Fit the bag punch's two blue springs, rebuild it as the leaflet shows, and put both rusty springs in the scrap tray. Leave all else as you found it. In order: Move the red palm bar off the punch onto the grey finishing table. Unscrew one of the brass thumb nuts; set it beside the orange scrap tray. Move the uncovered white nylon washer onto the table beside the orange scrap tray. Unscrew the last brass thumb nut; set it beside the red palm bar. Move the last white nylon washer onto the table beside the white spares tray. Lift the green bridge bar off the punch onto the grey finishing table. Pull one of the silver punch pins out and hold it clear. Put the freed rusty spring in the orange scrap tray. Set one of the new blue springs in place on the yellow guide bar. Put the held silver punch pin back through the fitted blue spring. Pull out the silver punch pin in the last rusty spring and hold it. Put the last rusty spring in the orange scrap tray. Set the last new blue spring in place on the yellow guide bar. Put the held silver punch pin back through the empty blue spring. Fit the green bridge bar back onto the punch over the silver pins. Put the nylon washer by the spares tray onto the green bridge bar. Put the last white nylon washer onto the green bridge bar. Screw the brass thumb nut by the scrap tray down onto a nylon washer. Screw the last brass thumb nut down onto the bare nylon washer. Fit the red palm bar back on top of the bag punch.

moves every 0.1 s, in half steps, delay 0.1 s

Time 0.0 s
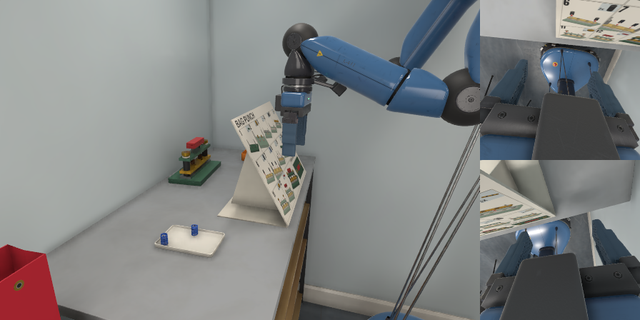C518 R550545528500600500540500592094e618503489 L528545421500600500540500592094e593510381

hold
E504510
E512533
E522559
E526571
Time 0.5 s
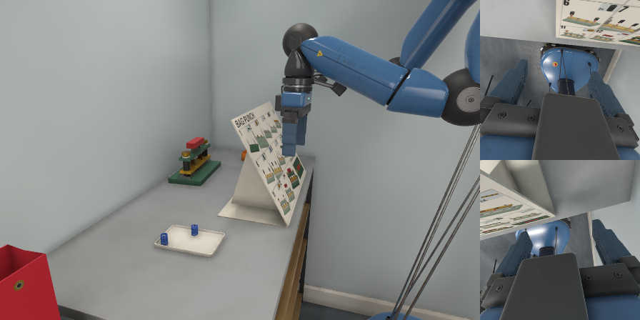C518 R550545528500600500540500592094e618503489 L528545421500600500540500592094e593510381

E523561
hold
hold
hold
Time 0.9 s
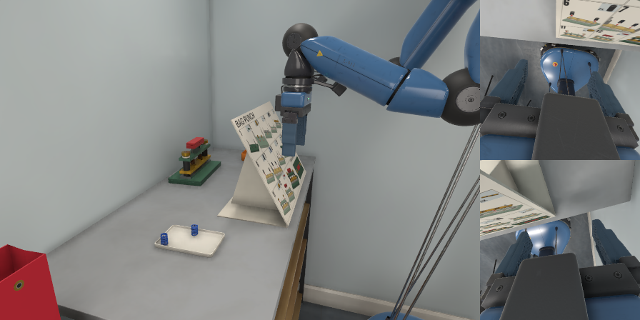C518 R550545528500600500540500592094e618503489 L528545421500600500540500592094e593510381

hold
hold
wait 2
R501490506502500504500 L500500500500508500500
R499480513502498505500 L502500499500516500500
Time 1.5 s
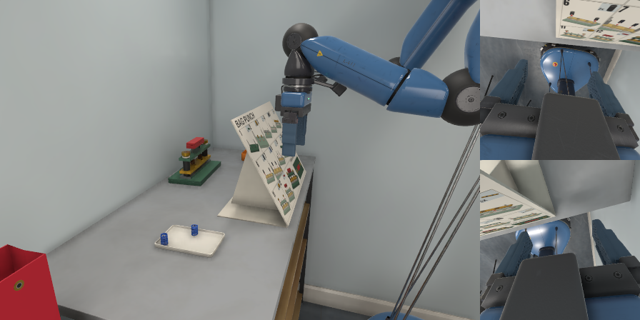C518 R550545528500600500540500592094e618503489 L528545421500600500541500591094e593510381

R494472522503496507500 L501502497500522500500
R490466526505496511500 L501502497500528500500
R488466527506496513500 L499502498500530500500
R485466526506496513500 L499502498500530500500
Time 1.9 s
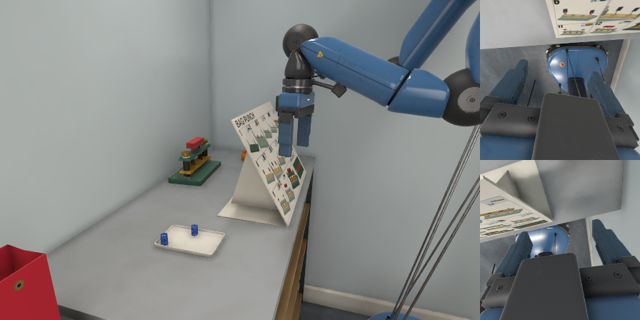C518 R549538533492600503538500593094e618503491 L528545421500600500558500582094e593510381

R483466521505496511500 L501502497500530500500
R482466514503496512500 L501502497500530500500
R478468510502496510500 L501502497500530500500
R476468510503494507500 L501502497500530500500
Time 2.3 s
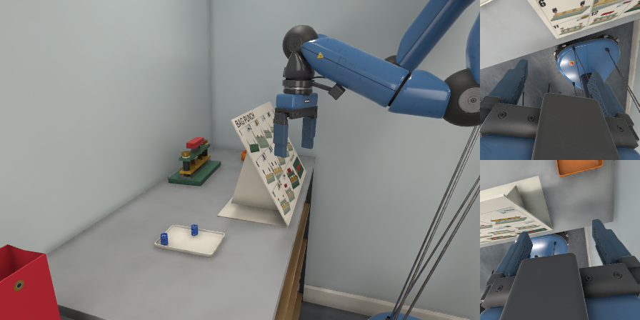C518 R545531537483598505535501594094e618502493 L528546420500600500575500566094e594510381

R476468510502494505500 L501502497500530500500
R476468510502494505500 L501502497500530500500
R473468514502494505500 L501502497500530500500
R472468515501494506500 L501502497500530500500
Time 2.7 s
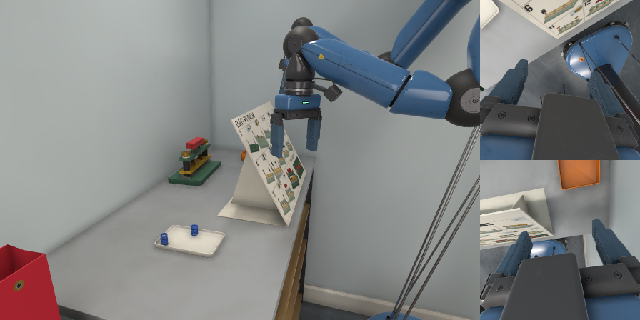C518 R539524540479597507530500595094e614499496 L529546420500600500589500546094e594511380

R469470514501492506500 L501502497500528500500
R467472514502492505500 L501502497500530500500
R464474513502494505500 L501502497500530500500
R464474513502494505500 L501502497500528500500
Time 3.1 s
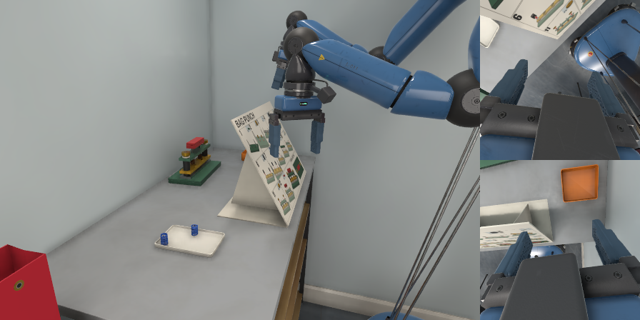C518 R532517543474596506525500597094e609495499 L529547419501600500597499525094e594511380

R468476512502494505500 L501502497500526500500
R473482512500496504500 L501502497500522500500
R480486509499496503500 L501500497500516500500
R488490507501498502500 L500500500500512500500
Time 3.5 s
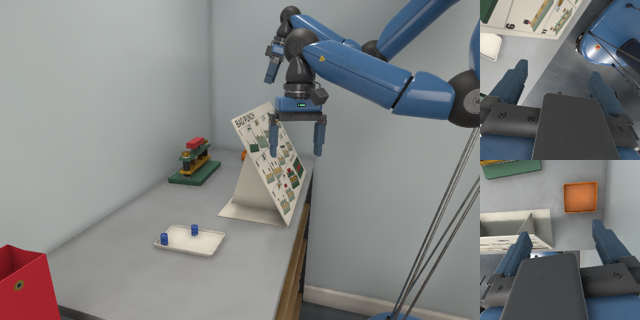C518 R525513546471595506521501598094e604490502 L529548418501600500600499506094e595511380

R493496505
R498498501501500502500
hold
hold
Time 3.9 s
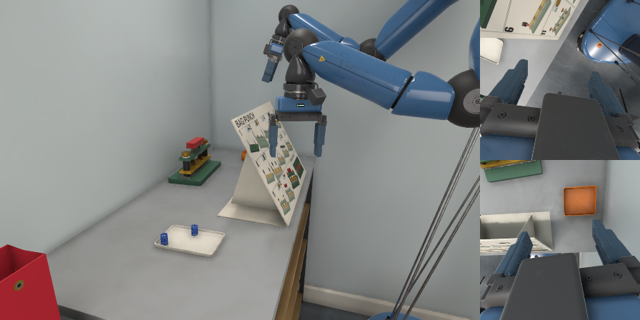C518 R524512546470595506520500598094e602489503 L529548419501600500600499502094e595511380

R501500493 L496484502502502505497
R502500486500498500500 L492468506506504513491
R503498477501496502500 L487454510508504518500
R503498472501496502500 L482446514508506523486
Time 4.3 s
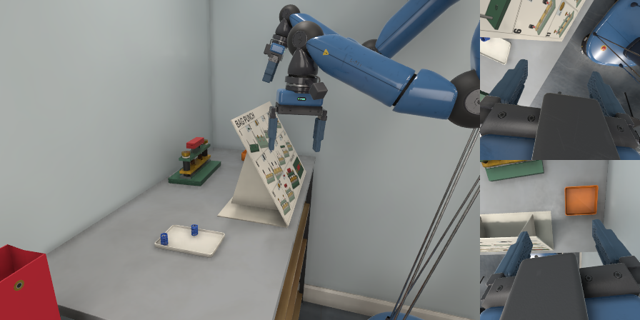C518 R524512544469595506519500598094e603490502 L527543420494600503600506501094e596511380

R504496470 L478444519508506523500
R504496470501498502500 L476448519510506522489
R504498470499496503500 L472450521510508522500
R504498470498496501500 L469454524507508521496
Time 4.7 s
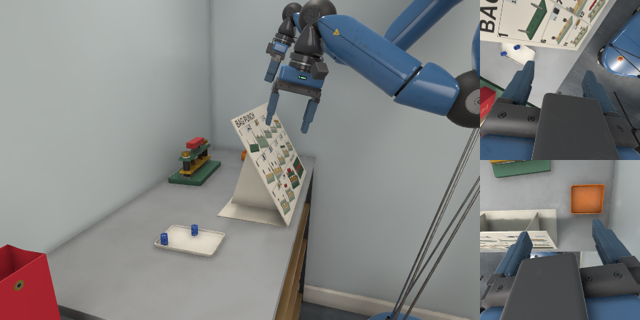C518 R525511538468594506517500599094e605492499 L522531424477597510597523497074e596511380

R502498471500496500500 L468454527504508514500
R503498472501496502500 L467454530501508508497
R503496472501496502500 L462454532498508505500
R502498471501496502500 L457456536497508503496
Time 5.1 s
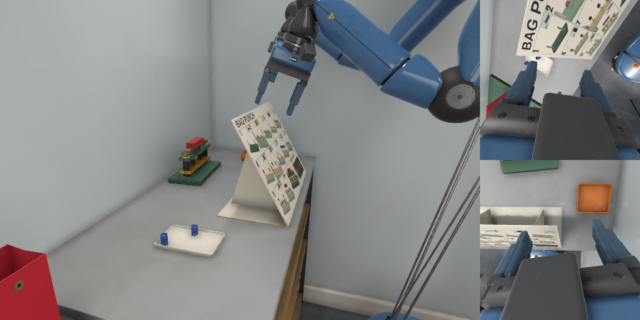C518 R526511531466594505514500599094e606495496 L515520430469594514594533491067e591509384

R502498471 L456462539500508504500
R502498471498496501500 L457470541500510504497
R504498470499496503500 L458480543496510502500
R504498470501496502500 L460488544495508498500
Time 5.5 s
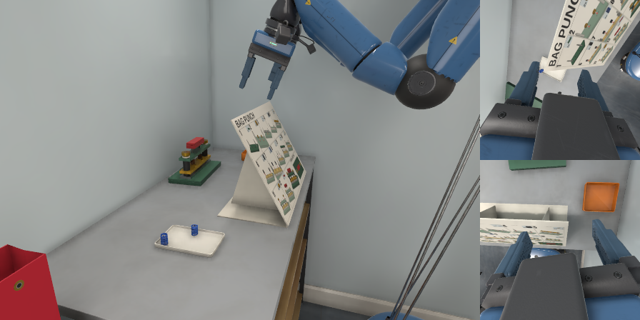C518 R526510525465594504511500599094e607497493 L505513439467593515592535484060e580505392

R502496471 L463494545494508492500
R502496471501496502500 L465500546491508484497
R502498471499496503500 L469504549489508481507
R502498471 L472506550491508480500
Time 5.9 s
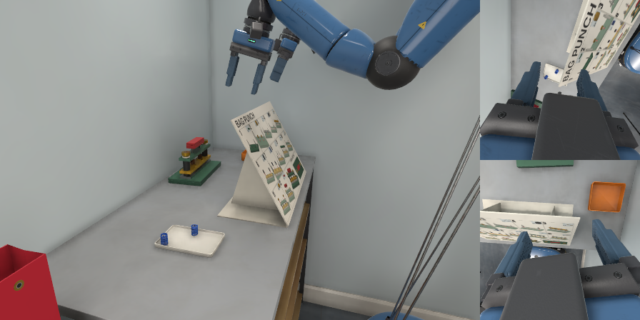C518 R527510518464593504509500600094e609498489 L496513449477597510594525476057e568496401

R504498474500498500500 L475506544493506484500
R504498479501496502500 L479506537492504486500
R502498484 L485506531493504490500
R501498488 L490502522497504493503
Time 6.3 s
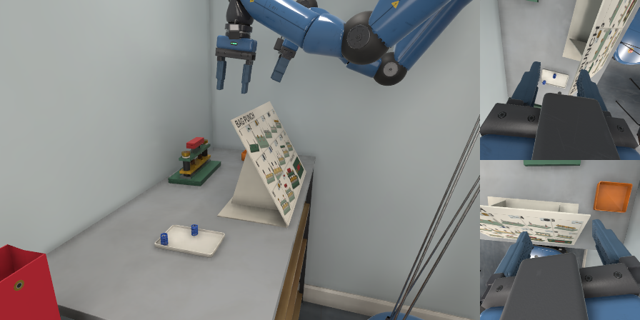C518 R527509513463593503506500600094e610500487 L491514459490599504595511471057e558485410

R501498493 L496500511
L499498503500500500496
L500500500
hold
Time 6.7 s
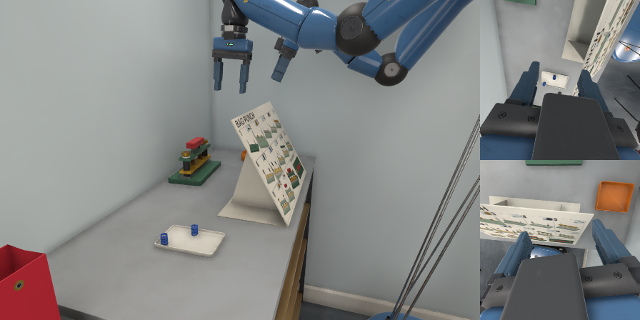C518 R527509511463593503506500600094e611500486 L490515461492600503595508470060e555481413

R500500500 L500500500501500502506
hold
hold
hold
B501499500
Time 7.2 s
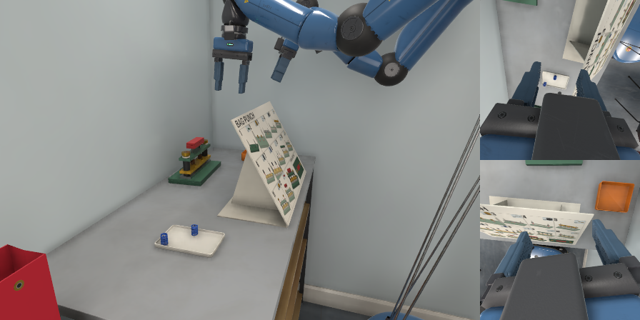C518 R527509511463593503506500600094e611500486 L490515461492600504595509470056e555481413

B504497500
B508494501
B512491501
B515488501
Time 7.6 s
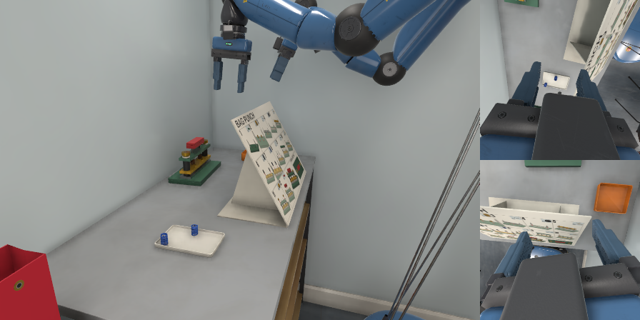C518 R526509513463593503506500600094e610500488 L489514463491600504595509470056e554481414

B519485502
B522483502
B524481502
B526479503
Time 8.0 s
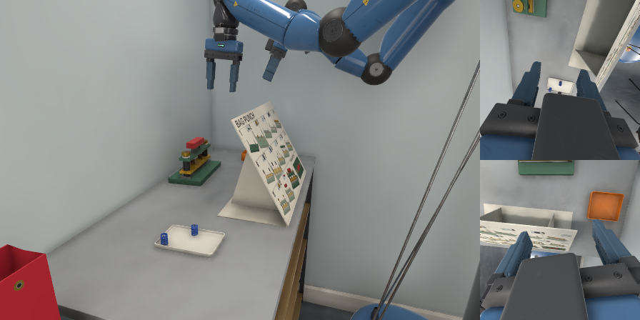C518 R520509523463593502506500600094e604500497 L483515472492600504595509470056e549481423

B529477503
B530476503
B530476503
B531476503
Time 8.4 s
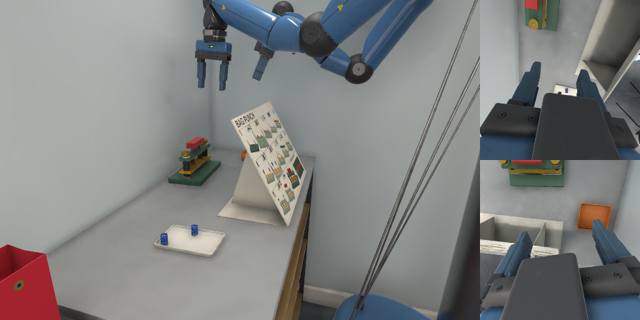C518 R511509536463593502505500600094e596500511 L475515485492600504595509471056e542481436

B531476502
B530477502
B528478503
B526479503
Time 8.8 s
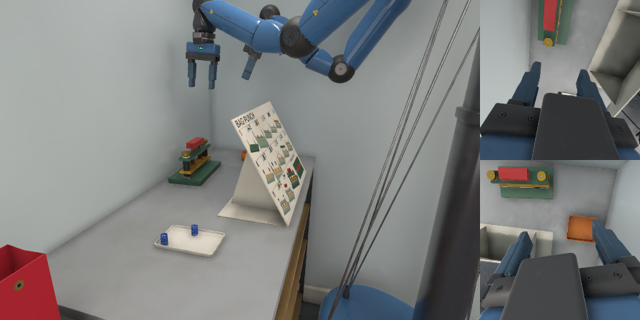C518 R502510551463593502504500600094e587500526 L466515499492600503596509472056e533481451

B523481502
B521484502
B518486502
B515489501
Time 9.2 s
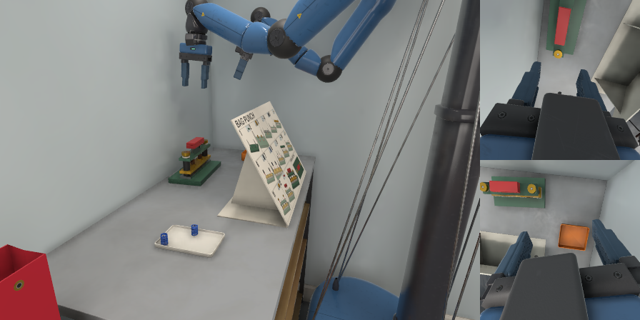C518 R495510561463593501503500600094e580500537 L459515510492600503596509473056e527481462

B511492501
B507495500
hold
hold
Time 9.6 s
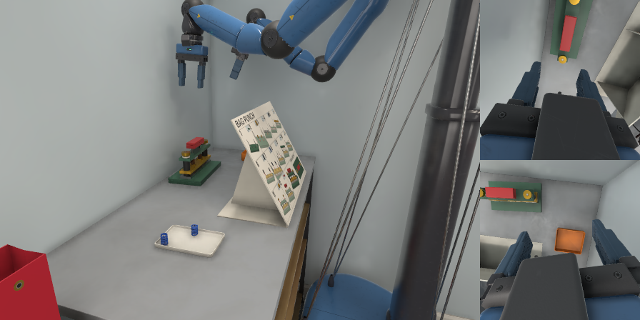C518 R491510566463593501503500600094e576500543 L456515514492600503596509473056e523481467

hold
hold
hold
hold
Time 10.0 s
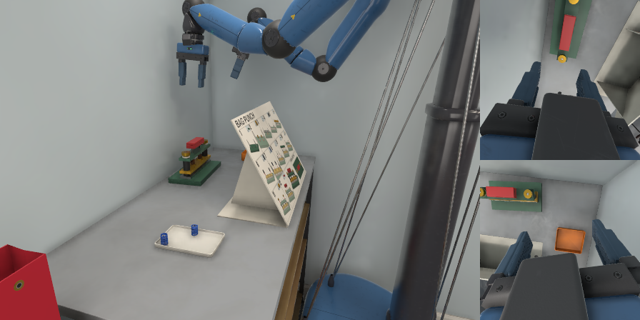C518 R492509565463593501503500600094e576500543 L456514513491600503596509473056e523481467

hold
R500508500e500508500 L500508500e500508500
R502522499e500524500 L502522499e500524500
R502538499e502538499 L501538497e500538500
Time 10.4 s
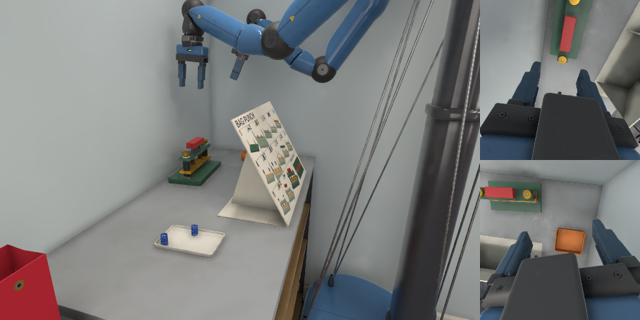C518 R492511565463593501503500600094e576501543 L456516514492600503596509473056e523482467

R500548500e504544499 L500548500e502544499
R500548500e504544499 L500548500e502544499
R500544500e502542499 L500544500e502542499
R500534500e498538501 L500534500e498538501
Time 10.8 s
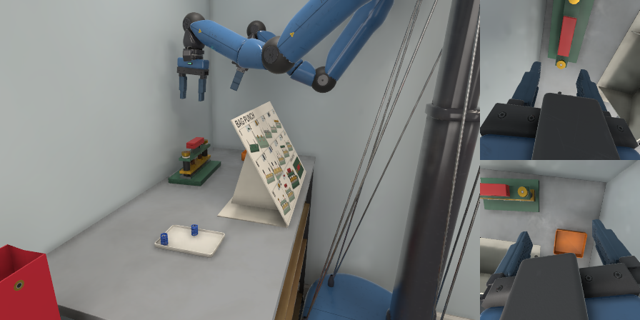C518 R492522565463593501503500600094e577510542 L456527513492600503596509473056e524491467

R502518499e494528502 L502518499e496528501
hold
hold
hold
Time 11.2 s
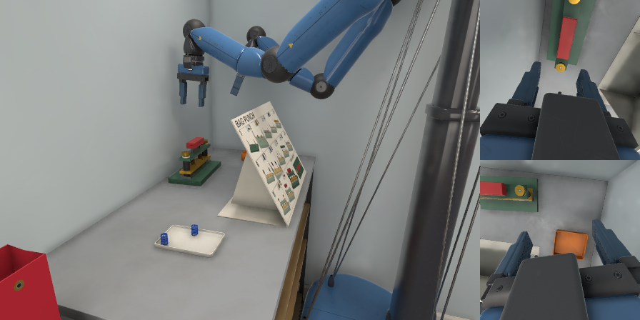C518 R492525565463593501503500600094e576516543 L456530513492600503596509473056e523497467

hold
R500502500500498500497 L500502500
R497508499501494497500 L501508502
R496516500500488496490 L501516502499500498503
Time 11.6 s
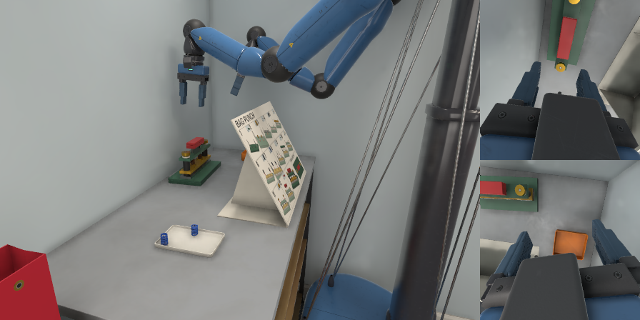C518 R492525565463593501502500600094e576516543 L456531513491600503596509473056e523497467

R494524500501482493500 L503524503
R491532499503476492494 L502530506499498496500
R491534499503474492500 L504534505499498496495
R492534501503474490493 L504530505499500498494
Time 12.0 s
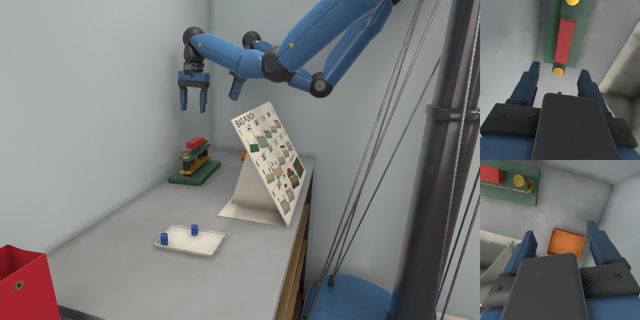C518 R490532565468595497486498599078e575515543 L457537514494600502596506473059e524497468

R492532501503474490500 L504532505499500498500
R491532499503476490494 L502532506499498496500
R491534499503476492500 L502532506499498496504
R491532499503474492493 L503530503
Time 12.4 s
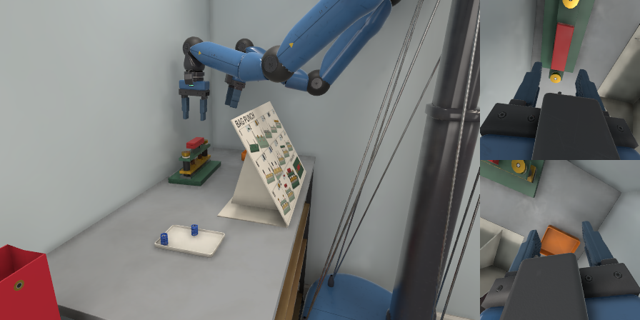C518 R488539565476597494467498594065e572513544 L457544516496600501597504474052e524497468

R491532499503474490500 L503530503499500496500
R491530499503476490496 L503530503
R492528501503478492500 L503528503499498498500
R494524502504480494500 L501526504499498498503
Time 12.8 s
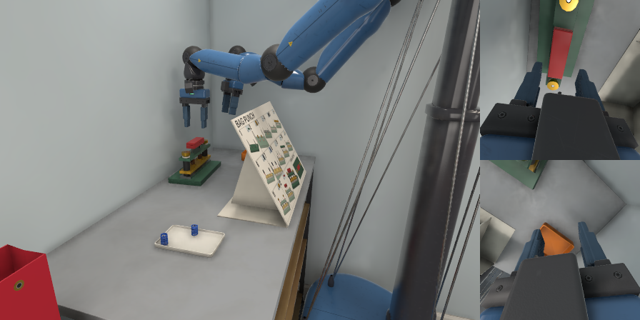C518 R486546565485599492449499586054e568510545 L458551516499600500597501474053e523496469

R496516500503486497500 L501518504
R496510500501490497500 L501510502
L500506500
R502502499500500500503 L500500500502500499503
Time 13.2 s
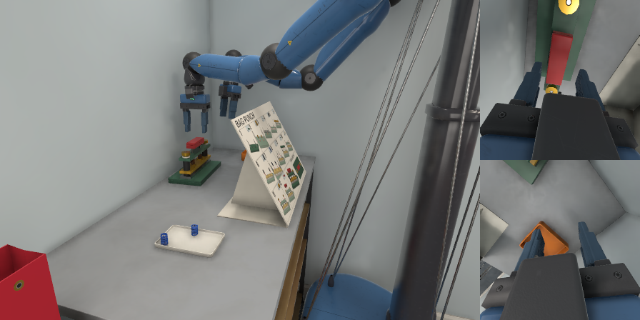C518 R485550566489599492441500580054e566508545 L458555517499600500597500475056e523495469

R502500499 L500498500500500500496
R500498500500500500500 L500500500500500500500
R500498500
R502500499500500500494 L502500499500500500505
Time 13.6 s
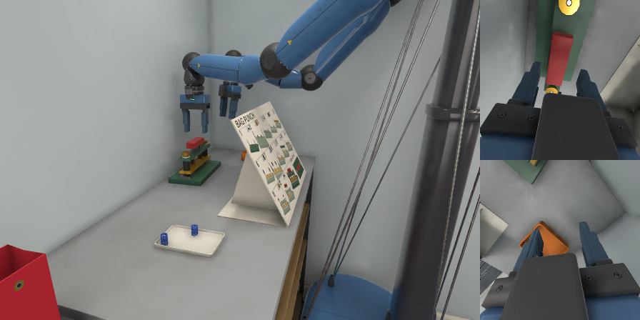C518 R485550566489599492441500581057e566508545 L458555517500600500597500475055e523495469

hold
hold
R500500500500500500505 L500498500
hold
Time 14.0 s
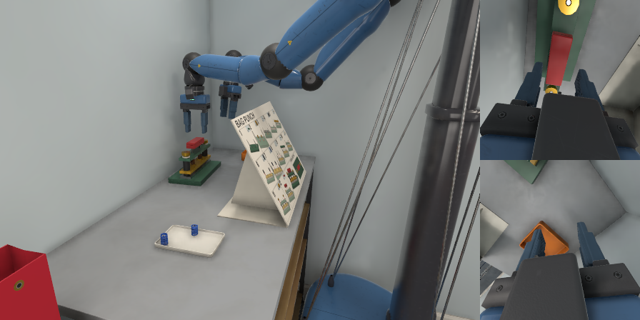C518 R485550565489599492441500581051e566508545 L458555517500600500597500475051e523495469

R500498500
hold
hold
L500506500500500500503
L500514500500500500496
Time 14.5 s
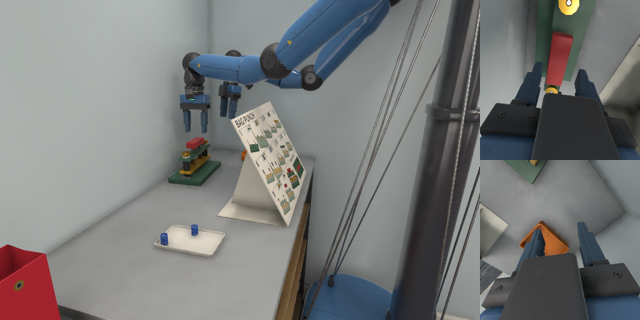C518 R485550565489599492441500581052e566508545 L458555517500600500597500475051e523495469

L500520500
L498524501499500498492
L497526499
L497526497
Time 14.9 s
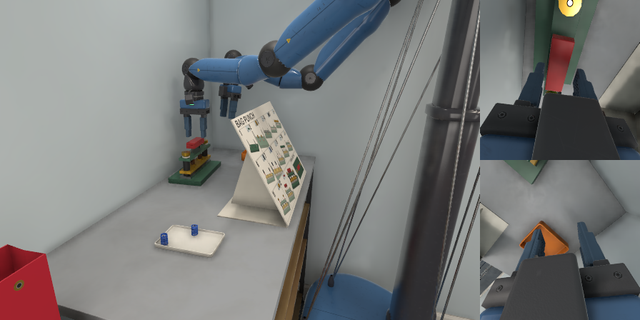C518 R485550565489599492441500581052e566508545 L458560517501600500597499475046e522493470

L499524498
L499518498500500500497
L500514500500500500507
L500510500
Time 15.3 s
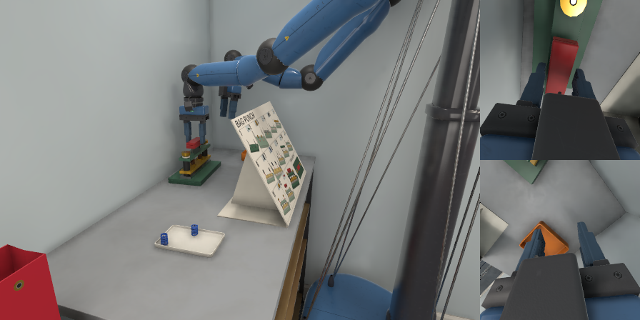C518 R485550565489599492441500581052e566508545 L457565517501600500597499475043e521492471

hold
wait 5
L500500500500500500460
L500500500500500500460
L500498500500500500460
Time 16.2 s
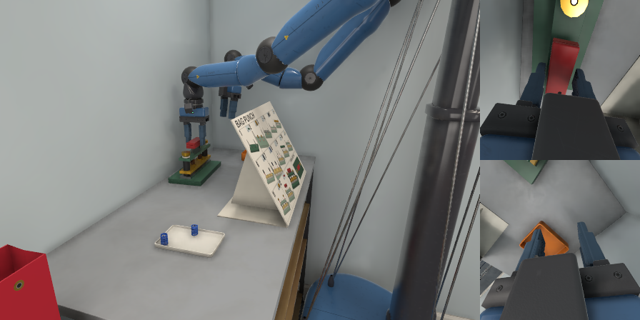C518 R485550565489599492441500581052e566508545 L457566517501600500597499475043e520491471

hold
L500498500501500502462
hold
hold
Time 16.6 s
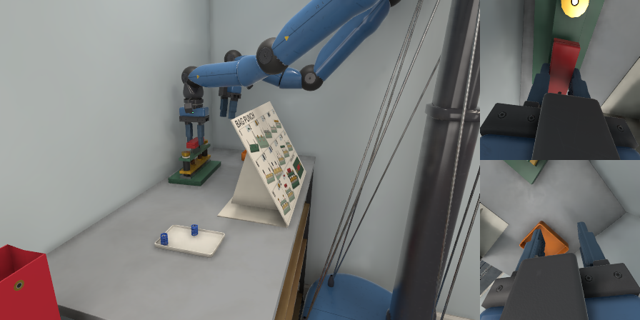C518 R485550565489599492441500581052e566508545 L457566517500600500597500475031e521491471

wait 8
L502498499
hold
hold
hold
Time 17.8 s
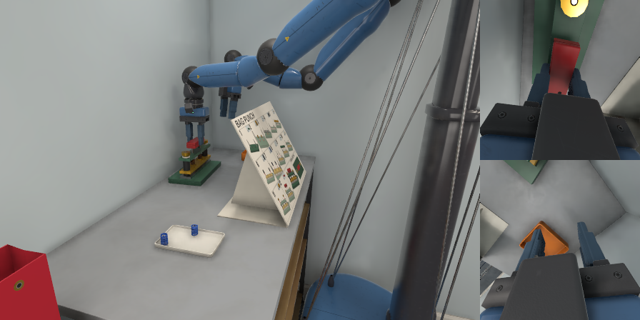C518 R485550565489599492441500581052e566508545 L457566517500600500597500475031e521492470

L500496500
L501492497
L501490497
L502492499
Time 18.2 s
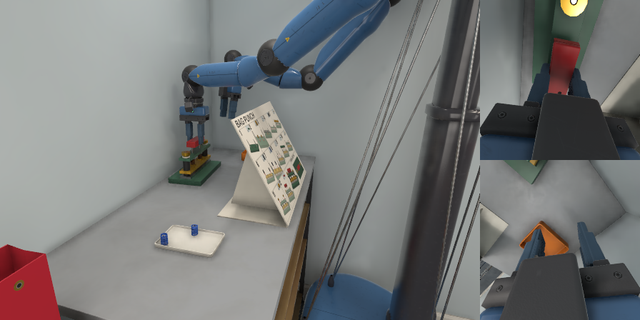C518 R485550566489599492441500581052e566508545 L457565517500600500597500475031e521492470

L500492500
L500492500
L501492502
L503492501
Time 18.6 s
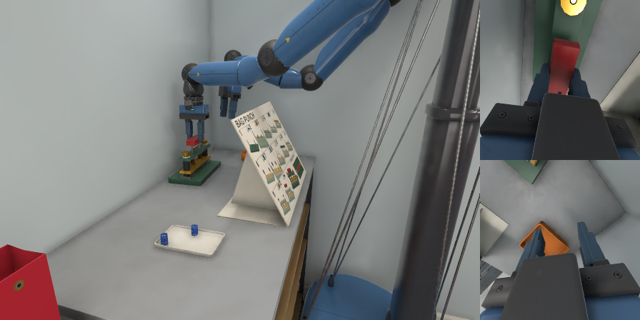C518 R485550565489599492441500581052e566508545 L457564517500600500597500475031e521493470

L500492500
L500492500
L500490500
L502492499
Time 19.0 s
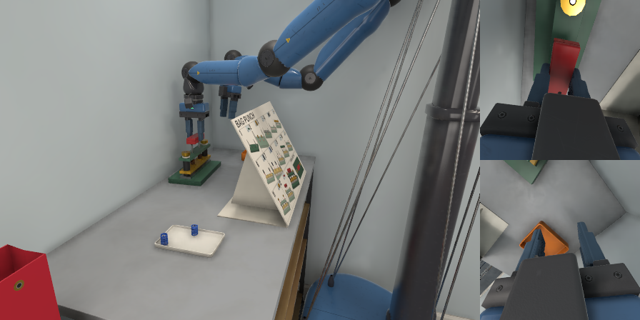C518 R485550565489599492441500581052e566508545 L457562517500600500597500475031e522493470

L500492500
L500492500
L500492500
L502494499
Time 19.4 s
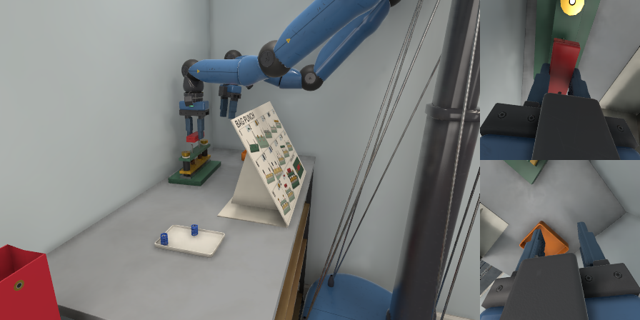C518 R485550565489599492441500581052e566508545 L457560517500600500597500475031e522493470

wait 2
L500498500
hold
L500496500
L500488500
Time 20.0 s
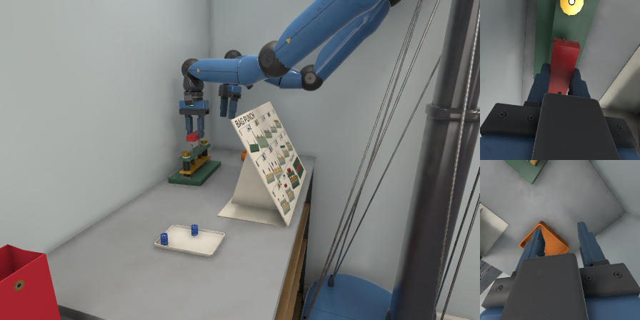C518 R485550565489599492441500581052e566508545 L457560517500600500597500475031e522493470

L501478497
L500470494500496500500
L497466482499492498500
L487476451499488498500
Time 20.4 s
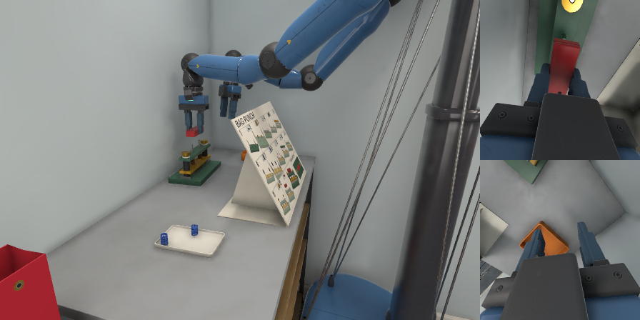C518 R485550566489599492441500581052e566508545 L457555516500600500597500477031e522494469

L478488423500484500500
L475492411500484500500
L475494411500488500500
L475498411500490500500
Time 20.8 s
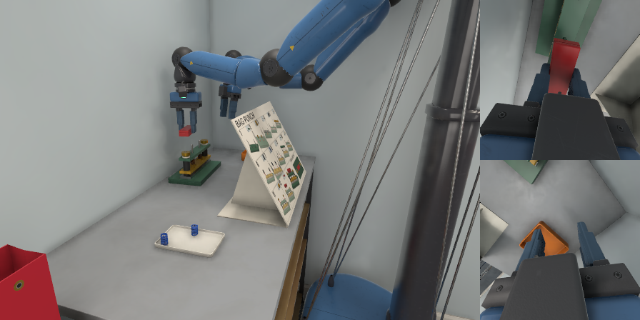C518 R485550565489599492441500581052e566508545 L452552499500600500599500488031e522499461

L478500412500490500500
L479498411500490500500
L479496411500490500500
L481498411497488499500
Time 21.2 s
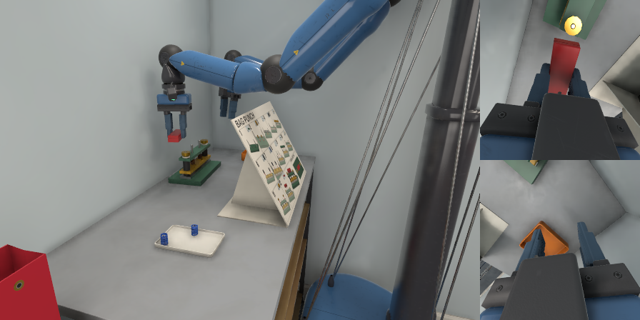C518 R485550566489599492441500581052e566508545 L447551479500600501600500496031e521503451

L481498411498488501500
L483498410500488500500
L487498408500486500500
L491500409500484500500
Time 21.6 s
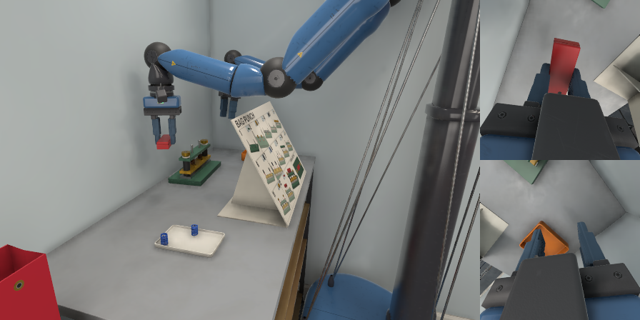C518 R485550565489599492441500581052e566508545 L443551459501600501600499505031e520505442

L495502407500484500500
L497502406498486501500
L501504407498486501500
L506504407500486500500
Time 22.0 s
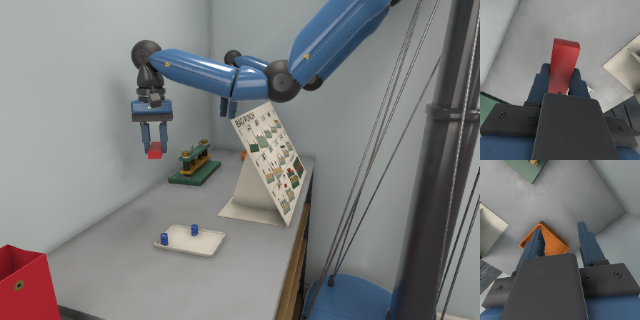C518 R485550565489599492441500581052e566508545 L442552438500600500599500517031e521506433

L507504409500486500500
L507504411498486501500
L512506411497486499500
L516510412499484498500
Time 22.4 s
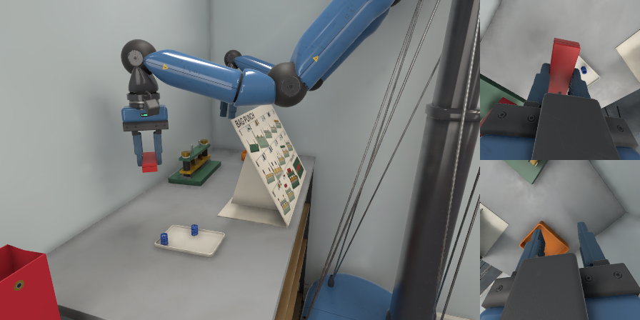C518 R485550565489599492441500581052e566508545 L444553417500600500596500528031e522508424

L520512410500484500500
L524514410500484500500
L530518415500484500500
L534522418498486501500
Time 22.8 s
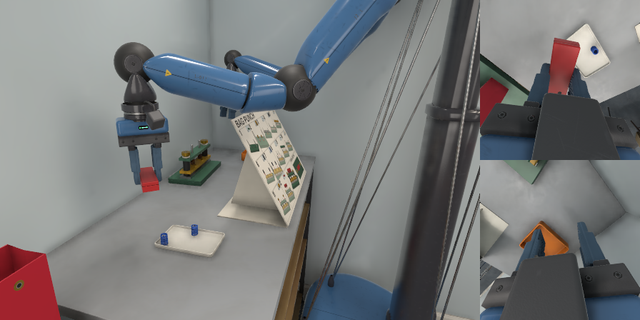C518 R485550565489599492441500581052e566508545 L449556397501600501592499539031e525509416

L536526419498486501500
L540532423500486500500
L543536429500486500500
L540544434500486500500
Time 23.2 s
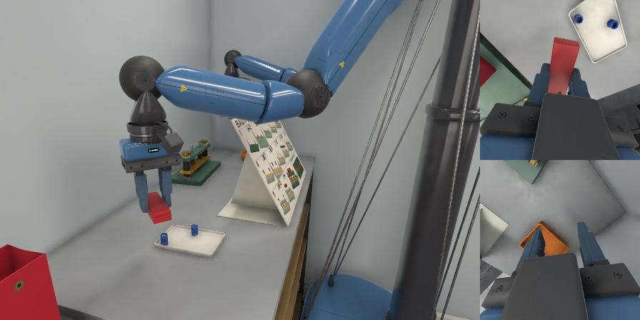C518 R485550565489599492441500581052e566508545 L457563380500600501587499549031e530512409

L538552439500484500500
L531558453498486501500
L525562466497490499500
L518556480
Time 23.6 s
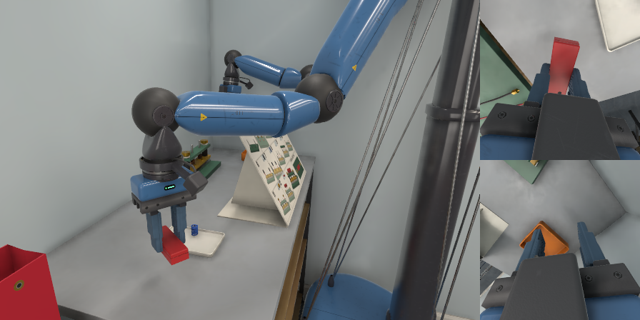C518 R485550565489599492441500581052e566508545 L465576368500600501581499558031e535513405

L509544490
L505534496
L502522499
L500510500
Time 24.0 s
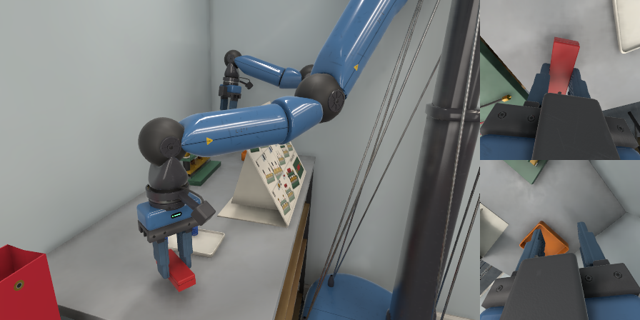C518 R485550565489599492441500581052e566508545 L467585366501600500580499559031e536513403

hold
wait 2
L500502500
L500506500
L500506500
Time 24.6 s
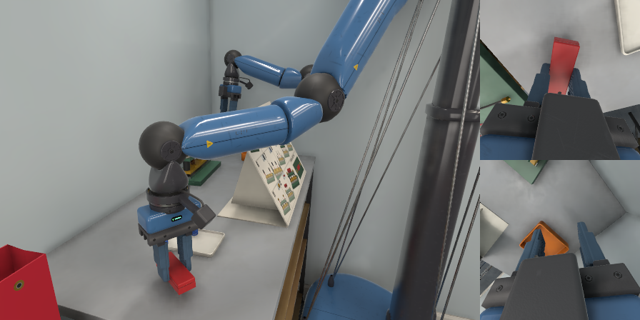C518 R485550565489599492441500581052e566508545 L467586366501600500580499559031e535513403

L501504502
L503506501
L503506501
L500506500
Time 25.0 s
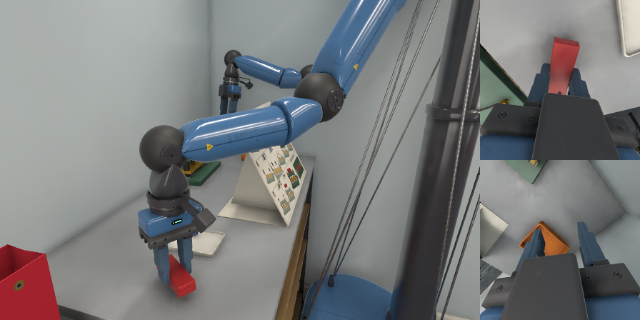C518 R485550565489599492441500581052e566508545 L467588366501600500581499559031e535513403

L498506501
L499504498
L500504500
L500506500
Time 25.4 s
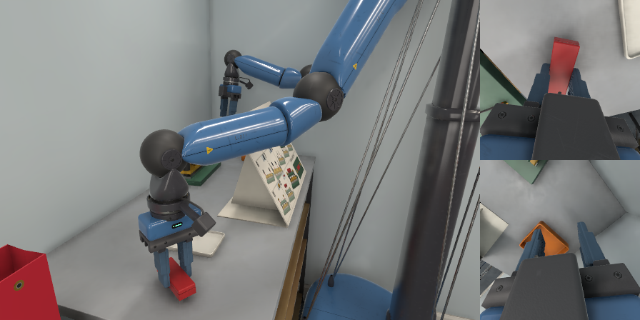C518 R485550565489599492441500581052e566508545 L467590366501600500581499559031e535513403

L500504500
L500504500
L501506502
L503506501
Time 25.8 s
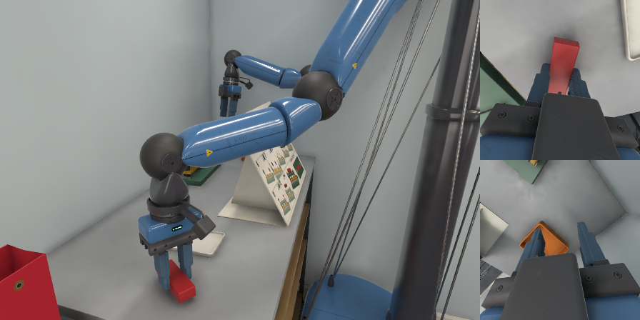C518 R485550565489599492441500581052e566508545 L467591366501600500580499559031e534512403

L503504501
L502504499
L500506500
L500506500
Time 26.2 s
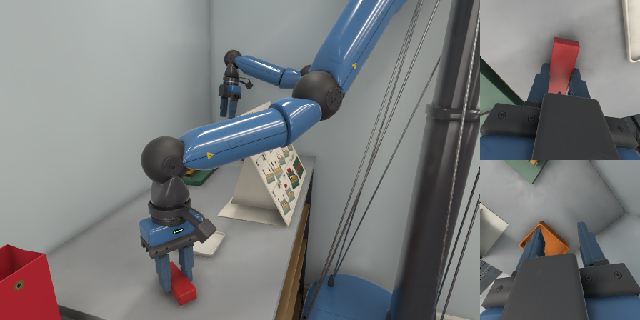C518 R485550565489599492441500581052e566508545 L467592366501600500581499559031e534512403

L502498499
L502498499
hold
hold
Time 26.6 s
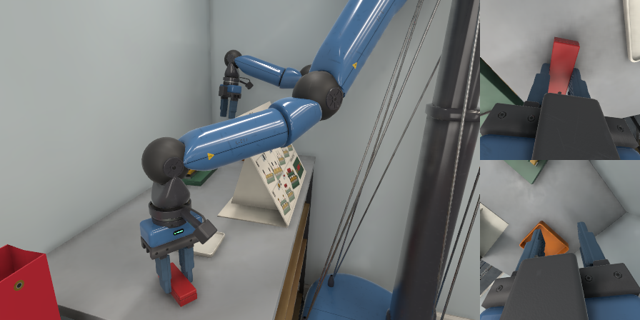C518 R485550565489599492441500581052e566508545 L467593366501600500580499559031e534512403

hold
hold
L501500502500500500514
hold
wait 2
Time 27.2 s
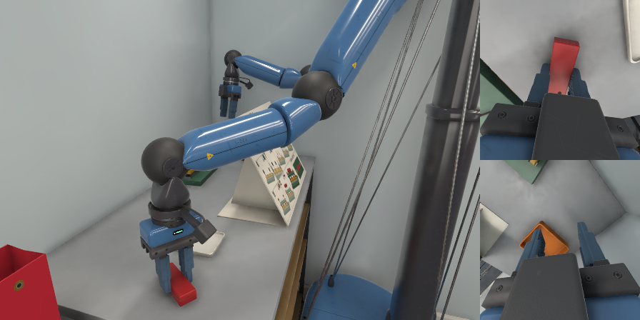C518 R485550565489599492441500581052e566508545 L467593366501600500581499559038e534512403

hold
hold
L500486500
L500472500
L500460500
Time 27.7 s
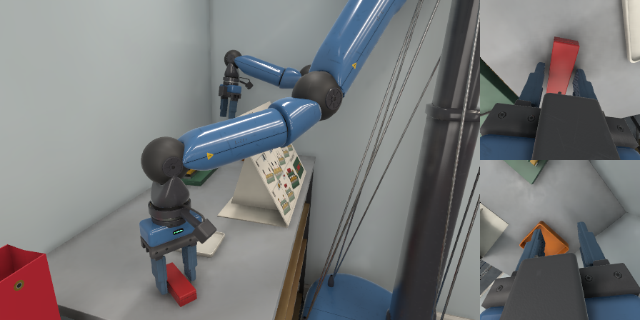C518 R485550565489599492441500581052e566508545 L467592366501600500581499559045e534512403

L498448501
L495436509501496502500
L489428522501490502500
L480428536500488500500
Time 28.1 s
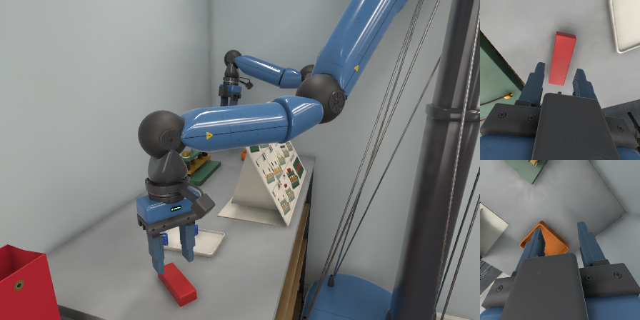C518 R485550565489599492441500581052e566508545 L466580367500600500580500560045e537514404

L472434548500490500500
L467442556500488500500
L464450560502488499500
L462456567502488499500
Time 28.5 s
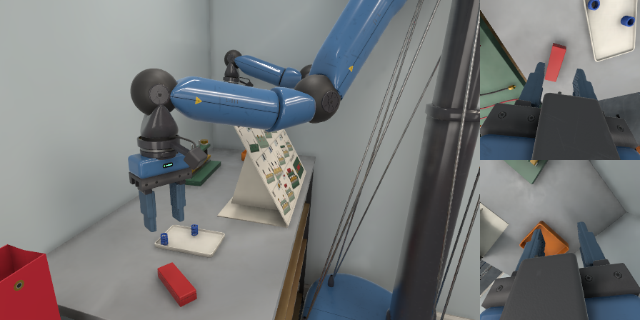C518 R485550565489599492441500581052e566508545 L461566377499600500574501567045e534514408

L464462572500488500500
L467468574500488500500
L469474577502488499500
L472478580502488499500
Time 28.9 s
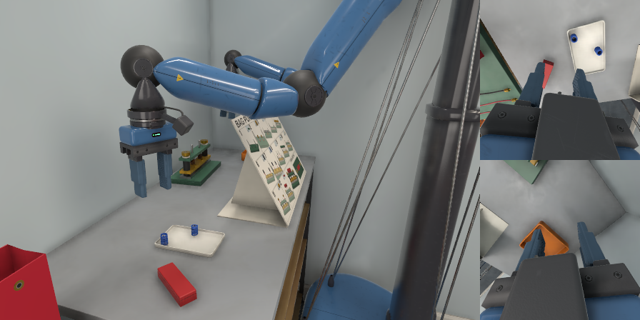C518 R485550565489599492441500581052e566508545 L452557392499600500567501574045e529511414

L474482581500488500500
L480488585500488500500
L486492588500488500500
L491494585500490500500
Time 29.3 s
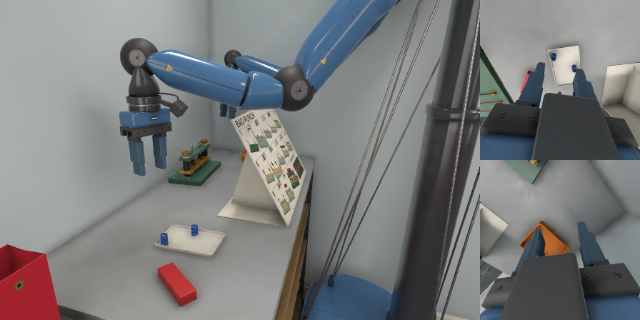C518 R485550565489599492441500581052e566508545 L447553411500600500560500580045e525510421

L495494584503490501500
L496492588503488501500
L497492590500488500500
L499494589500490500500
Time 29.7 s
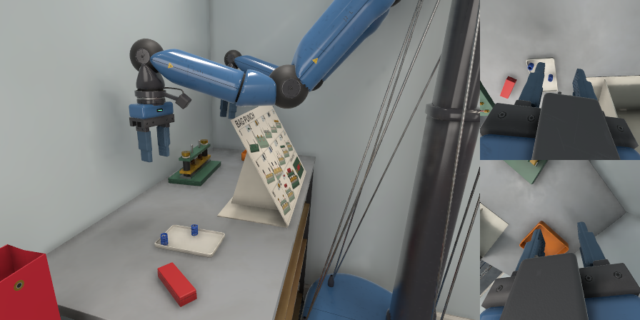C518 R485550565489599492441500581052e566508545 L445552430500600500553500585045e524509429

L501498588502490499500
L503500589502490499500
L505500588500488500500
L510498589501488502500
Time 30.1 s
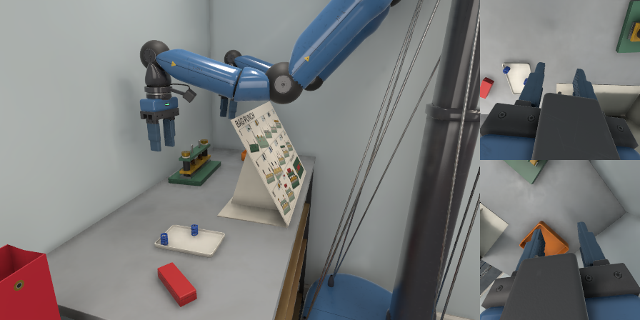C518 R485550565489599492441500581052e566508545 L445551451500600500545500589045e523507437

L512500588501488502500
L513508587500488500500
L513516587502488499504
L513520585502488499500
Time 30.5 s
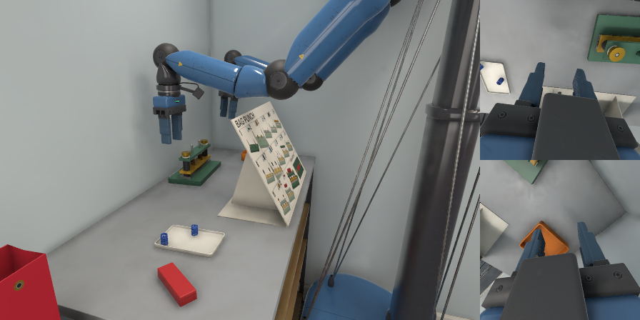C518 R485550565489599492441500581052e566508545 L447552470499600500537500593045e523506446

L511524582500490500500
L514524572500490500500
L515520559503492501500
L513514544503494501500
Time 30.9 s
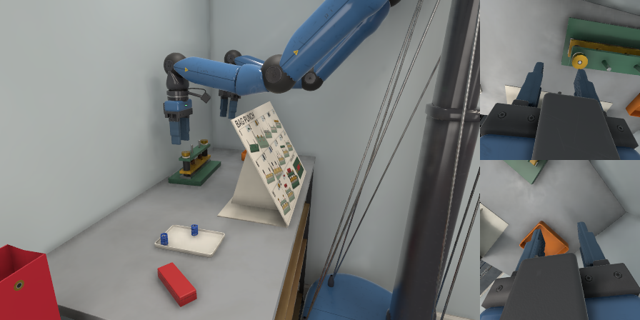C518 R485550566489599492441500581052e566508545 L450557488500600500528500596049e522503455

L510510530500496500500
L506504515500498500500
L501500504500498500503
hold
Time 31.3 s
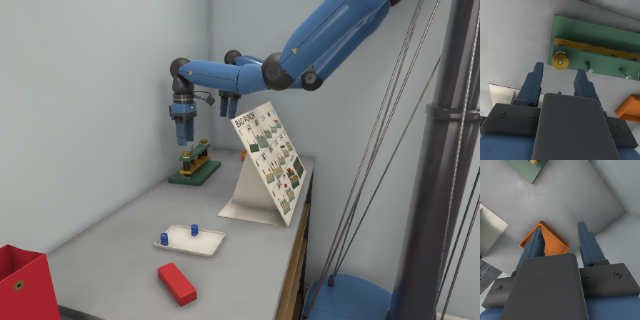C518 R485550566489599492441500581052e566508545 L452560496500600500525500597049e523501458

hold
hold
L500500500500502500497
hold
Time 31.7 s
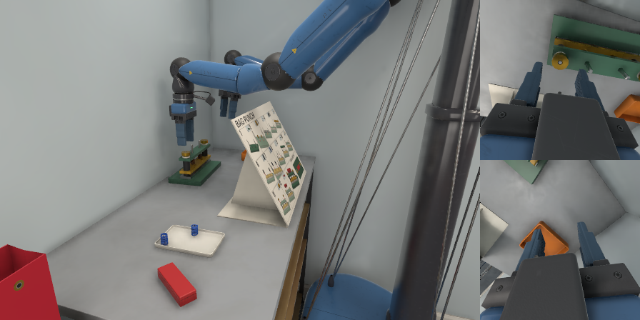C518 R485550565489599492441500581052e566508545 L452560496500600500524500597052e523501458

hold
hold
hold
L502500499500508500494
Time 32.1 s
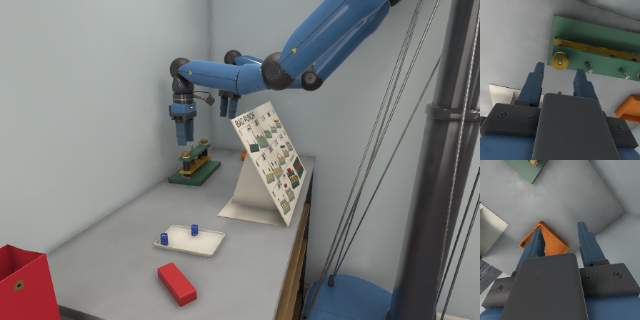C518 R485550565489599492441500581052e566508545 L452560496500600500525500597047e523501458

L501500497500516500500
L499500498500524500500
L498500501500530500500
L500500500500534500500
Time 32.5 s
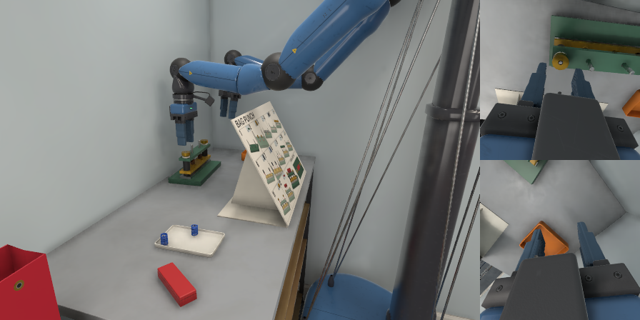C518 R485550565489599492441500581052e566508545 L452560495500600500536500593041e523501458

L502500499500534500500
L502502499500534500500
L500502500500532500500
L500504500500532500500
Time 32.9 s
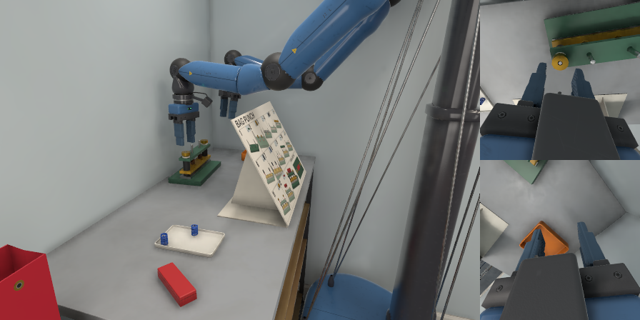C518 R485550565489599492441500581052e566508545 L452560496500600500559500581041e523501458

L498504501500534500500
L500506500500534500500
L500506500500532500500
L500506500500532500500
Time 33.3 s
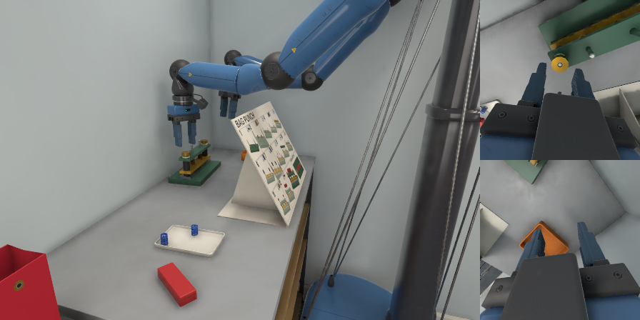C518 R485550565489599492441500581052e566508545 L452561496500600500578500563041e522501458

L500506500501534502500
L502508499500534500500
L502508499500532500500
L498510501500532500500
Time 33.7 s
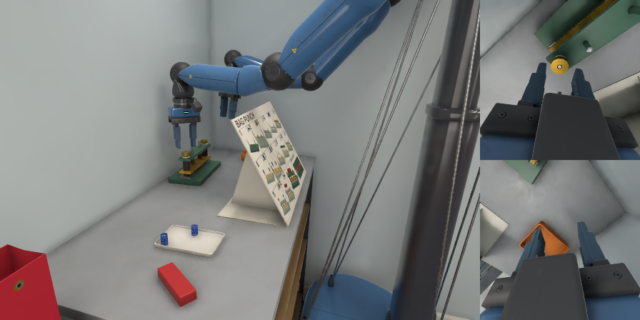C518 R485550565489599492441500581052e566508545 L452563496500600500592500540041e523501458

L500514500500534500500
L500514500500534500500
L502516499500532500500
L500516500500528500500
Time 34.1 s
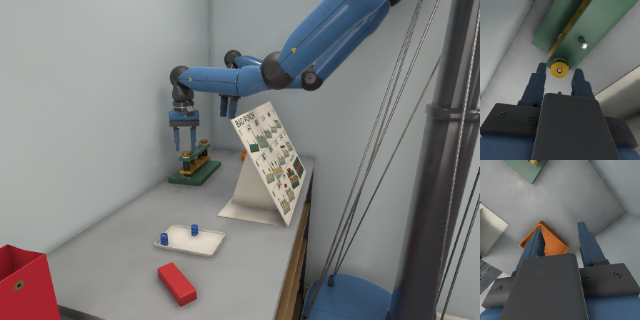C518 R485550565489599492441500581052e566508545 L452566496500600500599500515041e522501458

L500514500500524500500
L500508500501518502500
L500506500501512502500
L502504499500506500500
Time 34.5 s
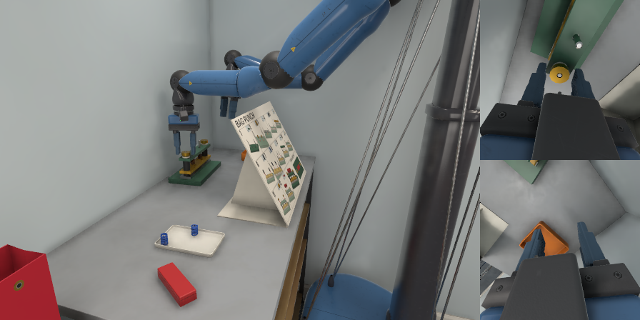C518 R485550565489599492441500581052e566508545 L452569496500600500600500497041e522501458

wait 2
L500500500500500500460
hold
L500498500
hold
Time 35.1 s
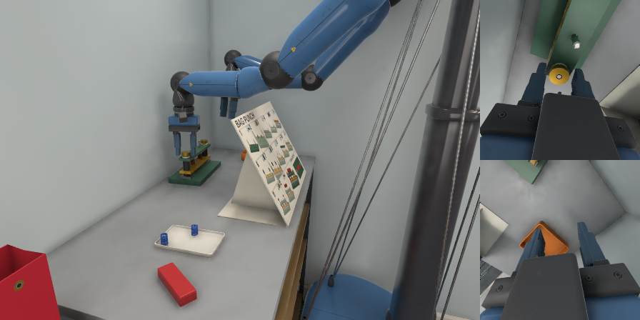C518 R485550565489599492441500581052e566508545 L452570496500600500600500494041e522501458

hold
hold
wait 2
L502498499500488500500
L502498499500476500500
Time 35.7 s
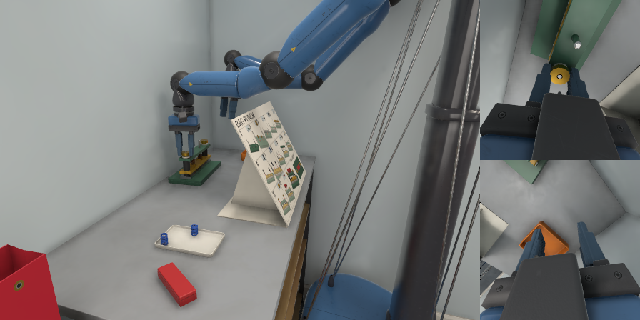C518 R485550565489599492441500581052e566508545 L452570496500600500600500494028e522501458

L502500499500474500500
L502500499500474500500
L502500499500474500500
L502500499500472500500
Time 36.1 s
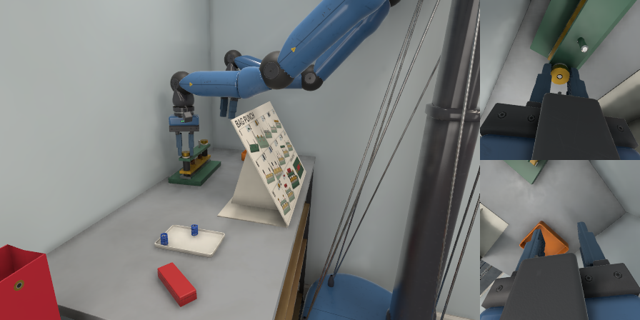C518 R485550565489599492441500581052e566508545 L452570496500600500599500513027e522501458

L502500499500472500500
L502500499500472500500
L502500499502472499500
L502500499502476499500
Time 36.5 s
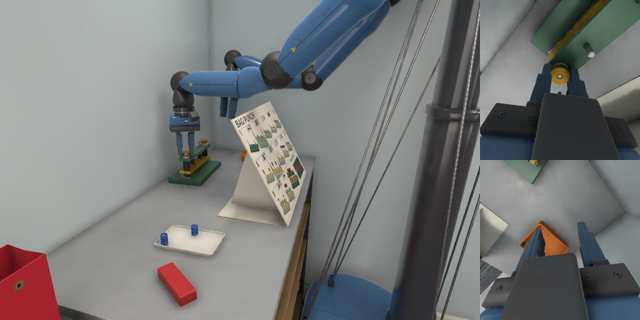C518 R485550566489599492441500581052e566508545 L452570496500600500594500534027e522501458

L502500499500486500500
hold
hold
L502500499500458500500
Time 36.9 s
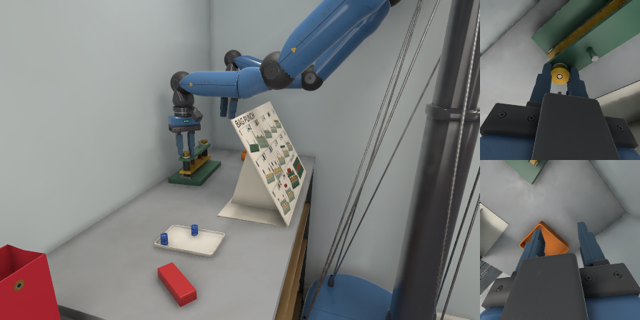C518 R485550565489599492441500581052e566508545 L452570496500600501590500544027e522501458

L502500499499416498500
L500500500499404498500
L500500500500402500500
L500500500502400499500
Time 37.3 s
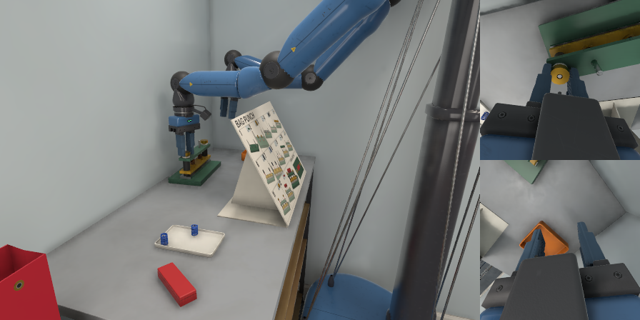C518 R485550566489599492441500581052e566508545 L452570496500600500558500581028e522500458

L500500500502404499500
L500500500500428500500
L500500500500454500500
L499498498500466500500
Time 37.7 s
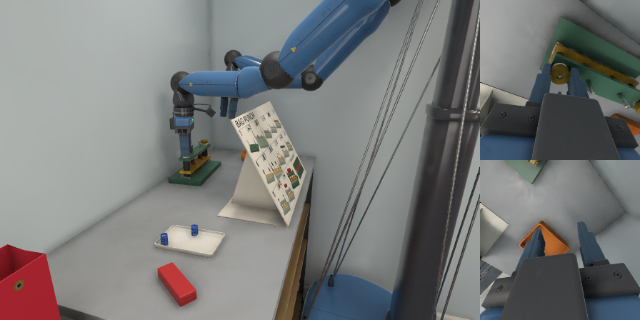C518 R485550566489599492441500581052e566508545 L452570496500600500496500600027e522501458

L499498498500466500500
L500500500500500500500
hold
hold
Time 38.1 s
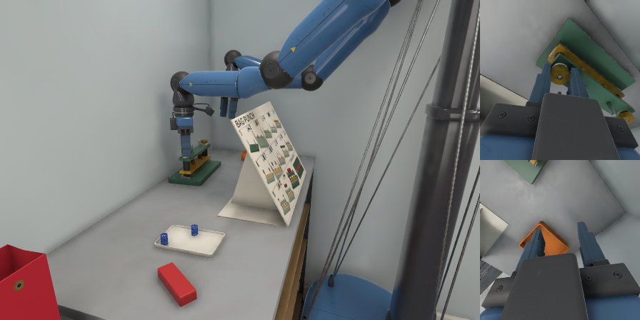C518 R485550566489599492441500581052e566508545 L452570496500600500481500598027e522500458

hold
hold
L502500499500496500500
L502498499500478500500
L502498499500456500500
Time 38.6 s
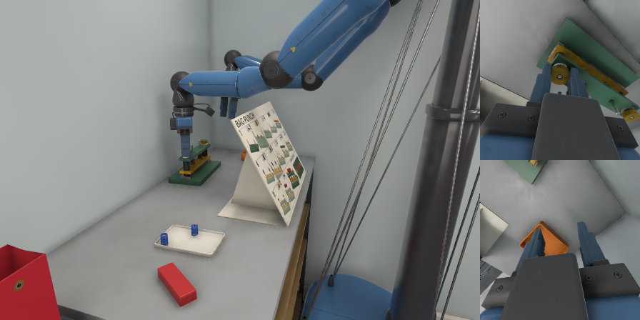C518 R485550565489599492441500581052e566508545 L452570496500600500482500598027e522500458

L500498500500448500500
L500498500500450500500
L499498498500462500500
L501500497500474500500
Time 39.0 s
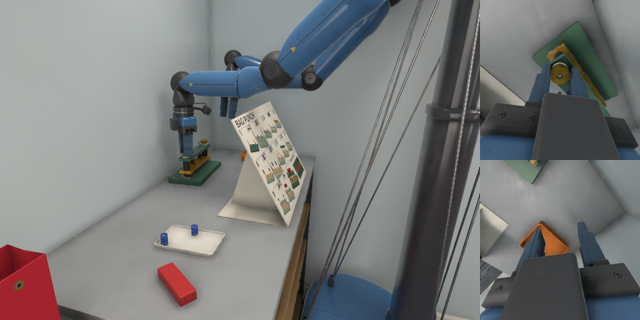C518 R485550566489599492441500581052e566508545 L452570496500600500449500586029e522500458

L501500497500480500500
L502500499500482500500
L502500499500484500500
L501500497500482500500
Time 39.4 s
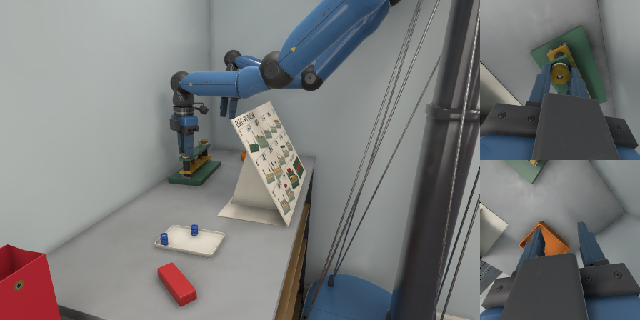C518 R485550566489599492441500581052e566508545 L452570496500600500437499578028e522500458

L501500497500468500500
L501500497500456500500
L501500497500452500500
L501500497500448500500
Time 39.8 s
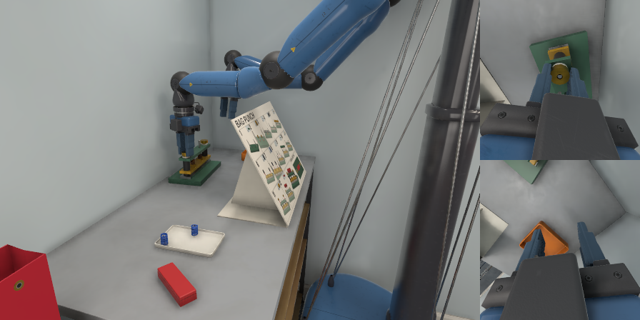C518 R485550566489599492441500581052e566508545 L452570496499600500420499560027e522501458

L501500497500446500500
L502498499500448500500
L502498499500460500500
L502498499500474500500
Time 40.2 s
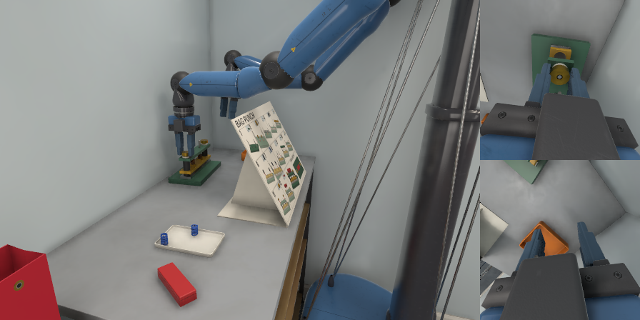C518 R485550566489599492441500581052e566508545 L452570496499600500404499526029e522501458

L504498499500482500500
L504498499500482500500
L504498499499482498500
L504498499499484498500
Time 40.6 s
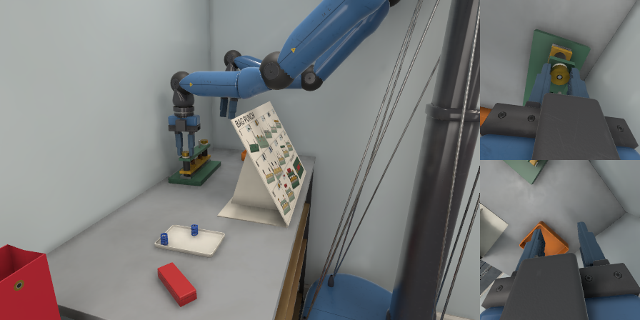C518 R485550566489599492441500581052e566508545 L452570496499600500401499512028e522501458

hold
L504500499500498500500
hold
hold
L502498499
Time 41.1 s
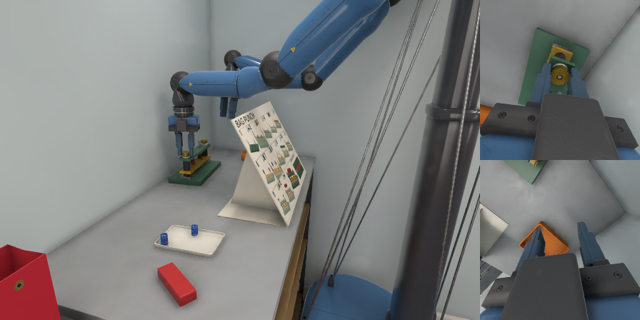C518 R485550566489599492441500581052e566508545 L452570496499600500400499506028e522500458

hold
L502496499
L502494499
L502492499
L502490499
hold
L502488499
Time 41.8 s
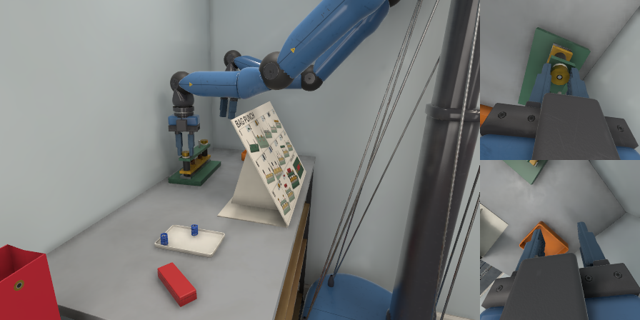C518 R485550566489599492441500581052e566508545 L452570496499600500400499506028e522501458

L502486499
L502484499
L502496499
hold
hold
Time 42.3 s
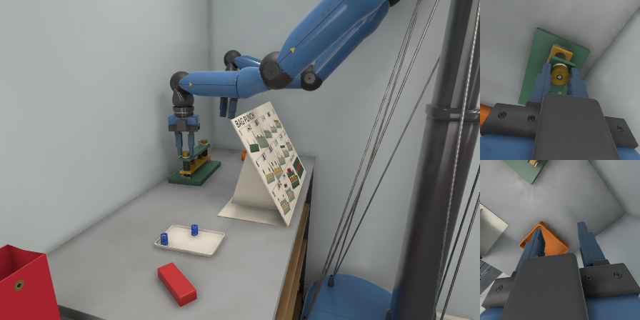C518 R485550566489599492441500581052e566508545 L452570496500600500400500506028e522501458

hold
hold
hold
L502496499500502500515
L502496499500502500513
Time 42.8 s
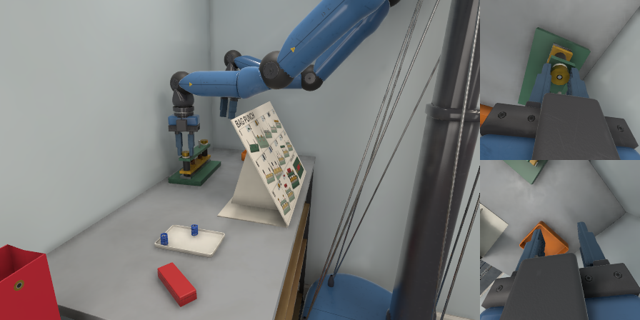C518 R485550566489599492441500581052e566508545 L452570496500600500400500506028e522500458

hold
hold
hold
hold
L502502499500524500500
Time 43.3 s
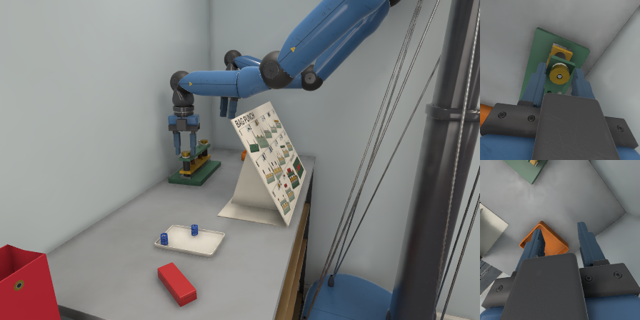C518 R485550565489599492441500581052e566508545 L452569496499600500400499506041e522500458

L500502500500564500500
L500500500500592500500
L500498500500602500500
L502500499500602500500
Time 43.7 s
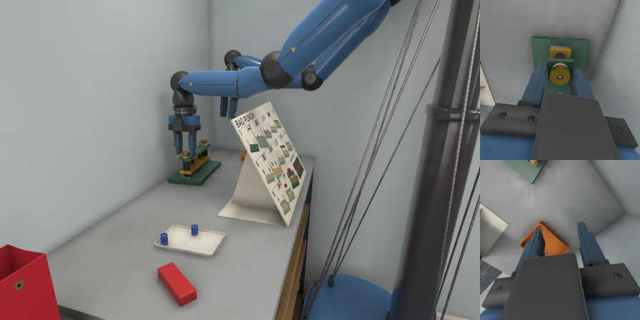C518 R485550565489599492441500581052e566508545 L452570496499600500412499547041e522500458

L502500499500602500500
L500498500500602500500
L500498500500602500500
L500500500500600500500
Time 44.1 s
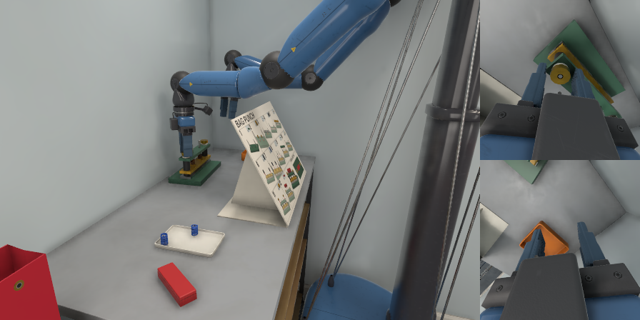C518 R485550565489599492441500581052e566508545 L452570496500600501471499596041e522500458

L500500500500600500500
L500498500500602500500
L502498499500602500500
L502498499501602502500
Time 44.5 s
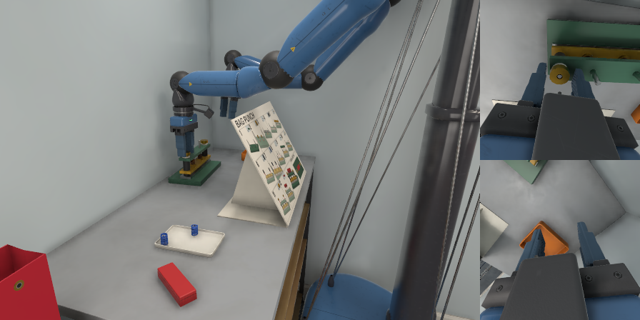C518 R485550565489599492441500581052e566508545 L452570496500600501547499588041e522500458

L502500499501602502500
L502500499498600501500
L500500500498600501500
L500500500500578500500
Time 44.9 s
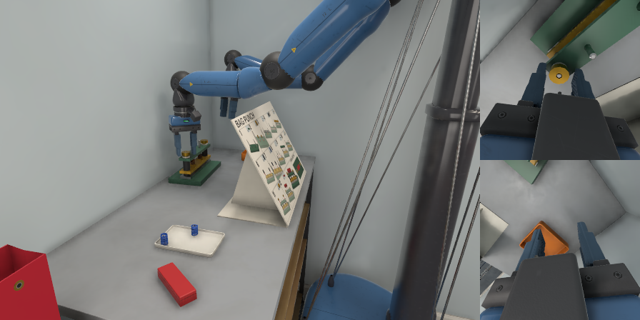C518 R485550565489599492441500581052e566508545 L452570496500600500596500529041e522501458

L500500500500536500500
hold
hold
L500498500500486500500
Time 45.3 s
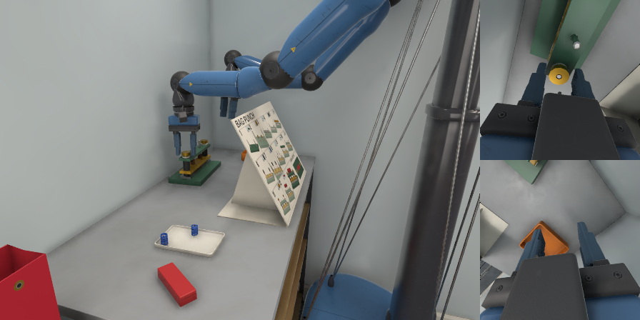C518 R485550565489599492441500581052e566508545 L452570496500600500600500494041e522501458

L500500500500474500500
L500502500500470500500
L500502500500470500500
L500500500500482500500
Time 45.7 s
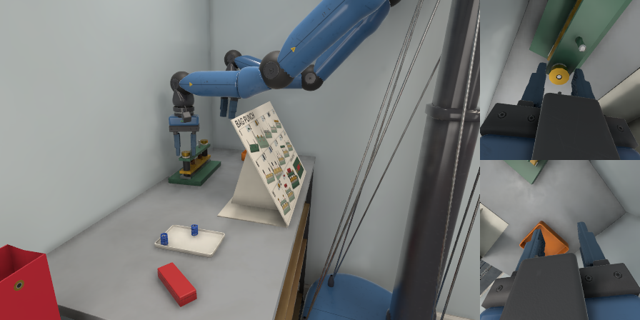C518 R485550565489599492441500581052e566508545 L452570496500600500600500510041e522500458

hold
L500498500
hold
L500500500500500500460
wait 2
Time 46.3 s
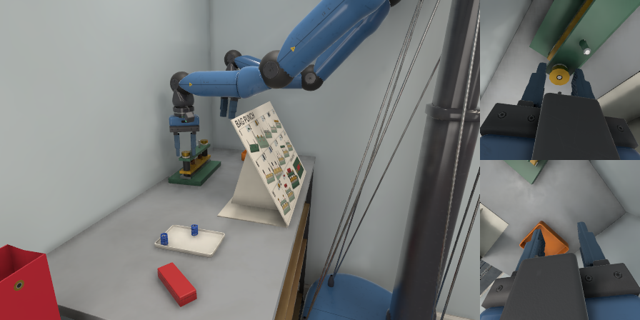C518 R485550565489599492441500581052e566508545 L452570496500600500598500518041e522500458

hold
hold
hold
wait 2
L500496500
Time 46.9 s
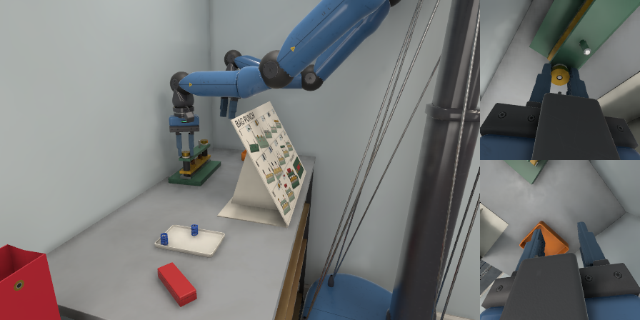C518 R485550566489599492441500581052e566508545 L452570496500600500599500517027e522500458

hold
L500494500
L500492500
L500490500
L502488499
L502486499
L502484499
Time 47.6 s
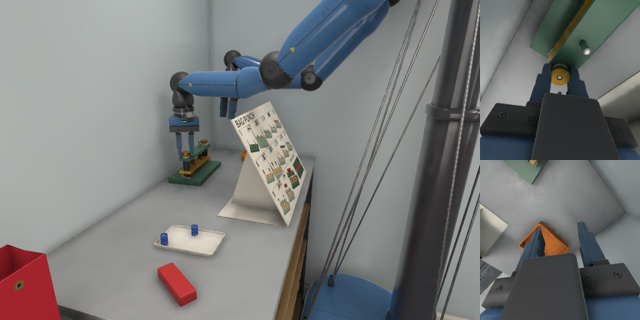C518 R485550566489599492441500581052e566508545 L452570496500600500599500517027e522501458

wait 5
L502482499
hold
L502480499
hold
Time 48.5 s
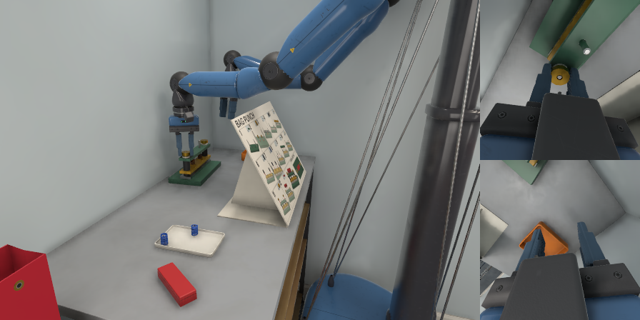C518 R484550566489599492441500581052e566508545 L452570496501600500599499516027e522501458

L500478500
hold
hold
hold
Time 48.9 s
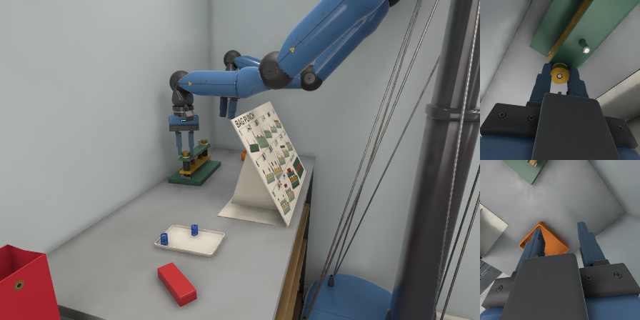C518 R484550566489599492441500581052e566508545 L452569496501600500599499516027e522501458

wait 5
L500486500
L502490499
L502494499
L502498499
hold
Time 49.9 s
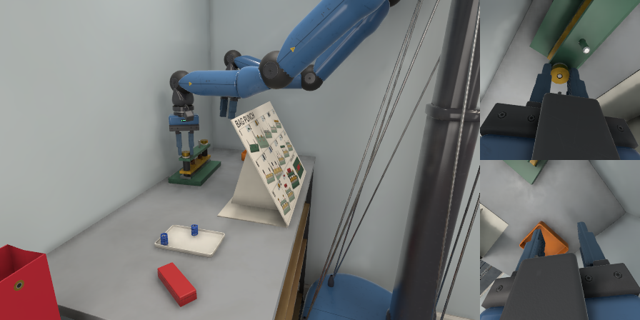C518 R485550565489599492441500581052e566508545 L452569496500600500599500517027e522500458

hold
hold
L500500500500500500500
hold
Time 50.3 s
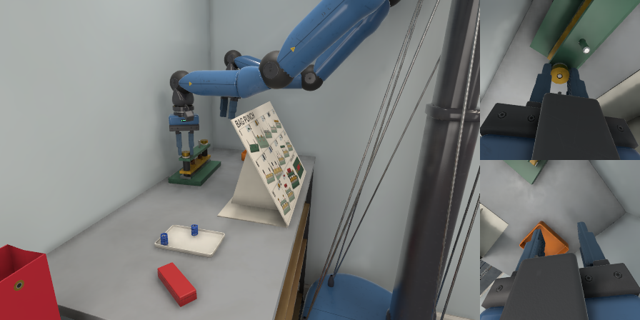C518 R485550565489599492441500581052e566508545 L452569496500600500599500516027e522500458

hold
hold
L500500500500500500500
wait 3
L500500500500500500515
L500500500500498500510
hold
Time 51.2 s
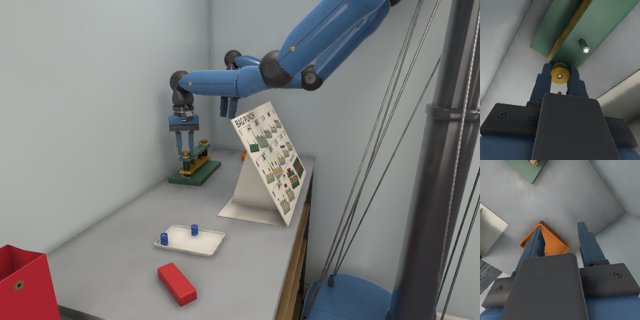C518 R485550565489599492441500581052e566508545 L452569496500600500599500515027e521500458

hold
hold
L502500499500500500500
L502500499
L502504499500498500500
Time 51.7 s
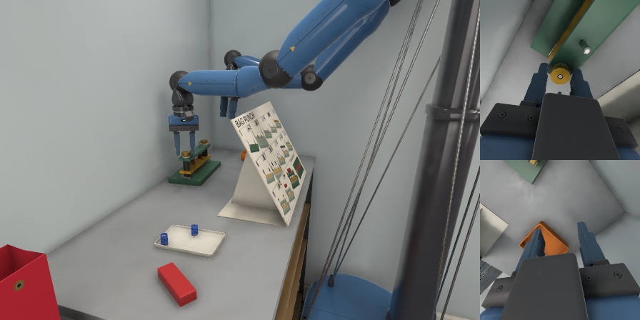C518 R485550566489599492441500581052e566508545 L451569496500600500599500516037e521500458

L504508499500496500500
hold
hold
L500500500500500500463
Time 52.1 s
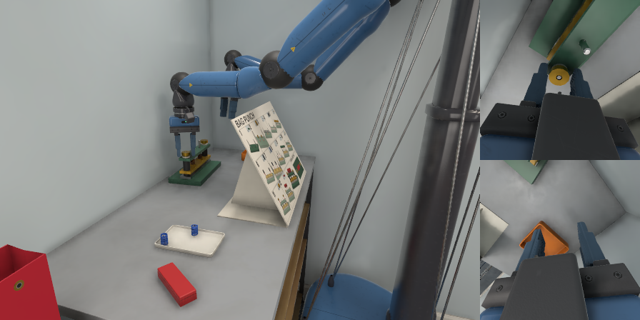C518 R485550565489599492441500581052e566508545 L452571496500600500598500518037e522500458

hold
hold
hold
hold
hold
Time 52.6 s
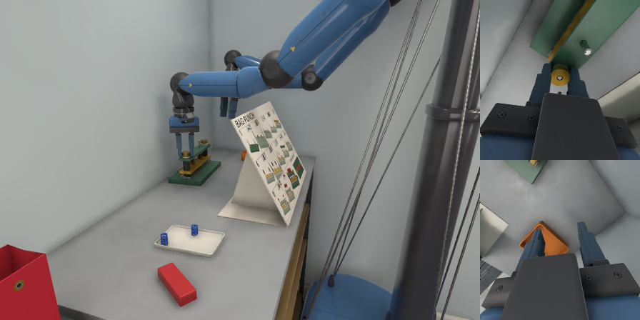C518 R485550565489599492441500581052e566508545 L452571496500600500598500518027e522500458

hold
hold
L503498501500514500500
L503500501500528500500
L503500501500534500500
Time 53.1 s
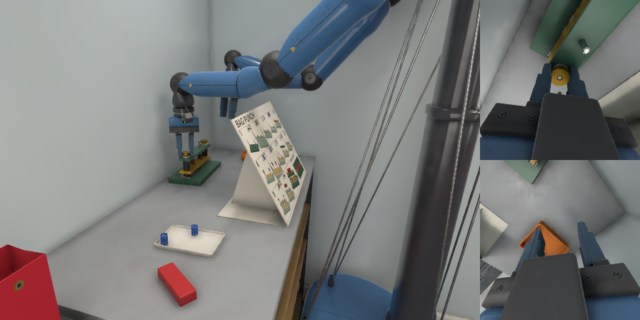C518 R485550565489599492441500580052e566508545 L452571496500600500599500511027e522500458

L502498499500536500500
L502498499500488500500
hold
hold
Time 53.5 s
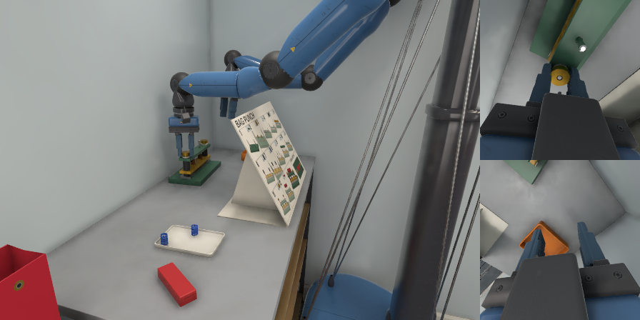C518 R485550566489599492441500581052e566508545 L452571496500600500600500508027e522500458

hold
hold
L503498501500494500500
L503498501500490500500
L502496499500488500500
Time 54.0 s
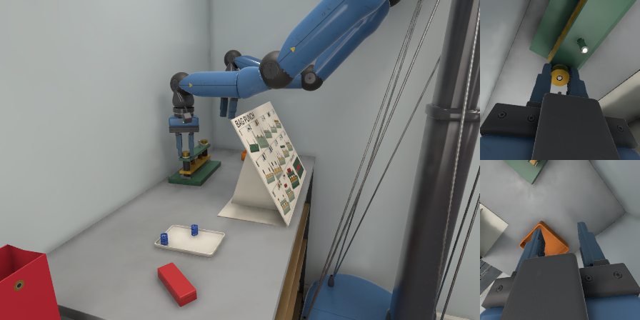C518 R485550565489599492441500581052e566508545 L452571496500600500599500510027e522500458

L502496499500486500500
L502494499500484500500
L502494499500484500500
L502494499500484500500
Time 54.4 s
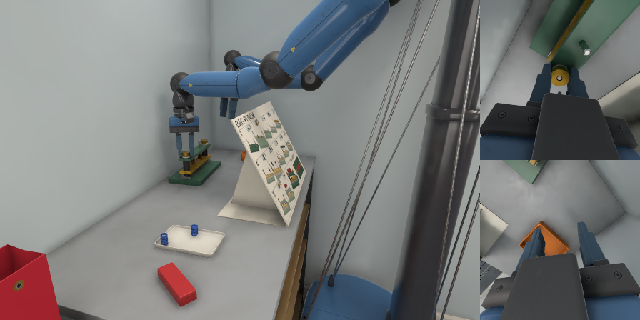C518 R485550566489599492441500581052e566508545 L452571496500600500599500517027e522500458

L502494499500484500500
L502494499500482500500
L502494499500484500500
L500494500500484500500
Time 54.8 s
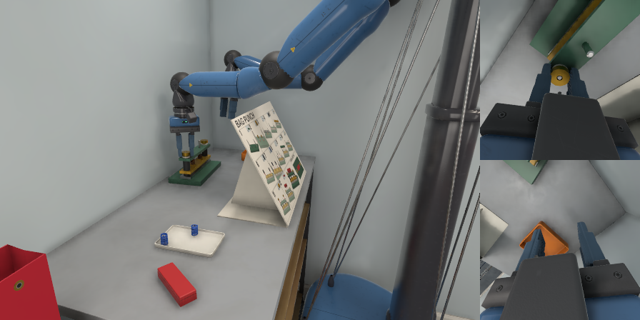C518 R485550565489599492441500581052e566508545 L452571496500600500597500526028e522500458

L500494500500484500500
L500494500500484500500
L500494500500486500500
hold
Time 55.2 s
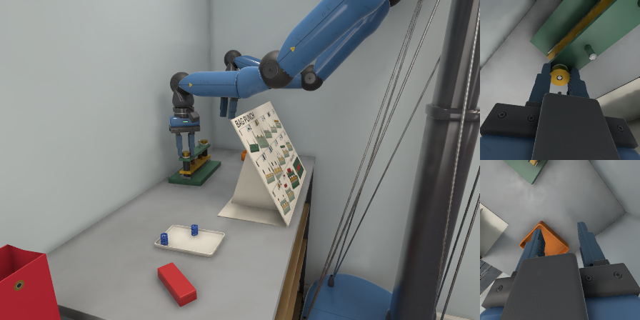C518 R485550565489599492441500581052e566508545 L452571496500600500594500535028e522500458

hold
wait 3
L502498499501512502500
L502500499501532502500
L502500499500558500500
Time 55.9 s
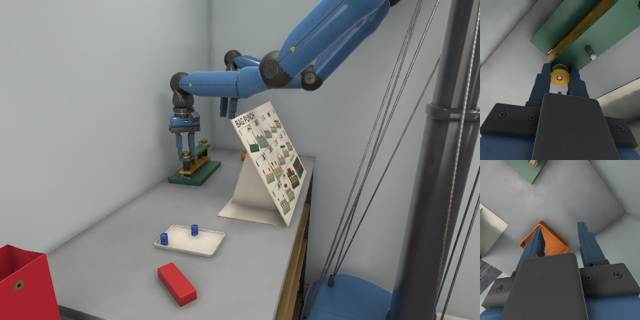C518 R485550566489599492441500581052e566508545 L452571496500600500594500533028e522500458

L502500499499580498500
L502500499500588500500
L503500501500590500500
L503500501500576500500
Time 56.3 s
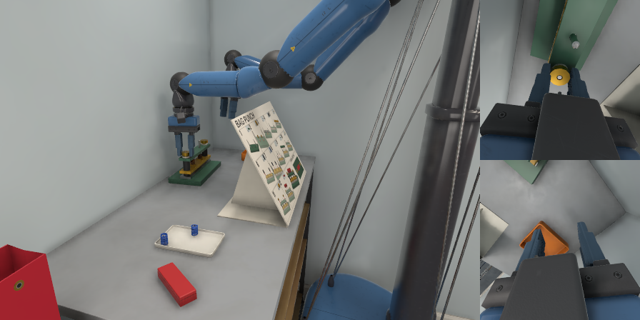C518 R485550565489599492441500580052e566508545 L452570496500600500598500480029e522500458

L502500499500554500500
L502500499500528500500
hold
L502500499500500500500
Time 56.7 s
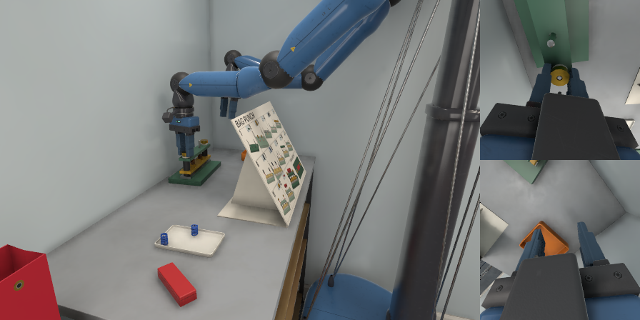C518 R485550566489599492441500581052e566508545 L452571496500600500581500442027e522500458

hold
hold
L502500499500506500500
L502498499500512500500
L502498499500514500500
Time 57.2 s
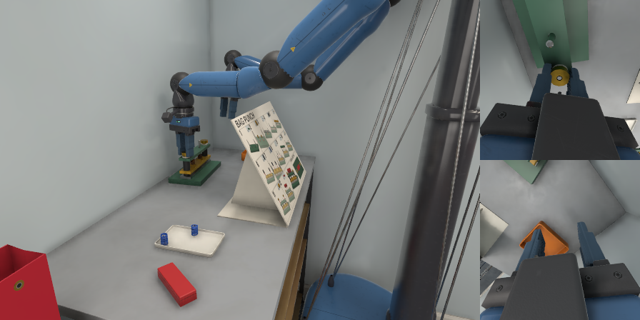C518 R485550566489599492441500581052e566508545 L452571496500600500580500440027e522500458

L502496499500514500500
L502494499500516500500
L502494499500514500500
L502494499500510500500
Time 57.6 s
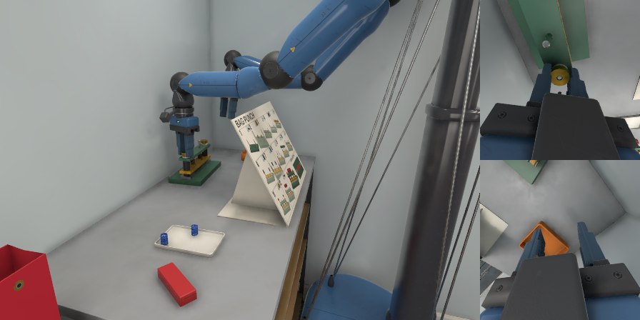C518 R485550566489599492441500581052e566508545 L451570496500600500575500434027e522500458

hold
hold
hold
hold
L502494499500494500500
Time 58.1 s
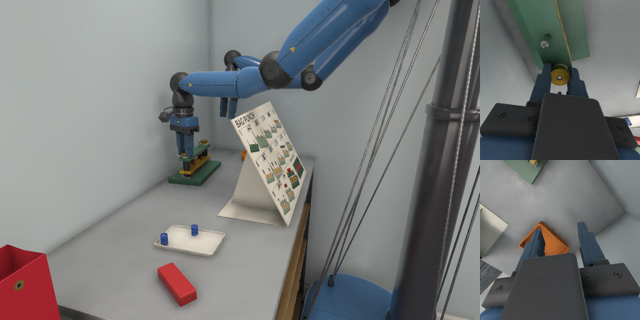C518 R485550566489599492441500581052e566508545 L451570496500600500574500433027e522500458

L502494499500482500500
L502492499500474500500
L502492499500470500500
L500492500500468500500
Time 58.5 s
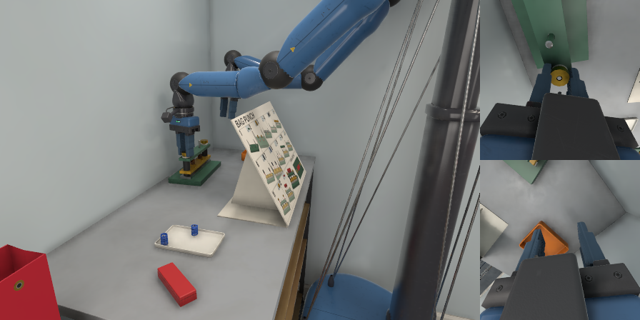C518 R485550566489599492441500581052e566508545 L452570496501600500581500442027e522500458

L499492498500468500500
L499492498501468502500
L499492498498468501500
L502492499500468500500
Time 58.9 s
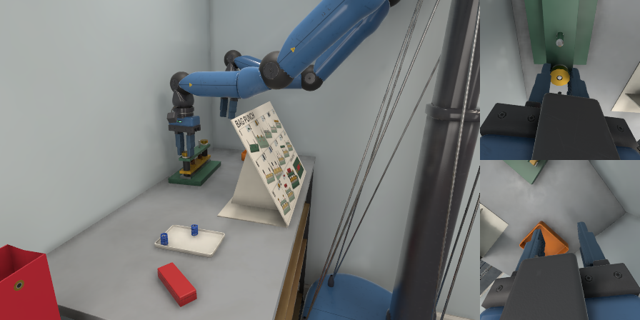C518 R485550566489599492441500581052e566508545 L452570496500600500592500461028e522501458

L502494499500470500500
L502494499500472500500
L502494499500472500500
L502494499500470500500
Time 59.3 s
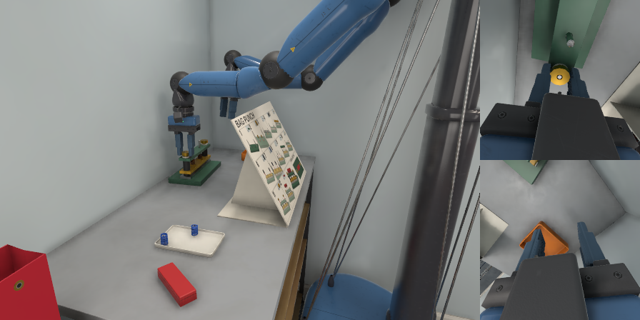C518 R485550565489599492441500580052e566508545 L452570496500600500598500481029e522500458

L502494499500474500500
L502494499500484500500
hold
hold
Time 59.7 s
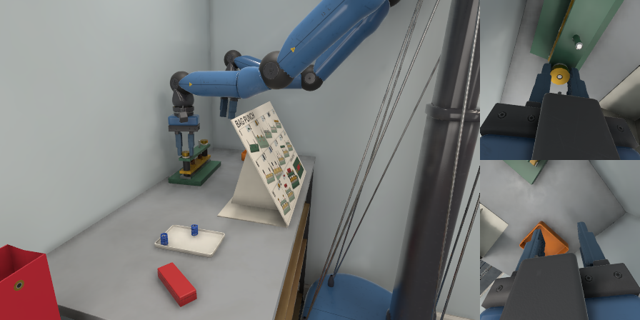C518 R485550566489599492441500581052e566508545 L452570496500600500600500497028e522500458

hold
hold
L502496499
L502498499500500500515
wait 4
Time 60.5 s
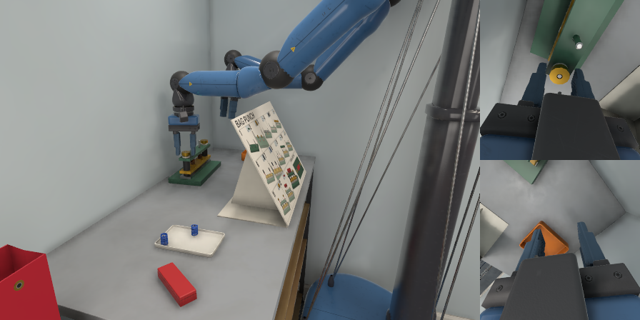C518 R485550565489599492441500581052e566508545 L452570496500600500600500497043e522500458

hold
R493498492500508500495 L502490499
R487498484501516497500 L502480499
R480498476500522496500 L500470500
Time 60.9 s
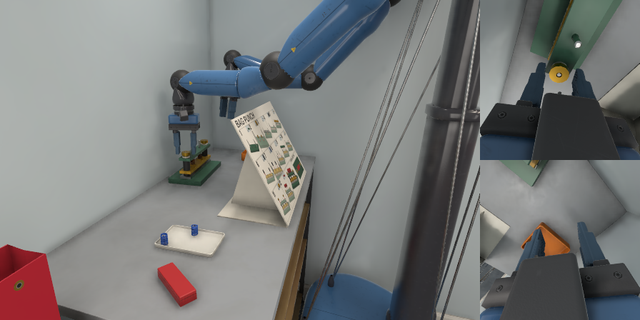C518 R484550564489599492444500583052e566508545 L452568496500600500600500497043e522501458

R475498469500526496500 L500462500
R473498465500528496500 L500456500
R474500467500530496500 L500456500
R477498468502530495500 L499456498
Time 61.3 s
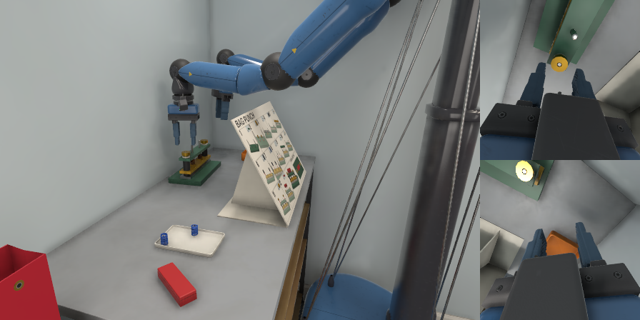C518 R478550557491599495462501593047e561505542 L452560496500600500600500497043e523501458

R477498468502530495500 L499458496
R475498469500530496500 L499458492
R475500469500530496500 L498458490
R475500469500530496500 L497460488
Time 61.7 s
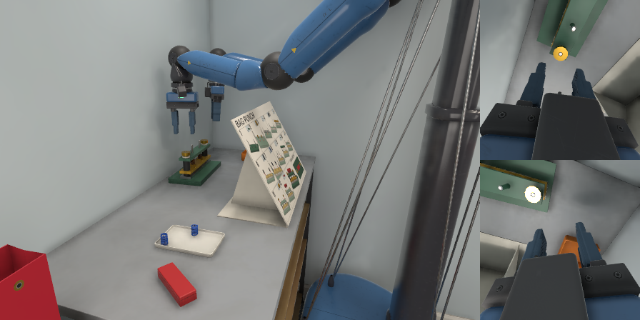C518 R473550551495600498485502599047e555500539 L451550494500600500600500497043e522501458

R474498467501528497500 L496460489
R475498469501528497500 L496460489
R477498468500528496500 L497462486
R480498471500526496500 L497466486
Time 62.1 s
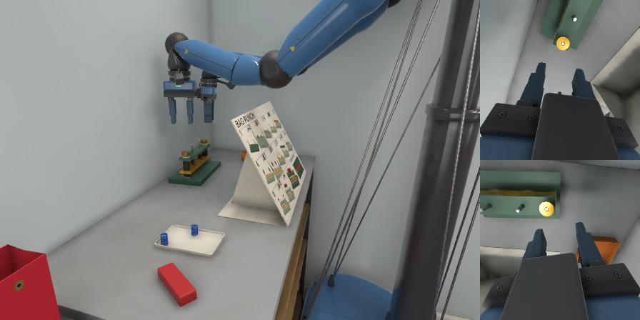C518 R467550544497600499508501600047e549494536 L450541492500600500600500497043e521500457

R482500477501522497500 L496470489
R486500482501516497500 L496478491
R490498487499510498500 L498484494
R495498493500506500500 L499492496
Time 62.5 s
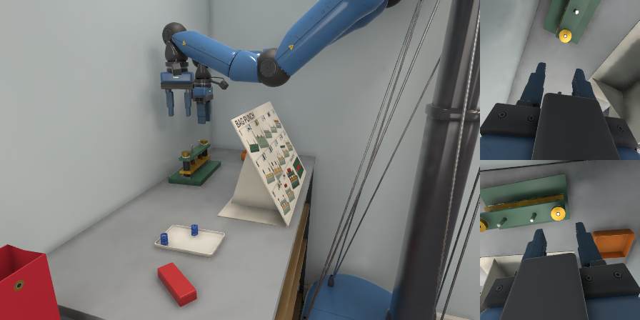C518 R463550539500600500523500597047e543486533 L450536489500600500600500497043e519499456

hold
hold
hold
R502504499 L503504501
R500516500e501518502 L503518501e500518500
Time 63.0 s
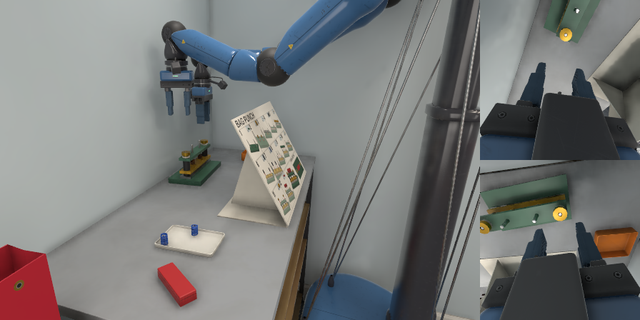C518 R463550538500600500525500597047e542485533 L449535489500600500600500497043e519499456

R500532500e500536500 L500534500e500536500
R500542500e501544502 L500542500e500544500
R498542501e500542500 L498540501e500542500
R500532500e500536500 L500532500e500536500
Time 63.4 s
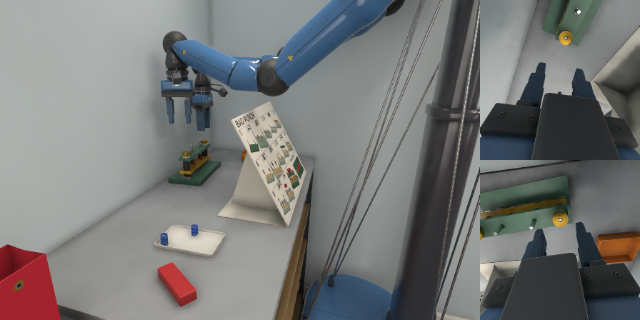C518 R463558538500600500525500597047e542492533 L449543489500600500600500497043e519505456

R502516499e501520502 L502516499e500520500
L502502499
hold
hold
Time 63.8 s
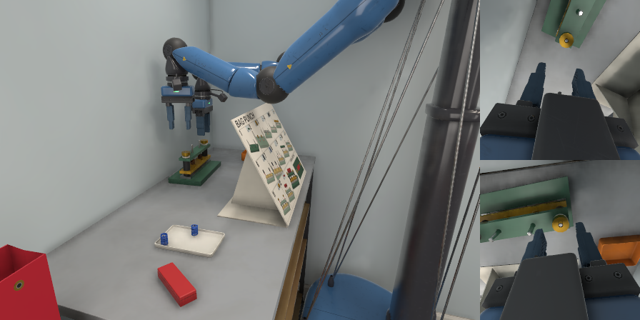C518 R463561538500600500525500597047e542497533 L449546489500600500600500497043e519510456

hold
R498506501500504500494
R498512501500510500500
R500516500500514500500
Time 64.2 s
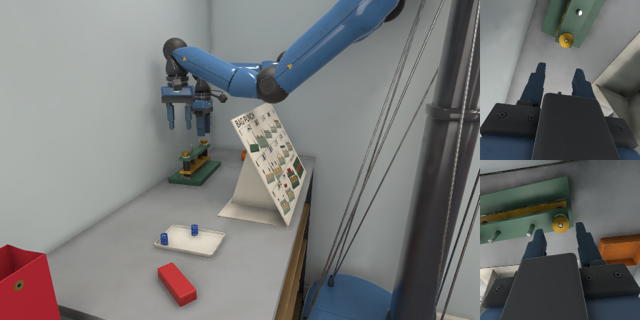C518 R463562538500600500527500596047e542496533 L449546489500600500600500497043e519510456

R503520501500516500504
R501520502498518501500
R498520501498518501500
R497518499500516500500
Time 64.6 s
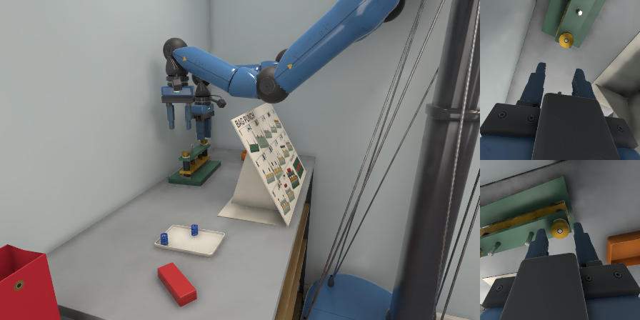C518 R463567538500600499539500592041e542495533 L450546489500600500600500497043e519510456

R499516498500514500500
R500512500500510500500
R501508502500508500500
hold
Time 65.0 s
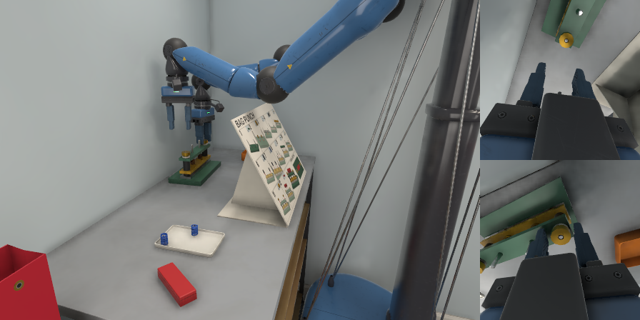C518 R463570538501600499548500588041e540492533 L449546489500600500600500497043e519510456

hold
R502500499
hold
R500500500500500500460
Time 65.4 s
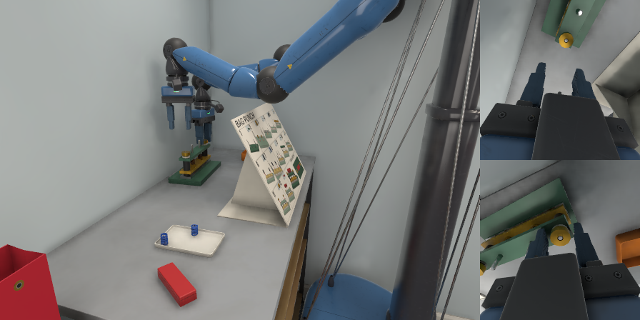C518 R463571539500600499549500587041e540492533 L449546489500600500600500497043e519510456

hold
hold
hold
hold
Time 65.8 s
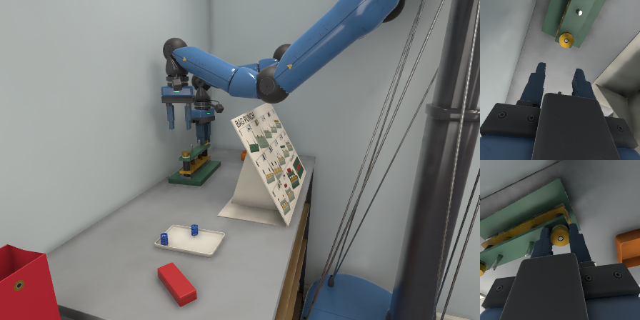C518 R463571539500600499549500587028e540491533 L449546489500600500600500497043e519510456

hold
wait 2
R502498499
R502496499
R502494499
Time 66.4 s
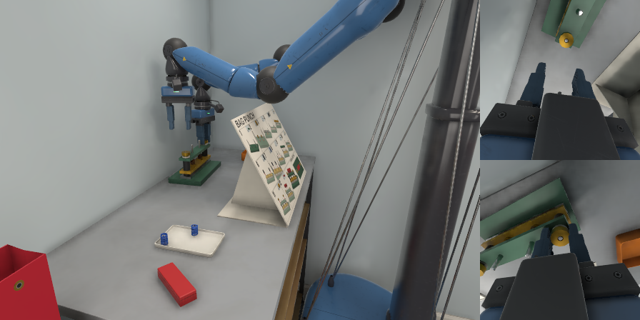C518 R463571539500600499549500587028e540492533 L449546489500600500600500497043e519510456

R502492499
R502490499
R502488499
R502486499
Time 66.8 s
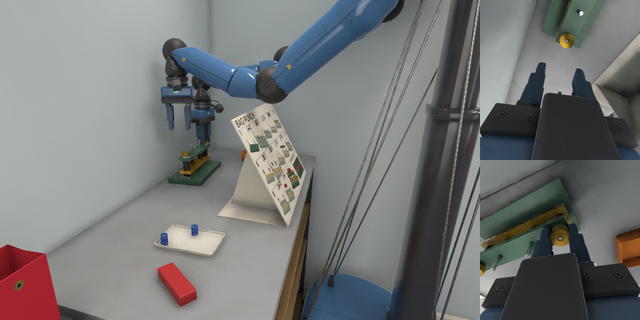C518 R463571539500600499549500587028e540493533 L449547489500600500600500497043e519510456

R502484499
R502482499 L504496499
R502480499
R502478499
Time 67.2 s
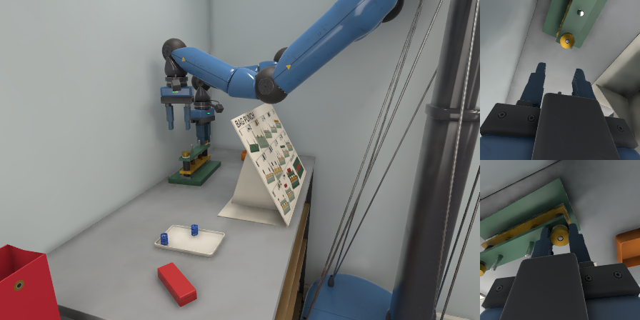C518 R463571539501600499549500587028e541494533 L449547489500600500600500497043e519510456

R502476499
R506494498
R504496499
hold
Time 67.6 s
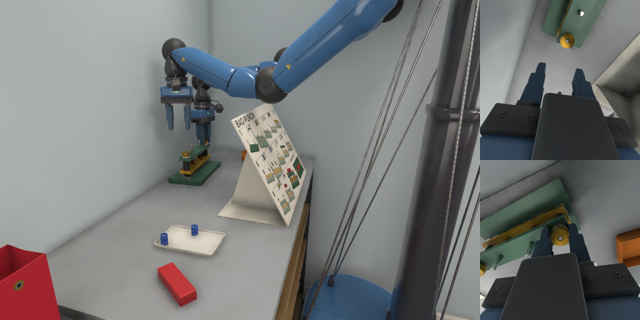C518 R463571539500600499550500587028e541494533 L449546489500600500600500497043e519510456

hold
hold
hold
R502494499500496500500
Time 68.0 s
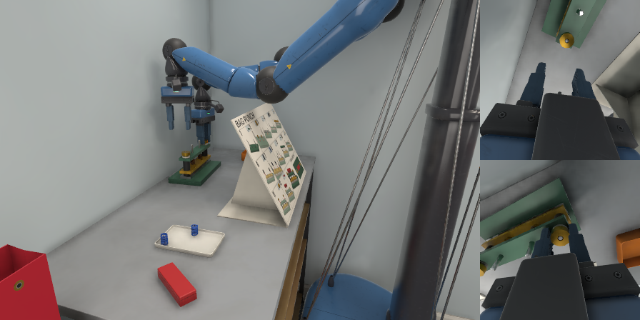C518 R463571539500600500550500587028e541493533 L449547489500600500600500497043e519510456

R502494499500492500500
R502492499500490500500
R502490499500492500500
hold
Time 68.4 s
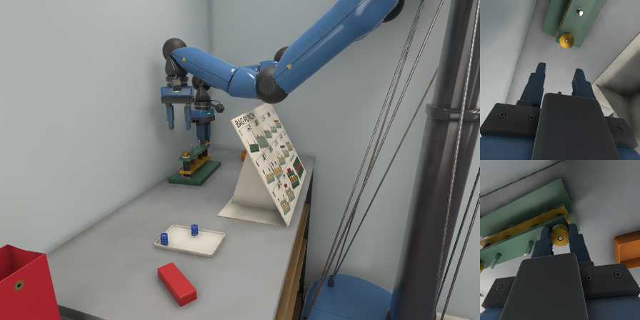C518 R463571539500600500546500589028e541493533 L449547489500600500600500497043e519510456

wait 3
R502490499500498500500
hold
hold
R502490499500494500500
R502490499500490500500
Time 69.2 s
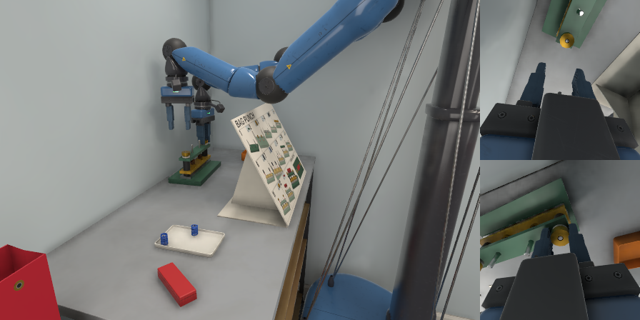C518 R463571539500600500545500589028e541494533 L449546489500600500600500497043e519510456

R502490499500488500500
R502490499500488500500
R502490499500486500500
R502490499500488500500
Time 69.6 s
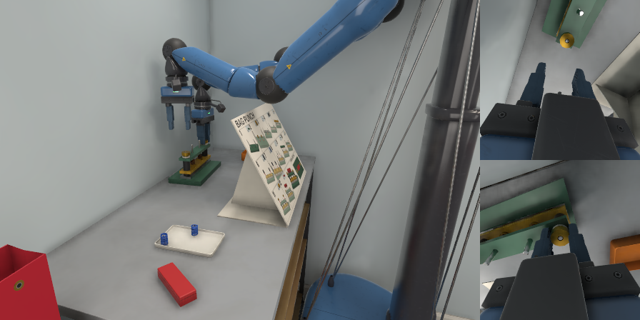C518 R463571539500600500538500592028e541494533 L449547489500600500600500497043e519510456

hold
R502490499500496500500
hold
hold
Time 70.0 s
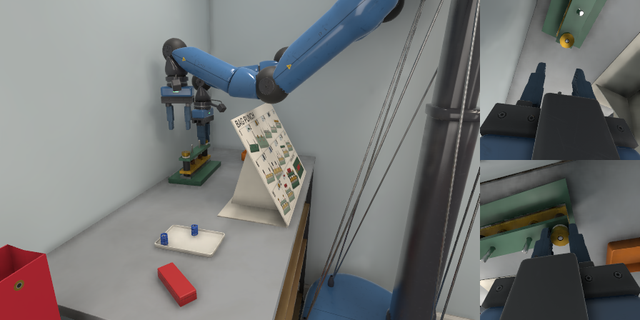C518 R463571538500600500534500594028e541493533 L449547489500600500600500497043e519510456

hold
R502490499500490500500
R502490499500484500500
R502490499500482500500
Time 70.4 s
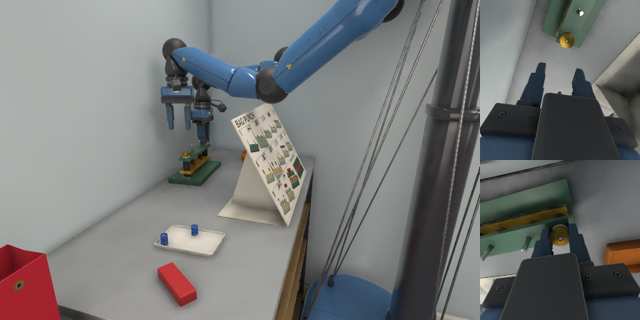C518 R463571538500600500529500596028e541493533 L449547489500600500600500497043e519510456

R502490499500480500500
R502490499500480500500
R504490499500482500500
R504490499500488500500
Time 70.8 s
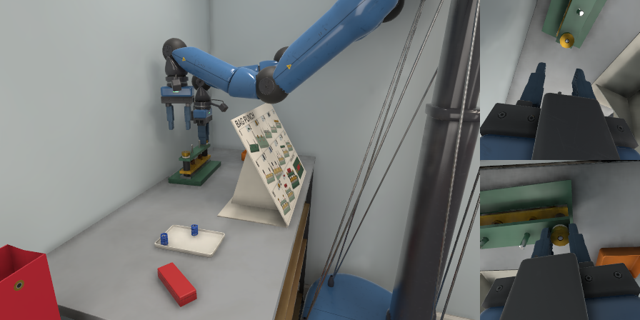C518 R463571538500600500517500599028e541493533 L449547489500600500600500497043e519510456

R504490499500494500500
hold
hold
hold
R502490499
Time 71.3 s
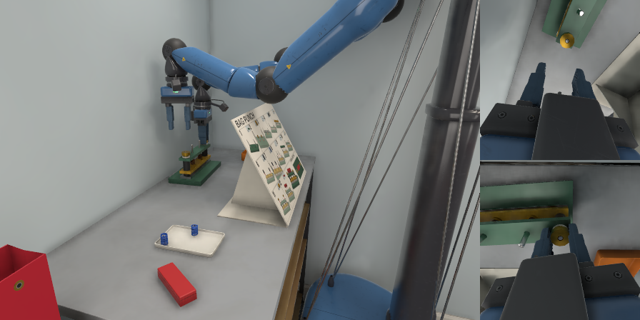C518 R463571538500600500513500599028e541494533 L449547489500600500600500497043e519510456

R502488499
R502486499
R502484499500500500500
hold
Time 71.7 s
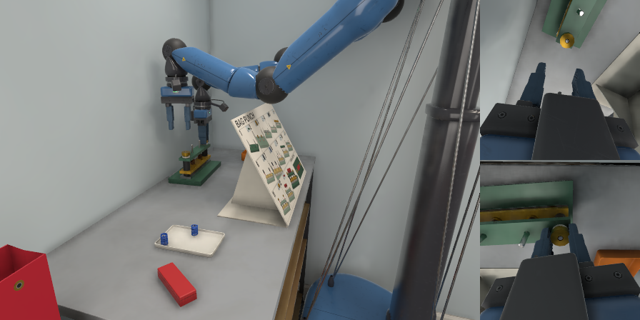C518 R463571538500600500513500599028e541494533 L449547489500600500600500497043e519510456

R502482499
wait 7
R500478500
R499476498
R499474498
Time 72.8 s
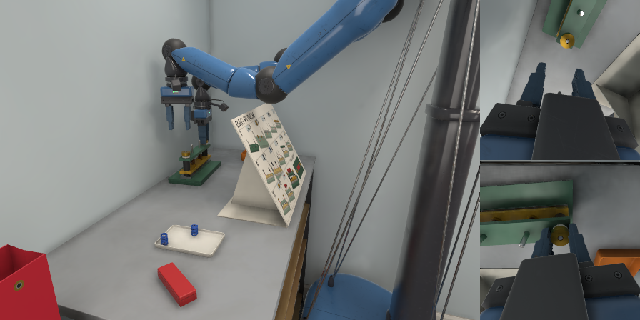C518 R463570538501600500514500599028e541494533 L449547489500600500600500497043e519510456

hold
hold
hold
hold
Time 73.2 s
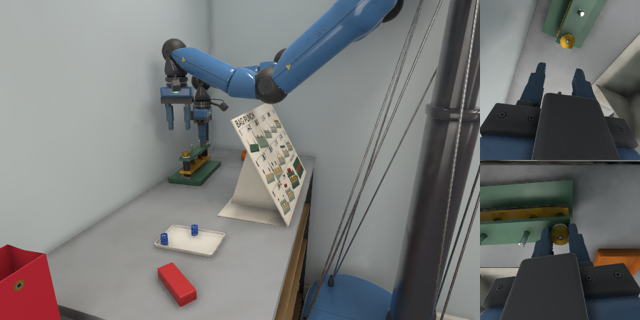C518 R463570538501600500513500599027e541494533 L449547490501600500600499497043e519510456

hold
hold
R500474500
R500472500
R498472501
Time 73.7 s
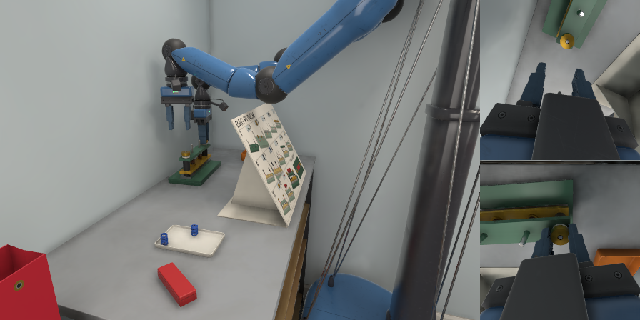C518 R463570538501600499513500599027e541494533 L449547489500600500600500497043e519510456

R498472501
hold
hold
hold
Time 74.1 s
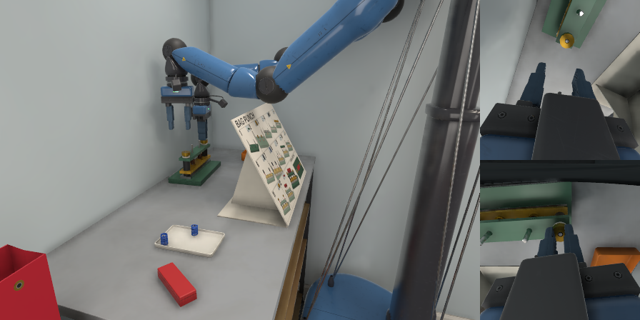C518 R461565539499600500513500599007e541493533 L449546490500600500600500497043e519510456

hold
R496500501500500500500
hold
hold
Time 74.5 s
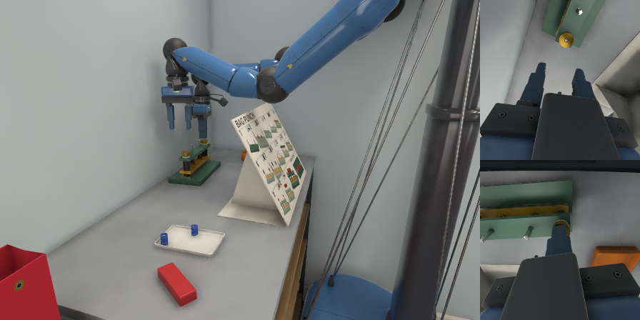C518 R462565538500600500513500599000e541493533 L449546489500600500600500497043e519510456

hold
R504498499
R502498499500500500540
R500500500500500500540
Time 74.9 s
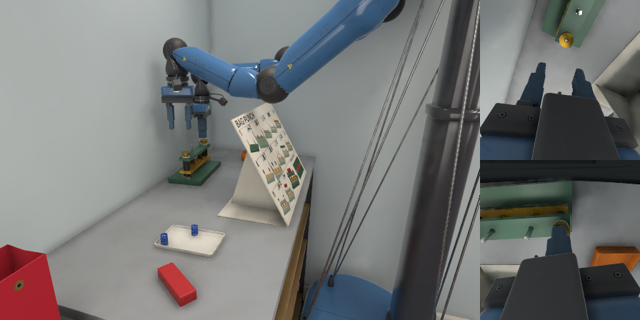C518 R462565538499600500513500599000e541494533 L449546489500600500600500497043e519510456

R500500500500500500540
R500500500500500500538
hold
R502498499
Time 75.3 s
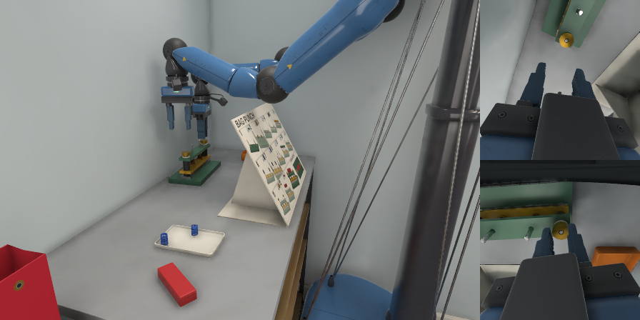C518 R462565538500600500513500599032e541494533 L449546489500600500600500497043e519510456

hold
hold
R500502500500508500500
R500502500500518500500
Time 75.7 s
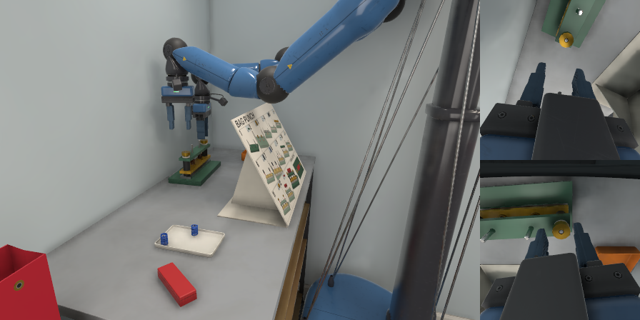C518 R462565538499600500513500599041e541494533 L449546489500600500600500497043e519510456

R500502500500526500500
R502504499500532500500
R503506501500536500500
R502506499500536500500
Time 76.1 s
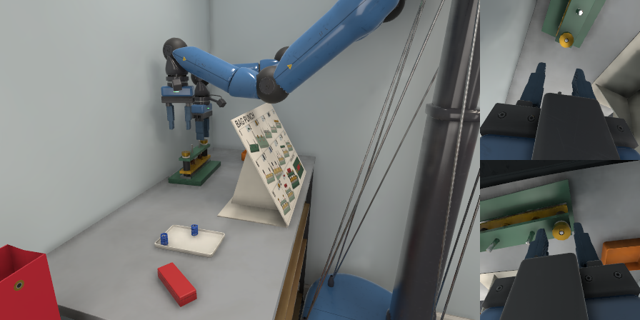C518 R462566538500600500532500595041e541493533 L449546489500600500600500497043e519510456

R502506499500536500500
R502506499500536500500
R501506502500534500500
R501506502500534500500
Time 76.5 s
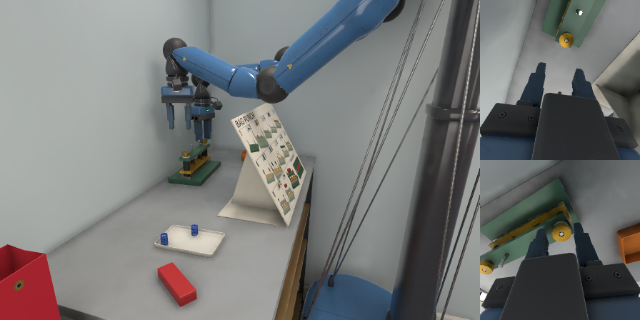C518 R462568538500600500557500582041e541493533 L449546489500600500600500497043e519510456

R501504502500536500500
R503504501500536500500
R502506499500534500500
R502506499500534500500
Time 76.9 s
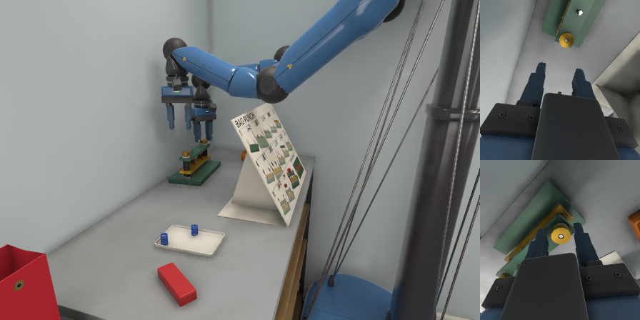C518 R462569539500600500577500564041e540493533 L449546489500600500600500497043e519510456

R500504500500530500500
R500504500500526500500
R500502500500520500500
R503504501500512500500
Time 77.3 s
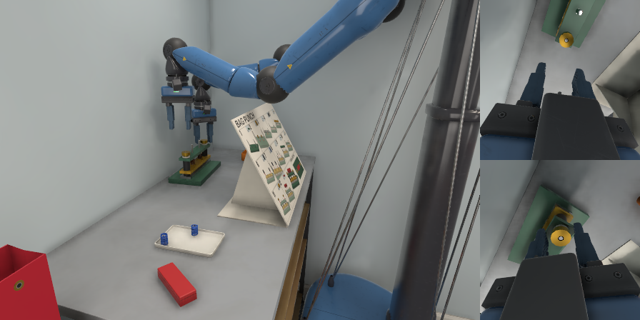C518 R462571539500600500590500544041e540491533 L449546489500600500600500497043e519510456

R503502501500506500500
hold
hold
R500498500500486500500
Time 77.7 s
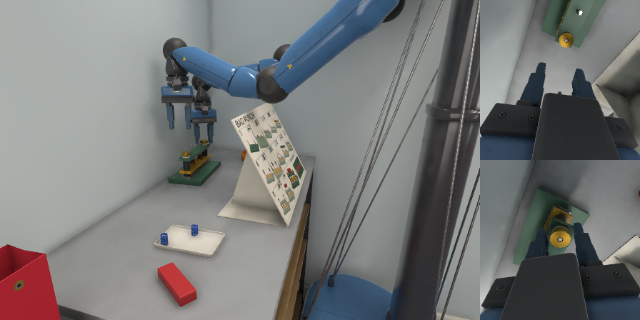C518 R463571539500600500592500538041e540492533 L449546489500600500600500497043e519510456

R502498499500474500460
R502498499500482500500
hold
hold
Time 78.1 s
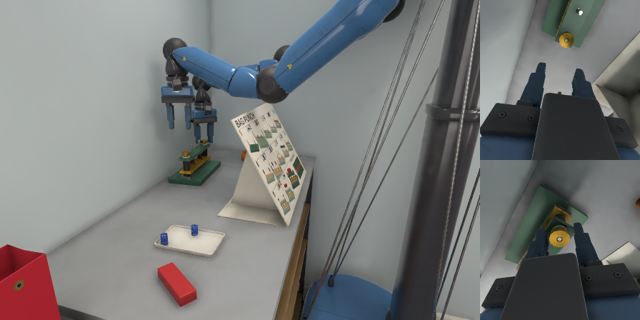C518 R463571539500600500587500549039e540492533 L449546489500600500600500497043e519510456

hold
hold
hold
hold
R501498502500490500500
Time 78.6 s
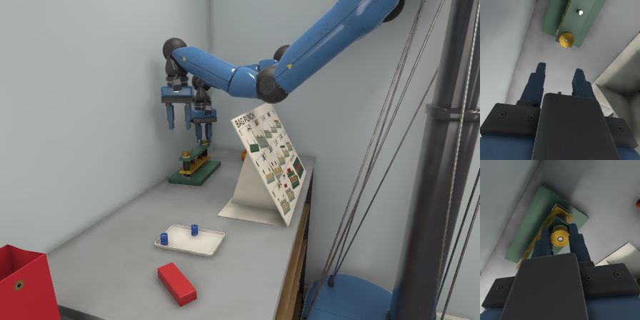C518 R463571539500600500587500549028e540492533 L449546489500600500600500497043e519510456

R501498502500480500500
R503496501500476500500
R503496501500476500500
R502496499500476500500
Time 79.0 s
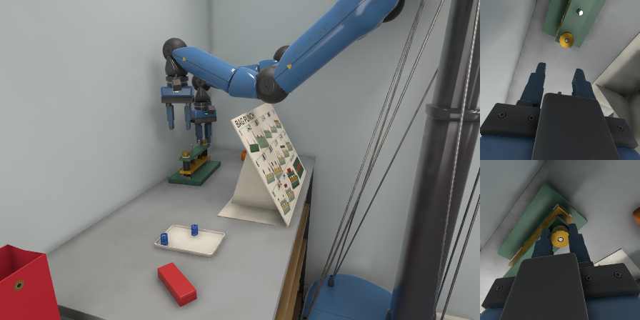C518 R462571539500600500579500561027e540492533 L449546489500600500600500497043e519510456

R502496499500478500500
R502496499500486500500
R502496499500494500500
hold
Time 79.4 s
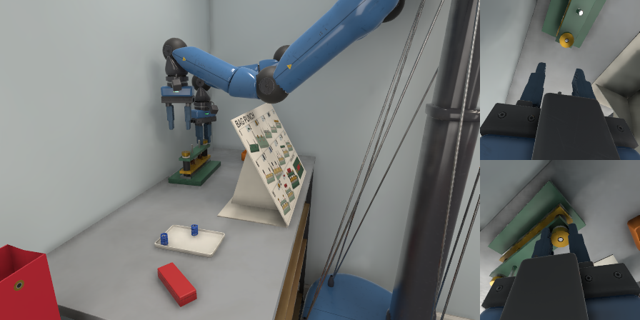C518 R462571539500600500571500571027e540492533 L449546489500600500600500497043e519510456

hold
hold
R502496499500488500500
R502496499500478500500
R502496499500476500500
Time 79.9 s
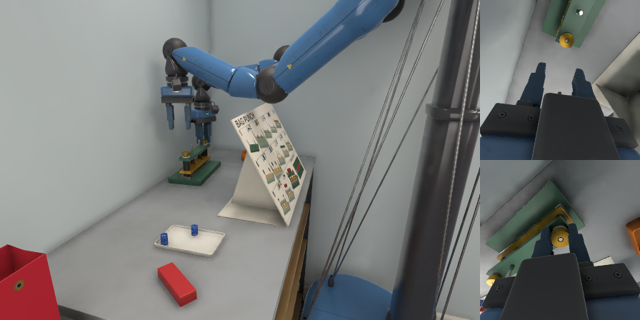C518 R462571539500600500566500575027e540492533 L449546489500600500600500497043e519510456

R502496499500474500500
R502496499500474500500
R503496501500476500500
R503496501500486500500
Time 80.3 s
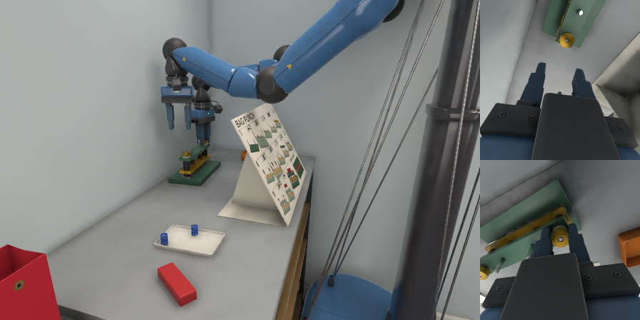C518 R462571539500600500552500586027e540492533 L449546489500600500600500497043e519510456

hold
R503496501500498500500
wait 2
R503496501500490500500
R503496501500478500500
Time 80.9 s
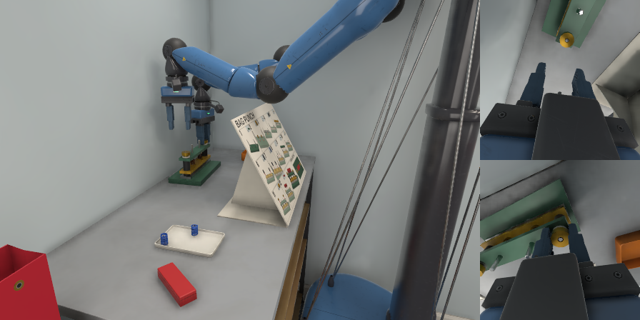C518 R462571539500600500548500588027e540492533 L449546489500600500600500497043e519510456

R503496501500474500500
R503496501500476500500
R503496501500476500500
R503496501500476500500
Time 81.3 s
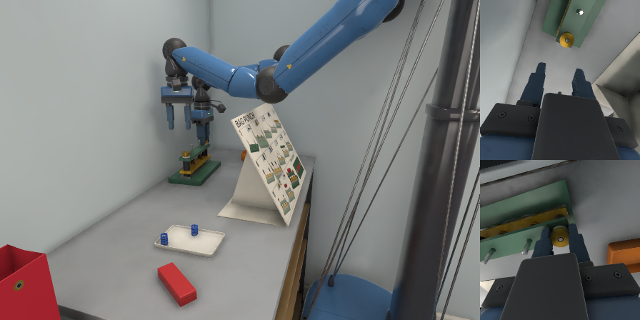C518 R462571539500600500533500595027e540492533 L449546489500600500600500497043e519510456

R503496501500484500500
hold
hold
hold
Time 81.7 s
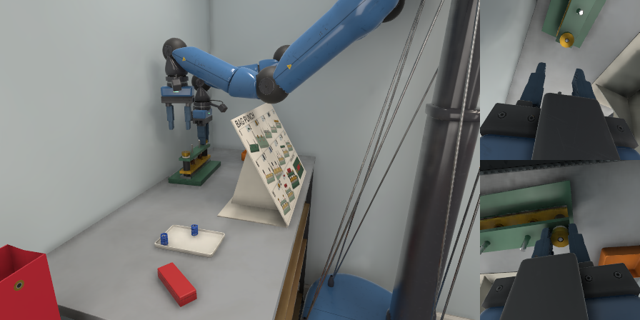C518 R462571539500600500522500598027e540492533 L449546489500600500600500497043e519510456

hold
R503496503500490500500
R505496502500480500500
R505498502500476500500
R505498502500474500500
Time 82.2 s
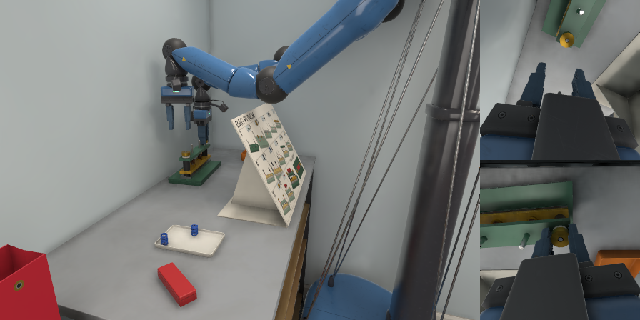C518 R462571539500600500512500599027e540493533 L449547489500600500600500497043e519510456

R505498502500474500500
R505498502500478500500
R505498502500486500500
hold
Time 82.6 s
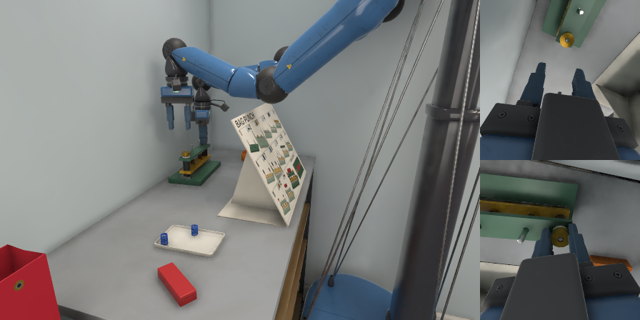C518 R462571539499600500495500600027e540493533 L449546489500600500600500497043e519510456

hold
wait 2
R505498502499488498500
R505496502499478498500
R503496503500476500500
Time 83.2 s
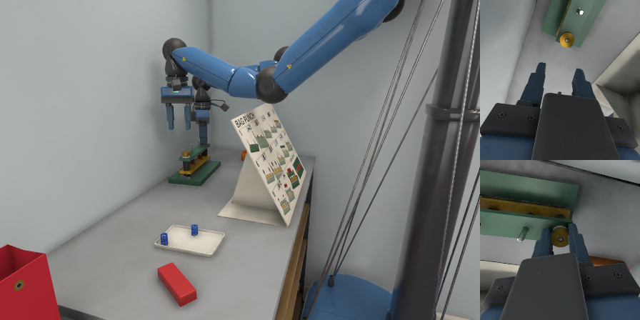C518 R462571539500600500491500600027e540493533 L449546489500600500600500497043e519510456

R503496503500474500500
R503496503500474500500
R503496503500476500500
R501496504502486499500
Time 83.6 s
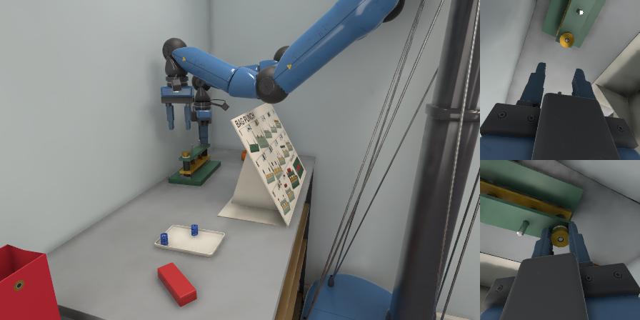C518 R462571538500600500472500596027e540493533 L449546489500600500600500497043e519510456

hold
R501496504500498500500
hold
hold
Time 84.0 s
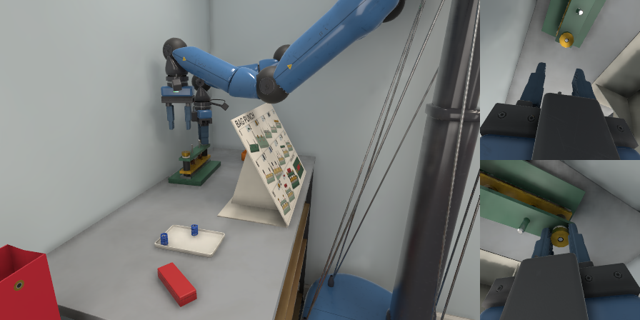C518 R462571538500600500466500594027e540492533 L449546489500600500600500497043e519510456

R501496504500490500500
R501496504500478500500
R501496504500474500500
R501496504500476500500
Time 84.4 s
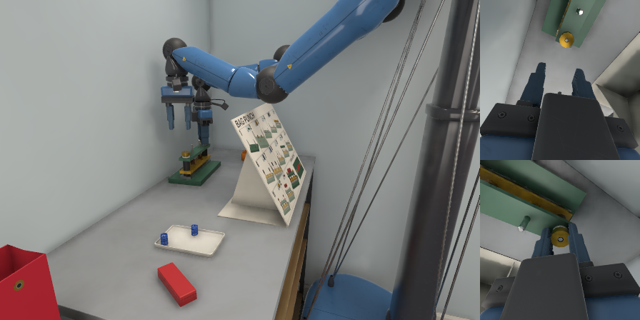C518 R462571538500600500458500591027e540492533 L449546489500600500600500497043e519510456

R501496502500476500500
R501496502502476499500
R501496502500484500500
hold
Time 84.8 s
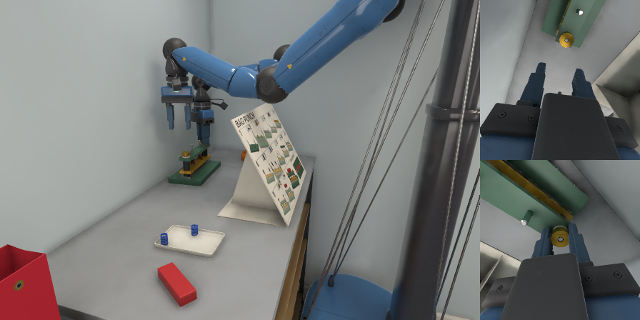C518 R462571538500600500443500582027e540492533 L449546489500600500600500497043e519510456

hold
hold
hold
R501496502500490500500
R501494502500478500500
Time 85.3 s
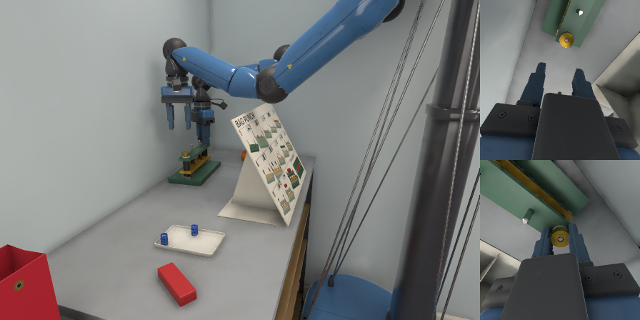C518 R462571538500600500441500580027e540492533 L449546489500600500600500497043e519510456

R501494502500474500500
R501494502500474500500
R501494502500476500500
R501494502500478500500
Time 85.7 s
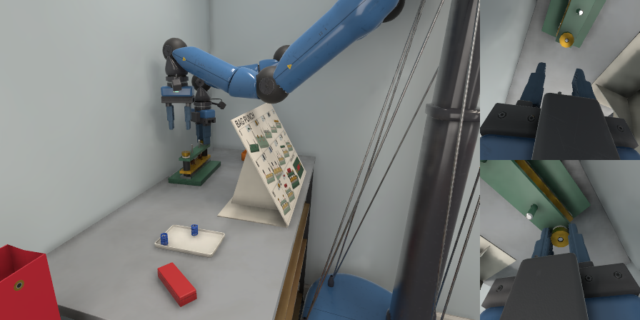C518 R462571538500600500427500569027e540492533 L449546489500600500600500497043e519510456

R501494504500486500500
hold
hold
hold
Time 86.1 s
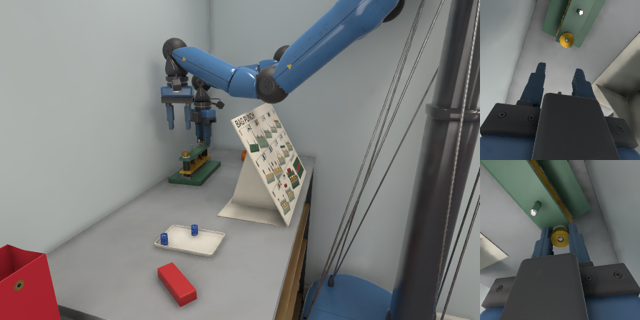C518 R462571538500600500420500561027e540492533 L449546489500600500600500497043e519510456

hold
R501494502500488500500
R501494502500478500500
R501494502500476500500
R499494503500474500500
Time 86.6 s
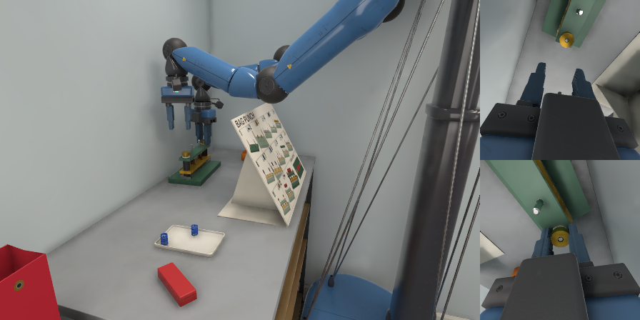C518 R462571538500600500416500554027e540492533 L449546489500600500600500497043e519510456

R499494503500474500500
R501494502500476500500
hold
R499494503501494502500
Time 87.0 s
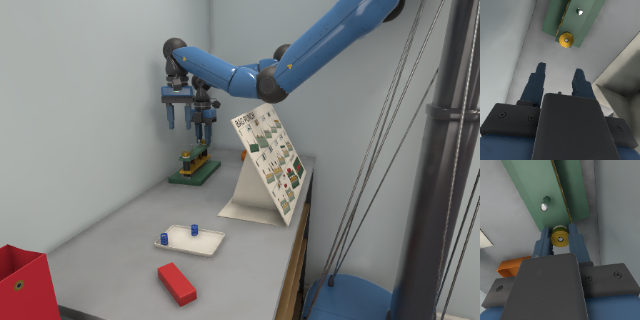C518 R462571538500600500407500537027e540492533 L449546489500600500600500497043e519510456

hold
hold
hold
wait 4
R499492503502510499500
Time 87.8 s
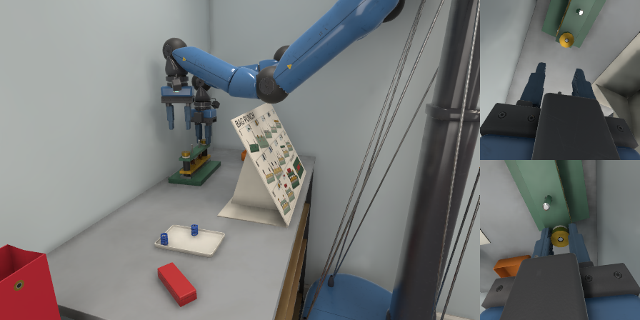C518 R462571538500600500406500535027e540492533 L449546489500600500600500497043e519510456

R499490503502520499500
R501488502501524502500
R501486502501524502500
R501484502500524500500
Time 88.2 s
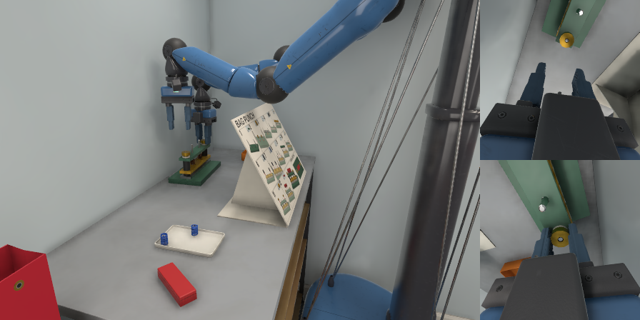C518 R462571538500600500411500545027e541493533 L449547489500600500600500497043e519510456

R499482503500524500500
R499482503500520500500
R499482503500514500500
R499482503501512502500
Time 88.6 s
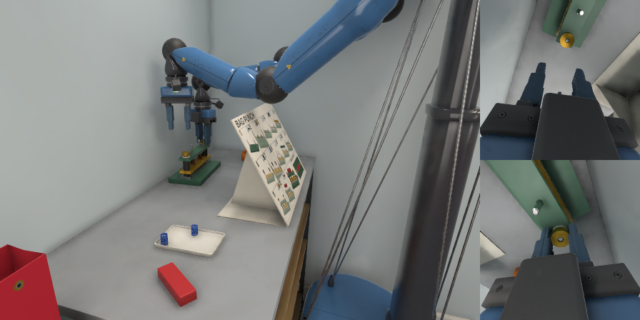C518 R462571538500600500418500558027e540493533 L449547489500600500600500497043e519510456

R499482503501512502500
R499482503500510500500
R501482502500510500500
R501482502501510502500
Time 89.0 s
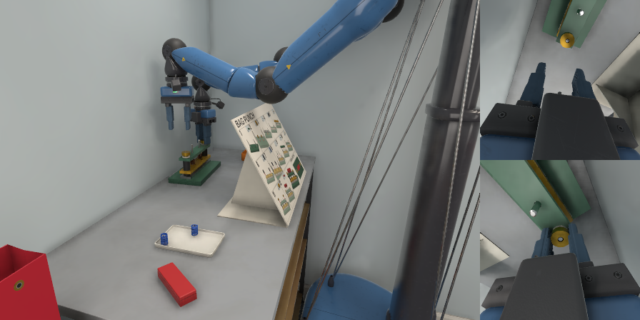C518 R462571538500600499422501562027e540493533 L449547489500600500600500497043e519510456

R501482502503512501500
R501482502502512499500
R501482502500510500500
R501482502501510502500
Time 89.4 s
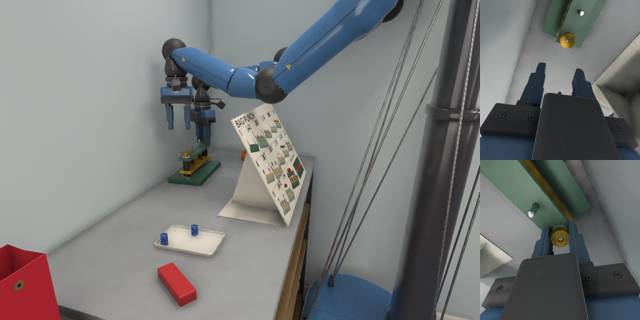C518 R462571538500600500426500567027e541493533 L449547489500600500600500497043e519510456

R501482502500512500500
R501482502500512500500
R501482502501510502500
R501482502501510502500
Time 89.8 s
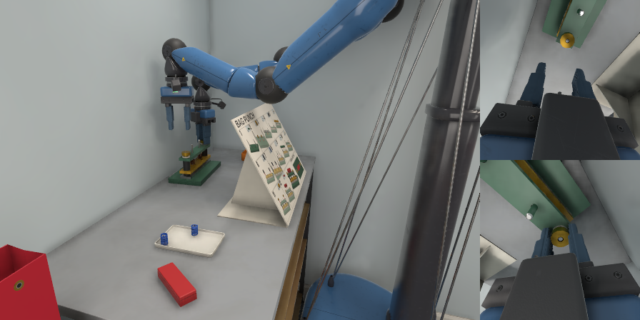C518 R462571538500600500430501571027e541493533 L449547489500600500600500497043e519510456

R501482502500512500500
R501482502500512500500
R501482502500512500500
R501482502500516500500
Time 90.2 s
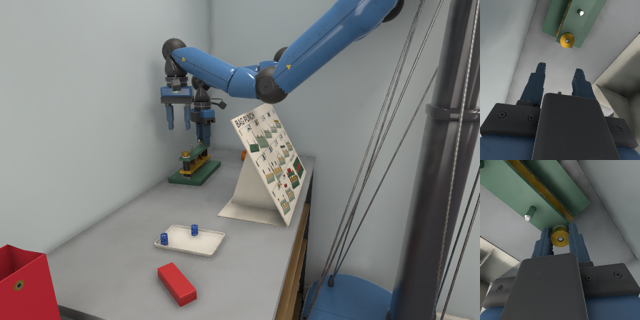C518 R462571538500600499434500575027e541493533 L449547489500600500600500497043e519510456

R501482502502522499500
R501482502502526499500
R501482502501528502500
R501482502501528502500
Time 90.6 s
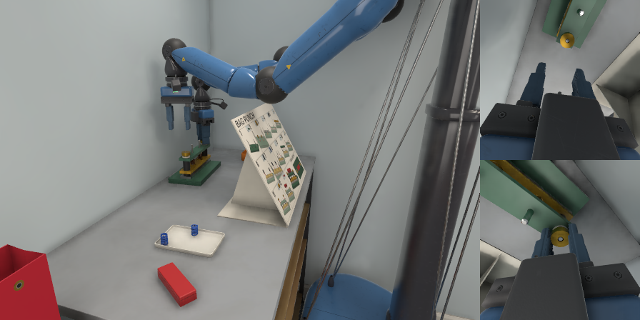C518 R462571538500600500444500583027e540493533 L449547489500600500600500497043e519510456

R501482502500526500500
R501482502500520500500
R501482502500514500500
R504496499500500500500
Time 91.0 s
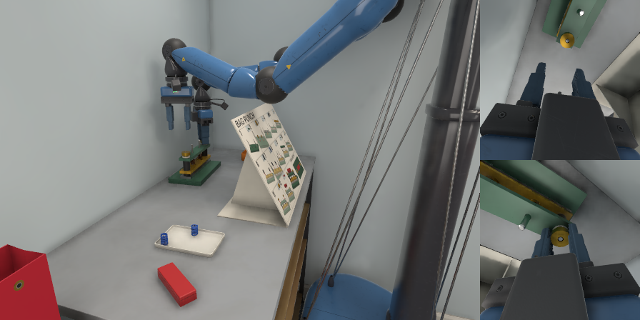C518 R462571538500600500457500590027e541493533 L449547489500600500600500497043e519510456

hold
hold
hold
hold
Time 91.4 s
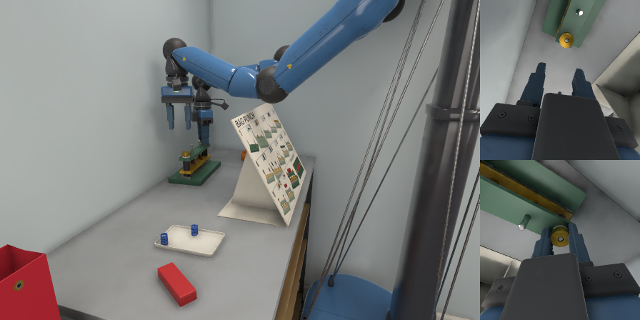C518 R462571538500600500458500591027e540493533 L449546489500600500600500497043e519510456

R504496499500486500500
R504496499500474500500
R504496499500468500500
R504496499500468500500
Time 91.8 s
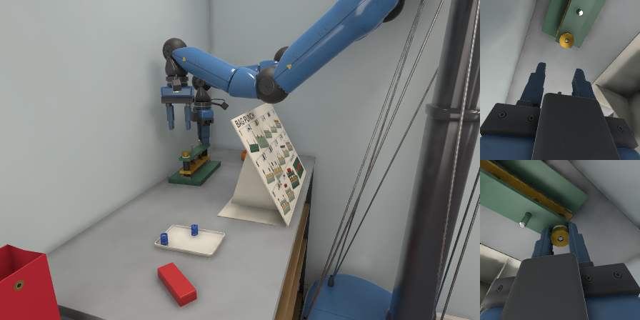C518 R462571538500600500450500587027e541493533 L449547489500600500600500497043e519510456

R504496499500476500500
R502496499500484500500
R502496499500488500500
R502496499500488500500
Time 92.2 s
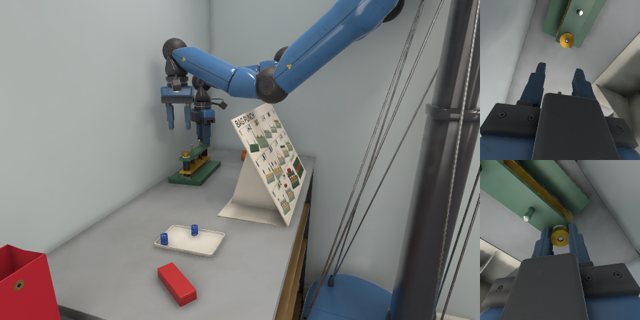C518 R462571538500600500436500577027e541493533 L449546489500600500600500497043e519510456

R502496499500486500500
R502496499500486500500
R502496499500480500500
R502496499500472500500
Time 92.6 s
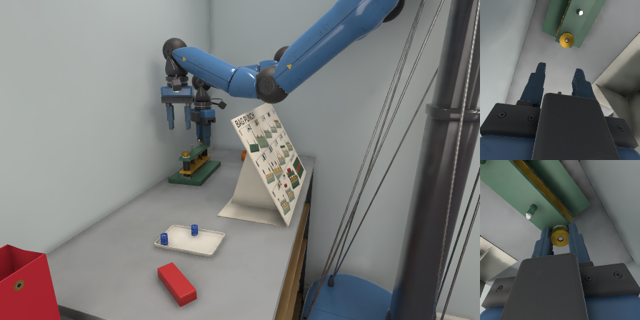C518 R462571538500600500430500571027e540493533 L449546489500600500600500497043e519510456

R502496499500468500500
R503496501500468500500
R502496499500468500500
R502496499500470500500
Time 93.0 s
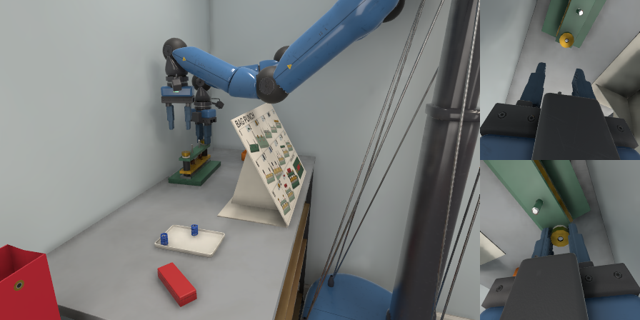C518 R463571538500600499416500555027e540493533 L449546489500600500600500497043e519510456

R502496499500470500500
R502494499500472500500
R503494501500482500500
hold
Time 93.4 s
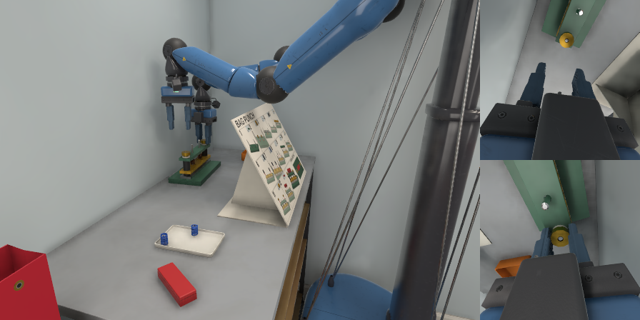C518 R463571538500600499406500535027e540493533 L449546489500600500600500497043e519510456

hold
R502498499
hold
hold
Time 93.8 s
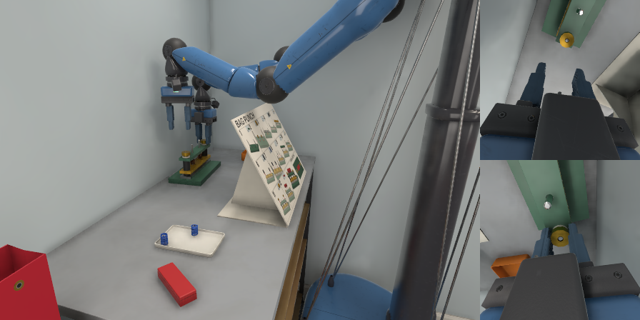C518 R463571538500600499405500532027e540493533 L449546489500600500600500497043e519510456

hold
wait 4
R502498499500500500514
R502498499500500500513
hold
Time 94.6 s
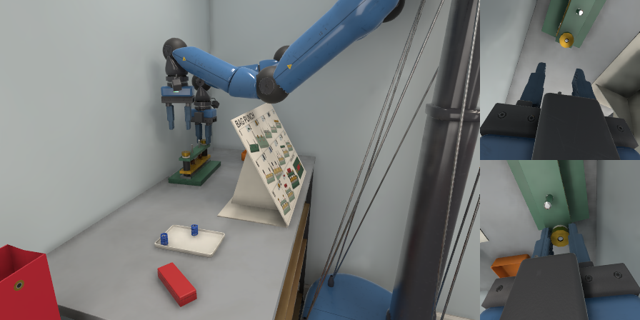C518 R463571538500600499405500532027e540493533 L449546489500600500600500497043e519510456

hold
hold
R500498500500526500500
R498498501500568500500
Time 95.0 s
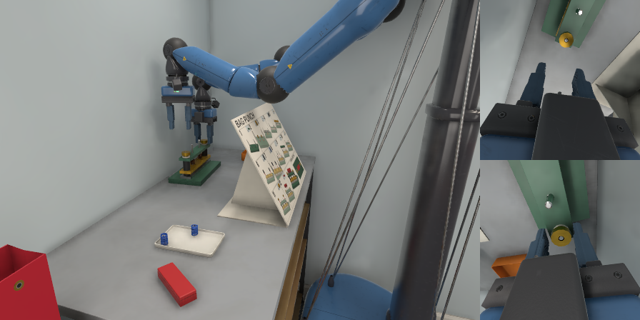C518 R463571538500600499405500532040e540493533 L449546489500600500600500497043e519510456

R501498502500594500500
R501498502500602500500
R502498499500602500500
R499498498500600500500
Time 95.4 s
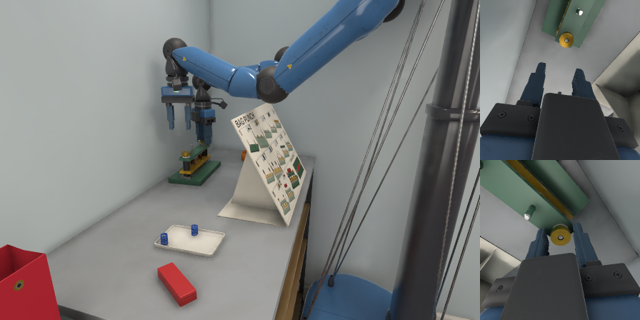C518 R463570538500600499444500583040e541493533 L449546489500600500600500497043e519510456

R500500500500602500500
R500500500500602500500
R500498500499600498500
R502498499499602498500
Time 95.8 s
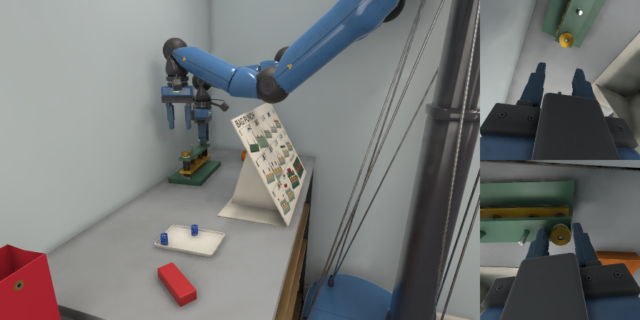C518 R463570538500600500518500598040e541493533 L449546489500600500600500497043e519510456

R500498500500602500500
R500500500500602500500
R500498500500602500500
R500500500500602500500
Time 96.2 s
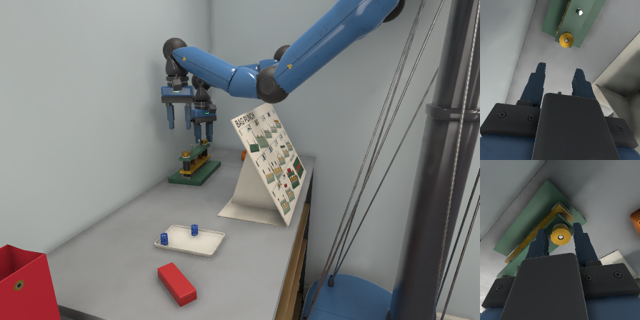C518 R462570538500600500583500556040e540492533 L449546489500600500600500497043e519510456

R500500500500600500500
R500498500500600500500
R502500499500574500500
R502500499500532500500
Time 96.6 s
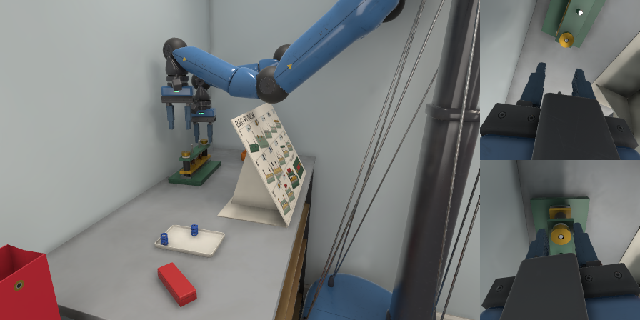C518 R462570538500600500598500482040e540492533 L449546489500600500600500497043e519510456

hold
hold
R500498500501500502460
hold
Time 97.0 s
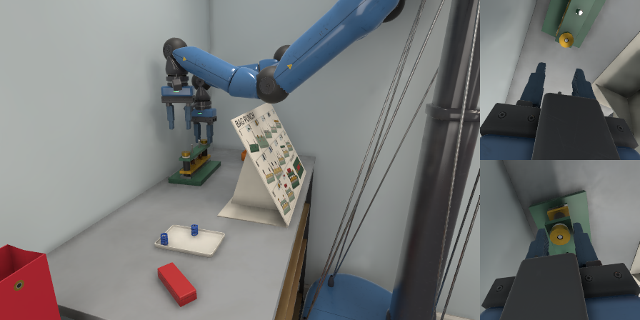C518 R463570538500600500595500468040e540492533 L449546489500600500600500497043e519510456

hold
hold
hold
hold
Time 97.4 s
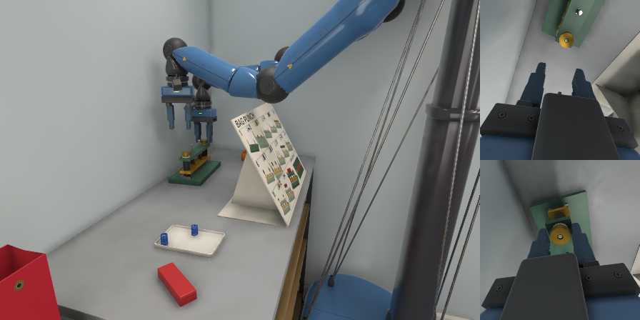C518 R463570538499600500595501468029e541493533 L449546489500600500600500497043e519510456

hold
hold
R500500500500484500500
R500500500500470500500
R500500500500464500500
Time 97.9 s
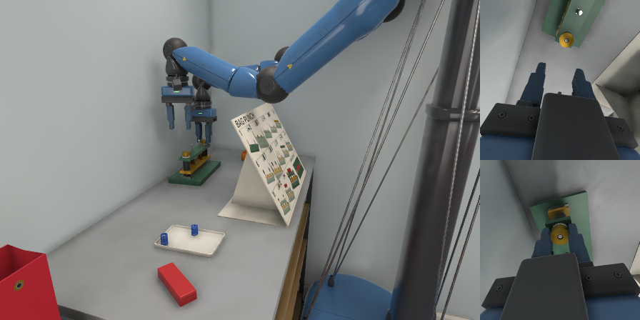C518 R463570538499600500596501472027e541493533 L449546489500600500600500497043e519510456

R500500500500464500500
R502500499500464500500
R502500499500464500500
R502500499500464500500
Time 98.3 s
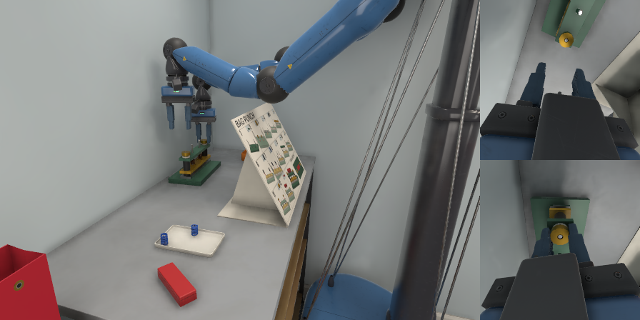C518 R463570538499600500600501499027e541494533 L449546489500600500600500497043e519510456

R502500499500464500500
R500500500500464500500
R500500500500464500500
R500500500500466500500
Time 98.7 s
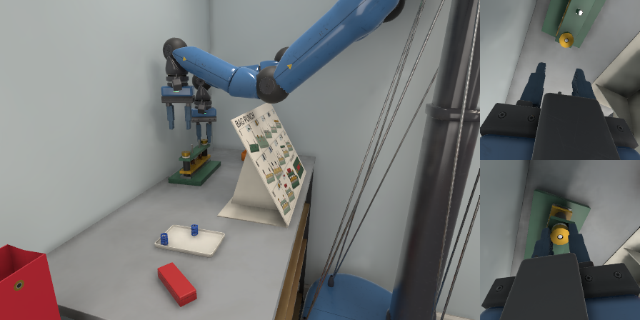C518 R463570538500600500596501526027e541494533 L449546489500600500600500497043e519510456

R500500500500466500500
R500500500500464500500
R500500500500464500500
R500500500500466500500
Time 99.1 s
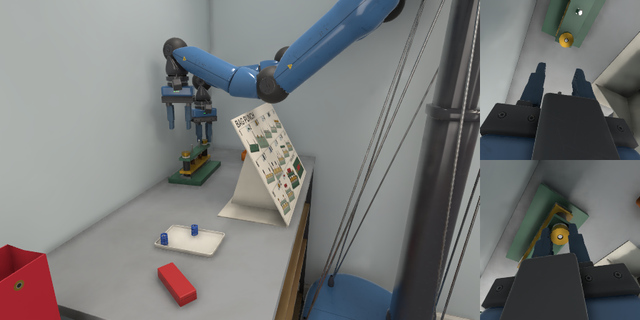C518 R463570538500600499586501552027e541493533 L449546489500600500600500497043e519510456

R499500498500466500500
R499500498500464500500
R500500500500464500500
R500500500500466500500
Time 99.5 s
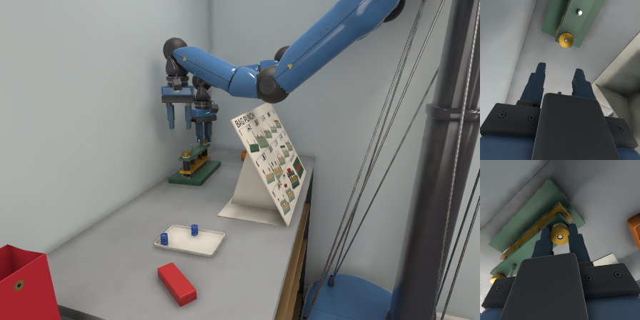C518 R463570538500600499569501573027e540493533 L450546489500600500600500497043e519510456

R500500500500466500500
R499500498500464500500
R499500498500466500500
R499500498500466500500
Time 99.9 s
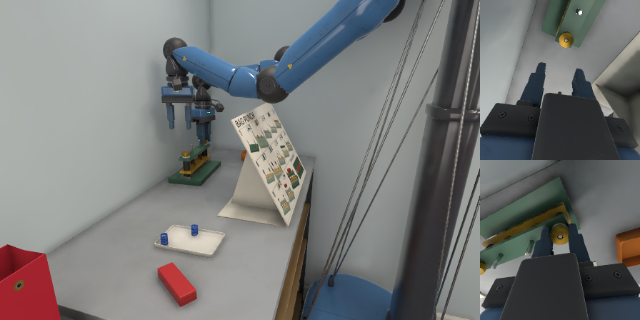C518 R463570538500600499546501589027e540493533 L449546489500600500600500497043e519510456

R499500498500464500500
R499500498501464502500
R499500498501466502500
R499500498500466500500
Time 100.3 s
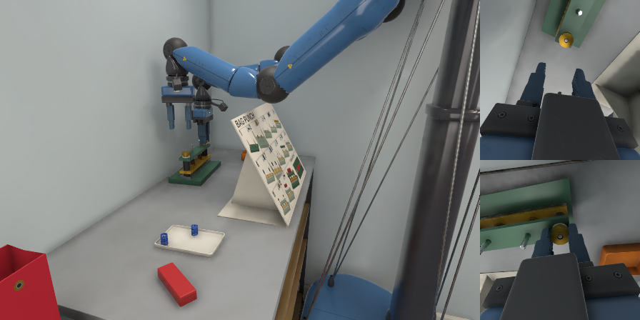C518 R463570539500600499521501598027e541493533 L449546489500600500600500497043e519510456

R499500498500464500500
R499500498500464500500
R499500498500466500500
R499500498500466500500
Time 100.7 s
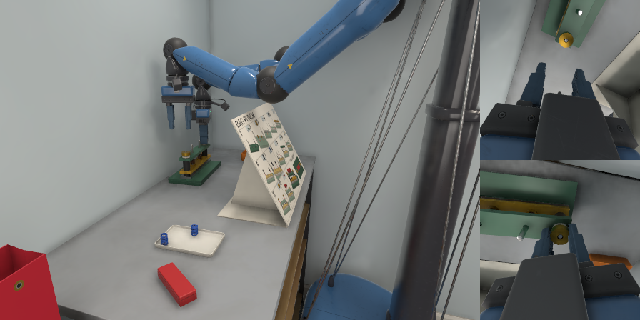C518 R463570539500600500493500600027e540493533 L450546489500600500600500497043e519510456

R499500498500466500500
R499500498500466500500
R499500498500464500500
R499500498501464502500
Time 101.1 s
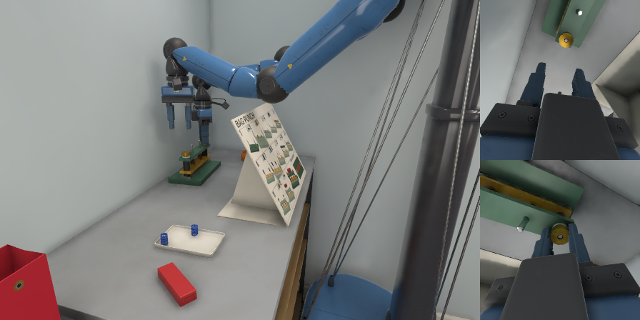C518 R463570539500600500467500594027e540493533 L450546489500600500600500497043e519510456

R499500498501466502500
R499498498500466500500
R499498496500464500500
R499498496500464500500
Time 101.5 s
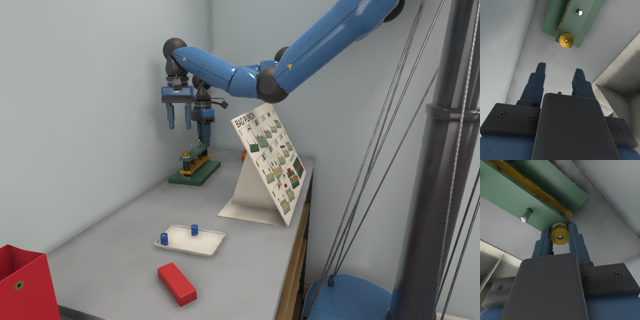C518 R463570539500600500443500582027e541493533 L449546489500600500600500497043e519510456

R499498498500466500500
R499498498500466500500
R499498498500466500500
R499498498500464500500
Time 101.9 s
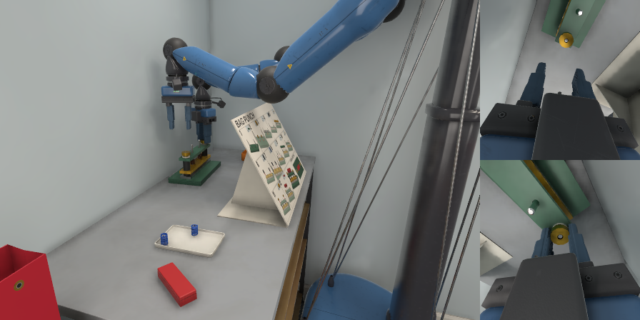C518 R463570539500600500423500564027e540493533 L449546489500600500600500497043e519510456

R499498496501464502500
R500500496501466502500
R500500496500468500500
R500500496500480500500
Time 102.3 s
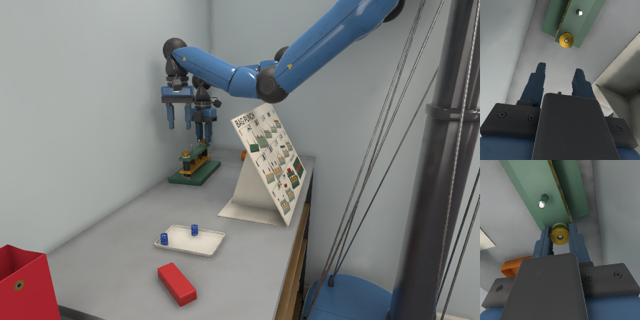C518 R463570539500600500409500540027e541493533 L449546489500600500600500497043e519510456

hold
hold
hold
R501502497500500500515
R501502497500500500512
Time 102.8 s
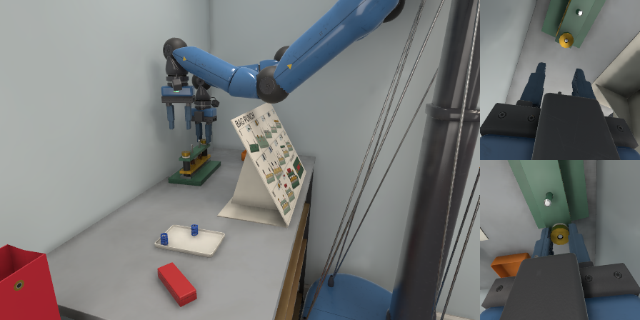C518 R463570539500600500405500532027e540493533 L449546489500600500600500497043e519510456

hold
hold
hold
hold
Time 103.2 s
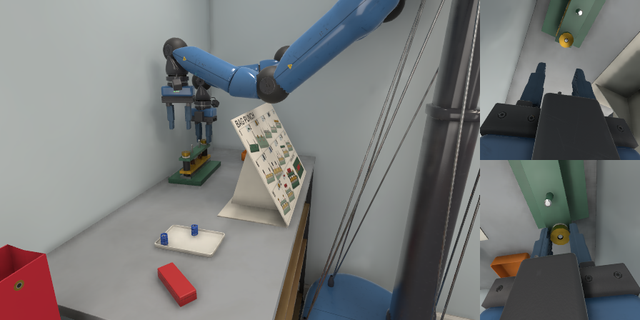C518 R463570538500600500405500532037e540493533 L449546489500600500600500497043e519510456

R500500500500508500500
R500498500500546500500
R500498500500586500500
R502500499500602500500
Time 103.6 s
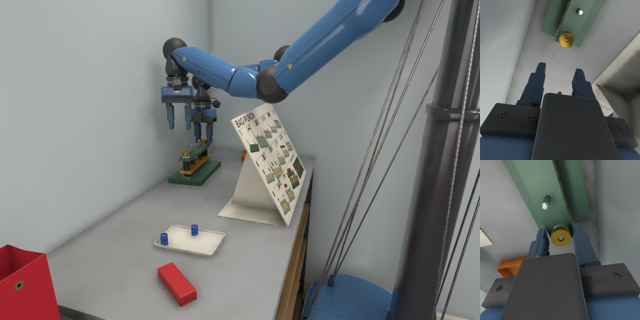C518 R463570538500600500411500546039e540492533 L449546489500600500600500497043e519510456

R500500500500604500500
R500500500500606500500
R500498500500606500500
R502500499500604500500
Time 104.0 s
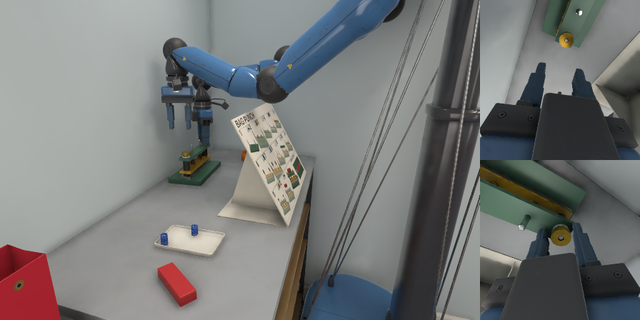C518 R463570538500600500471500596039e540493533 L449546489500600500600500497043e519510456

R502498499500604500500
R500498500500606500500
R500500500500606500500
R500500500498606501500
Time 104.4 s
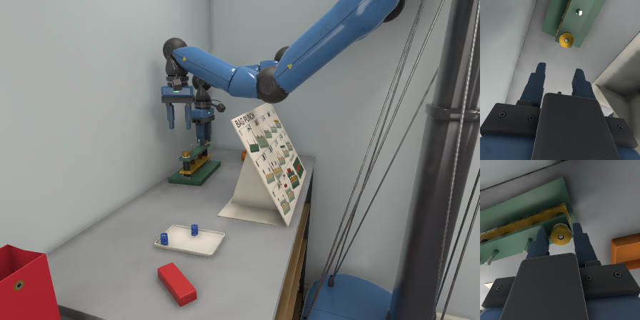C518 R463570538500600500550500587039e540493533 L449546489500600500600500497043e519510456

R500500500498606501500
R500498500500604500500
R500498500500604500500
R502500499500606500500
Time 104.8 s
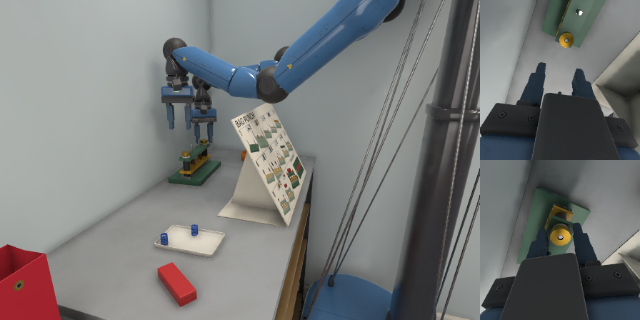C518 R463570538500600500597500523039e541493533 L449546489500600500600500497043e519510456

R502500499500598500500
R500498500500560500500
R500500500500520500500
hold
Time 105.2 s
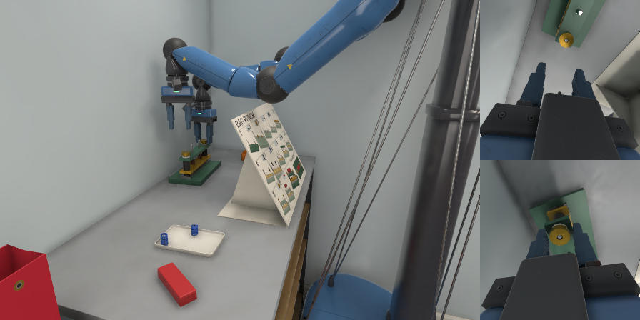C518 R463570538500600500591500458039e541493533 L449546489500600500600500497043e519510456

R500498500500500500461
hold
hold
hold
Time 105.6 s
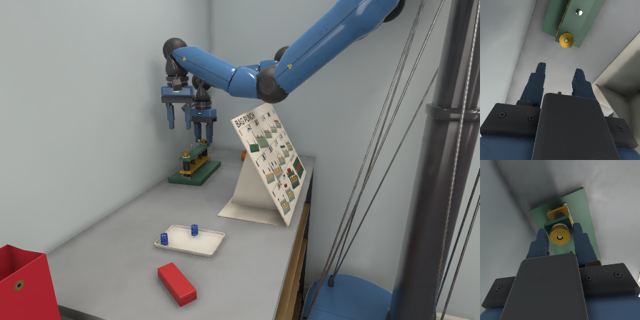C518 R463570538500600500590500457039e541493533 L449546489500600500600500497043e519510456

hold
R502500499
hold
hold
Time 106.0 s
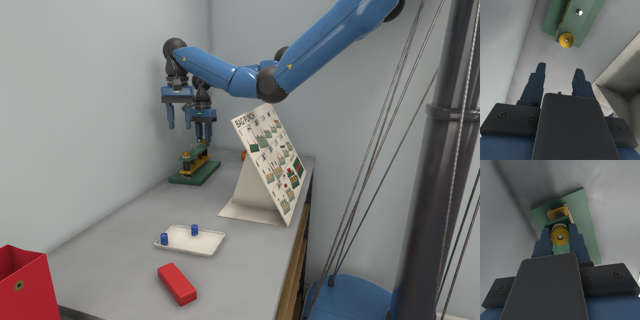C518 R463570538500600500590500457027e541493533 L449546489500600500600500497043e519510456

R502500499500470500500
R502500499500442500500
R502500499500434500500
R502500499500432500500
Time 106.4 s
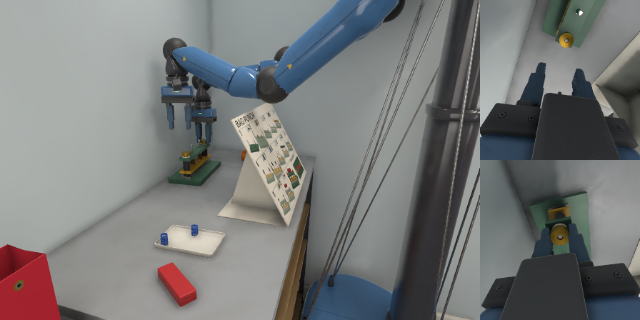C518 R463570538500600500598500478027e541493533 L449546489500600500600500497043e519510456

R500500500500432500500
R500500500500432500500
R500500500500432500500
R500500500500434500500
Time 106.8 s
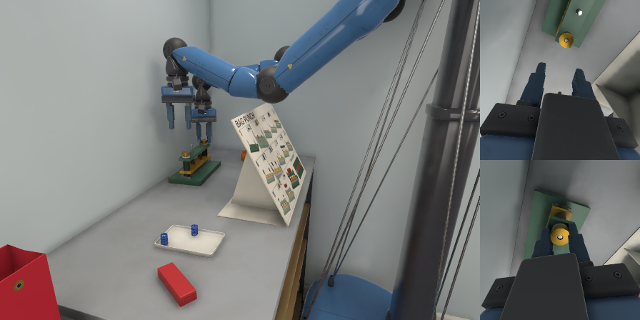C518 R463570538500600500595500530027e540493533 L450546489500600500600500497043e519510456

R500500500500434500500
R500500500500432500500
R500500500500432500500
R499500498500432500500
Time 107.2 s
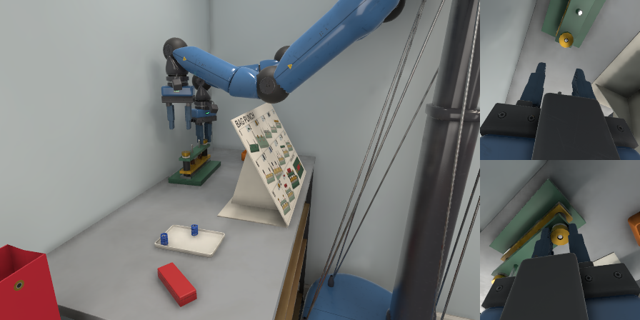C518 R463570538500600500568500573027e540493533 L450546489500600500600500497043e519510456

R499500498500432500500
R499500498500432500500
R499498498501434502500
R499498498501434502500
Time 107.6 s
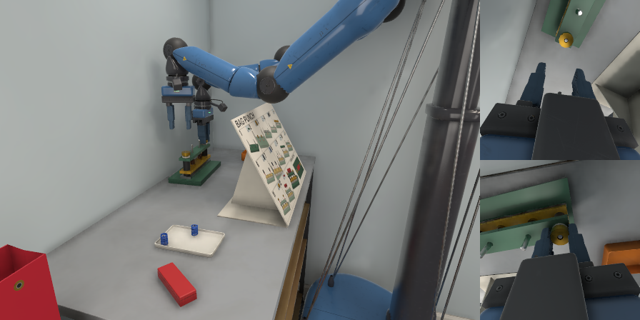C518 R463570538500600500522500598027e540493533 L450546489500600500600500497043e519510456

R499498498500432500500
R499500498500432500500
R499500498500432500500
R499500498500432500500
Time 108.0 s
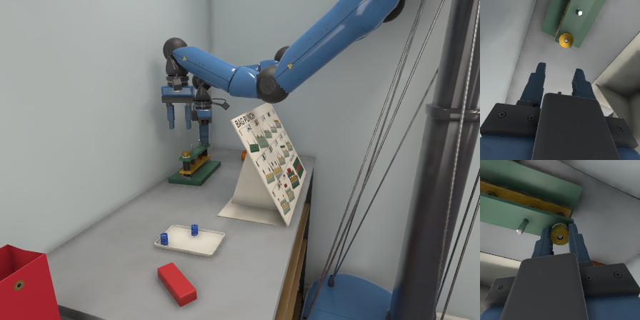C518 R463570539500600500471500596027e540493533 L450546489500600500600500497043e519510456

R499500496500432500500
R499500496500432500500
R499500496500434500500
R499500498500432500500
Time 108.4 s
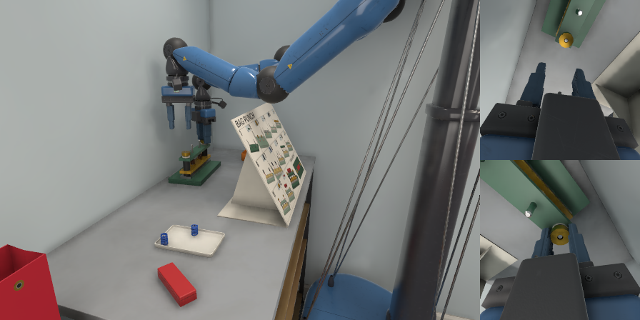C518 R463570539500600500426500568027e540492533 L450546489500600500600500497043e519510456

R499500498501432502500
R499500498501434502500
R499500496500432500500
R499500496500436500500
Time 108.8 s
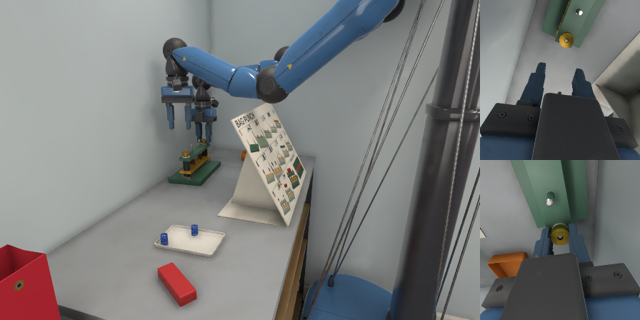C518 R463570539500600500403500522027e541493533 L449546489500600500600500497043e519510456

R499496496500462500500
R500494496500488500500
hold
hold
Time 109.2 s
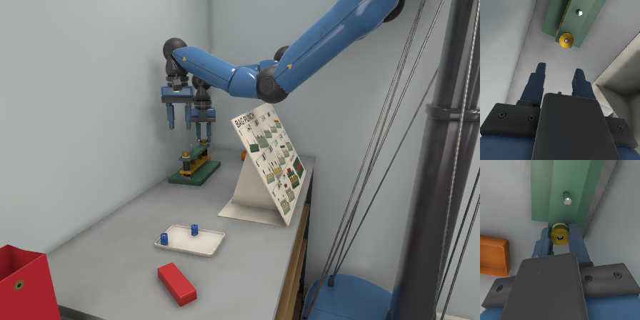C518 R463570539500600500400500492027e541493533 L449546489500600500600500497043e519510456

hold
R500496496
R500500496500500500514
R500500496500500500512
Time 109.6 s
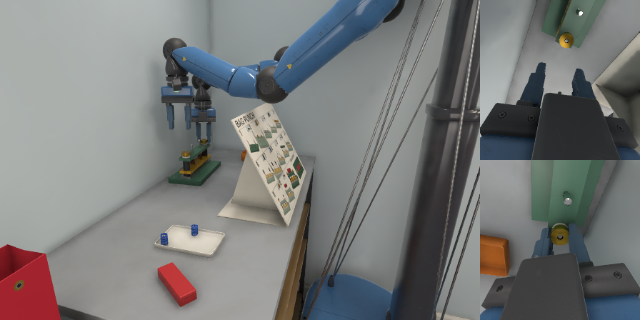C518 R463570539500600500400500492027e540493533 L449546489500600500600500497043e519510456

hold
hold
R500500500500508500500
R500500500500546500500
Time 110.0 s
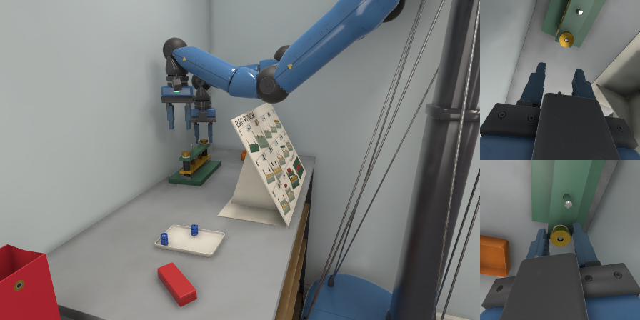C518 R463570538500600500400500491039e540492533 L449546489500600500600500497043e519510456

R500498500500586500500
R502498499500602500500
R503498501500606500500
R503500501500606500500
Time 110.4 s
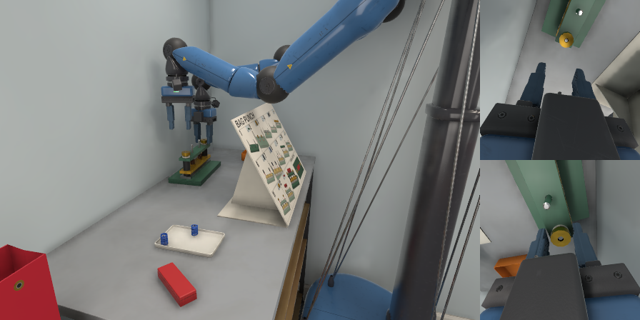C518 R463570538500600500410500545039e540492533 L449546489500600500600500497043e519510456

R500498500500604500500
R500498500500606500500
R500498500500606500500
R500500500500606500500
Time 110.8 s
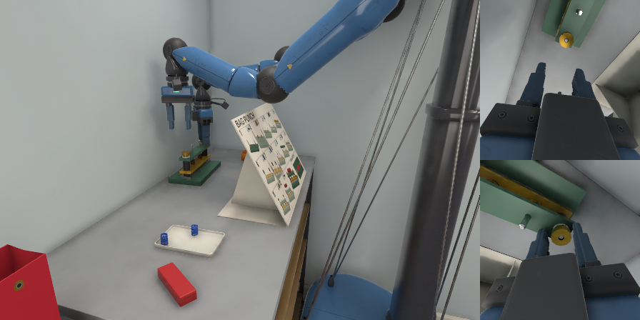C518 R463570538500600500471500596039e541493533 L449546489500600500600500497043e519510456

R500500500500604500500
R502500499500604500500
R502500499498606501500
R500500500498606501500
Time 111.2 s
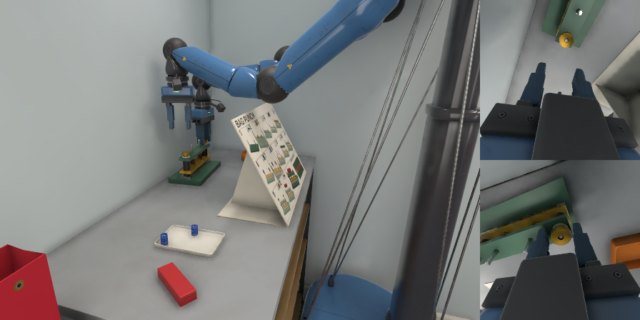C518 R463570538500600500550500587039e540493533 L449546489500600500600500497043e519510456

R501498502500606500500
R501498502500606500500
R500500500500604500500
R502500499500604500500
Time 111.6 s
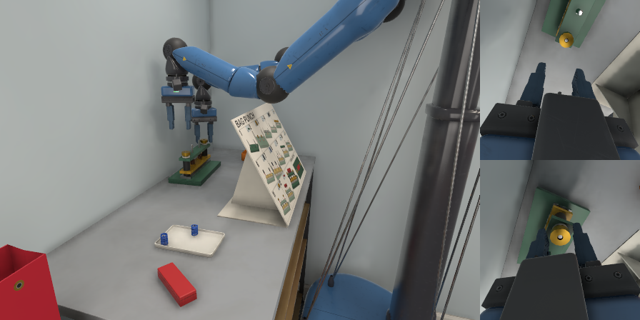C518 R463570538499600500597501523039e541494533 L449546489500600500600500497043e519510456

R501500497500598500500
R499500498500560500500
R500498500500520500500
hold
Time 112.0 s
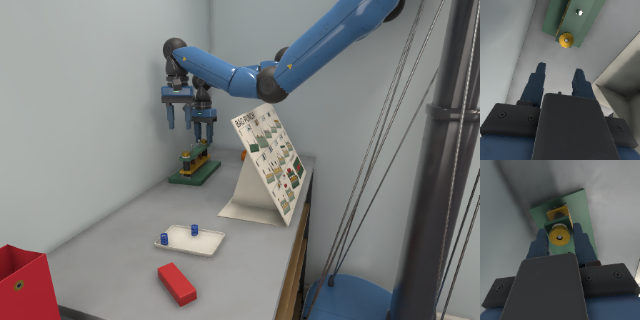C518 R463570538499600500591500458039e541493533 L449546489500600500600500497043e519510456

R500500500500500500461
hold
hold
hold
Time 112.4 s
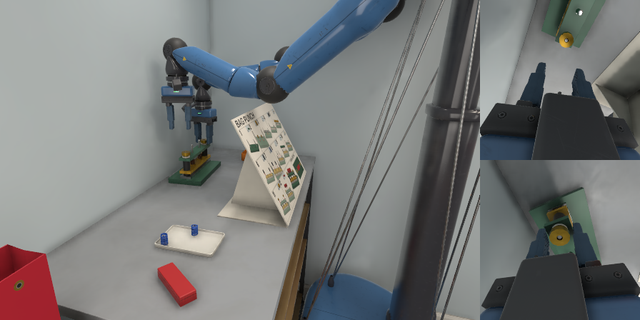C518 R463570538500600500590500457038e541493533 L449546489500600500600500497043e519510456

hold
hold
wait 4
R502498499
hold
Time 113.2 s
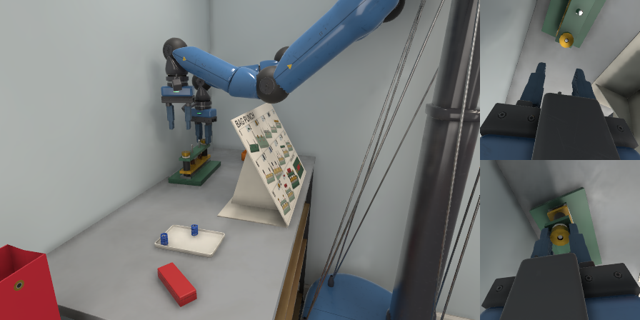C518 R463570538499600500590501457029e541493533 L449546489500600500600500497043e519510456

hold
R504496499500470500500
R504496499500440500500
R504496499500432500500
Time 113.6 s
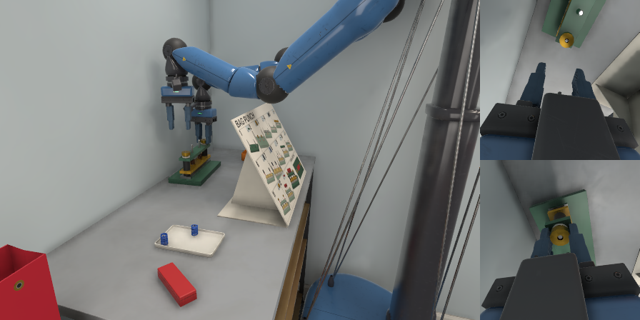C518 R463570538499600500596501472029e541494533 L449546489500600500600500497043e519510456

R502496499500432500500
R502496499500432500500
R502496499500434500500
R501496497500432500500
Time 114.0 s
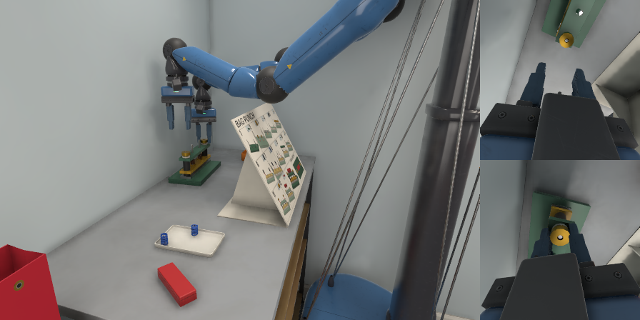C518 R463570538500600500597501523029e541494533 L449546489500600500600500497043e519510456

R501496497500432500500
R501498497500432500500
R501498497500432500500
R502498499500434500500
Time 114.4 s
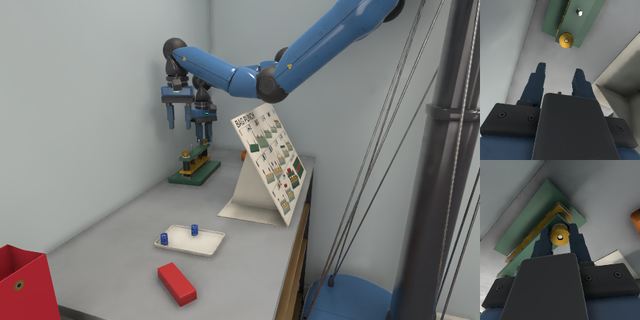C518 R463570538500600499572501569029e541494533 L449546489500600500600500497043e519510456

R500498500500432500500
R499496498500432500500
R499496498500432500500
R499496498500432500500
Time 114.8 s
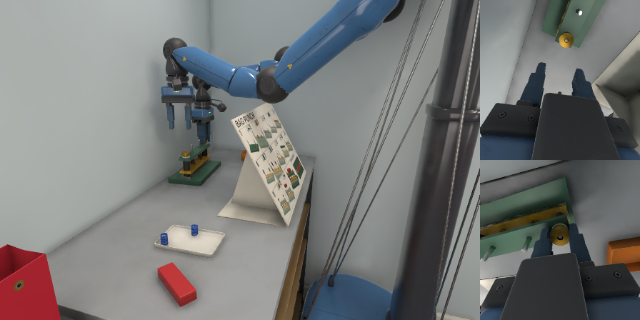C518 R463570538500600499528501596029e541493533 L449546489500600500600500497043e519510456

R499498498501434502500
R499498498501434502500
R501498497500432500500
R501496497500432500500
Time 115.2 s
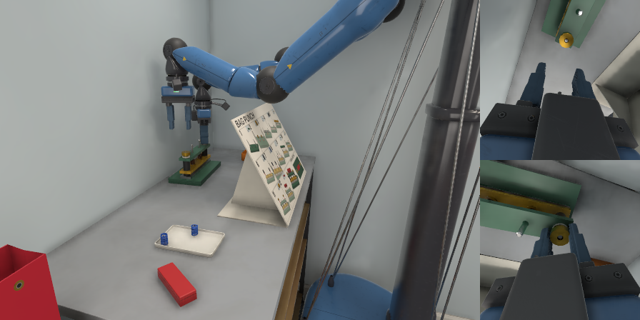C518 R463570539500600499477501597029e541494533 L449546489500600500600500497043e519510456

R501496497500432500500
R501496497500432500500
R501498497501432502500
R501498497501432502500
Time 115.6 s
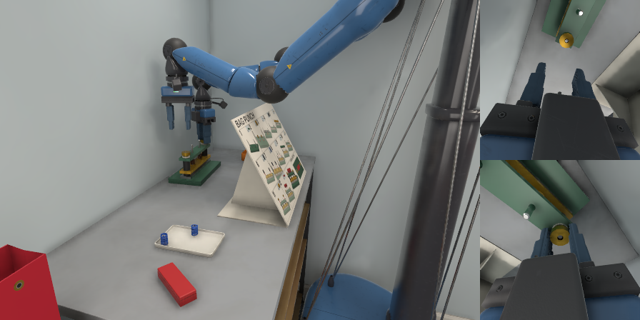C518 R463570539500600500431500572029e541494533 L449546489500600500600500497043e519510456

R500496496500434500500
R500496496500434500500
R500498496501432502500
R500496496501432502500
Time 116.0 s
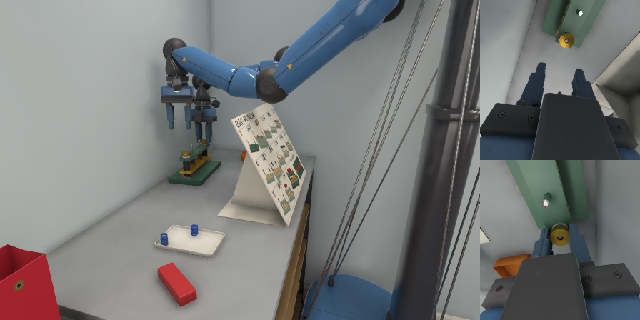C518 R463570539500600500404500529029e541493533 L449546489500600500600500497043e519510456

R500496496500436500500
R502494495500460500500
R502492495
hold
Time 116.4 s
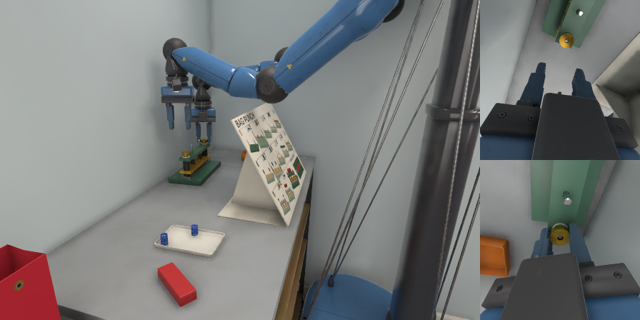C518 R463570539500600500400500492029e541494533 L449546489500600500600500497043e519510456

hold
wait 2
R502494495500500500514
R502494495500500500510
hold
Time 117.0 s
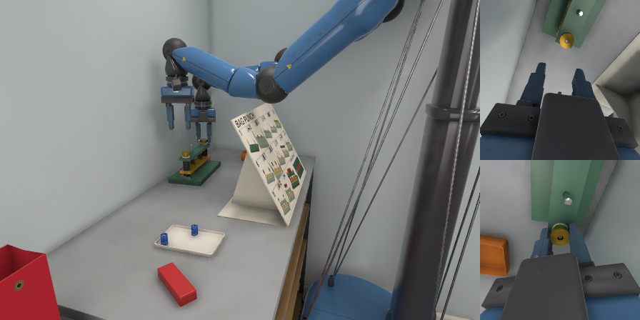C518 R463570539500600500400500491029e541494533 L449546489500600500600500497043e519510456

hold
hold
hold
R501500502500508500500
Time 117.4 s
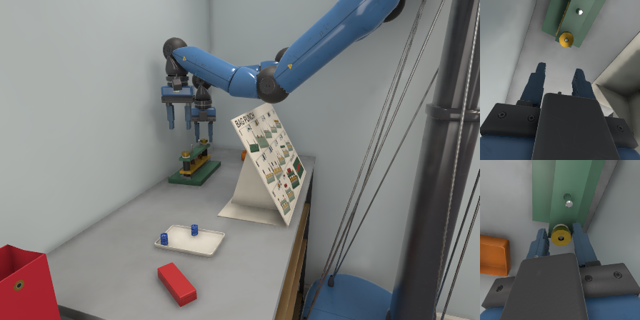C518 R463569538500600500400500491039e541494533 L450546489500600500600500497043e519510456

R499502503500546500500
R499500503500586500500
R500498500498602501500
R502498499498606501500
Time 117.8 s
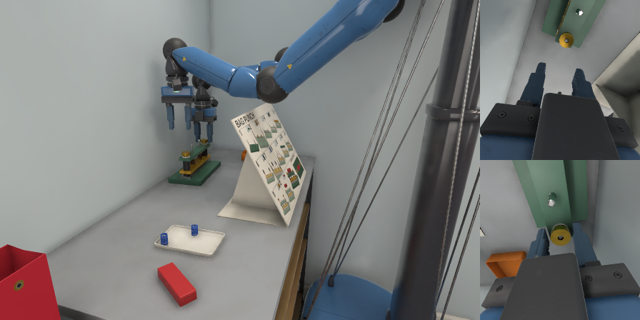C518 R463570538500600500406500535039e541494533 L449546489500600500600500497043e519510456

R502500499500606500500
R500500500499606498500
R500498500499604498500
R500498500500604500500
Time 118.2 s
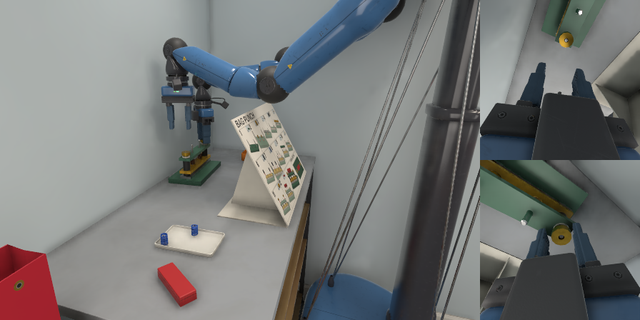C518 R463570538500600500462500592039e541494533 L449546489500600500600500497043e519510456

R502500499500606500500
R502500499500606500500
R500498500500604500500
R499498498500604500500
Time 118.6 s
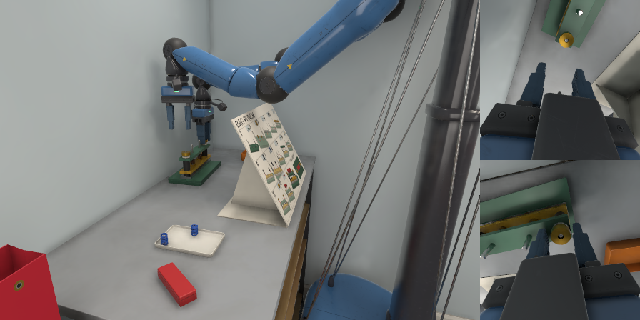C518 R463570538500600500541500591039e541494533 L449546489500600500600500497043e519510456

R499498498500606500500
R502500499498606501500
R503500501498604501500
R501500502500606500500
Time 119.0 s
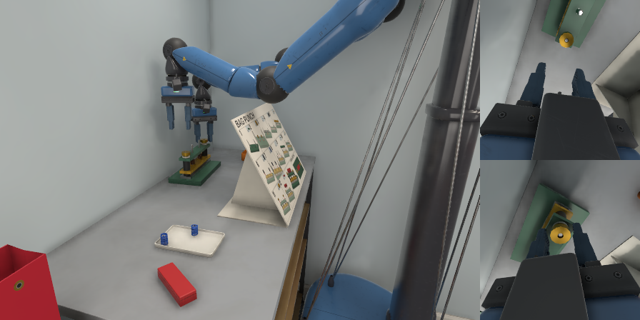C518 R463570538500600499594501533039e541494533 L449546489500600500600500497043e519510456

R500498500500606500500
R500498500500598500500
R502500499500560500500
hold
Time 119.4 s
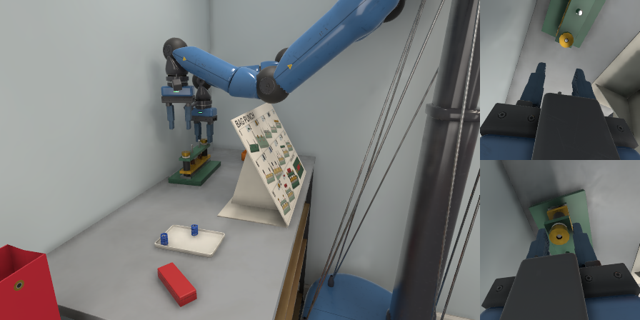C518 R463569538500600500592500460039e541494533 L449546489500600500600500497043e519510456

R500500500500502500500
R500498500500500500461
hold
hold
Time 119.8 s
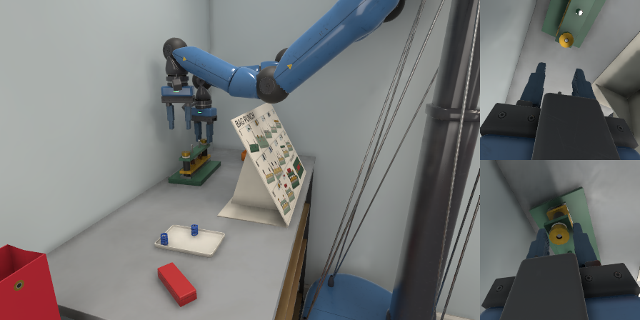C518 R463569538500600500590500457037e541494533 L449546489500600500600500497043e519510456

hold
hold
hold
R504500499500468500500
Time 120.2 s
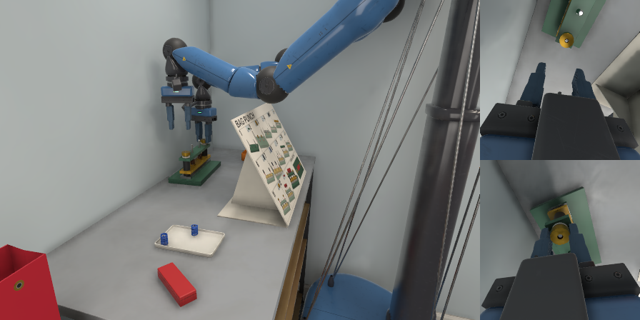C518 R463569538499600500590501457029e541495533 L449546489500600500600500497043e519510456

R504500499500436500500
R504500499500428500500
R504500499500426500500
R502498499500426500500
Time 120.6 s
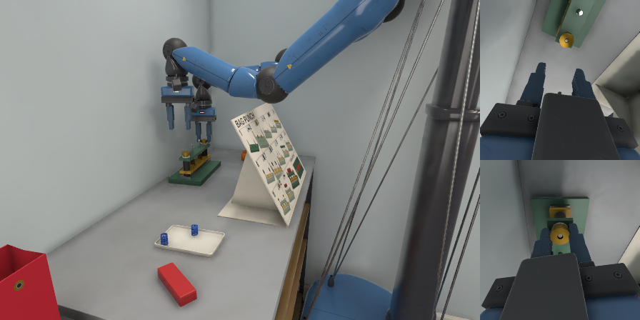C518 R463569538499600500600501500029e541495533 L449546489500600500600500497043e519510456

R502498499500426500500
R502498499500426500500
R502498499500426500500
R502498499500426500500
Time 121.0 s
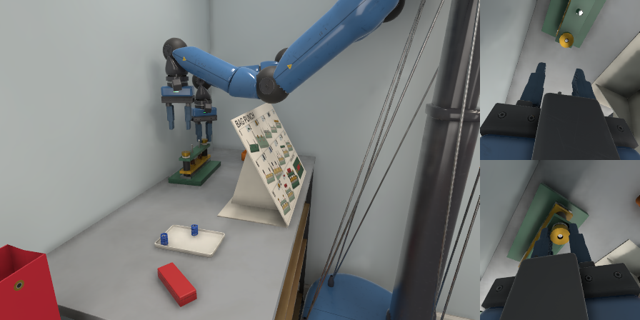C518 R463569538500600499584501554029e541494533 L449546489500600500600500497043e519510456

R501498497500428500500
R501498497500428500500
R501498497500428500500
R501498497501428502500
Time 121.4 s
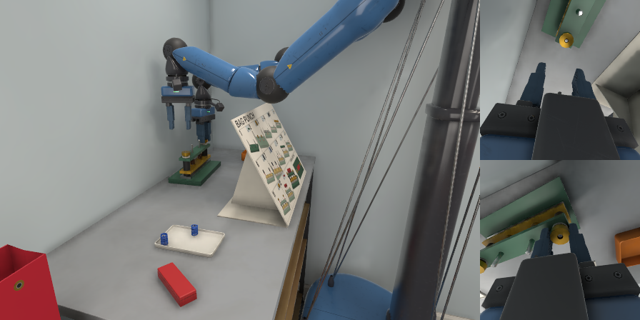C518 R463569538500600499542501591029e541494533 L449546489500600500600500497043e519510456

R501498497501426502500
R501498497500426500500
R501498497500428500500
R501498497500428500500
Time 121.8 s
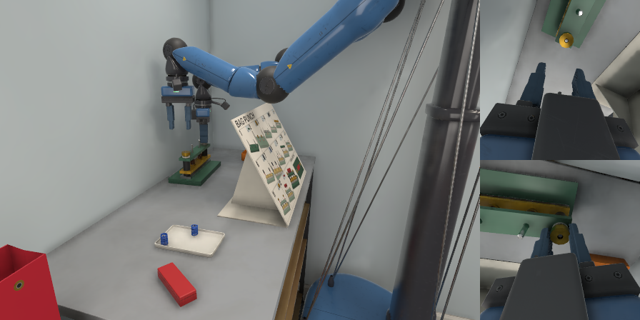C518 R463569539500600499487500599029e541494533 L449546489500600500600500497043e519510456

R501498497500428500500
R501498497500428500500
R501498497500426500500
R501498497500426500500
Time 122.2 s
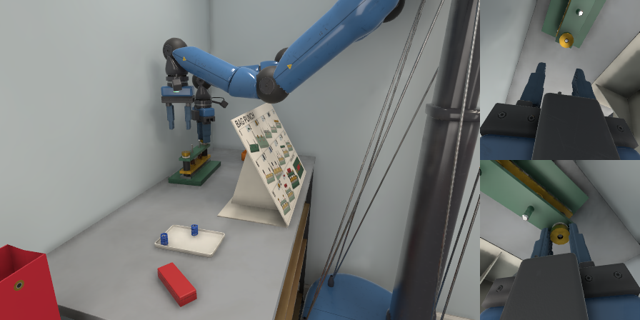C518 R463569539500600499436500577029e541494533 L449546489500600500600500497043e519510456

R500498496501428502500
R500498496501428502500
R500498496500426500500
R500498496500426500500
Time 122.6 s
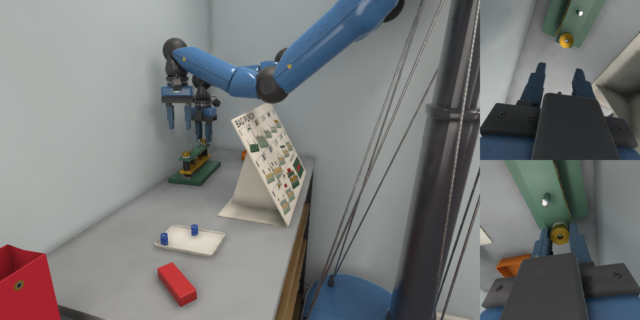C518 R463569539500600500405500531029e541494533 L449546489500600500600500497043e519510456

R500498496501432502500
R500496496501460502500
R500494496500486500500
hold
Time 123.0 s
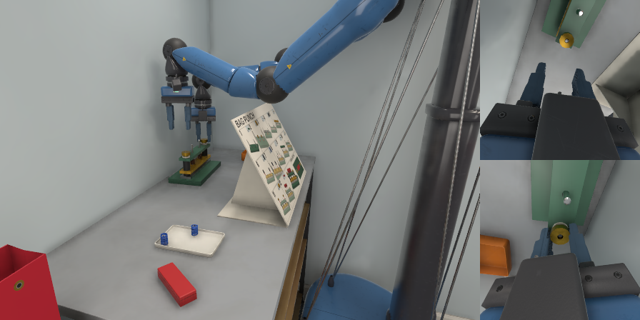C518 R463569539500600500400500492029e541494533 L449546489500600500600500497043e519510456

hold
R500496496
R500500496500502500514
R500500496500502500510
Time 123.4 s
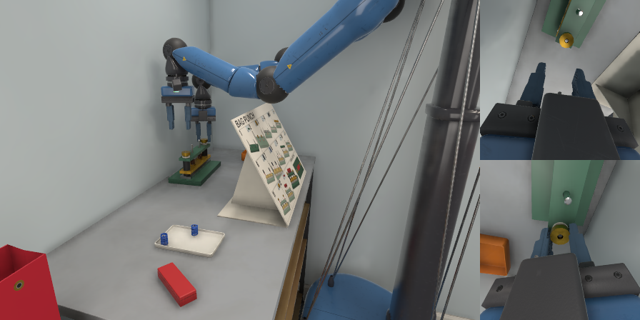C518 R463569539500600500400500491029e541494533 L449546489500600500600500497043e519510456

hold
hold
R500500500500508500500
R500498500500546500500
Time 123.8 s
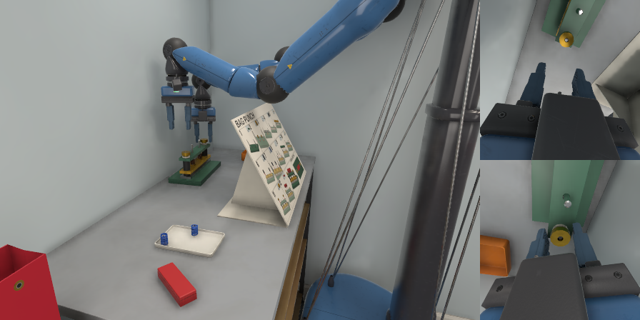C518 R463569538500600500400500493039e541493533 L449546489500600500600500497043e519510456

R500498500500586500500
R500498500500602500500
R503498501500604500500
R503498501500606500500
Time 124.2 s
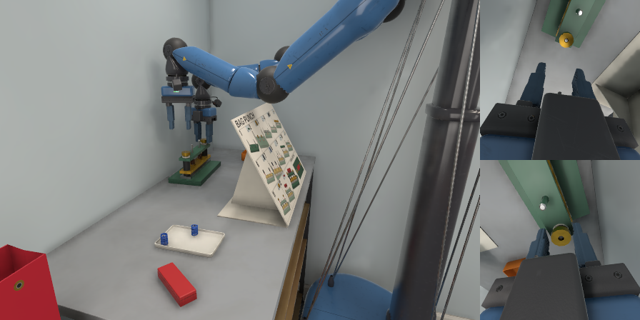C518 R463569538500600500416500554039e540493533 L449546489500600500600500497043e519510456

R500502500500606500500
R500500500498604501500
R502498499498604501500
R501500502500606500500
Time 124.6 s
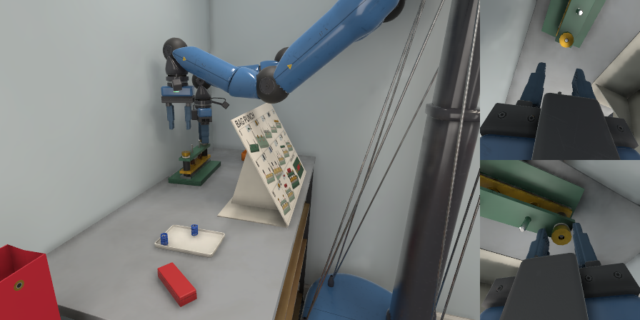C518 R463569538500600499481501598039e541494533 L449546489500600500600500497043e519510456

R500500500500606500500
R500498500500606500500
R502500499499604498500
R500498500500604500500
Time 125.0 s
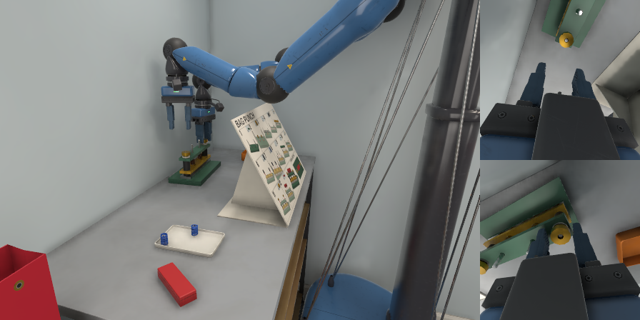C518 R463569538500600500559500581039e541494533 L449546489500600500600500497043e519510456

R500498500500606500500
R502500499498606501500
R500500500500606500500
R500500500500604500500
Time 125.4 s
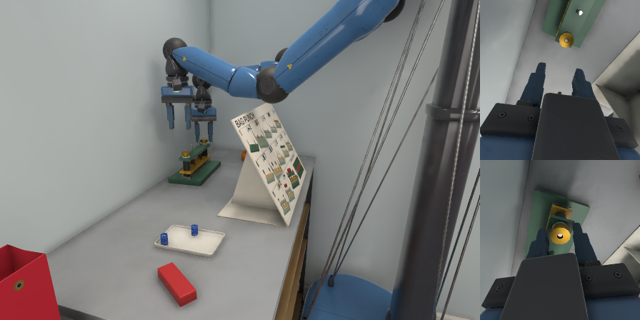C518 R463569538500600499599500513039e541494533 L449546489500600500600500497043e519510456

R500498500500596500500
R502500499500560500500
hold
R500500500500502500500
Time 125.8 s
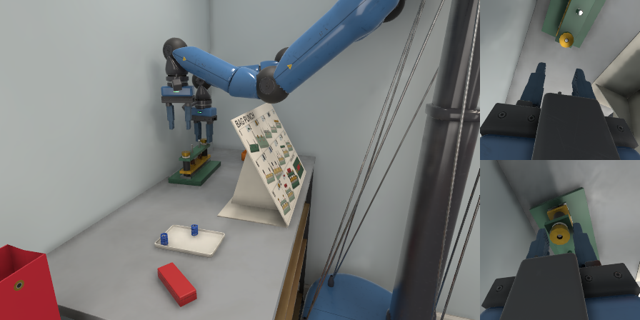C518 R463569538500600500590500457039e541494533 L449546489500600500600500497043e519510456

R500498500500500500461
R500498500
hold
hold
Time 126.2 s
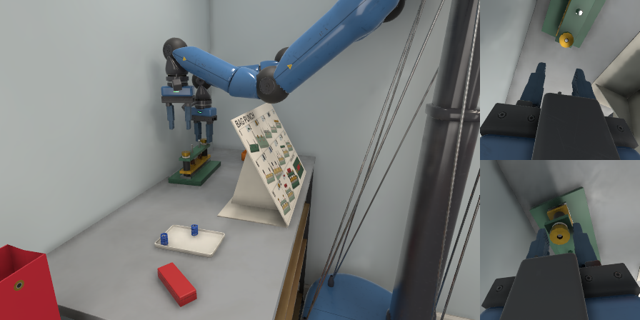C518 R463569538500600500590500457035e541494533 L449546489500600500600500497043e519510456

hold
hold
hold
hold
R502498499500468500500
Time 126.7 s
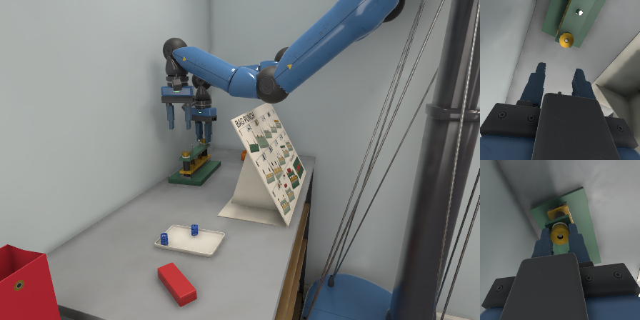C518 R463569538499600500590500457027e541494533 L449546489500600500600500497043e519510456

R502498499500438500500
R502498499500428500500
R502498499500426500500
R502498499500428500500
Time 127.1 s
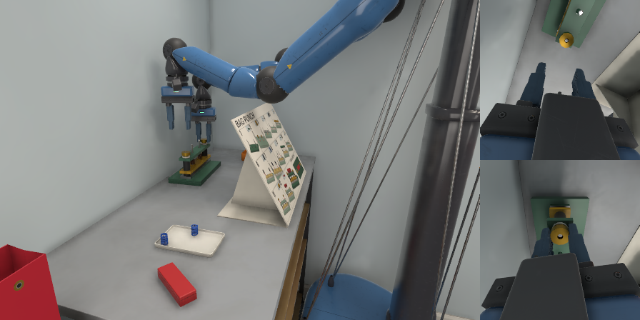C518 R463569538500600500600500501027e541494533 L449546489500600500600500497043e519510456

R502498499500428500500
R502498499500426500500
R502498499500426500500
R501498497500428500500
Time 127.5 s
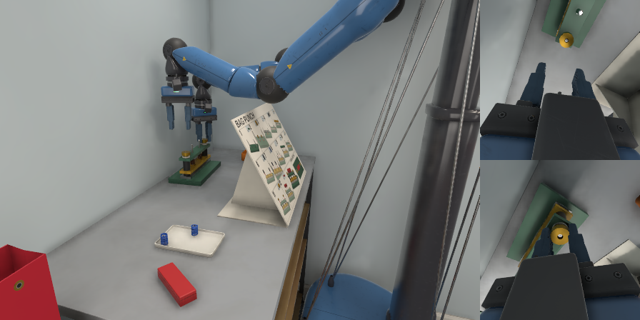C518 R463569538500600499584501554027e541494533 L449546489500600500600500497043e519510456

R501498497500428500500
R501498497500426500500
R501498497500426500500
R501498497500428500500
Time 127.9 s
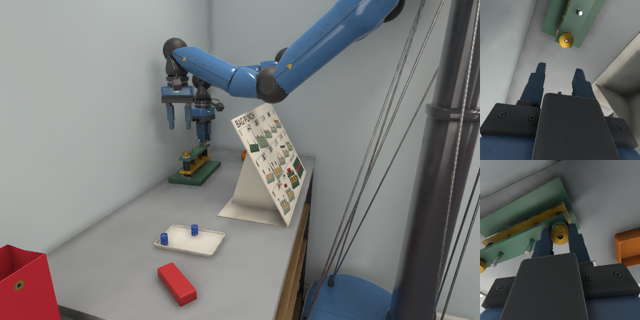C518 R463569538500600500542500591027e541494533 L449546489500600500600500497043e519510456

R499498498500428500500
R499498498501428502500
R499498498501428502500
R499498498500428500500
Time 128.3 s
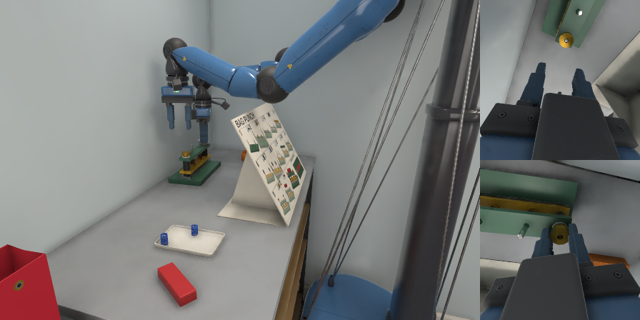C518 R463569539500600500488500599027e541494533 L449546489500600500600500497043e519510456

R501498497500426500500
R501498497500426500500
R501498497500428500500
R501498497501428502500
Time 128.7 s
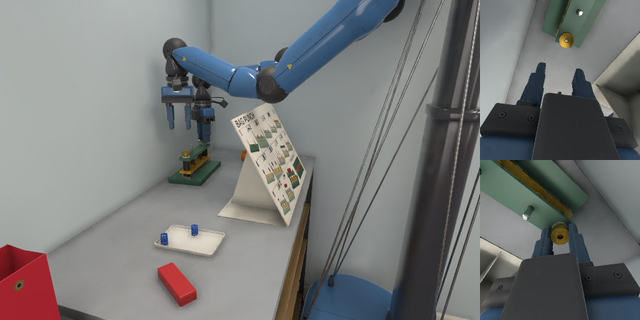C518 R463569539500600500436500577027e541494533 L449546489500600500600500497043e519510456

R501498497500426500500
R500498496500426500500
R500498496501428502500
R500498496500428500500
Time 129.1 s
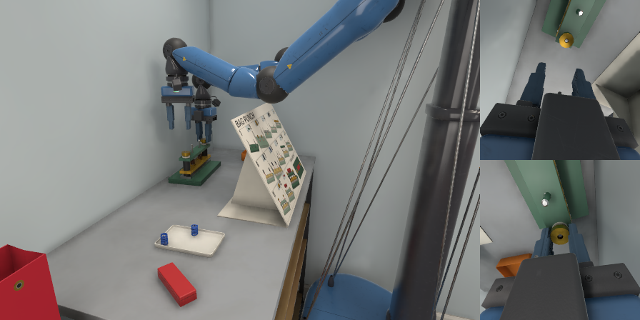C518 R463569539500600500405500531027e541494533 L449546489500600500600500497043e519510456

R500498496500432500500
R500496496501458502500
R501492497500486500500
hold
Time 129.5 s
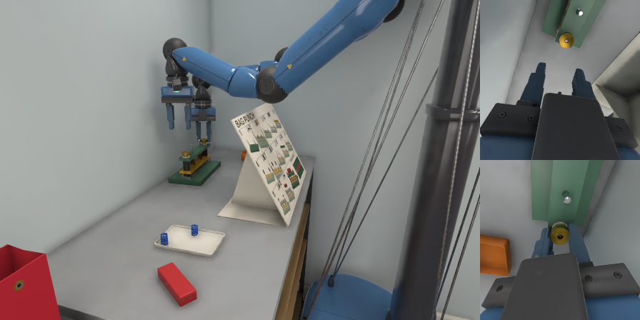C518 R463569539500600500400500492027e541494533 L449546489500600500600500497043e519510456

hold
hold
R502496495
R502498495500500500514
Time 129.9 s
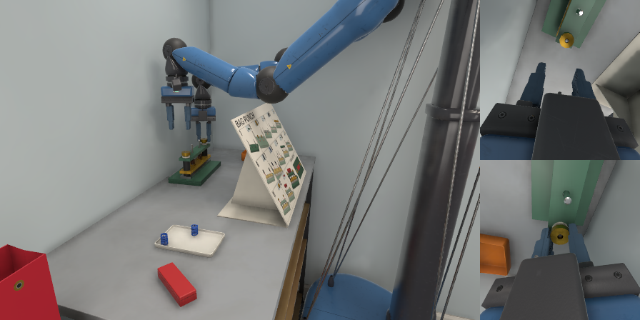C518 R463569539500600500400500492027e541494533 L449546489500600500600500497043e519510456

R502498495498500501512
hold
hold
hold
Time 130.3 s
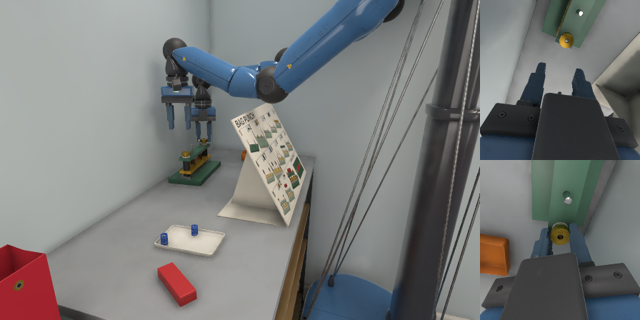C518 R463569538500600500400500491037e541494533 L449546489500600500600500497043e519510456

hold
R501500502500508500500
R499500503500546500500
R501500502500586500500
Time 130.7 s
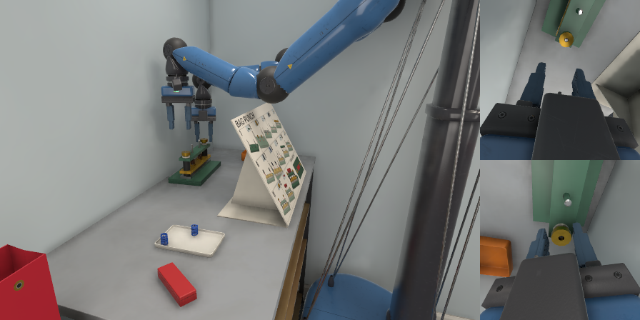C518 R463569538500600500400500499039e541494533 L449546489500600500600500497043e519510456

R500500500500602500500
R502500499500606500500
R500496500500606500500
R502498499499604498500
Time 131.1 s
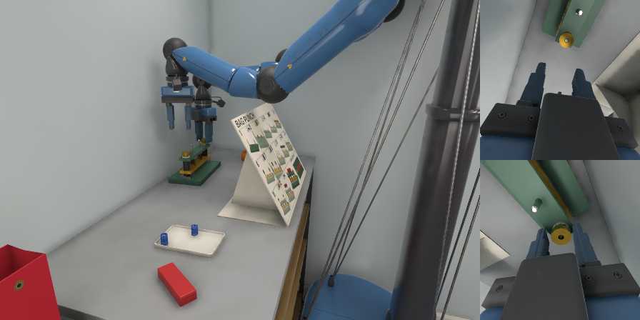C518 R463569538500600500428500570039e542495533 L449546489500600500600500497043e519510456

R500498500500604500500
R500500500500606500500
R500502500500606500500
R500498500500604500500
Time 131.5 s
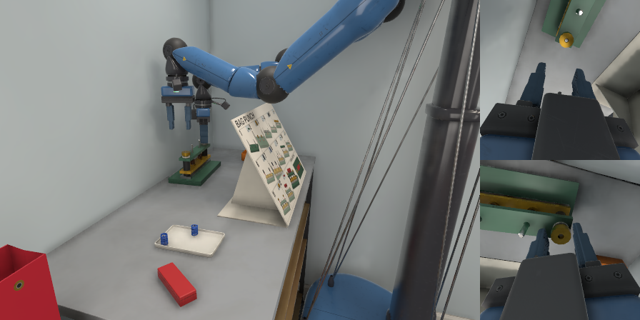C518 R463569538500600500502500600039e541495533 L449546489500600500600500497043e519510456

R502498499498604501500
R501500497498606501500
R500500500499606498500
R498498501500606500500
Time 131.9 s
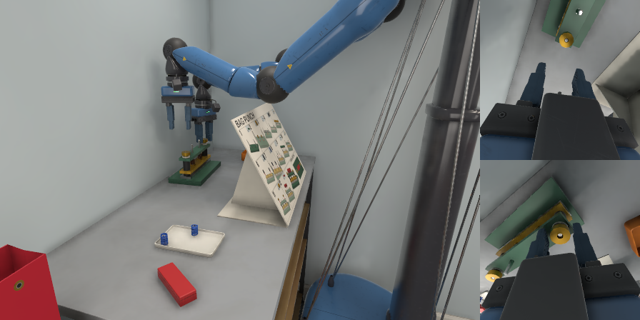C518 R463569538500600500574500568039e542495533 L449546489500600500600500497043e519510456

R500498500500604500500
R502500499500604500500
R501498502500606500500
R503500501500598500500
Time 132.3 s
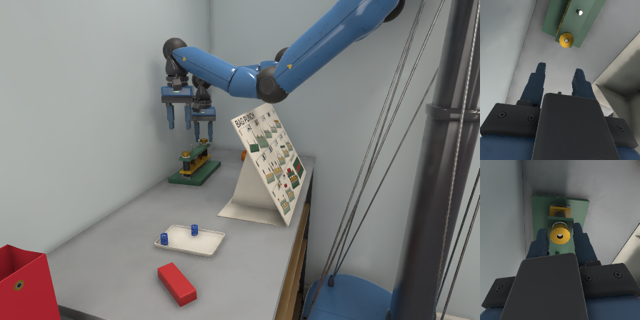C518 R463569538500600500600500493039e541494533 L449546489500600500600500497043e519510456

R500498500500560500500
hold
hold
R502500499500500500461
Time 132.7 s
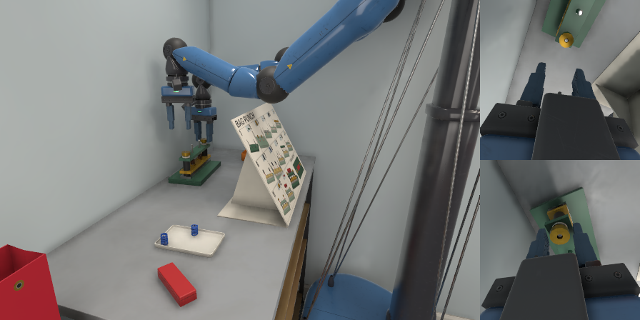C518 R463569538500600500590500457039e541494533 L449546489500600500600500497043e519510456

hold
hold
hold
hold
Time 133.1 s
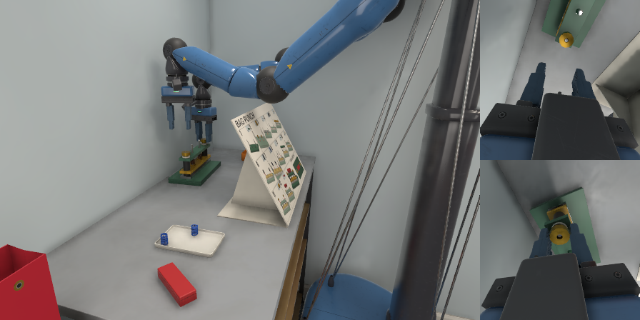C518 R463569539500600500590500457029e541494533 L449546489500600500600500497043e519510456

hold
hold
hold
R502500499500468500500
R504500499500438500500
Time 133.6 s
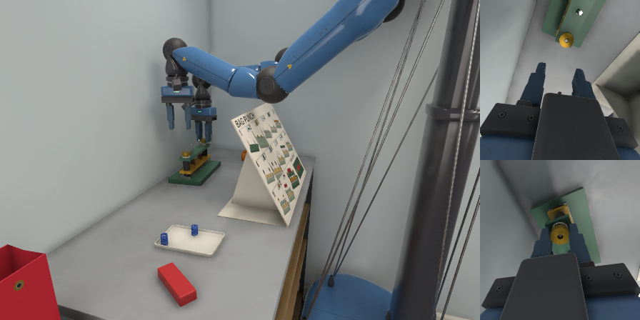C518 R463569539500600500590500457029e541494533 L449546489500600500600500497043e519510456

R502500499500428500500
R502500499500426500500
R502500499500426500500
R504500499500428500500
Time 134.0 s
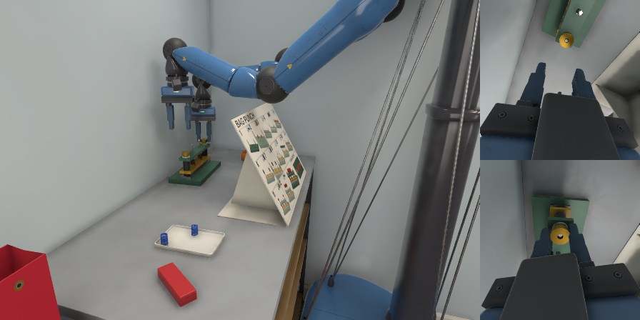C518 R463569538500600500600501508029e541494533 L449546489500600500600500497043e519510456

R502500499500428500500
R502500499500428500500
R502500499500428500500
R501500497500426500500
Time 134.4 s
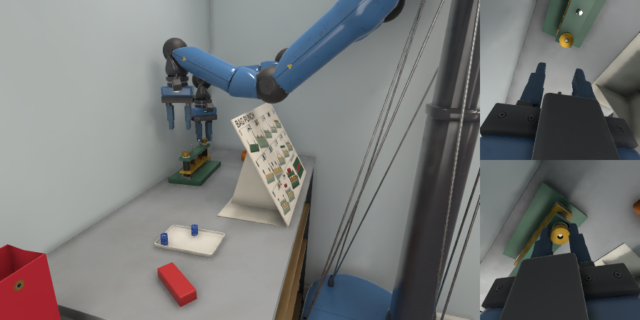C518 R463569538499600500580501560029e541495533 L449546489500600500600500497043e519510456

R501500497500426500500
R503500497500428500500
R501500497500428500500
R501500497500428500500
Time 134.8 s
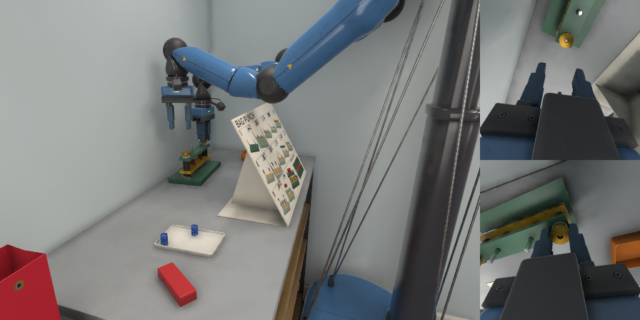C518 R463569539499600500536500593029e542495533 L449546489500600500600500497043e519510456

R501500497500428500500
R501500497500428500500
R501500497500426500500
R501500497500426500500
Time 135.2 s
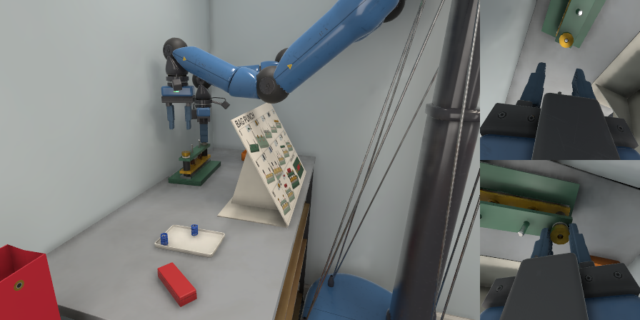C518 R463569539500600500481500598029e541495533 L449546489500600500600500497043e519510456

R501500497500428500500
R501500497500428500500
R501500497500426500500
R501500497500426500500
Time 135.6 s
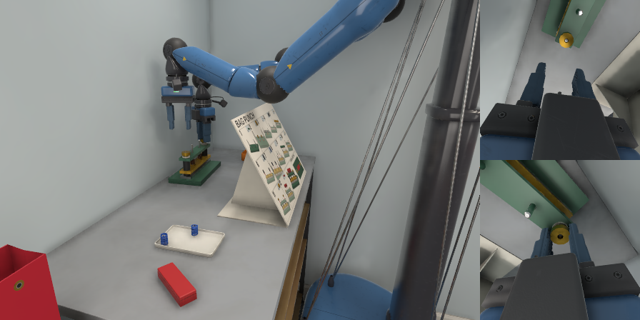C518 R463569539500600499431500573029e541494533 L449546489500600500600500497043e519510456

R501500497501428502500
R501500497501428502500
R501500497500426500500
R501500497500432500500
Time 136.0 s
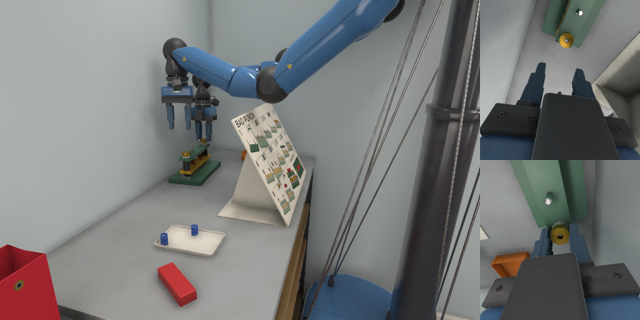C518 R463569539500600500403500525029e541494533 L449546489500600500600500497043e519510456

R501498497500458500500
R501494497
hold
hold
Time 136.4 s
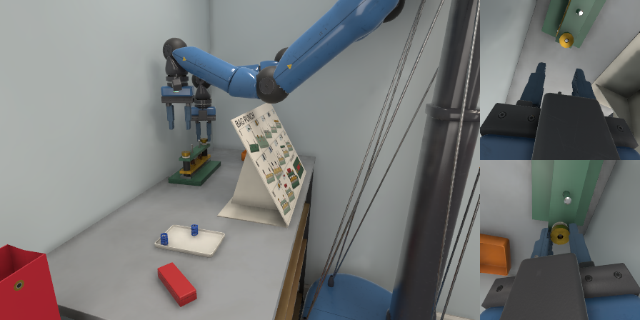C518 R463569539500600500400500492029e541494533 L449546489500600500600500497043e519510456

hold
R501496497
R501498497500500500515
R501498497500500500510
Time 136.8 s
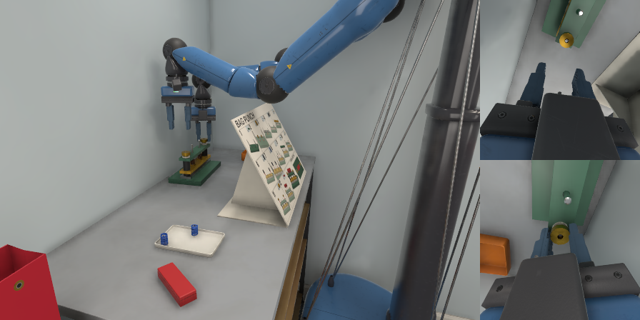C518 R463569539500600500400500492029e541494533 L449546489500600500600500497043e519510456

hold
hold
hold
hold
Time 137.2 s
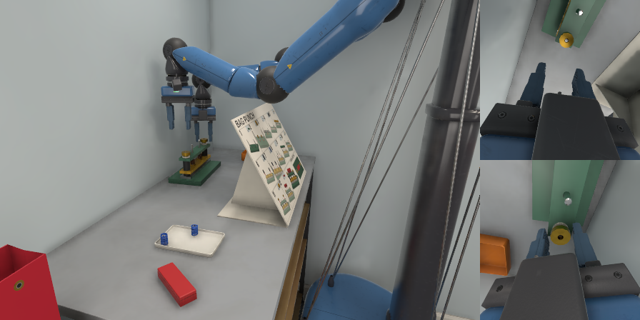C518 R463569538500600500400500491039e541494533 L449546489500600500600500497043e519510456

R500500500500508500500
R500500500500546500500
R500500500500586500500
R502500499500602500500
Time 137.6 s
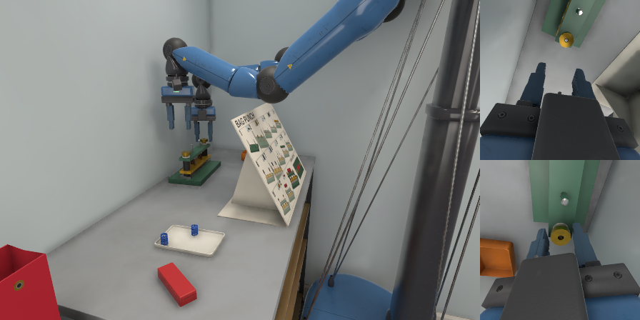C518 R463569538500600500400500507039e541494533 L449546489500600500600500497043e519510456

R503500501500604500500
R501498502500606500500
R500498500500606500500
R500498500500606500500
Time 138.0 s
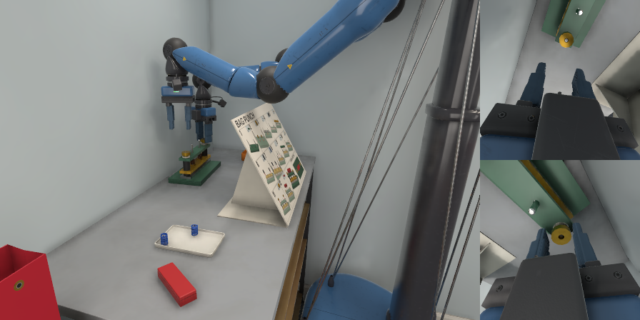C518 R463569538500600500436500576039e541495533 L449546489500600500600500497043e519510456

R502500499500606500500
R500500500500606500500
R500500500498604501500
R500498500498604501500
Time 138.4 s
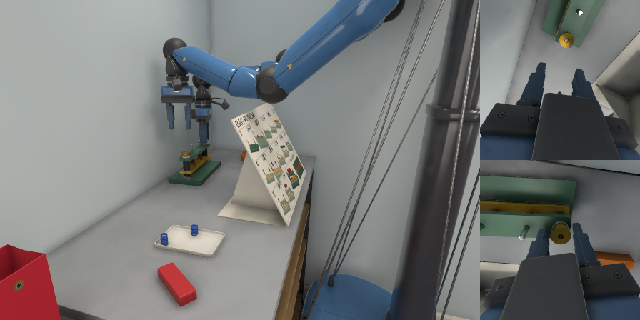C518 R463569538500600500512500599039e541495533 L449546489500600500600500497043e519510456

R502500499499606498500
R500498500499606498500
R500498500500604500500
R500500500500606500500
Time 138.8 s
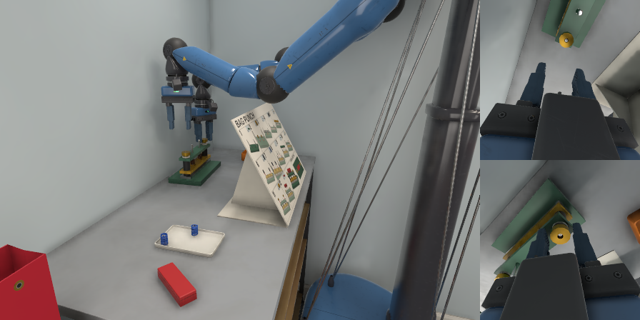C518 R463569538500600499580500560039e541494533 L449546489500600500600500497043e519510456

R502500499500606500500
R502500499500606500500
R502500499500598500500
R500500500500558500500
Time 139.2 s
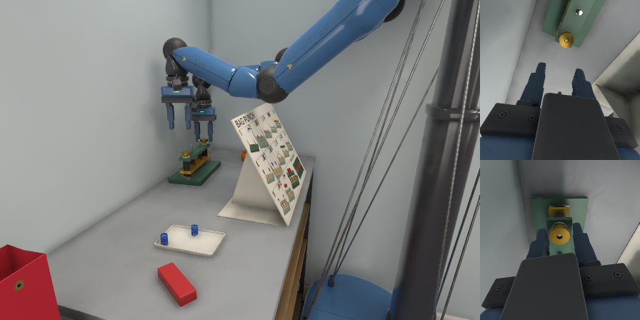C518 R463569538500600500598500482039e541494533 L449546489500600500600500497043e519510456

R500500500500518500500
hold
R500498500500500500461
hold
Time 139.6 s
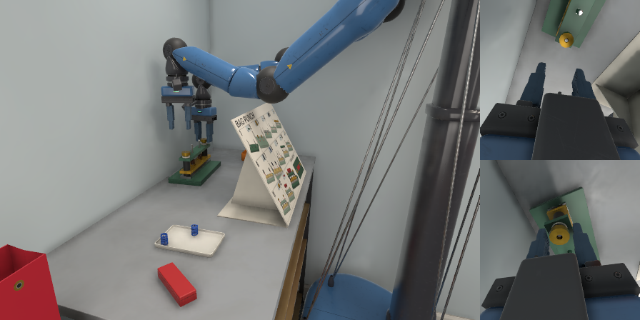C518 R463569538500600500590500457039e541494533 L449546489500600500600500497043e519510456

hold
hold
hold
R501500497500500500500
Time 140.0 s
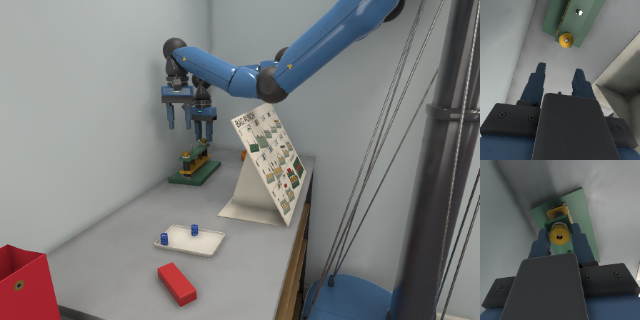C518 R463569538500600500590500457029e541494533 L449546489500600500600500497043e519510456

hold
hold
R502500499500468500500
R502500499500438500500
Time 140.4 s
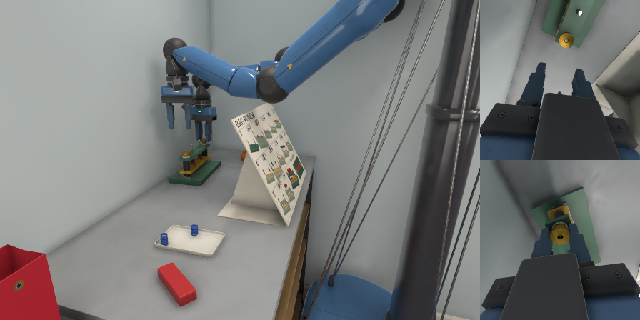C518 R463569538500600500590500457029e541494533 L449546489500600500600500497043e519510456

R502500499500428500500
R502498499500428500500
R502498499500428500500
R501498497500426500500
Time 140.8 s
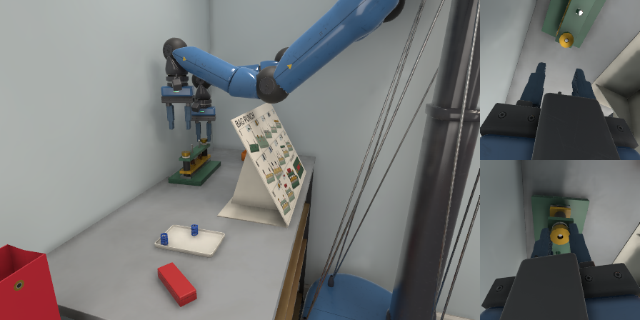C518 R463569538500600500600500507029e541494533 L449546489500600500600500497043e519510456

R501498497500426500500
R502498499500428500500
R502498499500428500500
R501498497500428500500
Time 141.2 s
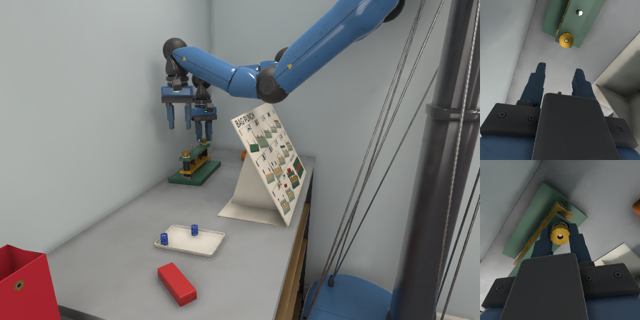C518 R463569538500600500580500560029e541494533 L449546489500600500600500497043e519510456

R501498497500428500500
R502498499500428500500
R502500499500428500500
R502500499500428500500
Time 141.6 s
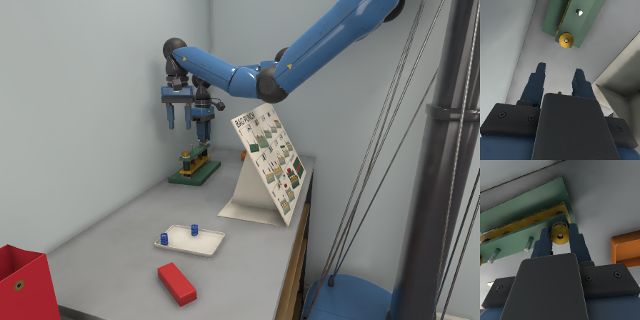C518 R463569538500600500536500593029e541494533 L449546489500600500600500497043e519510456

R502500499500426500500
R502500499500426500500
R502500499500428500500
R502500499500428500500
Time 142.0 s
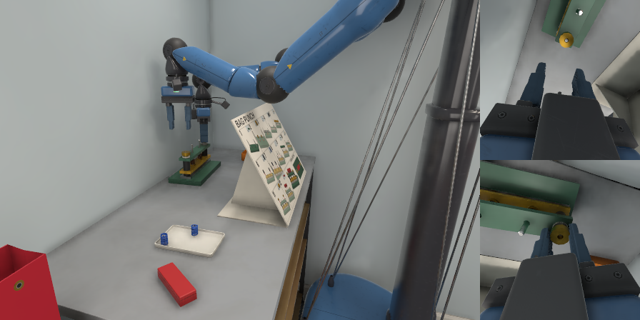C518 R463569538500600500480500598029e541495533 L449546489500600500600500497043e519510456

R502500499500428500500
R502500499500428500500
R502500499500428500500
R502498499500428500500
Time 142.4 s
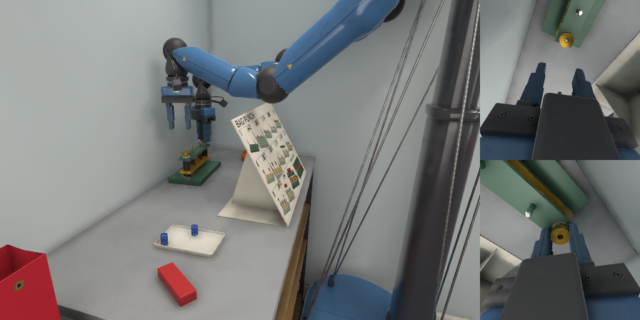C518 R463569539500600500431500572029e542495533 L449546489500600500600500497043e519510456

R501498497500428500500
R501498497500428500500
R501498497500426500500
R501498497500432500500
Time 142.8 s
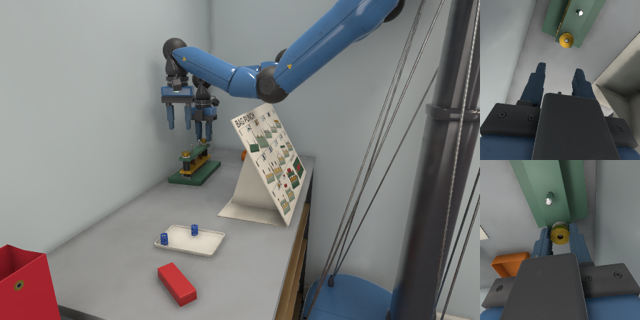C518 R463569539500600500403500525029e542495533 L449546489500600500600500497043e519510456

R501494497500460500500
R501492497500486500500
hold
hold
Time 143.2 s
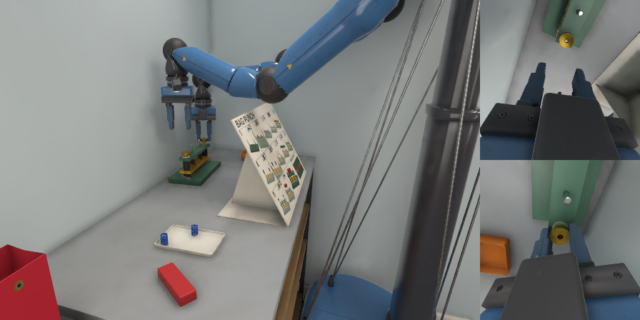C518 R463568539500600500400500492029e542495533 L449546489500600500600500497043e519510456

R501496497
R501494497
R501490497
R501490497
R501490497
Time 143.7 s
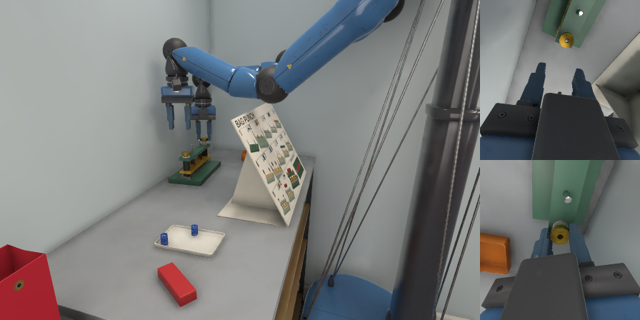C518 R463568539500600500400500491029e542496533 L449546489500600500600500497043e519510456

R501490497
R502492499
R500492500
R500492500
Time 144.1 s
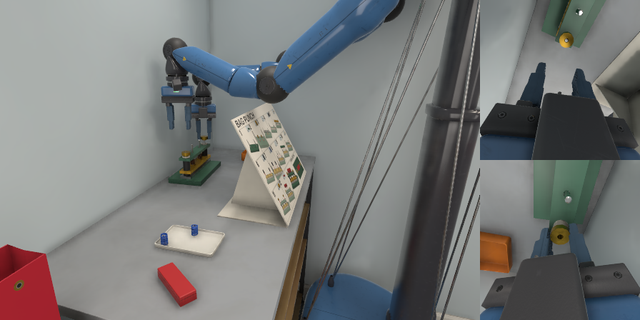C518 R463566538500600500400500492029e542496533 L449546489500600500600500497043e519510456

R500492500
R500492500
R500492500
R500492500
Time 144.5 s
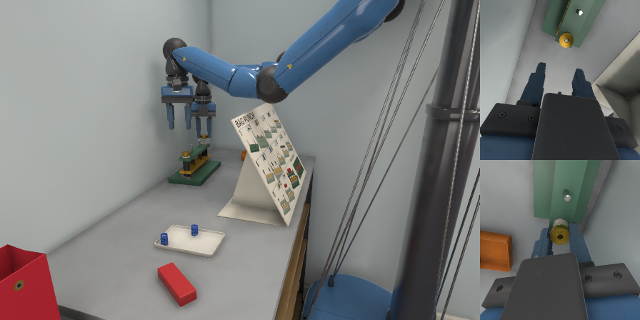C518 R463565538500600500400500492029e542496533 L449546489500600500600500497043e519510456

R502492499
R502492499
hold
hold
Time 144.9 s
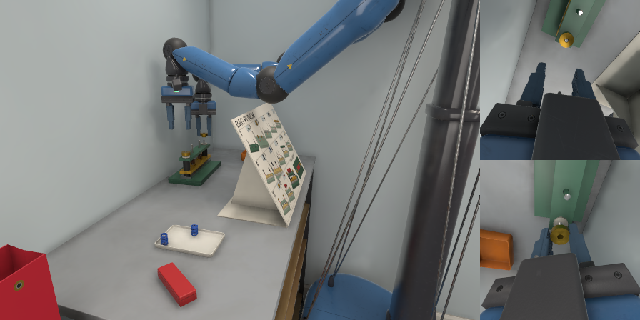C518 R463563538500600500400500492029e543497533 L449546489500600500600500497043e519510456

R500498500
hold
R503498503
R510494515
R518490529500502500500
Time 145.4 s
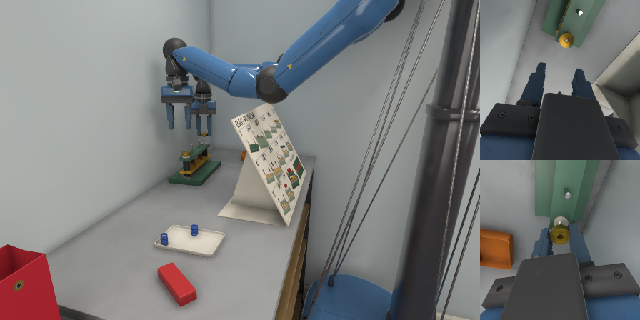C518 R463563539500600500400500492029e543497533 L449546489500600500600500497043e519510456

R530494544500508500500
R542504556500514500500
R545516559500516500500
R544526556500520500500
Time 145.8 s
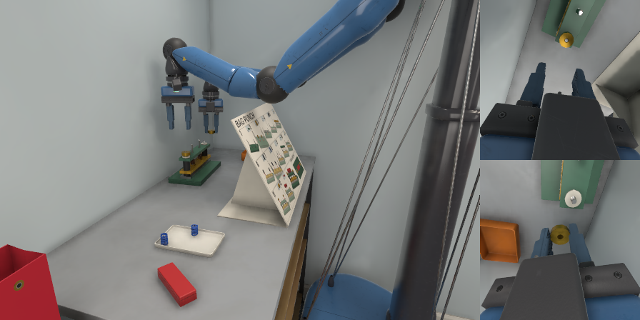C518 R471563549499600500400499499029e549505537 L449546489500600500600500497043e519510456

R542536550499522498500
R537544543501522497500
R525552531502518499500
R515558520501514502500
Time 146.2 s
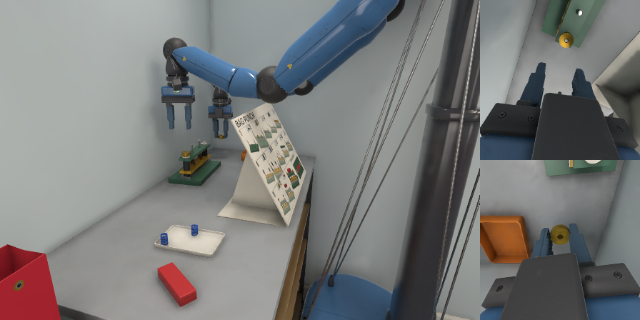C518 R479572560500600500401500516029e556512542 L449546489500600500600500497043e519510456

R509558512501508502500
R507556508500506500500
R504548505
R501540502500502500500
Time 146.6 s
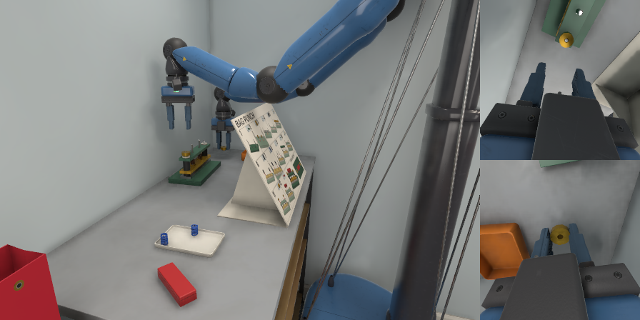C518 R481585563500600500402500522029e558513543 L449546489500600500600500497043e519510456

R501530502501502502500
R500522500
R500512500
hold
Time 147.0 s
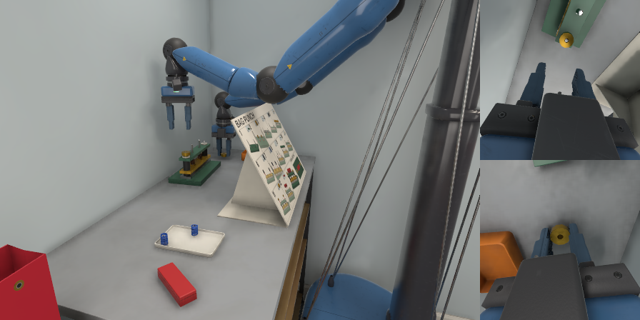C518 R481591563500600500403500523029e557512544 L449546489500600500600500497043e519510456

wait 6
R500500500
R500502500
R500504500
R500504500
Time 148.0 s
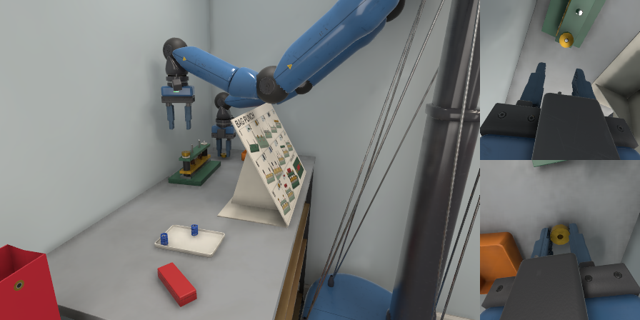C518 R481592563500600500403499523029e556511544 L449546489500600500600500497043e519510456

R500504500
R500502500
R500502500
R499502498
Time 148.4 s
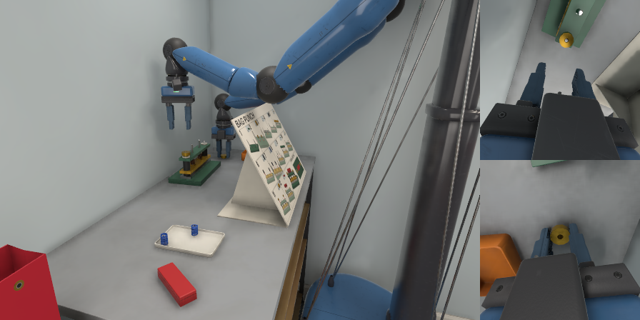C518 R481593563500600500403500523029e556511544 L449546489500600500600500497043e519510456

R501504497
R502504499
R501504502
hold
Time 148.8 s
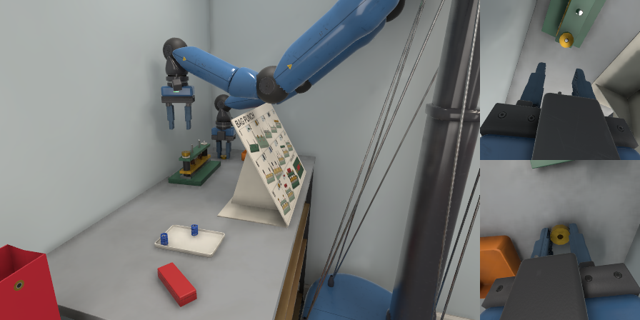C518 R481594563500600500403500523029e555510544 L449546489500600500600500497043e519510456

R500504500
R500506500
R500500500
hold
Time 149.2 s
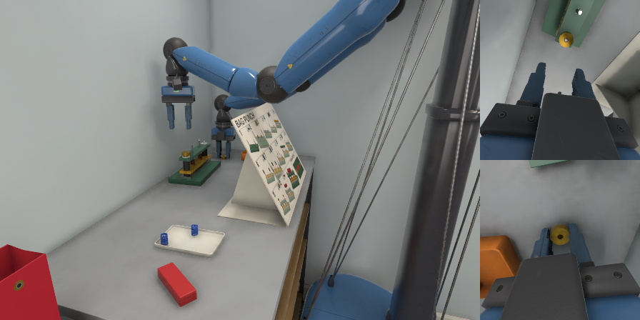C518 R481594563500600500403500523029e554509544 L450546489500600500600500497043e519510456

hold
hold
hold
hold
R502500499500500500515
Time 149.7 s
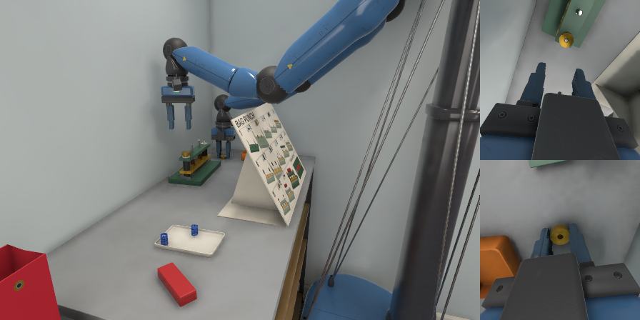C518 R481594563499600500403499523029e555510544 L449546489500600500600500497043e519510456

R502500499500500500510
hold
hold
hold
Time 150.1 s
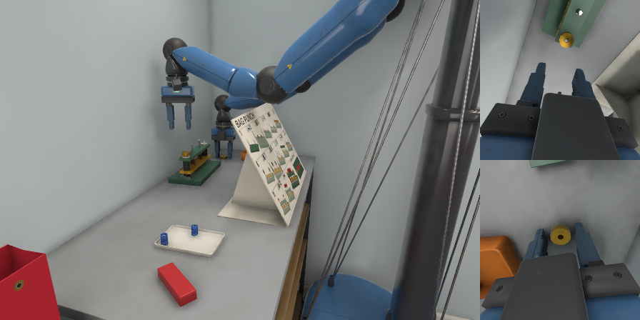C518 R481594563500600500403499523039e555510544 L449546489500600500600500497043e519510456

hold
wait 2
R500486500
R500472500500502500500
R500458500500508500500
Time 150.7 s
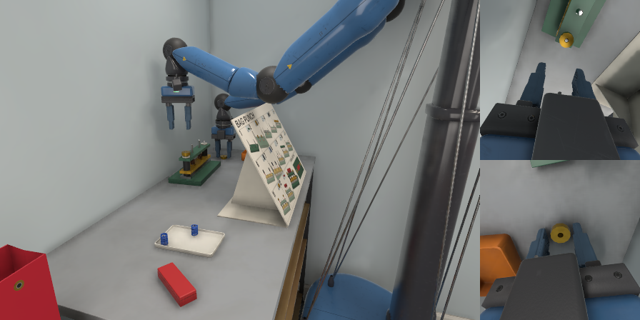C518 R481592563499600500403499523039e555511544 L449546489500600500600500497043e519510456

R500448496500514500500
R499444492499522498500
R494440490499530498500
R488442487500534500500
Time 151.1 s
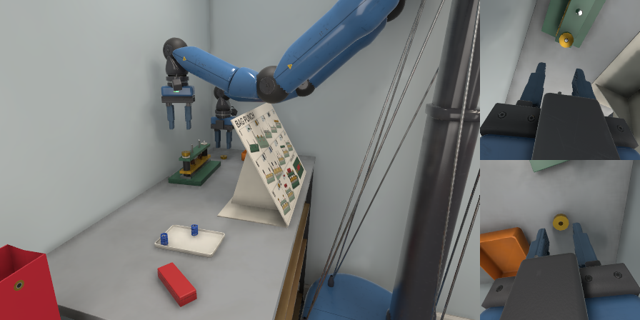C518 R480580562500600500407500536039e558513543 L449546489500600500600500497043e519510456

R488448486500534500500
R485454484500532500500
R484460483500532500500
R486472482499534498500
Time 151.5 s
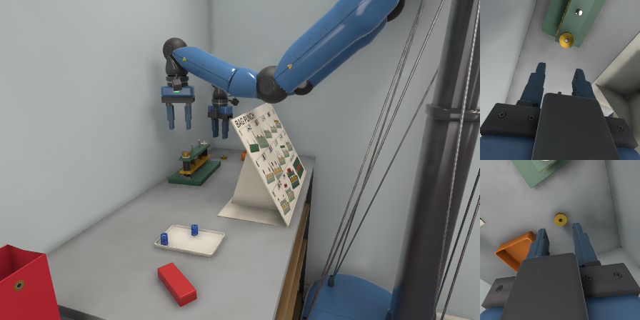C518 R477569559500600500419499559039e556512542 L449546489500600500600500497043e519510456

R485482480499534498500
R484488476500532500500
R483492474500532500500
R480492471500532500500
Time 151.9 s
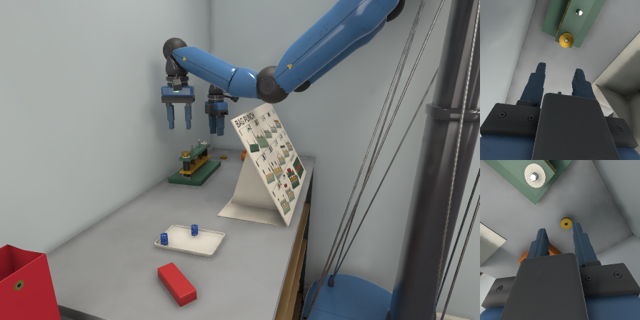C518 R474566554500600500437500578039e553509540 L449546489500600500600500497043e519510456

R478490468500532500500
R478492468500534500500
R477494470500534500500
R478496468498532501500
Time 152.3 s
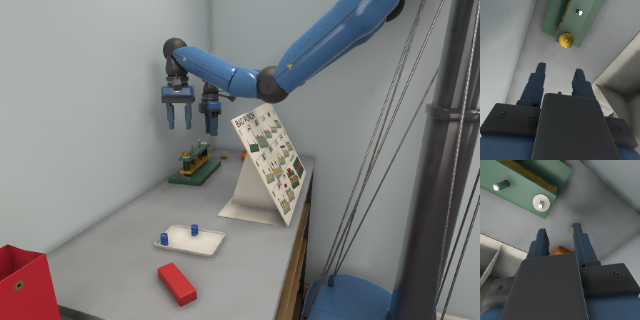C518 R469564547501600500460500591039e549505537 L449546489500600500600500497043e519510456

R479496470499532503500
R481494473501534502500
R482494477500534500500
R487496484500532500500
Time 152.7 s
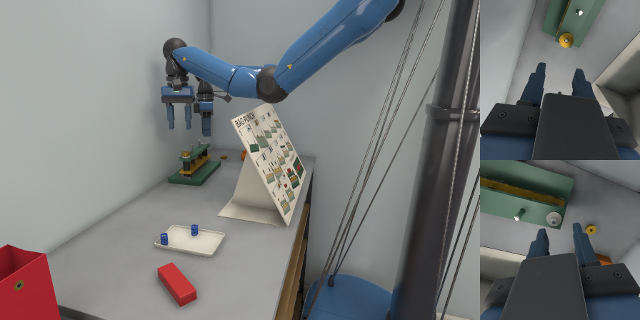C518 R464563540500600500485500599039e545499534 L449546489500600500600500497043e519510456

R490498487500532500500
R494506491500532500500
R499516496500532500500
R500522500500526500500
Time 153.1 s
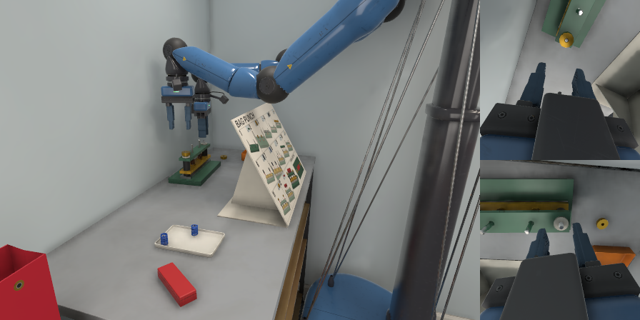C518 R462564538500600500510500600039e542495533 L449546489500600500600500497043e519510456

R500524500500518500500
R503522501500514500500
R500516500500510500500
R500508500
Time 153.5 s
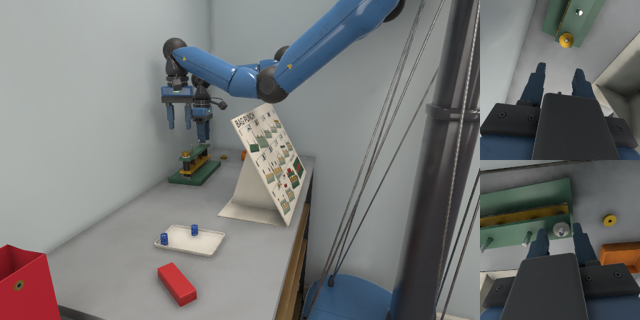C518 R463569538501600500524500597039e540493533 L449546489500600500600500497043e519510456

hold
hold
hold
R501502502
R499504503
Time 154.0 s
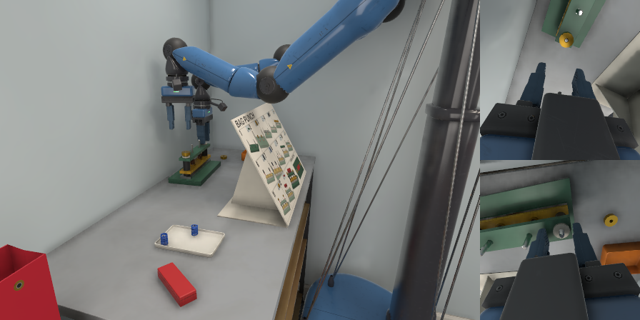C518 R463570538501600500525500597039e540492533 L449546489500600500600500497043e519510456

R499506503
R501504502
R500502500
R500500500
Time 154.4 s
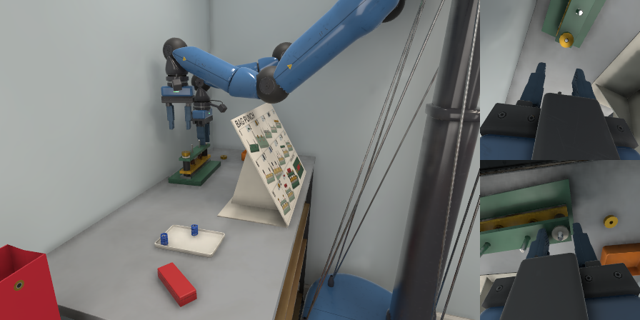C518 R462571539501600500525500597039e539490533 L449546489500600500600500497043e519510456

hold
hold
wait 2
R502502499
R500504500
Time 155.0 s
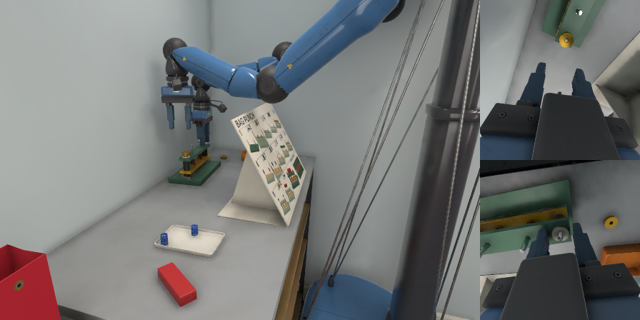C518 R462571539501600500525500597039e539489533 L449546489500600500600500497043e519510456

R500504500
hold
R501502502
hold
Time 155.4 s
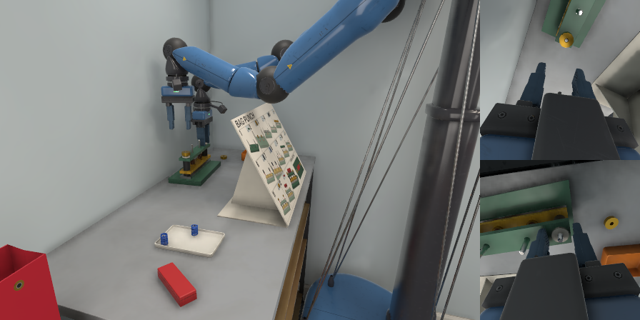C518 R462572539501600500525500597039e538488533 L449546489500600500600500497043e519510456

R500500500
hold
hold
hold
hold
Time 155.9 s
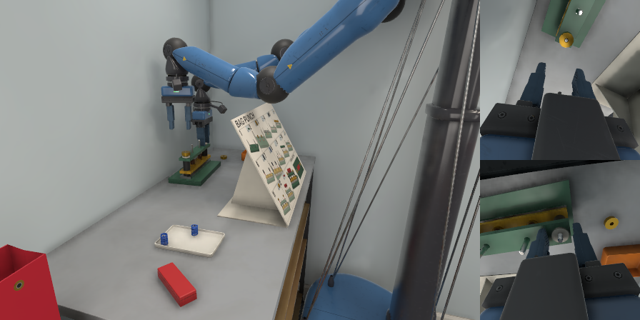C518 R462572539501600500525500597039e538487533 L449546489500600500600500497043e519510456

hold
R502500499500500500496
hold
hold
hold
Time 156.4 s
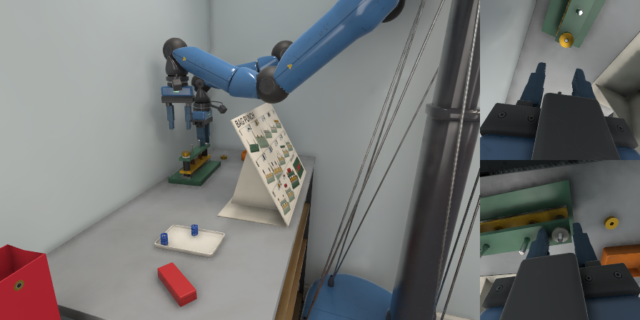C518 R462572539501600500525500597039e538488533 L449546489500600500600500497043e519510456

R501498502500500500496
R501498502500500500496
R500500500501500502496
R502500499501500502496
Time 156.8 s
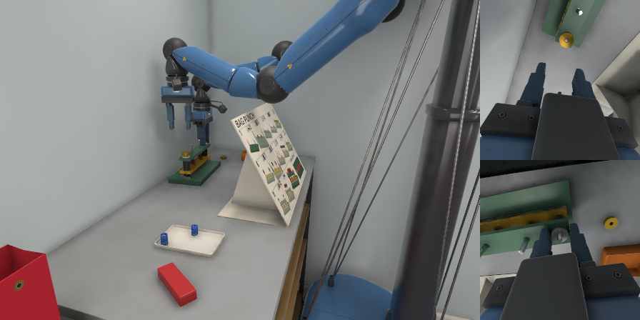C518 R462572539500600500525500597028e538489533 L449546489500600500600500497043e519510456

R502500499500500500496
R500500500500500500496
hold
R500500500500500500496
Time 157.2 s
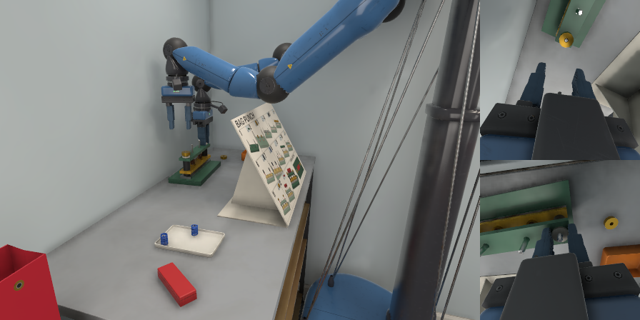C518 R462572539500600500525500597025e539490533 L449546489500600500600500497043e519510456

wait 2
R500498500
R500496500
R500492500
R500490500
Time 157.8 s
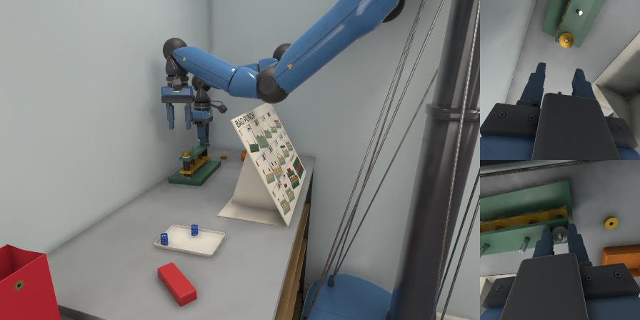C518 R462571539500600500525500597025e539491533 L449546489500600500600500497043e519510456

R500490500
R500490500
R500492500
R500492500
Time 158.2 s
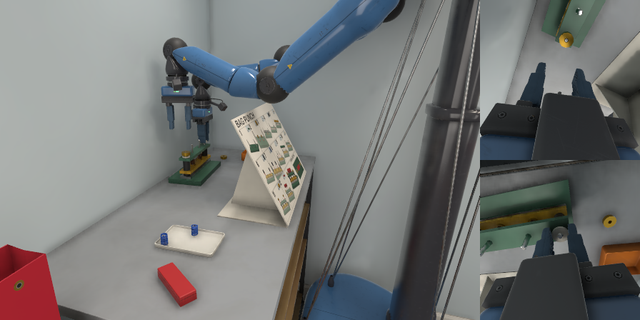C518 R462569539500600500525500597025e540492533 L449546489500600500600500497043e519510456

R500490500
R500490500
R500492500
R502492499
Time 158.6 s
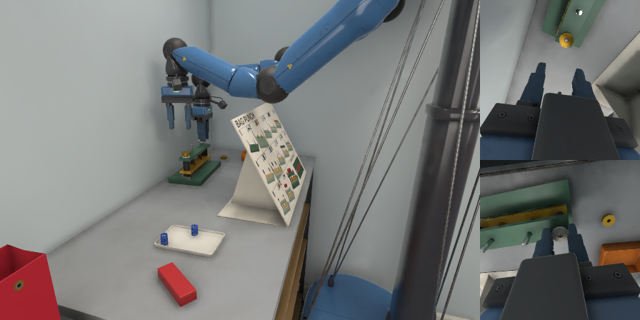C518 R462567539500600500525500597025e541493533 L449546489500600500600500497043e519510456

R502492499
R502492499
R502492499
hold
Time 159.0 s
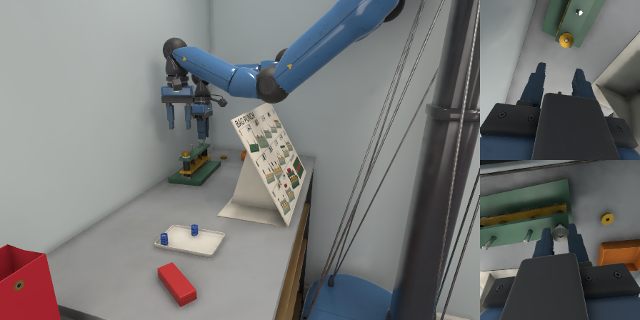C518 R462566539500600500525500597025e541495533 L449546489500600500600500497043e519510456

hold
hold
R508494514
R516492530
R528492543
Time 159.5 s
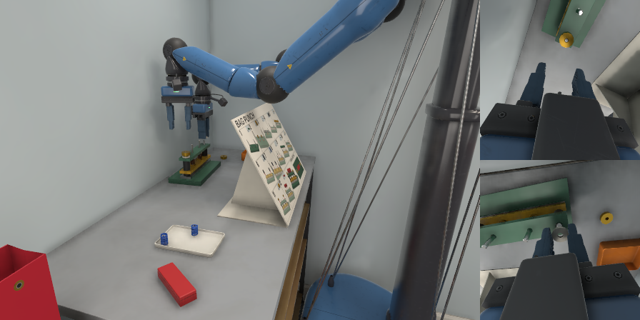C518 R463565540500600500525500597025e542496533 L449546489500600500600500497043e519510456

R536494552
R539500555
R539508553
R538514552
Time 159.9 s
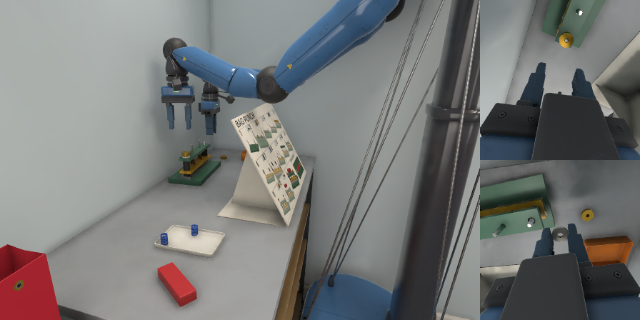C518 R470564551500600500525500597025e550505538 L449546489500600500600500497043e519510456

R536518552
R537522550
R539524549
R535528549
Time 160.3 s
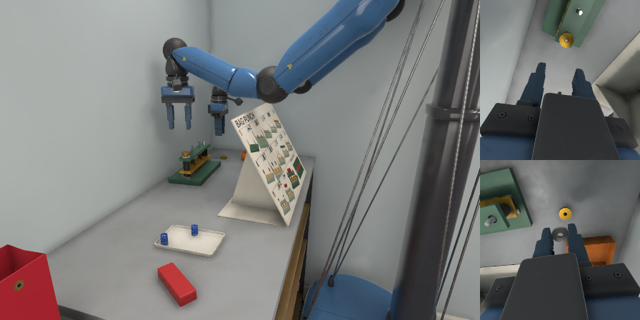C518 R478568562500600500525500597025e556512543 L449546489500600500600500497043e519510456

R532534548
R527540541
R522544532
R516548524
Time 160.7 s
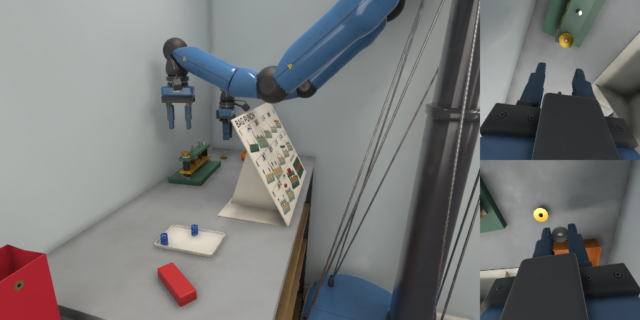C518 R486576573500600500525500597025e561515547 L449546489500600500600500497043e519510456

R515550520
R510546515
R508540510
R505530507
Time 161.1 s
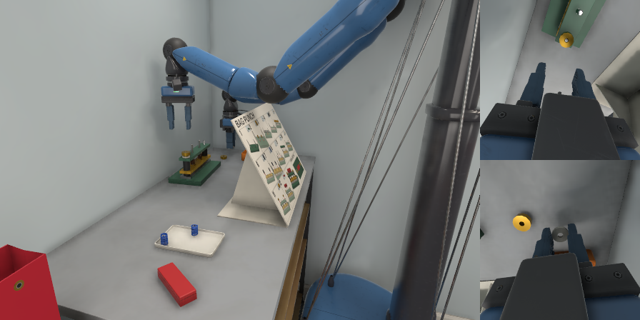C518 R489587577500600500525500597025e563516549 L449546489500600500600500497043e519510456

R502520506
R501510504
hold
R500498500
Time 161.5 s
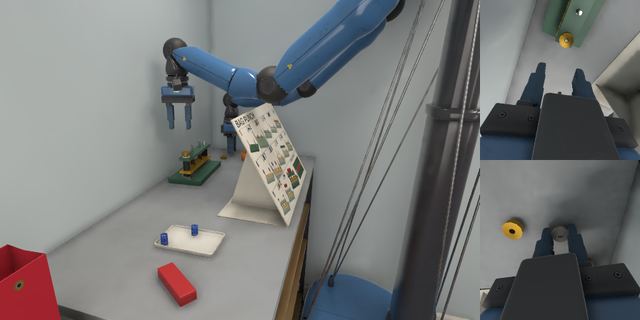C518 R489592578500600500525500597025e562515550 L449546489500600500600500497043e519510456

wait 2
R499500498
R499502498
R500502500
R500502500
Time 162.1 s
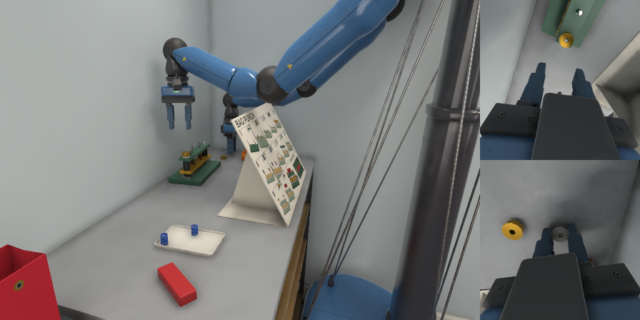C518 R489592578500600500525500597025e562515550 L449546489500600500600500497043e519510456

R500504500
hold
R500502500
R500502500
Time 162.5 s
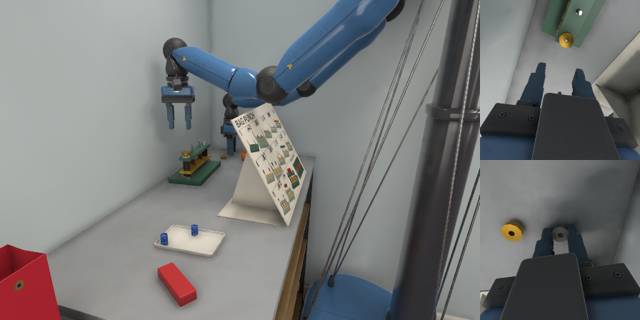C518 R489593578500600500525500597025e562515550 L449546489500600500600500497043e519510456

R502502499
R502502499
R502504499
hold
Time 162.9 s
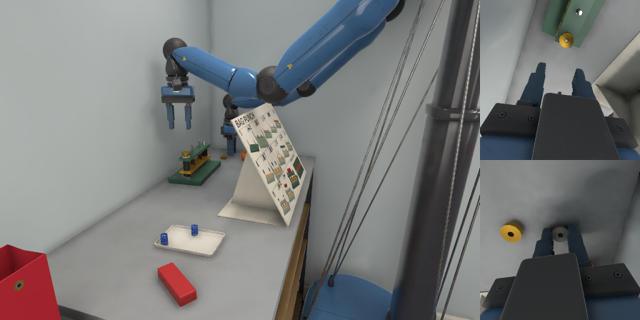C518 R489594578500600500525500597025e562515550 L449546489500600500600500497043e519510456

R500502500
R500502500
R500502500
R503502501
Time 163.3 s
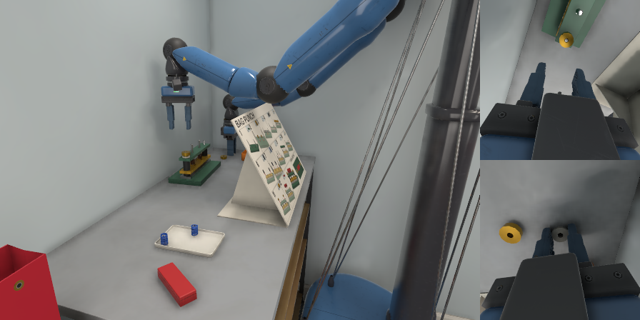C518 R489594578500600500525500597025e561514550 L449546489500600500600500497043e519510456

R502502499
R500504500
hold
R500504500
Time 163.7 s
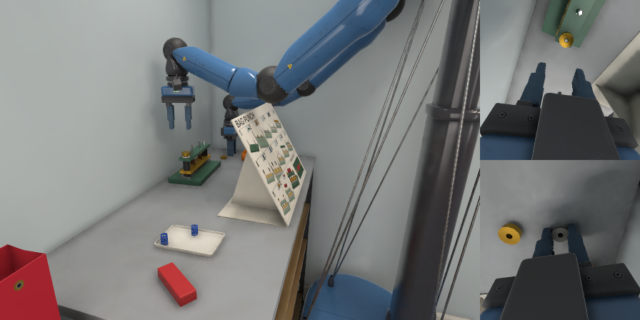C518 R489595578500600500525500597025e561514550 L449546489500600500600500497043e519510456

R500506500
R500500500
hold
hold
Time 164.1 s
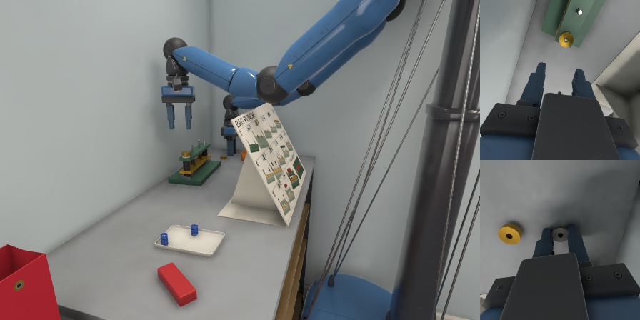C518 R489595578500600500525500597025e561514550 L450546489500600500600500497043e519510456

hold
hold
hold
R502500499500500500515
R500500500500500500511
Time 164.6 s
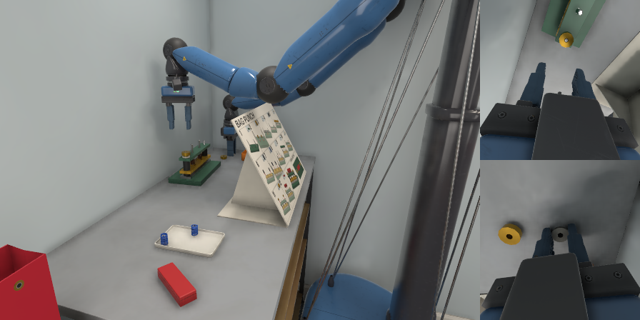C518 R489595578500600500525500597025e561514550 L449546489500600500600500497043e519510456

R500500500
hold
hold
hold
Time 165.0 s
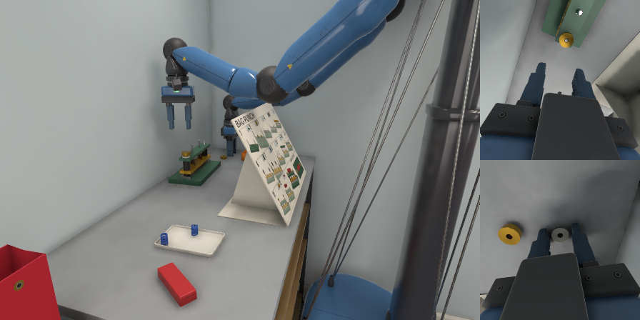C518 R489595578500600500525500597036e561514550 L449546489500600500600500497043e519510456

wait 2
R502488499
R502472499
R502458499500496500500
R502450499500492500500
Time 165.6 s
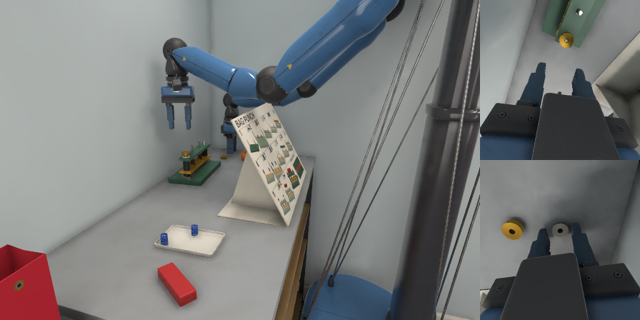C518 R489591578500600500524500597036e562515550 L449546489500600500600500497043e519510456

R501448497500482500500
R500450494499474498500
R499454492499470498500
R498458490500470500500
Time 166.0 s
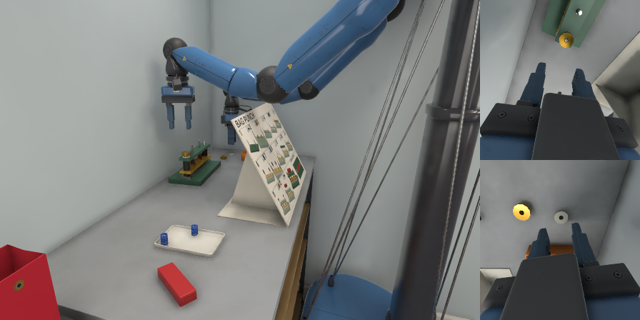C518 R489580577500600500509500600036e564517549 L449546489500600500600500497043e519510456

R501462487500470500500
R502464484500470500500
R501470482500470500500
R503476480499472498500
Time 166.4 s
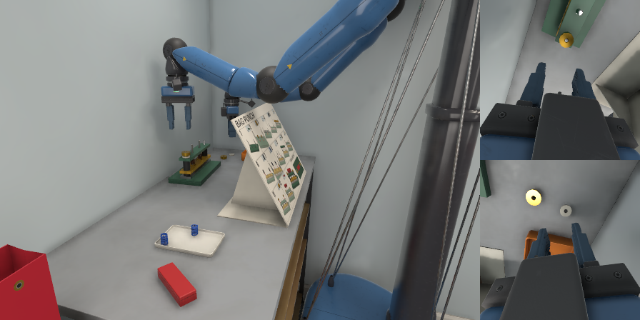C518 R489571574500600500485500599036e565518547 L449546489500600500600500497043e519510456

R503484481499474498500
R502490484500478500500
R501494487500484500500
R500496489500490500500
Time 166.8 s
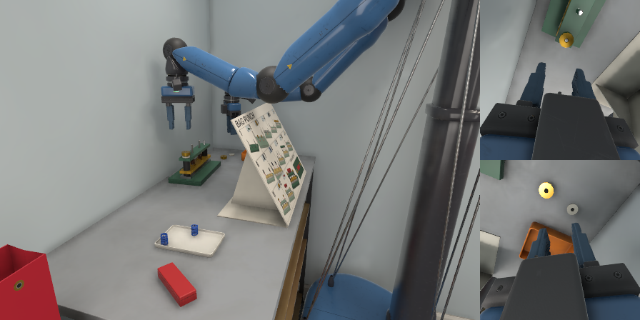C518 R490568571500600500467500594036e565519546 L449546489500600500600500497043e519510456

R500498496498494501500
hold
R500500500500500500500
hold
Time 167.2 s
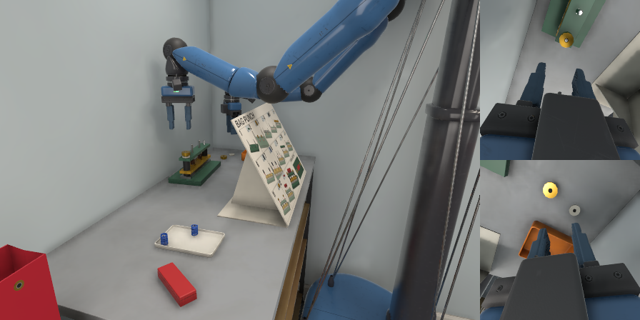C518 R490568570500600500463500593036e566519545 L449546489500600500600500497043e519510456

R500498500 L500498500
R502488499e500488500 L500488500e500490500
R502472499e500472500 L502472499e500472500
R500460500e500460500 L502460499e500460500
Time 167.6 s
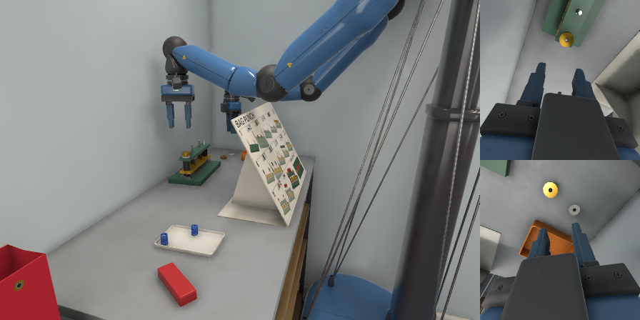C518 R490566570500600500463500593036e565518545 L449544489500600500600500497043e519509456

R502456499e498458501 L502456499e500458500
R502460499e500460500 L500460500e500460500
R500472500e500470500 L500472500e500470500
hold
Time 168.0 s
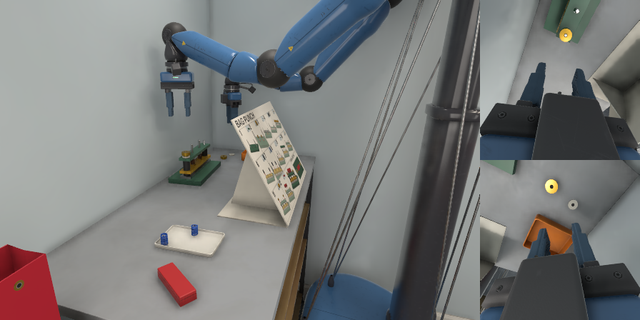C518 R490557569500600500463500593036e565509545 L449535489500600500600500497043e519500456

hold
hold
hold
hold
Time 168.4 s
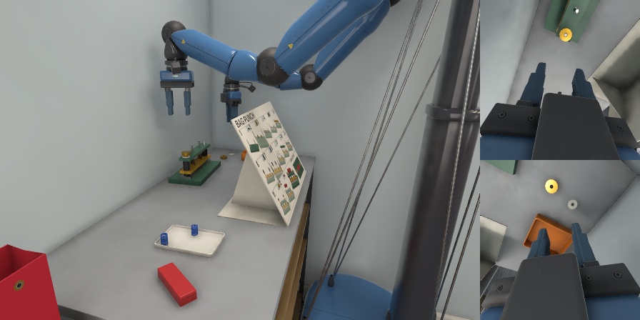C518 R490556570500600500463500593036e565508545 L449535489500600500600500497043e519498456

L504514505500498500500
L507534512500494500500
L507552519500492500500
L507562523500490500500
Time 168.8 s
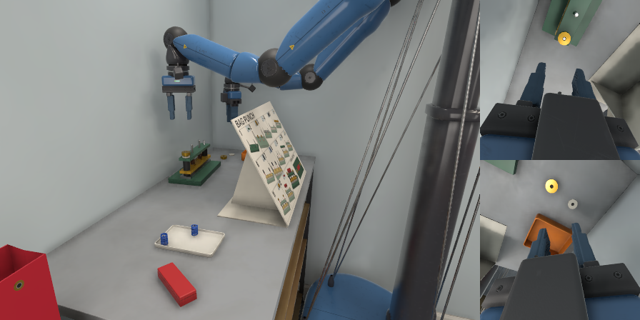C518 R490556569500600500463500593036e565508545 L450540491500600500600500500043e520499457

L506568519500488500500
L505568513500488500500
L503564507501490502500
L501560504501494502500
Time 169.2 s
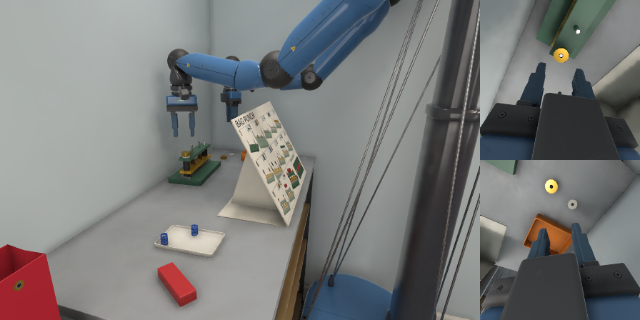C518 R490556570500600500463500593036e565508545 L451555495501600500600499509043e522500458

L501552502
L501542502500498500500
L501534502
L502528499
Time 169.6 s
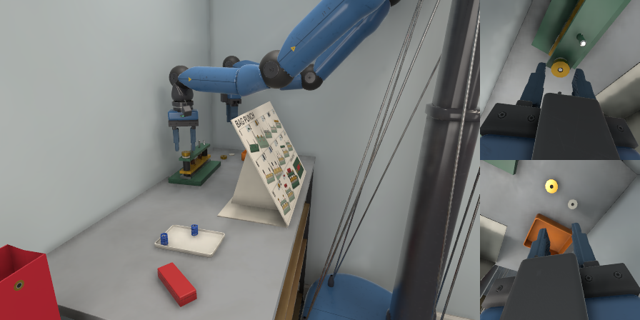C518 R490556570500600500463500593036e565508545 L452567495501600500599499511043e522500458

L502520499
L500514500
L500506500
hold
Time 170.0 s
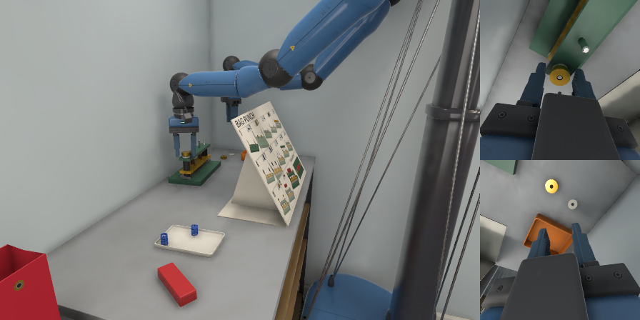C518 R490556570500600500463500593036e565508545 L452571495501600500599499511043e521499458

hold
L500500500500500500460
L500500500500500500460
L500498500500500500460
hold
L500498500500500500471
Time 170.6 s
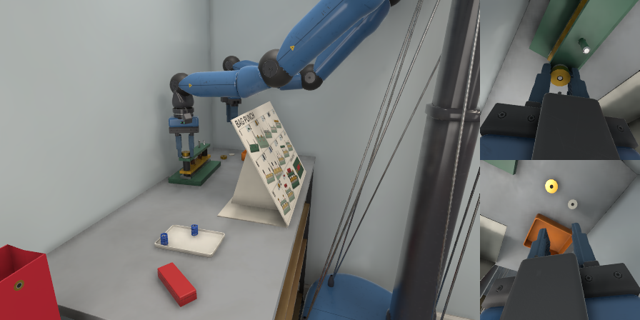C518 R490556570500600500463500593036e565508545 L452571495501600500599499511027e521499459

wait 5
L500500500500498500500
L500500500500494500500
L500500500500492500500
L500500500500492500500
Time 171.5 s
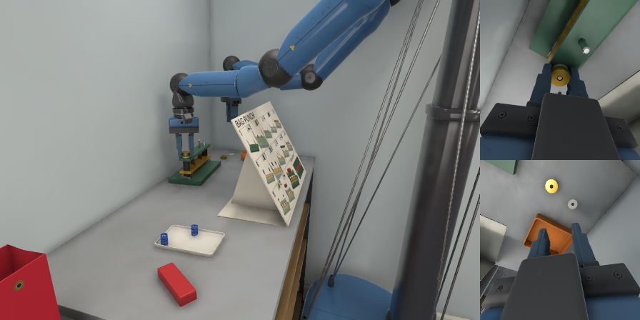C518 R490556570500600500463500593036e565508545 L452571495501600500599499512027e521499459

hold
hold
hold
L500500500500492500500
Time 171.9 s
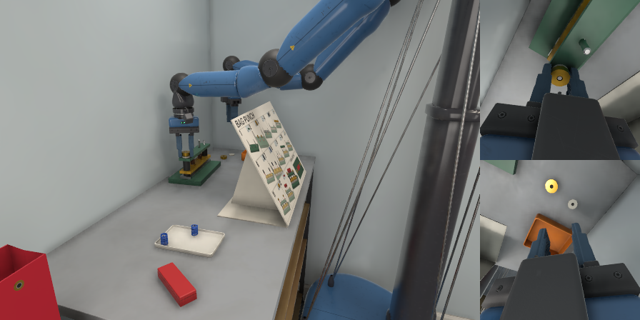C518 R490556570500600500463500593036e565508545 L452571496501600500599499514027e521499459

L500500500500490500500
L500500500500490500500
L499500498500488500500
hold
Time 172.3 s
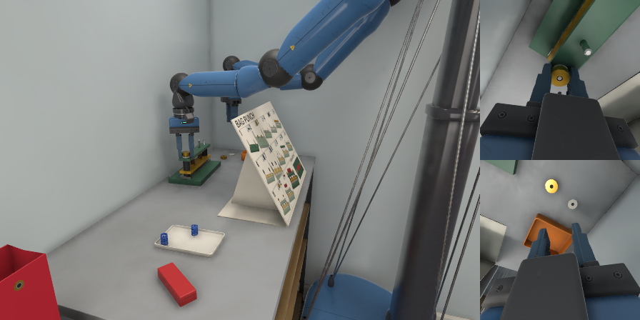C518 R490556570500600500463500593036e565508545 L452571496501600500598499518027e521499459

hold
hold
L500500500500492500500
L500500500500490500500
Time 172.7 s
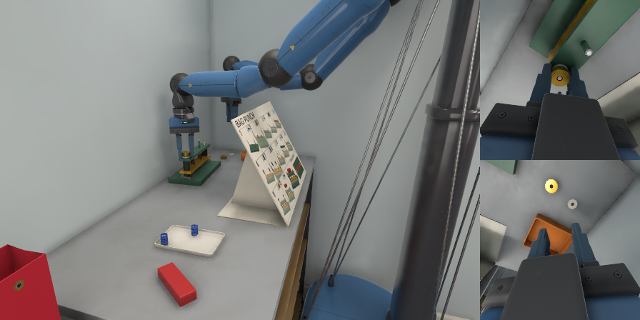C518 R490556570500600500463500593036e565508545 L452571496501600500598499520027e521499459

L500500500500488500500
L500502500500488500500
hold
hold
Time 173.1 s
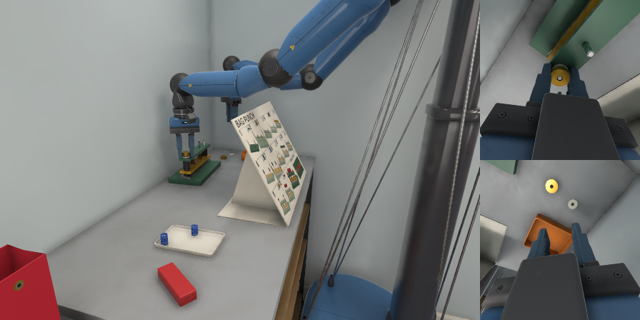C518 R490556569500600500463500593036e565508545 L452571496501600500597499524027e521499459

hold
L500500500500506500500
L500500500500514500500
L500500500500520500500
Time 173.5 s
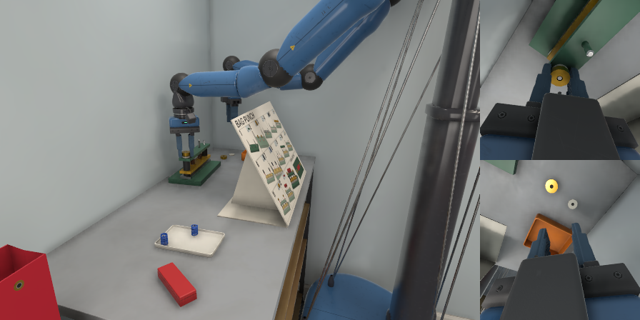C518 R490556570500600500463500593036e565508545 L452571496501600500598499521027e521499459

L500500500500518500500
L502496499500512500500
L500494500
L500490500500506500500
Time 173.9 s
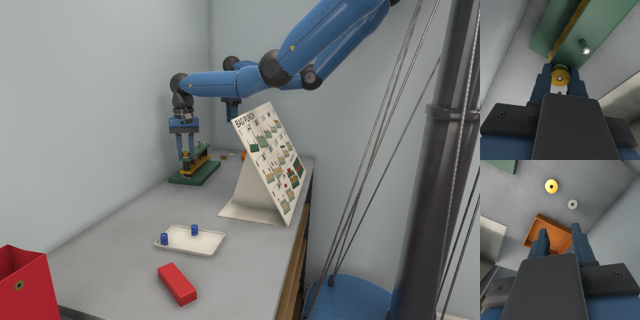C518 R490556570500600500463500593036e565508545 L452571496501600500599499513027e521499459

L500486500
hold
hold
hold
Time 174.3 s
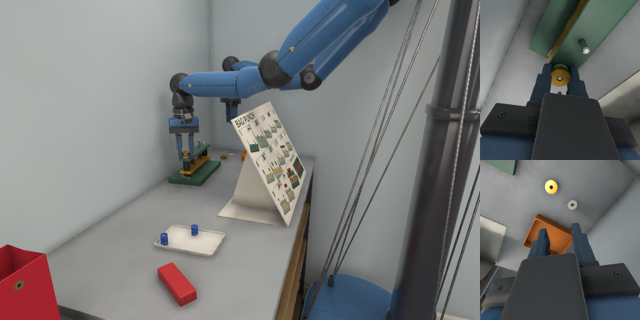C518 R490557570500600500463500593036e565508545 L452571496501600500599499512027e522500458

L500486500501500502500
L500486500501498502500
L500484500501496502500
L500484500501494502500
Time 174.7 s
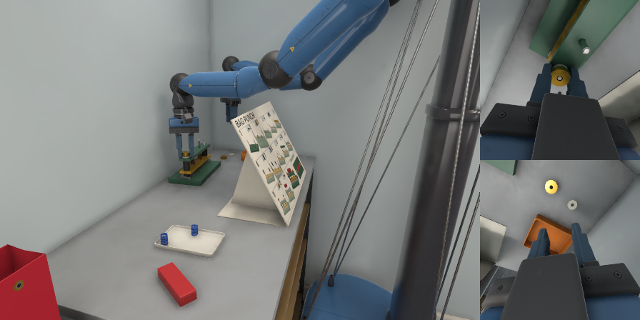C518 R490556570500600500463500593036e565508545 L452571496501600500599499513027e522500458

hold
hold
L500484500500498500500
hold
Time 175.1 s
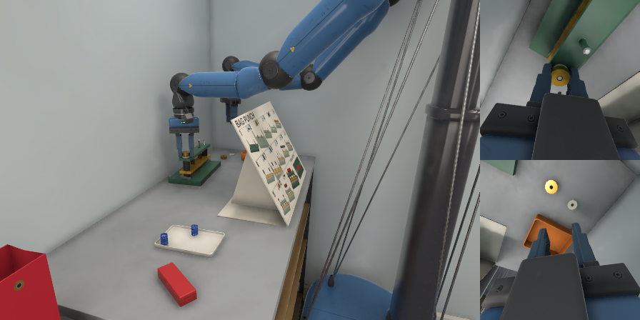C518 R490556570500600500463500593036e565508545 L452571496500600500599500514027e522500458

hold
L500484500501496502500
L500484500501494502500
L500484500500492500500
L500484500500492500500
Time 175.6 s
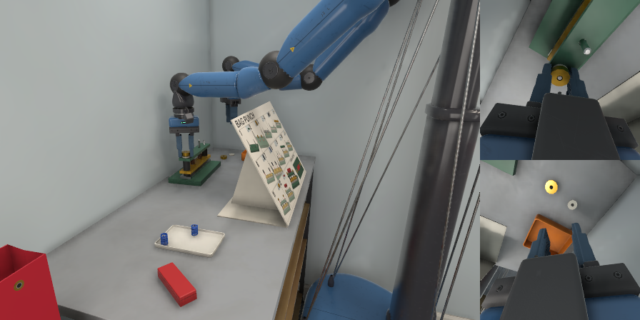C518 R489557570500600500463500593036e565508545 L452571496500600500599500516027e522500458

hold
L499486498501494502500
hold
hold
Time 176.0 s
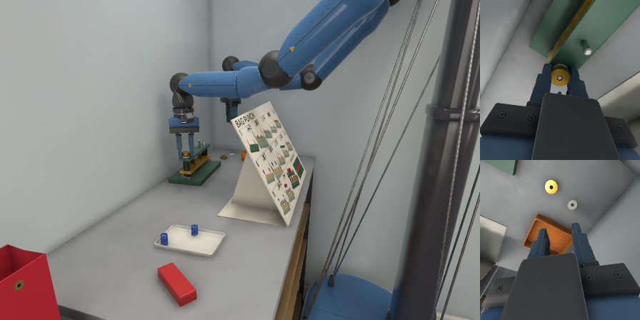C518 R490557570500600500463500593036e565508545 L452571496501600500598499518027e522500458

L500490500500502500500
L500492500500506500500
L500498500501510502500
L500500500501512502500
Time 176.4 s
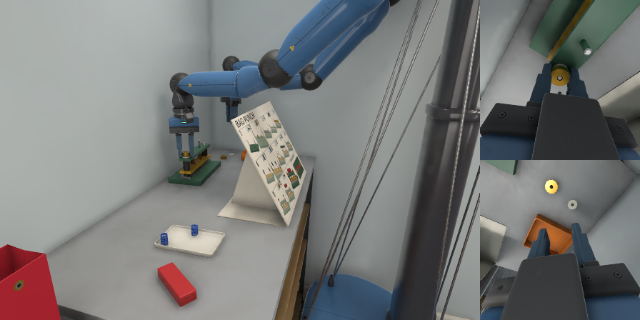C518 R490556570500600500463500593036e565508545 L452571496501600500599499516027e521499459

L500502500
L500502500500506500500
hold
hold
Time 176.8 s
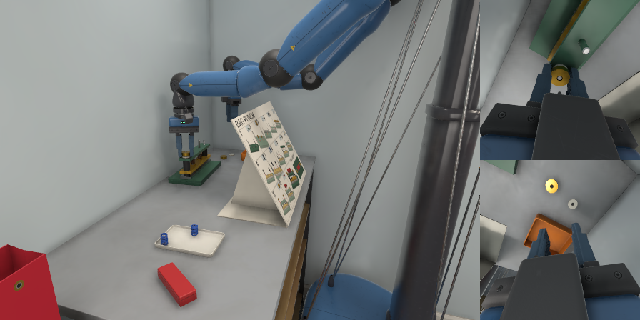C518 R490556569500600500463500593036e565508545 L452571496500600500599500513027e521499459

L500500500500500500500
hold
hold
hold
L500500500500500500515
L500500500500500500504
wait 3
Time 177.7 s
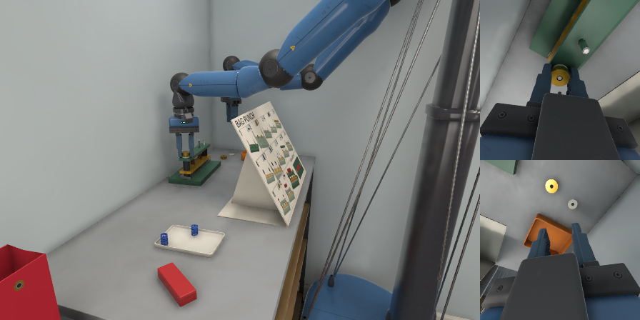C518 R490556570500600500463500593036e565508545 L452571496500600500599500513027e521500459

hold
hold
hold
hold
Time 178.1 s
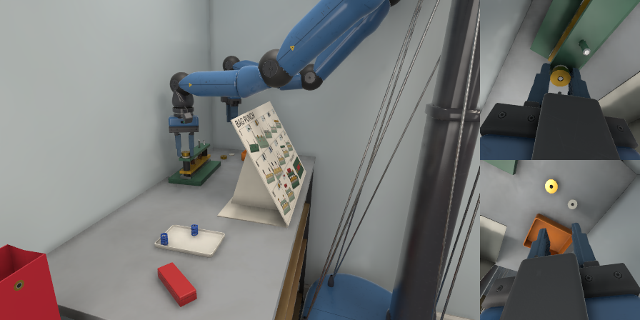C518 R490556570500600500463500593036e565508545 L451571496500600500599500513031e521499459

hold
hold
L500500500
L500502500500502500500
L502504499500504500500
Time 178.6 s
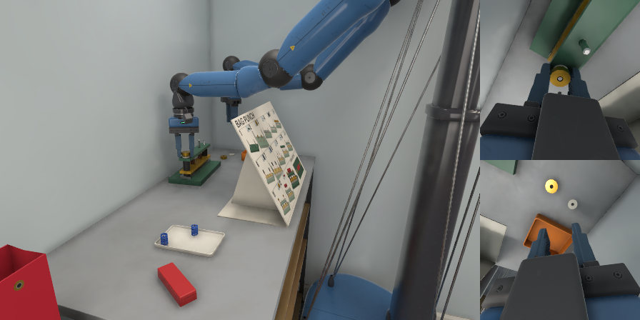C518 R490556570500600500463500593036e565508545 L451571496500600500599500512031e521499459

L502504499
L503504501
L501504502
L500506500
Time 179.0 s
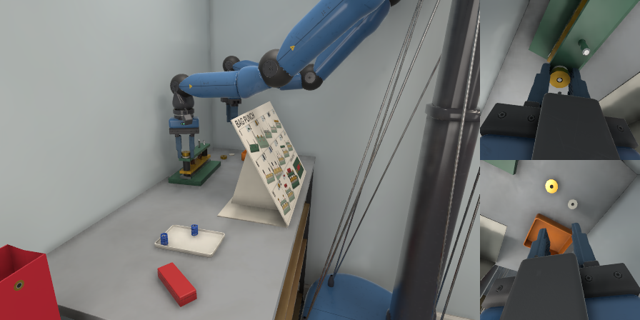C518 R490556569500600500463500593036e565508545 L452572496500600500599500511031e521499459

L500500500
hold
hold
hold
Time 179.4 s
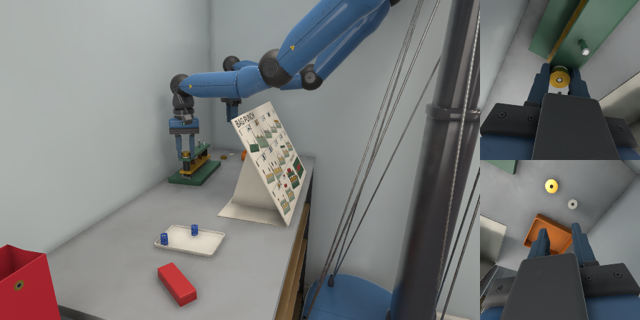C518 R490556570500600500463500593036e565508545 L452572496500600500599500511031e521499459

hold
hold
L500500500500500500469
hold
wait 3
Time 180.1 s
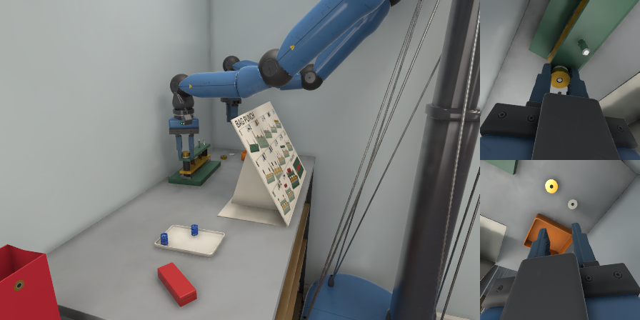C518 R490556570500600500463500593036e565508545 L452572496500600500599500511027e521499459

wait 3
L502502499
L500508500
L500514500
L500520500
L502526499
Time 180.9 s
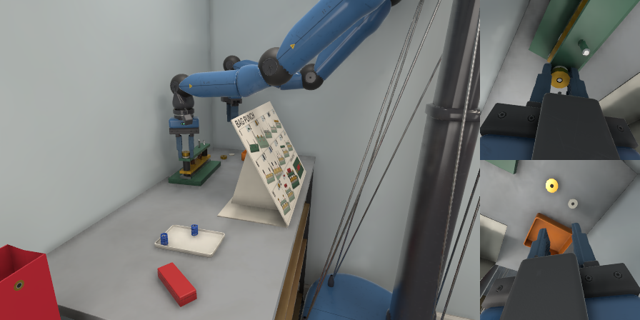C518 R490556569500600500463500593036e565508545 L452572496500600500599500511027e521499459

L502532499
L502538499
L502542499
L502544499
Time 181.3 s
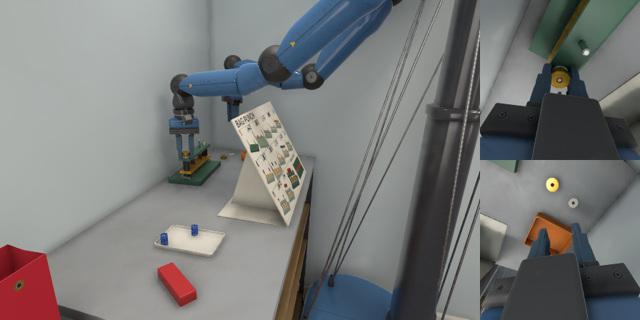C518 R491556569499600500463500593036e565508545 L452572496500600500599500511027e520497459

L502546499
L502548499500498500500
L502548499500492500500
L502548499500486500500
L502548499500482500500
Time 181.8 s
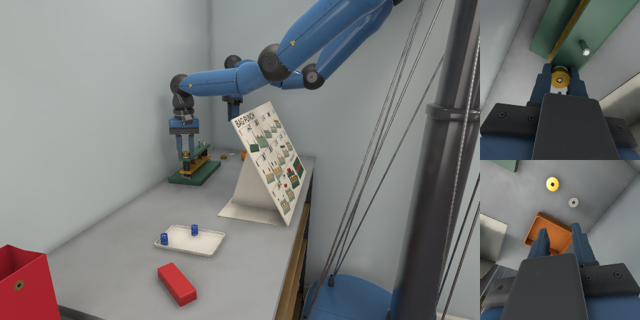C518 R491555569499600500463500593036e565508545 L452572496500600500599500512027e519497460

L502548499500480500500
L500548500500478500500
L500546500500478500500
L500546500500476500500
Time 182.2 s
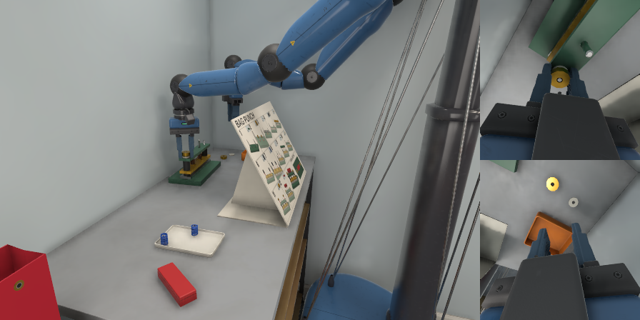C518 R491555569499600500463500593036e565508545 L452572496500600500598500520027e519497460

L500548500500478500500
hold
hold
hold
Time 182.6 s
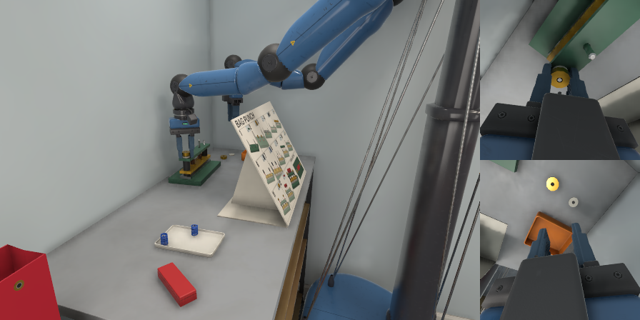C518 R491555569499600500463500593036e565508545 L452572496500600500596500527027e519497460

L500548500500482500500
L500548500500474500500
L500548500500468500500
L500546500500468500500
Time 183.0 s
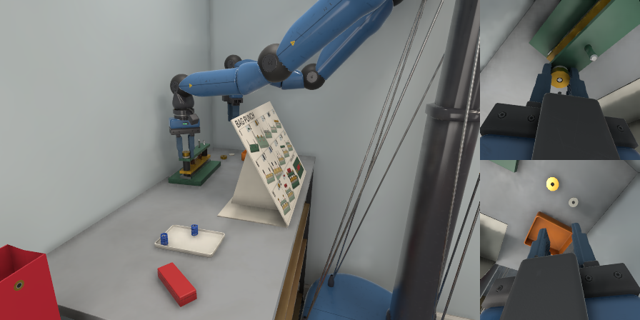C518 R491555569499600500463500593036e565508545 L452572496500600500594500534027e519497460

L500548500500470500500
L500548500500468500500
L500548500500468500500
L500548500500468500500
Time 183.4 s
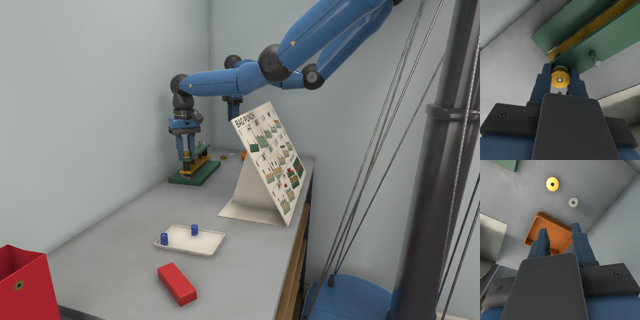C518 R491555569499600500463500593036e565508545 L452572496500600500587500550027e519497460

L500548500500476500500
hold
hold
L500546500500484500500
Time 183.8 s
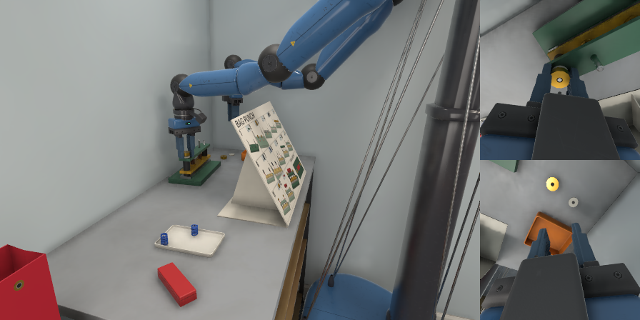C518 R491555569499600500463500593036e565508545 L452572496500600500581500559027e519497459

L500546500500476500500
L500546500500472500500
L500546500500474500500
L500546500500472500500
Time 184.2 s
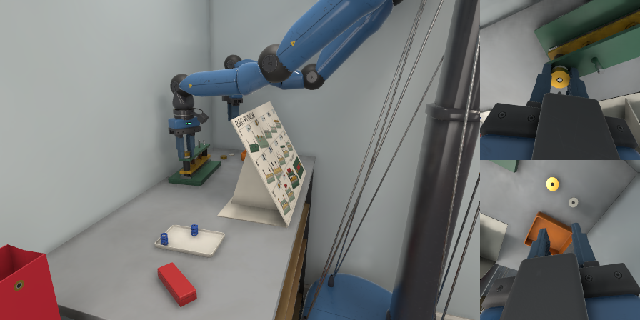C518 R491555569499600500463500593036e565508545 L452572496500600500575500566027e519497459

L500546500500474500500
hold
L500546500500488500500
hold
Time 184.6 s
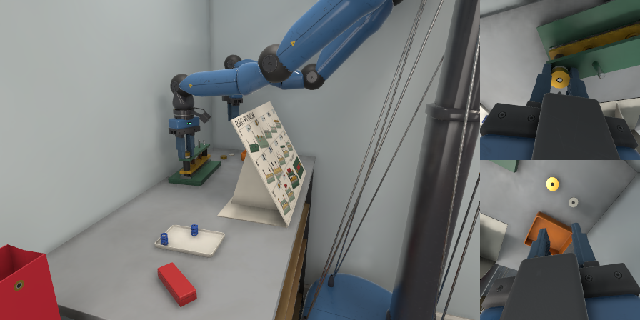C518 R491555569499600500463500593036e565508545 L452572496500600500567500575027e519497459

hold
L500546500500484500500
L499546498500474500500
L499546498500470500500
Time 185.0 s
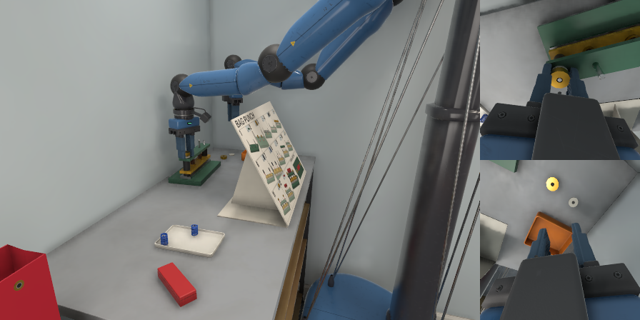C518 R491555569499600500463500593036e565508545 L452572496500600500564500577026e519497460

L499546498500470500500
L501546497500468500500
L501548497500470500500
L502548499500472500500
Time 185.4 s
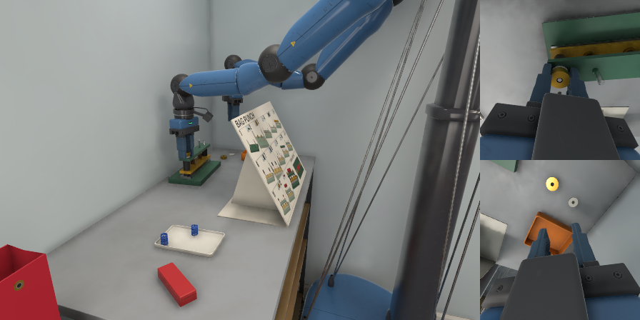C518 R491555569499600500463500593036e565508545 L452572496500600500549500587027e519497459

L502546499500470500500
L500546500500468500500
L499544498500470500500
L499542498500472500500
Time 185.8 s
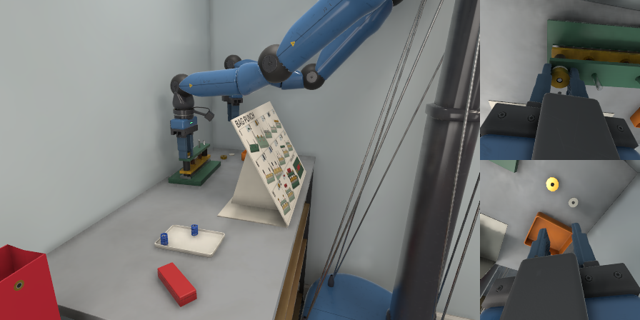C518 R491555569499600500463500593036e565508545 L452572496500600500533500594027e519497460

L499540498500472500500
L499536498500470500500
L499534498500470500500
L499532498500472500500
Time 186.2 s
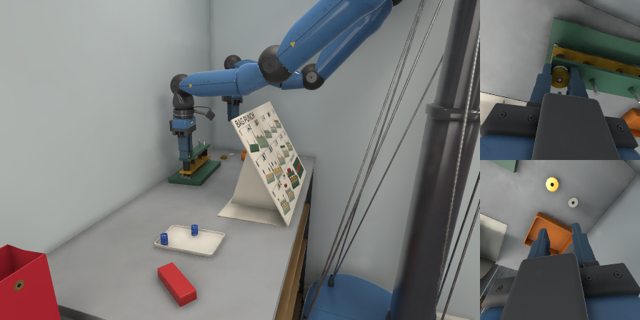C518 R491555569499600500463500593036e565508545 L452572496500600500516500599027e520497459

L499530498500474500500
L499528498500472500500
L499526498500474500500
L499524498500476500500
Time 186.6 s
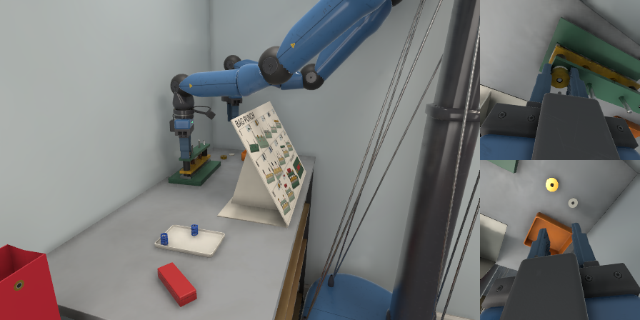C518 R491556569500600500463500593036e565508545 L452572496500600500497500600027e520498459

L502522499500478500500
L502522499500484500500
hold
L501522497500496500500
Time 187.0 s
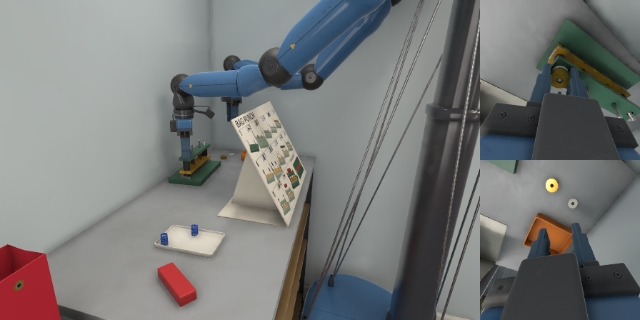C518 R490556569500600500463500593036e565508545 L452572496500600500484500599027e521499459

hold
hold
L501518497500484500500
L499514498500468500500
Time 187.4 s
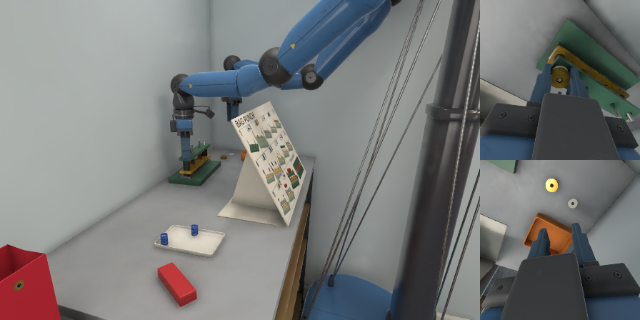C518 R490556569500600500463500593036e565508545 L452572496500600500483500598027e521499459

L499512498500460500500
L499508498500460500500
L499504498500462500500
L499502498500462500500
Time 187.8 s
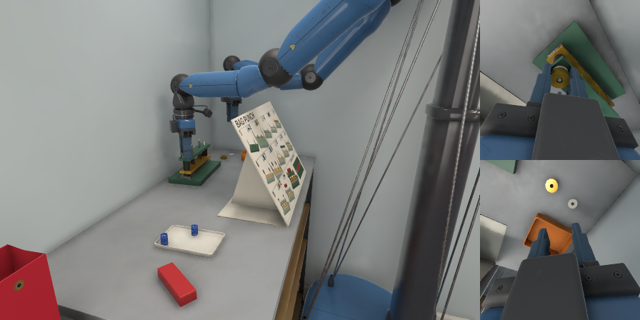C518 R490556570500600500463500593036e565508545 L452572496500600500458500591027e521499459

L499500498500462500500
L499500498500462500500
L499500498500462500500
L500500500500462500500
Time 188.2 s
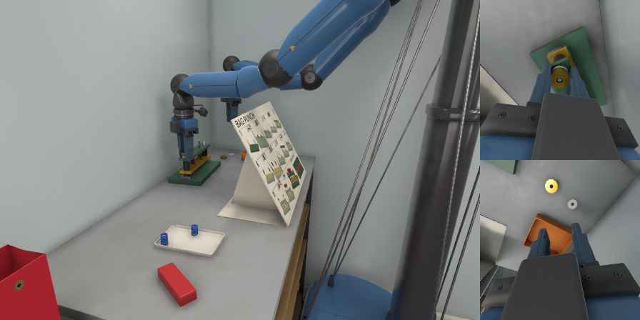C518 R490556570500600500463500593036e565508545 L452572496500600500434500575027e521499459

L500500500500462500500
L500500500500462500500
L499500498500462500500
L499500498500464500500
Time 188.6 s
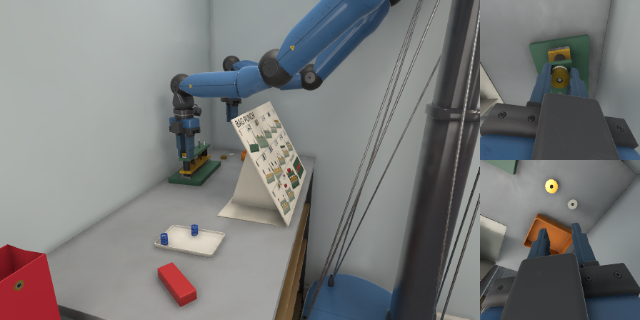C518 R490556570500600500463500593036e565508545 L452572496500600500415500553027e521499459

L499500498500464500500
L499500498500464500500
L501500497500464500500
L501500497500462500500
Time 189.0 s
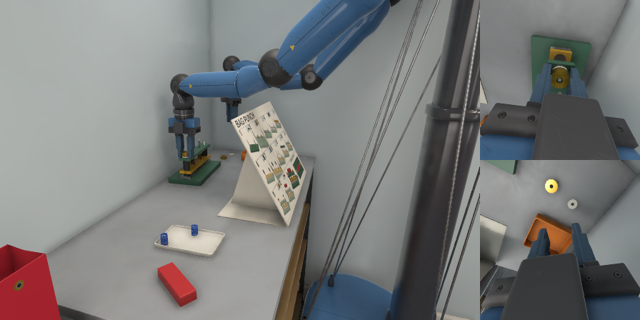C518 R490556570500600500463500593036e565508545 L452572496500600500404500527027e521499459

L501500497500462500500
L501500497500466500500
L501500497500480500500
hold
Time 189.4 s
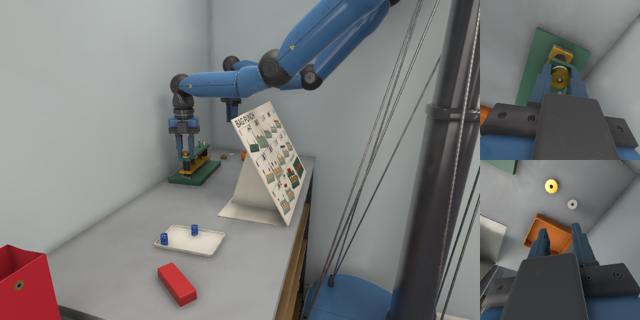C518 R490556570500600500463500593036e565508545 L452572496500600500400500499027e521499459

hold
L502494499
L502490499500500500515
L502488499500500500512
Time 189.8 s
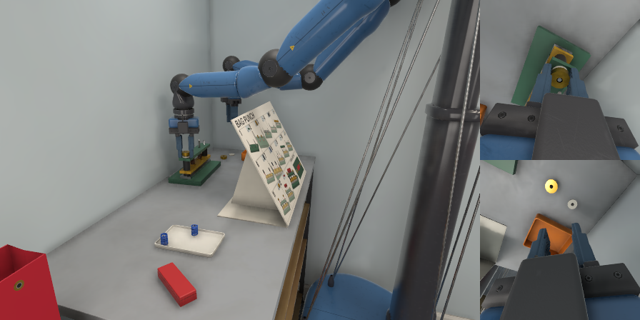C518 R490556570500600500463500593036e565508545 L452572496500600500400500496027e521499459

hold
hold
hold
hold
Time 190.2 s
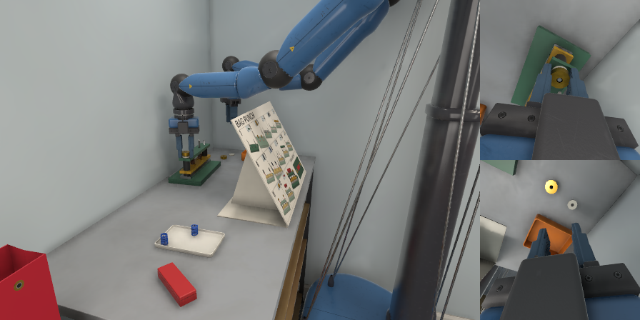C518 R490556570500600500463500593036e565508545 L452572496500600500400500496027e522500459

hold
hold
L500502500500508500500
L498502501500544500500
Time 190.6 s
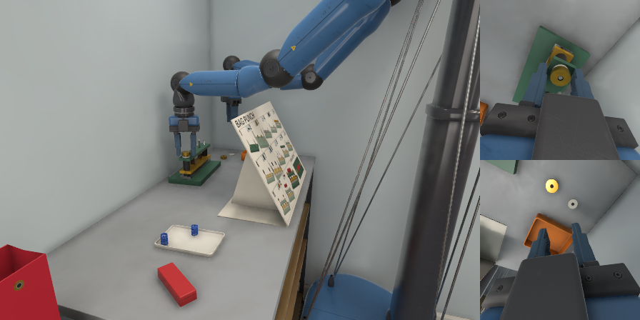C518 R490556569500600500463500593036e565508545 L452570496500600500400500496039e522500459

L500502500500582500500
L502498499500598500500
L502498499500600500500
L500500500500600500500
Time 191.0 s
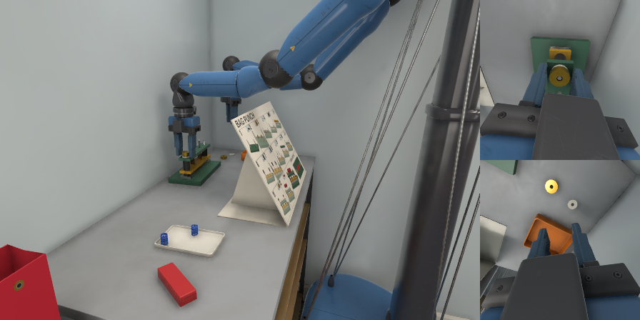C518 R490556570500600500463500593036e565508545 L452571496500600500411500546039e522500459

L500500500500600500500
L500498500500602500500
L502498499500600500500
L501500497500600500500
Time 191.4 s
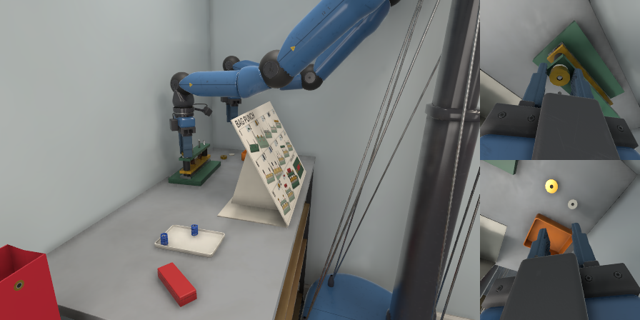C518 R490556570500600500463500593036e565508545 L452570496500600500470500595039e522500458

L501500497500600500500
L500500500500600500500
L500500500500602500500
L500498500500600500500
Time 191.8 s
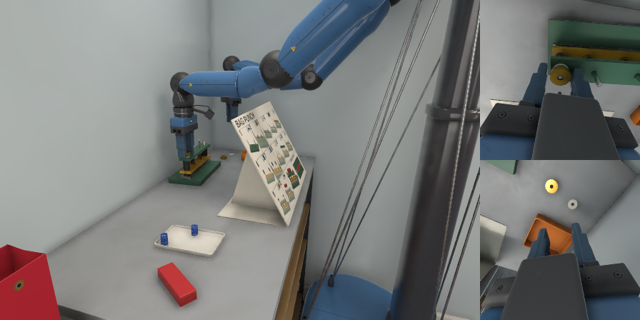C518 R490556570500600500463500593036e565508545 L452571496500600501545499589039e522500458

L502498499500600500500
L500500500498602501500
L500500500498600501500
L501498502500600500500
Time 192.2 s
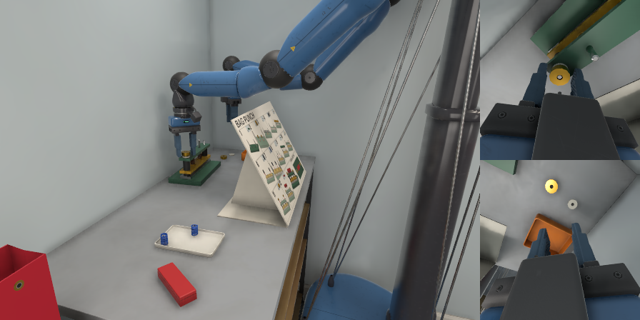C518 R490556570500600500463500593036e565508545 L452571496500600500595500531039e522500458

L500498500500600500500
L500498500500600500500
L500498500500594500500
L500498500500558500500
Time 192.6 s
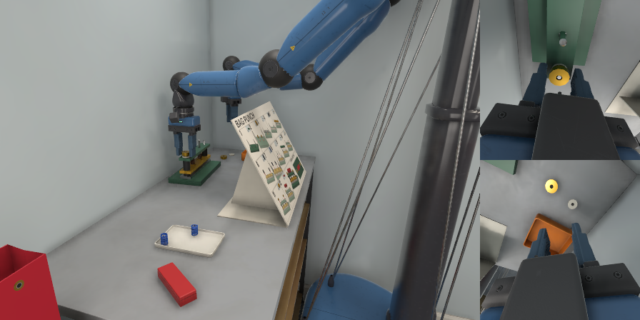C518 R490556570500600500463500593036e565508545 L452570496500600500590500456039e521500459

L500500500500520500500
L502500499
L502498499500498500461
hold
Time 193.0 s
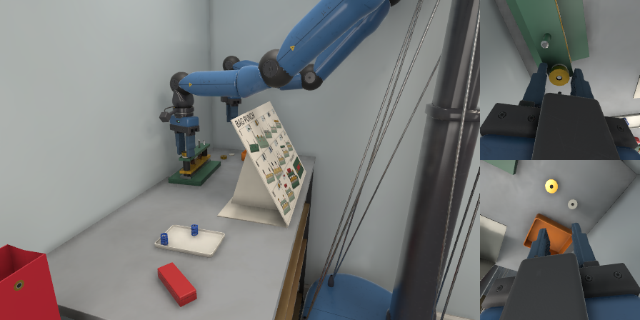C518 R490556570500600500463500593036e565508545 L452570496500600500575499434039e521500459

L500500500
hold
hold
hold
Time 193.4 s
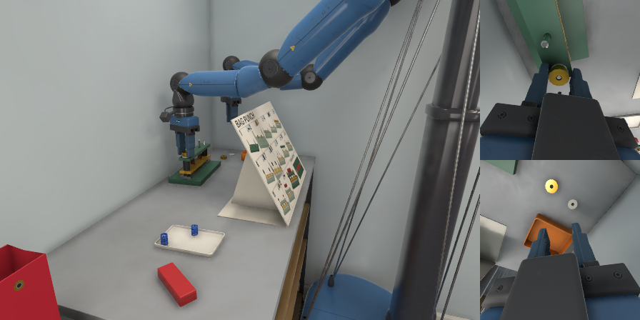C518 R490556570500600500463500593036e565508545 L452570496500600500576500435028e521500459

hold
hold
hold
L502498499500470500500
L502498499500438500500
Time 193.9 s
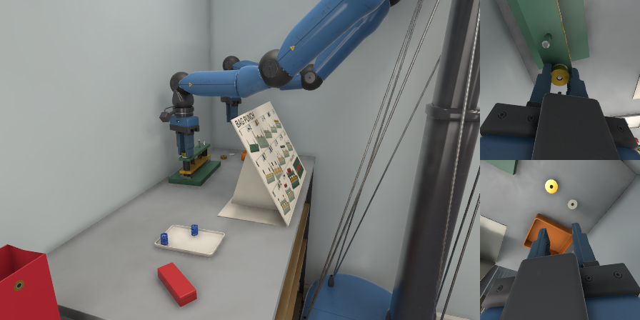C518 R490556570500600500463500593036e565508545 L452570496500600500578500437027e521499459

L502498499500428500500
L502498499500428500500
L502498499500428500500
L502498499500428500500
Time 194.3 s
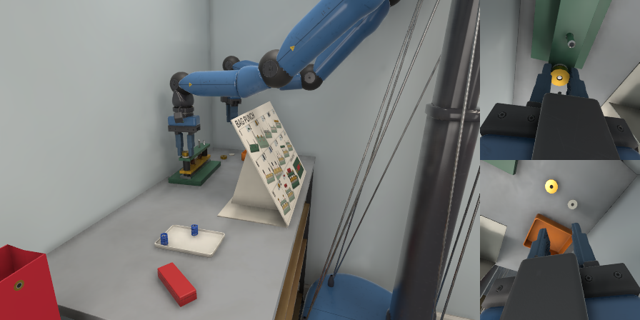C518 R490556570500600500463500593036e565508545 L452570496500600500599500487027e521500459

L502498499500428500500
L500498500500428500500
L500498500500428500500
L500498500500428500500
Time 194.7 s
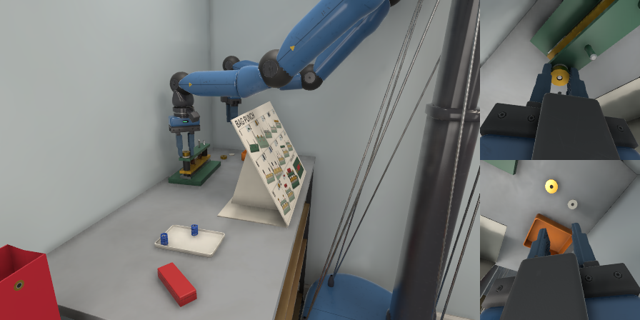C518 R490556570500600500463500593036e565508545 L452570496500600500591500542027e521500459

L500498500500426500500
L502498499500426500500
L502498499500428500500
L502498499500428500500
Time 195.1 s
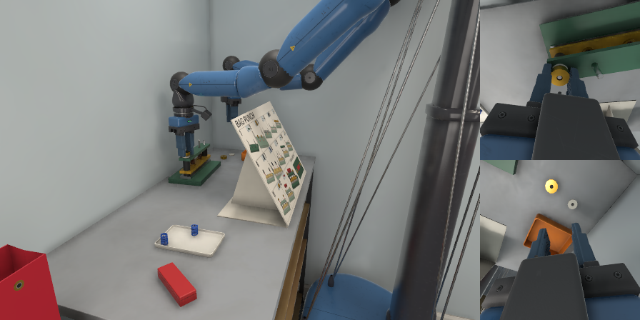C518 R490556570500600500463500593036e565508545 L452570496500600500554500584027e521500459

L502498499500428500500
L502498499500428500500
L502498499500428500500
L502500499500428500500
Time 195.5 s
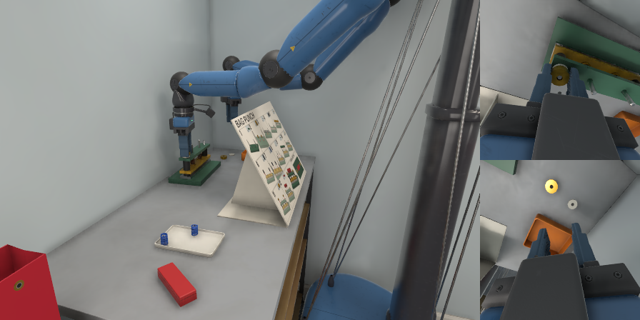C518 R490556570500600500463500593036e565508545 L452570496500600500501500600027e522500458

L502500499500428500500
L502500499500428500500
L502500499500428500500
L502498499500428500500
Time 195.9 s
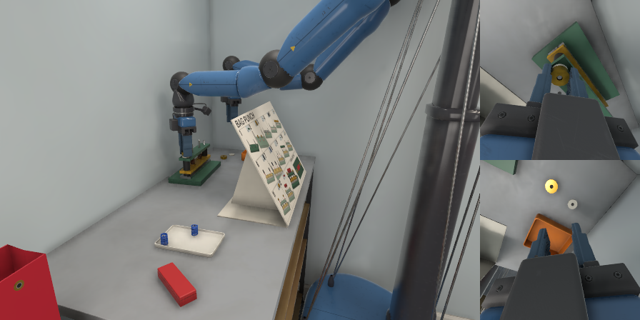C518 R490556570500600500463500593036e565508545 L452570496500600500448500585027e522500458

L502498499500428500500
L502498499500428500500
L502498499500428500500
L502498499500428500500
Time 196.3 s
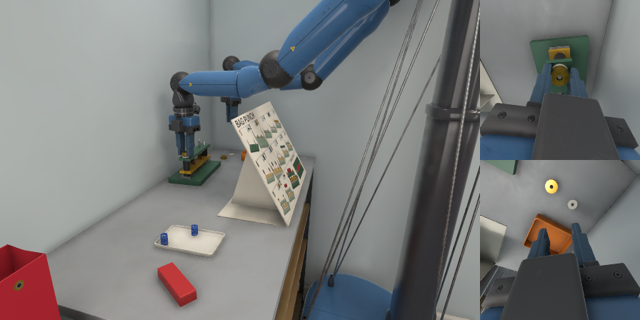C518 R490556570500600500463500593036e565508545 L452570496500600500411500545027e522500458

L502498499500428500500
L502498499500432500500
L502498499500458500500
hold
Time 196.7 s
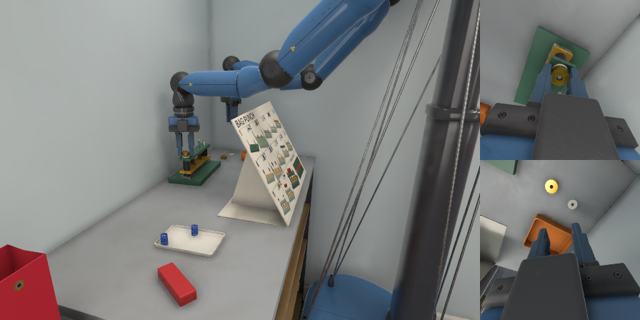C518 R490556570500600500463500593036e565508545 L452570496500600500400500495027e522500458

hold
hold
L502498499500500500515
L502498499500500500512
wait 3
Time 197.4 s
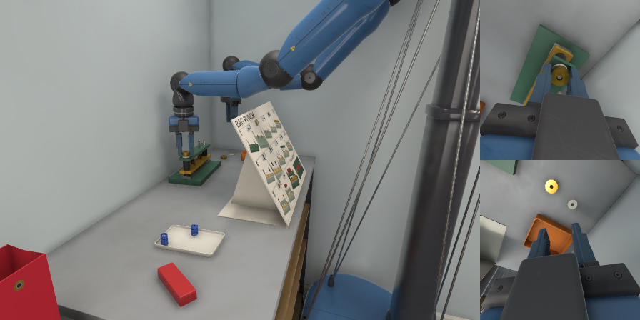C518 R490556570500600500463500593036e565508545 L452570496500600500400500493027e522500458

hold
L500500500500508500500
L500500500500544500500
L500500500500582500500
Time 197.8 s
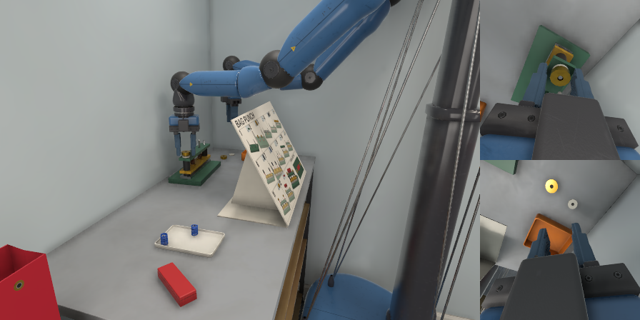C518 R490556570500600500463500593036e565508545 L452570496500600500400500495039e522500458

L500500500500598500500
L500498500500600500500
L500498500500602500500
L500498500500602500500
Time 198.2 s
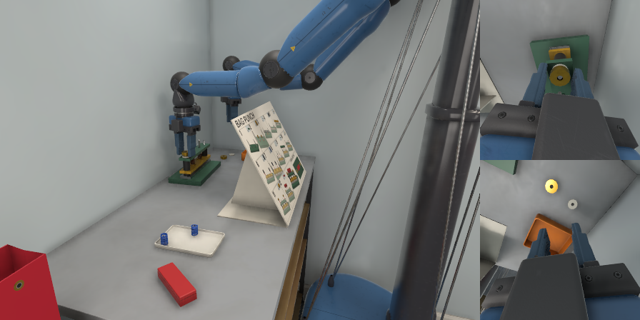C518 R490556570500600500463500593036e565508545 L452570496500600500420500560039e522500458

L500500500500602500500
L500500500500602500500
L502500499500600500500
L499500498500600500500
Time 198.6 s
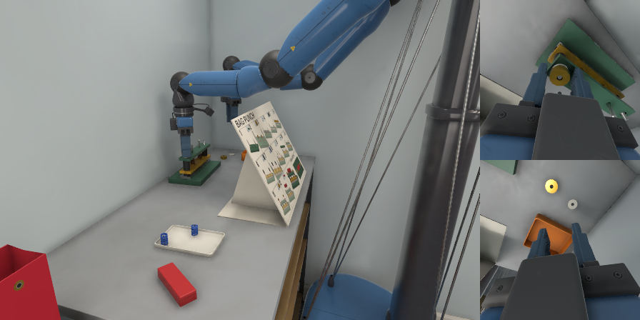C518 R490556570500600500463500593036e565508545 L452570496500600500487500599039e522500458

L499500498500602500500
L500498500500602500500
L500498500500600500500
L501500502500602500500
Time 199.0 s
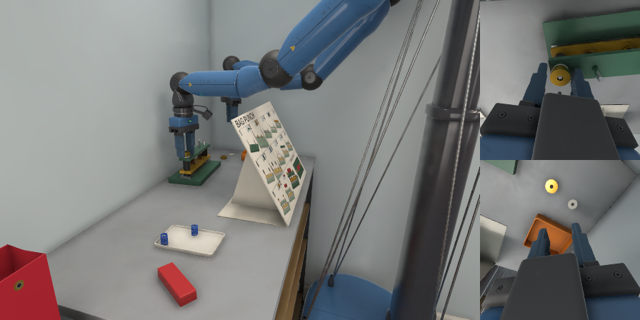C518 R490556570500600500463500593036e565508545 L452570496500600501561499580039e521500458

L500500500500602500500
L500498500500600500500
L500498500501600502500
L502500499501602502500
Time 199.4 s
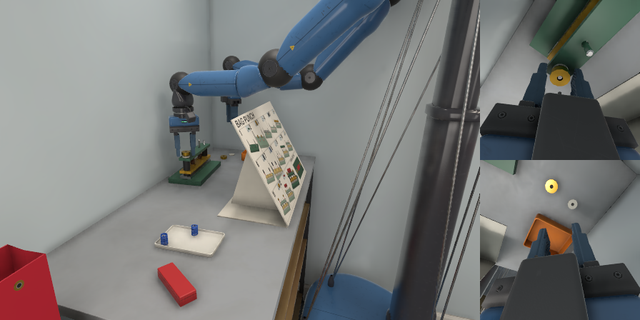C518 R490556570500600500463500593036e565508545 L452570496501600500599499514039e521499459

L502500499500602500500
L502500499500594500500
L500498500500558500500
hold
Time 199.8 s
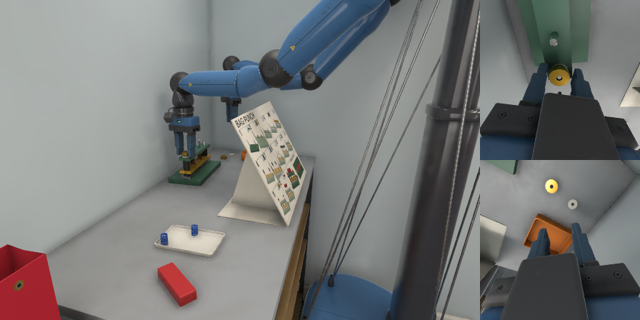C518 R490556570500600500463500593036e565508545 L452570496500600500581500441039e521500458

hold
L500500500500500500461
hold
hold
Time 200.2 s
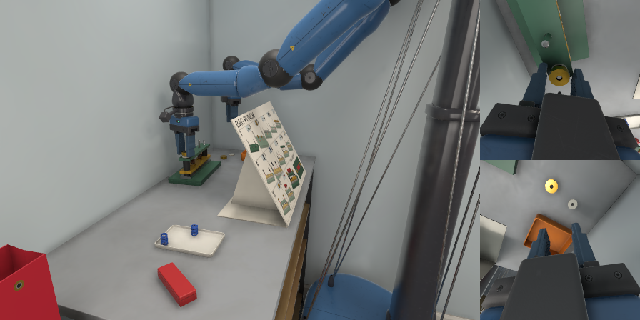C518 R490556570500600500463500593036e565508545 L452570496501600500576500435039e521499458

hold
hold
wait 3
L502498499500468500500
L502498499500438500500
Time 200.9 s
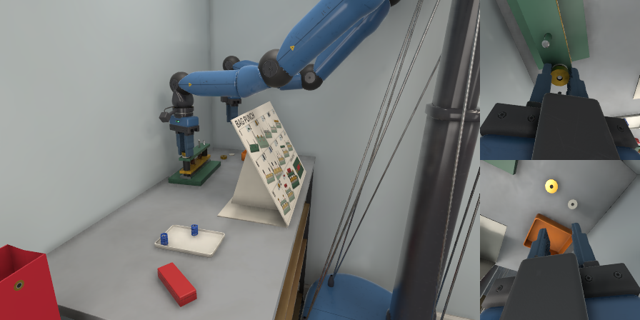C518 R490556570500600500463500593036e565508545 L451570496501600500576500435026e521499459

L502498499500428500500
L502498499500428500500
L502498499500428500500
L502498499500428500500
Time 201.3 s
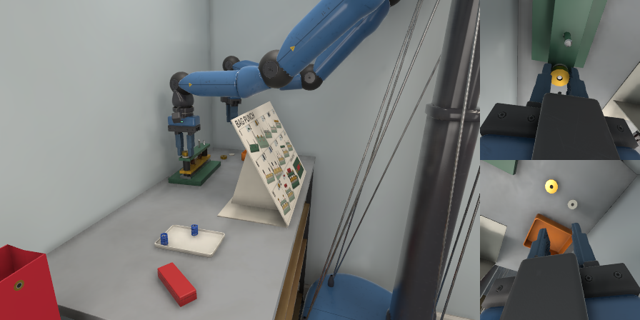C518 R490556570500600500463500593036e565508545 L452570496500600500598500481026e521500458

L502498499500428500500
L502498499500428500500
L502498499500428500500
L502496499500428500500
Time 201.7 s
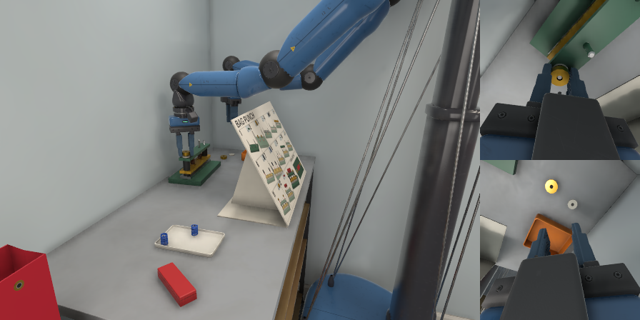C518 R490556570500600500463500593036e565508545 L452570496500600501593500536026e522500458

L502496499500428500500
L502496499500428500500
L502496499500428500500
L502496499499428498500
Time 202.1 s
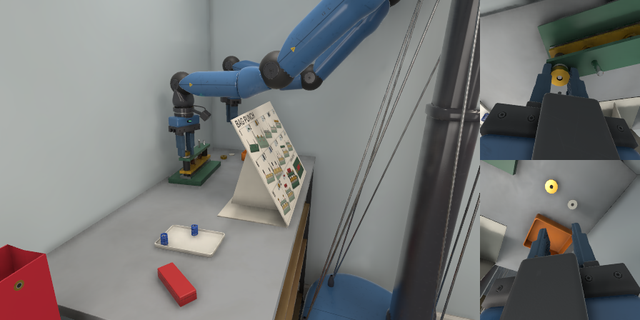C518 R490556570500600500463500593036e565508545 L452570496500600501560500580026e522500458

L502496499499428498500
L502496499500428500500
L502498499500426500500
L502498499500428500500
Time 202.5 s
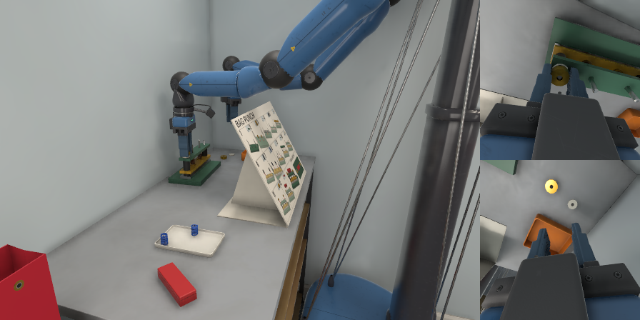C518 R490556570500600500463500593036e565508545 L452570496500600500509500600026e522500458

L502498499500428500500
L502498499500428500500
L502498499500428500500
L502498499500428500500
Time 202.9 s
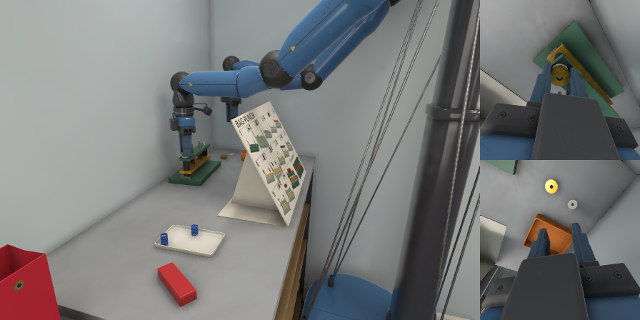C518 R490556570500600500463500593036e565508545 L452570496500600500454500589026e522500458

L502498499500428500500
L502498499500426500500
L502498499500426500500
L502498499500428500500
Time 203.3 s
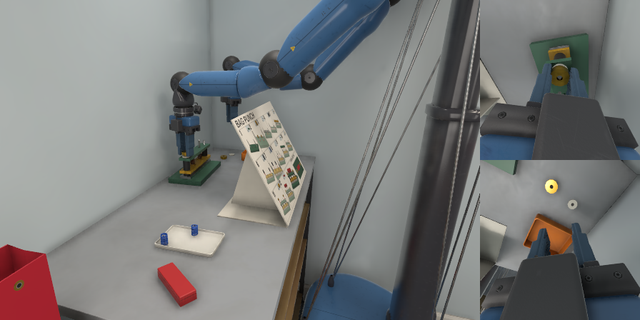C518 R490556570500600500463500593036e565508545 L452570496500600500414500551026e522500459

L502498499500428500500
L502498499500434500500
L502498499500460500500
L502498499500486500500
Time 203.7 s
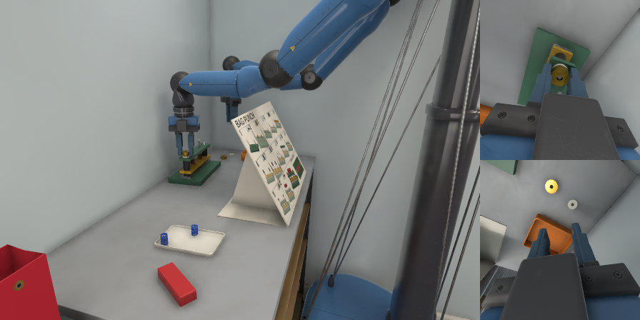C518 R490556570500600500463500593036e565508545 L452570496500600500400500499026e522500459

hold
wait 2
L502498499500500500515
L502498499500500500512
hold
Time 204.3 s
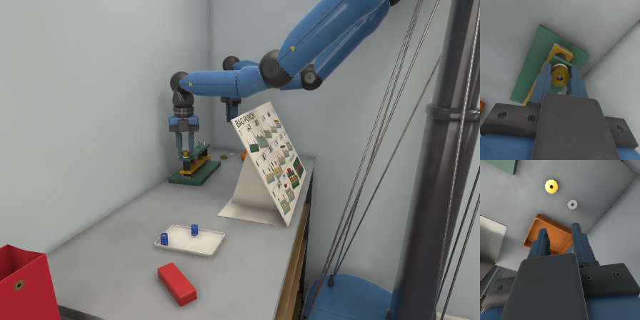C518 R490556570500600500463500593036e565508545 L452570496500600500400500492026e522500459

hold
L500498500500508500500
L500500500500544500500
L502500499500582500500
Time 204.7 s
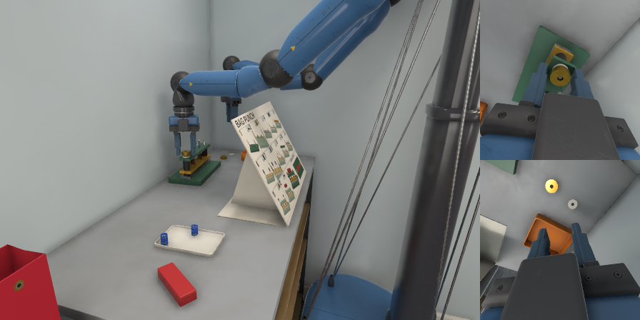C518 R490556570500600500463500593036e565508545 L452570496500600500400500500038e522500459

L502500499500598500500
L500498500500602500500
L500498500500602500500
L500500500500602500500
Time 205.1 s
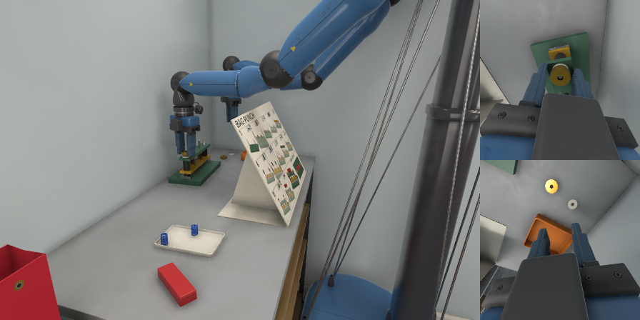C518 R490556570500600500463500593036e565508545 L452570496500600500427500568038e522500458

L500500500500602500500
L500498500500600500500
L500500500500600500500
L500500500500602500500
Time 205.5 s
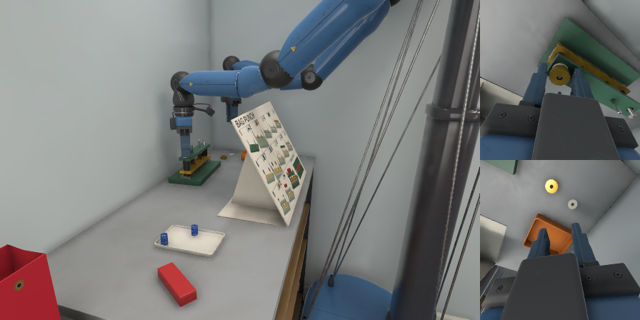C518 R490556570500600500463500593036e565508545 L452570496500600500496500600038e522500458

L500500500500602500500
L500500500500602500500
L502498499500602500500
L502498499500600500500
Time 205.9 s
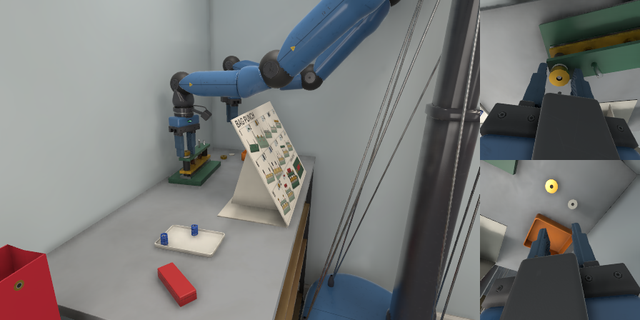C518 R490556570500600500463500593036e565508545 L452570496500600501568500573038e522500458

L500500500500600500500
L500500500500602500500
L500498500500602500500
L500498500500602500500
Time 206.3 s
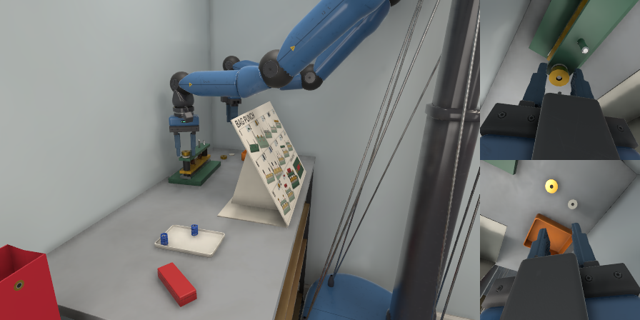C518 R490556570500600500463500593036e565508545 L452570496501600500600499504038e521500458

L499498498501602502500
L501498497501594502500
L502498499498556501500
L500500500498518501500
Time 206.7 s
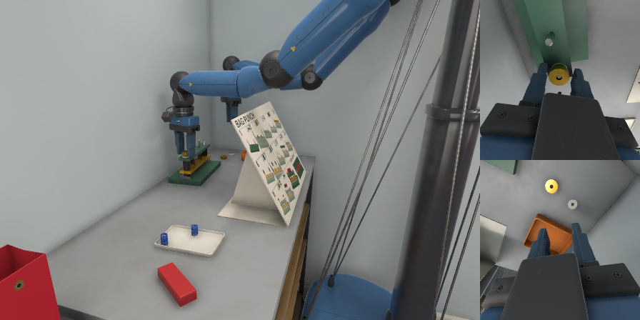C518 R490556570500600500463500593036e565508545 L452570496500600500578500437038e522500458

L500500500
L500500500500500500461
hold
hold
hold
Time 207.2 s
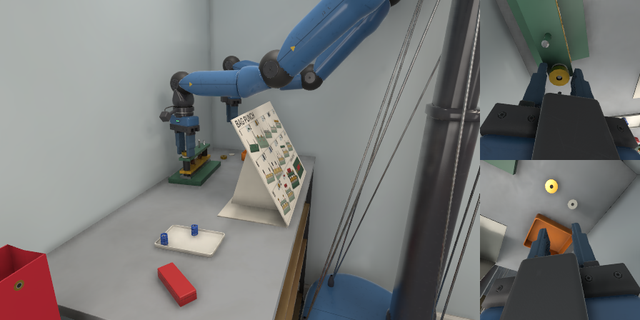C518 R490556570500600500463500593036e565508545 L452570496500600500576500435038e522500459

hold
L502498499
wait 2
L502498499500468500500
L502498499500438500500
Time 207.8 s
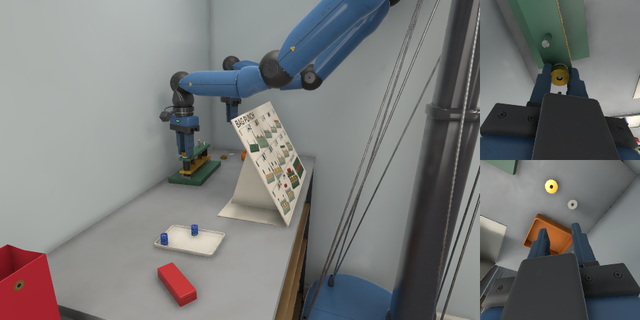C518 R490556570500600500463500593036e565508545 L451570496500600500576500435027e522500458

L502498499500430500500
L502498499500428500500
L502498499500426500500
L502498499500428500500
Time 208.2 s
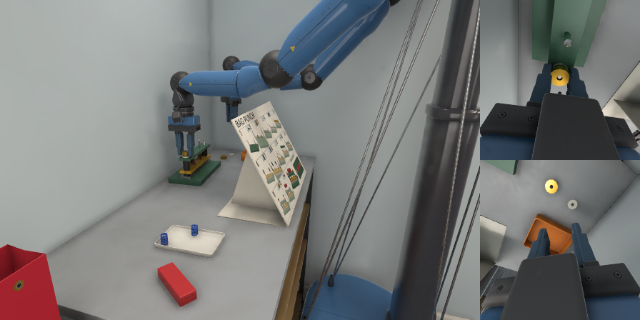C518 R490556570500600500463500593036e565508545 L452570496500600500598500480026e522500459

L502498499500428500500
L502498499500428500500
L502498499500428500500
L502498499500428500500
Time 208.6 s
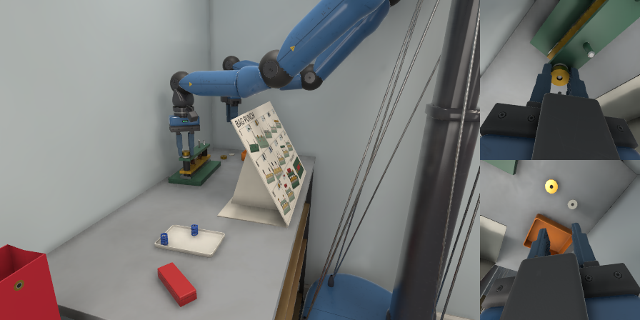C518 R490556570500600500463500593036e565508545 L452570496500600500593500536026e522500459

L500498500500428500500
L500498500500426500500
L502498499500426500500
L502498499500428500500
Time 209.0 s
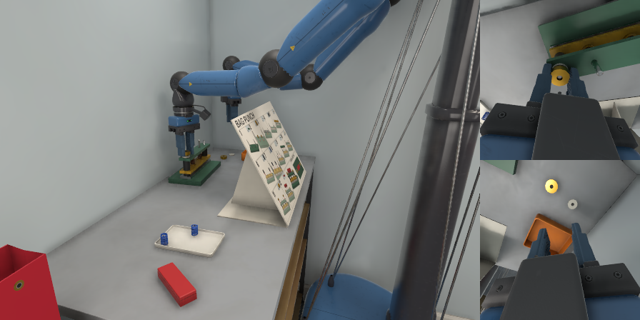C518 R490556570500600500463500593036e565508545 L452570496500600500560500580026e521499459

L502498499500430500500
L502498499500428500500
L502498499500426500500
L502498499500428500500
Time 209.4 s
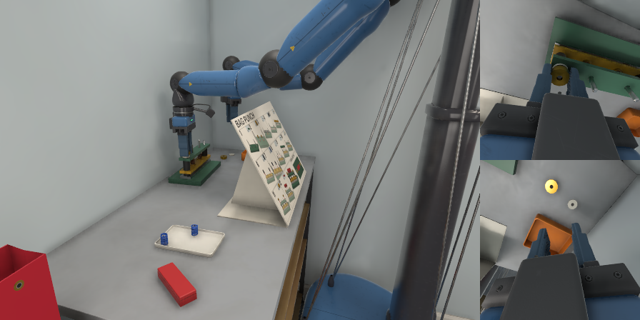C518 R490556570500600500463500593036e565508545 L452570496500600500508500600026e521500459

L502498499500428500500
L502498499500428500500
L502498499500428500500
L502498499500428500500
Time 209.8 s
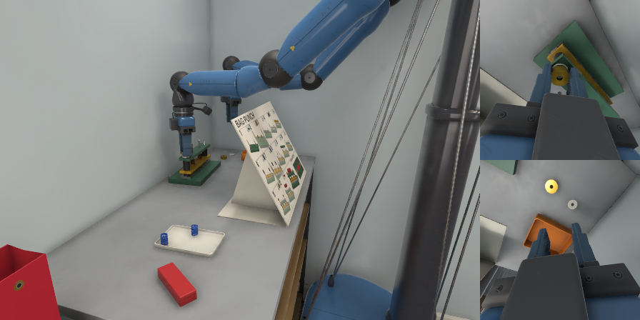C518 R490556570500600500463500593036e565508545 L452570496500600500454500589026e521500459

L502498499500428500500
L502498499500428500500
L502498499500428500500
L502498499500428500500
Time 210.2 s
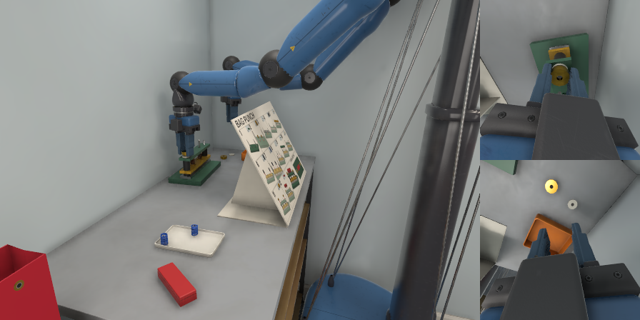C518 R490556570500600500463500593036e565508545 L452570496500600500414500551026e521500458

L502498499500428500500
L501498497500432500500
L501498497500458500500
hold
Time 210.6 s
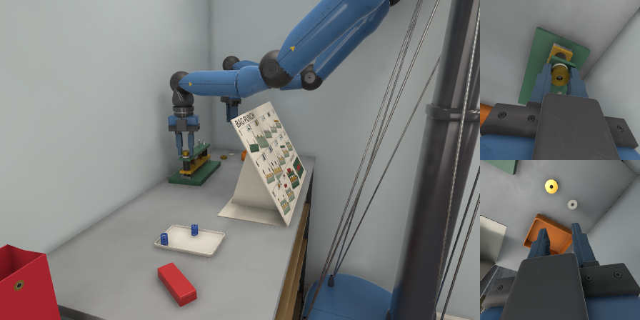C518 R490556570500600500463500593036e565508545 L452570496500600500400500499026e522500458

hold
L501498497500500500500
L501498497500500500515
L501498497500500500512
hold
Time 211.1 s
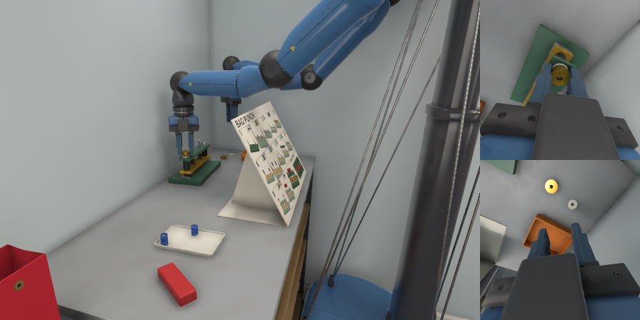C518 R490556570500600500463500593036e565508545 L452570496500600500400500492026e522500458

hold
L500498500500508500500
L501500502500546500500
L501500502500584500500
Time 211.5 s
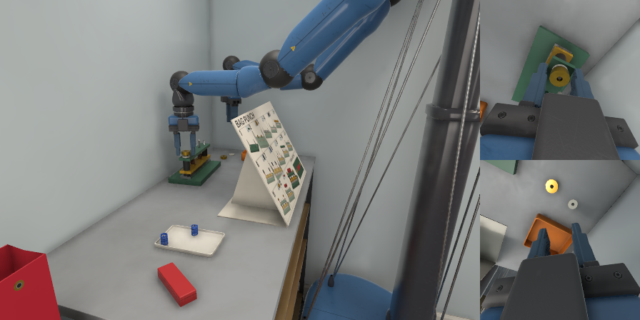C518 R490556569500600500463500593036e565508545 L452570496500600500400500499038e522500458

L500500500500598500500
L500498500500600500500
L500498500500602500500
L500498500500602500500
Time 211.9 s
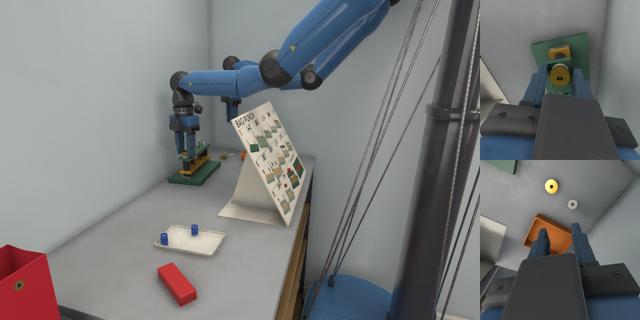C518 R490556570500600500463500593036e565508545 L452570496500600500427500568038e521500458

L502500499500600500500
L502500499500602500500
L500500500500602500500
L500500500500602500500
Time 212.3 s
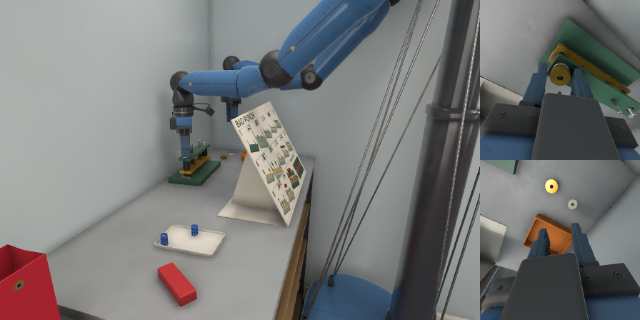C518 R490556570500600500463500593036e565508545 L452570496500600500496500600038e522500458

L500500500500600500500
L500500500500602500500
L500498500500602500500
L499498498500600500500
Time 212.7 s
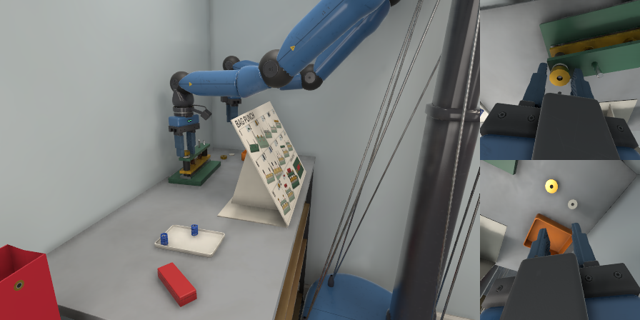C518 R490556570500600500463500593036e565508545 L452570496500600500568500573038e521500459

L499500498500602500500
L500500500500602500500
L500498500500600500500
L502498499500602500500
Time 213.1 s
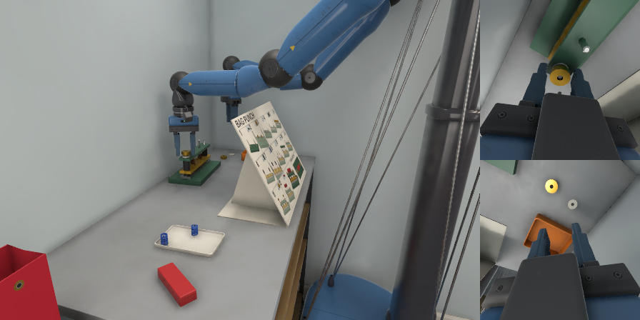C518 R490556570500600500463500593036e565508545 L452570496500600500600500504038e521499459

L502498499500602500500
L502500499500594500500
L500500500500558500500
L500500500500520500500
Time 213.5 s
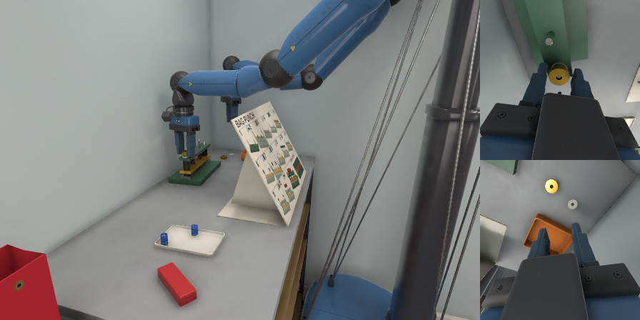C518 R490556570500600500463500593036e565508545 L452570496500600500578499437038e521500458

hold
L500498500500498500461
hold
hold
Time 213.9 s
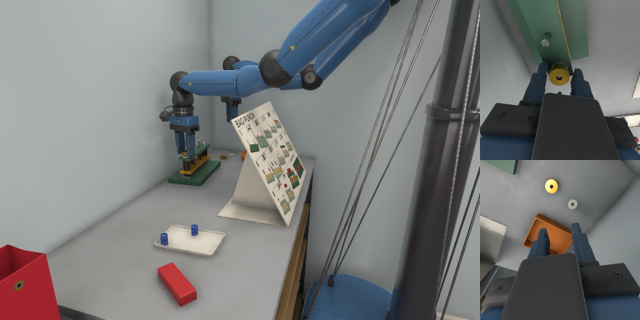C518 R490556570500600500463500593036e565508545 L451570496500600500576499435038e521500459

hold
hold
hold
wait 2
L502500499500470500500
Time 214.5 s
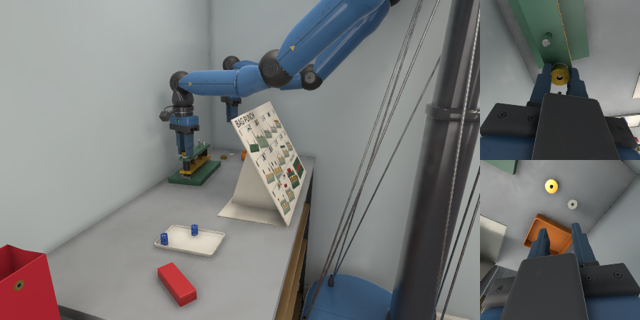C518 R490556570500600500463500593036e565508545 L451570496500600500576500435027e521500459

L502498499500438500500
L502498499500428500500
L502500499500428500500
L502498499500428500500
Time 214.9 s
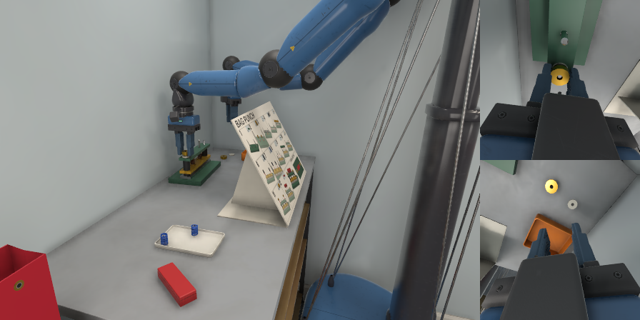C518 R490556570500600500463500593036e565508545 L452570496500600500597500474026e521500458

L502498499500428500500
L502500499500428500500
L501500502500428500500
L500500500500428500500
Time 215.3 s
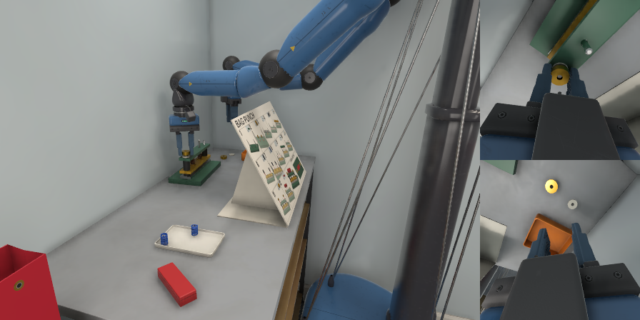C518 R490556570500600500463500593036e565508545 L452570496501600500596500529026e522500458

L500500500500428500500
L500500500500428500500
L500500500500428500500
L500500500500428500500
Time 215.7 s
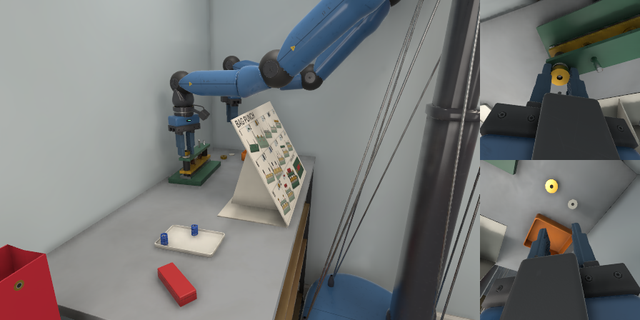C518 R490556570500600500463500593036e565508545 L452570496500600500566500575026e521500458

L500500500500428500500
L500500500500428500500
L500500500500428500500
L500500500500428500500
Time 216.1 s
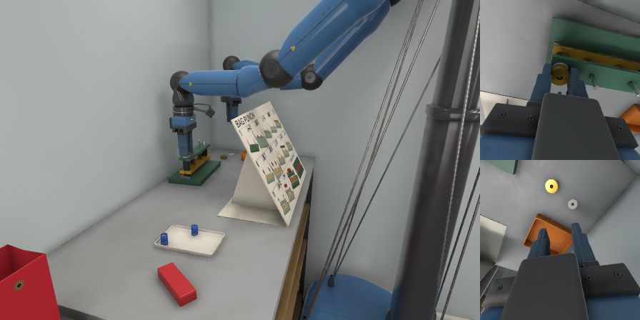C518 R490556570500600500463500593036e565508545 L452570496500600500516500599026e522500458

L500500500500426500500
L500500500500426500500
L500500500500428500500
L499500498500428500500
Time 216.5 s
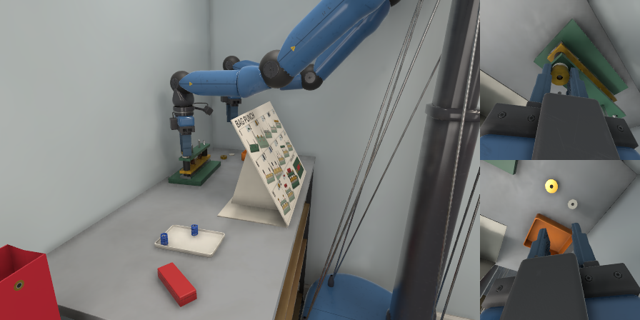C518 R490556570500600500463500593036e565508545 L452570496500600500460500592026e522500458

L499500498500428500500
L499498498500428500500
L500498500500428500500
L500500500500428500500
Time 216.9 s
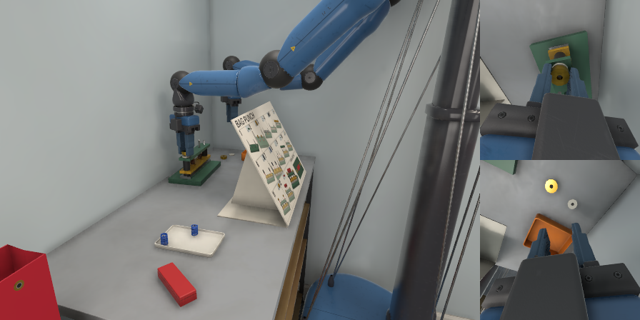C518 R490556570500600500463500593036e565508545 L452570496500600500418500557026e522500458

L500500500500428500500
L501500497500428500500
L501500497500432500500
L502500499500458500500
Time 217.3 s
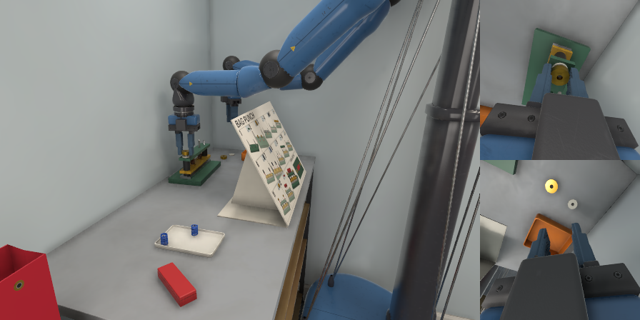C518 R490556570500600500463500593036e565508545 L452570496500600500400500505026e522500458

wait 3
L501500497500500500515
L501500497500500500512
hold
hold
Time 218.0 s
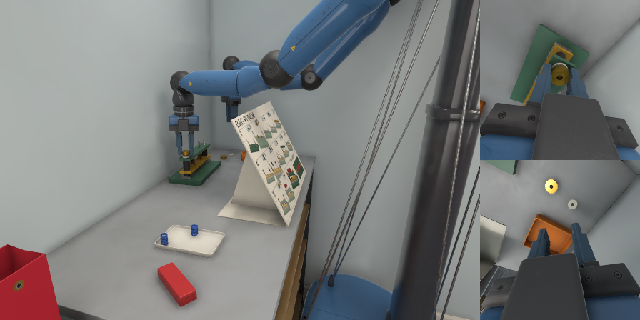C518 R490556570500600500463500593036e565508545 L452570496499600500400499492026e522500458

hold
L500498500
L501498502500508500500
L501498502500544500500
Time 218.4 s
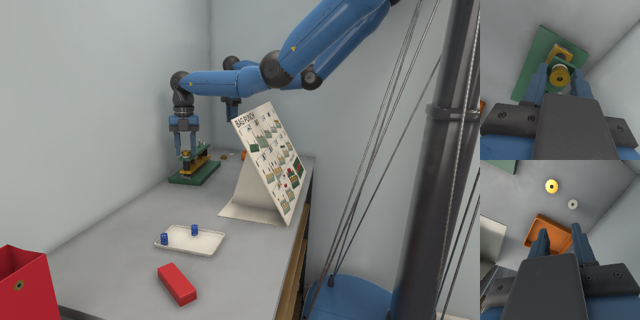C518 R490556569500600500463500593036e565508545 L452570496500600500400500492038e522500458

L502500499500582500500
L502500499500598500500
L502498499500602500500
L500498500500602500500
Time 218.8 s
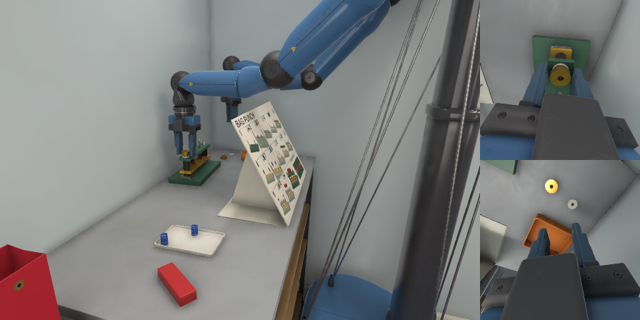C518 R490556570500600500463500593036e565508545 L452570496500600500410500544038e522500458

L499500498500600500500
L499500498500600500500
L500500500500602500500
L500500500500602500500
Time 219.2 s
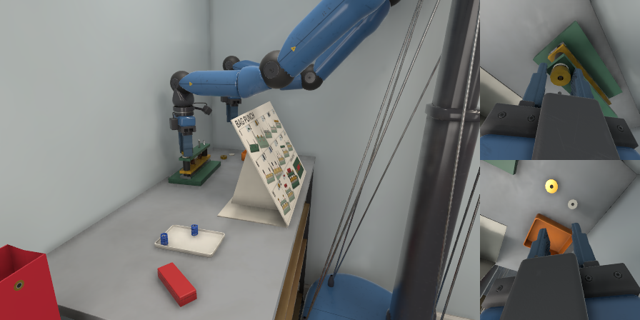C518 R490556570500600500463500593036e565508545 L452570496500600501467499594038e522500458

L500498500500602500500
L502498499500602500500
L502498499500600500500
L502500499500600500500
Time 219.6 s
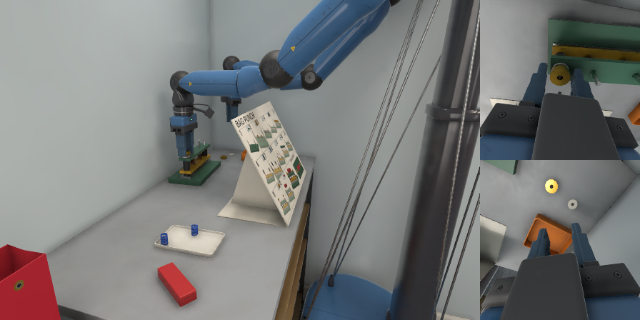C518 R490556570500600500463500593036e565508545 L452570496500600501544499590038e522500458

L500500500500602500500
L500500500500602500500
L501498502501602502500
L500498500501602502500
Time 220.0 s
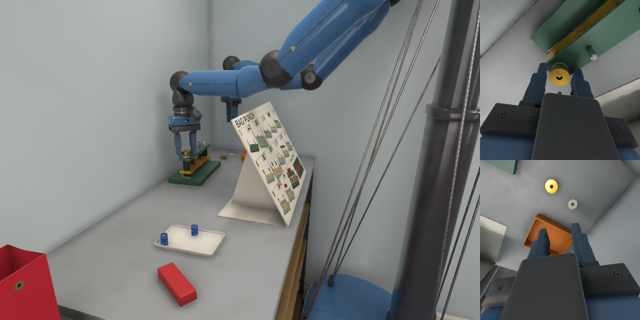C518 R490556570500600500463500593036e565508545 L452570496501600500595499532038e522500458

L500500500500600500500
L500500500498600501500
L500498500500594500500
L500498500500558500500
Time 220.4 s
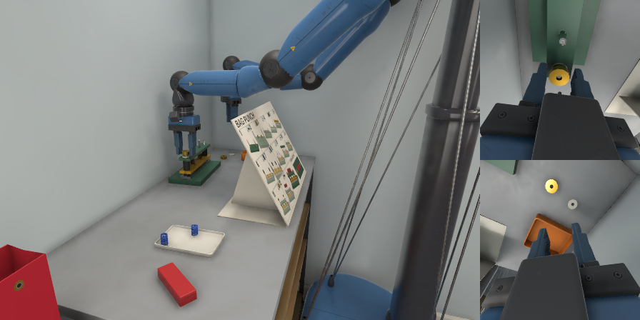C518 R490556570500600500463500593036e565508545 L452570496500600500590500456038e522500458

L500500500
L502500499500502500500
L502500499500500500461
hold
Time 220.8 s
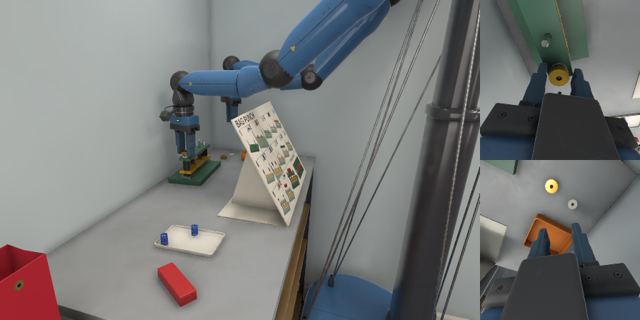C518 R490556570500600500463500593036e565508545 L452570496500600500576500435038e522500458

hold
hold
hold
hold
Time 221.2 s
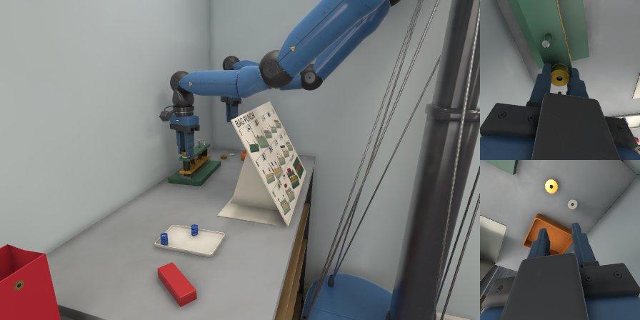C518 R490556570500600500463500593036e565508545 L452570496500600500576500435027e522500458

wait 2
L502498499500468500500
L502498499500438500500
L502498499500428500500
L502498499500428500500
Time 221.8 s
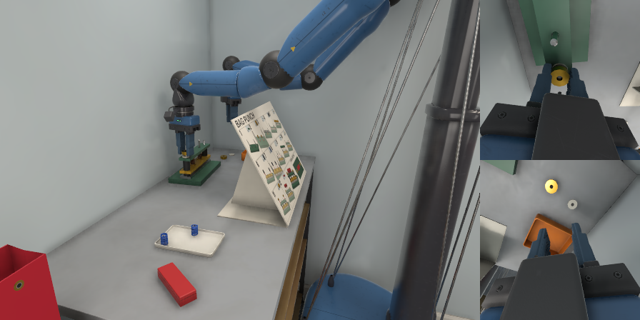C518 R490556570500600500463500593036e565508545 L452570496500600500589500454026e522500458

L502498499500428500500
L502498499500428500500
L502498499500428500500
L502498499500428500500
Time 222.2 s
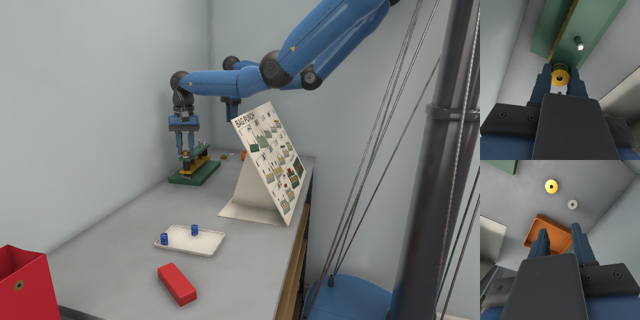C518 R490556570500600500463500593036e565508545 L452570496500600500600500508026e522500458

L502498499500428500500
L502498499500426500500
L502498499500428500500
L502500499500428500500
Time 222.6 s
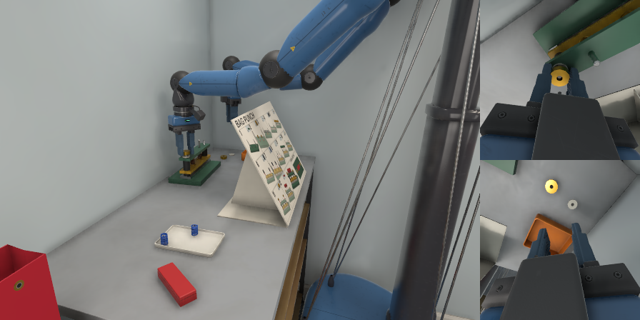C518 R490556570500600500463500593036e565508545 L452570496500600500580500560026e522500459

L502500499500428500500
L502500499500428500500
L502500499500428500500
L504500499500428500500
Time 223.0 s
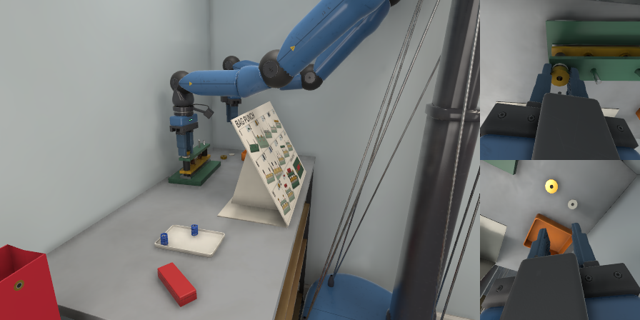C518 R490556570500600500463500593036e565508545 L452570496500600500536500593026e522500459

L502500499500428500500
L502498499500426500500
L502498499500426500500
L502498499500428500500
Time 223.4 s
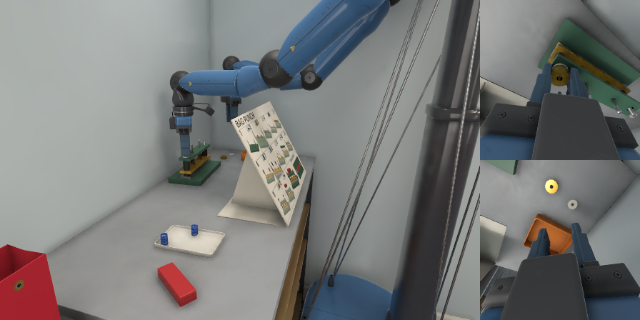C518 R490556570500600500463500593036e565508545 L452570496500600500480500598026e522500459

L502498499500428500500
L502498499500428500500
L502498499500428500500
L502498499500428500500
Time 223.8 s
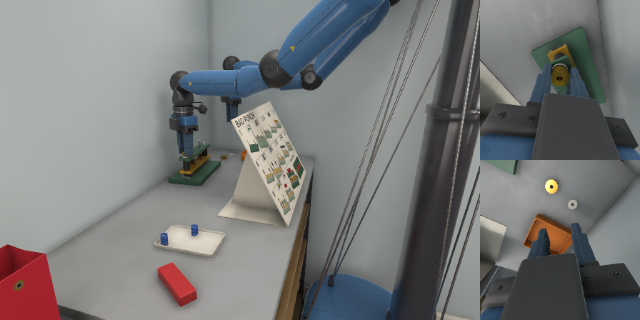C518 R490556570500600500463500593036e565508545 L452570496500600500431500573026e522500459

L502498499500428500500
L502498499500428500500
L502498499500428500500
L502498499500432500500
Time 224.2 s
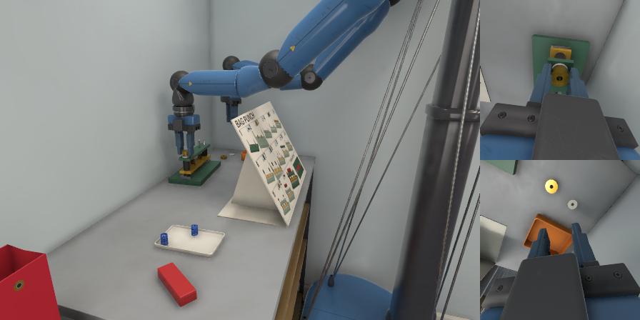C518 R490556570500600500463500593036e565508545 L452570496500600500403500525026e522500458

L502494499500458500500
L502492499
hold
hold
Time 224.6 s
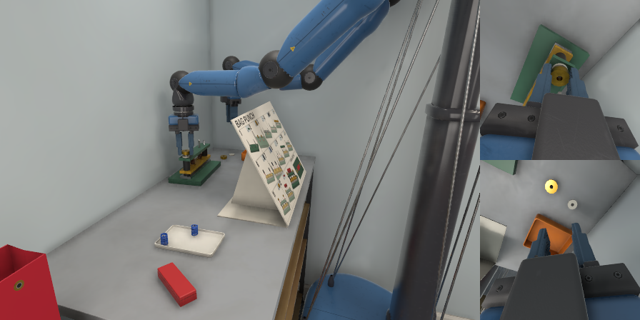C518 R490556570500600500463500593036e565508545 L452570496500600500400500493026e522500458

hold
L502496499
L502498499500500500514
L502500499500500500512
hold
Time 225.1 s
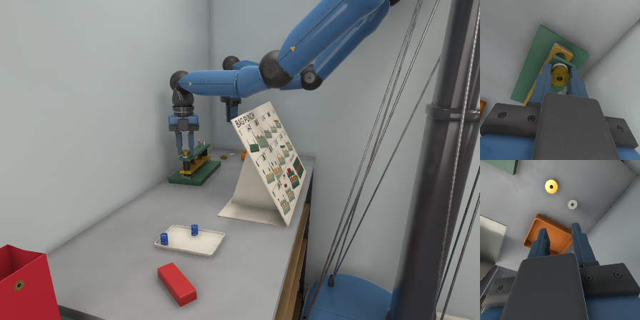C518 R490556570500600500463500593036e565508545 L452570496500600500400500492026e522500458

hold
L502500499500508500500
L502500499500544500500
L501500502500582500500
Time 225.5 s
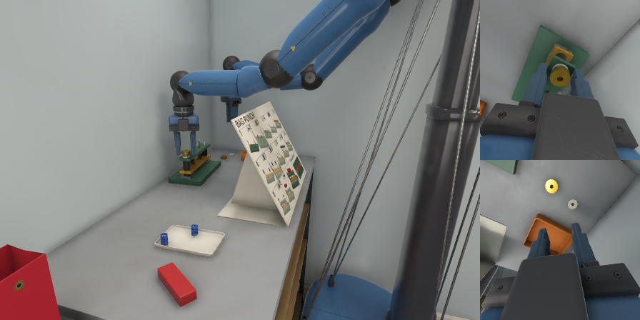C518 R490556570500600500463500593036e565508545 L452570496500600500400500495038e522500458

L501498502500598500500
L500498500500602500500
L500498500500602500500
L500498500500602500500
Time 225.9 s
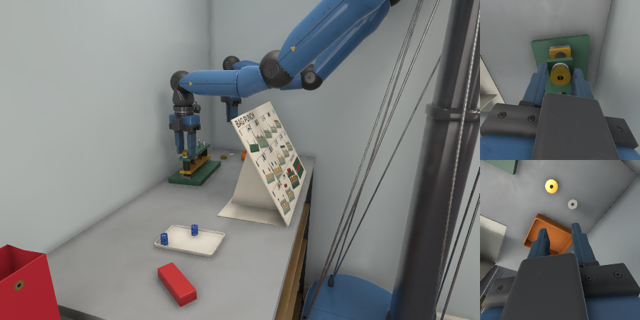C518 R490556570500600500463500593036e565508545 L452570496500600500420500561038e522500459

L500498500500600500500
L502500499500600500500
L502500499500602500500
L500500500500602500500
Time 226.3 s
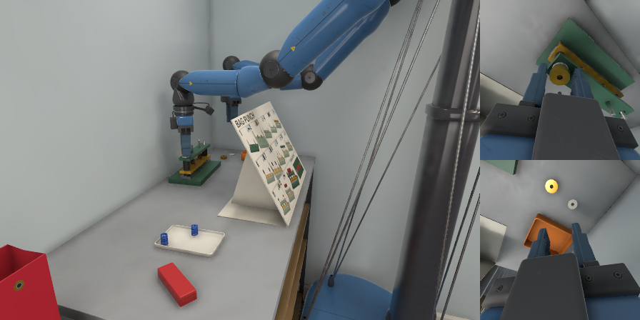C518 R490556570500600500463500593036e565508545 L452569496500600500486500599038e522500458

L499500498500602500500
L499498498500600500500
L500498500500602500500
L500500500500602500500
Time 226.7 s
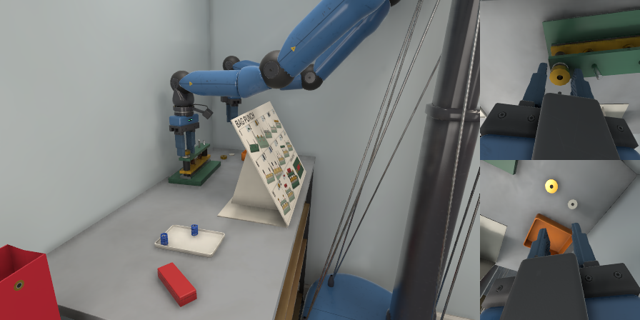C518 R490556570500600500463500593036e565508545 L452569496500600500560500580038e522500458

L500500500500600500500
L500498500500602500500
L502498499500602500500
L502500499500600500500
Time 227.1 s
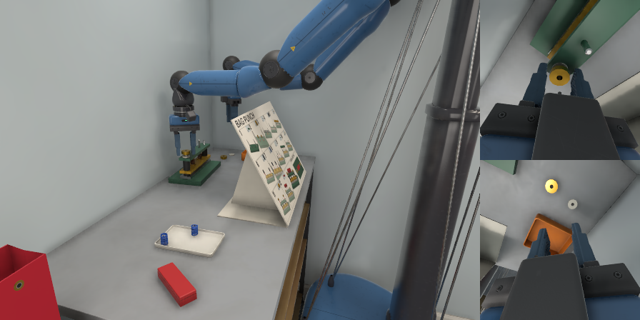C518 R490556570500600500463500593036e565508545 L452569496500600500599500513038e522500458

L501500502500602500500
L501498502500594500500
L500498500500558500500
hold
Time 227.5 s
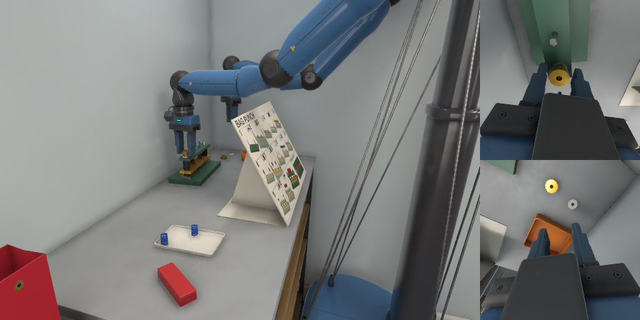C518 R490556570500600500463500593036e565508545 L452569496501600500581500441038e522500459

hold
L500500500500500500461
hold
hold
hold
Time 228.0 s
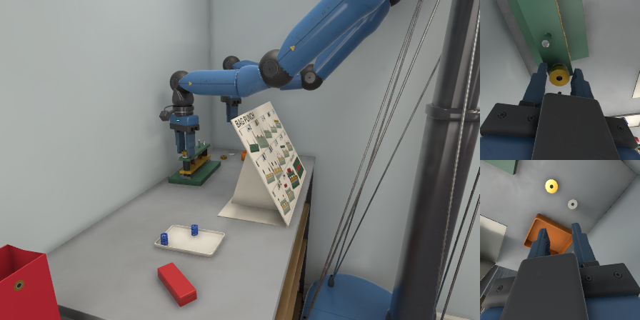C518 R490556570500600500463500593036e565508545 L452569496501600500575499434038e521500459

hold
hold
hold
hold
L502498499500468500500
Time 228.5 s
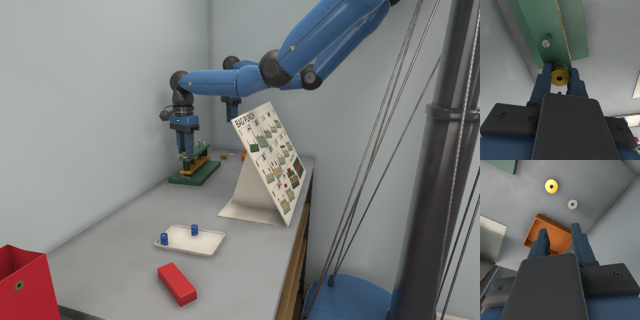C518 R490556570500600500463500593036e565508545 L452569496501600500576499435027e521500459

L502498499500438500500
L502498499500428500500
L502498499500428500500
L502498499500428500500
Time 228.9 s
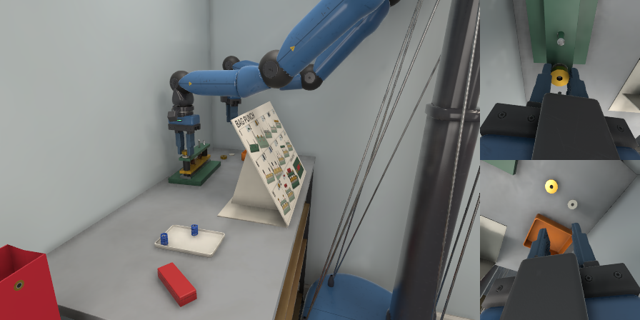C518 R490556570500600500463500593036e565508545 L452569496501600500594500467027e522500458

L502498499500428500500
L502498499500428500500
L502498499500428500500
L502498499500428500500
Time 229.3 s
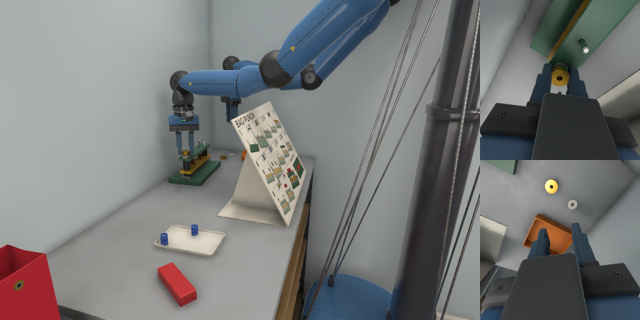C518 R490556570500600500463500593036e565508545 L452569496500600500597500522027e522500458

L502498499500428500500
L502498499500428500500
L502498499500428500500
L504498499500428500500
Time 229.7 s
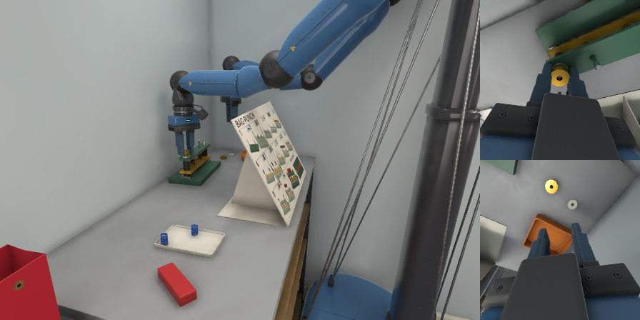C518 R490556570500600500463500593036e565508545 L452569496500600501571499571027e522500458

L504498499500426500500
L504498499499426498500
L504498499500428500500
L504498499500428500500
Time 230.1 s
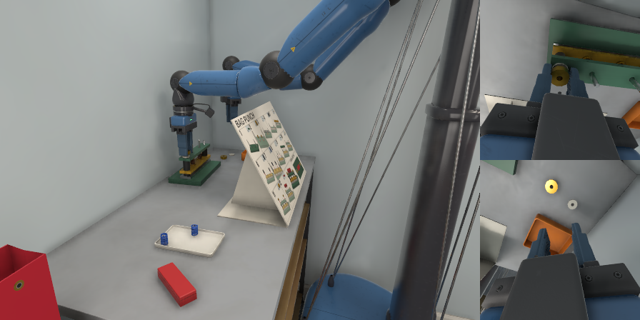C518 R490556570500600500463500593036e565508545 L452569496500600500522500598027e522500458

L502500499499428498500
L502500499499428498500
L502498499500428500500
L502498499500428500500
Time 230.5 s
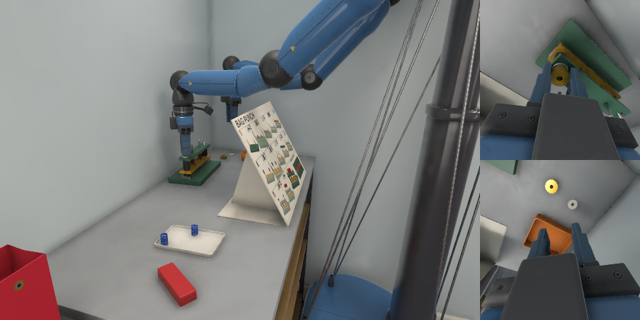C518 R490556570500600500463500593036e565508545 L452569496500600500466500594027e522500458

L502498499500428500500
L502498499500428500500
L502498499500428500500
L502498499500428500500
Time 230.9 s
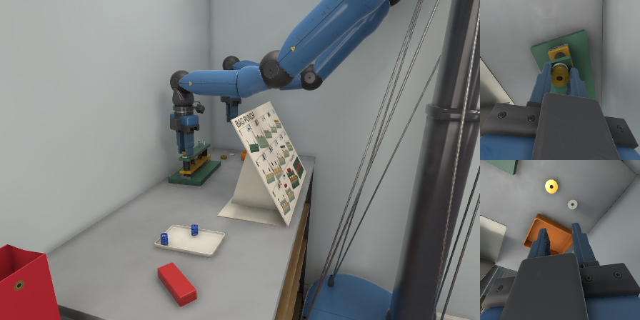C518 R490556570500600500463500593036e565508545 L452569496500600500422500562027e522500458

L502498499500428500500
L502498499500428500500
L502498499500434500500
L502496499500460500500
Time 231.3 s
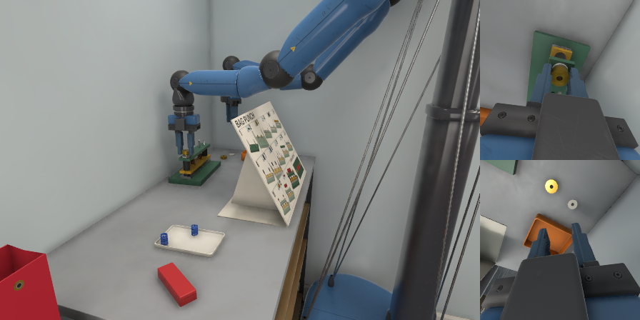C518 R490556570500600500463500593036e565508545 L452569496500600500401500511027e522500458

L502492499500486500500
hold
hold
hold
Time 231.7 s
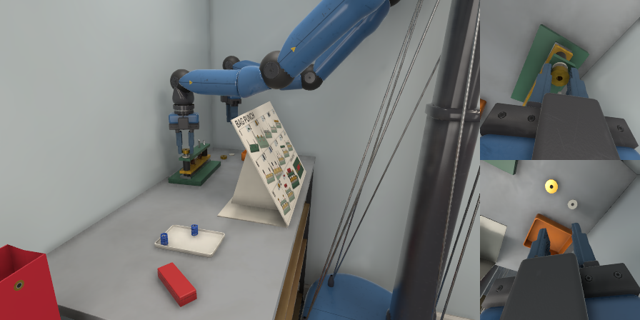C518 R490556570500600500463500593036e565508545 L452568496500600500400500492027e522500458

L502488499
L502476499
L502468499500504500500
L499462496500510500500
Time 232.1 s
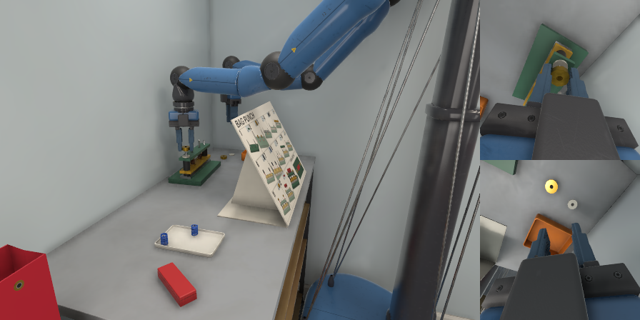C518 R490556570500600500463500593036e565508545 L452565496500600500400500493027e522501458

L494462485500518500500
L491468471500526500500
L489474457500530500500
L487476445500530500500
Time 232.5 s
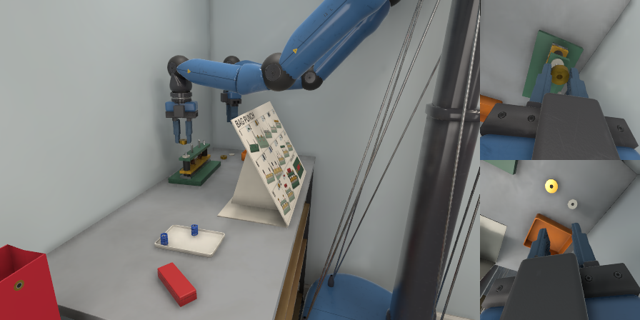C518 R490556570500600500463500593036e565508545 L451558491499600500400499509027e523502456

L483480436499528498500
L483484431499528498500
L482486429500530500500
L484490427500530500500
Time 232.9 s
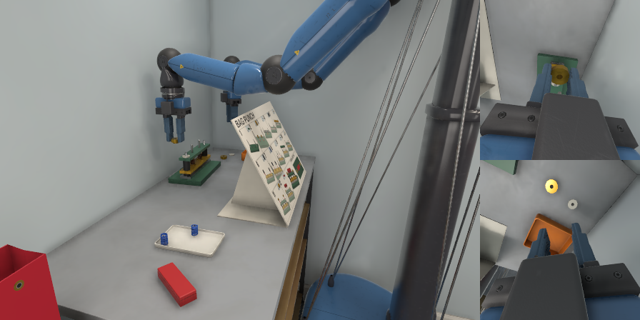C518 R490556570500600500463500593036e565508545 L447554477500600500405500531026e521503450

L487494430500528500500
L488498434500528500500
L490500433498530501500
L492500432498530501500
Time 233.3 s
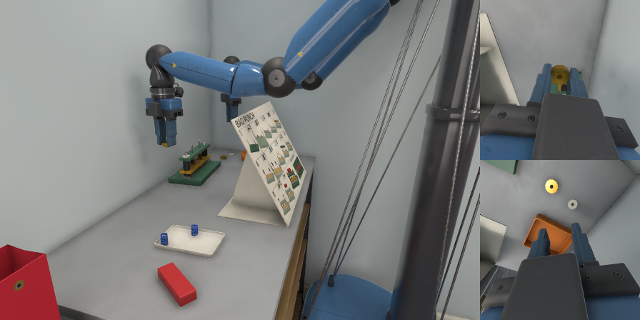C518 R490556570500600500463500593036e565508545 L444553461500600501415500552026e521505443

L494500431500530500500
L496500431500530500500
L497502428500528500500
L499504427500528500500
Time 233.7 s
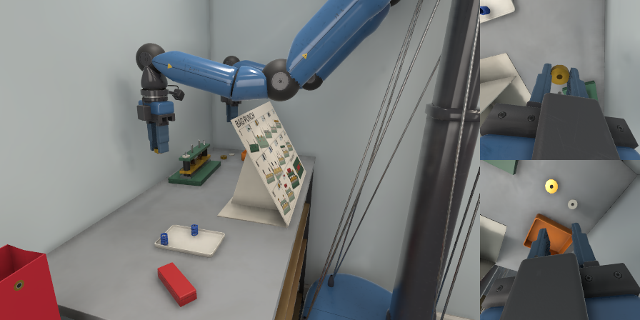C518 R490556570500600500463500593036e565508545 L442553446500600501429499571026e521506436

L503506426500530500500
L504508425498530501500
L504510425498528501500
L504510425500528500500
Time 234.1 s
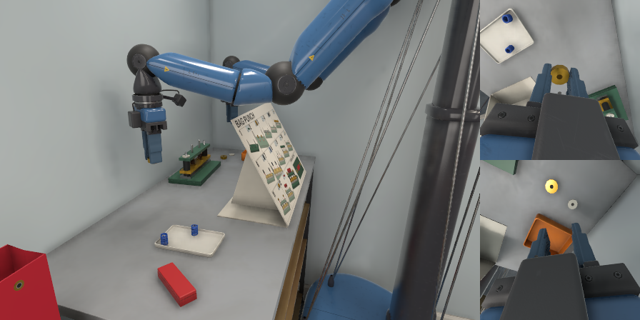C518 R490556570500600500463500593036e565508545 L443555429500600501447499585026e522507429

L505510427500528500500
L506510429498530501500
L508512430498530501500
L511514431500528500500
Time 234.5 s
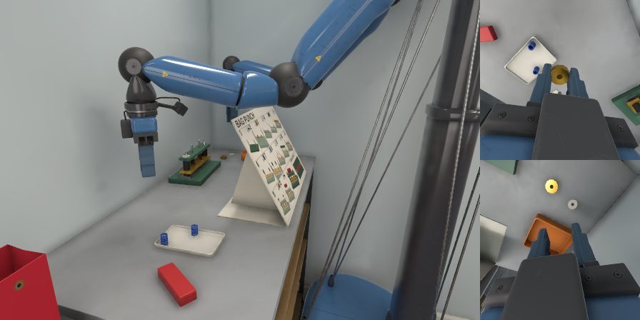C518 R490556570500600500463500593036e565508545 L444557412500600500467499595026e523508422

L510518434500526500500
L510524434500524500500
L511530435500522500500
L511536437498522501500
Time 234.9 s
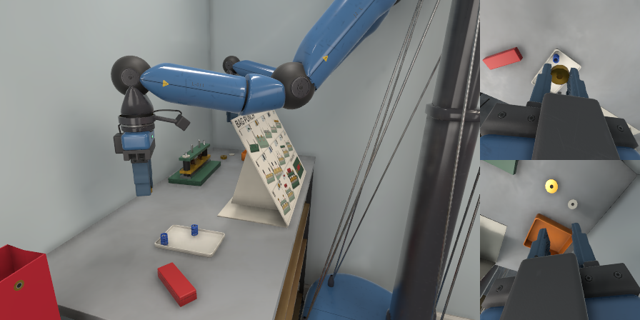C518 R490556570500600500463500593036e565508545 L446563397500600501487499599026e524508415

L511540442498524501500
L511544446500524500500
L509548458500526500500
L506554472498526501500
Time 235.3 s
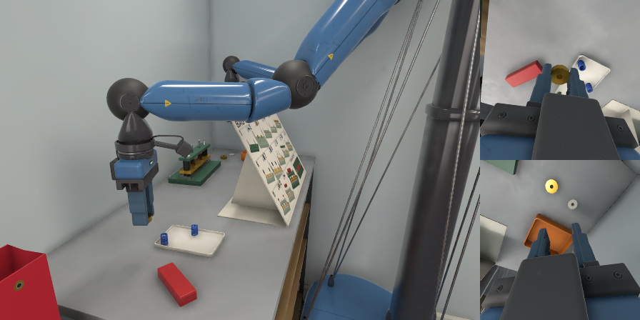C518 R490556570500600500463500593036e565508545 L449572385500600501505499600026e524507410

L503552486498520501500
L500544496501512502500
L500538500501508502500
L500538500498506501500
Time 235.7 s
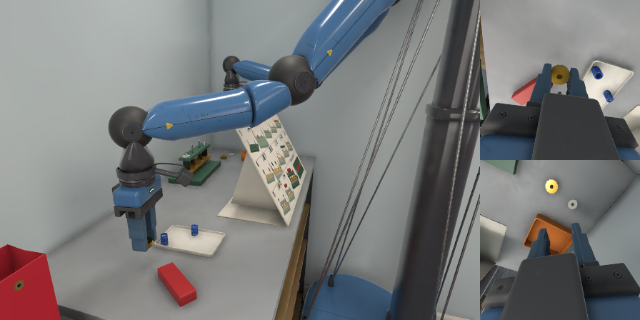C518 R490556570500600500463500593036e565508545 L449584382500600501519499598026e522505407

L500534500498506501500
L500528500500504500500
L503522501500502500500
L502514499500502500500
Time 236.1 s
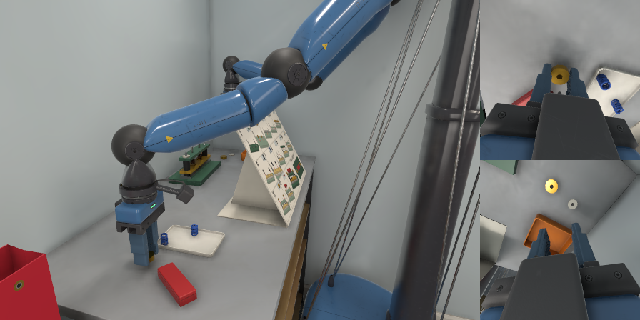C518 R490556570500600500463500593036e565508545 L449591382500600500523500597026e519501406

L500506500
hold
hold
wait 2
L500502500
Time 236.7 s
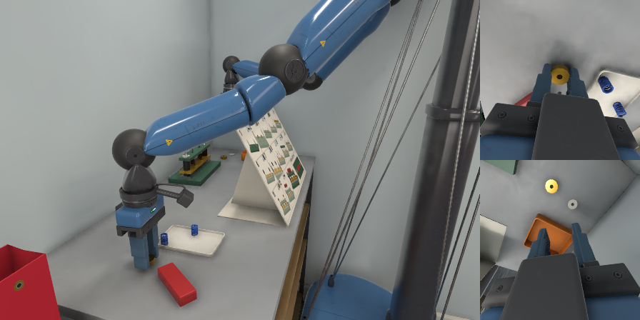C518 R490556570500600500463500593036e565508545 L449593382500600500524500597026e517500406

hold
L500502500
L500504500
L500504500
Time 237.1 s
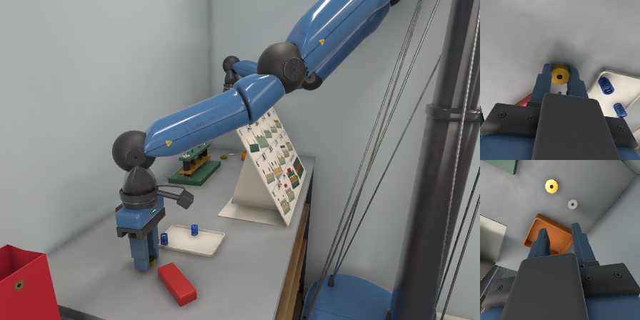C518 R490556570500600500463500593036e565508545 L449593382500600500524500597026e517499406

L500504500
L500498500
hold
L500500500
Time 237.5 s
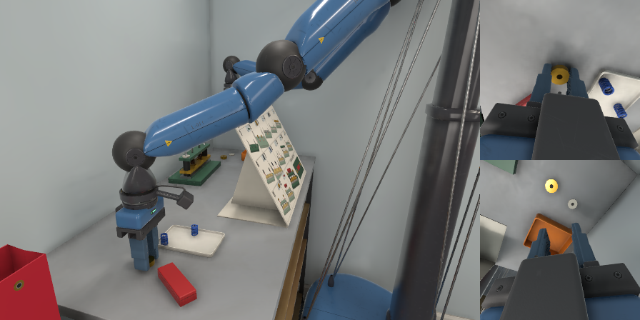C518 R490556570500600500463500593036e565508545 L449593382500600500524500597026e516498405

hold
hold
hold
L502500499500500500514
L502500499500500500509
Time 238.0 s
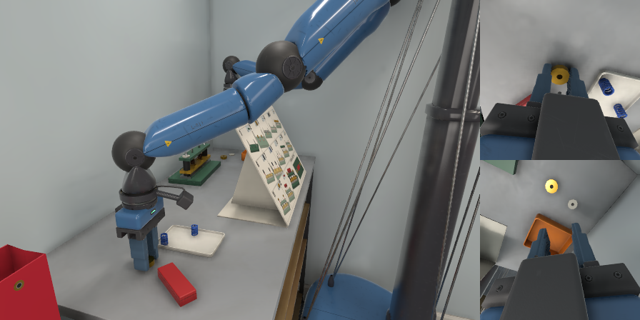C518 R490556570500600500463500593036e565508545 L449593382500600500524500597026e516498405

hold
hold
hold
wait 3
L500486500
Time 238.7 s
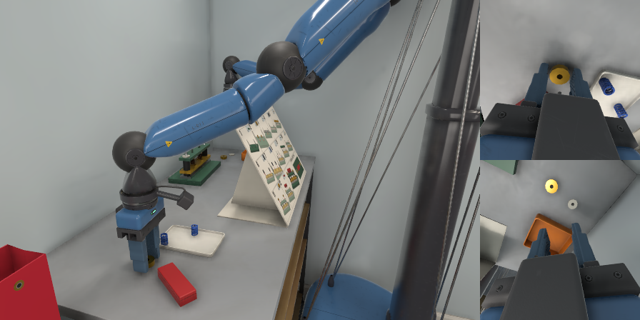C518 R490556570500600500463500593036e565508545 L449594382500600500524500597035e516499405

L500472500
L501458502500502500500
L501448504500504500500
L503440514500510500500
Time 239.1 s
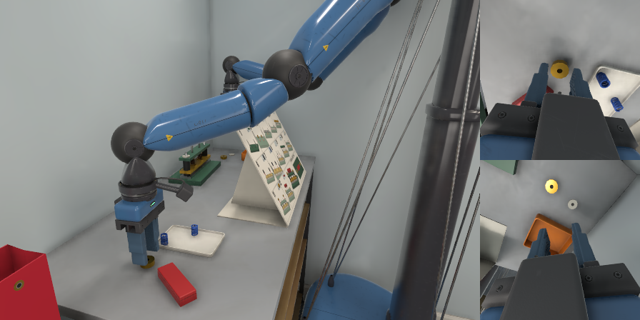C518 R490556569500600500463500593036e565508545 L449588382500600500524500597035e520503407

L504436526500518500500
L504436537500520500500
L503440546500522500500
L497446551502526499500
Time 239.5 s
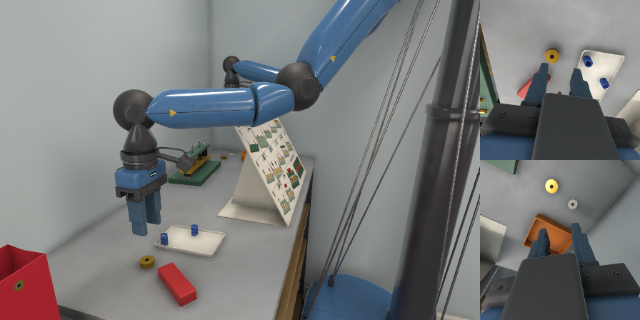C518 R490556569500600500463500593036e565508545 L450574387499600500535500594035e526509411

L489450552502530499500
L485454553499530498500
L482460557499530498500
L481466559500530500500
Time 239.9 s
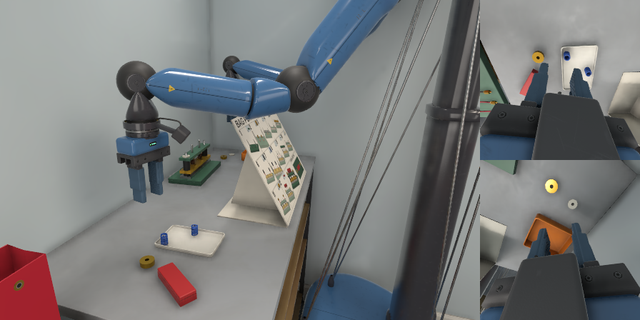C518 R490556570500600500463500593036e565508545 L448563399500600500554500584035e526509416

L483474561500530500500
L489480563500530500500
L491486564502530499500
L492490566502530499500
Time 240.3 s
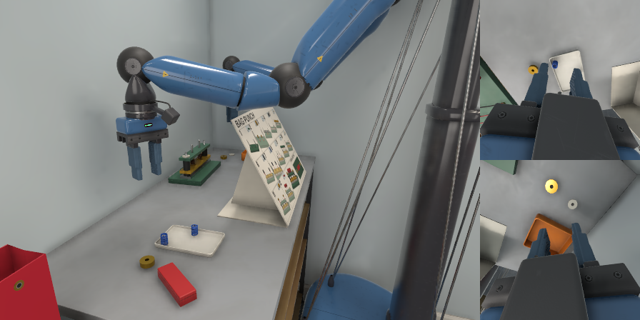C518 R490556570500600500463500593036e565508545 L444557412500600500572500569035e523508421

L493490569500530500500
L495490573500530500500
L494490576500530500500
L497492574500530500500
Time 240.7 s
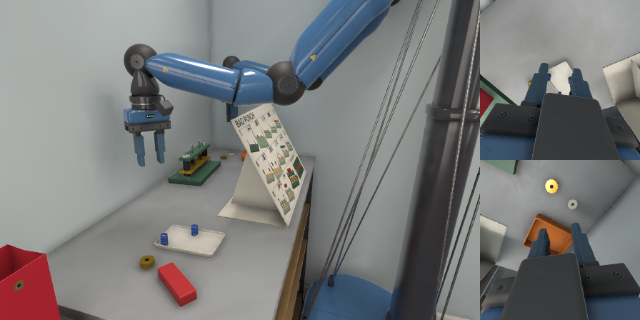C518 R490556569500600500463500593036e565508545 L442554428500600500586500550035e522507428

L502492575500528500500
L502494575502528499500
L502494575503530501500
L504494574501530502500
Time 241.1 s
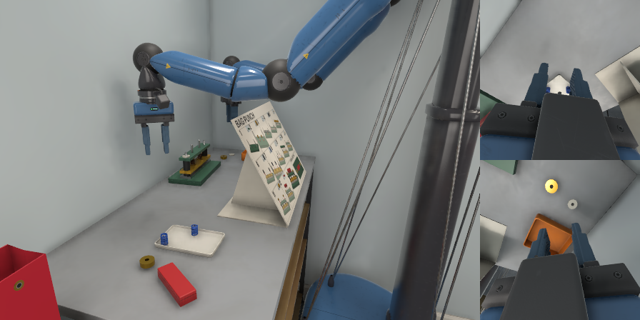C518 R490556570500600500463500593036e565508545 L442553445501600500595500530035e520506435

L506496573500528500500
L509498572500528500500
L511498571500526500500
L513500570500522500500
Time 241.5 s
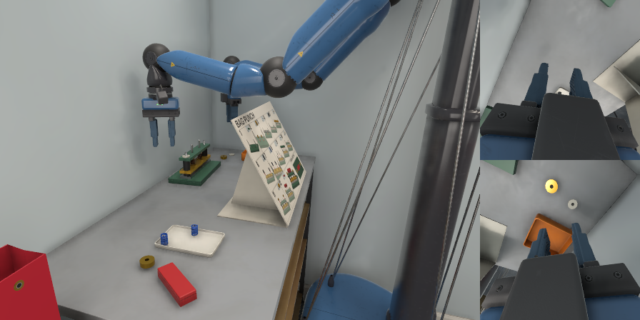C518 R490556570500600500463500593036e565508545 L443552461500600500600500507035e520504442

L515504569502518499500
L517506569502514499500
L518508571500512500500
L519512570501514502500
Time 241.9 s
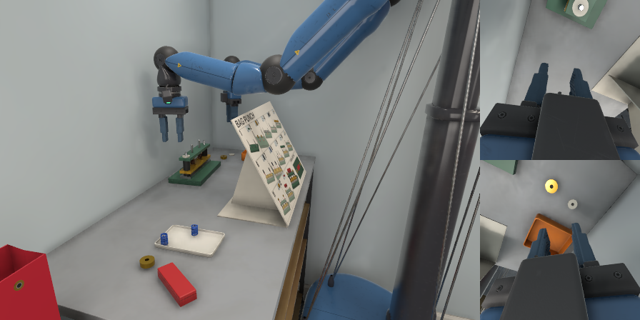C518 R490556570500600500463500593036e565508545 L446553477501600500600500493035e521503449

L520518567501516502500
L518526562500518500500
L514532550500520500500
L507536527502512499500
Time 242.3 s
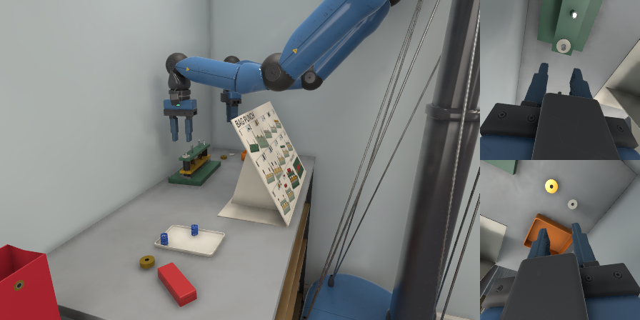C518 R490556570500600500463500593036e565508545 L451557492500600500598500480035e522501456

L503538507502504499500
L502536499
L502532499
L502524499
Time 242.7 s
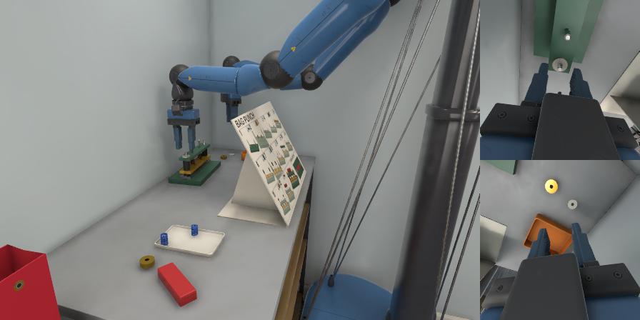C518 R490556570500600500463500593036e565508545 L452566496501600500597500475035e522500458

L503516501
hold
L500502500
hold
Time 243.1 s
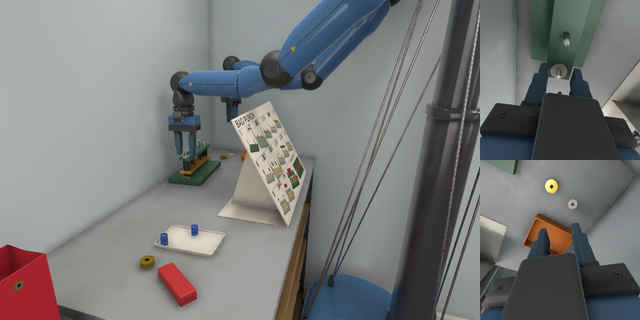C518 R490556570500600500463500593036e565508545 L452570496500600500597500475035e522500458

hold
hold
L500500500
L500504500
L500506500
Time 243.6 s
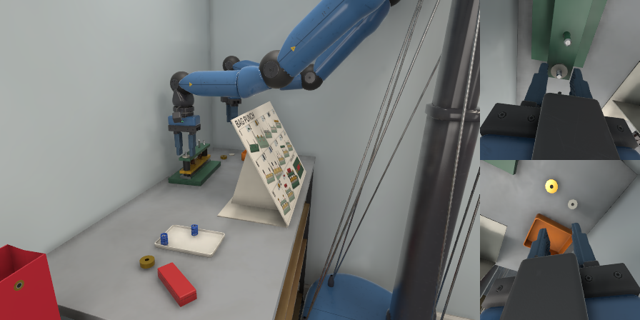C518 R490556570500600500463500593036e565508545 L452570496500600500597500475035e522500458

L499504498
L499502498
L499504498
L502504499
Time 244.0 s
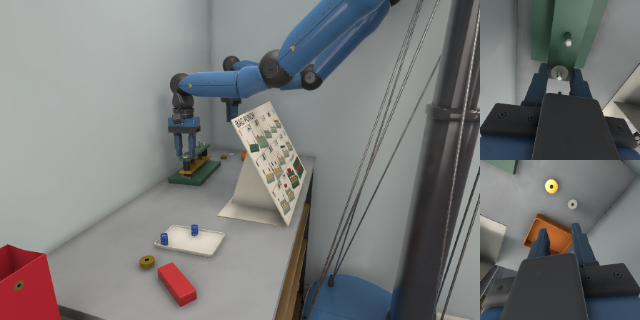C518 R490556570500600500463500593036e565508545 L452571496500600500597500475035e521500458

L502504499
L500506500
L500500500
hold
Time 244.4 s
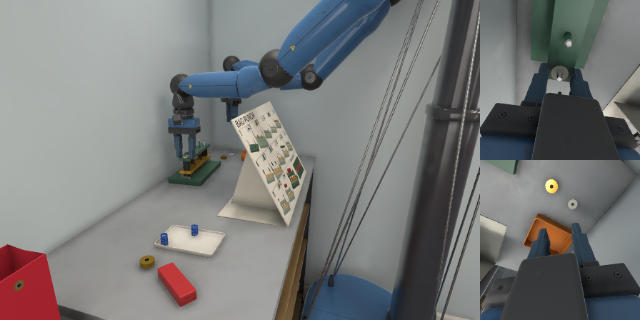C518 R490556569500600500463500593036e565508545 L452572495500600500597500475036e521499458

L500500500
hold
hold
hold
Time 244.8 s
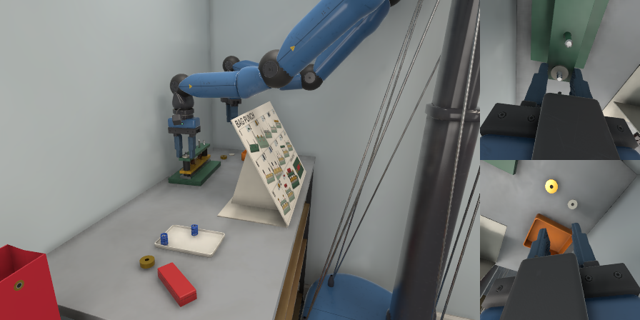C518 R490556570500600500463500593036e565508545 L452572495500600500597500475036e521500458

L502500499500500500496
hold
hold
hold
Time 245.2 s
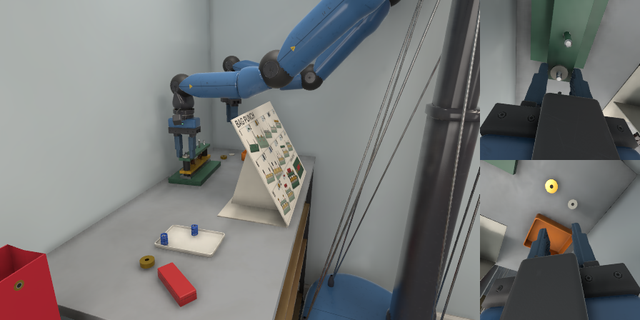C518 R490556570500600500463500593036e565508545 L452572495500600500597500475033e521500458

L500500500500500500496
hold
L500500500500500500496
hold
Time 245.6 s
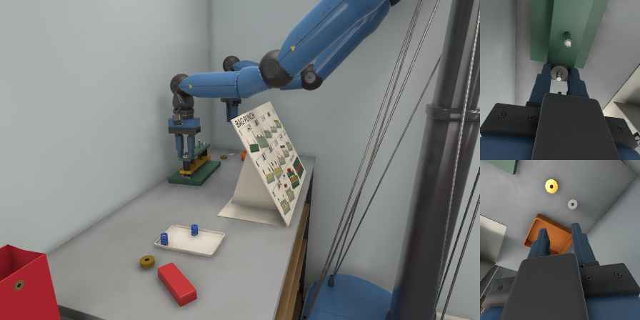C518 R490556570500600500463500593036e565508545 L452572495500600500597500475025e521500458

L502500499500500500496
hold
L500500500500500500496
hold
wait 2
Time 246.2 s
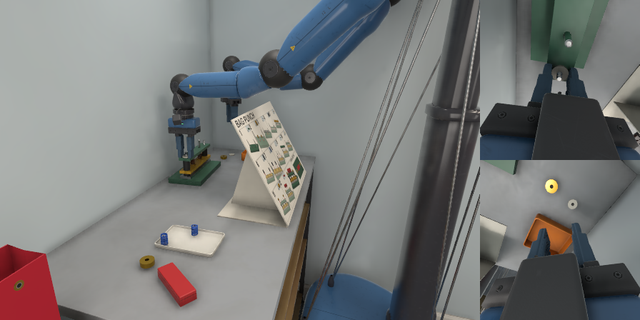C518 R490556570500600500463500593036e565508545 L452572495500600500597500475025e521500458

L500494500
L500488500
L500482500
L502478499
L502476499
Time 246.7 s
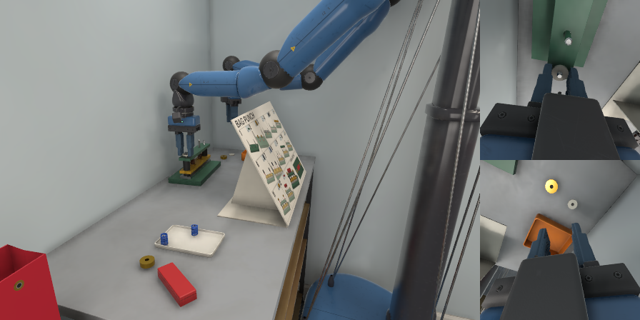C518 R490556570500600500463500593036e565508545 L452570495500600500597500475025e522500458

L499476498
L495466487
L491456471
L487460451
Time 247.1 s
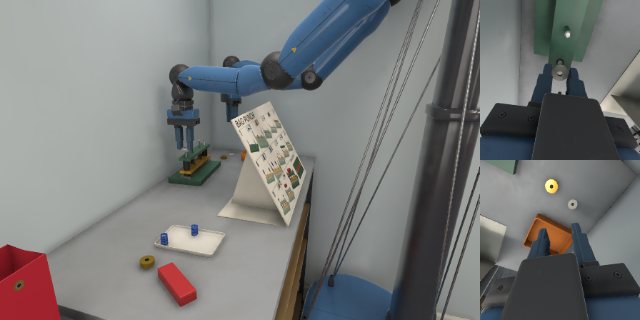C518 R490556570500600500463500593036e565508545 L451563494500600500597500475025e522501457

L484466438
L482472429
L482478429
L482484428
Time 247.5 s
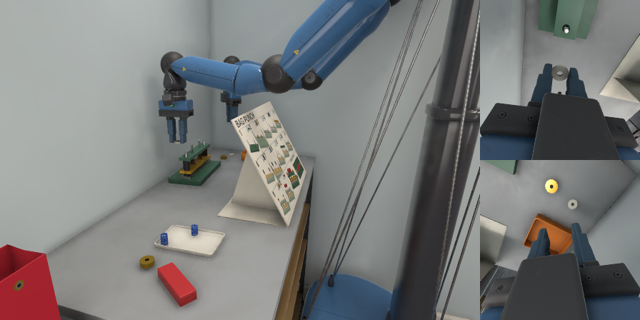C518 R490556570500600500463500593036e565508545 L448556481500600501597500475025e522503451

L483488425
L485494424
L487498425
L489500425
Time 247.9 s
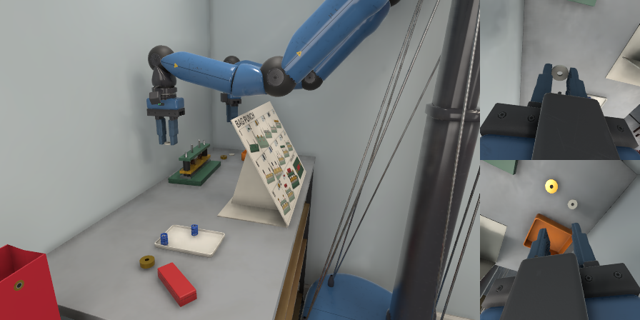C518 R490556570500600500463500593036e565508545 L444553465500600501597500475025e520504444

L491500424
L495500424
L501500422
L503502421
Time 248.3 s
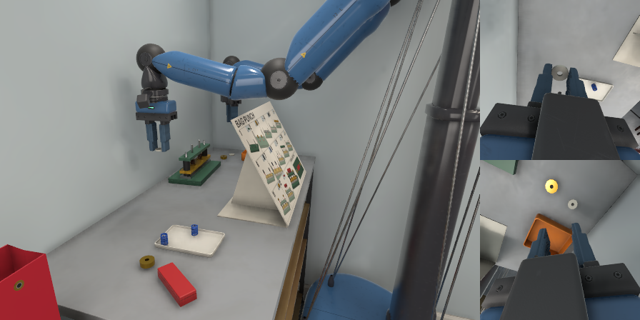C518 R490556570500600500463500593036e565508545 L442553448500600501597500475025e520506436

L505504421
L507506422
L507508422
L508508423
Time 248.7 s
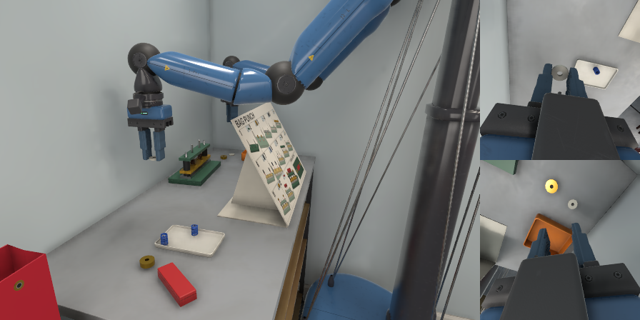C518 R490556570500600500463500593036e565508545 L443554430500600501597500475025e522507428

L513508424
L520510425
L527510429
L536512434
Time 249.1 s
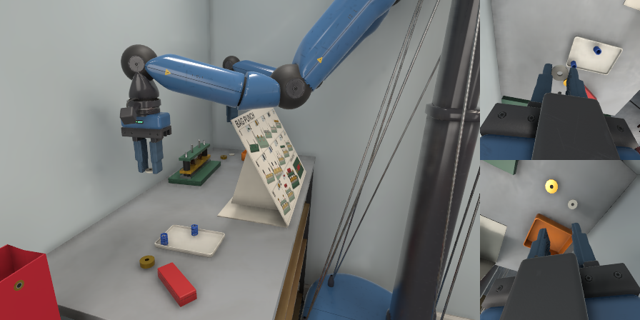C518 R490556570500600500463500593036e565508545 L446556413500600501597500475025e525509421

L545516439
L550518443
L554520446
L553522451
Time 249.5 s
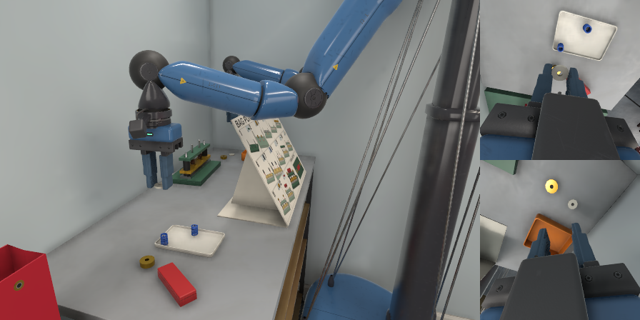C518 R490556570500600500463500593036e565508545 L455560399500600500597500475025e532514416

L554524452
L558526455
L558528457
L560530461
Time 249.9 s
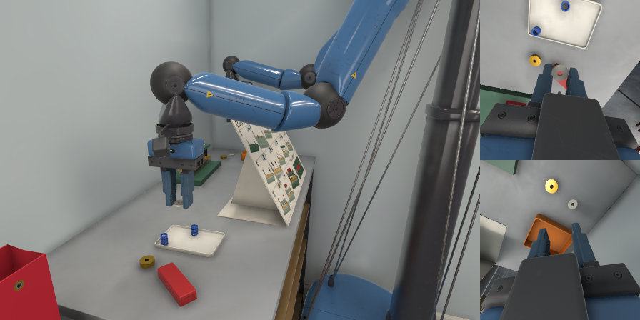C518 R490556570500600500463500593036e565508545 L468565388500600500597500475025e542519414

L561532465
L562538471
L558542479
L553550487
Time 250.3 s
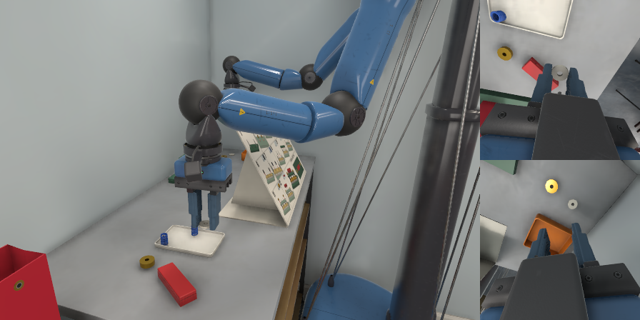C518 R490556570500600500463500593036e565508545 L481573380500600501597500475025e553523414

L545556493
L525552498
L509546501
L500538500
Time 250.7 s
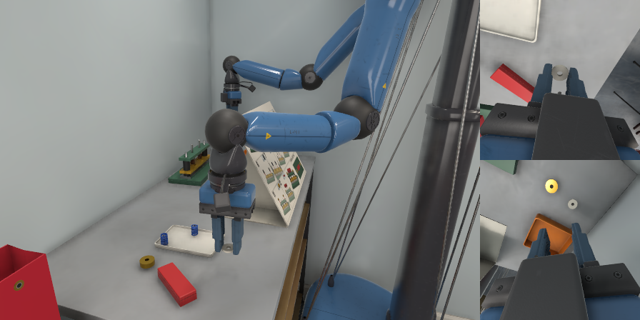C518 R490556570500600500463500593036e565508545 L491584378500600500597500475025e560525417

L500532500
L500524500
L502516499
L500506500
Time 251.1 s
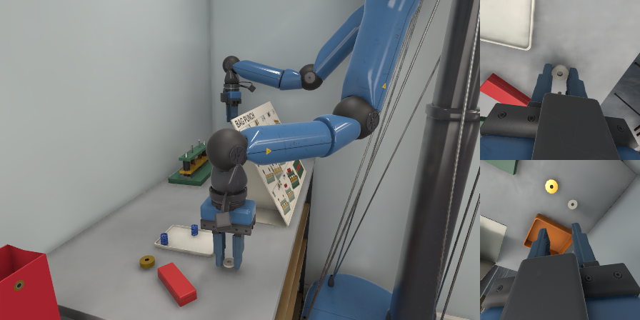C518 R490556570500600500463500593036e565508545 L491592378500600500597500475025e560525417

hold
L500500500
hold
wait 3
L501502502
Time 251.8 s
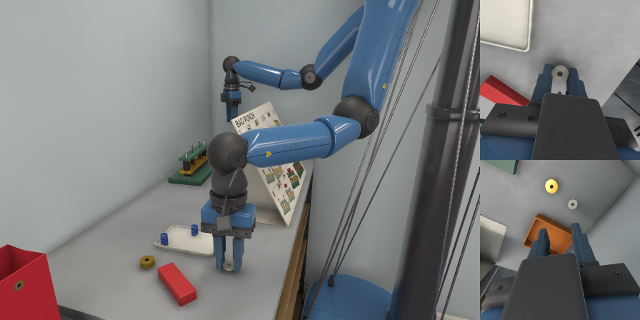C518 R490556570500600500463500593036e565508545 L491593378500600500597500475025e560525417

L501504502
L500506500
L499506498
L502504499
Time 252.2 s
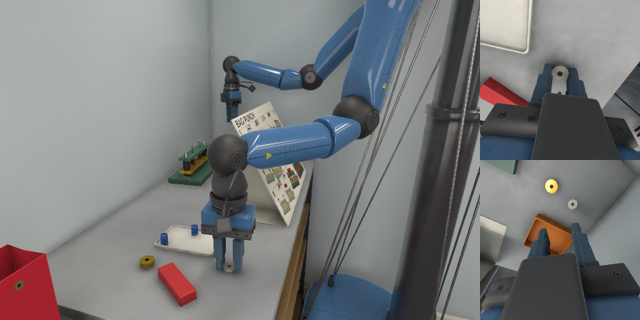C518 R490556570500600500463500593036e565508545 L491594378500600500597500475025e560525417

L502502499
L500504500
hold
L500500500
hold
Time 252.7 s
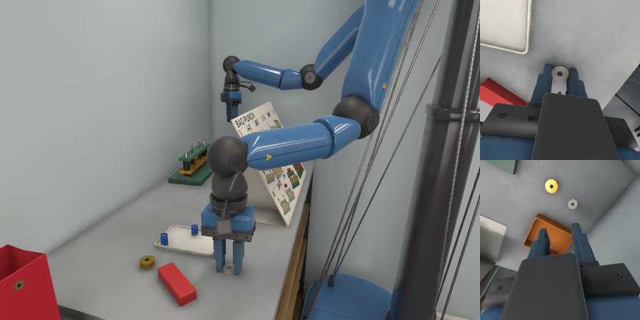C518 R490556570500600500463500593036e565508545 L491595378500600500597500475025e560525417

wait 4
L501500502500500500515
L501500502500500500511
hold
hold
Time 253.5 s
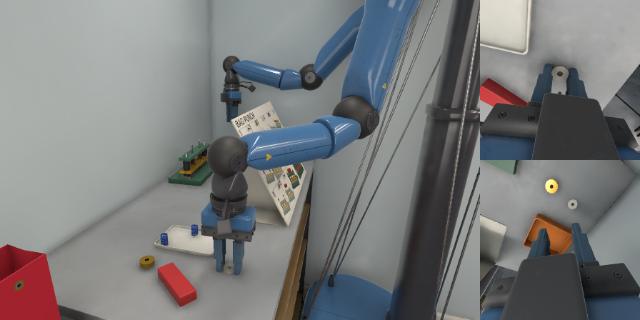C518 R490556570500600500463500593036e565508545 L491595378500600500597500475025e560525417

hold
hold
hold
hold
L499486498
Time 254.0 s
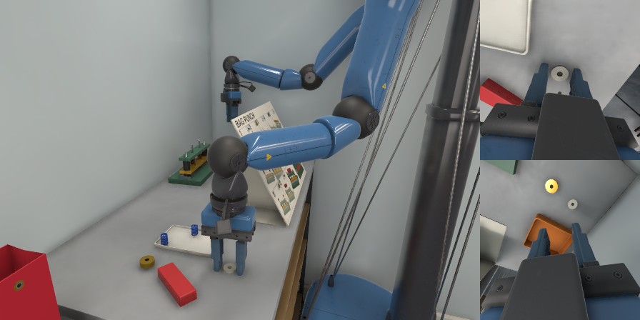C518 R490556570500600500463500593036e565508545 L491595378500600500597500475036e560525417

L499470498500500500519
L501456502
L499446503
L482440503
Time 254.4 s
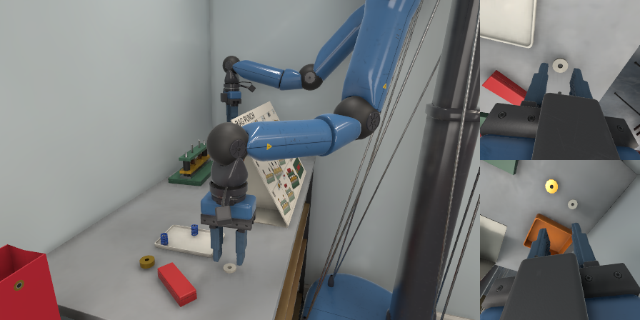C518 R490556569500600500463500593036e565508545 L491587379500600500597500475041e561525417

L465440503
L452446509
L444452516
L441454524
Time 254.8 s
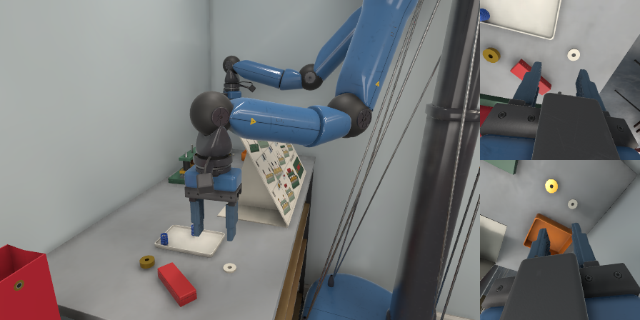C518 R490556570500600500463500593036e565508545 L482575380500600500597500475055e555524415

L441458530
L441460536
L443464540
L444468542
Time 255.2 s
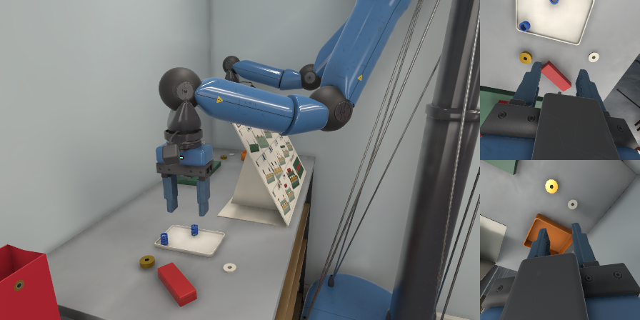C518 R490556570500600500463500593036e565508545 L469566387500600500597500475055e544520414

L444472544
L446474548
L449476551
L453478554
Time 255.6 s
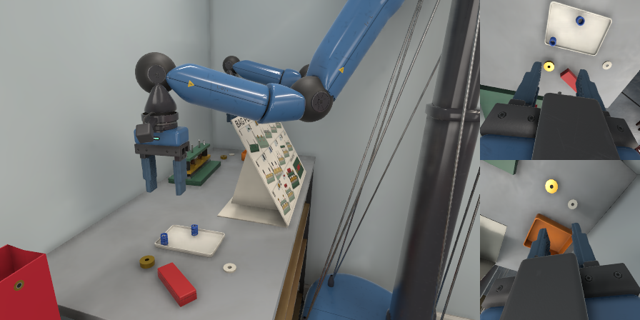C518 R490556569500600500463500593036e565508545 L456560398501600500597499475055e534515416

L456480556
L463482562
L469486568
L475488572
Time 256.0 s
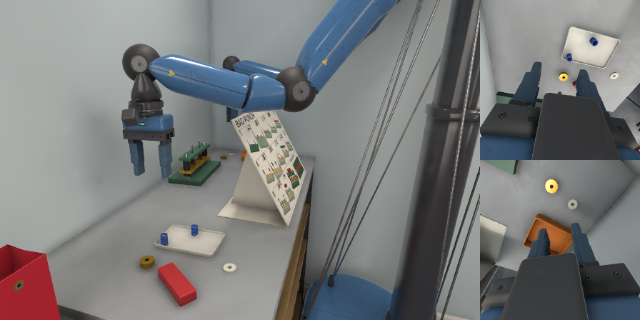C518 R490556570500600500463500593036e565508545 L447555411500600500597500475055e526510420

L482490574
L487492576
L490496577
L494494576
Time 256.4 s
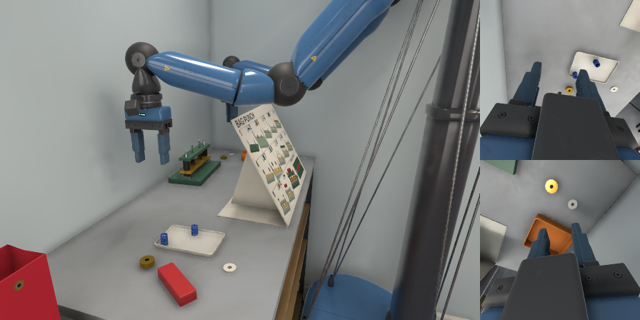C518 R490556570500600500463500593036e565508545 L443554428500600500597500475055e522508427

L496492575
L498494576
L501496577
L505496578
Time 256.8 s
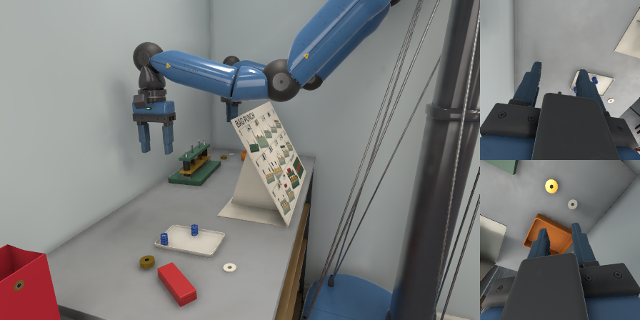C518 R490556570500600500463500593036e565508545 L442553445500600500597500475055e521506434

L507496577
L509498576
L509500576
L511498575
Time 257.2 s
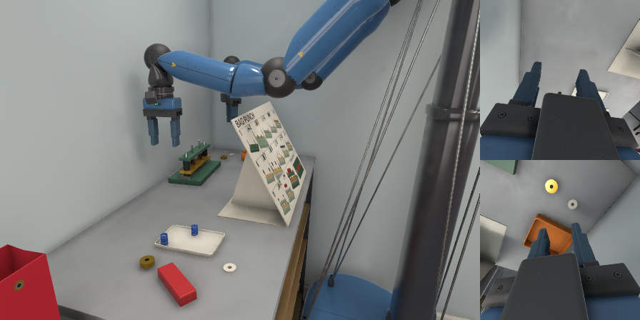C518 R490556570500600500463500593036e565508545 L444552463500600500597500475055e521505442

L511498575
L513500575
L517502575
L517502575
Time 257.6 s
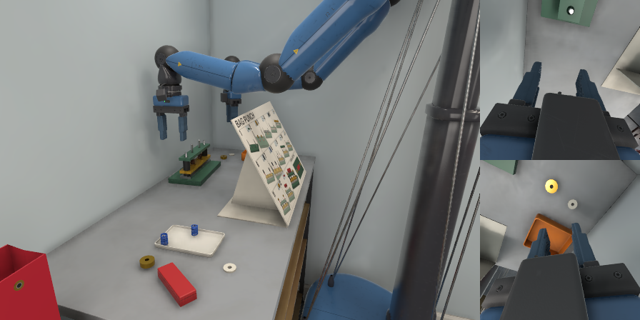C518 R490556570500600500463500593036e565508545 L446552480500600500597500475055e520502450

L516502573
L516502573
L519506574
L522506575
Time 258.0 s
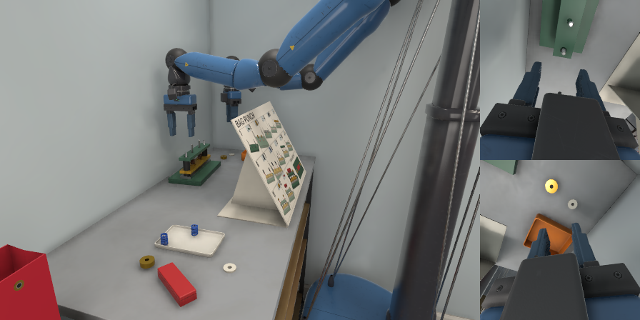C518 R490556570500600500463500593036e565508545 L450553496500600500597500475055e521499458

L523508575
L524516570
L523528564
L517540543
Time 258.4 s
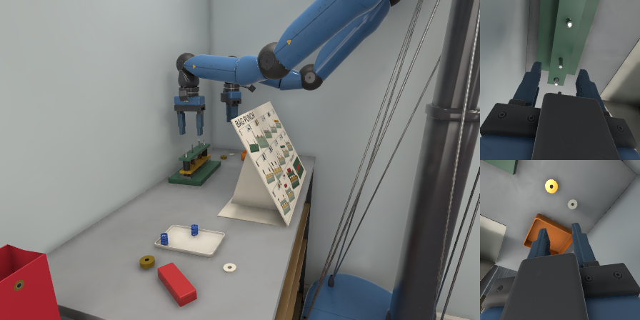C518 R490556570500600500463500593036e565508545 L455557513500600500597500475055e521495466

L508548520
L502542506
L500532500
L500524500
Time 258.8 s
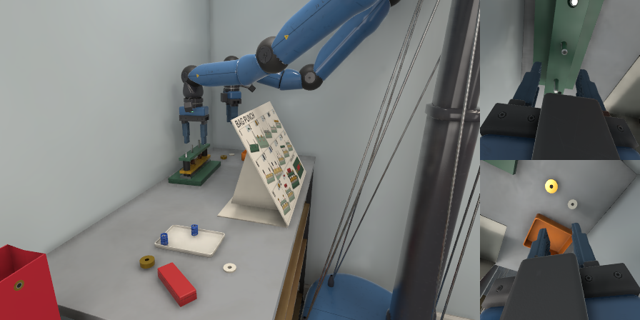C518 R490556570500600500463500593036e565508545 L457566517501600500597499475055e520491471

L500516500
L502508499
hold
hold
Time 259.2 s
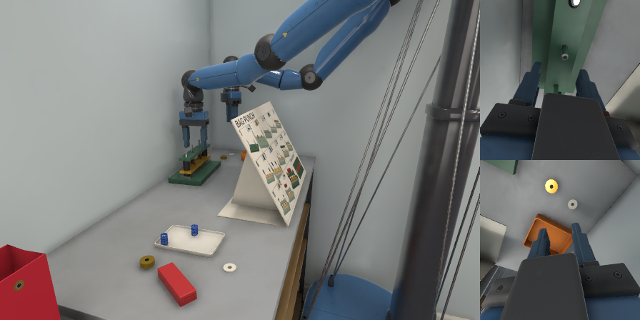C518 R490556570500600500463500593036e565508545 L457569517500600500597500475055e519489471

hold
L500506500
L500510500
L500510500
L500510500
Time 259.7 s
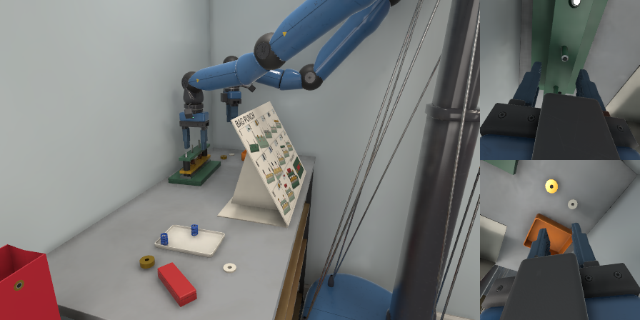C518 R490556570500600500463500593036e565508545 L457571517500600500597500475055e519488472

L500512500
L500512500
hold
hold
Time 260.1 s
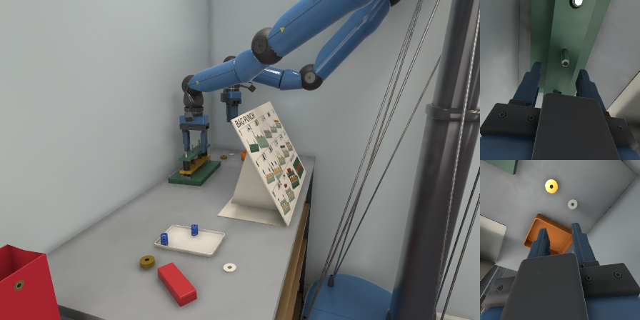C518 R490556570500600500463500593036e565508545 L457573517500600500597500475055e517484473

hold
L500500500500500500460
L500500500500500500460
L500498500500500500460
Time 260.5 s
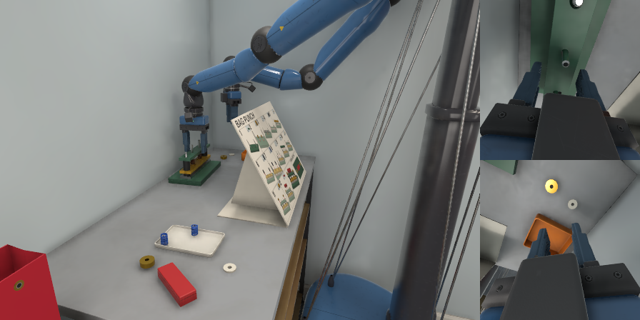C518 R490556570500600500463500593036e565508545 L457574517500600500597500475055e516484473

hold
L500500500500500500460
hold
hold
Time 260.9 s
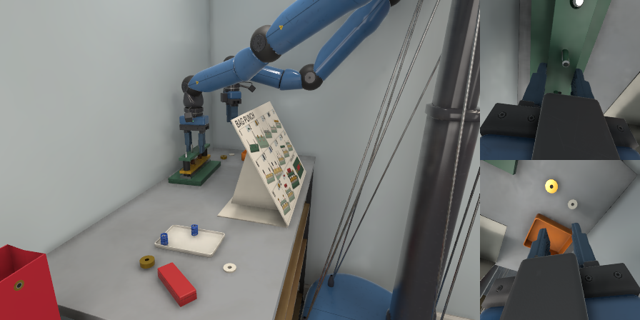C518 R490556570500600500463500593036e565508545 L457574517500600500597500475039e516483474

hold
hold
hold
L500496500
L500492500
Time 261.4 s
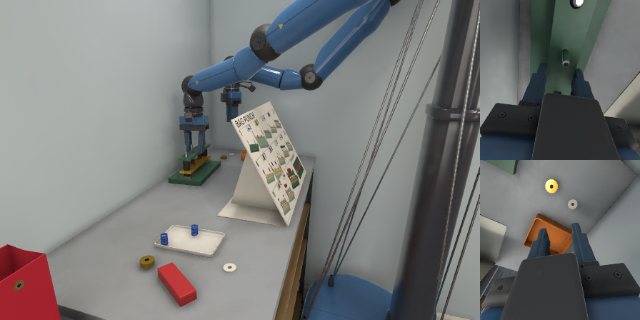C518 R490556570500600500463500593036e565508545 L457574517500600500597500475039e516483474

L501488502
L501484502
L502486499
L502486499
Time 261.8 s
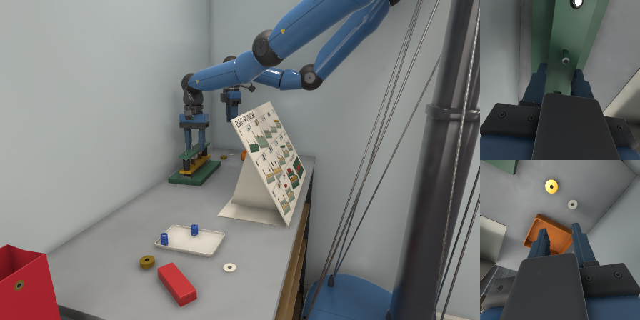C518 R490556570500600500463500593036e565508545 L457571517500600500597500475039e518486473

L502488499
L499484503
L500486500
L502486499
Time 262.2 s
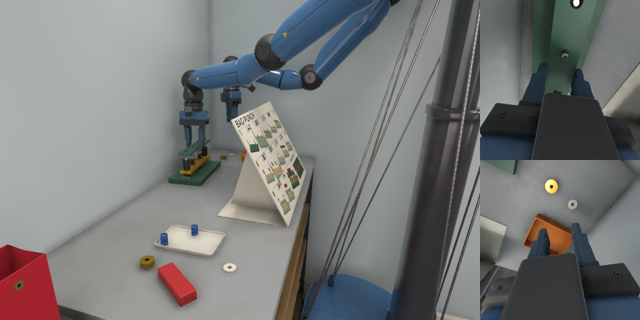C518 R490556570500600500463500593036e565508545 L457569517500600500597500475039e519489472

L502488499
L500488500
L500486500
L502486499
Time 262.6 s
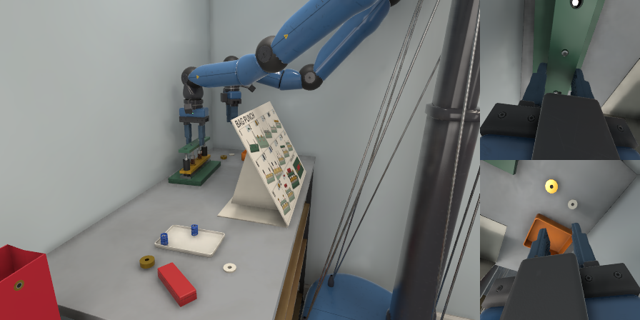C518 R490556570500600500463500593036e565508545 L457566517500600500597500475039e520490471

L501486502
L500486500
L500486500
L501488497
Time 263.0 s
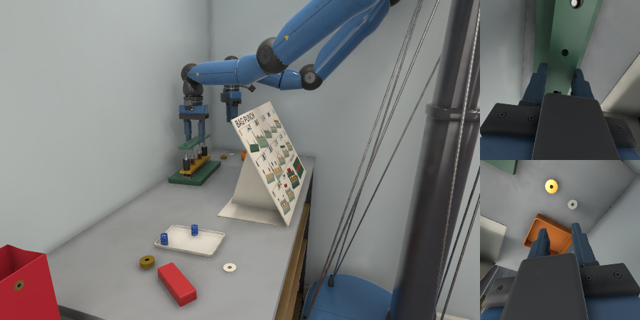C518 R490556570500600500463500593036e565508545 L457564517500600500597500475039e521491471

L502488499
L502490499
hold
hold
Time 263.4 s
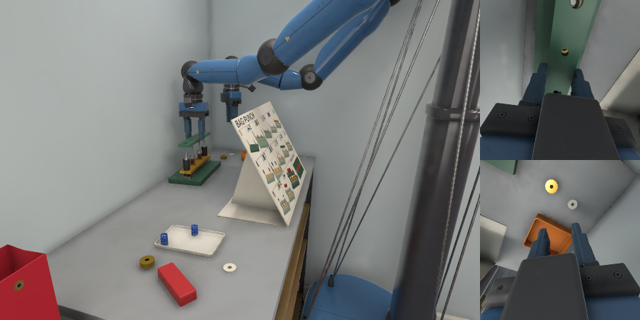C518 R490556570500600500463500593036e565508545 L457562517500600500597500475039e521492470

L499496498
L498486494
L497476486
L492468475
L488464466
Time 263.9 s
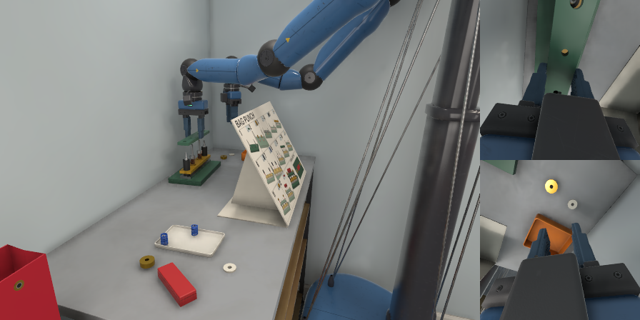C518 R490556570500600500463500593036e565508545 L457559516500600500597500475039e521493469

L486474450
L485484437
L484490433
L482494434
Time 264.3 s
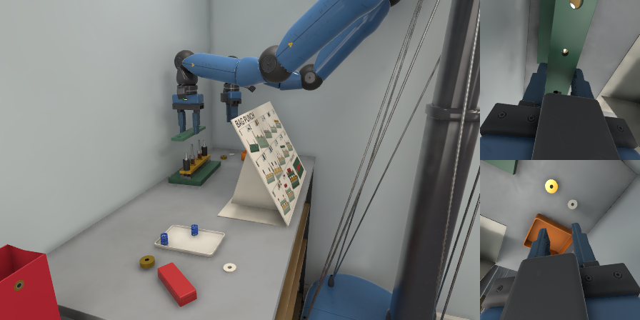C518 R490556570500600500463500593036e565508545 L453554505500600500597500475039e522498463

L480496433
L480496433
L481494432
L485494431
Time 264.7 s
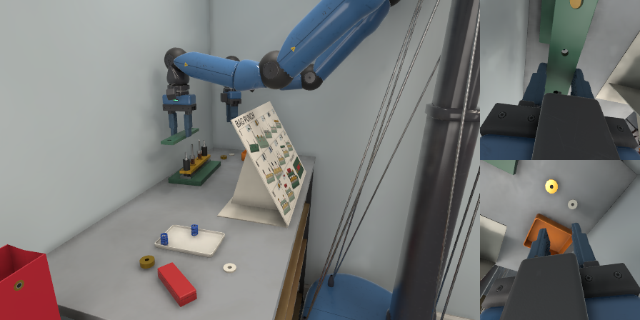C518 R490556570500600500463500593036e565508545 L449553490500600500597500475039e521501455

L488494432
L488494432
L490496433
L490498433
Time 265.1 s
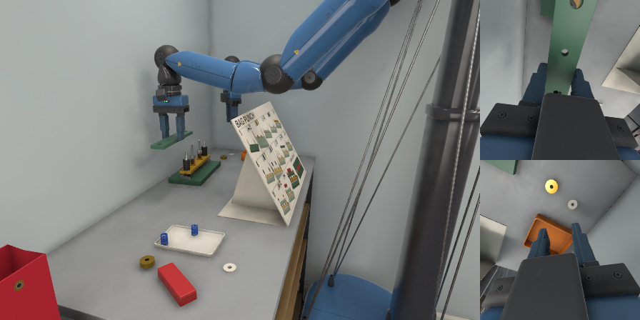C518 R490556570500600500463500593036e565508545 L446552475500600500597500475039e521503448

L488498434
L490500433
L493502434
L495502433
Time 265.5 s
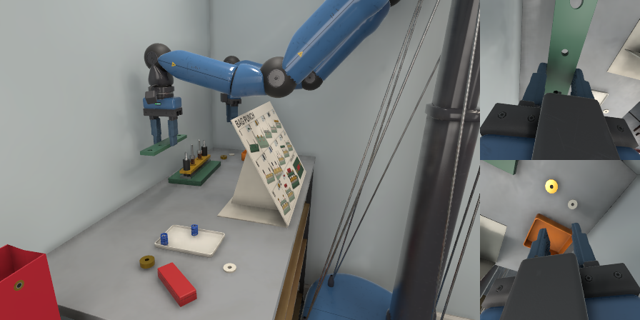C518 R490556570500600500463500593036e565508545 L443552459500600500597500475039e520505441

L496500431
L495500429
L496502431
L498504432
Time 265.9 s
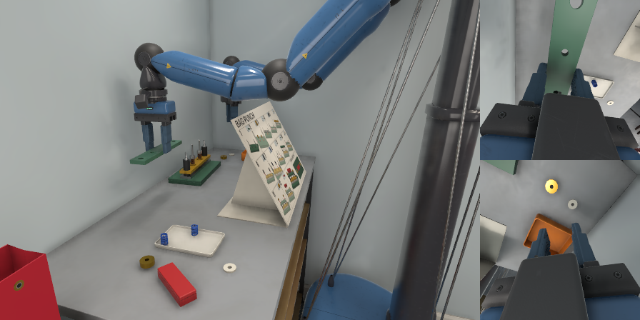C518 R490556570500600500463500593036e565508545 L442553444500600500597500475039e521506434

L501504433
L502504435
L504504434
L507504432
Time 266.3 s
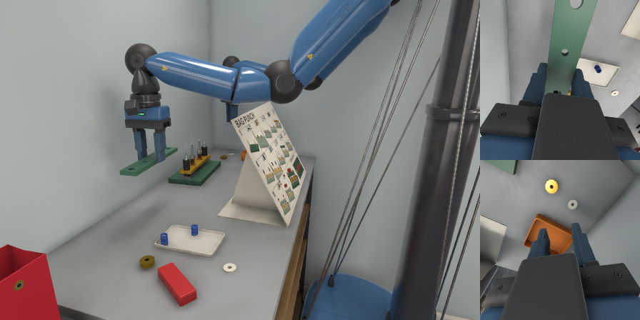C518 R490556570500600500463500593036e565508545 L442554429500600500597500475039e521507428

L509504432
L510504434
L515504436
L522506437
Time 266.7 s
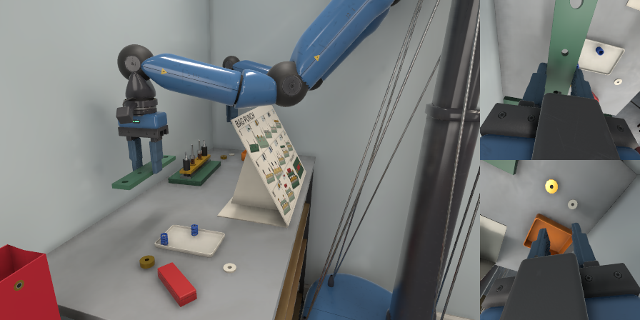C518 R490556570500600500463500593036e565508545 L444556414500600500597500475039e522508422

L530510441
L536512445
L542512449
L545514452
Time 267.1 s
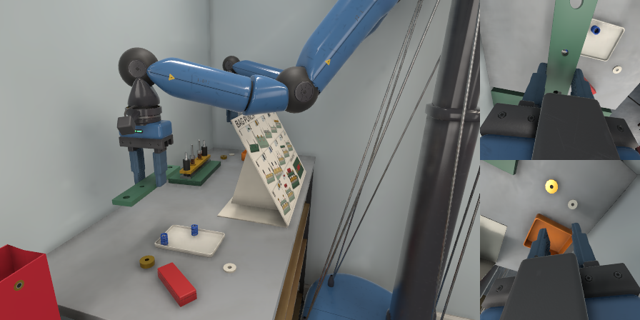C518 R490556569500600500463500593036e565508545 L450558400500600500597500475039e527511416

L546514454
L546516454
L549518455
L552520458
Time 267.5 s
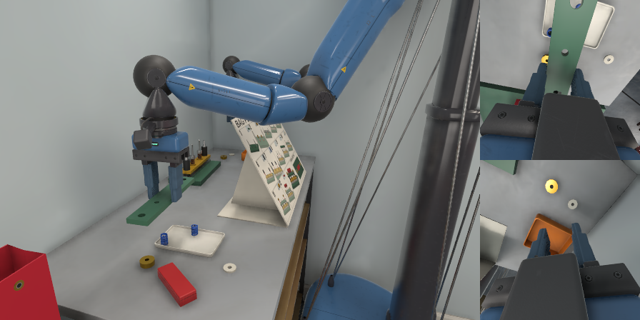C518 R490556570500600500463500593036e565508545 L460562389500600500597500475039e535515413

L553520461
L553518461
L556520462
L558524466
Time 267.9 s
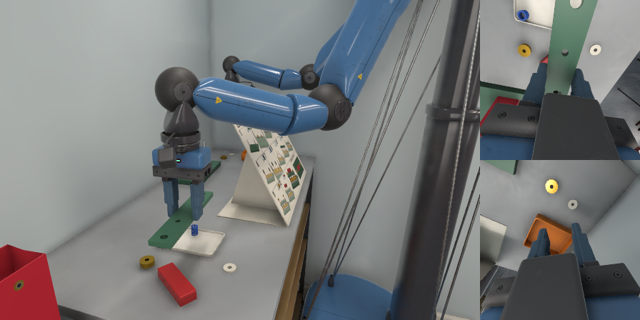C518 R490556569500600500463500593036e565508545 L471567380500600500597500475039e544519412

L557524471
L558522472
L561520475
L563518479
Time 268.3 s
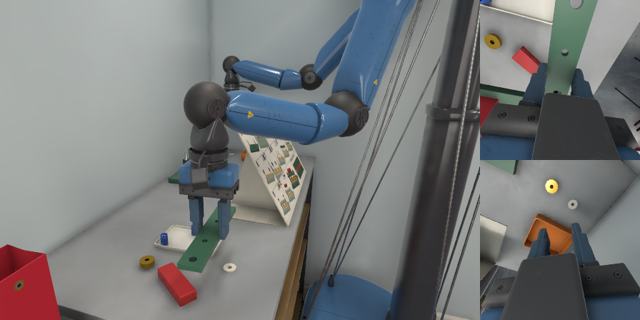C518 R490556569500600500463500593036e565508545 L484573373500600500597500475039e553523413

L563518481
L562520484
L556530488
L546538490
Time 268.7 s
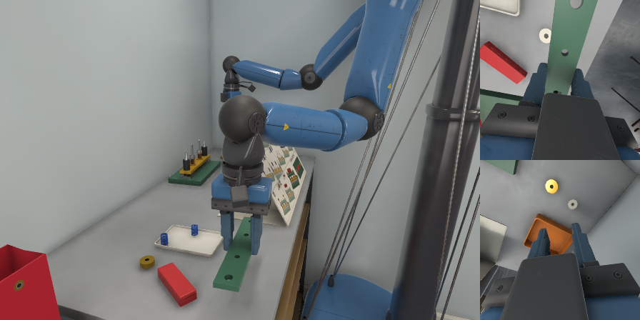C518 R490556569500600500463500593036e565508545 L498577369500600500597500475039e563526415

L524542495
L506540500
L500536500
L498530501
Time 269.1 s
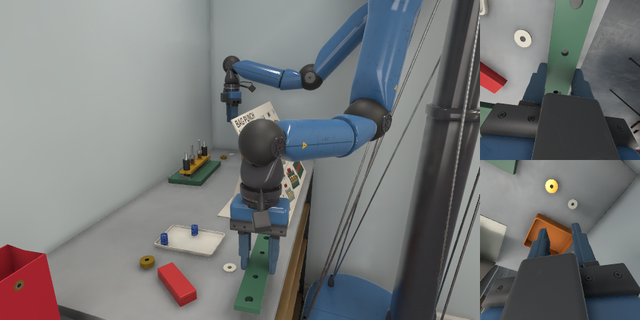C518 R490556570500600500463500593036e565508545 L504587368500600500597500475039e567526417

L498522501
L500514500
L502506499
hold
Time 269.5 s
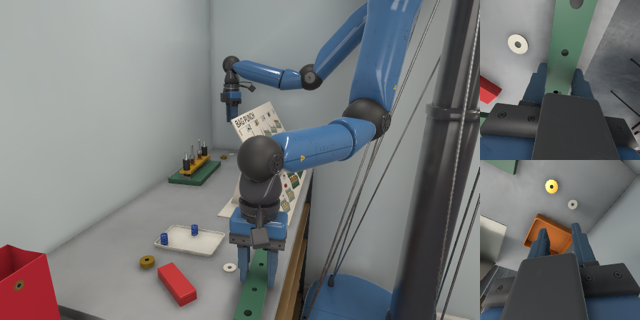C518 R490556569500600500463500593036e565508545 L504593368501600500597499475039e566526417

hold
L500498500
L500500500
L500502500
L500504500
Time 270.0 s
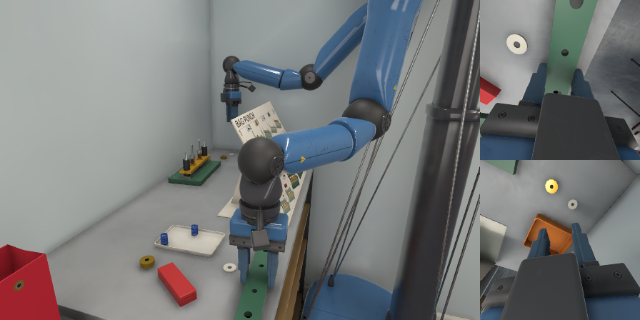C518 R490556569500600500463500593036e565508545 L504593367500600500597500475039e566526417

L500504500
L500502500
L500502500
L500504500
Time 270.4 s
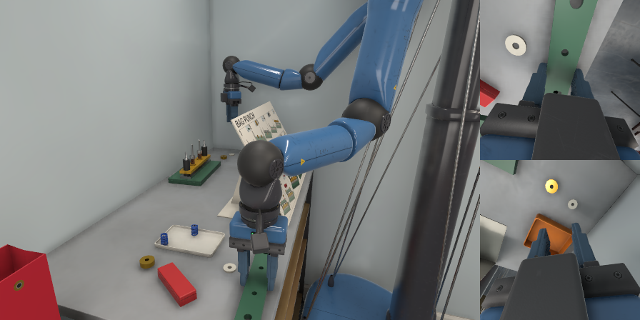C518 R490556569500600500463500593036e565508545 L504594367500600500597500475039e566526417

L500498500
hold
hold
hold
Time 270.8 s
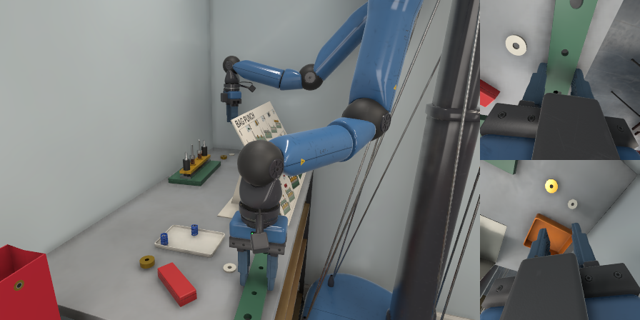C518 R490556570500600500463500593036e565508545 L504594367500600500597500475039e566526417

hold
hold
L502500499500500500514
L500500500500498500513
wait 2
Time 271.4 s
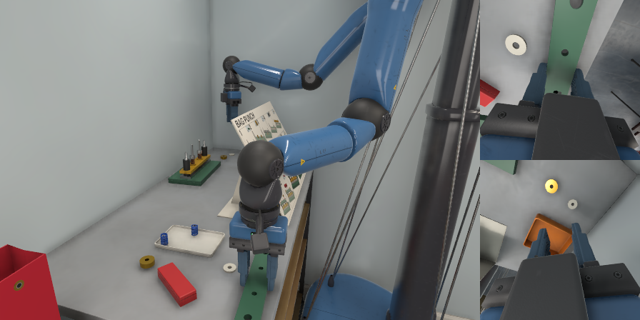C518 R490556570500600500463500593036e565508545 L504594367500600500597500475039e566526417

hold
hold
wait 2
R494496490501502502492 L502486499
R485492480499504503500 L502470499500500500480
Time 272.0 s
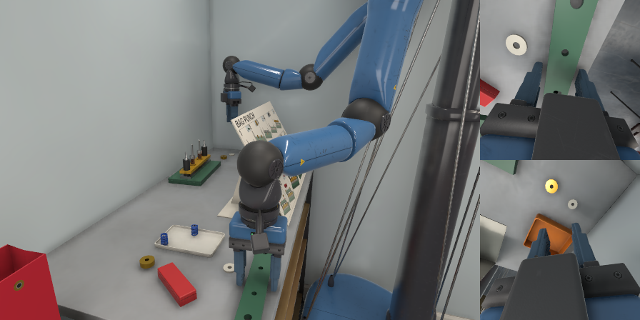C518 R490556570500600500463500593036e565508545 L504594367500600500597500476052e566526417

R481492469498506505500 L502458499
R477490460499508507500 L496450501500498500500
R474490457499508507500 L479446506500490500500
R472492457498508505500 L459448510500484500500
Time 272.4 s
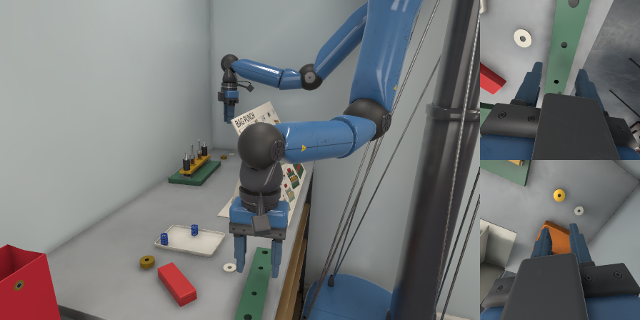C518 R486555563496600499468500595028e564508543 L504585367500600500597500476052e567526417

R472494457498508505500 L445456513500484500500
R474494457499508507500 L438466518502484499500
R474494457499508507500 L437466521502484499500
R474494457499508507500 L440464522500484500500
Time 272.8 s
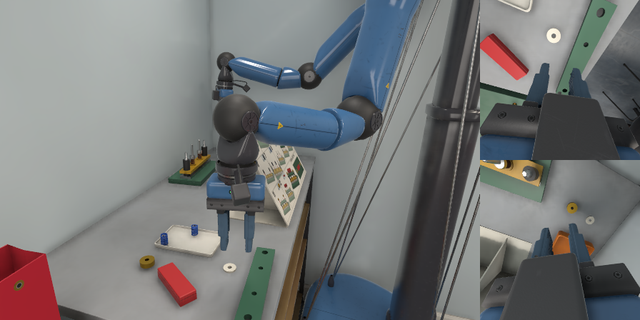C518 R480553553492600498474499597028e562507539 L492576370500600500599500489032e559525414

R474498457496508506500 L441464524501482502500
R474500457496508506500 L443466529501478502500
R472500457499506507500 L443466536500478500500
R472500457500504506500 L447466539500478500500
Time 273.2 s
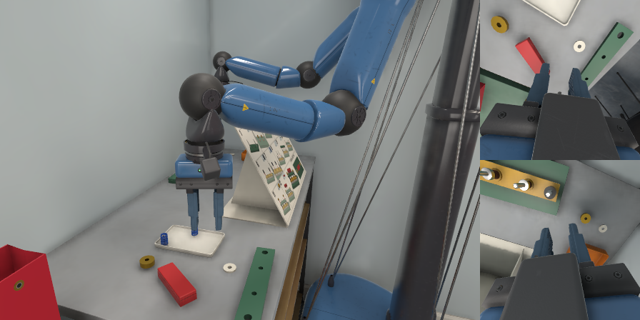C518 R474553543487599497480500598028e560505535 L479568376500600500600500503032e550521412

R474500457500504504500 L448466542500478500500
R476500456500502504500 L451468544500478500500
R476500456500502504500 L451468545501478502500
R476502456498504505500 L452470547503478501500
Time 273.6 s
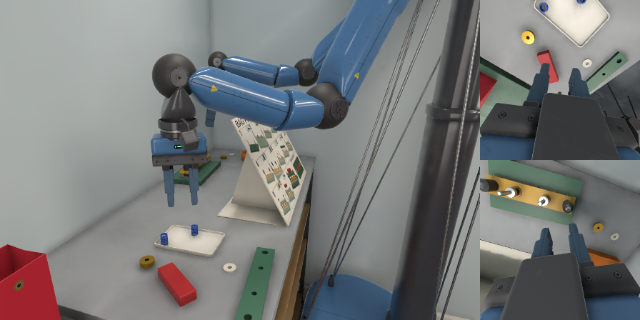C518 R468553534483599497483500598028e557503531 L467560385500600499598500520032e541518413

R474502457 L454472551502476499500
R474500457500502504500 L455474555500476500500
R474502457500502504500 L458474556500478500500
R475504458500504504500 L465478557500480500500
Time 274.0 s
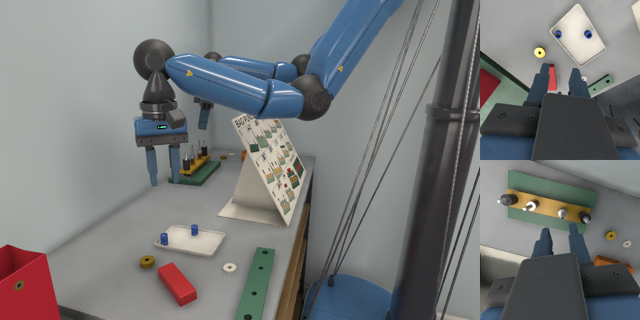C518 R462553524480598497485500599028e554500526 L457554397500600500592500538032e532514416

R477504458498504505500 L469482562501480502500
R477504460498502505500 L472484565501480502500
R479506463500502504500 L478486558500484500500
R484506470500502504500 L483488550500486500500
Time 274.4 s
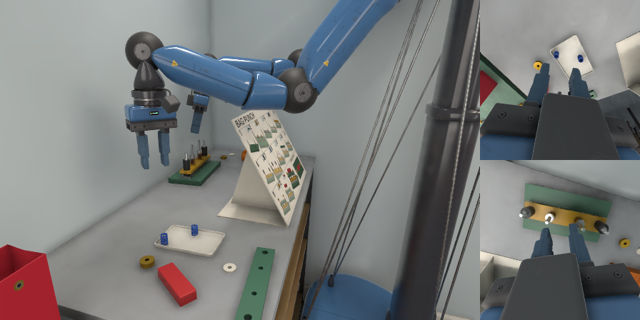C518 R456555514477597497487500599028e550495522 L449550410500600500585500552032e526510421

R488504477 L487492538502490499500
R491500484501502502500 L491494525502494499500
R494500491 L496496512501496502500
hold
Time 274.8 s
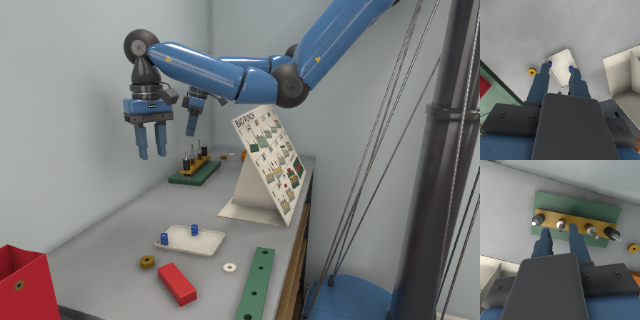C518 R453556509475597497489500599028e547492519 L446548419501600500581499559032e523508424

R502498499 L502500499500500500500
hold
hold
R500502500 L500500500
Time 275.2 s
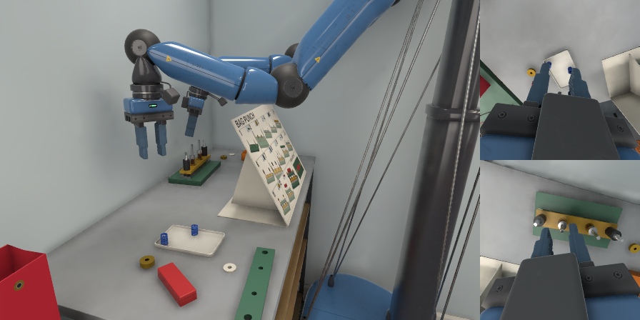C518 R453556508474597498489500599028e547492519 L446548420500600500580500560032e524509424

R500510500e501510502 L500508500e500508500
R500518500e501522502 L500520500e500520500
R500522500e501526502 L500522500e500524500
R500514500e501518502 L500514500e500516500
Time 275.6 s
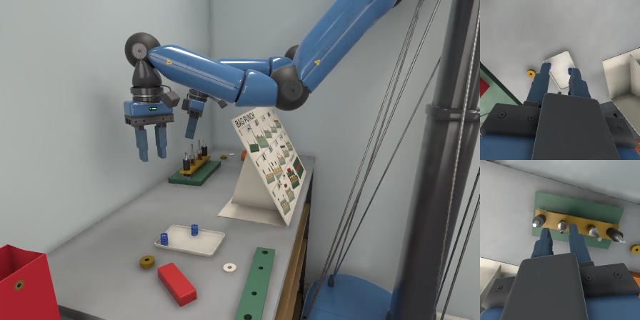C518 R453558508474597497489500599028e547494519 L446551420500600500580500560032e523511424

hold
hold
R502502499
R502510499
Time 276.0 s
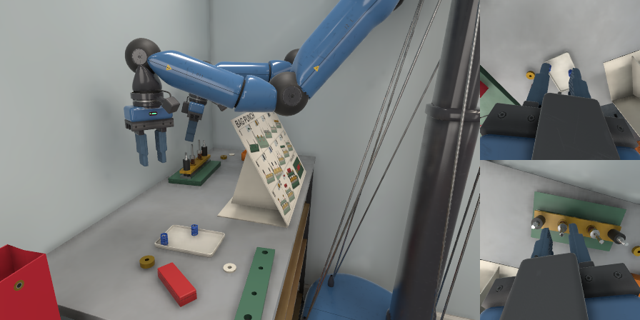C518 R453560508474597497489500599028e547496519 L446552420500600500580500560032e523513424

R502520499
R503524501
R503524501
R503524501498500501500
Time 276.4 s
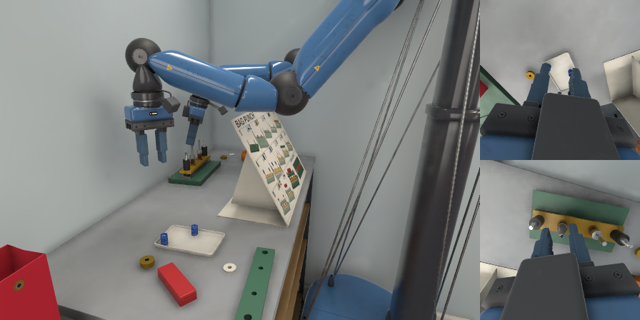C518 R453564508475597497489500599028e547496519 L446552420500600500580500560032e523513424

R504524500
R504524500
R502522499
R502514499
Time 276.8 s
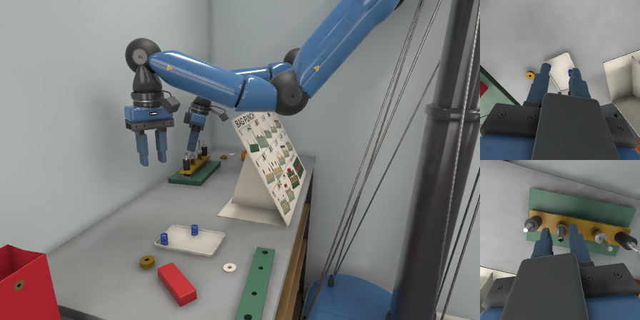C518 R454570509474597497489500599028e547495519 L446552420500600500580500560032e523513424

hold
hold
hold
R501498502500500500472
hold
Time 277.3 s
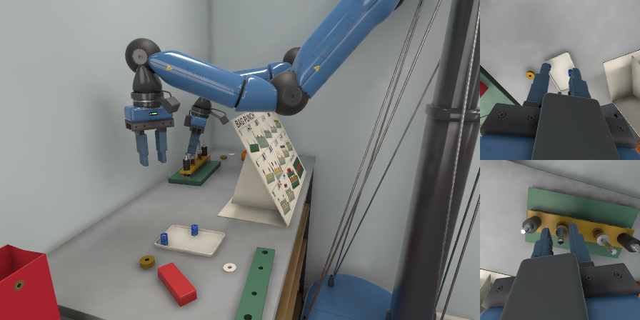C518 R454571508474597497489500599028e546495519 L446552420500600500580500560032e523513424

hold
hold
hold
hold
hold
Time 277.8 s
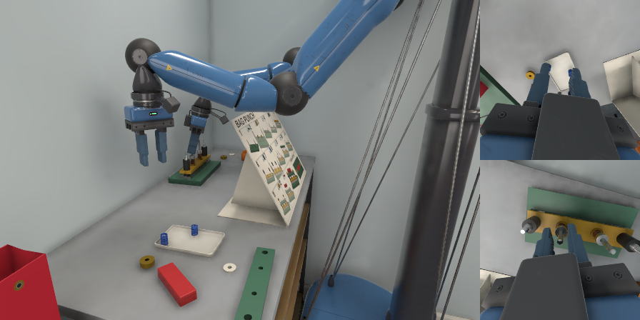C518 R454571509474597497489500599017e546495519 L446552420500600500580500560032e523513424

hold
hold
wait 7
R500496500
R500492500
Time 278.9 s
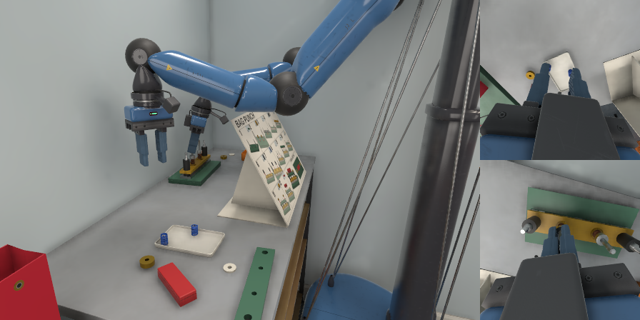C518 R454571509474597497489500599007e546495519 L446552420500600500580500560032e523513424

R500490500
R502488499
R502488499
R503488501
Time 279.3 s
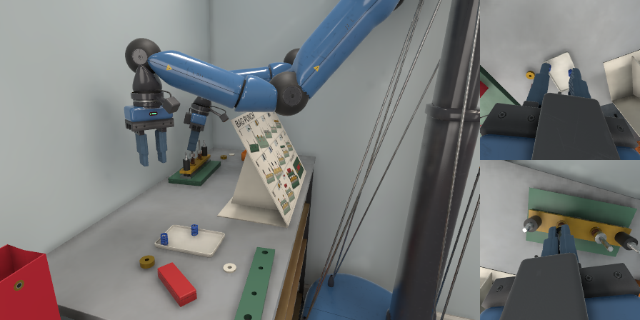C518 R454569509474597497489500599007e547496519 L446552420500600500580500560032e523513424

R501488502
R500488500
R500488500
R500488500
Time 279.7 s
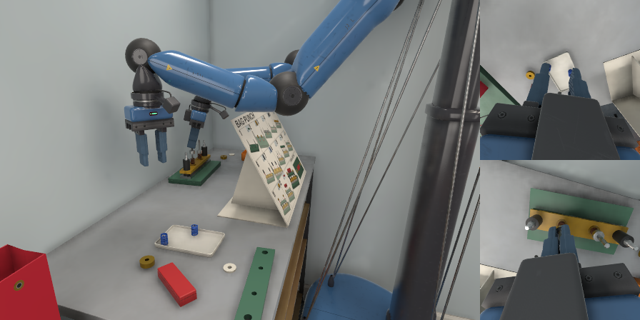C518 R454567509474597497489500599007e548497519 L446552420500600500580500560032e523513424

R500488500
R500488500
R502488499
R500488500
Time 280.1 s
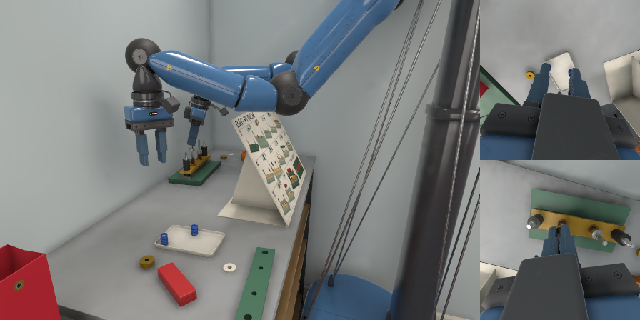C518 R454564509474597497489500599007e548497520 L446552420500600500580500560032e523513424

R500488500
R500486500
R502486499
R500486500
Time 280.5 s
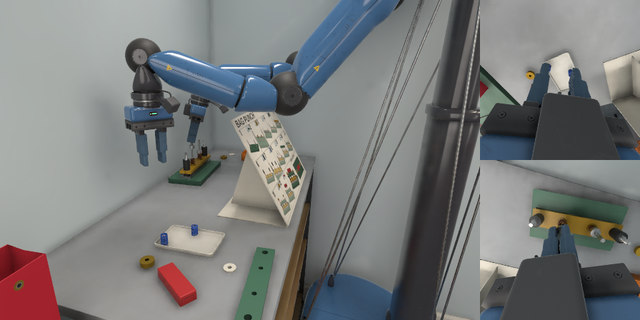C518 R454561509474597497489500599007e549498520 L446552420500600500580500560032e523513424

R501488502
R501488502
R500490500
R500490500
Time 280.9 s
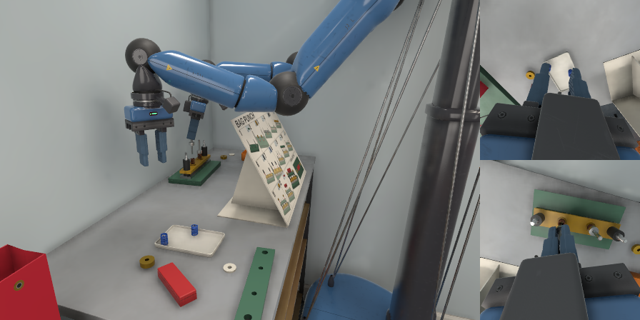C518 R454559509474597497489500599007e549498520 L446552420500600500580500560032e523513424

R502492499
hold
hold
hold
R505488502
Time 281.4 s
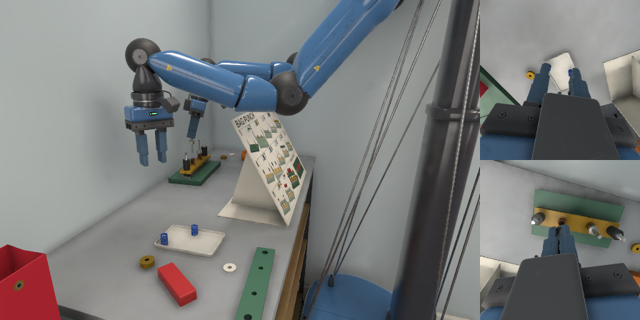C518 R454558509474597497489500599007e549498520 L446552420500600500580500560032e523513424

R511476506
R520470511
R526464517
R532468526
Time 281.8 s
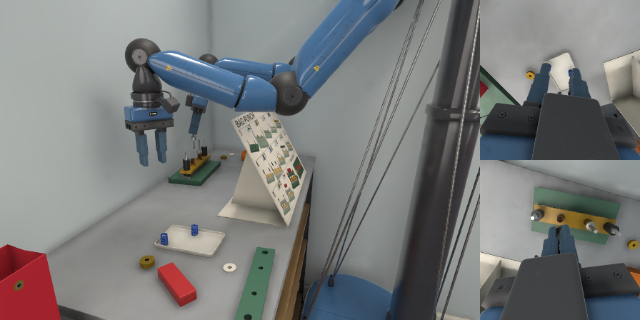C518 R457554510474597497489500599007e551501520 L446552420500600500580500560032e523513424

R536474535 L501498504
R540482546 L498494516500498500500
R541486555 L496490532500494500500
R540490557 L492486549500492500500
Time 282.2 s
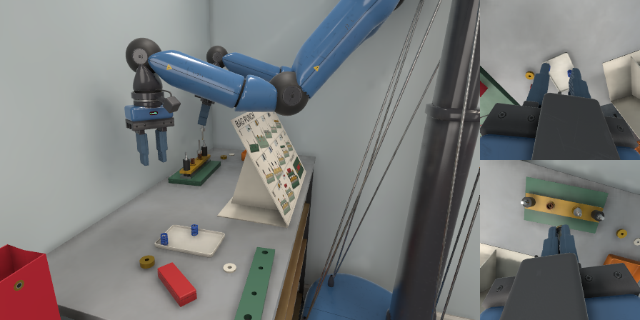C518 R464548518474597497489500599007e558508524 L446552421500600500580500560032e523513425

R540492557 L488484561500490500500
R540492557 L488484567500490500500
R540494557 L491486568500488500500
R542496556 L495490569500488500500
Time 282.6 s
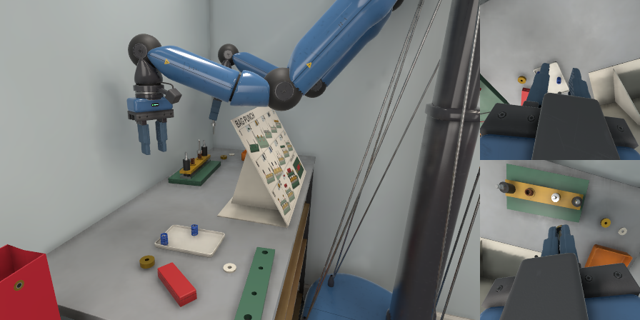C518 R473545531474597496489501599007e565514530 L443549434500600500575500566032e520510430

R543498554 L497490568500488500500
R545500553500504500500 L499494567502488499500
R549502552500508500500 L501498566502490499500
R554504549502508499500 L502502568501490502500
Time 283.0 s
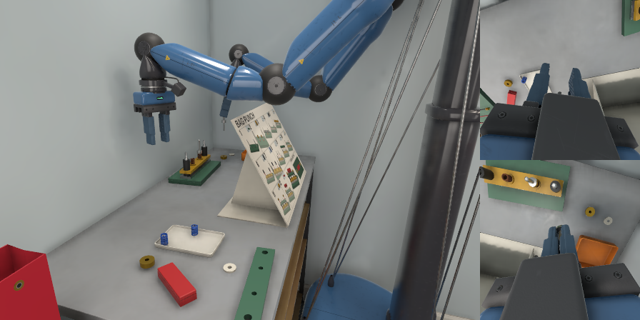C518 R483545543474596497490501600007e572518534 L442547449501600500569500573032e519508437

R555504551502506499500 L502504570501488502500
R555506551499508498500 L506506569500488500500
R555510547499508498500 L508506568500488500500
R556510542500508500500 L510510567500488500500
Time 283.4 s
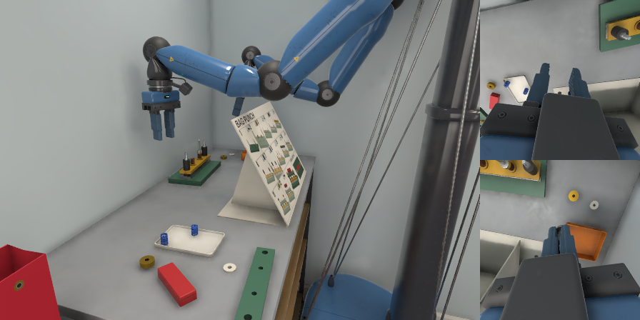C518 R495546554474597498496501600007e581523537 L443548465500600500562500578032e518506444

R558510537500508500500 L510512567502488499500
R562510527502508499500 L513512566503490501500
R565510517502510499500 L517510564501492502500
R568512507500510500500 L521512563500494500500
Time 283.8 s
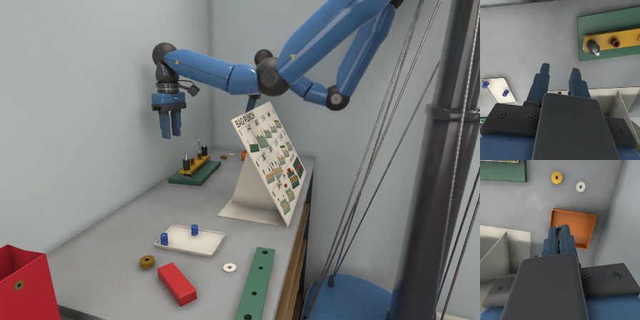C518 R508549563474597500502500600007e591527538 L445551480500600500555500584032e519505451

R568514497500510500500 L521512563
R568512488500510500500 L522514565500498500500
R571512484499508498500 L523514564500496500500
R571514482499508498500 L525520563
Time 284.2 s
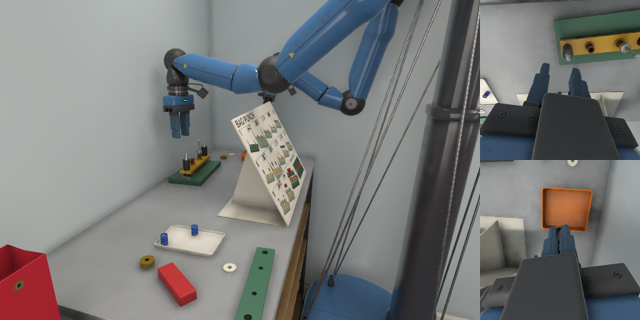C518 R523551562474596502510500599007e605531534 L450554494500600500552500585032e520503458

R567512480500508500500 L526526559502496499500
R566512478500508500500 L519534548
R567510480500508500500 L513538533501496502500
R567510480500506500500 L507540517
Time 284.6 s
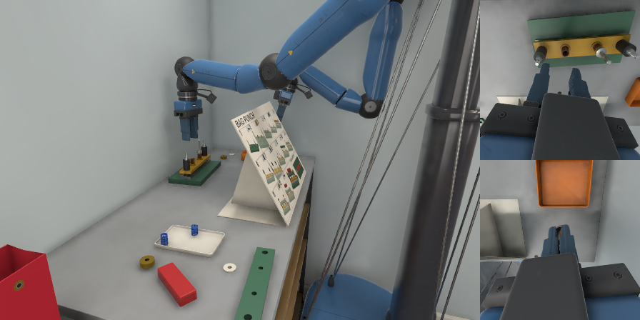C518 R539554558474597504516500599007e620532527 L455560507501600500549499587032e522501464

R565508478499506498500 L501538502
R556506478499506498500 L499532498
R546506481500506500500 L499528498
R535506484 L499520498
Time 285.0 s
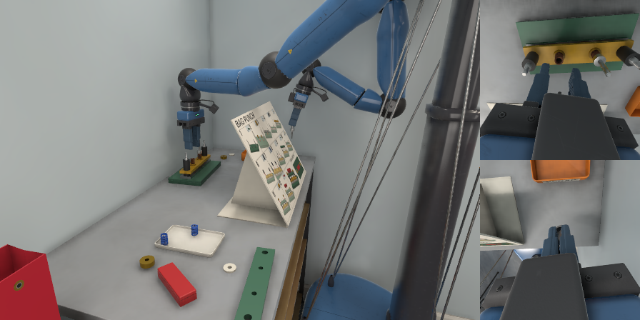C518 R553556554475597505521501598007e635531521 L456568509500600500548500588032e522500465

R525504488500502500500 L499512498
L499506498
R504500499
L500500500
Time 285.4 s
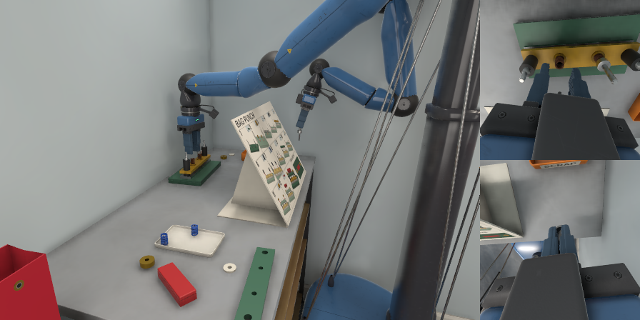C518 R559557551475597506523500597007e642529518 L455572509500600500548500588032e521500465

hold
L500500500
L500506500
L501514502
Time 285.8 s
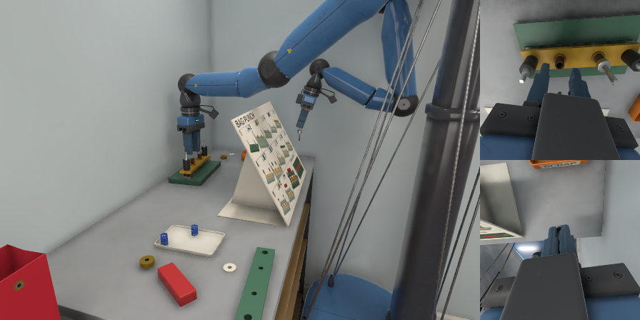C518 R559557551475597506523500597007e642529518 L455572509500600500548500587032e521500465

L498518501
L497518499
L497518499
L499518498
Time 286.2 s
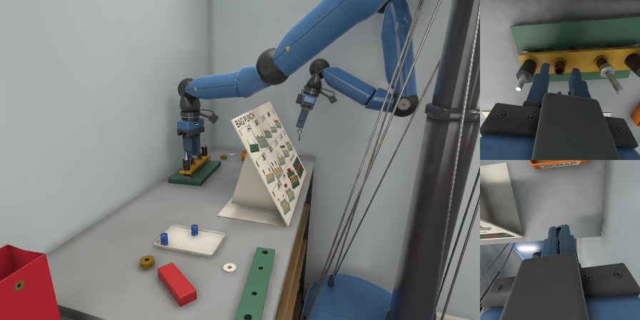C518 R559557551475597506523500597007e642529518 L455576509500600500548500587032e520498466

L500516500
L498514501
L500508500
hold
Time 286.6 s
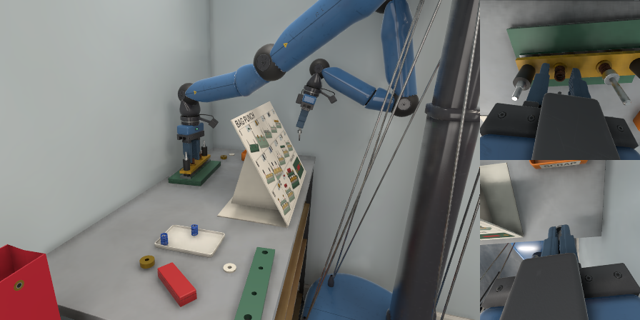C518 R559557551475597506523500597007e642529518 L455580509500600500548500587032e518496467

L500500500
L500500500
hold
L500500500499498498468
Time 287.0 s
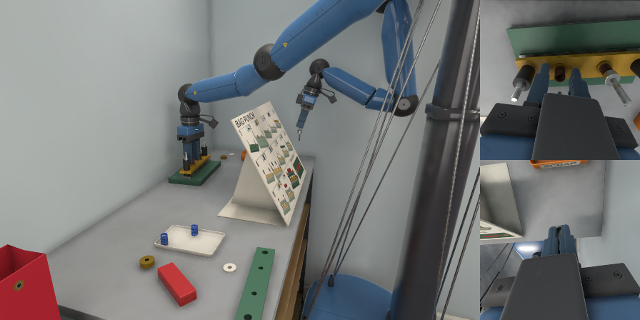C518 R559557551475597506523500597007e642529518 L455580509500600500548500587032e518495467

hold
L500498500500500500500
hold
hold
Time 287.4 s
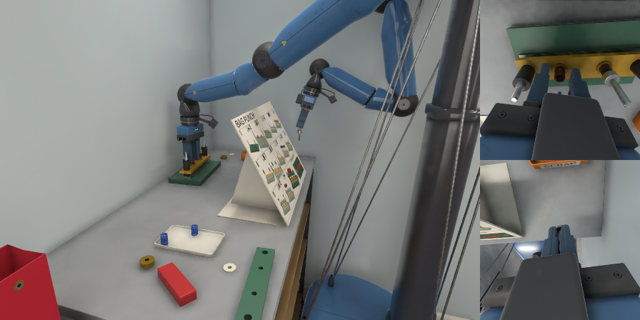C518 R559557551475597506523500597007e642529518 L455580509501600500548500588025e518494468

hold
hold
hold
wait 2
L500496500
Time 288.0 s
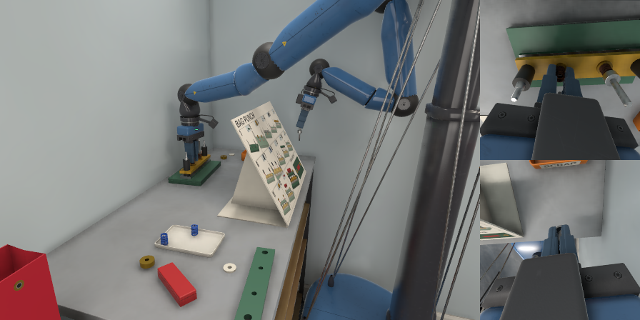C518 R559557551475597506523500597007e642529518 L455580509501600500548500588014e518495468

L500492500
L500490500
L502488499
L502488499
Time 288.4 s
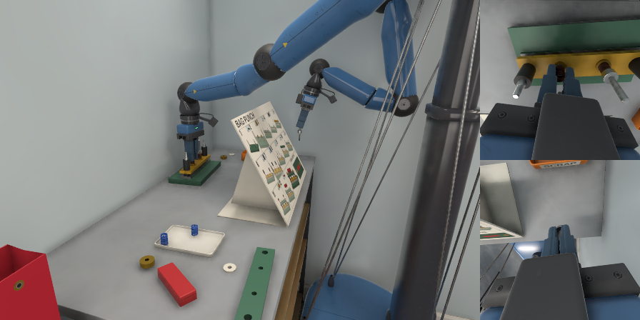C518 R559557551475597506523500597007e642529518 L455578509500600500548500588014e518495467

L502488499
L502488499
L501490502
L501494502
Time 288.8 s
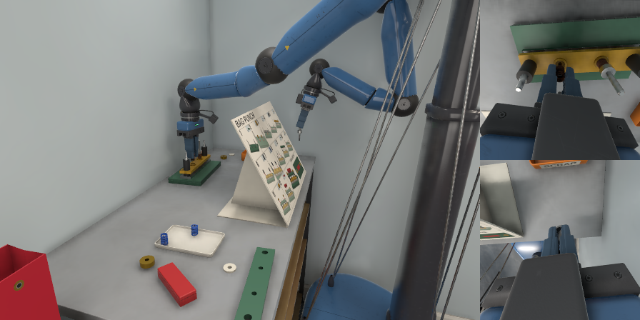C518 R559557551475597506523500597007e642529518 L455576509500600500548500588014e520498466

L500496500
hold
hold
L500486500
L500472500
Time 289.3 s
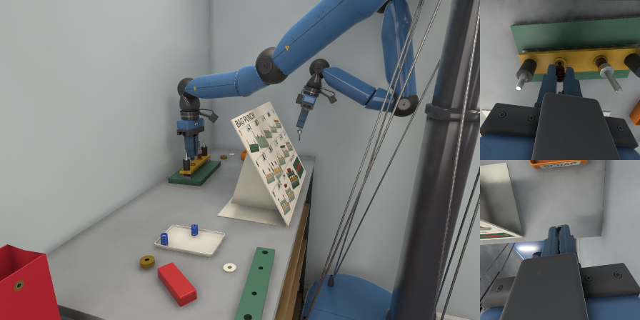C518 R559557551475597506523500597007e642529518 L455575509501600500548500588014e520498466

L504460500
L508450503500502500500
L515446511500508500500
L525450520500514500500
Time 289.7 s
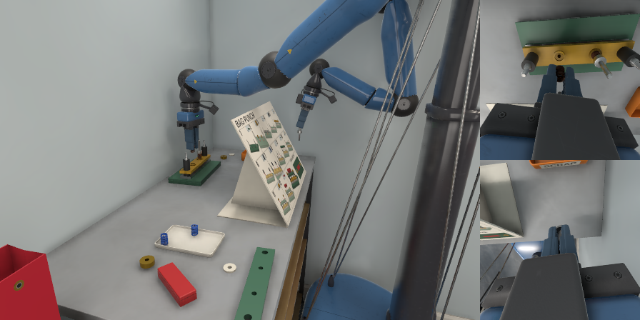C518 R559557551475597506523500597007e642529518 L456567509500600500548500587014e522501465

L539462532500516500500
L549474543499516498500
L554486549499518498500
L553492552500520500500
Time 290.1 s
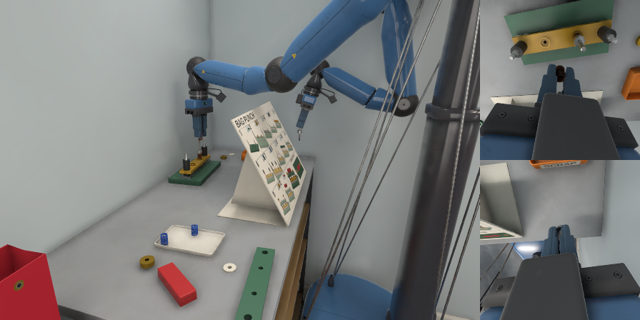C518 R559557551475597506523500597007e642529518 L464558516500600500558500581014e527504468

L552496555500520500500
L550498555500518500500
L548498554500518500500
L548500554500518500500
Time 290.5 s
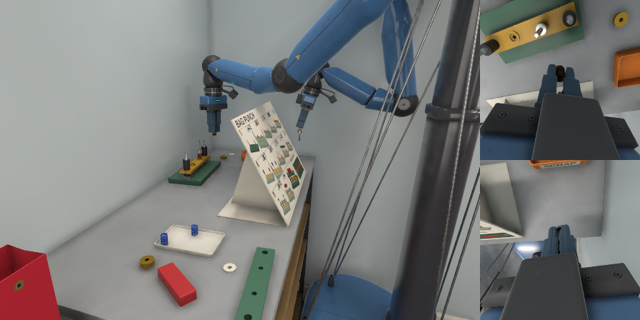C518 R559557551475597506523500597007e642529518 L475557528500600500570500572014e533504473

L550500555502516499500
L554498554502516499500
L556500553500516500500
L555502551500516500500
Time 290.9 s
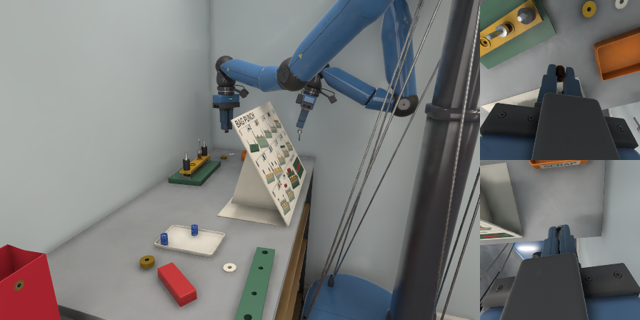C518 R559557551475597506523500597007e642529518 L487557540500600500579500562014e537503479

L556508549500514500500
L558512548500512500500
L559518545502512499500
L558524542502512499500
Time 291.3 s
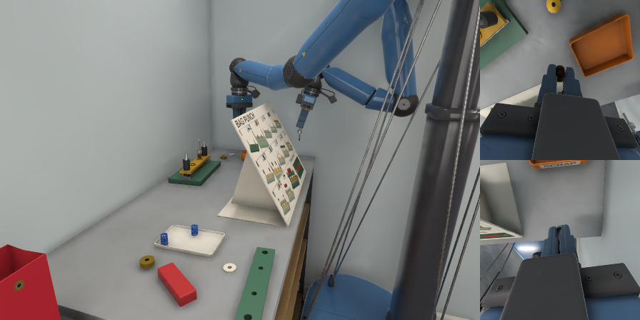C518 R559557551475597506523500597007e642529518 L499559552500600500585500553014e543501485

L559528539500512500500
L559528539500510500500
L558536533
L552544529502502499500
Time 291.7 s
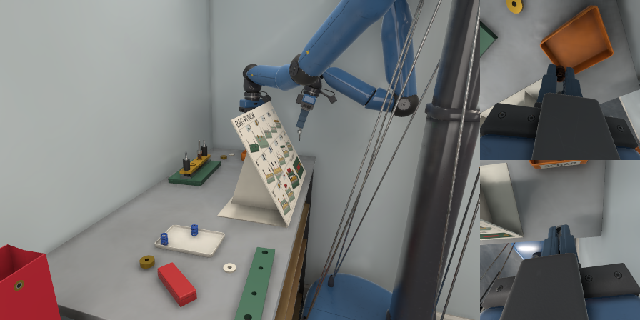C518 R559557551475597506523500597007e642529518 L512565561500600500589500545014e548499490

L533548519
L514548507
L504542500
L499534498
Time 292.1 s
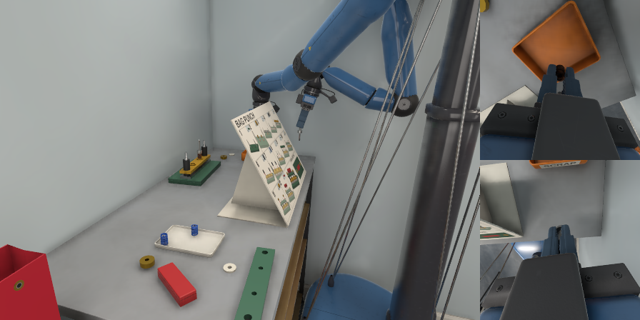C518 R559557551475597506523500597007e642529518 L520576565500600500590500544014e551496494

L500522500
L500514500
hold
L500502500
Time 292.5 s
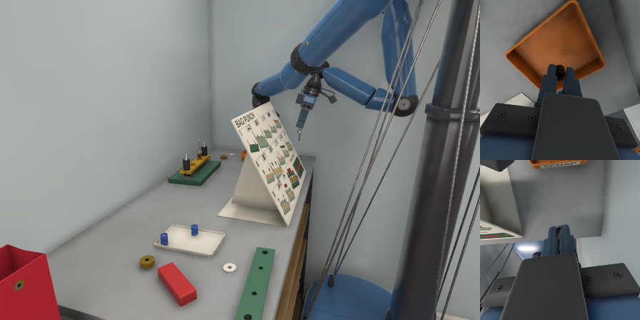C518 R559557551475597506523500597007e642529518 L520581565501600500590499544014e549491497

hold
hold
L500498500500500500518
hold
hold
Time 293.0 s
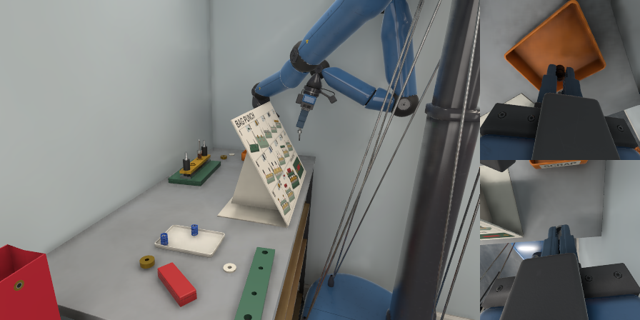C518 R559557551475597506523500597007e642529518 L520582565500600500590499544014e549490498

hold
hold
hold
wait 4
L500486500
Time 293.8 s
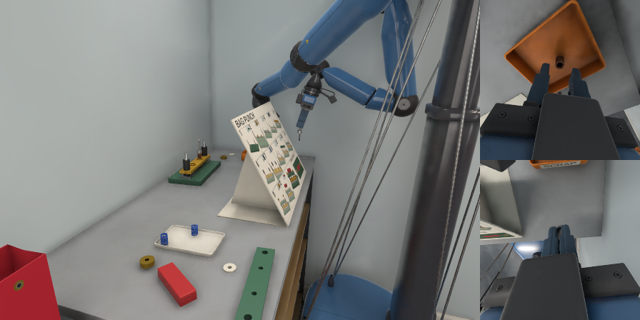C518 R559557551475597506523500597007e642529518 L520582565500600500590499544032e549490498

L500472500
L499456496
L491442493
L469442482
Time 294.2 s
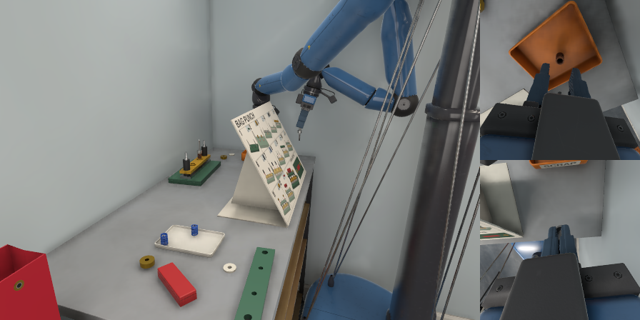C518 R559557551475597505523501597007e642529518 L520576565500600501590499544032e551496494

L448448473
L434456464498494501500
L428460460498490501500
L429468457499488498500
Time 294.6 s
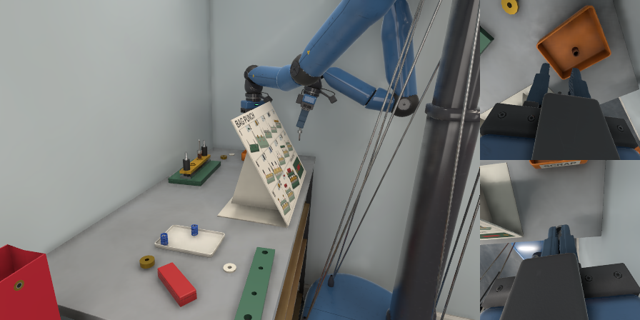C518 R559557551475597506523501597007e642529518 L510564559500600500589500546032e547500489

L431474457500486500500
L432478454500486500500
L433482451498486501500
L434484449498486501500
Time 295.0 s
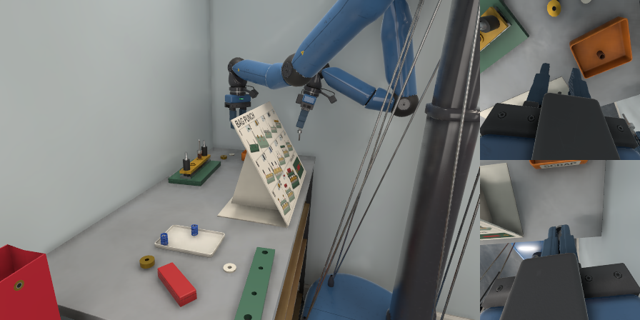C518 R559557551475597506523501597007e642529518 L494558550501600501584499555032e540500484

L436488444500486500500
L436490442500484500500
L435490440500484500500
L437492439500486500500
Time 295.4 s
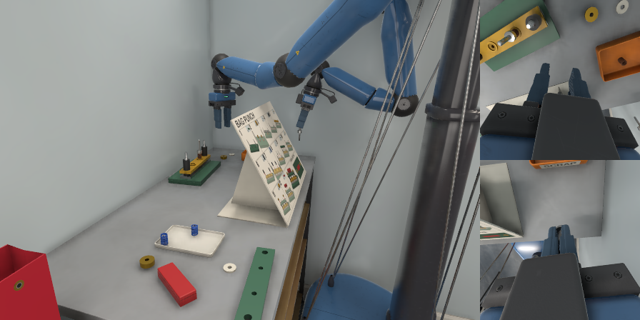C518 R559557551475597506523501597007e642529518 L479555537501600500577499564032e533501478

L441494438498486501500
L443494434498484501500
L449492432500484500500
L456494427500486500500
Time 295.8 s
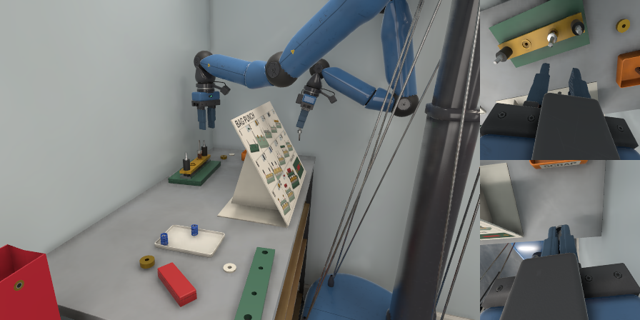C518 R559557551475597506523501597007e642529518 L466553523501600500569500573032e527500472

L461494423500486500500
L464494422500488500500
L466492421498490501500
L466494421498492501500
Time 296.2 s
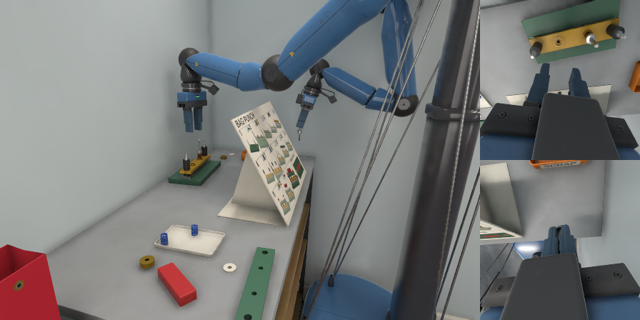C518 R559557551475597506523501597007e642529518 L457552506501600501561499580032e523503463

L464492422500492500500
L464492422500492500500
L466492421500492500500
L470492419500492500500
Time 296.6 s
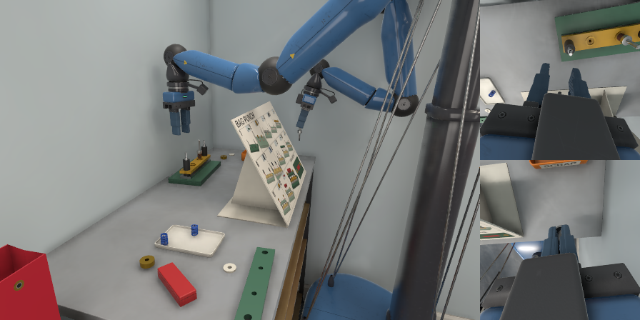C518 R559557551475597506523501597007e642529518 L449550489501600500555499583032e520504455

L474490418498494501500
L482488417498496501500
L490488416500496500500
L498490415500496500500
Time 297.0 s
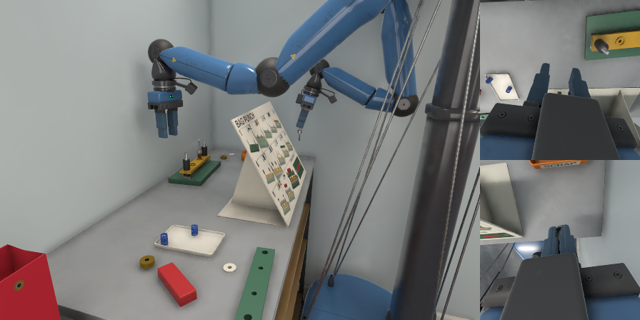C518 R559557551475597506523501597007e642529518 L443548470500600500551500586032e518505447

L501492411500496500500
L501498411498496501500
L502502413
L503504415
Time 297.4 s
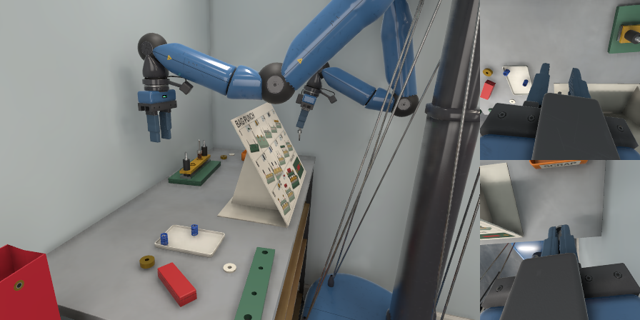C518 R559557551475597506523501597007e642529518 L443547450500600500549500587032e519508438

L505508416
L510512416
L514514417
L516518416
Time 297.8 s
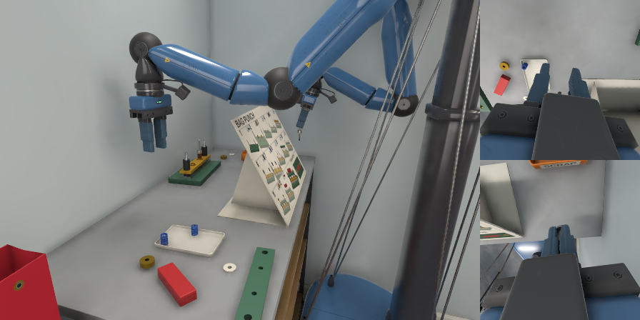C518 R559557551475597506523501597007e642529518 L444549432500600500549500587032e521511429

L517520418
L518530422
L521540425
L524550432
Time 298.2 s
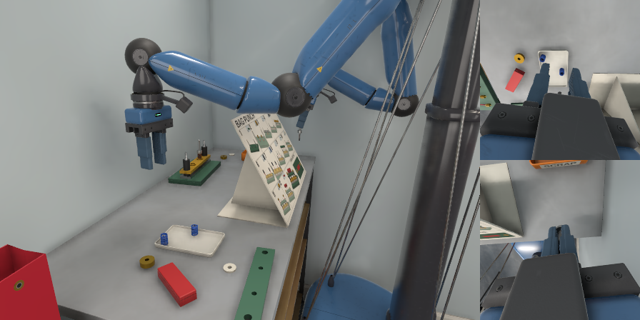C518 R559557551475597506523500597007e642529518 L448554413500600500549500587032e525514422

L524558443
L517560463
L512560482
L508558493
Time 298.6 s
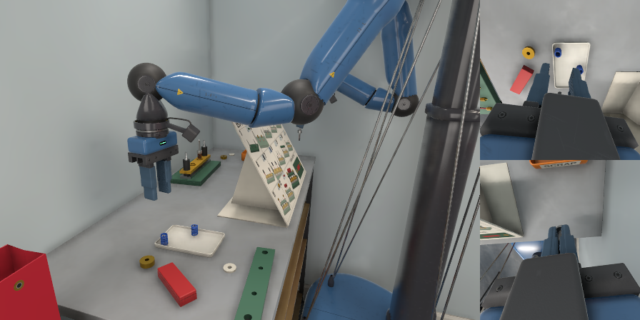C518 R559557551475597506523500597007e642529518 L453566401500600500549500587032e530517417

L505554496
L501546497
L501538497
L502528499
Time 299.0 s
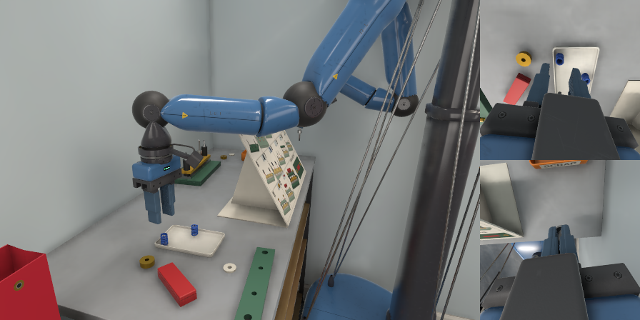C518 R559557551475597506523500597007e642529518 L454579400501600500549500587032e531518417

L500520500
L500510500
L500502500
hold
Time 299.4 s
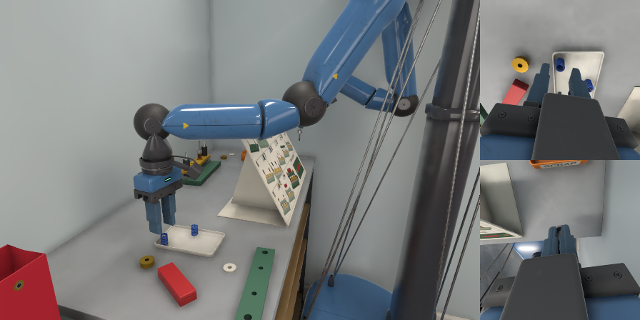C518 R559557551475597506523500597007e642529518 L454583399500600500549500587032e531518417

hold
L500508500
L500518500
L502522499502498499500
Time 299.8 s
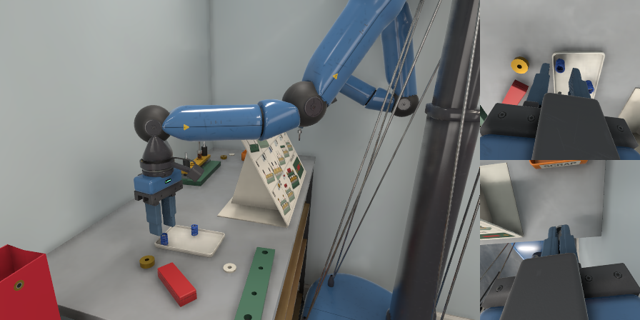C518 R559557551475597506523500597007e642529518 L454585399500600500548500587032e531518417

L502520499
L503520501
L501518502
L500510500
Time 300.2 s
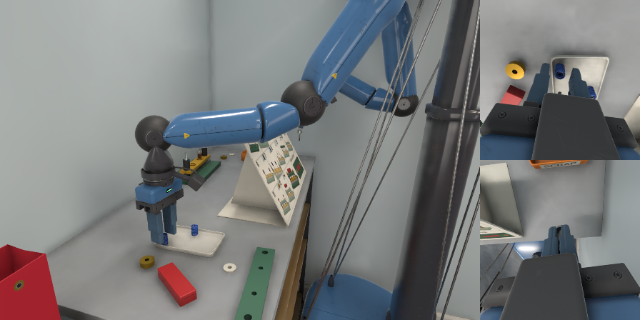C518 R559557551475597506523500597007e642529518 L454590399501600501548499588032e531517416

hold
L500500500
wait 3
L500498500500500500468
hold
hold
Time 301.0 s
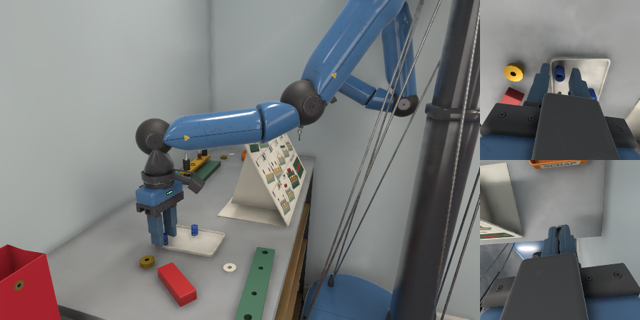C518 R559557551475597506523500597007e642529518 L454591399500600501548499588032e530517416

hold
hold
hold
hold
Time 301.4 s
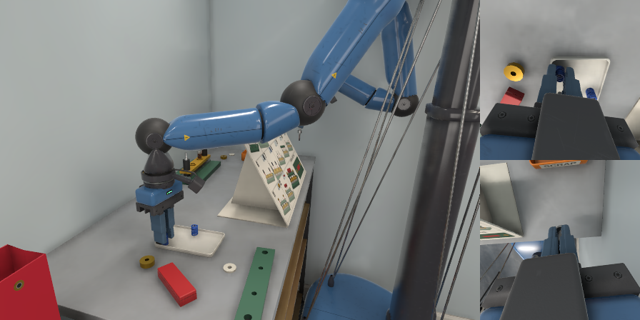C518 R559557551475597506523500597007e642529518 L454591399500600501548499588014e530517416

hold
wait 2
L500488500
L500472500
L500458500
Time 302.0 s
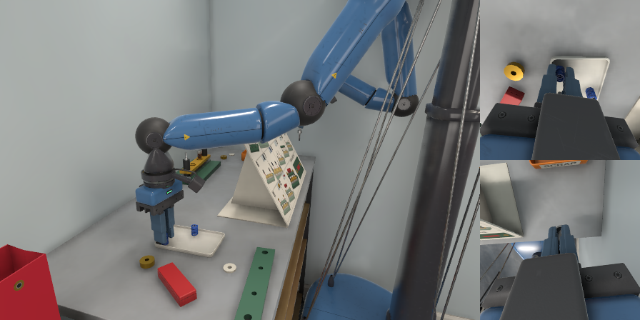C518 R559557551475597506523500597007e642529518 L454590399500600500548499588014e531517416

L501446502
L498436505
L495430509
L491428514
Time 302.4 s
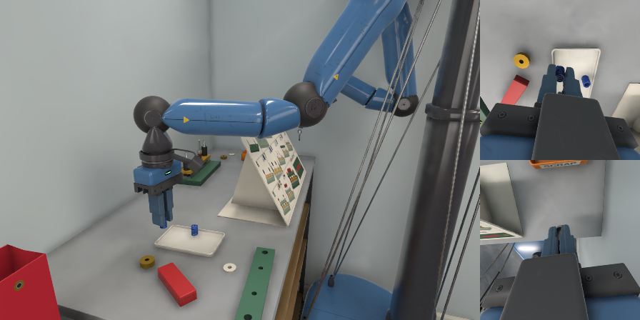C518 R559557551475597506523500597007e642529518 L454578400500600500548500588014e532518417

L487428522500500500500
L484432530
L481440540
L479448549
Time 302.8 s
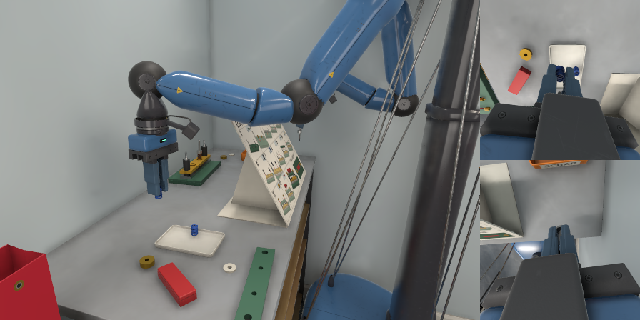C518 R559557551475597506523500597007e642529518 L451562405500600500548500588014e529516418

L478456558
L479464566
L483474569
L486480572
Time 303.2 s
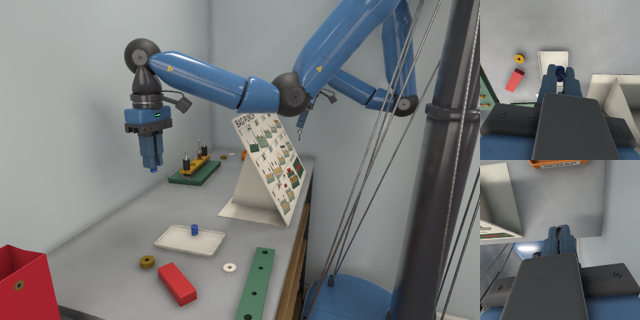C518 R559557551475597506523500597007e642529518 L446552417500600500548500588014e524513423

L489484575
L489488575
L490492573
L495492573
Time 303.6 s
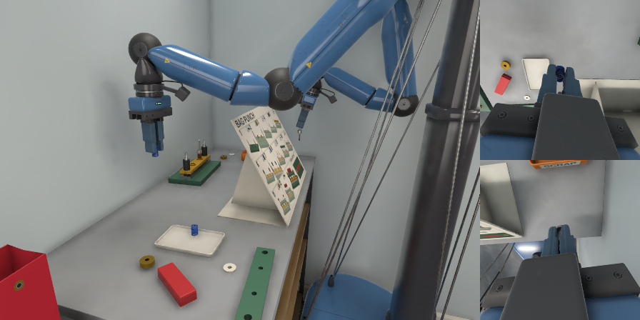C518 R559557551475597506523500597007e642529518 L443548434500600500548500588014e520510430

L496492577
L499494578
L503498577
L505502576
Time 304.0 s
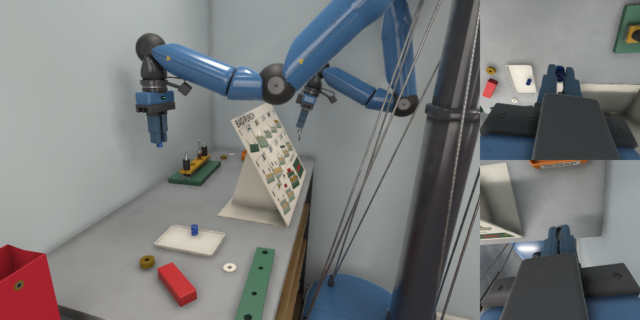C518 R559557551475597506523500597007e642529518 L442547451500600500548500588014e519508438

L505506576
L506506575
L509504576
L513504575
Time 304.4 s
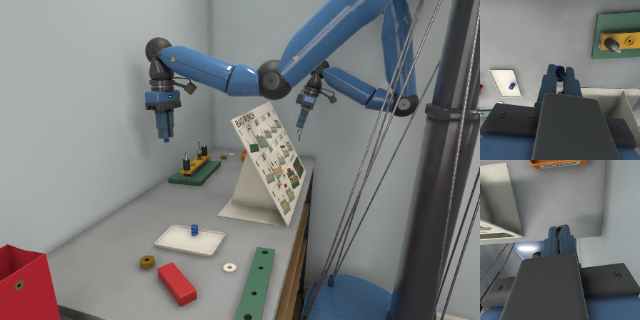C518 R559557551475597506523500597007e642529518 L443548468500600500548500588014e518506446

L516506571
L518510572
L520512572
L524514570
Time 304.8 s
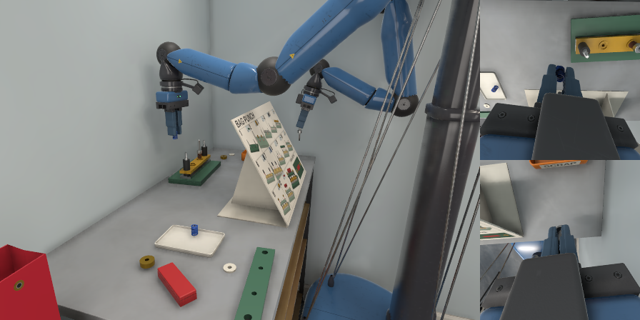C518 R559557551475597506523500597007e642529518 L447550485500600500548500588014e519504454

L526516569
L523522568
L522530565
L519546548
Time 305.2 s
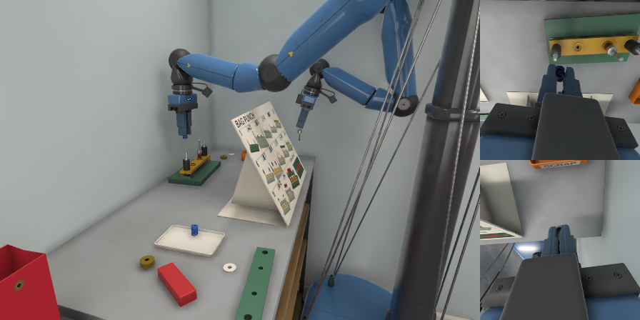C518 R559557551475597506523500597007e642529518 L452554501500600500548500588014e521502461

L515558531
L509560516
L504550505
L502540499
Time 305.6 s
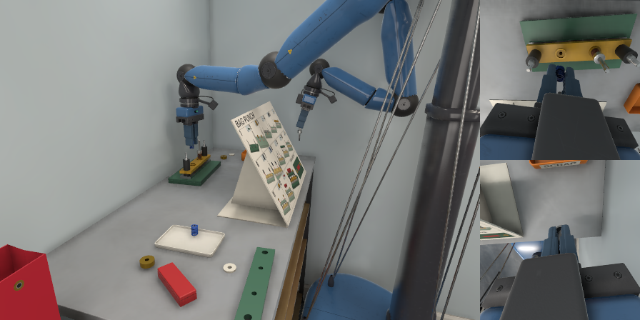C518 R559557551475597506523500597007e642529518 L455566509500600500548500588014e522500465

L500532500
L500524500
L500516500
L500508500
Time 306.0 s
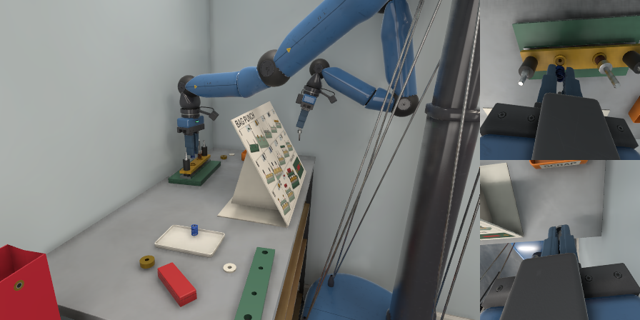C518 R559557551475597506523500597007e642529518 L455574509500600500548500588014e521499466

hold
hold
hold
L500502500
L498506501
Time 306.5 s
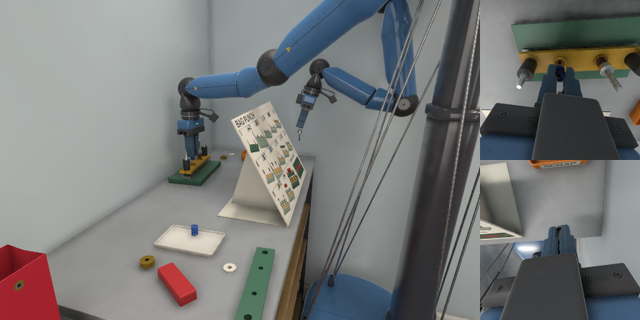C518 R559557551475597506523500597007e642529518 L455575509500600500548500588014e521499466

L500506500
L500506500
L500506500
L500506500
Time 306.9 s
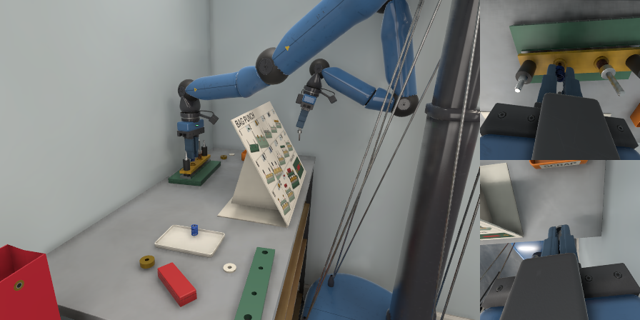C518 R559557551475597506523500597007e642529518 L455577509500600500548500588014e520498466

L500506500
L500504500
L498504501
L498506501
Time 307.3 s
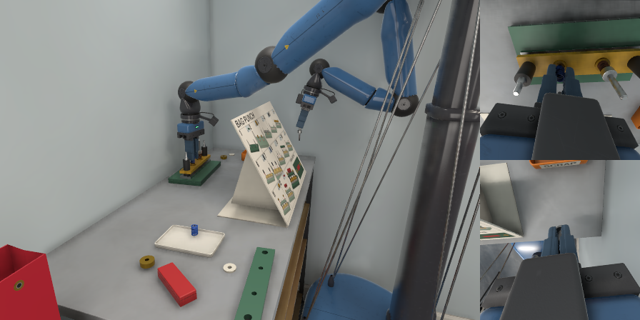C518 R559557551475597506523500597007e642529518 L455578509500600500548500588014e519497467

L500506500
L502506499
L502506499
L500500500
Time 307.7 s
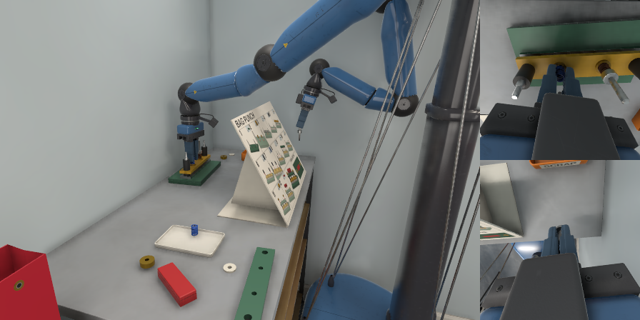C518 R559557551475597506523500597007e642529518 L455579509500600500548500588014e519496467

hold
L500498500
hold
hold
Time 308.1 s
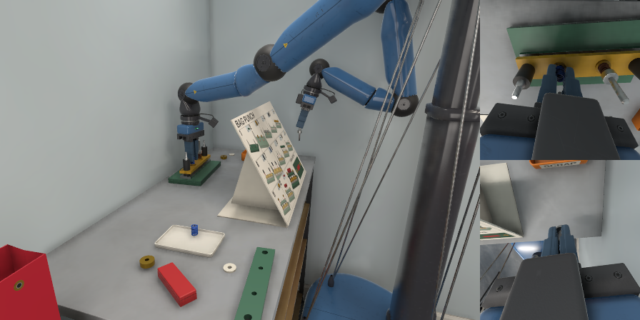C518 R559557551475597506523500597007e642529518 L455579509500600500548500588014e519496467

L502500499
hold
L501500497
hold
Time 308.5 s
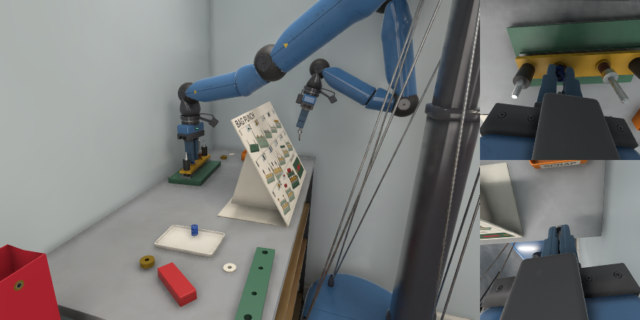C518 R559557551475597506523500597007e642529518 L455579509500600500548500588014e519496467

L499502498
L499502498
L499502498
L499504498
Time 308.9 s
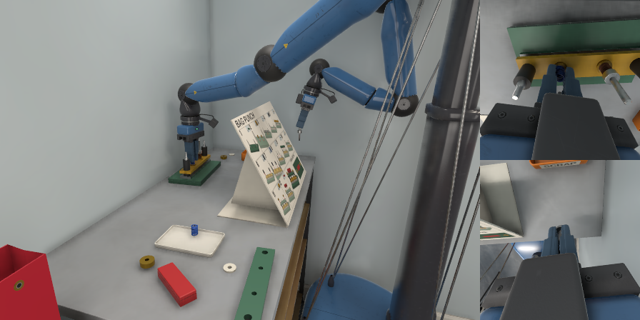C518 R559557551475597506523500597007e642529518 L455580509500600501548500588014e519496467

L500506500
L500506500
L500500500
hold
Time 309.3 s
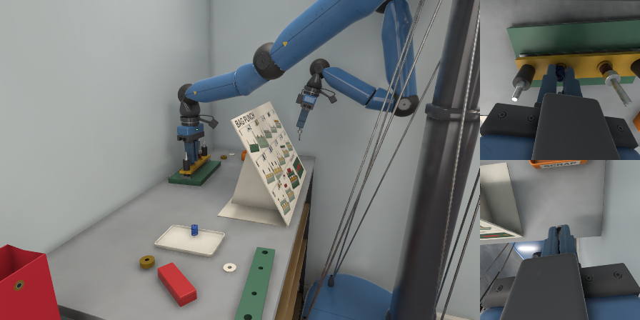C518 R559557551475597506523500597007e642529518 L455580508500600500548500588014e518495467

hold
hold
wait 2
L500504500
L499506498
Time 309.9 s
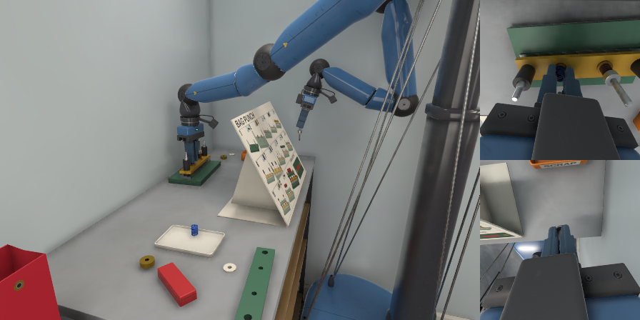C518 R559557551475597506523500597007e642529518 L455580508500600500548500588014e518495467

L499508498
hold
hold
L502504499
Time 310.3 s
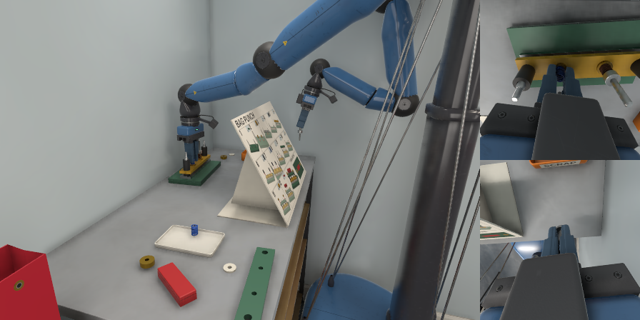C518 R559557551475597506523500597007e642529518 L455580508500600500548500588014e518494468

L502502499500502500518
hold
L502500499500500500500
hold
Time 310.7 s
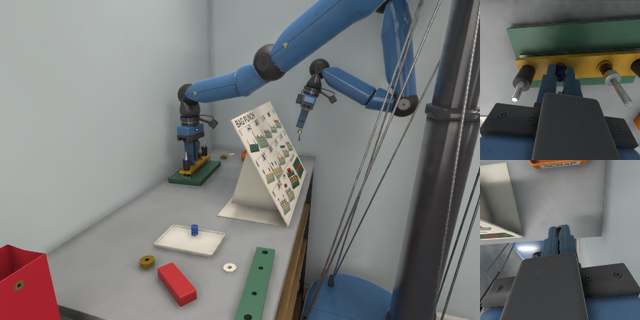C518 R559557551475597506523500597007e642529518 L455580508500600500548500588022e518496467

hold
hold
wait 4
R483496507500498500500 L500486500
R465494514500496500500 L500472500
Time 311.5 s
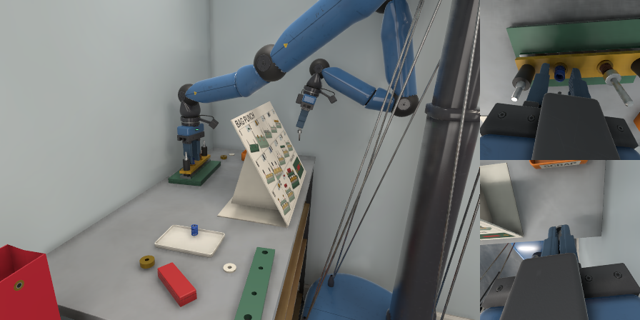C518 R558557551475597505523500597007e642529518 L455580508500600500548500588032e519496467

R446492522500496500500 L500460500
R435490526500494500500 L500450500
R429488526500492500500 L499446498
R430486524500492500500 L499442496
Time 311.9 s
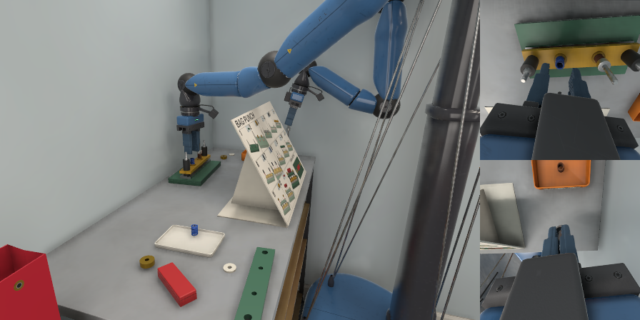C518 R546555556475597504519500598007e629531523 L455570508500600501548500588032e521500465

R429486522500492500500 L498442490
R428486520501492502500 L497444482
R428486518501492502500 L490452463
R429484516500492500500 L482462445
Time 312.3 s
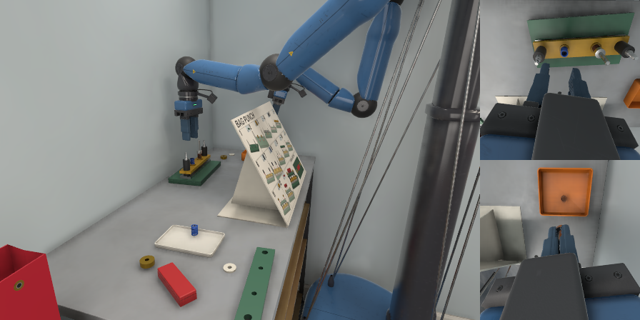C518 R529553561474597503513501599007e612532531 L454557505500600501548500588032e522502463

R427482512500490500500 L477472432
R428482507500490500500 L474478429
R427484495501490502500 L474480429
R430486481501490502500 L476482430
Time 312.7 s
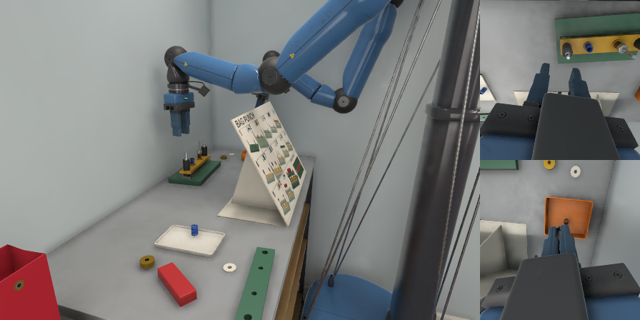C518 R513549563475597501505501600007e596529537 L449551490500600501548499588032e521504457

R434486470500490500500 L482484428
R436486463500490500500 L483486425
R437488456501492502500 L485490424
R440490453501492502500 L485492426
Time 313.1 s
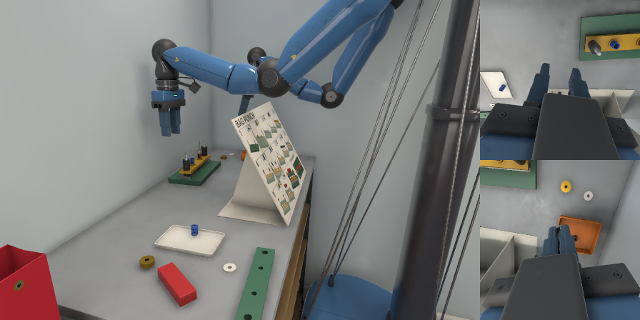C518 R498547556475597499497500600007e584524538 L444548474500600501548499588032e519505449

R446490451500492500500 L487496434
R447492448500492500500 L488498444
R446494446499492503500 L492498458
R448494445499492503500 L495498472
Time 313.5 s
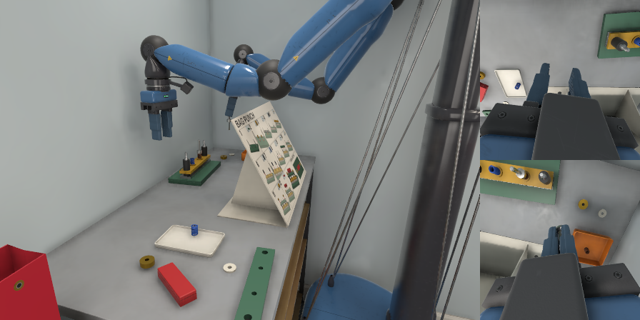C518 R485545545475597498491500600007e574520535 L441547460500600501548499588032e517506443

R450496445 L499498486
R453500441
R456502440500500500500
R458502439
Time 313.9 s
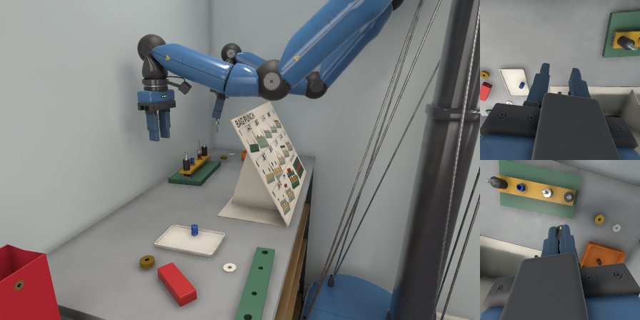C518 R474545532475597497489500599007e566514531 L441547457500600500548500588032e517506441

R459504437
R459506437
R456508438
R452512444
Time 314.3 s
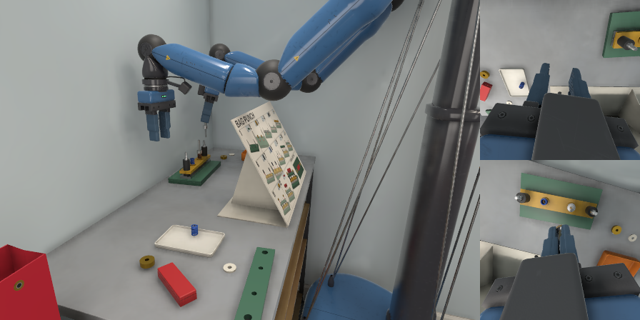C518 R464547518475597497489500599007e558508525 L441547457500600500548500588032e517506441

R452526457
R458538470
R477536486
R495530498
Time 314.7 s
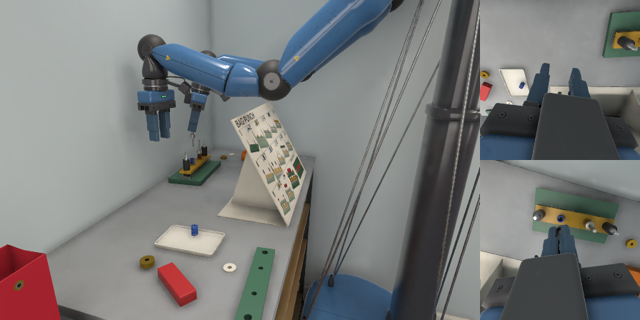C518 R455553509475597497489500599007e550499520 L441547457500600500548500588032e517506441

R501522502
R501514502 L502498499
hold
hold
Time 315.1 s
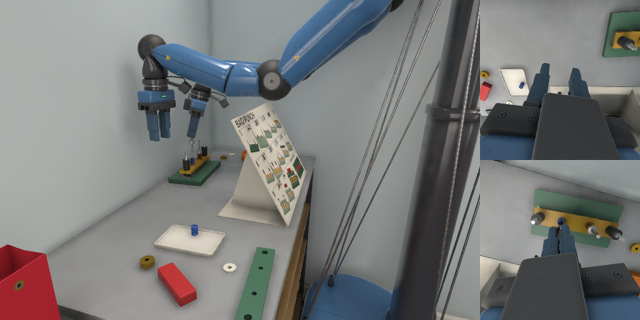C518 R454558509475597497489500599007e549498520 L441547457500600500548500588032e517506441

R500500500
hold
hold
hold
hold
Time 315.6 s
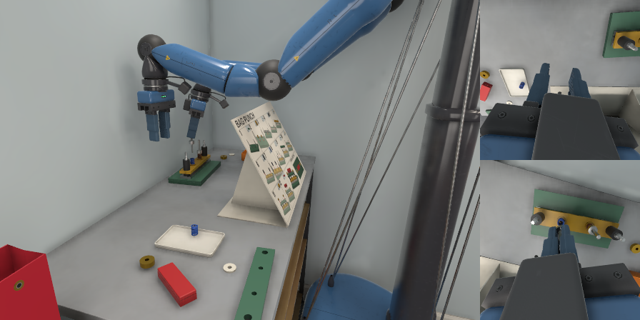C518 R454558509474597497489500599007e549498520 L441547457500600500548500588032e517506441

R503498501 L501500502
hold
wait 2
R500500500 L502498499
R499504498
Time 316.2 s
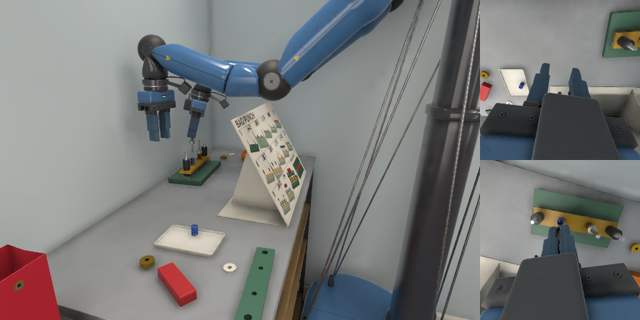C518 R455558509474597497489500599007e549498520 L441547457500600500548500588032e517506441

R499508498
R499508498
R499508498
R499510498
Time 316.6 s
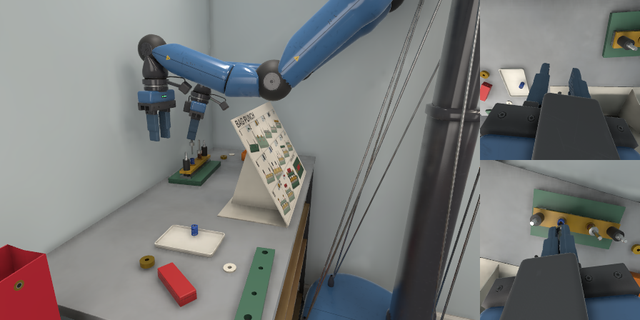C518 R454560509474597497489500599007e549498520 L441547457500600500548500588032e517506441

R499510498
R502508499
R502508499
R500510500
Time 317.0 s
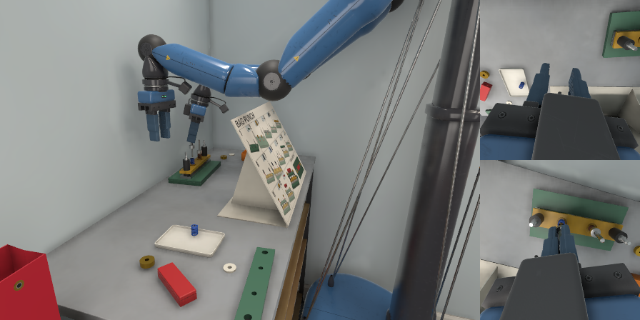C518 R454562509475597497489500599007e549497519 L441547457500600500548500588032e517506441

R501510502
R501510502
R500510500
R500508500
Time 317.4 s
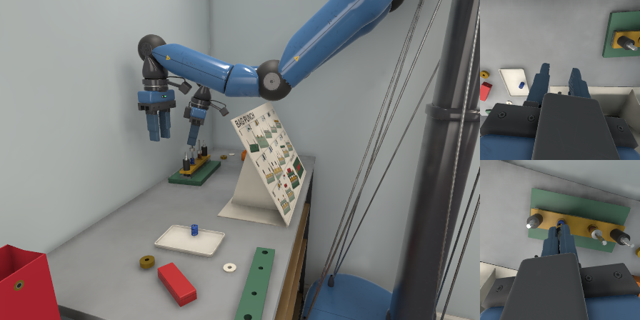C518 R454565509475597497489500599007e548497519 L441547457500600500548500588032e517506441

R502510499
R502510499
R501508497
R501510497
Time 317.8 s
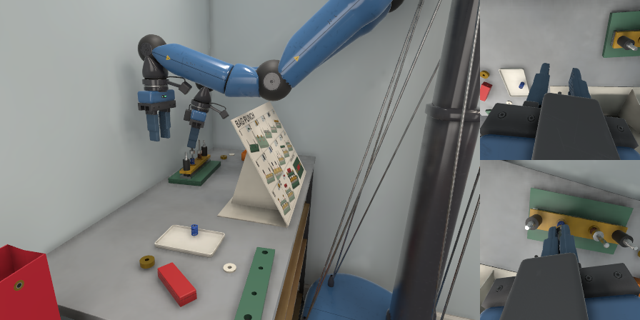C518 R454567509474597497489500599007e548497519 L441547457500600500548500588032e517506441

R502508499
hold
R500500500
hold
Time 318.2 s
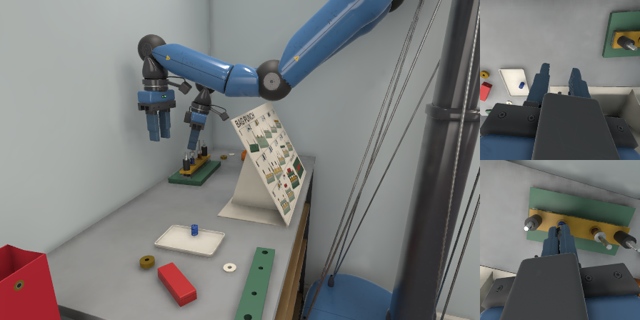C518 R454568508474597497489500599007e548496519 L441547457500600500548500588032e517506441

hold
R500500500
R500502500
R500504500
R498504501
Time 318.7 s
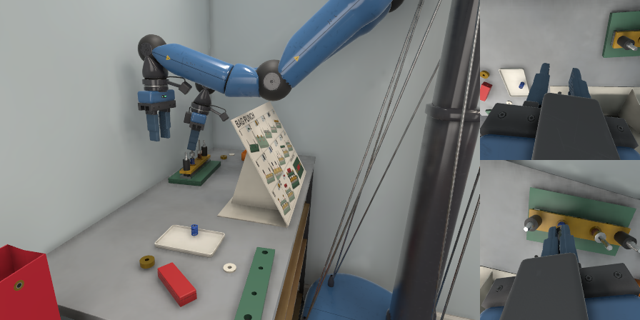C518 R454569508475597497489500599007e547496519 L441547457500600500548500588032e517506441

R498504501
R500504500
R500504500
R500504500
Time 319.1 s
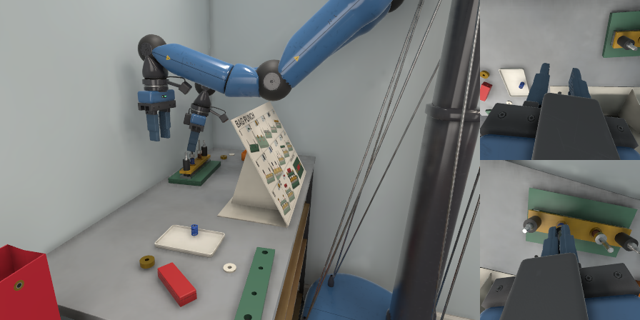C518 R454570509475597497489500599007e546495519 L441547457500600500548500588032e517506441

R500504500
R500504500
R500504500
R500506500
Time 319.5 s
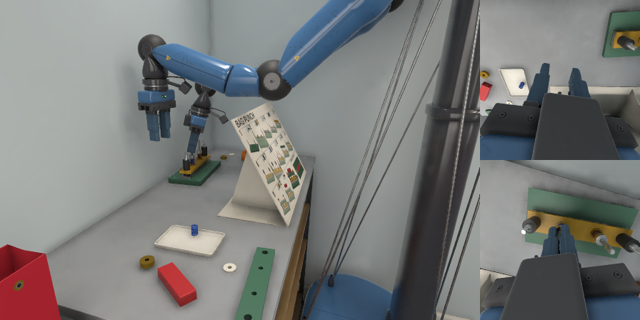C518 R454571509475597497489500599007e546494519 L441547457500600500548500588032e517506441

R500498500
hold
R500500500
hold
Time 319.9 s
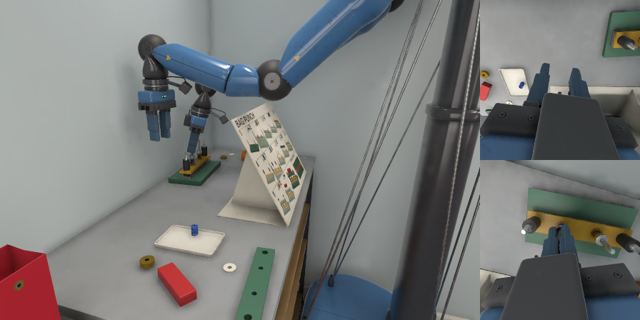C518 R454571509474597497489500599007e546494519 L441547457500600500548500588032e517506441

hold
hold
R500500500500500500521
hold
hold
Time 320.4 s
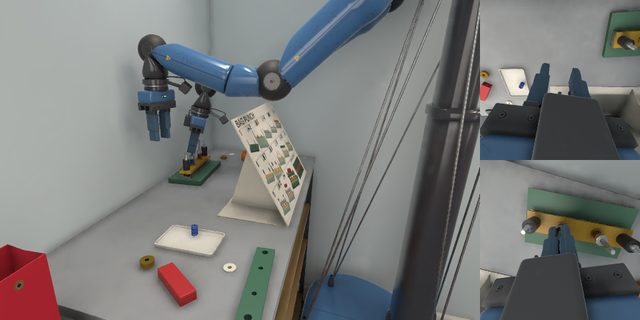C518 R454571509475597497489500599007e546494519 L441547457500600500548500588032e517506441

hold
hold
hold
hold
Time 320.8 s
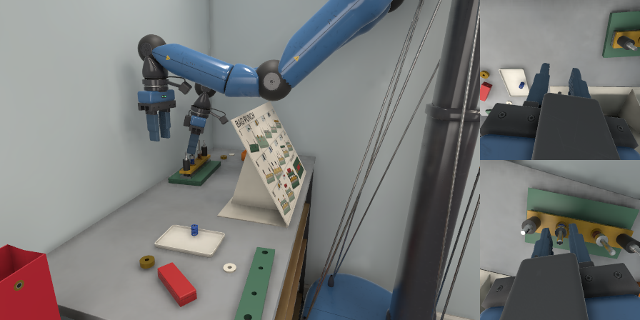C518 R454571509475597497489500599028e546494519 L441547457500600500548500588032e517506441

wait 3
R500488500
R503474501
R503464501
R503458501
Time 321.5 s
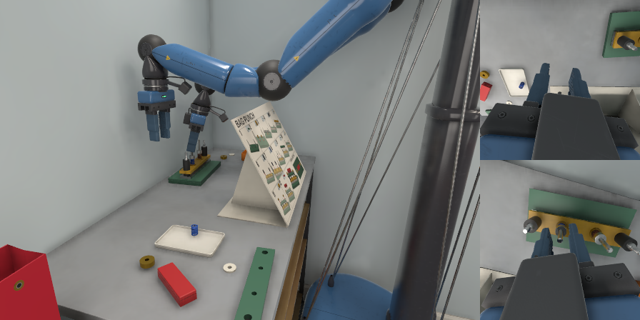C518 R454569509474597497489500599028e547495519 L441547457500600500548500588032e517506441

R505458507499502498500
R506468515500504496500
R509482533501506493500
R513494549501508493500
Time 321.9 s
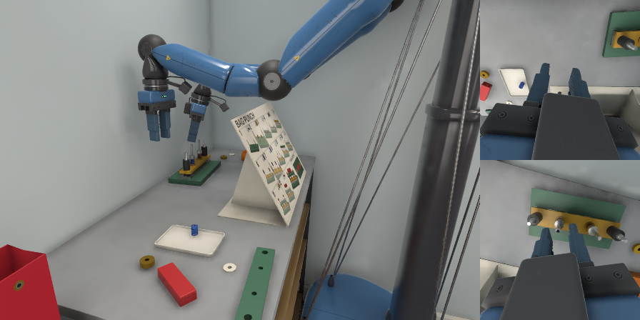C518 R455560510476597497490500600028e549498520 L441547457500600500548500588032e517506441

R513498555500508494500
R513500553500506494500
R511506543501506491500
R508516531501508493500
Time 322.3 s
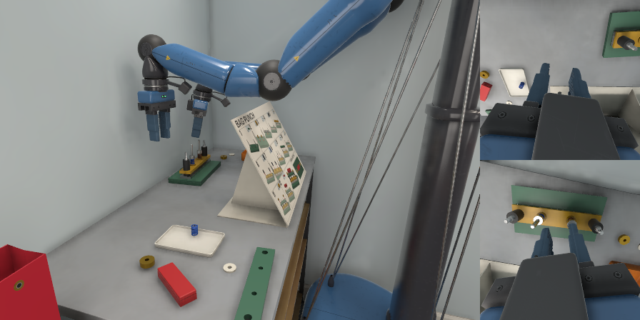C518 R457559522481598499496501600028e549498525 L441547457500600500548500588032e517506441

R504528516500506496500
R502538506
R501536502
R502532499
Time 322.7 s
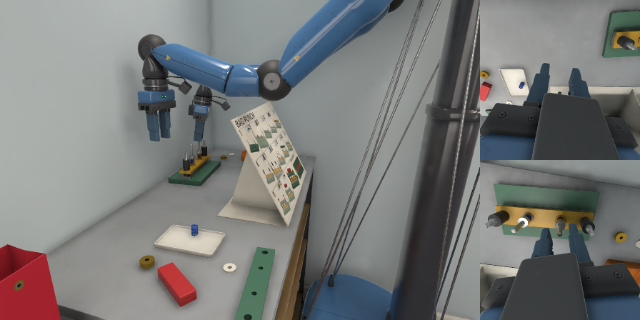C518 R459566526485599500500500600028e547496527 L441547457500600500548500588032e517506441

R502522499
R502514499
hold
hold
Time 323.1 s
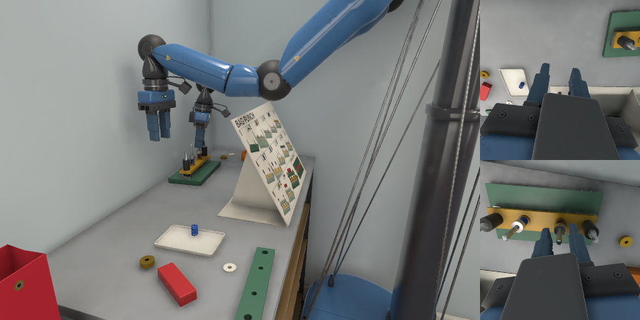C518 R459571526485599500500500600028e546495527 L441547457500600500548500588032e517506441

R500500500
hold
hold
R499498498500500500472
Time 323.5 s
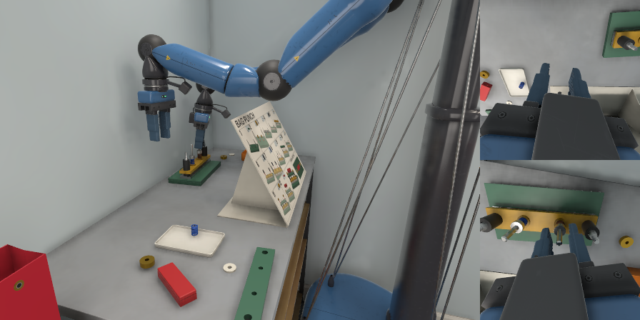C518 R459571526485599500500500600028e546494527 L441547457500600500548500588032e517506441

hold
R501500497
hold
hold
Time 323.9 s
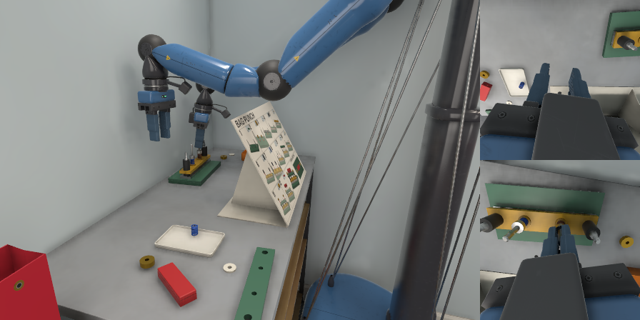C518 R459571526485599500500500600007e546494527 L441547457500600500548500588032e517506441

R500500500
hold
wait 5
R500498500
R500494500
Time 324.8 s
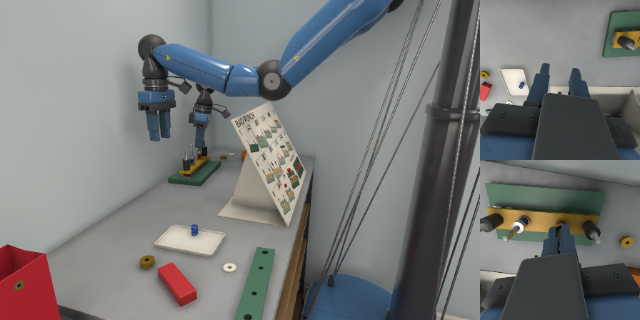C518 R459571526485599500500500600007e545494527 L441547457500600500548500588032e517506441

R502490499
R502488499
R500486500
R500486500
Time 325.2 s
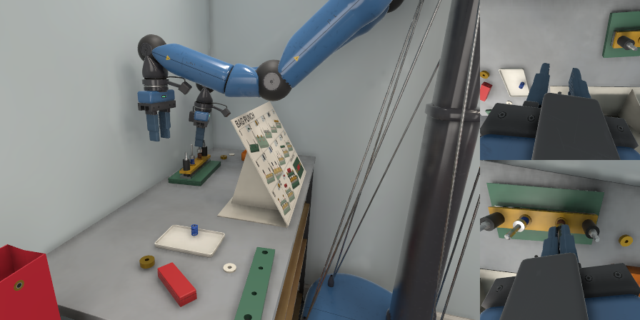C518 R459570526485599500500500600007e546495527 L441547457500600500548500588032e517506441

R500488500
R500488500
R500488500
R502488499
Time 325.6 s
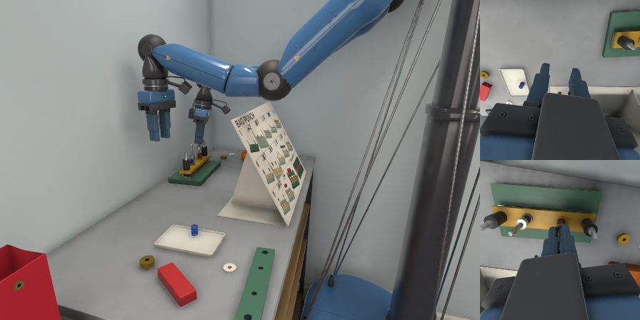C518 R459567526485599500500500600007e547496527 L441547457500600500548500588032e517506441

R502490499
R502490499
R500488500
R500488500
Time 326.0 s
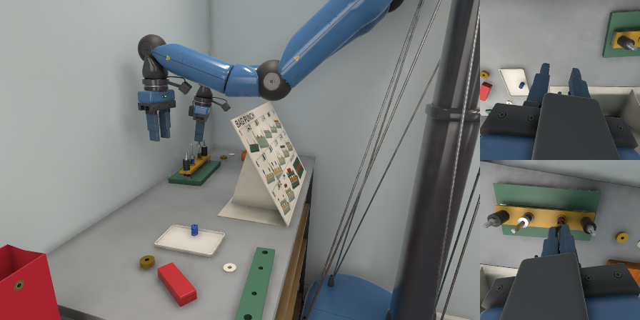C518 R459565525485599500500500600007e547497527 L441547457500600500548500588032e517506441

R500486500
R500488500
R500490500
R500488500
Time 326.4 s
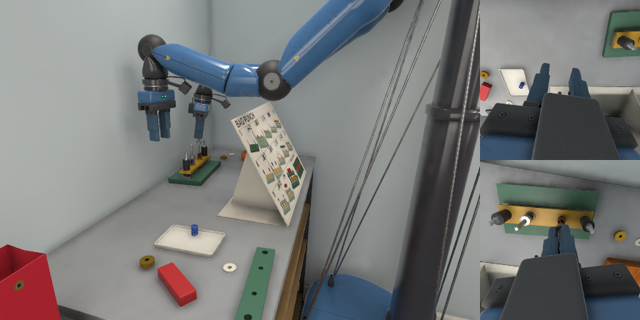C518 R459562525485599500500500600007e548497527 L441547457500600500548500588032e517506441

R500488500
R502488499
R502488499
R502488499
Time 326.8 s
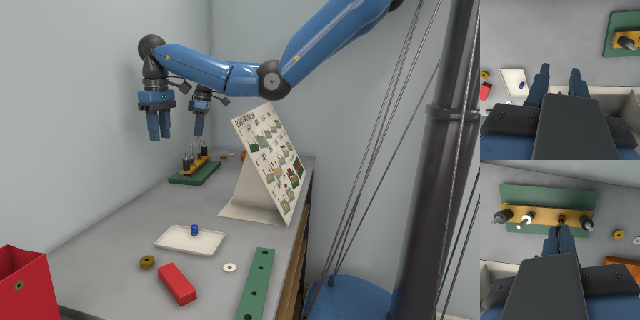C518 R459560525485599500500500600007e548497527 L441547457500600500548500588032e517506441

R500490500
R500494500
hold
hold
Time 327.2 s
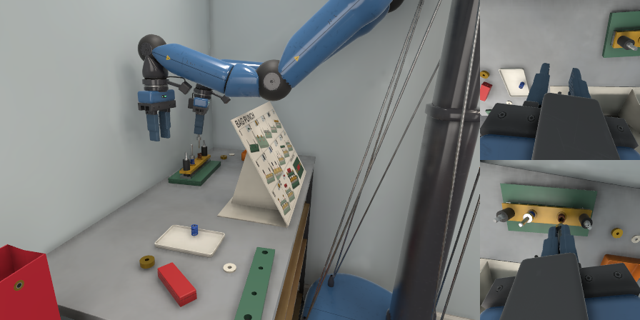C518 R459558525485599500500500600007e548497527 L441547457500600500548500588032e517506441

R508490503
R514478507
R518468512
R526462517
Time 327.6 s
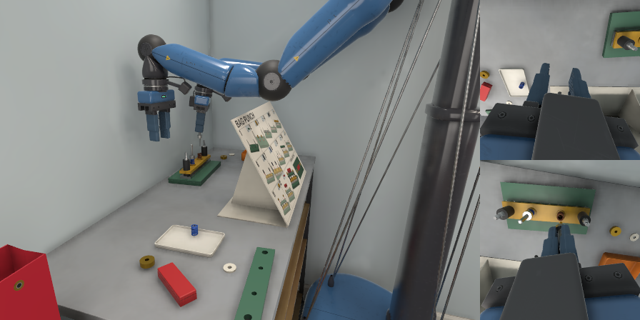C518 R460556526485599500500500600007e549499527 L441547457500600500548500588032e517506441

R533468523
R540480529
R547492537
R552500544 L501500504
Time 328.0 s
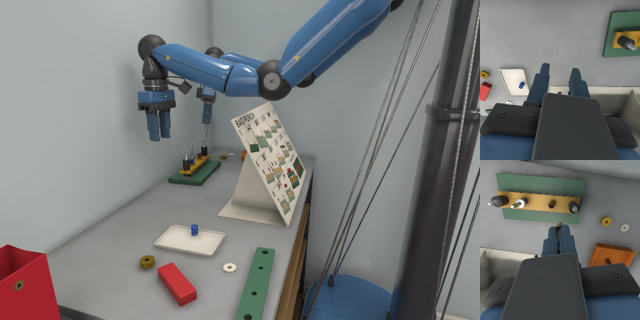C518 R467549531484599500500500600007e555505529 L441547457500600500548500588032e517506441

R555506547 L503500518
R556506549 L505500535500502500500
R557506546 L508498553501504502500
R556506542500502500500 L511498565501506502500
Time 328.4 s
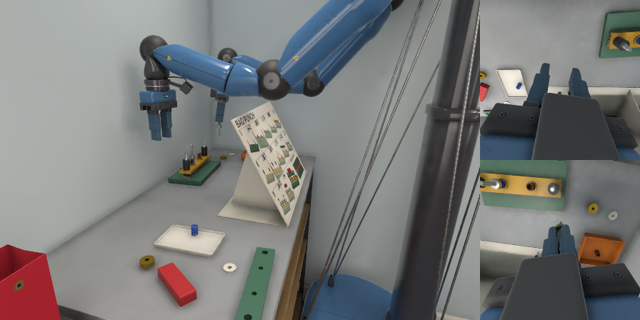C518 R479550542484599500500500600007e565514533 L442547461500600500549500587032e517506443

R556506542500504500500 L513502570501506502500
R556508544502504499500 L513506570501506502500
R556510544502504499500 L515504569
R558510542500506500500 L519502568500504500500
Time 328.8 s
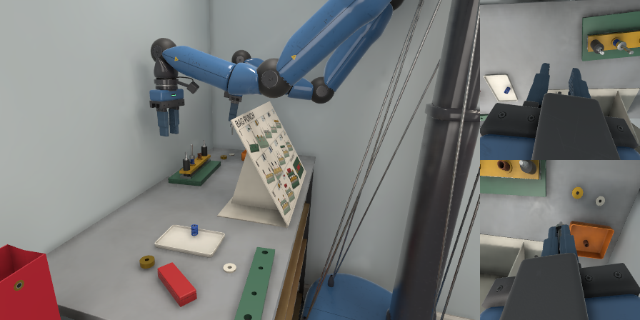C518 R492551551484599500502500600007e575520536 L444548476499600501553500585032e519505450

R559512539500506500500 L521504569501506502500
R560514536499506498500 L522504571503506503500
R562514531499506498500 L521506569503506503500
R565514521502506499500 L520510567503506503500
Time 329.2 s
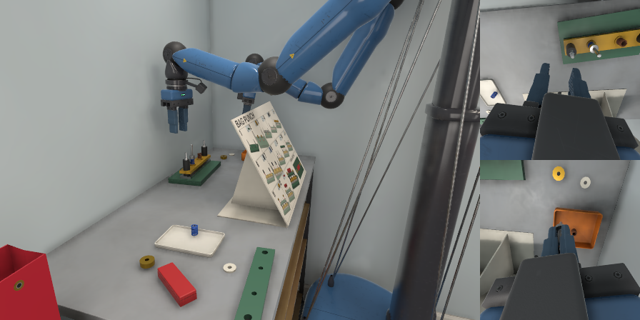C518 R505554560484599501506500600007e585525538 L448549492498600501556500583032e520504457

R568514509502506499500 L520510567503506503500
R570514498500508500500 L522510566501504504500
R570514487500508500500 L522514566501506504500
R571514482500506500500 L523518564503506503500
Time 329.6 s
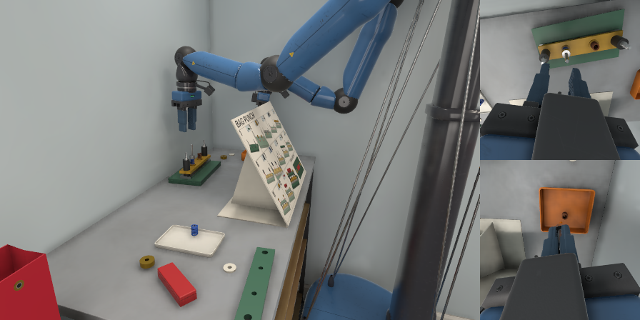C518 R520557563484599502511500599007e598529536 L453551508495600503559500581032e523503463

R571512482499506498500 L524522559503504503500
R568512481499506498500 L522528556503502503500
R565514480500506500500 L518538545503502503500
R566516478500506500500 L511546528503502503500
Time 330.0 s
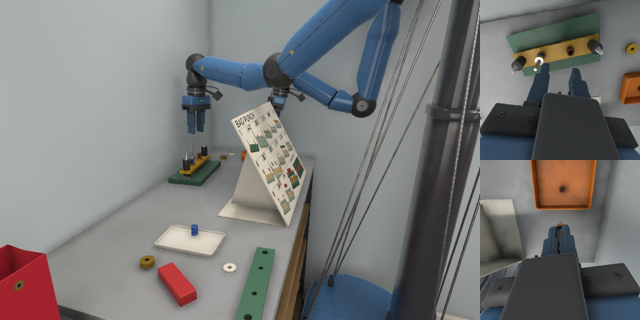C518 R535560559484599502516500599007e613532530 L458557521493600505562500579032e525501470

R568514475500506500500 L505546513
R565512474500506500500 L501542504
R559510474499506498500 L500536500
R548508479 L500528500
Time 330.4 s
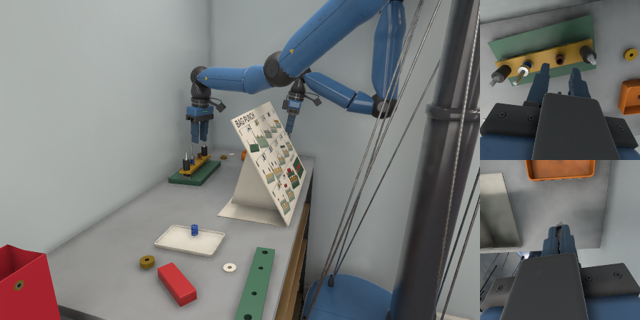C518 R550564554484599503521500598007e630531523 L460567525492600506562500578032e526500471

R535506484500502500500 L500520500
R526504490500502500500 L501514502
R515502494 L501508502
R504500499 L500502500
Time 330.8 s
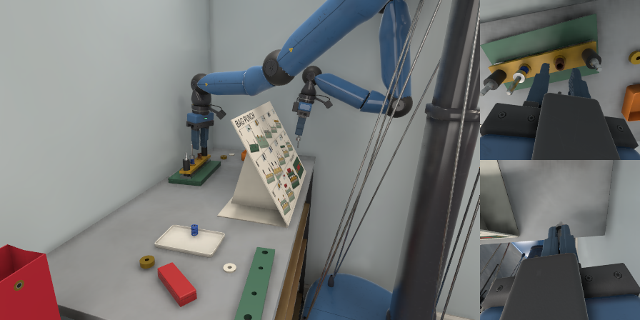C518 R559565550485599504523500597007e639530520 L460572525492599506562500578032e525499472

hold
hold
hold
hold
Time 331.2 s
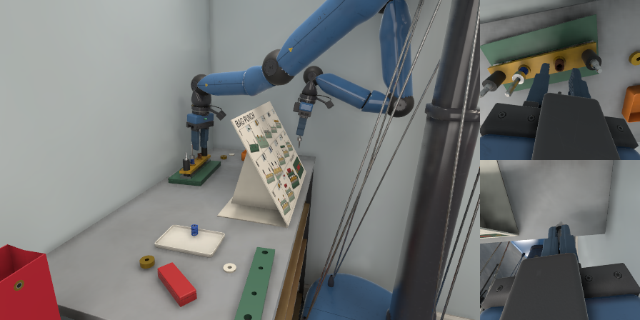C518 R559565550485599504523500597007e640530520 L460573525492599506562500578032e525499472

L500508500
L500518500
L498522501
L498522501
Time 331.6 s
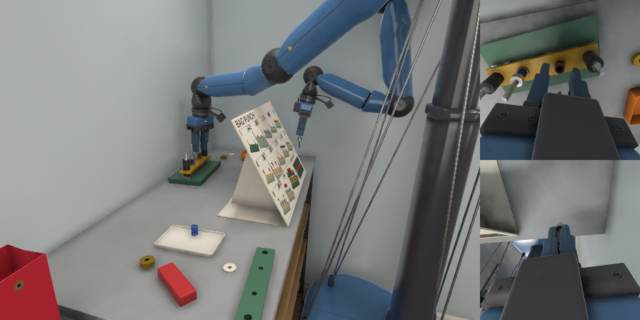C518 R559565550485599504523500597007e639530520 L460575525492600506562500578032e524498473

L498520501
L500520500
L500512500
hold
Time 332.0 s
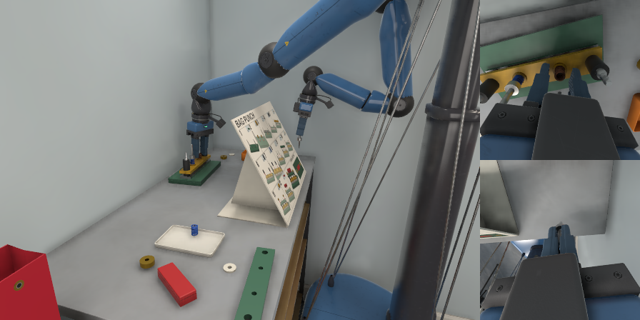C518 R559565550485599504523500597007e639530520 L459580526492600506562500578032e522494474

hold
L500498500501502502468
hold
L502500499500500500500
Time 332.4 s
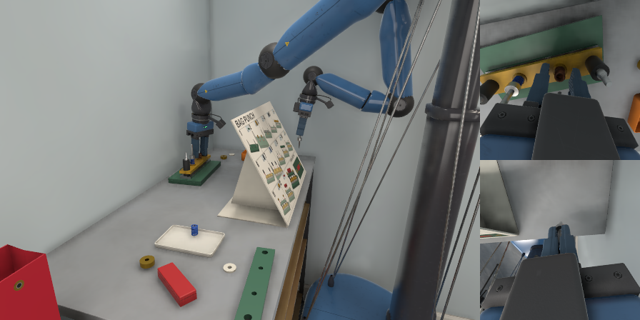C518 R559565550485599504523500597007e639530520 L459580526492599507563500578032e522494474

hold
hold
hold
hold
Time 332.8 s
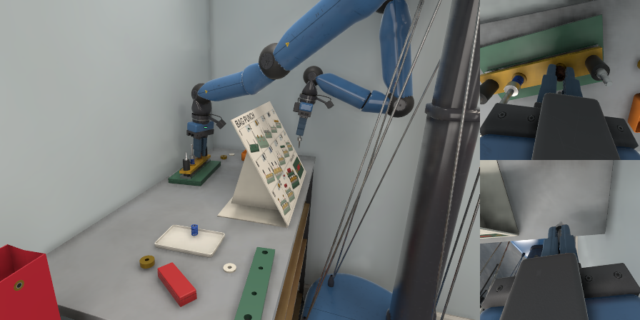C518 R559565550485599504523500597007e639530520 L459580526492599507563500578014e523495474

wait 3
L500494500
L500486500
L501478497
L501470497
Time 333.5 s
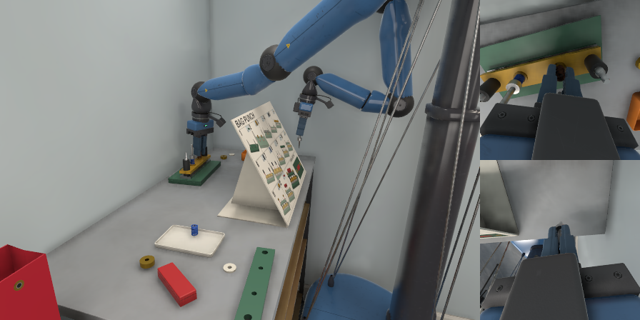C518 R559565550485599504523500597007e639530520 L459578526492599507563500578014e523496474

L502460499
L503448501
L503446501
L505448502
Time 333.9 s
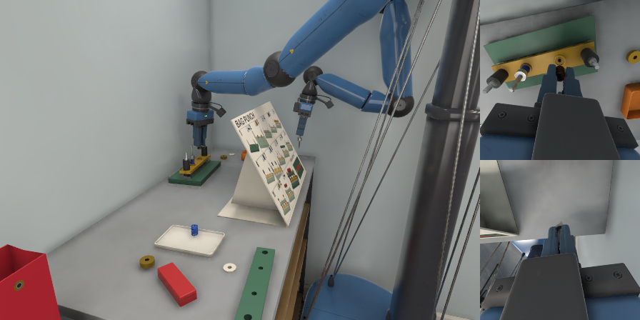C518 R559565550485599504523500597007e639530520 L459568526491599507563500578014e526500471

L519454516499504498500
L536460531499506498500
L548472543497506499500
L554486549497506499500
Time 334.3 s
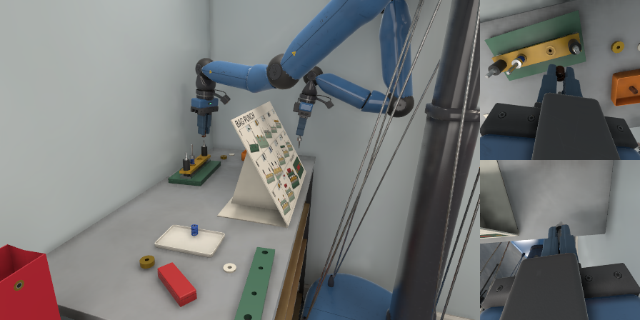C518 R559565550485599504523500597007e639530520 L465558530492599507565500576014e528502472

L556492553499506498500
L557498550499506498500
L557502550500506500500
L555502551502506499500
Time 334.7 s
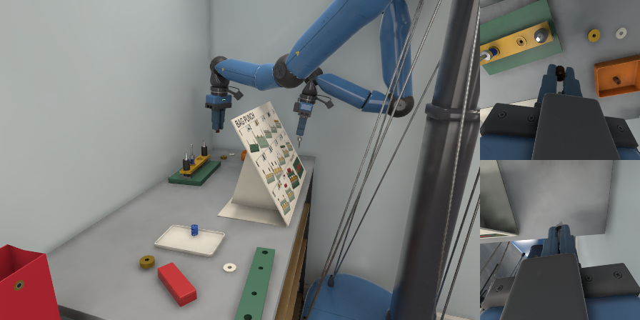C518 R559565550485599504523500597007e639530520 L478557542493600506569500573014e534501478

L555504551502506499500
L556506549500506500500
L557510546500506500500
L556512544503506501500
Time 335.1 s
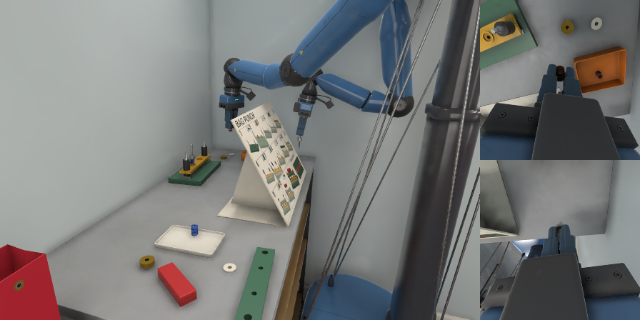C518 R559565550485599504523500597007e639530520 L490559553494600506572500569014e539500483

L558516542
L559520539500504500500
L558522537500504500500
L557526535503504501500
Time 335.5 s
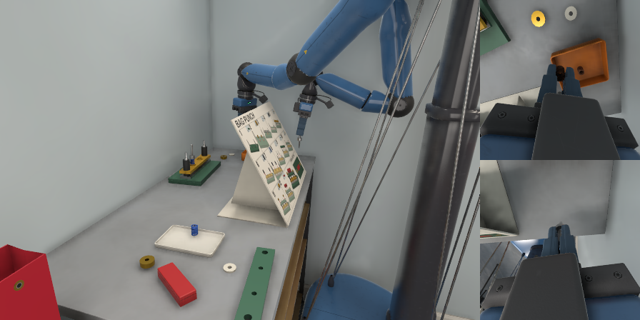C518 R559565550485599504523500597007e639530520 L503563562493600507574500567014e545500488

L556534532
L551542525
L535546516
L518548508
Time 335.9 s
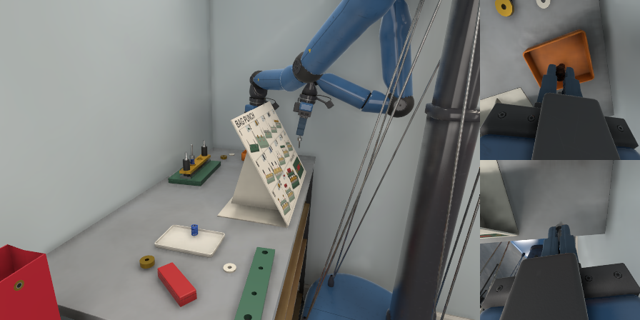C518 R559565550485599504523500597007e639530520 L515571569493599508575500566014e550498492

L508540503
L502530499
L500522500
L498514501
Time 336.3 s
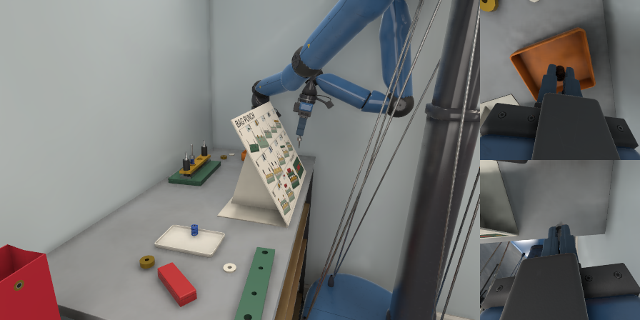C518 R559565550485599504523500597007e639530520 L516580569493599508575500566014e550494495

L500506500
hold
hold
L499500498
hold
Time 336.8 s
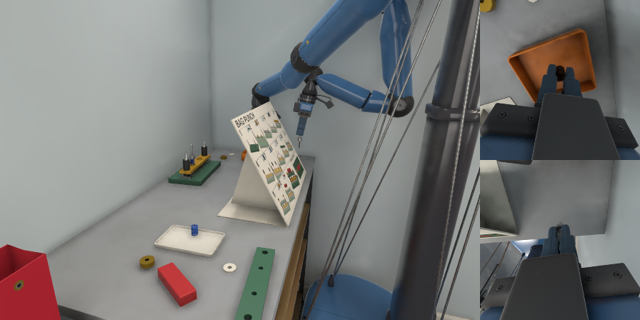C518 R559565550485599504523500597007e639530520 L516581570493599508575500566014e549491497

hold
hold
L499500498
hold
hold
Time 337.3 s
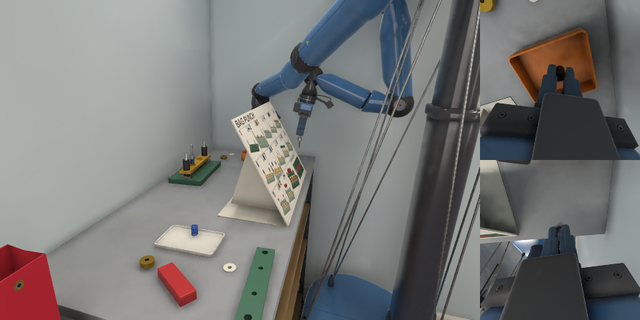C518 R559565550485599504523500597007e639530520 L516581569493599508575500566014e549491497

hold
L500500500500500500518
hold
hold
hold
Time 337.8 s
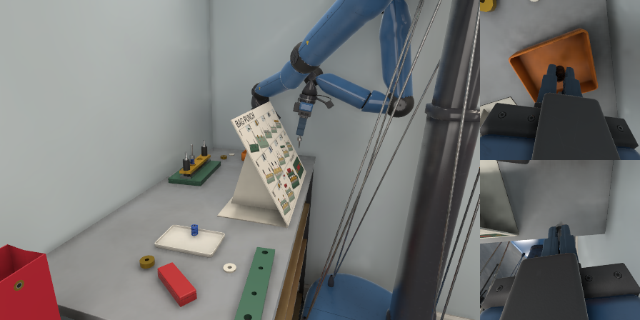C518 R559565550485599504523500597007e639530520 L516582569493599508575500566014e549491497

hold
hold
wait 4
L501486502
L501472502
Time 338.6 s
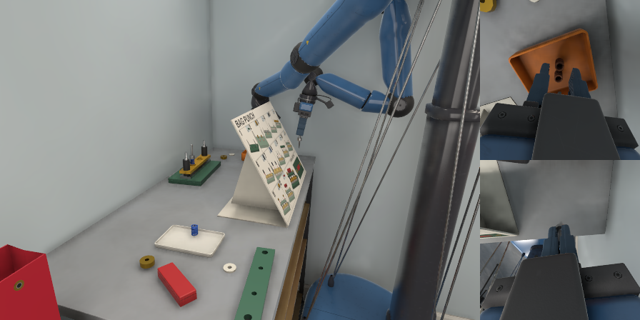C518 R559565550485599504523500597007e639530520 L516581569493599508575500566032e549491497

L499458498
L493444492
L472442483
L451448474
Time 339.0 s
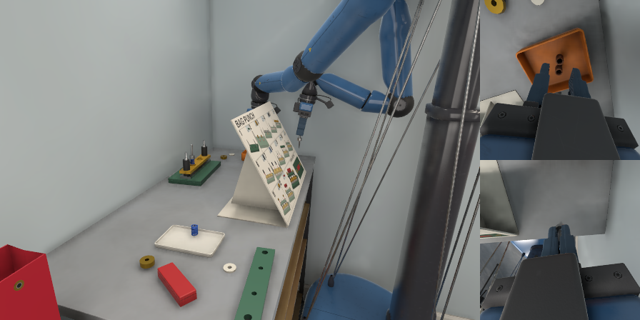C518 R559565550485599503523500597007e639530520 L515572569493599508575500566032e551498492

L440458464497498499500
L435464455497496497500
L433470451497496497500
L433474447497496497500
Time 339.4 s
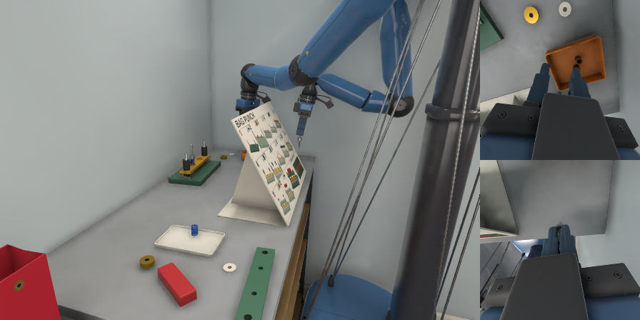C518 R559565550485599504523500597007e639530520 L503562561494600507574500567032e546501487

L436476444495496498500
L438480441495496498500
L439484440497496497500
L442488437
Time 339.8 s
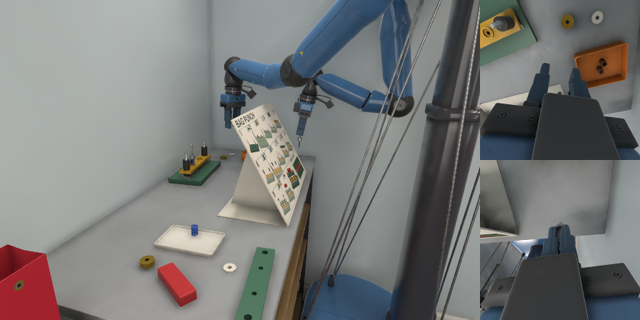C518 R559565550485599504523500597007e639530520 L488557549496600504572500569032e539501482

L444490436497498499500
L445494438497498499500
L445492438497498499500
L444492436
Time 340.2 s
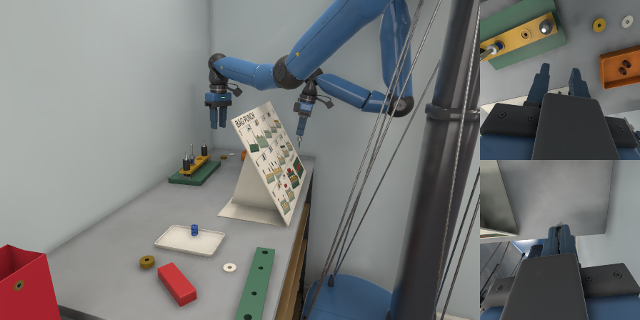C518 R559565550485599504523500597007e639530520 L475555535497600503571500570032e533502476

L445492432499498498500
L448492428
L455490425498498501500
L460490421
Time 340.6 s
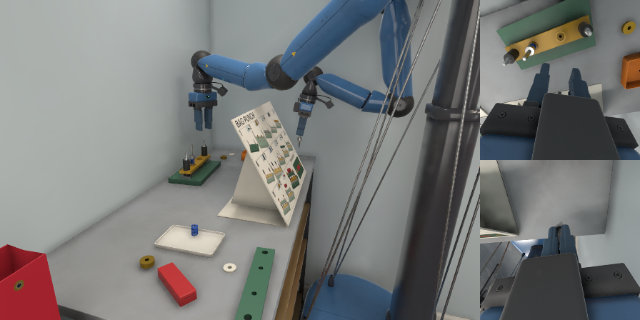C518 R559565550485599503523500597007e639530520 L463553520499600502570499571032e527502469

L464488420497502499500
L464486422499506498500
L464486422500506500500
L464488420500506500500
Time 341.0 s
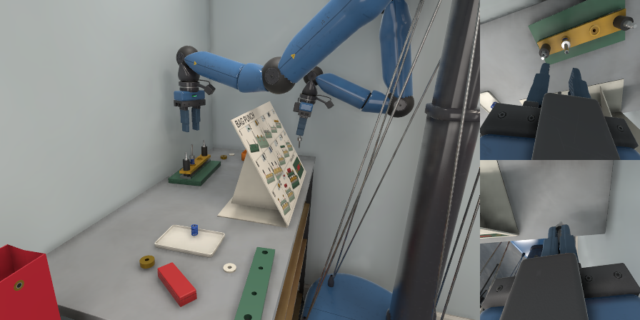C518 R559565550485599504523500597007e639530520 L455551502499600501571500570032e523504461

L466490421500506500500
L467490423498506501500
L469492424498506501500
L473494422501508502500
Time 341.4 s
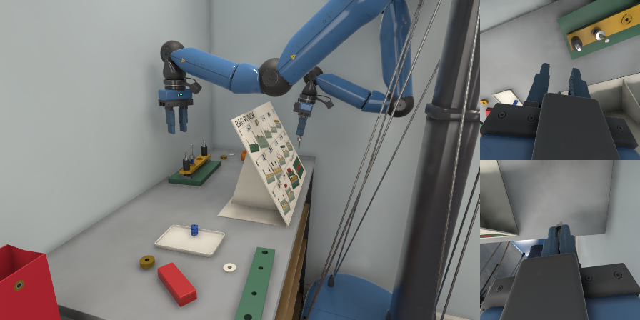C518 R559565550485599504523500597007e639530520 L447548484499600501575500567032e520505453

L480492418503510501500
L485490415501510502500
L491492413501508502500
L499496412503508501500
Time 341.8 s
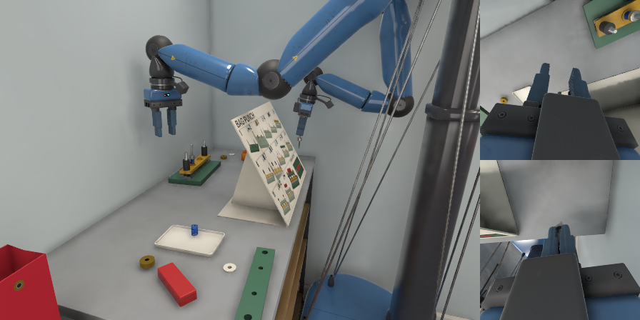C518 R559565550485599503523500597007e639530520 L442546466498600503579500561032e518506444

L504498414503510501500
L505498416501510502500
L507504415501510502500
L510508416503510503500
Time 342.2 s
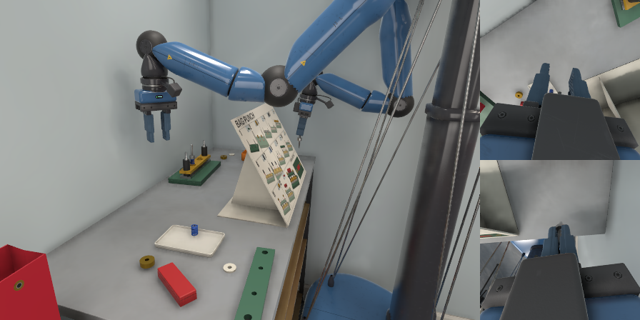C518 R559565550485599504523500597007e639530520 L442546447497600505583500555032e520510435

L512510418503510503500
L517510418503510501500
L528514424503510501500
L542522433503510501500
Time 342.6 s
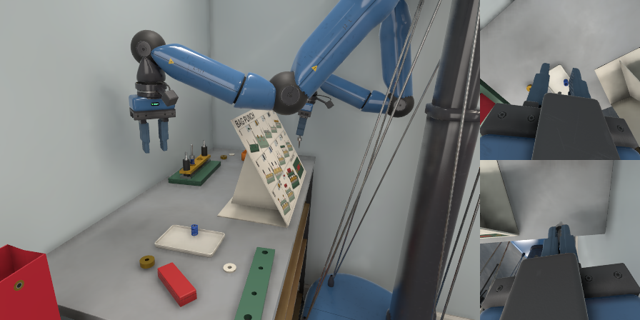C518 R559565550485599504523500597007e639530520 L445548428496600508588500548032e524513426

L554532446
L560540452500502500500
L561546458
L555552465
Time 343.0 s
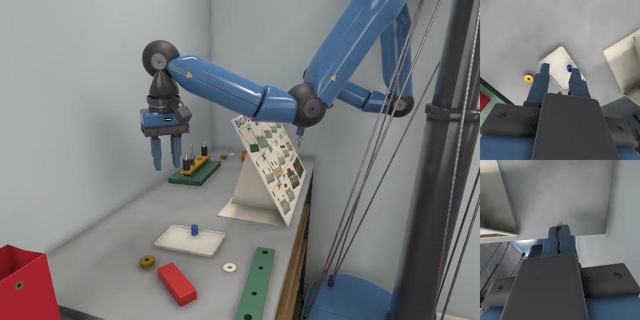C518 R559565550485599504523500597007e639530520 L456555415496599509590500544032e535520421

L543560474
L533564480
L524562490
L517556500
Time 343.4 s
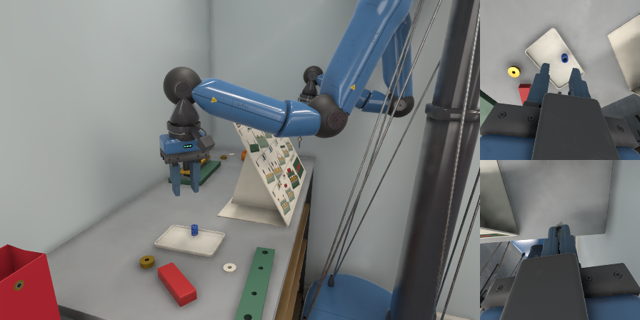C518 R559565550485599504523500597007e639530520 L466568409496599509590500544032e545525420

L512552504
L508550503
L505548502
L503542501
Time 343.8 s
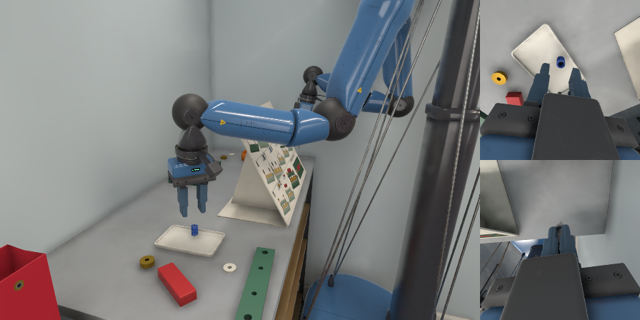C518 R559565550485599504523500597007e639530520 L469580409496599509590499544032e550527421

L501534502
L501526502
L500520500
L499514498
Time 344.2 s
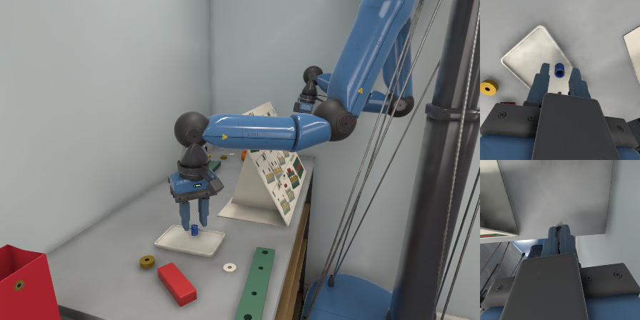C518 R559565550485599504523500597007e639530520 L470589409496599509590499544032e550527421

L500506500
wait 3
L500500500500500500468
hold
hold
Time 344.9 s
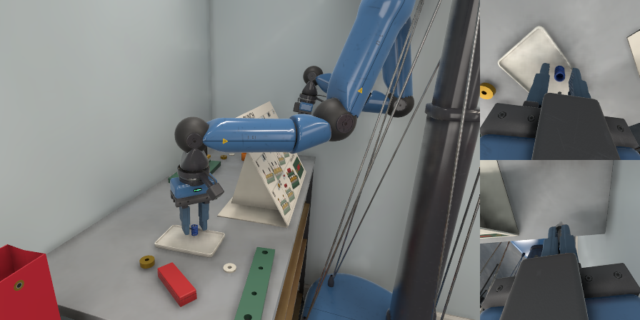C518 R559565550485599504523500597007e639530520 L469591409496599509590500544032e550527421

hold
hold
hold
hold
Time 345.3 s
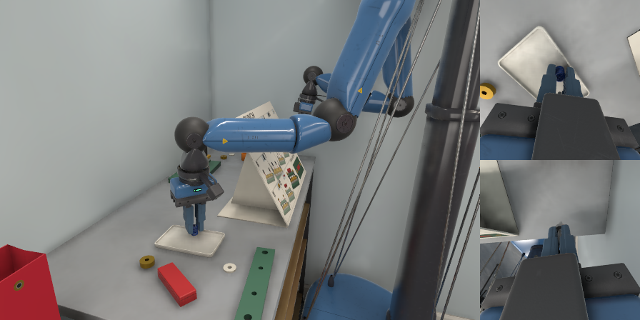C518 R559565550485599504523500597007e639530520 L469591409496599509590500544015e550527421

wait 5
L500486500
L499470498
L500460500
L500450500
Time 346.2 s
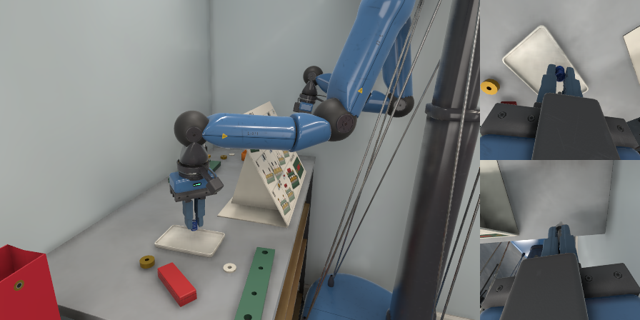C518 R559565550485599504523500597007e639530520 L469586409496599509590500544015e550527421

L497438499
L492430497
L485428500
L475430503
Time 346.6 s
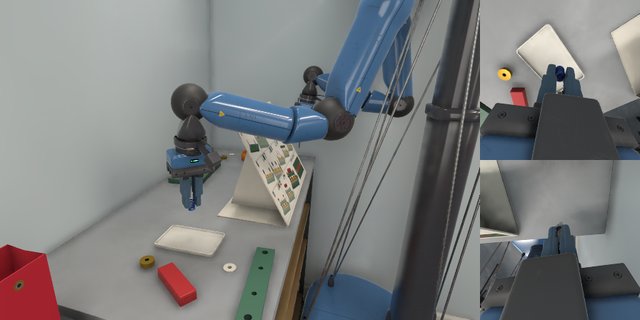C518 R559565550485599504523500597007e639530520 L468572409495599509590500544015e549526421

L467436513
L460442523
L452450530
L447456534
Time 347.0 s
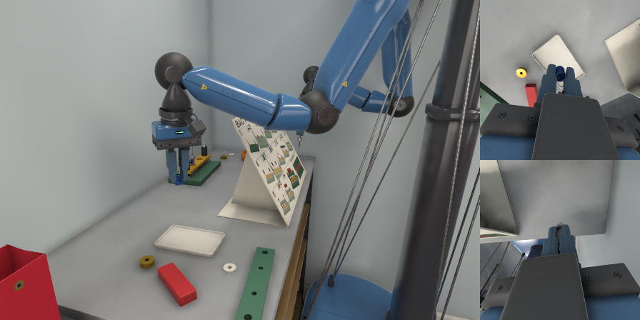C518 R559565550485599504523500597007e639530520 L460558412496599509590500544015e540523420

L447462539
L449468544
L455474555498494501500
L463478562498490501500
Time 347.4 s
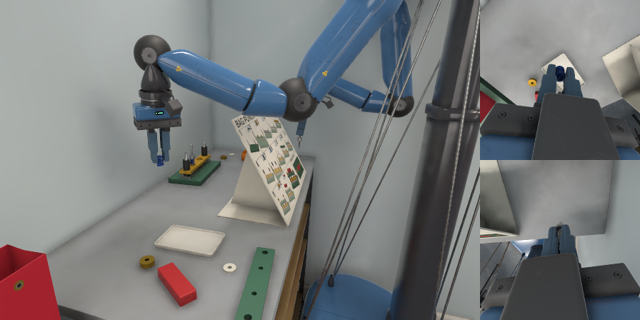C518 R559565550485599504523500597007e639530520 L448550422496600509589500545015e528516422

L473482567497490499500
L483486571497490499500
L490490573497490499500
L493492574497490499500
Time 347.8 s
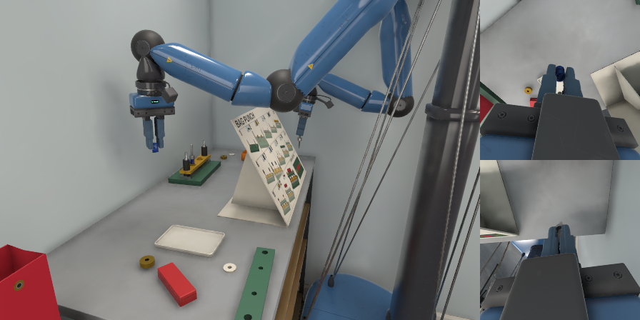C518 R559565550485599504523500597007e639530520 L443547437496600506586500552015e522512429

L496496575497490499500
L500500575499490498500
L500500575500490500500
L501502573500490500500
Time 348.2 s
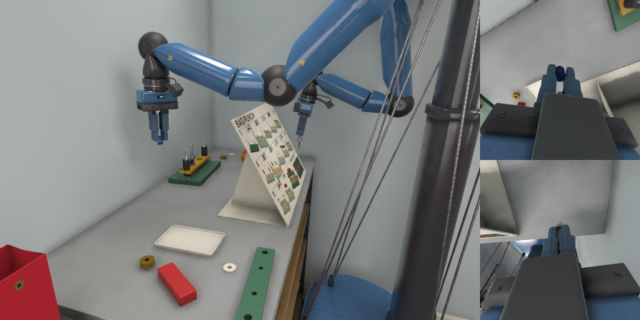C518 R559565550485599504523500597007e639530520 L442546454497600504581500558015e520509437

L504502574500490500500
L507502577499490498500
L511504575499488498500
L514506572500488500500
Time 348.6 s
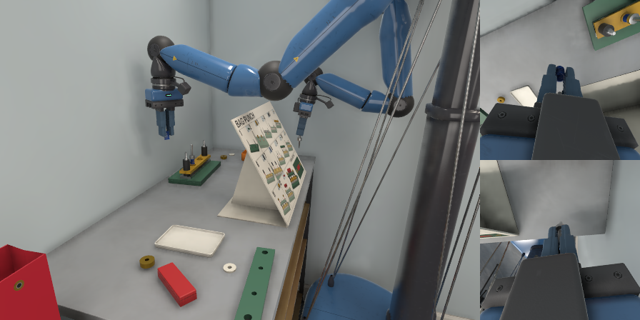C518 R559565550485599504523500597007e639530520 L443547471498600503576500565014e519507445

L516508573501490502500
L519506574501492502500
L521504574500492500500
L522504571503492501500
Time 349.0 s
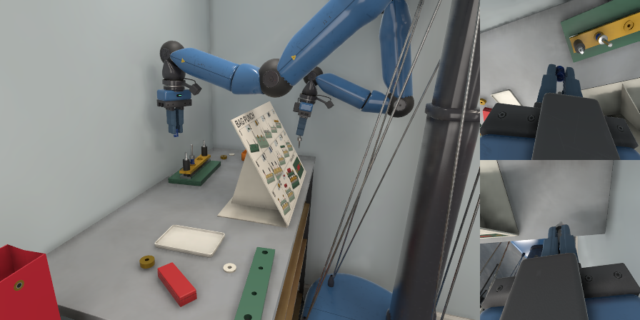C518 R559565550485599504523500597007e639530520 L447549488497600503571501571014e520505453

L525506572503492501500
L525508572503492501500
L525508572503494501500
L525510572503494503500
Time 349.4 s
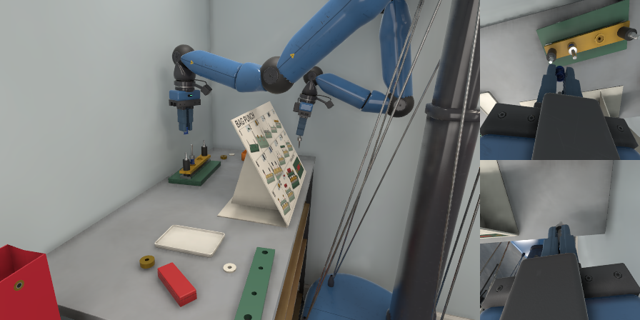C518 R559565550485599504523500597007e639530520 L452550504496600504566500575014e522504460

L526512571503494503500
L526516569503494503500
L524526566503496503500
L520538556503500503500
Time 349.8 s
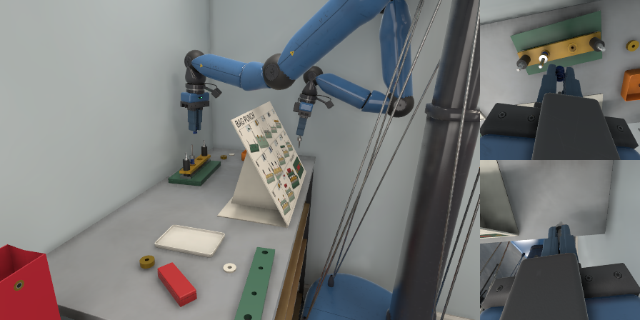C518 R559565550485599504523500597007e639530520 L458554520493600505563500578014e525502468

L513554533503500503500
L506568509
L502566499
L499554498
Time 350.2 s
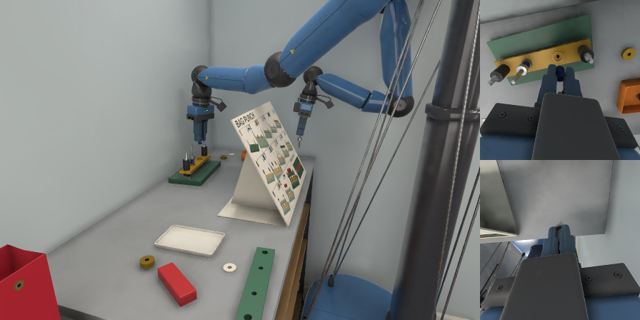C518 R559565550485599504523500597007e639530520 L460567526492599506562500578014e526500471

L499540498
L499528498
L499520498
L499514498
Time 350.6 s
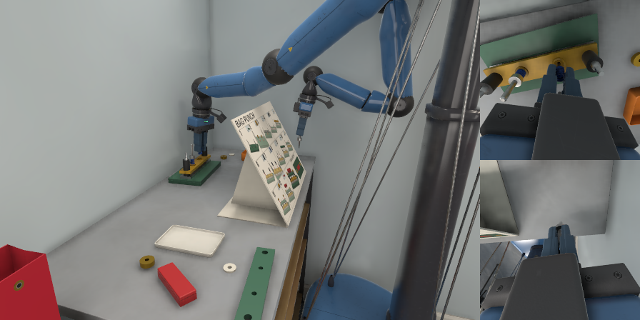C518 R559565550485599504523500597007e639530520 L460576526492599507563500578014e525498472

hold
hold
hold
hold
L500502500
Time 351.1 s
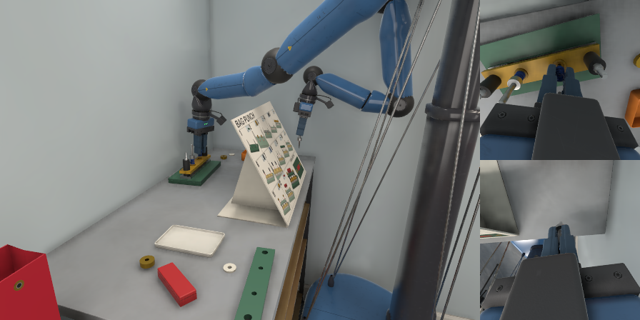C518 R559565550485599504523500597007e639530520 L460577525492599507563500578014e524498473

L498504501
L496504501
L496504501
L497504499
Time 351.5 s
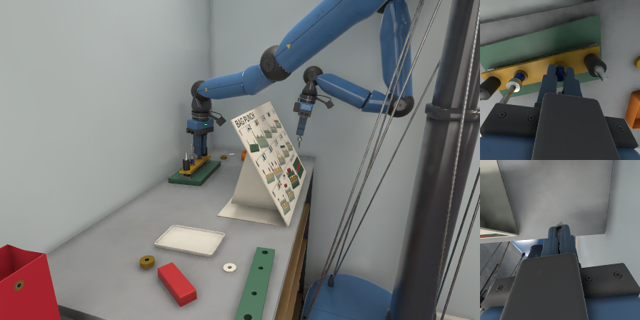C518 R559565550485599504523500597007e639530520 L459578526492599507563500578014e523496473

L499504498
L500504500
L500504500
L500506500
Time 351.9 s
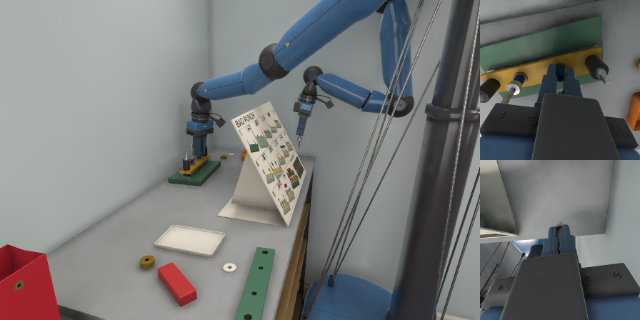C518 R559565550485599504523500597007e639530520 L459579526492599507563500578014e522495474

L500506500
L500506500
L500506500
L500500500
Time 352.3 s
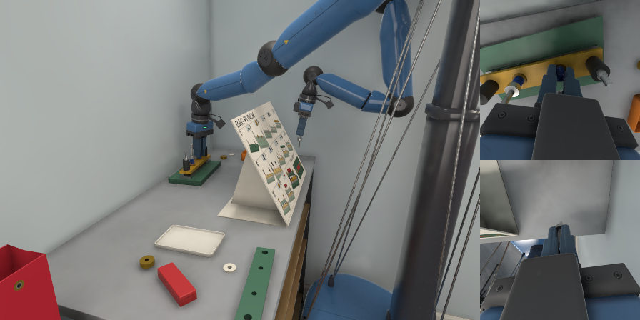C518 R559565550485599504523500597007e639530520 L459580526492599507563500578014e521493475

hold
hold
hold
hold
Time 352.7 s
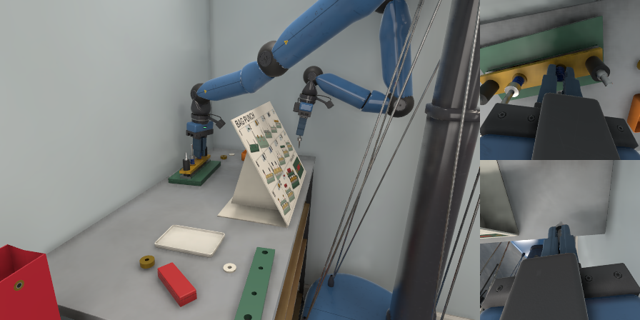C518 R559565550485599504523500597007e639530520 L459580526492599507563500578014e522493475

hold
L500504500
L502506499
L502508499
hold
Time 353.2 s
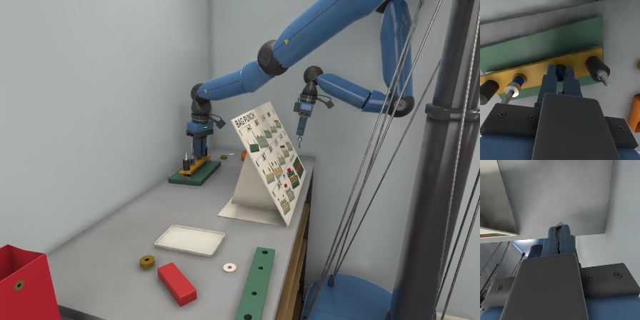C518 R559565550485599504523500597007e639530520 L459580526492599507563500578014e521493475

hold
L500504500
L500500500500500500518
hold
hold
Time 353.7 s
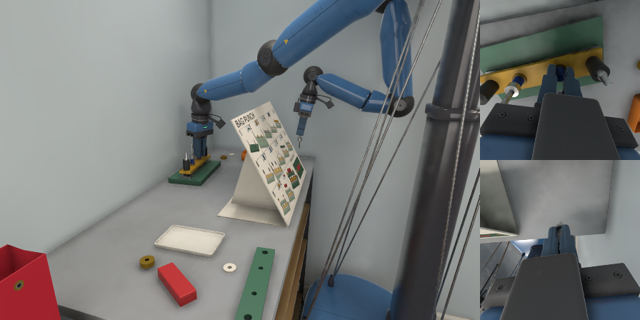C518 R559565550485599504523500597007e640530520 L459580526492599507563500578014e522493475

hold
hold
hold
hold
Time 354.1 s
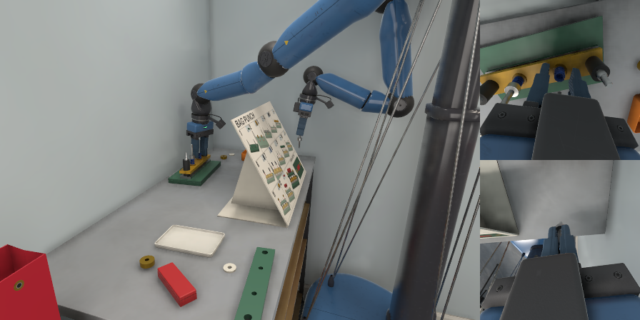C518 R559565550485599504523500597007e639530520 L459580526492599507563500578032e522493475

hold
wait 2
L500484500
L500468500
L502454499
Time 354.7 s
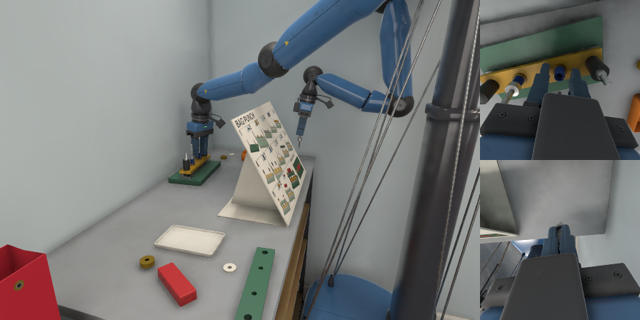C518 R559565550485599504523500597007e639530520 L459579526492599507563500578032e522495474

L502442499
L501438502
L502440499
L498438490497504497500
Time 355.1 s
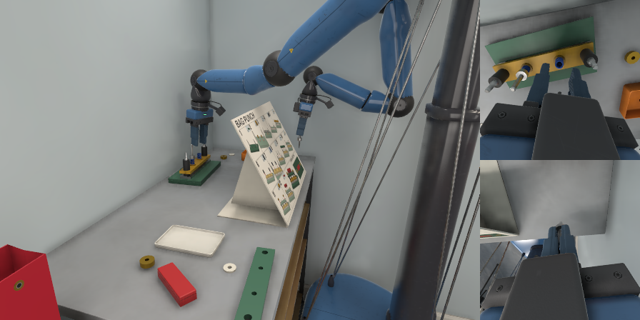C518 R559565550485599504523500597007e639530520 L459567526492599507563500578032e526500472

L491440478496506495500
L485454457496508495500
R498498501 L478468435496510495500
R489496504 L477478427496510495500
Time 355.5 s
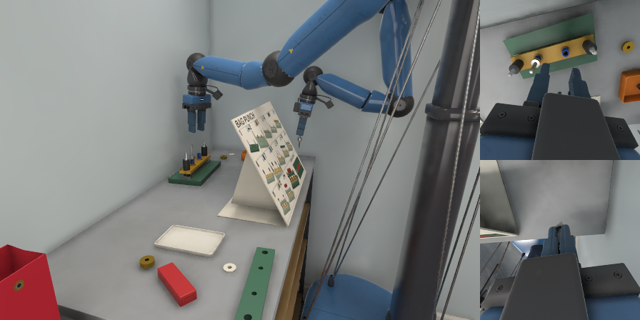C518 R559565550485599503523500597007e639530520 L457554521494600505566500575032e524500469

R478496509500498500500 L477482425496510495500
R465494514500496500500 L477488427496512495500
R455490518500496500500 L475492428497514497500
R451490517500496500500 L477494427496516500500
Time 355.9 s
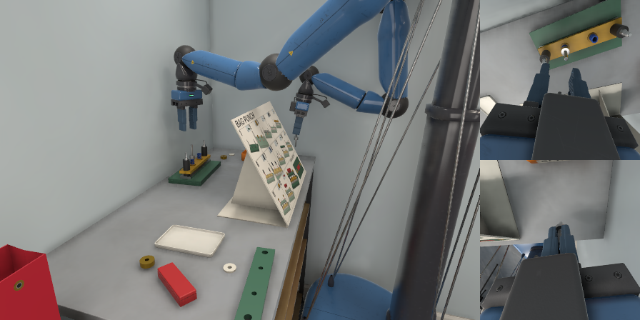C518 R554564552485599503522500598007e634531522 L452550504498600503572499569032e521502462

R451492517500496500500 L479496426497516499500
R453490517500496500500 L481496426497514499500
R453488517501496502500 L481494426497514499500
R453488517501496502500 L483496425497516499500
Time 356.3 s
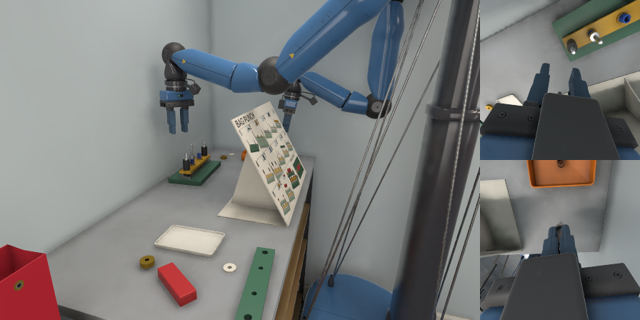C518 R543562556485599503519500598007e622532527 L447549488499600501580500560032e520504455

R453488517500496500500 L485496424497516499500
R452488515500496500500 L487496424499516498500
R450488514500496500500 L487494425500516500500
R450488514500494500500 L491494424500516500500
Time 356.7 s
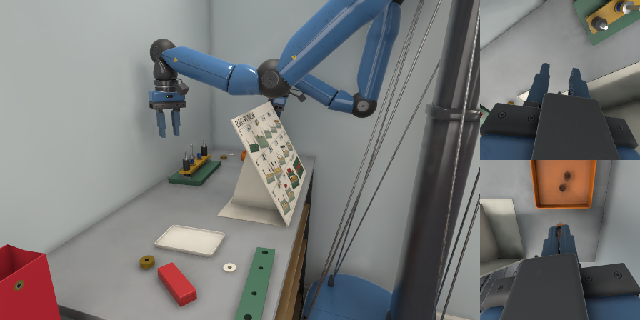C518 R533560560485599502516500599007e611532531 L444548471500600500587500550032e518506447

R451488513501494502500 L495494422500514500520
R451488511501496502500 L498496421498514501500
R447488508500496500500 L503498421498516501500
R448488504500494500500 L505500421500516500500
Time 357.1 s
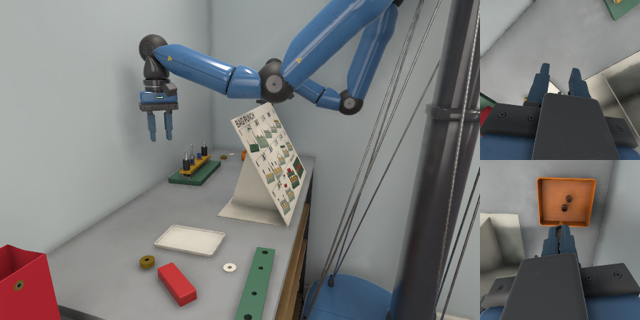C518 R521558562484599502512500599007e600530535 L442547453500600500592500539032e519508439

R450488499500494500500 L504502423500516500500
R451488492500496500500 L504506425500516500500
R453488484501496502500 L506508424500514500500
R454488477501496502500 L512510422498514501500
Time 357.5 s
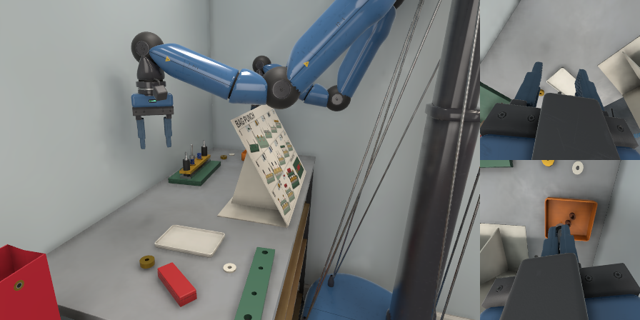C518 R510555562485599501508500600007e589526538 L443548436500600501596500527052e520510431

R455486475500496500500 L516510422498516501500
R457488472500496500500 L520512425500516500500
R458490471500496500500 L523514428500516500500
R459492469500496500500 L526518431499514498500
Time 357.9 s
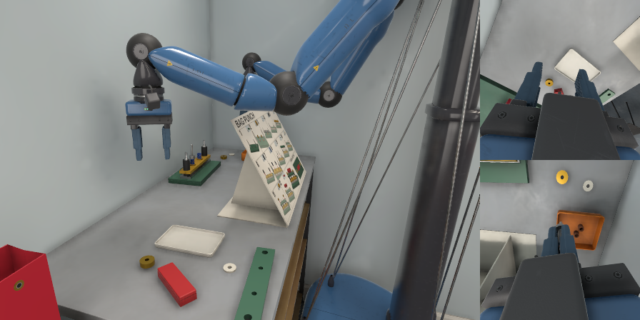C518 R499553557485599501505500600007e581523538 L446550419499600500599500515052e524513424

R458490470501496502500 L531522432497512499500
R458492470499496503500 L534524435498512501500
R459494469498496501500 L537524436500512500500
R459494469500496500500 L540524439500510500500
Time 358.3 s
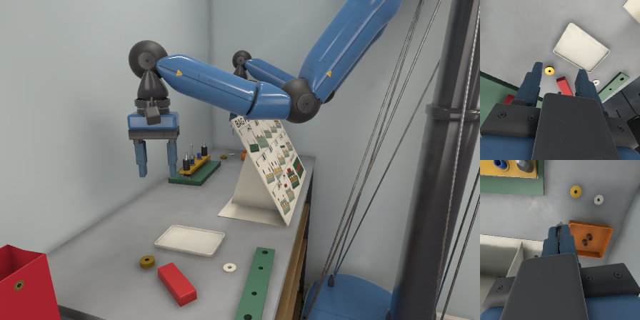C518 R490551550484599500502500600007e573519536 L453555404500600500600500505052e530517418

R459492469 L543526442500510500500
R461492468500498500500 L542526444500510500500
R461490466 L545528445500510500500
R461490468 L548530448498510501500
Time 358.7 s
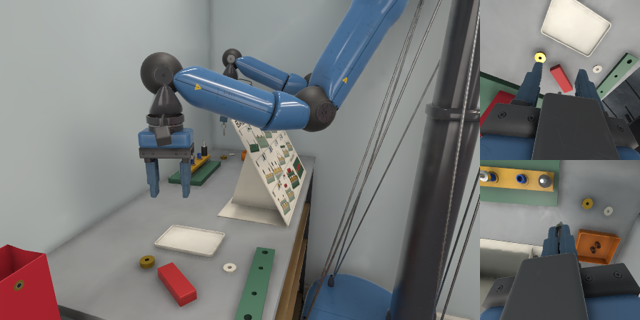C518 R481550543485599500499500600007e566514534 L462561390500600501600500497052e537520414

R461490468 L551530449498510501500
R461492468 L554530452499510498500
R462494465 L556530458499510498500
R461496466 L559528465500510500500
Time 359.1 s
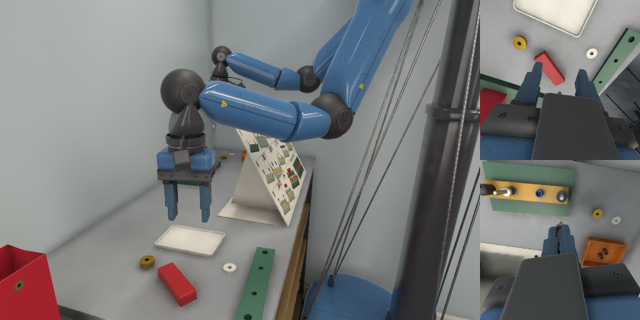C518 R472548535485599500499500600007e558508531 L474568379500600500599500489052e545524412

R461500468 L565528469500510500500
R460508471 L569524474500510500500
R462516474 L572520475500508500500
R473526481 L571520478497506499500
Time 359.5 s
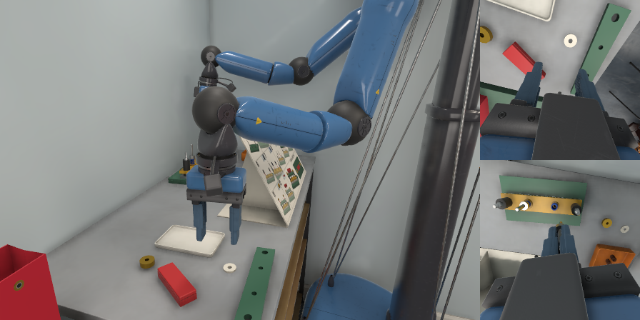C518 R463549528485599500499500600007e551501528 L488574372500600501598500481052e556528413

R487532488 L565524480497506499500
R496532495 L549534487500506500500
R497528499 L529542493500506500500
R500526500 L512542497
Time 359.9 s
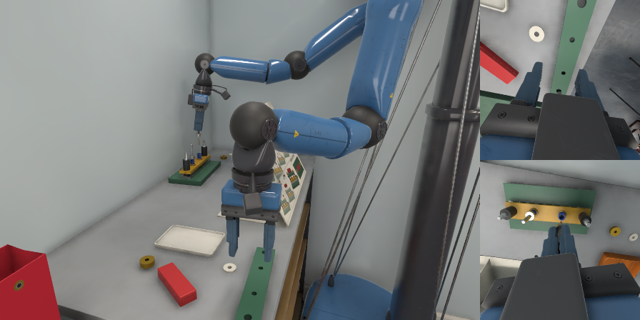C518 R459556525485599500499500600007e548497526 L502580368499600500597500476052e565530416

R500522500 L502536499
R500518500 L500526500
R500510500 L500516500
L500508500
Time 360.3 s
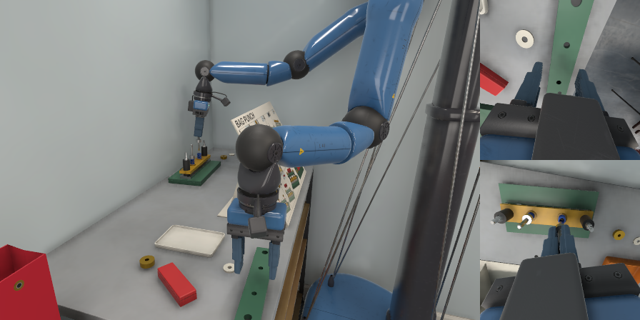C518 R458561525485599500499500600007e548497526 L503588367500600500597500474052e566531417

hold
R502500499
hold
R500500500
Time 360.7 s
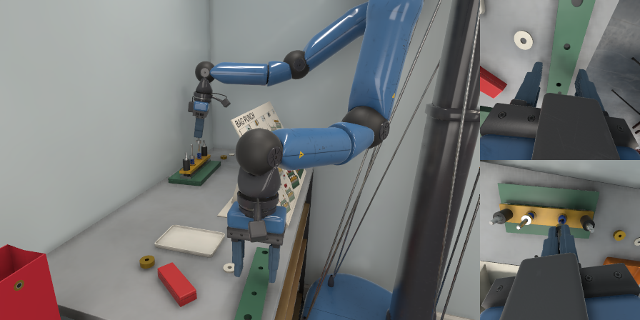C518 R459562525485599500499500600007e548497526 L503589367500600500597500475052e566531417

R499500503
R500502504
R501504504
R503506501
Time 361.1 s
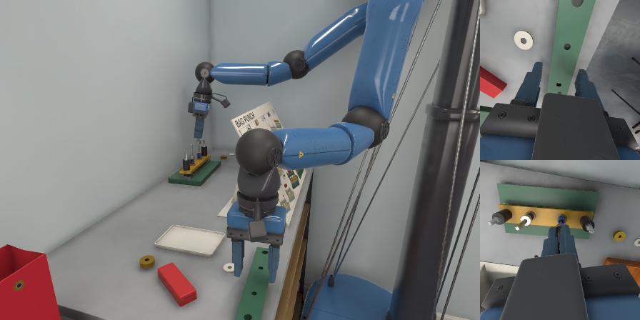C518 R459562525485599500499500600007e547497527 L503589367500600500597500475052e566531417

R503508501
R502508499
R500508500
R500506500
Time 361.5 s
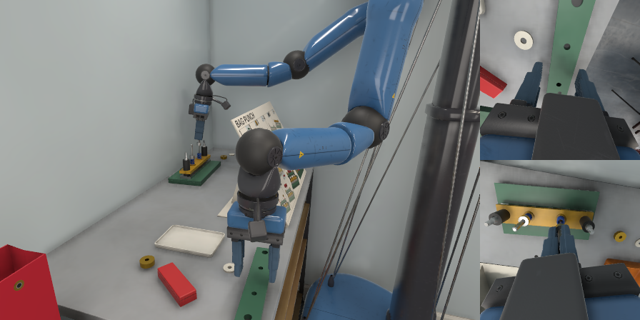C518 R459564526485599500499500600007e548497527 L503589367500600500597500475052e566531417

R500504500
R502506499
R502506499
R500506500
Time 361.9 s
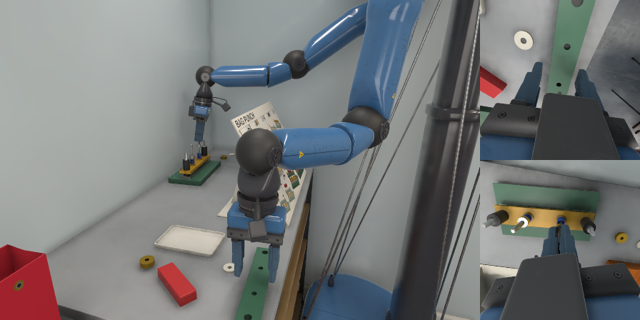C518 R459565526484599500499500600007e547497527 L503589367500600500597500475052e566531417

R500506500
R500506500
R500508500
R500506500
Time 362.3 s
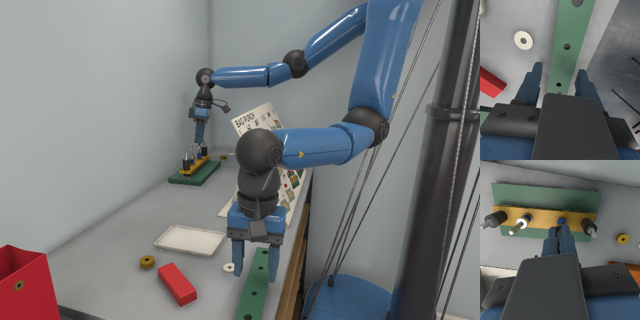C518 R459567526485599500499500600007e547496527 L503589367500600500597500475052e566531417

R500504500
R500504500
R500506500
R500506500
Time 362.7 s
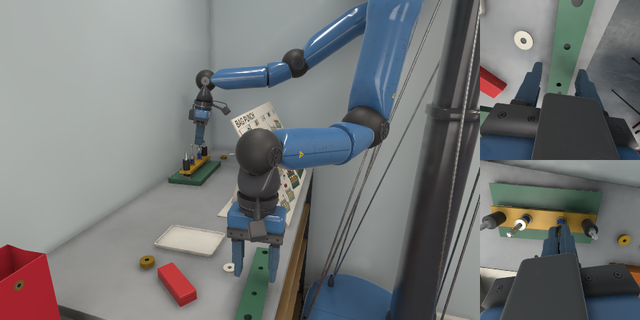C518 R459569526485599500499500600007e547496527 L503589367500600500597500475052e566531417

R500506500
R502506499
R502506499
R500506500
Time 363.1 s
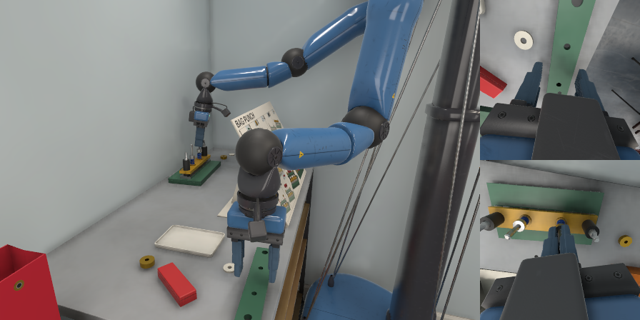C518 R459570526485599500499500600007e546495527 L503589367500600500597500475052e566531417

R501506502
R501506502
R500500500
hold
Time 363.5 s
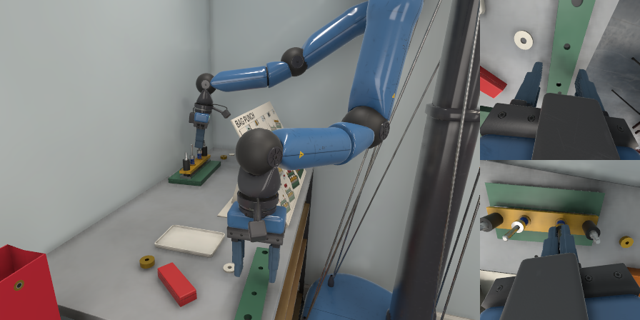C518 R459571526484599500499500600007e546494527 L503589367500600500597500475052e566531417

hold
hold
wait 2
R500500500500500500529
hold
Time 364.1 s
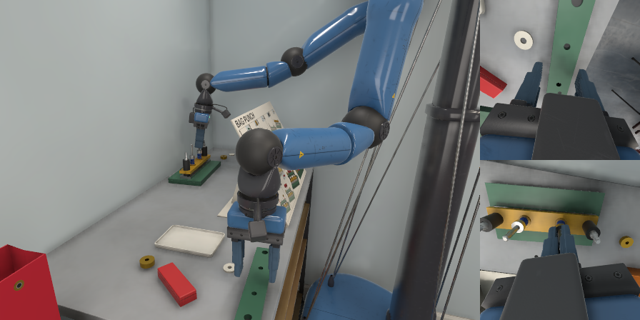C518 R459571526485599500499500600007e546494527 L503589367500600500597500475052e566531417

hold
hold
hold
hold
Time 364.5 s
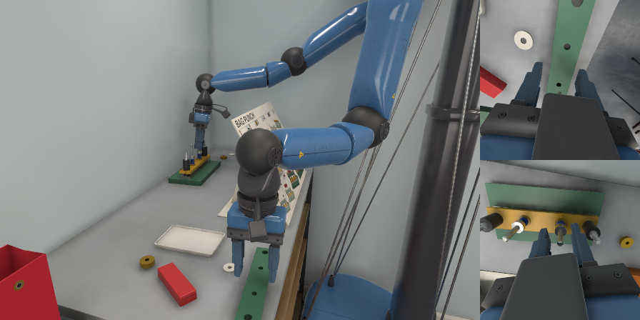C518 R459572526485599500499500600036e546494527 L503589367500600500597500475052e566531417

R503498501
hold
hold
hold
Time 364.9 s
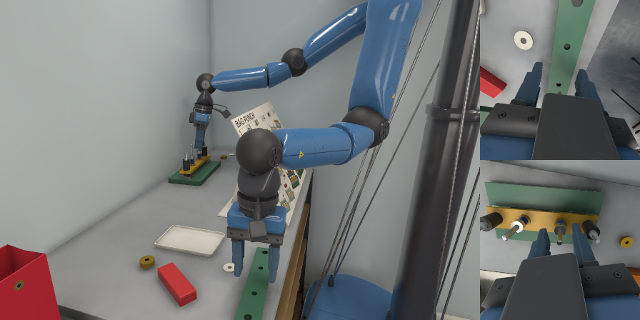C518 R459571526485599500499500600036e546495527 L503589367500600500597500475052e566531417

L504506500
L507510501500498500500
L505514502
L502514499
L502514499
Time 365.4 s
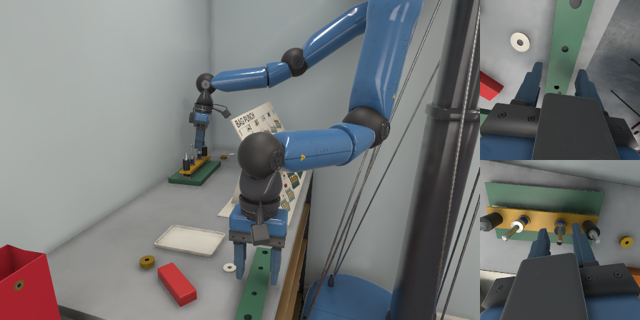C518 R459571526485599500499500600036e546495527 L504591367500600500597500475052e567531417

L500512500
L500508500
R500500500
hold
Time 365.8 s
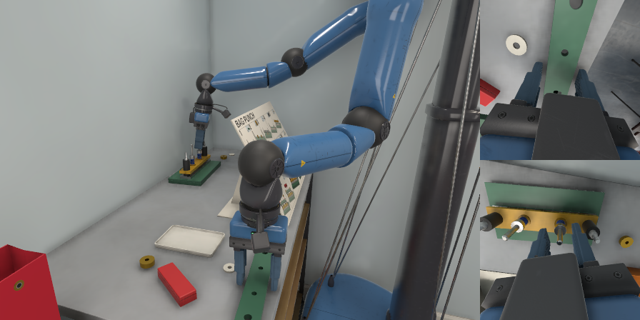C518 R459571526485599500499500600036e546495527 L504594367500600500597500475052e567531417

hold
L500500500500500500460
L500500500500500500460
L500500500500500500460
L500498500500500500460
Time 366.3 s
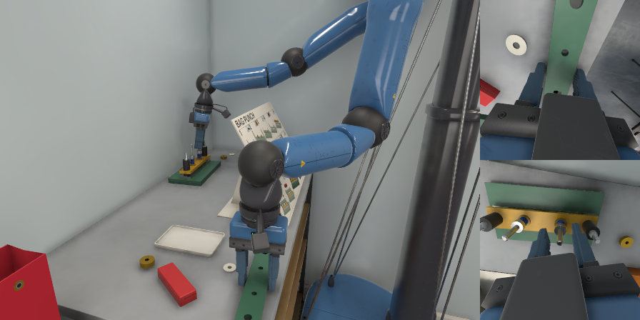C518 R459571526485599500499500600036e546495527 L504594367500600500597500475039e567531417

L500500500500500500490
L500500500500500500490
L500500500500500500490
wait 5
R500494500 L500494500
R500484500e500486500 L500484500e500486500
R500476500e500472500 L500476500e500474500
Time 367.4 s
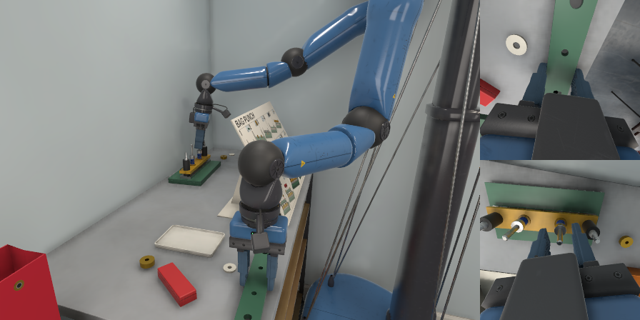C518 R459571526485599500499500600036e546495527 L504594367500600500597500475039e567531417

R500478500e498474501 L502478499e500476500
Re500490500 L503486501e500488500
Le500498500
R500498500
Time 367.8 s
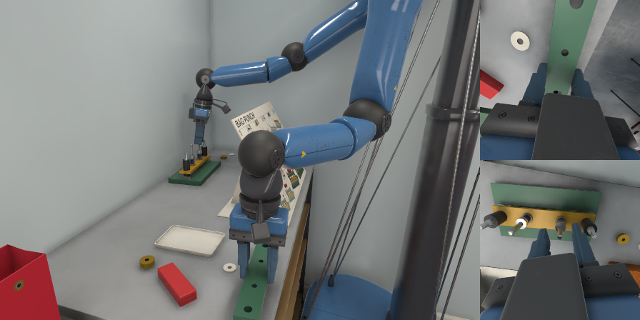C518 R459567526485599500499500600036e546490527 L504590367500600500597500475039e567527417

hold
hold
R502486499 L500484500
R503472501 L500470500
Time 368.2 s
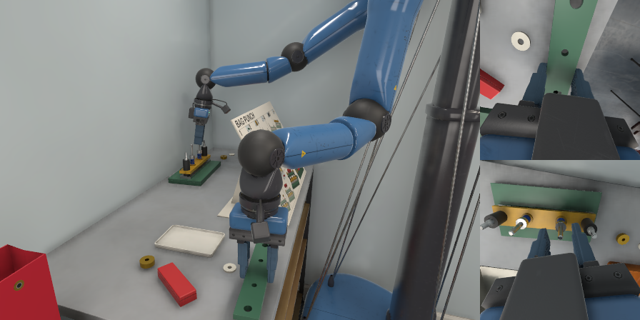C518 R459567526485599500499500600036e546490527 L504590367500600500597500475039e567526417

R503460501 L497456499
R505456507499504498500 L490448502
R518466529500508494500 L471452507
R532482554500512489500 L451464511
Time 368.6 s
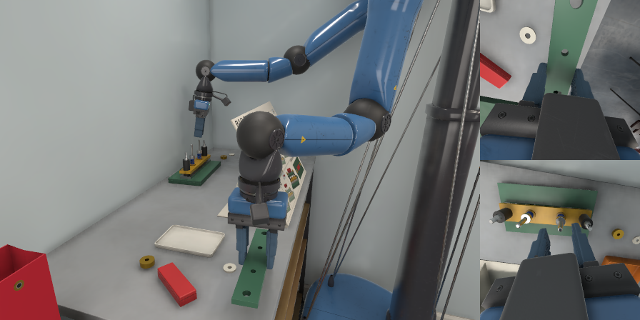C518 R459559526485599500500500600036e548493527 L503581368500600500597500475039e566526417

R537492565498514490500 L438472516
R538494567499512492500 L433476520
R539496564499510492500 L435476522
R538498562500510494500 L438476523
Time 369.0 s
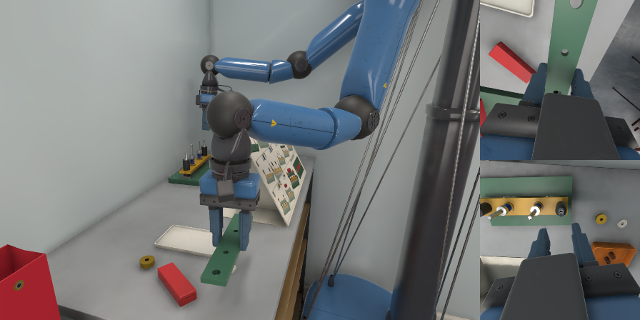C518 R467556539492600500510501600036e552497533 L490575371500600500597500475039e557524414

R538502562500508496500 L441474526
R539506564500508496500 L445472531
R537510565500508496500 L447472534
R537514565500506496500 L446474537
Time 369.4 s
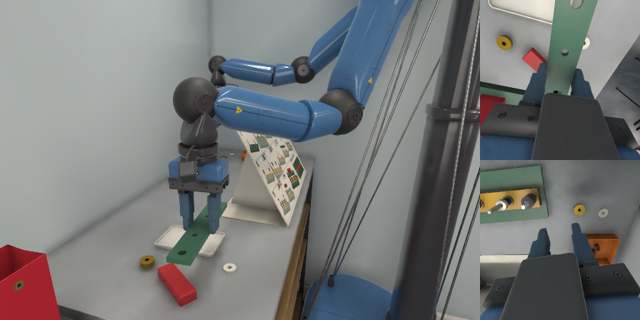C518 R475557553495600500516500599036e557502539 L477569377500600500597500475039e548521412

R539516564499506496500 L446476537
R538516562499508496500 L447476539
R532514554501506497500 L449476540
R528512543501504497500 L450478542
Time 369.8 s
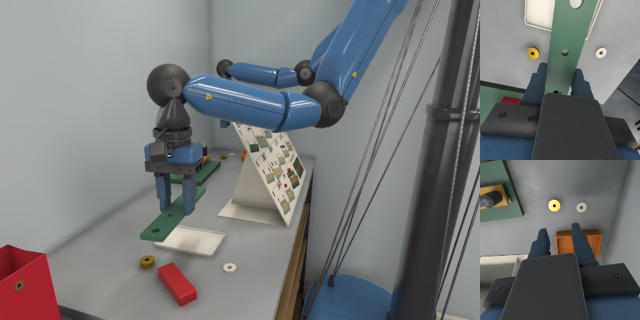C518 R483560568498600500522501598036e561504545 L464564385500600500597500475039e539517413

R522510532499504498500 L451478545
R515508522 L452478547
R507504512 L455480550500502500500
R501500504 L460482555
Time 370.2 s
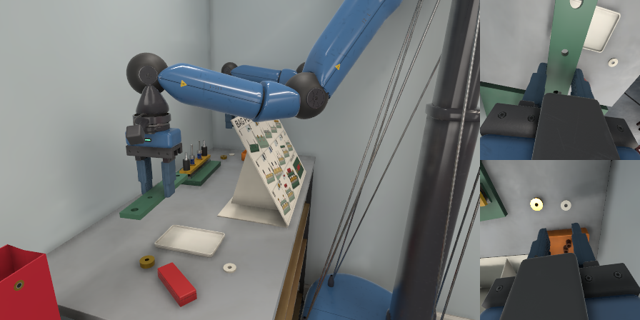C518 R488563575500600499524501597036e564506548 L453560395500600500597500475039e530512415

L465484557
L469484558
L476486559
L482488563
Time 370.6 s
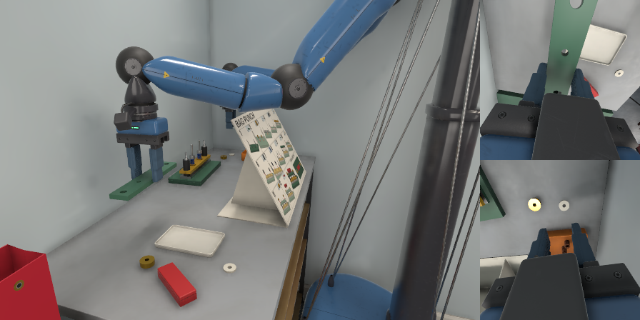C518 R488563576500600500524500597036e564506548 L445557408500600499597500475039e523508419

L488488567
L491488568
L493490569
L496492571
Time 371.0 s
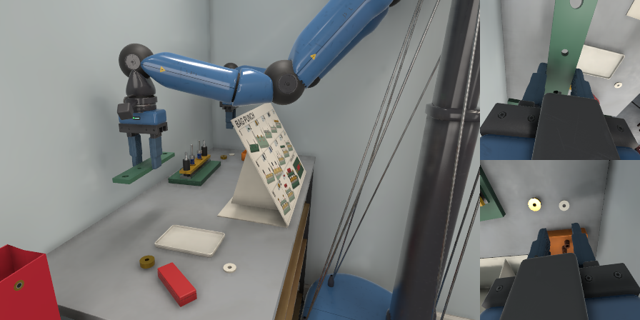C518 R488563576500600500524500597036e564506548 L441555422500600499597500475039e521506426

L500492569
L502492568
L503492568
L506492569
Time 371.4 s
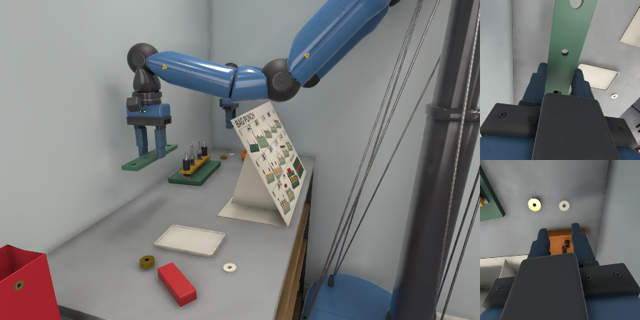C518 R488563576500600500524500597036e564506548 L441553438500600499597500475039e520506432

L506494569
L507494571
L509496570
L510496569
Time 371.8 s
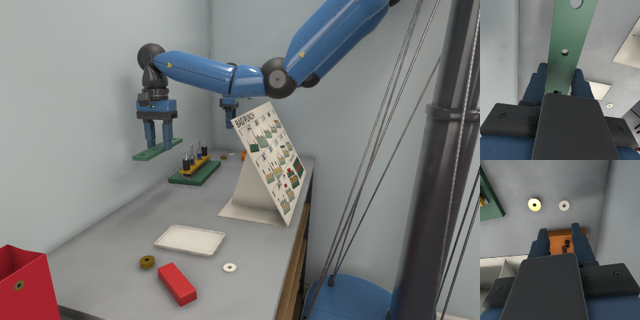C518 R488563576500600500524500597036e564506548 L442552454500600499597500475039e520505439

L512496568
L514496568
L514498568
L514498568
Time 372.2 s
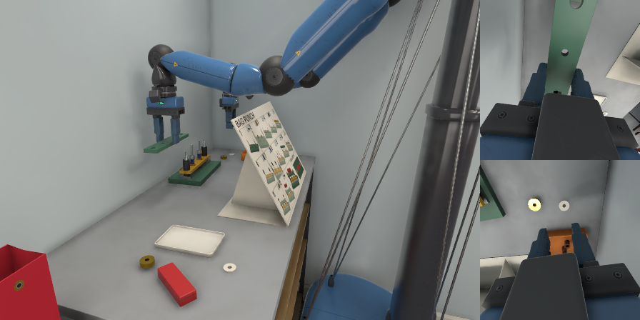C518 R488563576500600500524500597036e564506548 L444552469500600499597500475039e520504446

L517498569
L519500570
L519500570
L519498568
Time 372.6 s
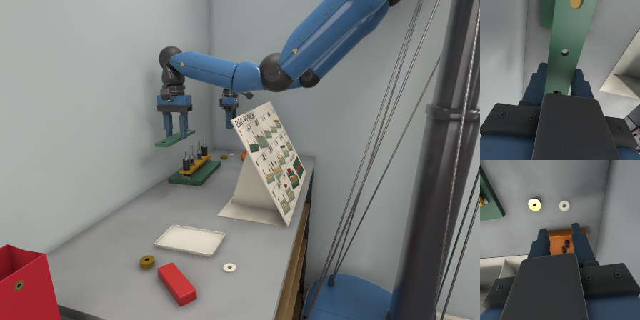C518 R488563576500600500524500597036e564506548 L448553485500600499597500475039e521502453

L520498565
L520502565
L520502567
L520502567
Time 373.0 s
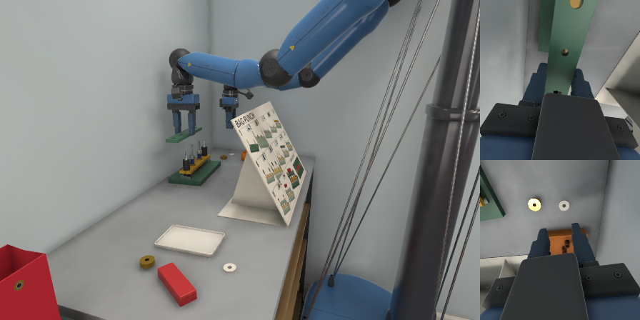C518 R488563576500600500524500597036e564506548 L452553500500600499597500475039e521499461

L519504559
L516506550
L511516539
L509522527
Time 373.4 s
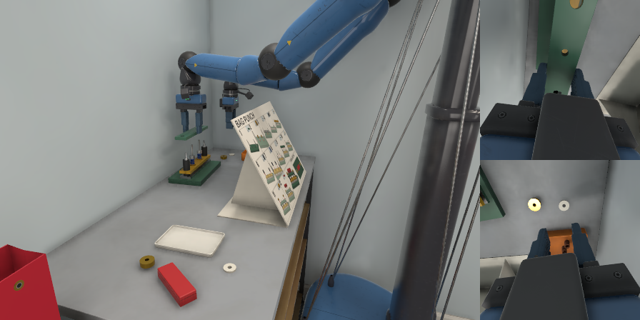C518 R488563576500600500524501597036e564506548 L456555513500600499597500475039e522494468

L505522513
L500520504
L498516501
L500510500
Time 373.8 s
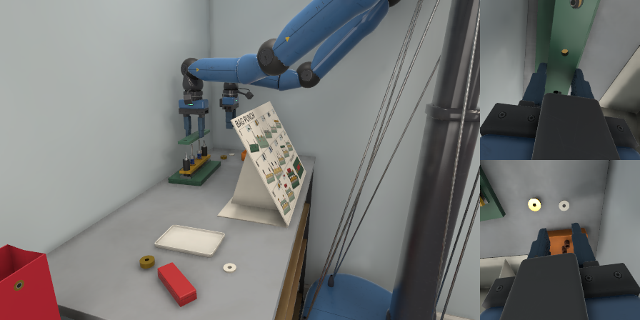C518 R488563576500600500524501597036e564506548 L457560517500600499597500475039e521492471

L500504500
hold
hold
hold
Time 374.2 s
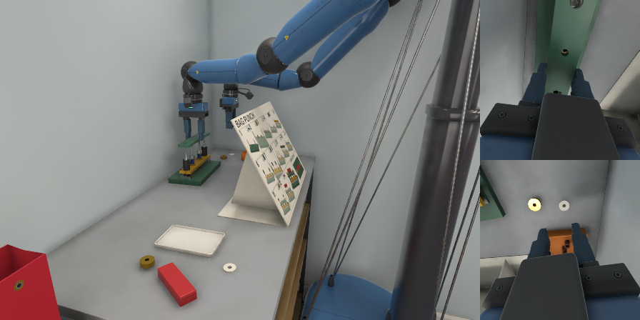C518 R488563576500600500524501597036e564506548 L457562517500600500597500475039e521491471

hold
L501498497
L503500497502500499500
L503504497
L503504497
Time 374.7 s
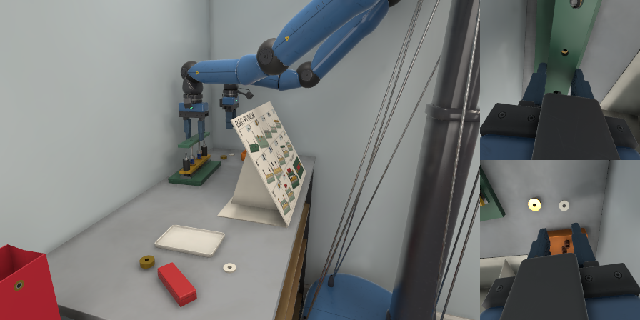C518 R488563576500600500524501597036e564506548 L457562517500600500597500475039e521492470

L502504499
L502504499
L502504499
L502504499
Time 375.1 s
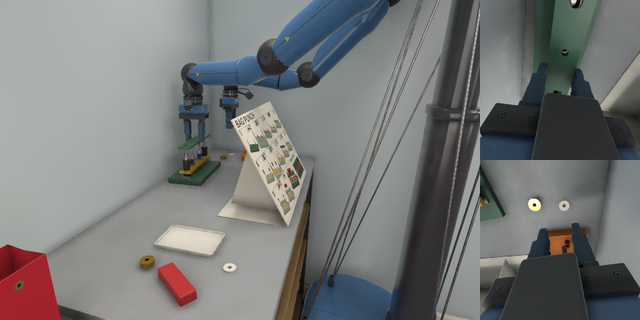C518 R488563576500600500524501597036e564506548 L457564517500600500597500475039e521492470

L500504500
L500504500
L500504500
L500504500
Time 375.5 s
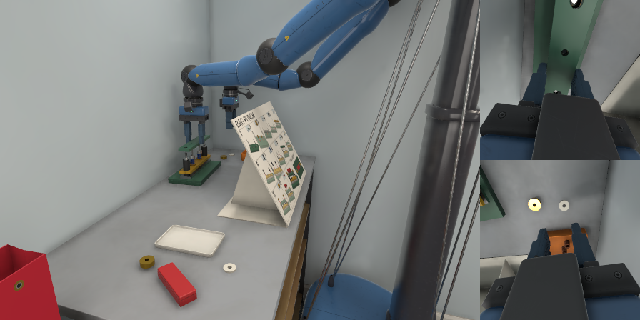C518 R488563576500600500524501597036e564506548 L457565517501600500597500475039e521492470

L501502502
L501502502
L500502500
hold
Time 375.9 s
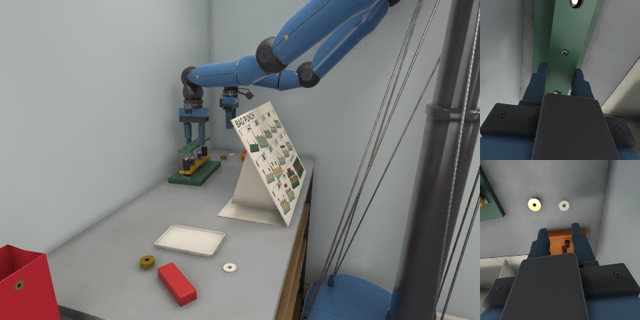C518 R488563576500600500524501597036e564506548 L457567517501600500597499475039e520491471

hold
hold
L502498499
hold
L500500500
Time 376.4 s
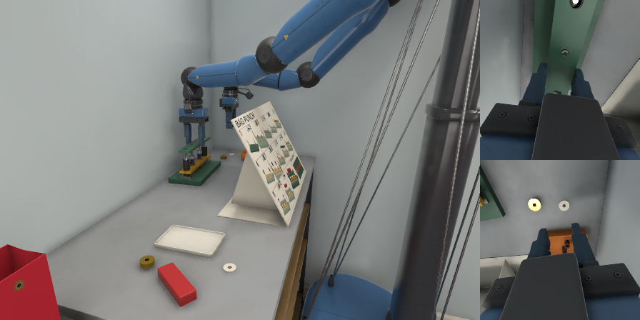C518 R488563576500600500524501597036e564506548 L457567517501600500597500475039e520491471

L500502500
L502504499
L502506499
L502506499
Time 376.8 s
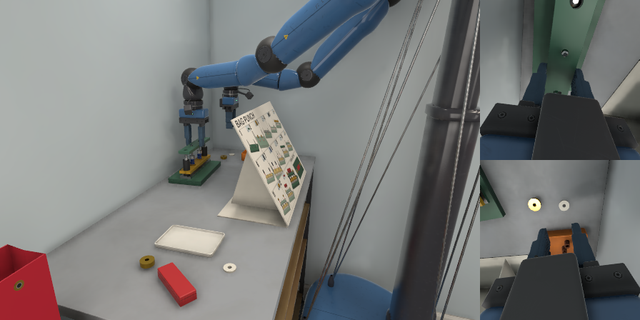C518 R488563576500600500524501597036e564506548 L457568517500600500597500475039e520491471

L500502500
L500504500
L502506499
L502504499
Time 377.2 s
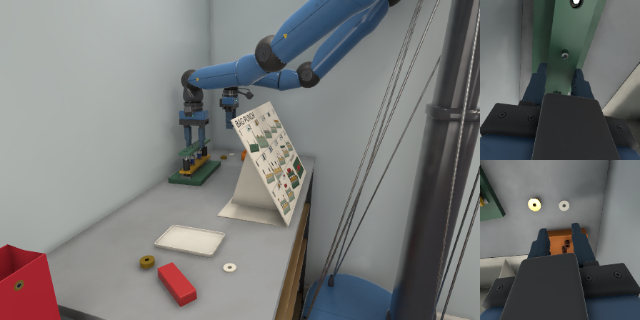C518 R488563576500600500524501597036e564506548 L457569517500600500597500475039e519490471

L500504500
L500504500
L502504499
L502504499
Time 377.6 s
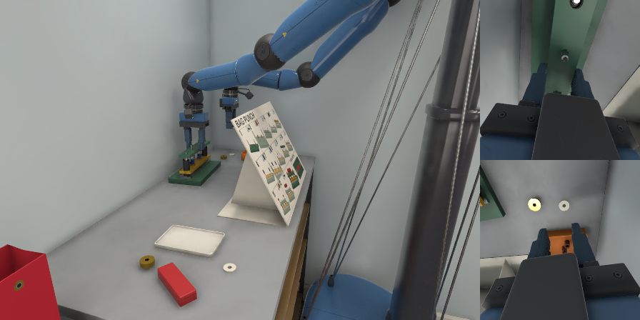C518 R488563576500600500524501597036e564506548 L457571517501600500597500475039e519489471

L500504500
L500504500
L499504498
L501506497
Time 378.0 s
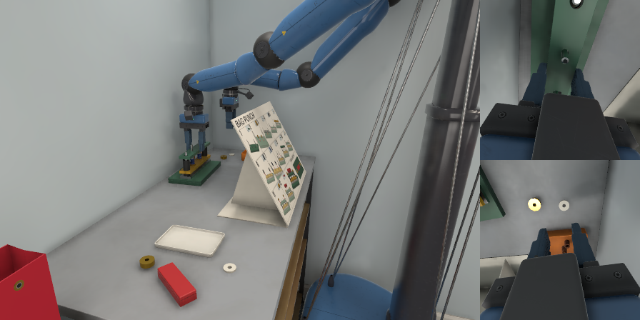C518 R488563576500600500524501597036e564506548 L457572517500600500597500475039e518488472

L502506499
L502506499
L502504499
L500506500
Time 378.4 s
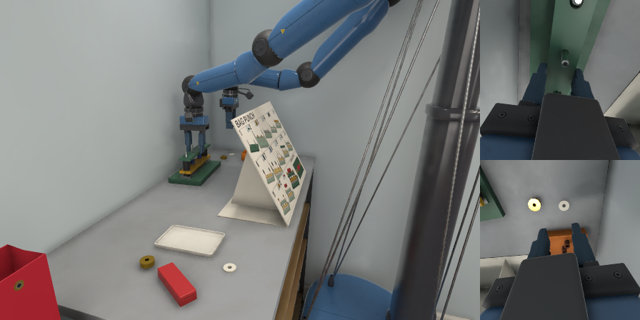C518 R488563576500600500524501597036e564506548 L457574517500600500597500475039e517486473

L500508500
L500498500
hold
L499498498500500500500
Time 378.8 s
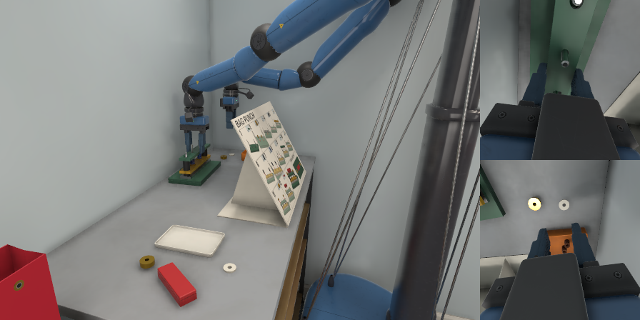C518 R489563576500600500524501597036e564506548 L457574517500600500597500475039e517484473

L502498499
hold
hold
L500500500502500499514
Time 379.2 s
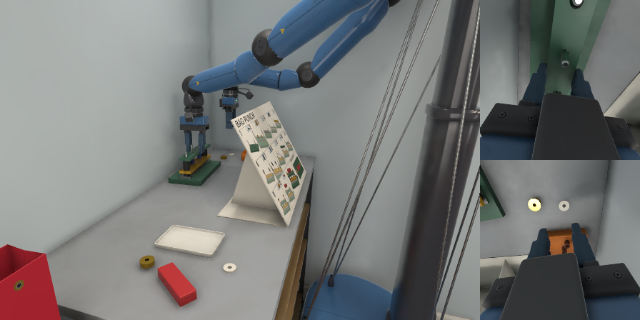C518 R488563576500600500524501597036e564506548 L457574517500600500597500475039e518486473

L502500499502500499511
hold
hold
hold
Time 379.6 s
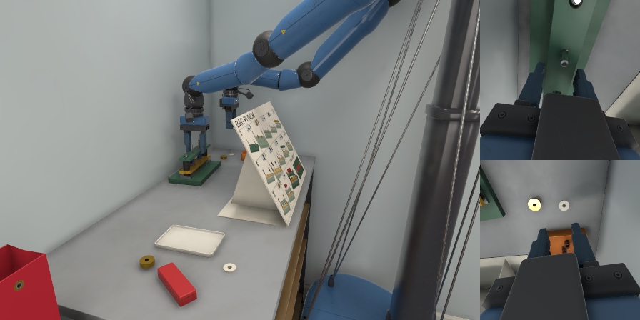C518 R488563576500600500524501597036e564506548 L457574517500600500597500475053e518487472

hold
hold
hold
L500486500
L499470498
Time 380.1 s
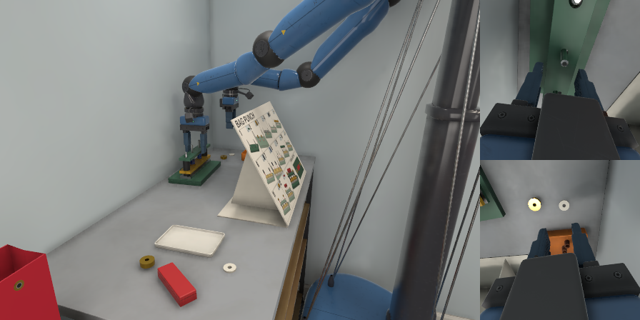C518 R488563576500600500524501597036e564506548 L457574517500600501597500475050e518487472

L499458498
L501450497
L499446492
L495446483
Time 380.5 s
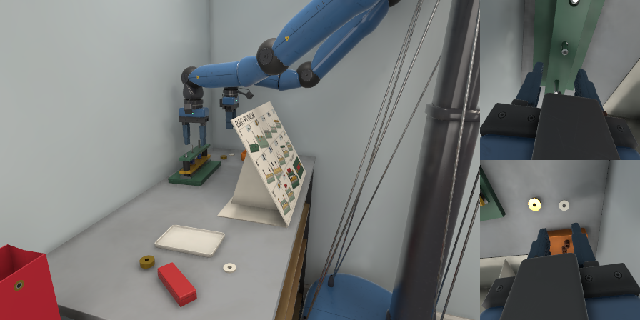C518 R488563576500600500524501597036e564506548 L457565516500600501597500475050e521492470

L485452463
L479464442499500498485
L477478432
L478488429
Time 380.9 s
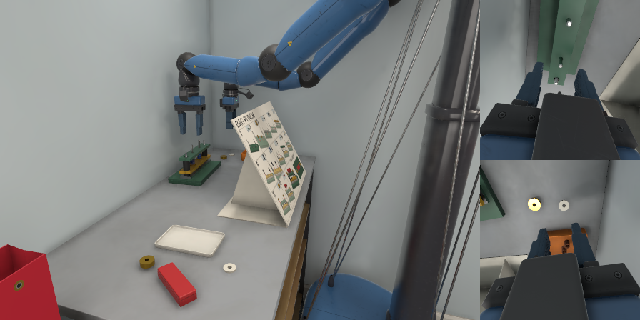C518 R489563576500600499524501597036e564506548 L454555508500600501597500475050e521496465

L480492428
L482494429
L484496427
L485498424
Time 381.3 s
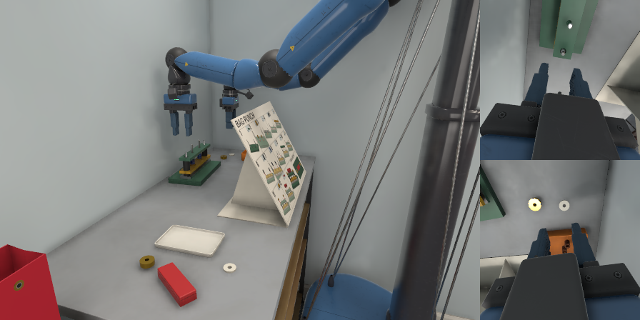C518 R488563576500600500524501597036e564506548 L450553492501600501597500475035e521500457

L487498424
L487498424
L487500424
L488504421
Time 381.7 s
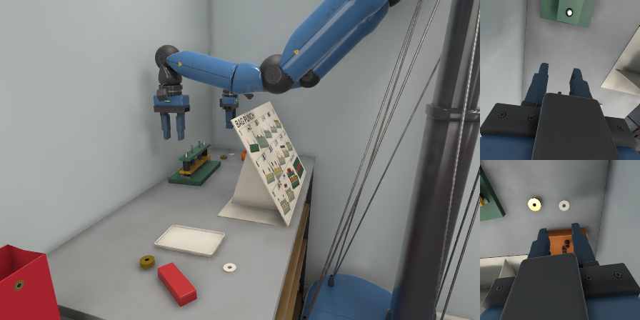C518 R488563576500600500524501597036e564506548 L446552476501600501597500475035e521503448

L488502421
L490502422
L493502423
L495502424
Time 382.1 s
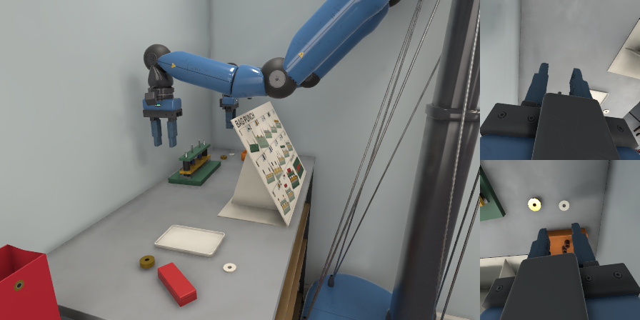C518 R488563576500600500524501597036e564506548 L443553458501600501597500475035e521505440

L496504426
L497504423
L501504422
L503506421
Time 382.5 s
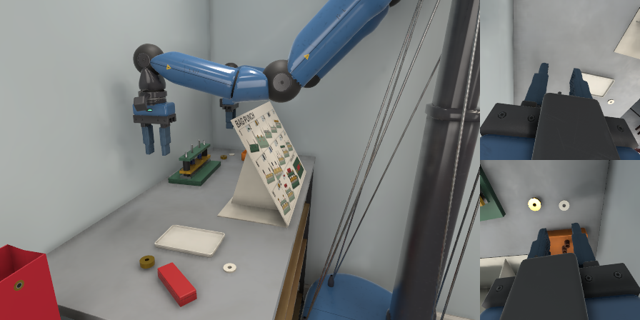C518 R488563576500600500524501597036e564506548 L442554441501600501597500475035e521507433

L504506423
L506504424
L513506426
L520508425
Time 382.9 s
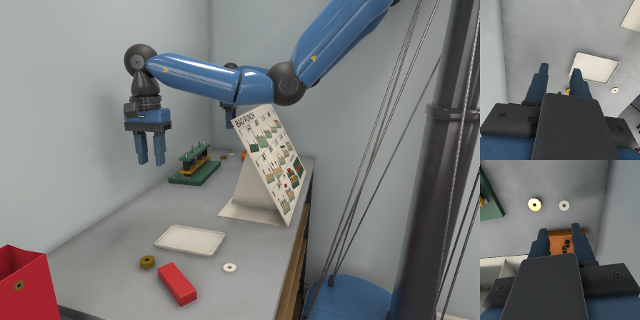C518 R488563576500600500524501597036e564506548 L443555424501600501597500475035e522508426

L525508428
L528510431
L537512436
L545514441
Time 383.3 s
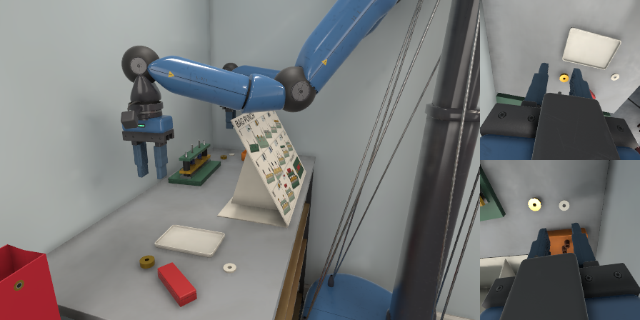C518 R488563576500600500524501597036e564506548 L449557407501600501597500475035e527510419

L547518446
L549522450
L552524453
L557526454
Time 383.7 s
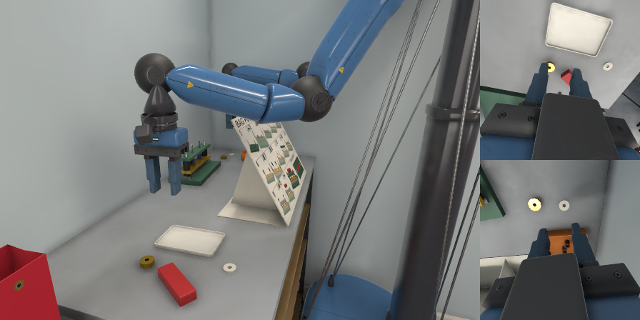C518 R488563576500600500524501597036e564506548 L459561395500600501597500475035e535515415

L558530457
L559532459
L558534462
L559536465
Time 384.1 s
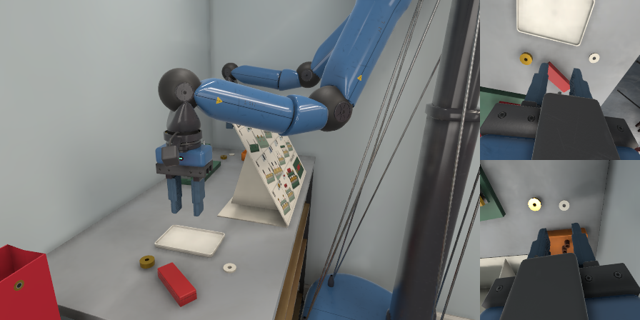C518 R488563576500600500524501597036e564506548 L472568385500600501597500475035e545520414

L561538474
L561540480
L551544488
L541550494
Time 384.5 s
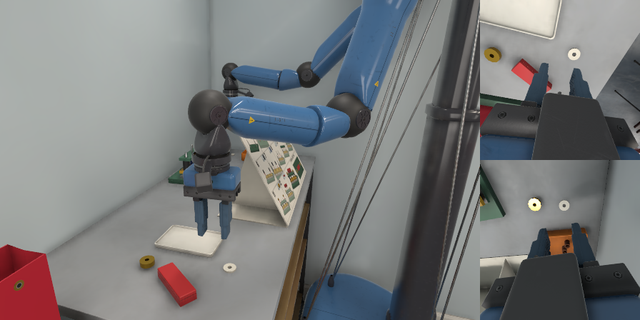C518 R488563576500600500524501597036e564506548 L485576379500600501597500475035e556524415

L523550497498500501500
L506544500
L499536498
L497530499
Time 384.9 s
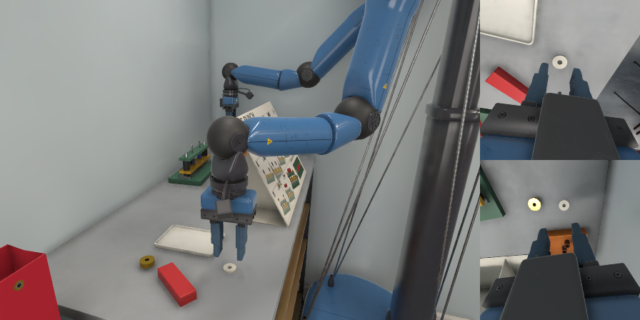C518 R489563576500600500524501597036e564506548 L491587378500600500597500475035e561525417

L500524500
L503516501
hold
L500502500
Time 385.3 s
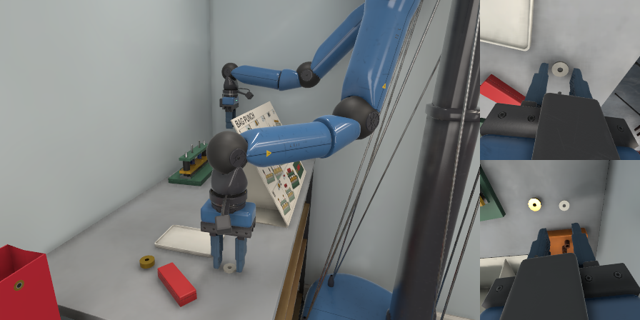C518 R488563576500600500524500597036e564506548 L491593378500600500597500475035e560525417

hold
hold
hold
L501500502
L499502503
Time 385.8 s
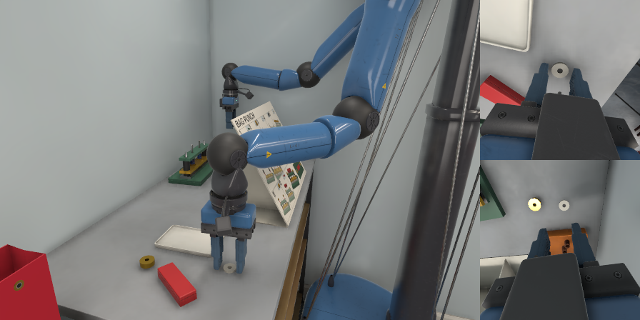C518 R488563576500600500524500597036e564506548 L491593378500600500597500475035e560525417

L499504503
L500504500
L502504499
L503506501
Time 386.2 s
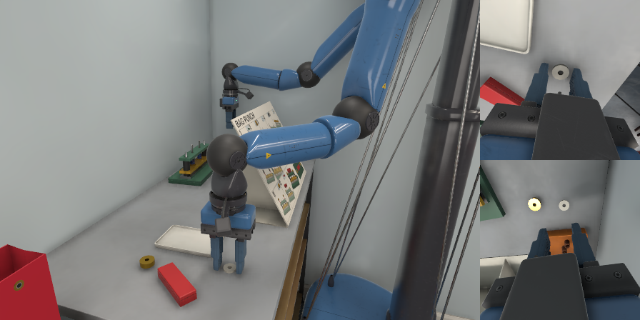C518 R489563576500600500524501597036e564506548 L491594378500600500597500475035e560525417

L503506501
L500504500
L500500500
hold
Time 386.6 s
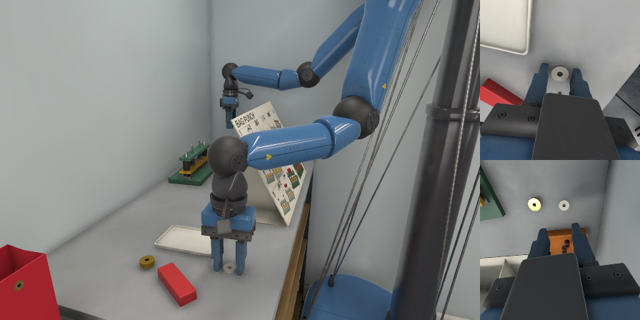C518 R489563576500600500524501597036e564506548 L491595378500600500597500475035e560525417

hold
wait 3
L500500500500500500496
hold
hold
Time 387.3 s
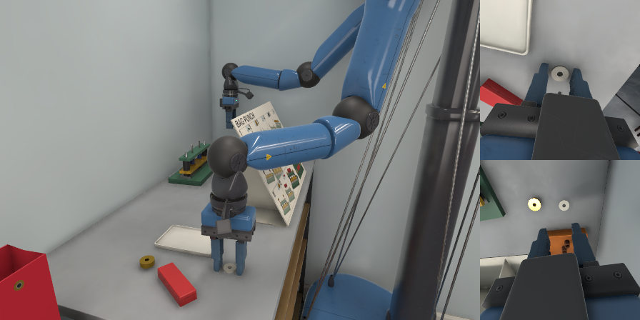C518 R489563576500600500524501597036e564506548 L491595379500600500597500475035e560525417

L500500500500500500506
L502500499500500500506
L502500499500500500506
L500500500500500500506
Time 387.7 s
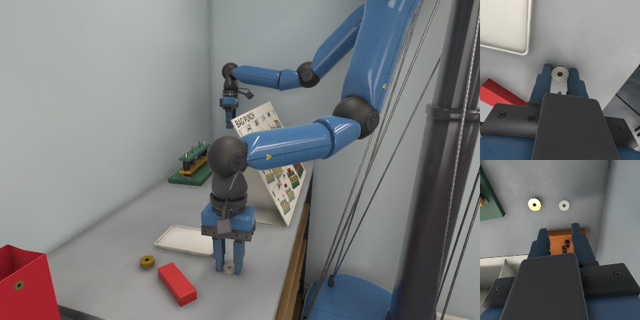C518 R489563576500600500524501597036e564506548 L491595378500600500597500475027e560525417

L500500500500500500506
L500500500501500502506
hold
hold
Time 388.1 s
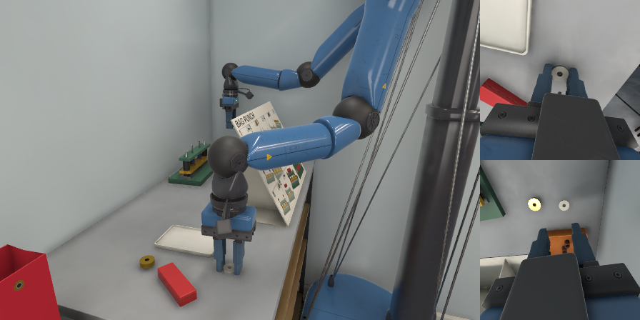C518 R489563576500600500524501597036e564506548 L491595378500600500597500475025e560525417

hold
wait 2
L500486500
L500470500
L500458500
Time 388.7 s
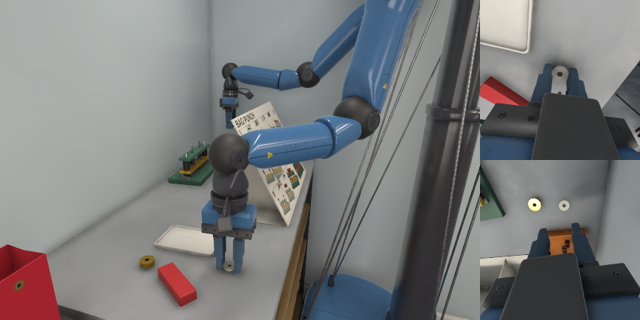C518 R488563576500600500524500597036e564506548 L491593378499600500597501475025e561525417

L498448501
L485440500
L470438501
L457442504
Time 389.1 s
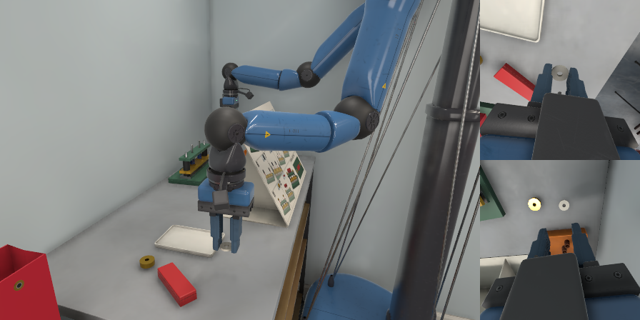C518 R489563576500600500524501597036e564506548 L488581379499600500597501475025e560525417

L448450510
L442456521
L440460528
L441464535
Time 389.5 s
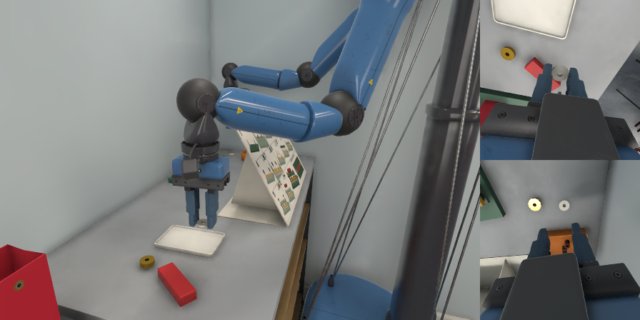C518 R488563576500600500524500597036e564506548 L476570382500600500597500475025e551522414

L440466539
L442468543
L445470546
L446474548
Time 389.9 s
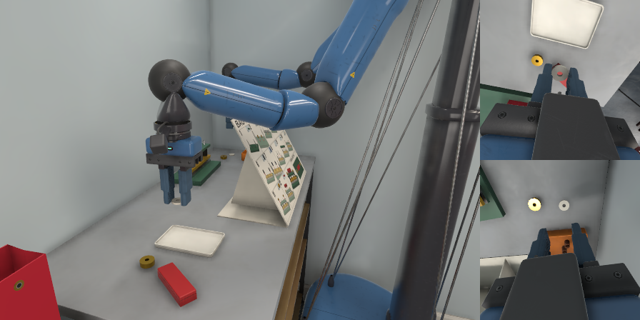C518 R489563576500600500524500597036e564506548 L463562391500600500597500475025e540518414

L447478549
L450480552
L453482555
L459484559
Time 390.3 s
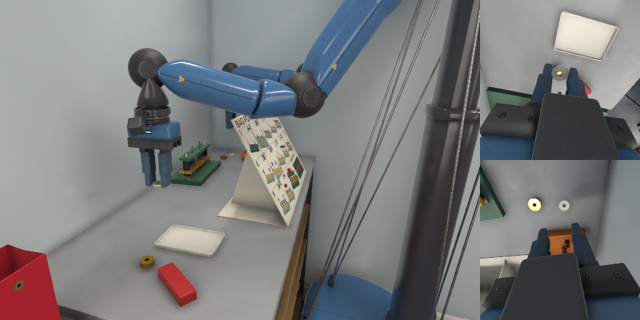C518 R488563576500600500524500597036e564506548 L452558402500600500597500475025e530513417

L466486565
L474488571
L480488575502500499500
L485488575
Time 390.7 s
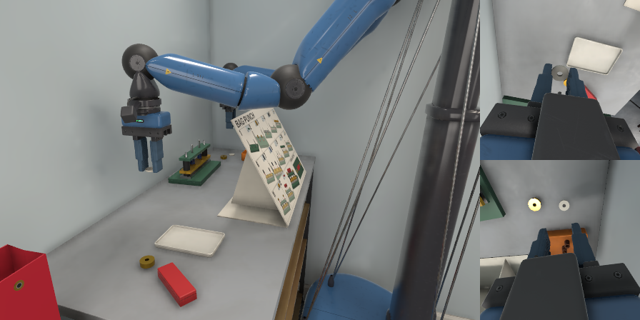C518 R488563576500600500524500597036e564506548 L444555418500600500597500475025e524509422

L489490574
L493490574
L496490577
L499494578
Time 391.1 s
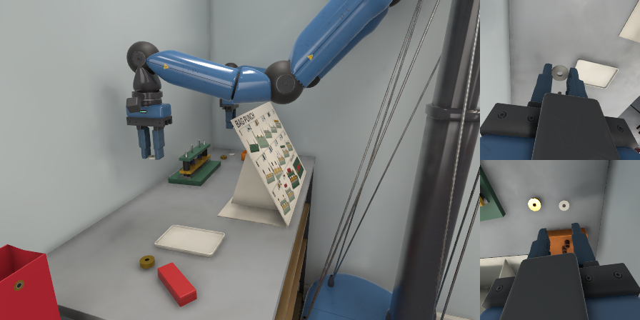C518 R488563576500600500524500597036e564506548 L442553434500600501597500475025e521507429

L501496577
L505498576
L506498575
L508498574
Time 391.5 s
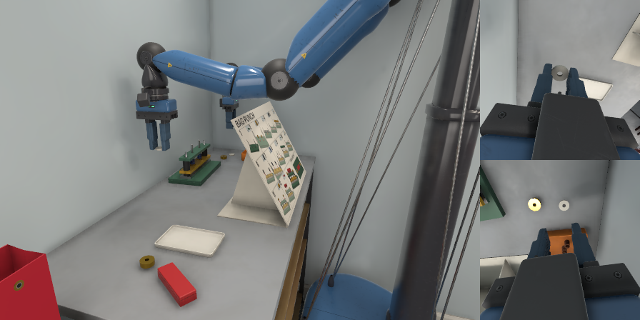C518 R488563576500600500524500597036e564506548 L442552452500600500597500475025e521506437

L508496574
L511498575
L512500577
L514502578
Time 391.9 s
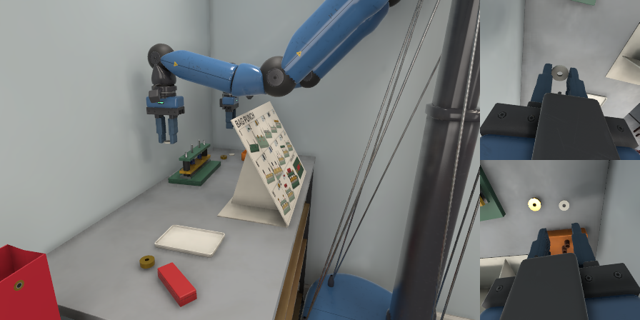C518 R488563576500600500524500597036e564506548 L444552469500600500597500475025e520504444

L518504577
L519510574
L520514572
L520520561
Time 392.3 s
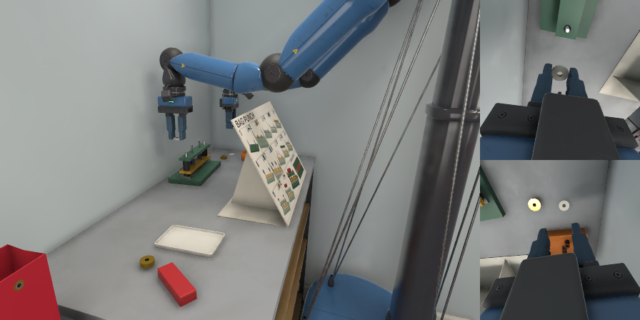C518 R488563576500600500524500597036e564506548 L448554486500600500597500475025e521502452

L518528549
L512532530
L505534513500500500506
L503530501
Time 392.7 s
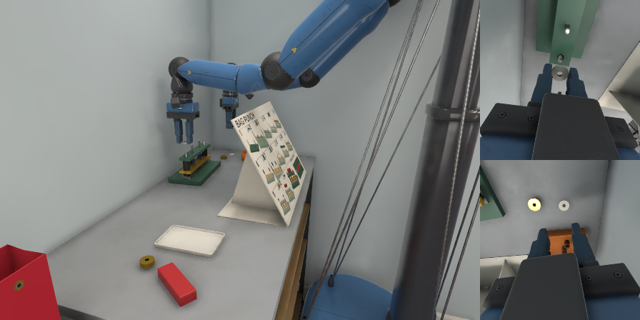C518 R489563576500600500524501597036e564506548 L451560495500600500597500475025e522501457

L502522499
L502516499
L500512500
L500506500
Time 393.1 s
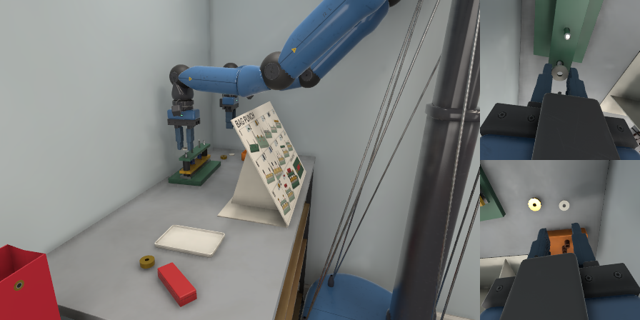C518 R488563576500600500524500597036e564506548 L452565495500600500597500475025e522501458

hold
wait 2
L500500500
L499504503
L499506503
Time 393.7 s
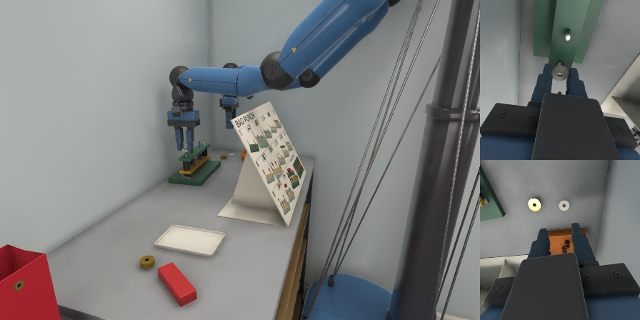C518 R488563576500600500524501597036e564506548 L452566495500600500597500475025e522501458

L500506500
L502504499
L502506499
L500506500
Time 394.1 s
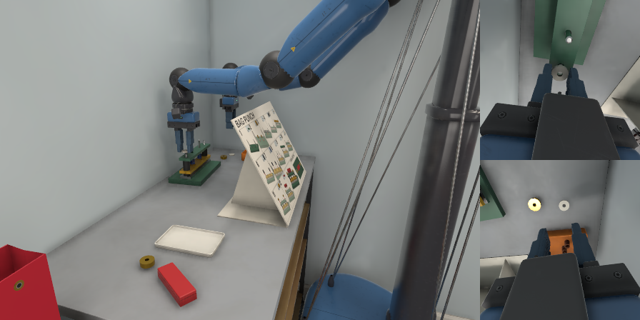C518 R488563576500600500524501597036e564506548 L451567496500600500597500475025e522500458

L500504500
L500504500
L500506500
L500506500
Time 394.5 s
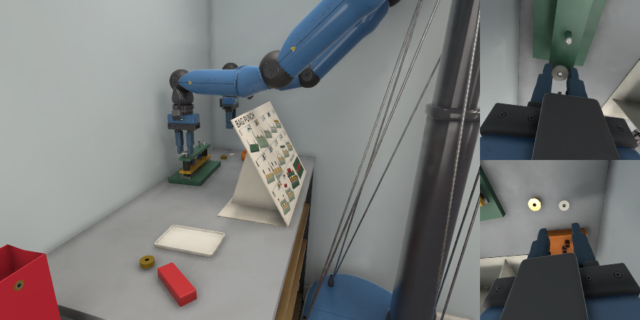C518 R488563576500600500524501597036e564506548 L451569496500600500597500475025e522500458

L502506499
L502506499
L500508500
L498506501
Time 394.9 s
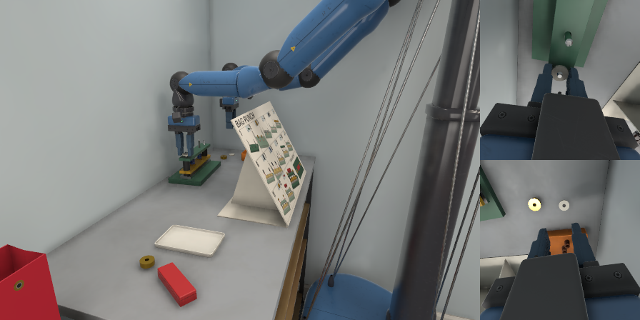C518 R488563576500600500524501597036e564506548 L452570496500600500597500475025e522500458

L500506500
L500506500
L500506500
L500500500
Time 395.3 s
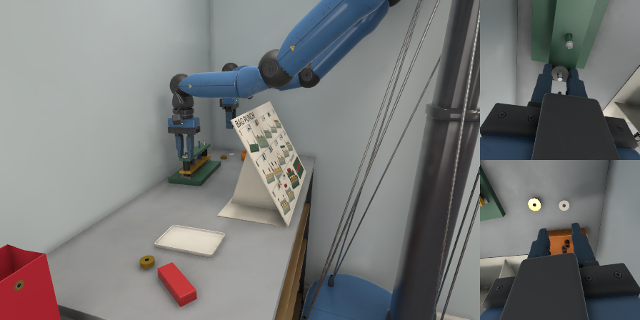C518 R489563576500600500524501597036e564506548 L451572496500600500597500475025e521499458

hold
hold
hold
hold
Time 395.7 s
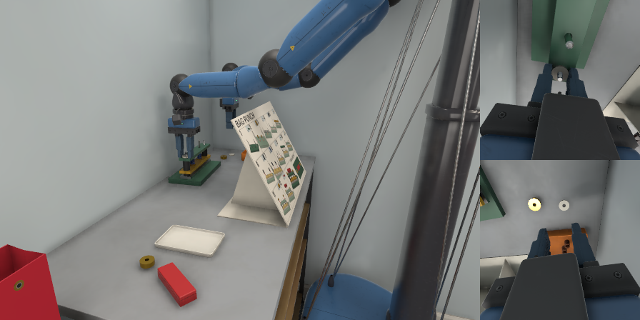C518 R489563576500600500524501597036e564506548 L451572496500600500597500475025e521499458

hold
L500500500500500500515
L500500500500500500512
hold
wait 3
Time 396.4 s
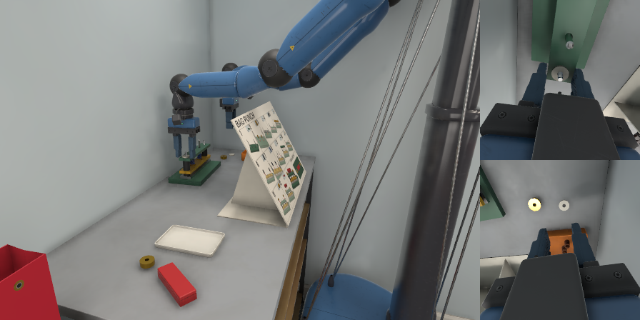C518 R488563576500600500524501597036e564506548 L451572496500600500597500475037e521499459

hold
hold
L500486500
L500470500
L503458501
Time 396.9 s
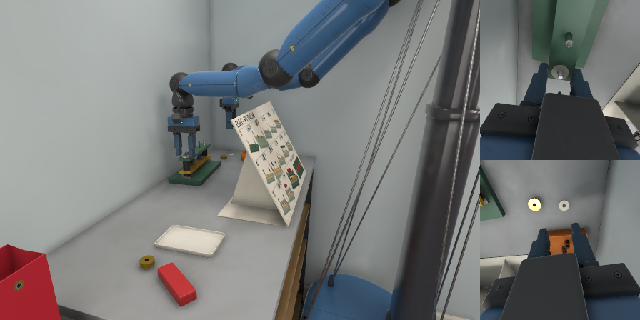C518 R488563576500600500524501597036e564506548 L451570496500600500597500475037e521500458

L504452499500498500500
L499454486500488500500
L493460471500476500500
L487468451500472500500
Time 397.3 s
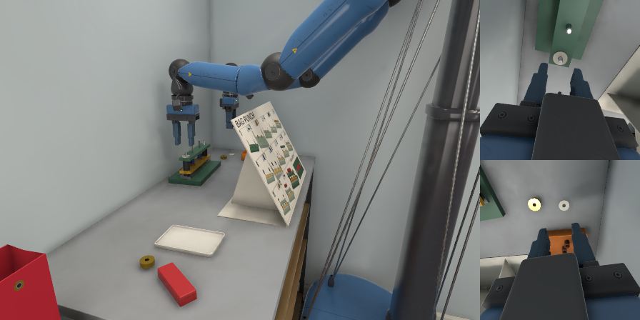C518 R489563576500600500524501597036e564506548 L451560494500600501598500481037e523501457

L483476436500472500500
L480482428499474498500
L481484426499476498500
L482486428500476500500
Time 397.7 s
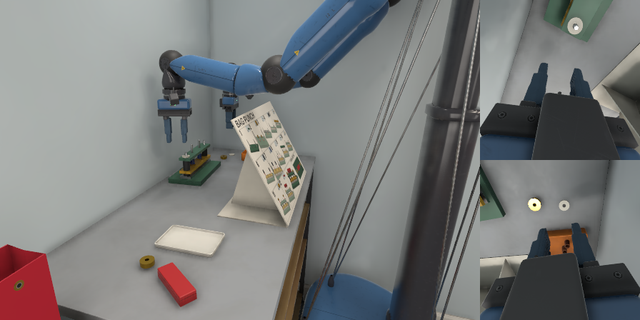C518 R488563576500600500524501597036e564506548 L447555479500600501600500502037e522503451

L486490428500476500500
L488492427500474500500
L488496427500472500500
L489500425500470500500
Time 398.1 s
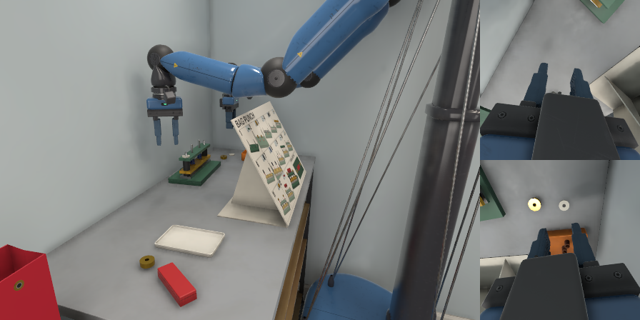C518 R488563576500600500524501597036e564506548 L444553463500600501598500522037e521505444

L491500424498468501500
L495502424497468499500
L498504425499470498500
L502506424500470500500
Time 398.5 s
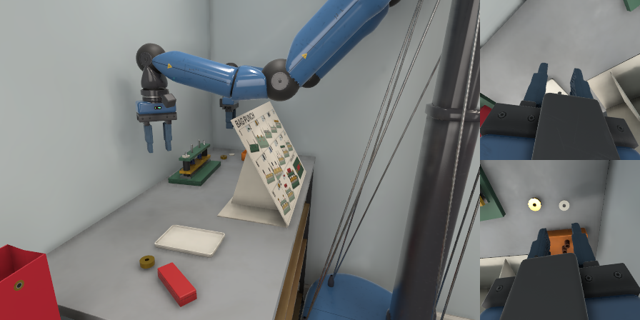C518 R488563576500600500524501597036e564506548 L442553446500600500589500545037e521506436

L504508423500470500500
L505508422500470500500
L505508422500470500500
L506508424500468500500
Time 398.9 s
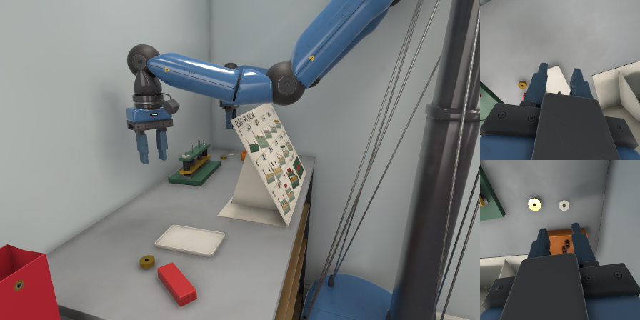C518 R488563576500600500524501597036e564506548 L443555429500600501576499565037e522507429

L504508425498468501500
L505508427498470501500
L506510429500472500500
L508514428500474500500
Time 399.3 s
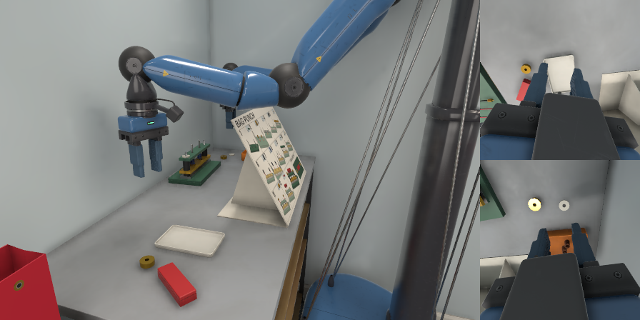C518 R488563576500600500524501597036e564506548 L444557412500600501559500581037e523508422

L511516425500476500500
L513520426500478500500
L513522430499480498500
L513526435497480499500
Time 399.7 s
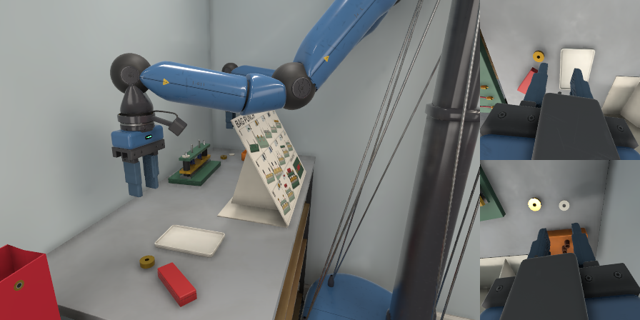C518 R488563576500600500524501597036e564506548 L447561395500600501543499590037e524508415

L511534437498478501500
L508546451500478500500
L504550468500480500500
L502544484500488500500
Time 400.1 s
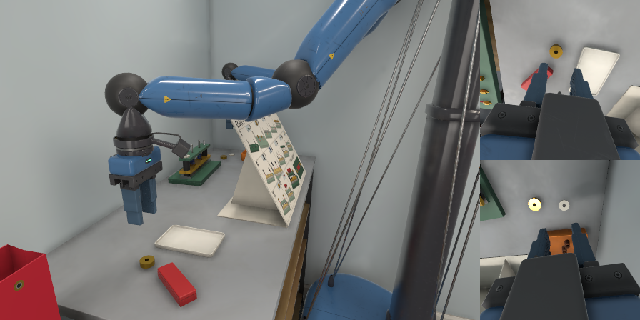C518 R489563576500600500524501597036e564506548 L449570383501600501527499596037e524507409

L502536495
L500524500
L500514500499500503500
L500506500
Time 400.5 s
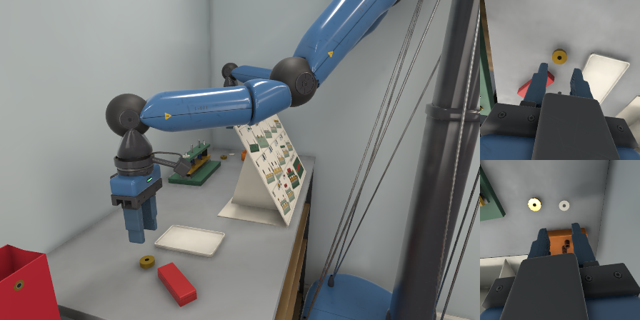C518 R488563576500600500524501597036e564506548 L449577382500600501524499597037e523506408

hold
hold
R500504500 L500504500
R500518500e500518500 L500518500e498516501
R500534500e500536500 L500532500e498534501
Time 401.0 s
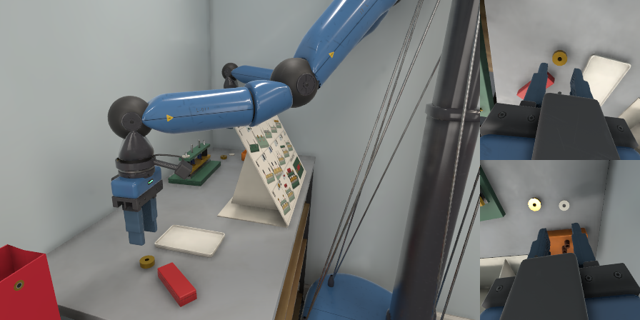C518 R488563576500600500524501597036e564506548 L449579382500600501524499597037e523506408

R500544500e500542500 L500542500e500542500
R500542500e500540500 L500542500e498540501
R500534500e500540500 L500534500e500538500
R502518499e500528500 L500518500e500528500
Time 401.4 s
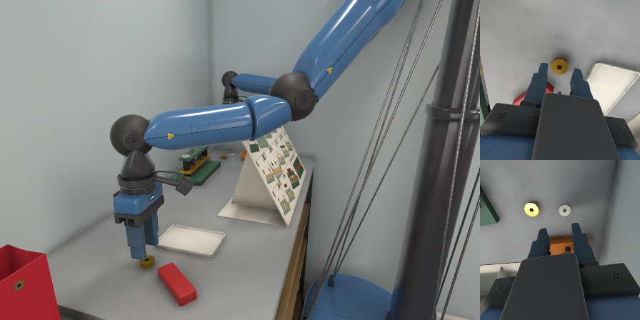C518 R488572576500600500524501597036e564514548 L449587382500600501524499597037e523514408

L502504499
hold
hold
hold
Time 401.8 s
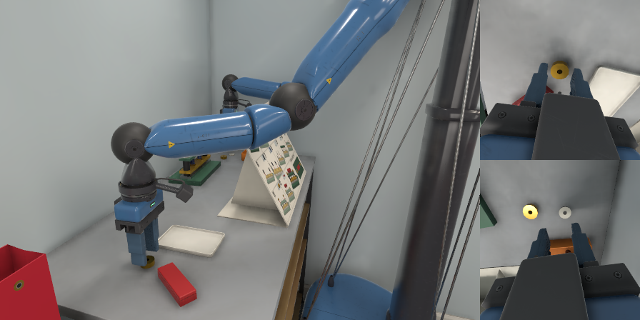C518 R489574576500600500524500597036e564518548 L449590382500600501524499597037e524518408

R499502503
R500516506
R502530510
R504540511
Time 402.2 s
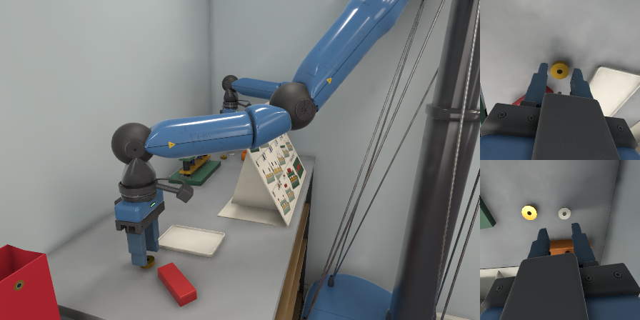C518 R488576576500600500524500597036e564517549 L449590382500600501524499597037e524518408

R504546511502500499500
R502544506
R500536500
R502530499 L500500500
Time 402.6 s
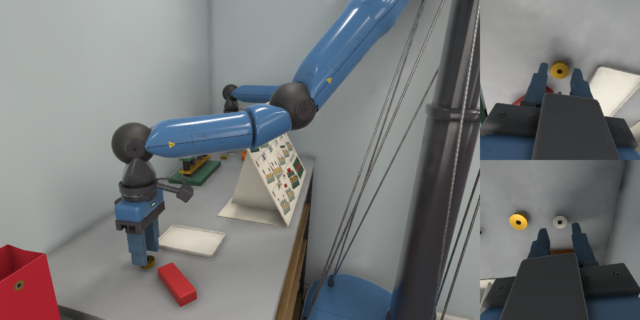C518 R489586578500600500524500597036e563516550 L449590382500600501524499597037e524518408

R502526499
R500520500
R501514502
R501506502
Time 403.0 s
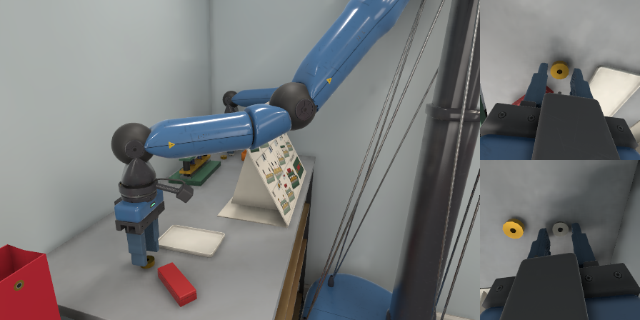C518 R489592578500600500524500597036e562515550 L449590382500600501524499597037e524518408

R500502500
hold
hold
hold
R500502500
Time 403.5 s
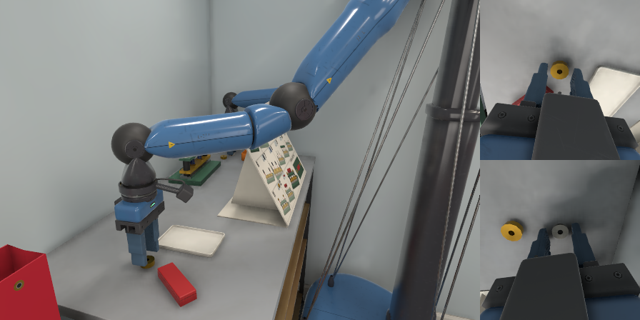C518 R489593578500600500524500597036e562515550 L449590382500600501524499597037e524518408

R500504500
R500504500
R499504498
R499504498
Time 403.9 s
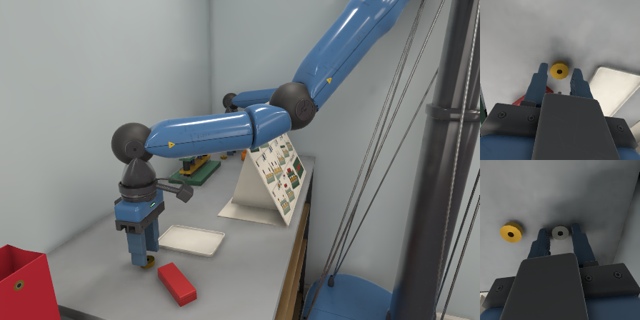C518 R489594578500600500524500597036e561515550 L449590382500600501524499597037e524518408

R500506500
R500506500
R500504500
R502504499
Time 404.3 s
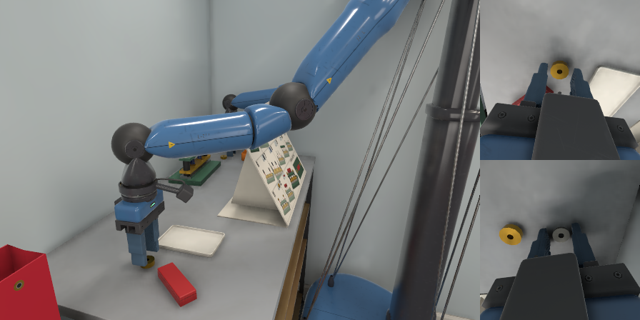C518 R489595578500600500524500597036e561514550 L449590382500600501524499597037e524518408

R502506499
R500500500
hold
hold
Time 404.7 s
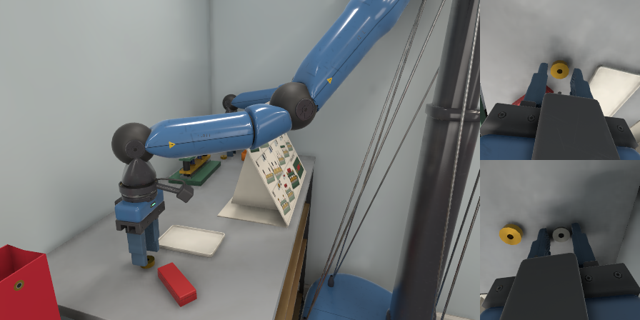C518 R489595578500600500524500597036e560514550 L449590382500600501524499597037e524518408

hold
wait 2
R502500499500500500496
hold
hold
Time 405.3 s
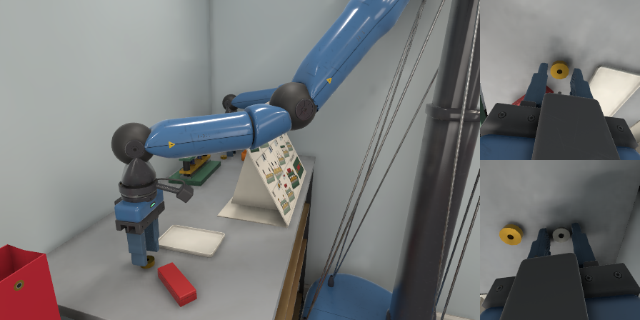C518 R489595578500600500524500597036e561514550 L449590382500600501524499597037e524518408

hold
R501500502500500500506
R501500502500500500506
R501500502500500500506
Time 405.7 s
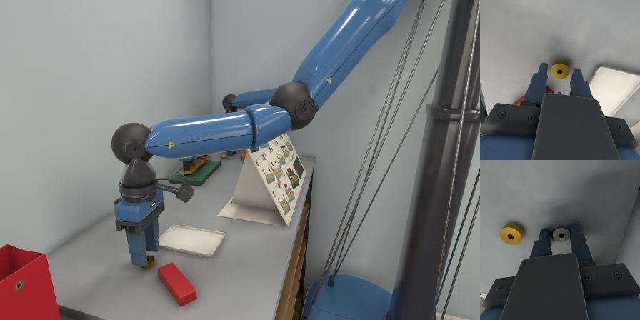C518 R489595578500600500524500597031e561514550 L449590382500600501524499597037e524518408

R500500500500500500506
R500500500500500500506
R500500500500500500506
hold
hold
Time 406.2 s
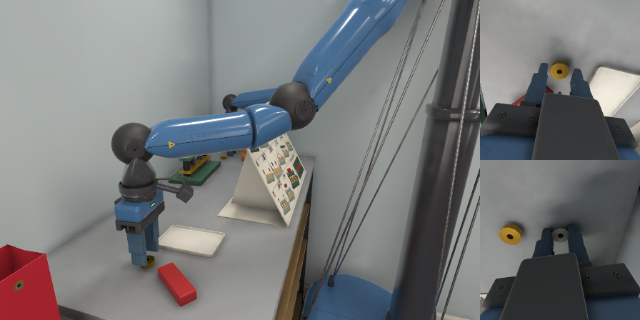C518 R489595578500600500524500597025e561514550 L449590382500600501524499597037e524518408

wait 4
R500488500
R502474499
R501462497
R499454498
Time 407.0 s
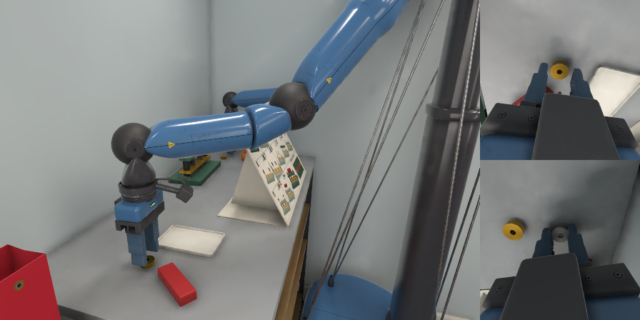C518 R489591578500600500524500597025e562515550 L449590382500600501524499597037e524518408

R496444495
R494440490
R487440479
R480440467
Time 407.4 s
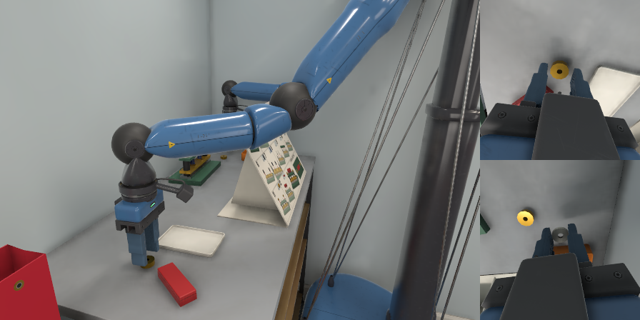C518 R488579576500600500524500597025e563517549 L449590382500600501524499597037e524518408

R477446458
R473454455
R467460451
R464468448
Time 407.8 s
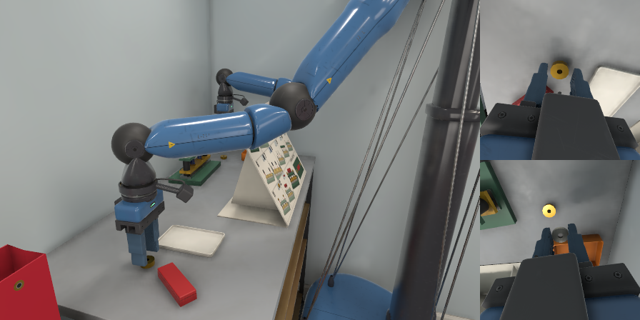C518 R482567567500600500524500597025e560515545 L449590382500600501524499597037e524518408

R461474447
R461476447
R461480445
R460486443
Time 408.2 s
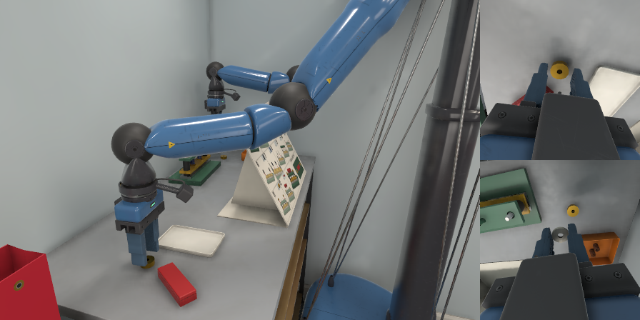C518 R473562555500600500524500597025e553509541 L449590382500600501524499597037e524518408

R465494450
R470498456
R474500461
R478500466
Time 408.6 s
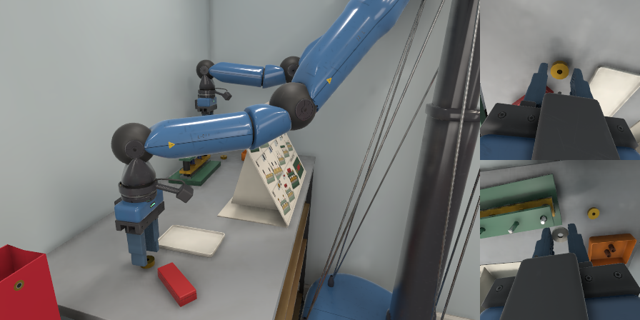C518 R466561544500600500524500597025e546501536 L449590382500600501524499597037e524518408

R483508473
R489516483
R494518491
R499518498
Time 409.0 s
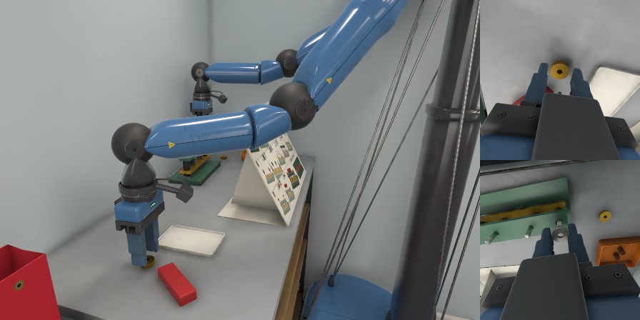C518 R462563539501600500524500597025e542496533 L449590382500600501524499597037e524518408

R500514500
R500510500
R500504500
hold
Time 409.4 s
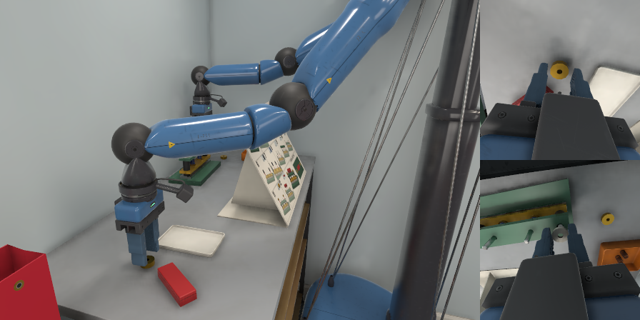C518 R462566539500600500524500597025e541494533 L449590382500600501524499597037e524518408

hold
hold
R502502499
R504504499
R504506499
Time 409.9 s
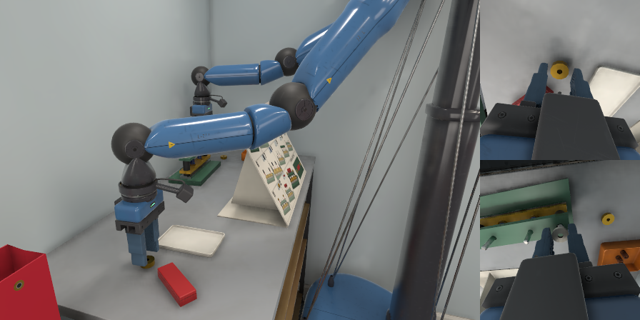C518 R462567538500600500524500597025e541494533 L449590382500600501524499597037e524518408

R504506499
R502506499
R500506500
R500500500
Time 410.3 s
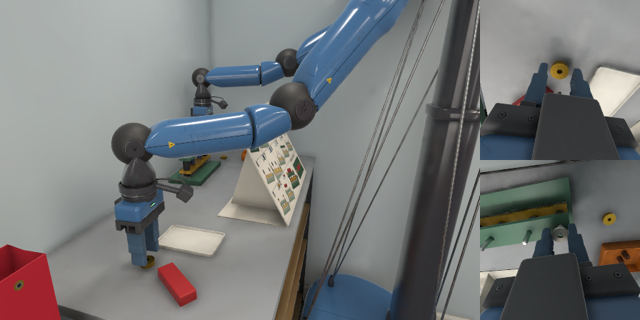C518 R463568538500600500524500597025e541495533 L449590382500600501524499597037e524518408

hold
hold
hold
hold
hold
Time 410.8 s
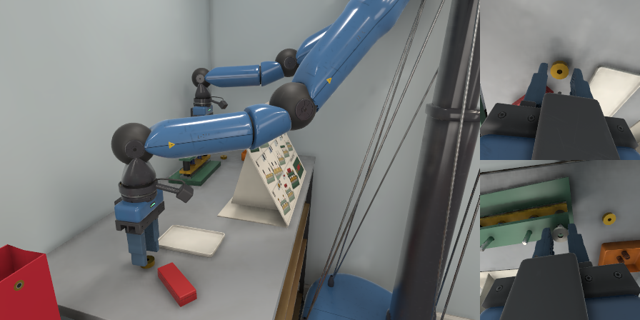C518 R463568538500600500524500597025e541495533 L449590382500600501524499597037e524518408

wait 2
R499500503
R501502502
R501504502
R500508500
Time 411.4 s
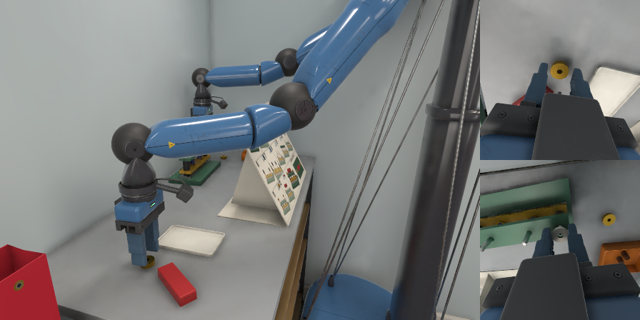C518 R463568538500600500524500597025e541495533 L449590382500600501524499597037e524518408

R500500500
hold
hold
hold
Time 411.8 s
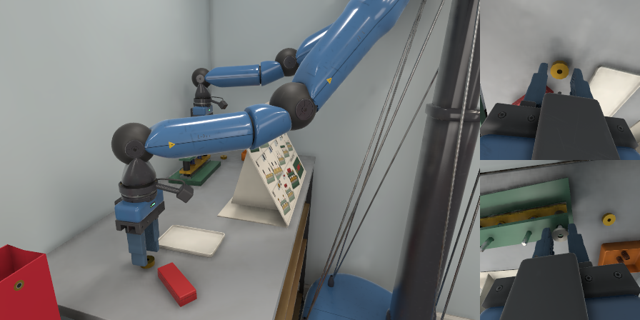C518 R463568539500600500524500597025e541495533 L449590382500600501524499597037e524518408

hold
hold
hold
R500502500
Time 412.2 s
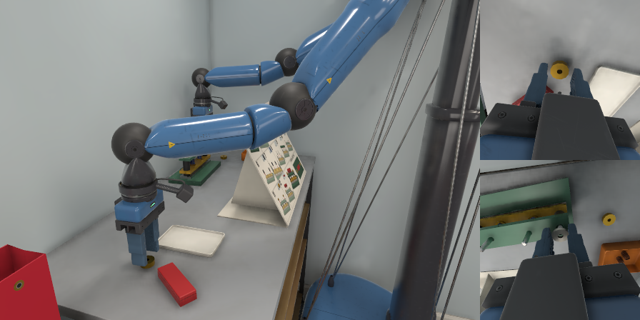C518 R463568538500600500524500597025e541495533 L449590382500600501524499597037e524518408

R500506500
R500506500
R503506501
R502506499
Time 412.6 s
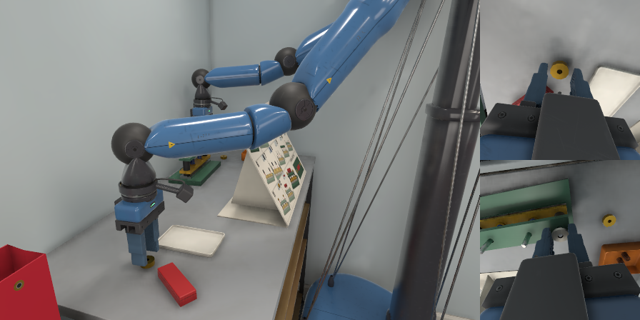C518 R462569539500600500524500597025e541494533 L449590382500600501524499597037e524518408

R504506499
R504506499
R504506499
R504506499
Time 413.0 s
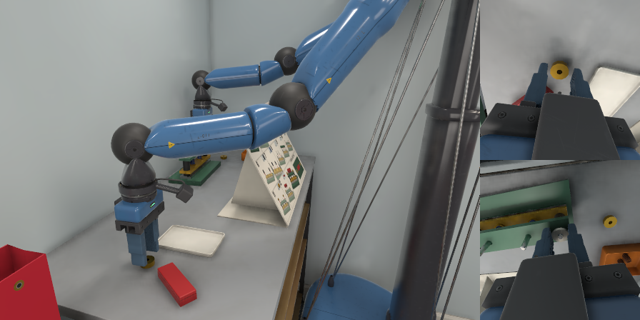C518 R462570539500600500524500597025e541494533 L449590382500600501524499597037e524518408

R504506499
R504506499
R504504499
R504504499
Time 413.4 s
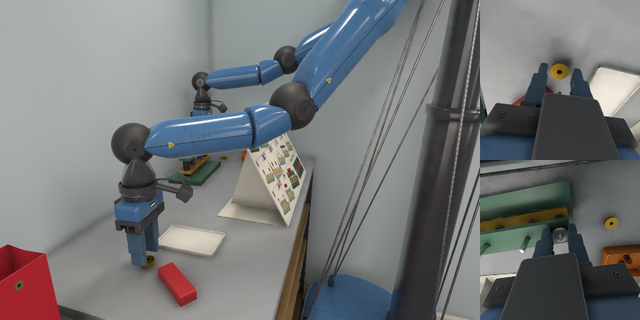C518 R462571539500600500524500597025e540493533 L449590382500600501524499597037e524518408

R504504499
R502506499
R502508499
R502506499
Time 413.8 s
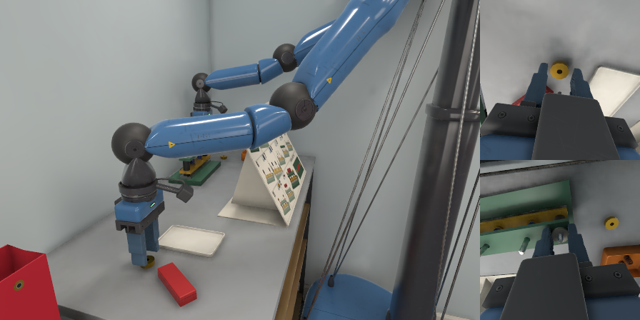C518 R462572539500600500524500597025e539491533 L449590382500600501524499597037e524518408

R502508499
hold
R500500500
hold
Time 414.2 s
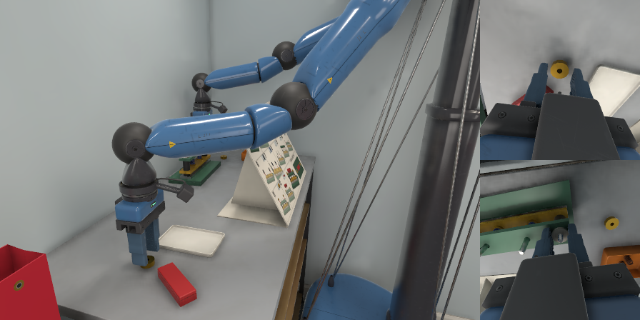C518 R462572539500600500524500597025e538489533 L449590382500600501524499597037e524518408

hold
R502500499500500500506
hold
hold
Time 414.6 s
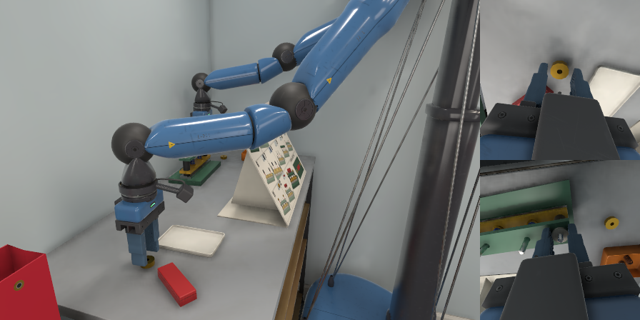C518 R462572539500600500524500597025e539490533 L449590382500600501524499597037e524518408

R502500499500500500514
R502498499
hold
hold
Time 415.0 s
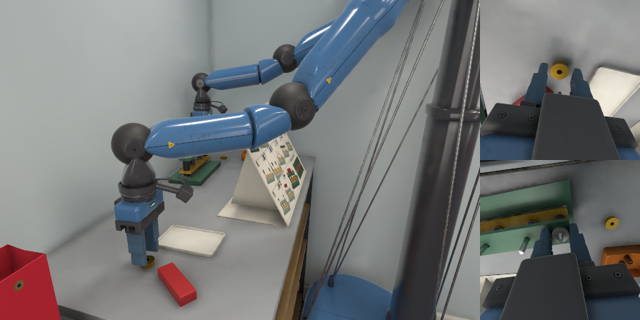C518 R462572538500600500524500597036e539492533 L449590382500600501524499597037e524518408

hold
hold
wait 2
R500488500
R501474502
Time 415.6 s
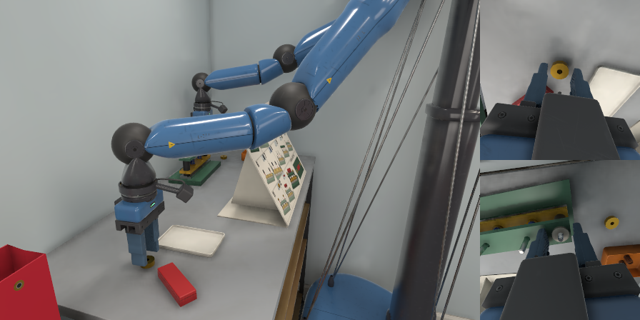C518 R463572538500600500524500597039e539492533 L449590382500600501524499597037e524518408

R503464501
R501458502
R501470504500490500500
R502486506500478500500
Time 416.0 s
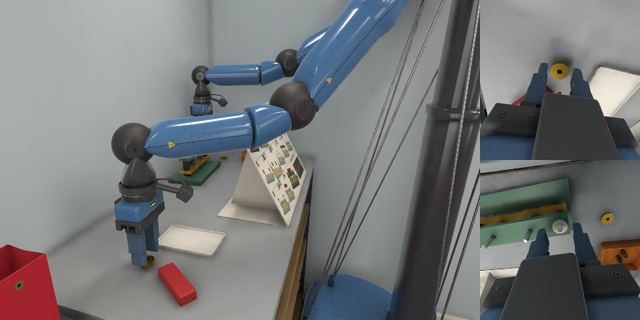C518 R463565539500600500524500597039e542496533 L449590382500600501524499597037e524518408

R508496510500472500500
R513500516500470500500
R515500522500470500500
R516498524500470500500
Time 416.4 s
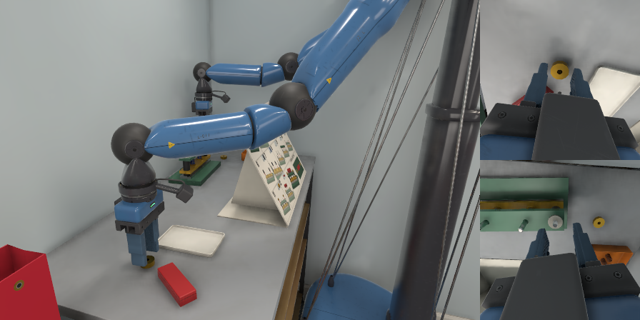C518 R464563541500600500505500600039e544499534 L449590382500600501524499597037e524518408

R519500525500470500500
R519500527502470499500
R519500527502470499500
R518500523500470500500
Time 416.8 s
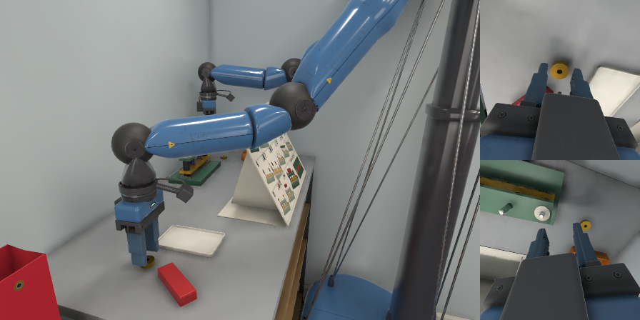C518 R468563547500600500481500598039e548503537 L449590382500600501524499597037e524518408

R519502520499470498500
R517500521500470500500
R517502521500472500500
R517504521500472500500
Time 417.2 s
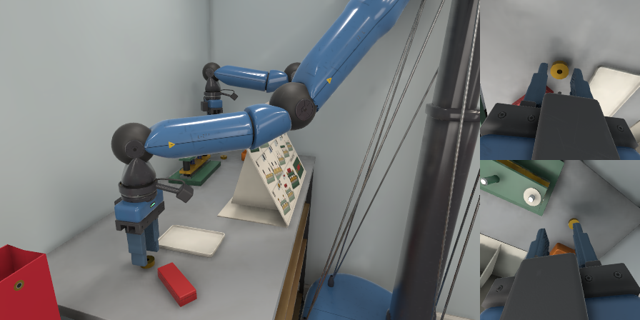C518 R472563552500600500459500591039e551507539 L449590382500600501524499597037e524518408

R519508520500470500500
R520512522500470500500
R518512523500470500500
R519516520500470500500
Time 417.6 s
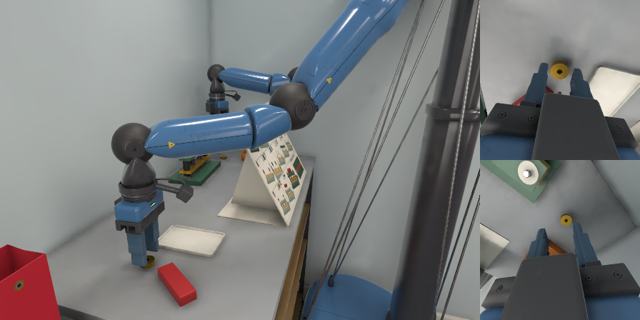C518 R476565557500600500439500579039e554511541 L449590382500600501524499597037e524518408

R516518519500470500500
R514520518502470499500
R512524514502470499500
R511526511500470500500
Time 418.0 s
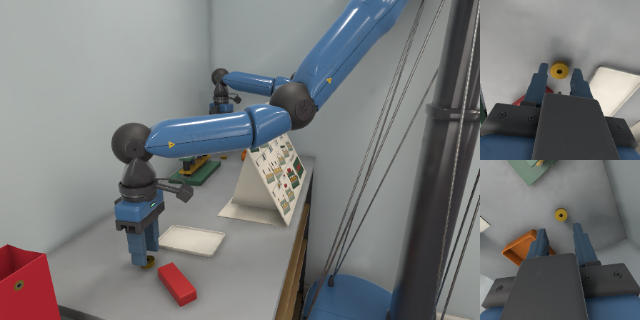C518 R479569561500600500422500563039e557513542 L449590382500600501524499597037e524518408

R507524508500470500500
R505524507500470500500
R504530505500470500500
R501536502500472500500
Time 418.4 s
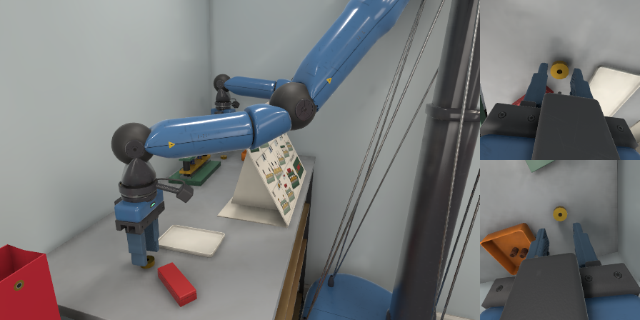C518 R481575563500600500409500542039e558514543 L449590382500600501524499597037e524518408

R502542499500476500500
R502544499501482502500
R500538500501490502500
R498530501
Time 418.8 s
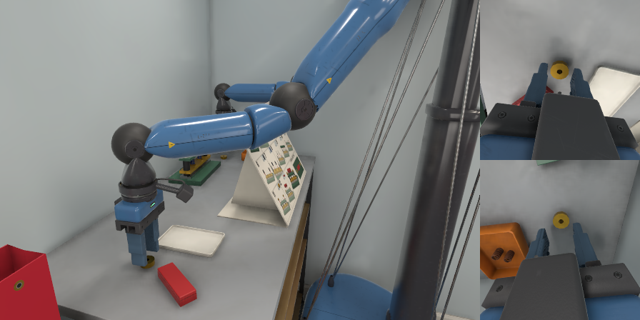C518 R481584563500600500403500525039e558514543 L449590382500600501524499597037e524518408

R498522501500500500500
R500514500
R500508500
hold
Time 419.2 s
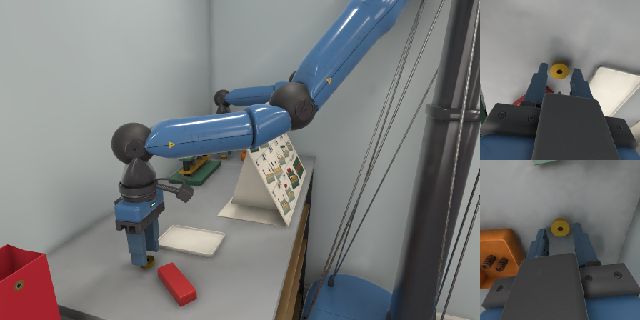C518 R481589563500600500403500523039e557512544 L449590382500600501524499597037e524518408

R500498500
hold
hold
R499504498
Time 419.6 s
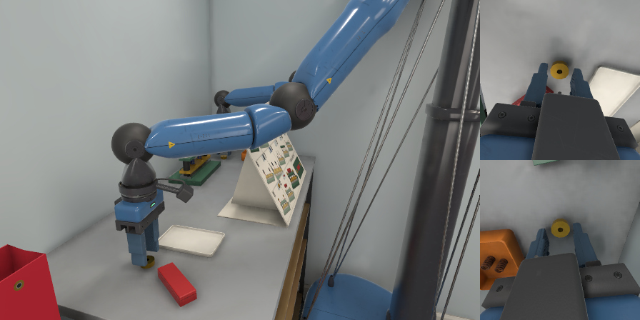C518 R481590563500600500403500523039e556512544 L449590382500600501524499597037e524518408

R499510498
R499512498
R499510498
R499510498
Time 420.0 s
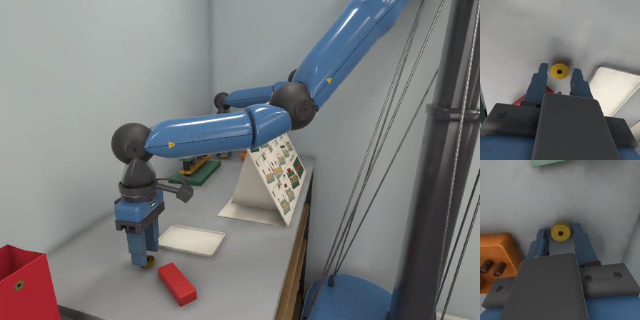C518 R481592563500600500403500523039e556511544 L449590382500600501524499597037e524518408

R501510497
R501510497
R500510500
R500506500
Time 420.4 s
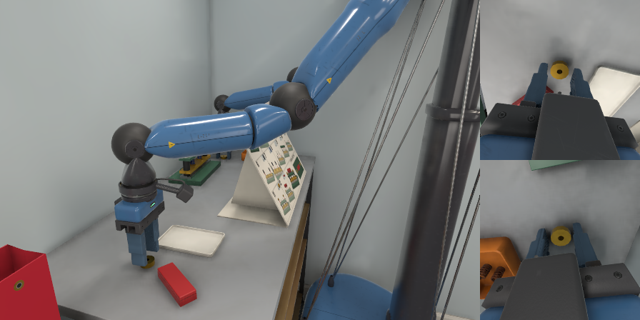C518 R481594562500600500403500523039e555510544 L449590382500600501524499597037e524518408

hold
hold
R500500500500500500461
R501500502
hold
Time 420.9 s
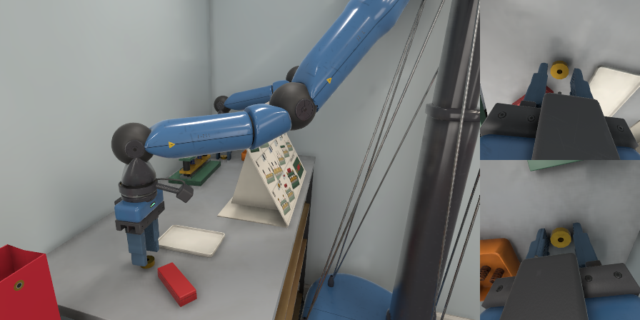C518 R481595562500600500403500523039e554510544 L449590382500600501524499597037e524518408

hold
hold
hold
hold
R500486500
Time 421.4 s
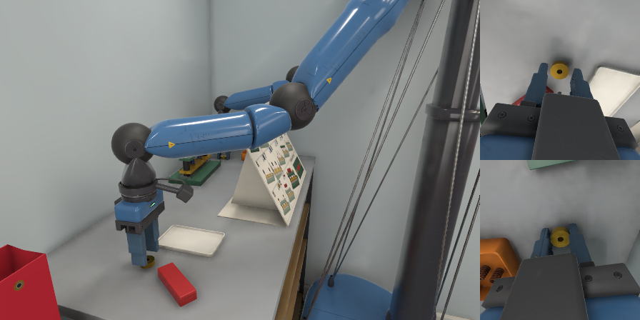C518 R481595563500600500403500523029e554509544 L449590382500600501524499597037e524518408

R500472500
R500460500
R500450500
R500438500500494500500
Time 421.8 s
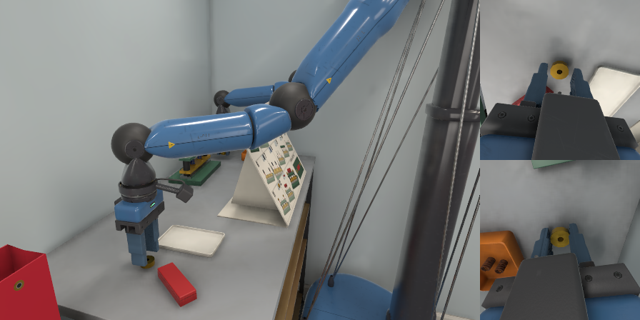C518 R480588563500600501403500523029e556512543 L449590382500600501524499597037e524518408

R499430496500490500500
R494426491499488498500
R491430484499486498500
R480438471500484500500
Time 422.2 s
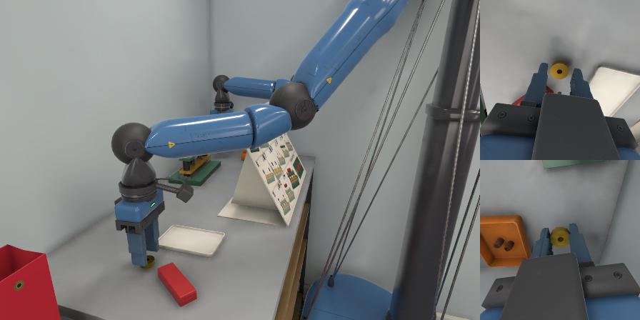C518 R480573561500600500401500516029e558514543 L449590382500600501524499597037e524518408

R467448460500484500500
R461460451499486498500
R459470447500488500500
R462480448500488500500
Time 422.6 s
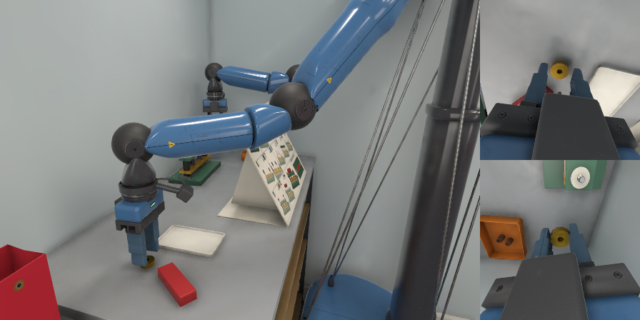C518 R472562552500600500400500504029e552508540 L449590382500600501524499597037e524518408

R465488451500488500500
R472494457498490501500
R477498464499492503500
R483508473501494502500
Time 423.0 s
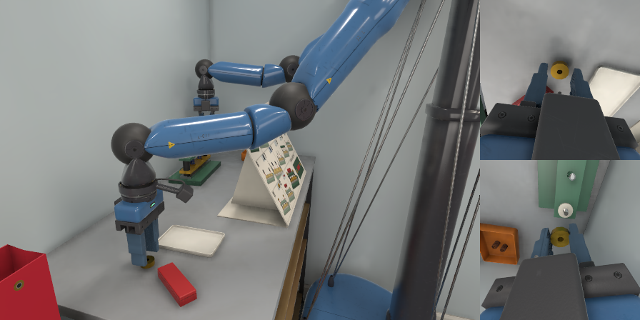C518 R465560542500600500400500496029e545501535 L449590382500600501524499597037e524518408

R486514482500494500500
R494518490
R499520496
R500518500
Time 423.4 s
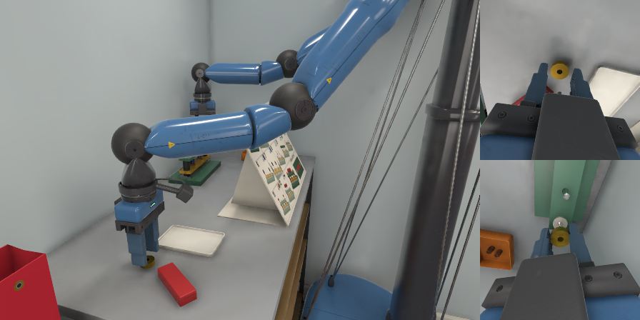C518 R463564538500600500400500493029e542496533 L449590382500600501524499597037e524518408

R500510500
R500504500
hold
hold
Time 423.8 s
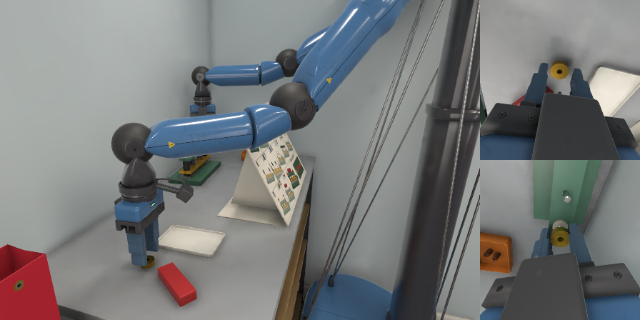C518 R463566538500600500400500493029e542495533 L449590382500600501524499597037e524518408

hold
R501502502
R501504504
R501502504
R501504502
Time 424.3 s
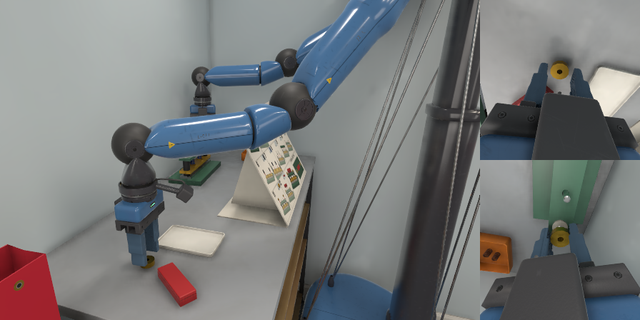C518 R463567539500600500400500493029e541495533 L449590382500600501524499597037e524518408

R500506500
R500504500
R500504500
R500506500
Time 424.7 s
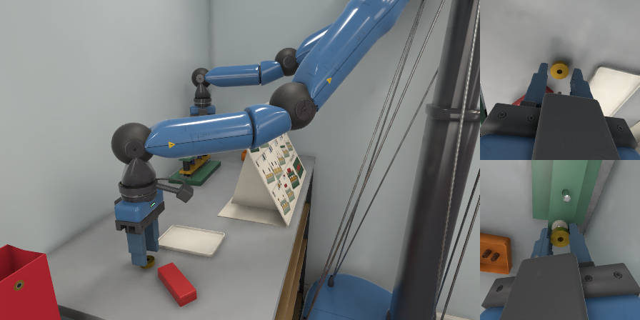C518 R463568539500600500400500493029e541494533 L449590382500600501524499597037e524518408

R500500500
hold
hold
hold
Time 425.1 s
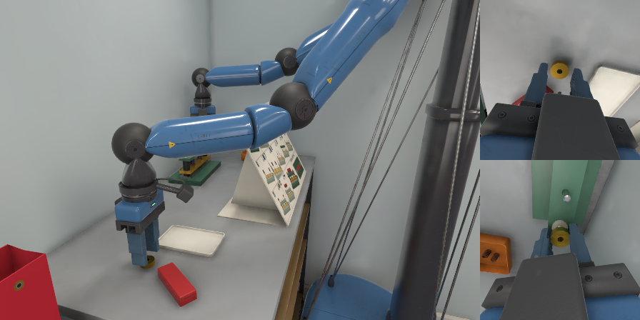C518 R463568539500600500400500493029e541494533 L449590382500600501524499597037e524518408

hold
hold
R502498499
R504498499
R501500497
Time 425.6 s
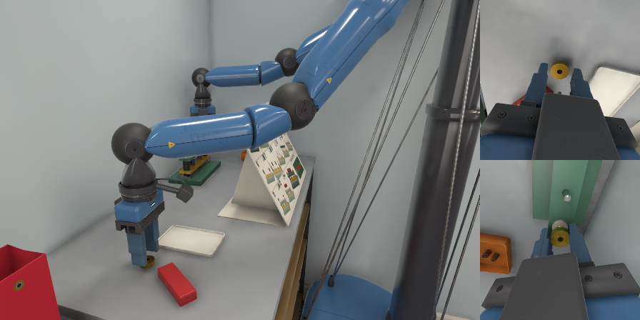C518 R463568539500600500400500493029e541495533 L449590382500600501524499597037e524518408

R501502497
R500504500
R500504500
R500502500
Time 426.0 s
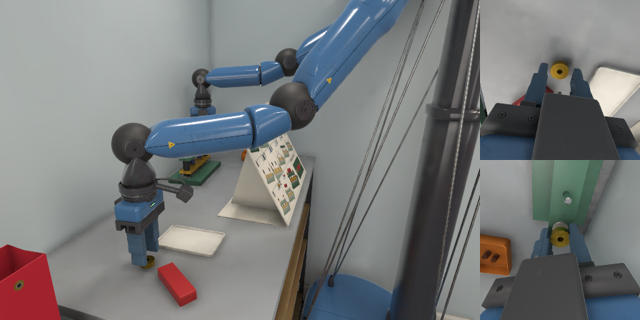C518 R463569538500600500400500493029e541495533 L449590382500600501524499597037e524518408

R503504501
R503504501
R502504499
R500506500
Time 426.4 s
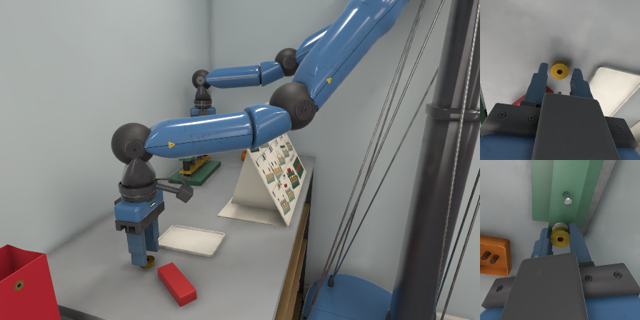C518 R463569538500600500400500493029e541495533 L449590382500600501524499597037e524518408

hold
R500498500
hold
hold
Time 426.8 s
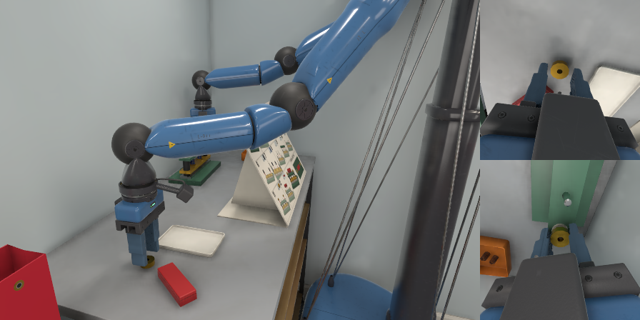C518 R463570538500600500400500493029e541493533 L449590382500600501524499597037e524518408

hold
hold
hold
R503500501
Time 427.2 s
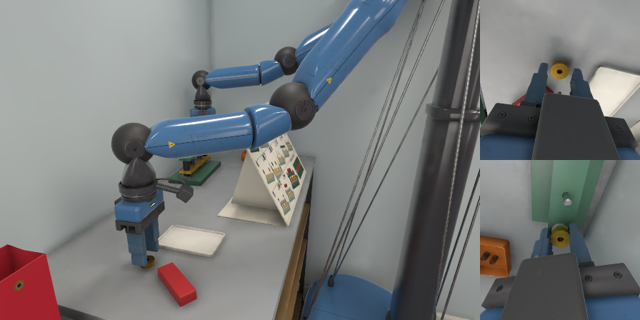C518 R463570538500600500400500493029e541494533 L449590382500600501524499597037e524518408

R503502501500504500500
R503502501500524500500
R503502501500548500500
R503502501500558500500
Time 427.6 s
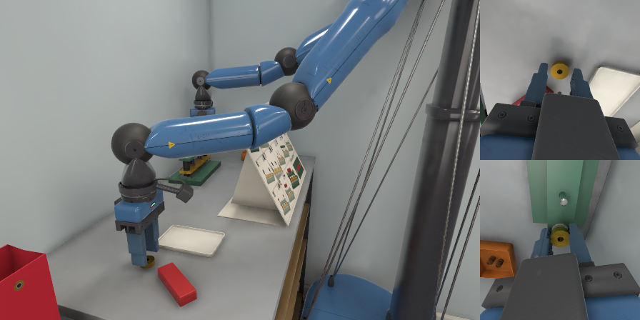C518 R463570538500600500400500506029e541494533 L449590382500600501524499597037e524518408

R503502501500560500500
R503502501500560500500
R502504499500560500500
R504504499500558500500
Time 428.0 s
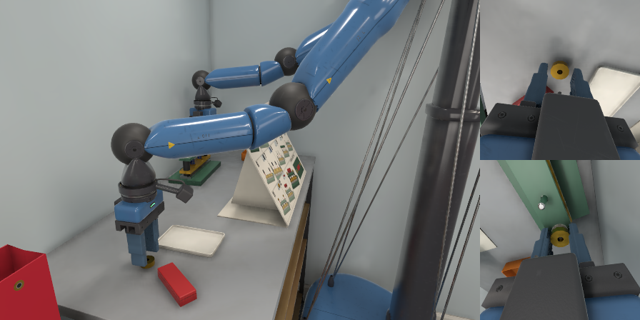C518 R463570538500600500413500550029e541494533 L449590382500600501524499597037e524518408

R504504499500558500500
R504504499499560498500
R504504499499560498500
R504504500500560500500
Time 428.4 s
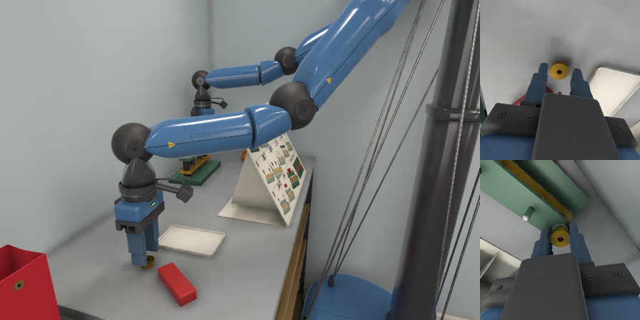C518 R462570538500600500444500583029e541494533 L449590382500600501524499597037e524518408

R504502500500558500500
R504502499499558498500
R504502499499560498500
R504502499500560500500
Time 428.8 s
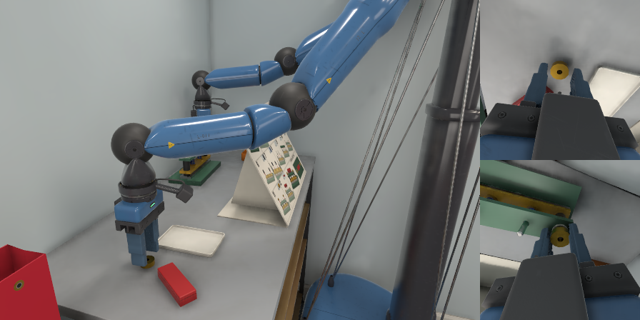C518 R462570539500600500486500599029e541494533 L449590382500600501524499597037e524518408

R506502498499560498500
R506502498499558498500
R506502498500558500500
R506502498500560500500
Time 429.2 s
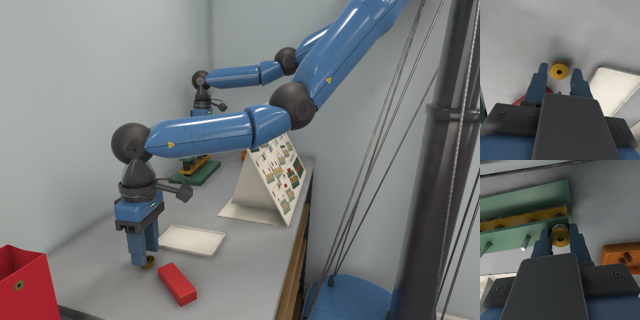C518 R462570539500600500531500595029e541494533 L449590382500600501524499597037e524518408

R505502496499560498500
R505502496499558498500
R503502497499558498500
R503502497499560498500
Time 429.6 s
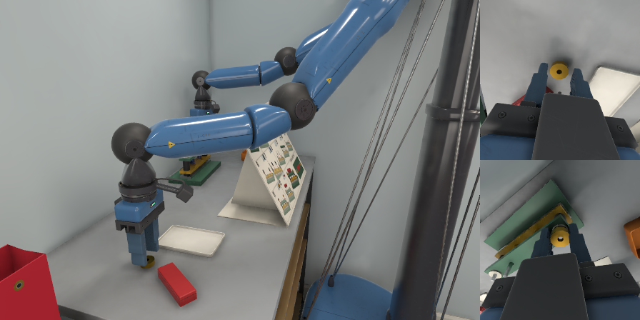C518 R462570539500600501570500571029e541494533 L449590382500600501524499597037e524518408

R503504497498560501500
R503504497500558500500
R503502497500558500500
R503502497498560501500
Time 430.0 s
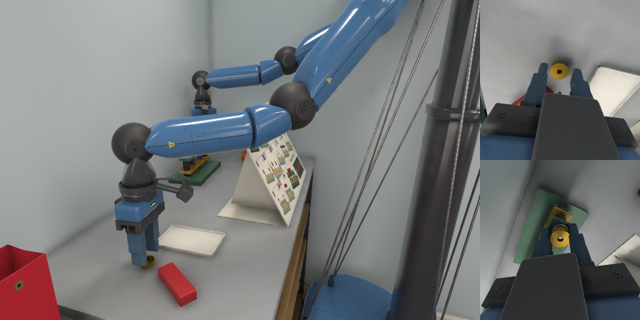C518 R463570539500600501595500533029e540493533 L449590382500600501524499597037e524518408

R502502495497560499500
R502502495500558500500
R502502495500558500500
R502502495498558501500
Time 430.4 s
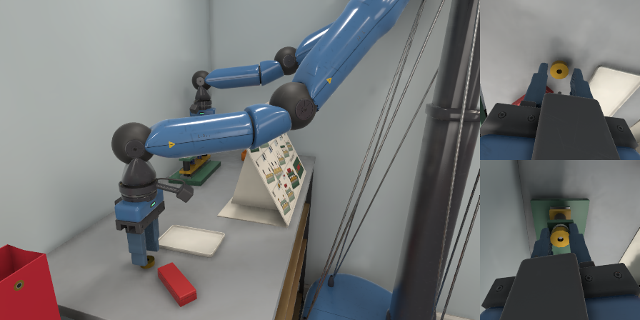C518 R463570539500600501599500487029e541494533 L449590382500600501524500597037e524518408

R502502495498554501500
R502502495500534500500
R502502495500512500500
hold
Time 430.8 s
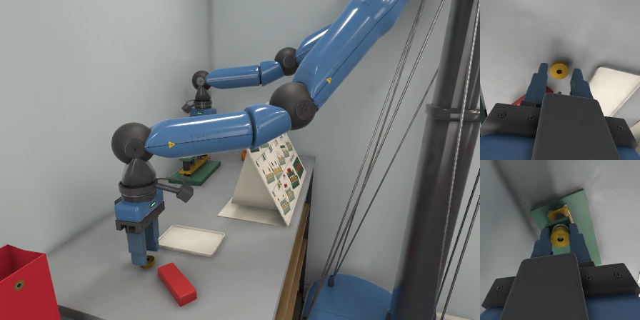C518 R463570539500600501590500456029e541494533 L449590382500600501524500597037e524518408

hold
R502496495
R503492497
R502490495
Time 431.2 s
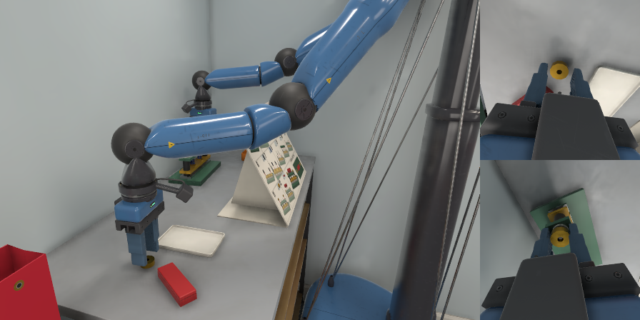C518 R463570539500600500590500456029e541494533 L449590382500600501524500597037e524518408

hold
hold
R501494497
R501498497498498501515
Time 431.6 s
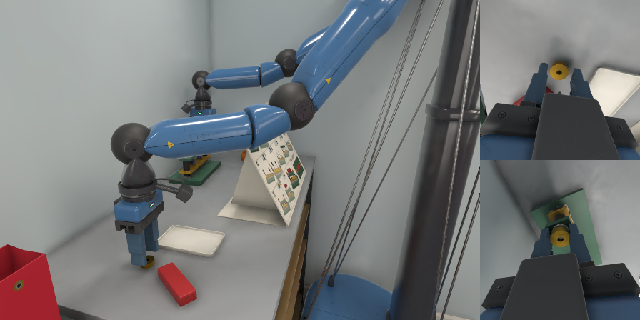C518 R463570539500600500590500456029e542495533 L449590382500600501524500597037e524518408

R501498497500498500510
hold
hold
R500500500498492501500
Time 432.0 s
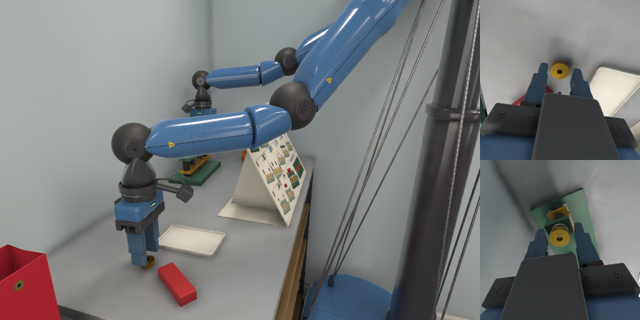C518 R463570538500600500590500456044e541494533 L449590382500600501524499597037e524518408

R501500502498456501500
R501500502500418500500
R500500500500402500500
R500500500500400500500
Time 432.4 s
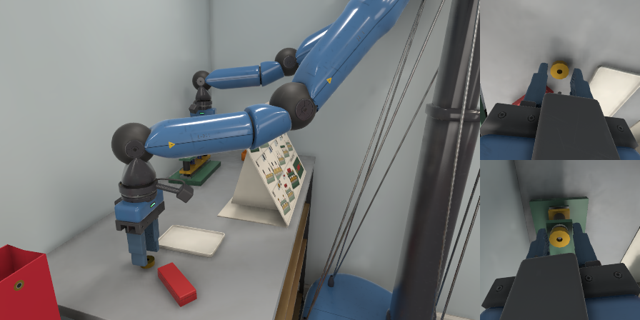C518 R463570539500600500600500498039e541494533 L449590382500600501524499597037e524518408

R502500499500398500500
R502498499500398500500
R500498500500398500500
R500498500500398500500
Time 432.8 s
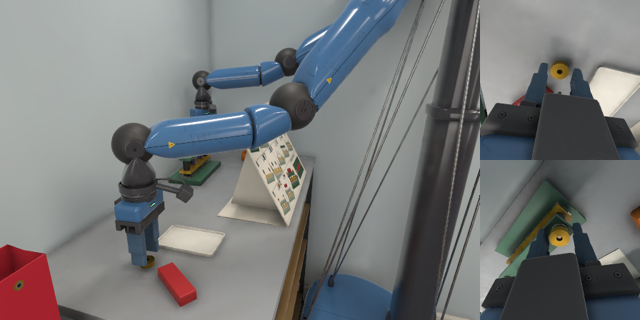C518 R463570539500600500572500569039e541495533 L449590382500600501524499597037e524518408

R500498500500398500500
R500500500500398500500
R500500500500398500500
R502500499500400500500
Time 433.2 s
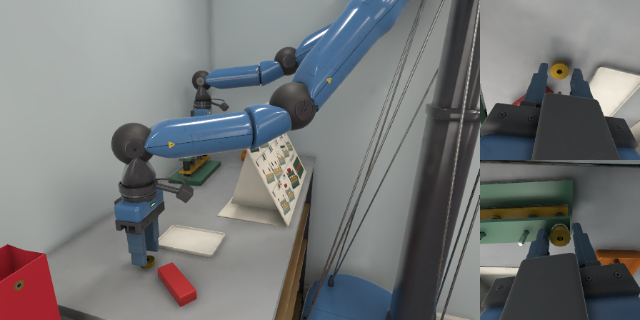C518 R463570539500600500501500600039e541494533 L449590382500600501524499597037e524518408

R500498500500400500500
R500498500500398500500
R500498500501398502500
R500498500501398502500
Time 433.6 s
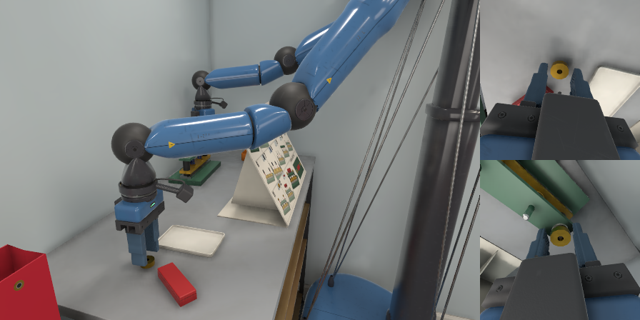C518 R463570539500600500430500572039e540493533 L449590382500600501524499597037e524518408

R502500499500400500500
R500500500500406500500
R500500500500442500500
R500498500502480499500
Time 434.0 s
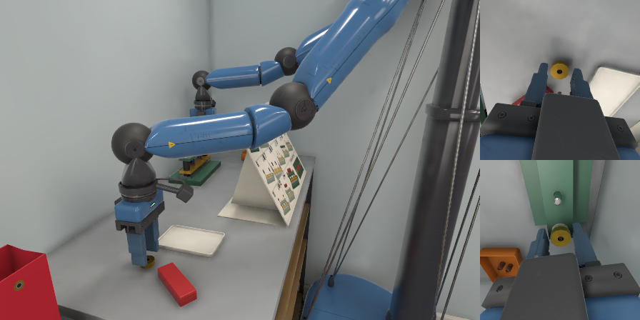C518 R463570539500600500400500509039e541494533 L449590382500600501524499597037e524518408

hold
R500498500500502500461
hold
hold
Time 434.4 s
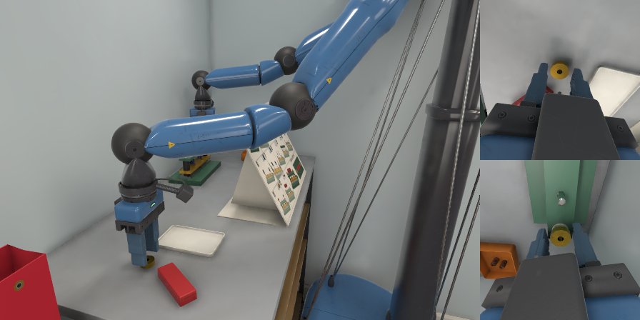C518 R463570539500600500400500505039e541493533 L449590382500600501524499597037e524518408

hold
R502500499
hold
hold
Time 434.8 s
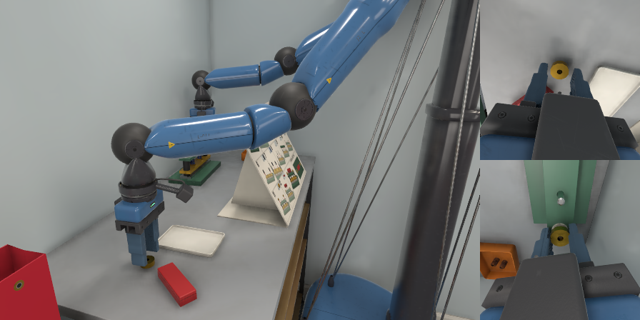C518 R463570539500600500400500506028e541494533 L449590382500600501524499597037e524518408

hold
hold
R502500499500530500500
R502500499500560500500
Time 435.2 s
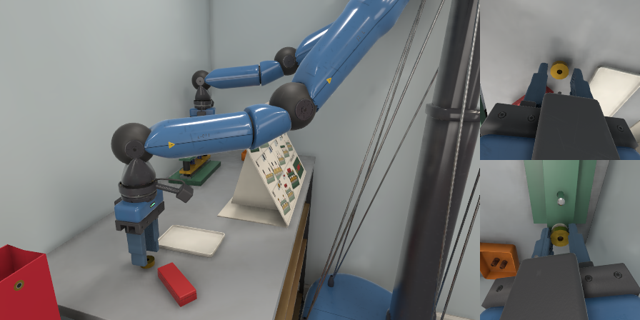C518 R463570538500600500400500509027e541494533 L449590382500600501524499597037e524518408

R502500499500568500500
R502500499500570500500
R502500499500570500500
R502500499500570500500
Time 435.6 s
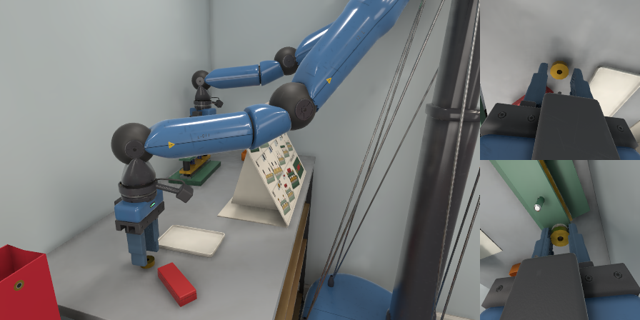C518 R463570538500600500419500558027e541494533 L449590382500600501524499597037e524518408

R502500499500570500500
R502500499500570500500
R503500501500570500500
R503500501500570500500
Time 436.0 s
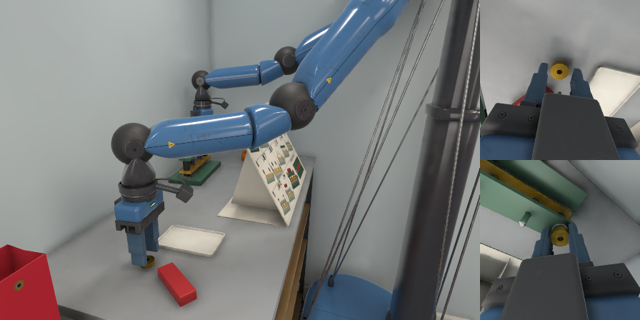C518 R463570539500600500461500592027e540493533 L449590382500600501524499597037e524518408

R503500501500570500500
R503500501500570500500
R502500499500570500500
R502500499500570500500
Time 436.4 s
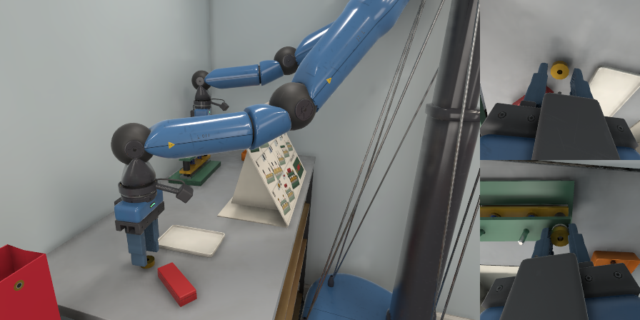C518 R463570539500600500514500599027e540493533 L449590382500600501524499597037e524518408

R502500499500570500500
R502500499500568500500
R502500499500570500500
R502500499500570500500
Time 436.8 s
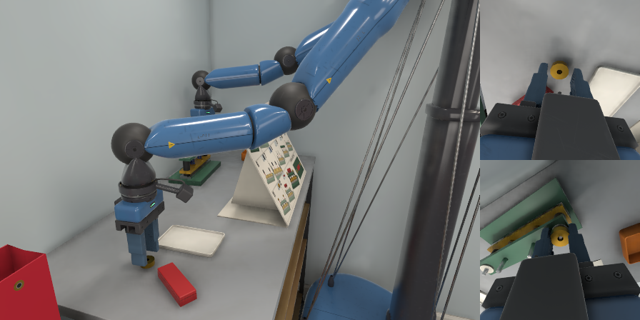C518 R463570539500600500562500578027e540493533 L449590382500600501524499597037e524518408

R502500499500570500500
R503502501500570500500
R503502501500570500500
R503502501500570500500
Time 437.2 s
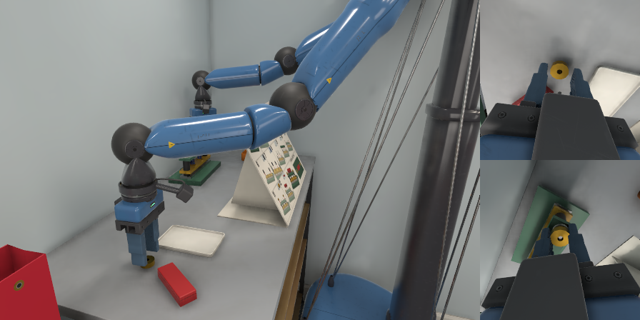C518 R463570539500600500594500535027e541494533 L449590382500600501524499597037e524518408

R502502499500570500500
R502502499500570500500
R502502499500570500500
R502502499500570500500
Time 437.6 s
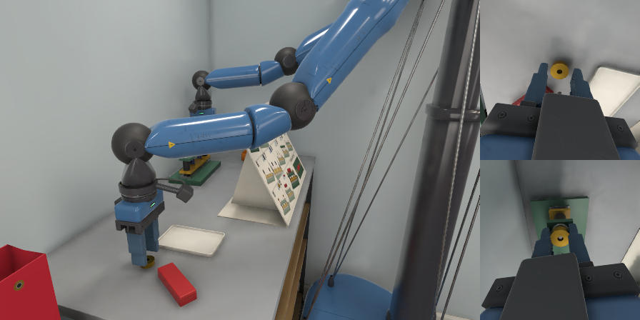C518 R463570539500600500598500481027e541494533 L449590382500600501524499597037e524518408

R502502499500570500500
R502502499500564500500
R502502499500540500500
hold
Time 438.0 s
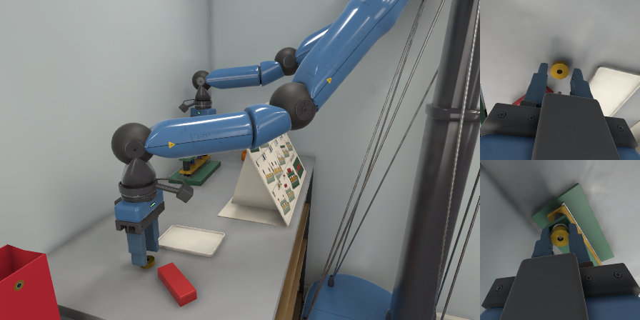C518 R463570539499600500577500437027e541494533 L449590382500600501524499597037e524518408

hold
hold
R502502499500500500514
R502502499500500500512
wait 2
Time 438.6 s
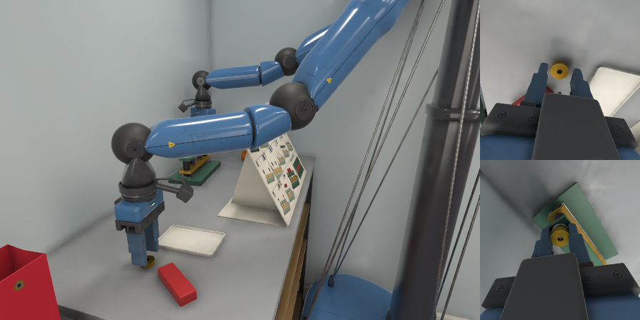C518 R463570539500600500575500434029e541494533 L449590382500600501524499597037e524518408

R500498500500492500500
R500498500500456500500
R500498500500416500500
R500498500500400500500
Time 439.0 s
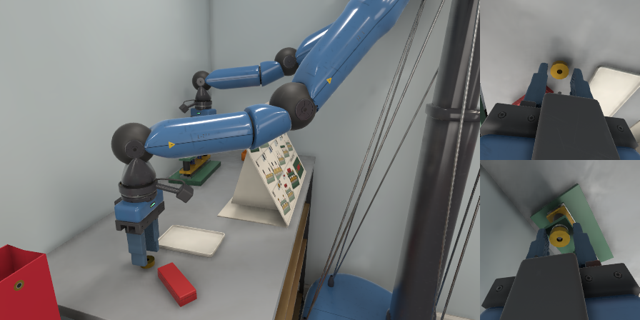C518 R463570538500600500584500446039e541494533 L449590382500600501524499597037e524518408

R500498500500400500500
R500500500500400500500
R500500500500398500500
R500498500500398500500
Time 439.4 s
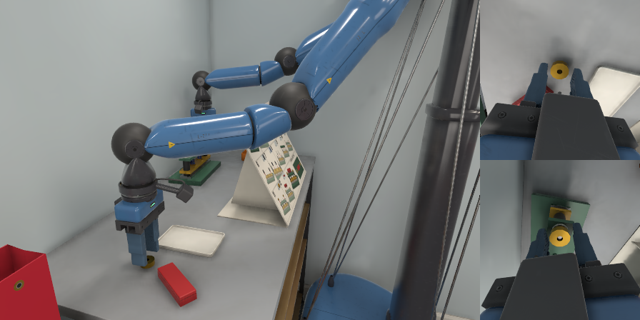C518 R463570538500600500598500521039e541494533 L449590382500600501524499597037e524518408

R500498500500398500500
R500498500500398500500
R500498500500400500500
R502498499500398500500
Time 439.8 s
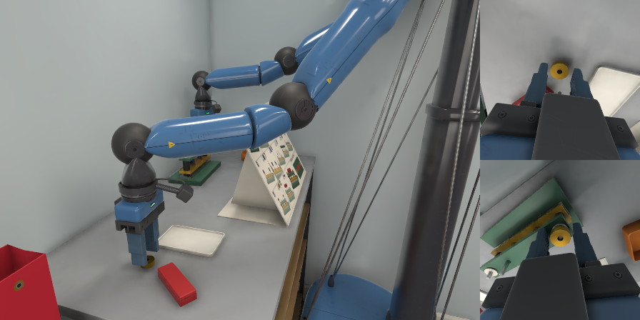C518 R463570538500600500554500584039e541494533 L449590382500600501524499597037e524518408

R503500501500398500500
R503500501500398500500
R500500500500398500500
R500500500500400500500
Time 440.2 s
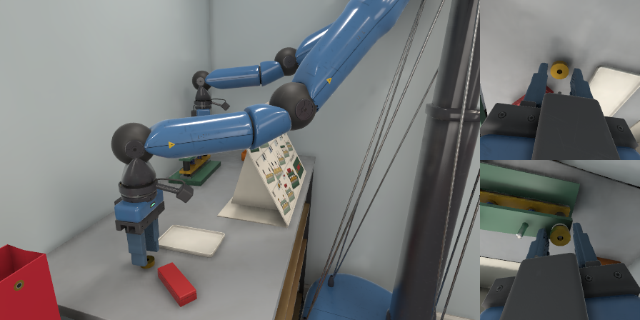C518 R463570539500600500479500598039e541494533 L449590382500600501524499597037e524518408

R500500500500400500500
R500500500500398500500
R500500500500398500500
R500498500501398502500
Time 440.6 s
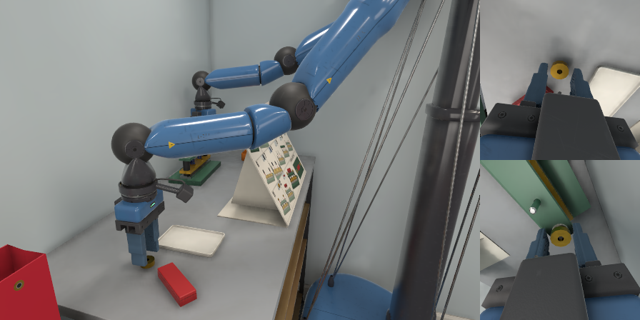C518 R463570539500600500416500554039e540493533 L449590382500600501524499597037e524518408

R500498500501406502500
R502500499500442500500
hold
hold
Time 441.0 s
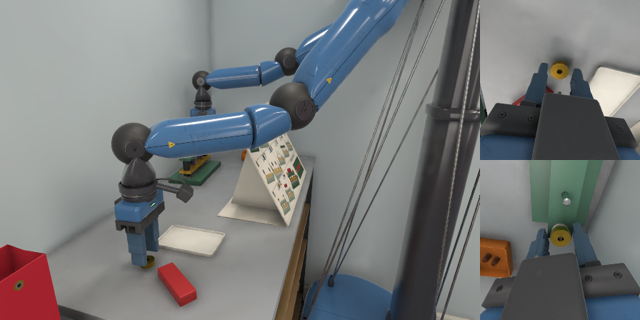C518 R463570539500600500400500493039e541494533 L449590382500600501524499597037e524518408

R500500500500500500461
hold
hold
hold
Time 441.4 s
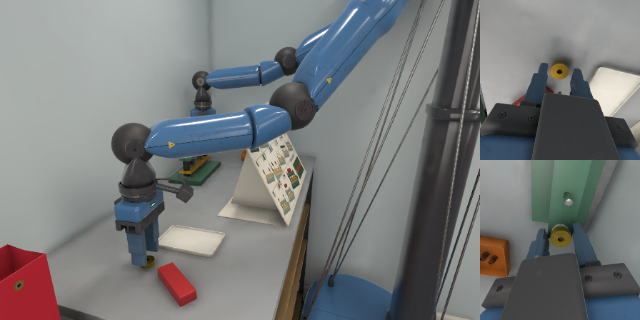C518 R463570538500600500400500492039e541494533 L449590382500600501524499597037e524518408

hold
hold
hold
hold
R502498499500532500500
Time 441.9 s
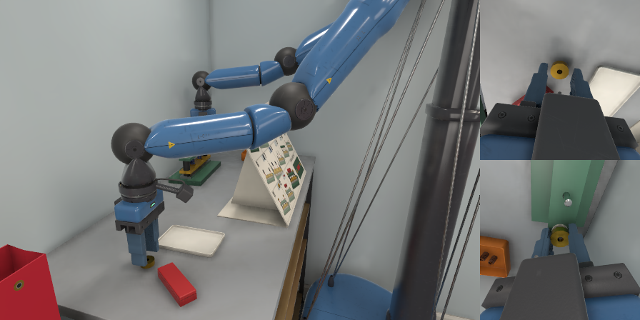C518 R463570538500600500400500492027e541494533 L449590382500600501524499597037e524518408

R502498499500562500500
R502498499500572500500
R502498499500572500500
R503498501500572500500
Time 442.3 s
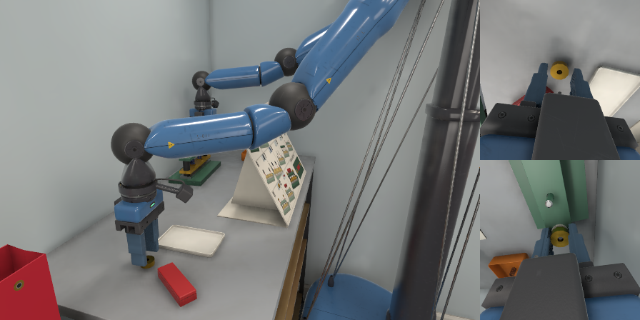C518 R463570538500600500407500536027e541494533 L449590382500600501524499597037e524518408

R503498501500572500500
R503498501500572500500
R502498499500572500500
R502498499500574500500
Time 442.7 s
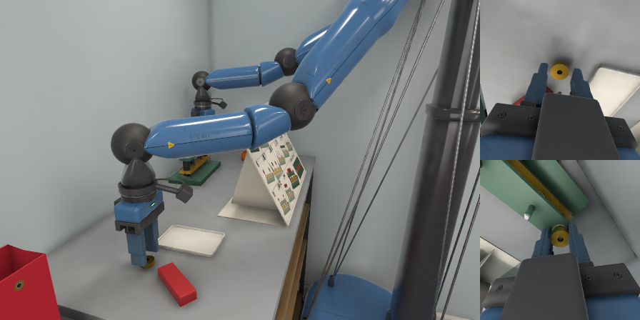C518 R463570538500600500440500580027e541494533 L449590382500600501524499597037e524518408

R502498499500572500500
R502498499500572500500
R503498501500572500500
R503498501500572500500
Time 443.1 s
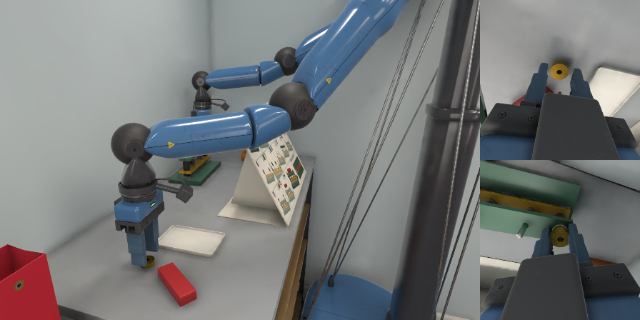C518 R463571539500600500492500600027e541494533 L449590382500600501524499597037e524518408

R502498499500572500500
R502498499500572500500
R502498499500572500500
R502498499500574500500
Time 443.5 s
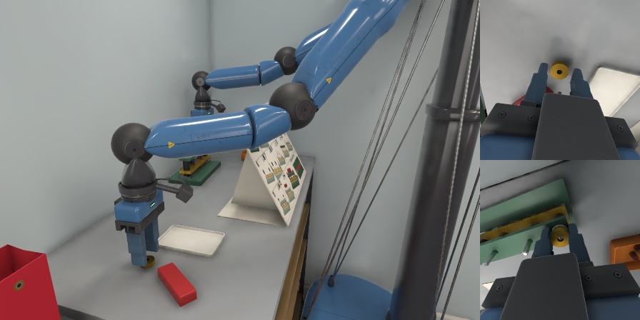C518 R463571539500600500546500589027e541493533 L449590382500600501524499597037e524518408

R502498499500572500500
R502498499500572500500
R502498499500572500500
R502498499500572500500
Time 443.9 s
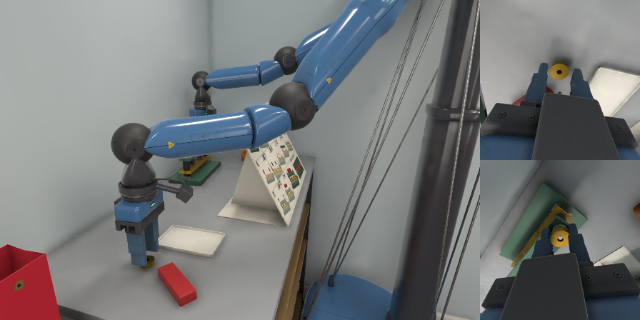C518 R463571539500600500586500550027e540493533 L449590382500600501524499597037e524518408

R502498499500572500500
R502498499500572500500
R502498499500572500500
R502498499500572500500
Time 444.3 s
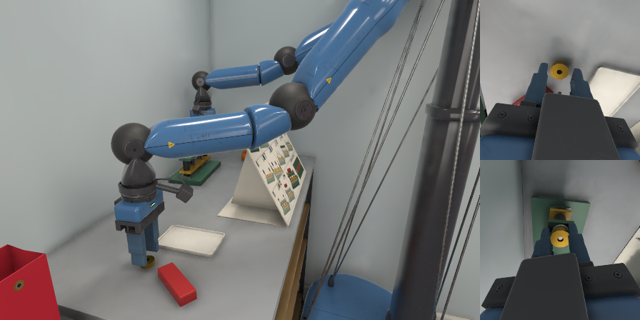C518 R463571539500600500600500497027e540493533 L449590382500600501524499597037e524518408

R502498499500572500500
R502498499500572500500
R502498499500568500500
R502498499500542500500
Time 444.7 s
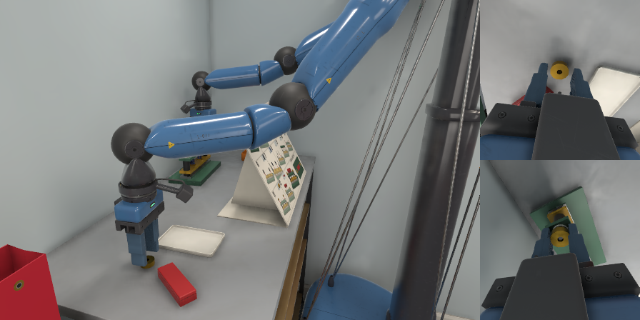C518 R463571539500600500583500445027e540493533 L449590382500600501524499597037e524518408

hold
R502498499500502500500
hold
hold
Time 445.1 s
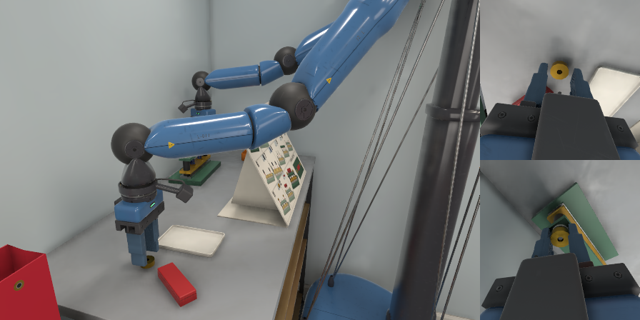C518 R463571539500600500576500435027e540493533 L449590382500600501524499597037e524518408

hold
R502498499500498500515
R502498499500498500512
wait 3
R500498500
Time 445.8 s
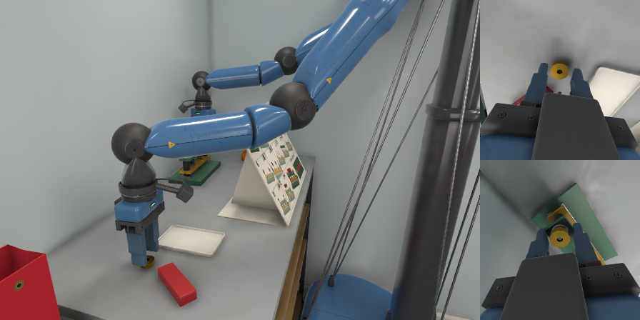C518 R463570539500600500576500435039e541494533 L449590382500600501524499597037e524518408

R500498500500494500500
R500500500500458500500
R500500500500418500500
R500498500500400500500
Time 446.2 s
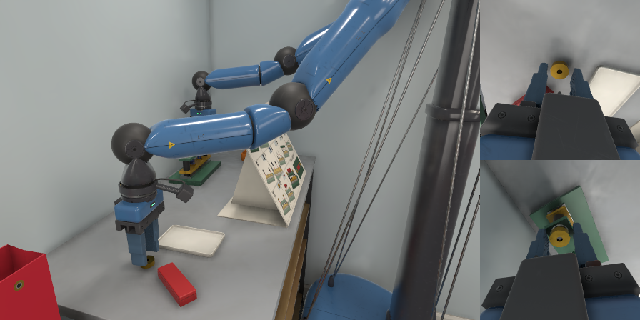C518 R463571539500600500589500454039e541494533 L449590382500600501524499597037e524518408

R500498500500398500500
R500500500500398500500
R500500500500398500500
R500498500500398500500
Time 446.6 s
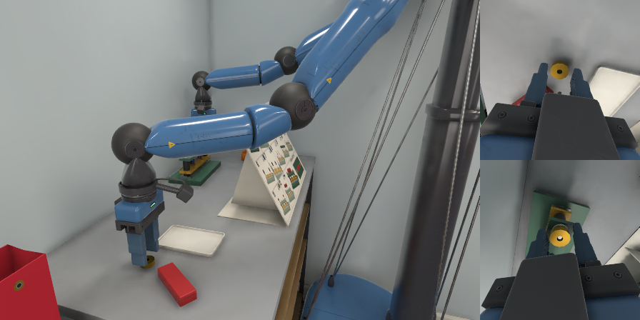C518 R463570538500600500595500531039e540493533 L449590382500600501524499597037e524518408

R500498500500398500500
R500500500500400500500
R502500499500400500500
R500498500500398500500
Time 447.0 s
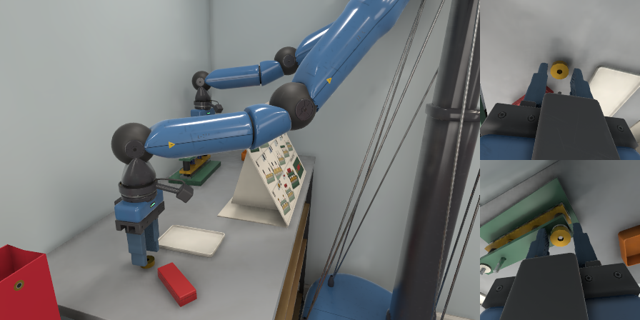C518 R463570538500600500546500589039e541494533 L449590382500600501524499597037e524518408

R500500500500398500500
R501500502500398500500
R503500501500400500500
R502500499500400500500
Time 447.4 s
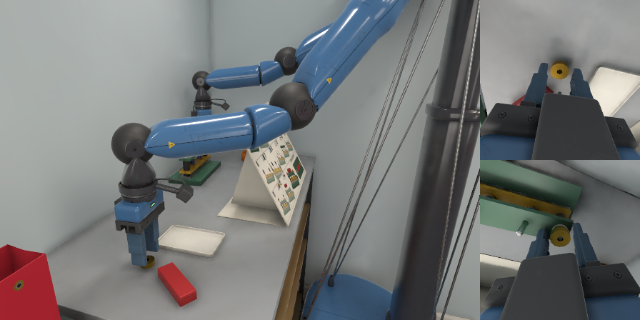C518 R463570539500600500469500595039e541494533 L449590382500600501524499597037e524518408

R500500500502398499500
R500498500502398499500
R502498499500398500500
R502500499500400500500
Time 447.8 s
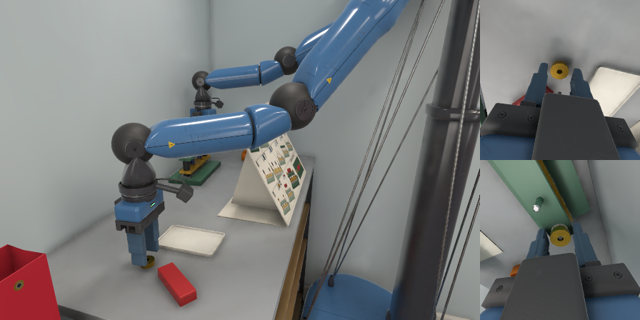C518 R463570539500600500411500546039e540493533 L449590382500600501524499597037e524518408

R501500502500406500500
R500500500500442500500
R500500500500482500500
hold
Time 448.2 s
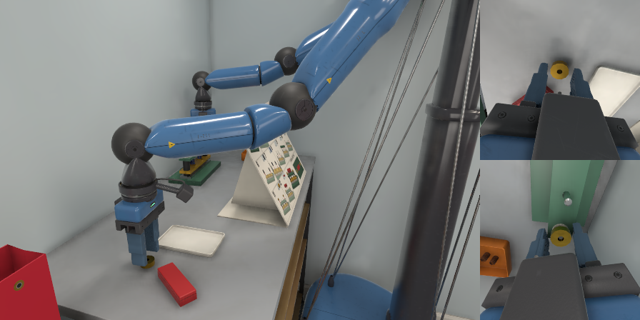C518 R463571539500600500400500493039e541494533 L449590382500600501524499597037e524518408

R500498500500500500461
hold
hold
hold
hold
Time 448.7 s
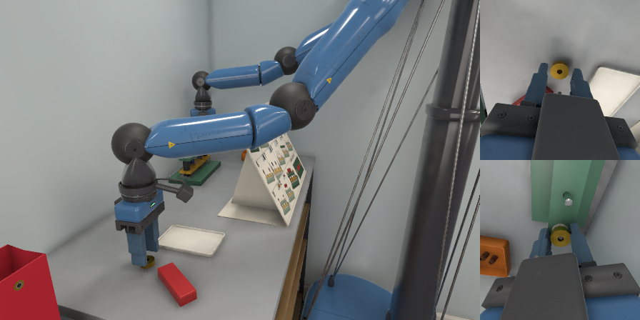C518 R463571539500600500400500492028e541494533 L449590382500600501524499597037e524518408

hold
hold
hold
R502500499500532500500
R502500499500562500500
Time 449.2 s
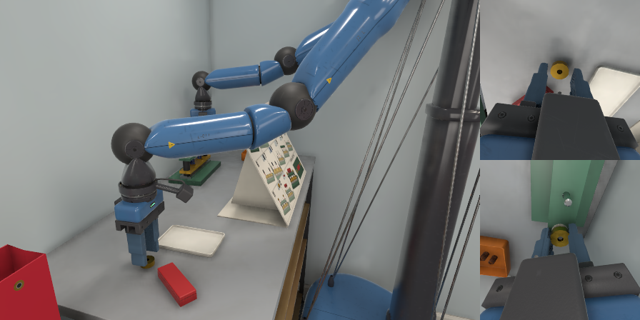C518 R463571539500600500400500492027e541494533 L449590382500600501524499597037e524518408

R502500499500570500500
R502498499500572500500
R502498499500572500500
R502498499500572500500
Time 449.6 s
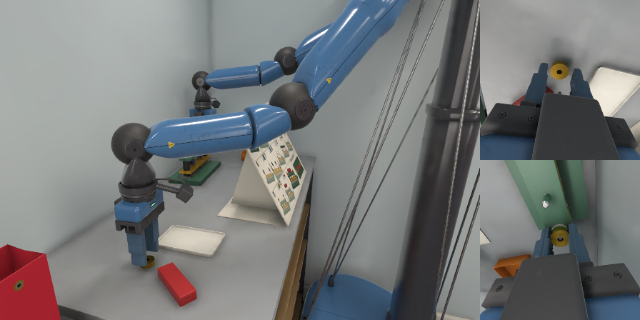C518 R463571539500600500409500543027e541494533 L449590382500600501524499597037e524518408

R502498499500572500500
R502498499500572500500
R502498499500574500500
R502498499500572500500
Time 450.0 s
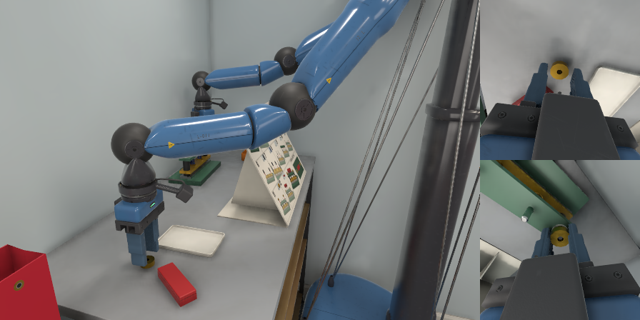C518 R463571539500600500446500584027e541494533 L449590382500600501524499597037e524518408

R500498500500572500500
R501498502500572500500
R503498501500572500500
R503498501500574500500
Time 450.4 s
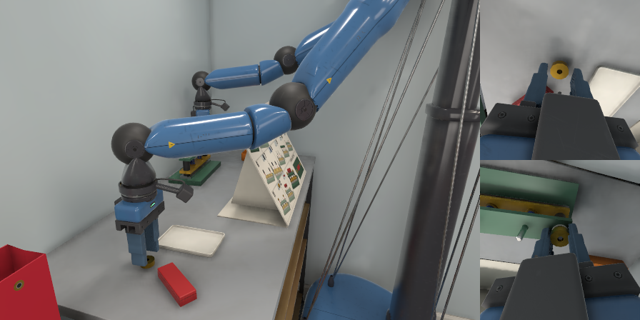C518 R463571539500600500499500600027e540493533 L449590382500600501524499597037e524518408

R503500501500572500500
R503500501500572500500
R502500499500572500500
R502500499500572500500
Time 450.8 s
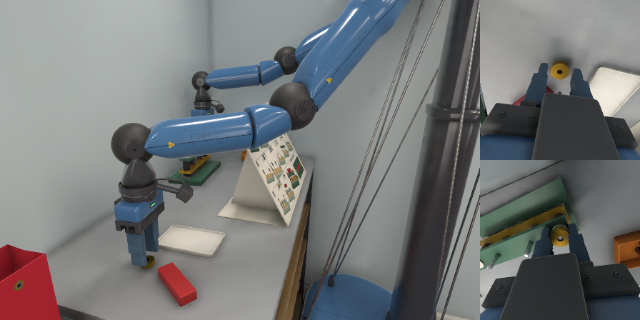C518 R463571539500600500552500585027e540493533 L449590382500600501524499597037e524518408

R502500499500572500500
R502500499500572500500
R502500499500572500500
R503500501500572500500
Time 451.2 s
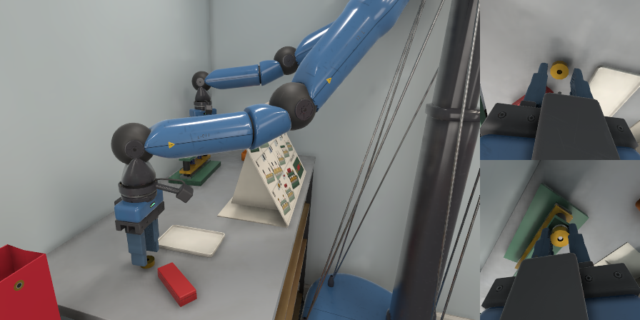C518 R463571539500600500590500544027e540493533 L449590382500600501524499597037e524518408

R503500501500574500500
R503498501500574500500
R502498499500572500500
R502498499500572500500
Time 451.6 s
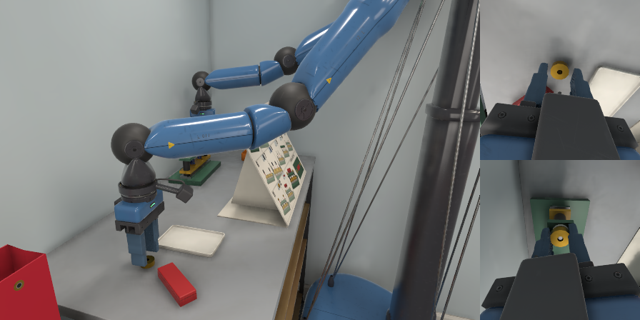C518 R463571539500600500599500489027e541494533 L449590382500600501524499597037e524518408

R502498499500572500500
R502498499500566500500
R502498499500540500500
R502498499500514500500
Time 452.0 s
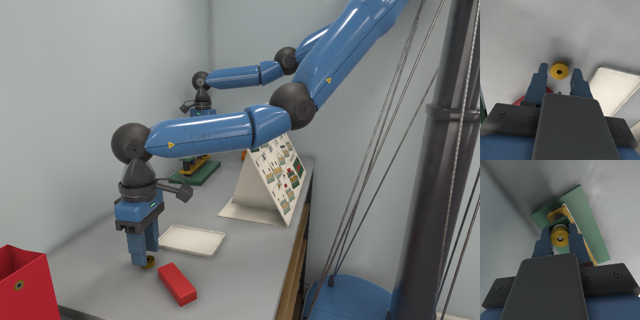C518 R463571539500600500580500440027e541494533 L449590382500600501524499597037e524518408

hold
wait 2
R502498499500498500514
R502498499500498500512
hold
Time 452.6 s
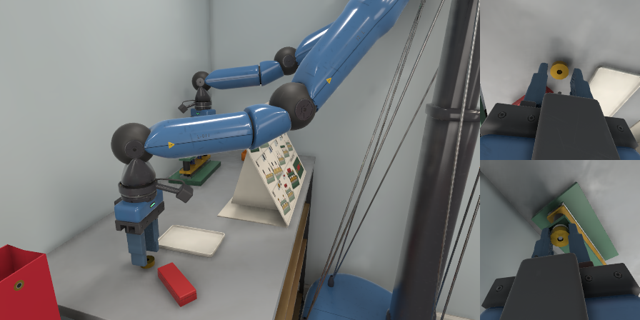C518 R463571539500600500576500435027e541494533 L449590382500600501524499597037e524518408

hold
hold
R500498500500500500500
R500500500500494500500
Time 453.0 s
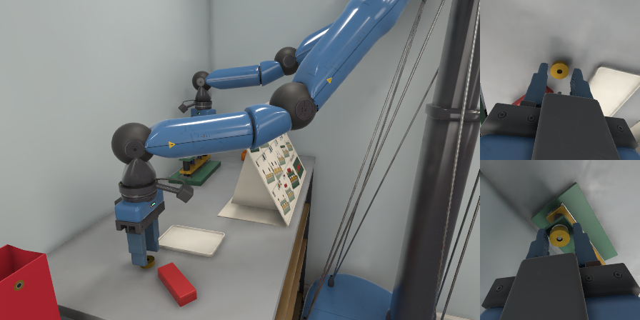C518 R463571538500600500576500435039e541494533 L449590382500600501524499597037e524518408

R500500500500456500500
R502500499500416500500
R500498500500402500500
R500498500500400500500
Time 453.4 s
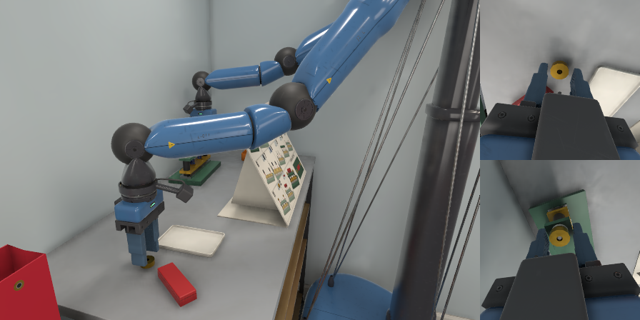C518 R463571538500600500596500473039e541494533 L449590382500600501524499597037e524518408

R500498500500398500500
R502500499500398500500
R500500500500398500500
R501500502500400500500
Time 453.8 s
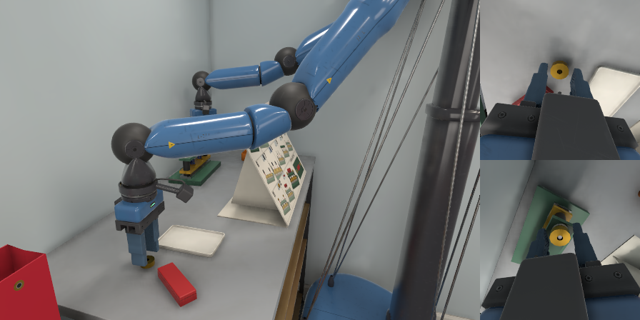C518 R463571538500600500587500549039e541494533 L449590382500600501524499597037e524518408

R501498502500400500500
R500498500500398500500
R500500500500398500500
R502500499500398500500
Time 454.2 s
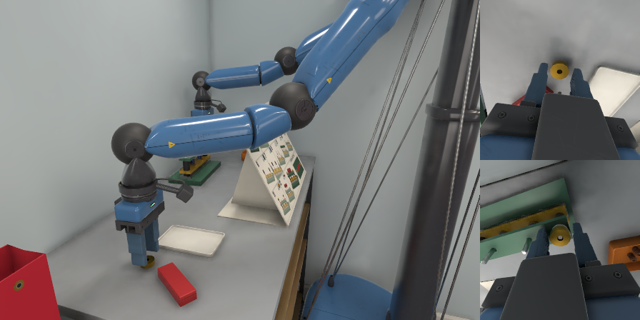C518 R463571539500600500528500596039e541494533 L449590382500600501524499597037e524518408

R500498500500398500500
R500498500500400500500
R500500500500400500500
R500500500500398500500
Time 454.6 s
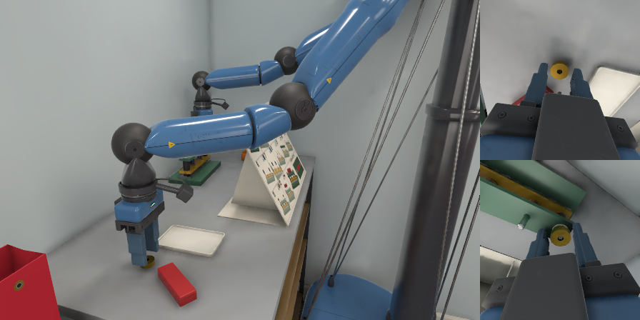C518 R463571538500600500452500588039e541493533 L449590382500600501524499597037e524518408

R500498500500398500500
R500498500500398500500
R500500500500398500500
R500500500501406502500
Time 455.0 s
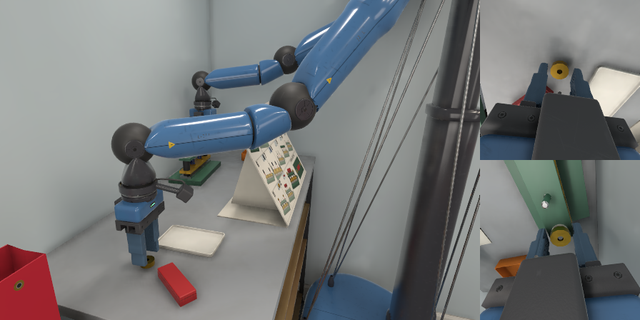C518 R463571538500600500404500527039e540493533 L449590382500600501524499597037e524518408

R500498500501442502500
hold
hold
R502500499500500500461
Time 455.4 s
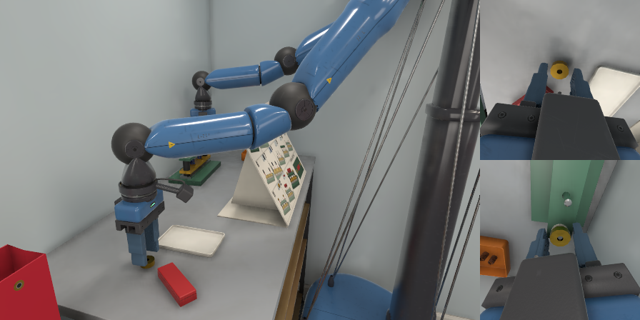C518 R463570539500600500400500492039e541494533 L449590382500600501524499597037e524518408

hold
hold
hold
hold
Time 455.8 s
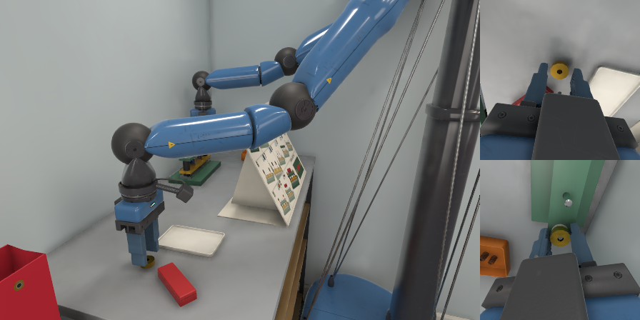C518 R463570538500600500400500492028e541494533 L449590382500600501524499597037e524518408

hold
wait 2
R501500502500532500500
R501500502500562500500
R501500502500572500500
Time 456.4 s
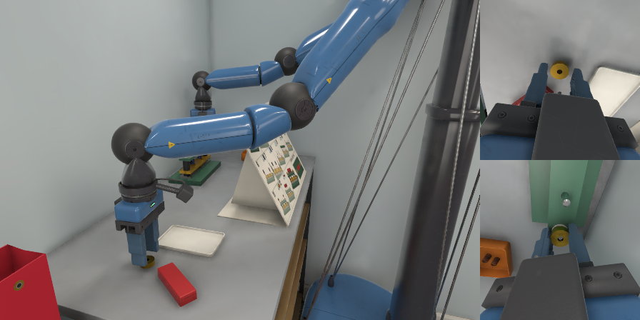C518 R463570538500600500400500502027e541494533 L449590382500600501524499597037e524518408

R501500502500572500500
R501500502500572500500
R503500501500572500500
R502500499500572500500
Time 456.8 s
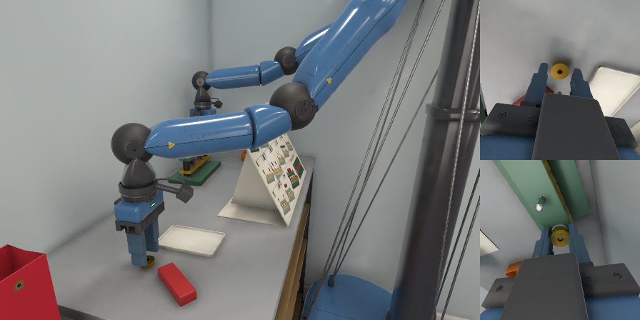C518 R463571538500600500416500555027e541494533 L449590382500600501524499597037e524518408

R502500499500572500500
R502500499500572500500
R503500501500574500500
R503502501500572500500
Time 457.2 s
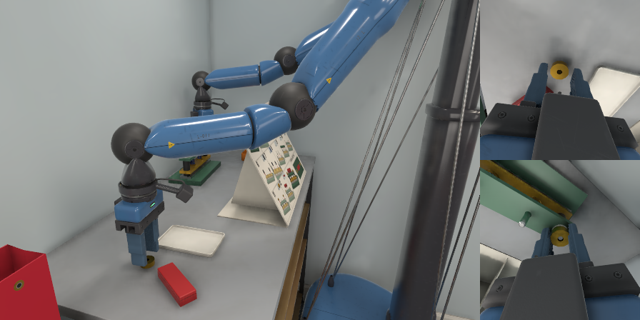C518 R463571538500600500458500591027e540493533 L449590382500600501524499597037e524518408

R502502499500572500500
R502502499500572500500
R502502499500572500500
R502500499500572500500
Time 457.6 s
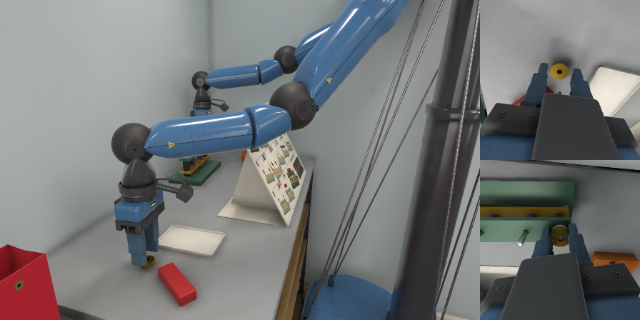C518 R463571539500600500513500599027e540493533 L449590382500600501524499597037e524518408

R502500499500572500500
R502500499500572500500
R502500499500572500500
R502500499500572500500
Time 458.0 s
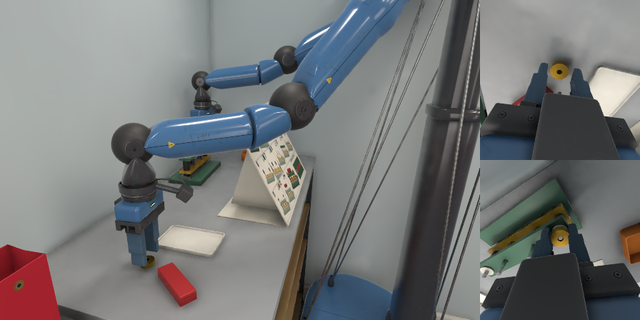C518 R463571539500600500564500577027e540493533 L449590382500600501524499597037e524518408

R502500499500572500500
R502502499500572500500
R502502499500574500500
R502500499500572500500
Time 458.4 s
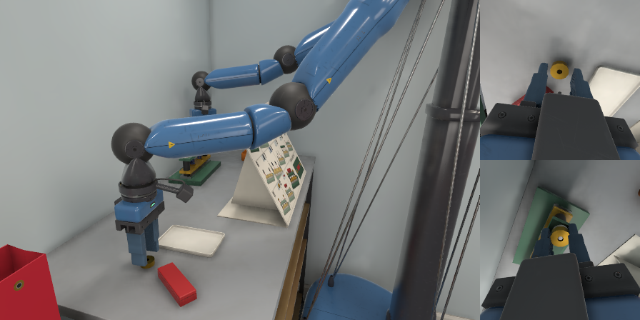C518 R463571539500600500595500532027e540492533 L449590382500600501524499597037e524518408

R502500499500572500500
R502500499500572500500
R502500499500572500500
R502500499500572500500
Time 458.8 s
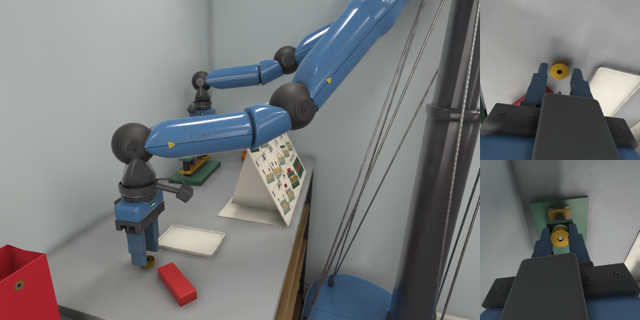C518 R463571539500600500597500476027e540493533 L449590382500600501524499597037e524518408

R502500499500568500500
R502500499500542500500
hold
hold
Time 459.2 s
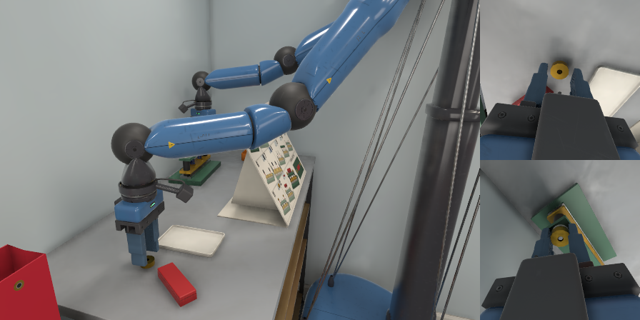C518 R463571539500600500576500435027e540493533 L449590382500600501524499597037e524518408

hold
R502500499500500500514
R502500499500500500512
hold
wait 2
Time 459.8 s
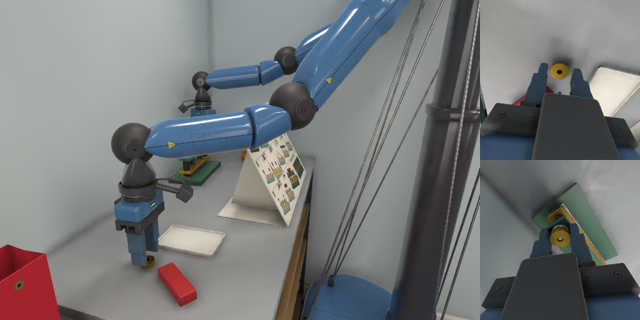C518 R463571539500600500576500435038e541493533 L449590382500600501524499597037e524518408

hold
R498498501501492502500
R498498501500456500500
R500500500500418500500
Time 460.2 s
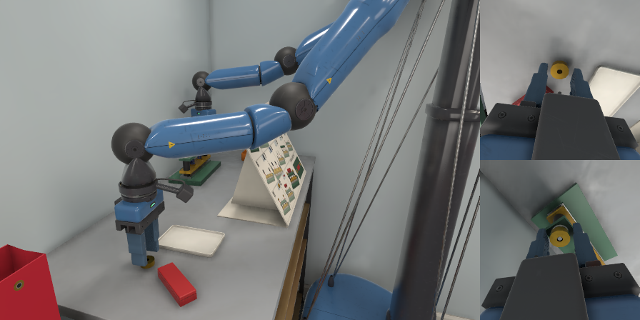C518 R463571539500600500577500437039e541494533 L449590382500600501524499597037e524518408

R500498500500402500500
R502500499500398500500
R500498500500398500500
R500500500500400500500
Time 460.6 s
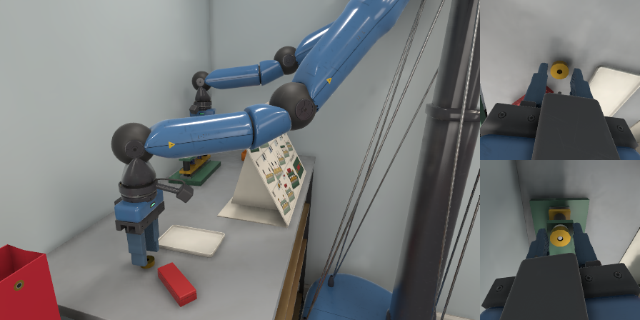C518 R463571539500600500600500502039e540493533 L449590382500600501524499597037e524518408

R500498500500398500500
R500500500500398500500
R500500500500400500500
R500498500500400500500
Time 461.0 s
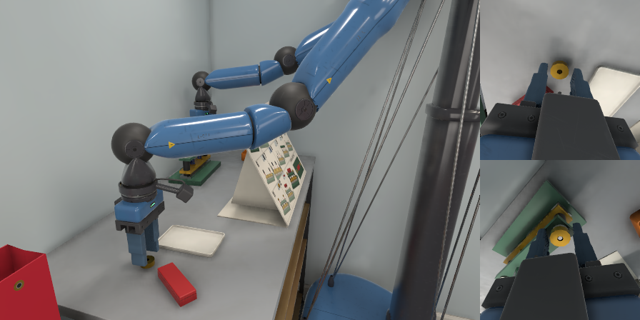C518 R463571539500600500569500572039e540493533 L449590382500600501524499597037e524518408

R503498501500398500500
R503500501500398500500
R502500499500398500500
R499500498500400500500
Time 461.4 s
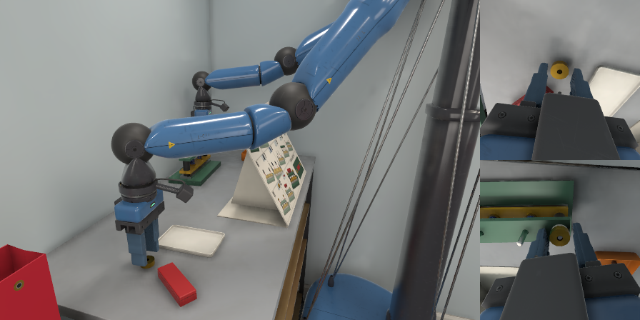C518 R463571539500600500498500600039e541494533 L449590382500600501524499597037e524518408

R499500498500400500500
R500498500500398500500
R500498500500398500500
R501500502500398500500
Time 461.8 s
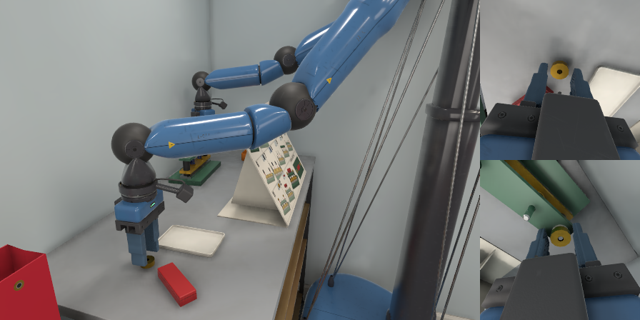C518 R463571538500600500428500570039e540493533 L449590382500600501524499597037e524518408

R500500500500398500500
R500498500500406500500
R500498500501442502500
hold
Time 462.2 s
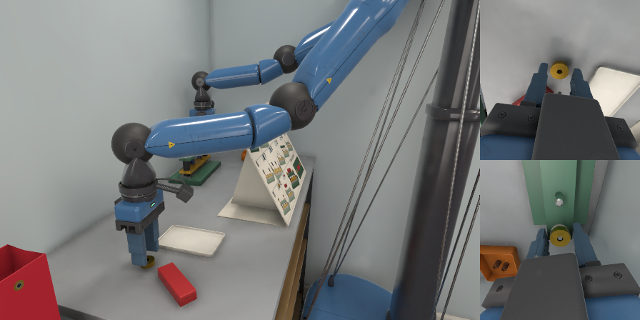C518 R463571539500600500400500501039e540492533 L449590382500600501524499597037e524518408

R502500499500498500500
R500498500500500500461
hold
hold
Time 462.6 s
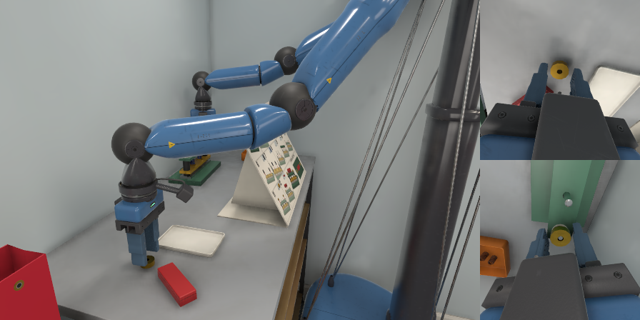C518 R463571539500600500400500492039e541493533 L449590382500600501524499597037e524518408

hold
hold
hold
hold
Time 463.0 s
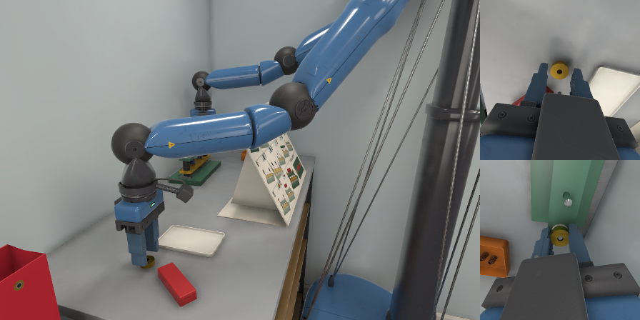C518 R463571539500600500400500492027e540493533 L449590382500600501524499597037e524518408

hold
R502500499500520500500
R502500499500540500500
R502500499500546500500
R503500501500546500500
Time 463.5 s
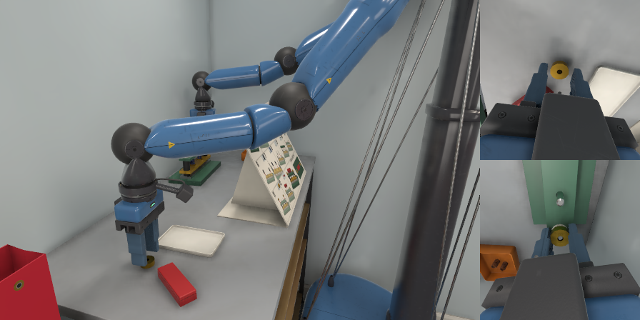C518 R463571539500600500401500512027e541494533 L449590382500600501524499597037e524518408

R501500502500546500500
R500500500500546500500
R500500500500546500500
R500500500500546500500
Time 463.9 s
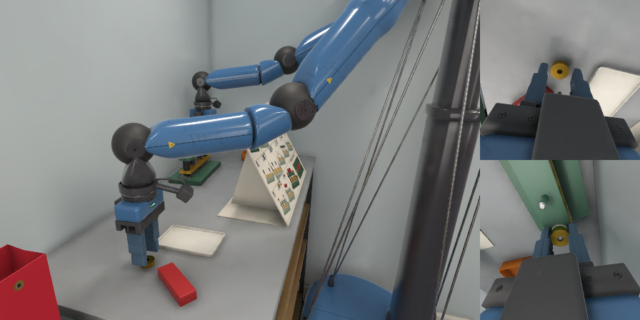C518 R463571539500600500411500546027e540493533 L449590382500600501524499597037e524518408

R501500502500546500500
R501500502500546500500
R501500502500546500500
R500500500500544500500
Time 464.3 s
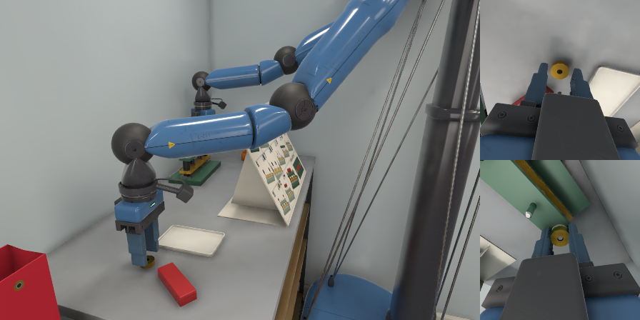C518 R463571539500600500433500574027e540493533 L449590382500600501524499597037e524518408

R500500500500546500500
R500500500500546500500
R500500500500546500500
R500500500500546500500
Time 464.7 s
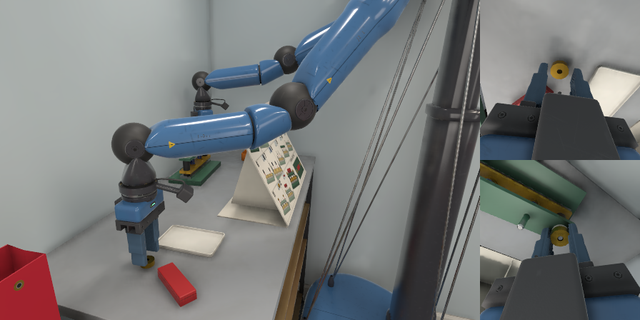C518 R463571539500600500463500593027e540493533 L449590382500600501524499597037e524518408

R500500500500546500500
R500500500500544500500
R500500500500544500500
R500500500500546500500
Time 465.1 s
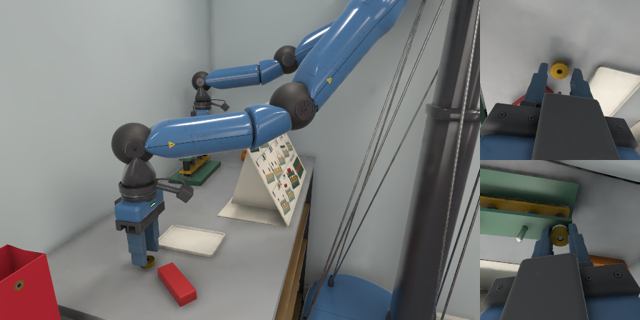C518 R463571539500600500497500600027e540493533 L449590382500600501524499597037e524518408

R500500500500546500500
R502500499500546500500
R502500499500546500500
R502500499500546500500
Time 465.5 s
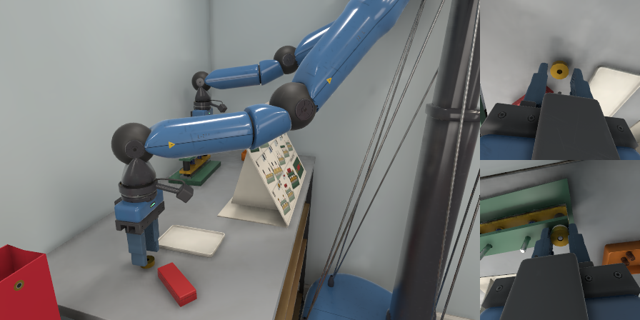C518 R463571539500600500533500594027e540493533 L449590382500600501524499597037e524518408

R502500499500546500500
R502500499500546500500
R502500499500546500500
R502500499500544500500
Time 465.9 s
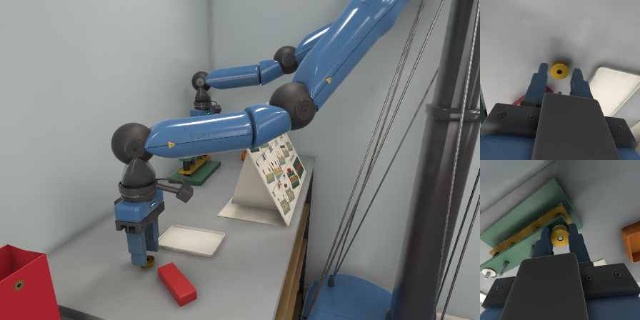C518 R463571539500600500564500577027e540493533 L449590382500600501524499597037e524518408

R502500499500544500500
R502500499500546500500
R502500499500546500500
R502500499500546500500
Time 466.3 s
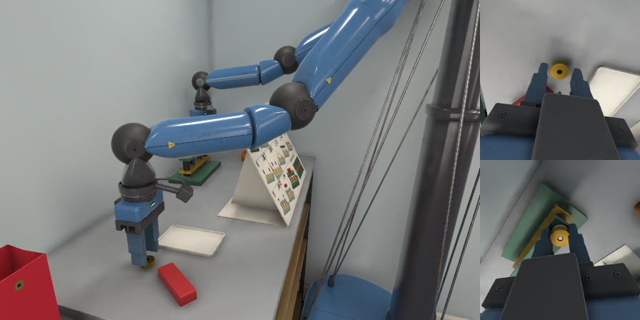C518 R463571539500600500587500550027e540493533 L449590382500600501524499597037e524518408

R502500499500546500500
R500500500500546500500
R502500499500546500500
R502500499500544500500
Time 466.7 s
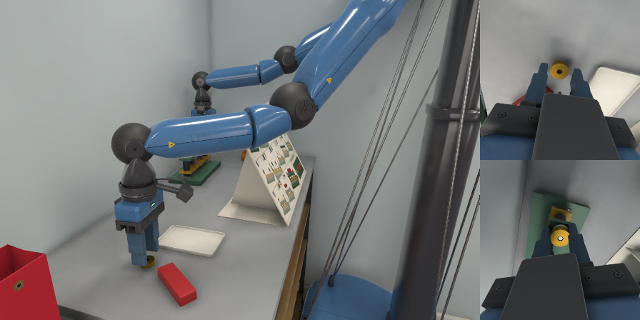C518 R463571539500600500599500516027e540493533 L449590382500600501524499597037e524518408

R502500499500544500500
R502500499500546500500
R500500500500546500500
R500500500500546500500
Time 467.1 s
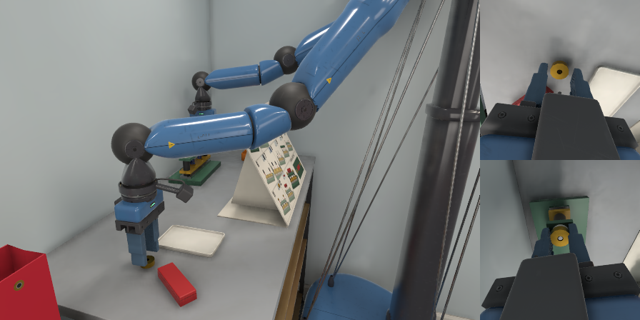C518 R463571539500600500598500481027e540493533 L449590382500600501524499597037e524518408

R500500500500546500500
R500500500500546500500
R500500500500546500500
R500500500500542500500
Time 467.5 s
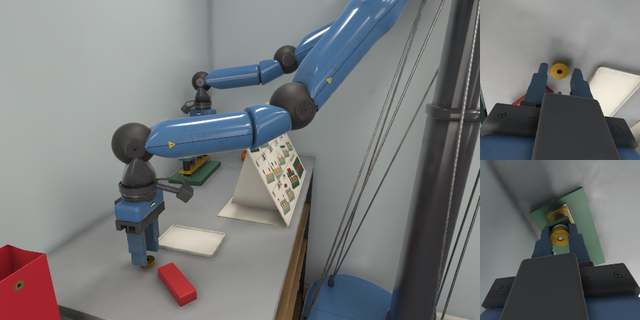C518 R463571539500600500585500448027e540492533 L449590382500600501524499597037e524518408

R500500500500526500500
hold
hold
hold
R502498499500500500514
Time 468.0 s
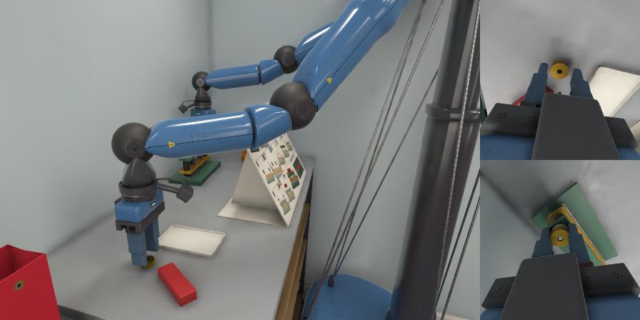C518 R463571539500600500576500435027e540492533 L449590382500600501524499597037e524518408

R502498499500500500512
hold
hold
R500498500500494500500
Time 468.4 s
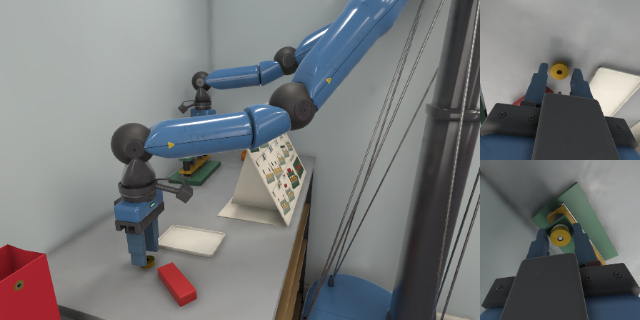C518 R463571538500600500576500435039e540493533 L449590382500600501524499597037e524518408

R500500500500456500500
R500500500500418500500
R501502502500402500500
R501500502500398500500
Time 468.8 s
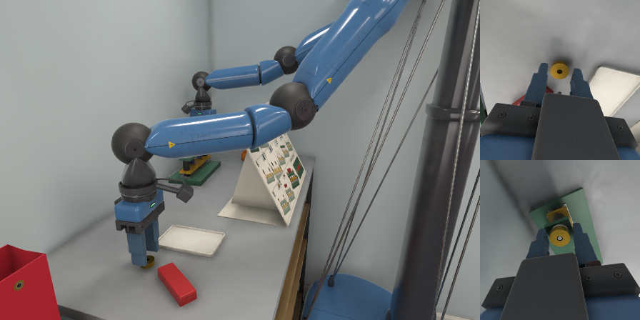C518 R463571538500600500593500463039e540493533 L449590382500600501524499597037e524518408

R502498499500398500500
R500498500500398500500
R500500500500398500500
R500500500500400500500
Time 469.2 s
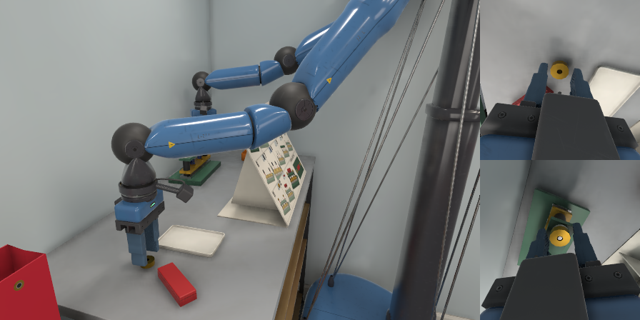C518 R463571539500600500592500540039e540493533 L449590382500600501524499597037e524518408

R502500499500400500500
R501498502500398500500
R501498502500398500500
R500500500500400500500
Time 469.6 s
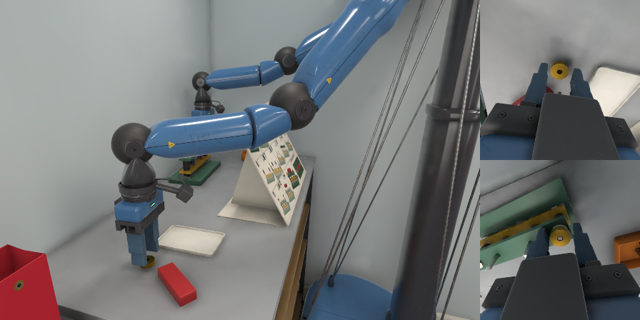C518 R463571539500600500537500593039e540493533 L449590382500600501524499597037e524518408

R502500499500400500500
R500498500500398500500
R500500500500398500500
R502498499500398500500
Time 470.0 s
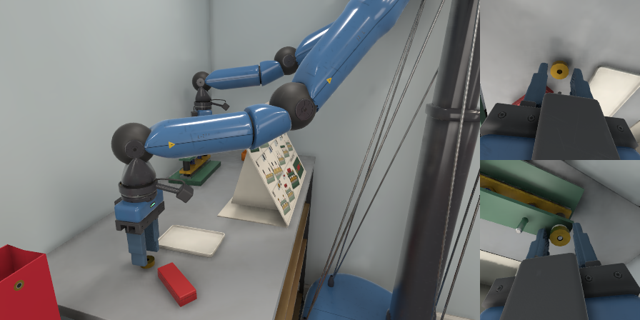C518 R463571539500600500460500592039e540493533 L449590382500600501524499597037e524518408

R502500499500400500500
R502500499500400500500
R500498500500398500500
R500498500500406500500
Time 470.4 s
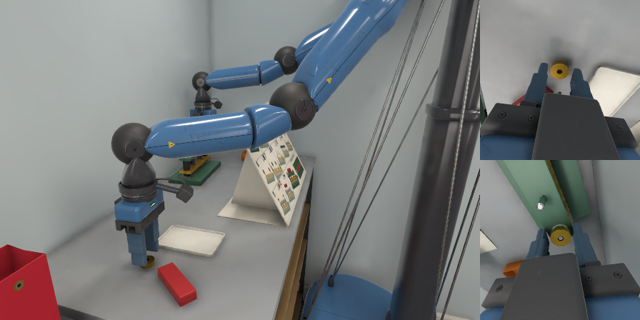C518 R463571539500600500407500537039e540493533 L449590382500600501524499597037e524518408

R500498500501442502500
R500500500501480502500
hold
R502500499500500500461
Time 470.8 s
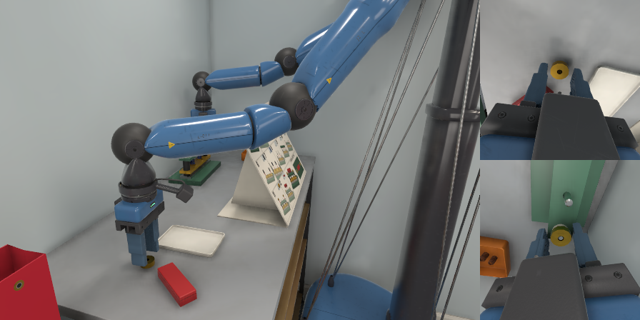C518 R463571539500600500400500492039e541494533 L449590382500600501524499597037e524518408

hold
hold
hold
hold
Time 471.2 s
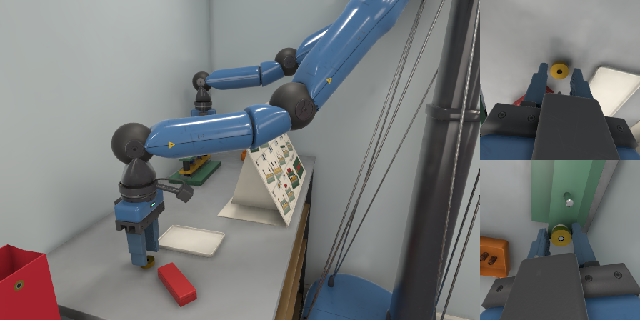C518 R463571539500600500400500492029e541494533 L449590382500600501524499597037e524518408

hold
hold
hold
R503498501499516498500
R503498501499530498500
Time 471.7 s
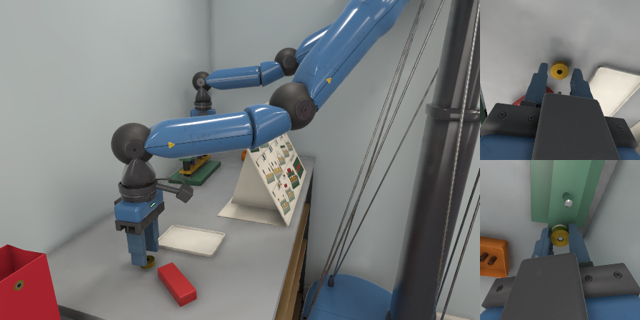C518 R463571538499600500400499492027e541494533 L449590382500600501524499597037e524518408

R503500501500534500500
R503500501500534500500
R502500499500526500500
R502500499500518500500
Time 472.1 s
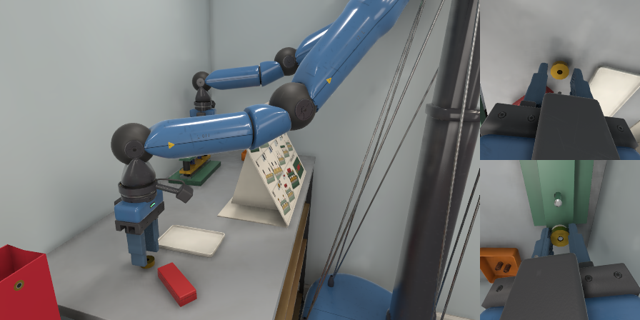C518 R463571538500600500401500515027e541494533 L449590382500600501524499597037e524518408

R503500501500514500500
R503500501500514500500
R503500501500514500500
R503500501500514500500
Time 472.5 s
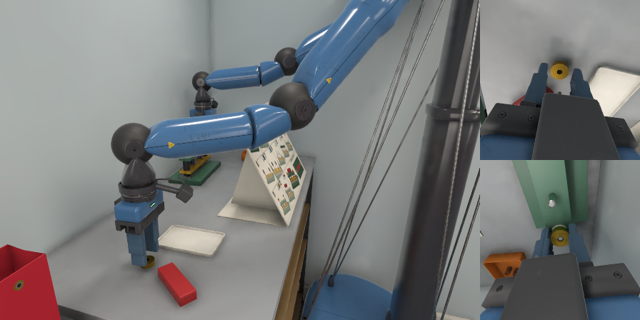C518 R463571538500600500403500525027e541494533 L449590382500600501524499597037e524518408

R503500501500514500500
R503500501500512500500
R502498499500500500500
hold
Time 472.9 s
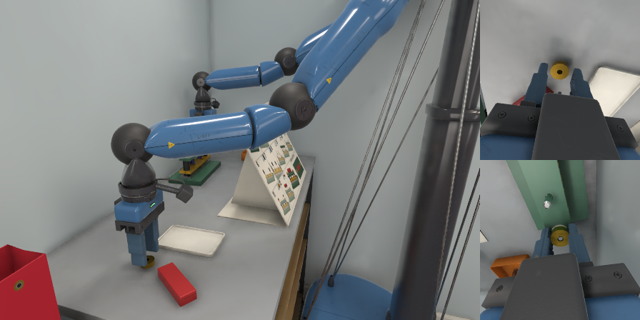C518 R463571538500600500406500533027e541494533 L449590382500600501524499597037e524518408

hold
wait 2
R503498501500504500500
R503498501500510500500
R503498501500514500500
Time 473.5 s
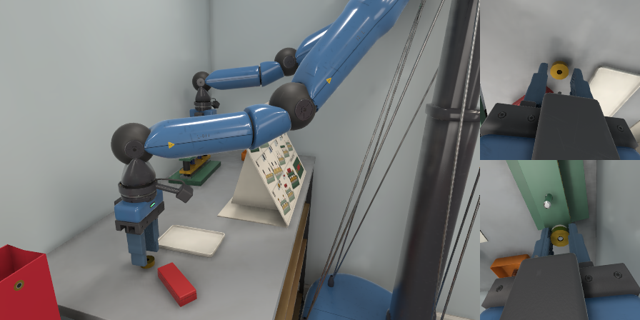C518 R463571538500600500406500533027e541494533 L449590382500600501524499597037e524518408

R500498500500514500500
R500498500500510500500
hold
R500498500500504500500
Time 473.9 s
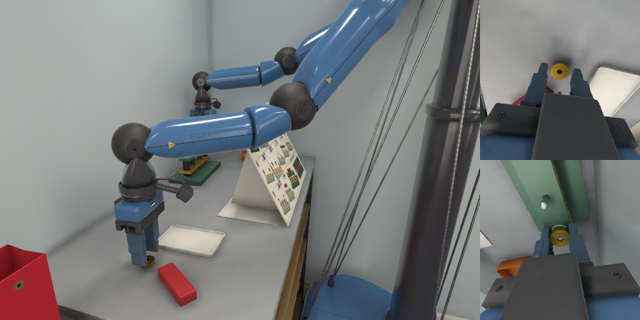C518 R463571538500600500408500540027e541494533 L449590382500600501524499597037e524518408

hold
R501498502500504500500
R502498499500508500500
R502498499500514500500
R502498499500516500500
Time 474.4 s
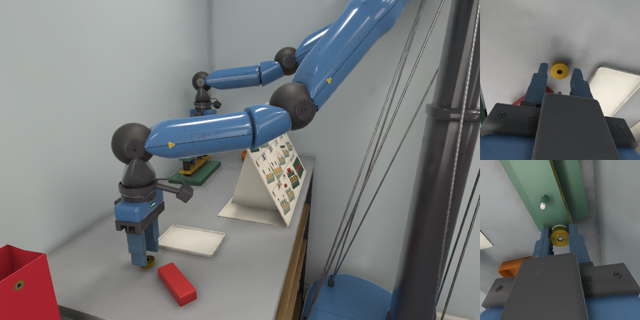C518 R463571538500600500409500542027e541494533 L449590382500600501524499597037e524518408

R503498501500516500500
hold
hold
R502498499500510500500
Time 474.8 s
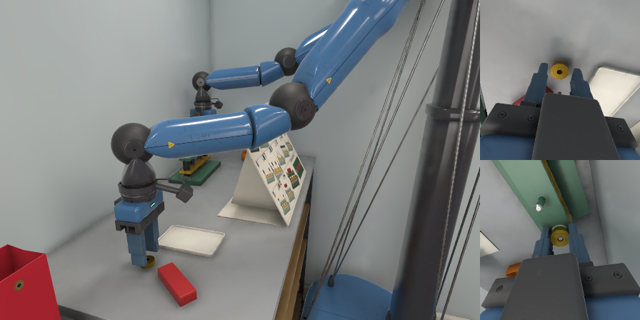C518 R463571539500600500413500549027e541494533 L449590382500600501524499597037e524518408

R502498499500514500500
R502498499500516500500
R503500501500516500500
hold
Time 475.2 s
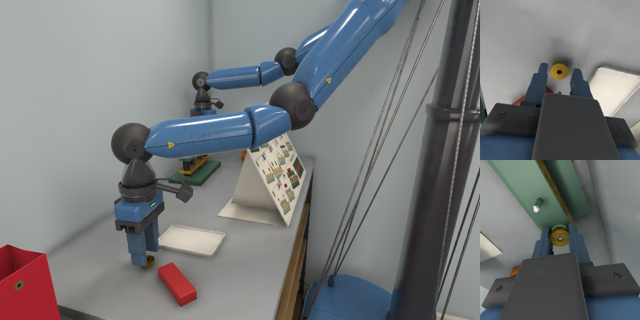C518 R463571539500600500417500555027e541494533 L449590382500600501524499597037e524518408

R503500501500506500500
hold
hold
R502498499500508500500
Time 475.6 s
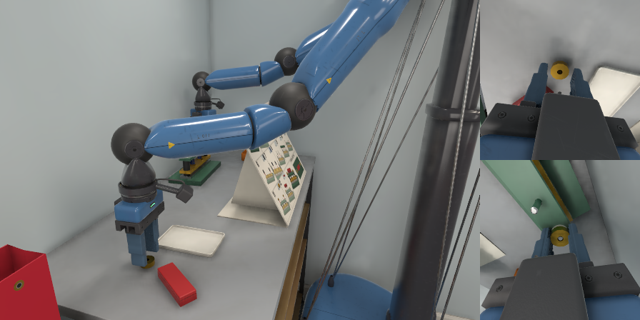C518 R463571539500600500419500558027e541494533 L449590382500600501524499597037e524518408

R500498500500514500500
R500498500500518500500
R502498499500516500500
R502498499500510500500
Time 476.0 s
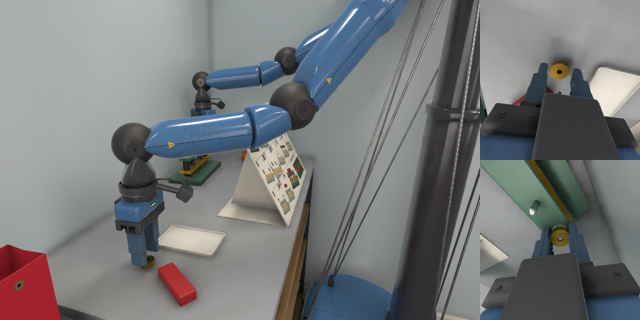C518 R463571539500600500423500564027e541494533 L449590382500600501524499597037e524518408

R502498499500506500500
hold
hold
R502498499500510500500
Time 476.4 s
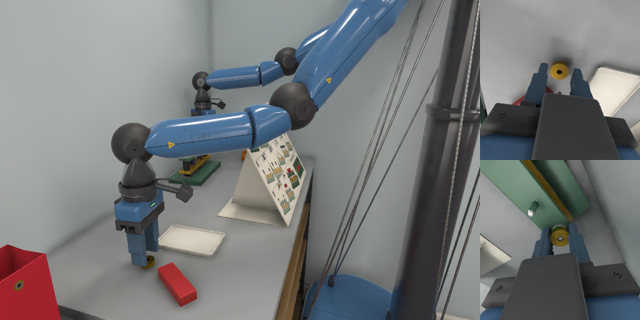C518 R463571539500600500425500566027e541494533 L449590382500600501524499597037e524518408

R502498499500516500500
R502498499500518500500
R502498499500516500500
hold
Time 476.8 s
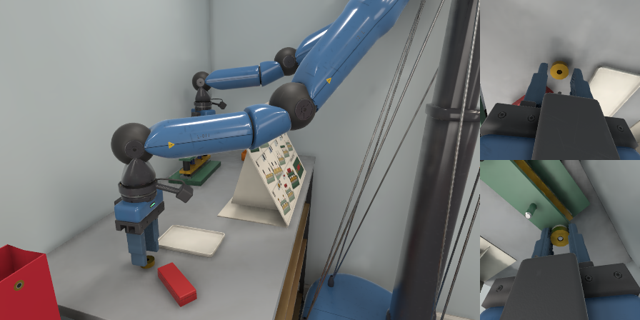C518 R463571539500600500431500572027e541494533 L449590382500600501524499597037e524518408

R502498499500506500500
hold
hold
R502494499500502500500
R502492499500500500500
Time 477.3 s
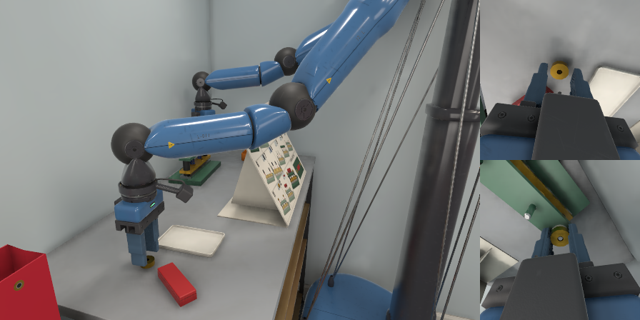C518 R463571539500600500432500574027e541494533 L449590382500600501524499597037e524518408

R502490499
hold
hold
R502494499
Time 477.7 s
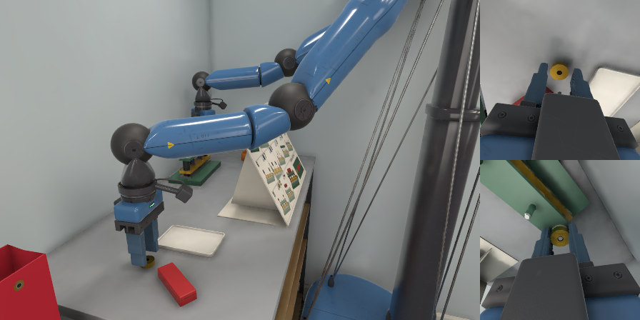C518 R463571539500600500432500573027e541495533 L449590382500600501524499597037e524518408

R502498499500500500514
R502498499500500500512
hold
hold
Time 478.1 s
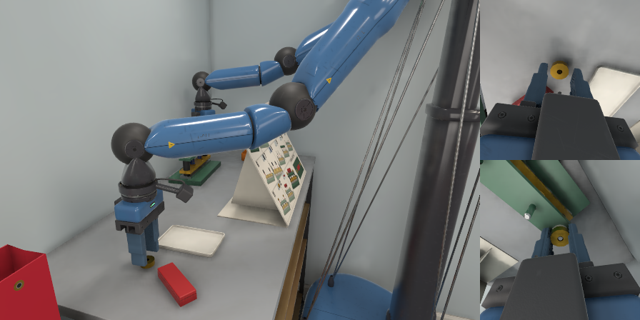C518 R463571539500600500432500573027e541494533 L449590382500600501524499597037e524518408

hold
hold
hold
hold
L500506500
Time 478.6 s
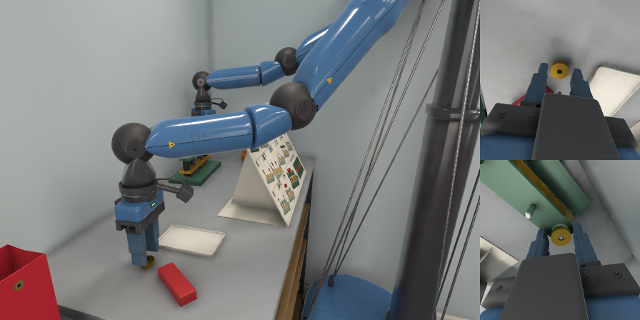C518 R463571538500600500432500574039e541494533 L449590382500600501524499597037e524518408

R500500500 L502512499
L502512499
L500512500
L499512498
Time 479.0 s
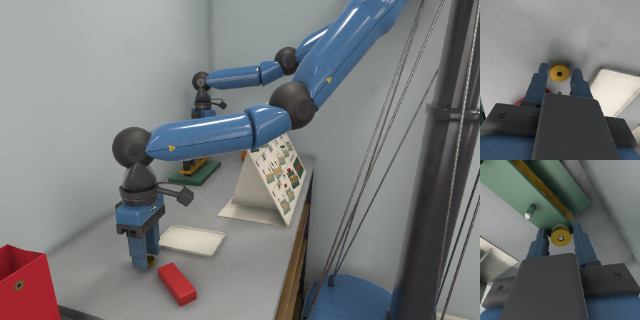C518 R463571538500600500432500573039e541494533 L449592382500600501524499597037e523517408

L501512497
L502508499
hold
hold
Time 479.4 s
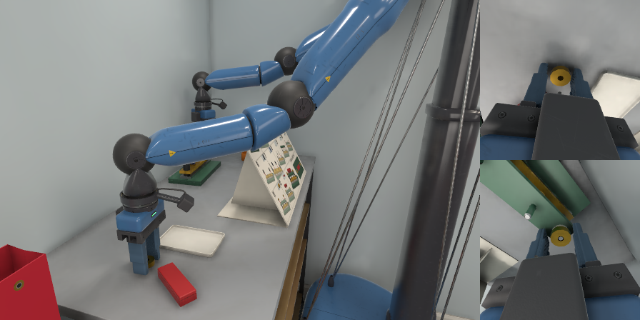C518 R463571538500600500432500573039e541494533 L449595382500600501524499597037e523517407

hold
hold
L500498500500500500463
hold
L499498503
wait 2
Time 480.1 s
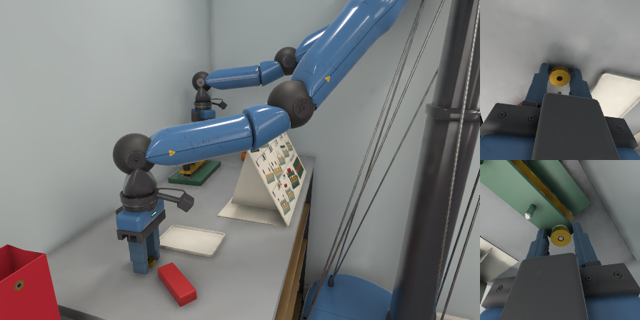C518 R463571538500600500432500573039e541494533 L449595382500600501524499597028e523517407

hold
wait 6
R500494500 L502494499
R500480500e503486501 L502482499e500482500
R502466499e503468501 L500466500e499464498
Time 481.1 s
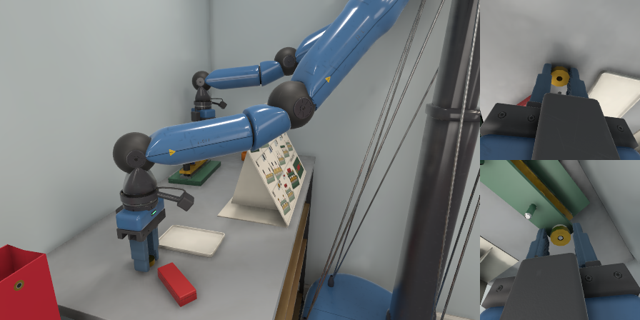C518 R463570538500600500432500573039e541494533 L449594382500600501524499597027e523517408

R503456501e503462501 L500454500e500458500
R504456500e503466501 L503454501e503462501
R502464499e500460500 L502462499e500460500
R500480500e498466501 L500480500e497468499
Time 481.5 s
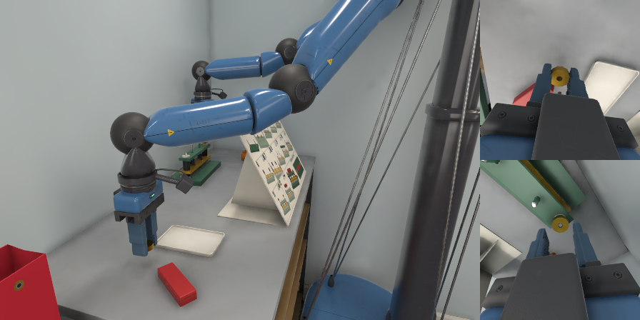C518 R463560538500600500432500573039e541487533 L449584382500600501524499597027e523509408

hold
hold
hold
hold
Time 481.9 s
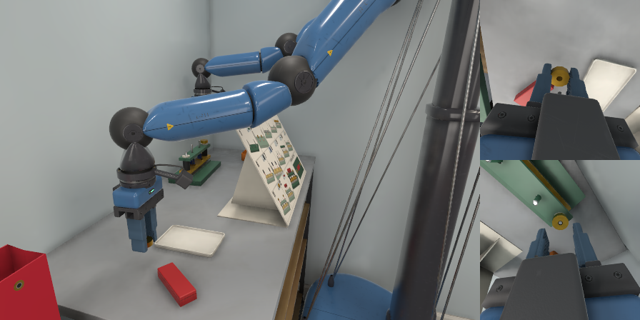C518 R463559538500600500432500573039e541482533 L449583382500600501524499597027e522505407

R503498501 L502494499
R510492509500502500500 L501478504500496500500
R520486522500506500500 L502462510500490500500
R530480533500508500500 L501448519500486500500
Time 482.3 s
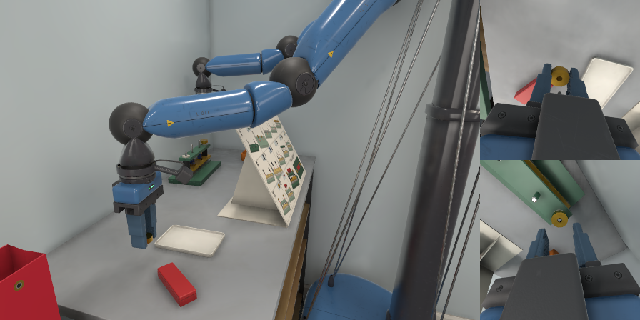C518 R464558540500600500433500574039e542484533 L449580382500600501521499598027e523506408

R539476543500510500500 L502440527499482498500
R545482549500512500500 L499442535499476498500
R548490550499512498500 L493452542500470500500
R551496546499510498500 L490458549500468500500
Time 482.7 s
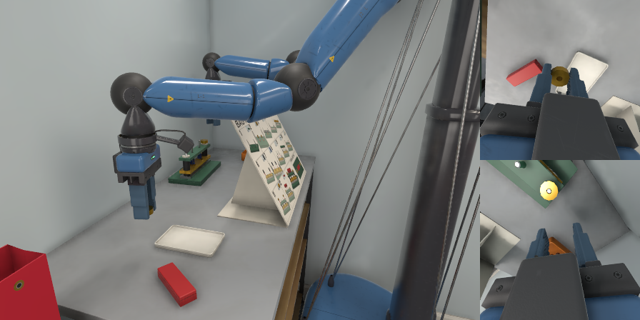C518 R473554550500600500439500580039e551496537 L449568389500600500505500600027e526508411

R551498542500508500500 L488462556502470499500
R552502539500506500500 L486468562502470499500
R552502539500506500500 L486472562500470500500
R549504536501506497500 L489478563500470500500
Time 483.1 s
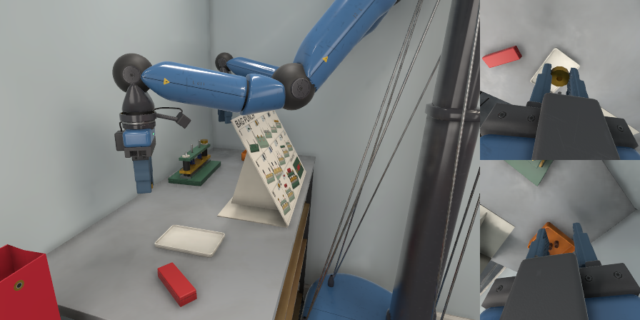C518 R484554559499600500444500583039e561505541 L446560402500600500481500598027e524508416

R542506530501504497500 L492484566500470500500
R532506522500504500500 L494488567500470500500
R522504517 L496488566502470499500
R512502508 L496490566502470499500
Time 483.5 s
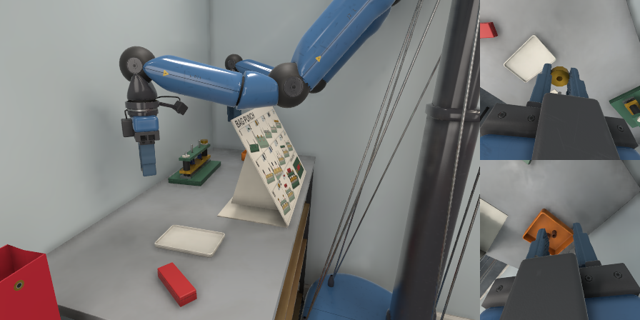C518 R493555565500600500447500585039e568510543 L444556417500600500459500591027e523508422

L494490567500470500500
R500498500 L493490569500468500500
L494490571500468500500
L497490572500470500500
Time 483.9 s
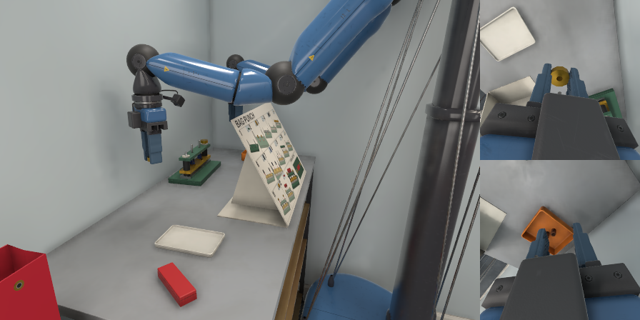C518 R494555566500600500447500585039e569511543 L443554432500600500438500578027e522507429

L499492574501470502500
L501494573501470502500
L504494569502470499500
L506494569502470499500
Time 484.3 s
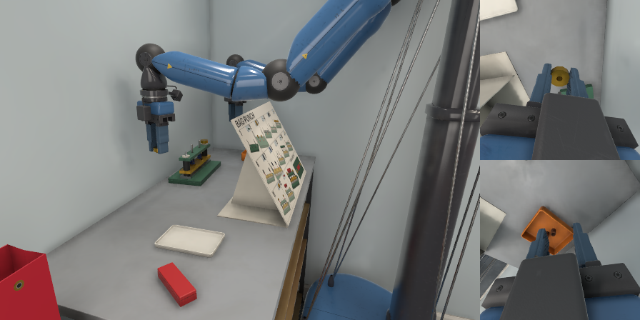C518 R494555566500600500447500585039e569511543 L442553449500600500421500562027e521506436

L506496569500470500500
L509498570500470500500
L509498570500470500500
L511502571500470500500
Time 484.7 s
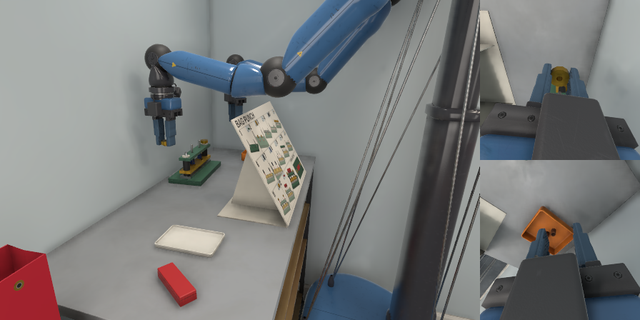C518 R494555566500600500447500585039e569511543 L444553464500600500409500541027e520504443

L514504572501470502500
L516504571501470502500
L517504569502470499500
L519506568502470499500
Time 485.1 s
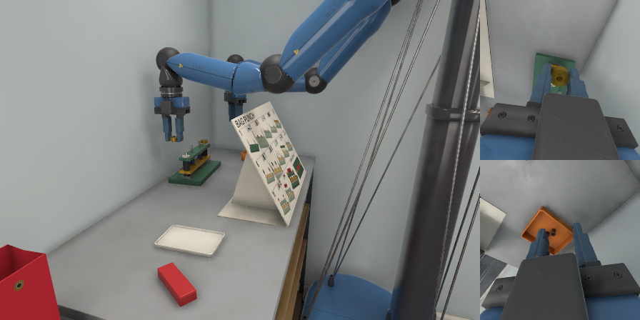C518 R494555566500600500447500585039e569511543 L447554480500600500402500519027e521503450

L517510564500470500500
L515514554500472500500
L515520542501476502500
L512528525501486502500
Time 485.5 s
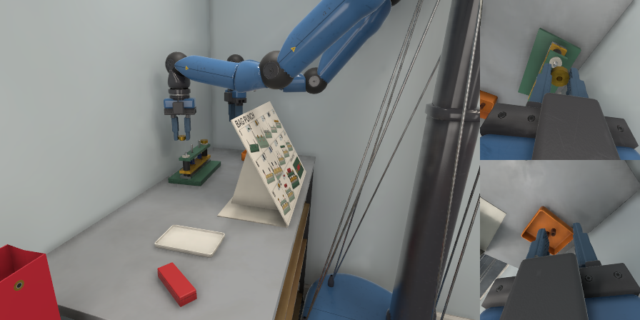C518 R494555566500600500447500585039e569511543 L450556493500600500400500497027e521500457

L506534510
L501530502
L500524500
L502516499
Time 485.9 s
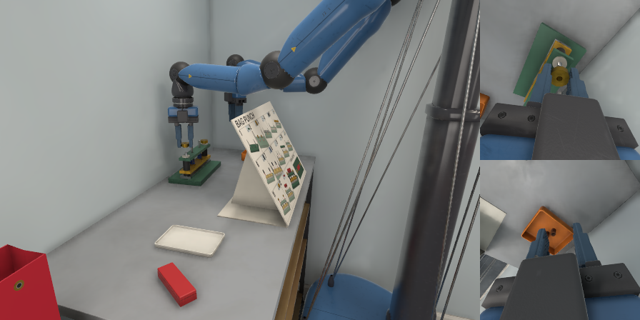C518 R494555566500600500447500585039e569511543 L452563496500600500400500493027e522500458

L502510499
hold
L500500500
hold
hold
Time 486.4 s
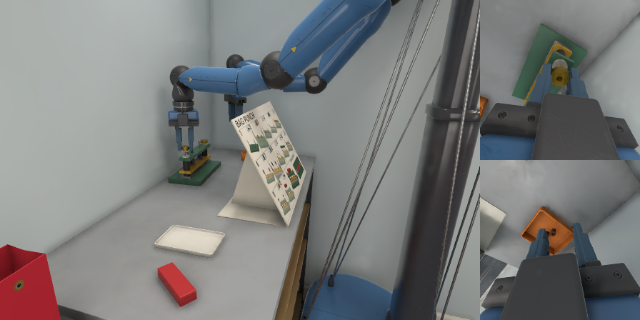C518 R494555566500600500447500585039e569511543 L452566496499600500400499493027e522500458

hold
L502500499
L502502499
L502504499
L500504500
L500506500
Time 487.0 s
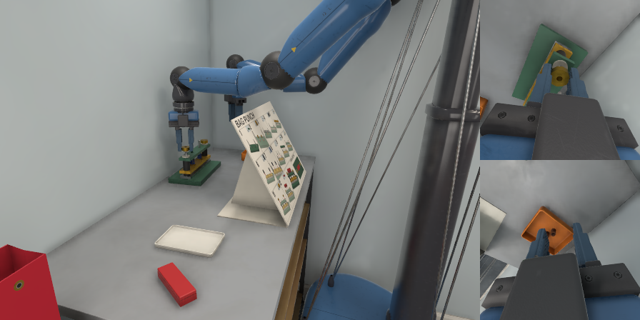C518 R494555566500600500447500585039e569511543 L452566496499600500400499493027e522501458

L500506500
L502504499
L500504500
L500504500
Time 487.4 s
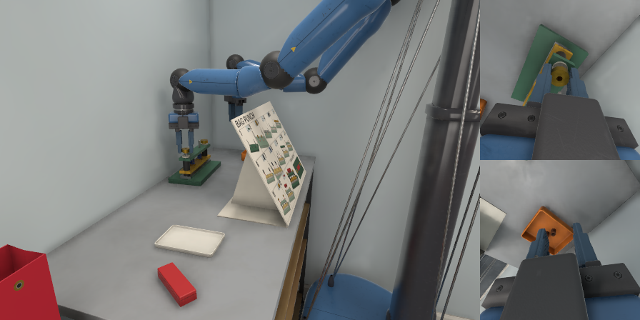C518 R494555566500600500447500585039e569511543 L452568496499600500400499493027e522500458

L501504502
L502504499
L502504499
L502504499
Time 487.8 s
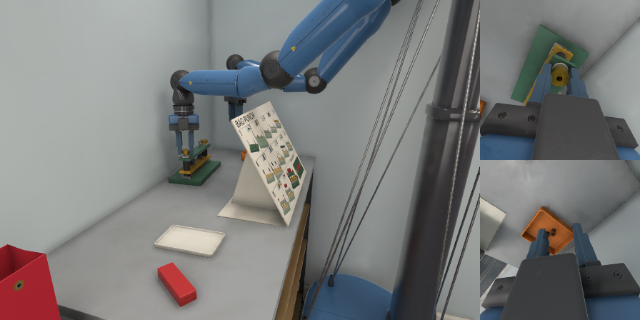C518 R494555566500600500447500585039e569511543 L452569496499600500400499493027e522500458

L502504499
L502506499
L500498500
hold
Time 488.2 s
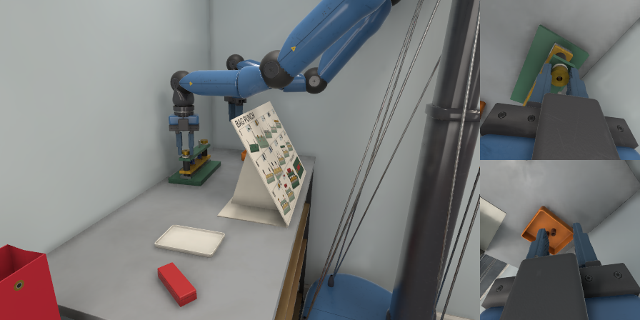C518 R494555566500600500447500585039e569511543 L452569496499600500400499493027e522500458

hold
hold
hold
hold
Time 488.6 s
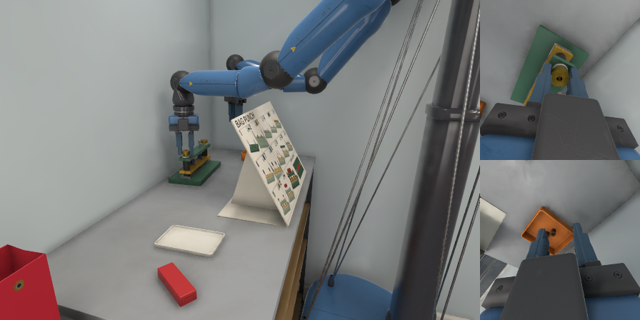C518 R494555566500600500447500585039e569511543 L452569496499600500400499493026e522500458

L502502499
L502504499500504500500
L502504499500526500500
L502504499499548498500
L502504499499558498500
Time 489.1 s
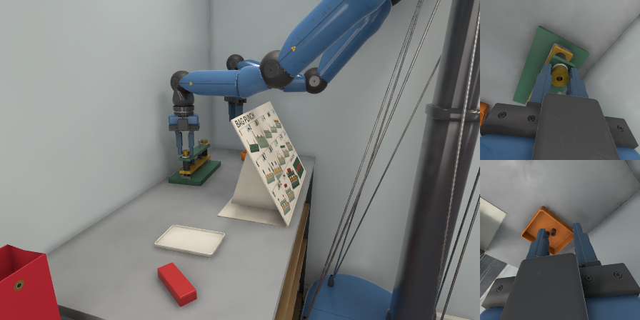C518 R494555566500600500447500585039e569511543 L452569496499600500400499501026e522500458

L502504499500560500500
L502504499500560500500
L502504499499560498500
L502504499499560498500
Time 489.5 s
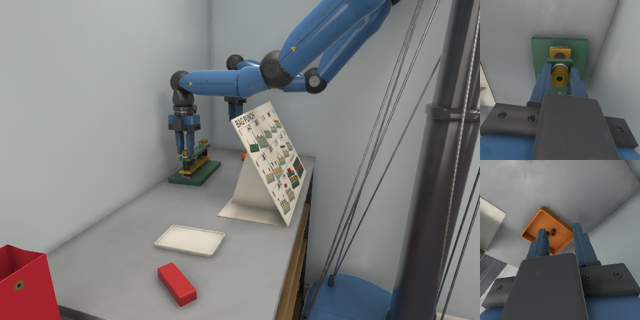C518 R494555566500600500447500585039e569511543 L452569496499600500410499544026e522500458

L502504499500562500500
L502504499500562500500
L502504499499560498500
L503504501499560498500
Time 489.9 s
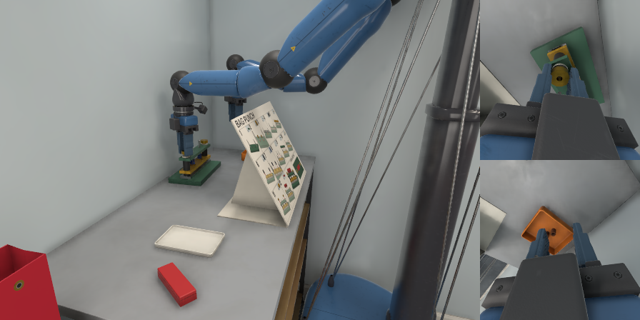C518 R494555566500600500447500585039e569511543 L452569496499600500440499580026e522500458

L504504500500560500500
L504504500500562500500
L504504500499562498500
L504504500499560498500
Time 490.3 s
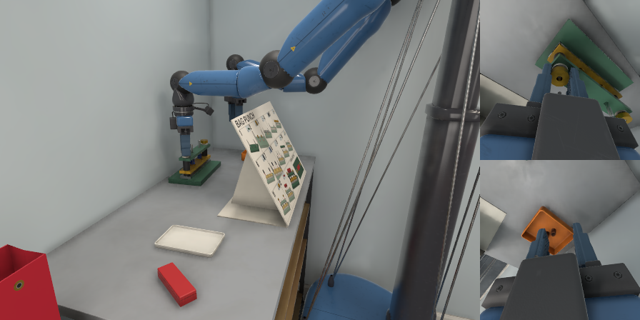C518 R494555566500600500447500585039e569511543 L452570496499600500482499598026e522500458

L504504499500560500500
L504504499500560500500
L504504499499560498500
L504504499499562498500
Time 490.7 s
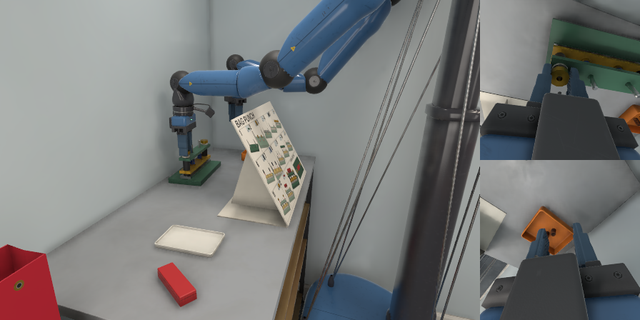C518 R494555566500600500447500585039e569511543 L452570496500600501527499596026e522500458

L504504499500562500500
L504504499500560500500
L504504499498560501500
L504504499498560501500
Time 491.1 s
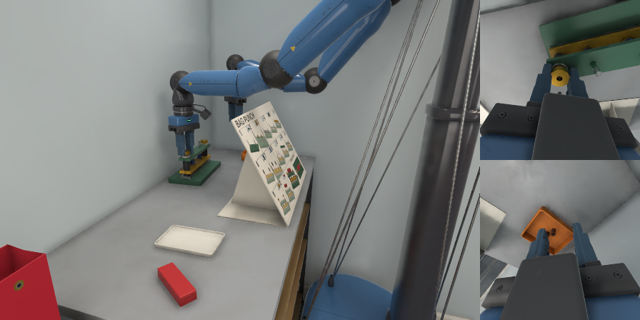C518 R494555566500600500447500585039e569511543 L452570496500600501567499574026e522500458

L504504499500562500500
L503504497500562500500
L501504497498560501500
L501504497498560501500
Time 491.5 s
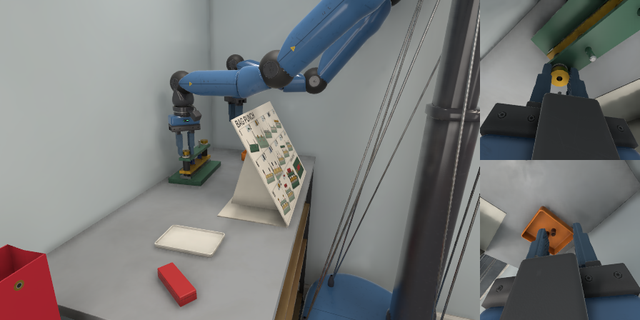C518 R494555566500600500447500585039e569511543 L452570496500600501593500536026e522500458

L502504499500560500500
L501504497500560500500
L501504497498562501500
L501502497498562501500
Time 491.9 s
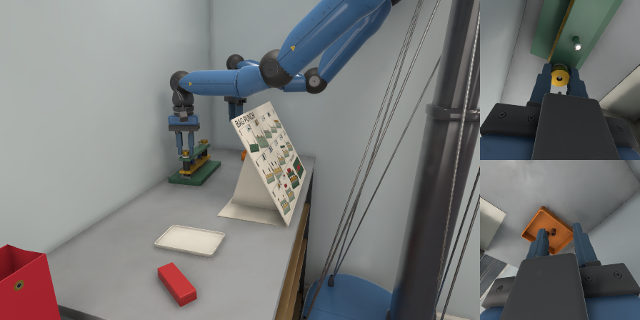C518 R494555566500600500447500585039e569511543 L452570496500600501600500491026e521500458

L501504497500560500500
L501504497500560500500
L499504498500556500500
L499504498500534500500
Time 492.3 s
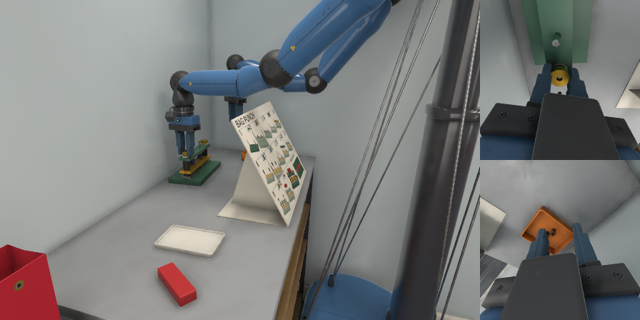C518 R494555566500600500447500585039e569511543 L452570496500600500585500447026e521500459

hold
hold
L499498498
L499494496
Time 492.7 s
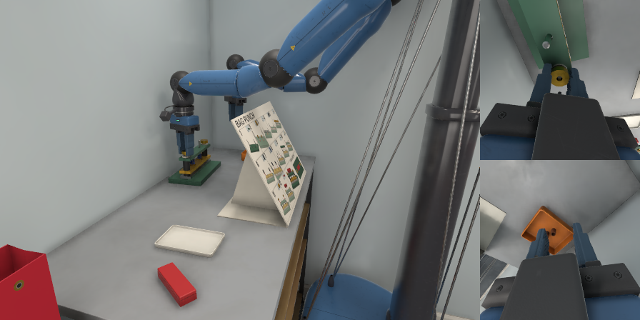C518 R494555566500600500447500585039e569511543 L452570496500600500576500435026e521500459

L499492496
hold
hold
L499496498
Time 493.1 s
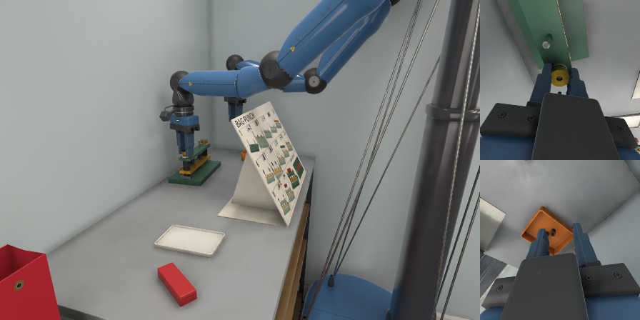C518 R493555566500600500447500585039e569511543 L452570496501600500576500435026e522500458

L499500498500500500514
L499502498500500500512
hold
hold
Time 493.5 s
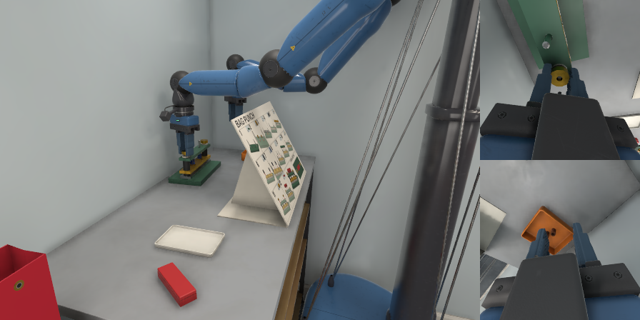C518 R494555566500600500447500585039e569511543 L452570496500600500576500435026e521500459

hold
hold
L500498500500494500500
L500498500500456500500
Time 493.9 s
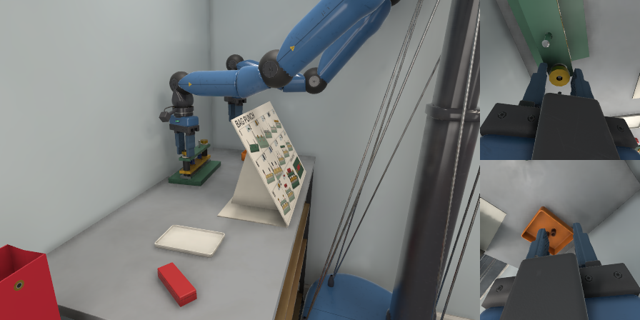C518 R493555566500600500447500585039e569511543 L451570496501600500576500435038e521500458

L500498500500418500500
L502500499500402500500
L502500499498398501500
L502500499498398501500
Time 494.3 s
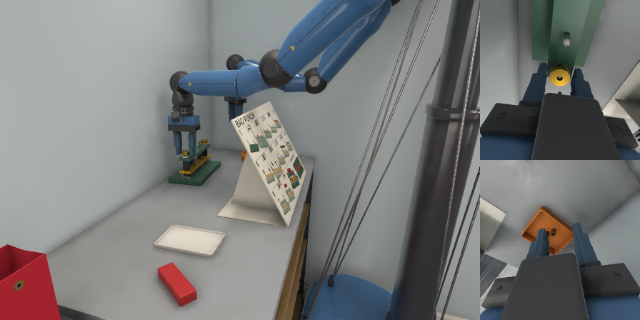C518 R494555566500600500447500585039e569511543 L452570496501600500598500481038e521500458

L502498499500400500500
L502500499500400500500
L500500500500398500500
L500498500500398500500
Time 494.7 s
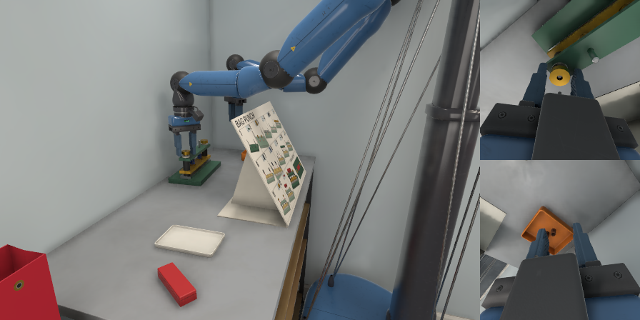C518 R494555566500600500447500585039e569511543 L452570496500600500583500556038e522500458

L500498500500398500500
L500500500500398500500
L501500502500398500500
L501500502500398500500
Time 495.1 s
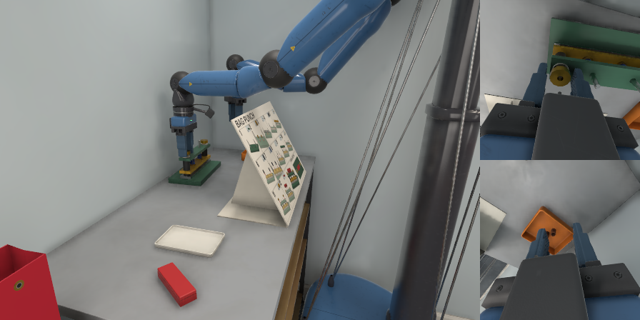C518 R494555566500600500447500585039e569511543 L452570496500600500518500598038e521500459

L500498500501400502500
L500498500501400502500
L502500499500398500500
L500500500500398500500
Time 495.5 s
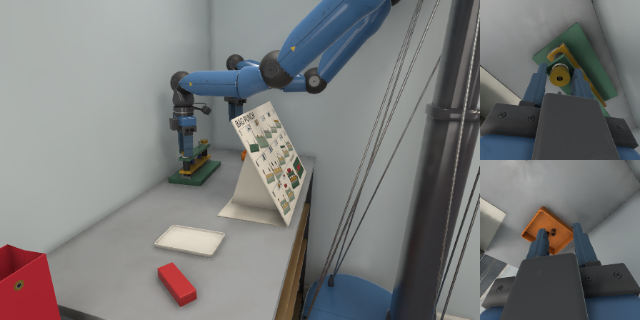C518 R494555566500600500447500585039e569511543 L452570496500600500444500583038e522500458

L500500500500398500500
L500498500500398500500
L500498500500406500500
L500500500500442500500
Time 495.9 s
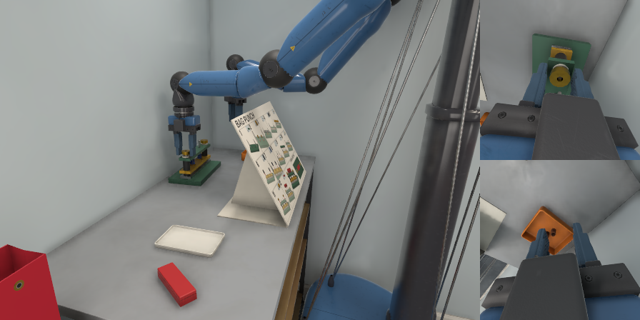C518 R494555566500600500447500585039e569511543 L452570496500600500402500518038e521500459

L502500499
L500498500501498502500
L500498500501500502461
hold
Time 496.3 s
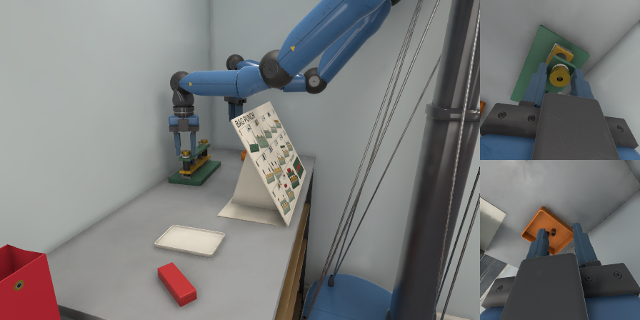C518 R494555566500600500447500585039e569511543 L452570496500600500400500492038e522500458

hold
hold
hold
hold
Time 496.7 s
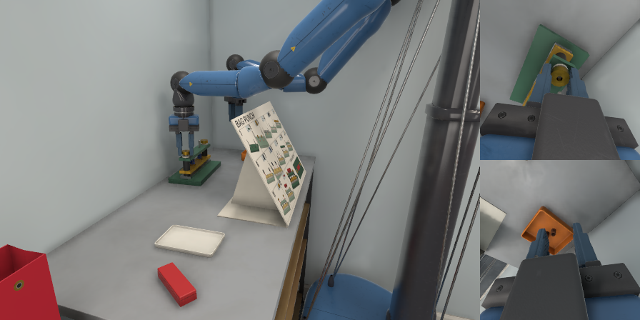C518 R494555566500600500447500585039e569511543 L452570496499600500400499492027e522500458

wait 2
L502500499499532498500
L502502499499562498500
L502502499500572500500
L502500499500572500500
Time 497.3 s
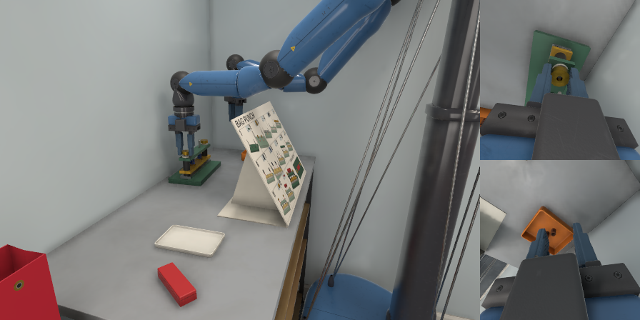C518 R494555566500600500447500585039e569511543 L452570496499600500403499523026e522500458

L502500499499572498500
L502500499500572500500
L502500499500572500500
L502500499499572498500
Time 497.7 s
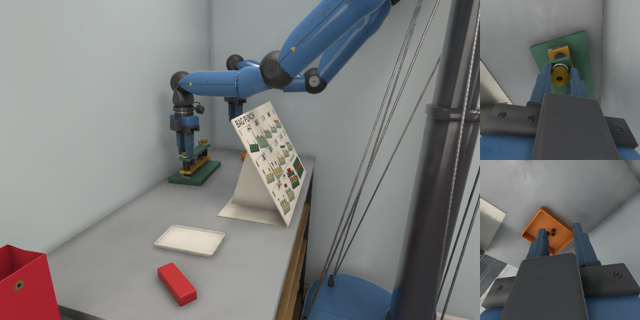C518 R494555566500600500447500585039e569511543 L452570496499600500430499571026e522500458

L502500499500572500500
L502500499500572500500
L502500499499572498500
L502500499500574500500
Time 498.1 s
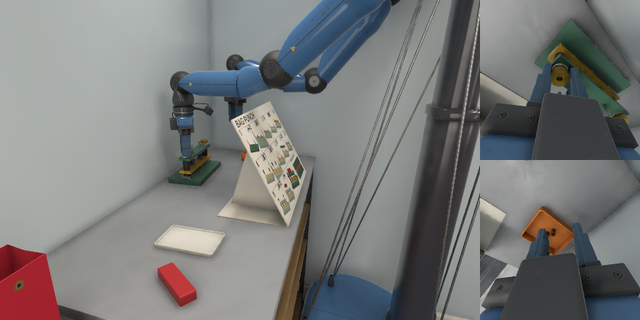C518 R494555566500600500447500585039e569511543 L452570496500600501478499598026e522500458

L502500499500574500500
L502500499500572500500
L502500499500572500500
L502500499498572501500
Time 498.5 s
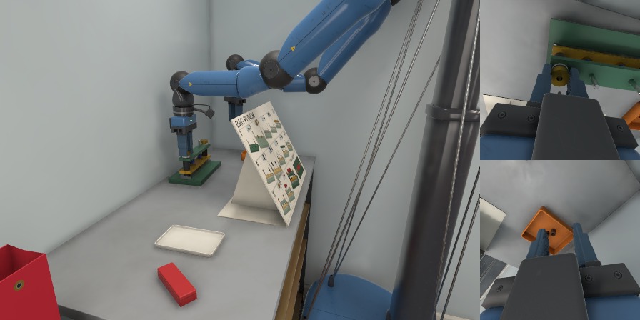C518 R494555566500600500447500585039e569511543 L452570496500600501534499594026e522500458

L502500499498572501500
L502500499500572500500
L502500499500572500500
L502500499498572501500
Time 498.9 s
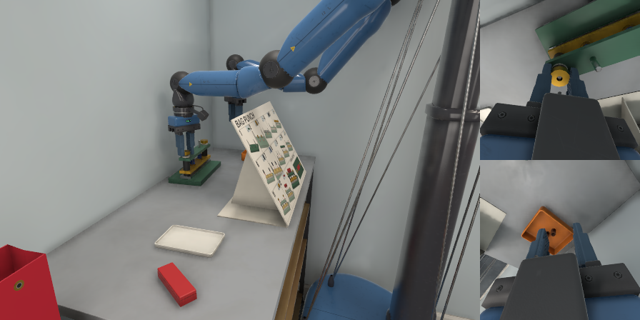C518 R494555566500600500447500585039e569511543 L452570496500600501579499562026e522500458

L502500499500572500500
L502502499500572500500
L502502499498572501500
L502502499500572500500
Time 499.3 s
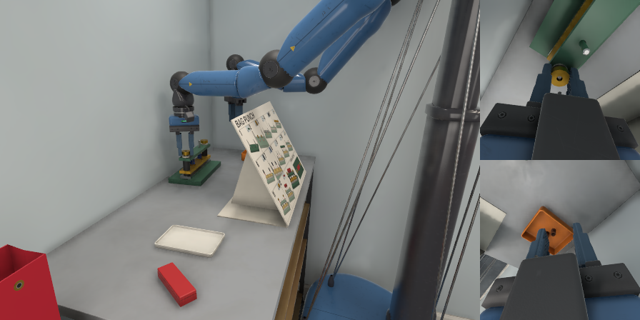C518 R494555566500600500447500585039e569511543 L452570496500600500599500511026e521500458

L502502499500572500500
L500502500500572500500
L500502500500574500500
L500502500500568500500
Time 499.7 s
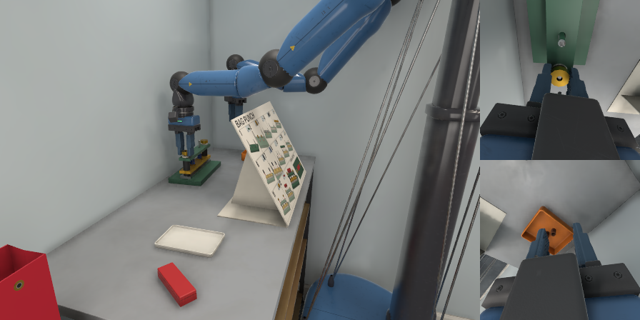C518 R494555566500600500447500585039e569511543 L452570496501600500590500456026e521499459

L500502500500540500500
hold
L500502500500502500500
hold
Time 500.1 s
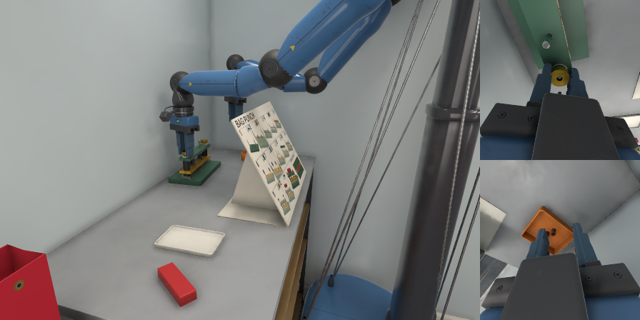C518 R494555566500600500447500585039e569511543 L452570496501600500576500435026e521499459

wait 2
L500502500500498500514
L500502500500498500512
hold
L500500500
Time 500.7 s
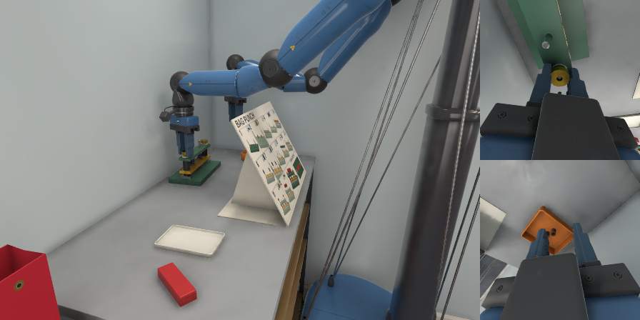C518 R494555566500600500447500585039e569511543 L452570496501600500576499435033e521499459

L500496500501492502500
L500496500501456502500
L500498500500418500500
L500500500500402500500
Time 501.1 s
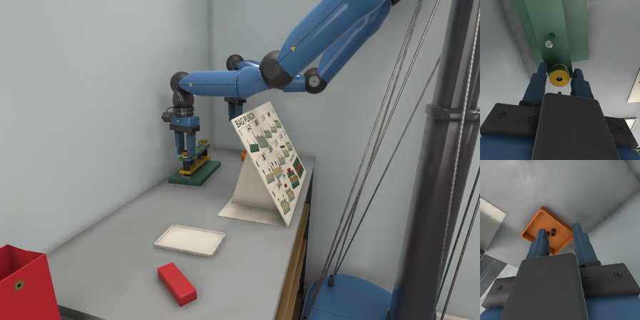C518 R494555566500600500447500585039e569511543 L452570496500600500585500447038e522500458

L502500499500400500500
L502500499500400500500
L500498500500398500500
L500498500500398500500
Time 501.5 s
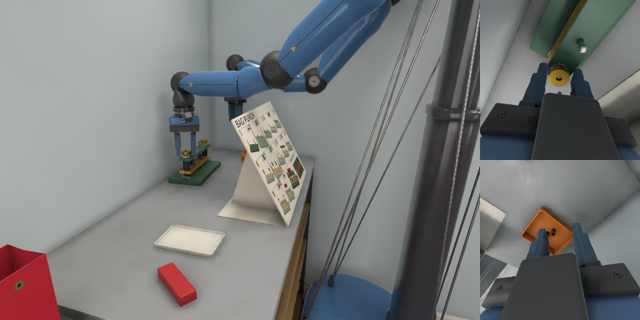C518 R494555566500600500447500585039e569511543 L452570496500600500598500520038e522500458

L500498500500398500500
L500498500500400500500
L500500500500398500500
L502500499502398499500
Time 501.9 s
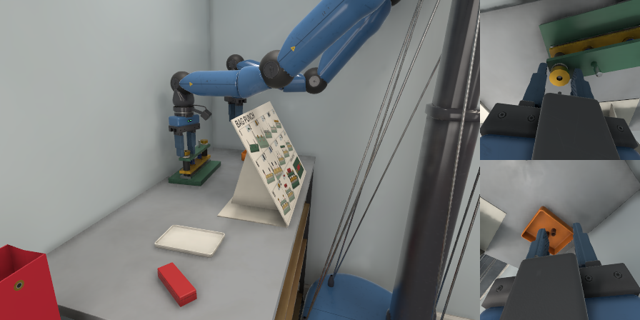C518 R494555566500600500447500585039e569511543 L452570496500600500555500584038e522500459

L502500499502400499500
L500500500500398500500
L500500500500398500500
L500500500500398500500
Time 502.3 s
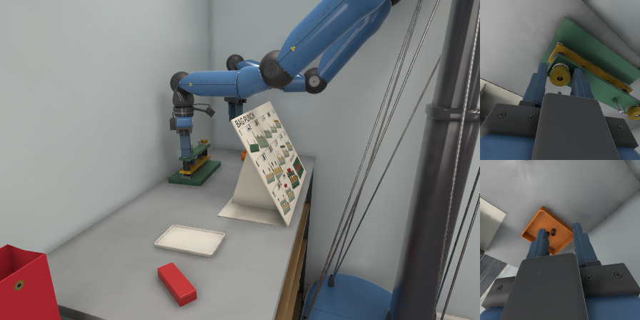C518 R494555566500600500447500585039e569511543 L452570496500600500479500598038e522500458

L500498500500398500500
L500498500500400500500
L502500499500400500500
L502500499500398500500
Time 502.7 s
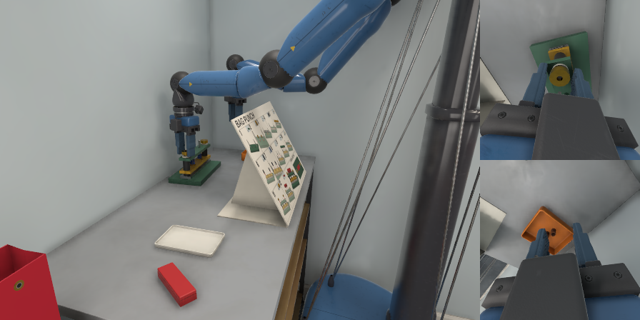C518 R494555566500600500447500585039e569511543 L452570496500600500416500555038e521500459

L500500500500404500500
L500500500500442500500
hold
L500498500500498500500
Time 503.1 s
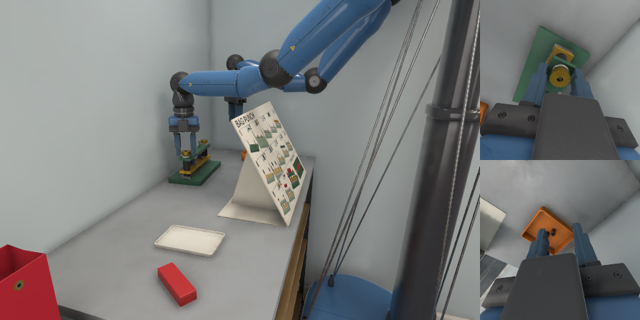C518 R494555566500600500447500585039e569511543 L452570496500600500400500494038e521500459

L500498500500500500461
hold
hold
hold
hold
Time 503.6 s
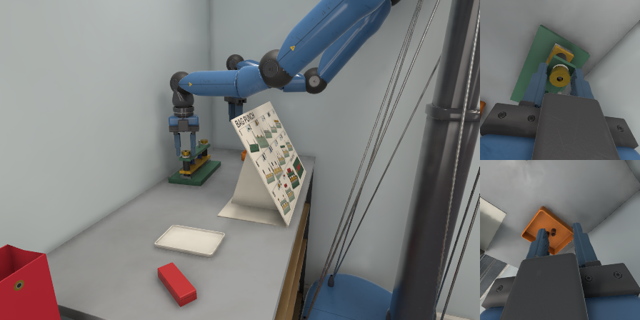C518 R494555566500600500447500585039e569511543 L452570496500600500400500493038e521500459

hold
L503500501
hold
hold
L502500499500532500500
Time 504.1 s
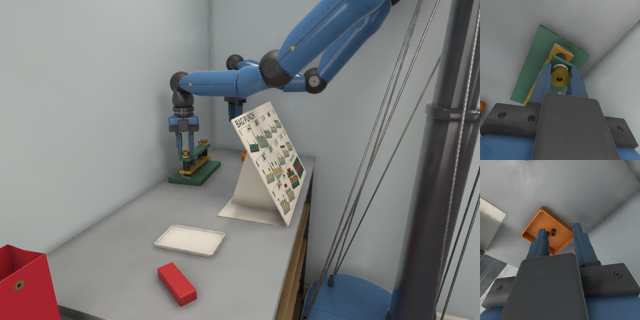C518 R494555566500600500447500585039e569511543 L452570496500600500400500493027e521500459

L502500499500562500500
L502498499500570500500
L502498499500572500500
L502498499500574500500
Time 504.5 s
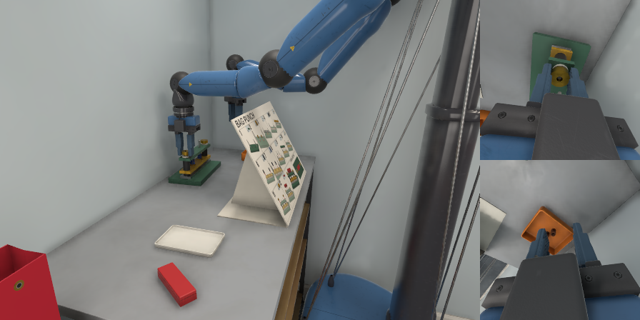C518 R493555566500600500447500585039e569511543 L452570496500600500404500529026e521500459

L502498499500572500500
L502498499500572500500
L502500499500572500500
L502500499500572500500
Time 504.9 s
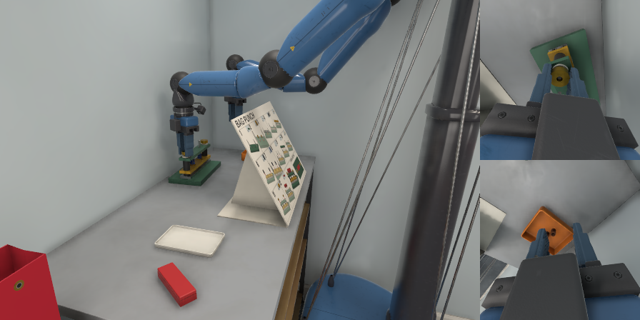C518 R493555566500600500447500585039e569511543 L452570496500600500435500576026e521500459

L502500499500572500500
L502500499500574500500
L502500499500572500500
L502500499500572500500
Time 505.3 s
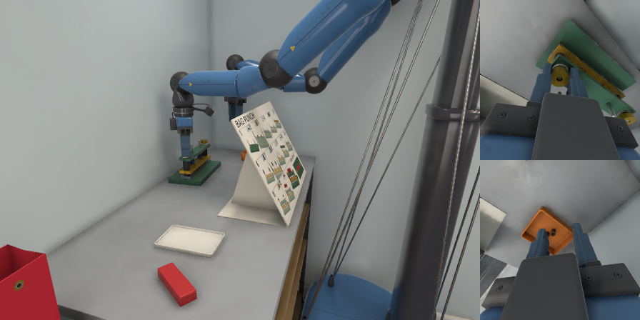C518 R494555566500600500447500585039e569511543 L452570496500600500486500599026e521500459

L502500499500572500500
L502500499500572500500
L502500499500572500500
L502500499500572500500
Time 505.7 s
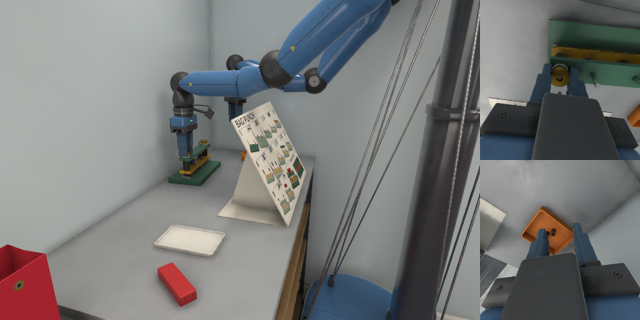C518 R494555566500600500447500585039e569511543 L452570496500600500540500592026e522500459

L502500499500572500500
L502500499500572500500
L502500499500574500500
L502500499500574500500
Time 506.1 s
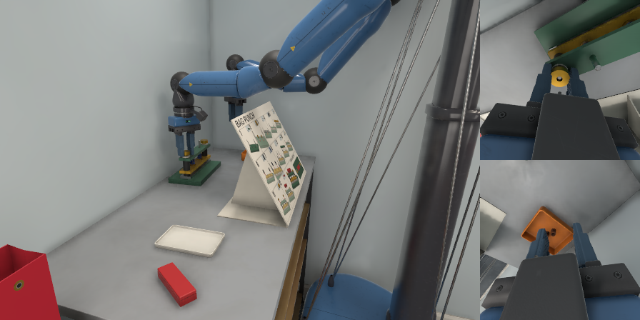C518 R494555566500600500447500585039e569511543 L452570496500600500583500556026e522500459

L502500499500572500500
L502500499500572500500
L502500499500572500500
L502500499500572500500
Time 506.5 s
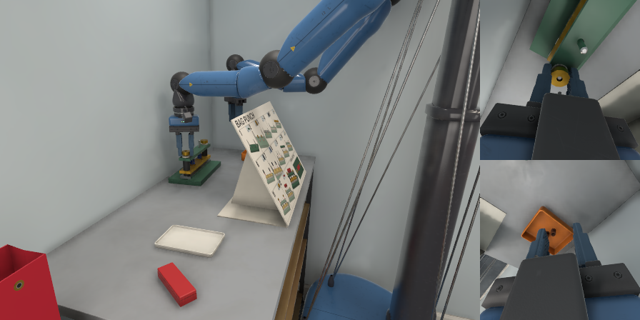C518 R494555566500600500447500585039e569511543 L452570496500600500600500503026e522500458

L502500499500572500500
L502500499500572500500
L502500499500566500500
L502500499500542500500
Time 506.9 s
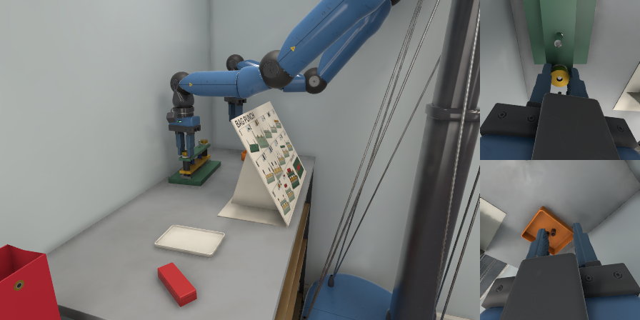C518 R494555566500600500447500585039e569511543 L452570496500600500586500450026e522500458

hold
hold
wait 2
L502500499500500500514
L502500499500500500512
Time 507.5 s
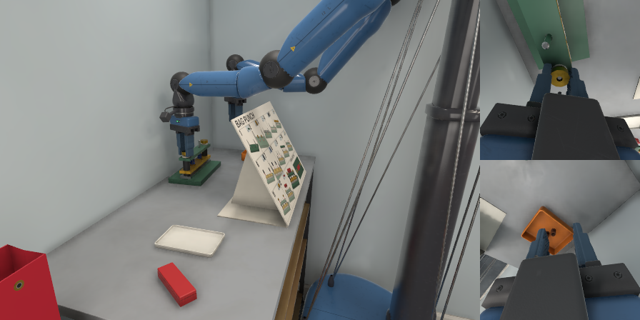C518 R494555566500600500447500585039e569511543 L452570496500600500576500435026e522500458

hold
L500498500
L498498501500492500500
L498498501500456500500
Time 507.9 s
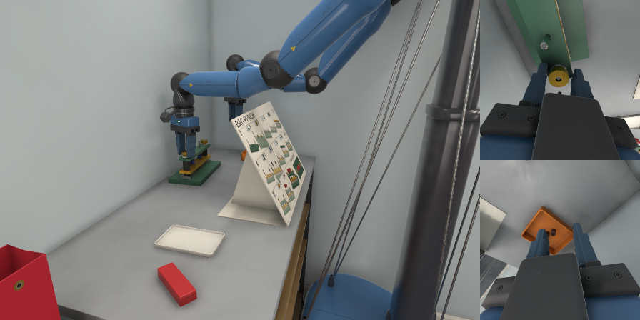C518 R494555566500600500447500585039e569511543 L452571496500600500575500434038e522500458

L500498500500418500500
L500498500500400500500
L502500499500398500500
L502500499500398500500
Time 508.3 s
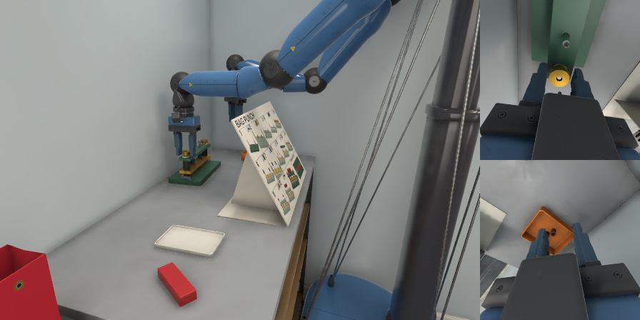C518 R494555566500600500447500585039e569511543 L452570496500600500598500482038e522500458

L500498500500400500500
L500498500500400500500
L500500500500398500500
L500500500500398500500
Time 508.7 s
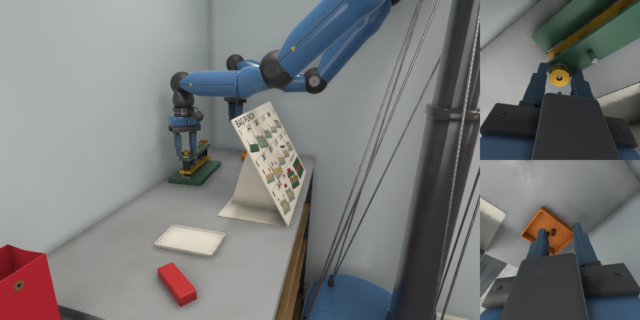C518 R494555566500600500447500585039e569511543 L452570496500600500583500556038e522500458

L500500500500398500500
L500500500500398500500
L500500500500398500500
L500498500500400500500
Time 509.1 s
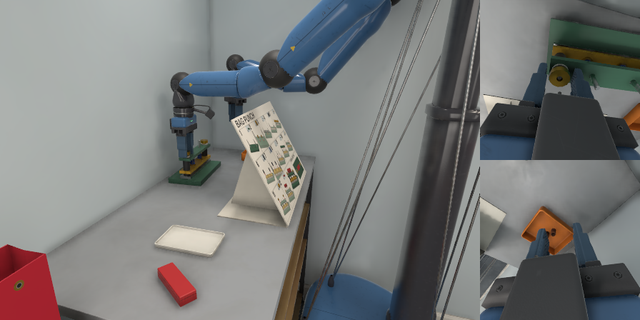C518 R494555566500600500447500585039e569511543 L452571496500600500518500598038e521500459

L502498499500400500500
L502498499500398500500
L502500499500398500500
L500500500501398502500
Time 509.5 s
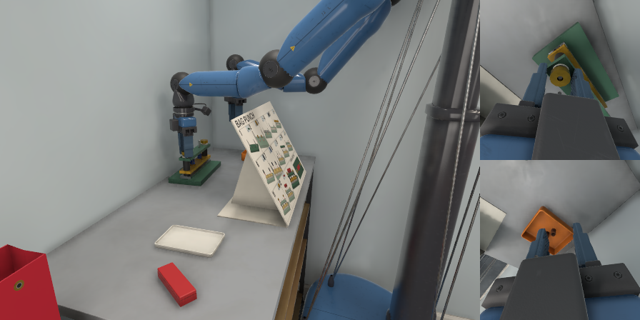C518 R494555566500600500447500585039e569511543 L452570496500600500443500582038e521500459

L500498500501400502500
L500498500500400500500
L500498500500406500500
L500498500500442500500
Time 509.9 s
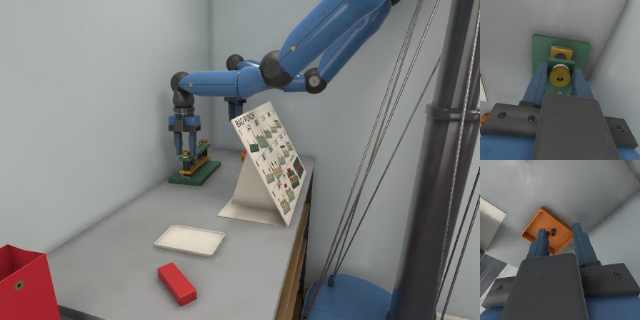C518 R494555566500600500447500585039e569511543 L452570496500600500402500519038e522500459

L502500499500480500500
hold
L500500500500500500461
hold
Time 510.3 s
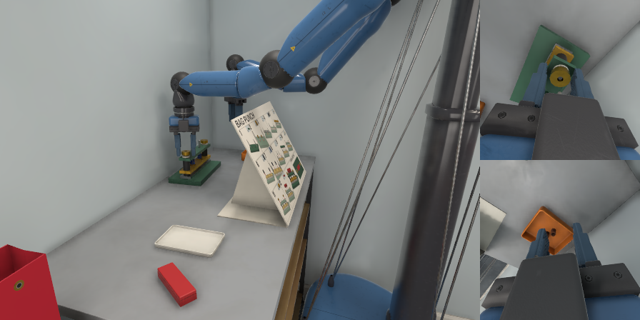C518 R494555566500600500447500585039e569511543 L452570496500600500400500492038e522500459

hold
hold
hold
hold
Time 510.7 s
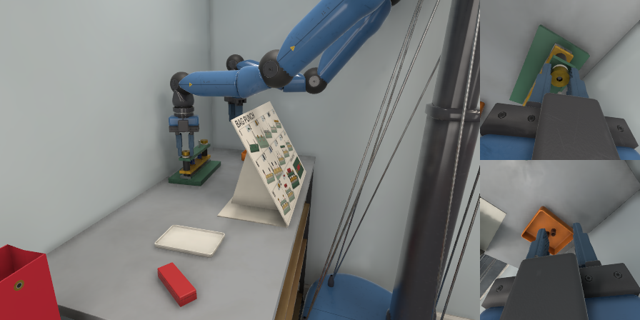C518 R494555566500600500447500585039e569511543 L452570496500600500400500492027e522500459

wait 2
L503498501500532500500
L503500501500564500500
L503500501500572500500
L503498501500572500500
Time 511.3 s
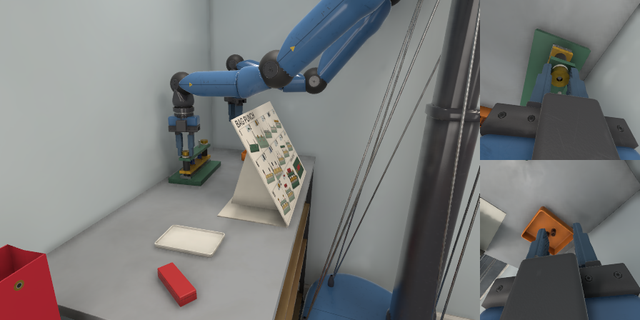C518 R493555566500600500447500585039e569511543 L452570496500600500401500516027e522500459

L503498501500572500500
L503498501500574500500
L503498501500574500500
L504498499500572500500
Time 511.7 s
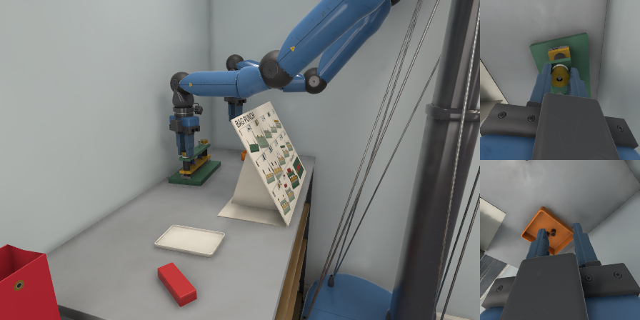C518 R493555566500600500447500585039e569511543 L452570496500600500425500566027e522500459

L503498501500572500500
L503498501500574500500
L503498501500574500500
L502498499500572500500
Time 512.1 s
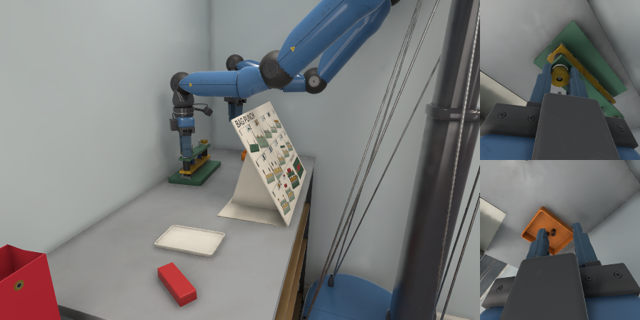C518 R493555566500600500447500585039e569511543 L452570496500600500472500596027e522500458

L502498499500572500500
L502498499500572500500
L502498499500572500500
L502498499500572500500
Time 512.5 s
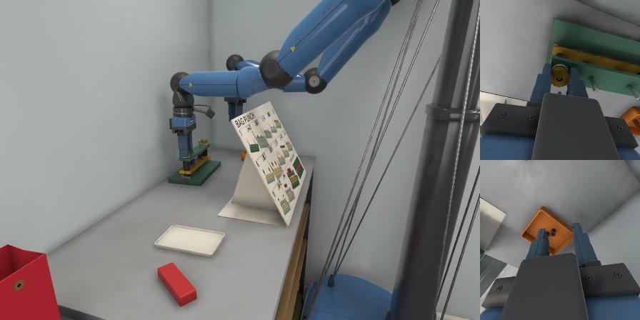C518 R493555566500600500447500585039e569511543 L452570496500600500527500596027e522500458

L502500499500572500500
L502500499500572500500
L502500499500572500500
L502500499500572500500
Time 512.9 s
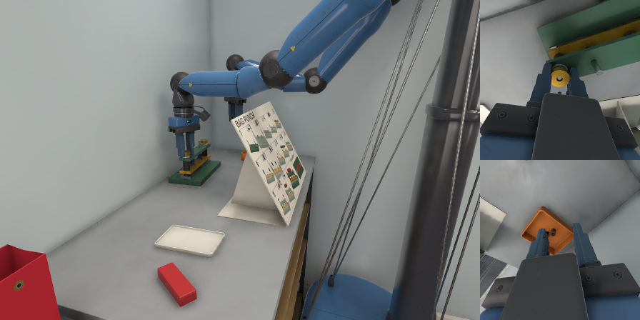C518 R494555566500600500447500585039e569511543 L452571496500600501574500567027e522500458

L502500499500574500500
L502498499500572500500
L502498499500572500500
L502498499500572500500
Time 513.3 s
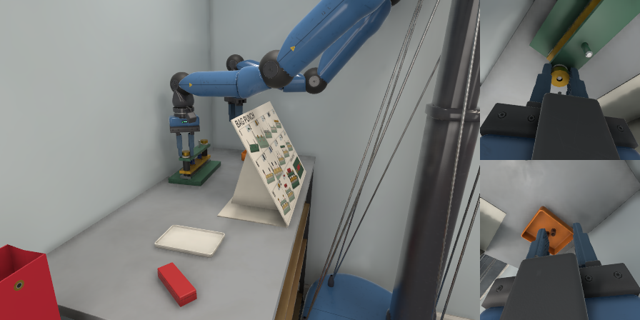C518 R494555566500600500447500585039e569511543 L452571496500600500598500517027e522500458

L502498499500572500500
L502498499500572500500
L502498499500572500500
L500498500500568500500
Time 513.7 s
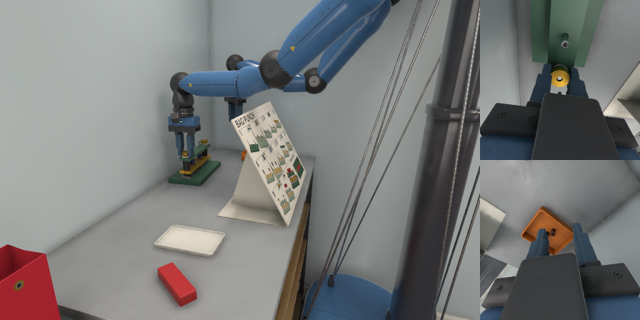C518 R493555566500600500447500585039e569511543 L452571496500600500593500462027e521500458

L500498500500542500500
hold
L500498500500502500500
hold
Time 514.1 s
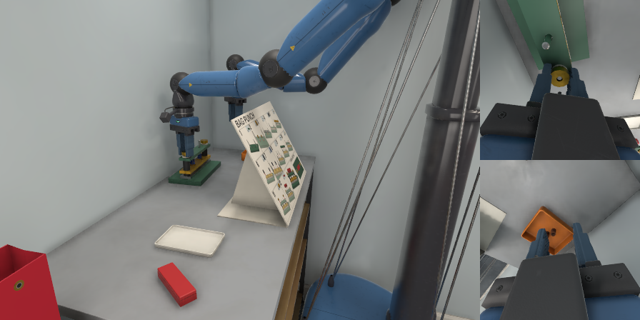C518 R494555566500600500447500585039e569511543 L452571496500600500576500435026e521500459

hold
hold
L500498500500500500515
L500498500500500500512
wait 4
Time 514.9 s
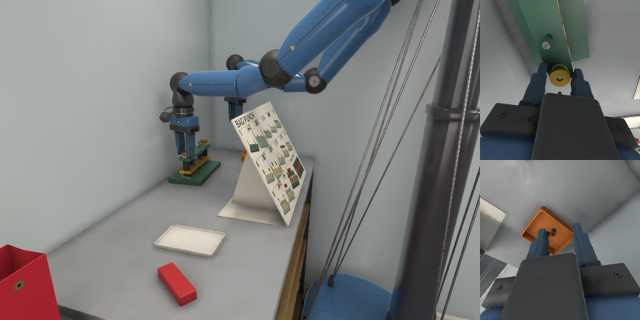C518 R494555566500600500447500585039e569511543 L452570496500600500576500435038e521500459

L502500499500492500500
L502500499500456500500
L500500500500418500500
L500500500500402500500
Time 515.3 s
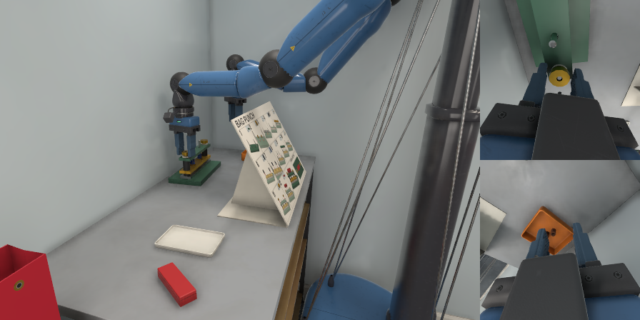C518 R494555566500600500447500585039e569511543 L452570496500600500589500454039e521500458

L502500499500398500500
L502500499500398500500
L502500499500398500500
L502500499500400500500
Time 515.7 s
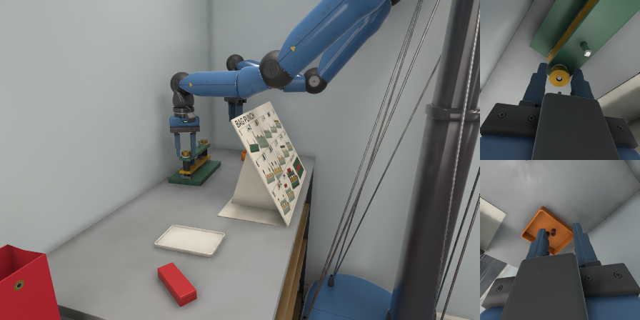C518 R494555566500600500447500585039e569511543 L452571496500600500595500530039e522500458

L500500500499400498500
L500498500499398498500
L500498500500398500500
L500500500500398500500
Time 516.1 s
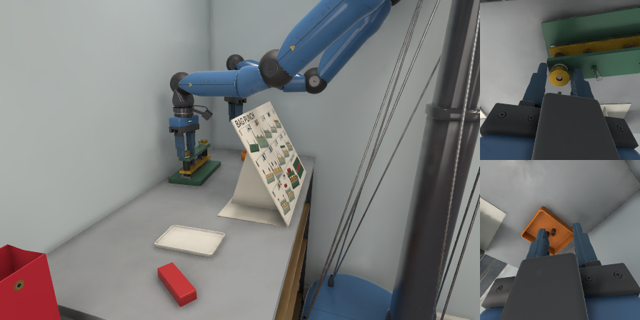C518 R494555566500600500447500585039e569511543 L452571496500600500546500589039e521499459

L502498499500398500500
L502498499500398500500
L500500500500400500500
L498500501500400500500
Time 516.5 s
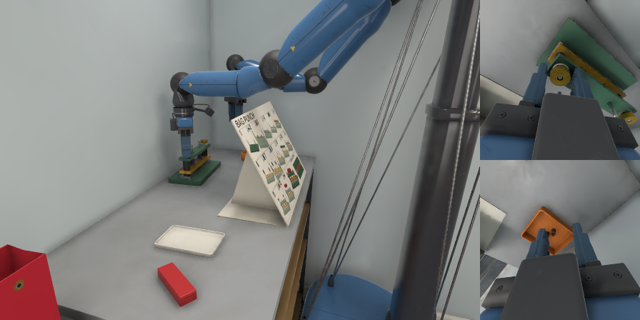C518 R494555566500600500447500585039e569511543 L452571496500600500470500595039e522500459

L500498500500398500500
L500498500500398500500
L500500500500398500500
L500498500501398502500
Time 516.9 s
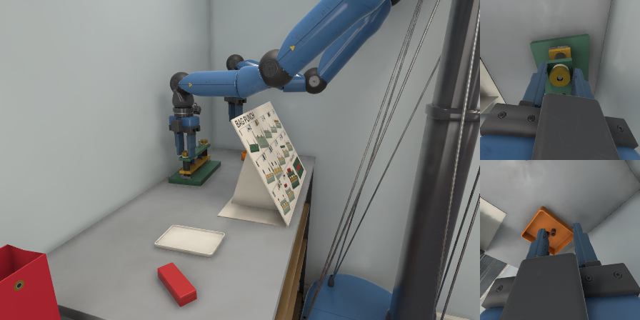C518 R494555566500600500447500585039e569511543 L452571496500600500411500546039e521500459

L502498499500406500500
L502500499500444500500
L500500500500482500500
hold
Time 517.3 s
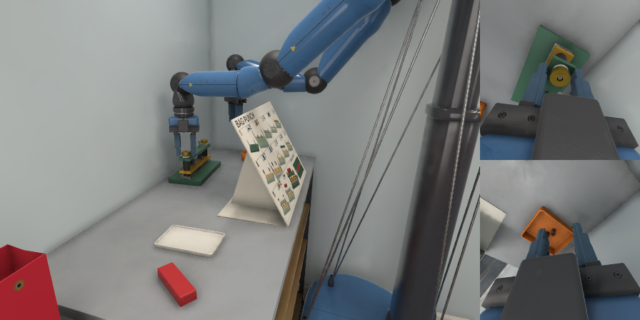C518 R494555566500600500447500585039e569511543 L452571496500600500400500493038e522500458

L500498500500500500461
hold
hold
hold
hold
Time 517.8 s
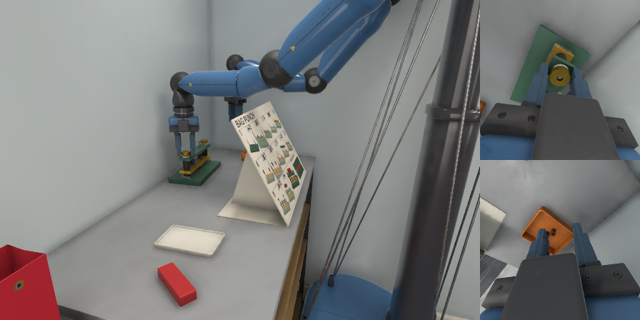C518 R494555566500600500447500585039e569511543 L452570496500600500400500493028e521500458

L502500499
hold
hold
L502500499500532500500
L502500499500562500500
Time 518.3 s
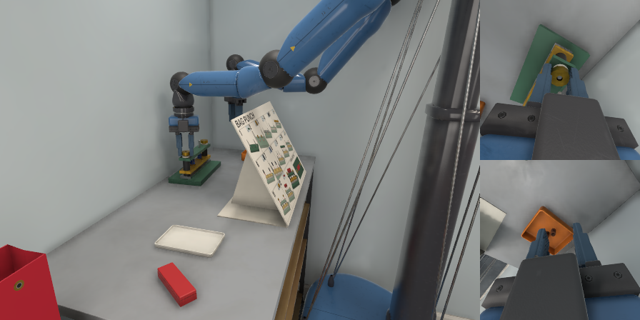C518 R494555566500600500447500585039e569511543 L452570496500600500400500496027e522500458

L502500499500572500500
L502500499500572500500
L502500499500572500500
L502500499500572500500
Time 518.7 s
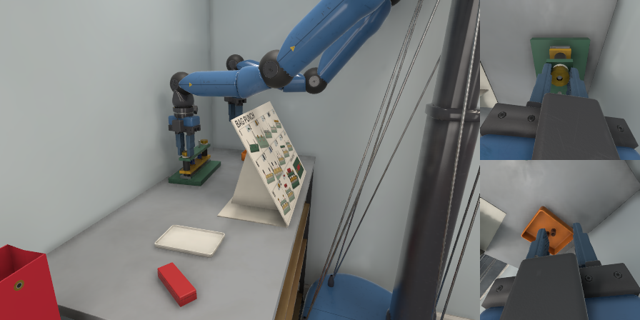C518 R494555566500600500447500585039e569511543 L452570496500600500413500549027e521500458

L502500499500572500500
L502500499500572500500
L502500499500572500500
L502500499500572500500
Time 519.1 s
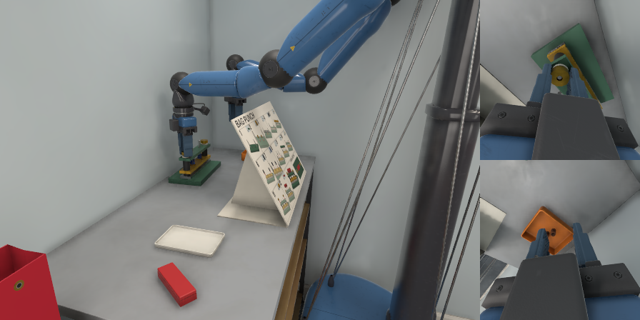C518 R494555566500600500447500585039e569511543 L452570496500600500452500588027e521500459

L500500500500572500500
L500500500500572500500
L500500500500572500500
L500500500500572500500
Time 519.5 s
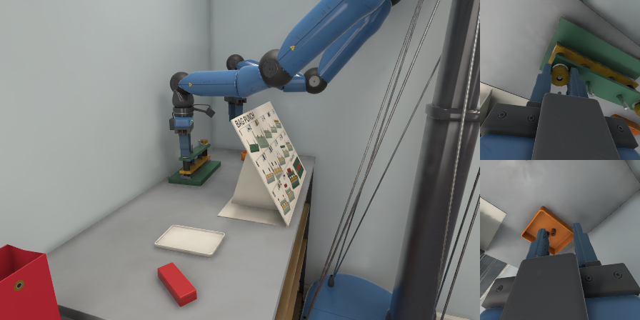C518 R494555566500600500447500585039e569511543 L452570496500600500506500600027e521499459

L500500500500572500500
L500500500500574500500
L500500500500574500500
L500500500500572500500
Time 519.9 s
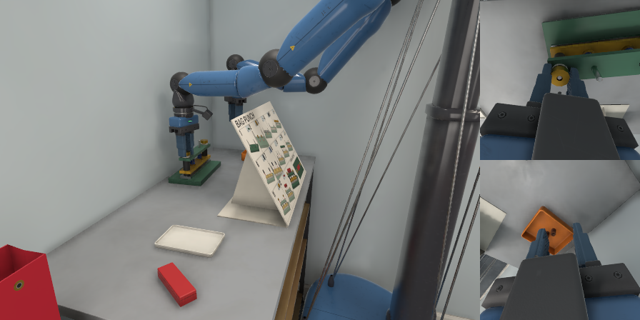C518 R494555566500600500447500585039e569511543 L452570496500600500559500581027e521499459

L500500500500572500500
L500500500500572500500
L500500500500572500500
L501500502500572500500
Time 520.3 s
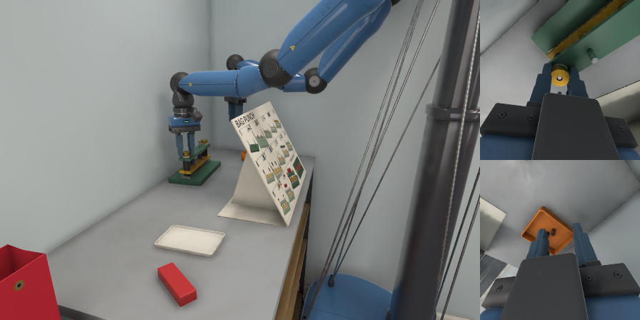C518 R494555566500600500447500585039e569511543 L452570496500600500593500538027e521499459

L501502502500572500500
L501502502500572500500
L502502499500574500500
L502502499500574500500
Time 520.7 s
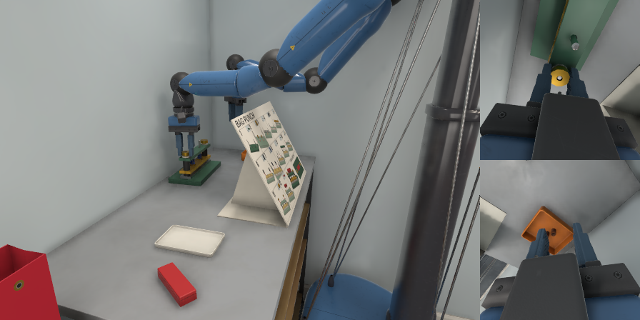C518 R494555566500600500447500585039e569511543 L452571496500600500598500483027e521499459

L502502499500572500500
L502502499500566500500
L502502499500542500500
hold
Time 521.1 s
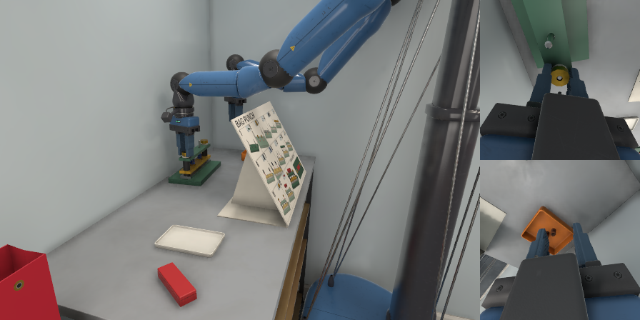C518 R494555566500600500447500585039e569511543 L452571496500600500577500437027e521500459

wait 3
L502500499500498500515
L502500499500498500512
hold
hold
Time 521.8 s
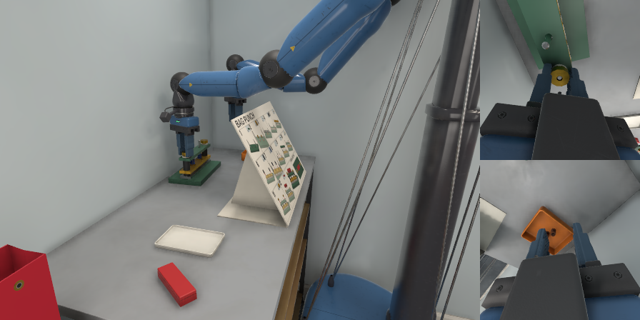C518 R494555566500600500447500585039e569511543 L452571496500600500576500435030e522500459

L500500500500494500500
L500500500500458500500
L500498500500418500500
L500498500500400500500
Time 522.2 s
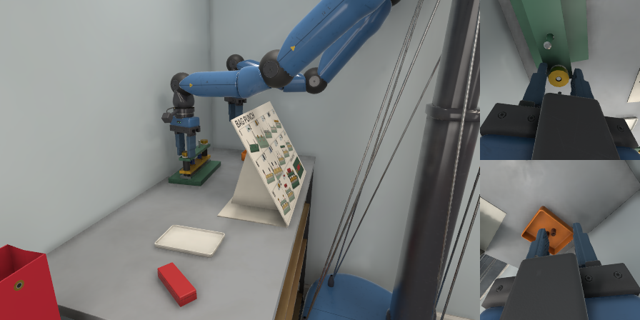C518 R494555566500600500447500585039e569511543 L452571496500600500584500446038e522500459

L500498500500398500500
L500498500500400500500
L500500500500398500500
L500500500500398500500
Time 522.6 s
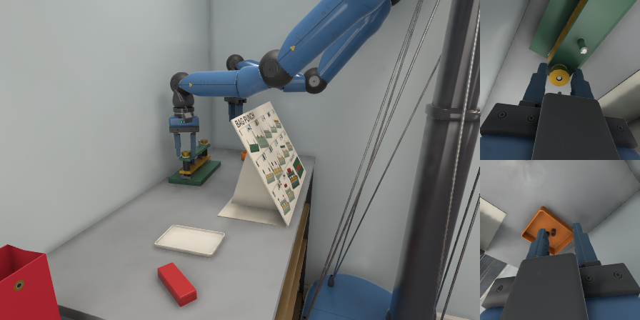C518 R494555566500600500447500585039e569511543 L452571496500600500598500520039e521500459

L500498500501398502500
L500498500501398502500
L502500499500400500500
L502500499500400500500
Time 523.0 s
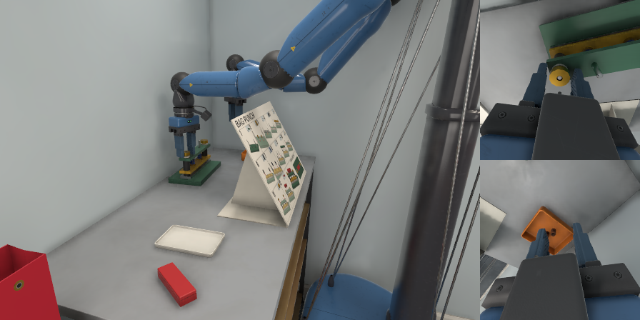C518 R494555566500600500447500585039e569511543 L452571496500600500554500584039e522500458

L500498500500398500500
L500500500502398499500
L502500499502398499500
L502500499500400500500
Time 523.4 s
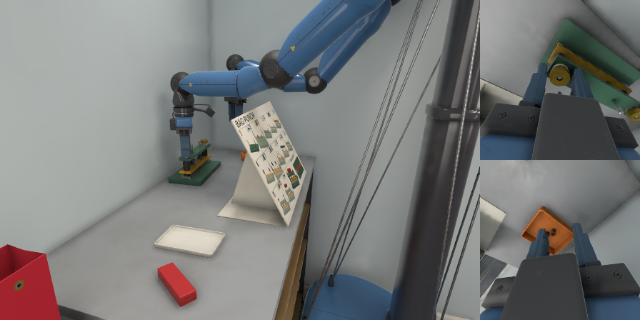C518 R494555566500600500447500585039e569511543 L452571496500600500479500598039e522500458

L500500500500400500500
L500500500500398500500
L500498500500398500500
L500498500500400500500
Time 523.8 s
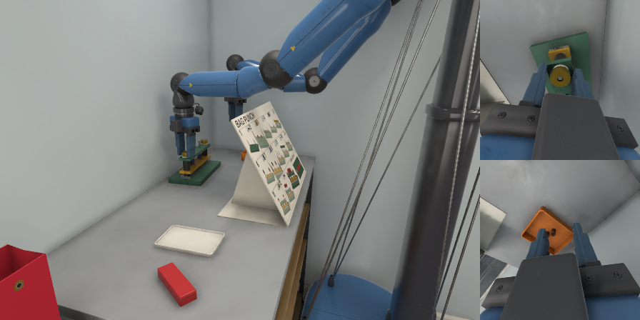C518 R494555566500600500447500585039e569511543 L452571496500600500416500554039e522500458

L500500500500406500500
L500500500500442500500
L500498500500480500500
hold
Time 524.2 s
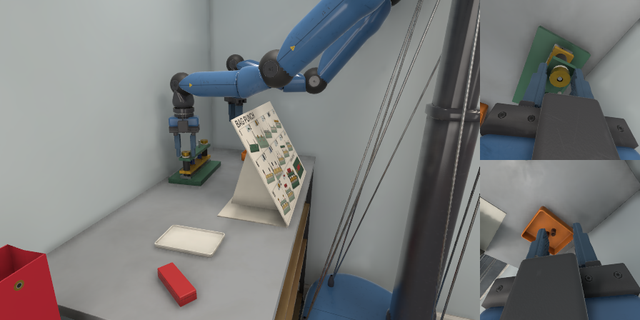C518 R494555566500600500447500585039e569511543 L452571496500600500400500494038e521500459

L500500500500500500461
hold
hold
L502498499
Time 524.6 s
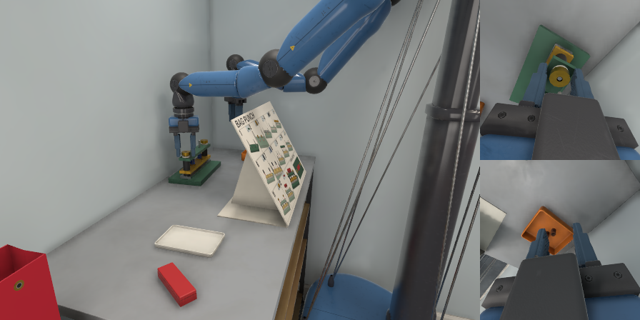C518 R494555566500600500447500585039e569511543 L452571496500600500400500492033e521499459

hold
hold
hold
hold
L502498499500520500500
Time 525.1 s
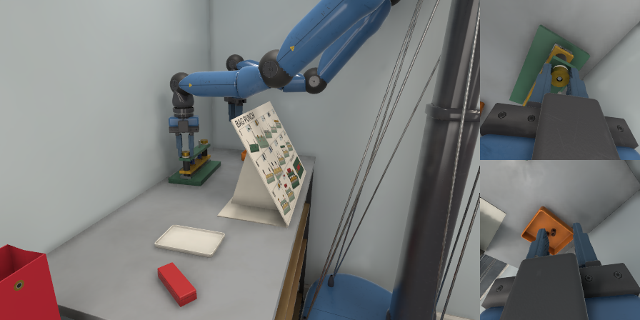C518 R493555566500600500447500585039e569511543 L452571496500600500400500492027e521500459

L502498499500540500500
L500498500500546500500
L500498500500546500500
L502498499500546500500
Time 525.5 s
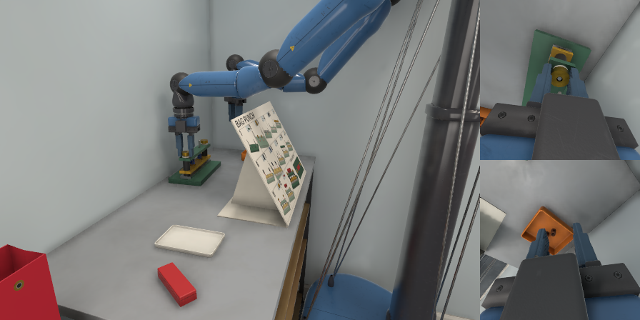C518 R493555566500600500447500585039e569511543 L452571496500600500401500516027e521500459

L502498499500546500500
L502498499500546500500
L502498499500546500500
L502498499500546500500
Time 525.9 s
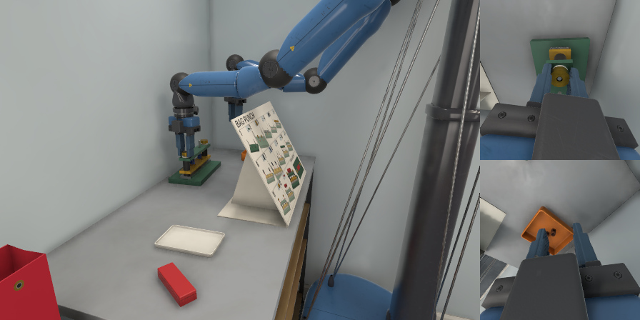C518 R493555566500600500447500585039e569511543 L452571496500600500413500550027e521500459

L502498499500546500500
L502498499500546500500
L502498499500546500500
L502498499500546500500
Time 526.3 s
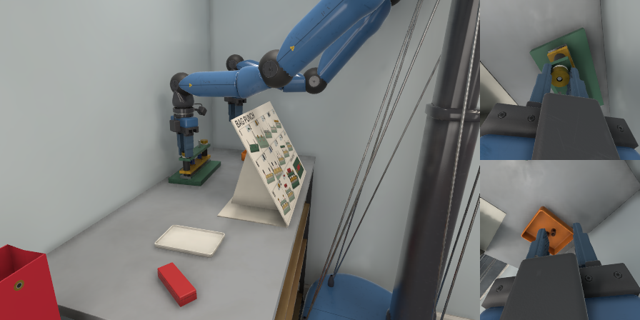C518 R493555566500600500447500585039e569511543 L452571496500600500436500577027e521500459

L502498499500546500500
L502498499500544500500
L503498501500544500500
L503498501500546500500
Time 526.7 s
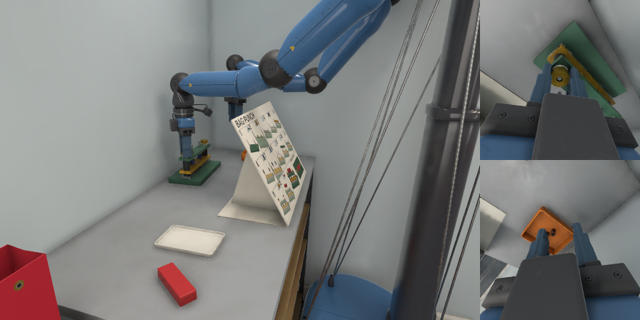C518 R493555566500600500447500585039e569511543 L452571496500600500467500595027e521500459

L503498501500546500500
L502498499500546500500
L502498499500546500500
L502498499500546500500
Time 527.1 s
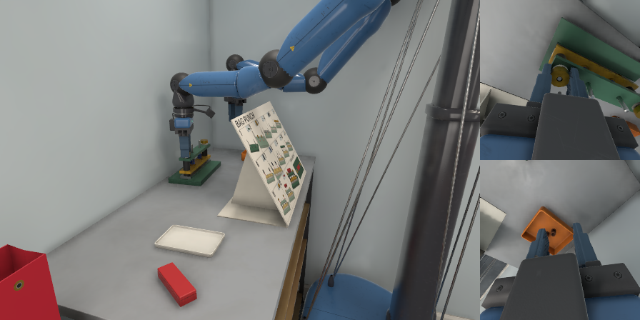C518 R493555566500600500447500585039e569511543 L452571496500600500502500600027e521500459

L502498499500546500500
L502498499500546500500
L502498499500546500500
L502498499500546500500
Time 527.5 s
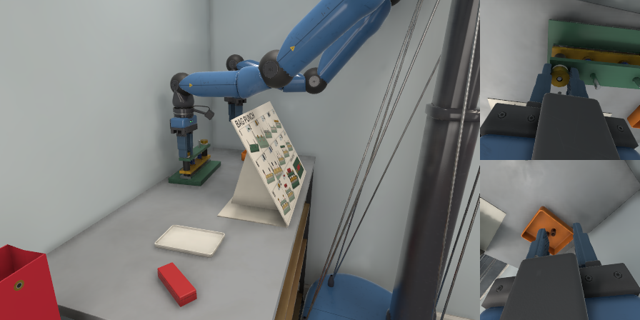C518 R493555566500600500447500585039e569511543 L452571496500600500537500593027e522500459

L502498499500546500500
L502498499500546500500
L502498499500546500500
L502498499500546500500
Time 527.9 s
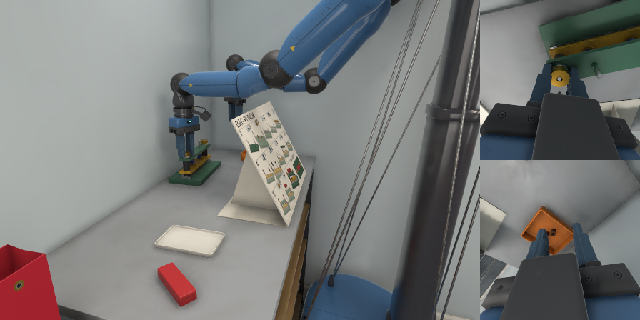C518 R493555566500600500447500585039e569511543 L452571496500600500567500574027e522500459

L502498499500546500500
L502498499500546500500
L502498499500546500500
L502498499500546500500
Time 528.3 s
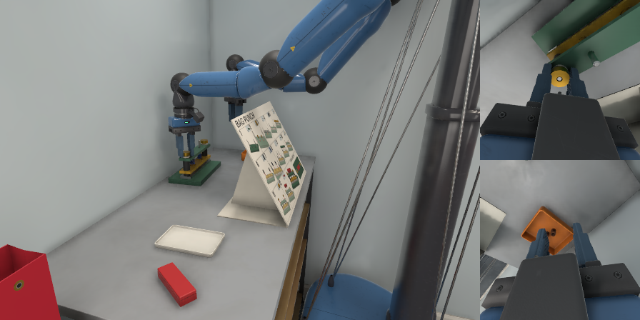C518 R493555566500600500447500585039e569511543 L452571496500600500589500546027e522500459

L502498499500546500500
L502498499500546500500
L502498499500544500500
L502500499500532500500
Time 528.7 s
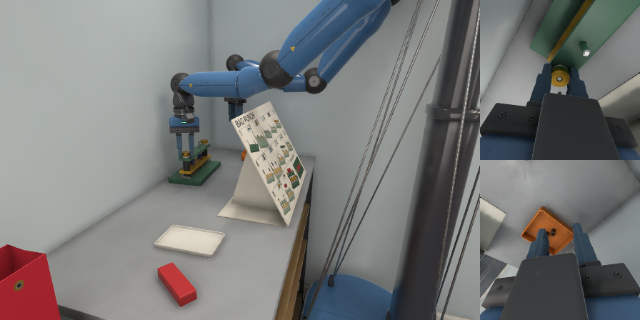C518 R493555566500600500447500585039e569511543 L452571496500600500599500512027e522500458

L502500499500522500500
L502500499499518498500
L502500499499516498500
L502500499500516500500
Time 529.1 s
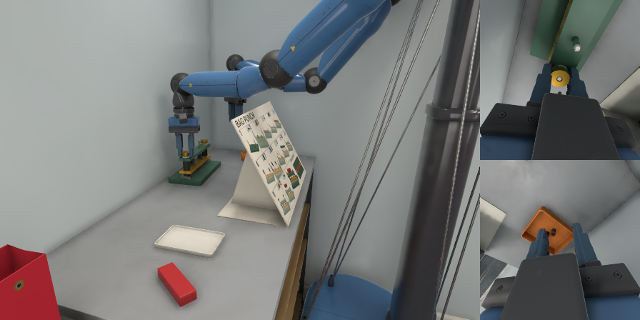C518 R494555566500600500447500585039e569511543 L452571496500600500600500493027e521500459

L502500499500516500500
L502500499500516500500
L502500499500516500500
L502500499500516500500
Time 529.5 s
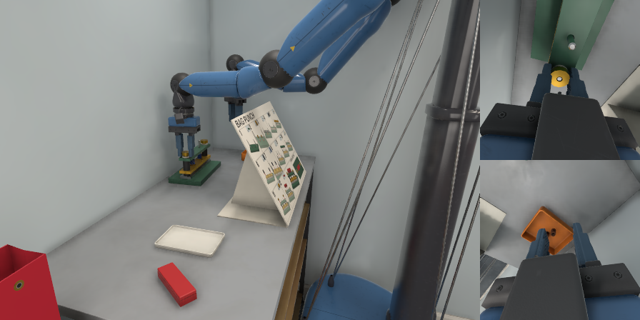C518 R494555566500600500447500585039e569511543 L452571496500600500598500481027e522500459

L502500499500518500500
L502500499500518500500
L500498500500496500500
hold
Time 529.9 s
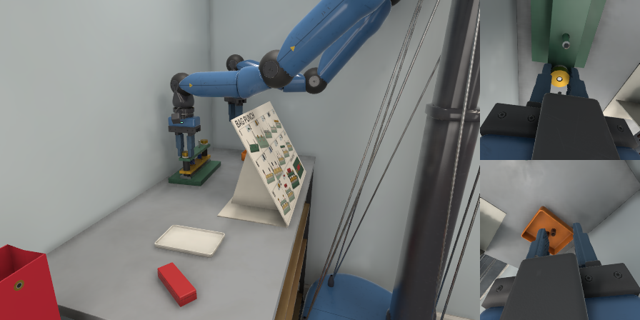C518 R494555566500600500447500585039e569511543 L452571496500600500595500470027e522500459

hold
hold
hold
L500498500500504500500
L502498499500510500500
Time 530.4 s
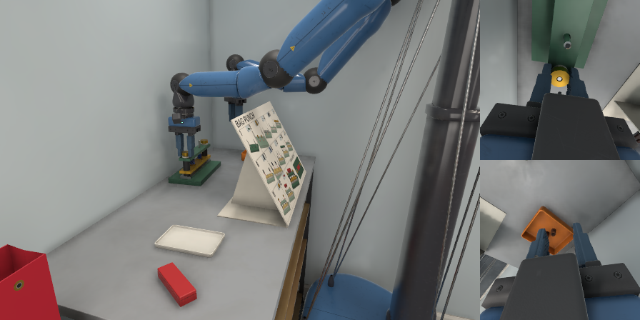C518 R494555566500600500447500585039e569511543 L452571496500600500596500473026e521500459

L500498500500516500500
L500498500500516500500
L500498500500510500500
L500498500500506500500
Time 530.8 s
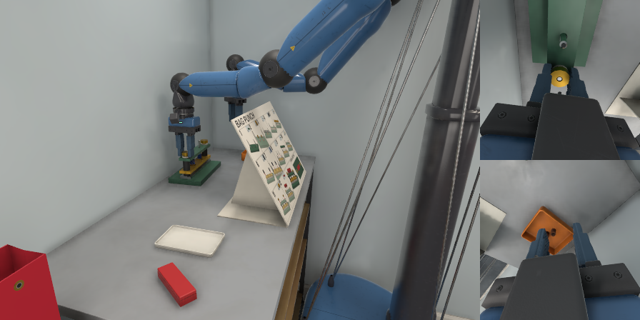C518 R494555566500600500447500585039e569511543 L452571496500600500594500465027e521500459

hold
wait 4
L500496500
hold
hold
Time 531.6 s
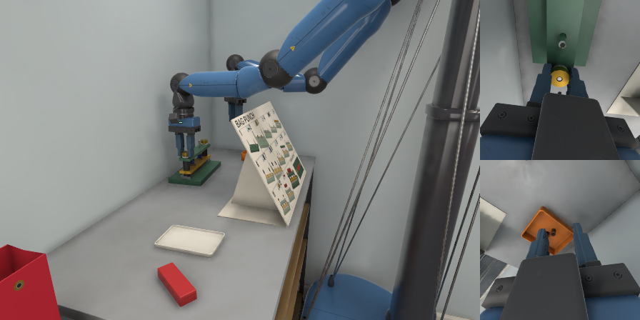C518 R494555566500600500447500585039e569511543 L452571496500600500593500464026e521500459

L500496500500508500500
L500496500500514500500
L500496500500516500500
L500496500500516500500
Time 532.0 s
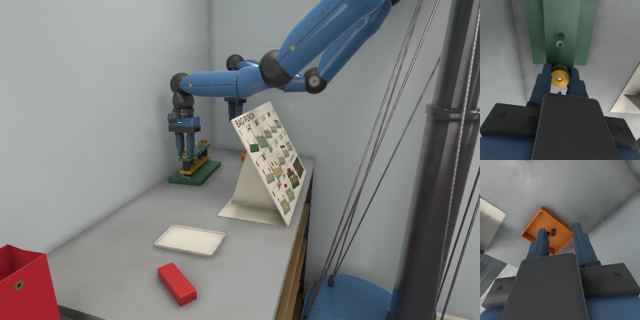C518 R494555566500600500447500585039e569511543 L452571496500600500591500459027e521500459

hold
hold
L500496500500510500500
L500496500500516500500
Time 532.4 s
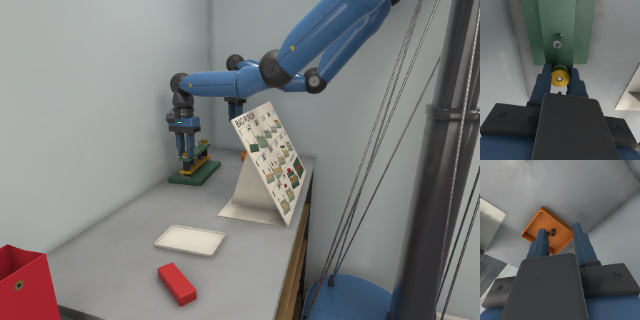C518 R494555566500600500447500585039e569511543 L452571496500600500589500454027e521500459

L501496502500518500500
L501496502501516502500
L501496502501512502500
L502496499500506500500
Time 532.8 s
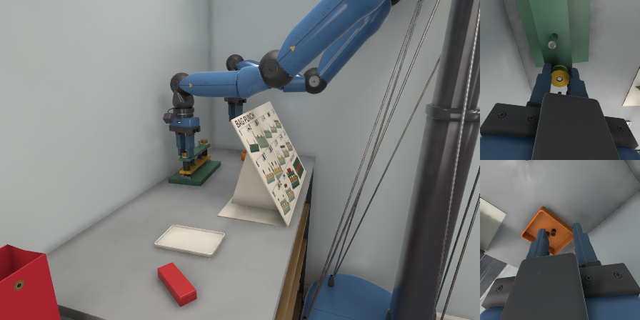C518 R493555566500600500447500585039e569511543 L452571496500600500584500445027e521500459

hold
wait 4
L503494501
hold
hold
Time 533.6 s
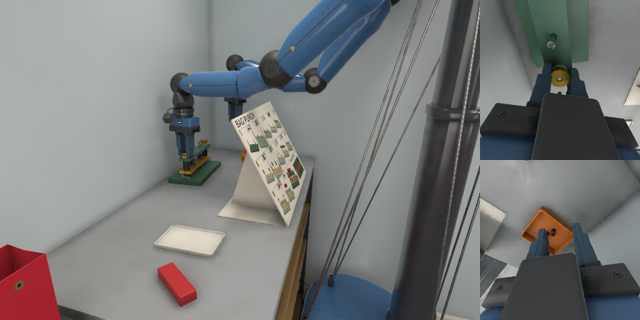C518 R493555566500600500447500585039e569511543 L452571496500600500583500444027e522500458

hold
L503494501500508500500
L503494501500514500500
L504494500500518500500
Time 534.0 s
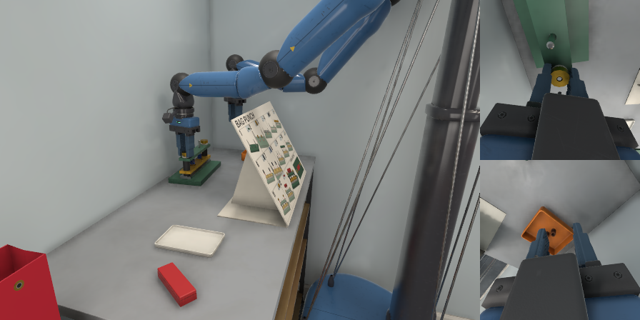C518 R493555566500600500447500585039e569511543 L452571496500600500581500442027e522500459

L504494500500518500500
hold
hold
hold
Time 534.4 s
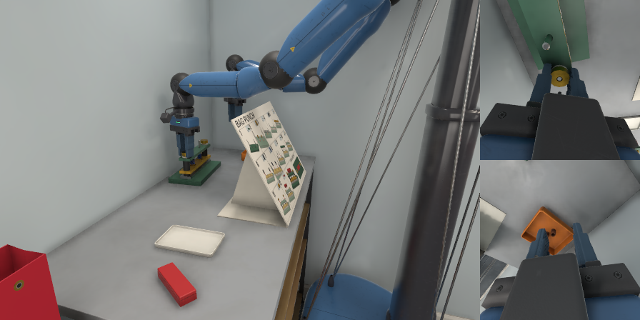C518 R493555566500600500447500585039e569511543 L452571496500600500577500436027e522500458

hold
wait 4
L504494500500510500500
L503494501500516500500
L502494499500518500500
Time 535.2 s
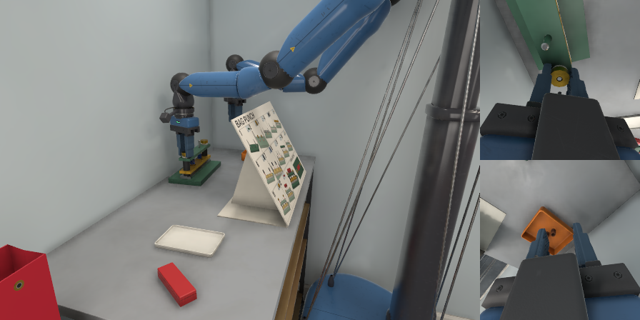C518 R493555566500600500447500585039e569511543 L452571496500600500574500433027e522500458

L502494499500518500500
hold
hold
L502490499500502500500
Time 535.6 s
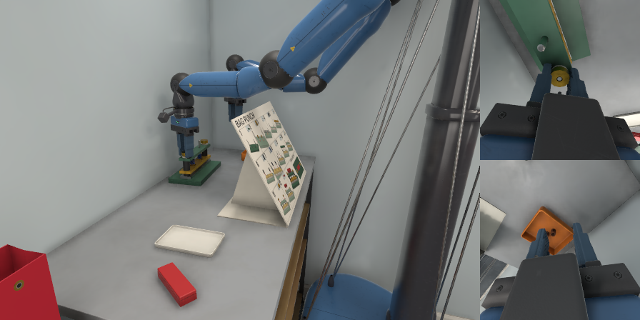C518 R493555566500600500447500585039e569511543 L452571496500600500569500428027e522500458

L502488499500498500500
hold
hold
hold
L502490499
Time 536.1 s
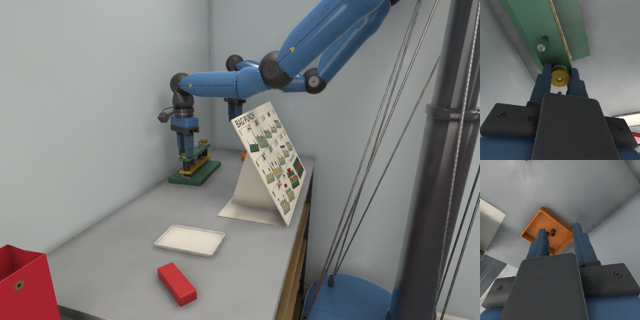C518 R493555566500600500447500585039e569511543 L452571496500600500569500428027e522500458

L504492499500500500522
hold
hold
L504494499
hold
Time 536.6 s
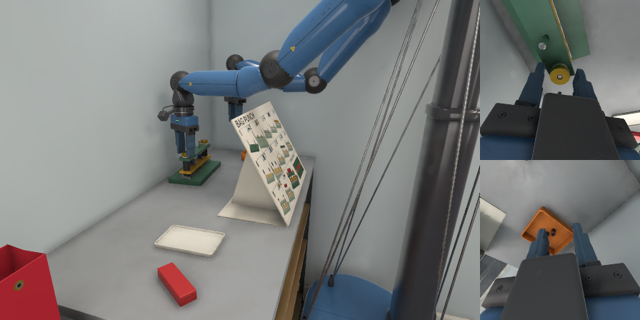C518 R494555566500600500447500585039e569511543 L452570496500600500569500428049e522500458

hold
hold
L500502500
hold
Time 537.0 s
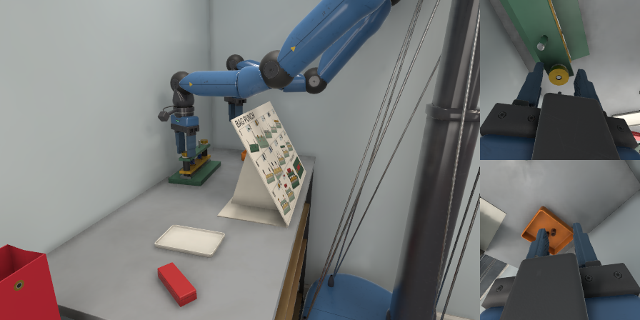C518 R493555566500600500447500585039e569511543 L452570496500600500569500428049e522500458

hold
hold
hold
L500502500
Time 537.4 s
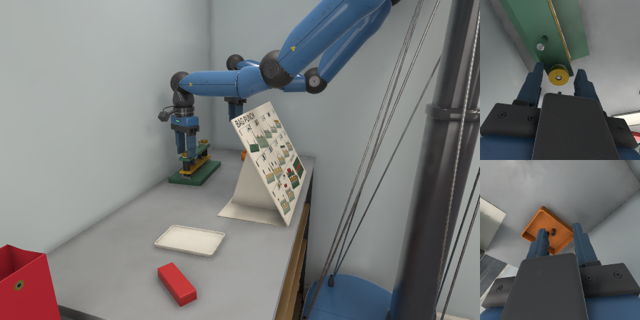C518 R494555566500600500447500585039e569511543 L452570496500600500569500428049e522500458

hold
hold
hold
L500482500
L502464499501498502500
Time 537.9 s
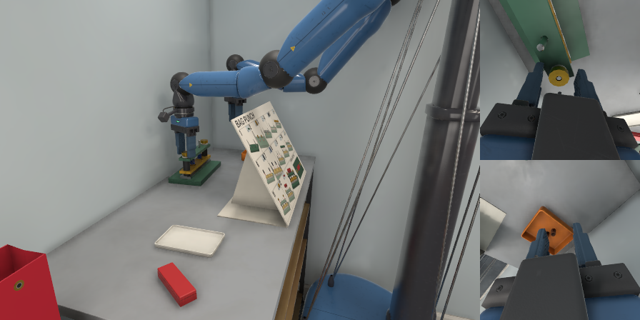C518 R494555566500600500447500585039e569511543 L452571496500600500569500428049e522500458

L501448497500494500500
L499442492499490498500
L491450471500482500500
L485466448500476500500
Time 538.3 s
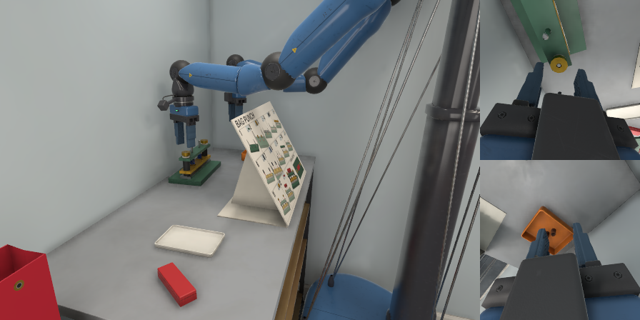C518 R494555566500600500447500585039e569511543 L452560495500600500573500431049e522501458

L482476434500476500500
L482482428500478500500
L484484427499478498500
L484486427499480498500
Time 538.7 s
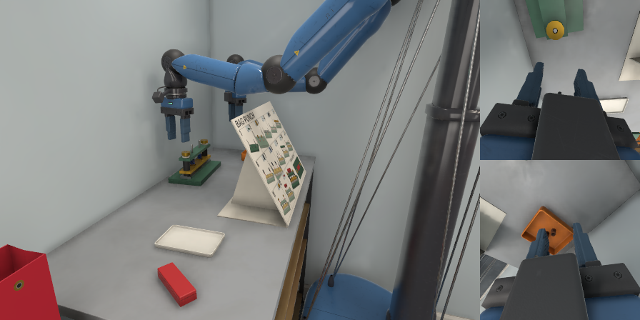C518 R494555566500600500447500585039e569511543 L448554482500600500584501445049e522503451

L484492427500480500500
L485496424500478500500
L488498423500478500500
L491500424498478501500
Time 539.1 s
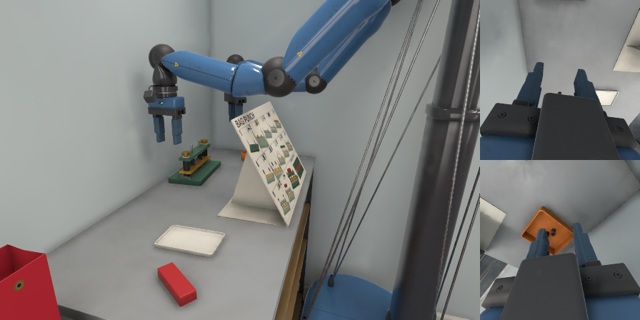C518 R494555566500600500447500585039e569511543 L444552465500600501592500460049e521505444

L495500424498478501500
L498500425500478500500
L498502425500478500500
L500502425499480498500
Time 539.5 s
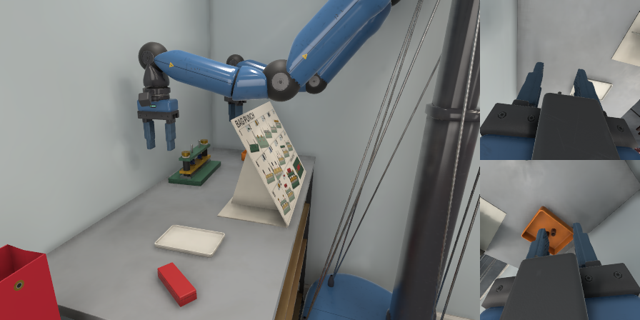C518 R494555566500600500447500585039e569511543 L443552448500600500597500476049e521506436

L502502424499480498500
L504504425500480500500
L505504427498480501500
L505504427498478501500
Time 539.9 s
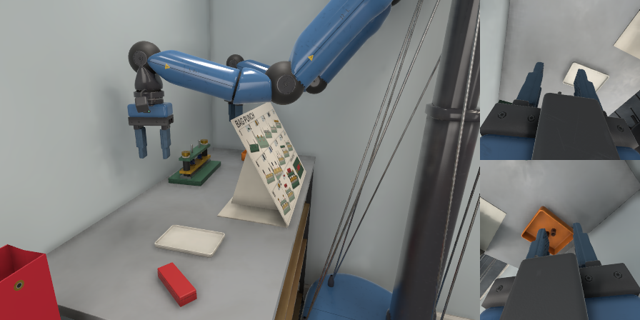C518 R494555566500600500447500585039e569511543 L443553431501600501600499492049e522508429

L509504425500478500500
L512504422500480500500
L514506423500478500500
L515510425500478500500
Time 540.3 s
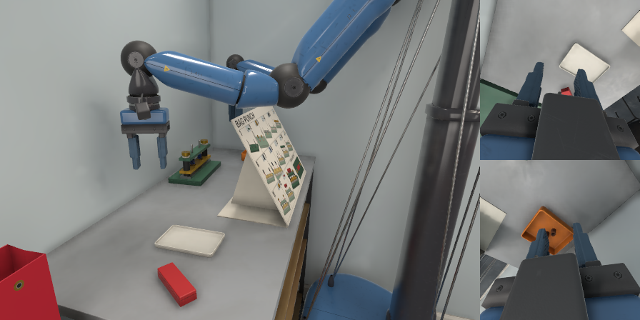C518 R494555566500600500447500585039e569511543 L445554414500600500600500508049e524508422

L518510428498478501500
L522512431498478501500
L524514432500478500500
L529520432500478500500
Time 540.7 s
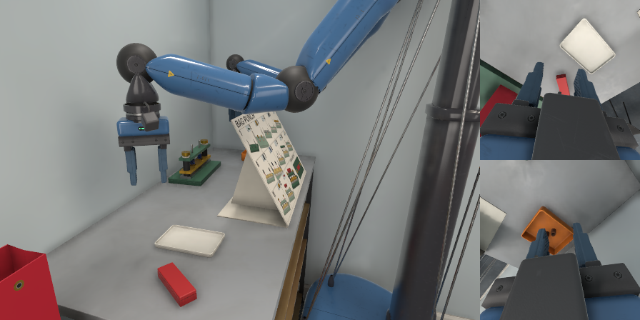C518 R494555566500600500447500585039e569511543 L449557398500600500597500526049e527510415

L534526435500480500500
L535528436500480500500
L534530441499480498500
L533534444497480499500
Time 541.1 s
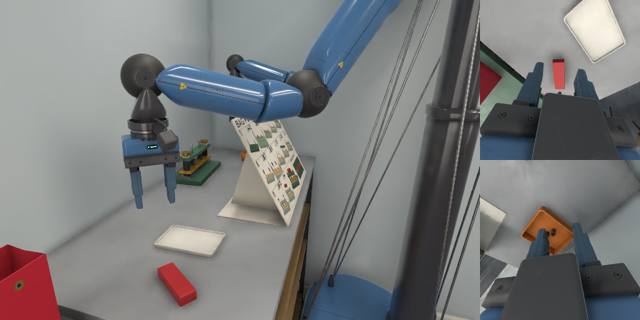C518 R494555566500600500447500585039e569511543 L456562383500600501591500541049e531512410

L530540447498478501500
L530546451500478500500
L531554459500484500500
L529560469500490500500
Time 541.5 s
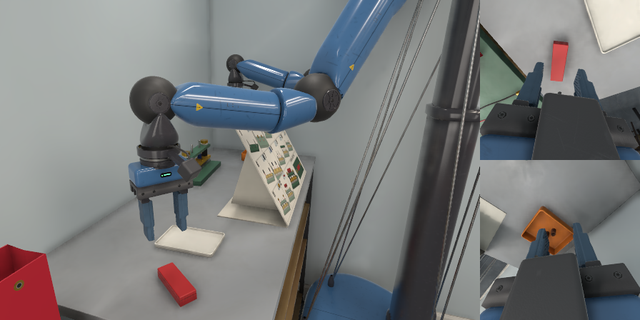C518 R494555566500600500447500585039e569511543 L463571371500600501583499556049e535513406

L520558481
L511550489498498501500
L503542497498498501500
L500534500
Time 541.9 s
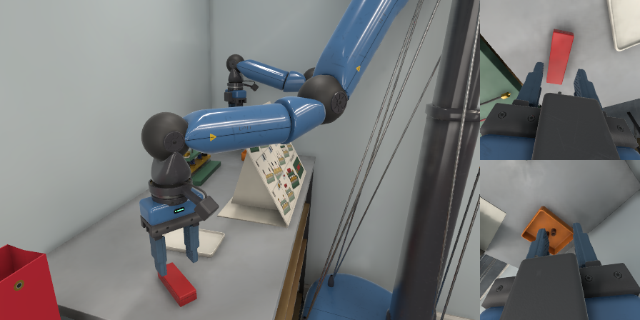C518 R494555566500600500447500585039e569511543 L468584366500600501580499560049e537514404

L498526501
L500522500
L500518500
L500512500
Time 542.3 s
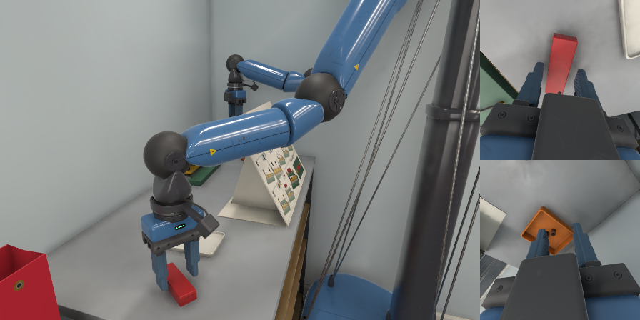C518 R494555566500600500447500585039e569511543 L468591366500600500580500560049e536513403

hold
L501500502
hold
hold
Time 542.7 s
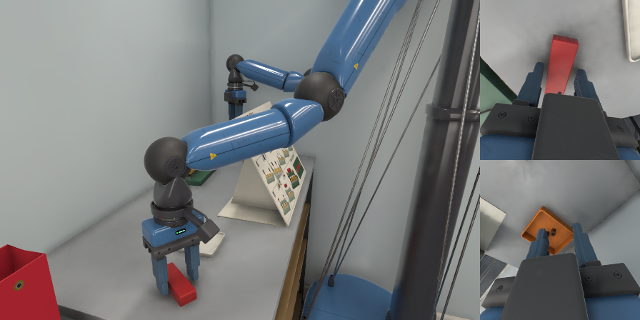C518 R494555566500600500447500585039e569511543 L468593366500600500580500560049e535513403

L500502500
L498504501500502500500
L496504500
L496504500
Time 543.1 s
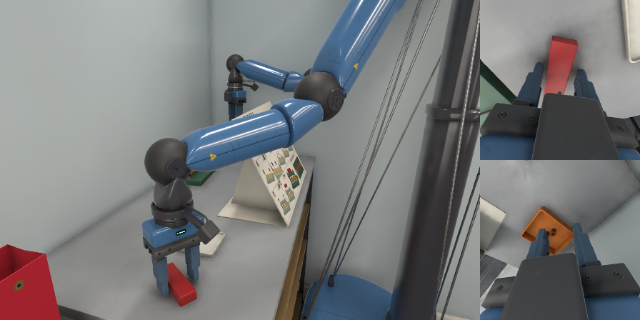C518 R494555566500600500447500585039e569511543 L468593366500600500580500560049e535513403

hold
hold
L500500500500500500460
L502500499500500500460
L502498499500500500460
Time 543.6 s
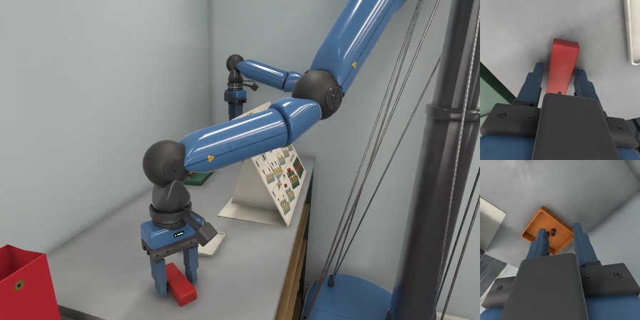C518 R494555566500600500447500585039e569511543 L467594366500600500580500559049e534512403

L500500500
L500500500500500500465
hold
hold
hold
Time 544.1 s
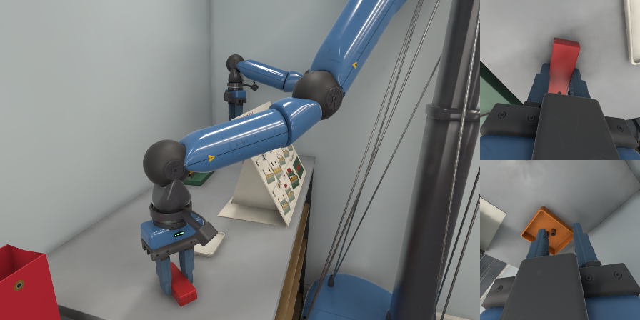C518 R494555566500600500447500585039e569511543 L467594366500600500580500559031e534512403

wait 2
L500490500
L501476502
L500462500
L500454500
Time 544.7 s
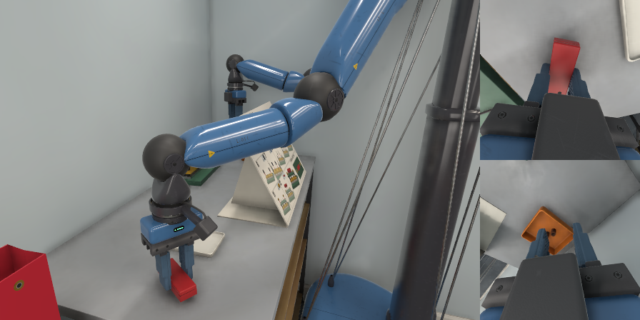C518 R494555566500600500447500585039e569511543 L467590366500600500580500559031e535513403

L499446503500502500500
L493440509500506500500
L481438518500508500500
L473438530502510499500
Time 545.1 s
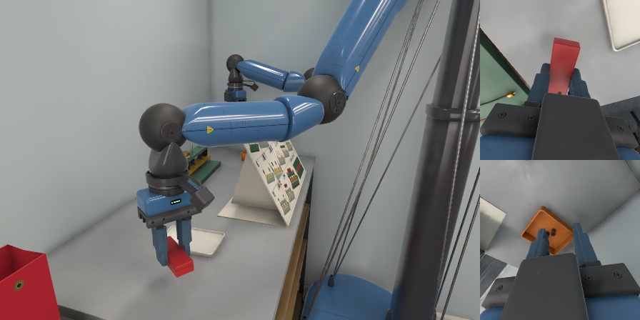C518 R494555566500600500447500585039e569511543 L466578368500600500582500557031e537514405

L469442541502514499500
L467450548500518500500
L468458554500518500500
L467464558500516500500
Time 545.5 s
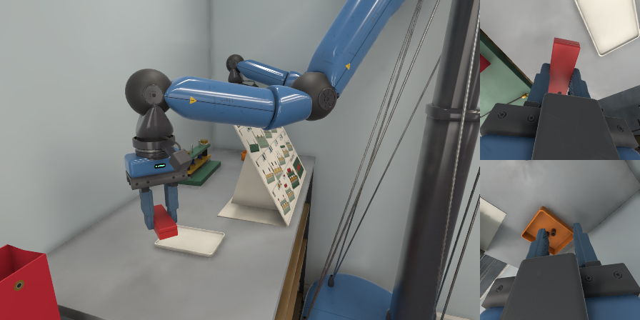C518 R494555566500600500447500585039e569511543 L459566377500600500588500547031e533513407

L468468560500516500500
L471472561500518500500
L472476565500518500500
L473480567502516499500
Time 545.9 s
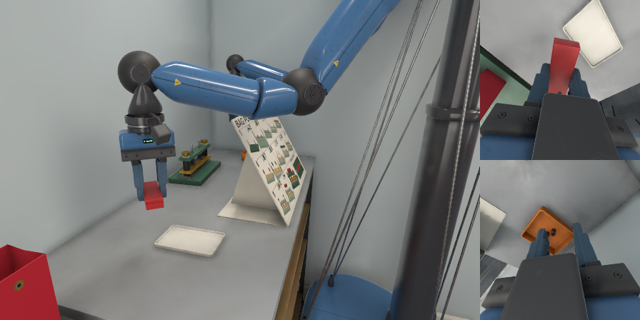C518 R494555566500600500447500585039e569511543 L452559391500600500594500535031e529511412

L476482568502516499500
L481486570500516500500
L484488573501516502500
L487488574501514502500
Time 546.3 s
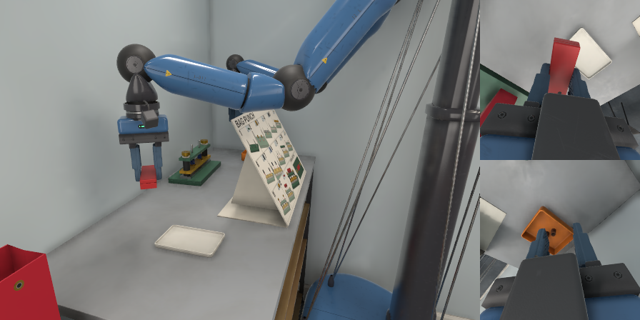C518 R494555566500600500447500585039e569511543 L447556407500600500597500523031e525509418

L487488574500512500500
L489490574500512500500
L490492573502512499500
L493494574502512499500
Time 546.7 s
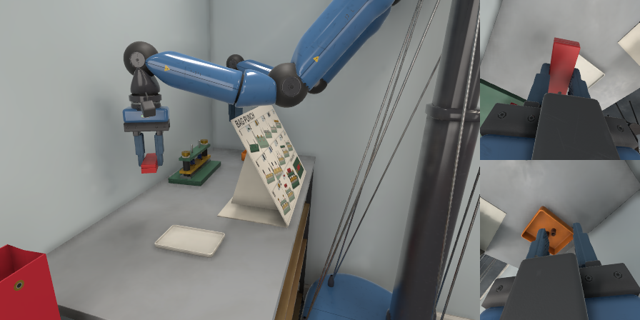C518 R494555566500600500447500585039e569511543 L444554423500600500599500513031e523508425

L494494576500512500500
L496494575500512500500
L498496576500512500500
L500498575501512502500
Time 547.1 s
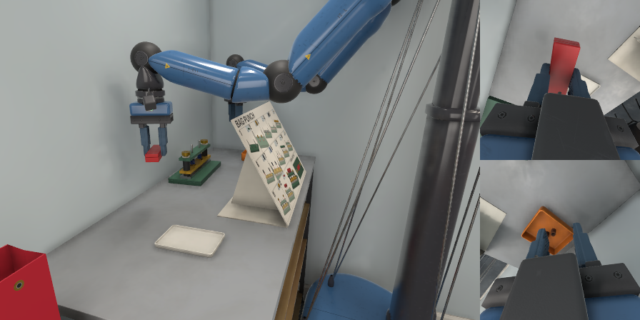C518 R494555566500600500447500585039e569511543 L442553440500600500600500504031e521507432

L504498574501512502500
L506498573502512499500
L507498572502512499500
L510498574500512500500
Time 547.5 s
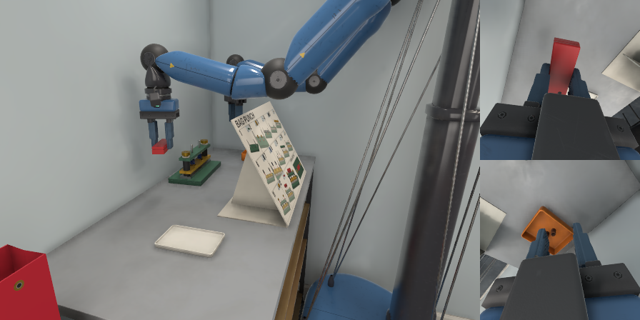C518 R494555566500600500447500585039e569511543 L443553457500600500600500494031e521505439

L511500575500510500500
L512500577500508500500
L515498576500506500500
L516498573500506500500
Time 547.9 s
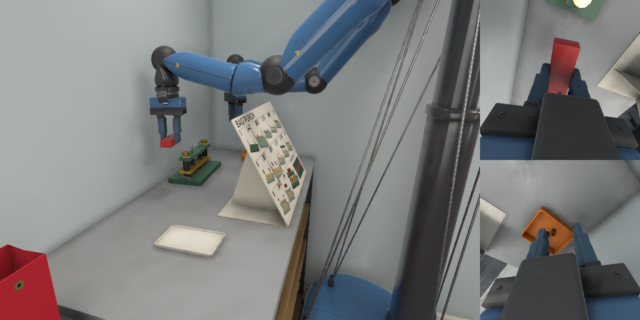C518 R494555566500600500447500585039e569511543 L445553474500600500599500487031e520503447

L516498571502506499500
L518498572502506499500
L520498572501506502500
L521498569500506500500
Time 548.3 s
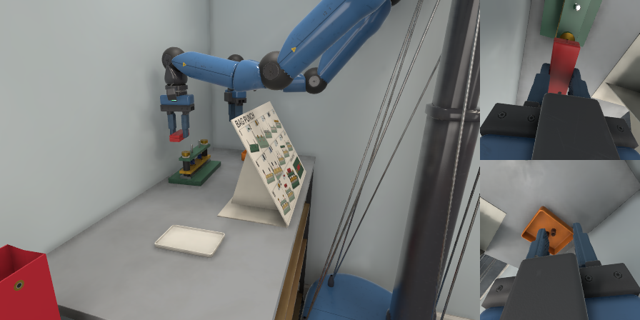C518 R494555566500600500447500585039e569511543 L449553490500600500598500483031e521501455

L520500572500508500500
L520504572500508500500
L520506565500506500500
L516506556
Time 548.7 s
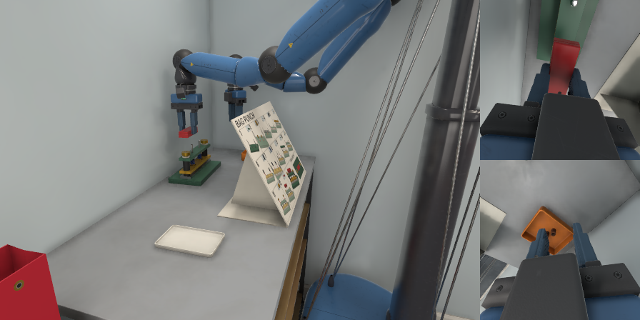C518 R494555566500600500447500585039e569511543 L454554506501600499597499477031e521497463

L515512542502502499500
L511518528
L507518519
L505516513
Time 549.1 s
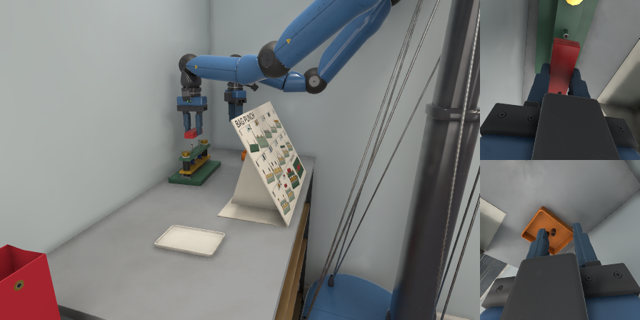C518 R494555566500600500447500585039e569511543 L457557515501600500597499476031e521494468

L504512511
L506508509
hold
hold
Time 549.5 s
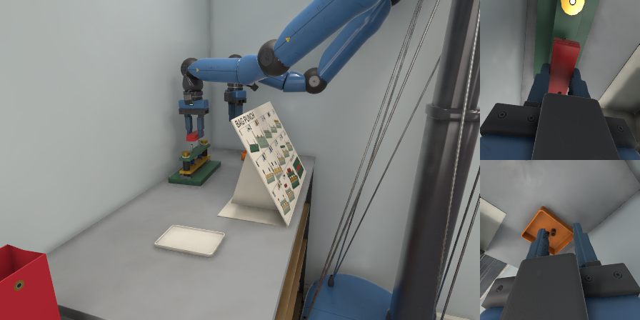C518 R494555566500600500447500585039e569511543 L457560517501600500597499476031e521493470

hold
L499500498
L499504498
L500504500
L498504501499502503500
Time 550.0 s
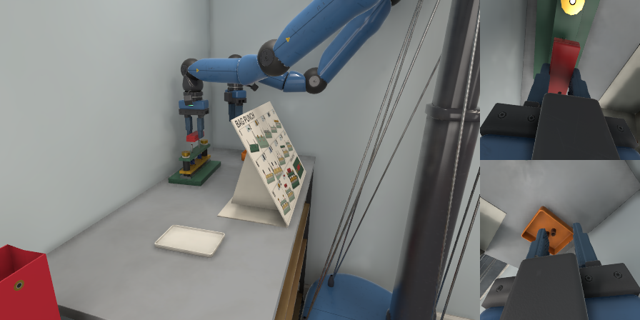C518 R494555566500600500447500585039e569511543 L457560517501600500597499476031e521493470

L498504501
L500504500
L500504500
hold
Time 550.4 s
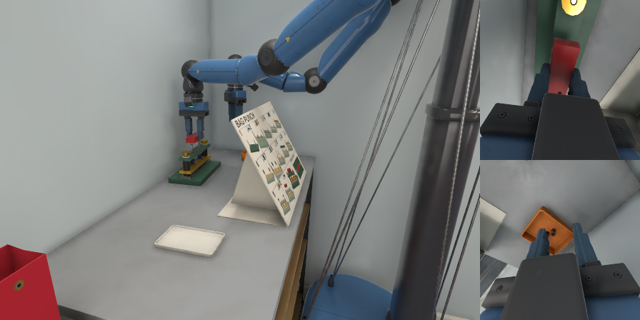C518 R494555566500600500447500585039e569511543 L457561517500600500597500475031e521492470

L502504499
L501506497
L499506498
L500504500
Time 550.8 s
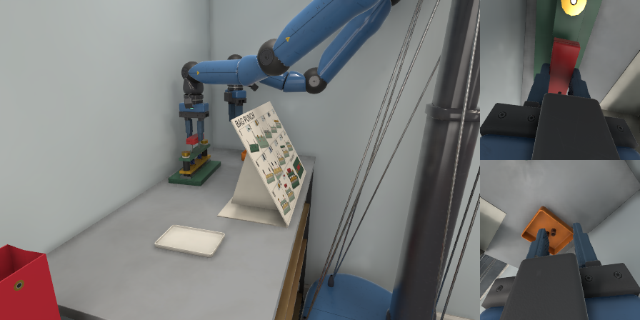C518 R494555566500600500447500585039e569511543 L457563517500600500597500475031e521492470

L501504502
L502504499
L502504499
L502504499
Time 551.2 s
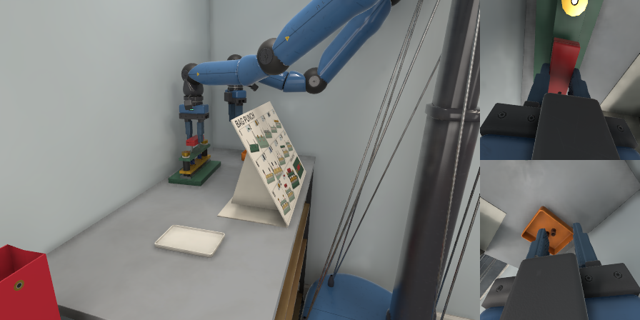C518 R494555566500600500447500585039e569511543 L457564517500600500597500475031e521492470

L500504500
L500504500
L500504500
L500504500
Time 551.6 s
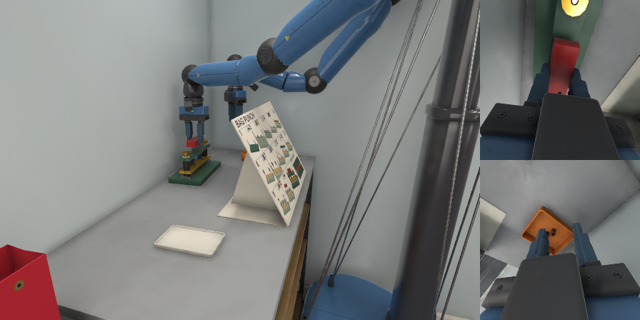C518 R494555566500600500447500585039e569511543 L457565517500600500597500475031e521492470

L500502500
hold
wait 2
L502500499
L502502499
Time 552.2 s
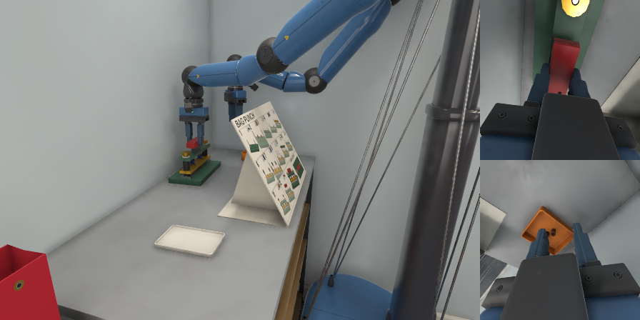C518 R494555566500600500447500585039e569511543 L457566517500600500597500475031e521491471

L500504500
hold
L502506499
hold
L502508499
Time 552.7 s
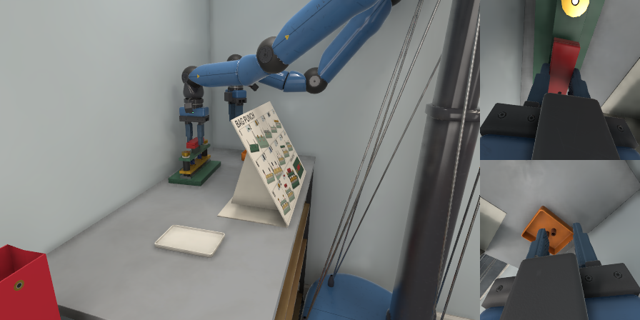C518 R494555566500600500447500585039e569511543 L457566517500600500597500475031e520491471

L502510499
hold
L502512499
L502514499
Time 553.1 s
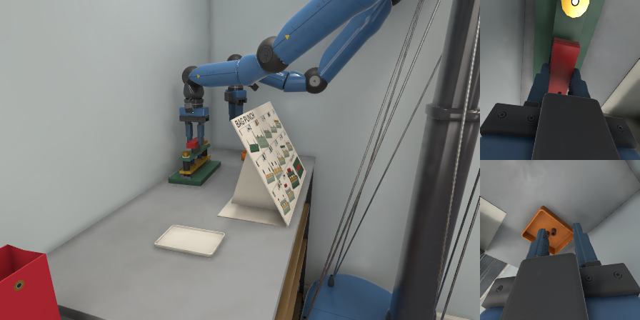C518 R494555566500600500447500585039e569511543 L457566517499600500597501475031e520491471

hold
L501516497
L501518497
hold
hold
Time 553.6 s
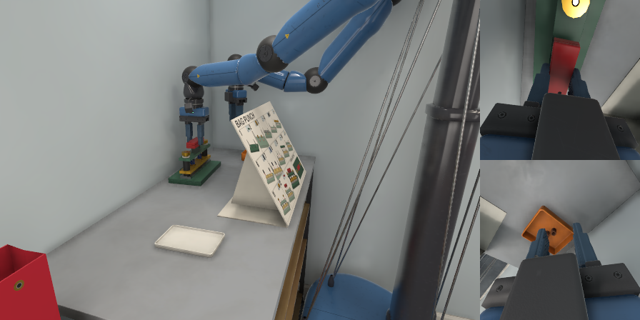C518 R494555566500600500447500585039e569511543 L457566517499600500597501475031e520490471

hold
hold
L501520497
L501522497
hold
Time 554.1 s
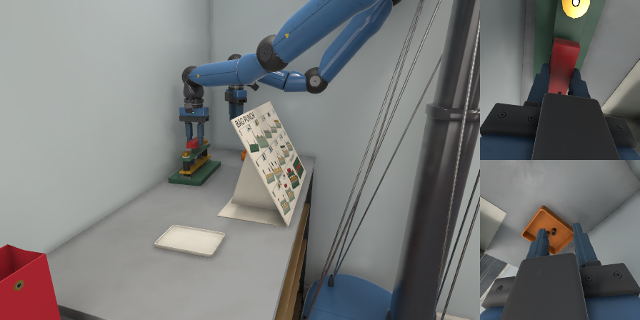C518 R494555566500600500447500585039e569511543 L457566517499600500597501475031e520490471

L501524497
L501526497
hold
L501528497
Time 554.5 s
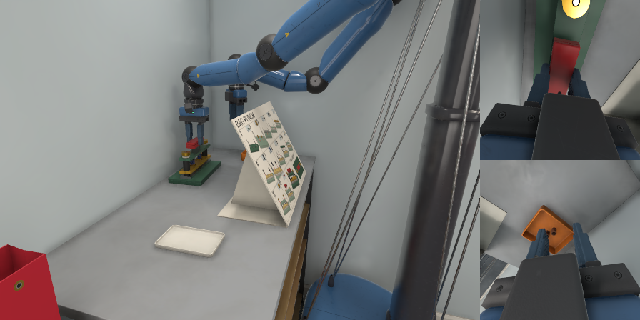C518 R494555566499600500447500585039e569511543 L457566517499600500597501475031e519489471

L501530497
hold
hold
L501526497
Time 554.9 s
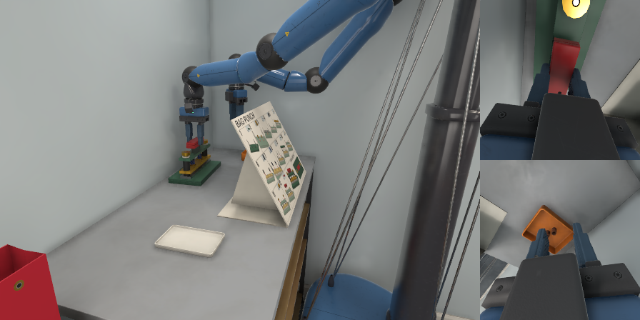C518 R494554565499600500447499585039e569511543 L457566517499600500597501475031e519489472

L503520497
L502516495
L502510495
L503506497
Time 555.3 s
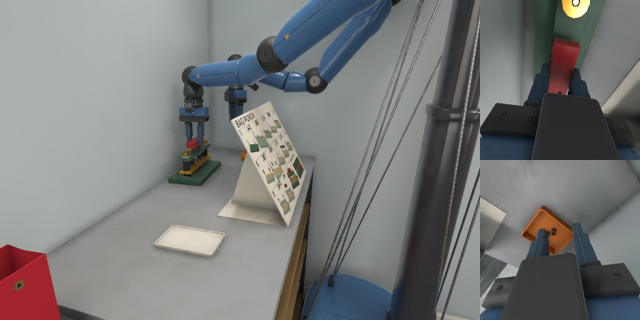C518 R494555566500600500447500585039e569511543 L457566517499600500597501475031e520491471

L501502497
L501496497
L502492499
hold
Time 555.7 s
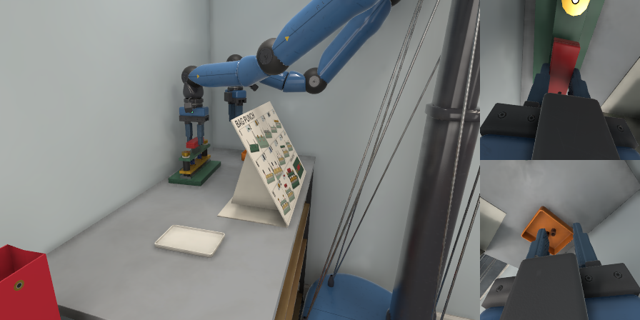C518 R493555566500600500447500585039e569511543 L457565517500600500597500475031e521492470

hold
hold
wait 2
L500498500
L500494500
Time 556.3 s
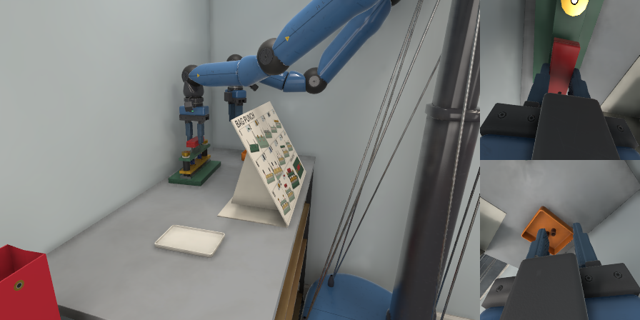C518 R494555566500600500447500585039e569511543 L457565517500600500597500475031e521492470

L502492499
L502490499
L500490500
L500490500
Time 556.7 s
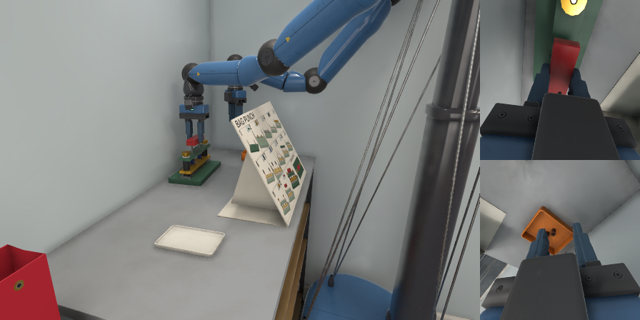C518 R494555566500600500447500585039e569511543 L457563517500600500597500475031e521492470

L500488500
L500488500
L500490500
L500490500
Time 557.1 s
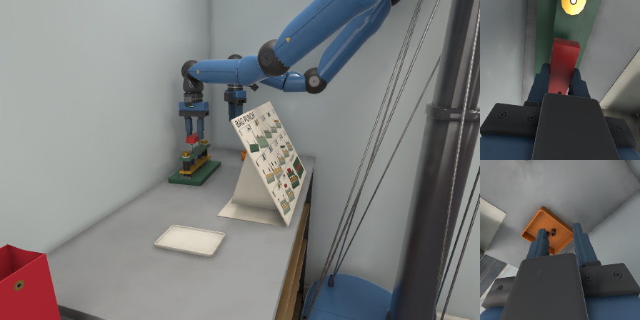C518 R494555566500600500447500585039e569511543 L457561517500600500597500475031e522493470

L500492500
L502494499
L502496499
hold
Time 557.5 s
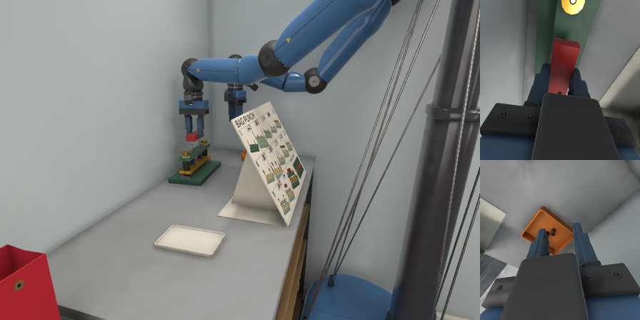C518 R494555566500600500447500585039e569511543 L457560517500600500597500475031e522493470

hold
L500500500
L500502500
L500504500
L500506500
L500506500
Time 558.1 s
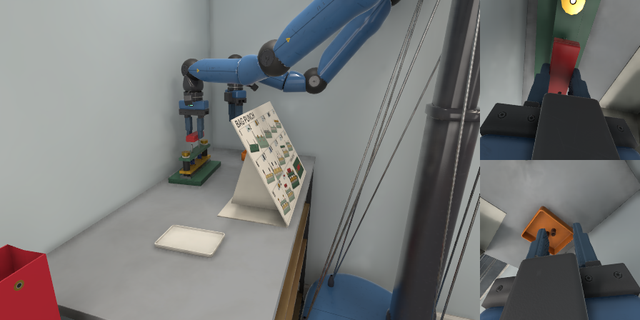C518 R494555566500600500447500585039e569511543 L457560517500600500597500475031e522493470

L500504500502500499500
L502504499
L502506499
L502506499
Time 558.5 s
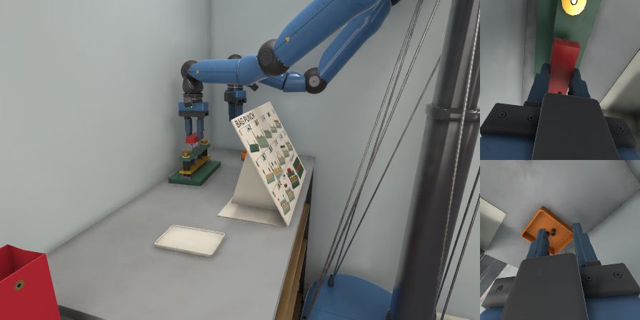C518 R494555566500600500447500585039e569511543 L457562517500600500597500475031e521493470

L500504500
L500506500
L500506500
L500506500
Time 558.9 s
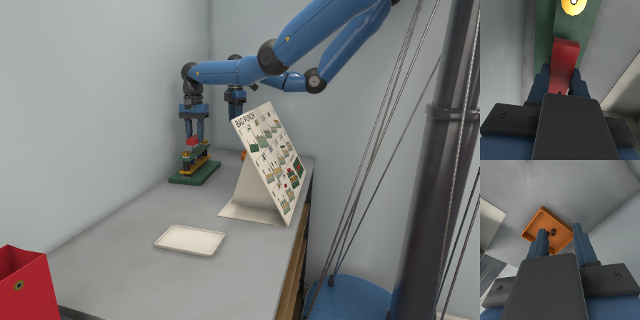C518 R494555566500600500447500585039e569511543 L457563517500600500597500475031e521492470

L500504500
L500504500
L500504500
L502504499
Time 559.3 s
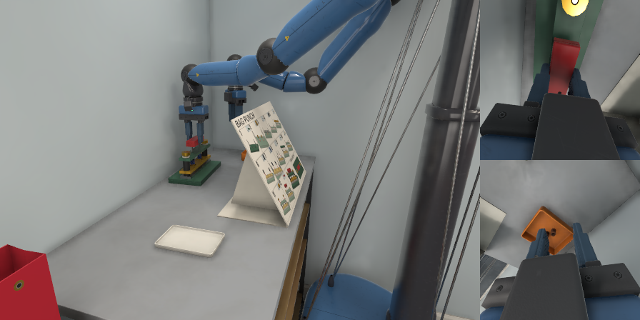C518 R494555566500600500447500585039e569511543 L457565517500600500597500475031e521492470

L502504499
L501504502
hold
L500498500
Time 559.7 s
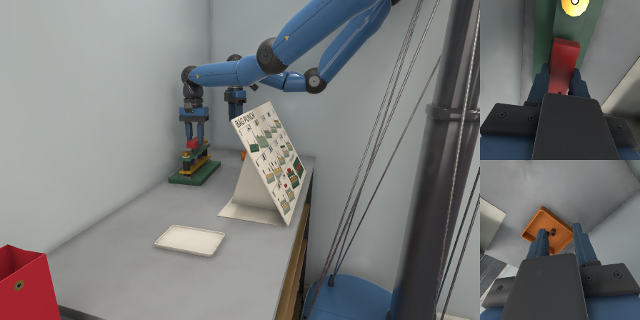C518 R494555566500600500447500585039e569511543 L457566517500600500597500475031e520491470

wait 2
L502500499
L502502499
L502504499
L502506499
L504508499
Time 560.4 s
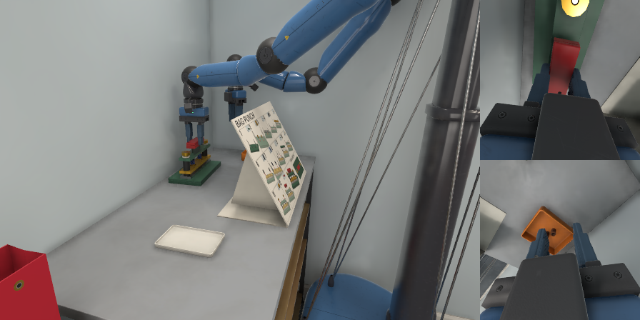C518 R494555566500600500447500585039e569511543 L457566517500600500597500475031e520491471

L504512499
L504514499
L504516499
L503518497
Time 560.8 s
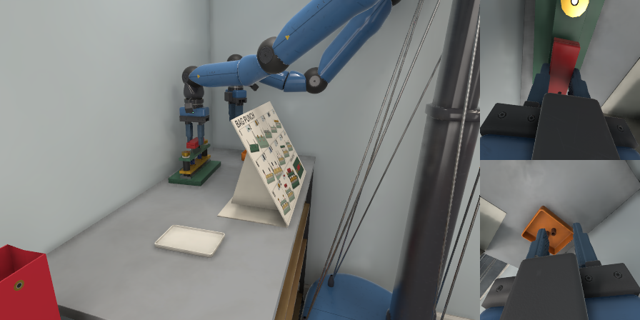C518 R494555566500600500447500585039e569511543 L457566517499600500597501475031e521491471

L503520497
L505524496
L505526496
L507528495
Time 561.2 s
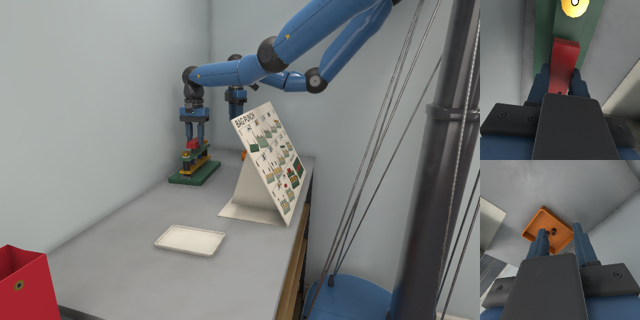C518 R494555566500600500447500585039e569511543 L457566517499600500597501475031e520491471

L507532495
L507534495
L509536494
L508540493
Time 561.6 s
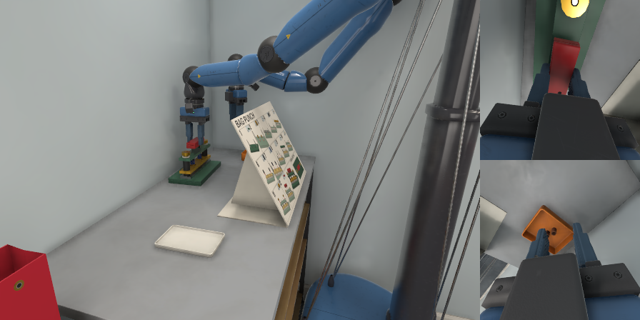C518 R494555566499600500447500585039e569511543 L457566517499600501597502475031e520491471

L508542493
L510544492
L510548492
hold
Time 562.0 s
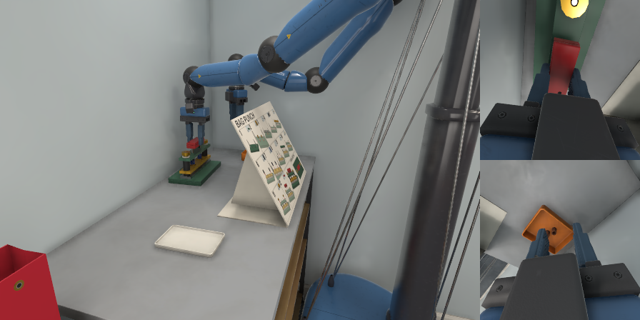C518 R495554565499600500447499585039e569511543 L457566517498600501597502475031e520491471

L494506502499500498500
hold
L493506503
hold
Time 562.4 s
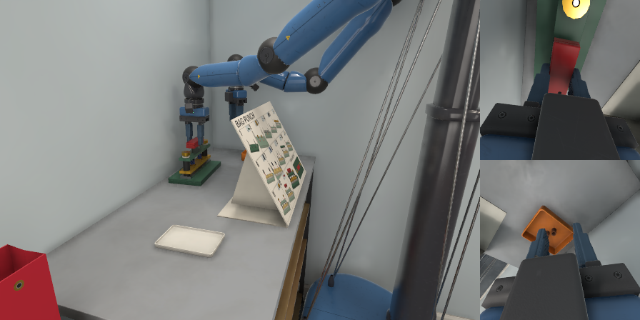C518 R494555566500600500447500585039e569511543 L457566517499600501597501475031e520491471

hold
hold
hold
hold
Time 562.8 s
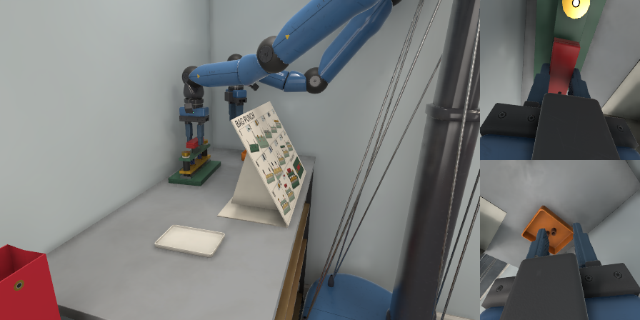C518 R494555566500600500447500585039e569511543 L457566517499600501597501475031e520491471

L498504501
hold
hold
L496502501
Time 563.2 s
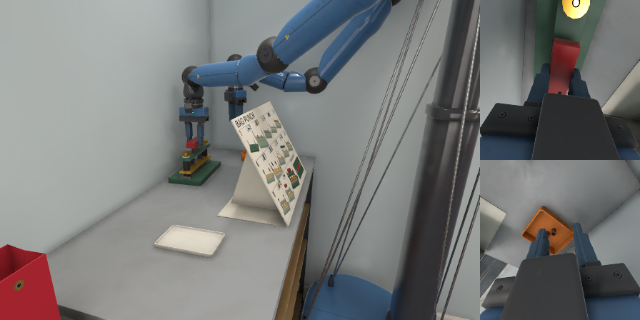C518 R494555566500600500447500585039e569511543 L457566517499600501597501475031e520491471

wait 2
L496500501
hold
L496498501
hold
L498496501
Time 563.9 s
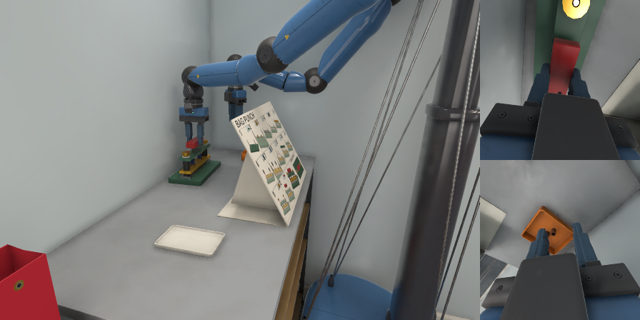C518 R494555566500600500447500585039e569511543 L457566517499600501597501475031e520491471

hold
hold
L498496501
hold
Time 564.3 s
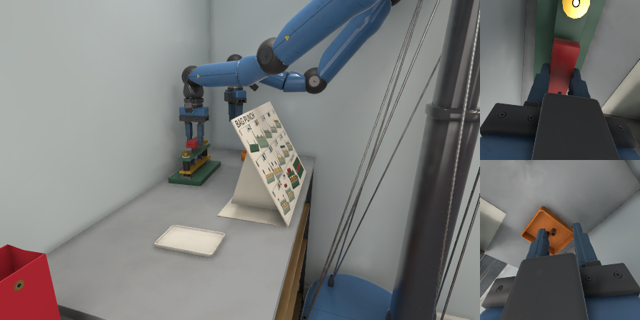C518 R494555566500600500447500585039e569511543 L457566517499600500597501475031e521491471

L498496501
L496496501
hold
hold
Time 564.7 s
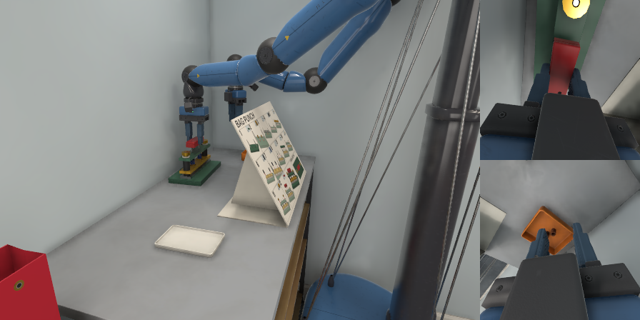C518 R494555566500600500447500585039e569511543 L457565517499600500597501475031e521491471

L498496501
L500496500
L500494500
L501494497
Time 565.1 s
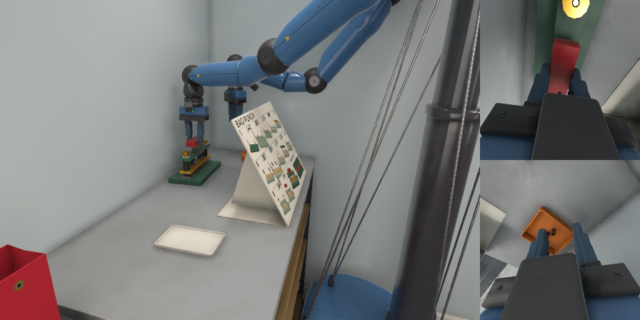C518 R494555566500600500447500585039e569511543 L457565517499600501597501475031e521492470

hold
L502500499
hold
hold
hold
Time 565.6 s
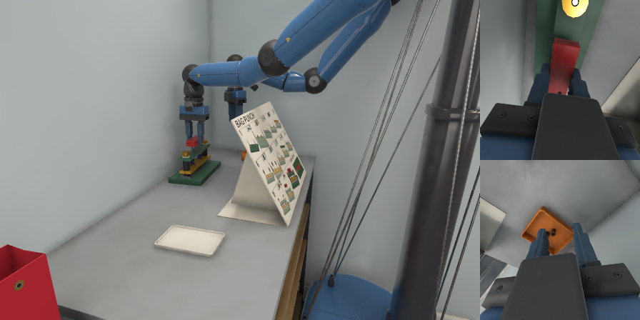C518 R494555566500600500447500585039e569511543 L457565517499600501597501475031e522493470

L500494500
L500488500
L502486499
L501486497499500498500
L499486498
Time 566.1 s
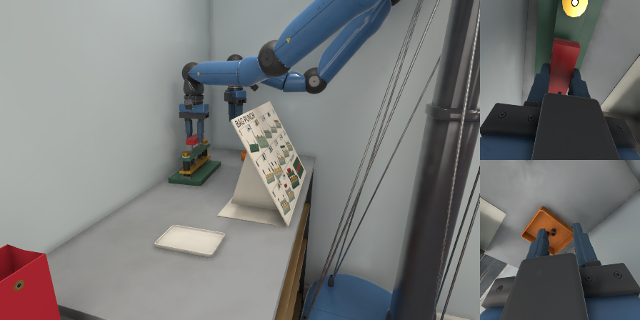C518 R494555566500600500447500585039e569511543 L457563517499600501597501475031e522493470

L500486500499500498500
hold
hold
hold
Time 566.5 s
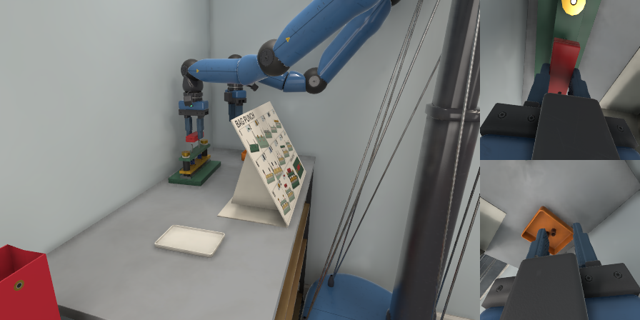C518 R494555566500600500447500585039e569511543 L457560517500600500597500475031e521492470

L500500500
L500502500
L502506499
L501506497
L503506497
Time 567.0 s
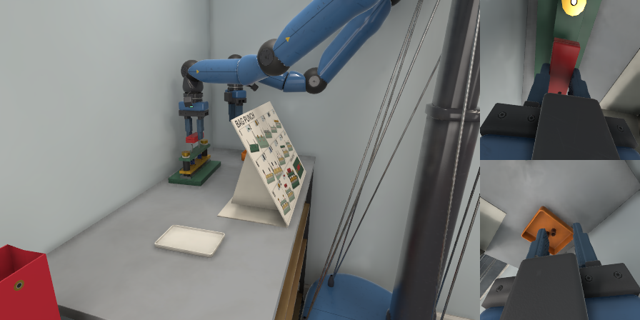C518 R494555566500600500447500585039e569511543 L457561517500600500597500475031e521492470

L502506499
L503506501
L501504502
L500506500
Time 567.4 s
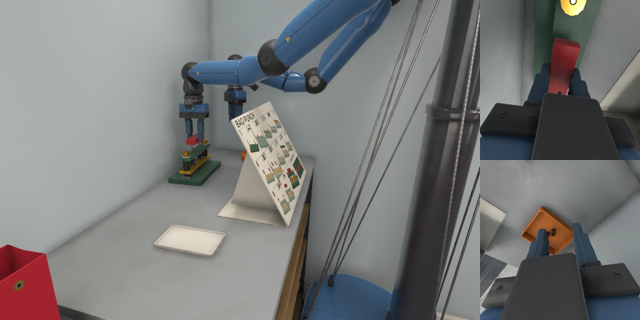C518 R494555566500600500447500585039e569511543 L457563517500600500597500475031e521492470

L500504500
L502504499
L502506499
L500506500
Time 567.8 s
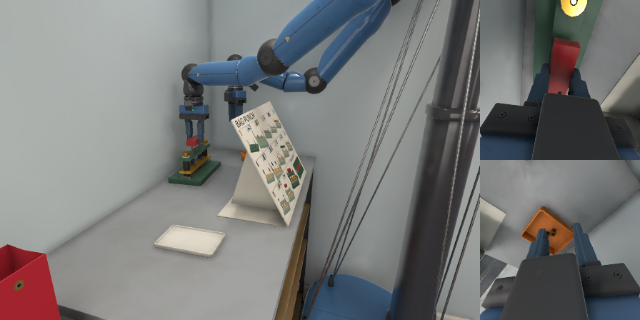C518 R494555566500600500447500585039e569511543 L457564517500600500597500475031e521492470

L500504500
hold
L502502499
L500500500
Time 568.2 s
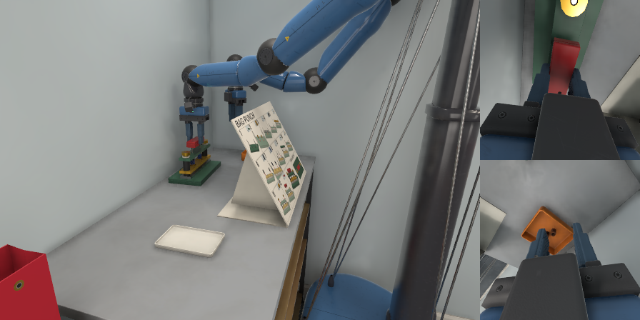C518 R494555566500600500447500585039e569511543 L457565517500600500597500475031e521492470

hold
hold
L502500499
L502502499
L502504499
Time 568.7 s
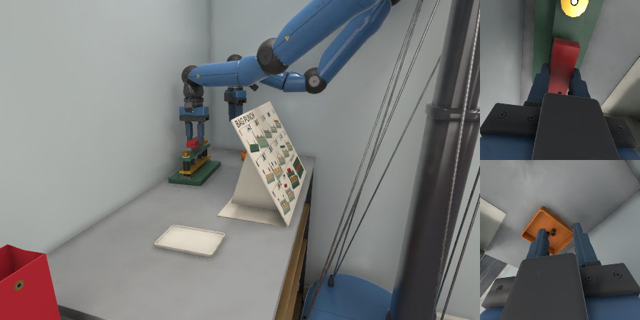C518 R494555566500600500447500585039e569511543 L457566517500600500597500475031e521492470

L502504499
L504506499
L504508499
L504510499
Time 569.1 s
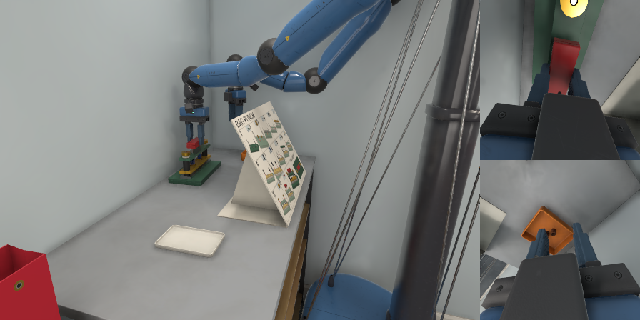C518 R494555566500600500447500585039e569511543 L457566517500600501597500475031e521492470

L503512497
L503516497
L506518498
R498502501 L506520498
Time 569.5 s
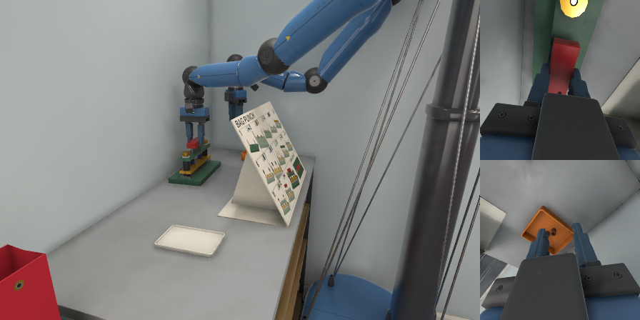C518 R494555566500600500447500585039e569511543 L457566517499600501597501475031e521492470

L505522496
hold
hold
L503516497
L501510497
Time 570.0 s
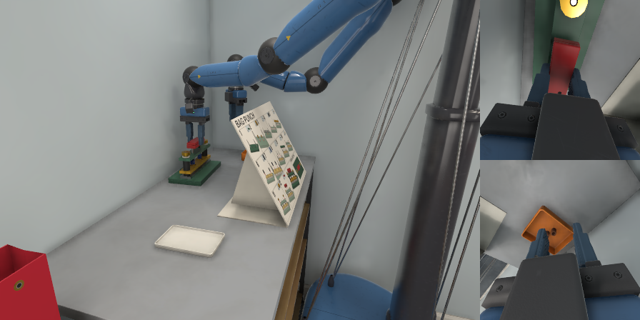C518 R494555566500600500447500585039e569511543 L457566517499600501597501475031e521492470

L501504497
L499500498
hold
L502500499500500500521
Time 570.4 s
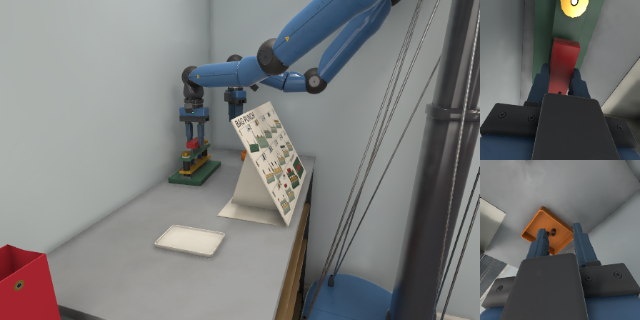C518 R494555566500600500447500585039e569511543 L457566517500600500597500475031e521492470

hold
hold
hold
hold
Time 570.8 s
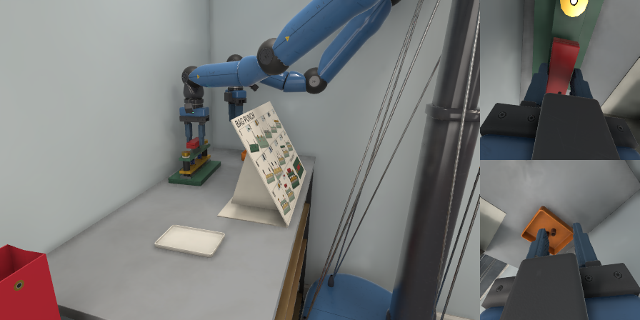C518 R494555566500600500447500585039e569511543 L457566517500600500597500475043e521492470

hold
L500498500
hold
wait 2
L500486500
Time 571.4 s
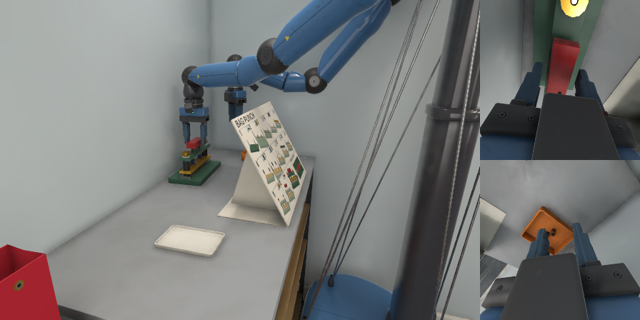C518 R494555566500600500447500585039e569511543 L457566517500600500597500475052e521492470

L500474500
L502470499
L503468497
L501464491
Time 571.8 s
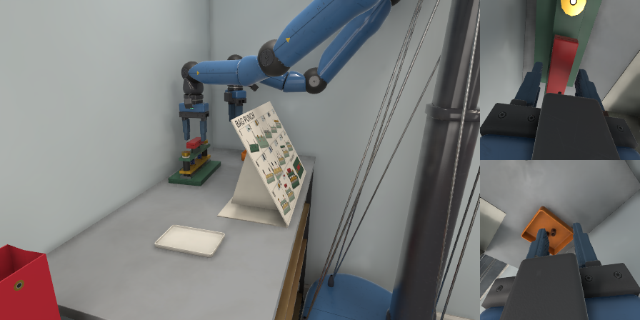C518 R494555566500600500447500585039e569511543 L457561517500600501597500475052e522493470

L497464482
L492470469
L490476463
L494486474
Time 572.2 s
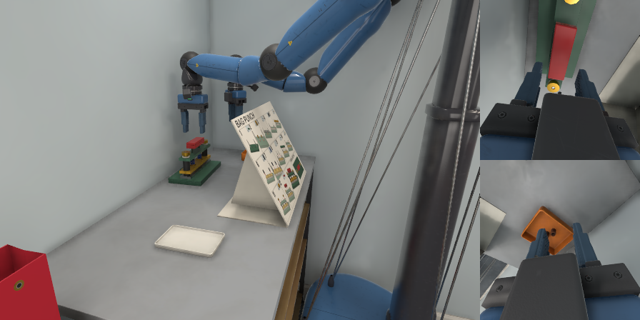C518 R494555566500600500447500585039e569511543 L456554513500600501597500475052e522496467

hold
hold
hold
hold
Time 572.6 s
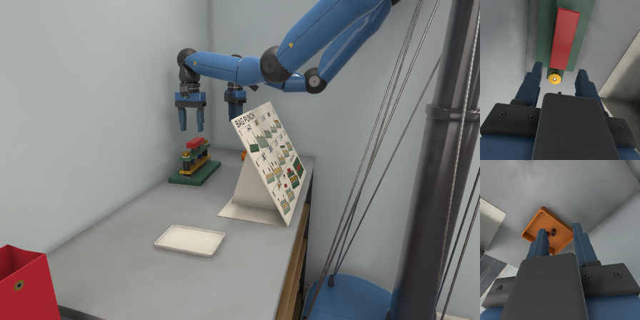C518 R494555566500600500447500585039e569511543 L456552509500600501597500475052e522497465

L493498483500498500500
L487498462500496500500
L482498445500494500500
L480496435500494500500
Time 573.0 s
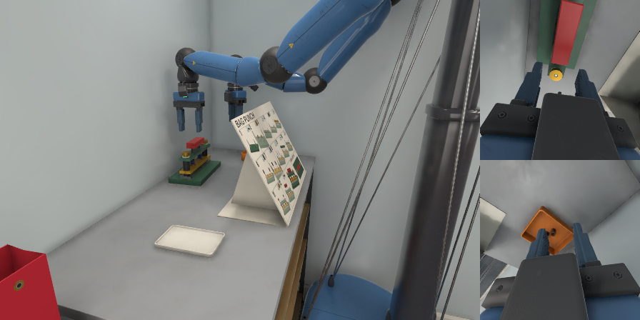C518 R494555566500600500447500585039e569511543 L454552506500600500597500476052e522498463

L477496427500494500500
L477496427500494500500
L481496426498492501500
L482498423498492501500
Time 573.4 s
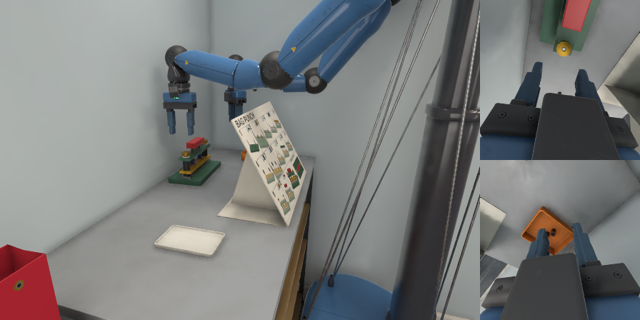C518 R494555566500600500447500585039e569511543 L449551490500600501598500481052e521501455

L485498424500492500500
L487496424500492500540
L485496424500492500540
L485496424500492500540
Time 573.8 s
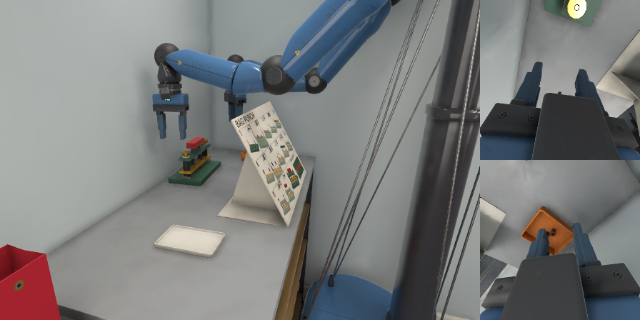C518 R494555566500600500447500585039e569511543 L446551473500600500599500487052e521504447

L487498425497490499540
L489500425497488499540
L494502425500488500531
L498504421500488500500
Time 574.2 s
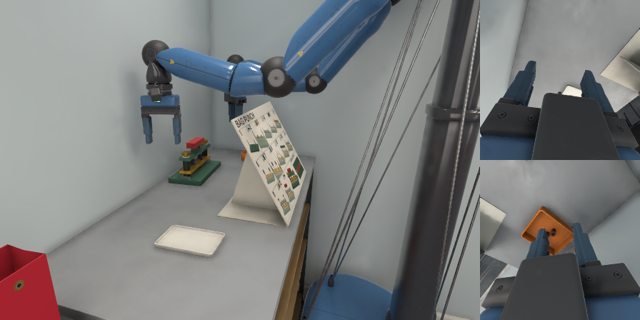C518 R494555566500600500447500585039e569511543 L442550456500600500600500495077e520504440

L501500422500488500500
L502498424500488500500
L502500424498488501500
L504502423498488501500
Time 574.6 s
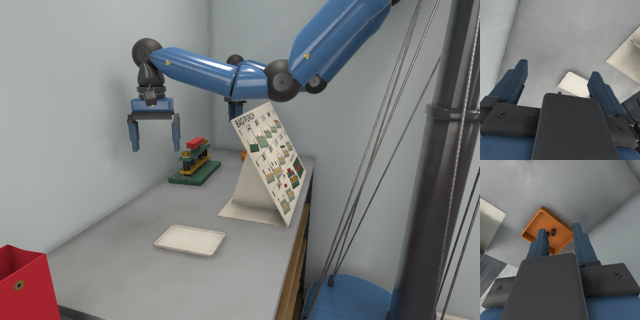C518 R494555566500600500447500585039e569511543 L442551439500600501600500504094e521506432

L509502425500486500500
L511502425500486500500
L511500425500488500500
L511502426500490500500
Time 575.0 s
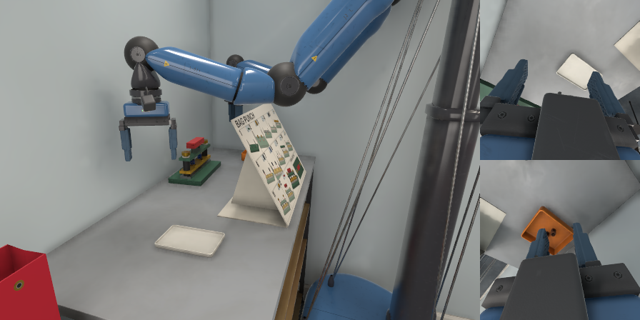C518 R494555566500600500447500585039e569511543 L444551422500600500599500515094e523508425

L511502435500490500500
L508502445498490501500
L507500458498494501500
L506500472500496500500
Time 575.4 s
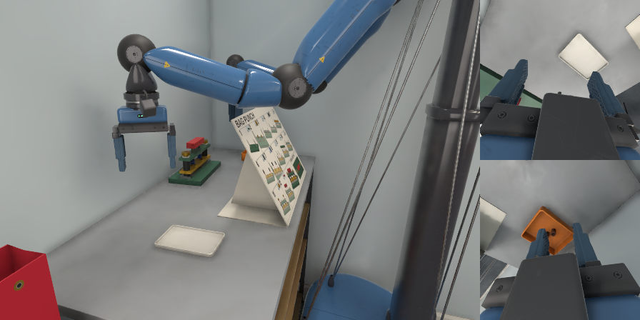C518 R494555566500600500447500585039e569511543 L446552407500600500597500523094e524509419

L503500486
hold
hold
hold
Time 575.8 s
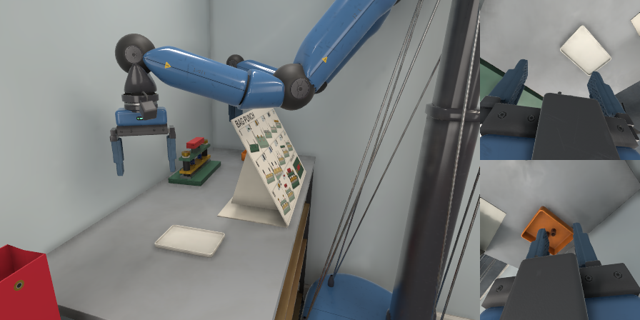C518 R494555566500600500447500585039e569511543 L447552403500600500597500524094e524509417

hold
hold
hold
hold
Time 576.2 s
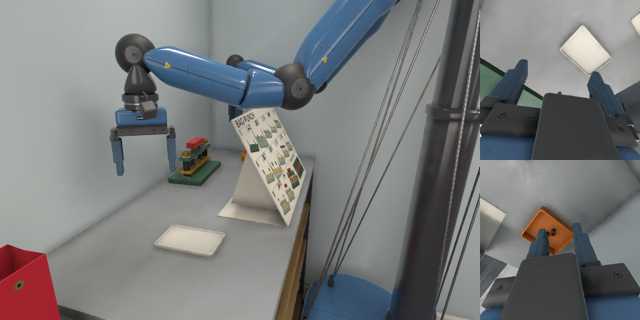C518 R494555566500600500447500585039e569511543 L447552403500600500597500524094e524509417

hold
hold
hold
hold
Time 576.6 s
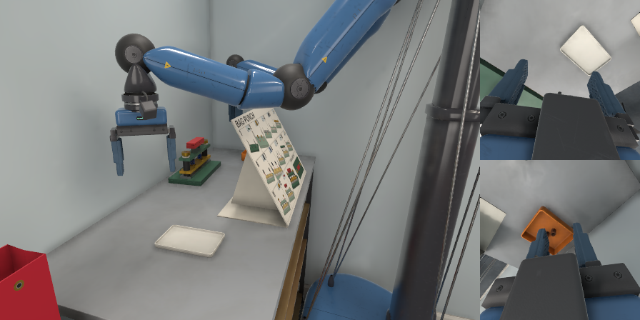C518 R494555566500600500447500585039e569511543 L447552403500600500597500524094e524509417

done
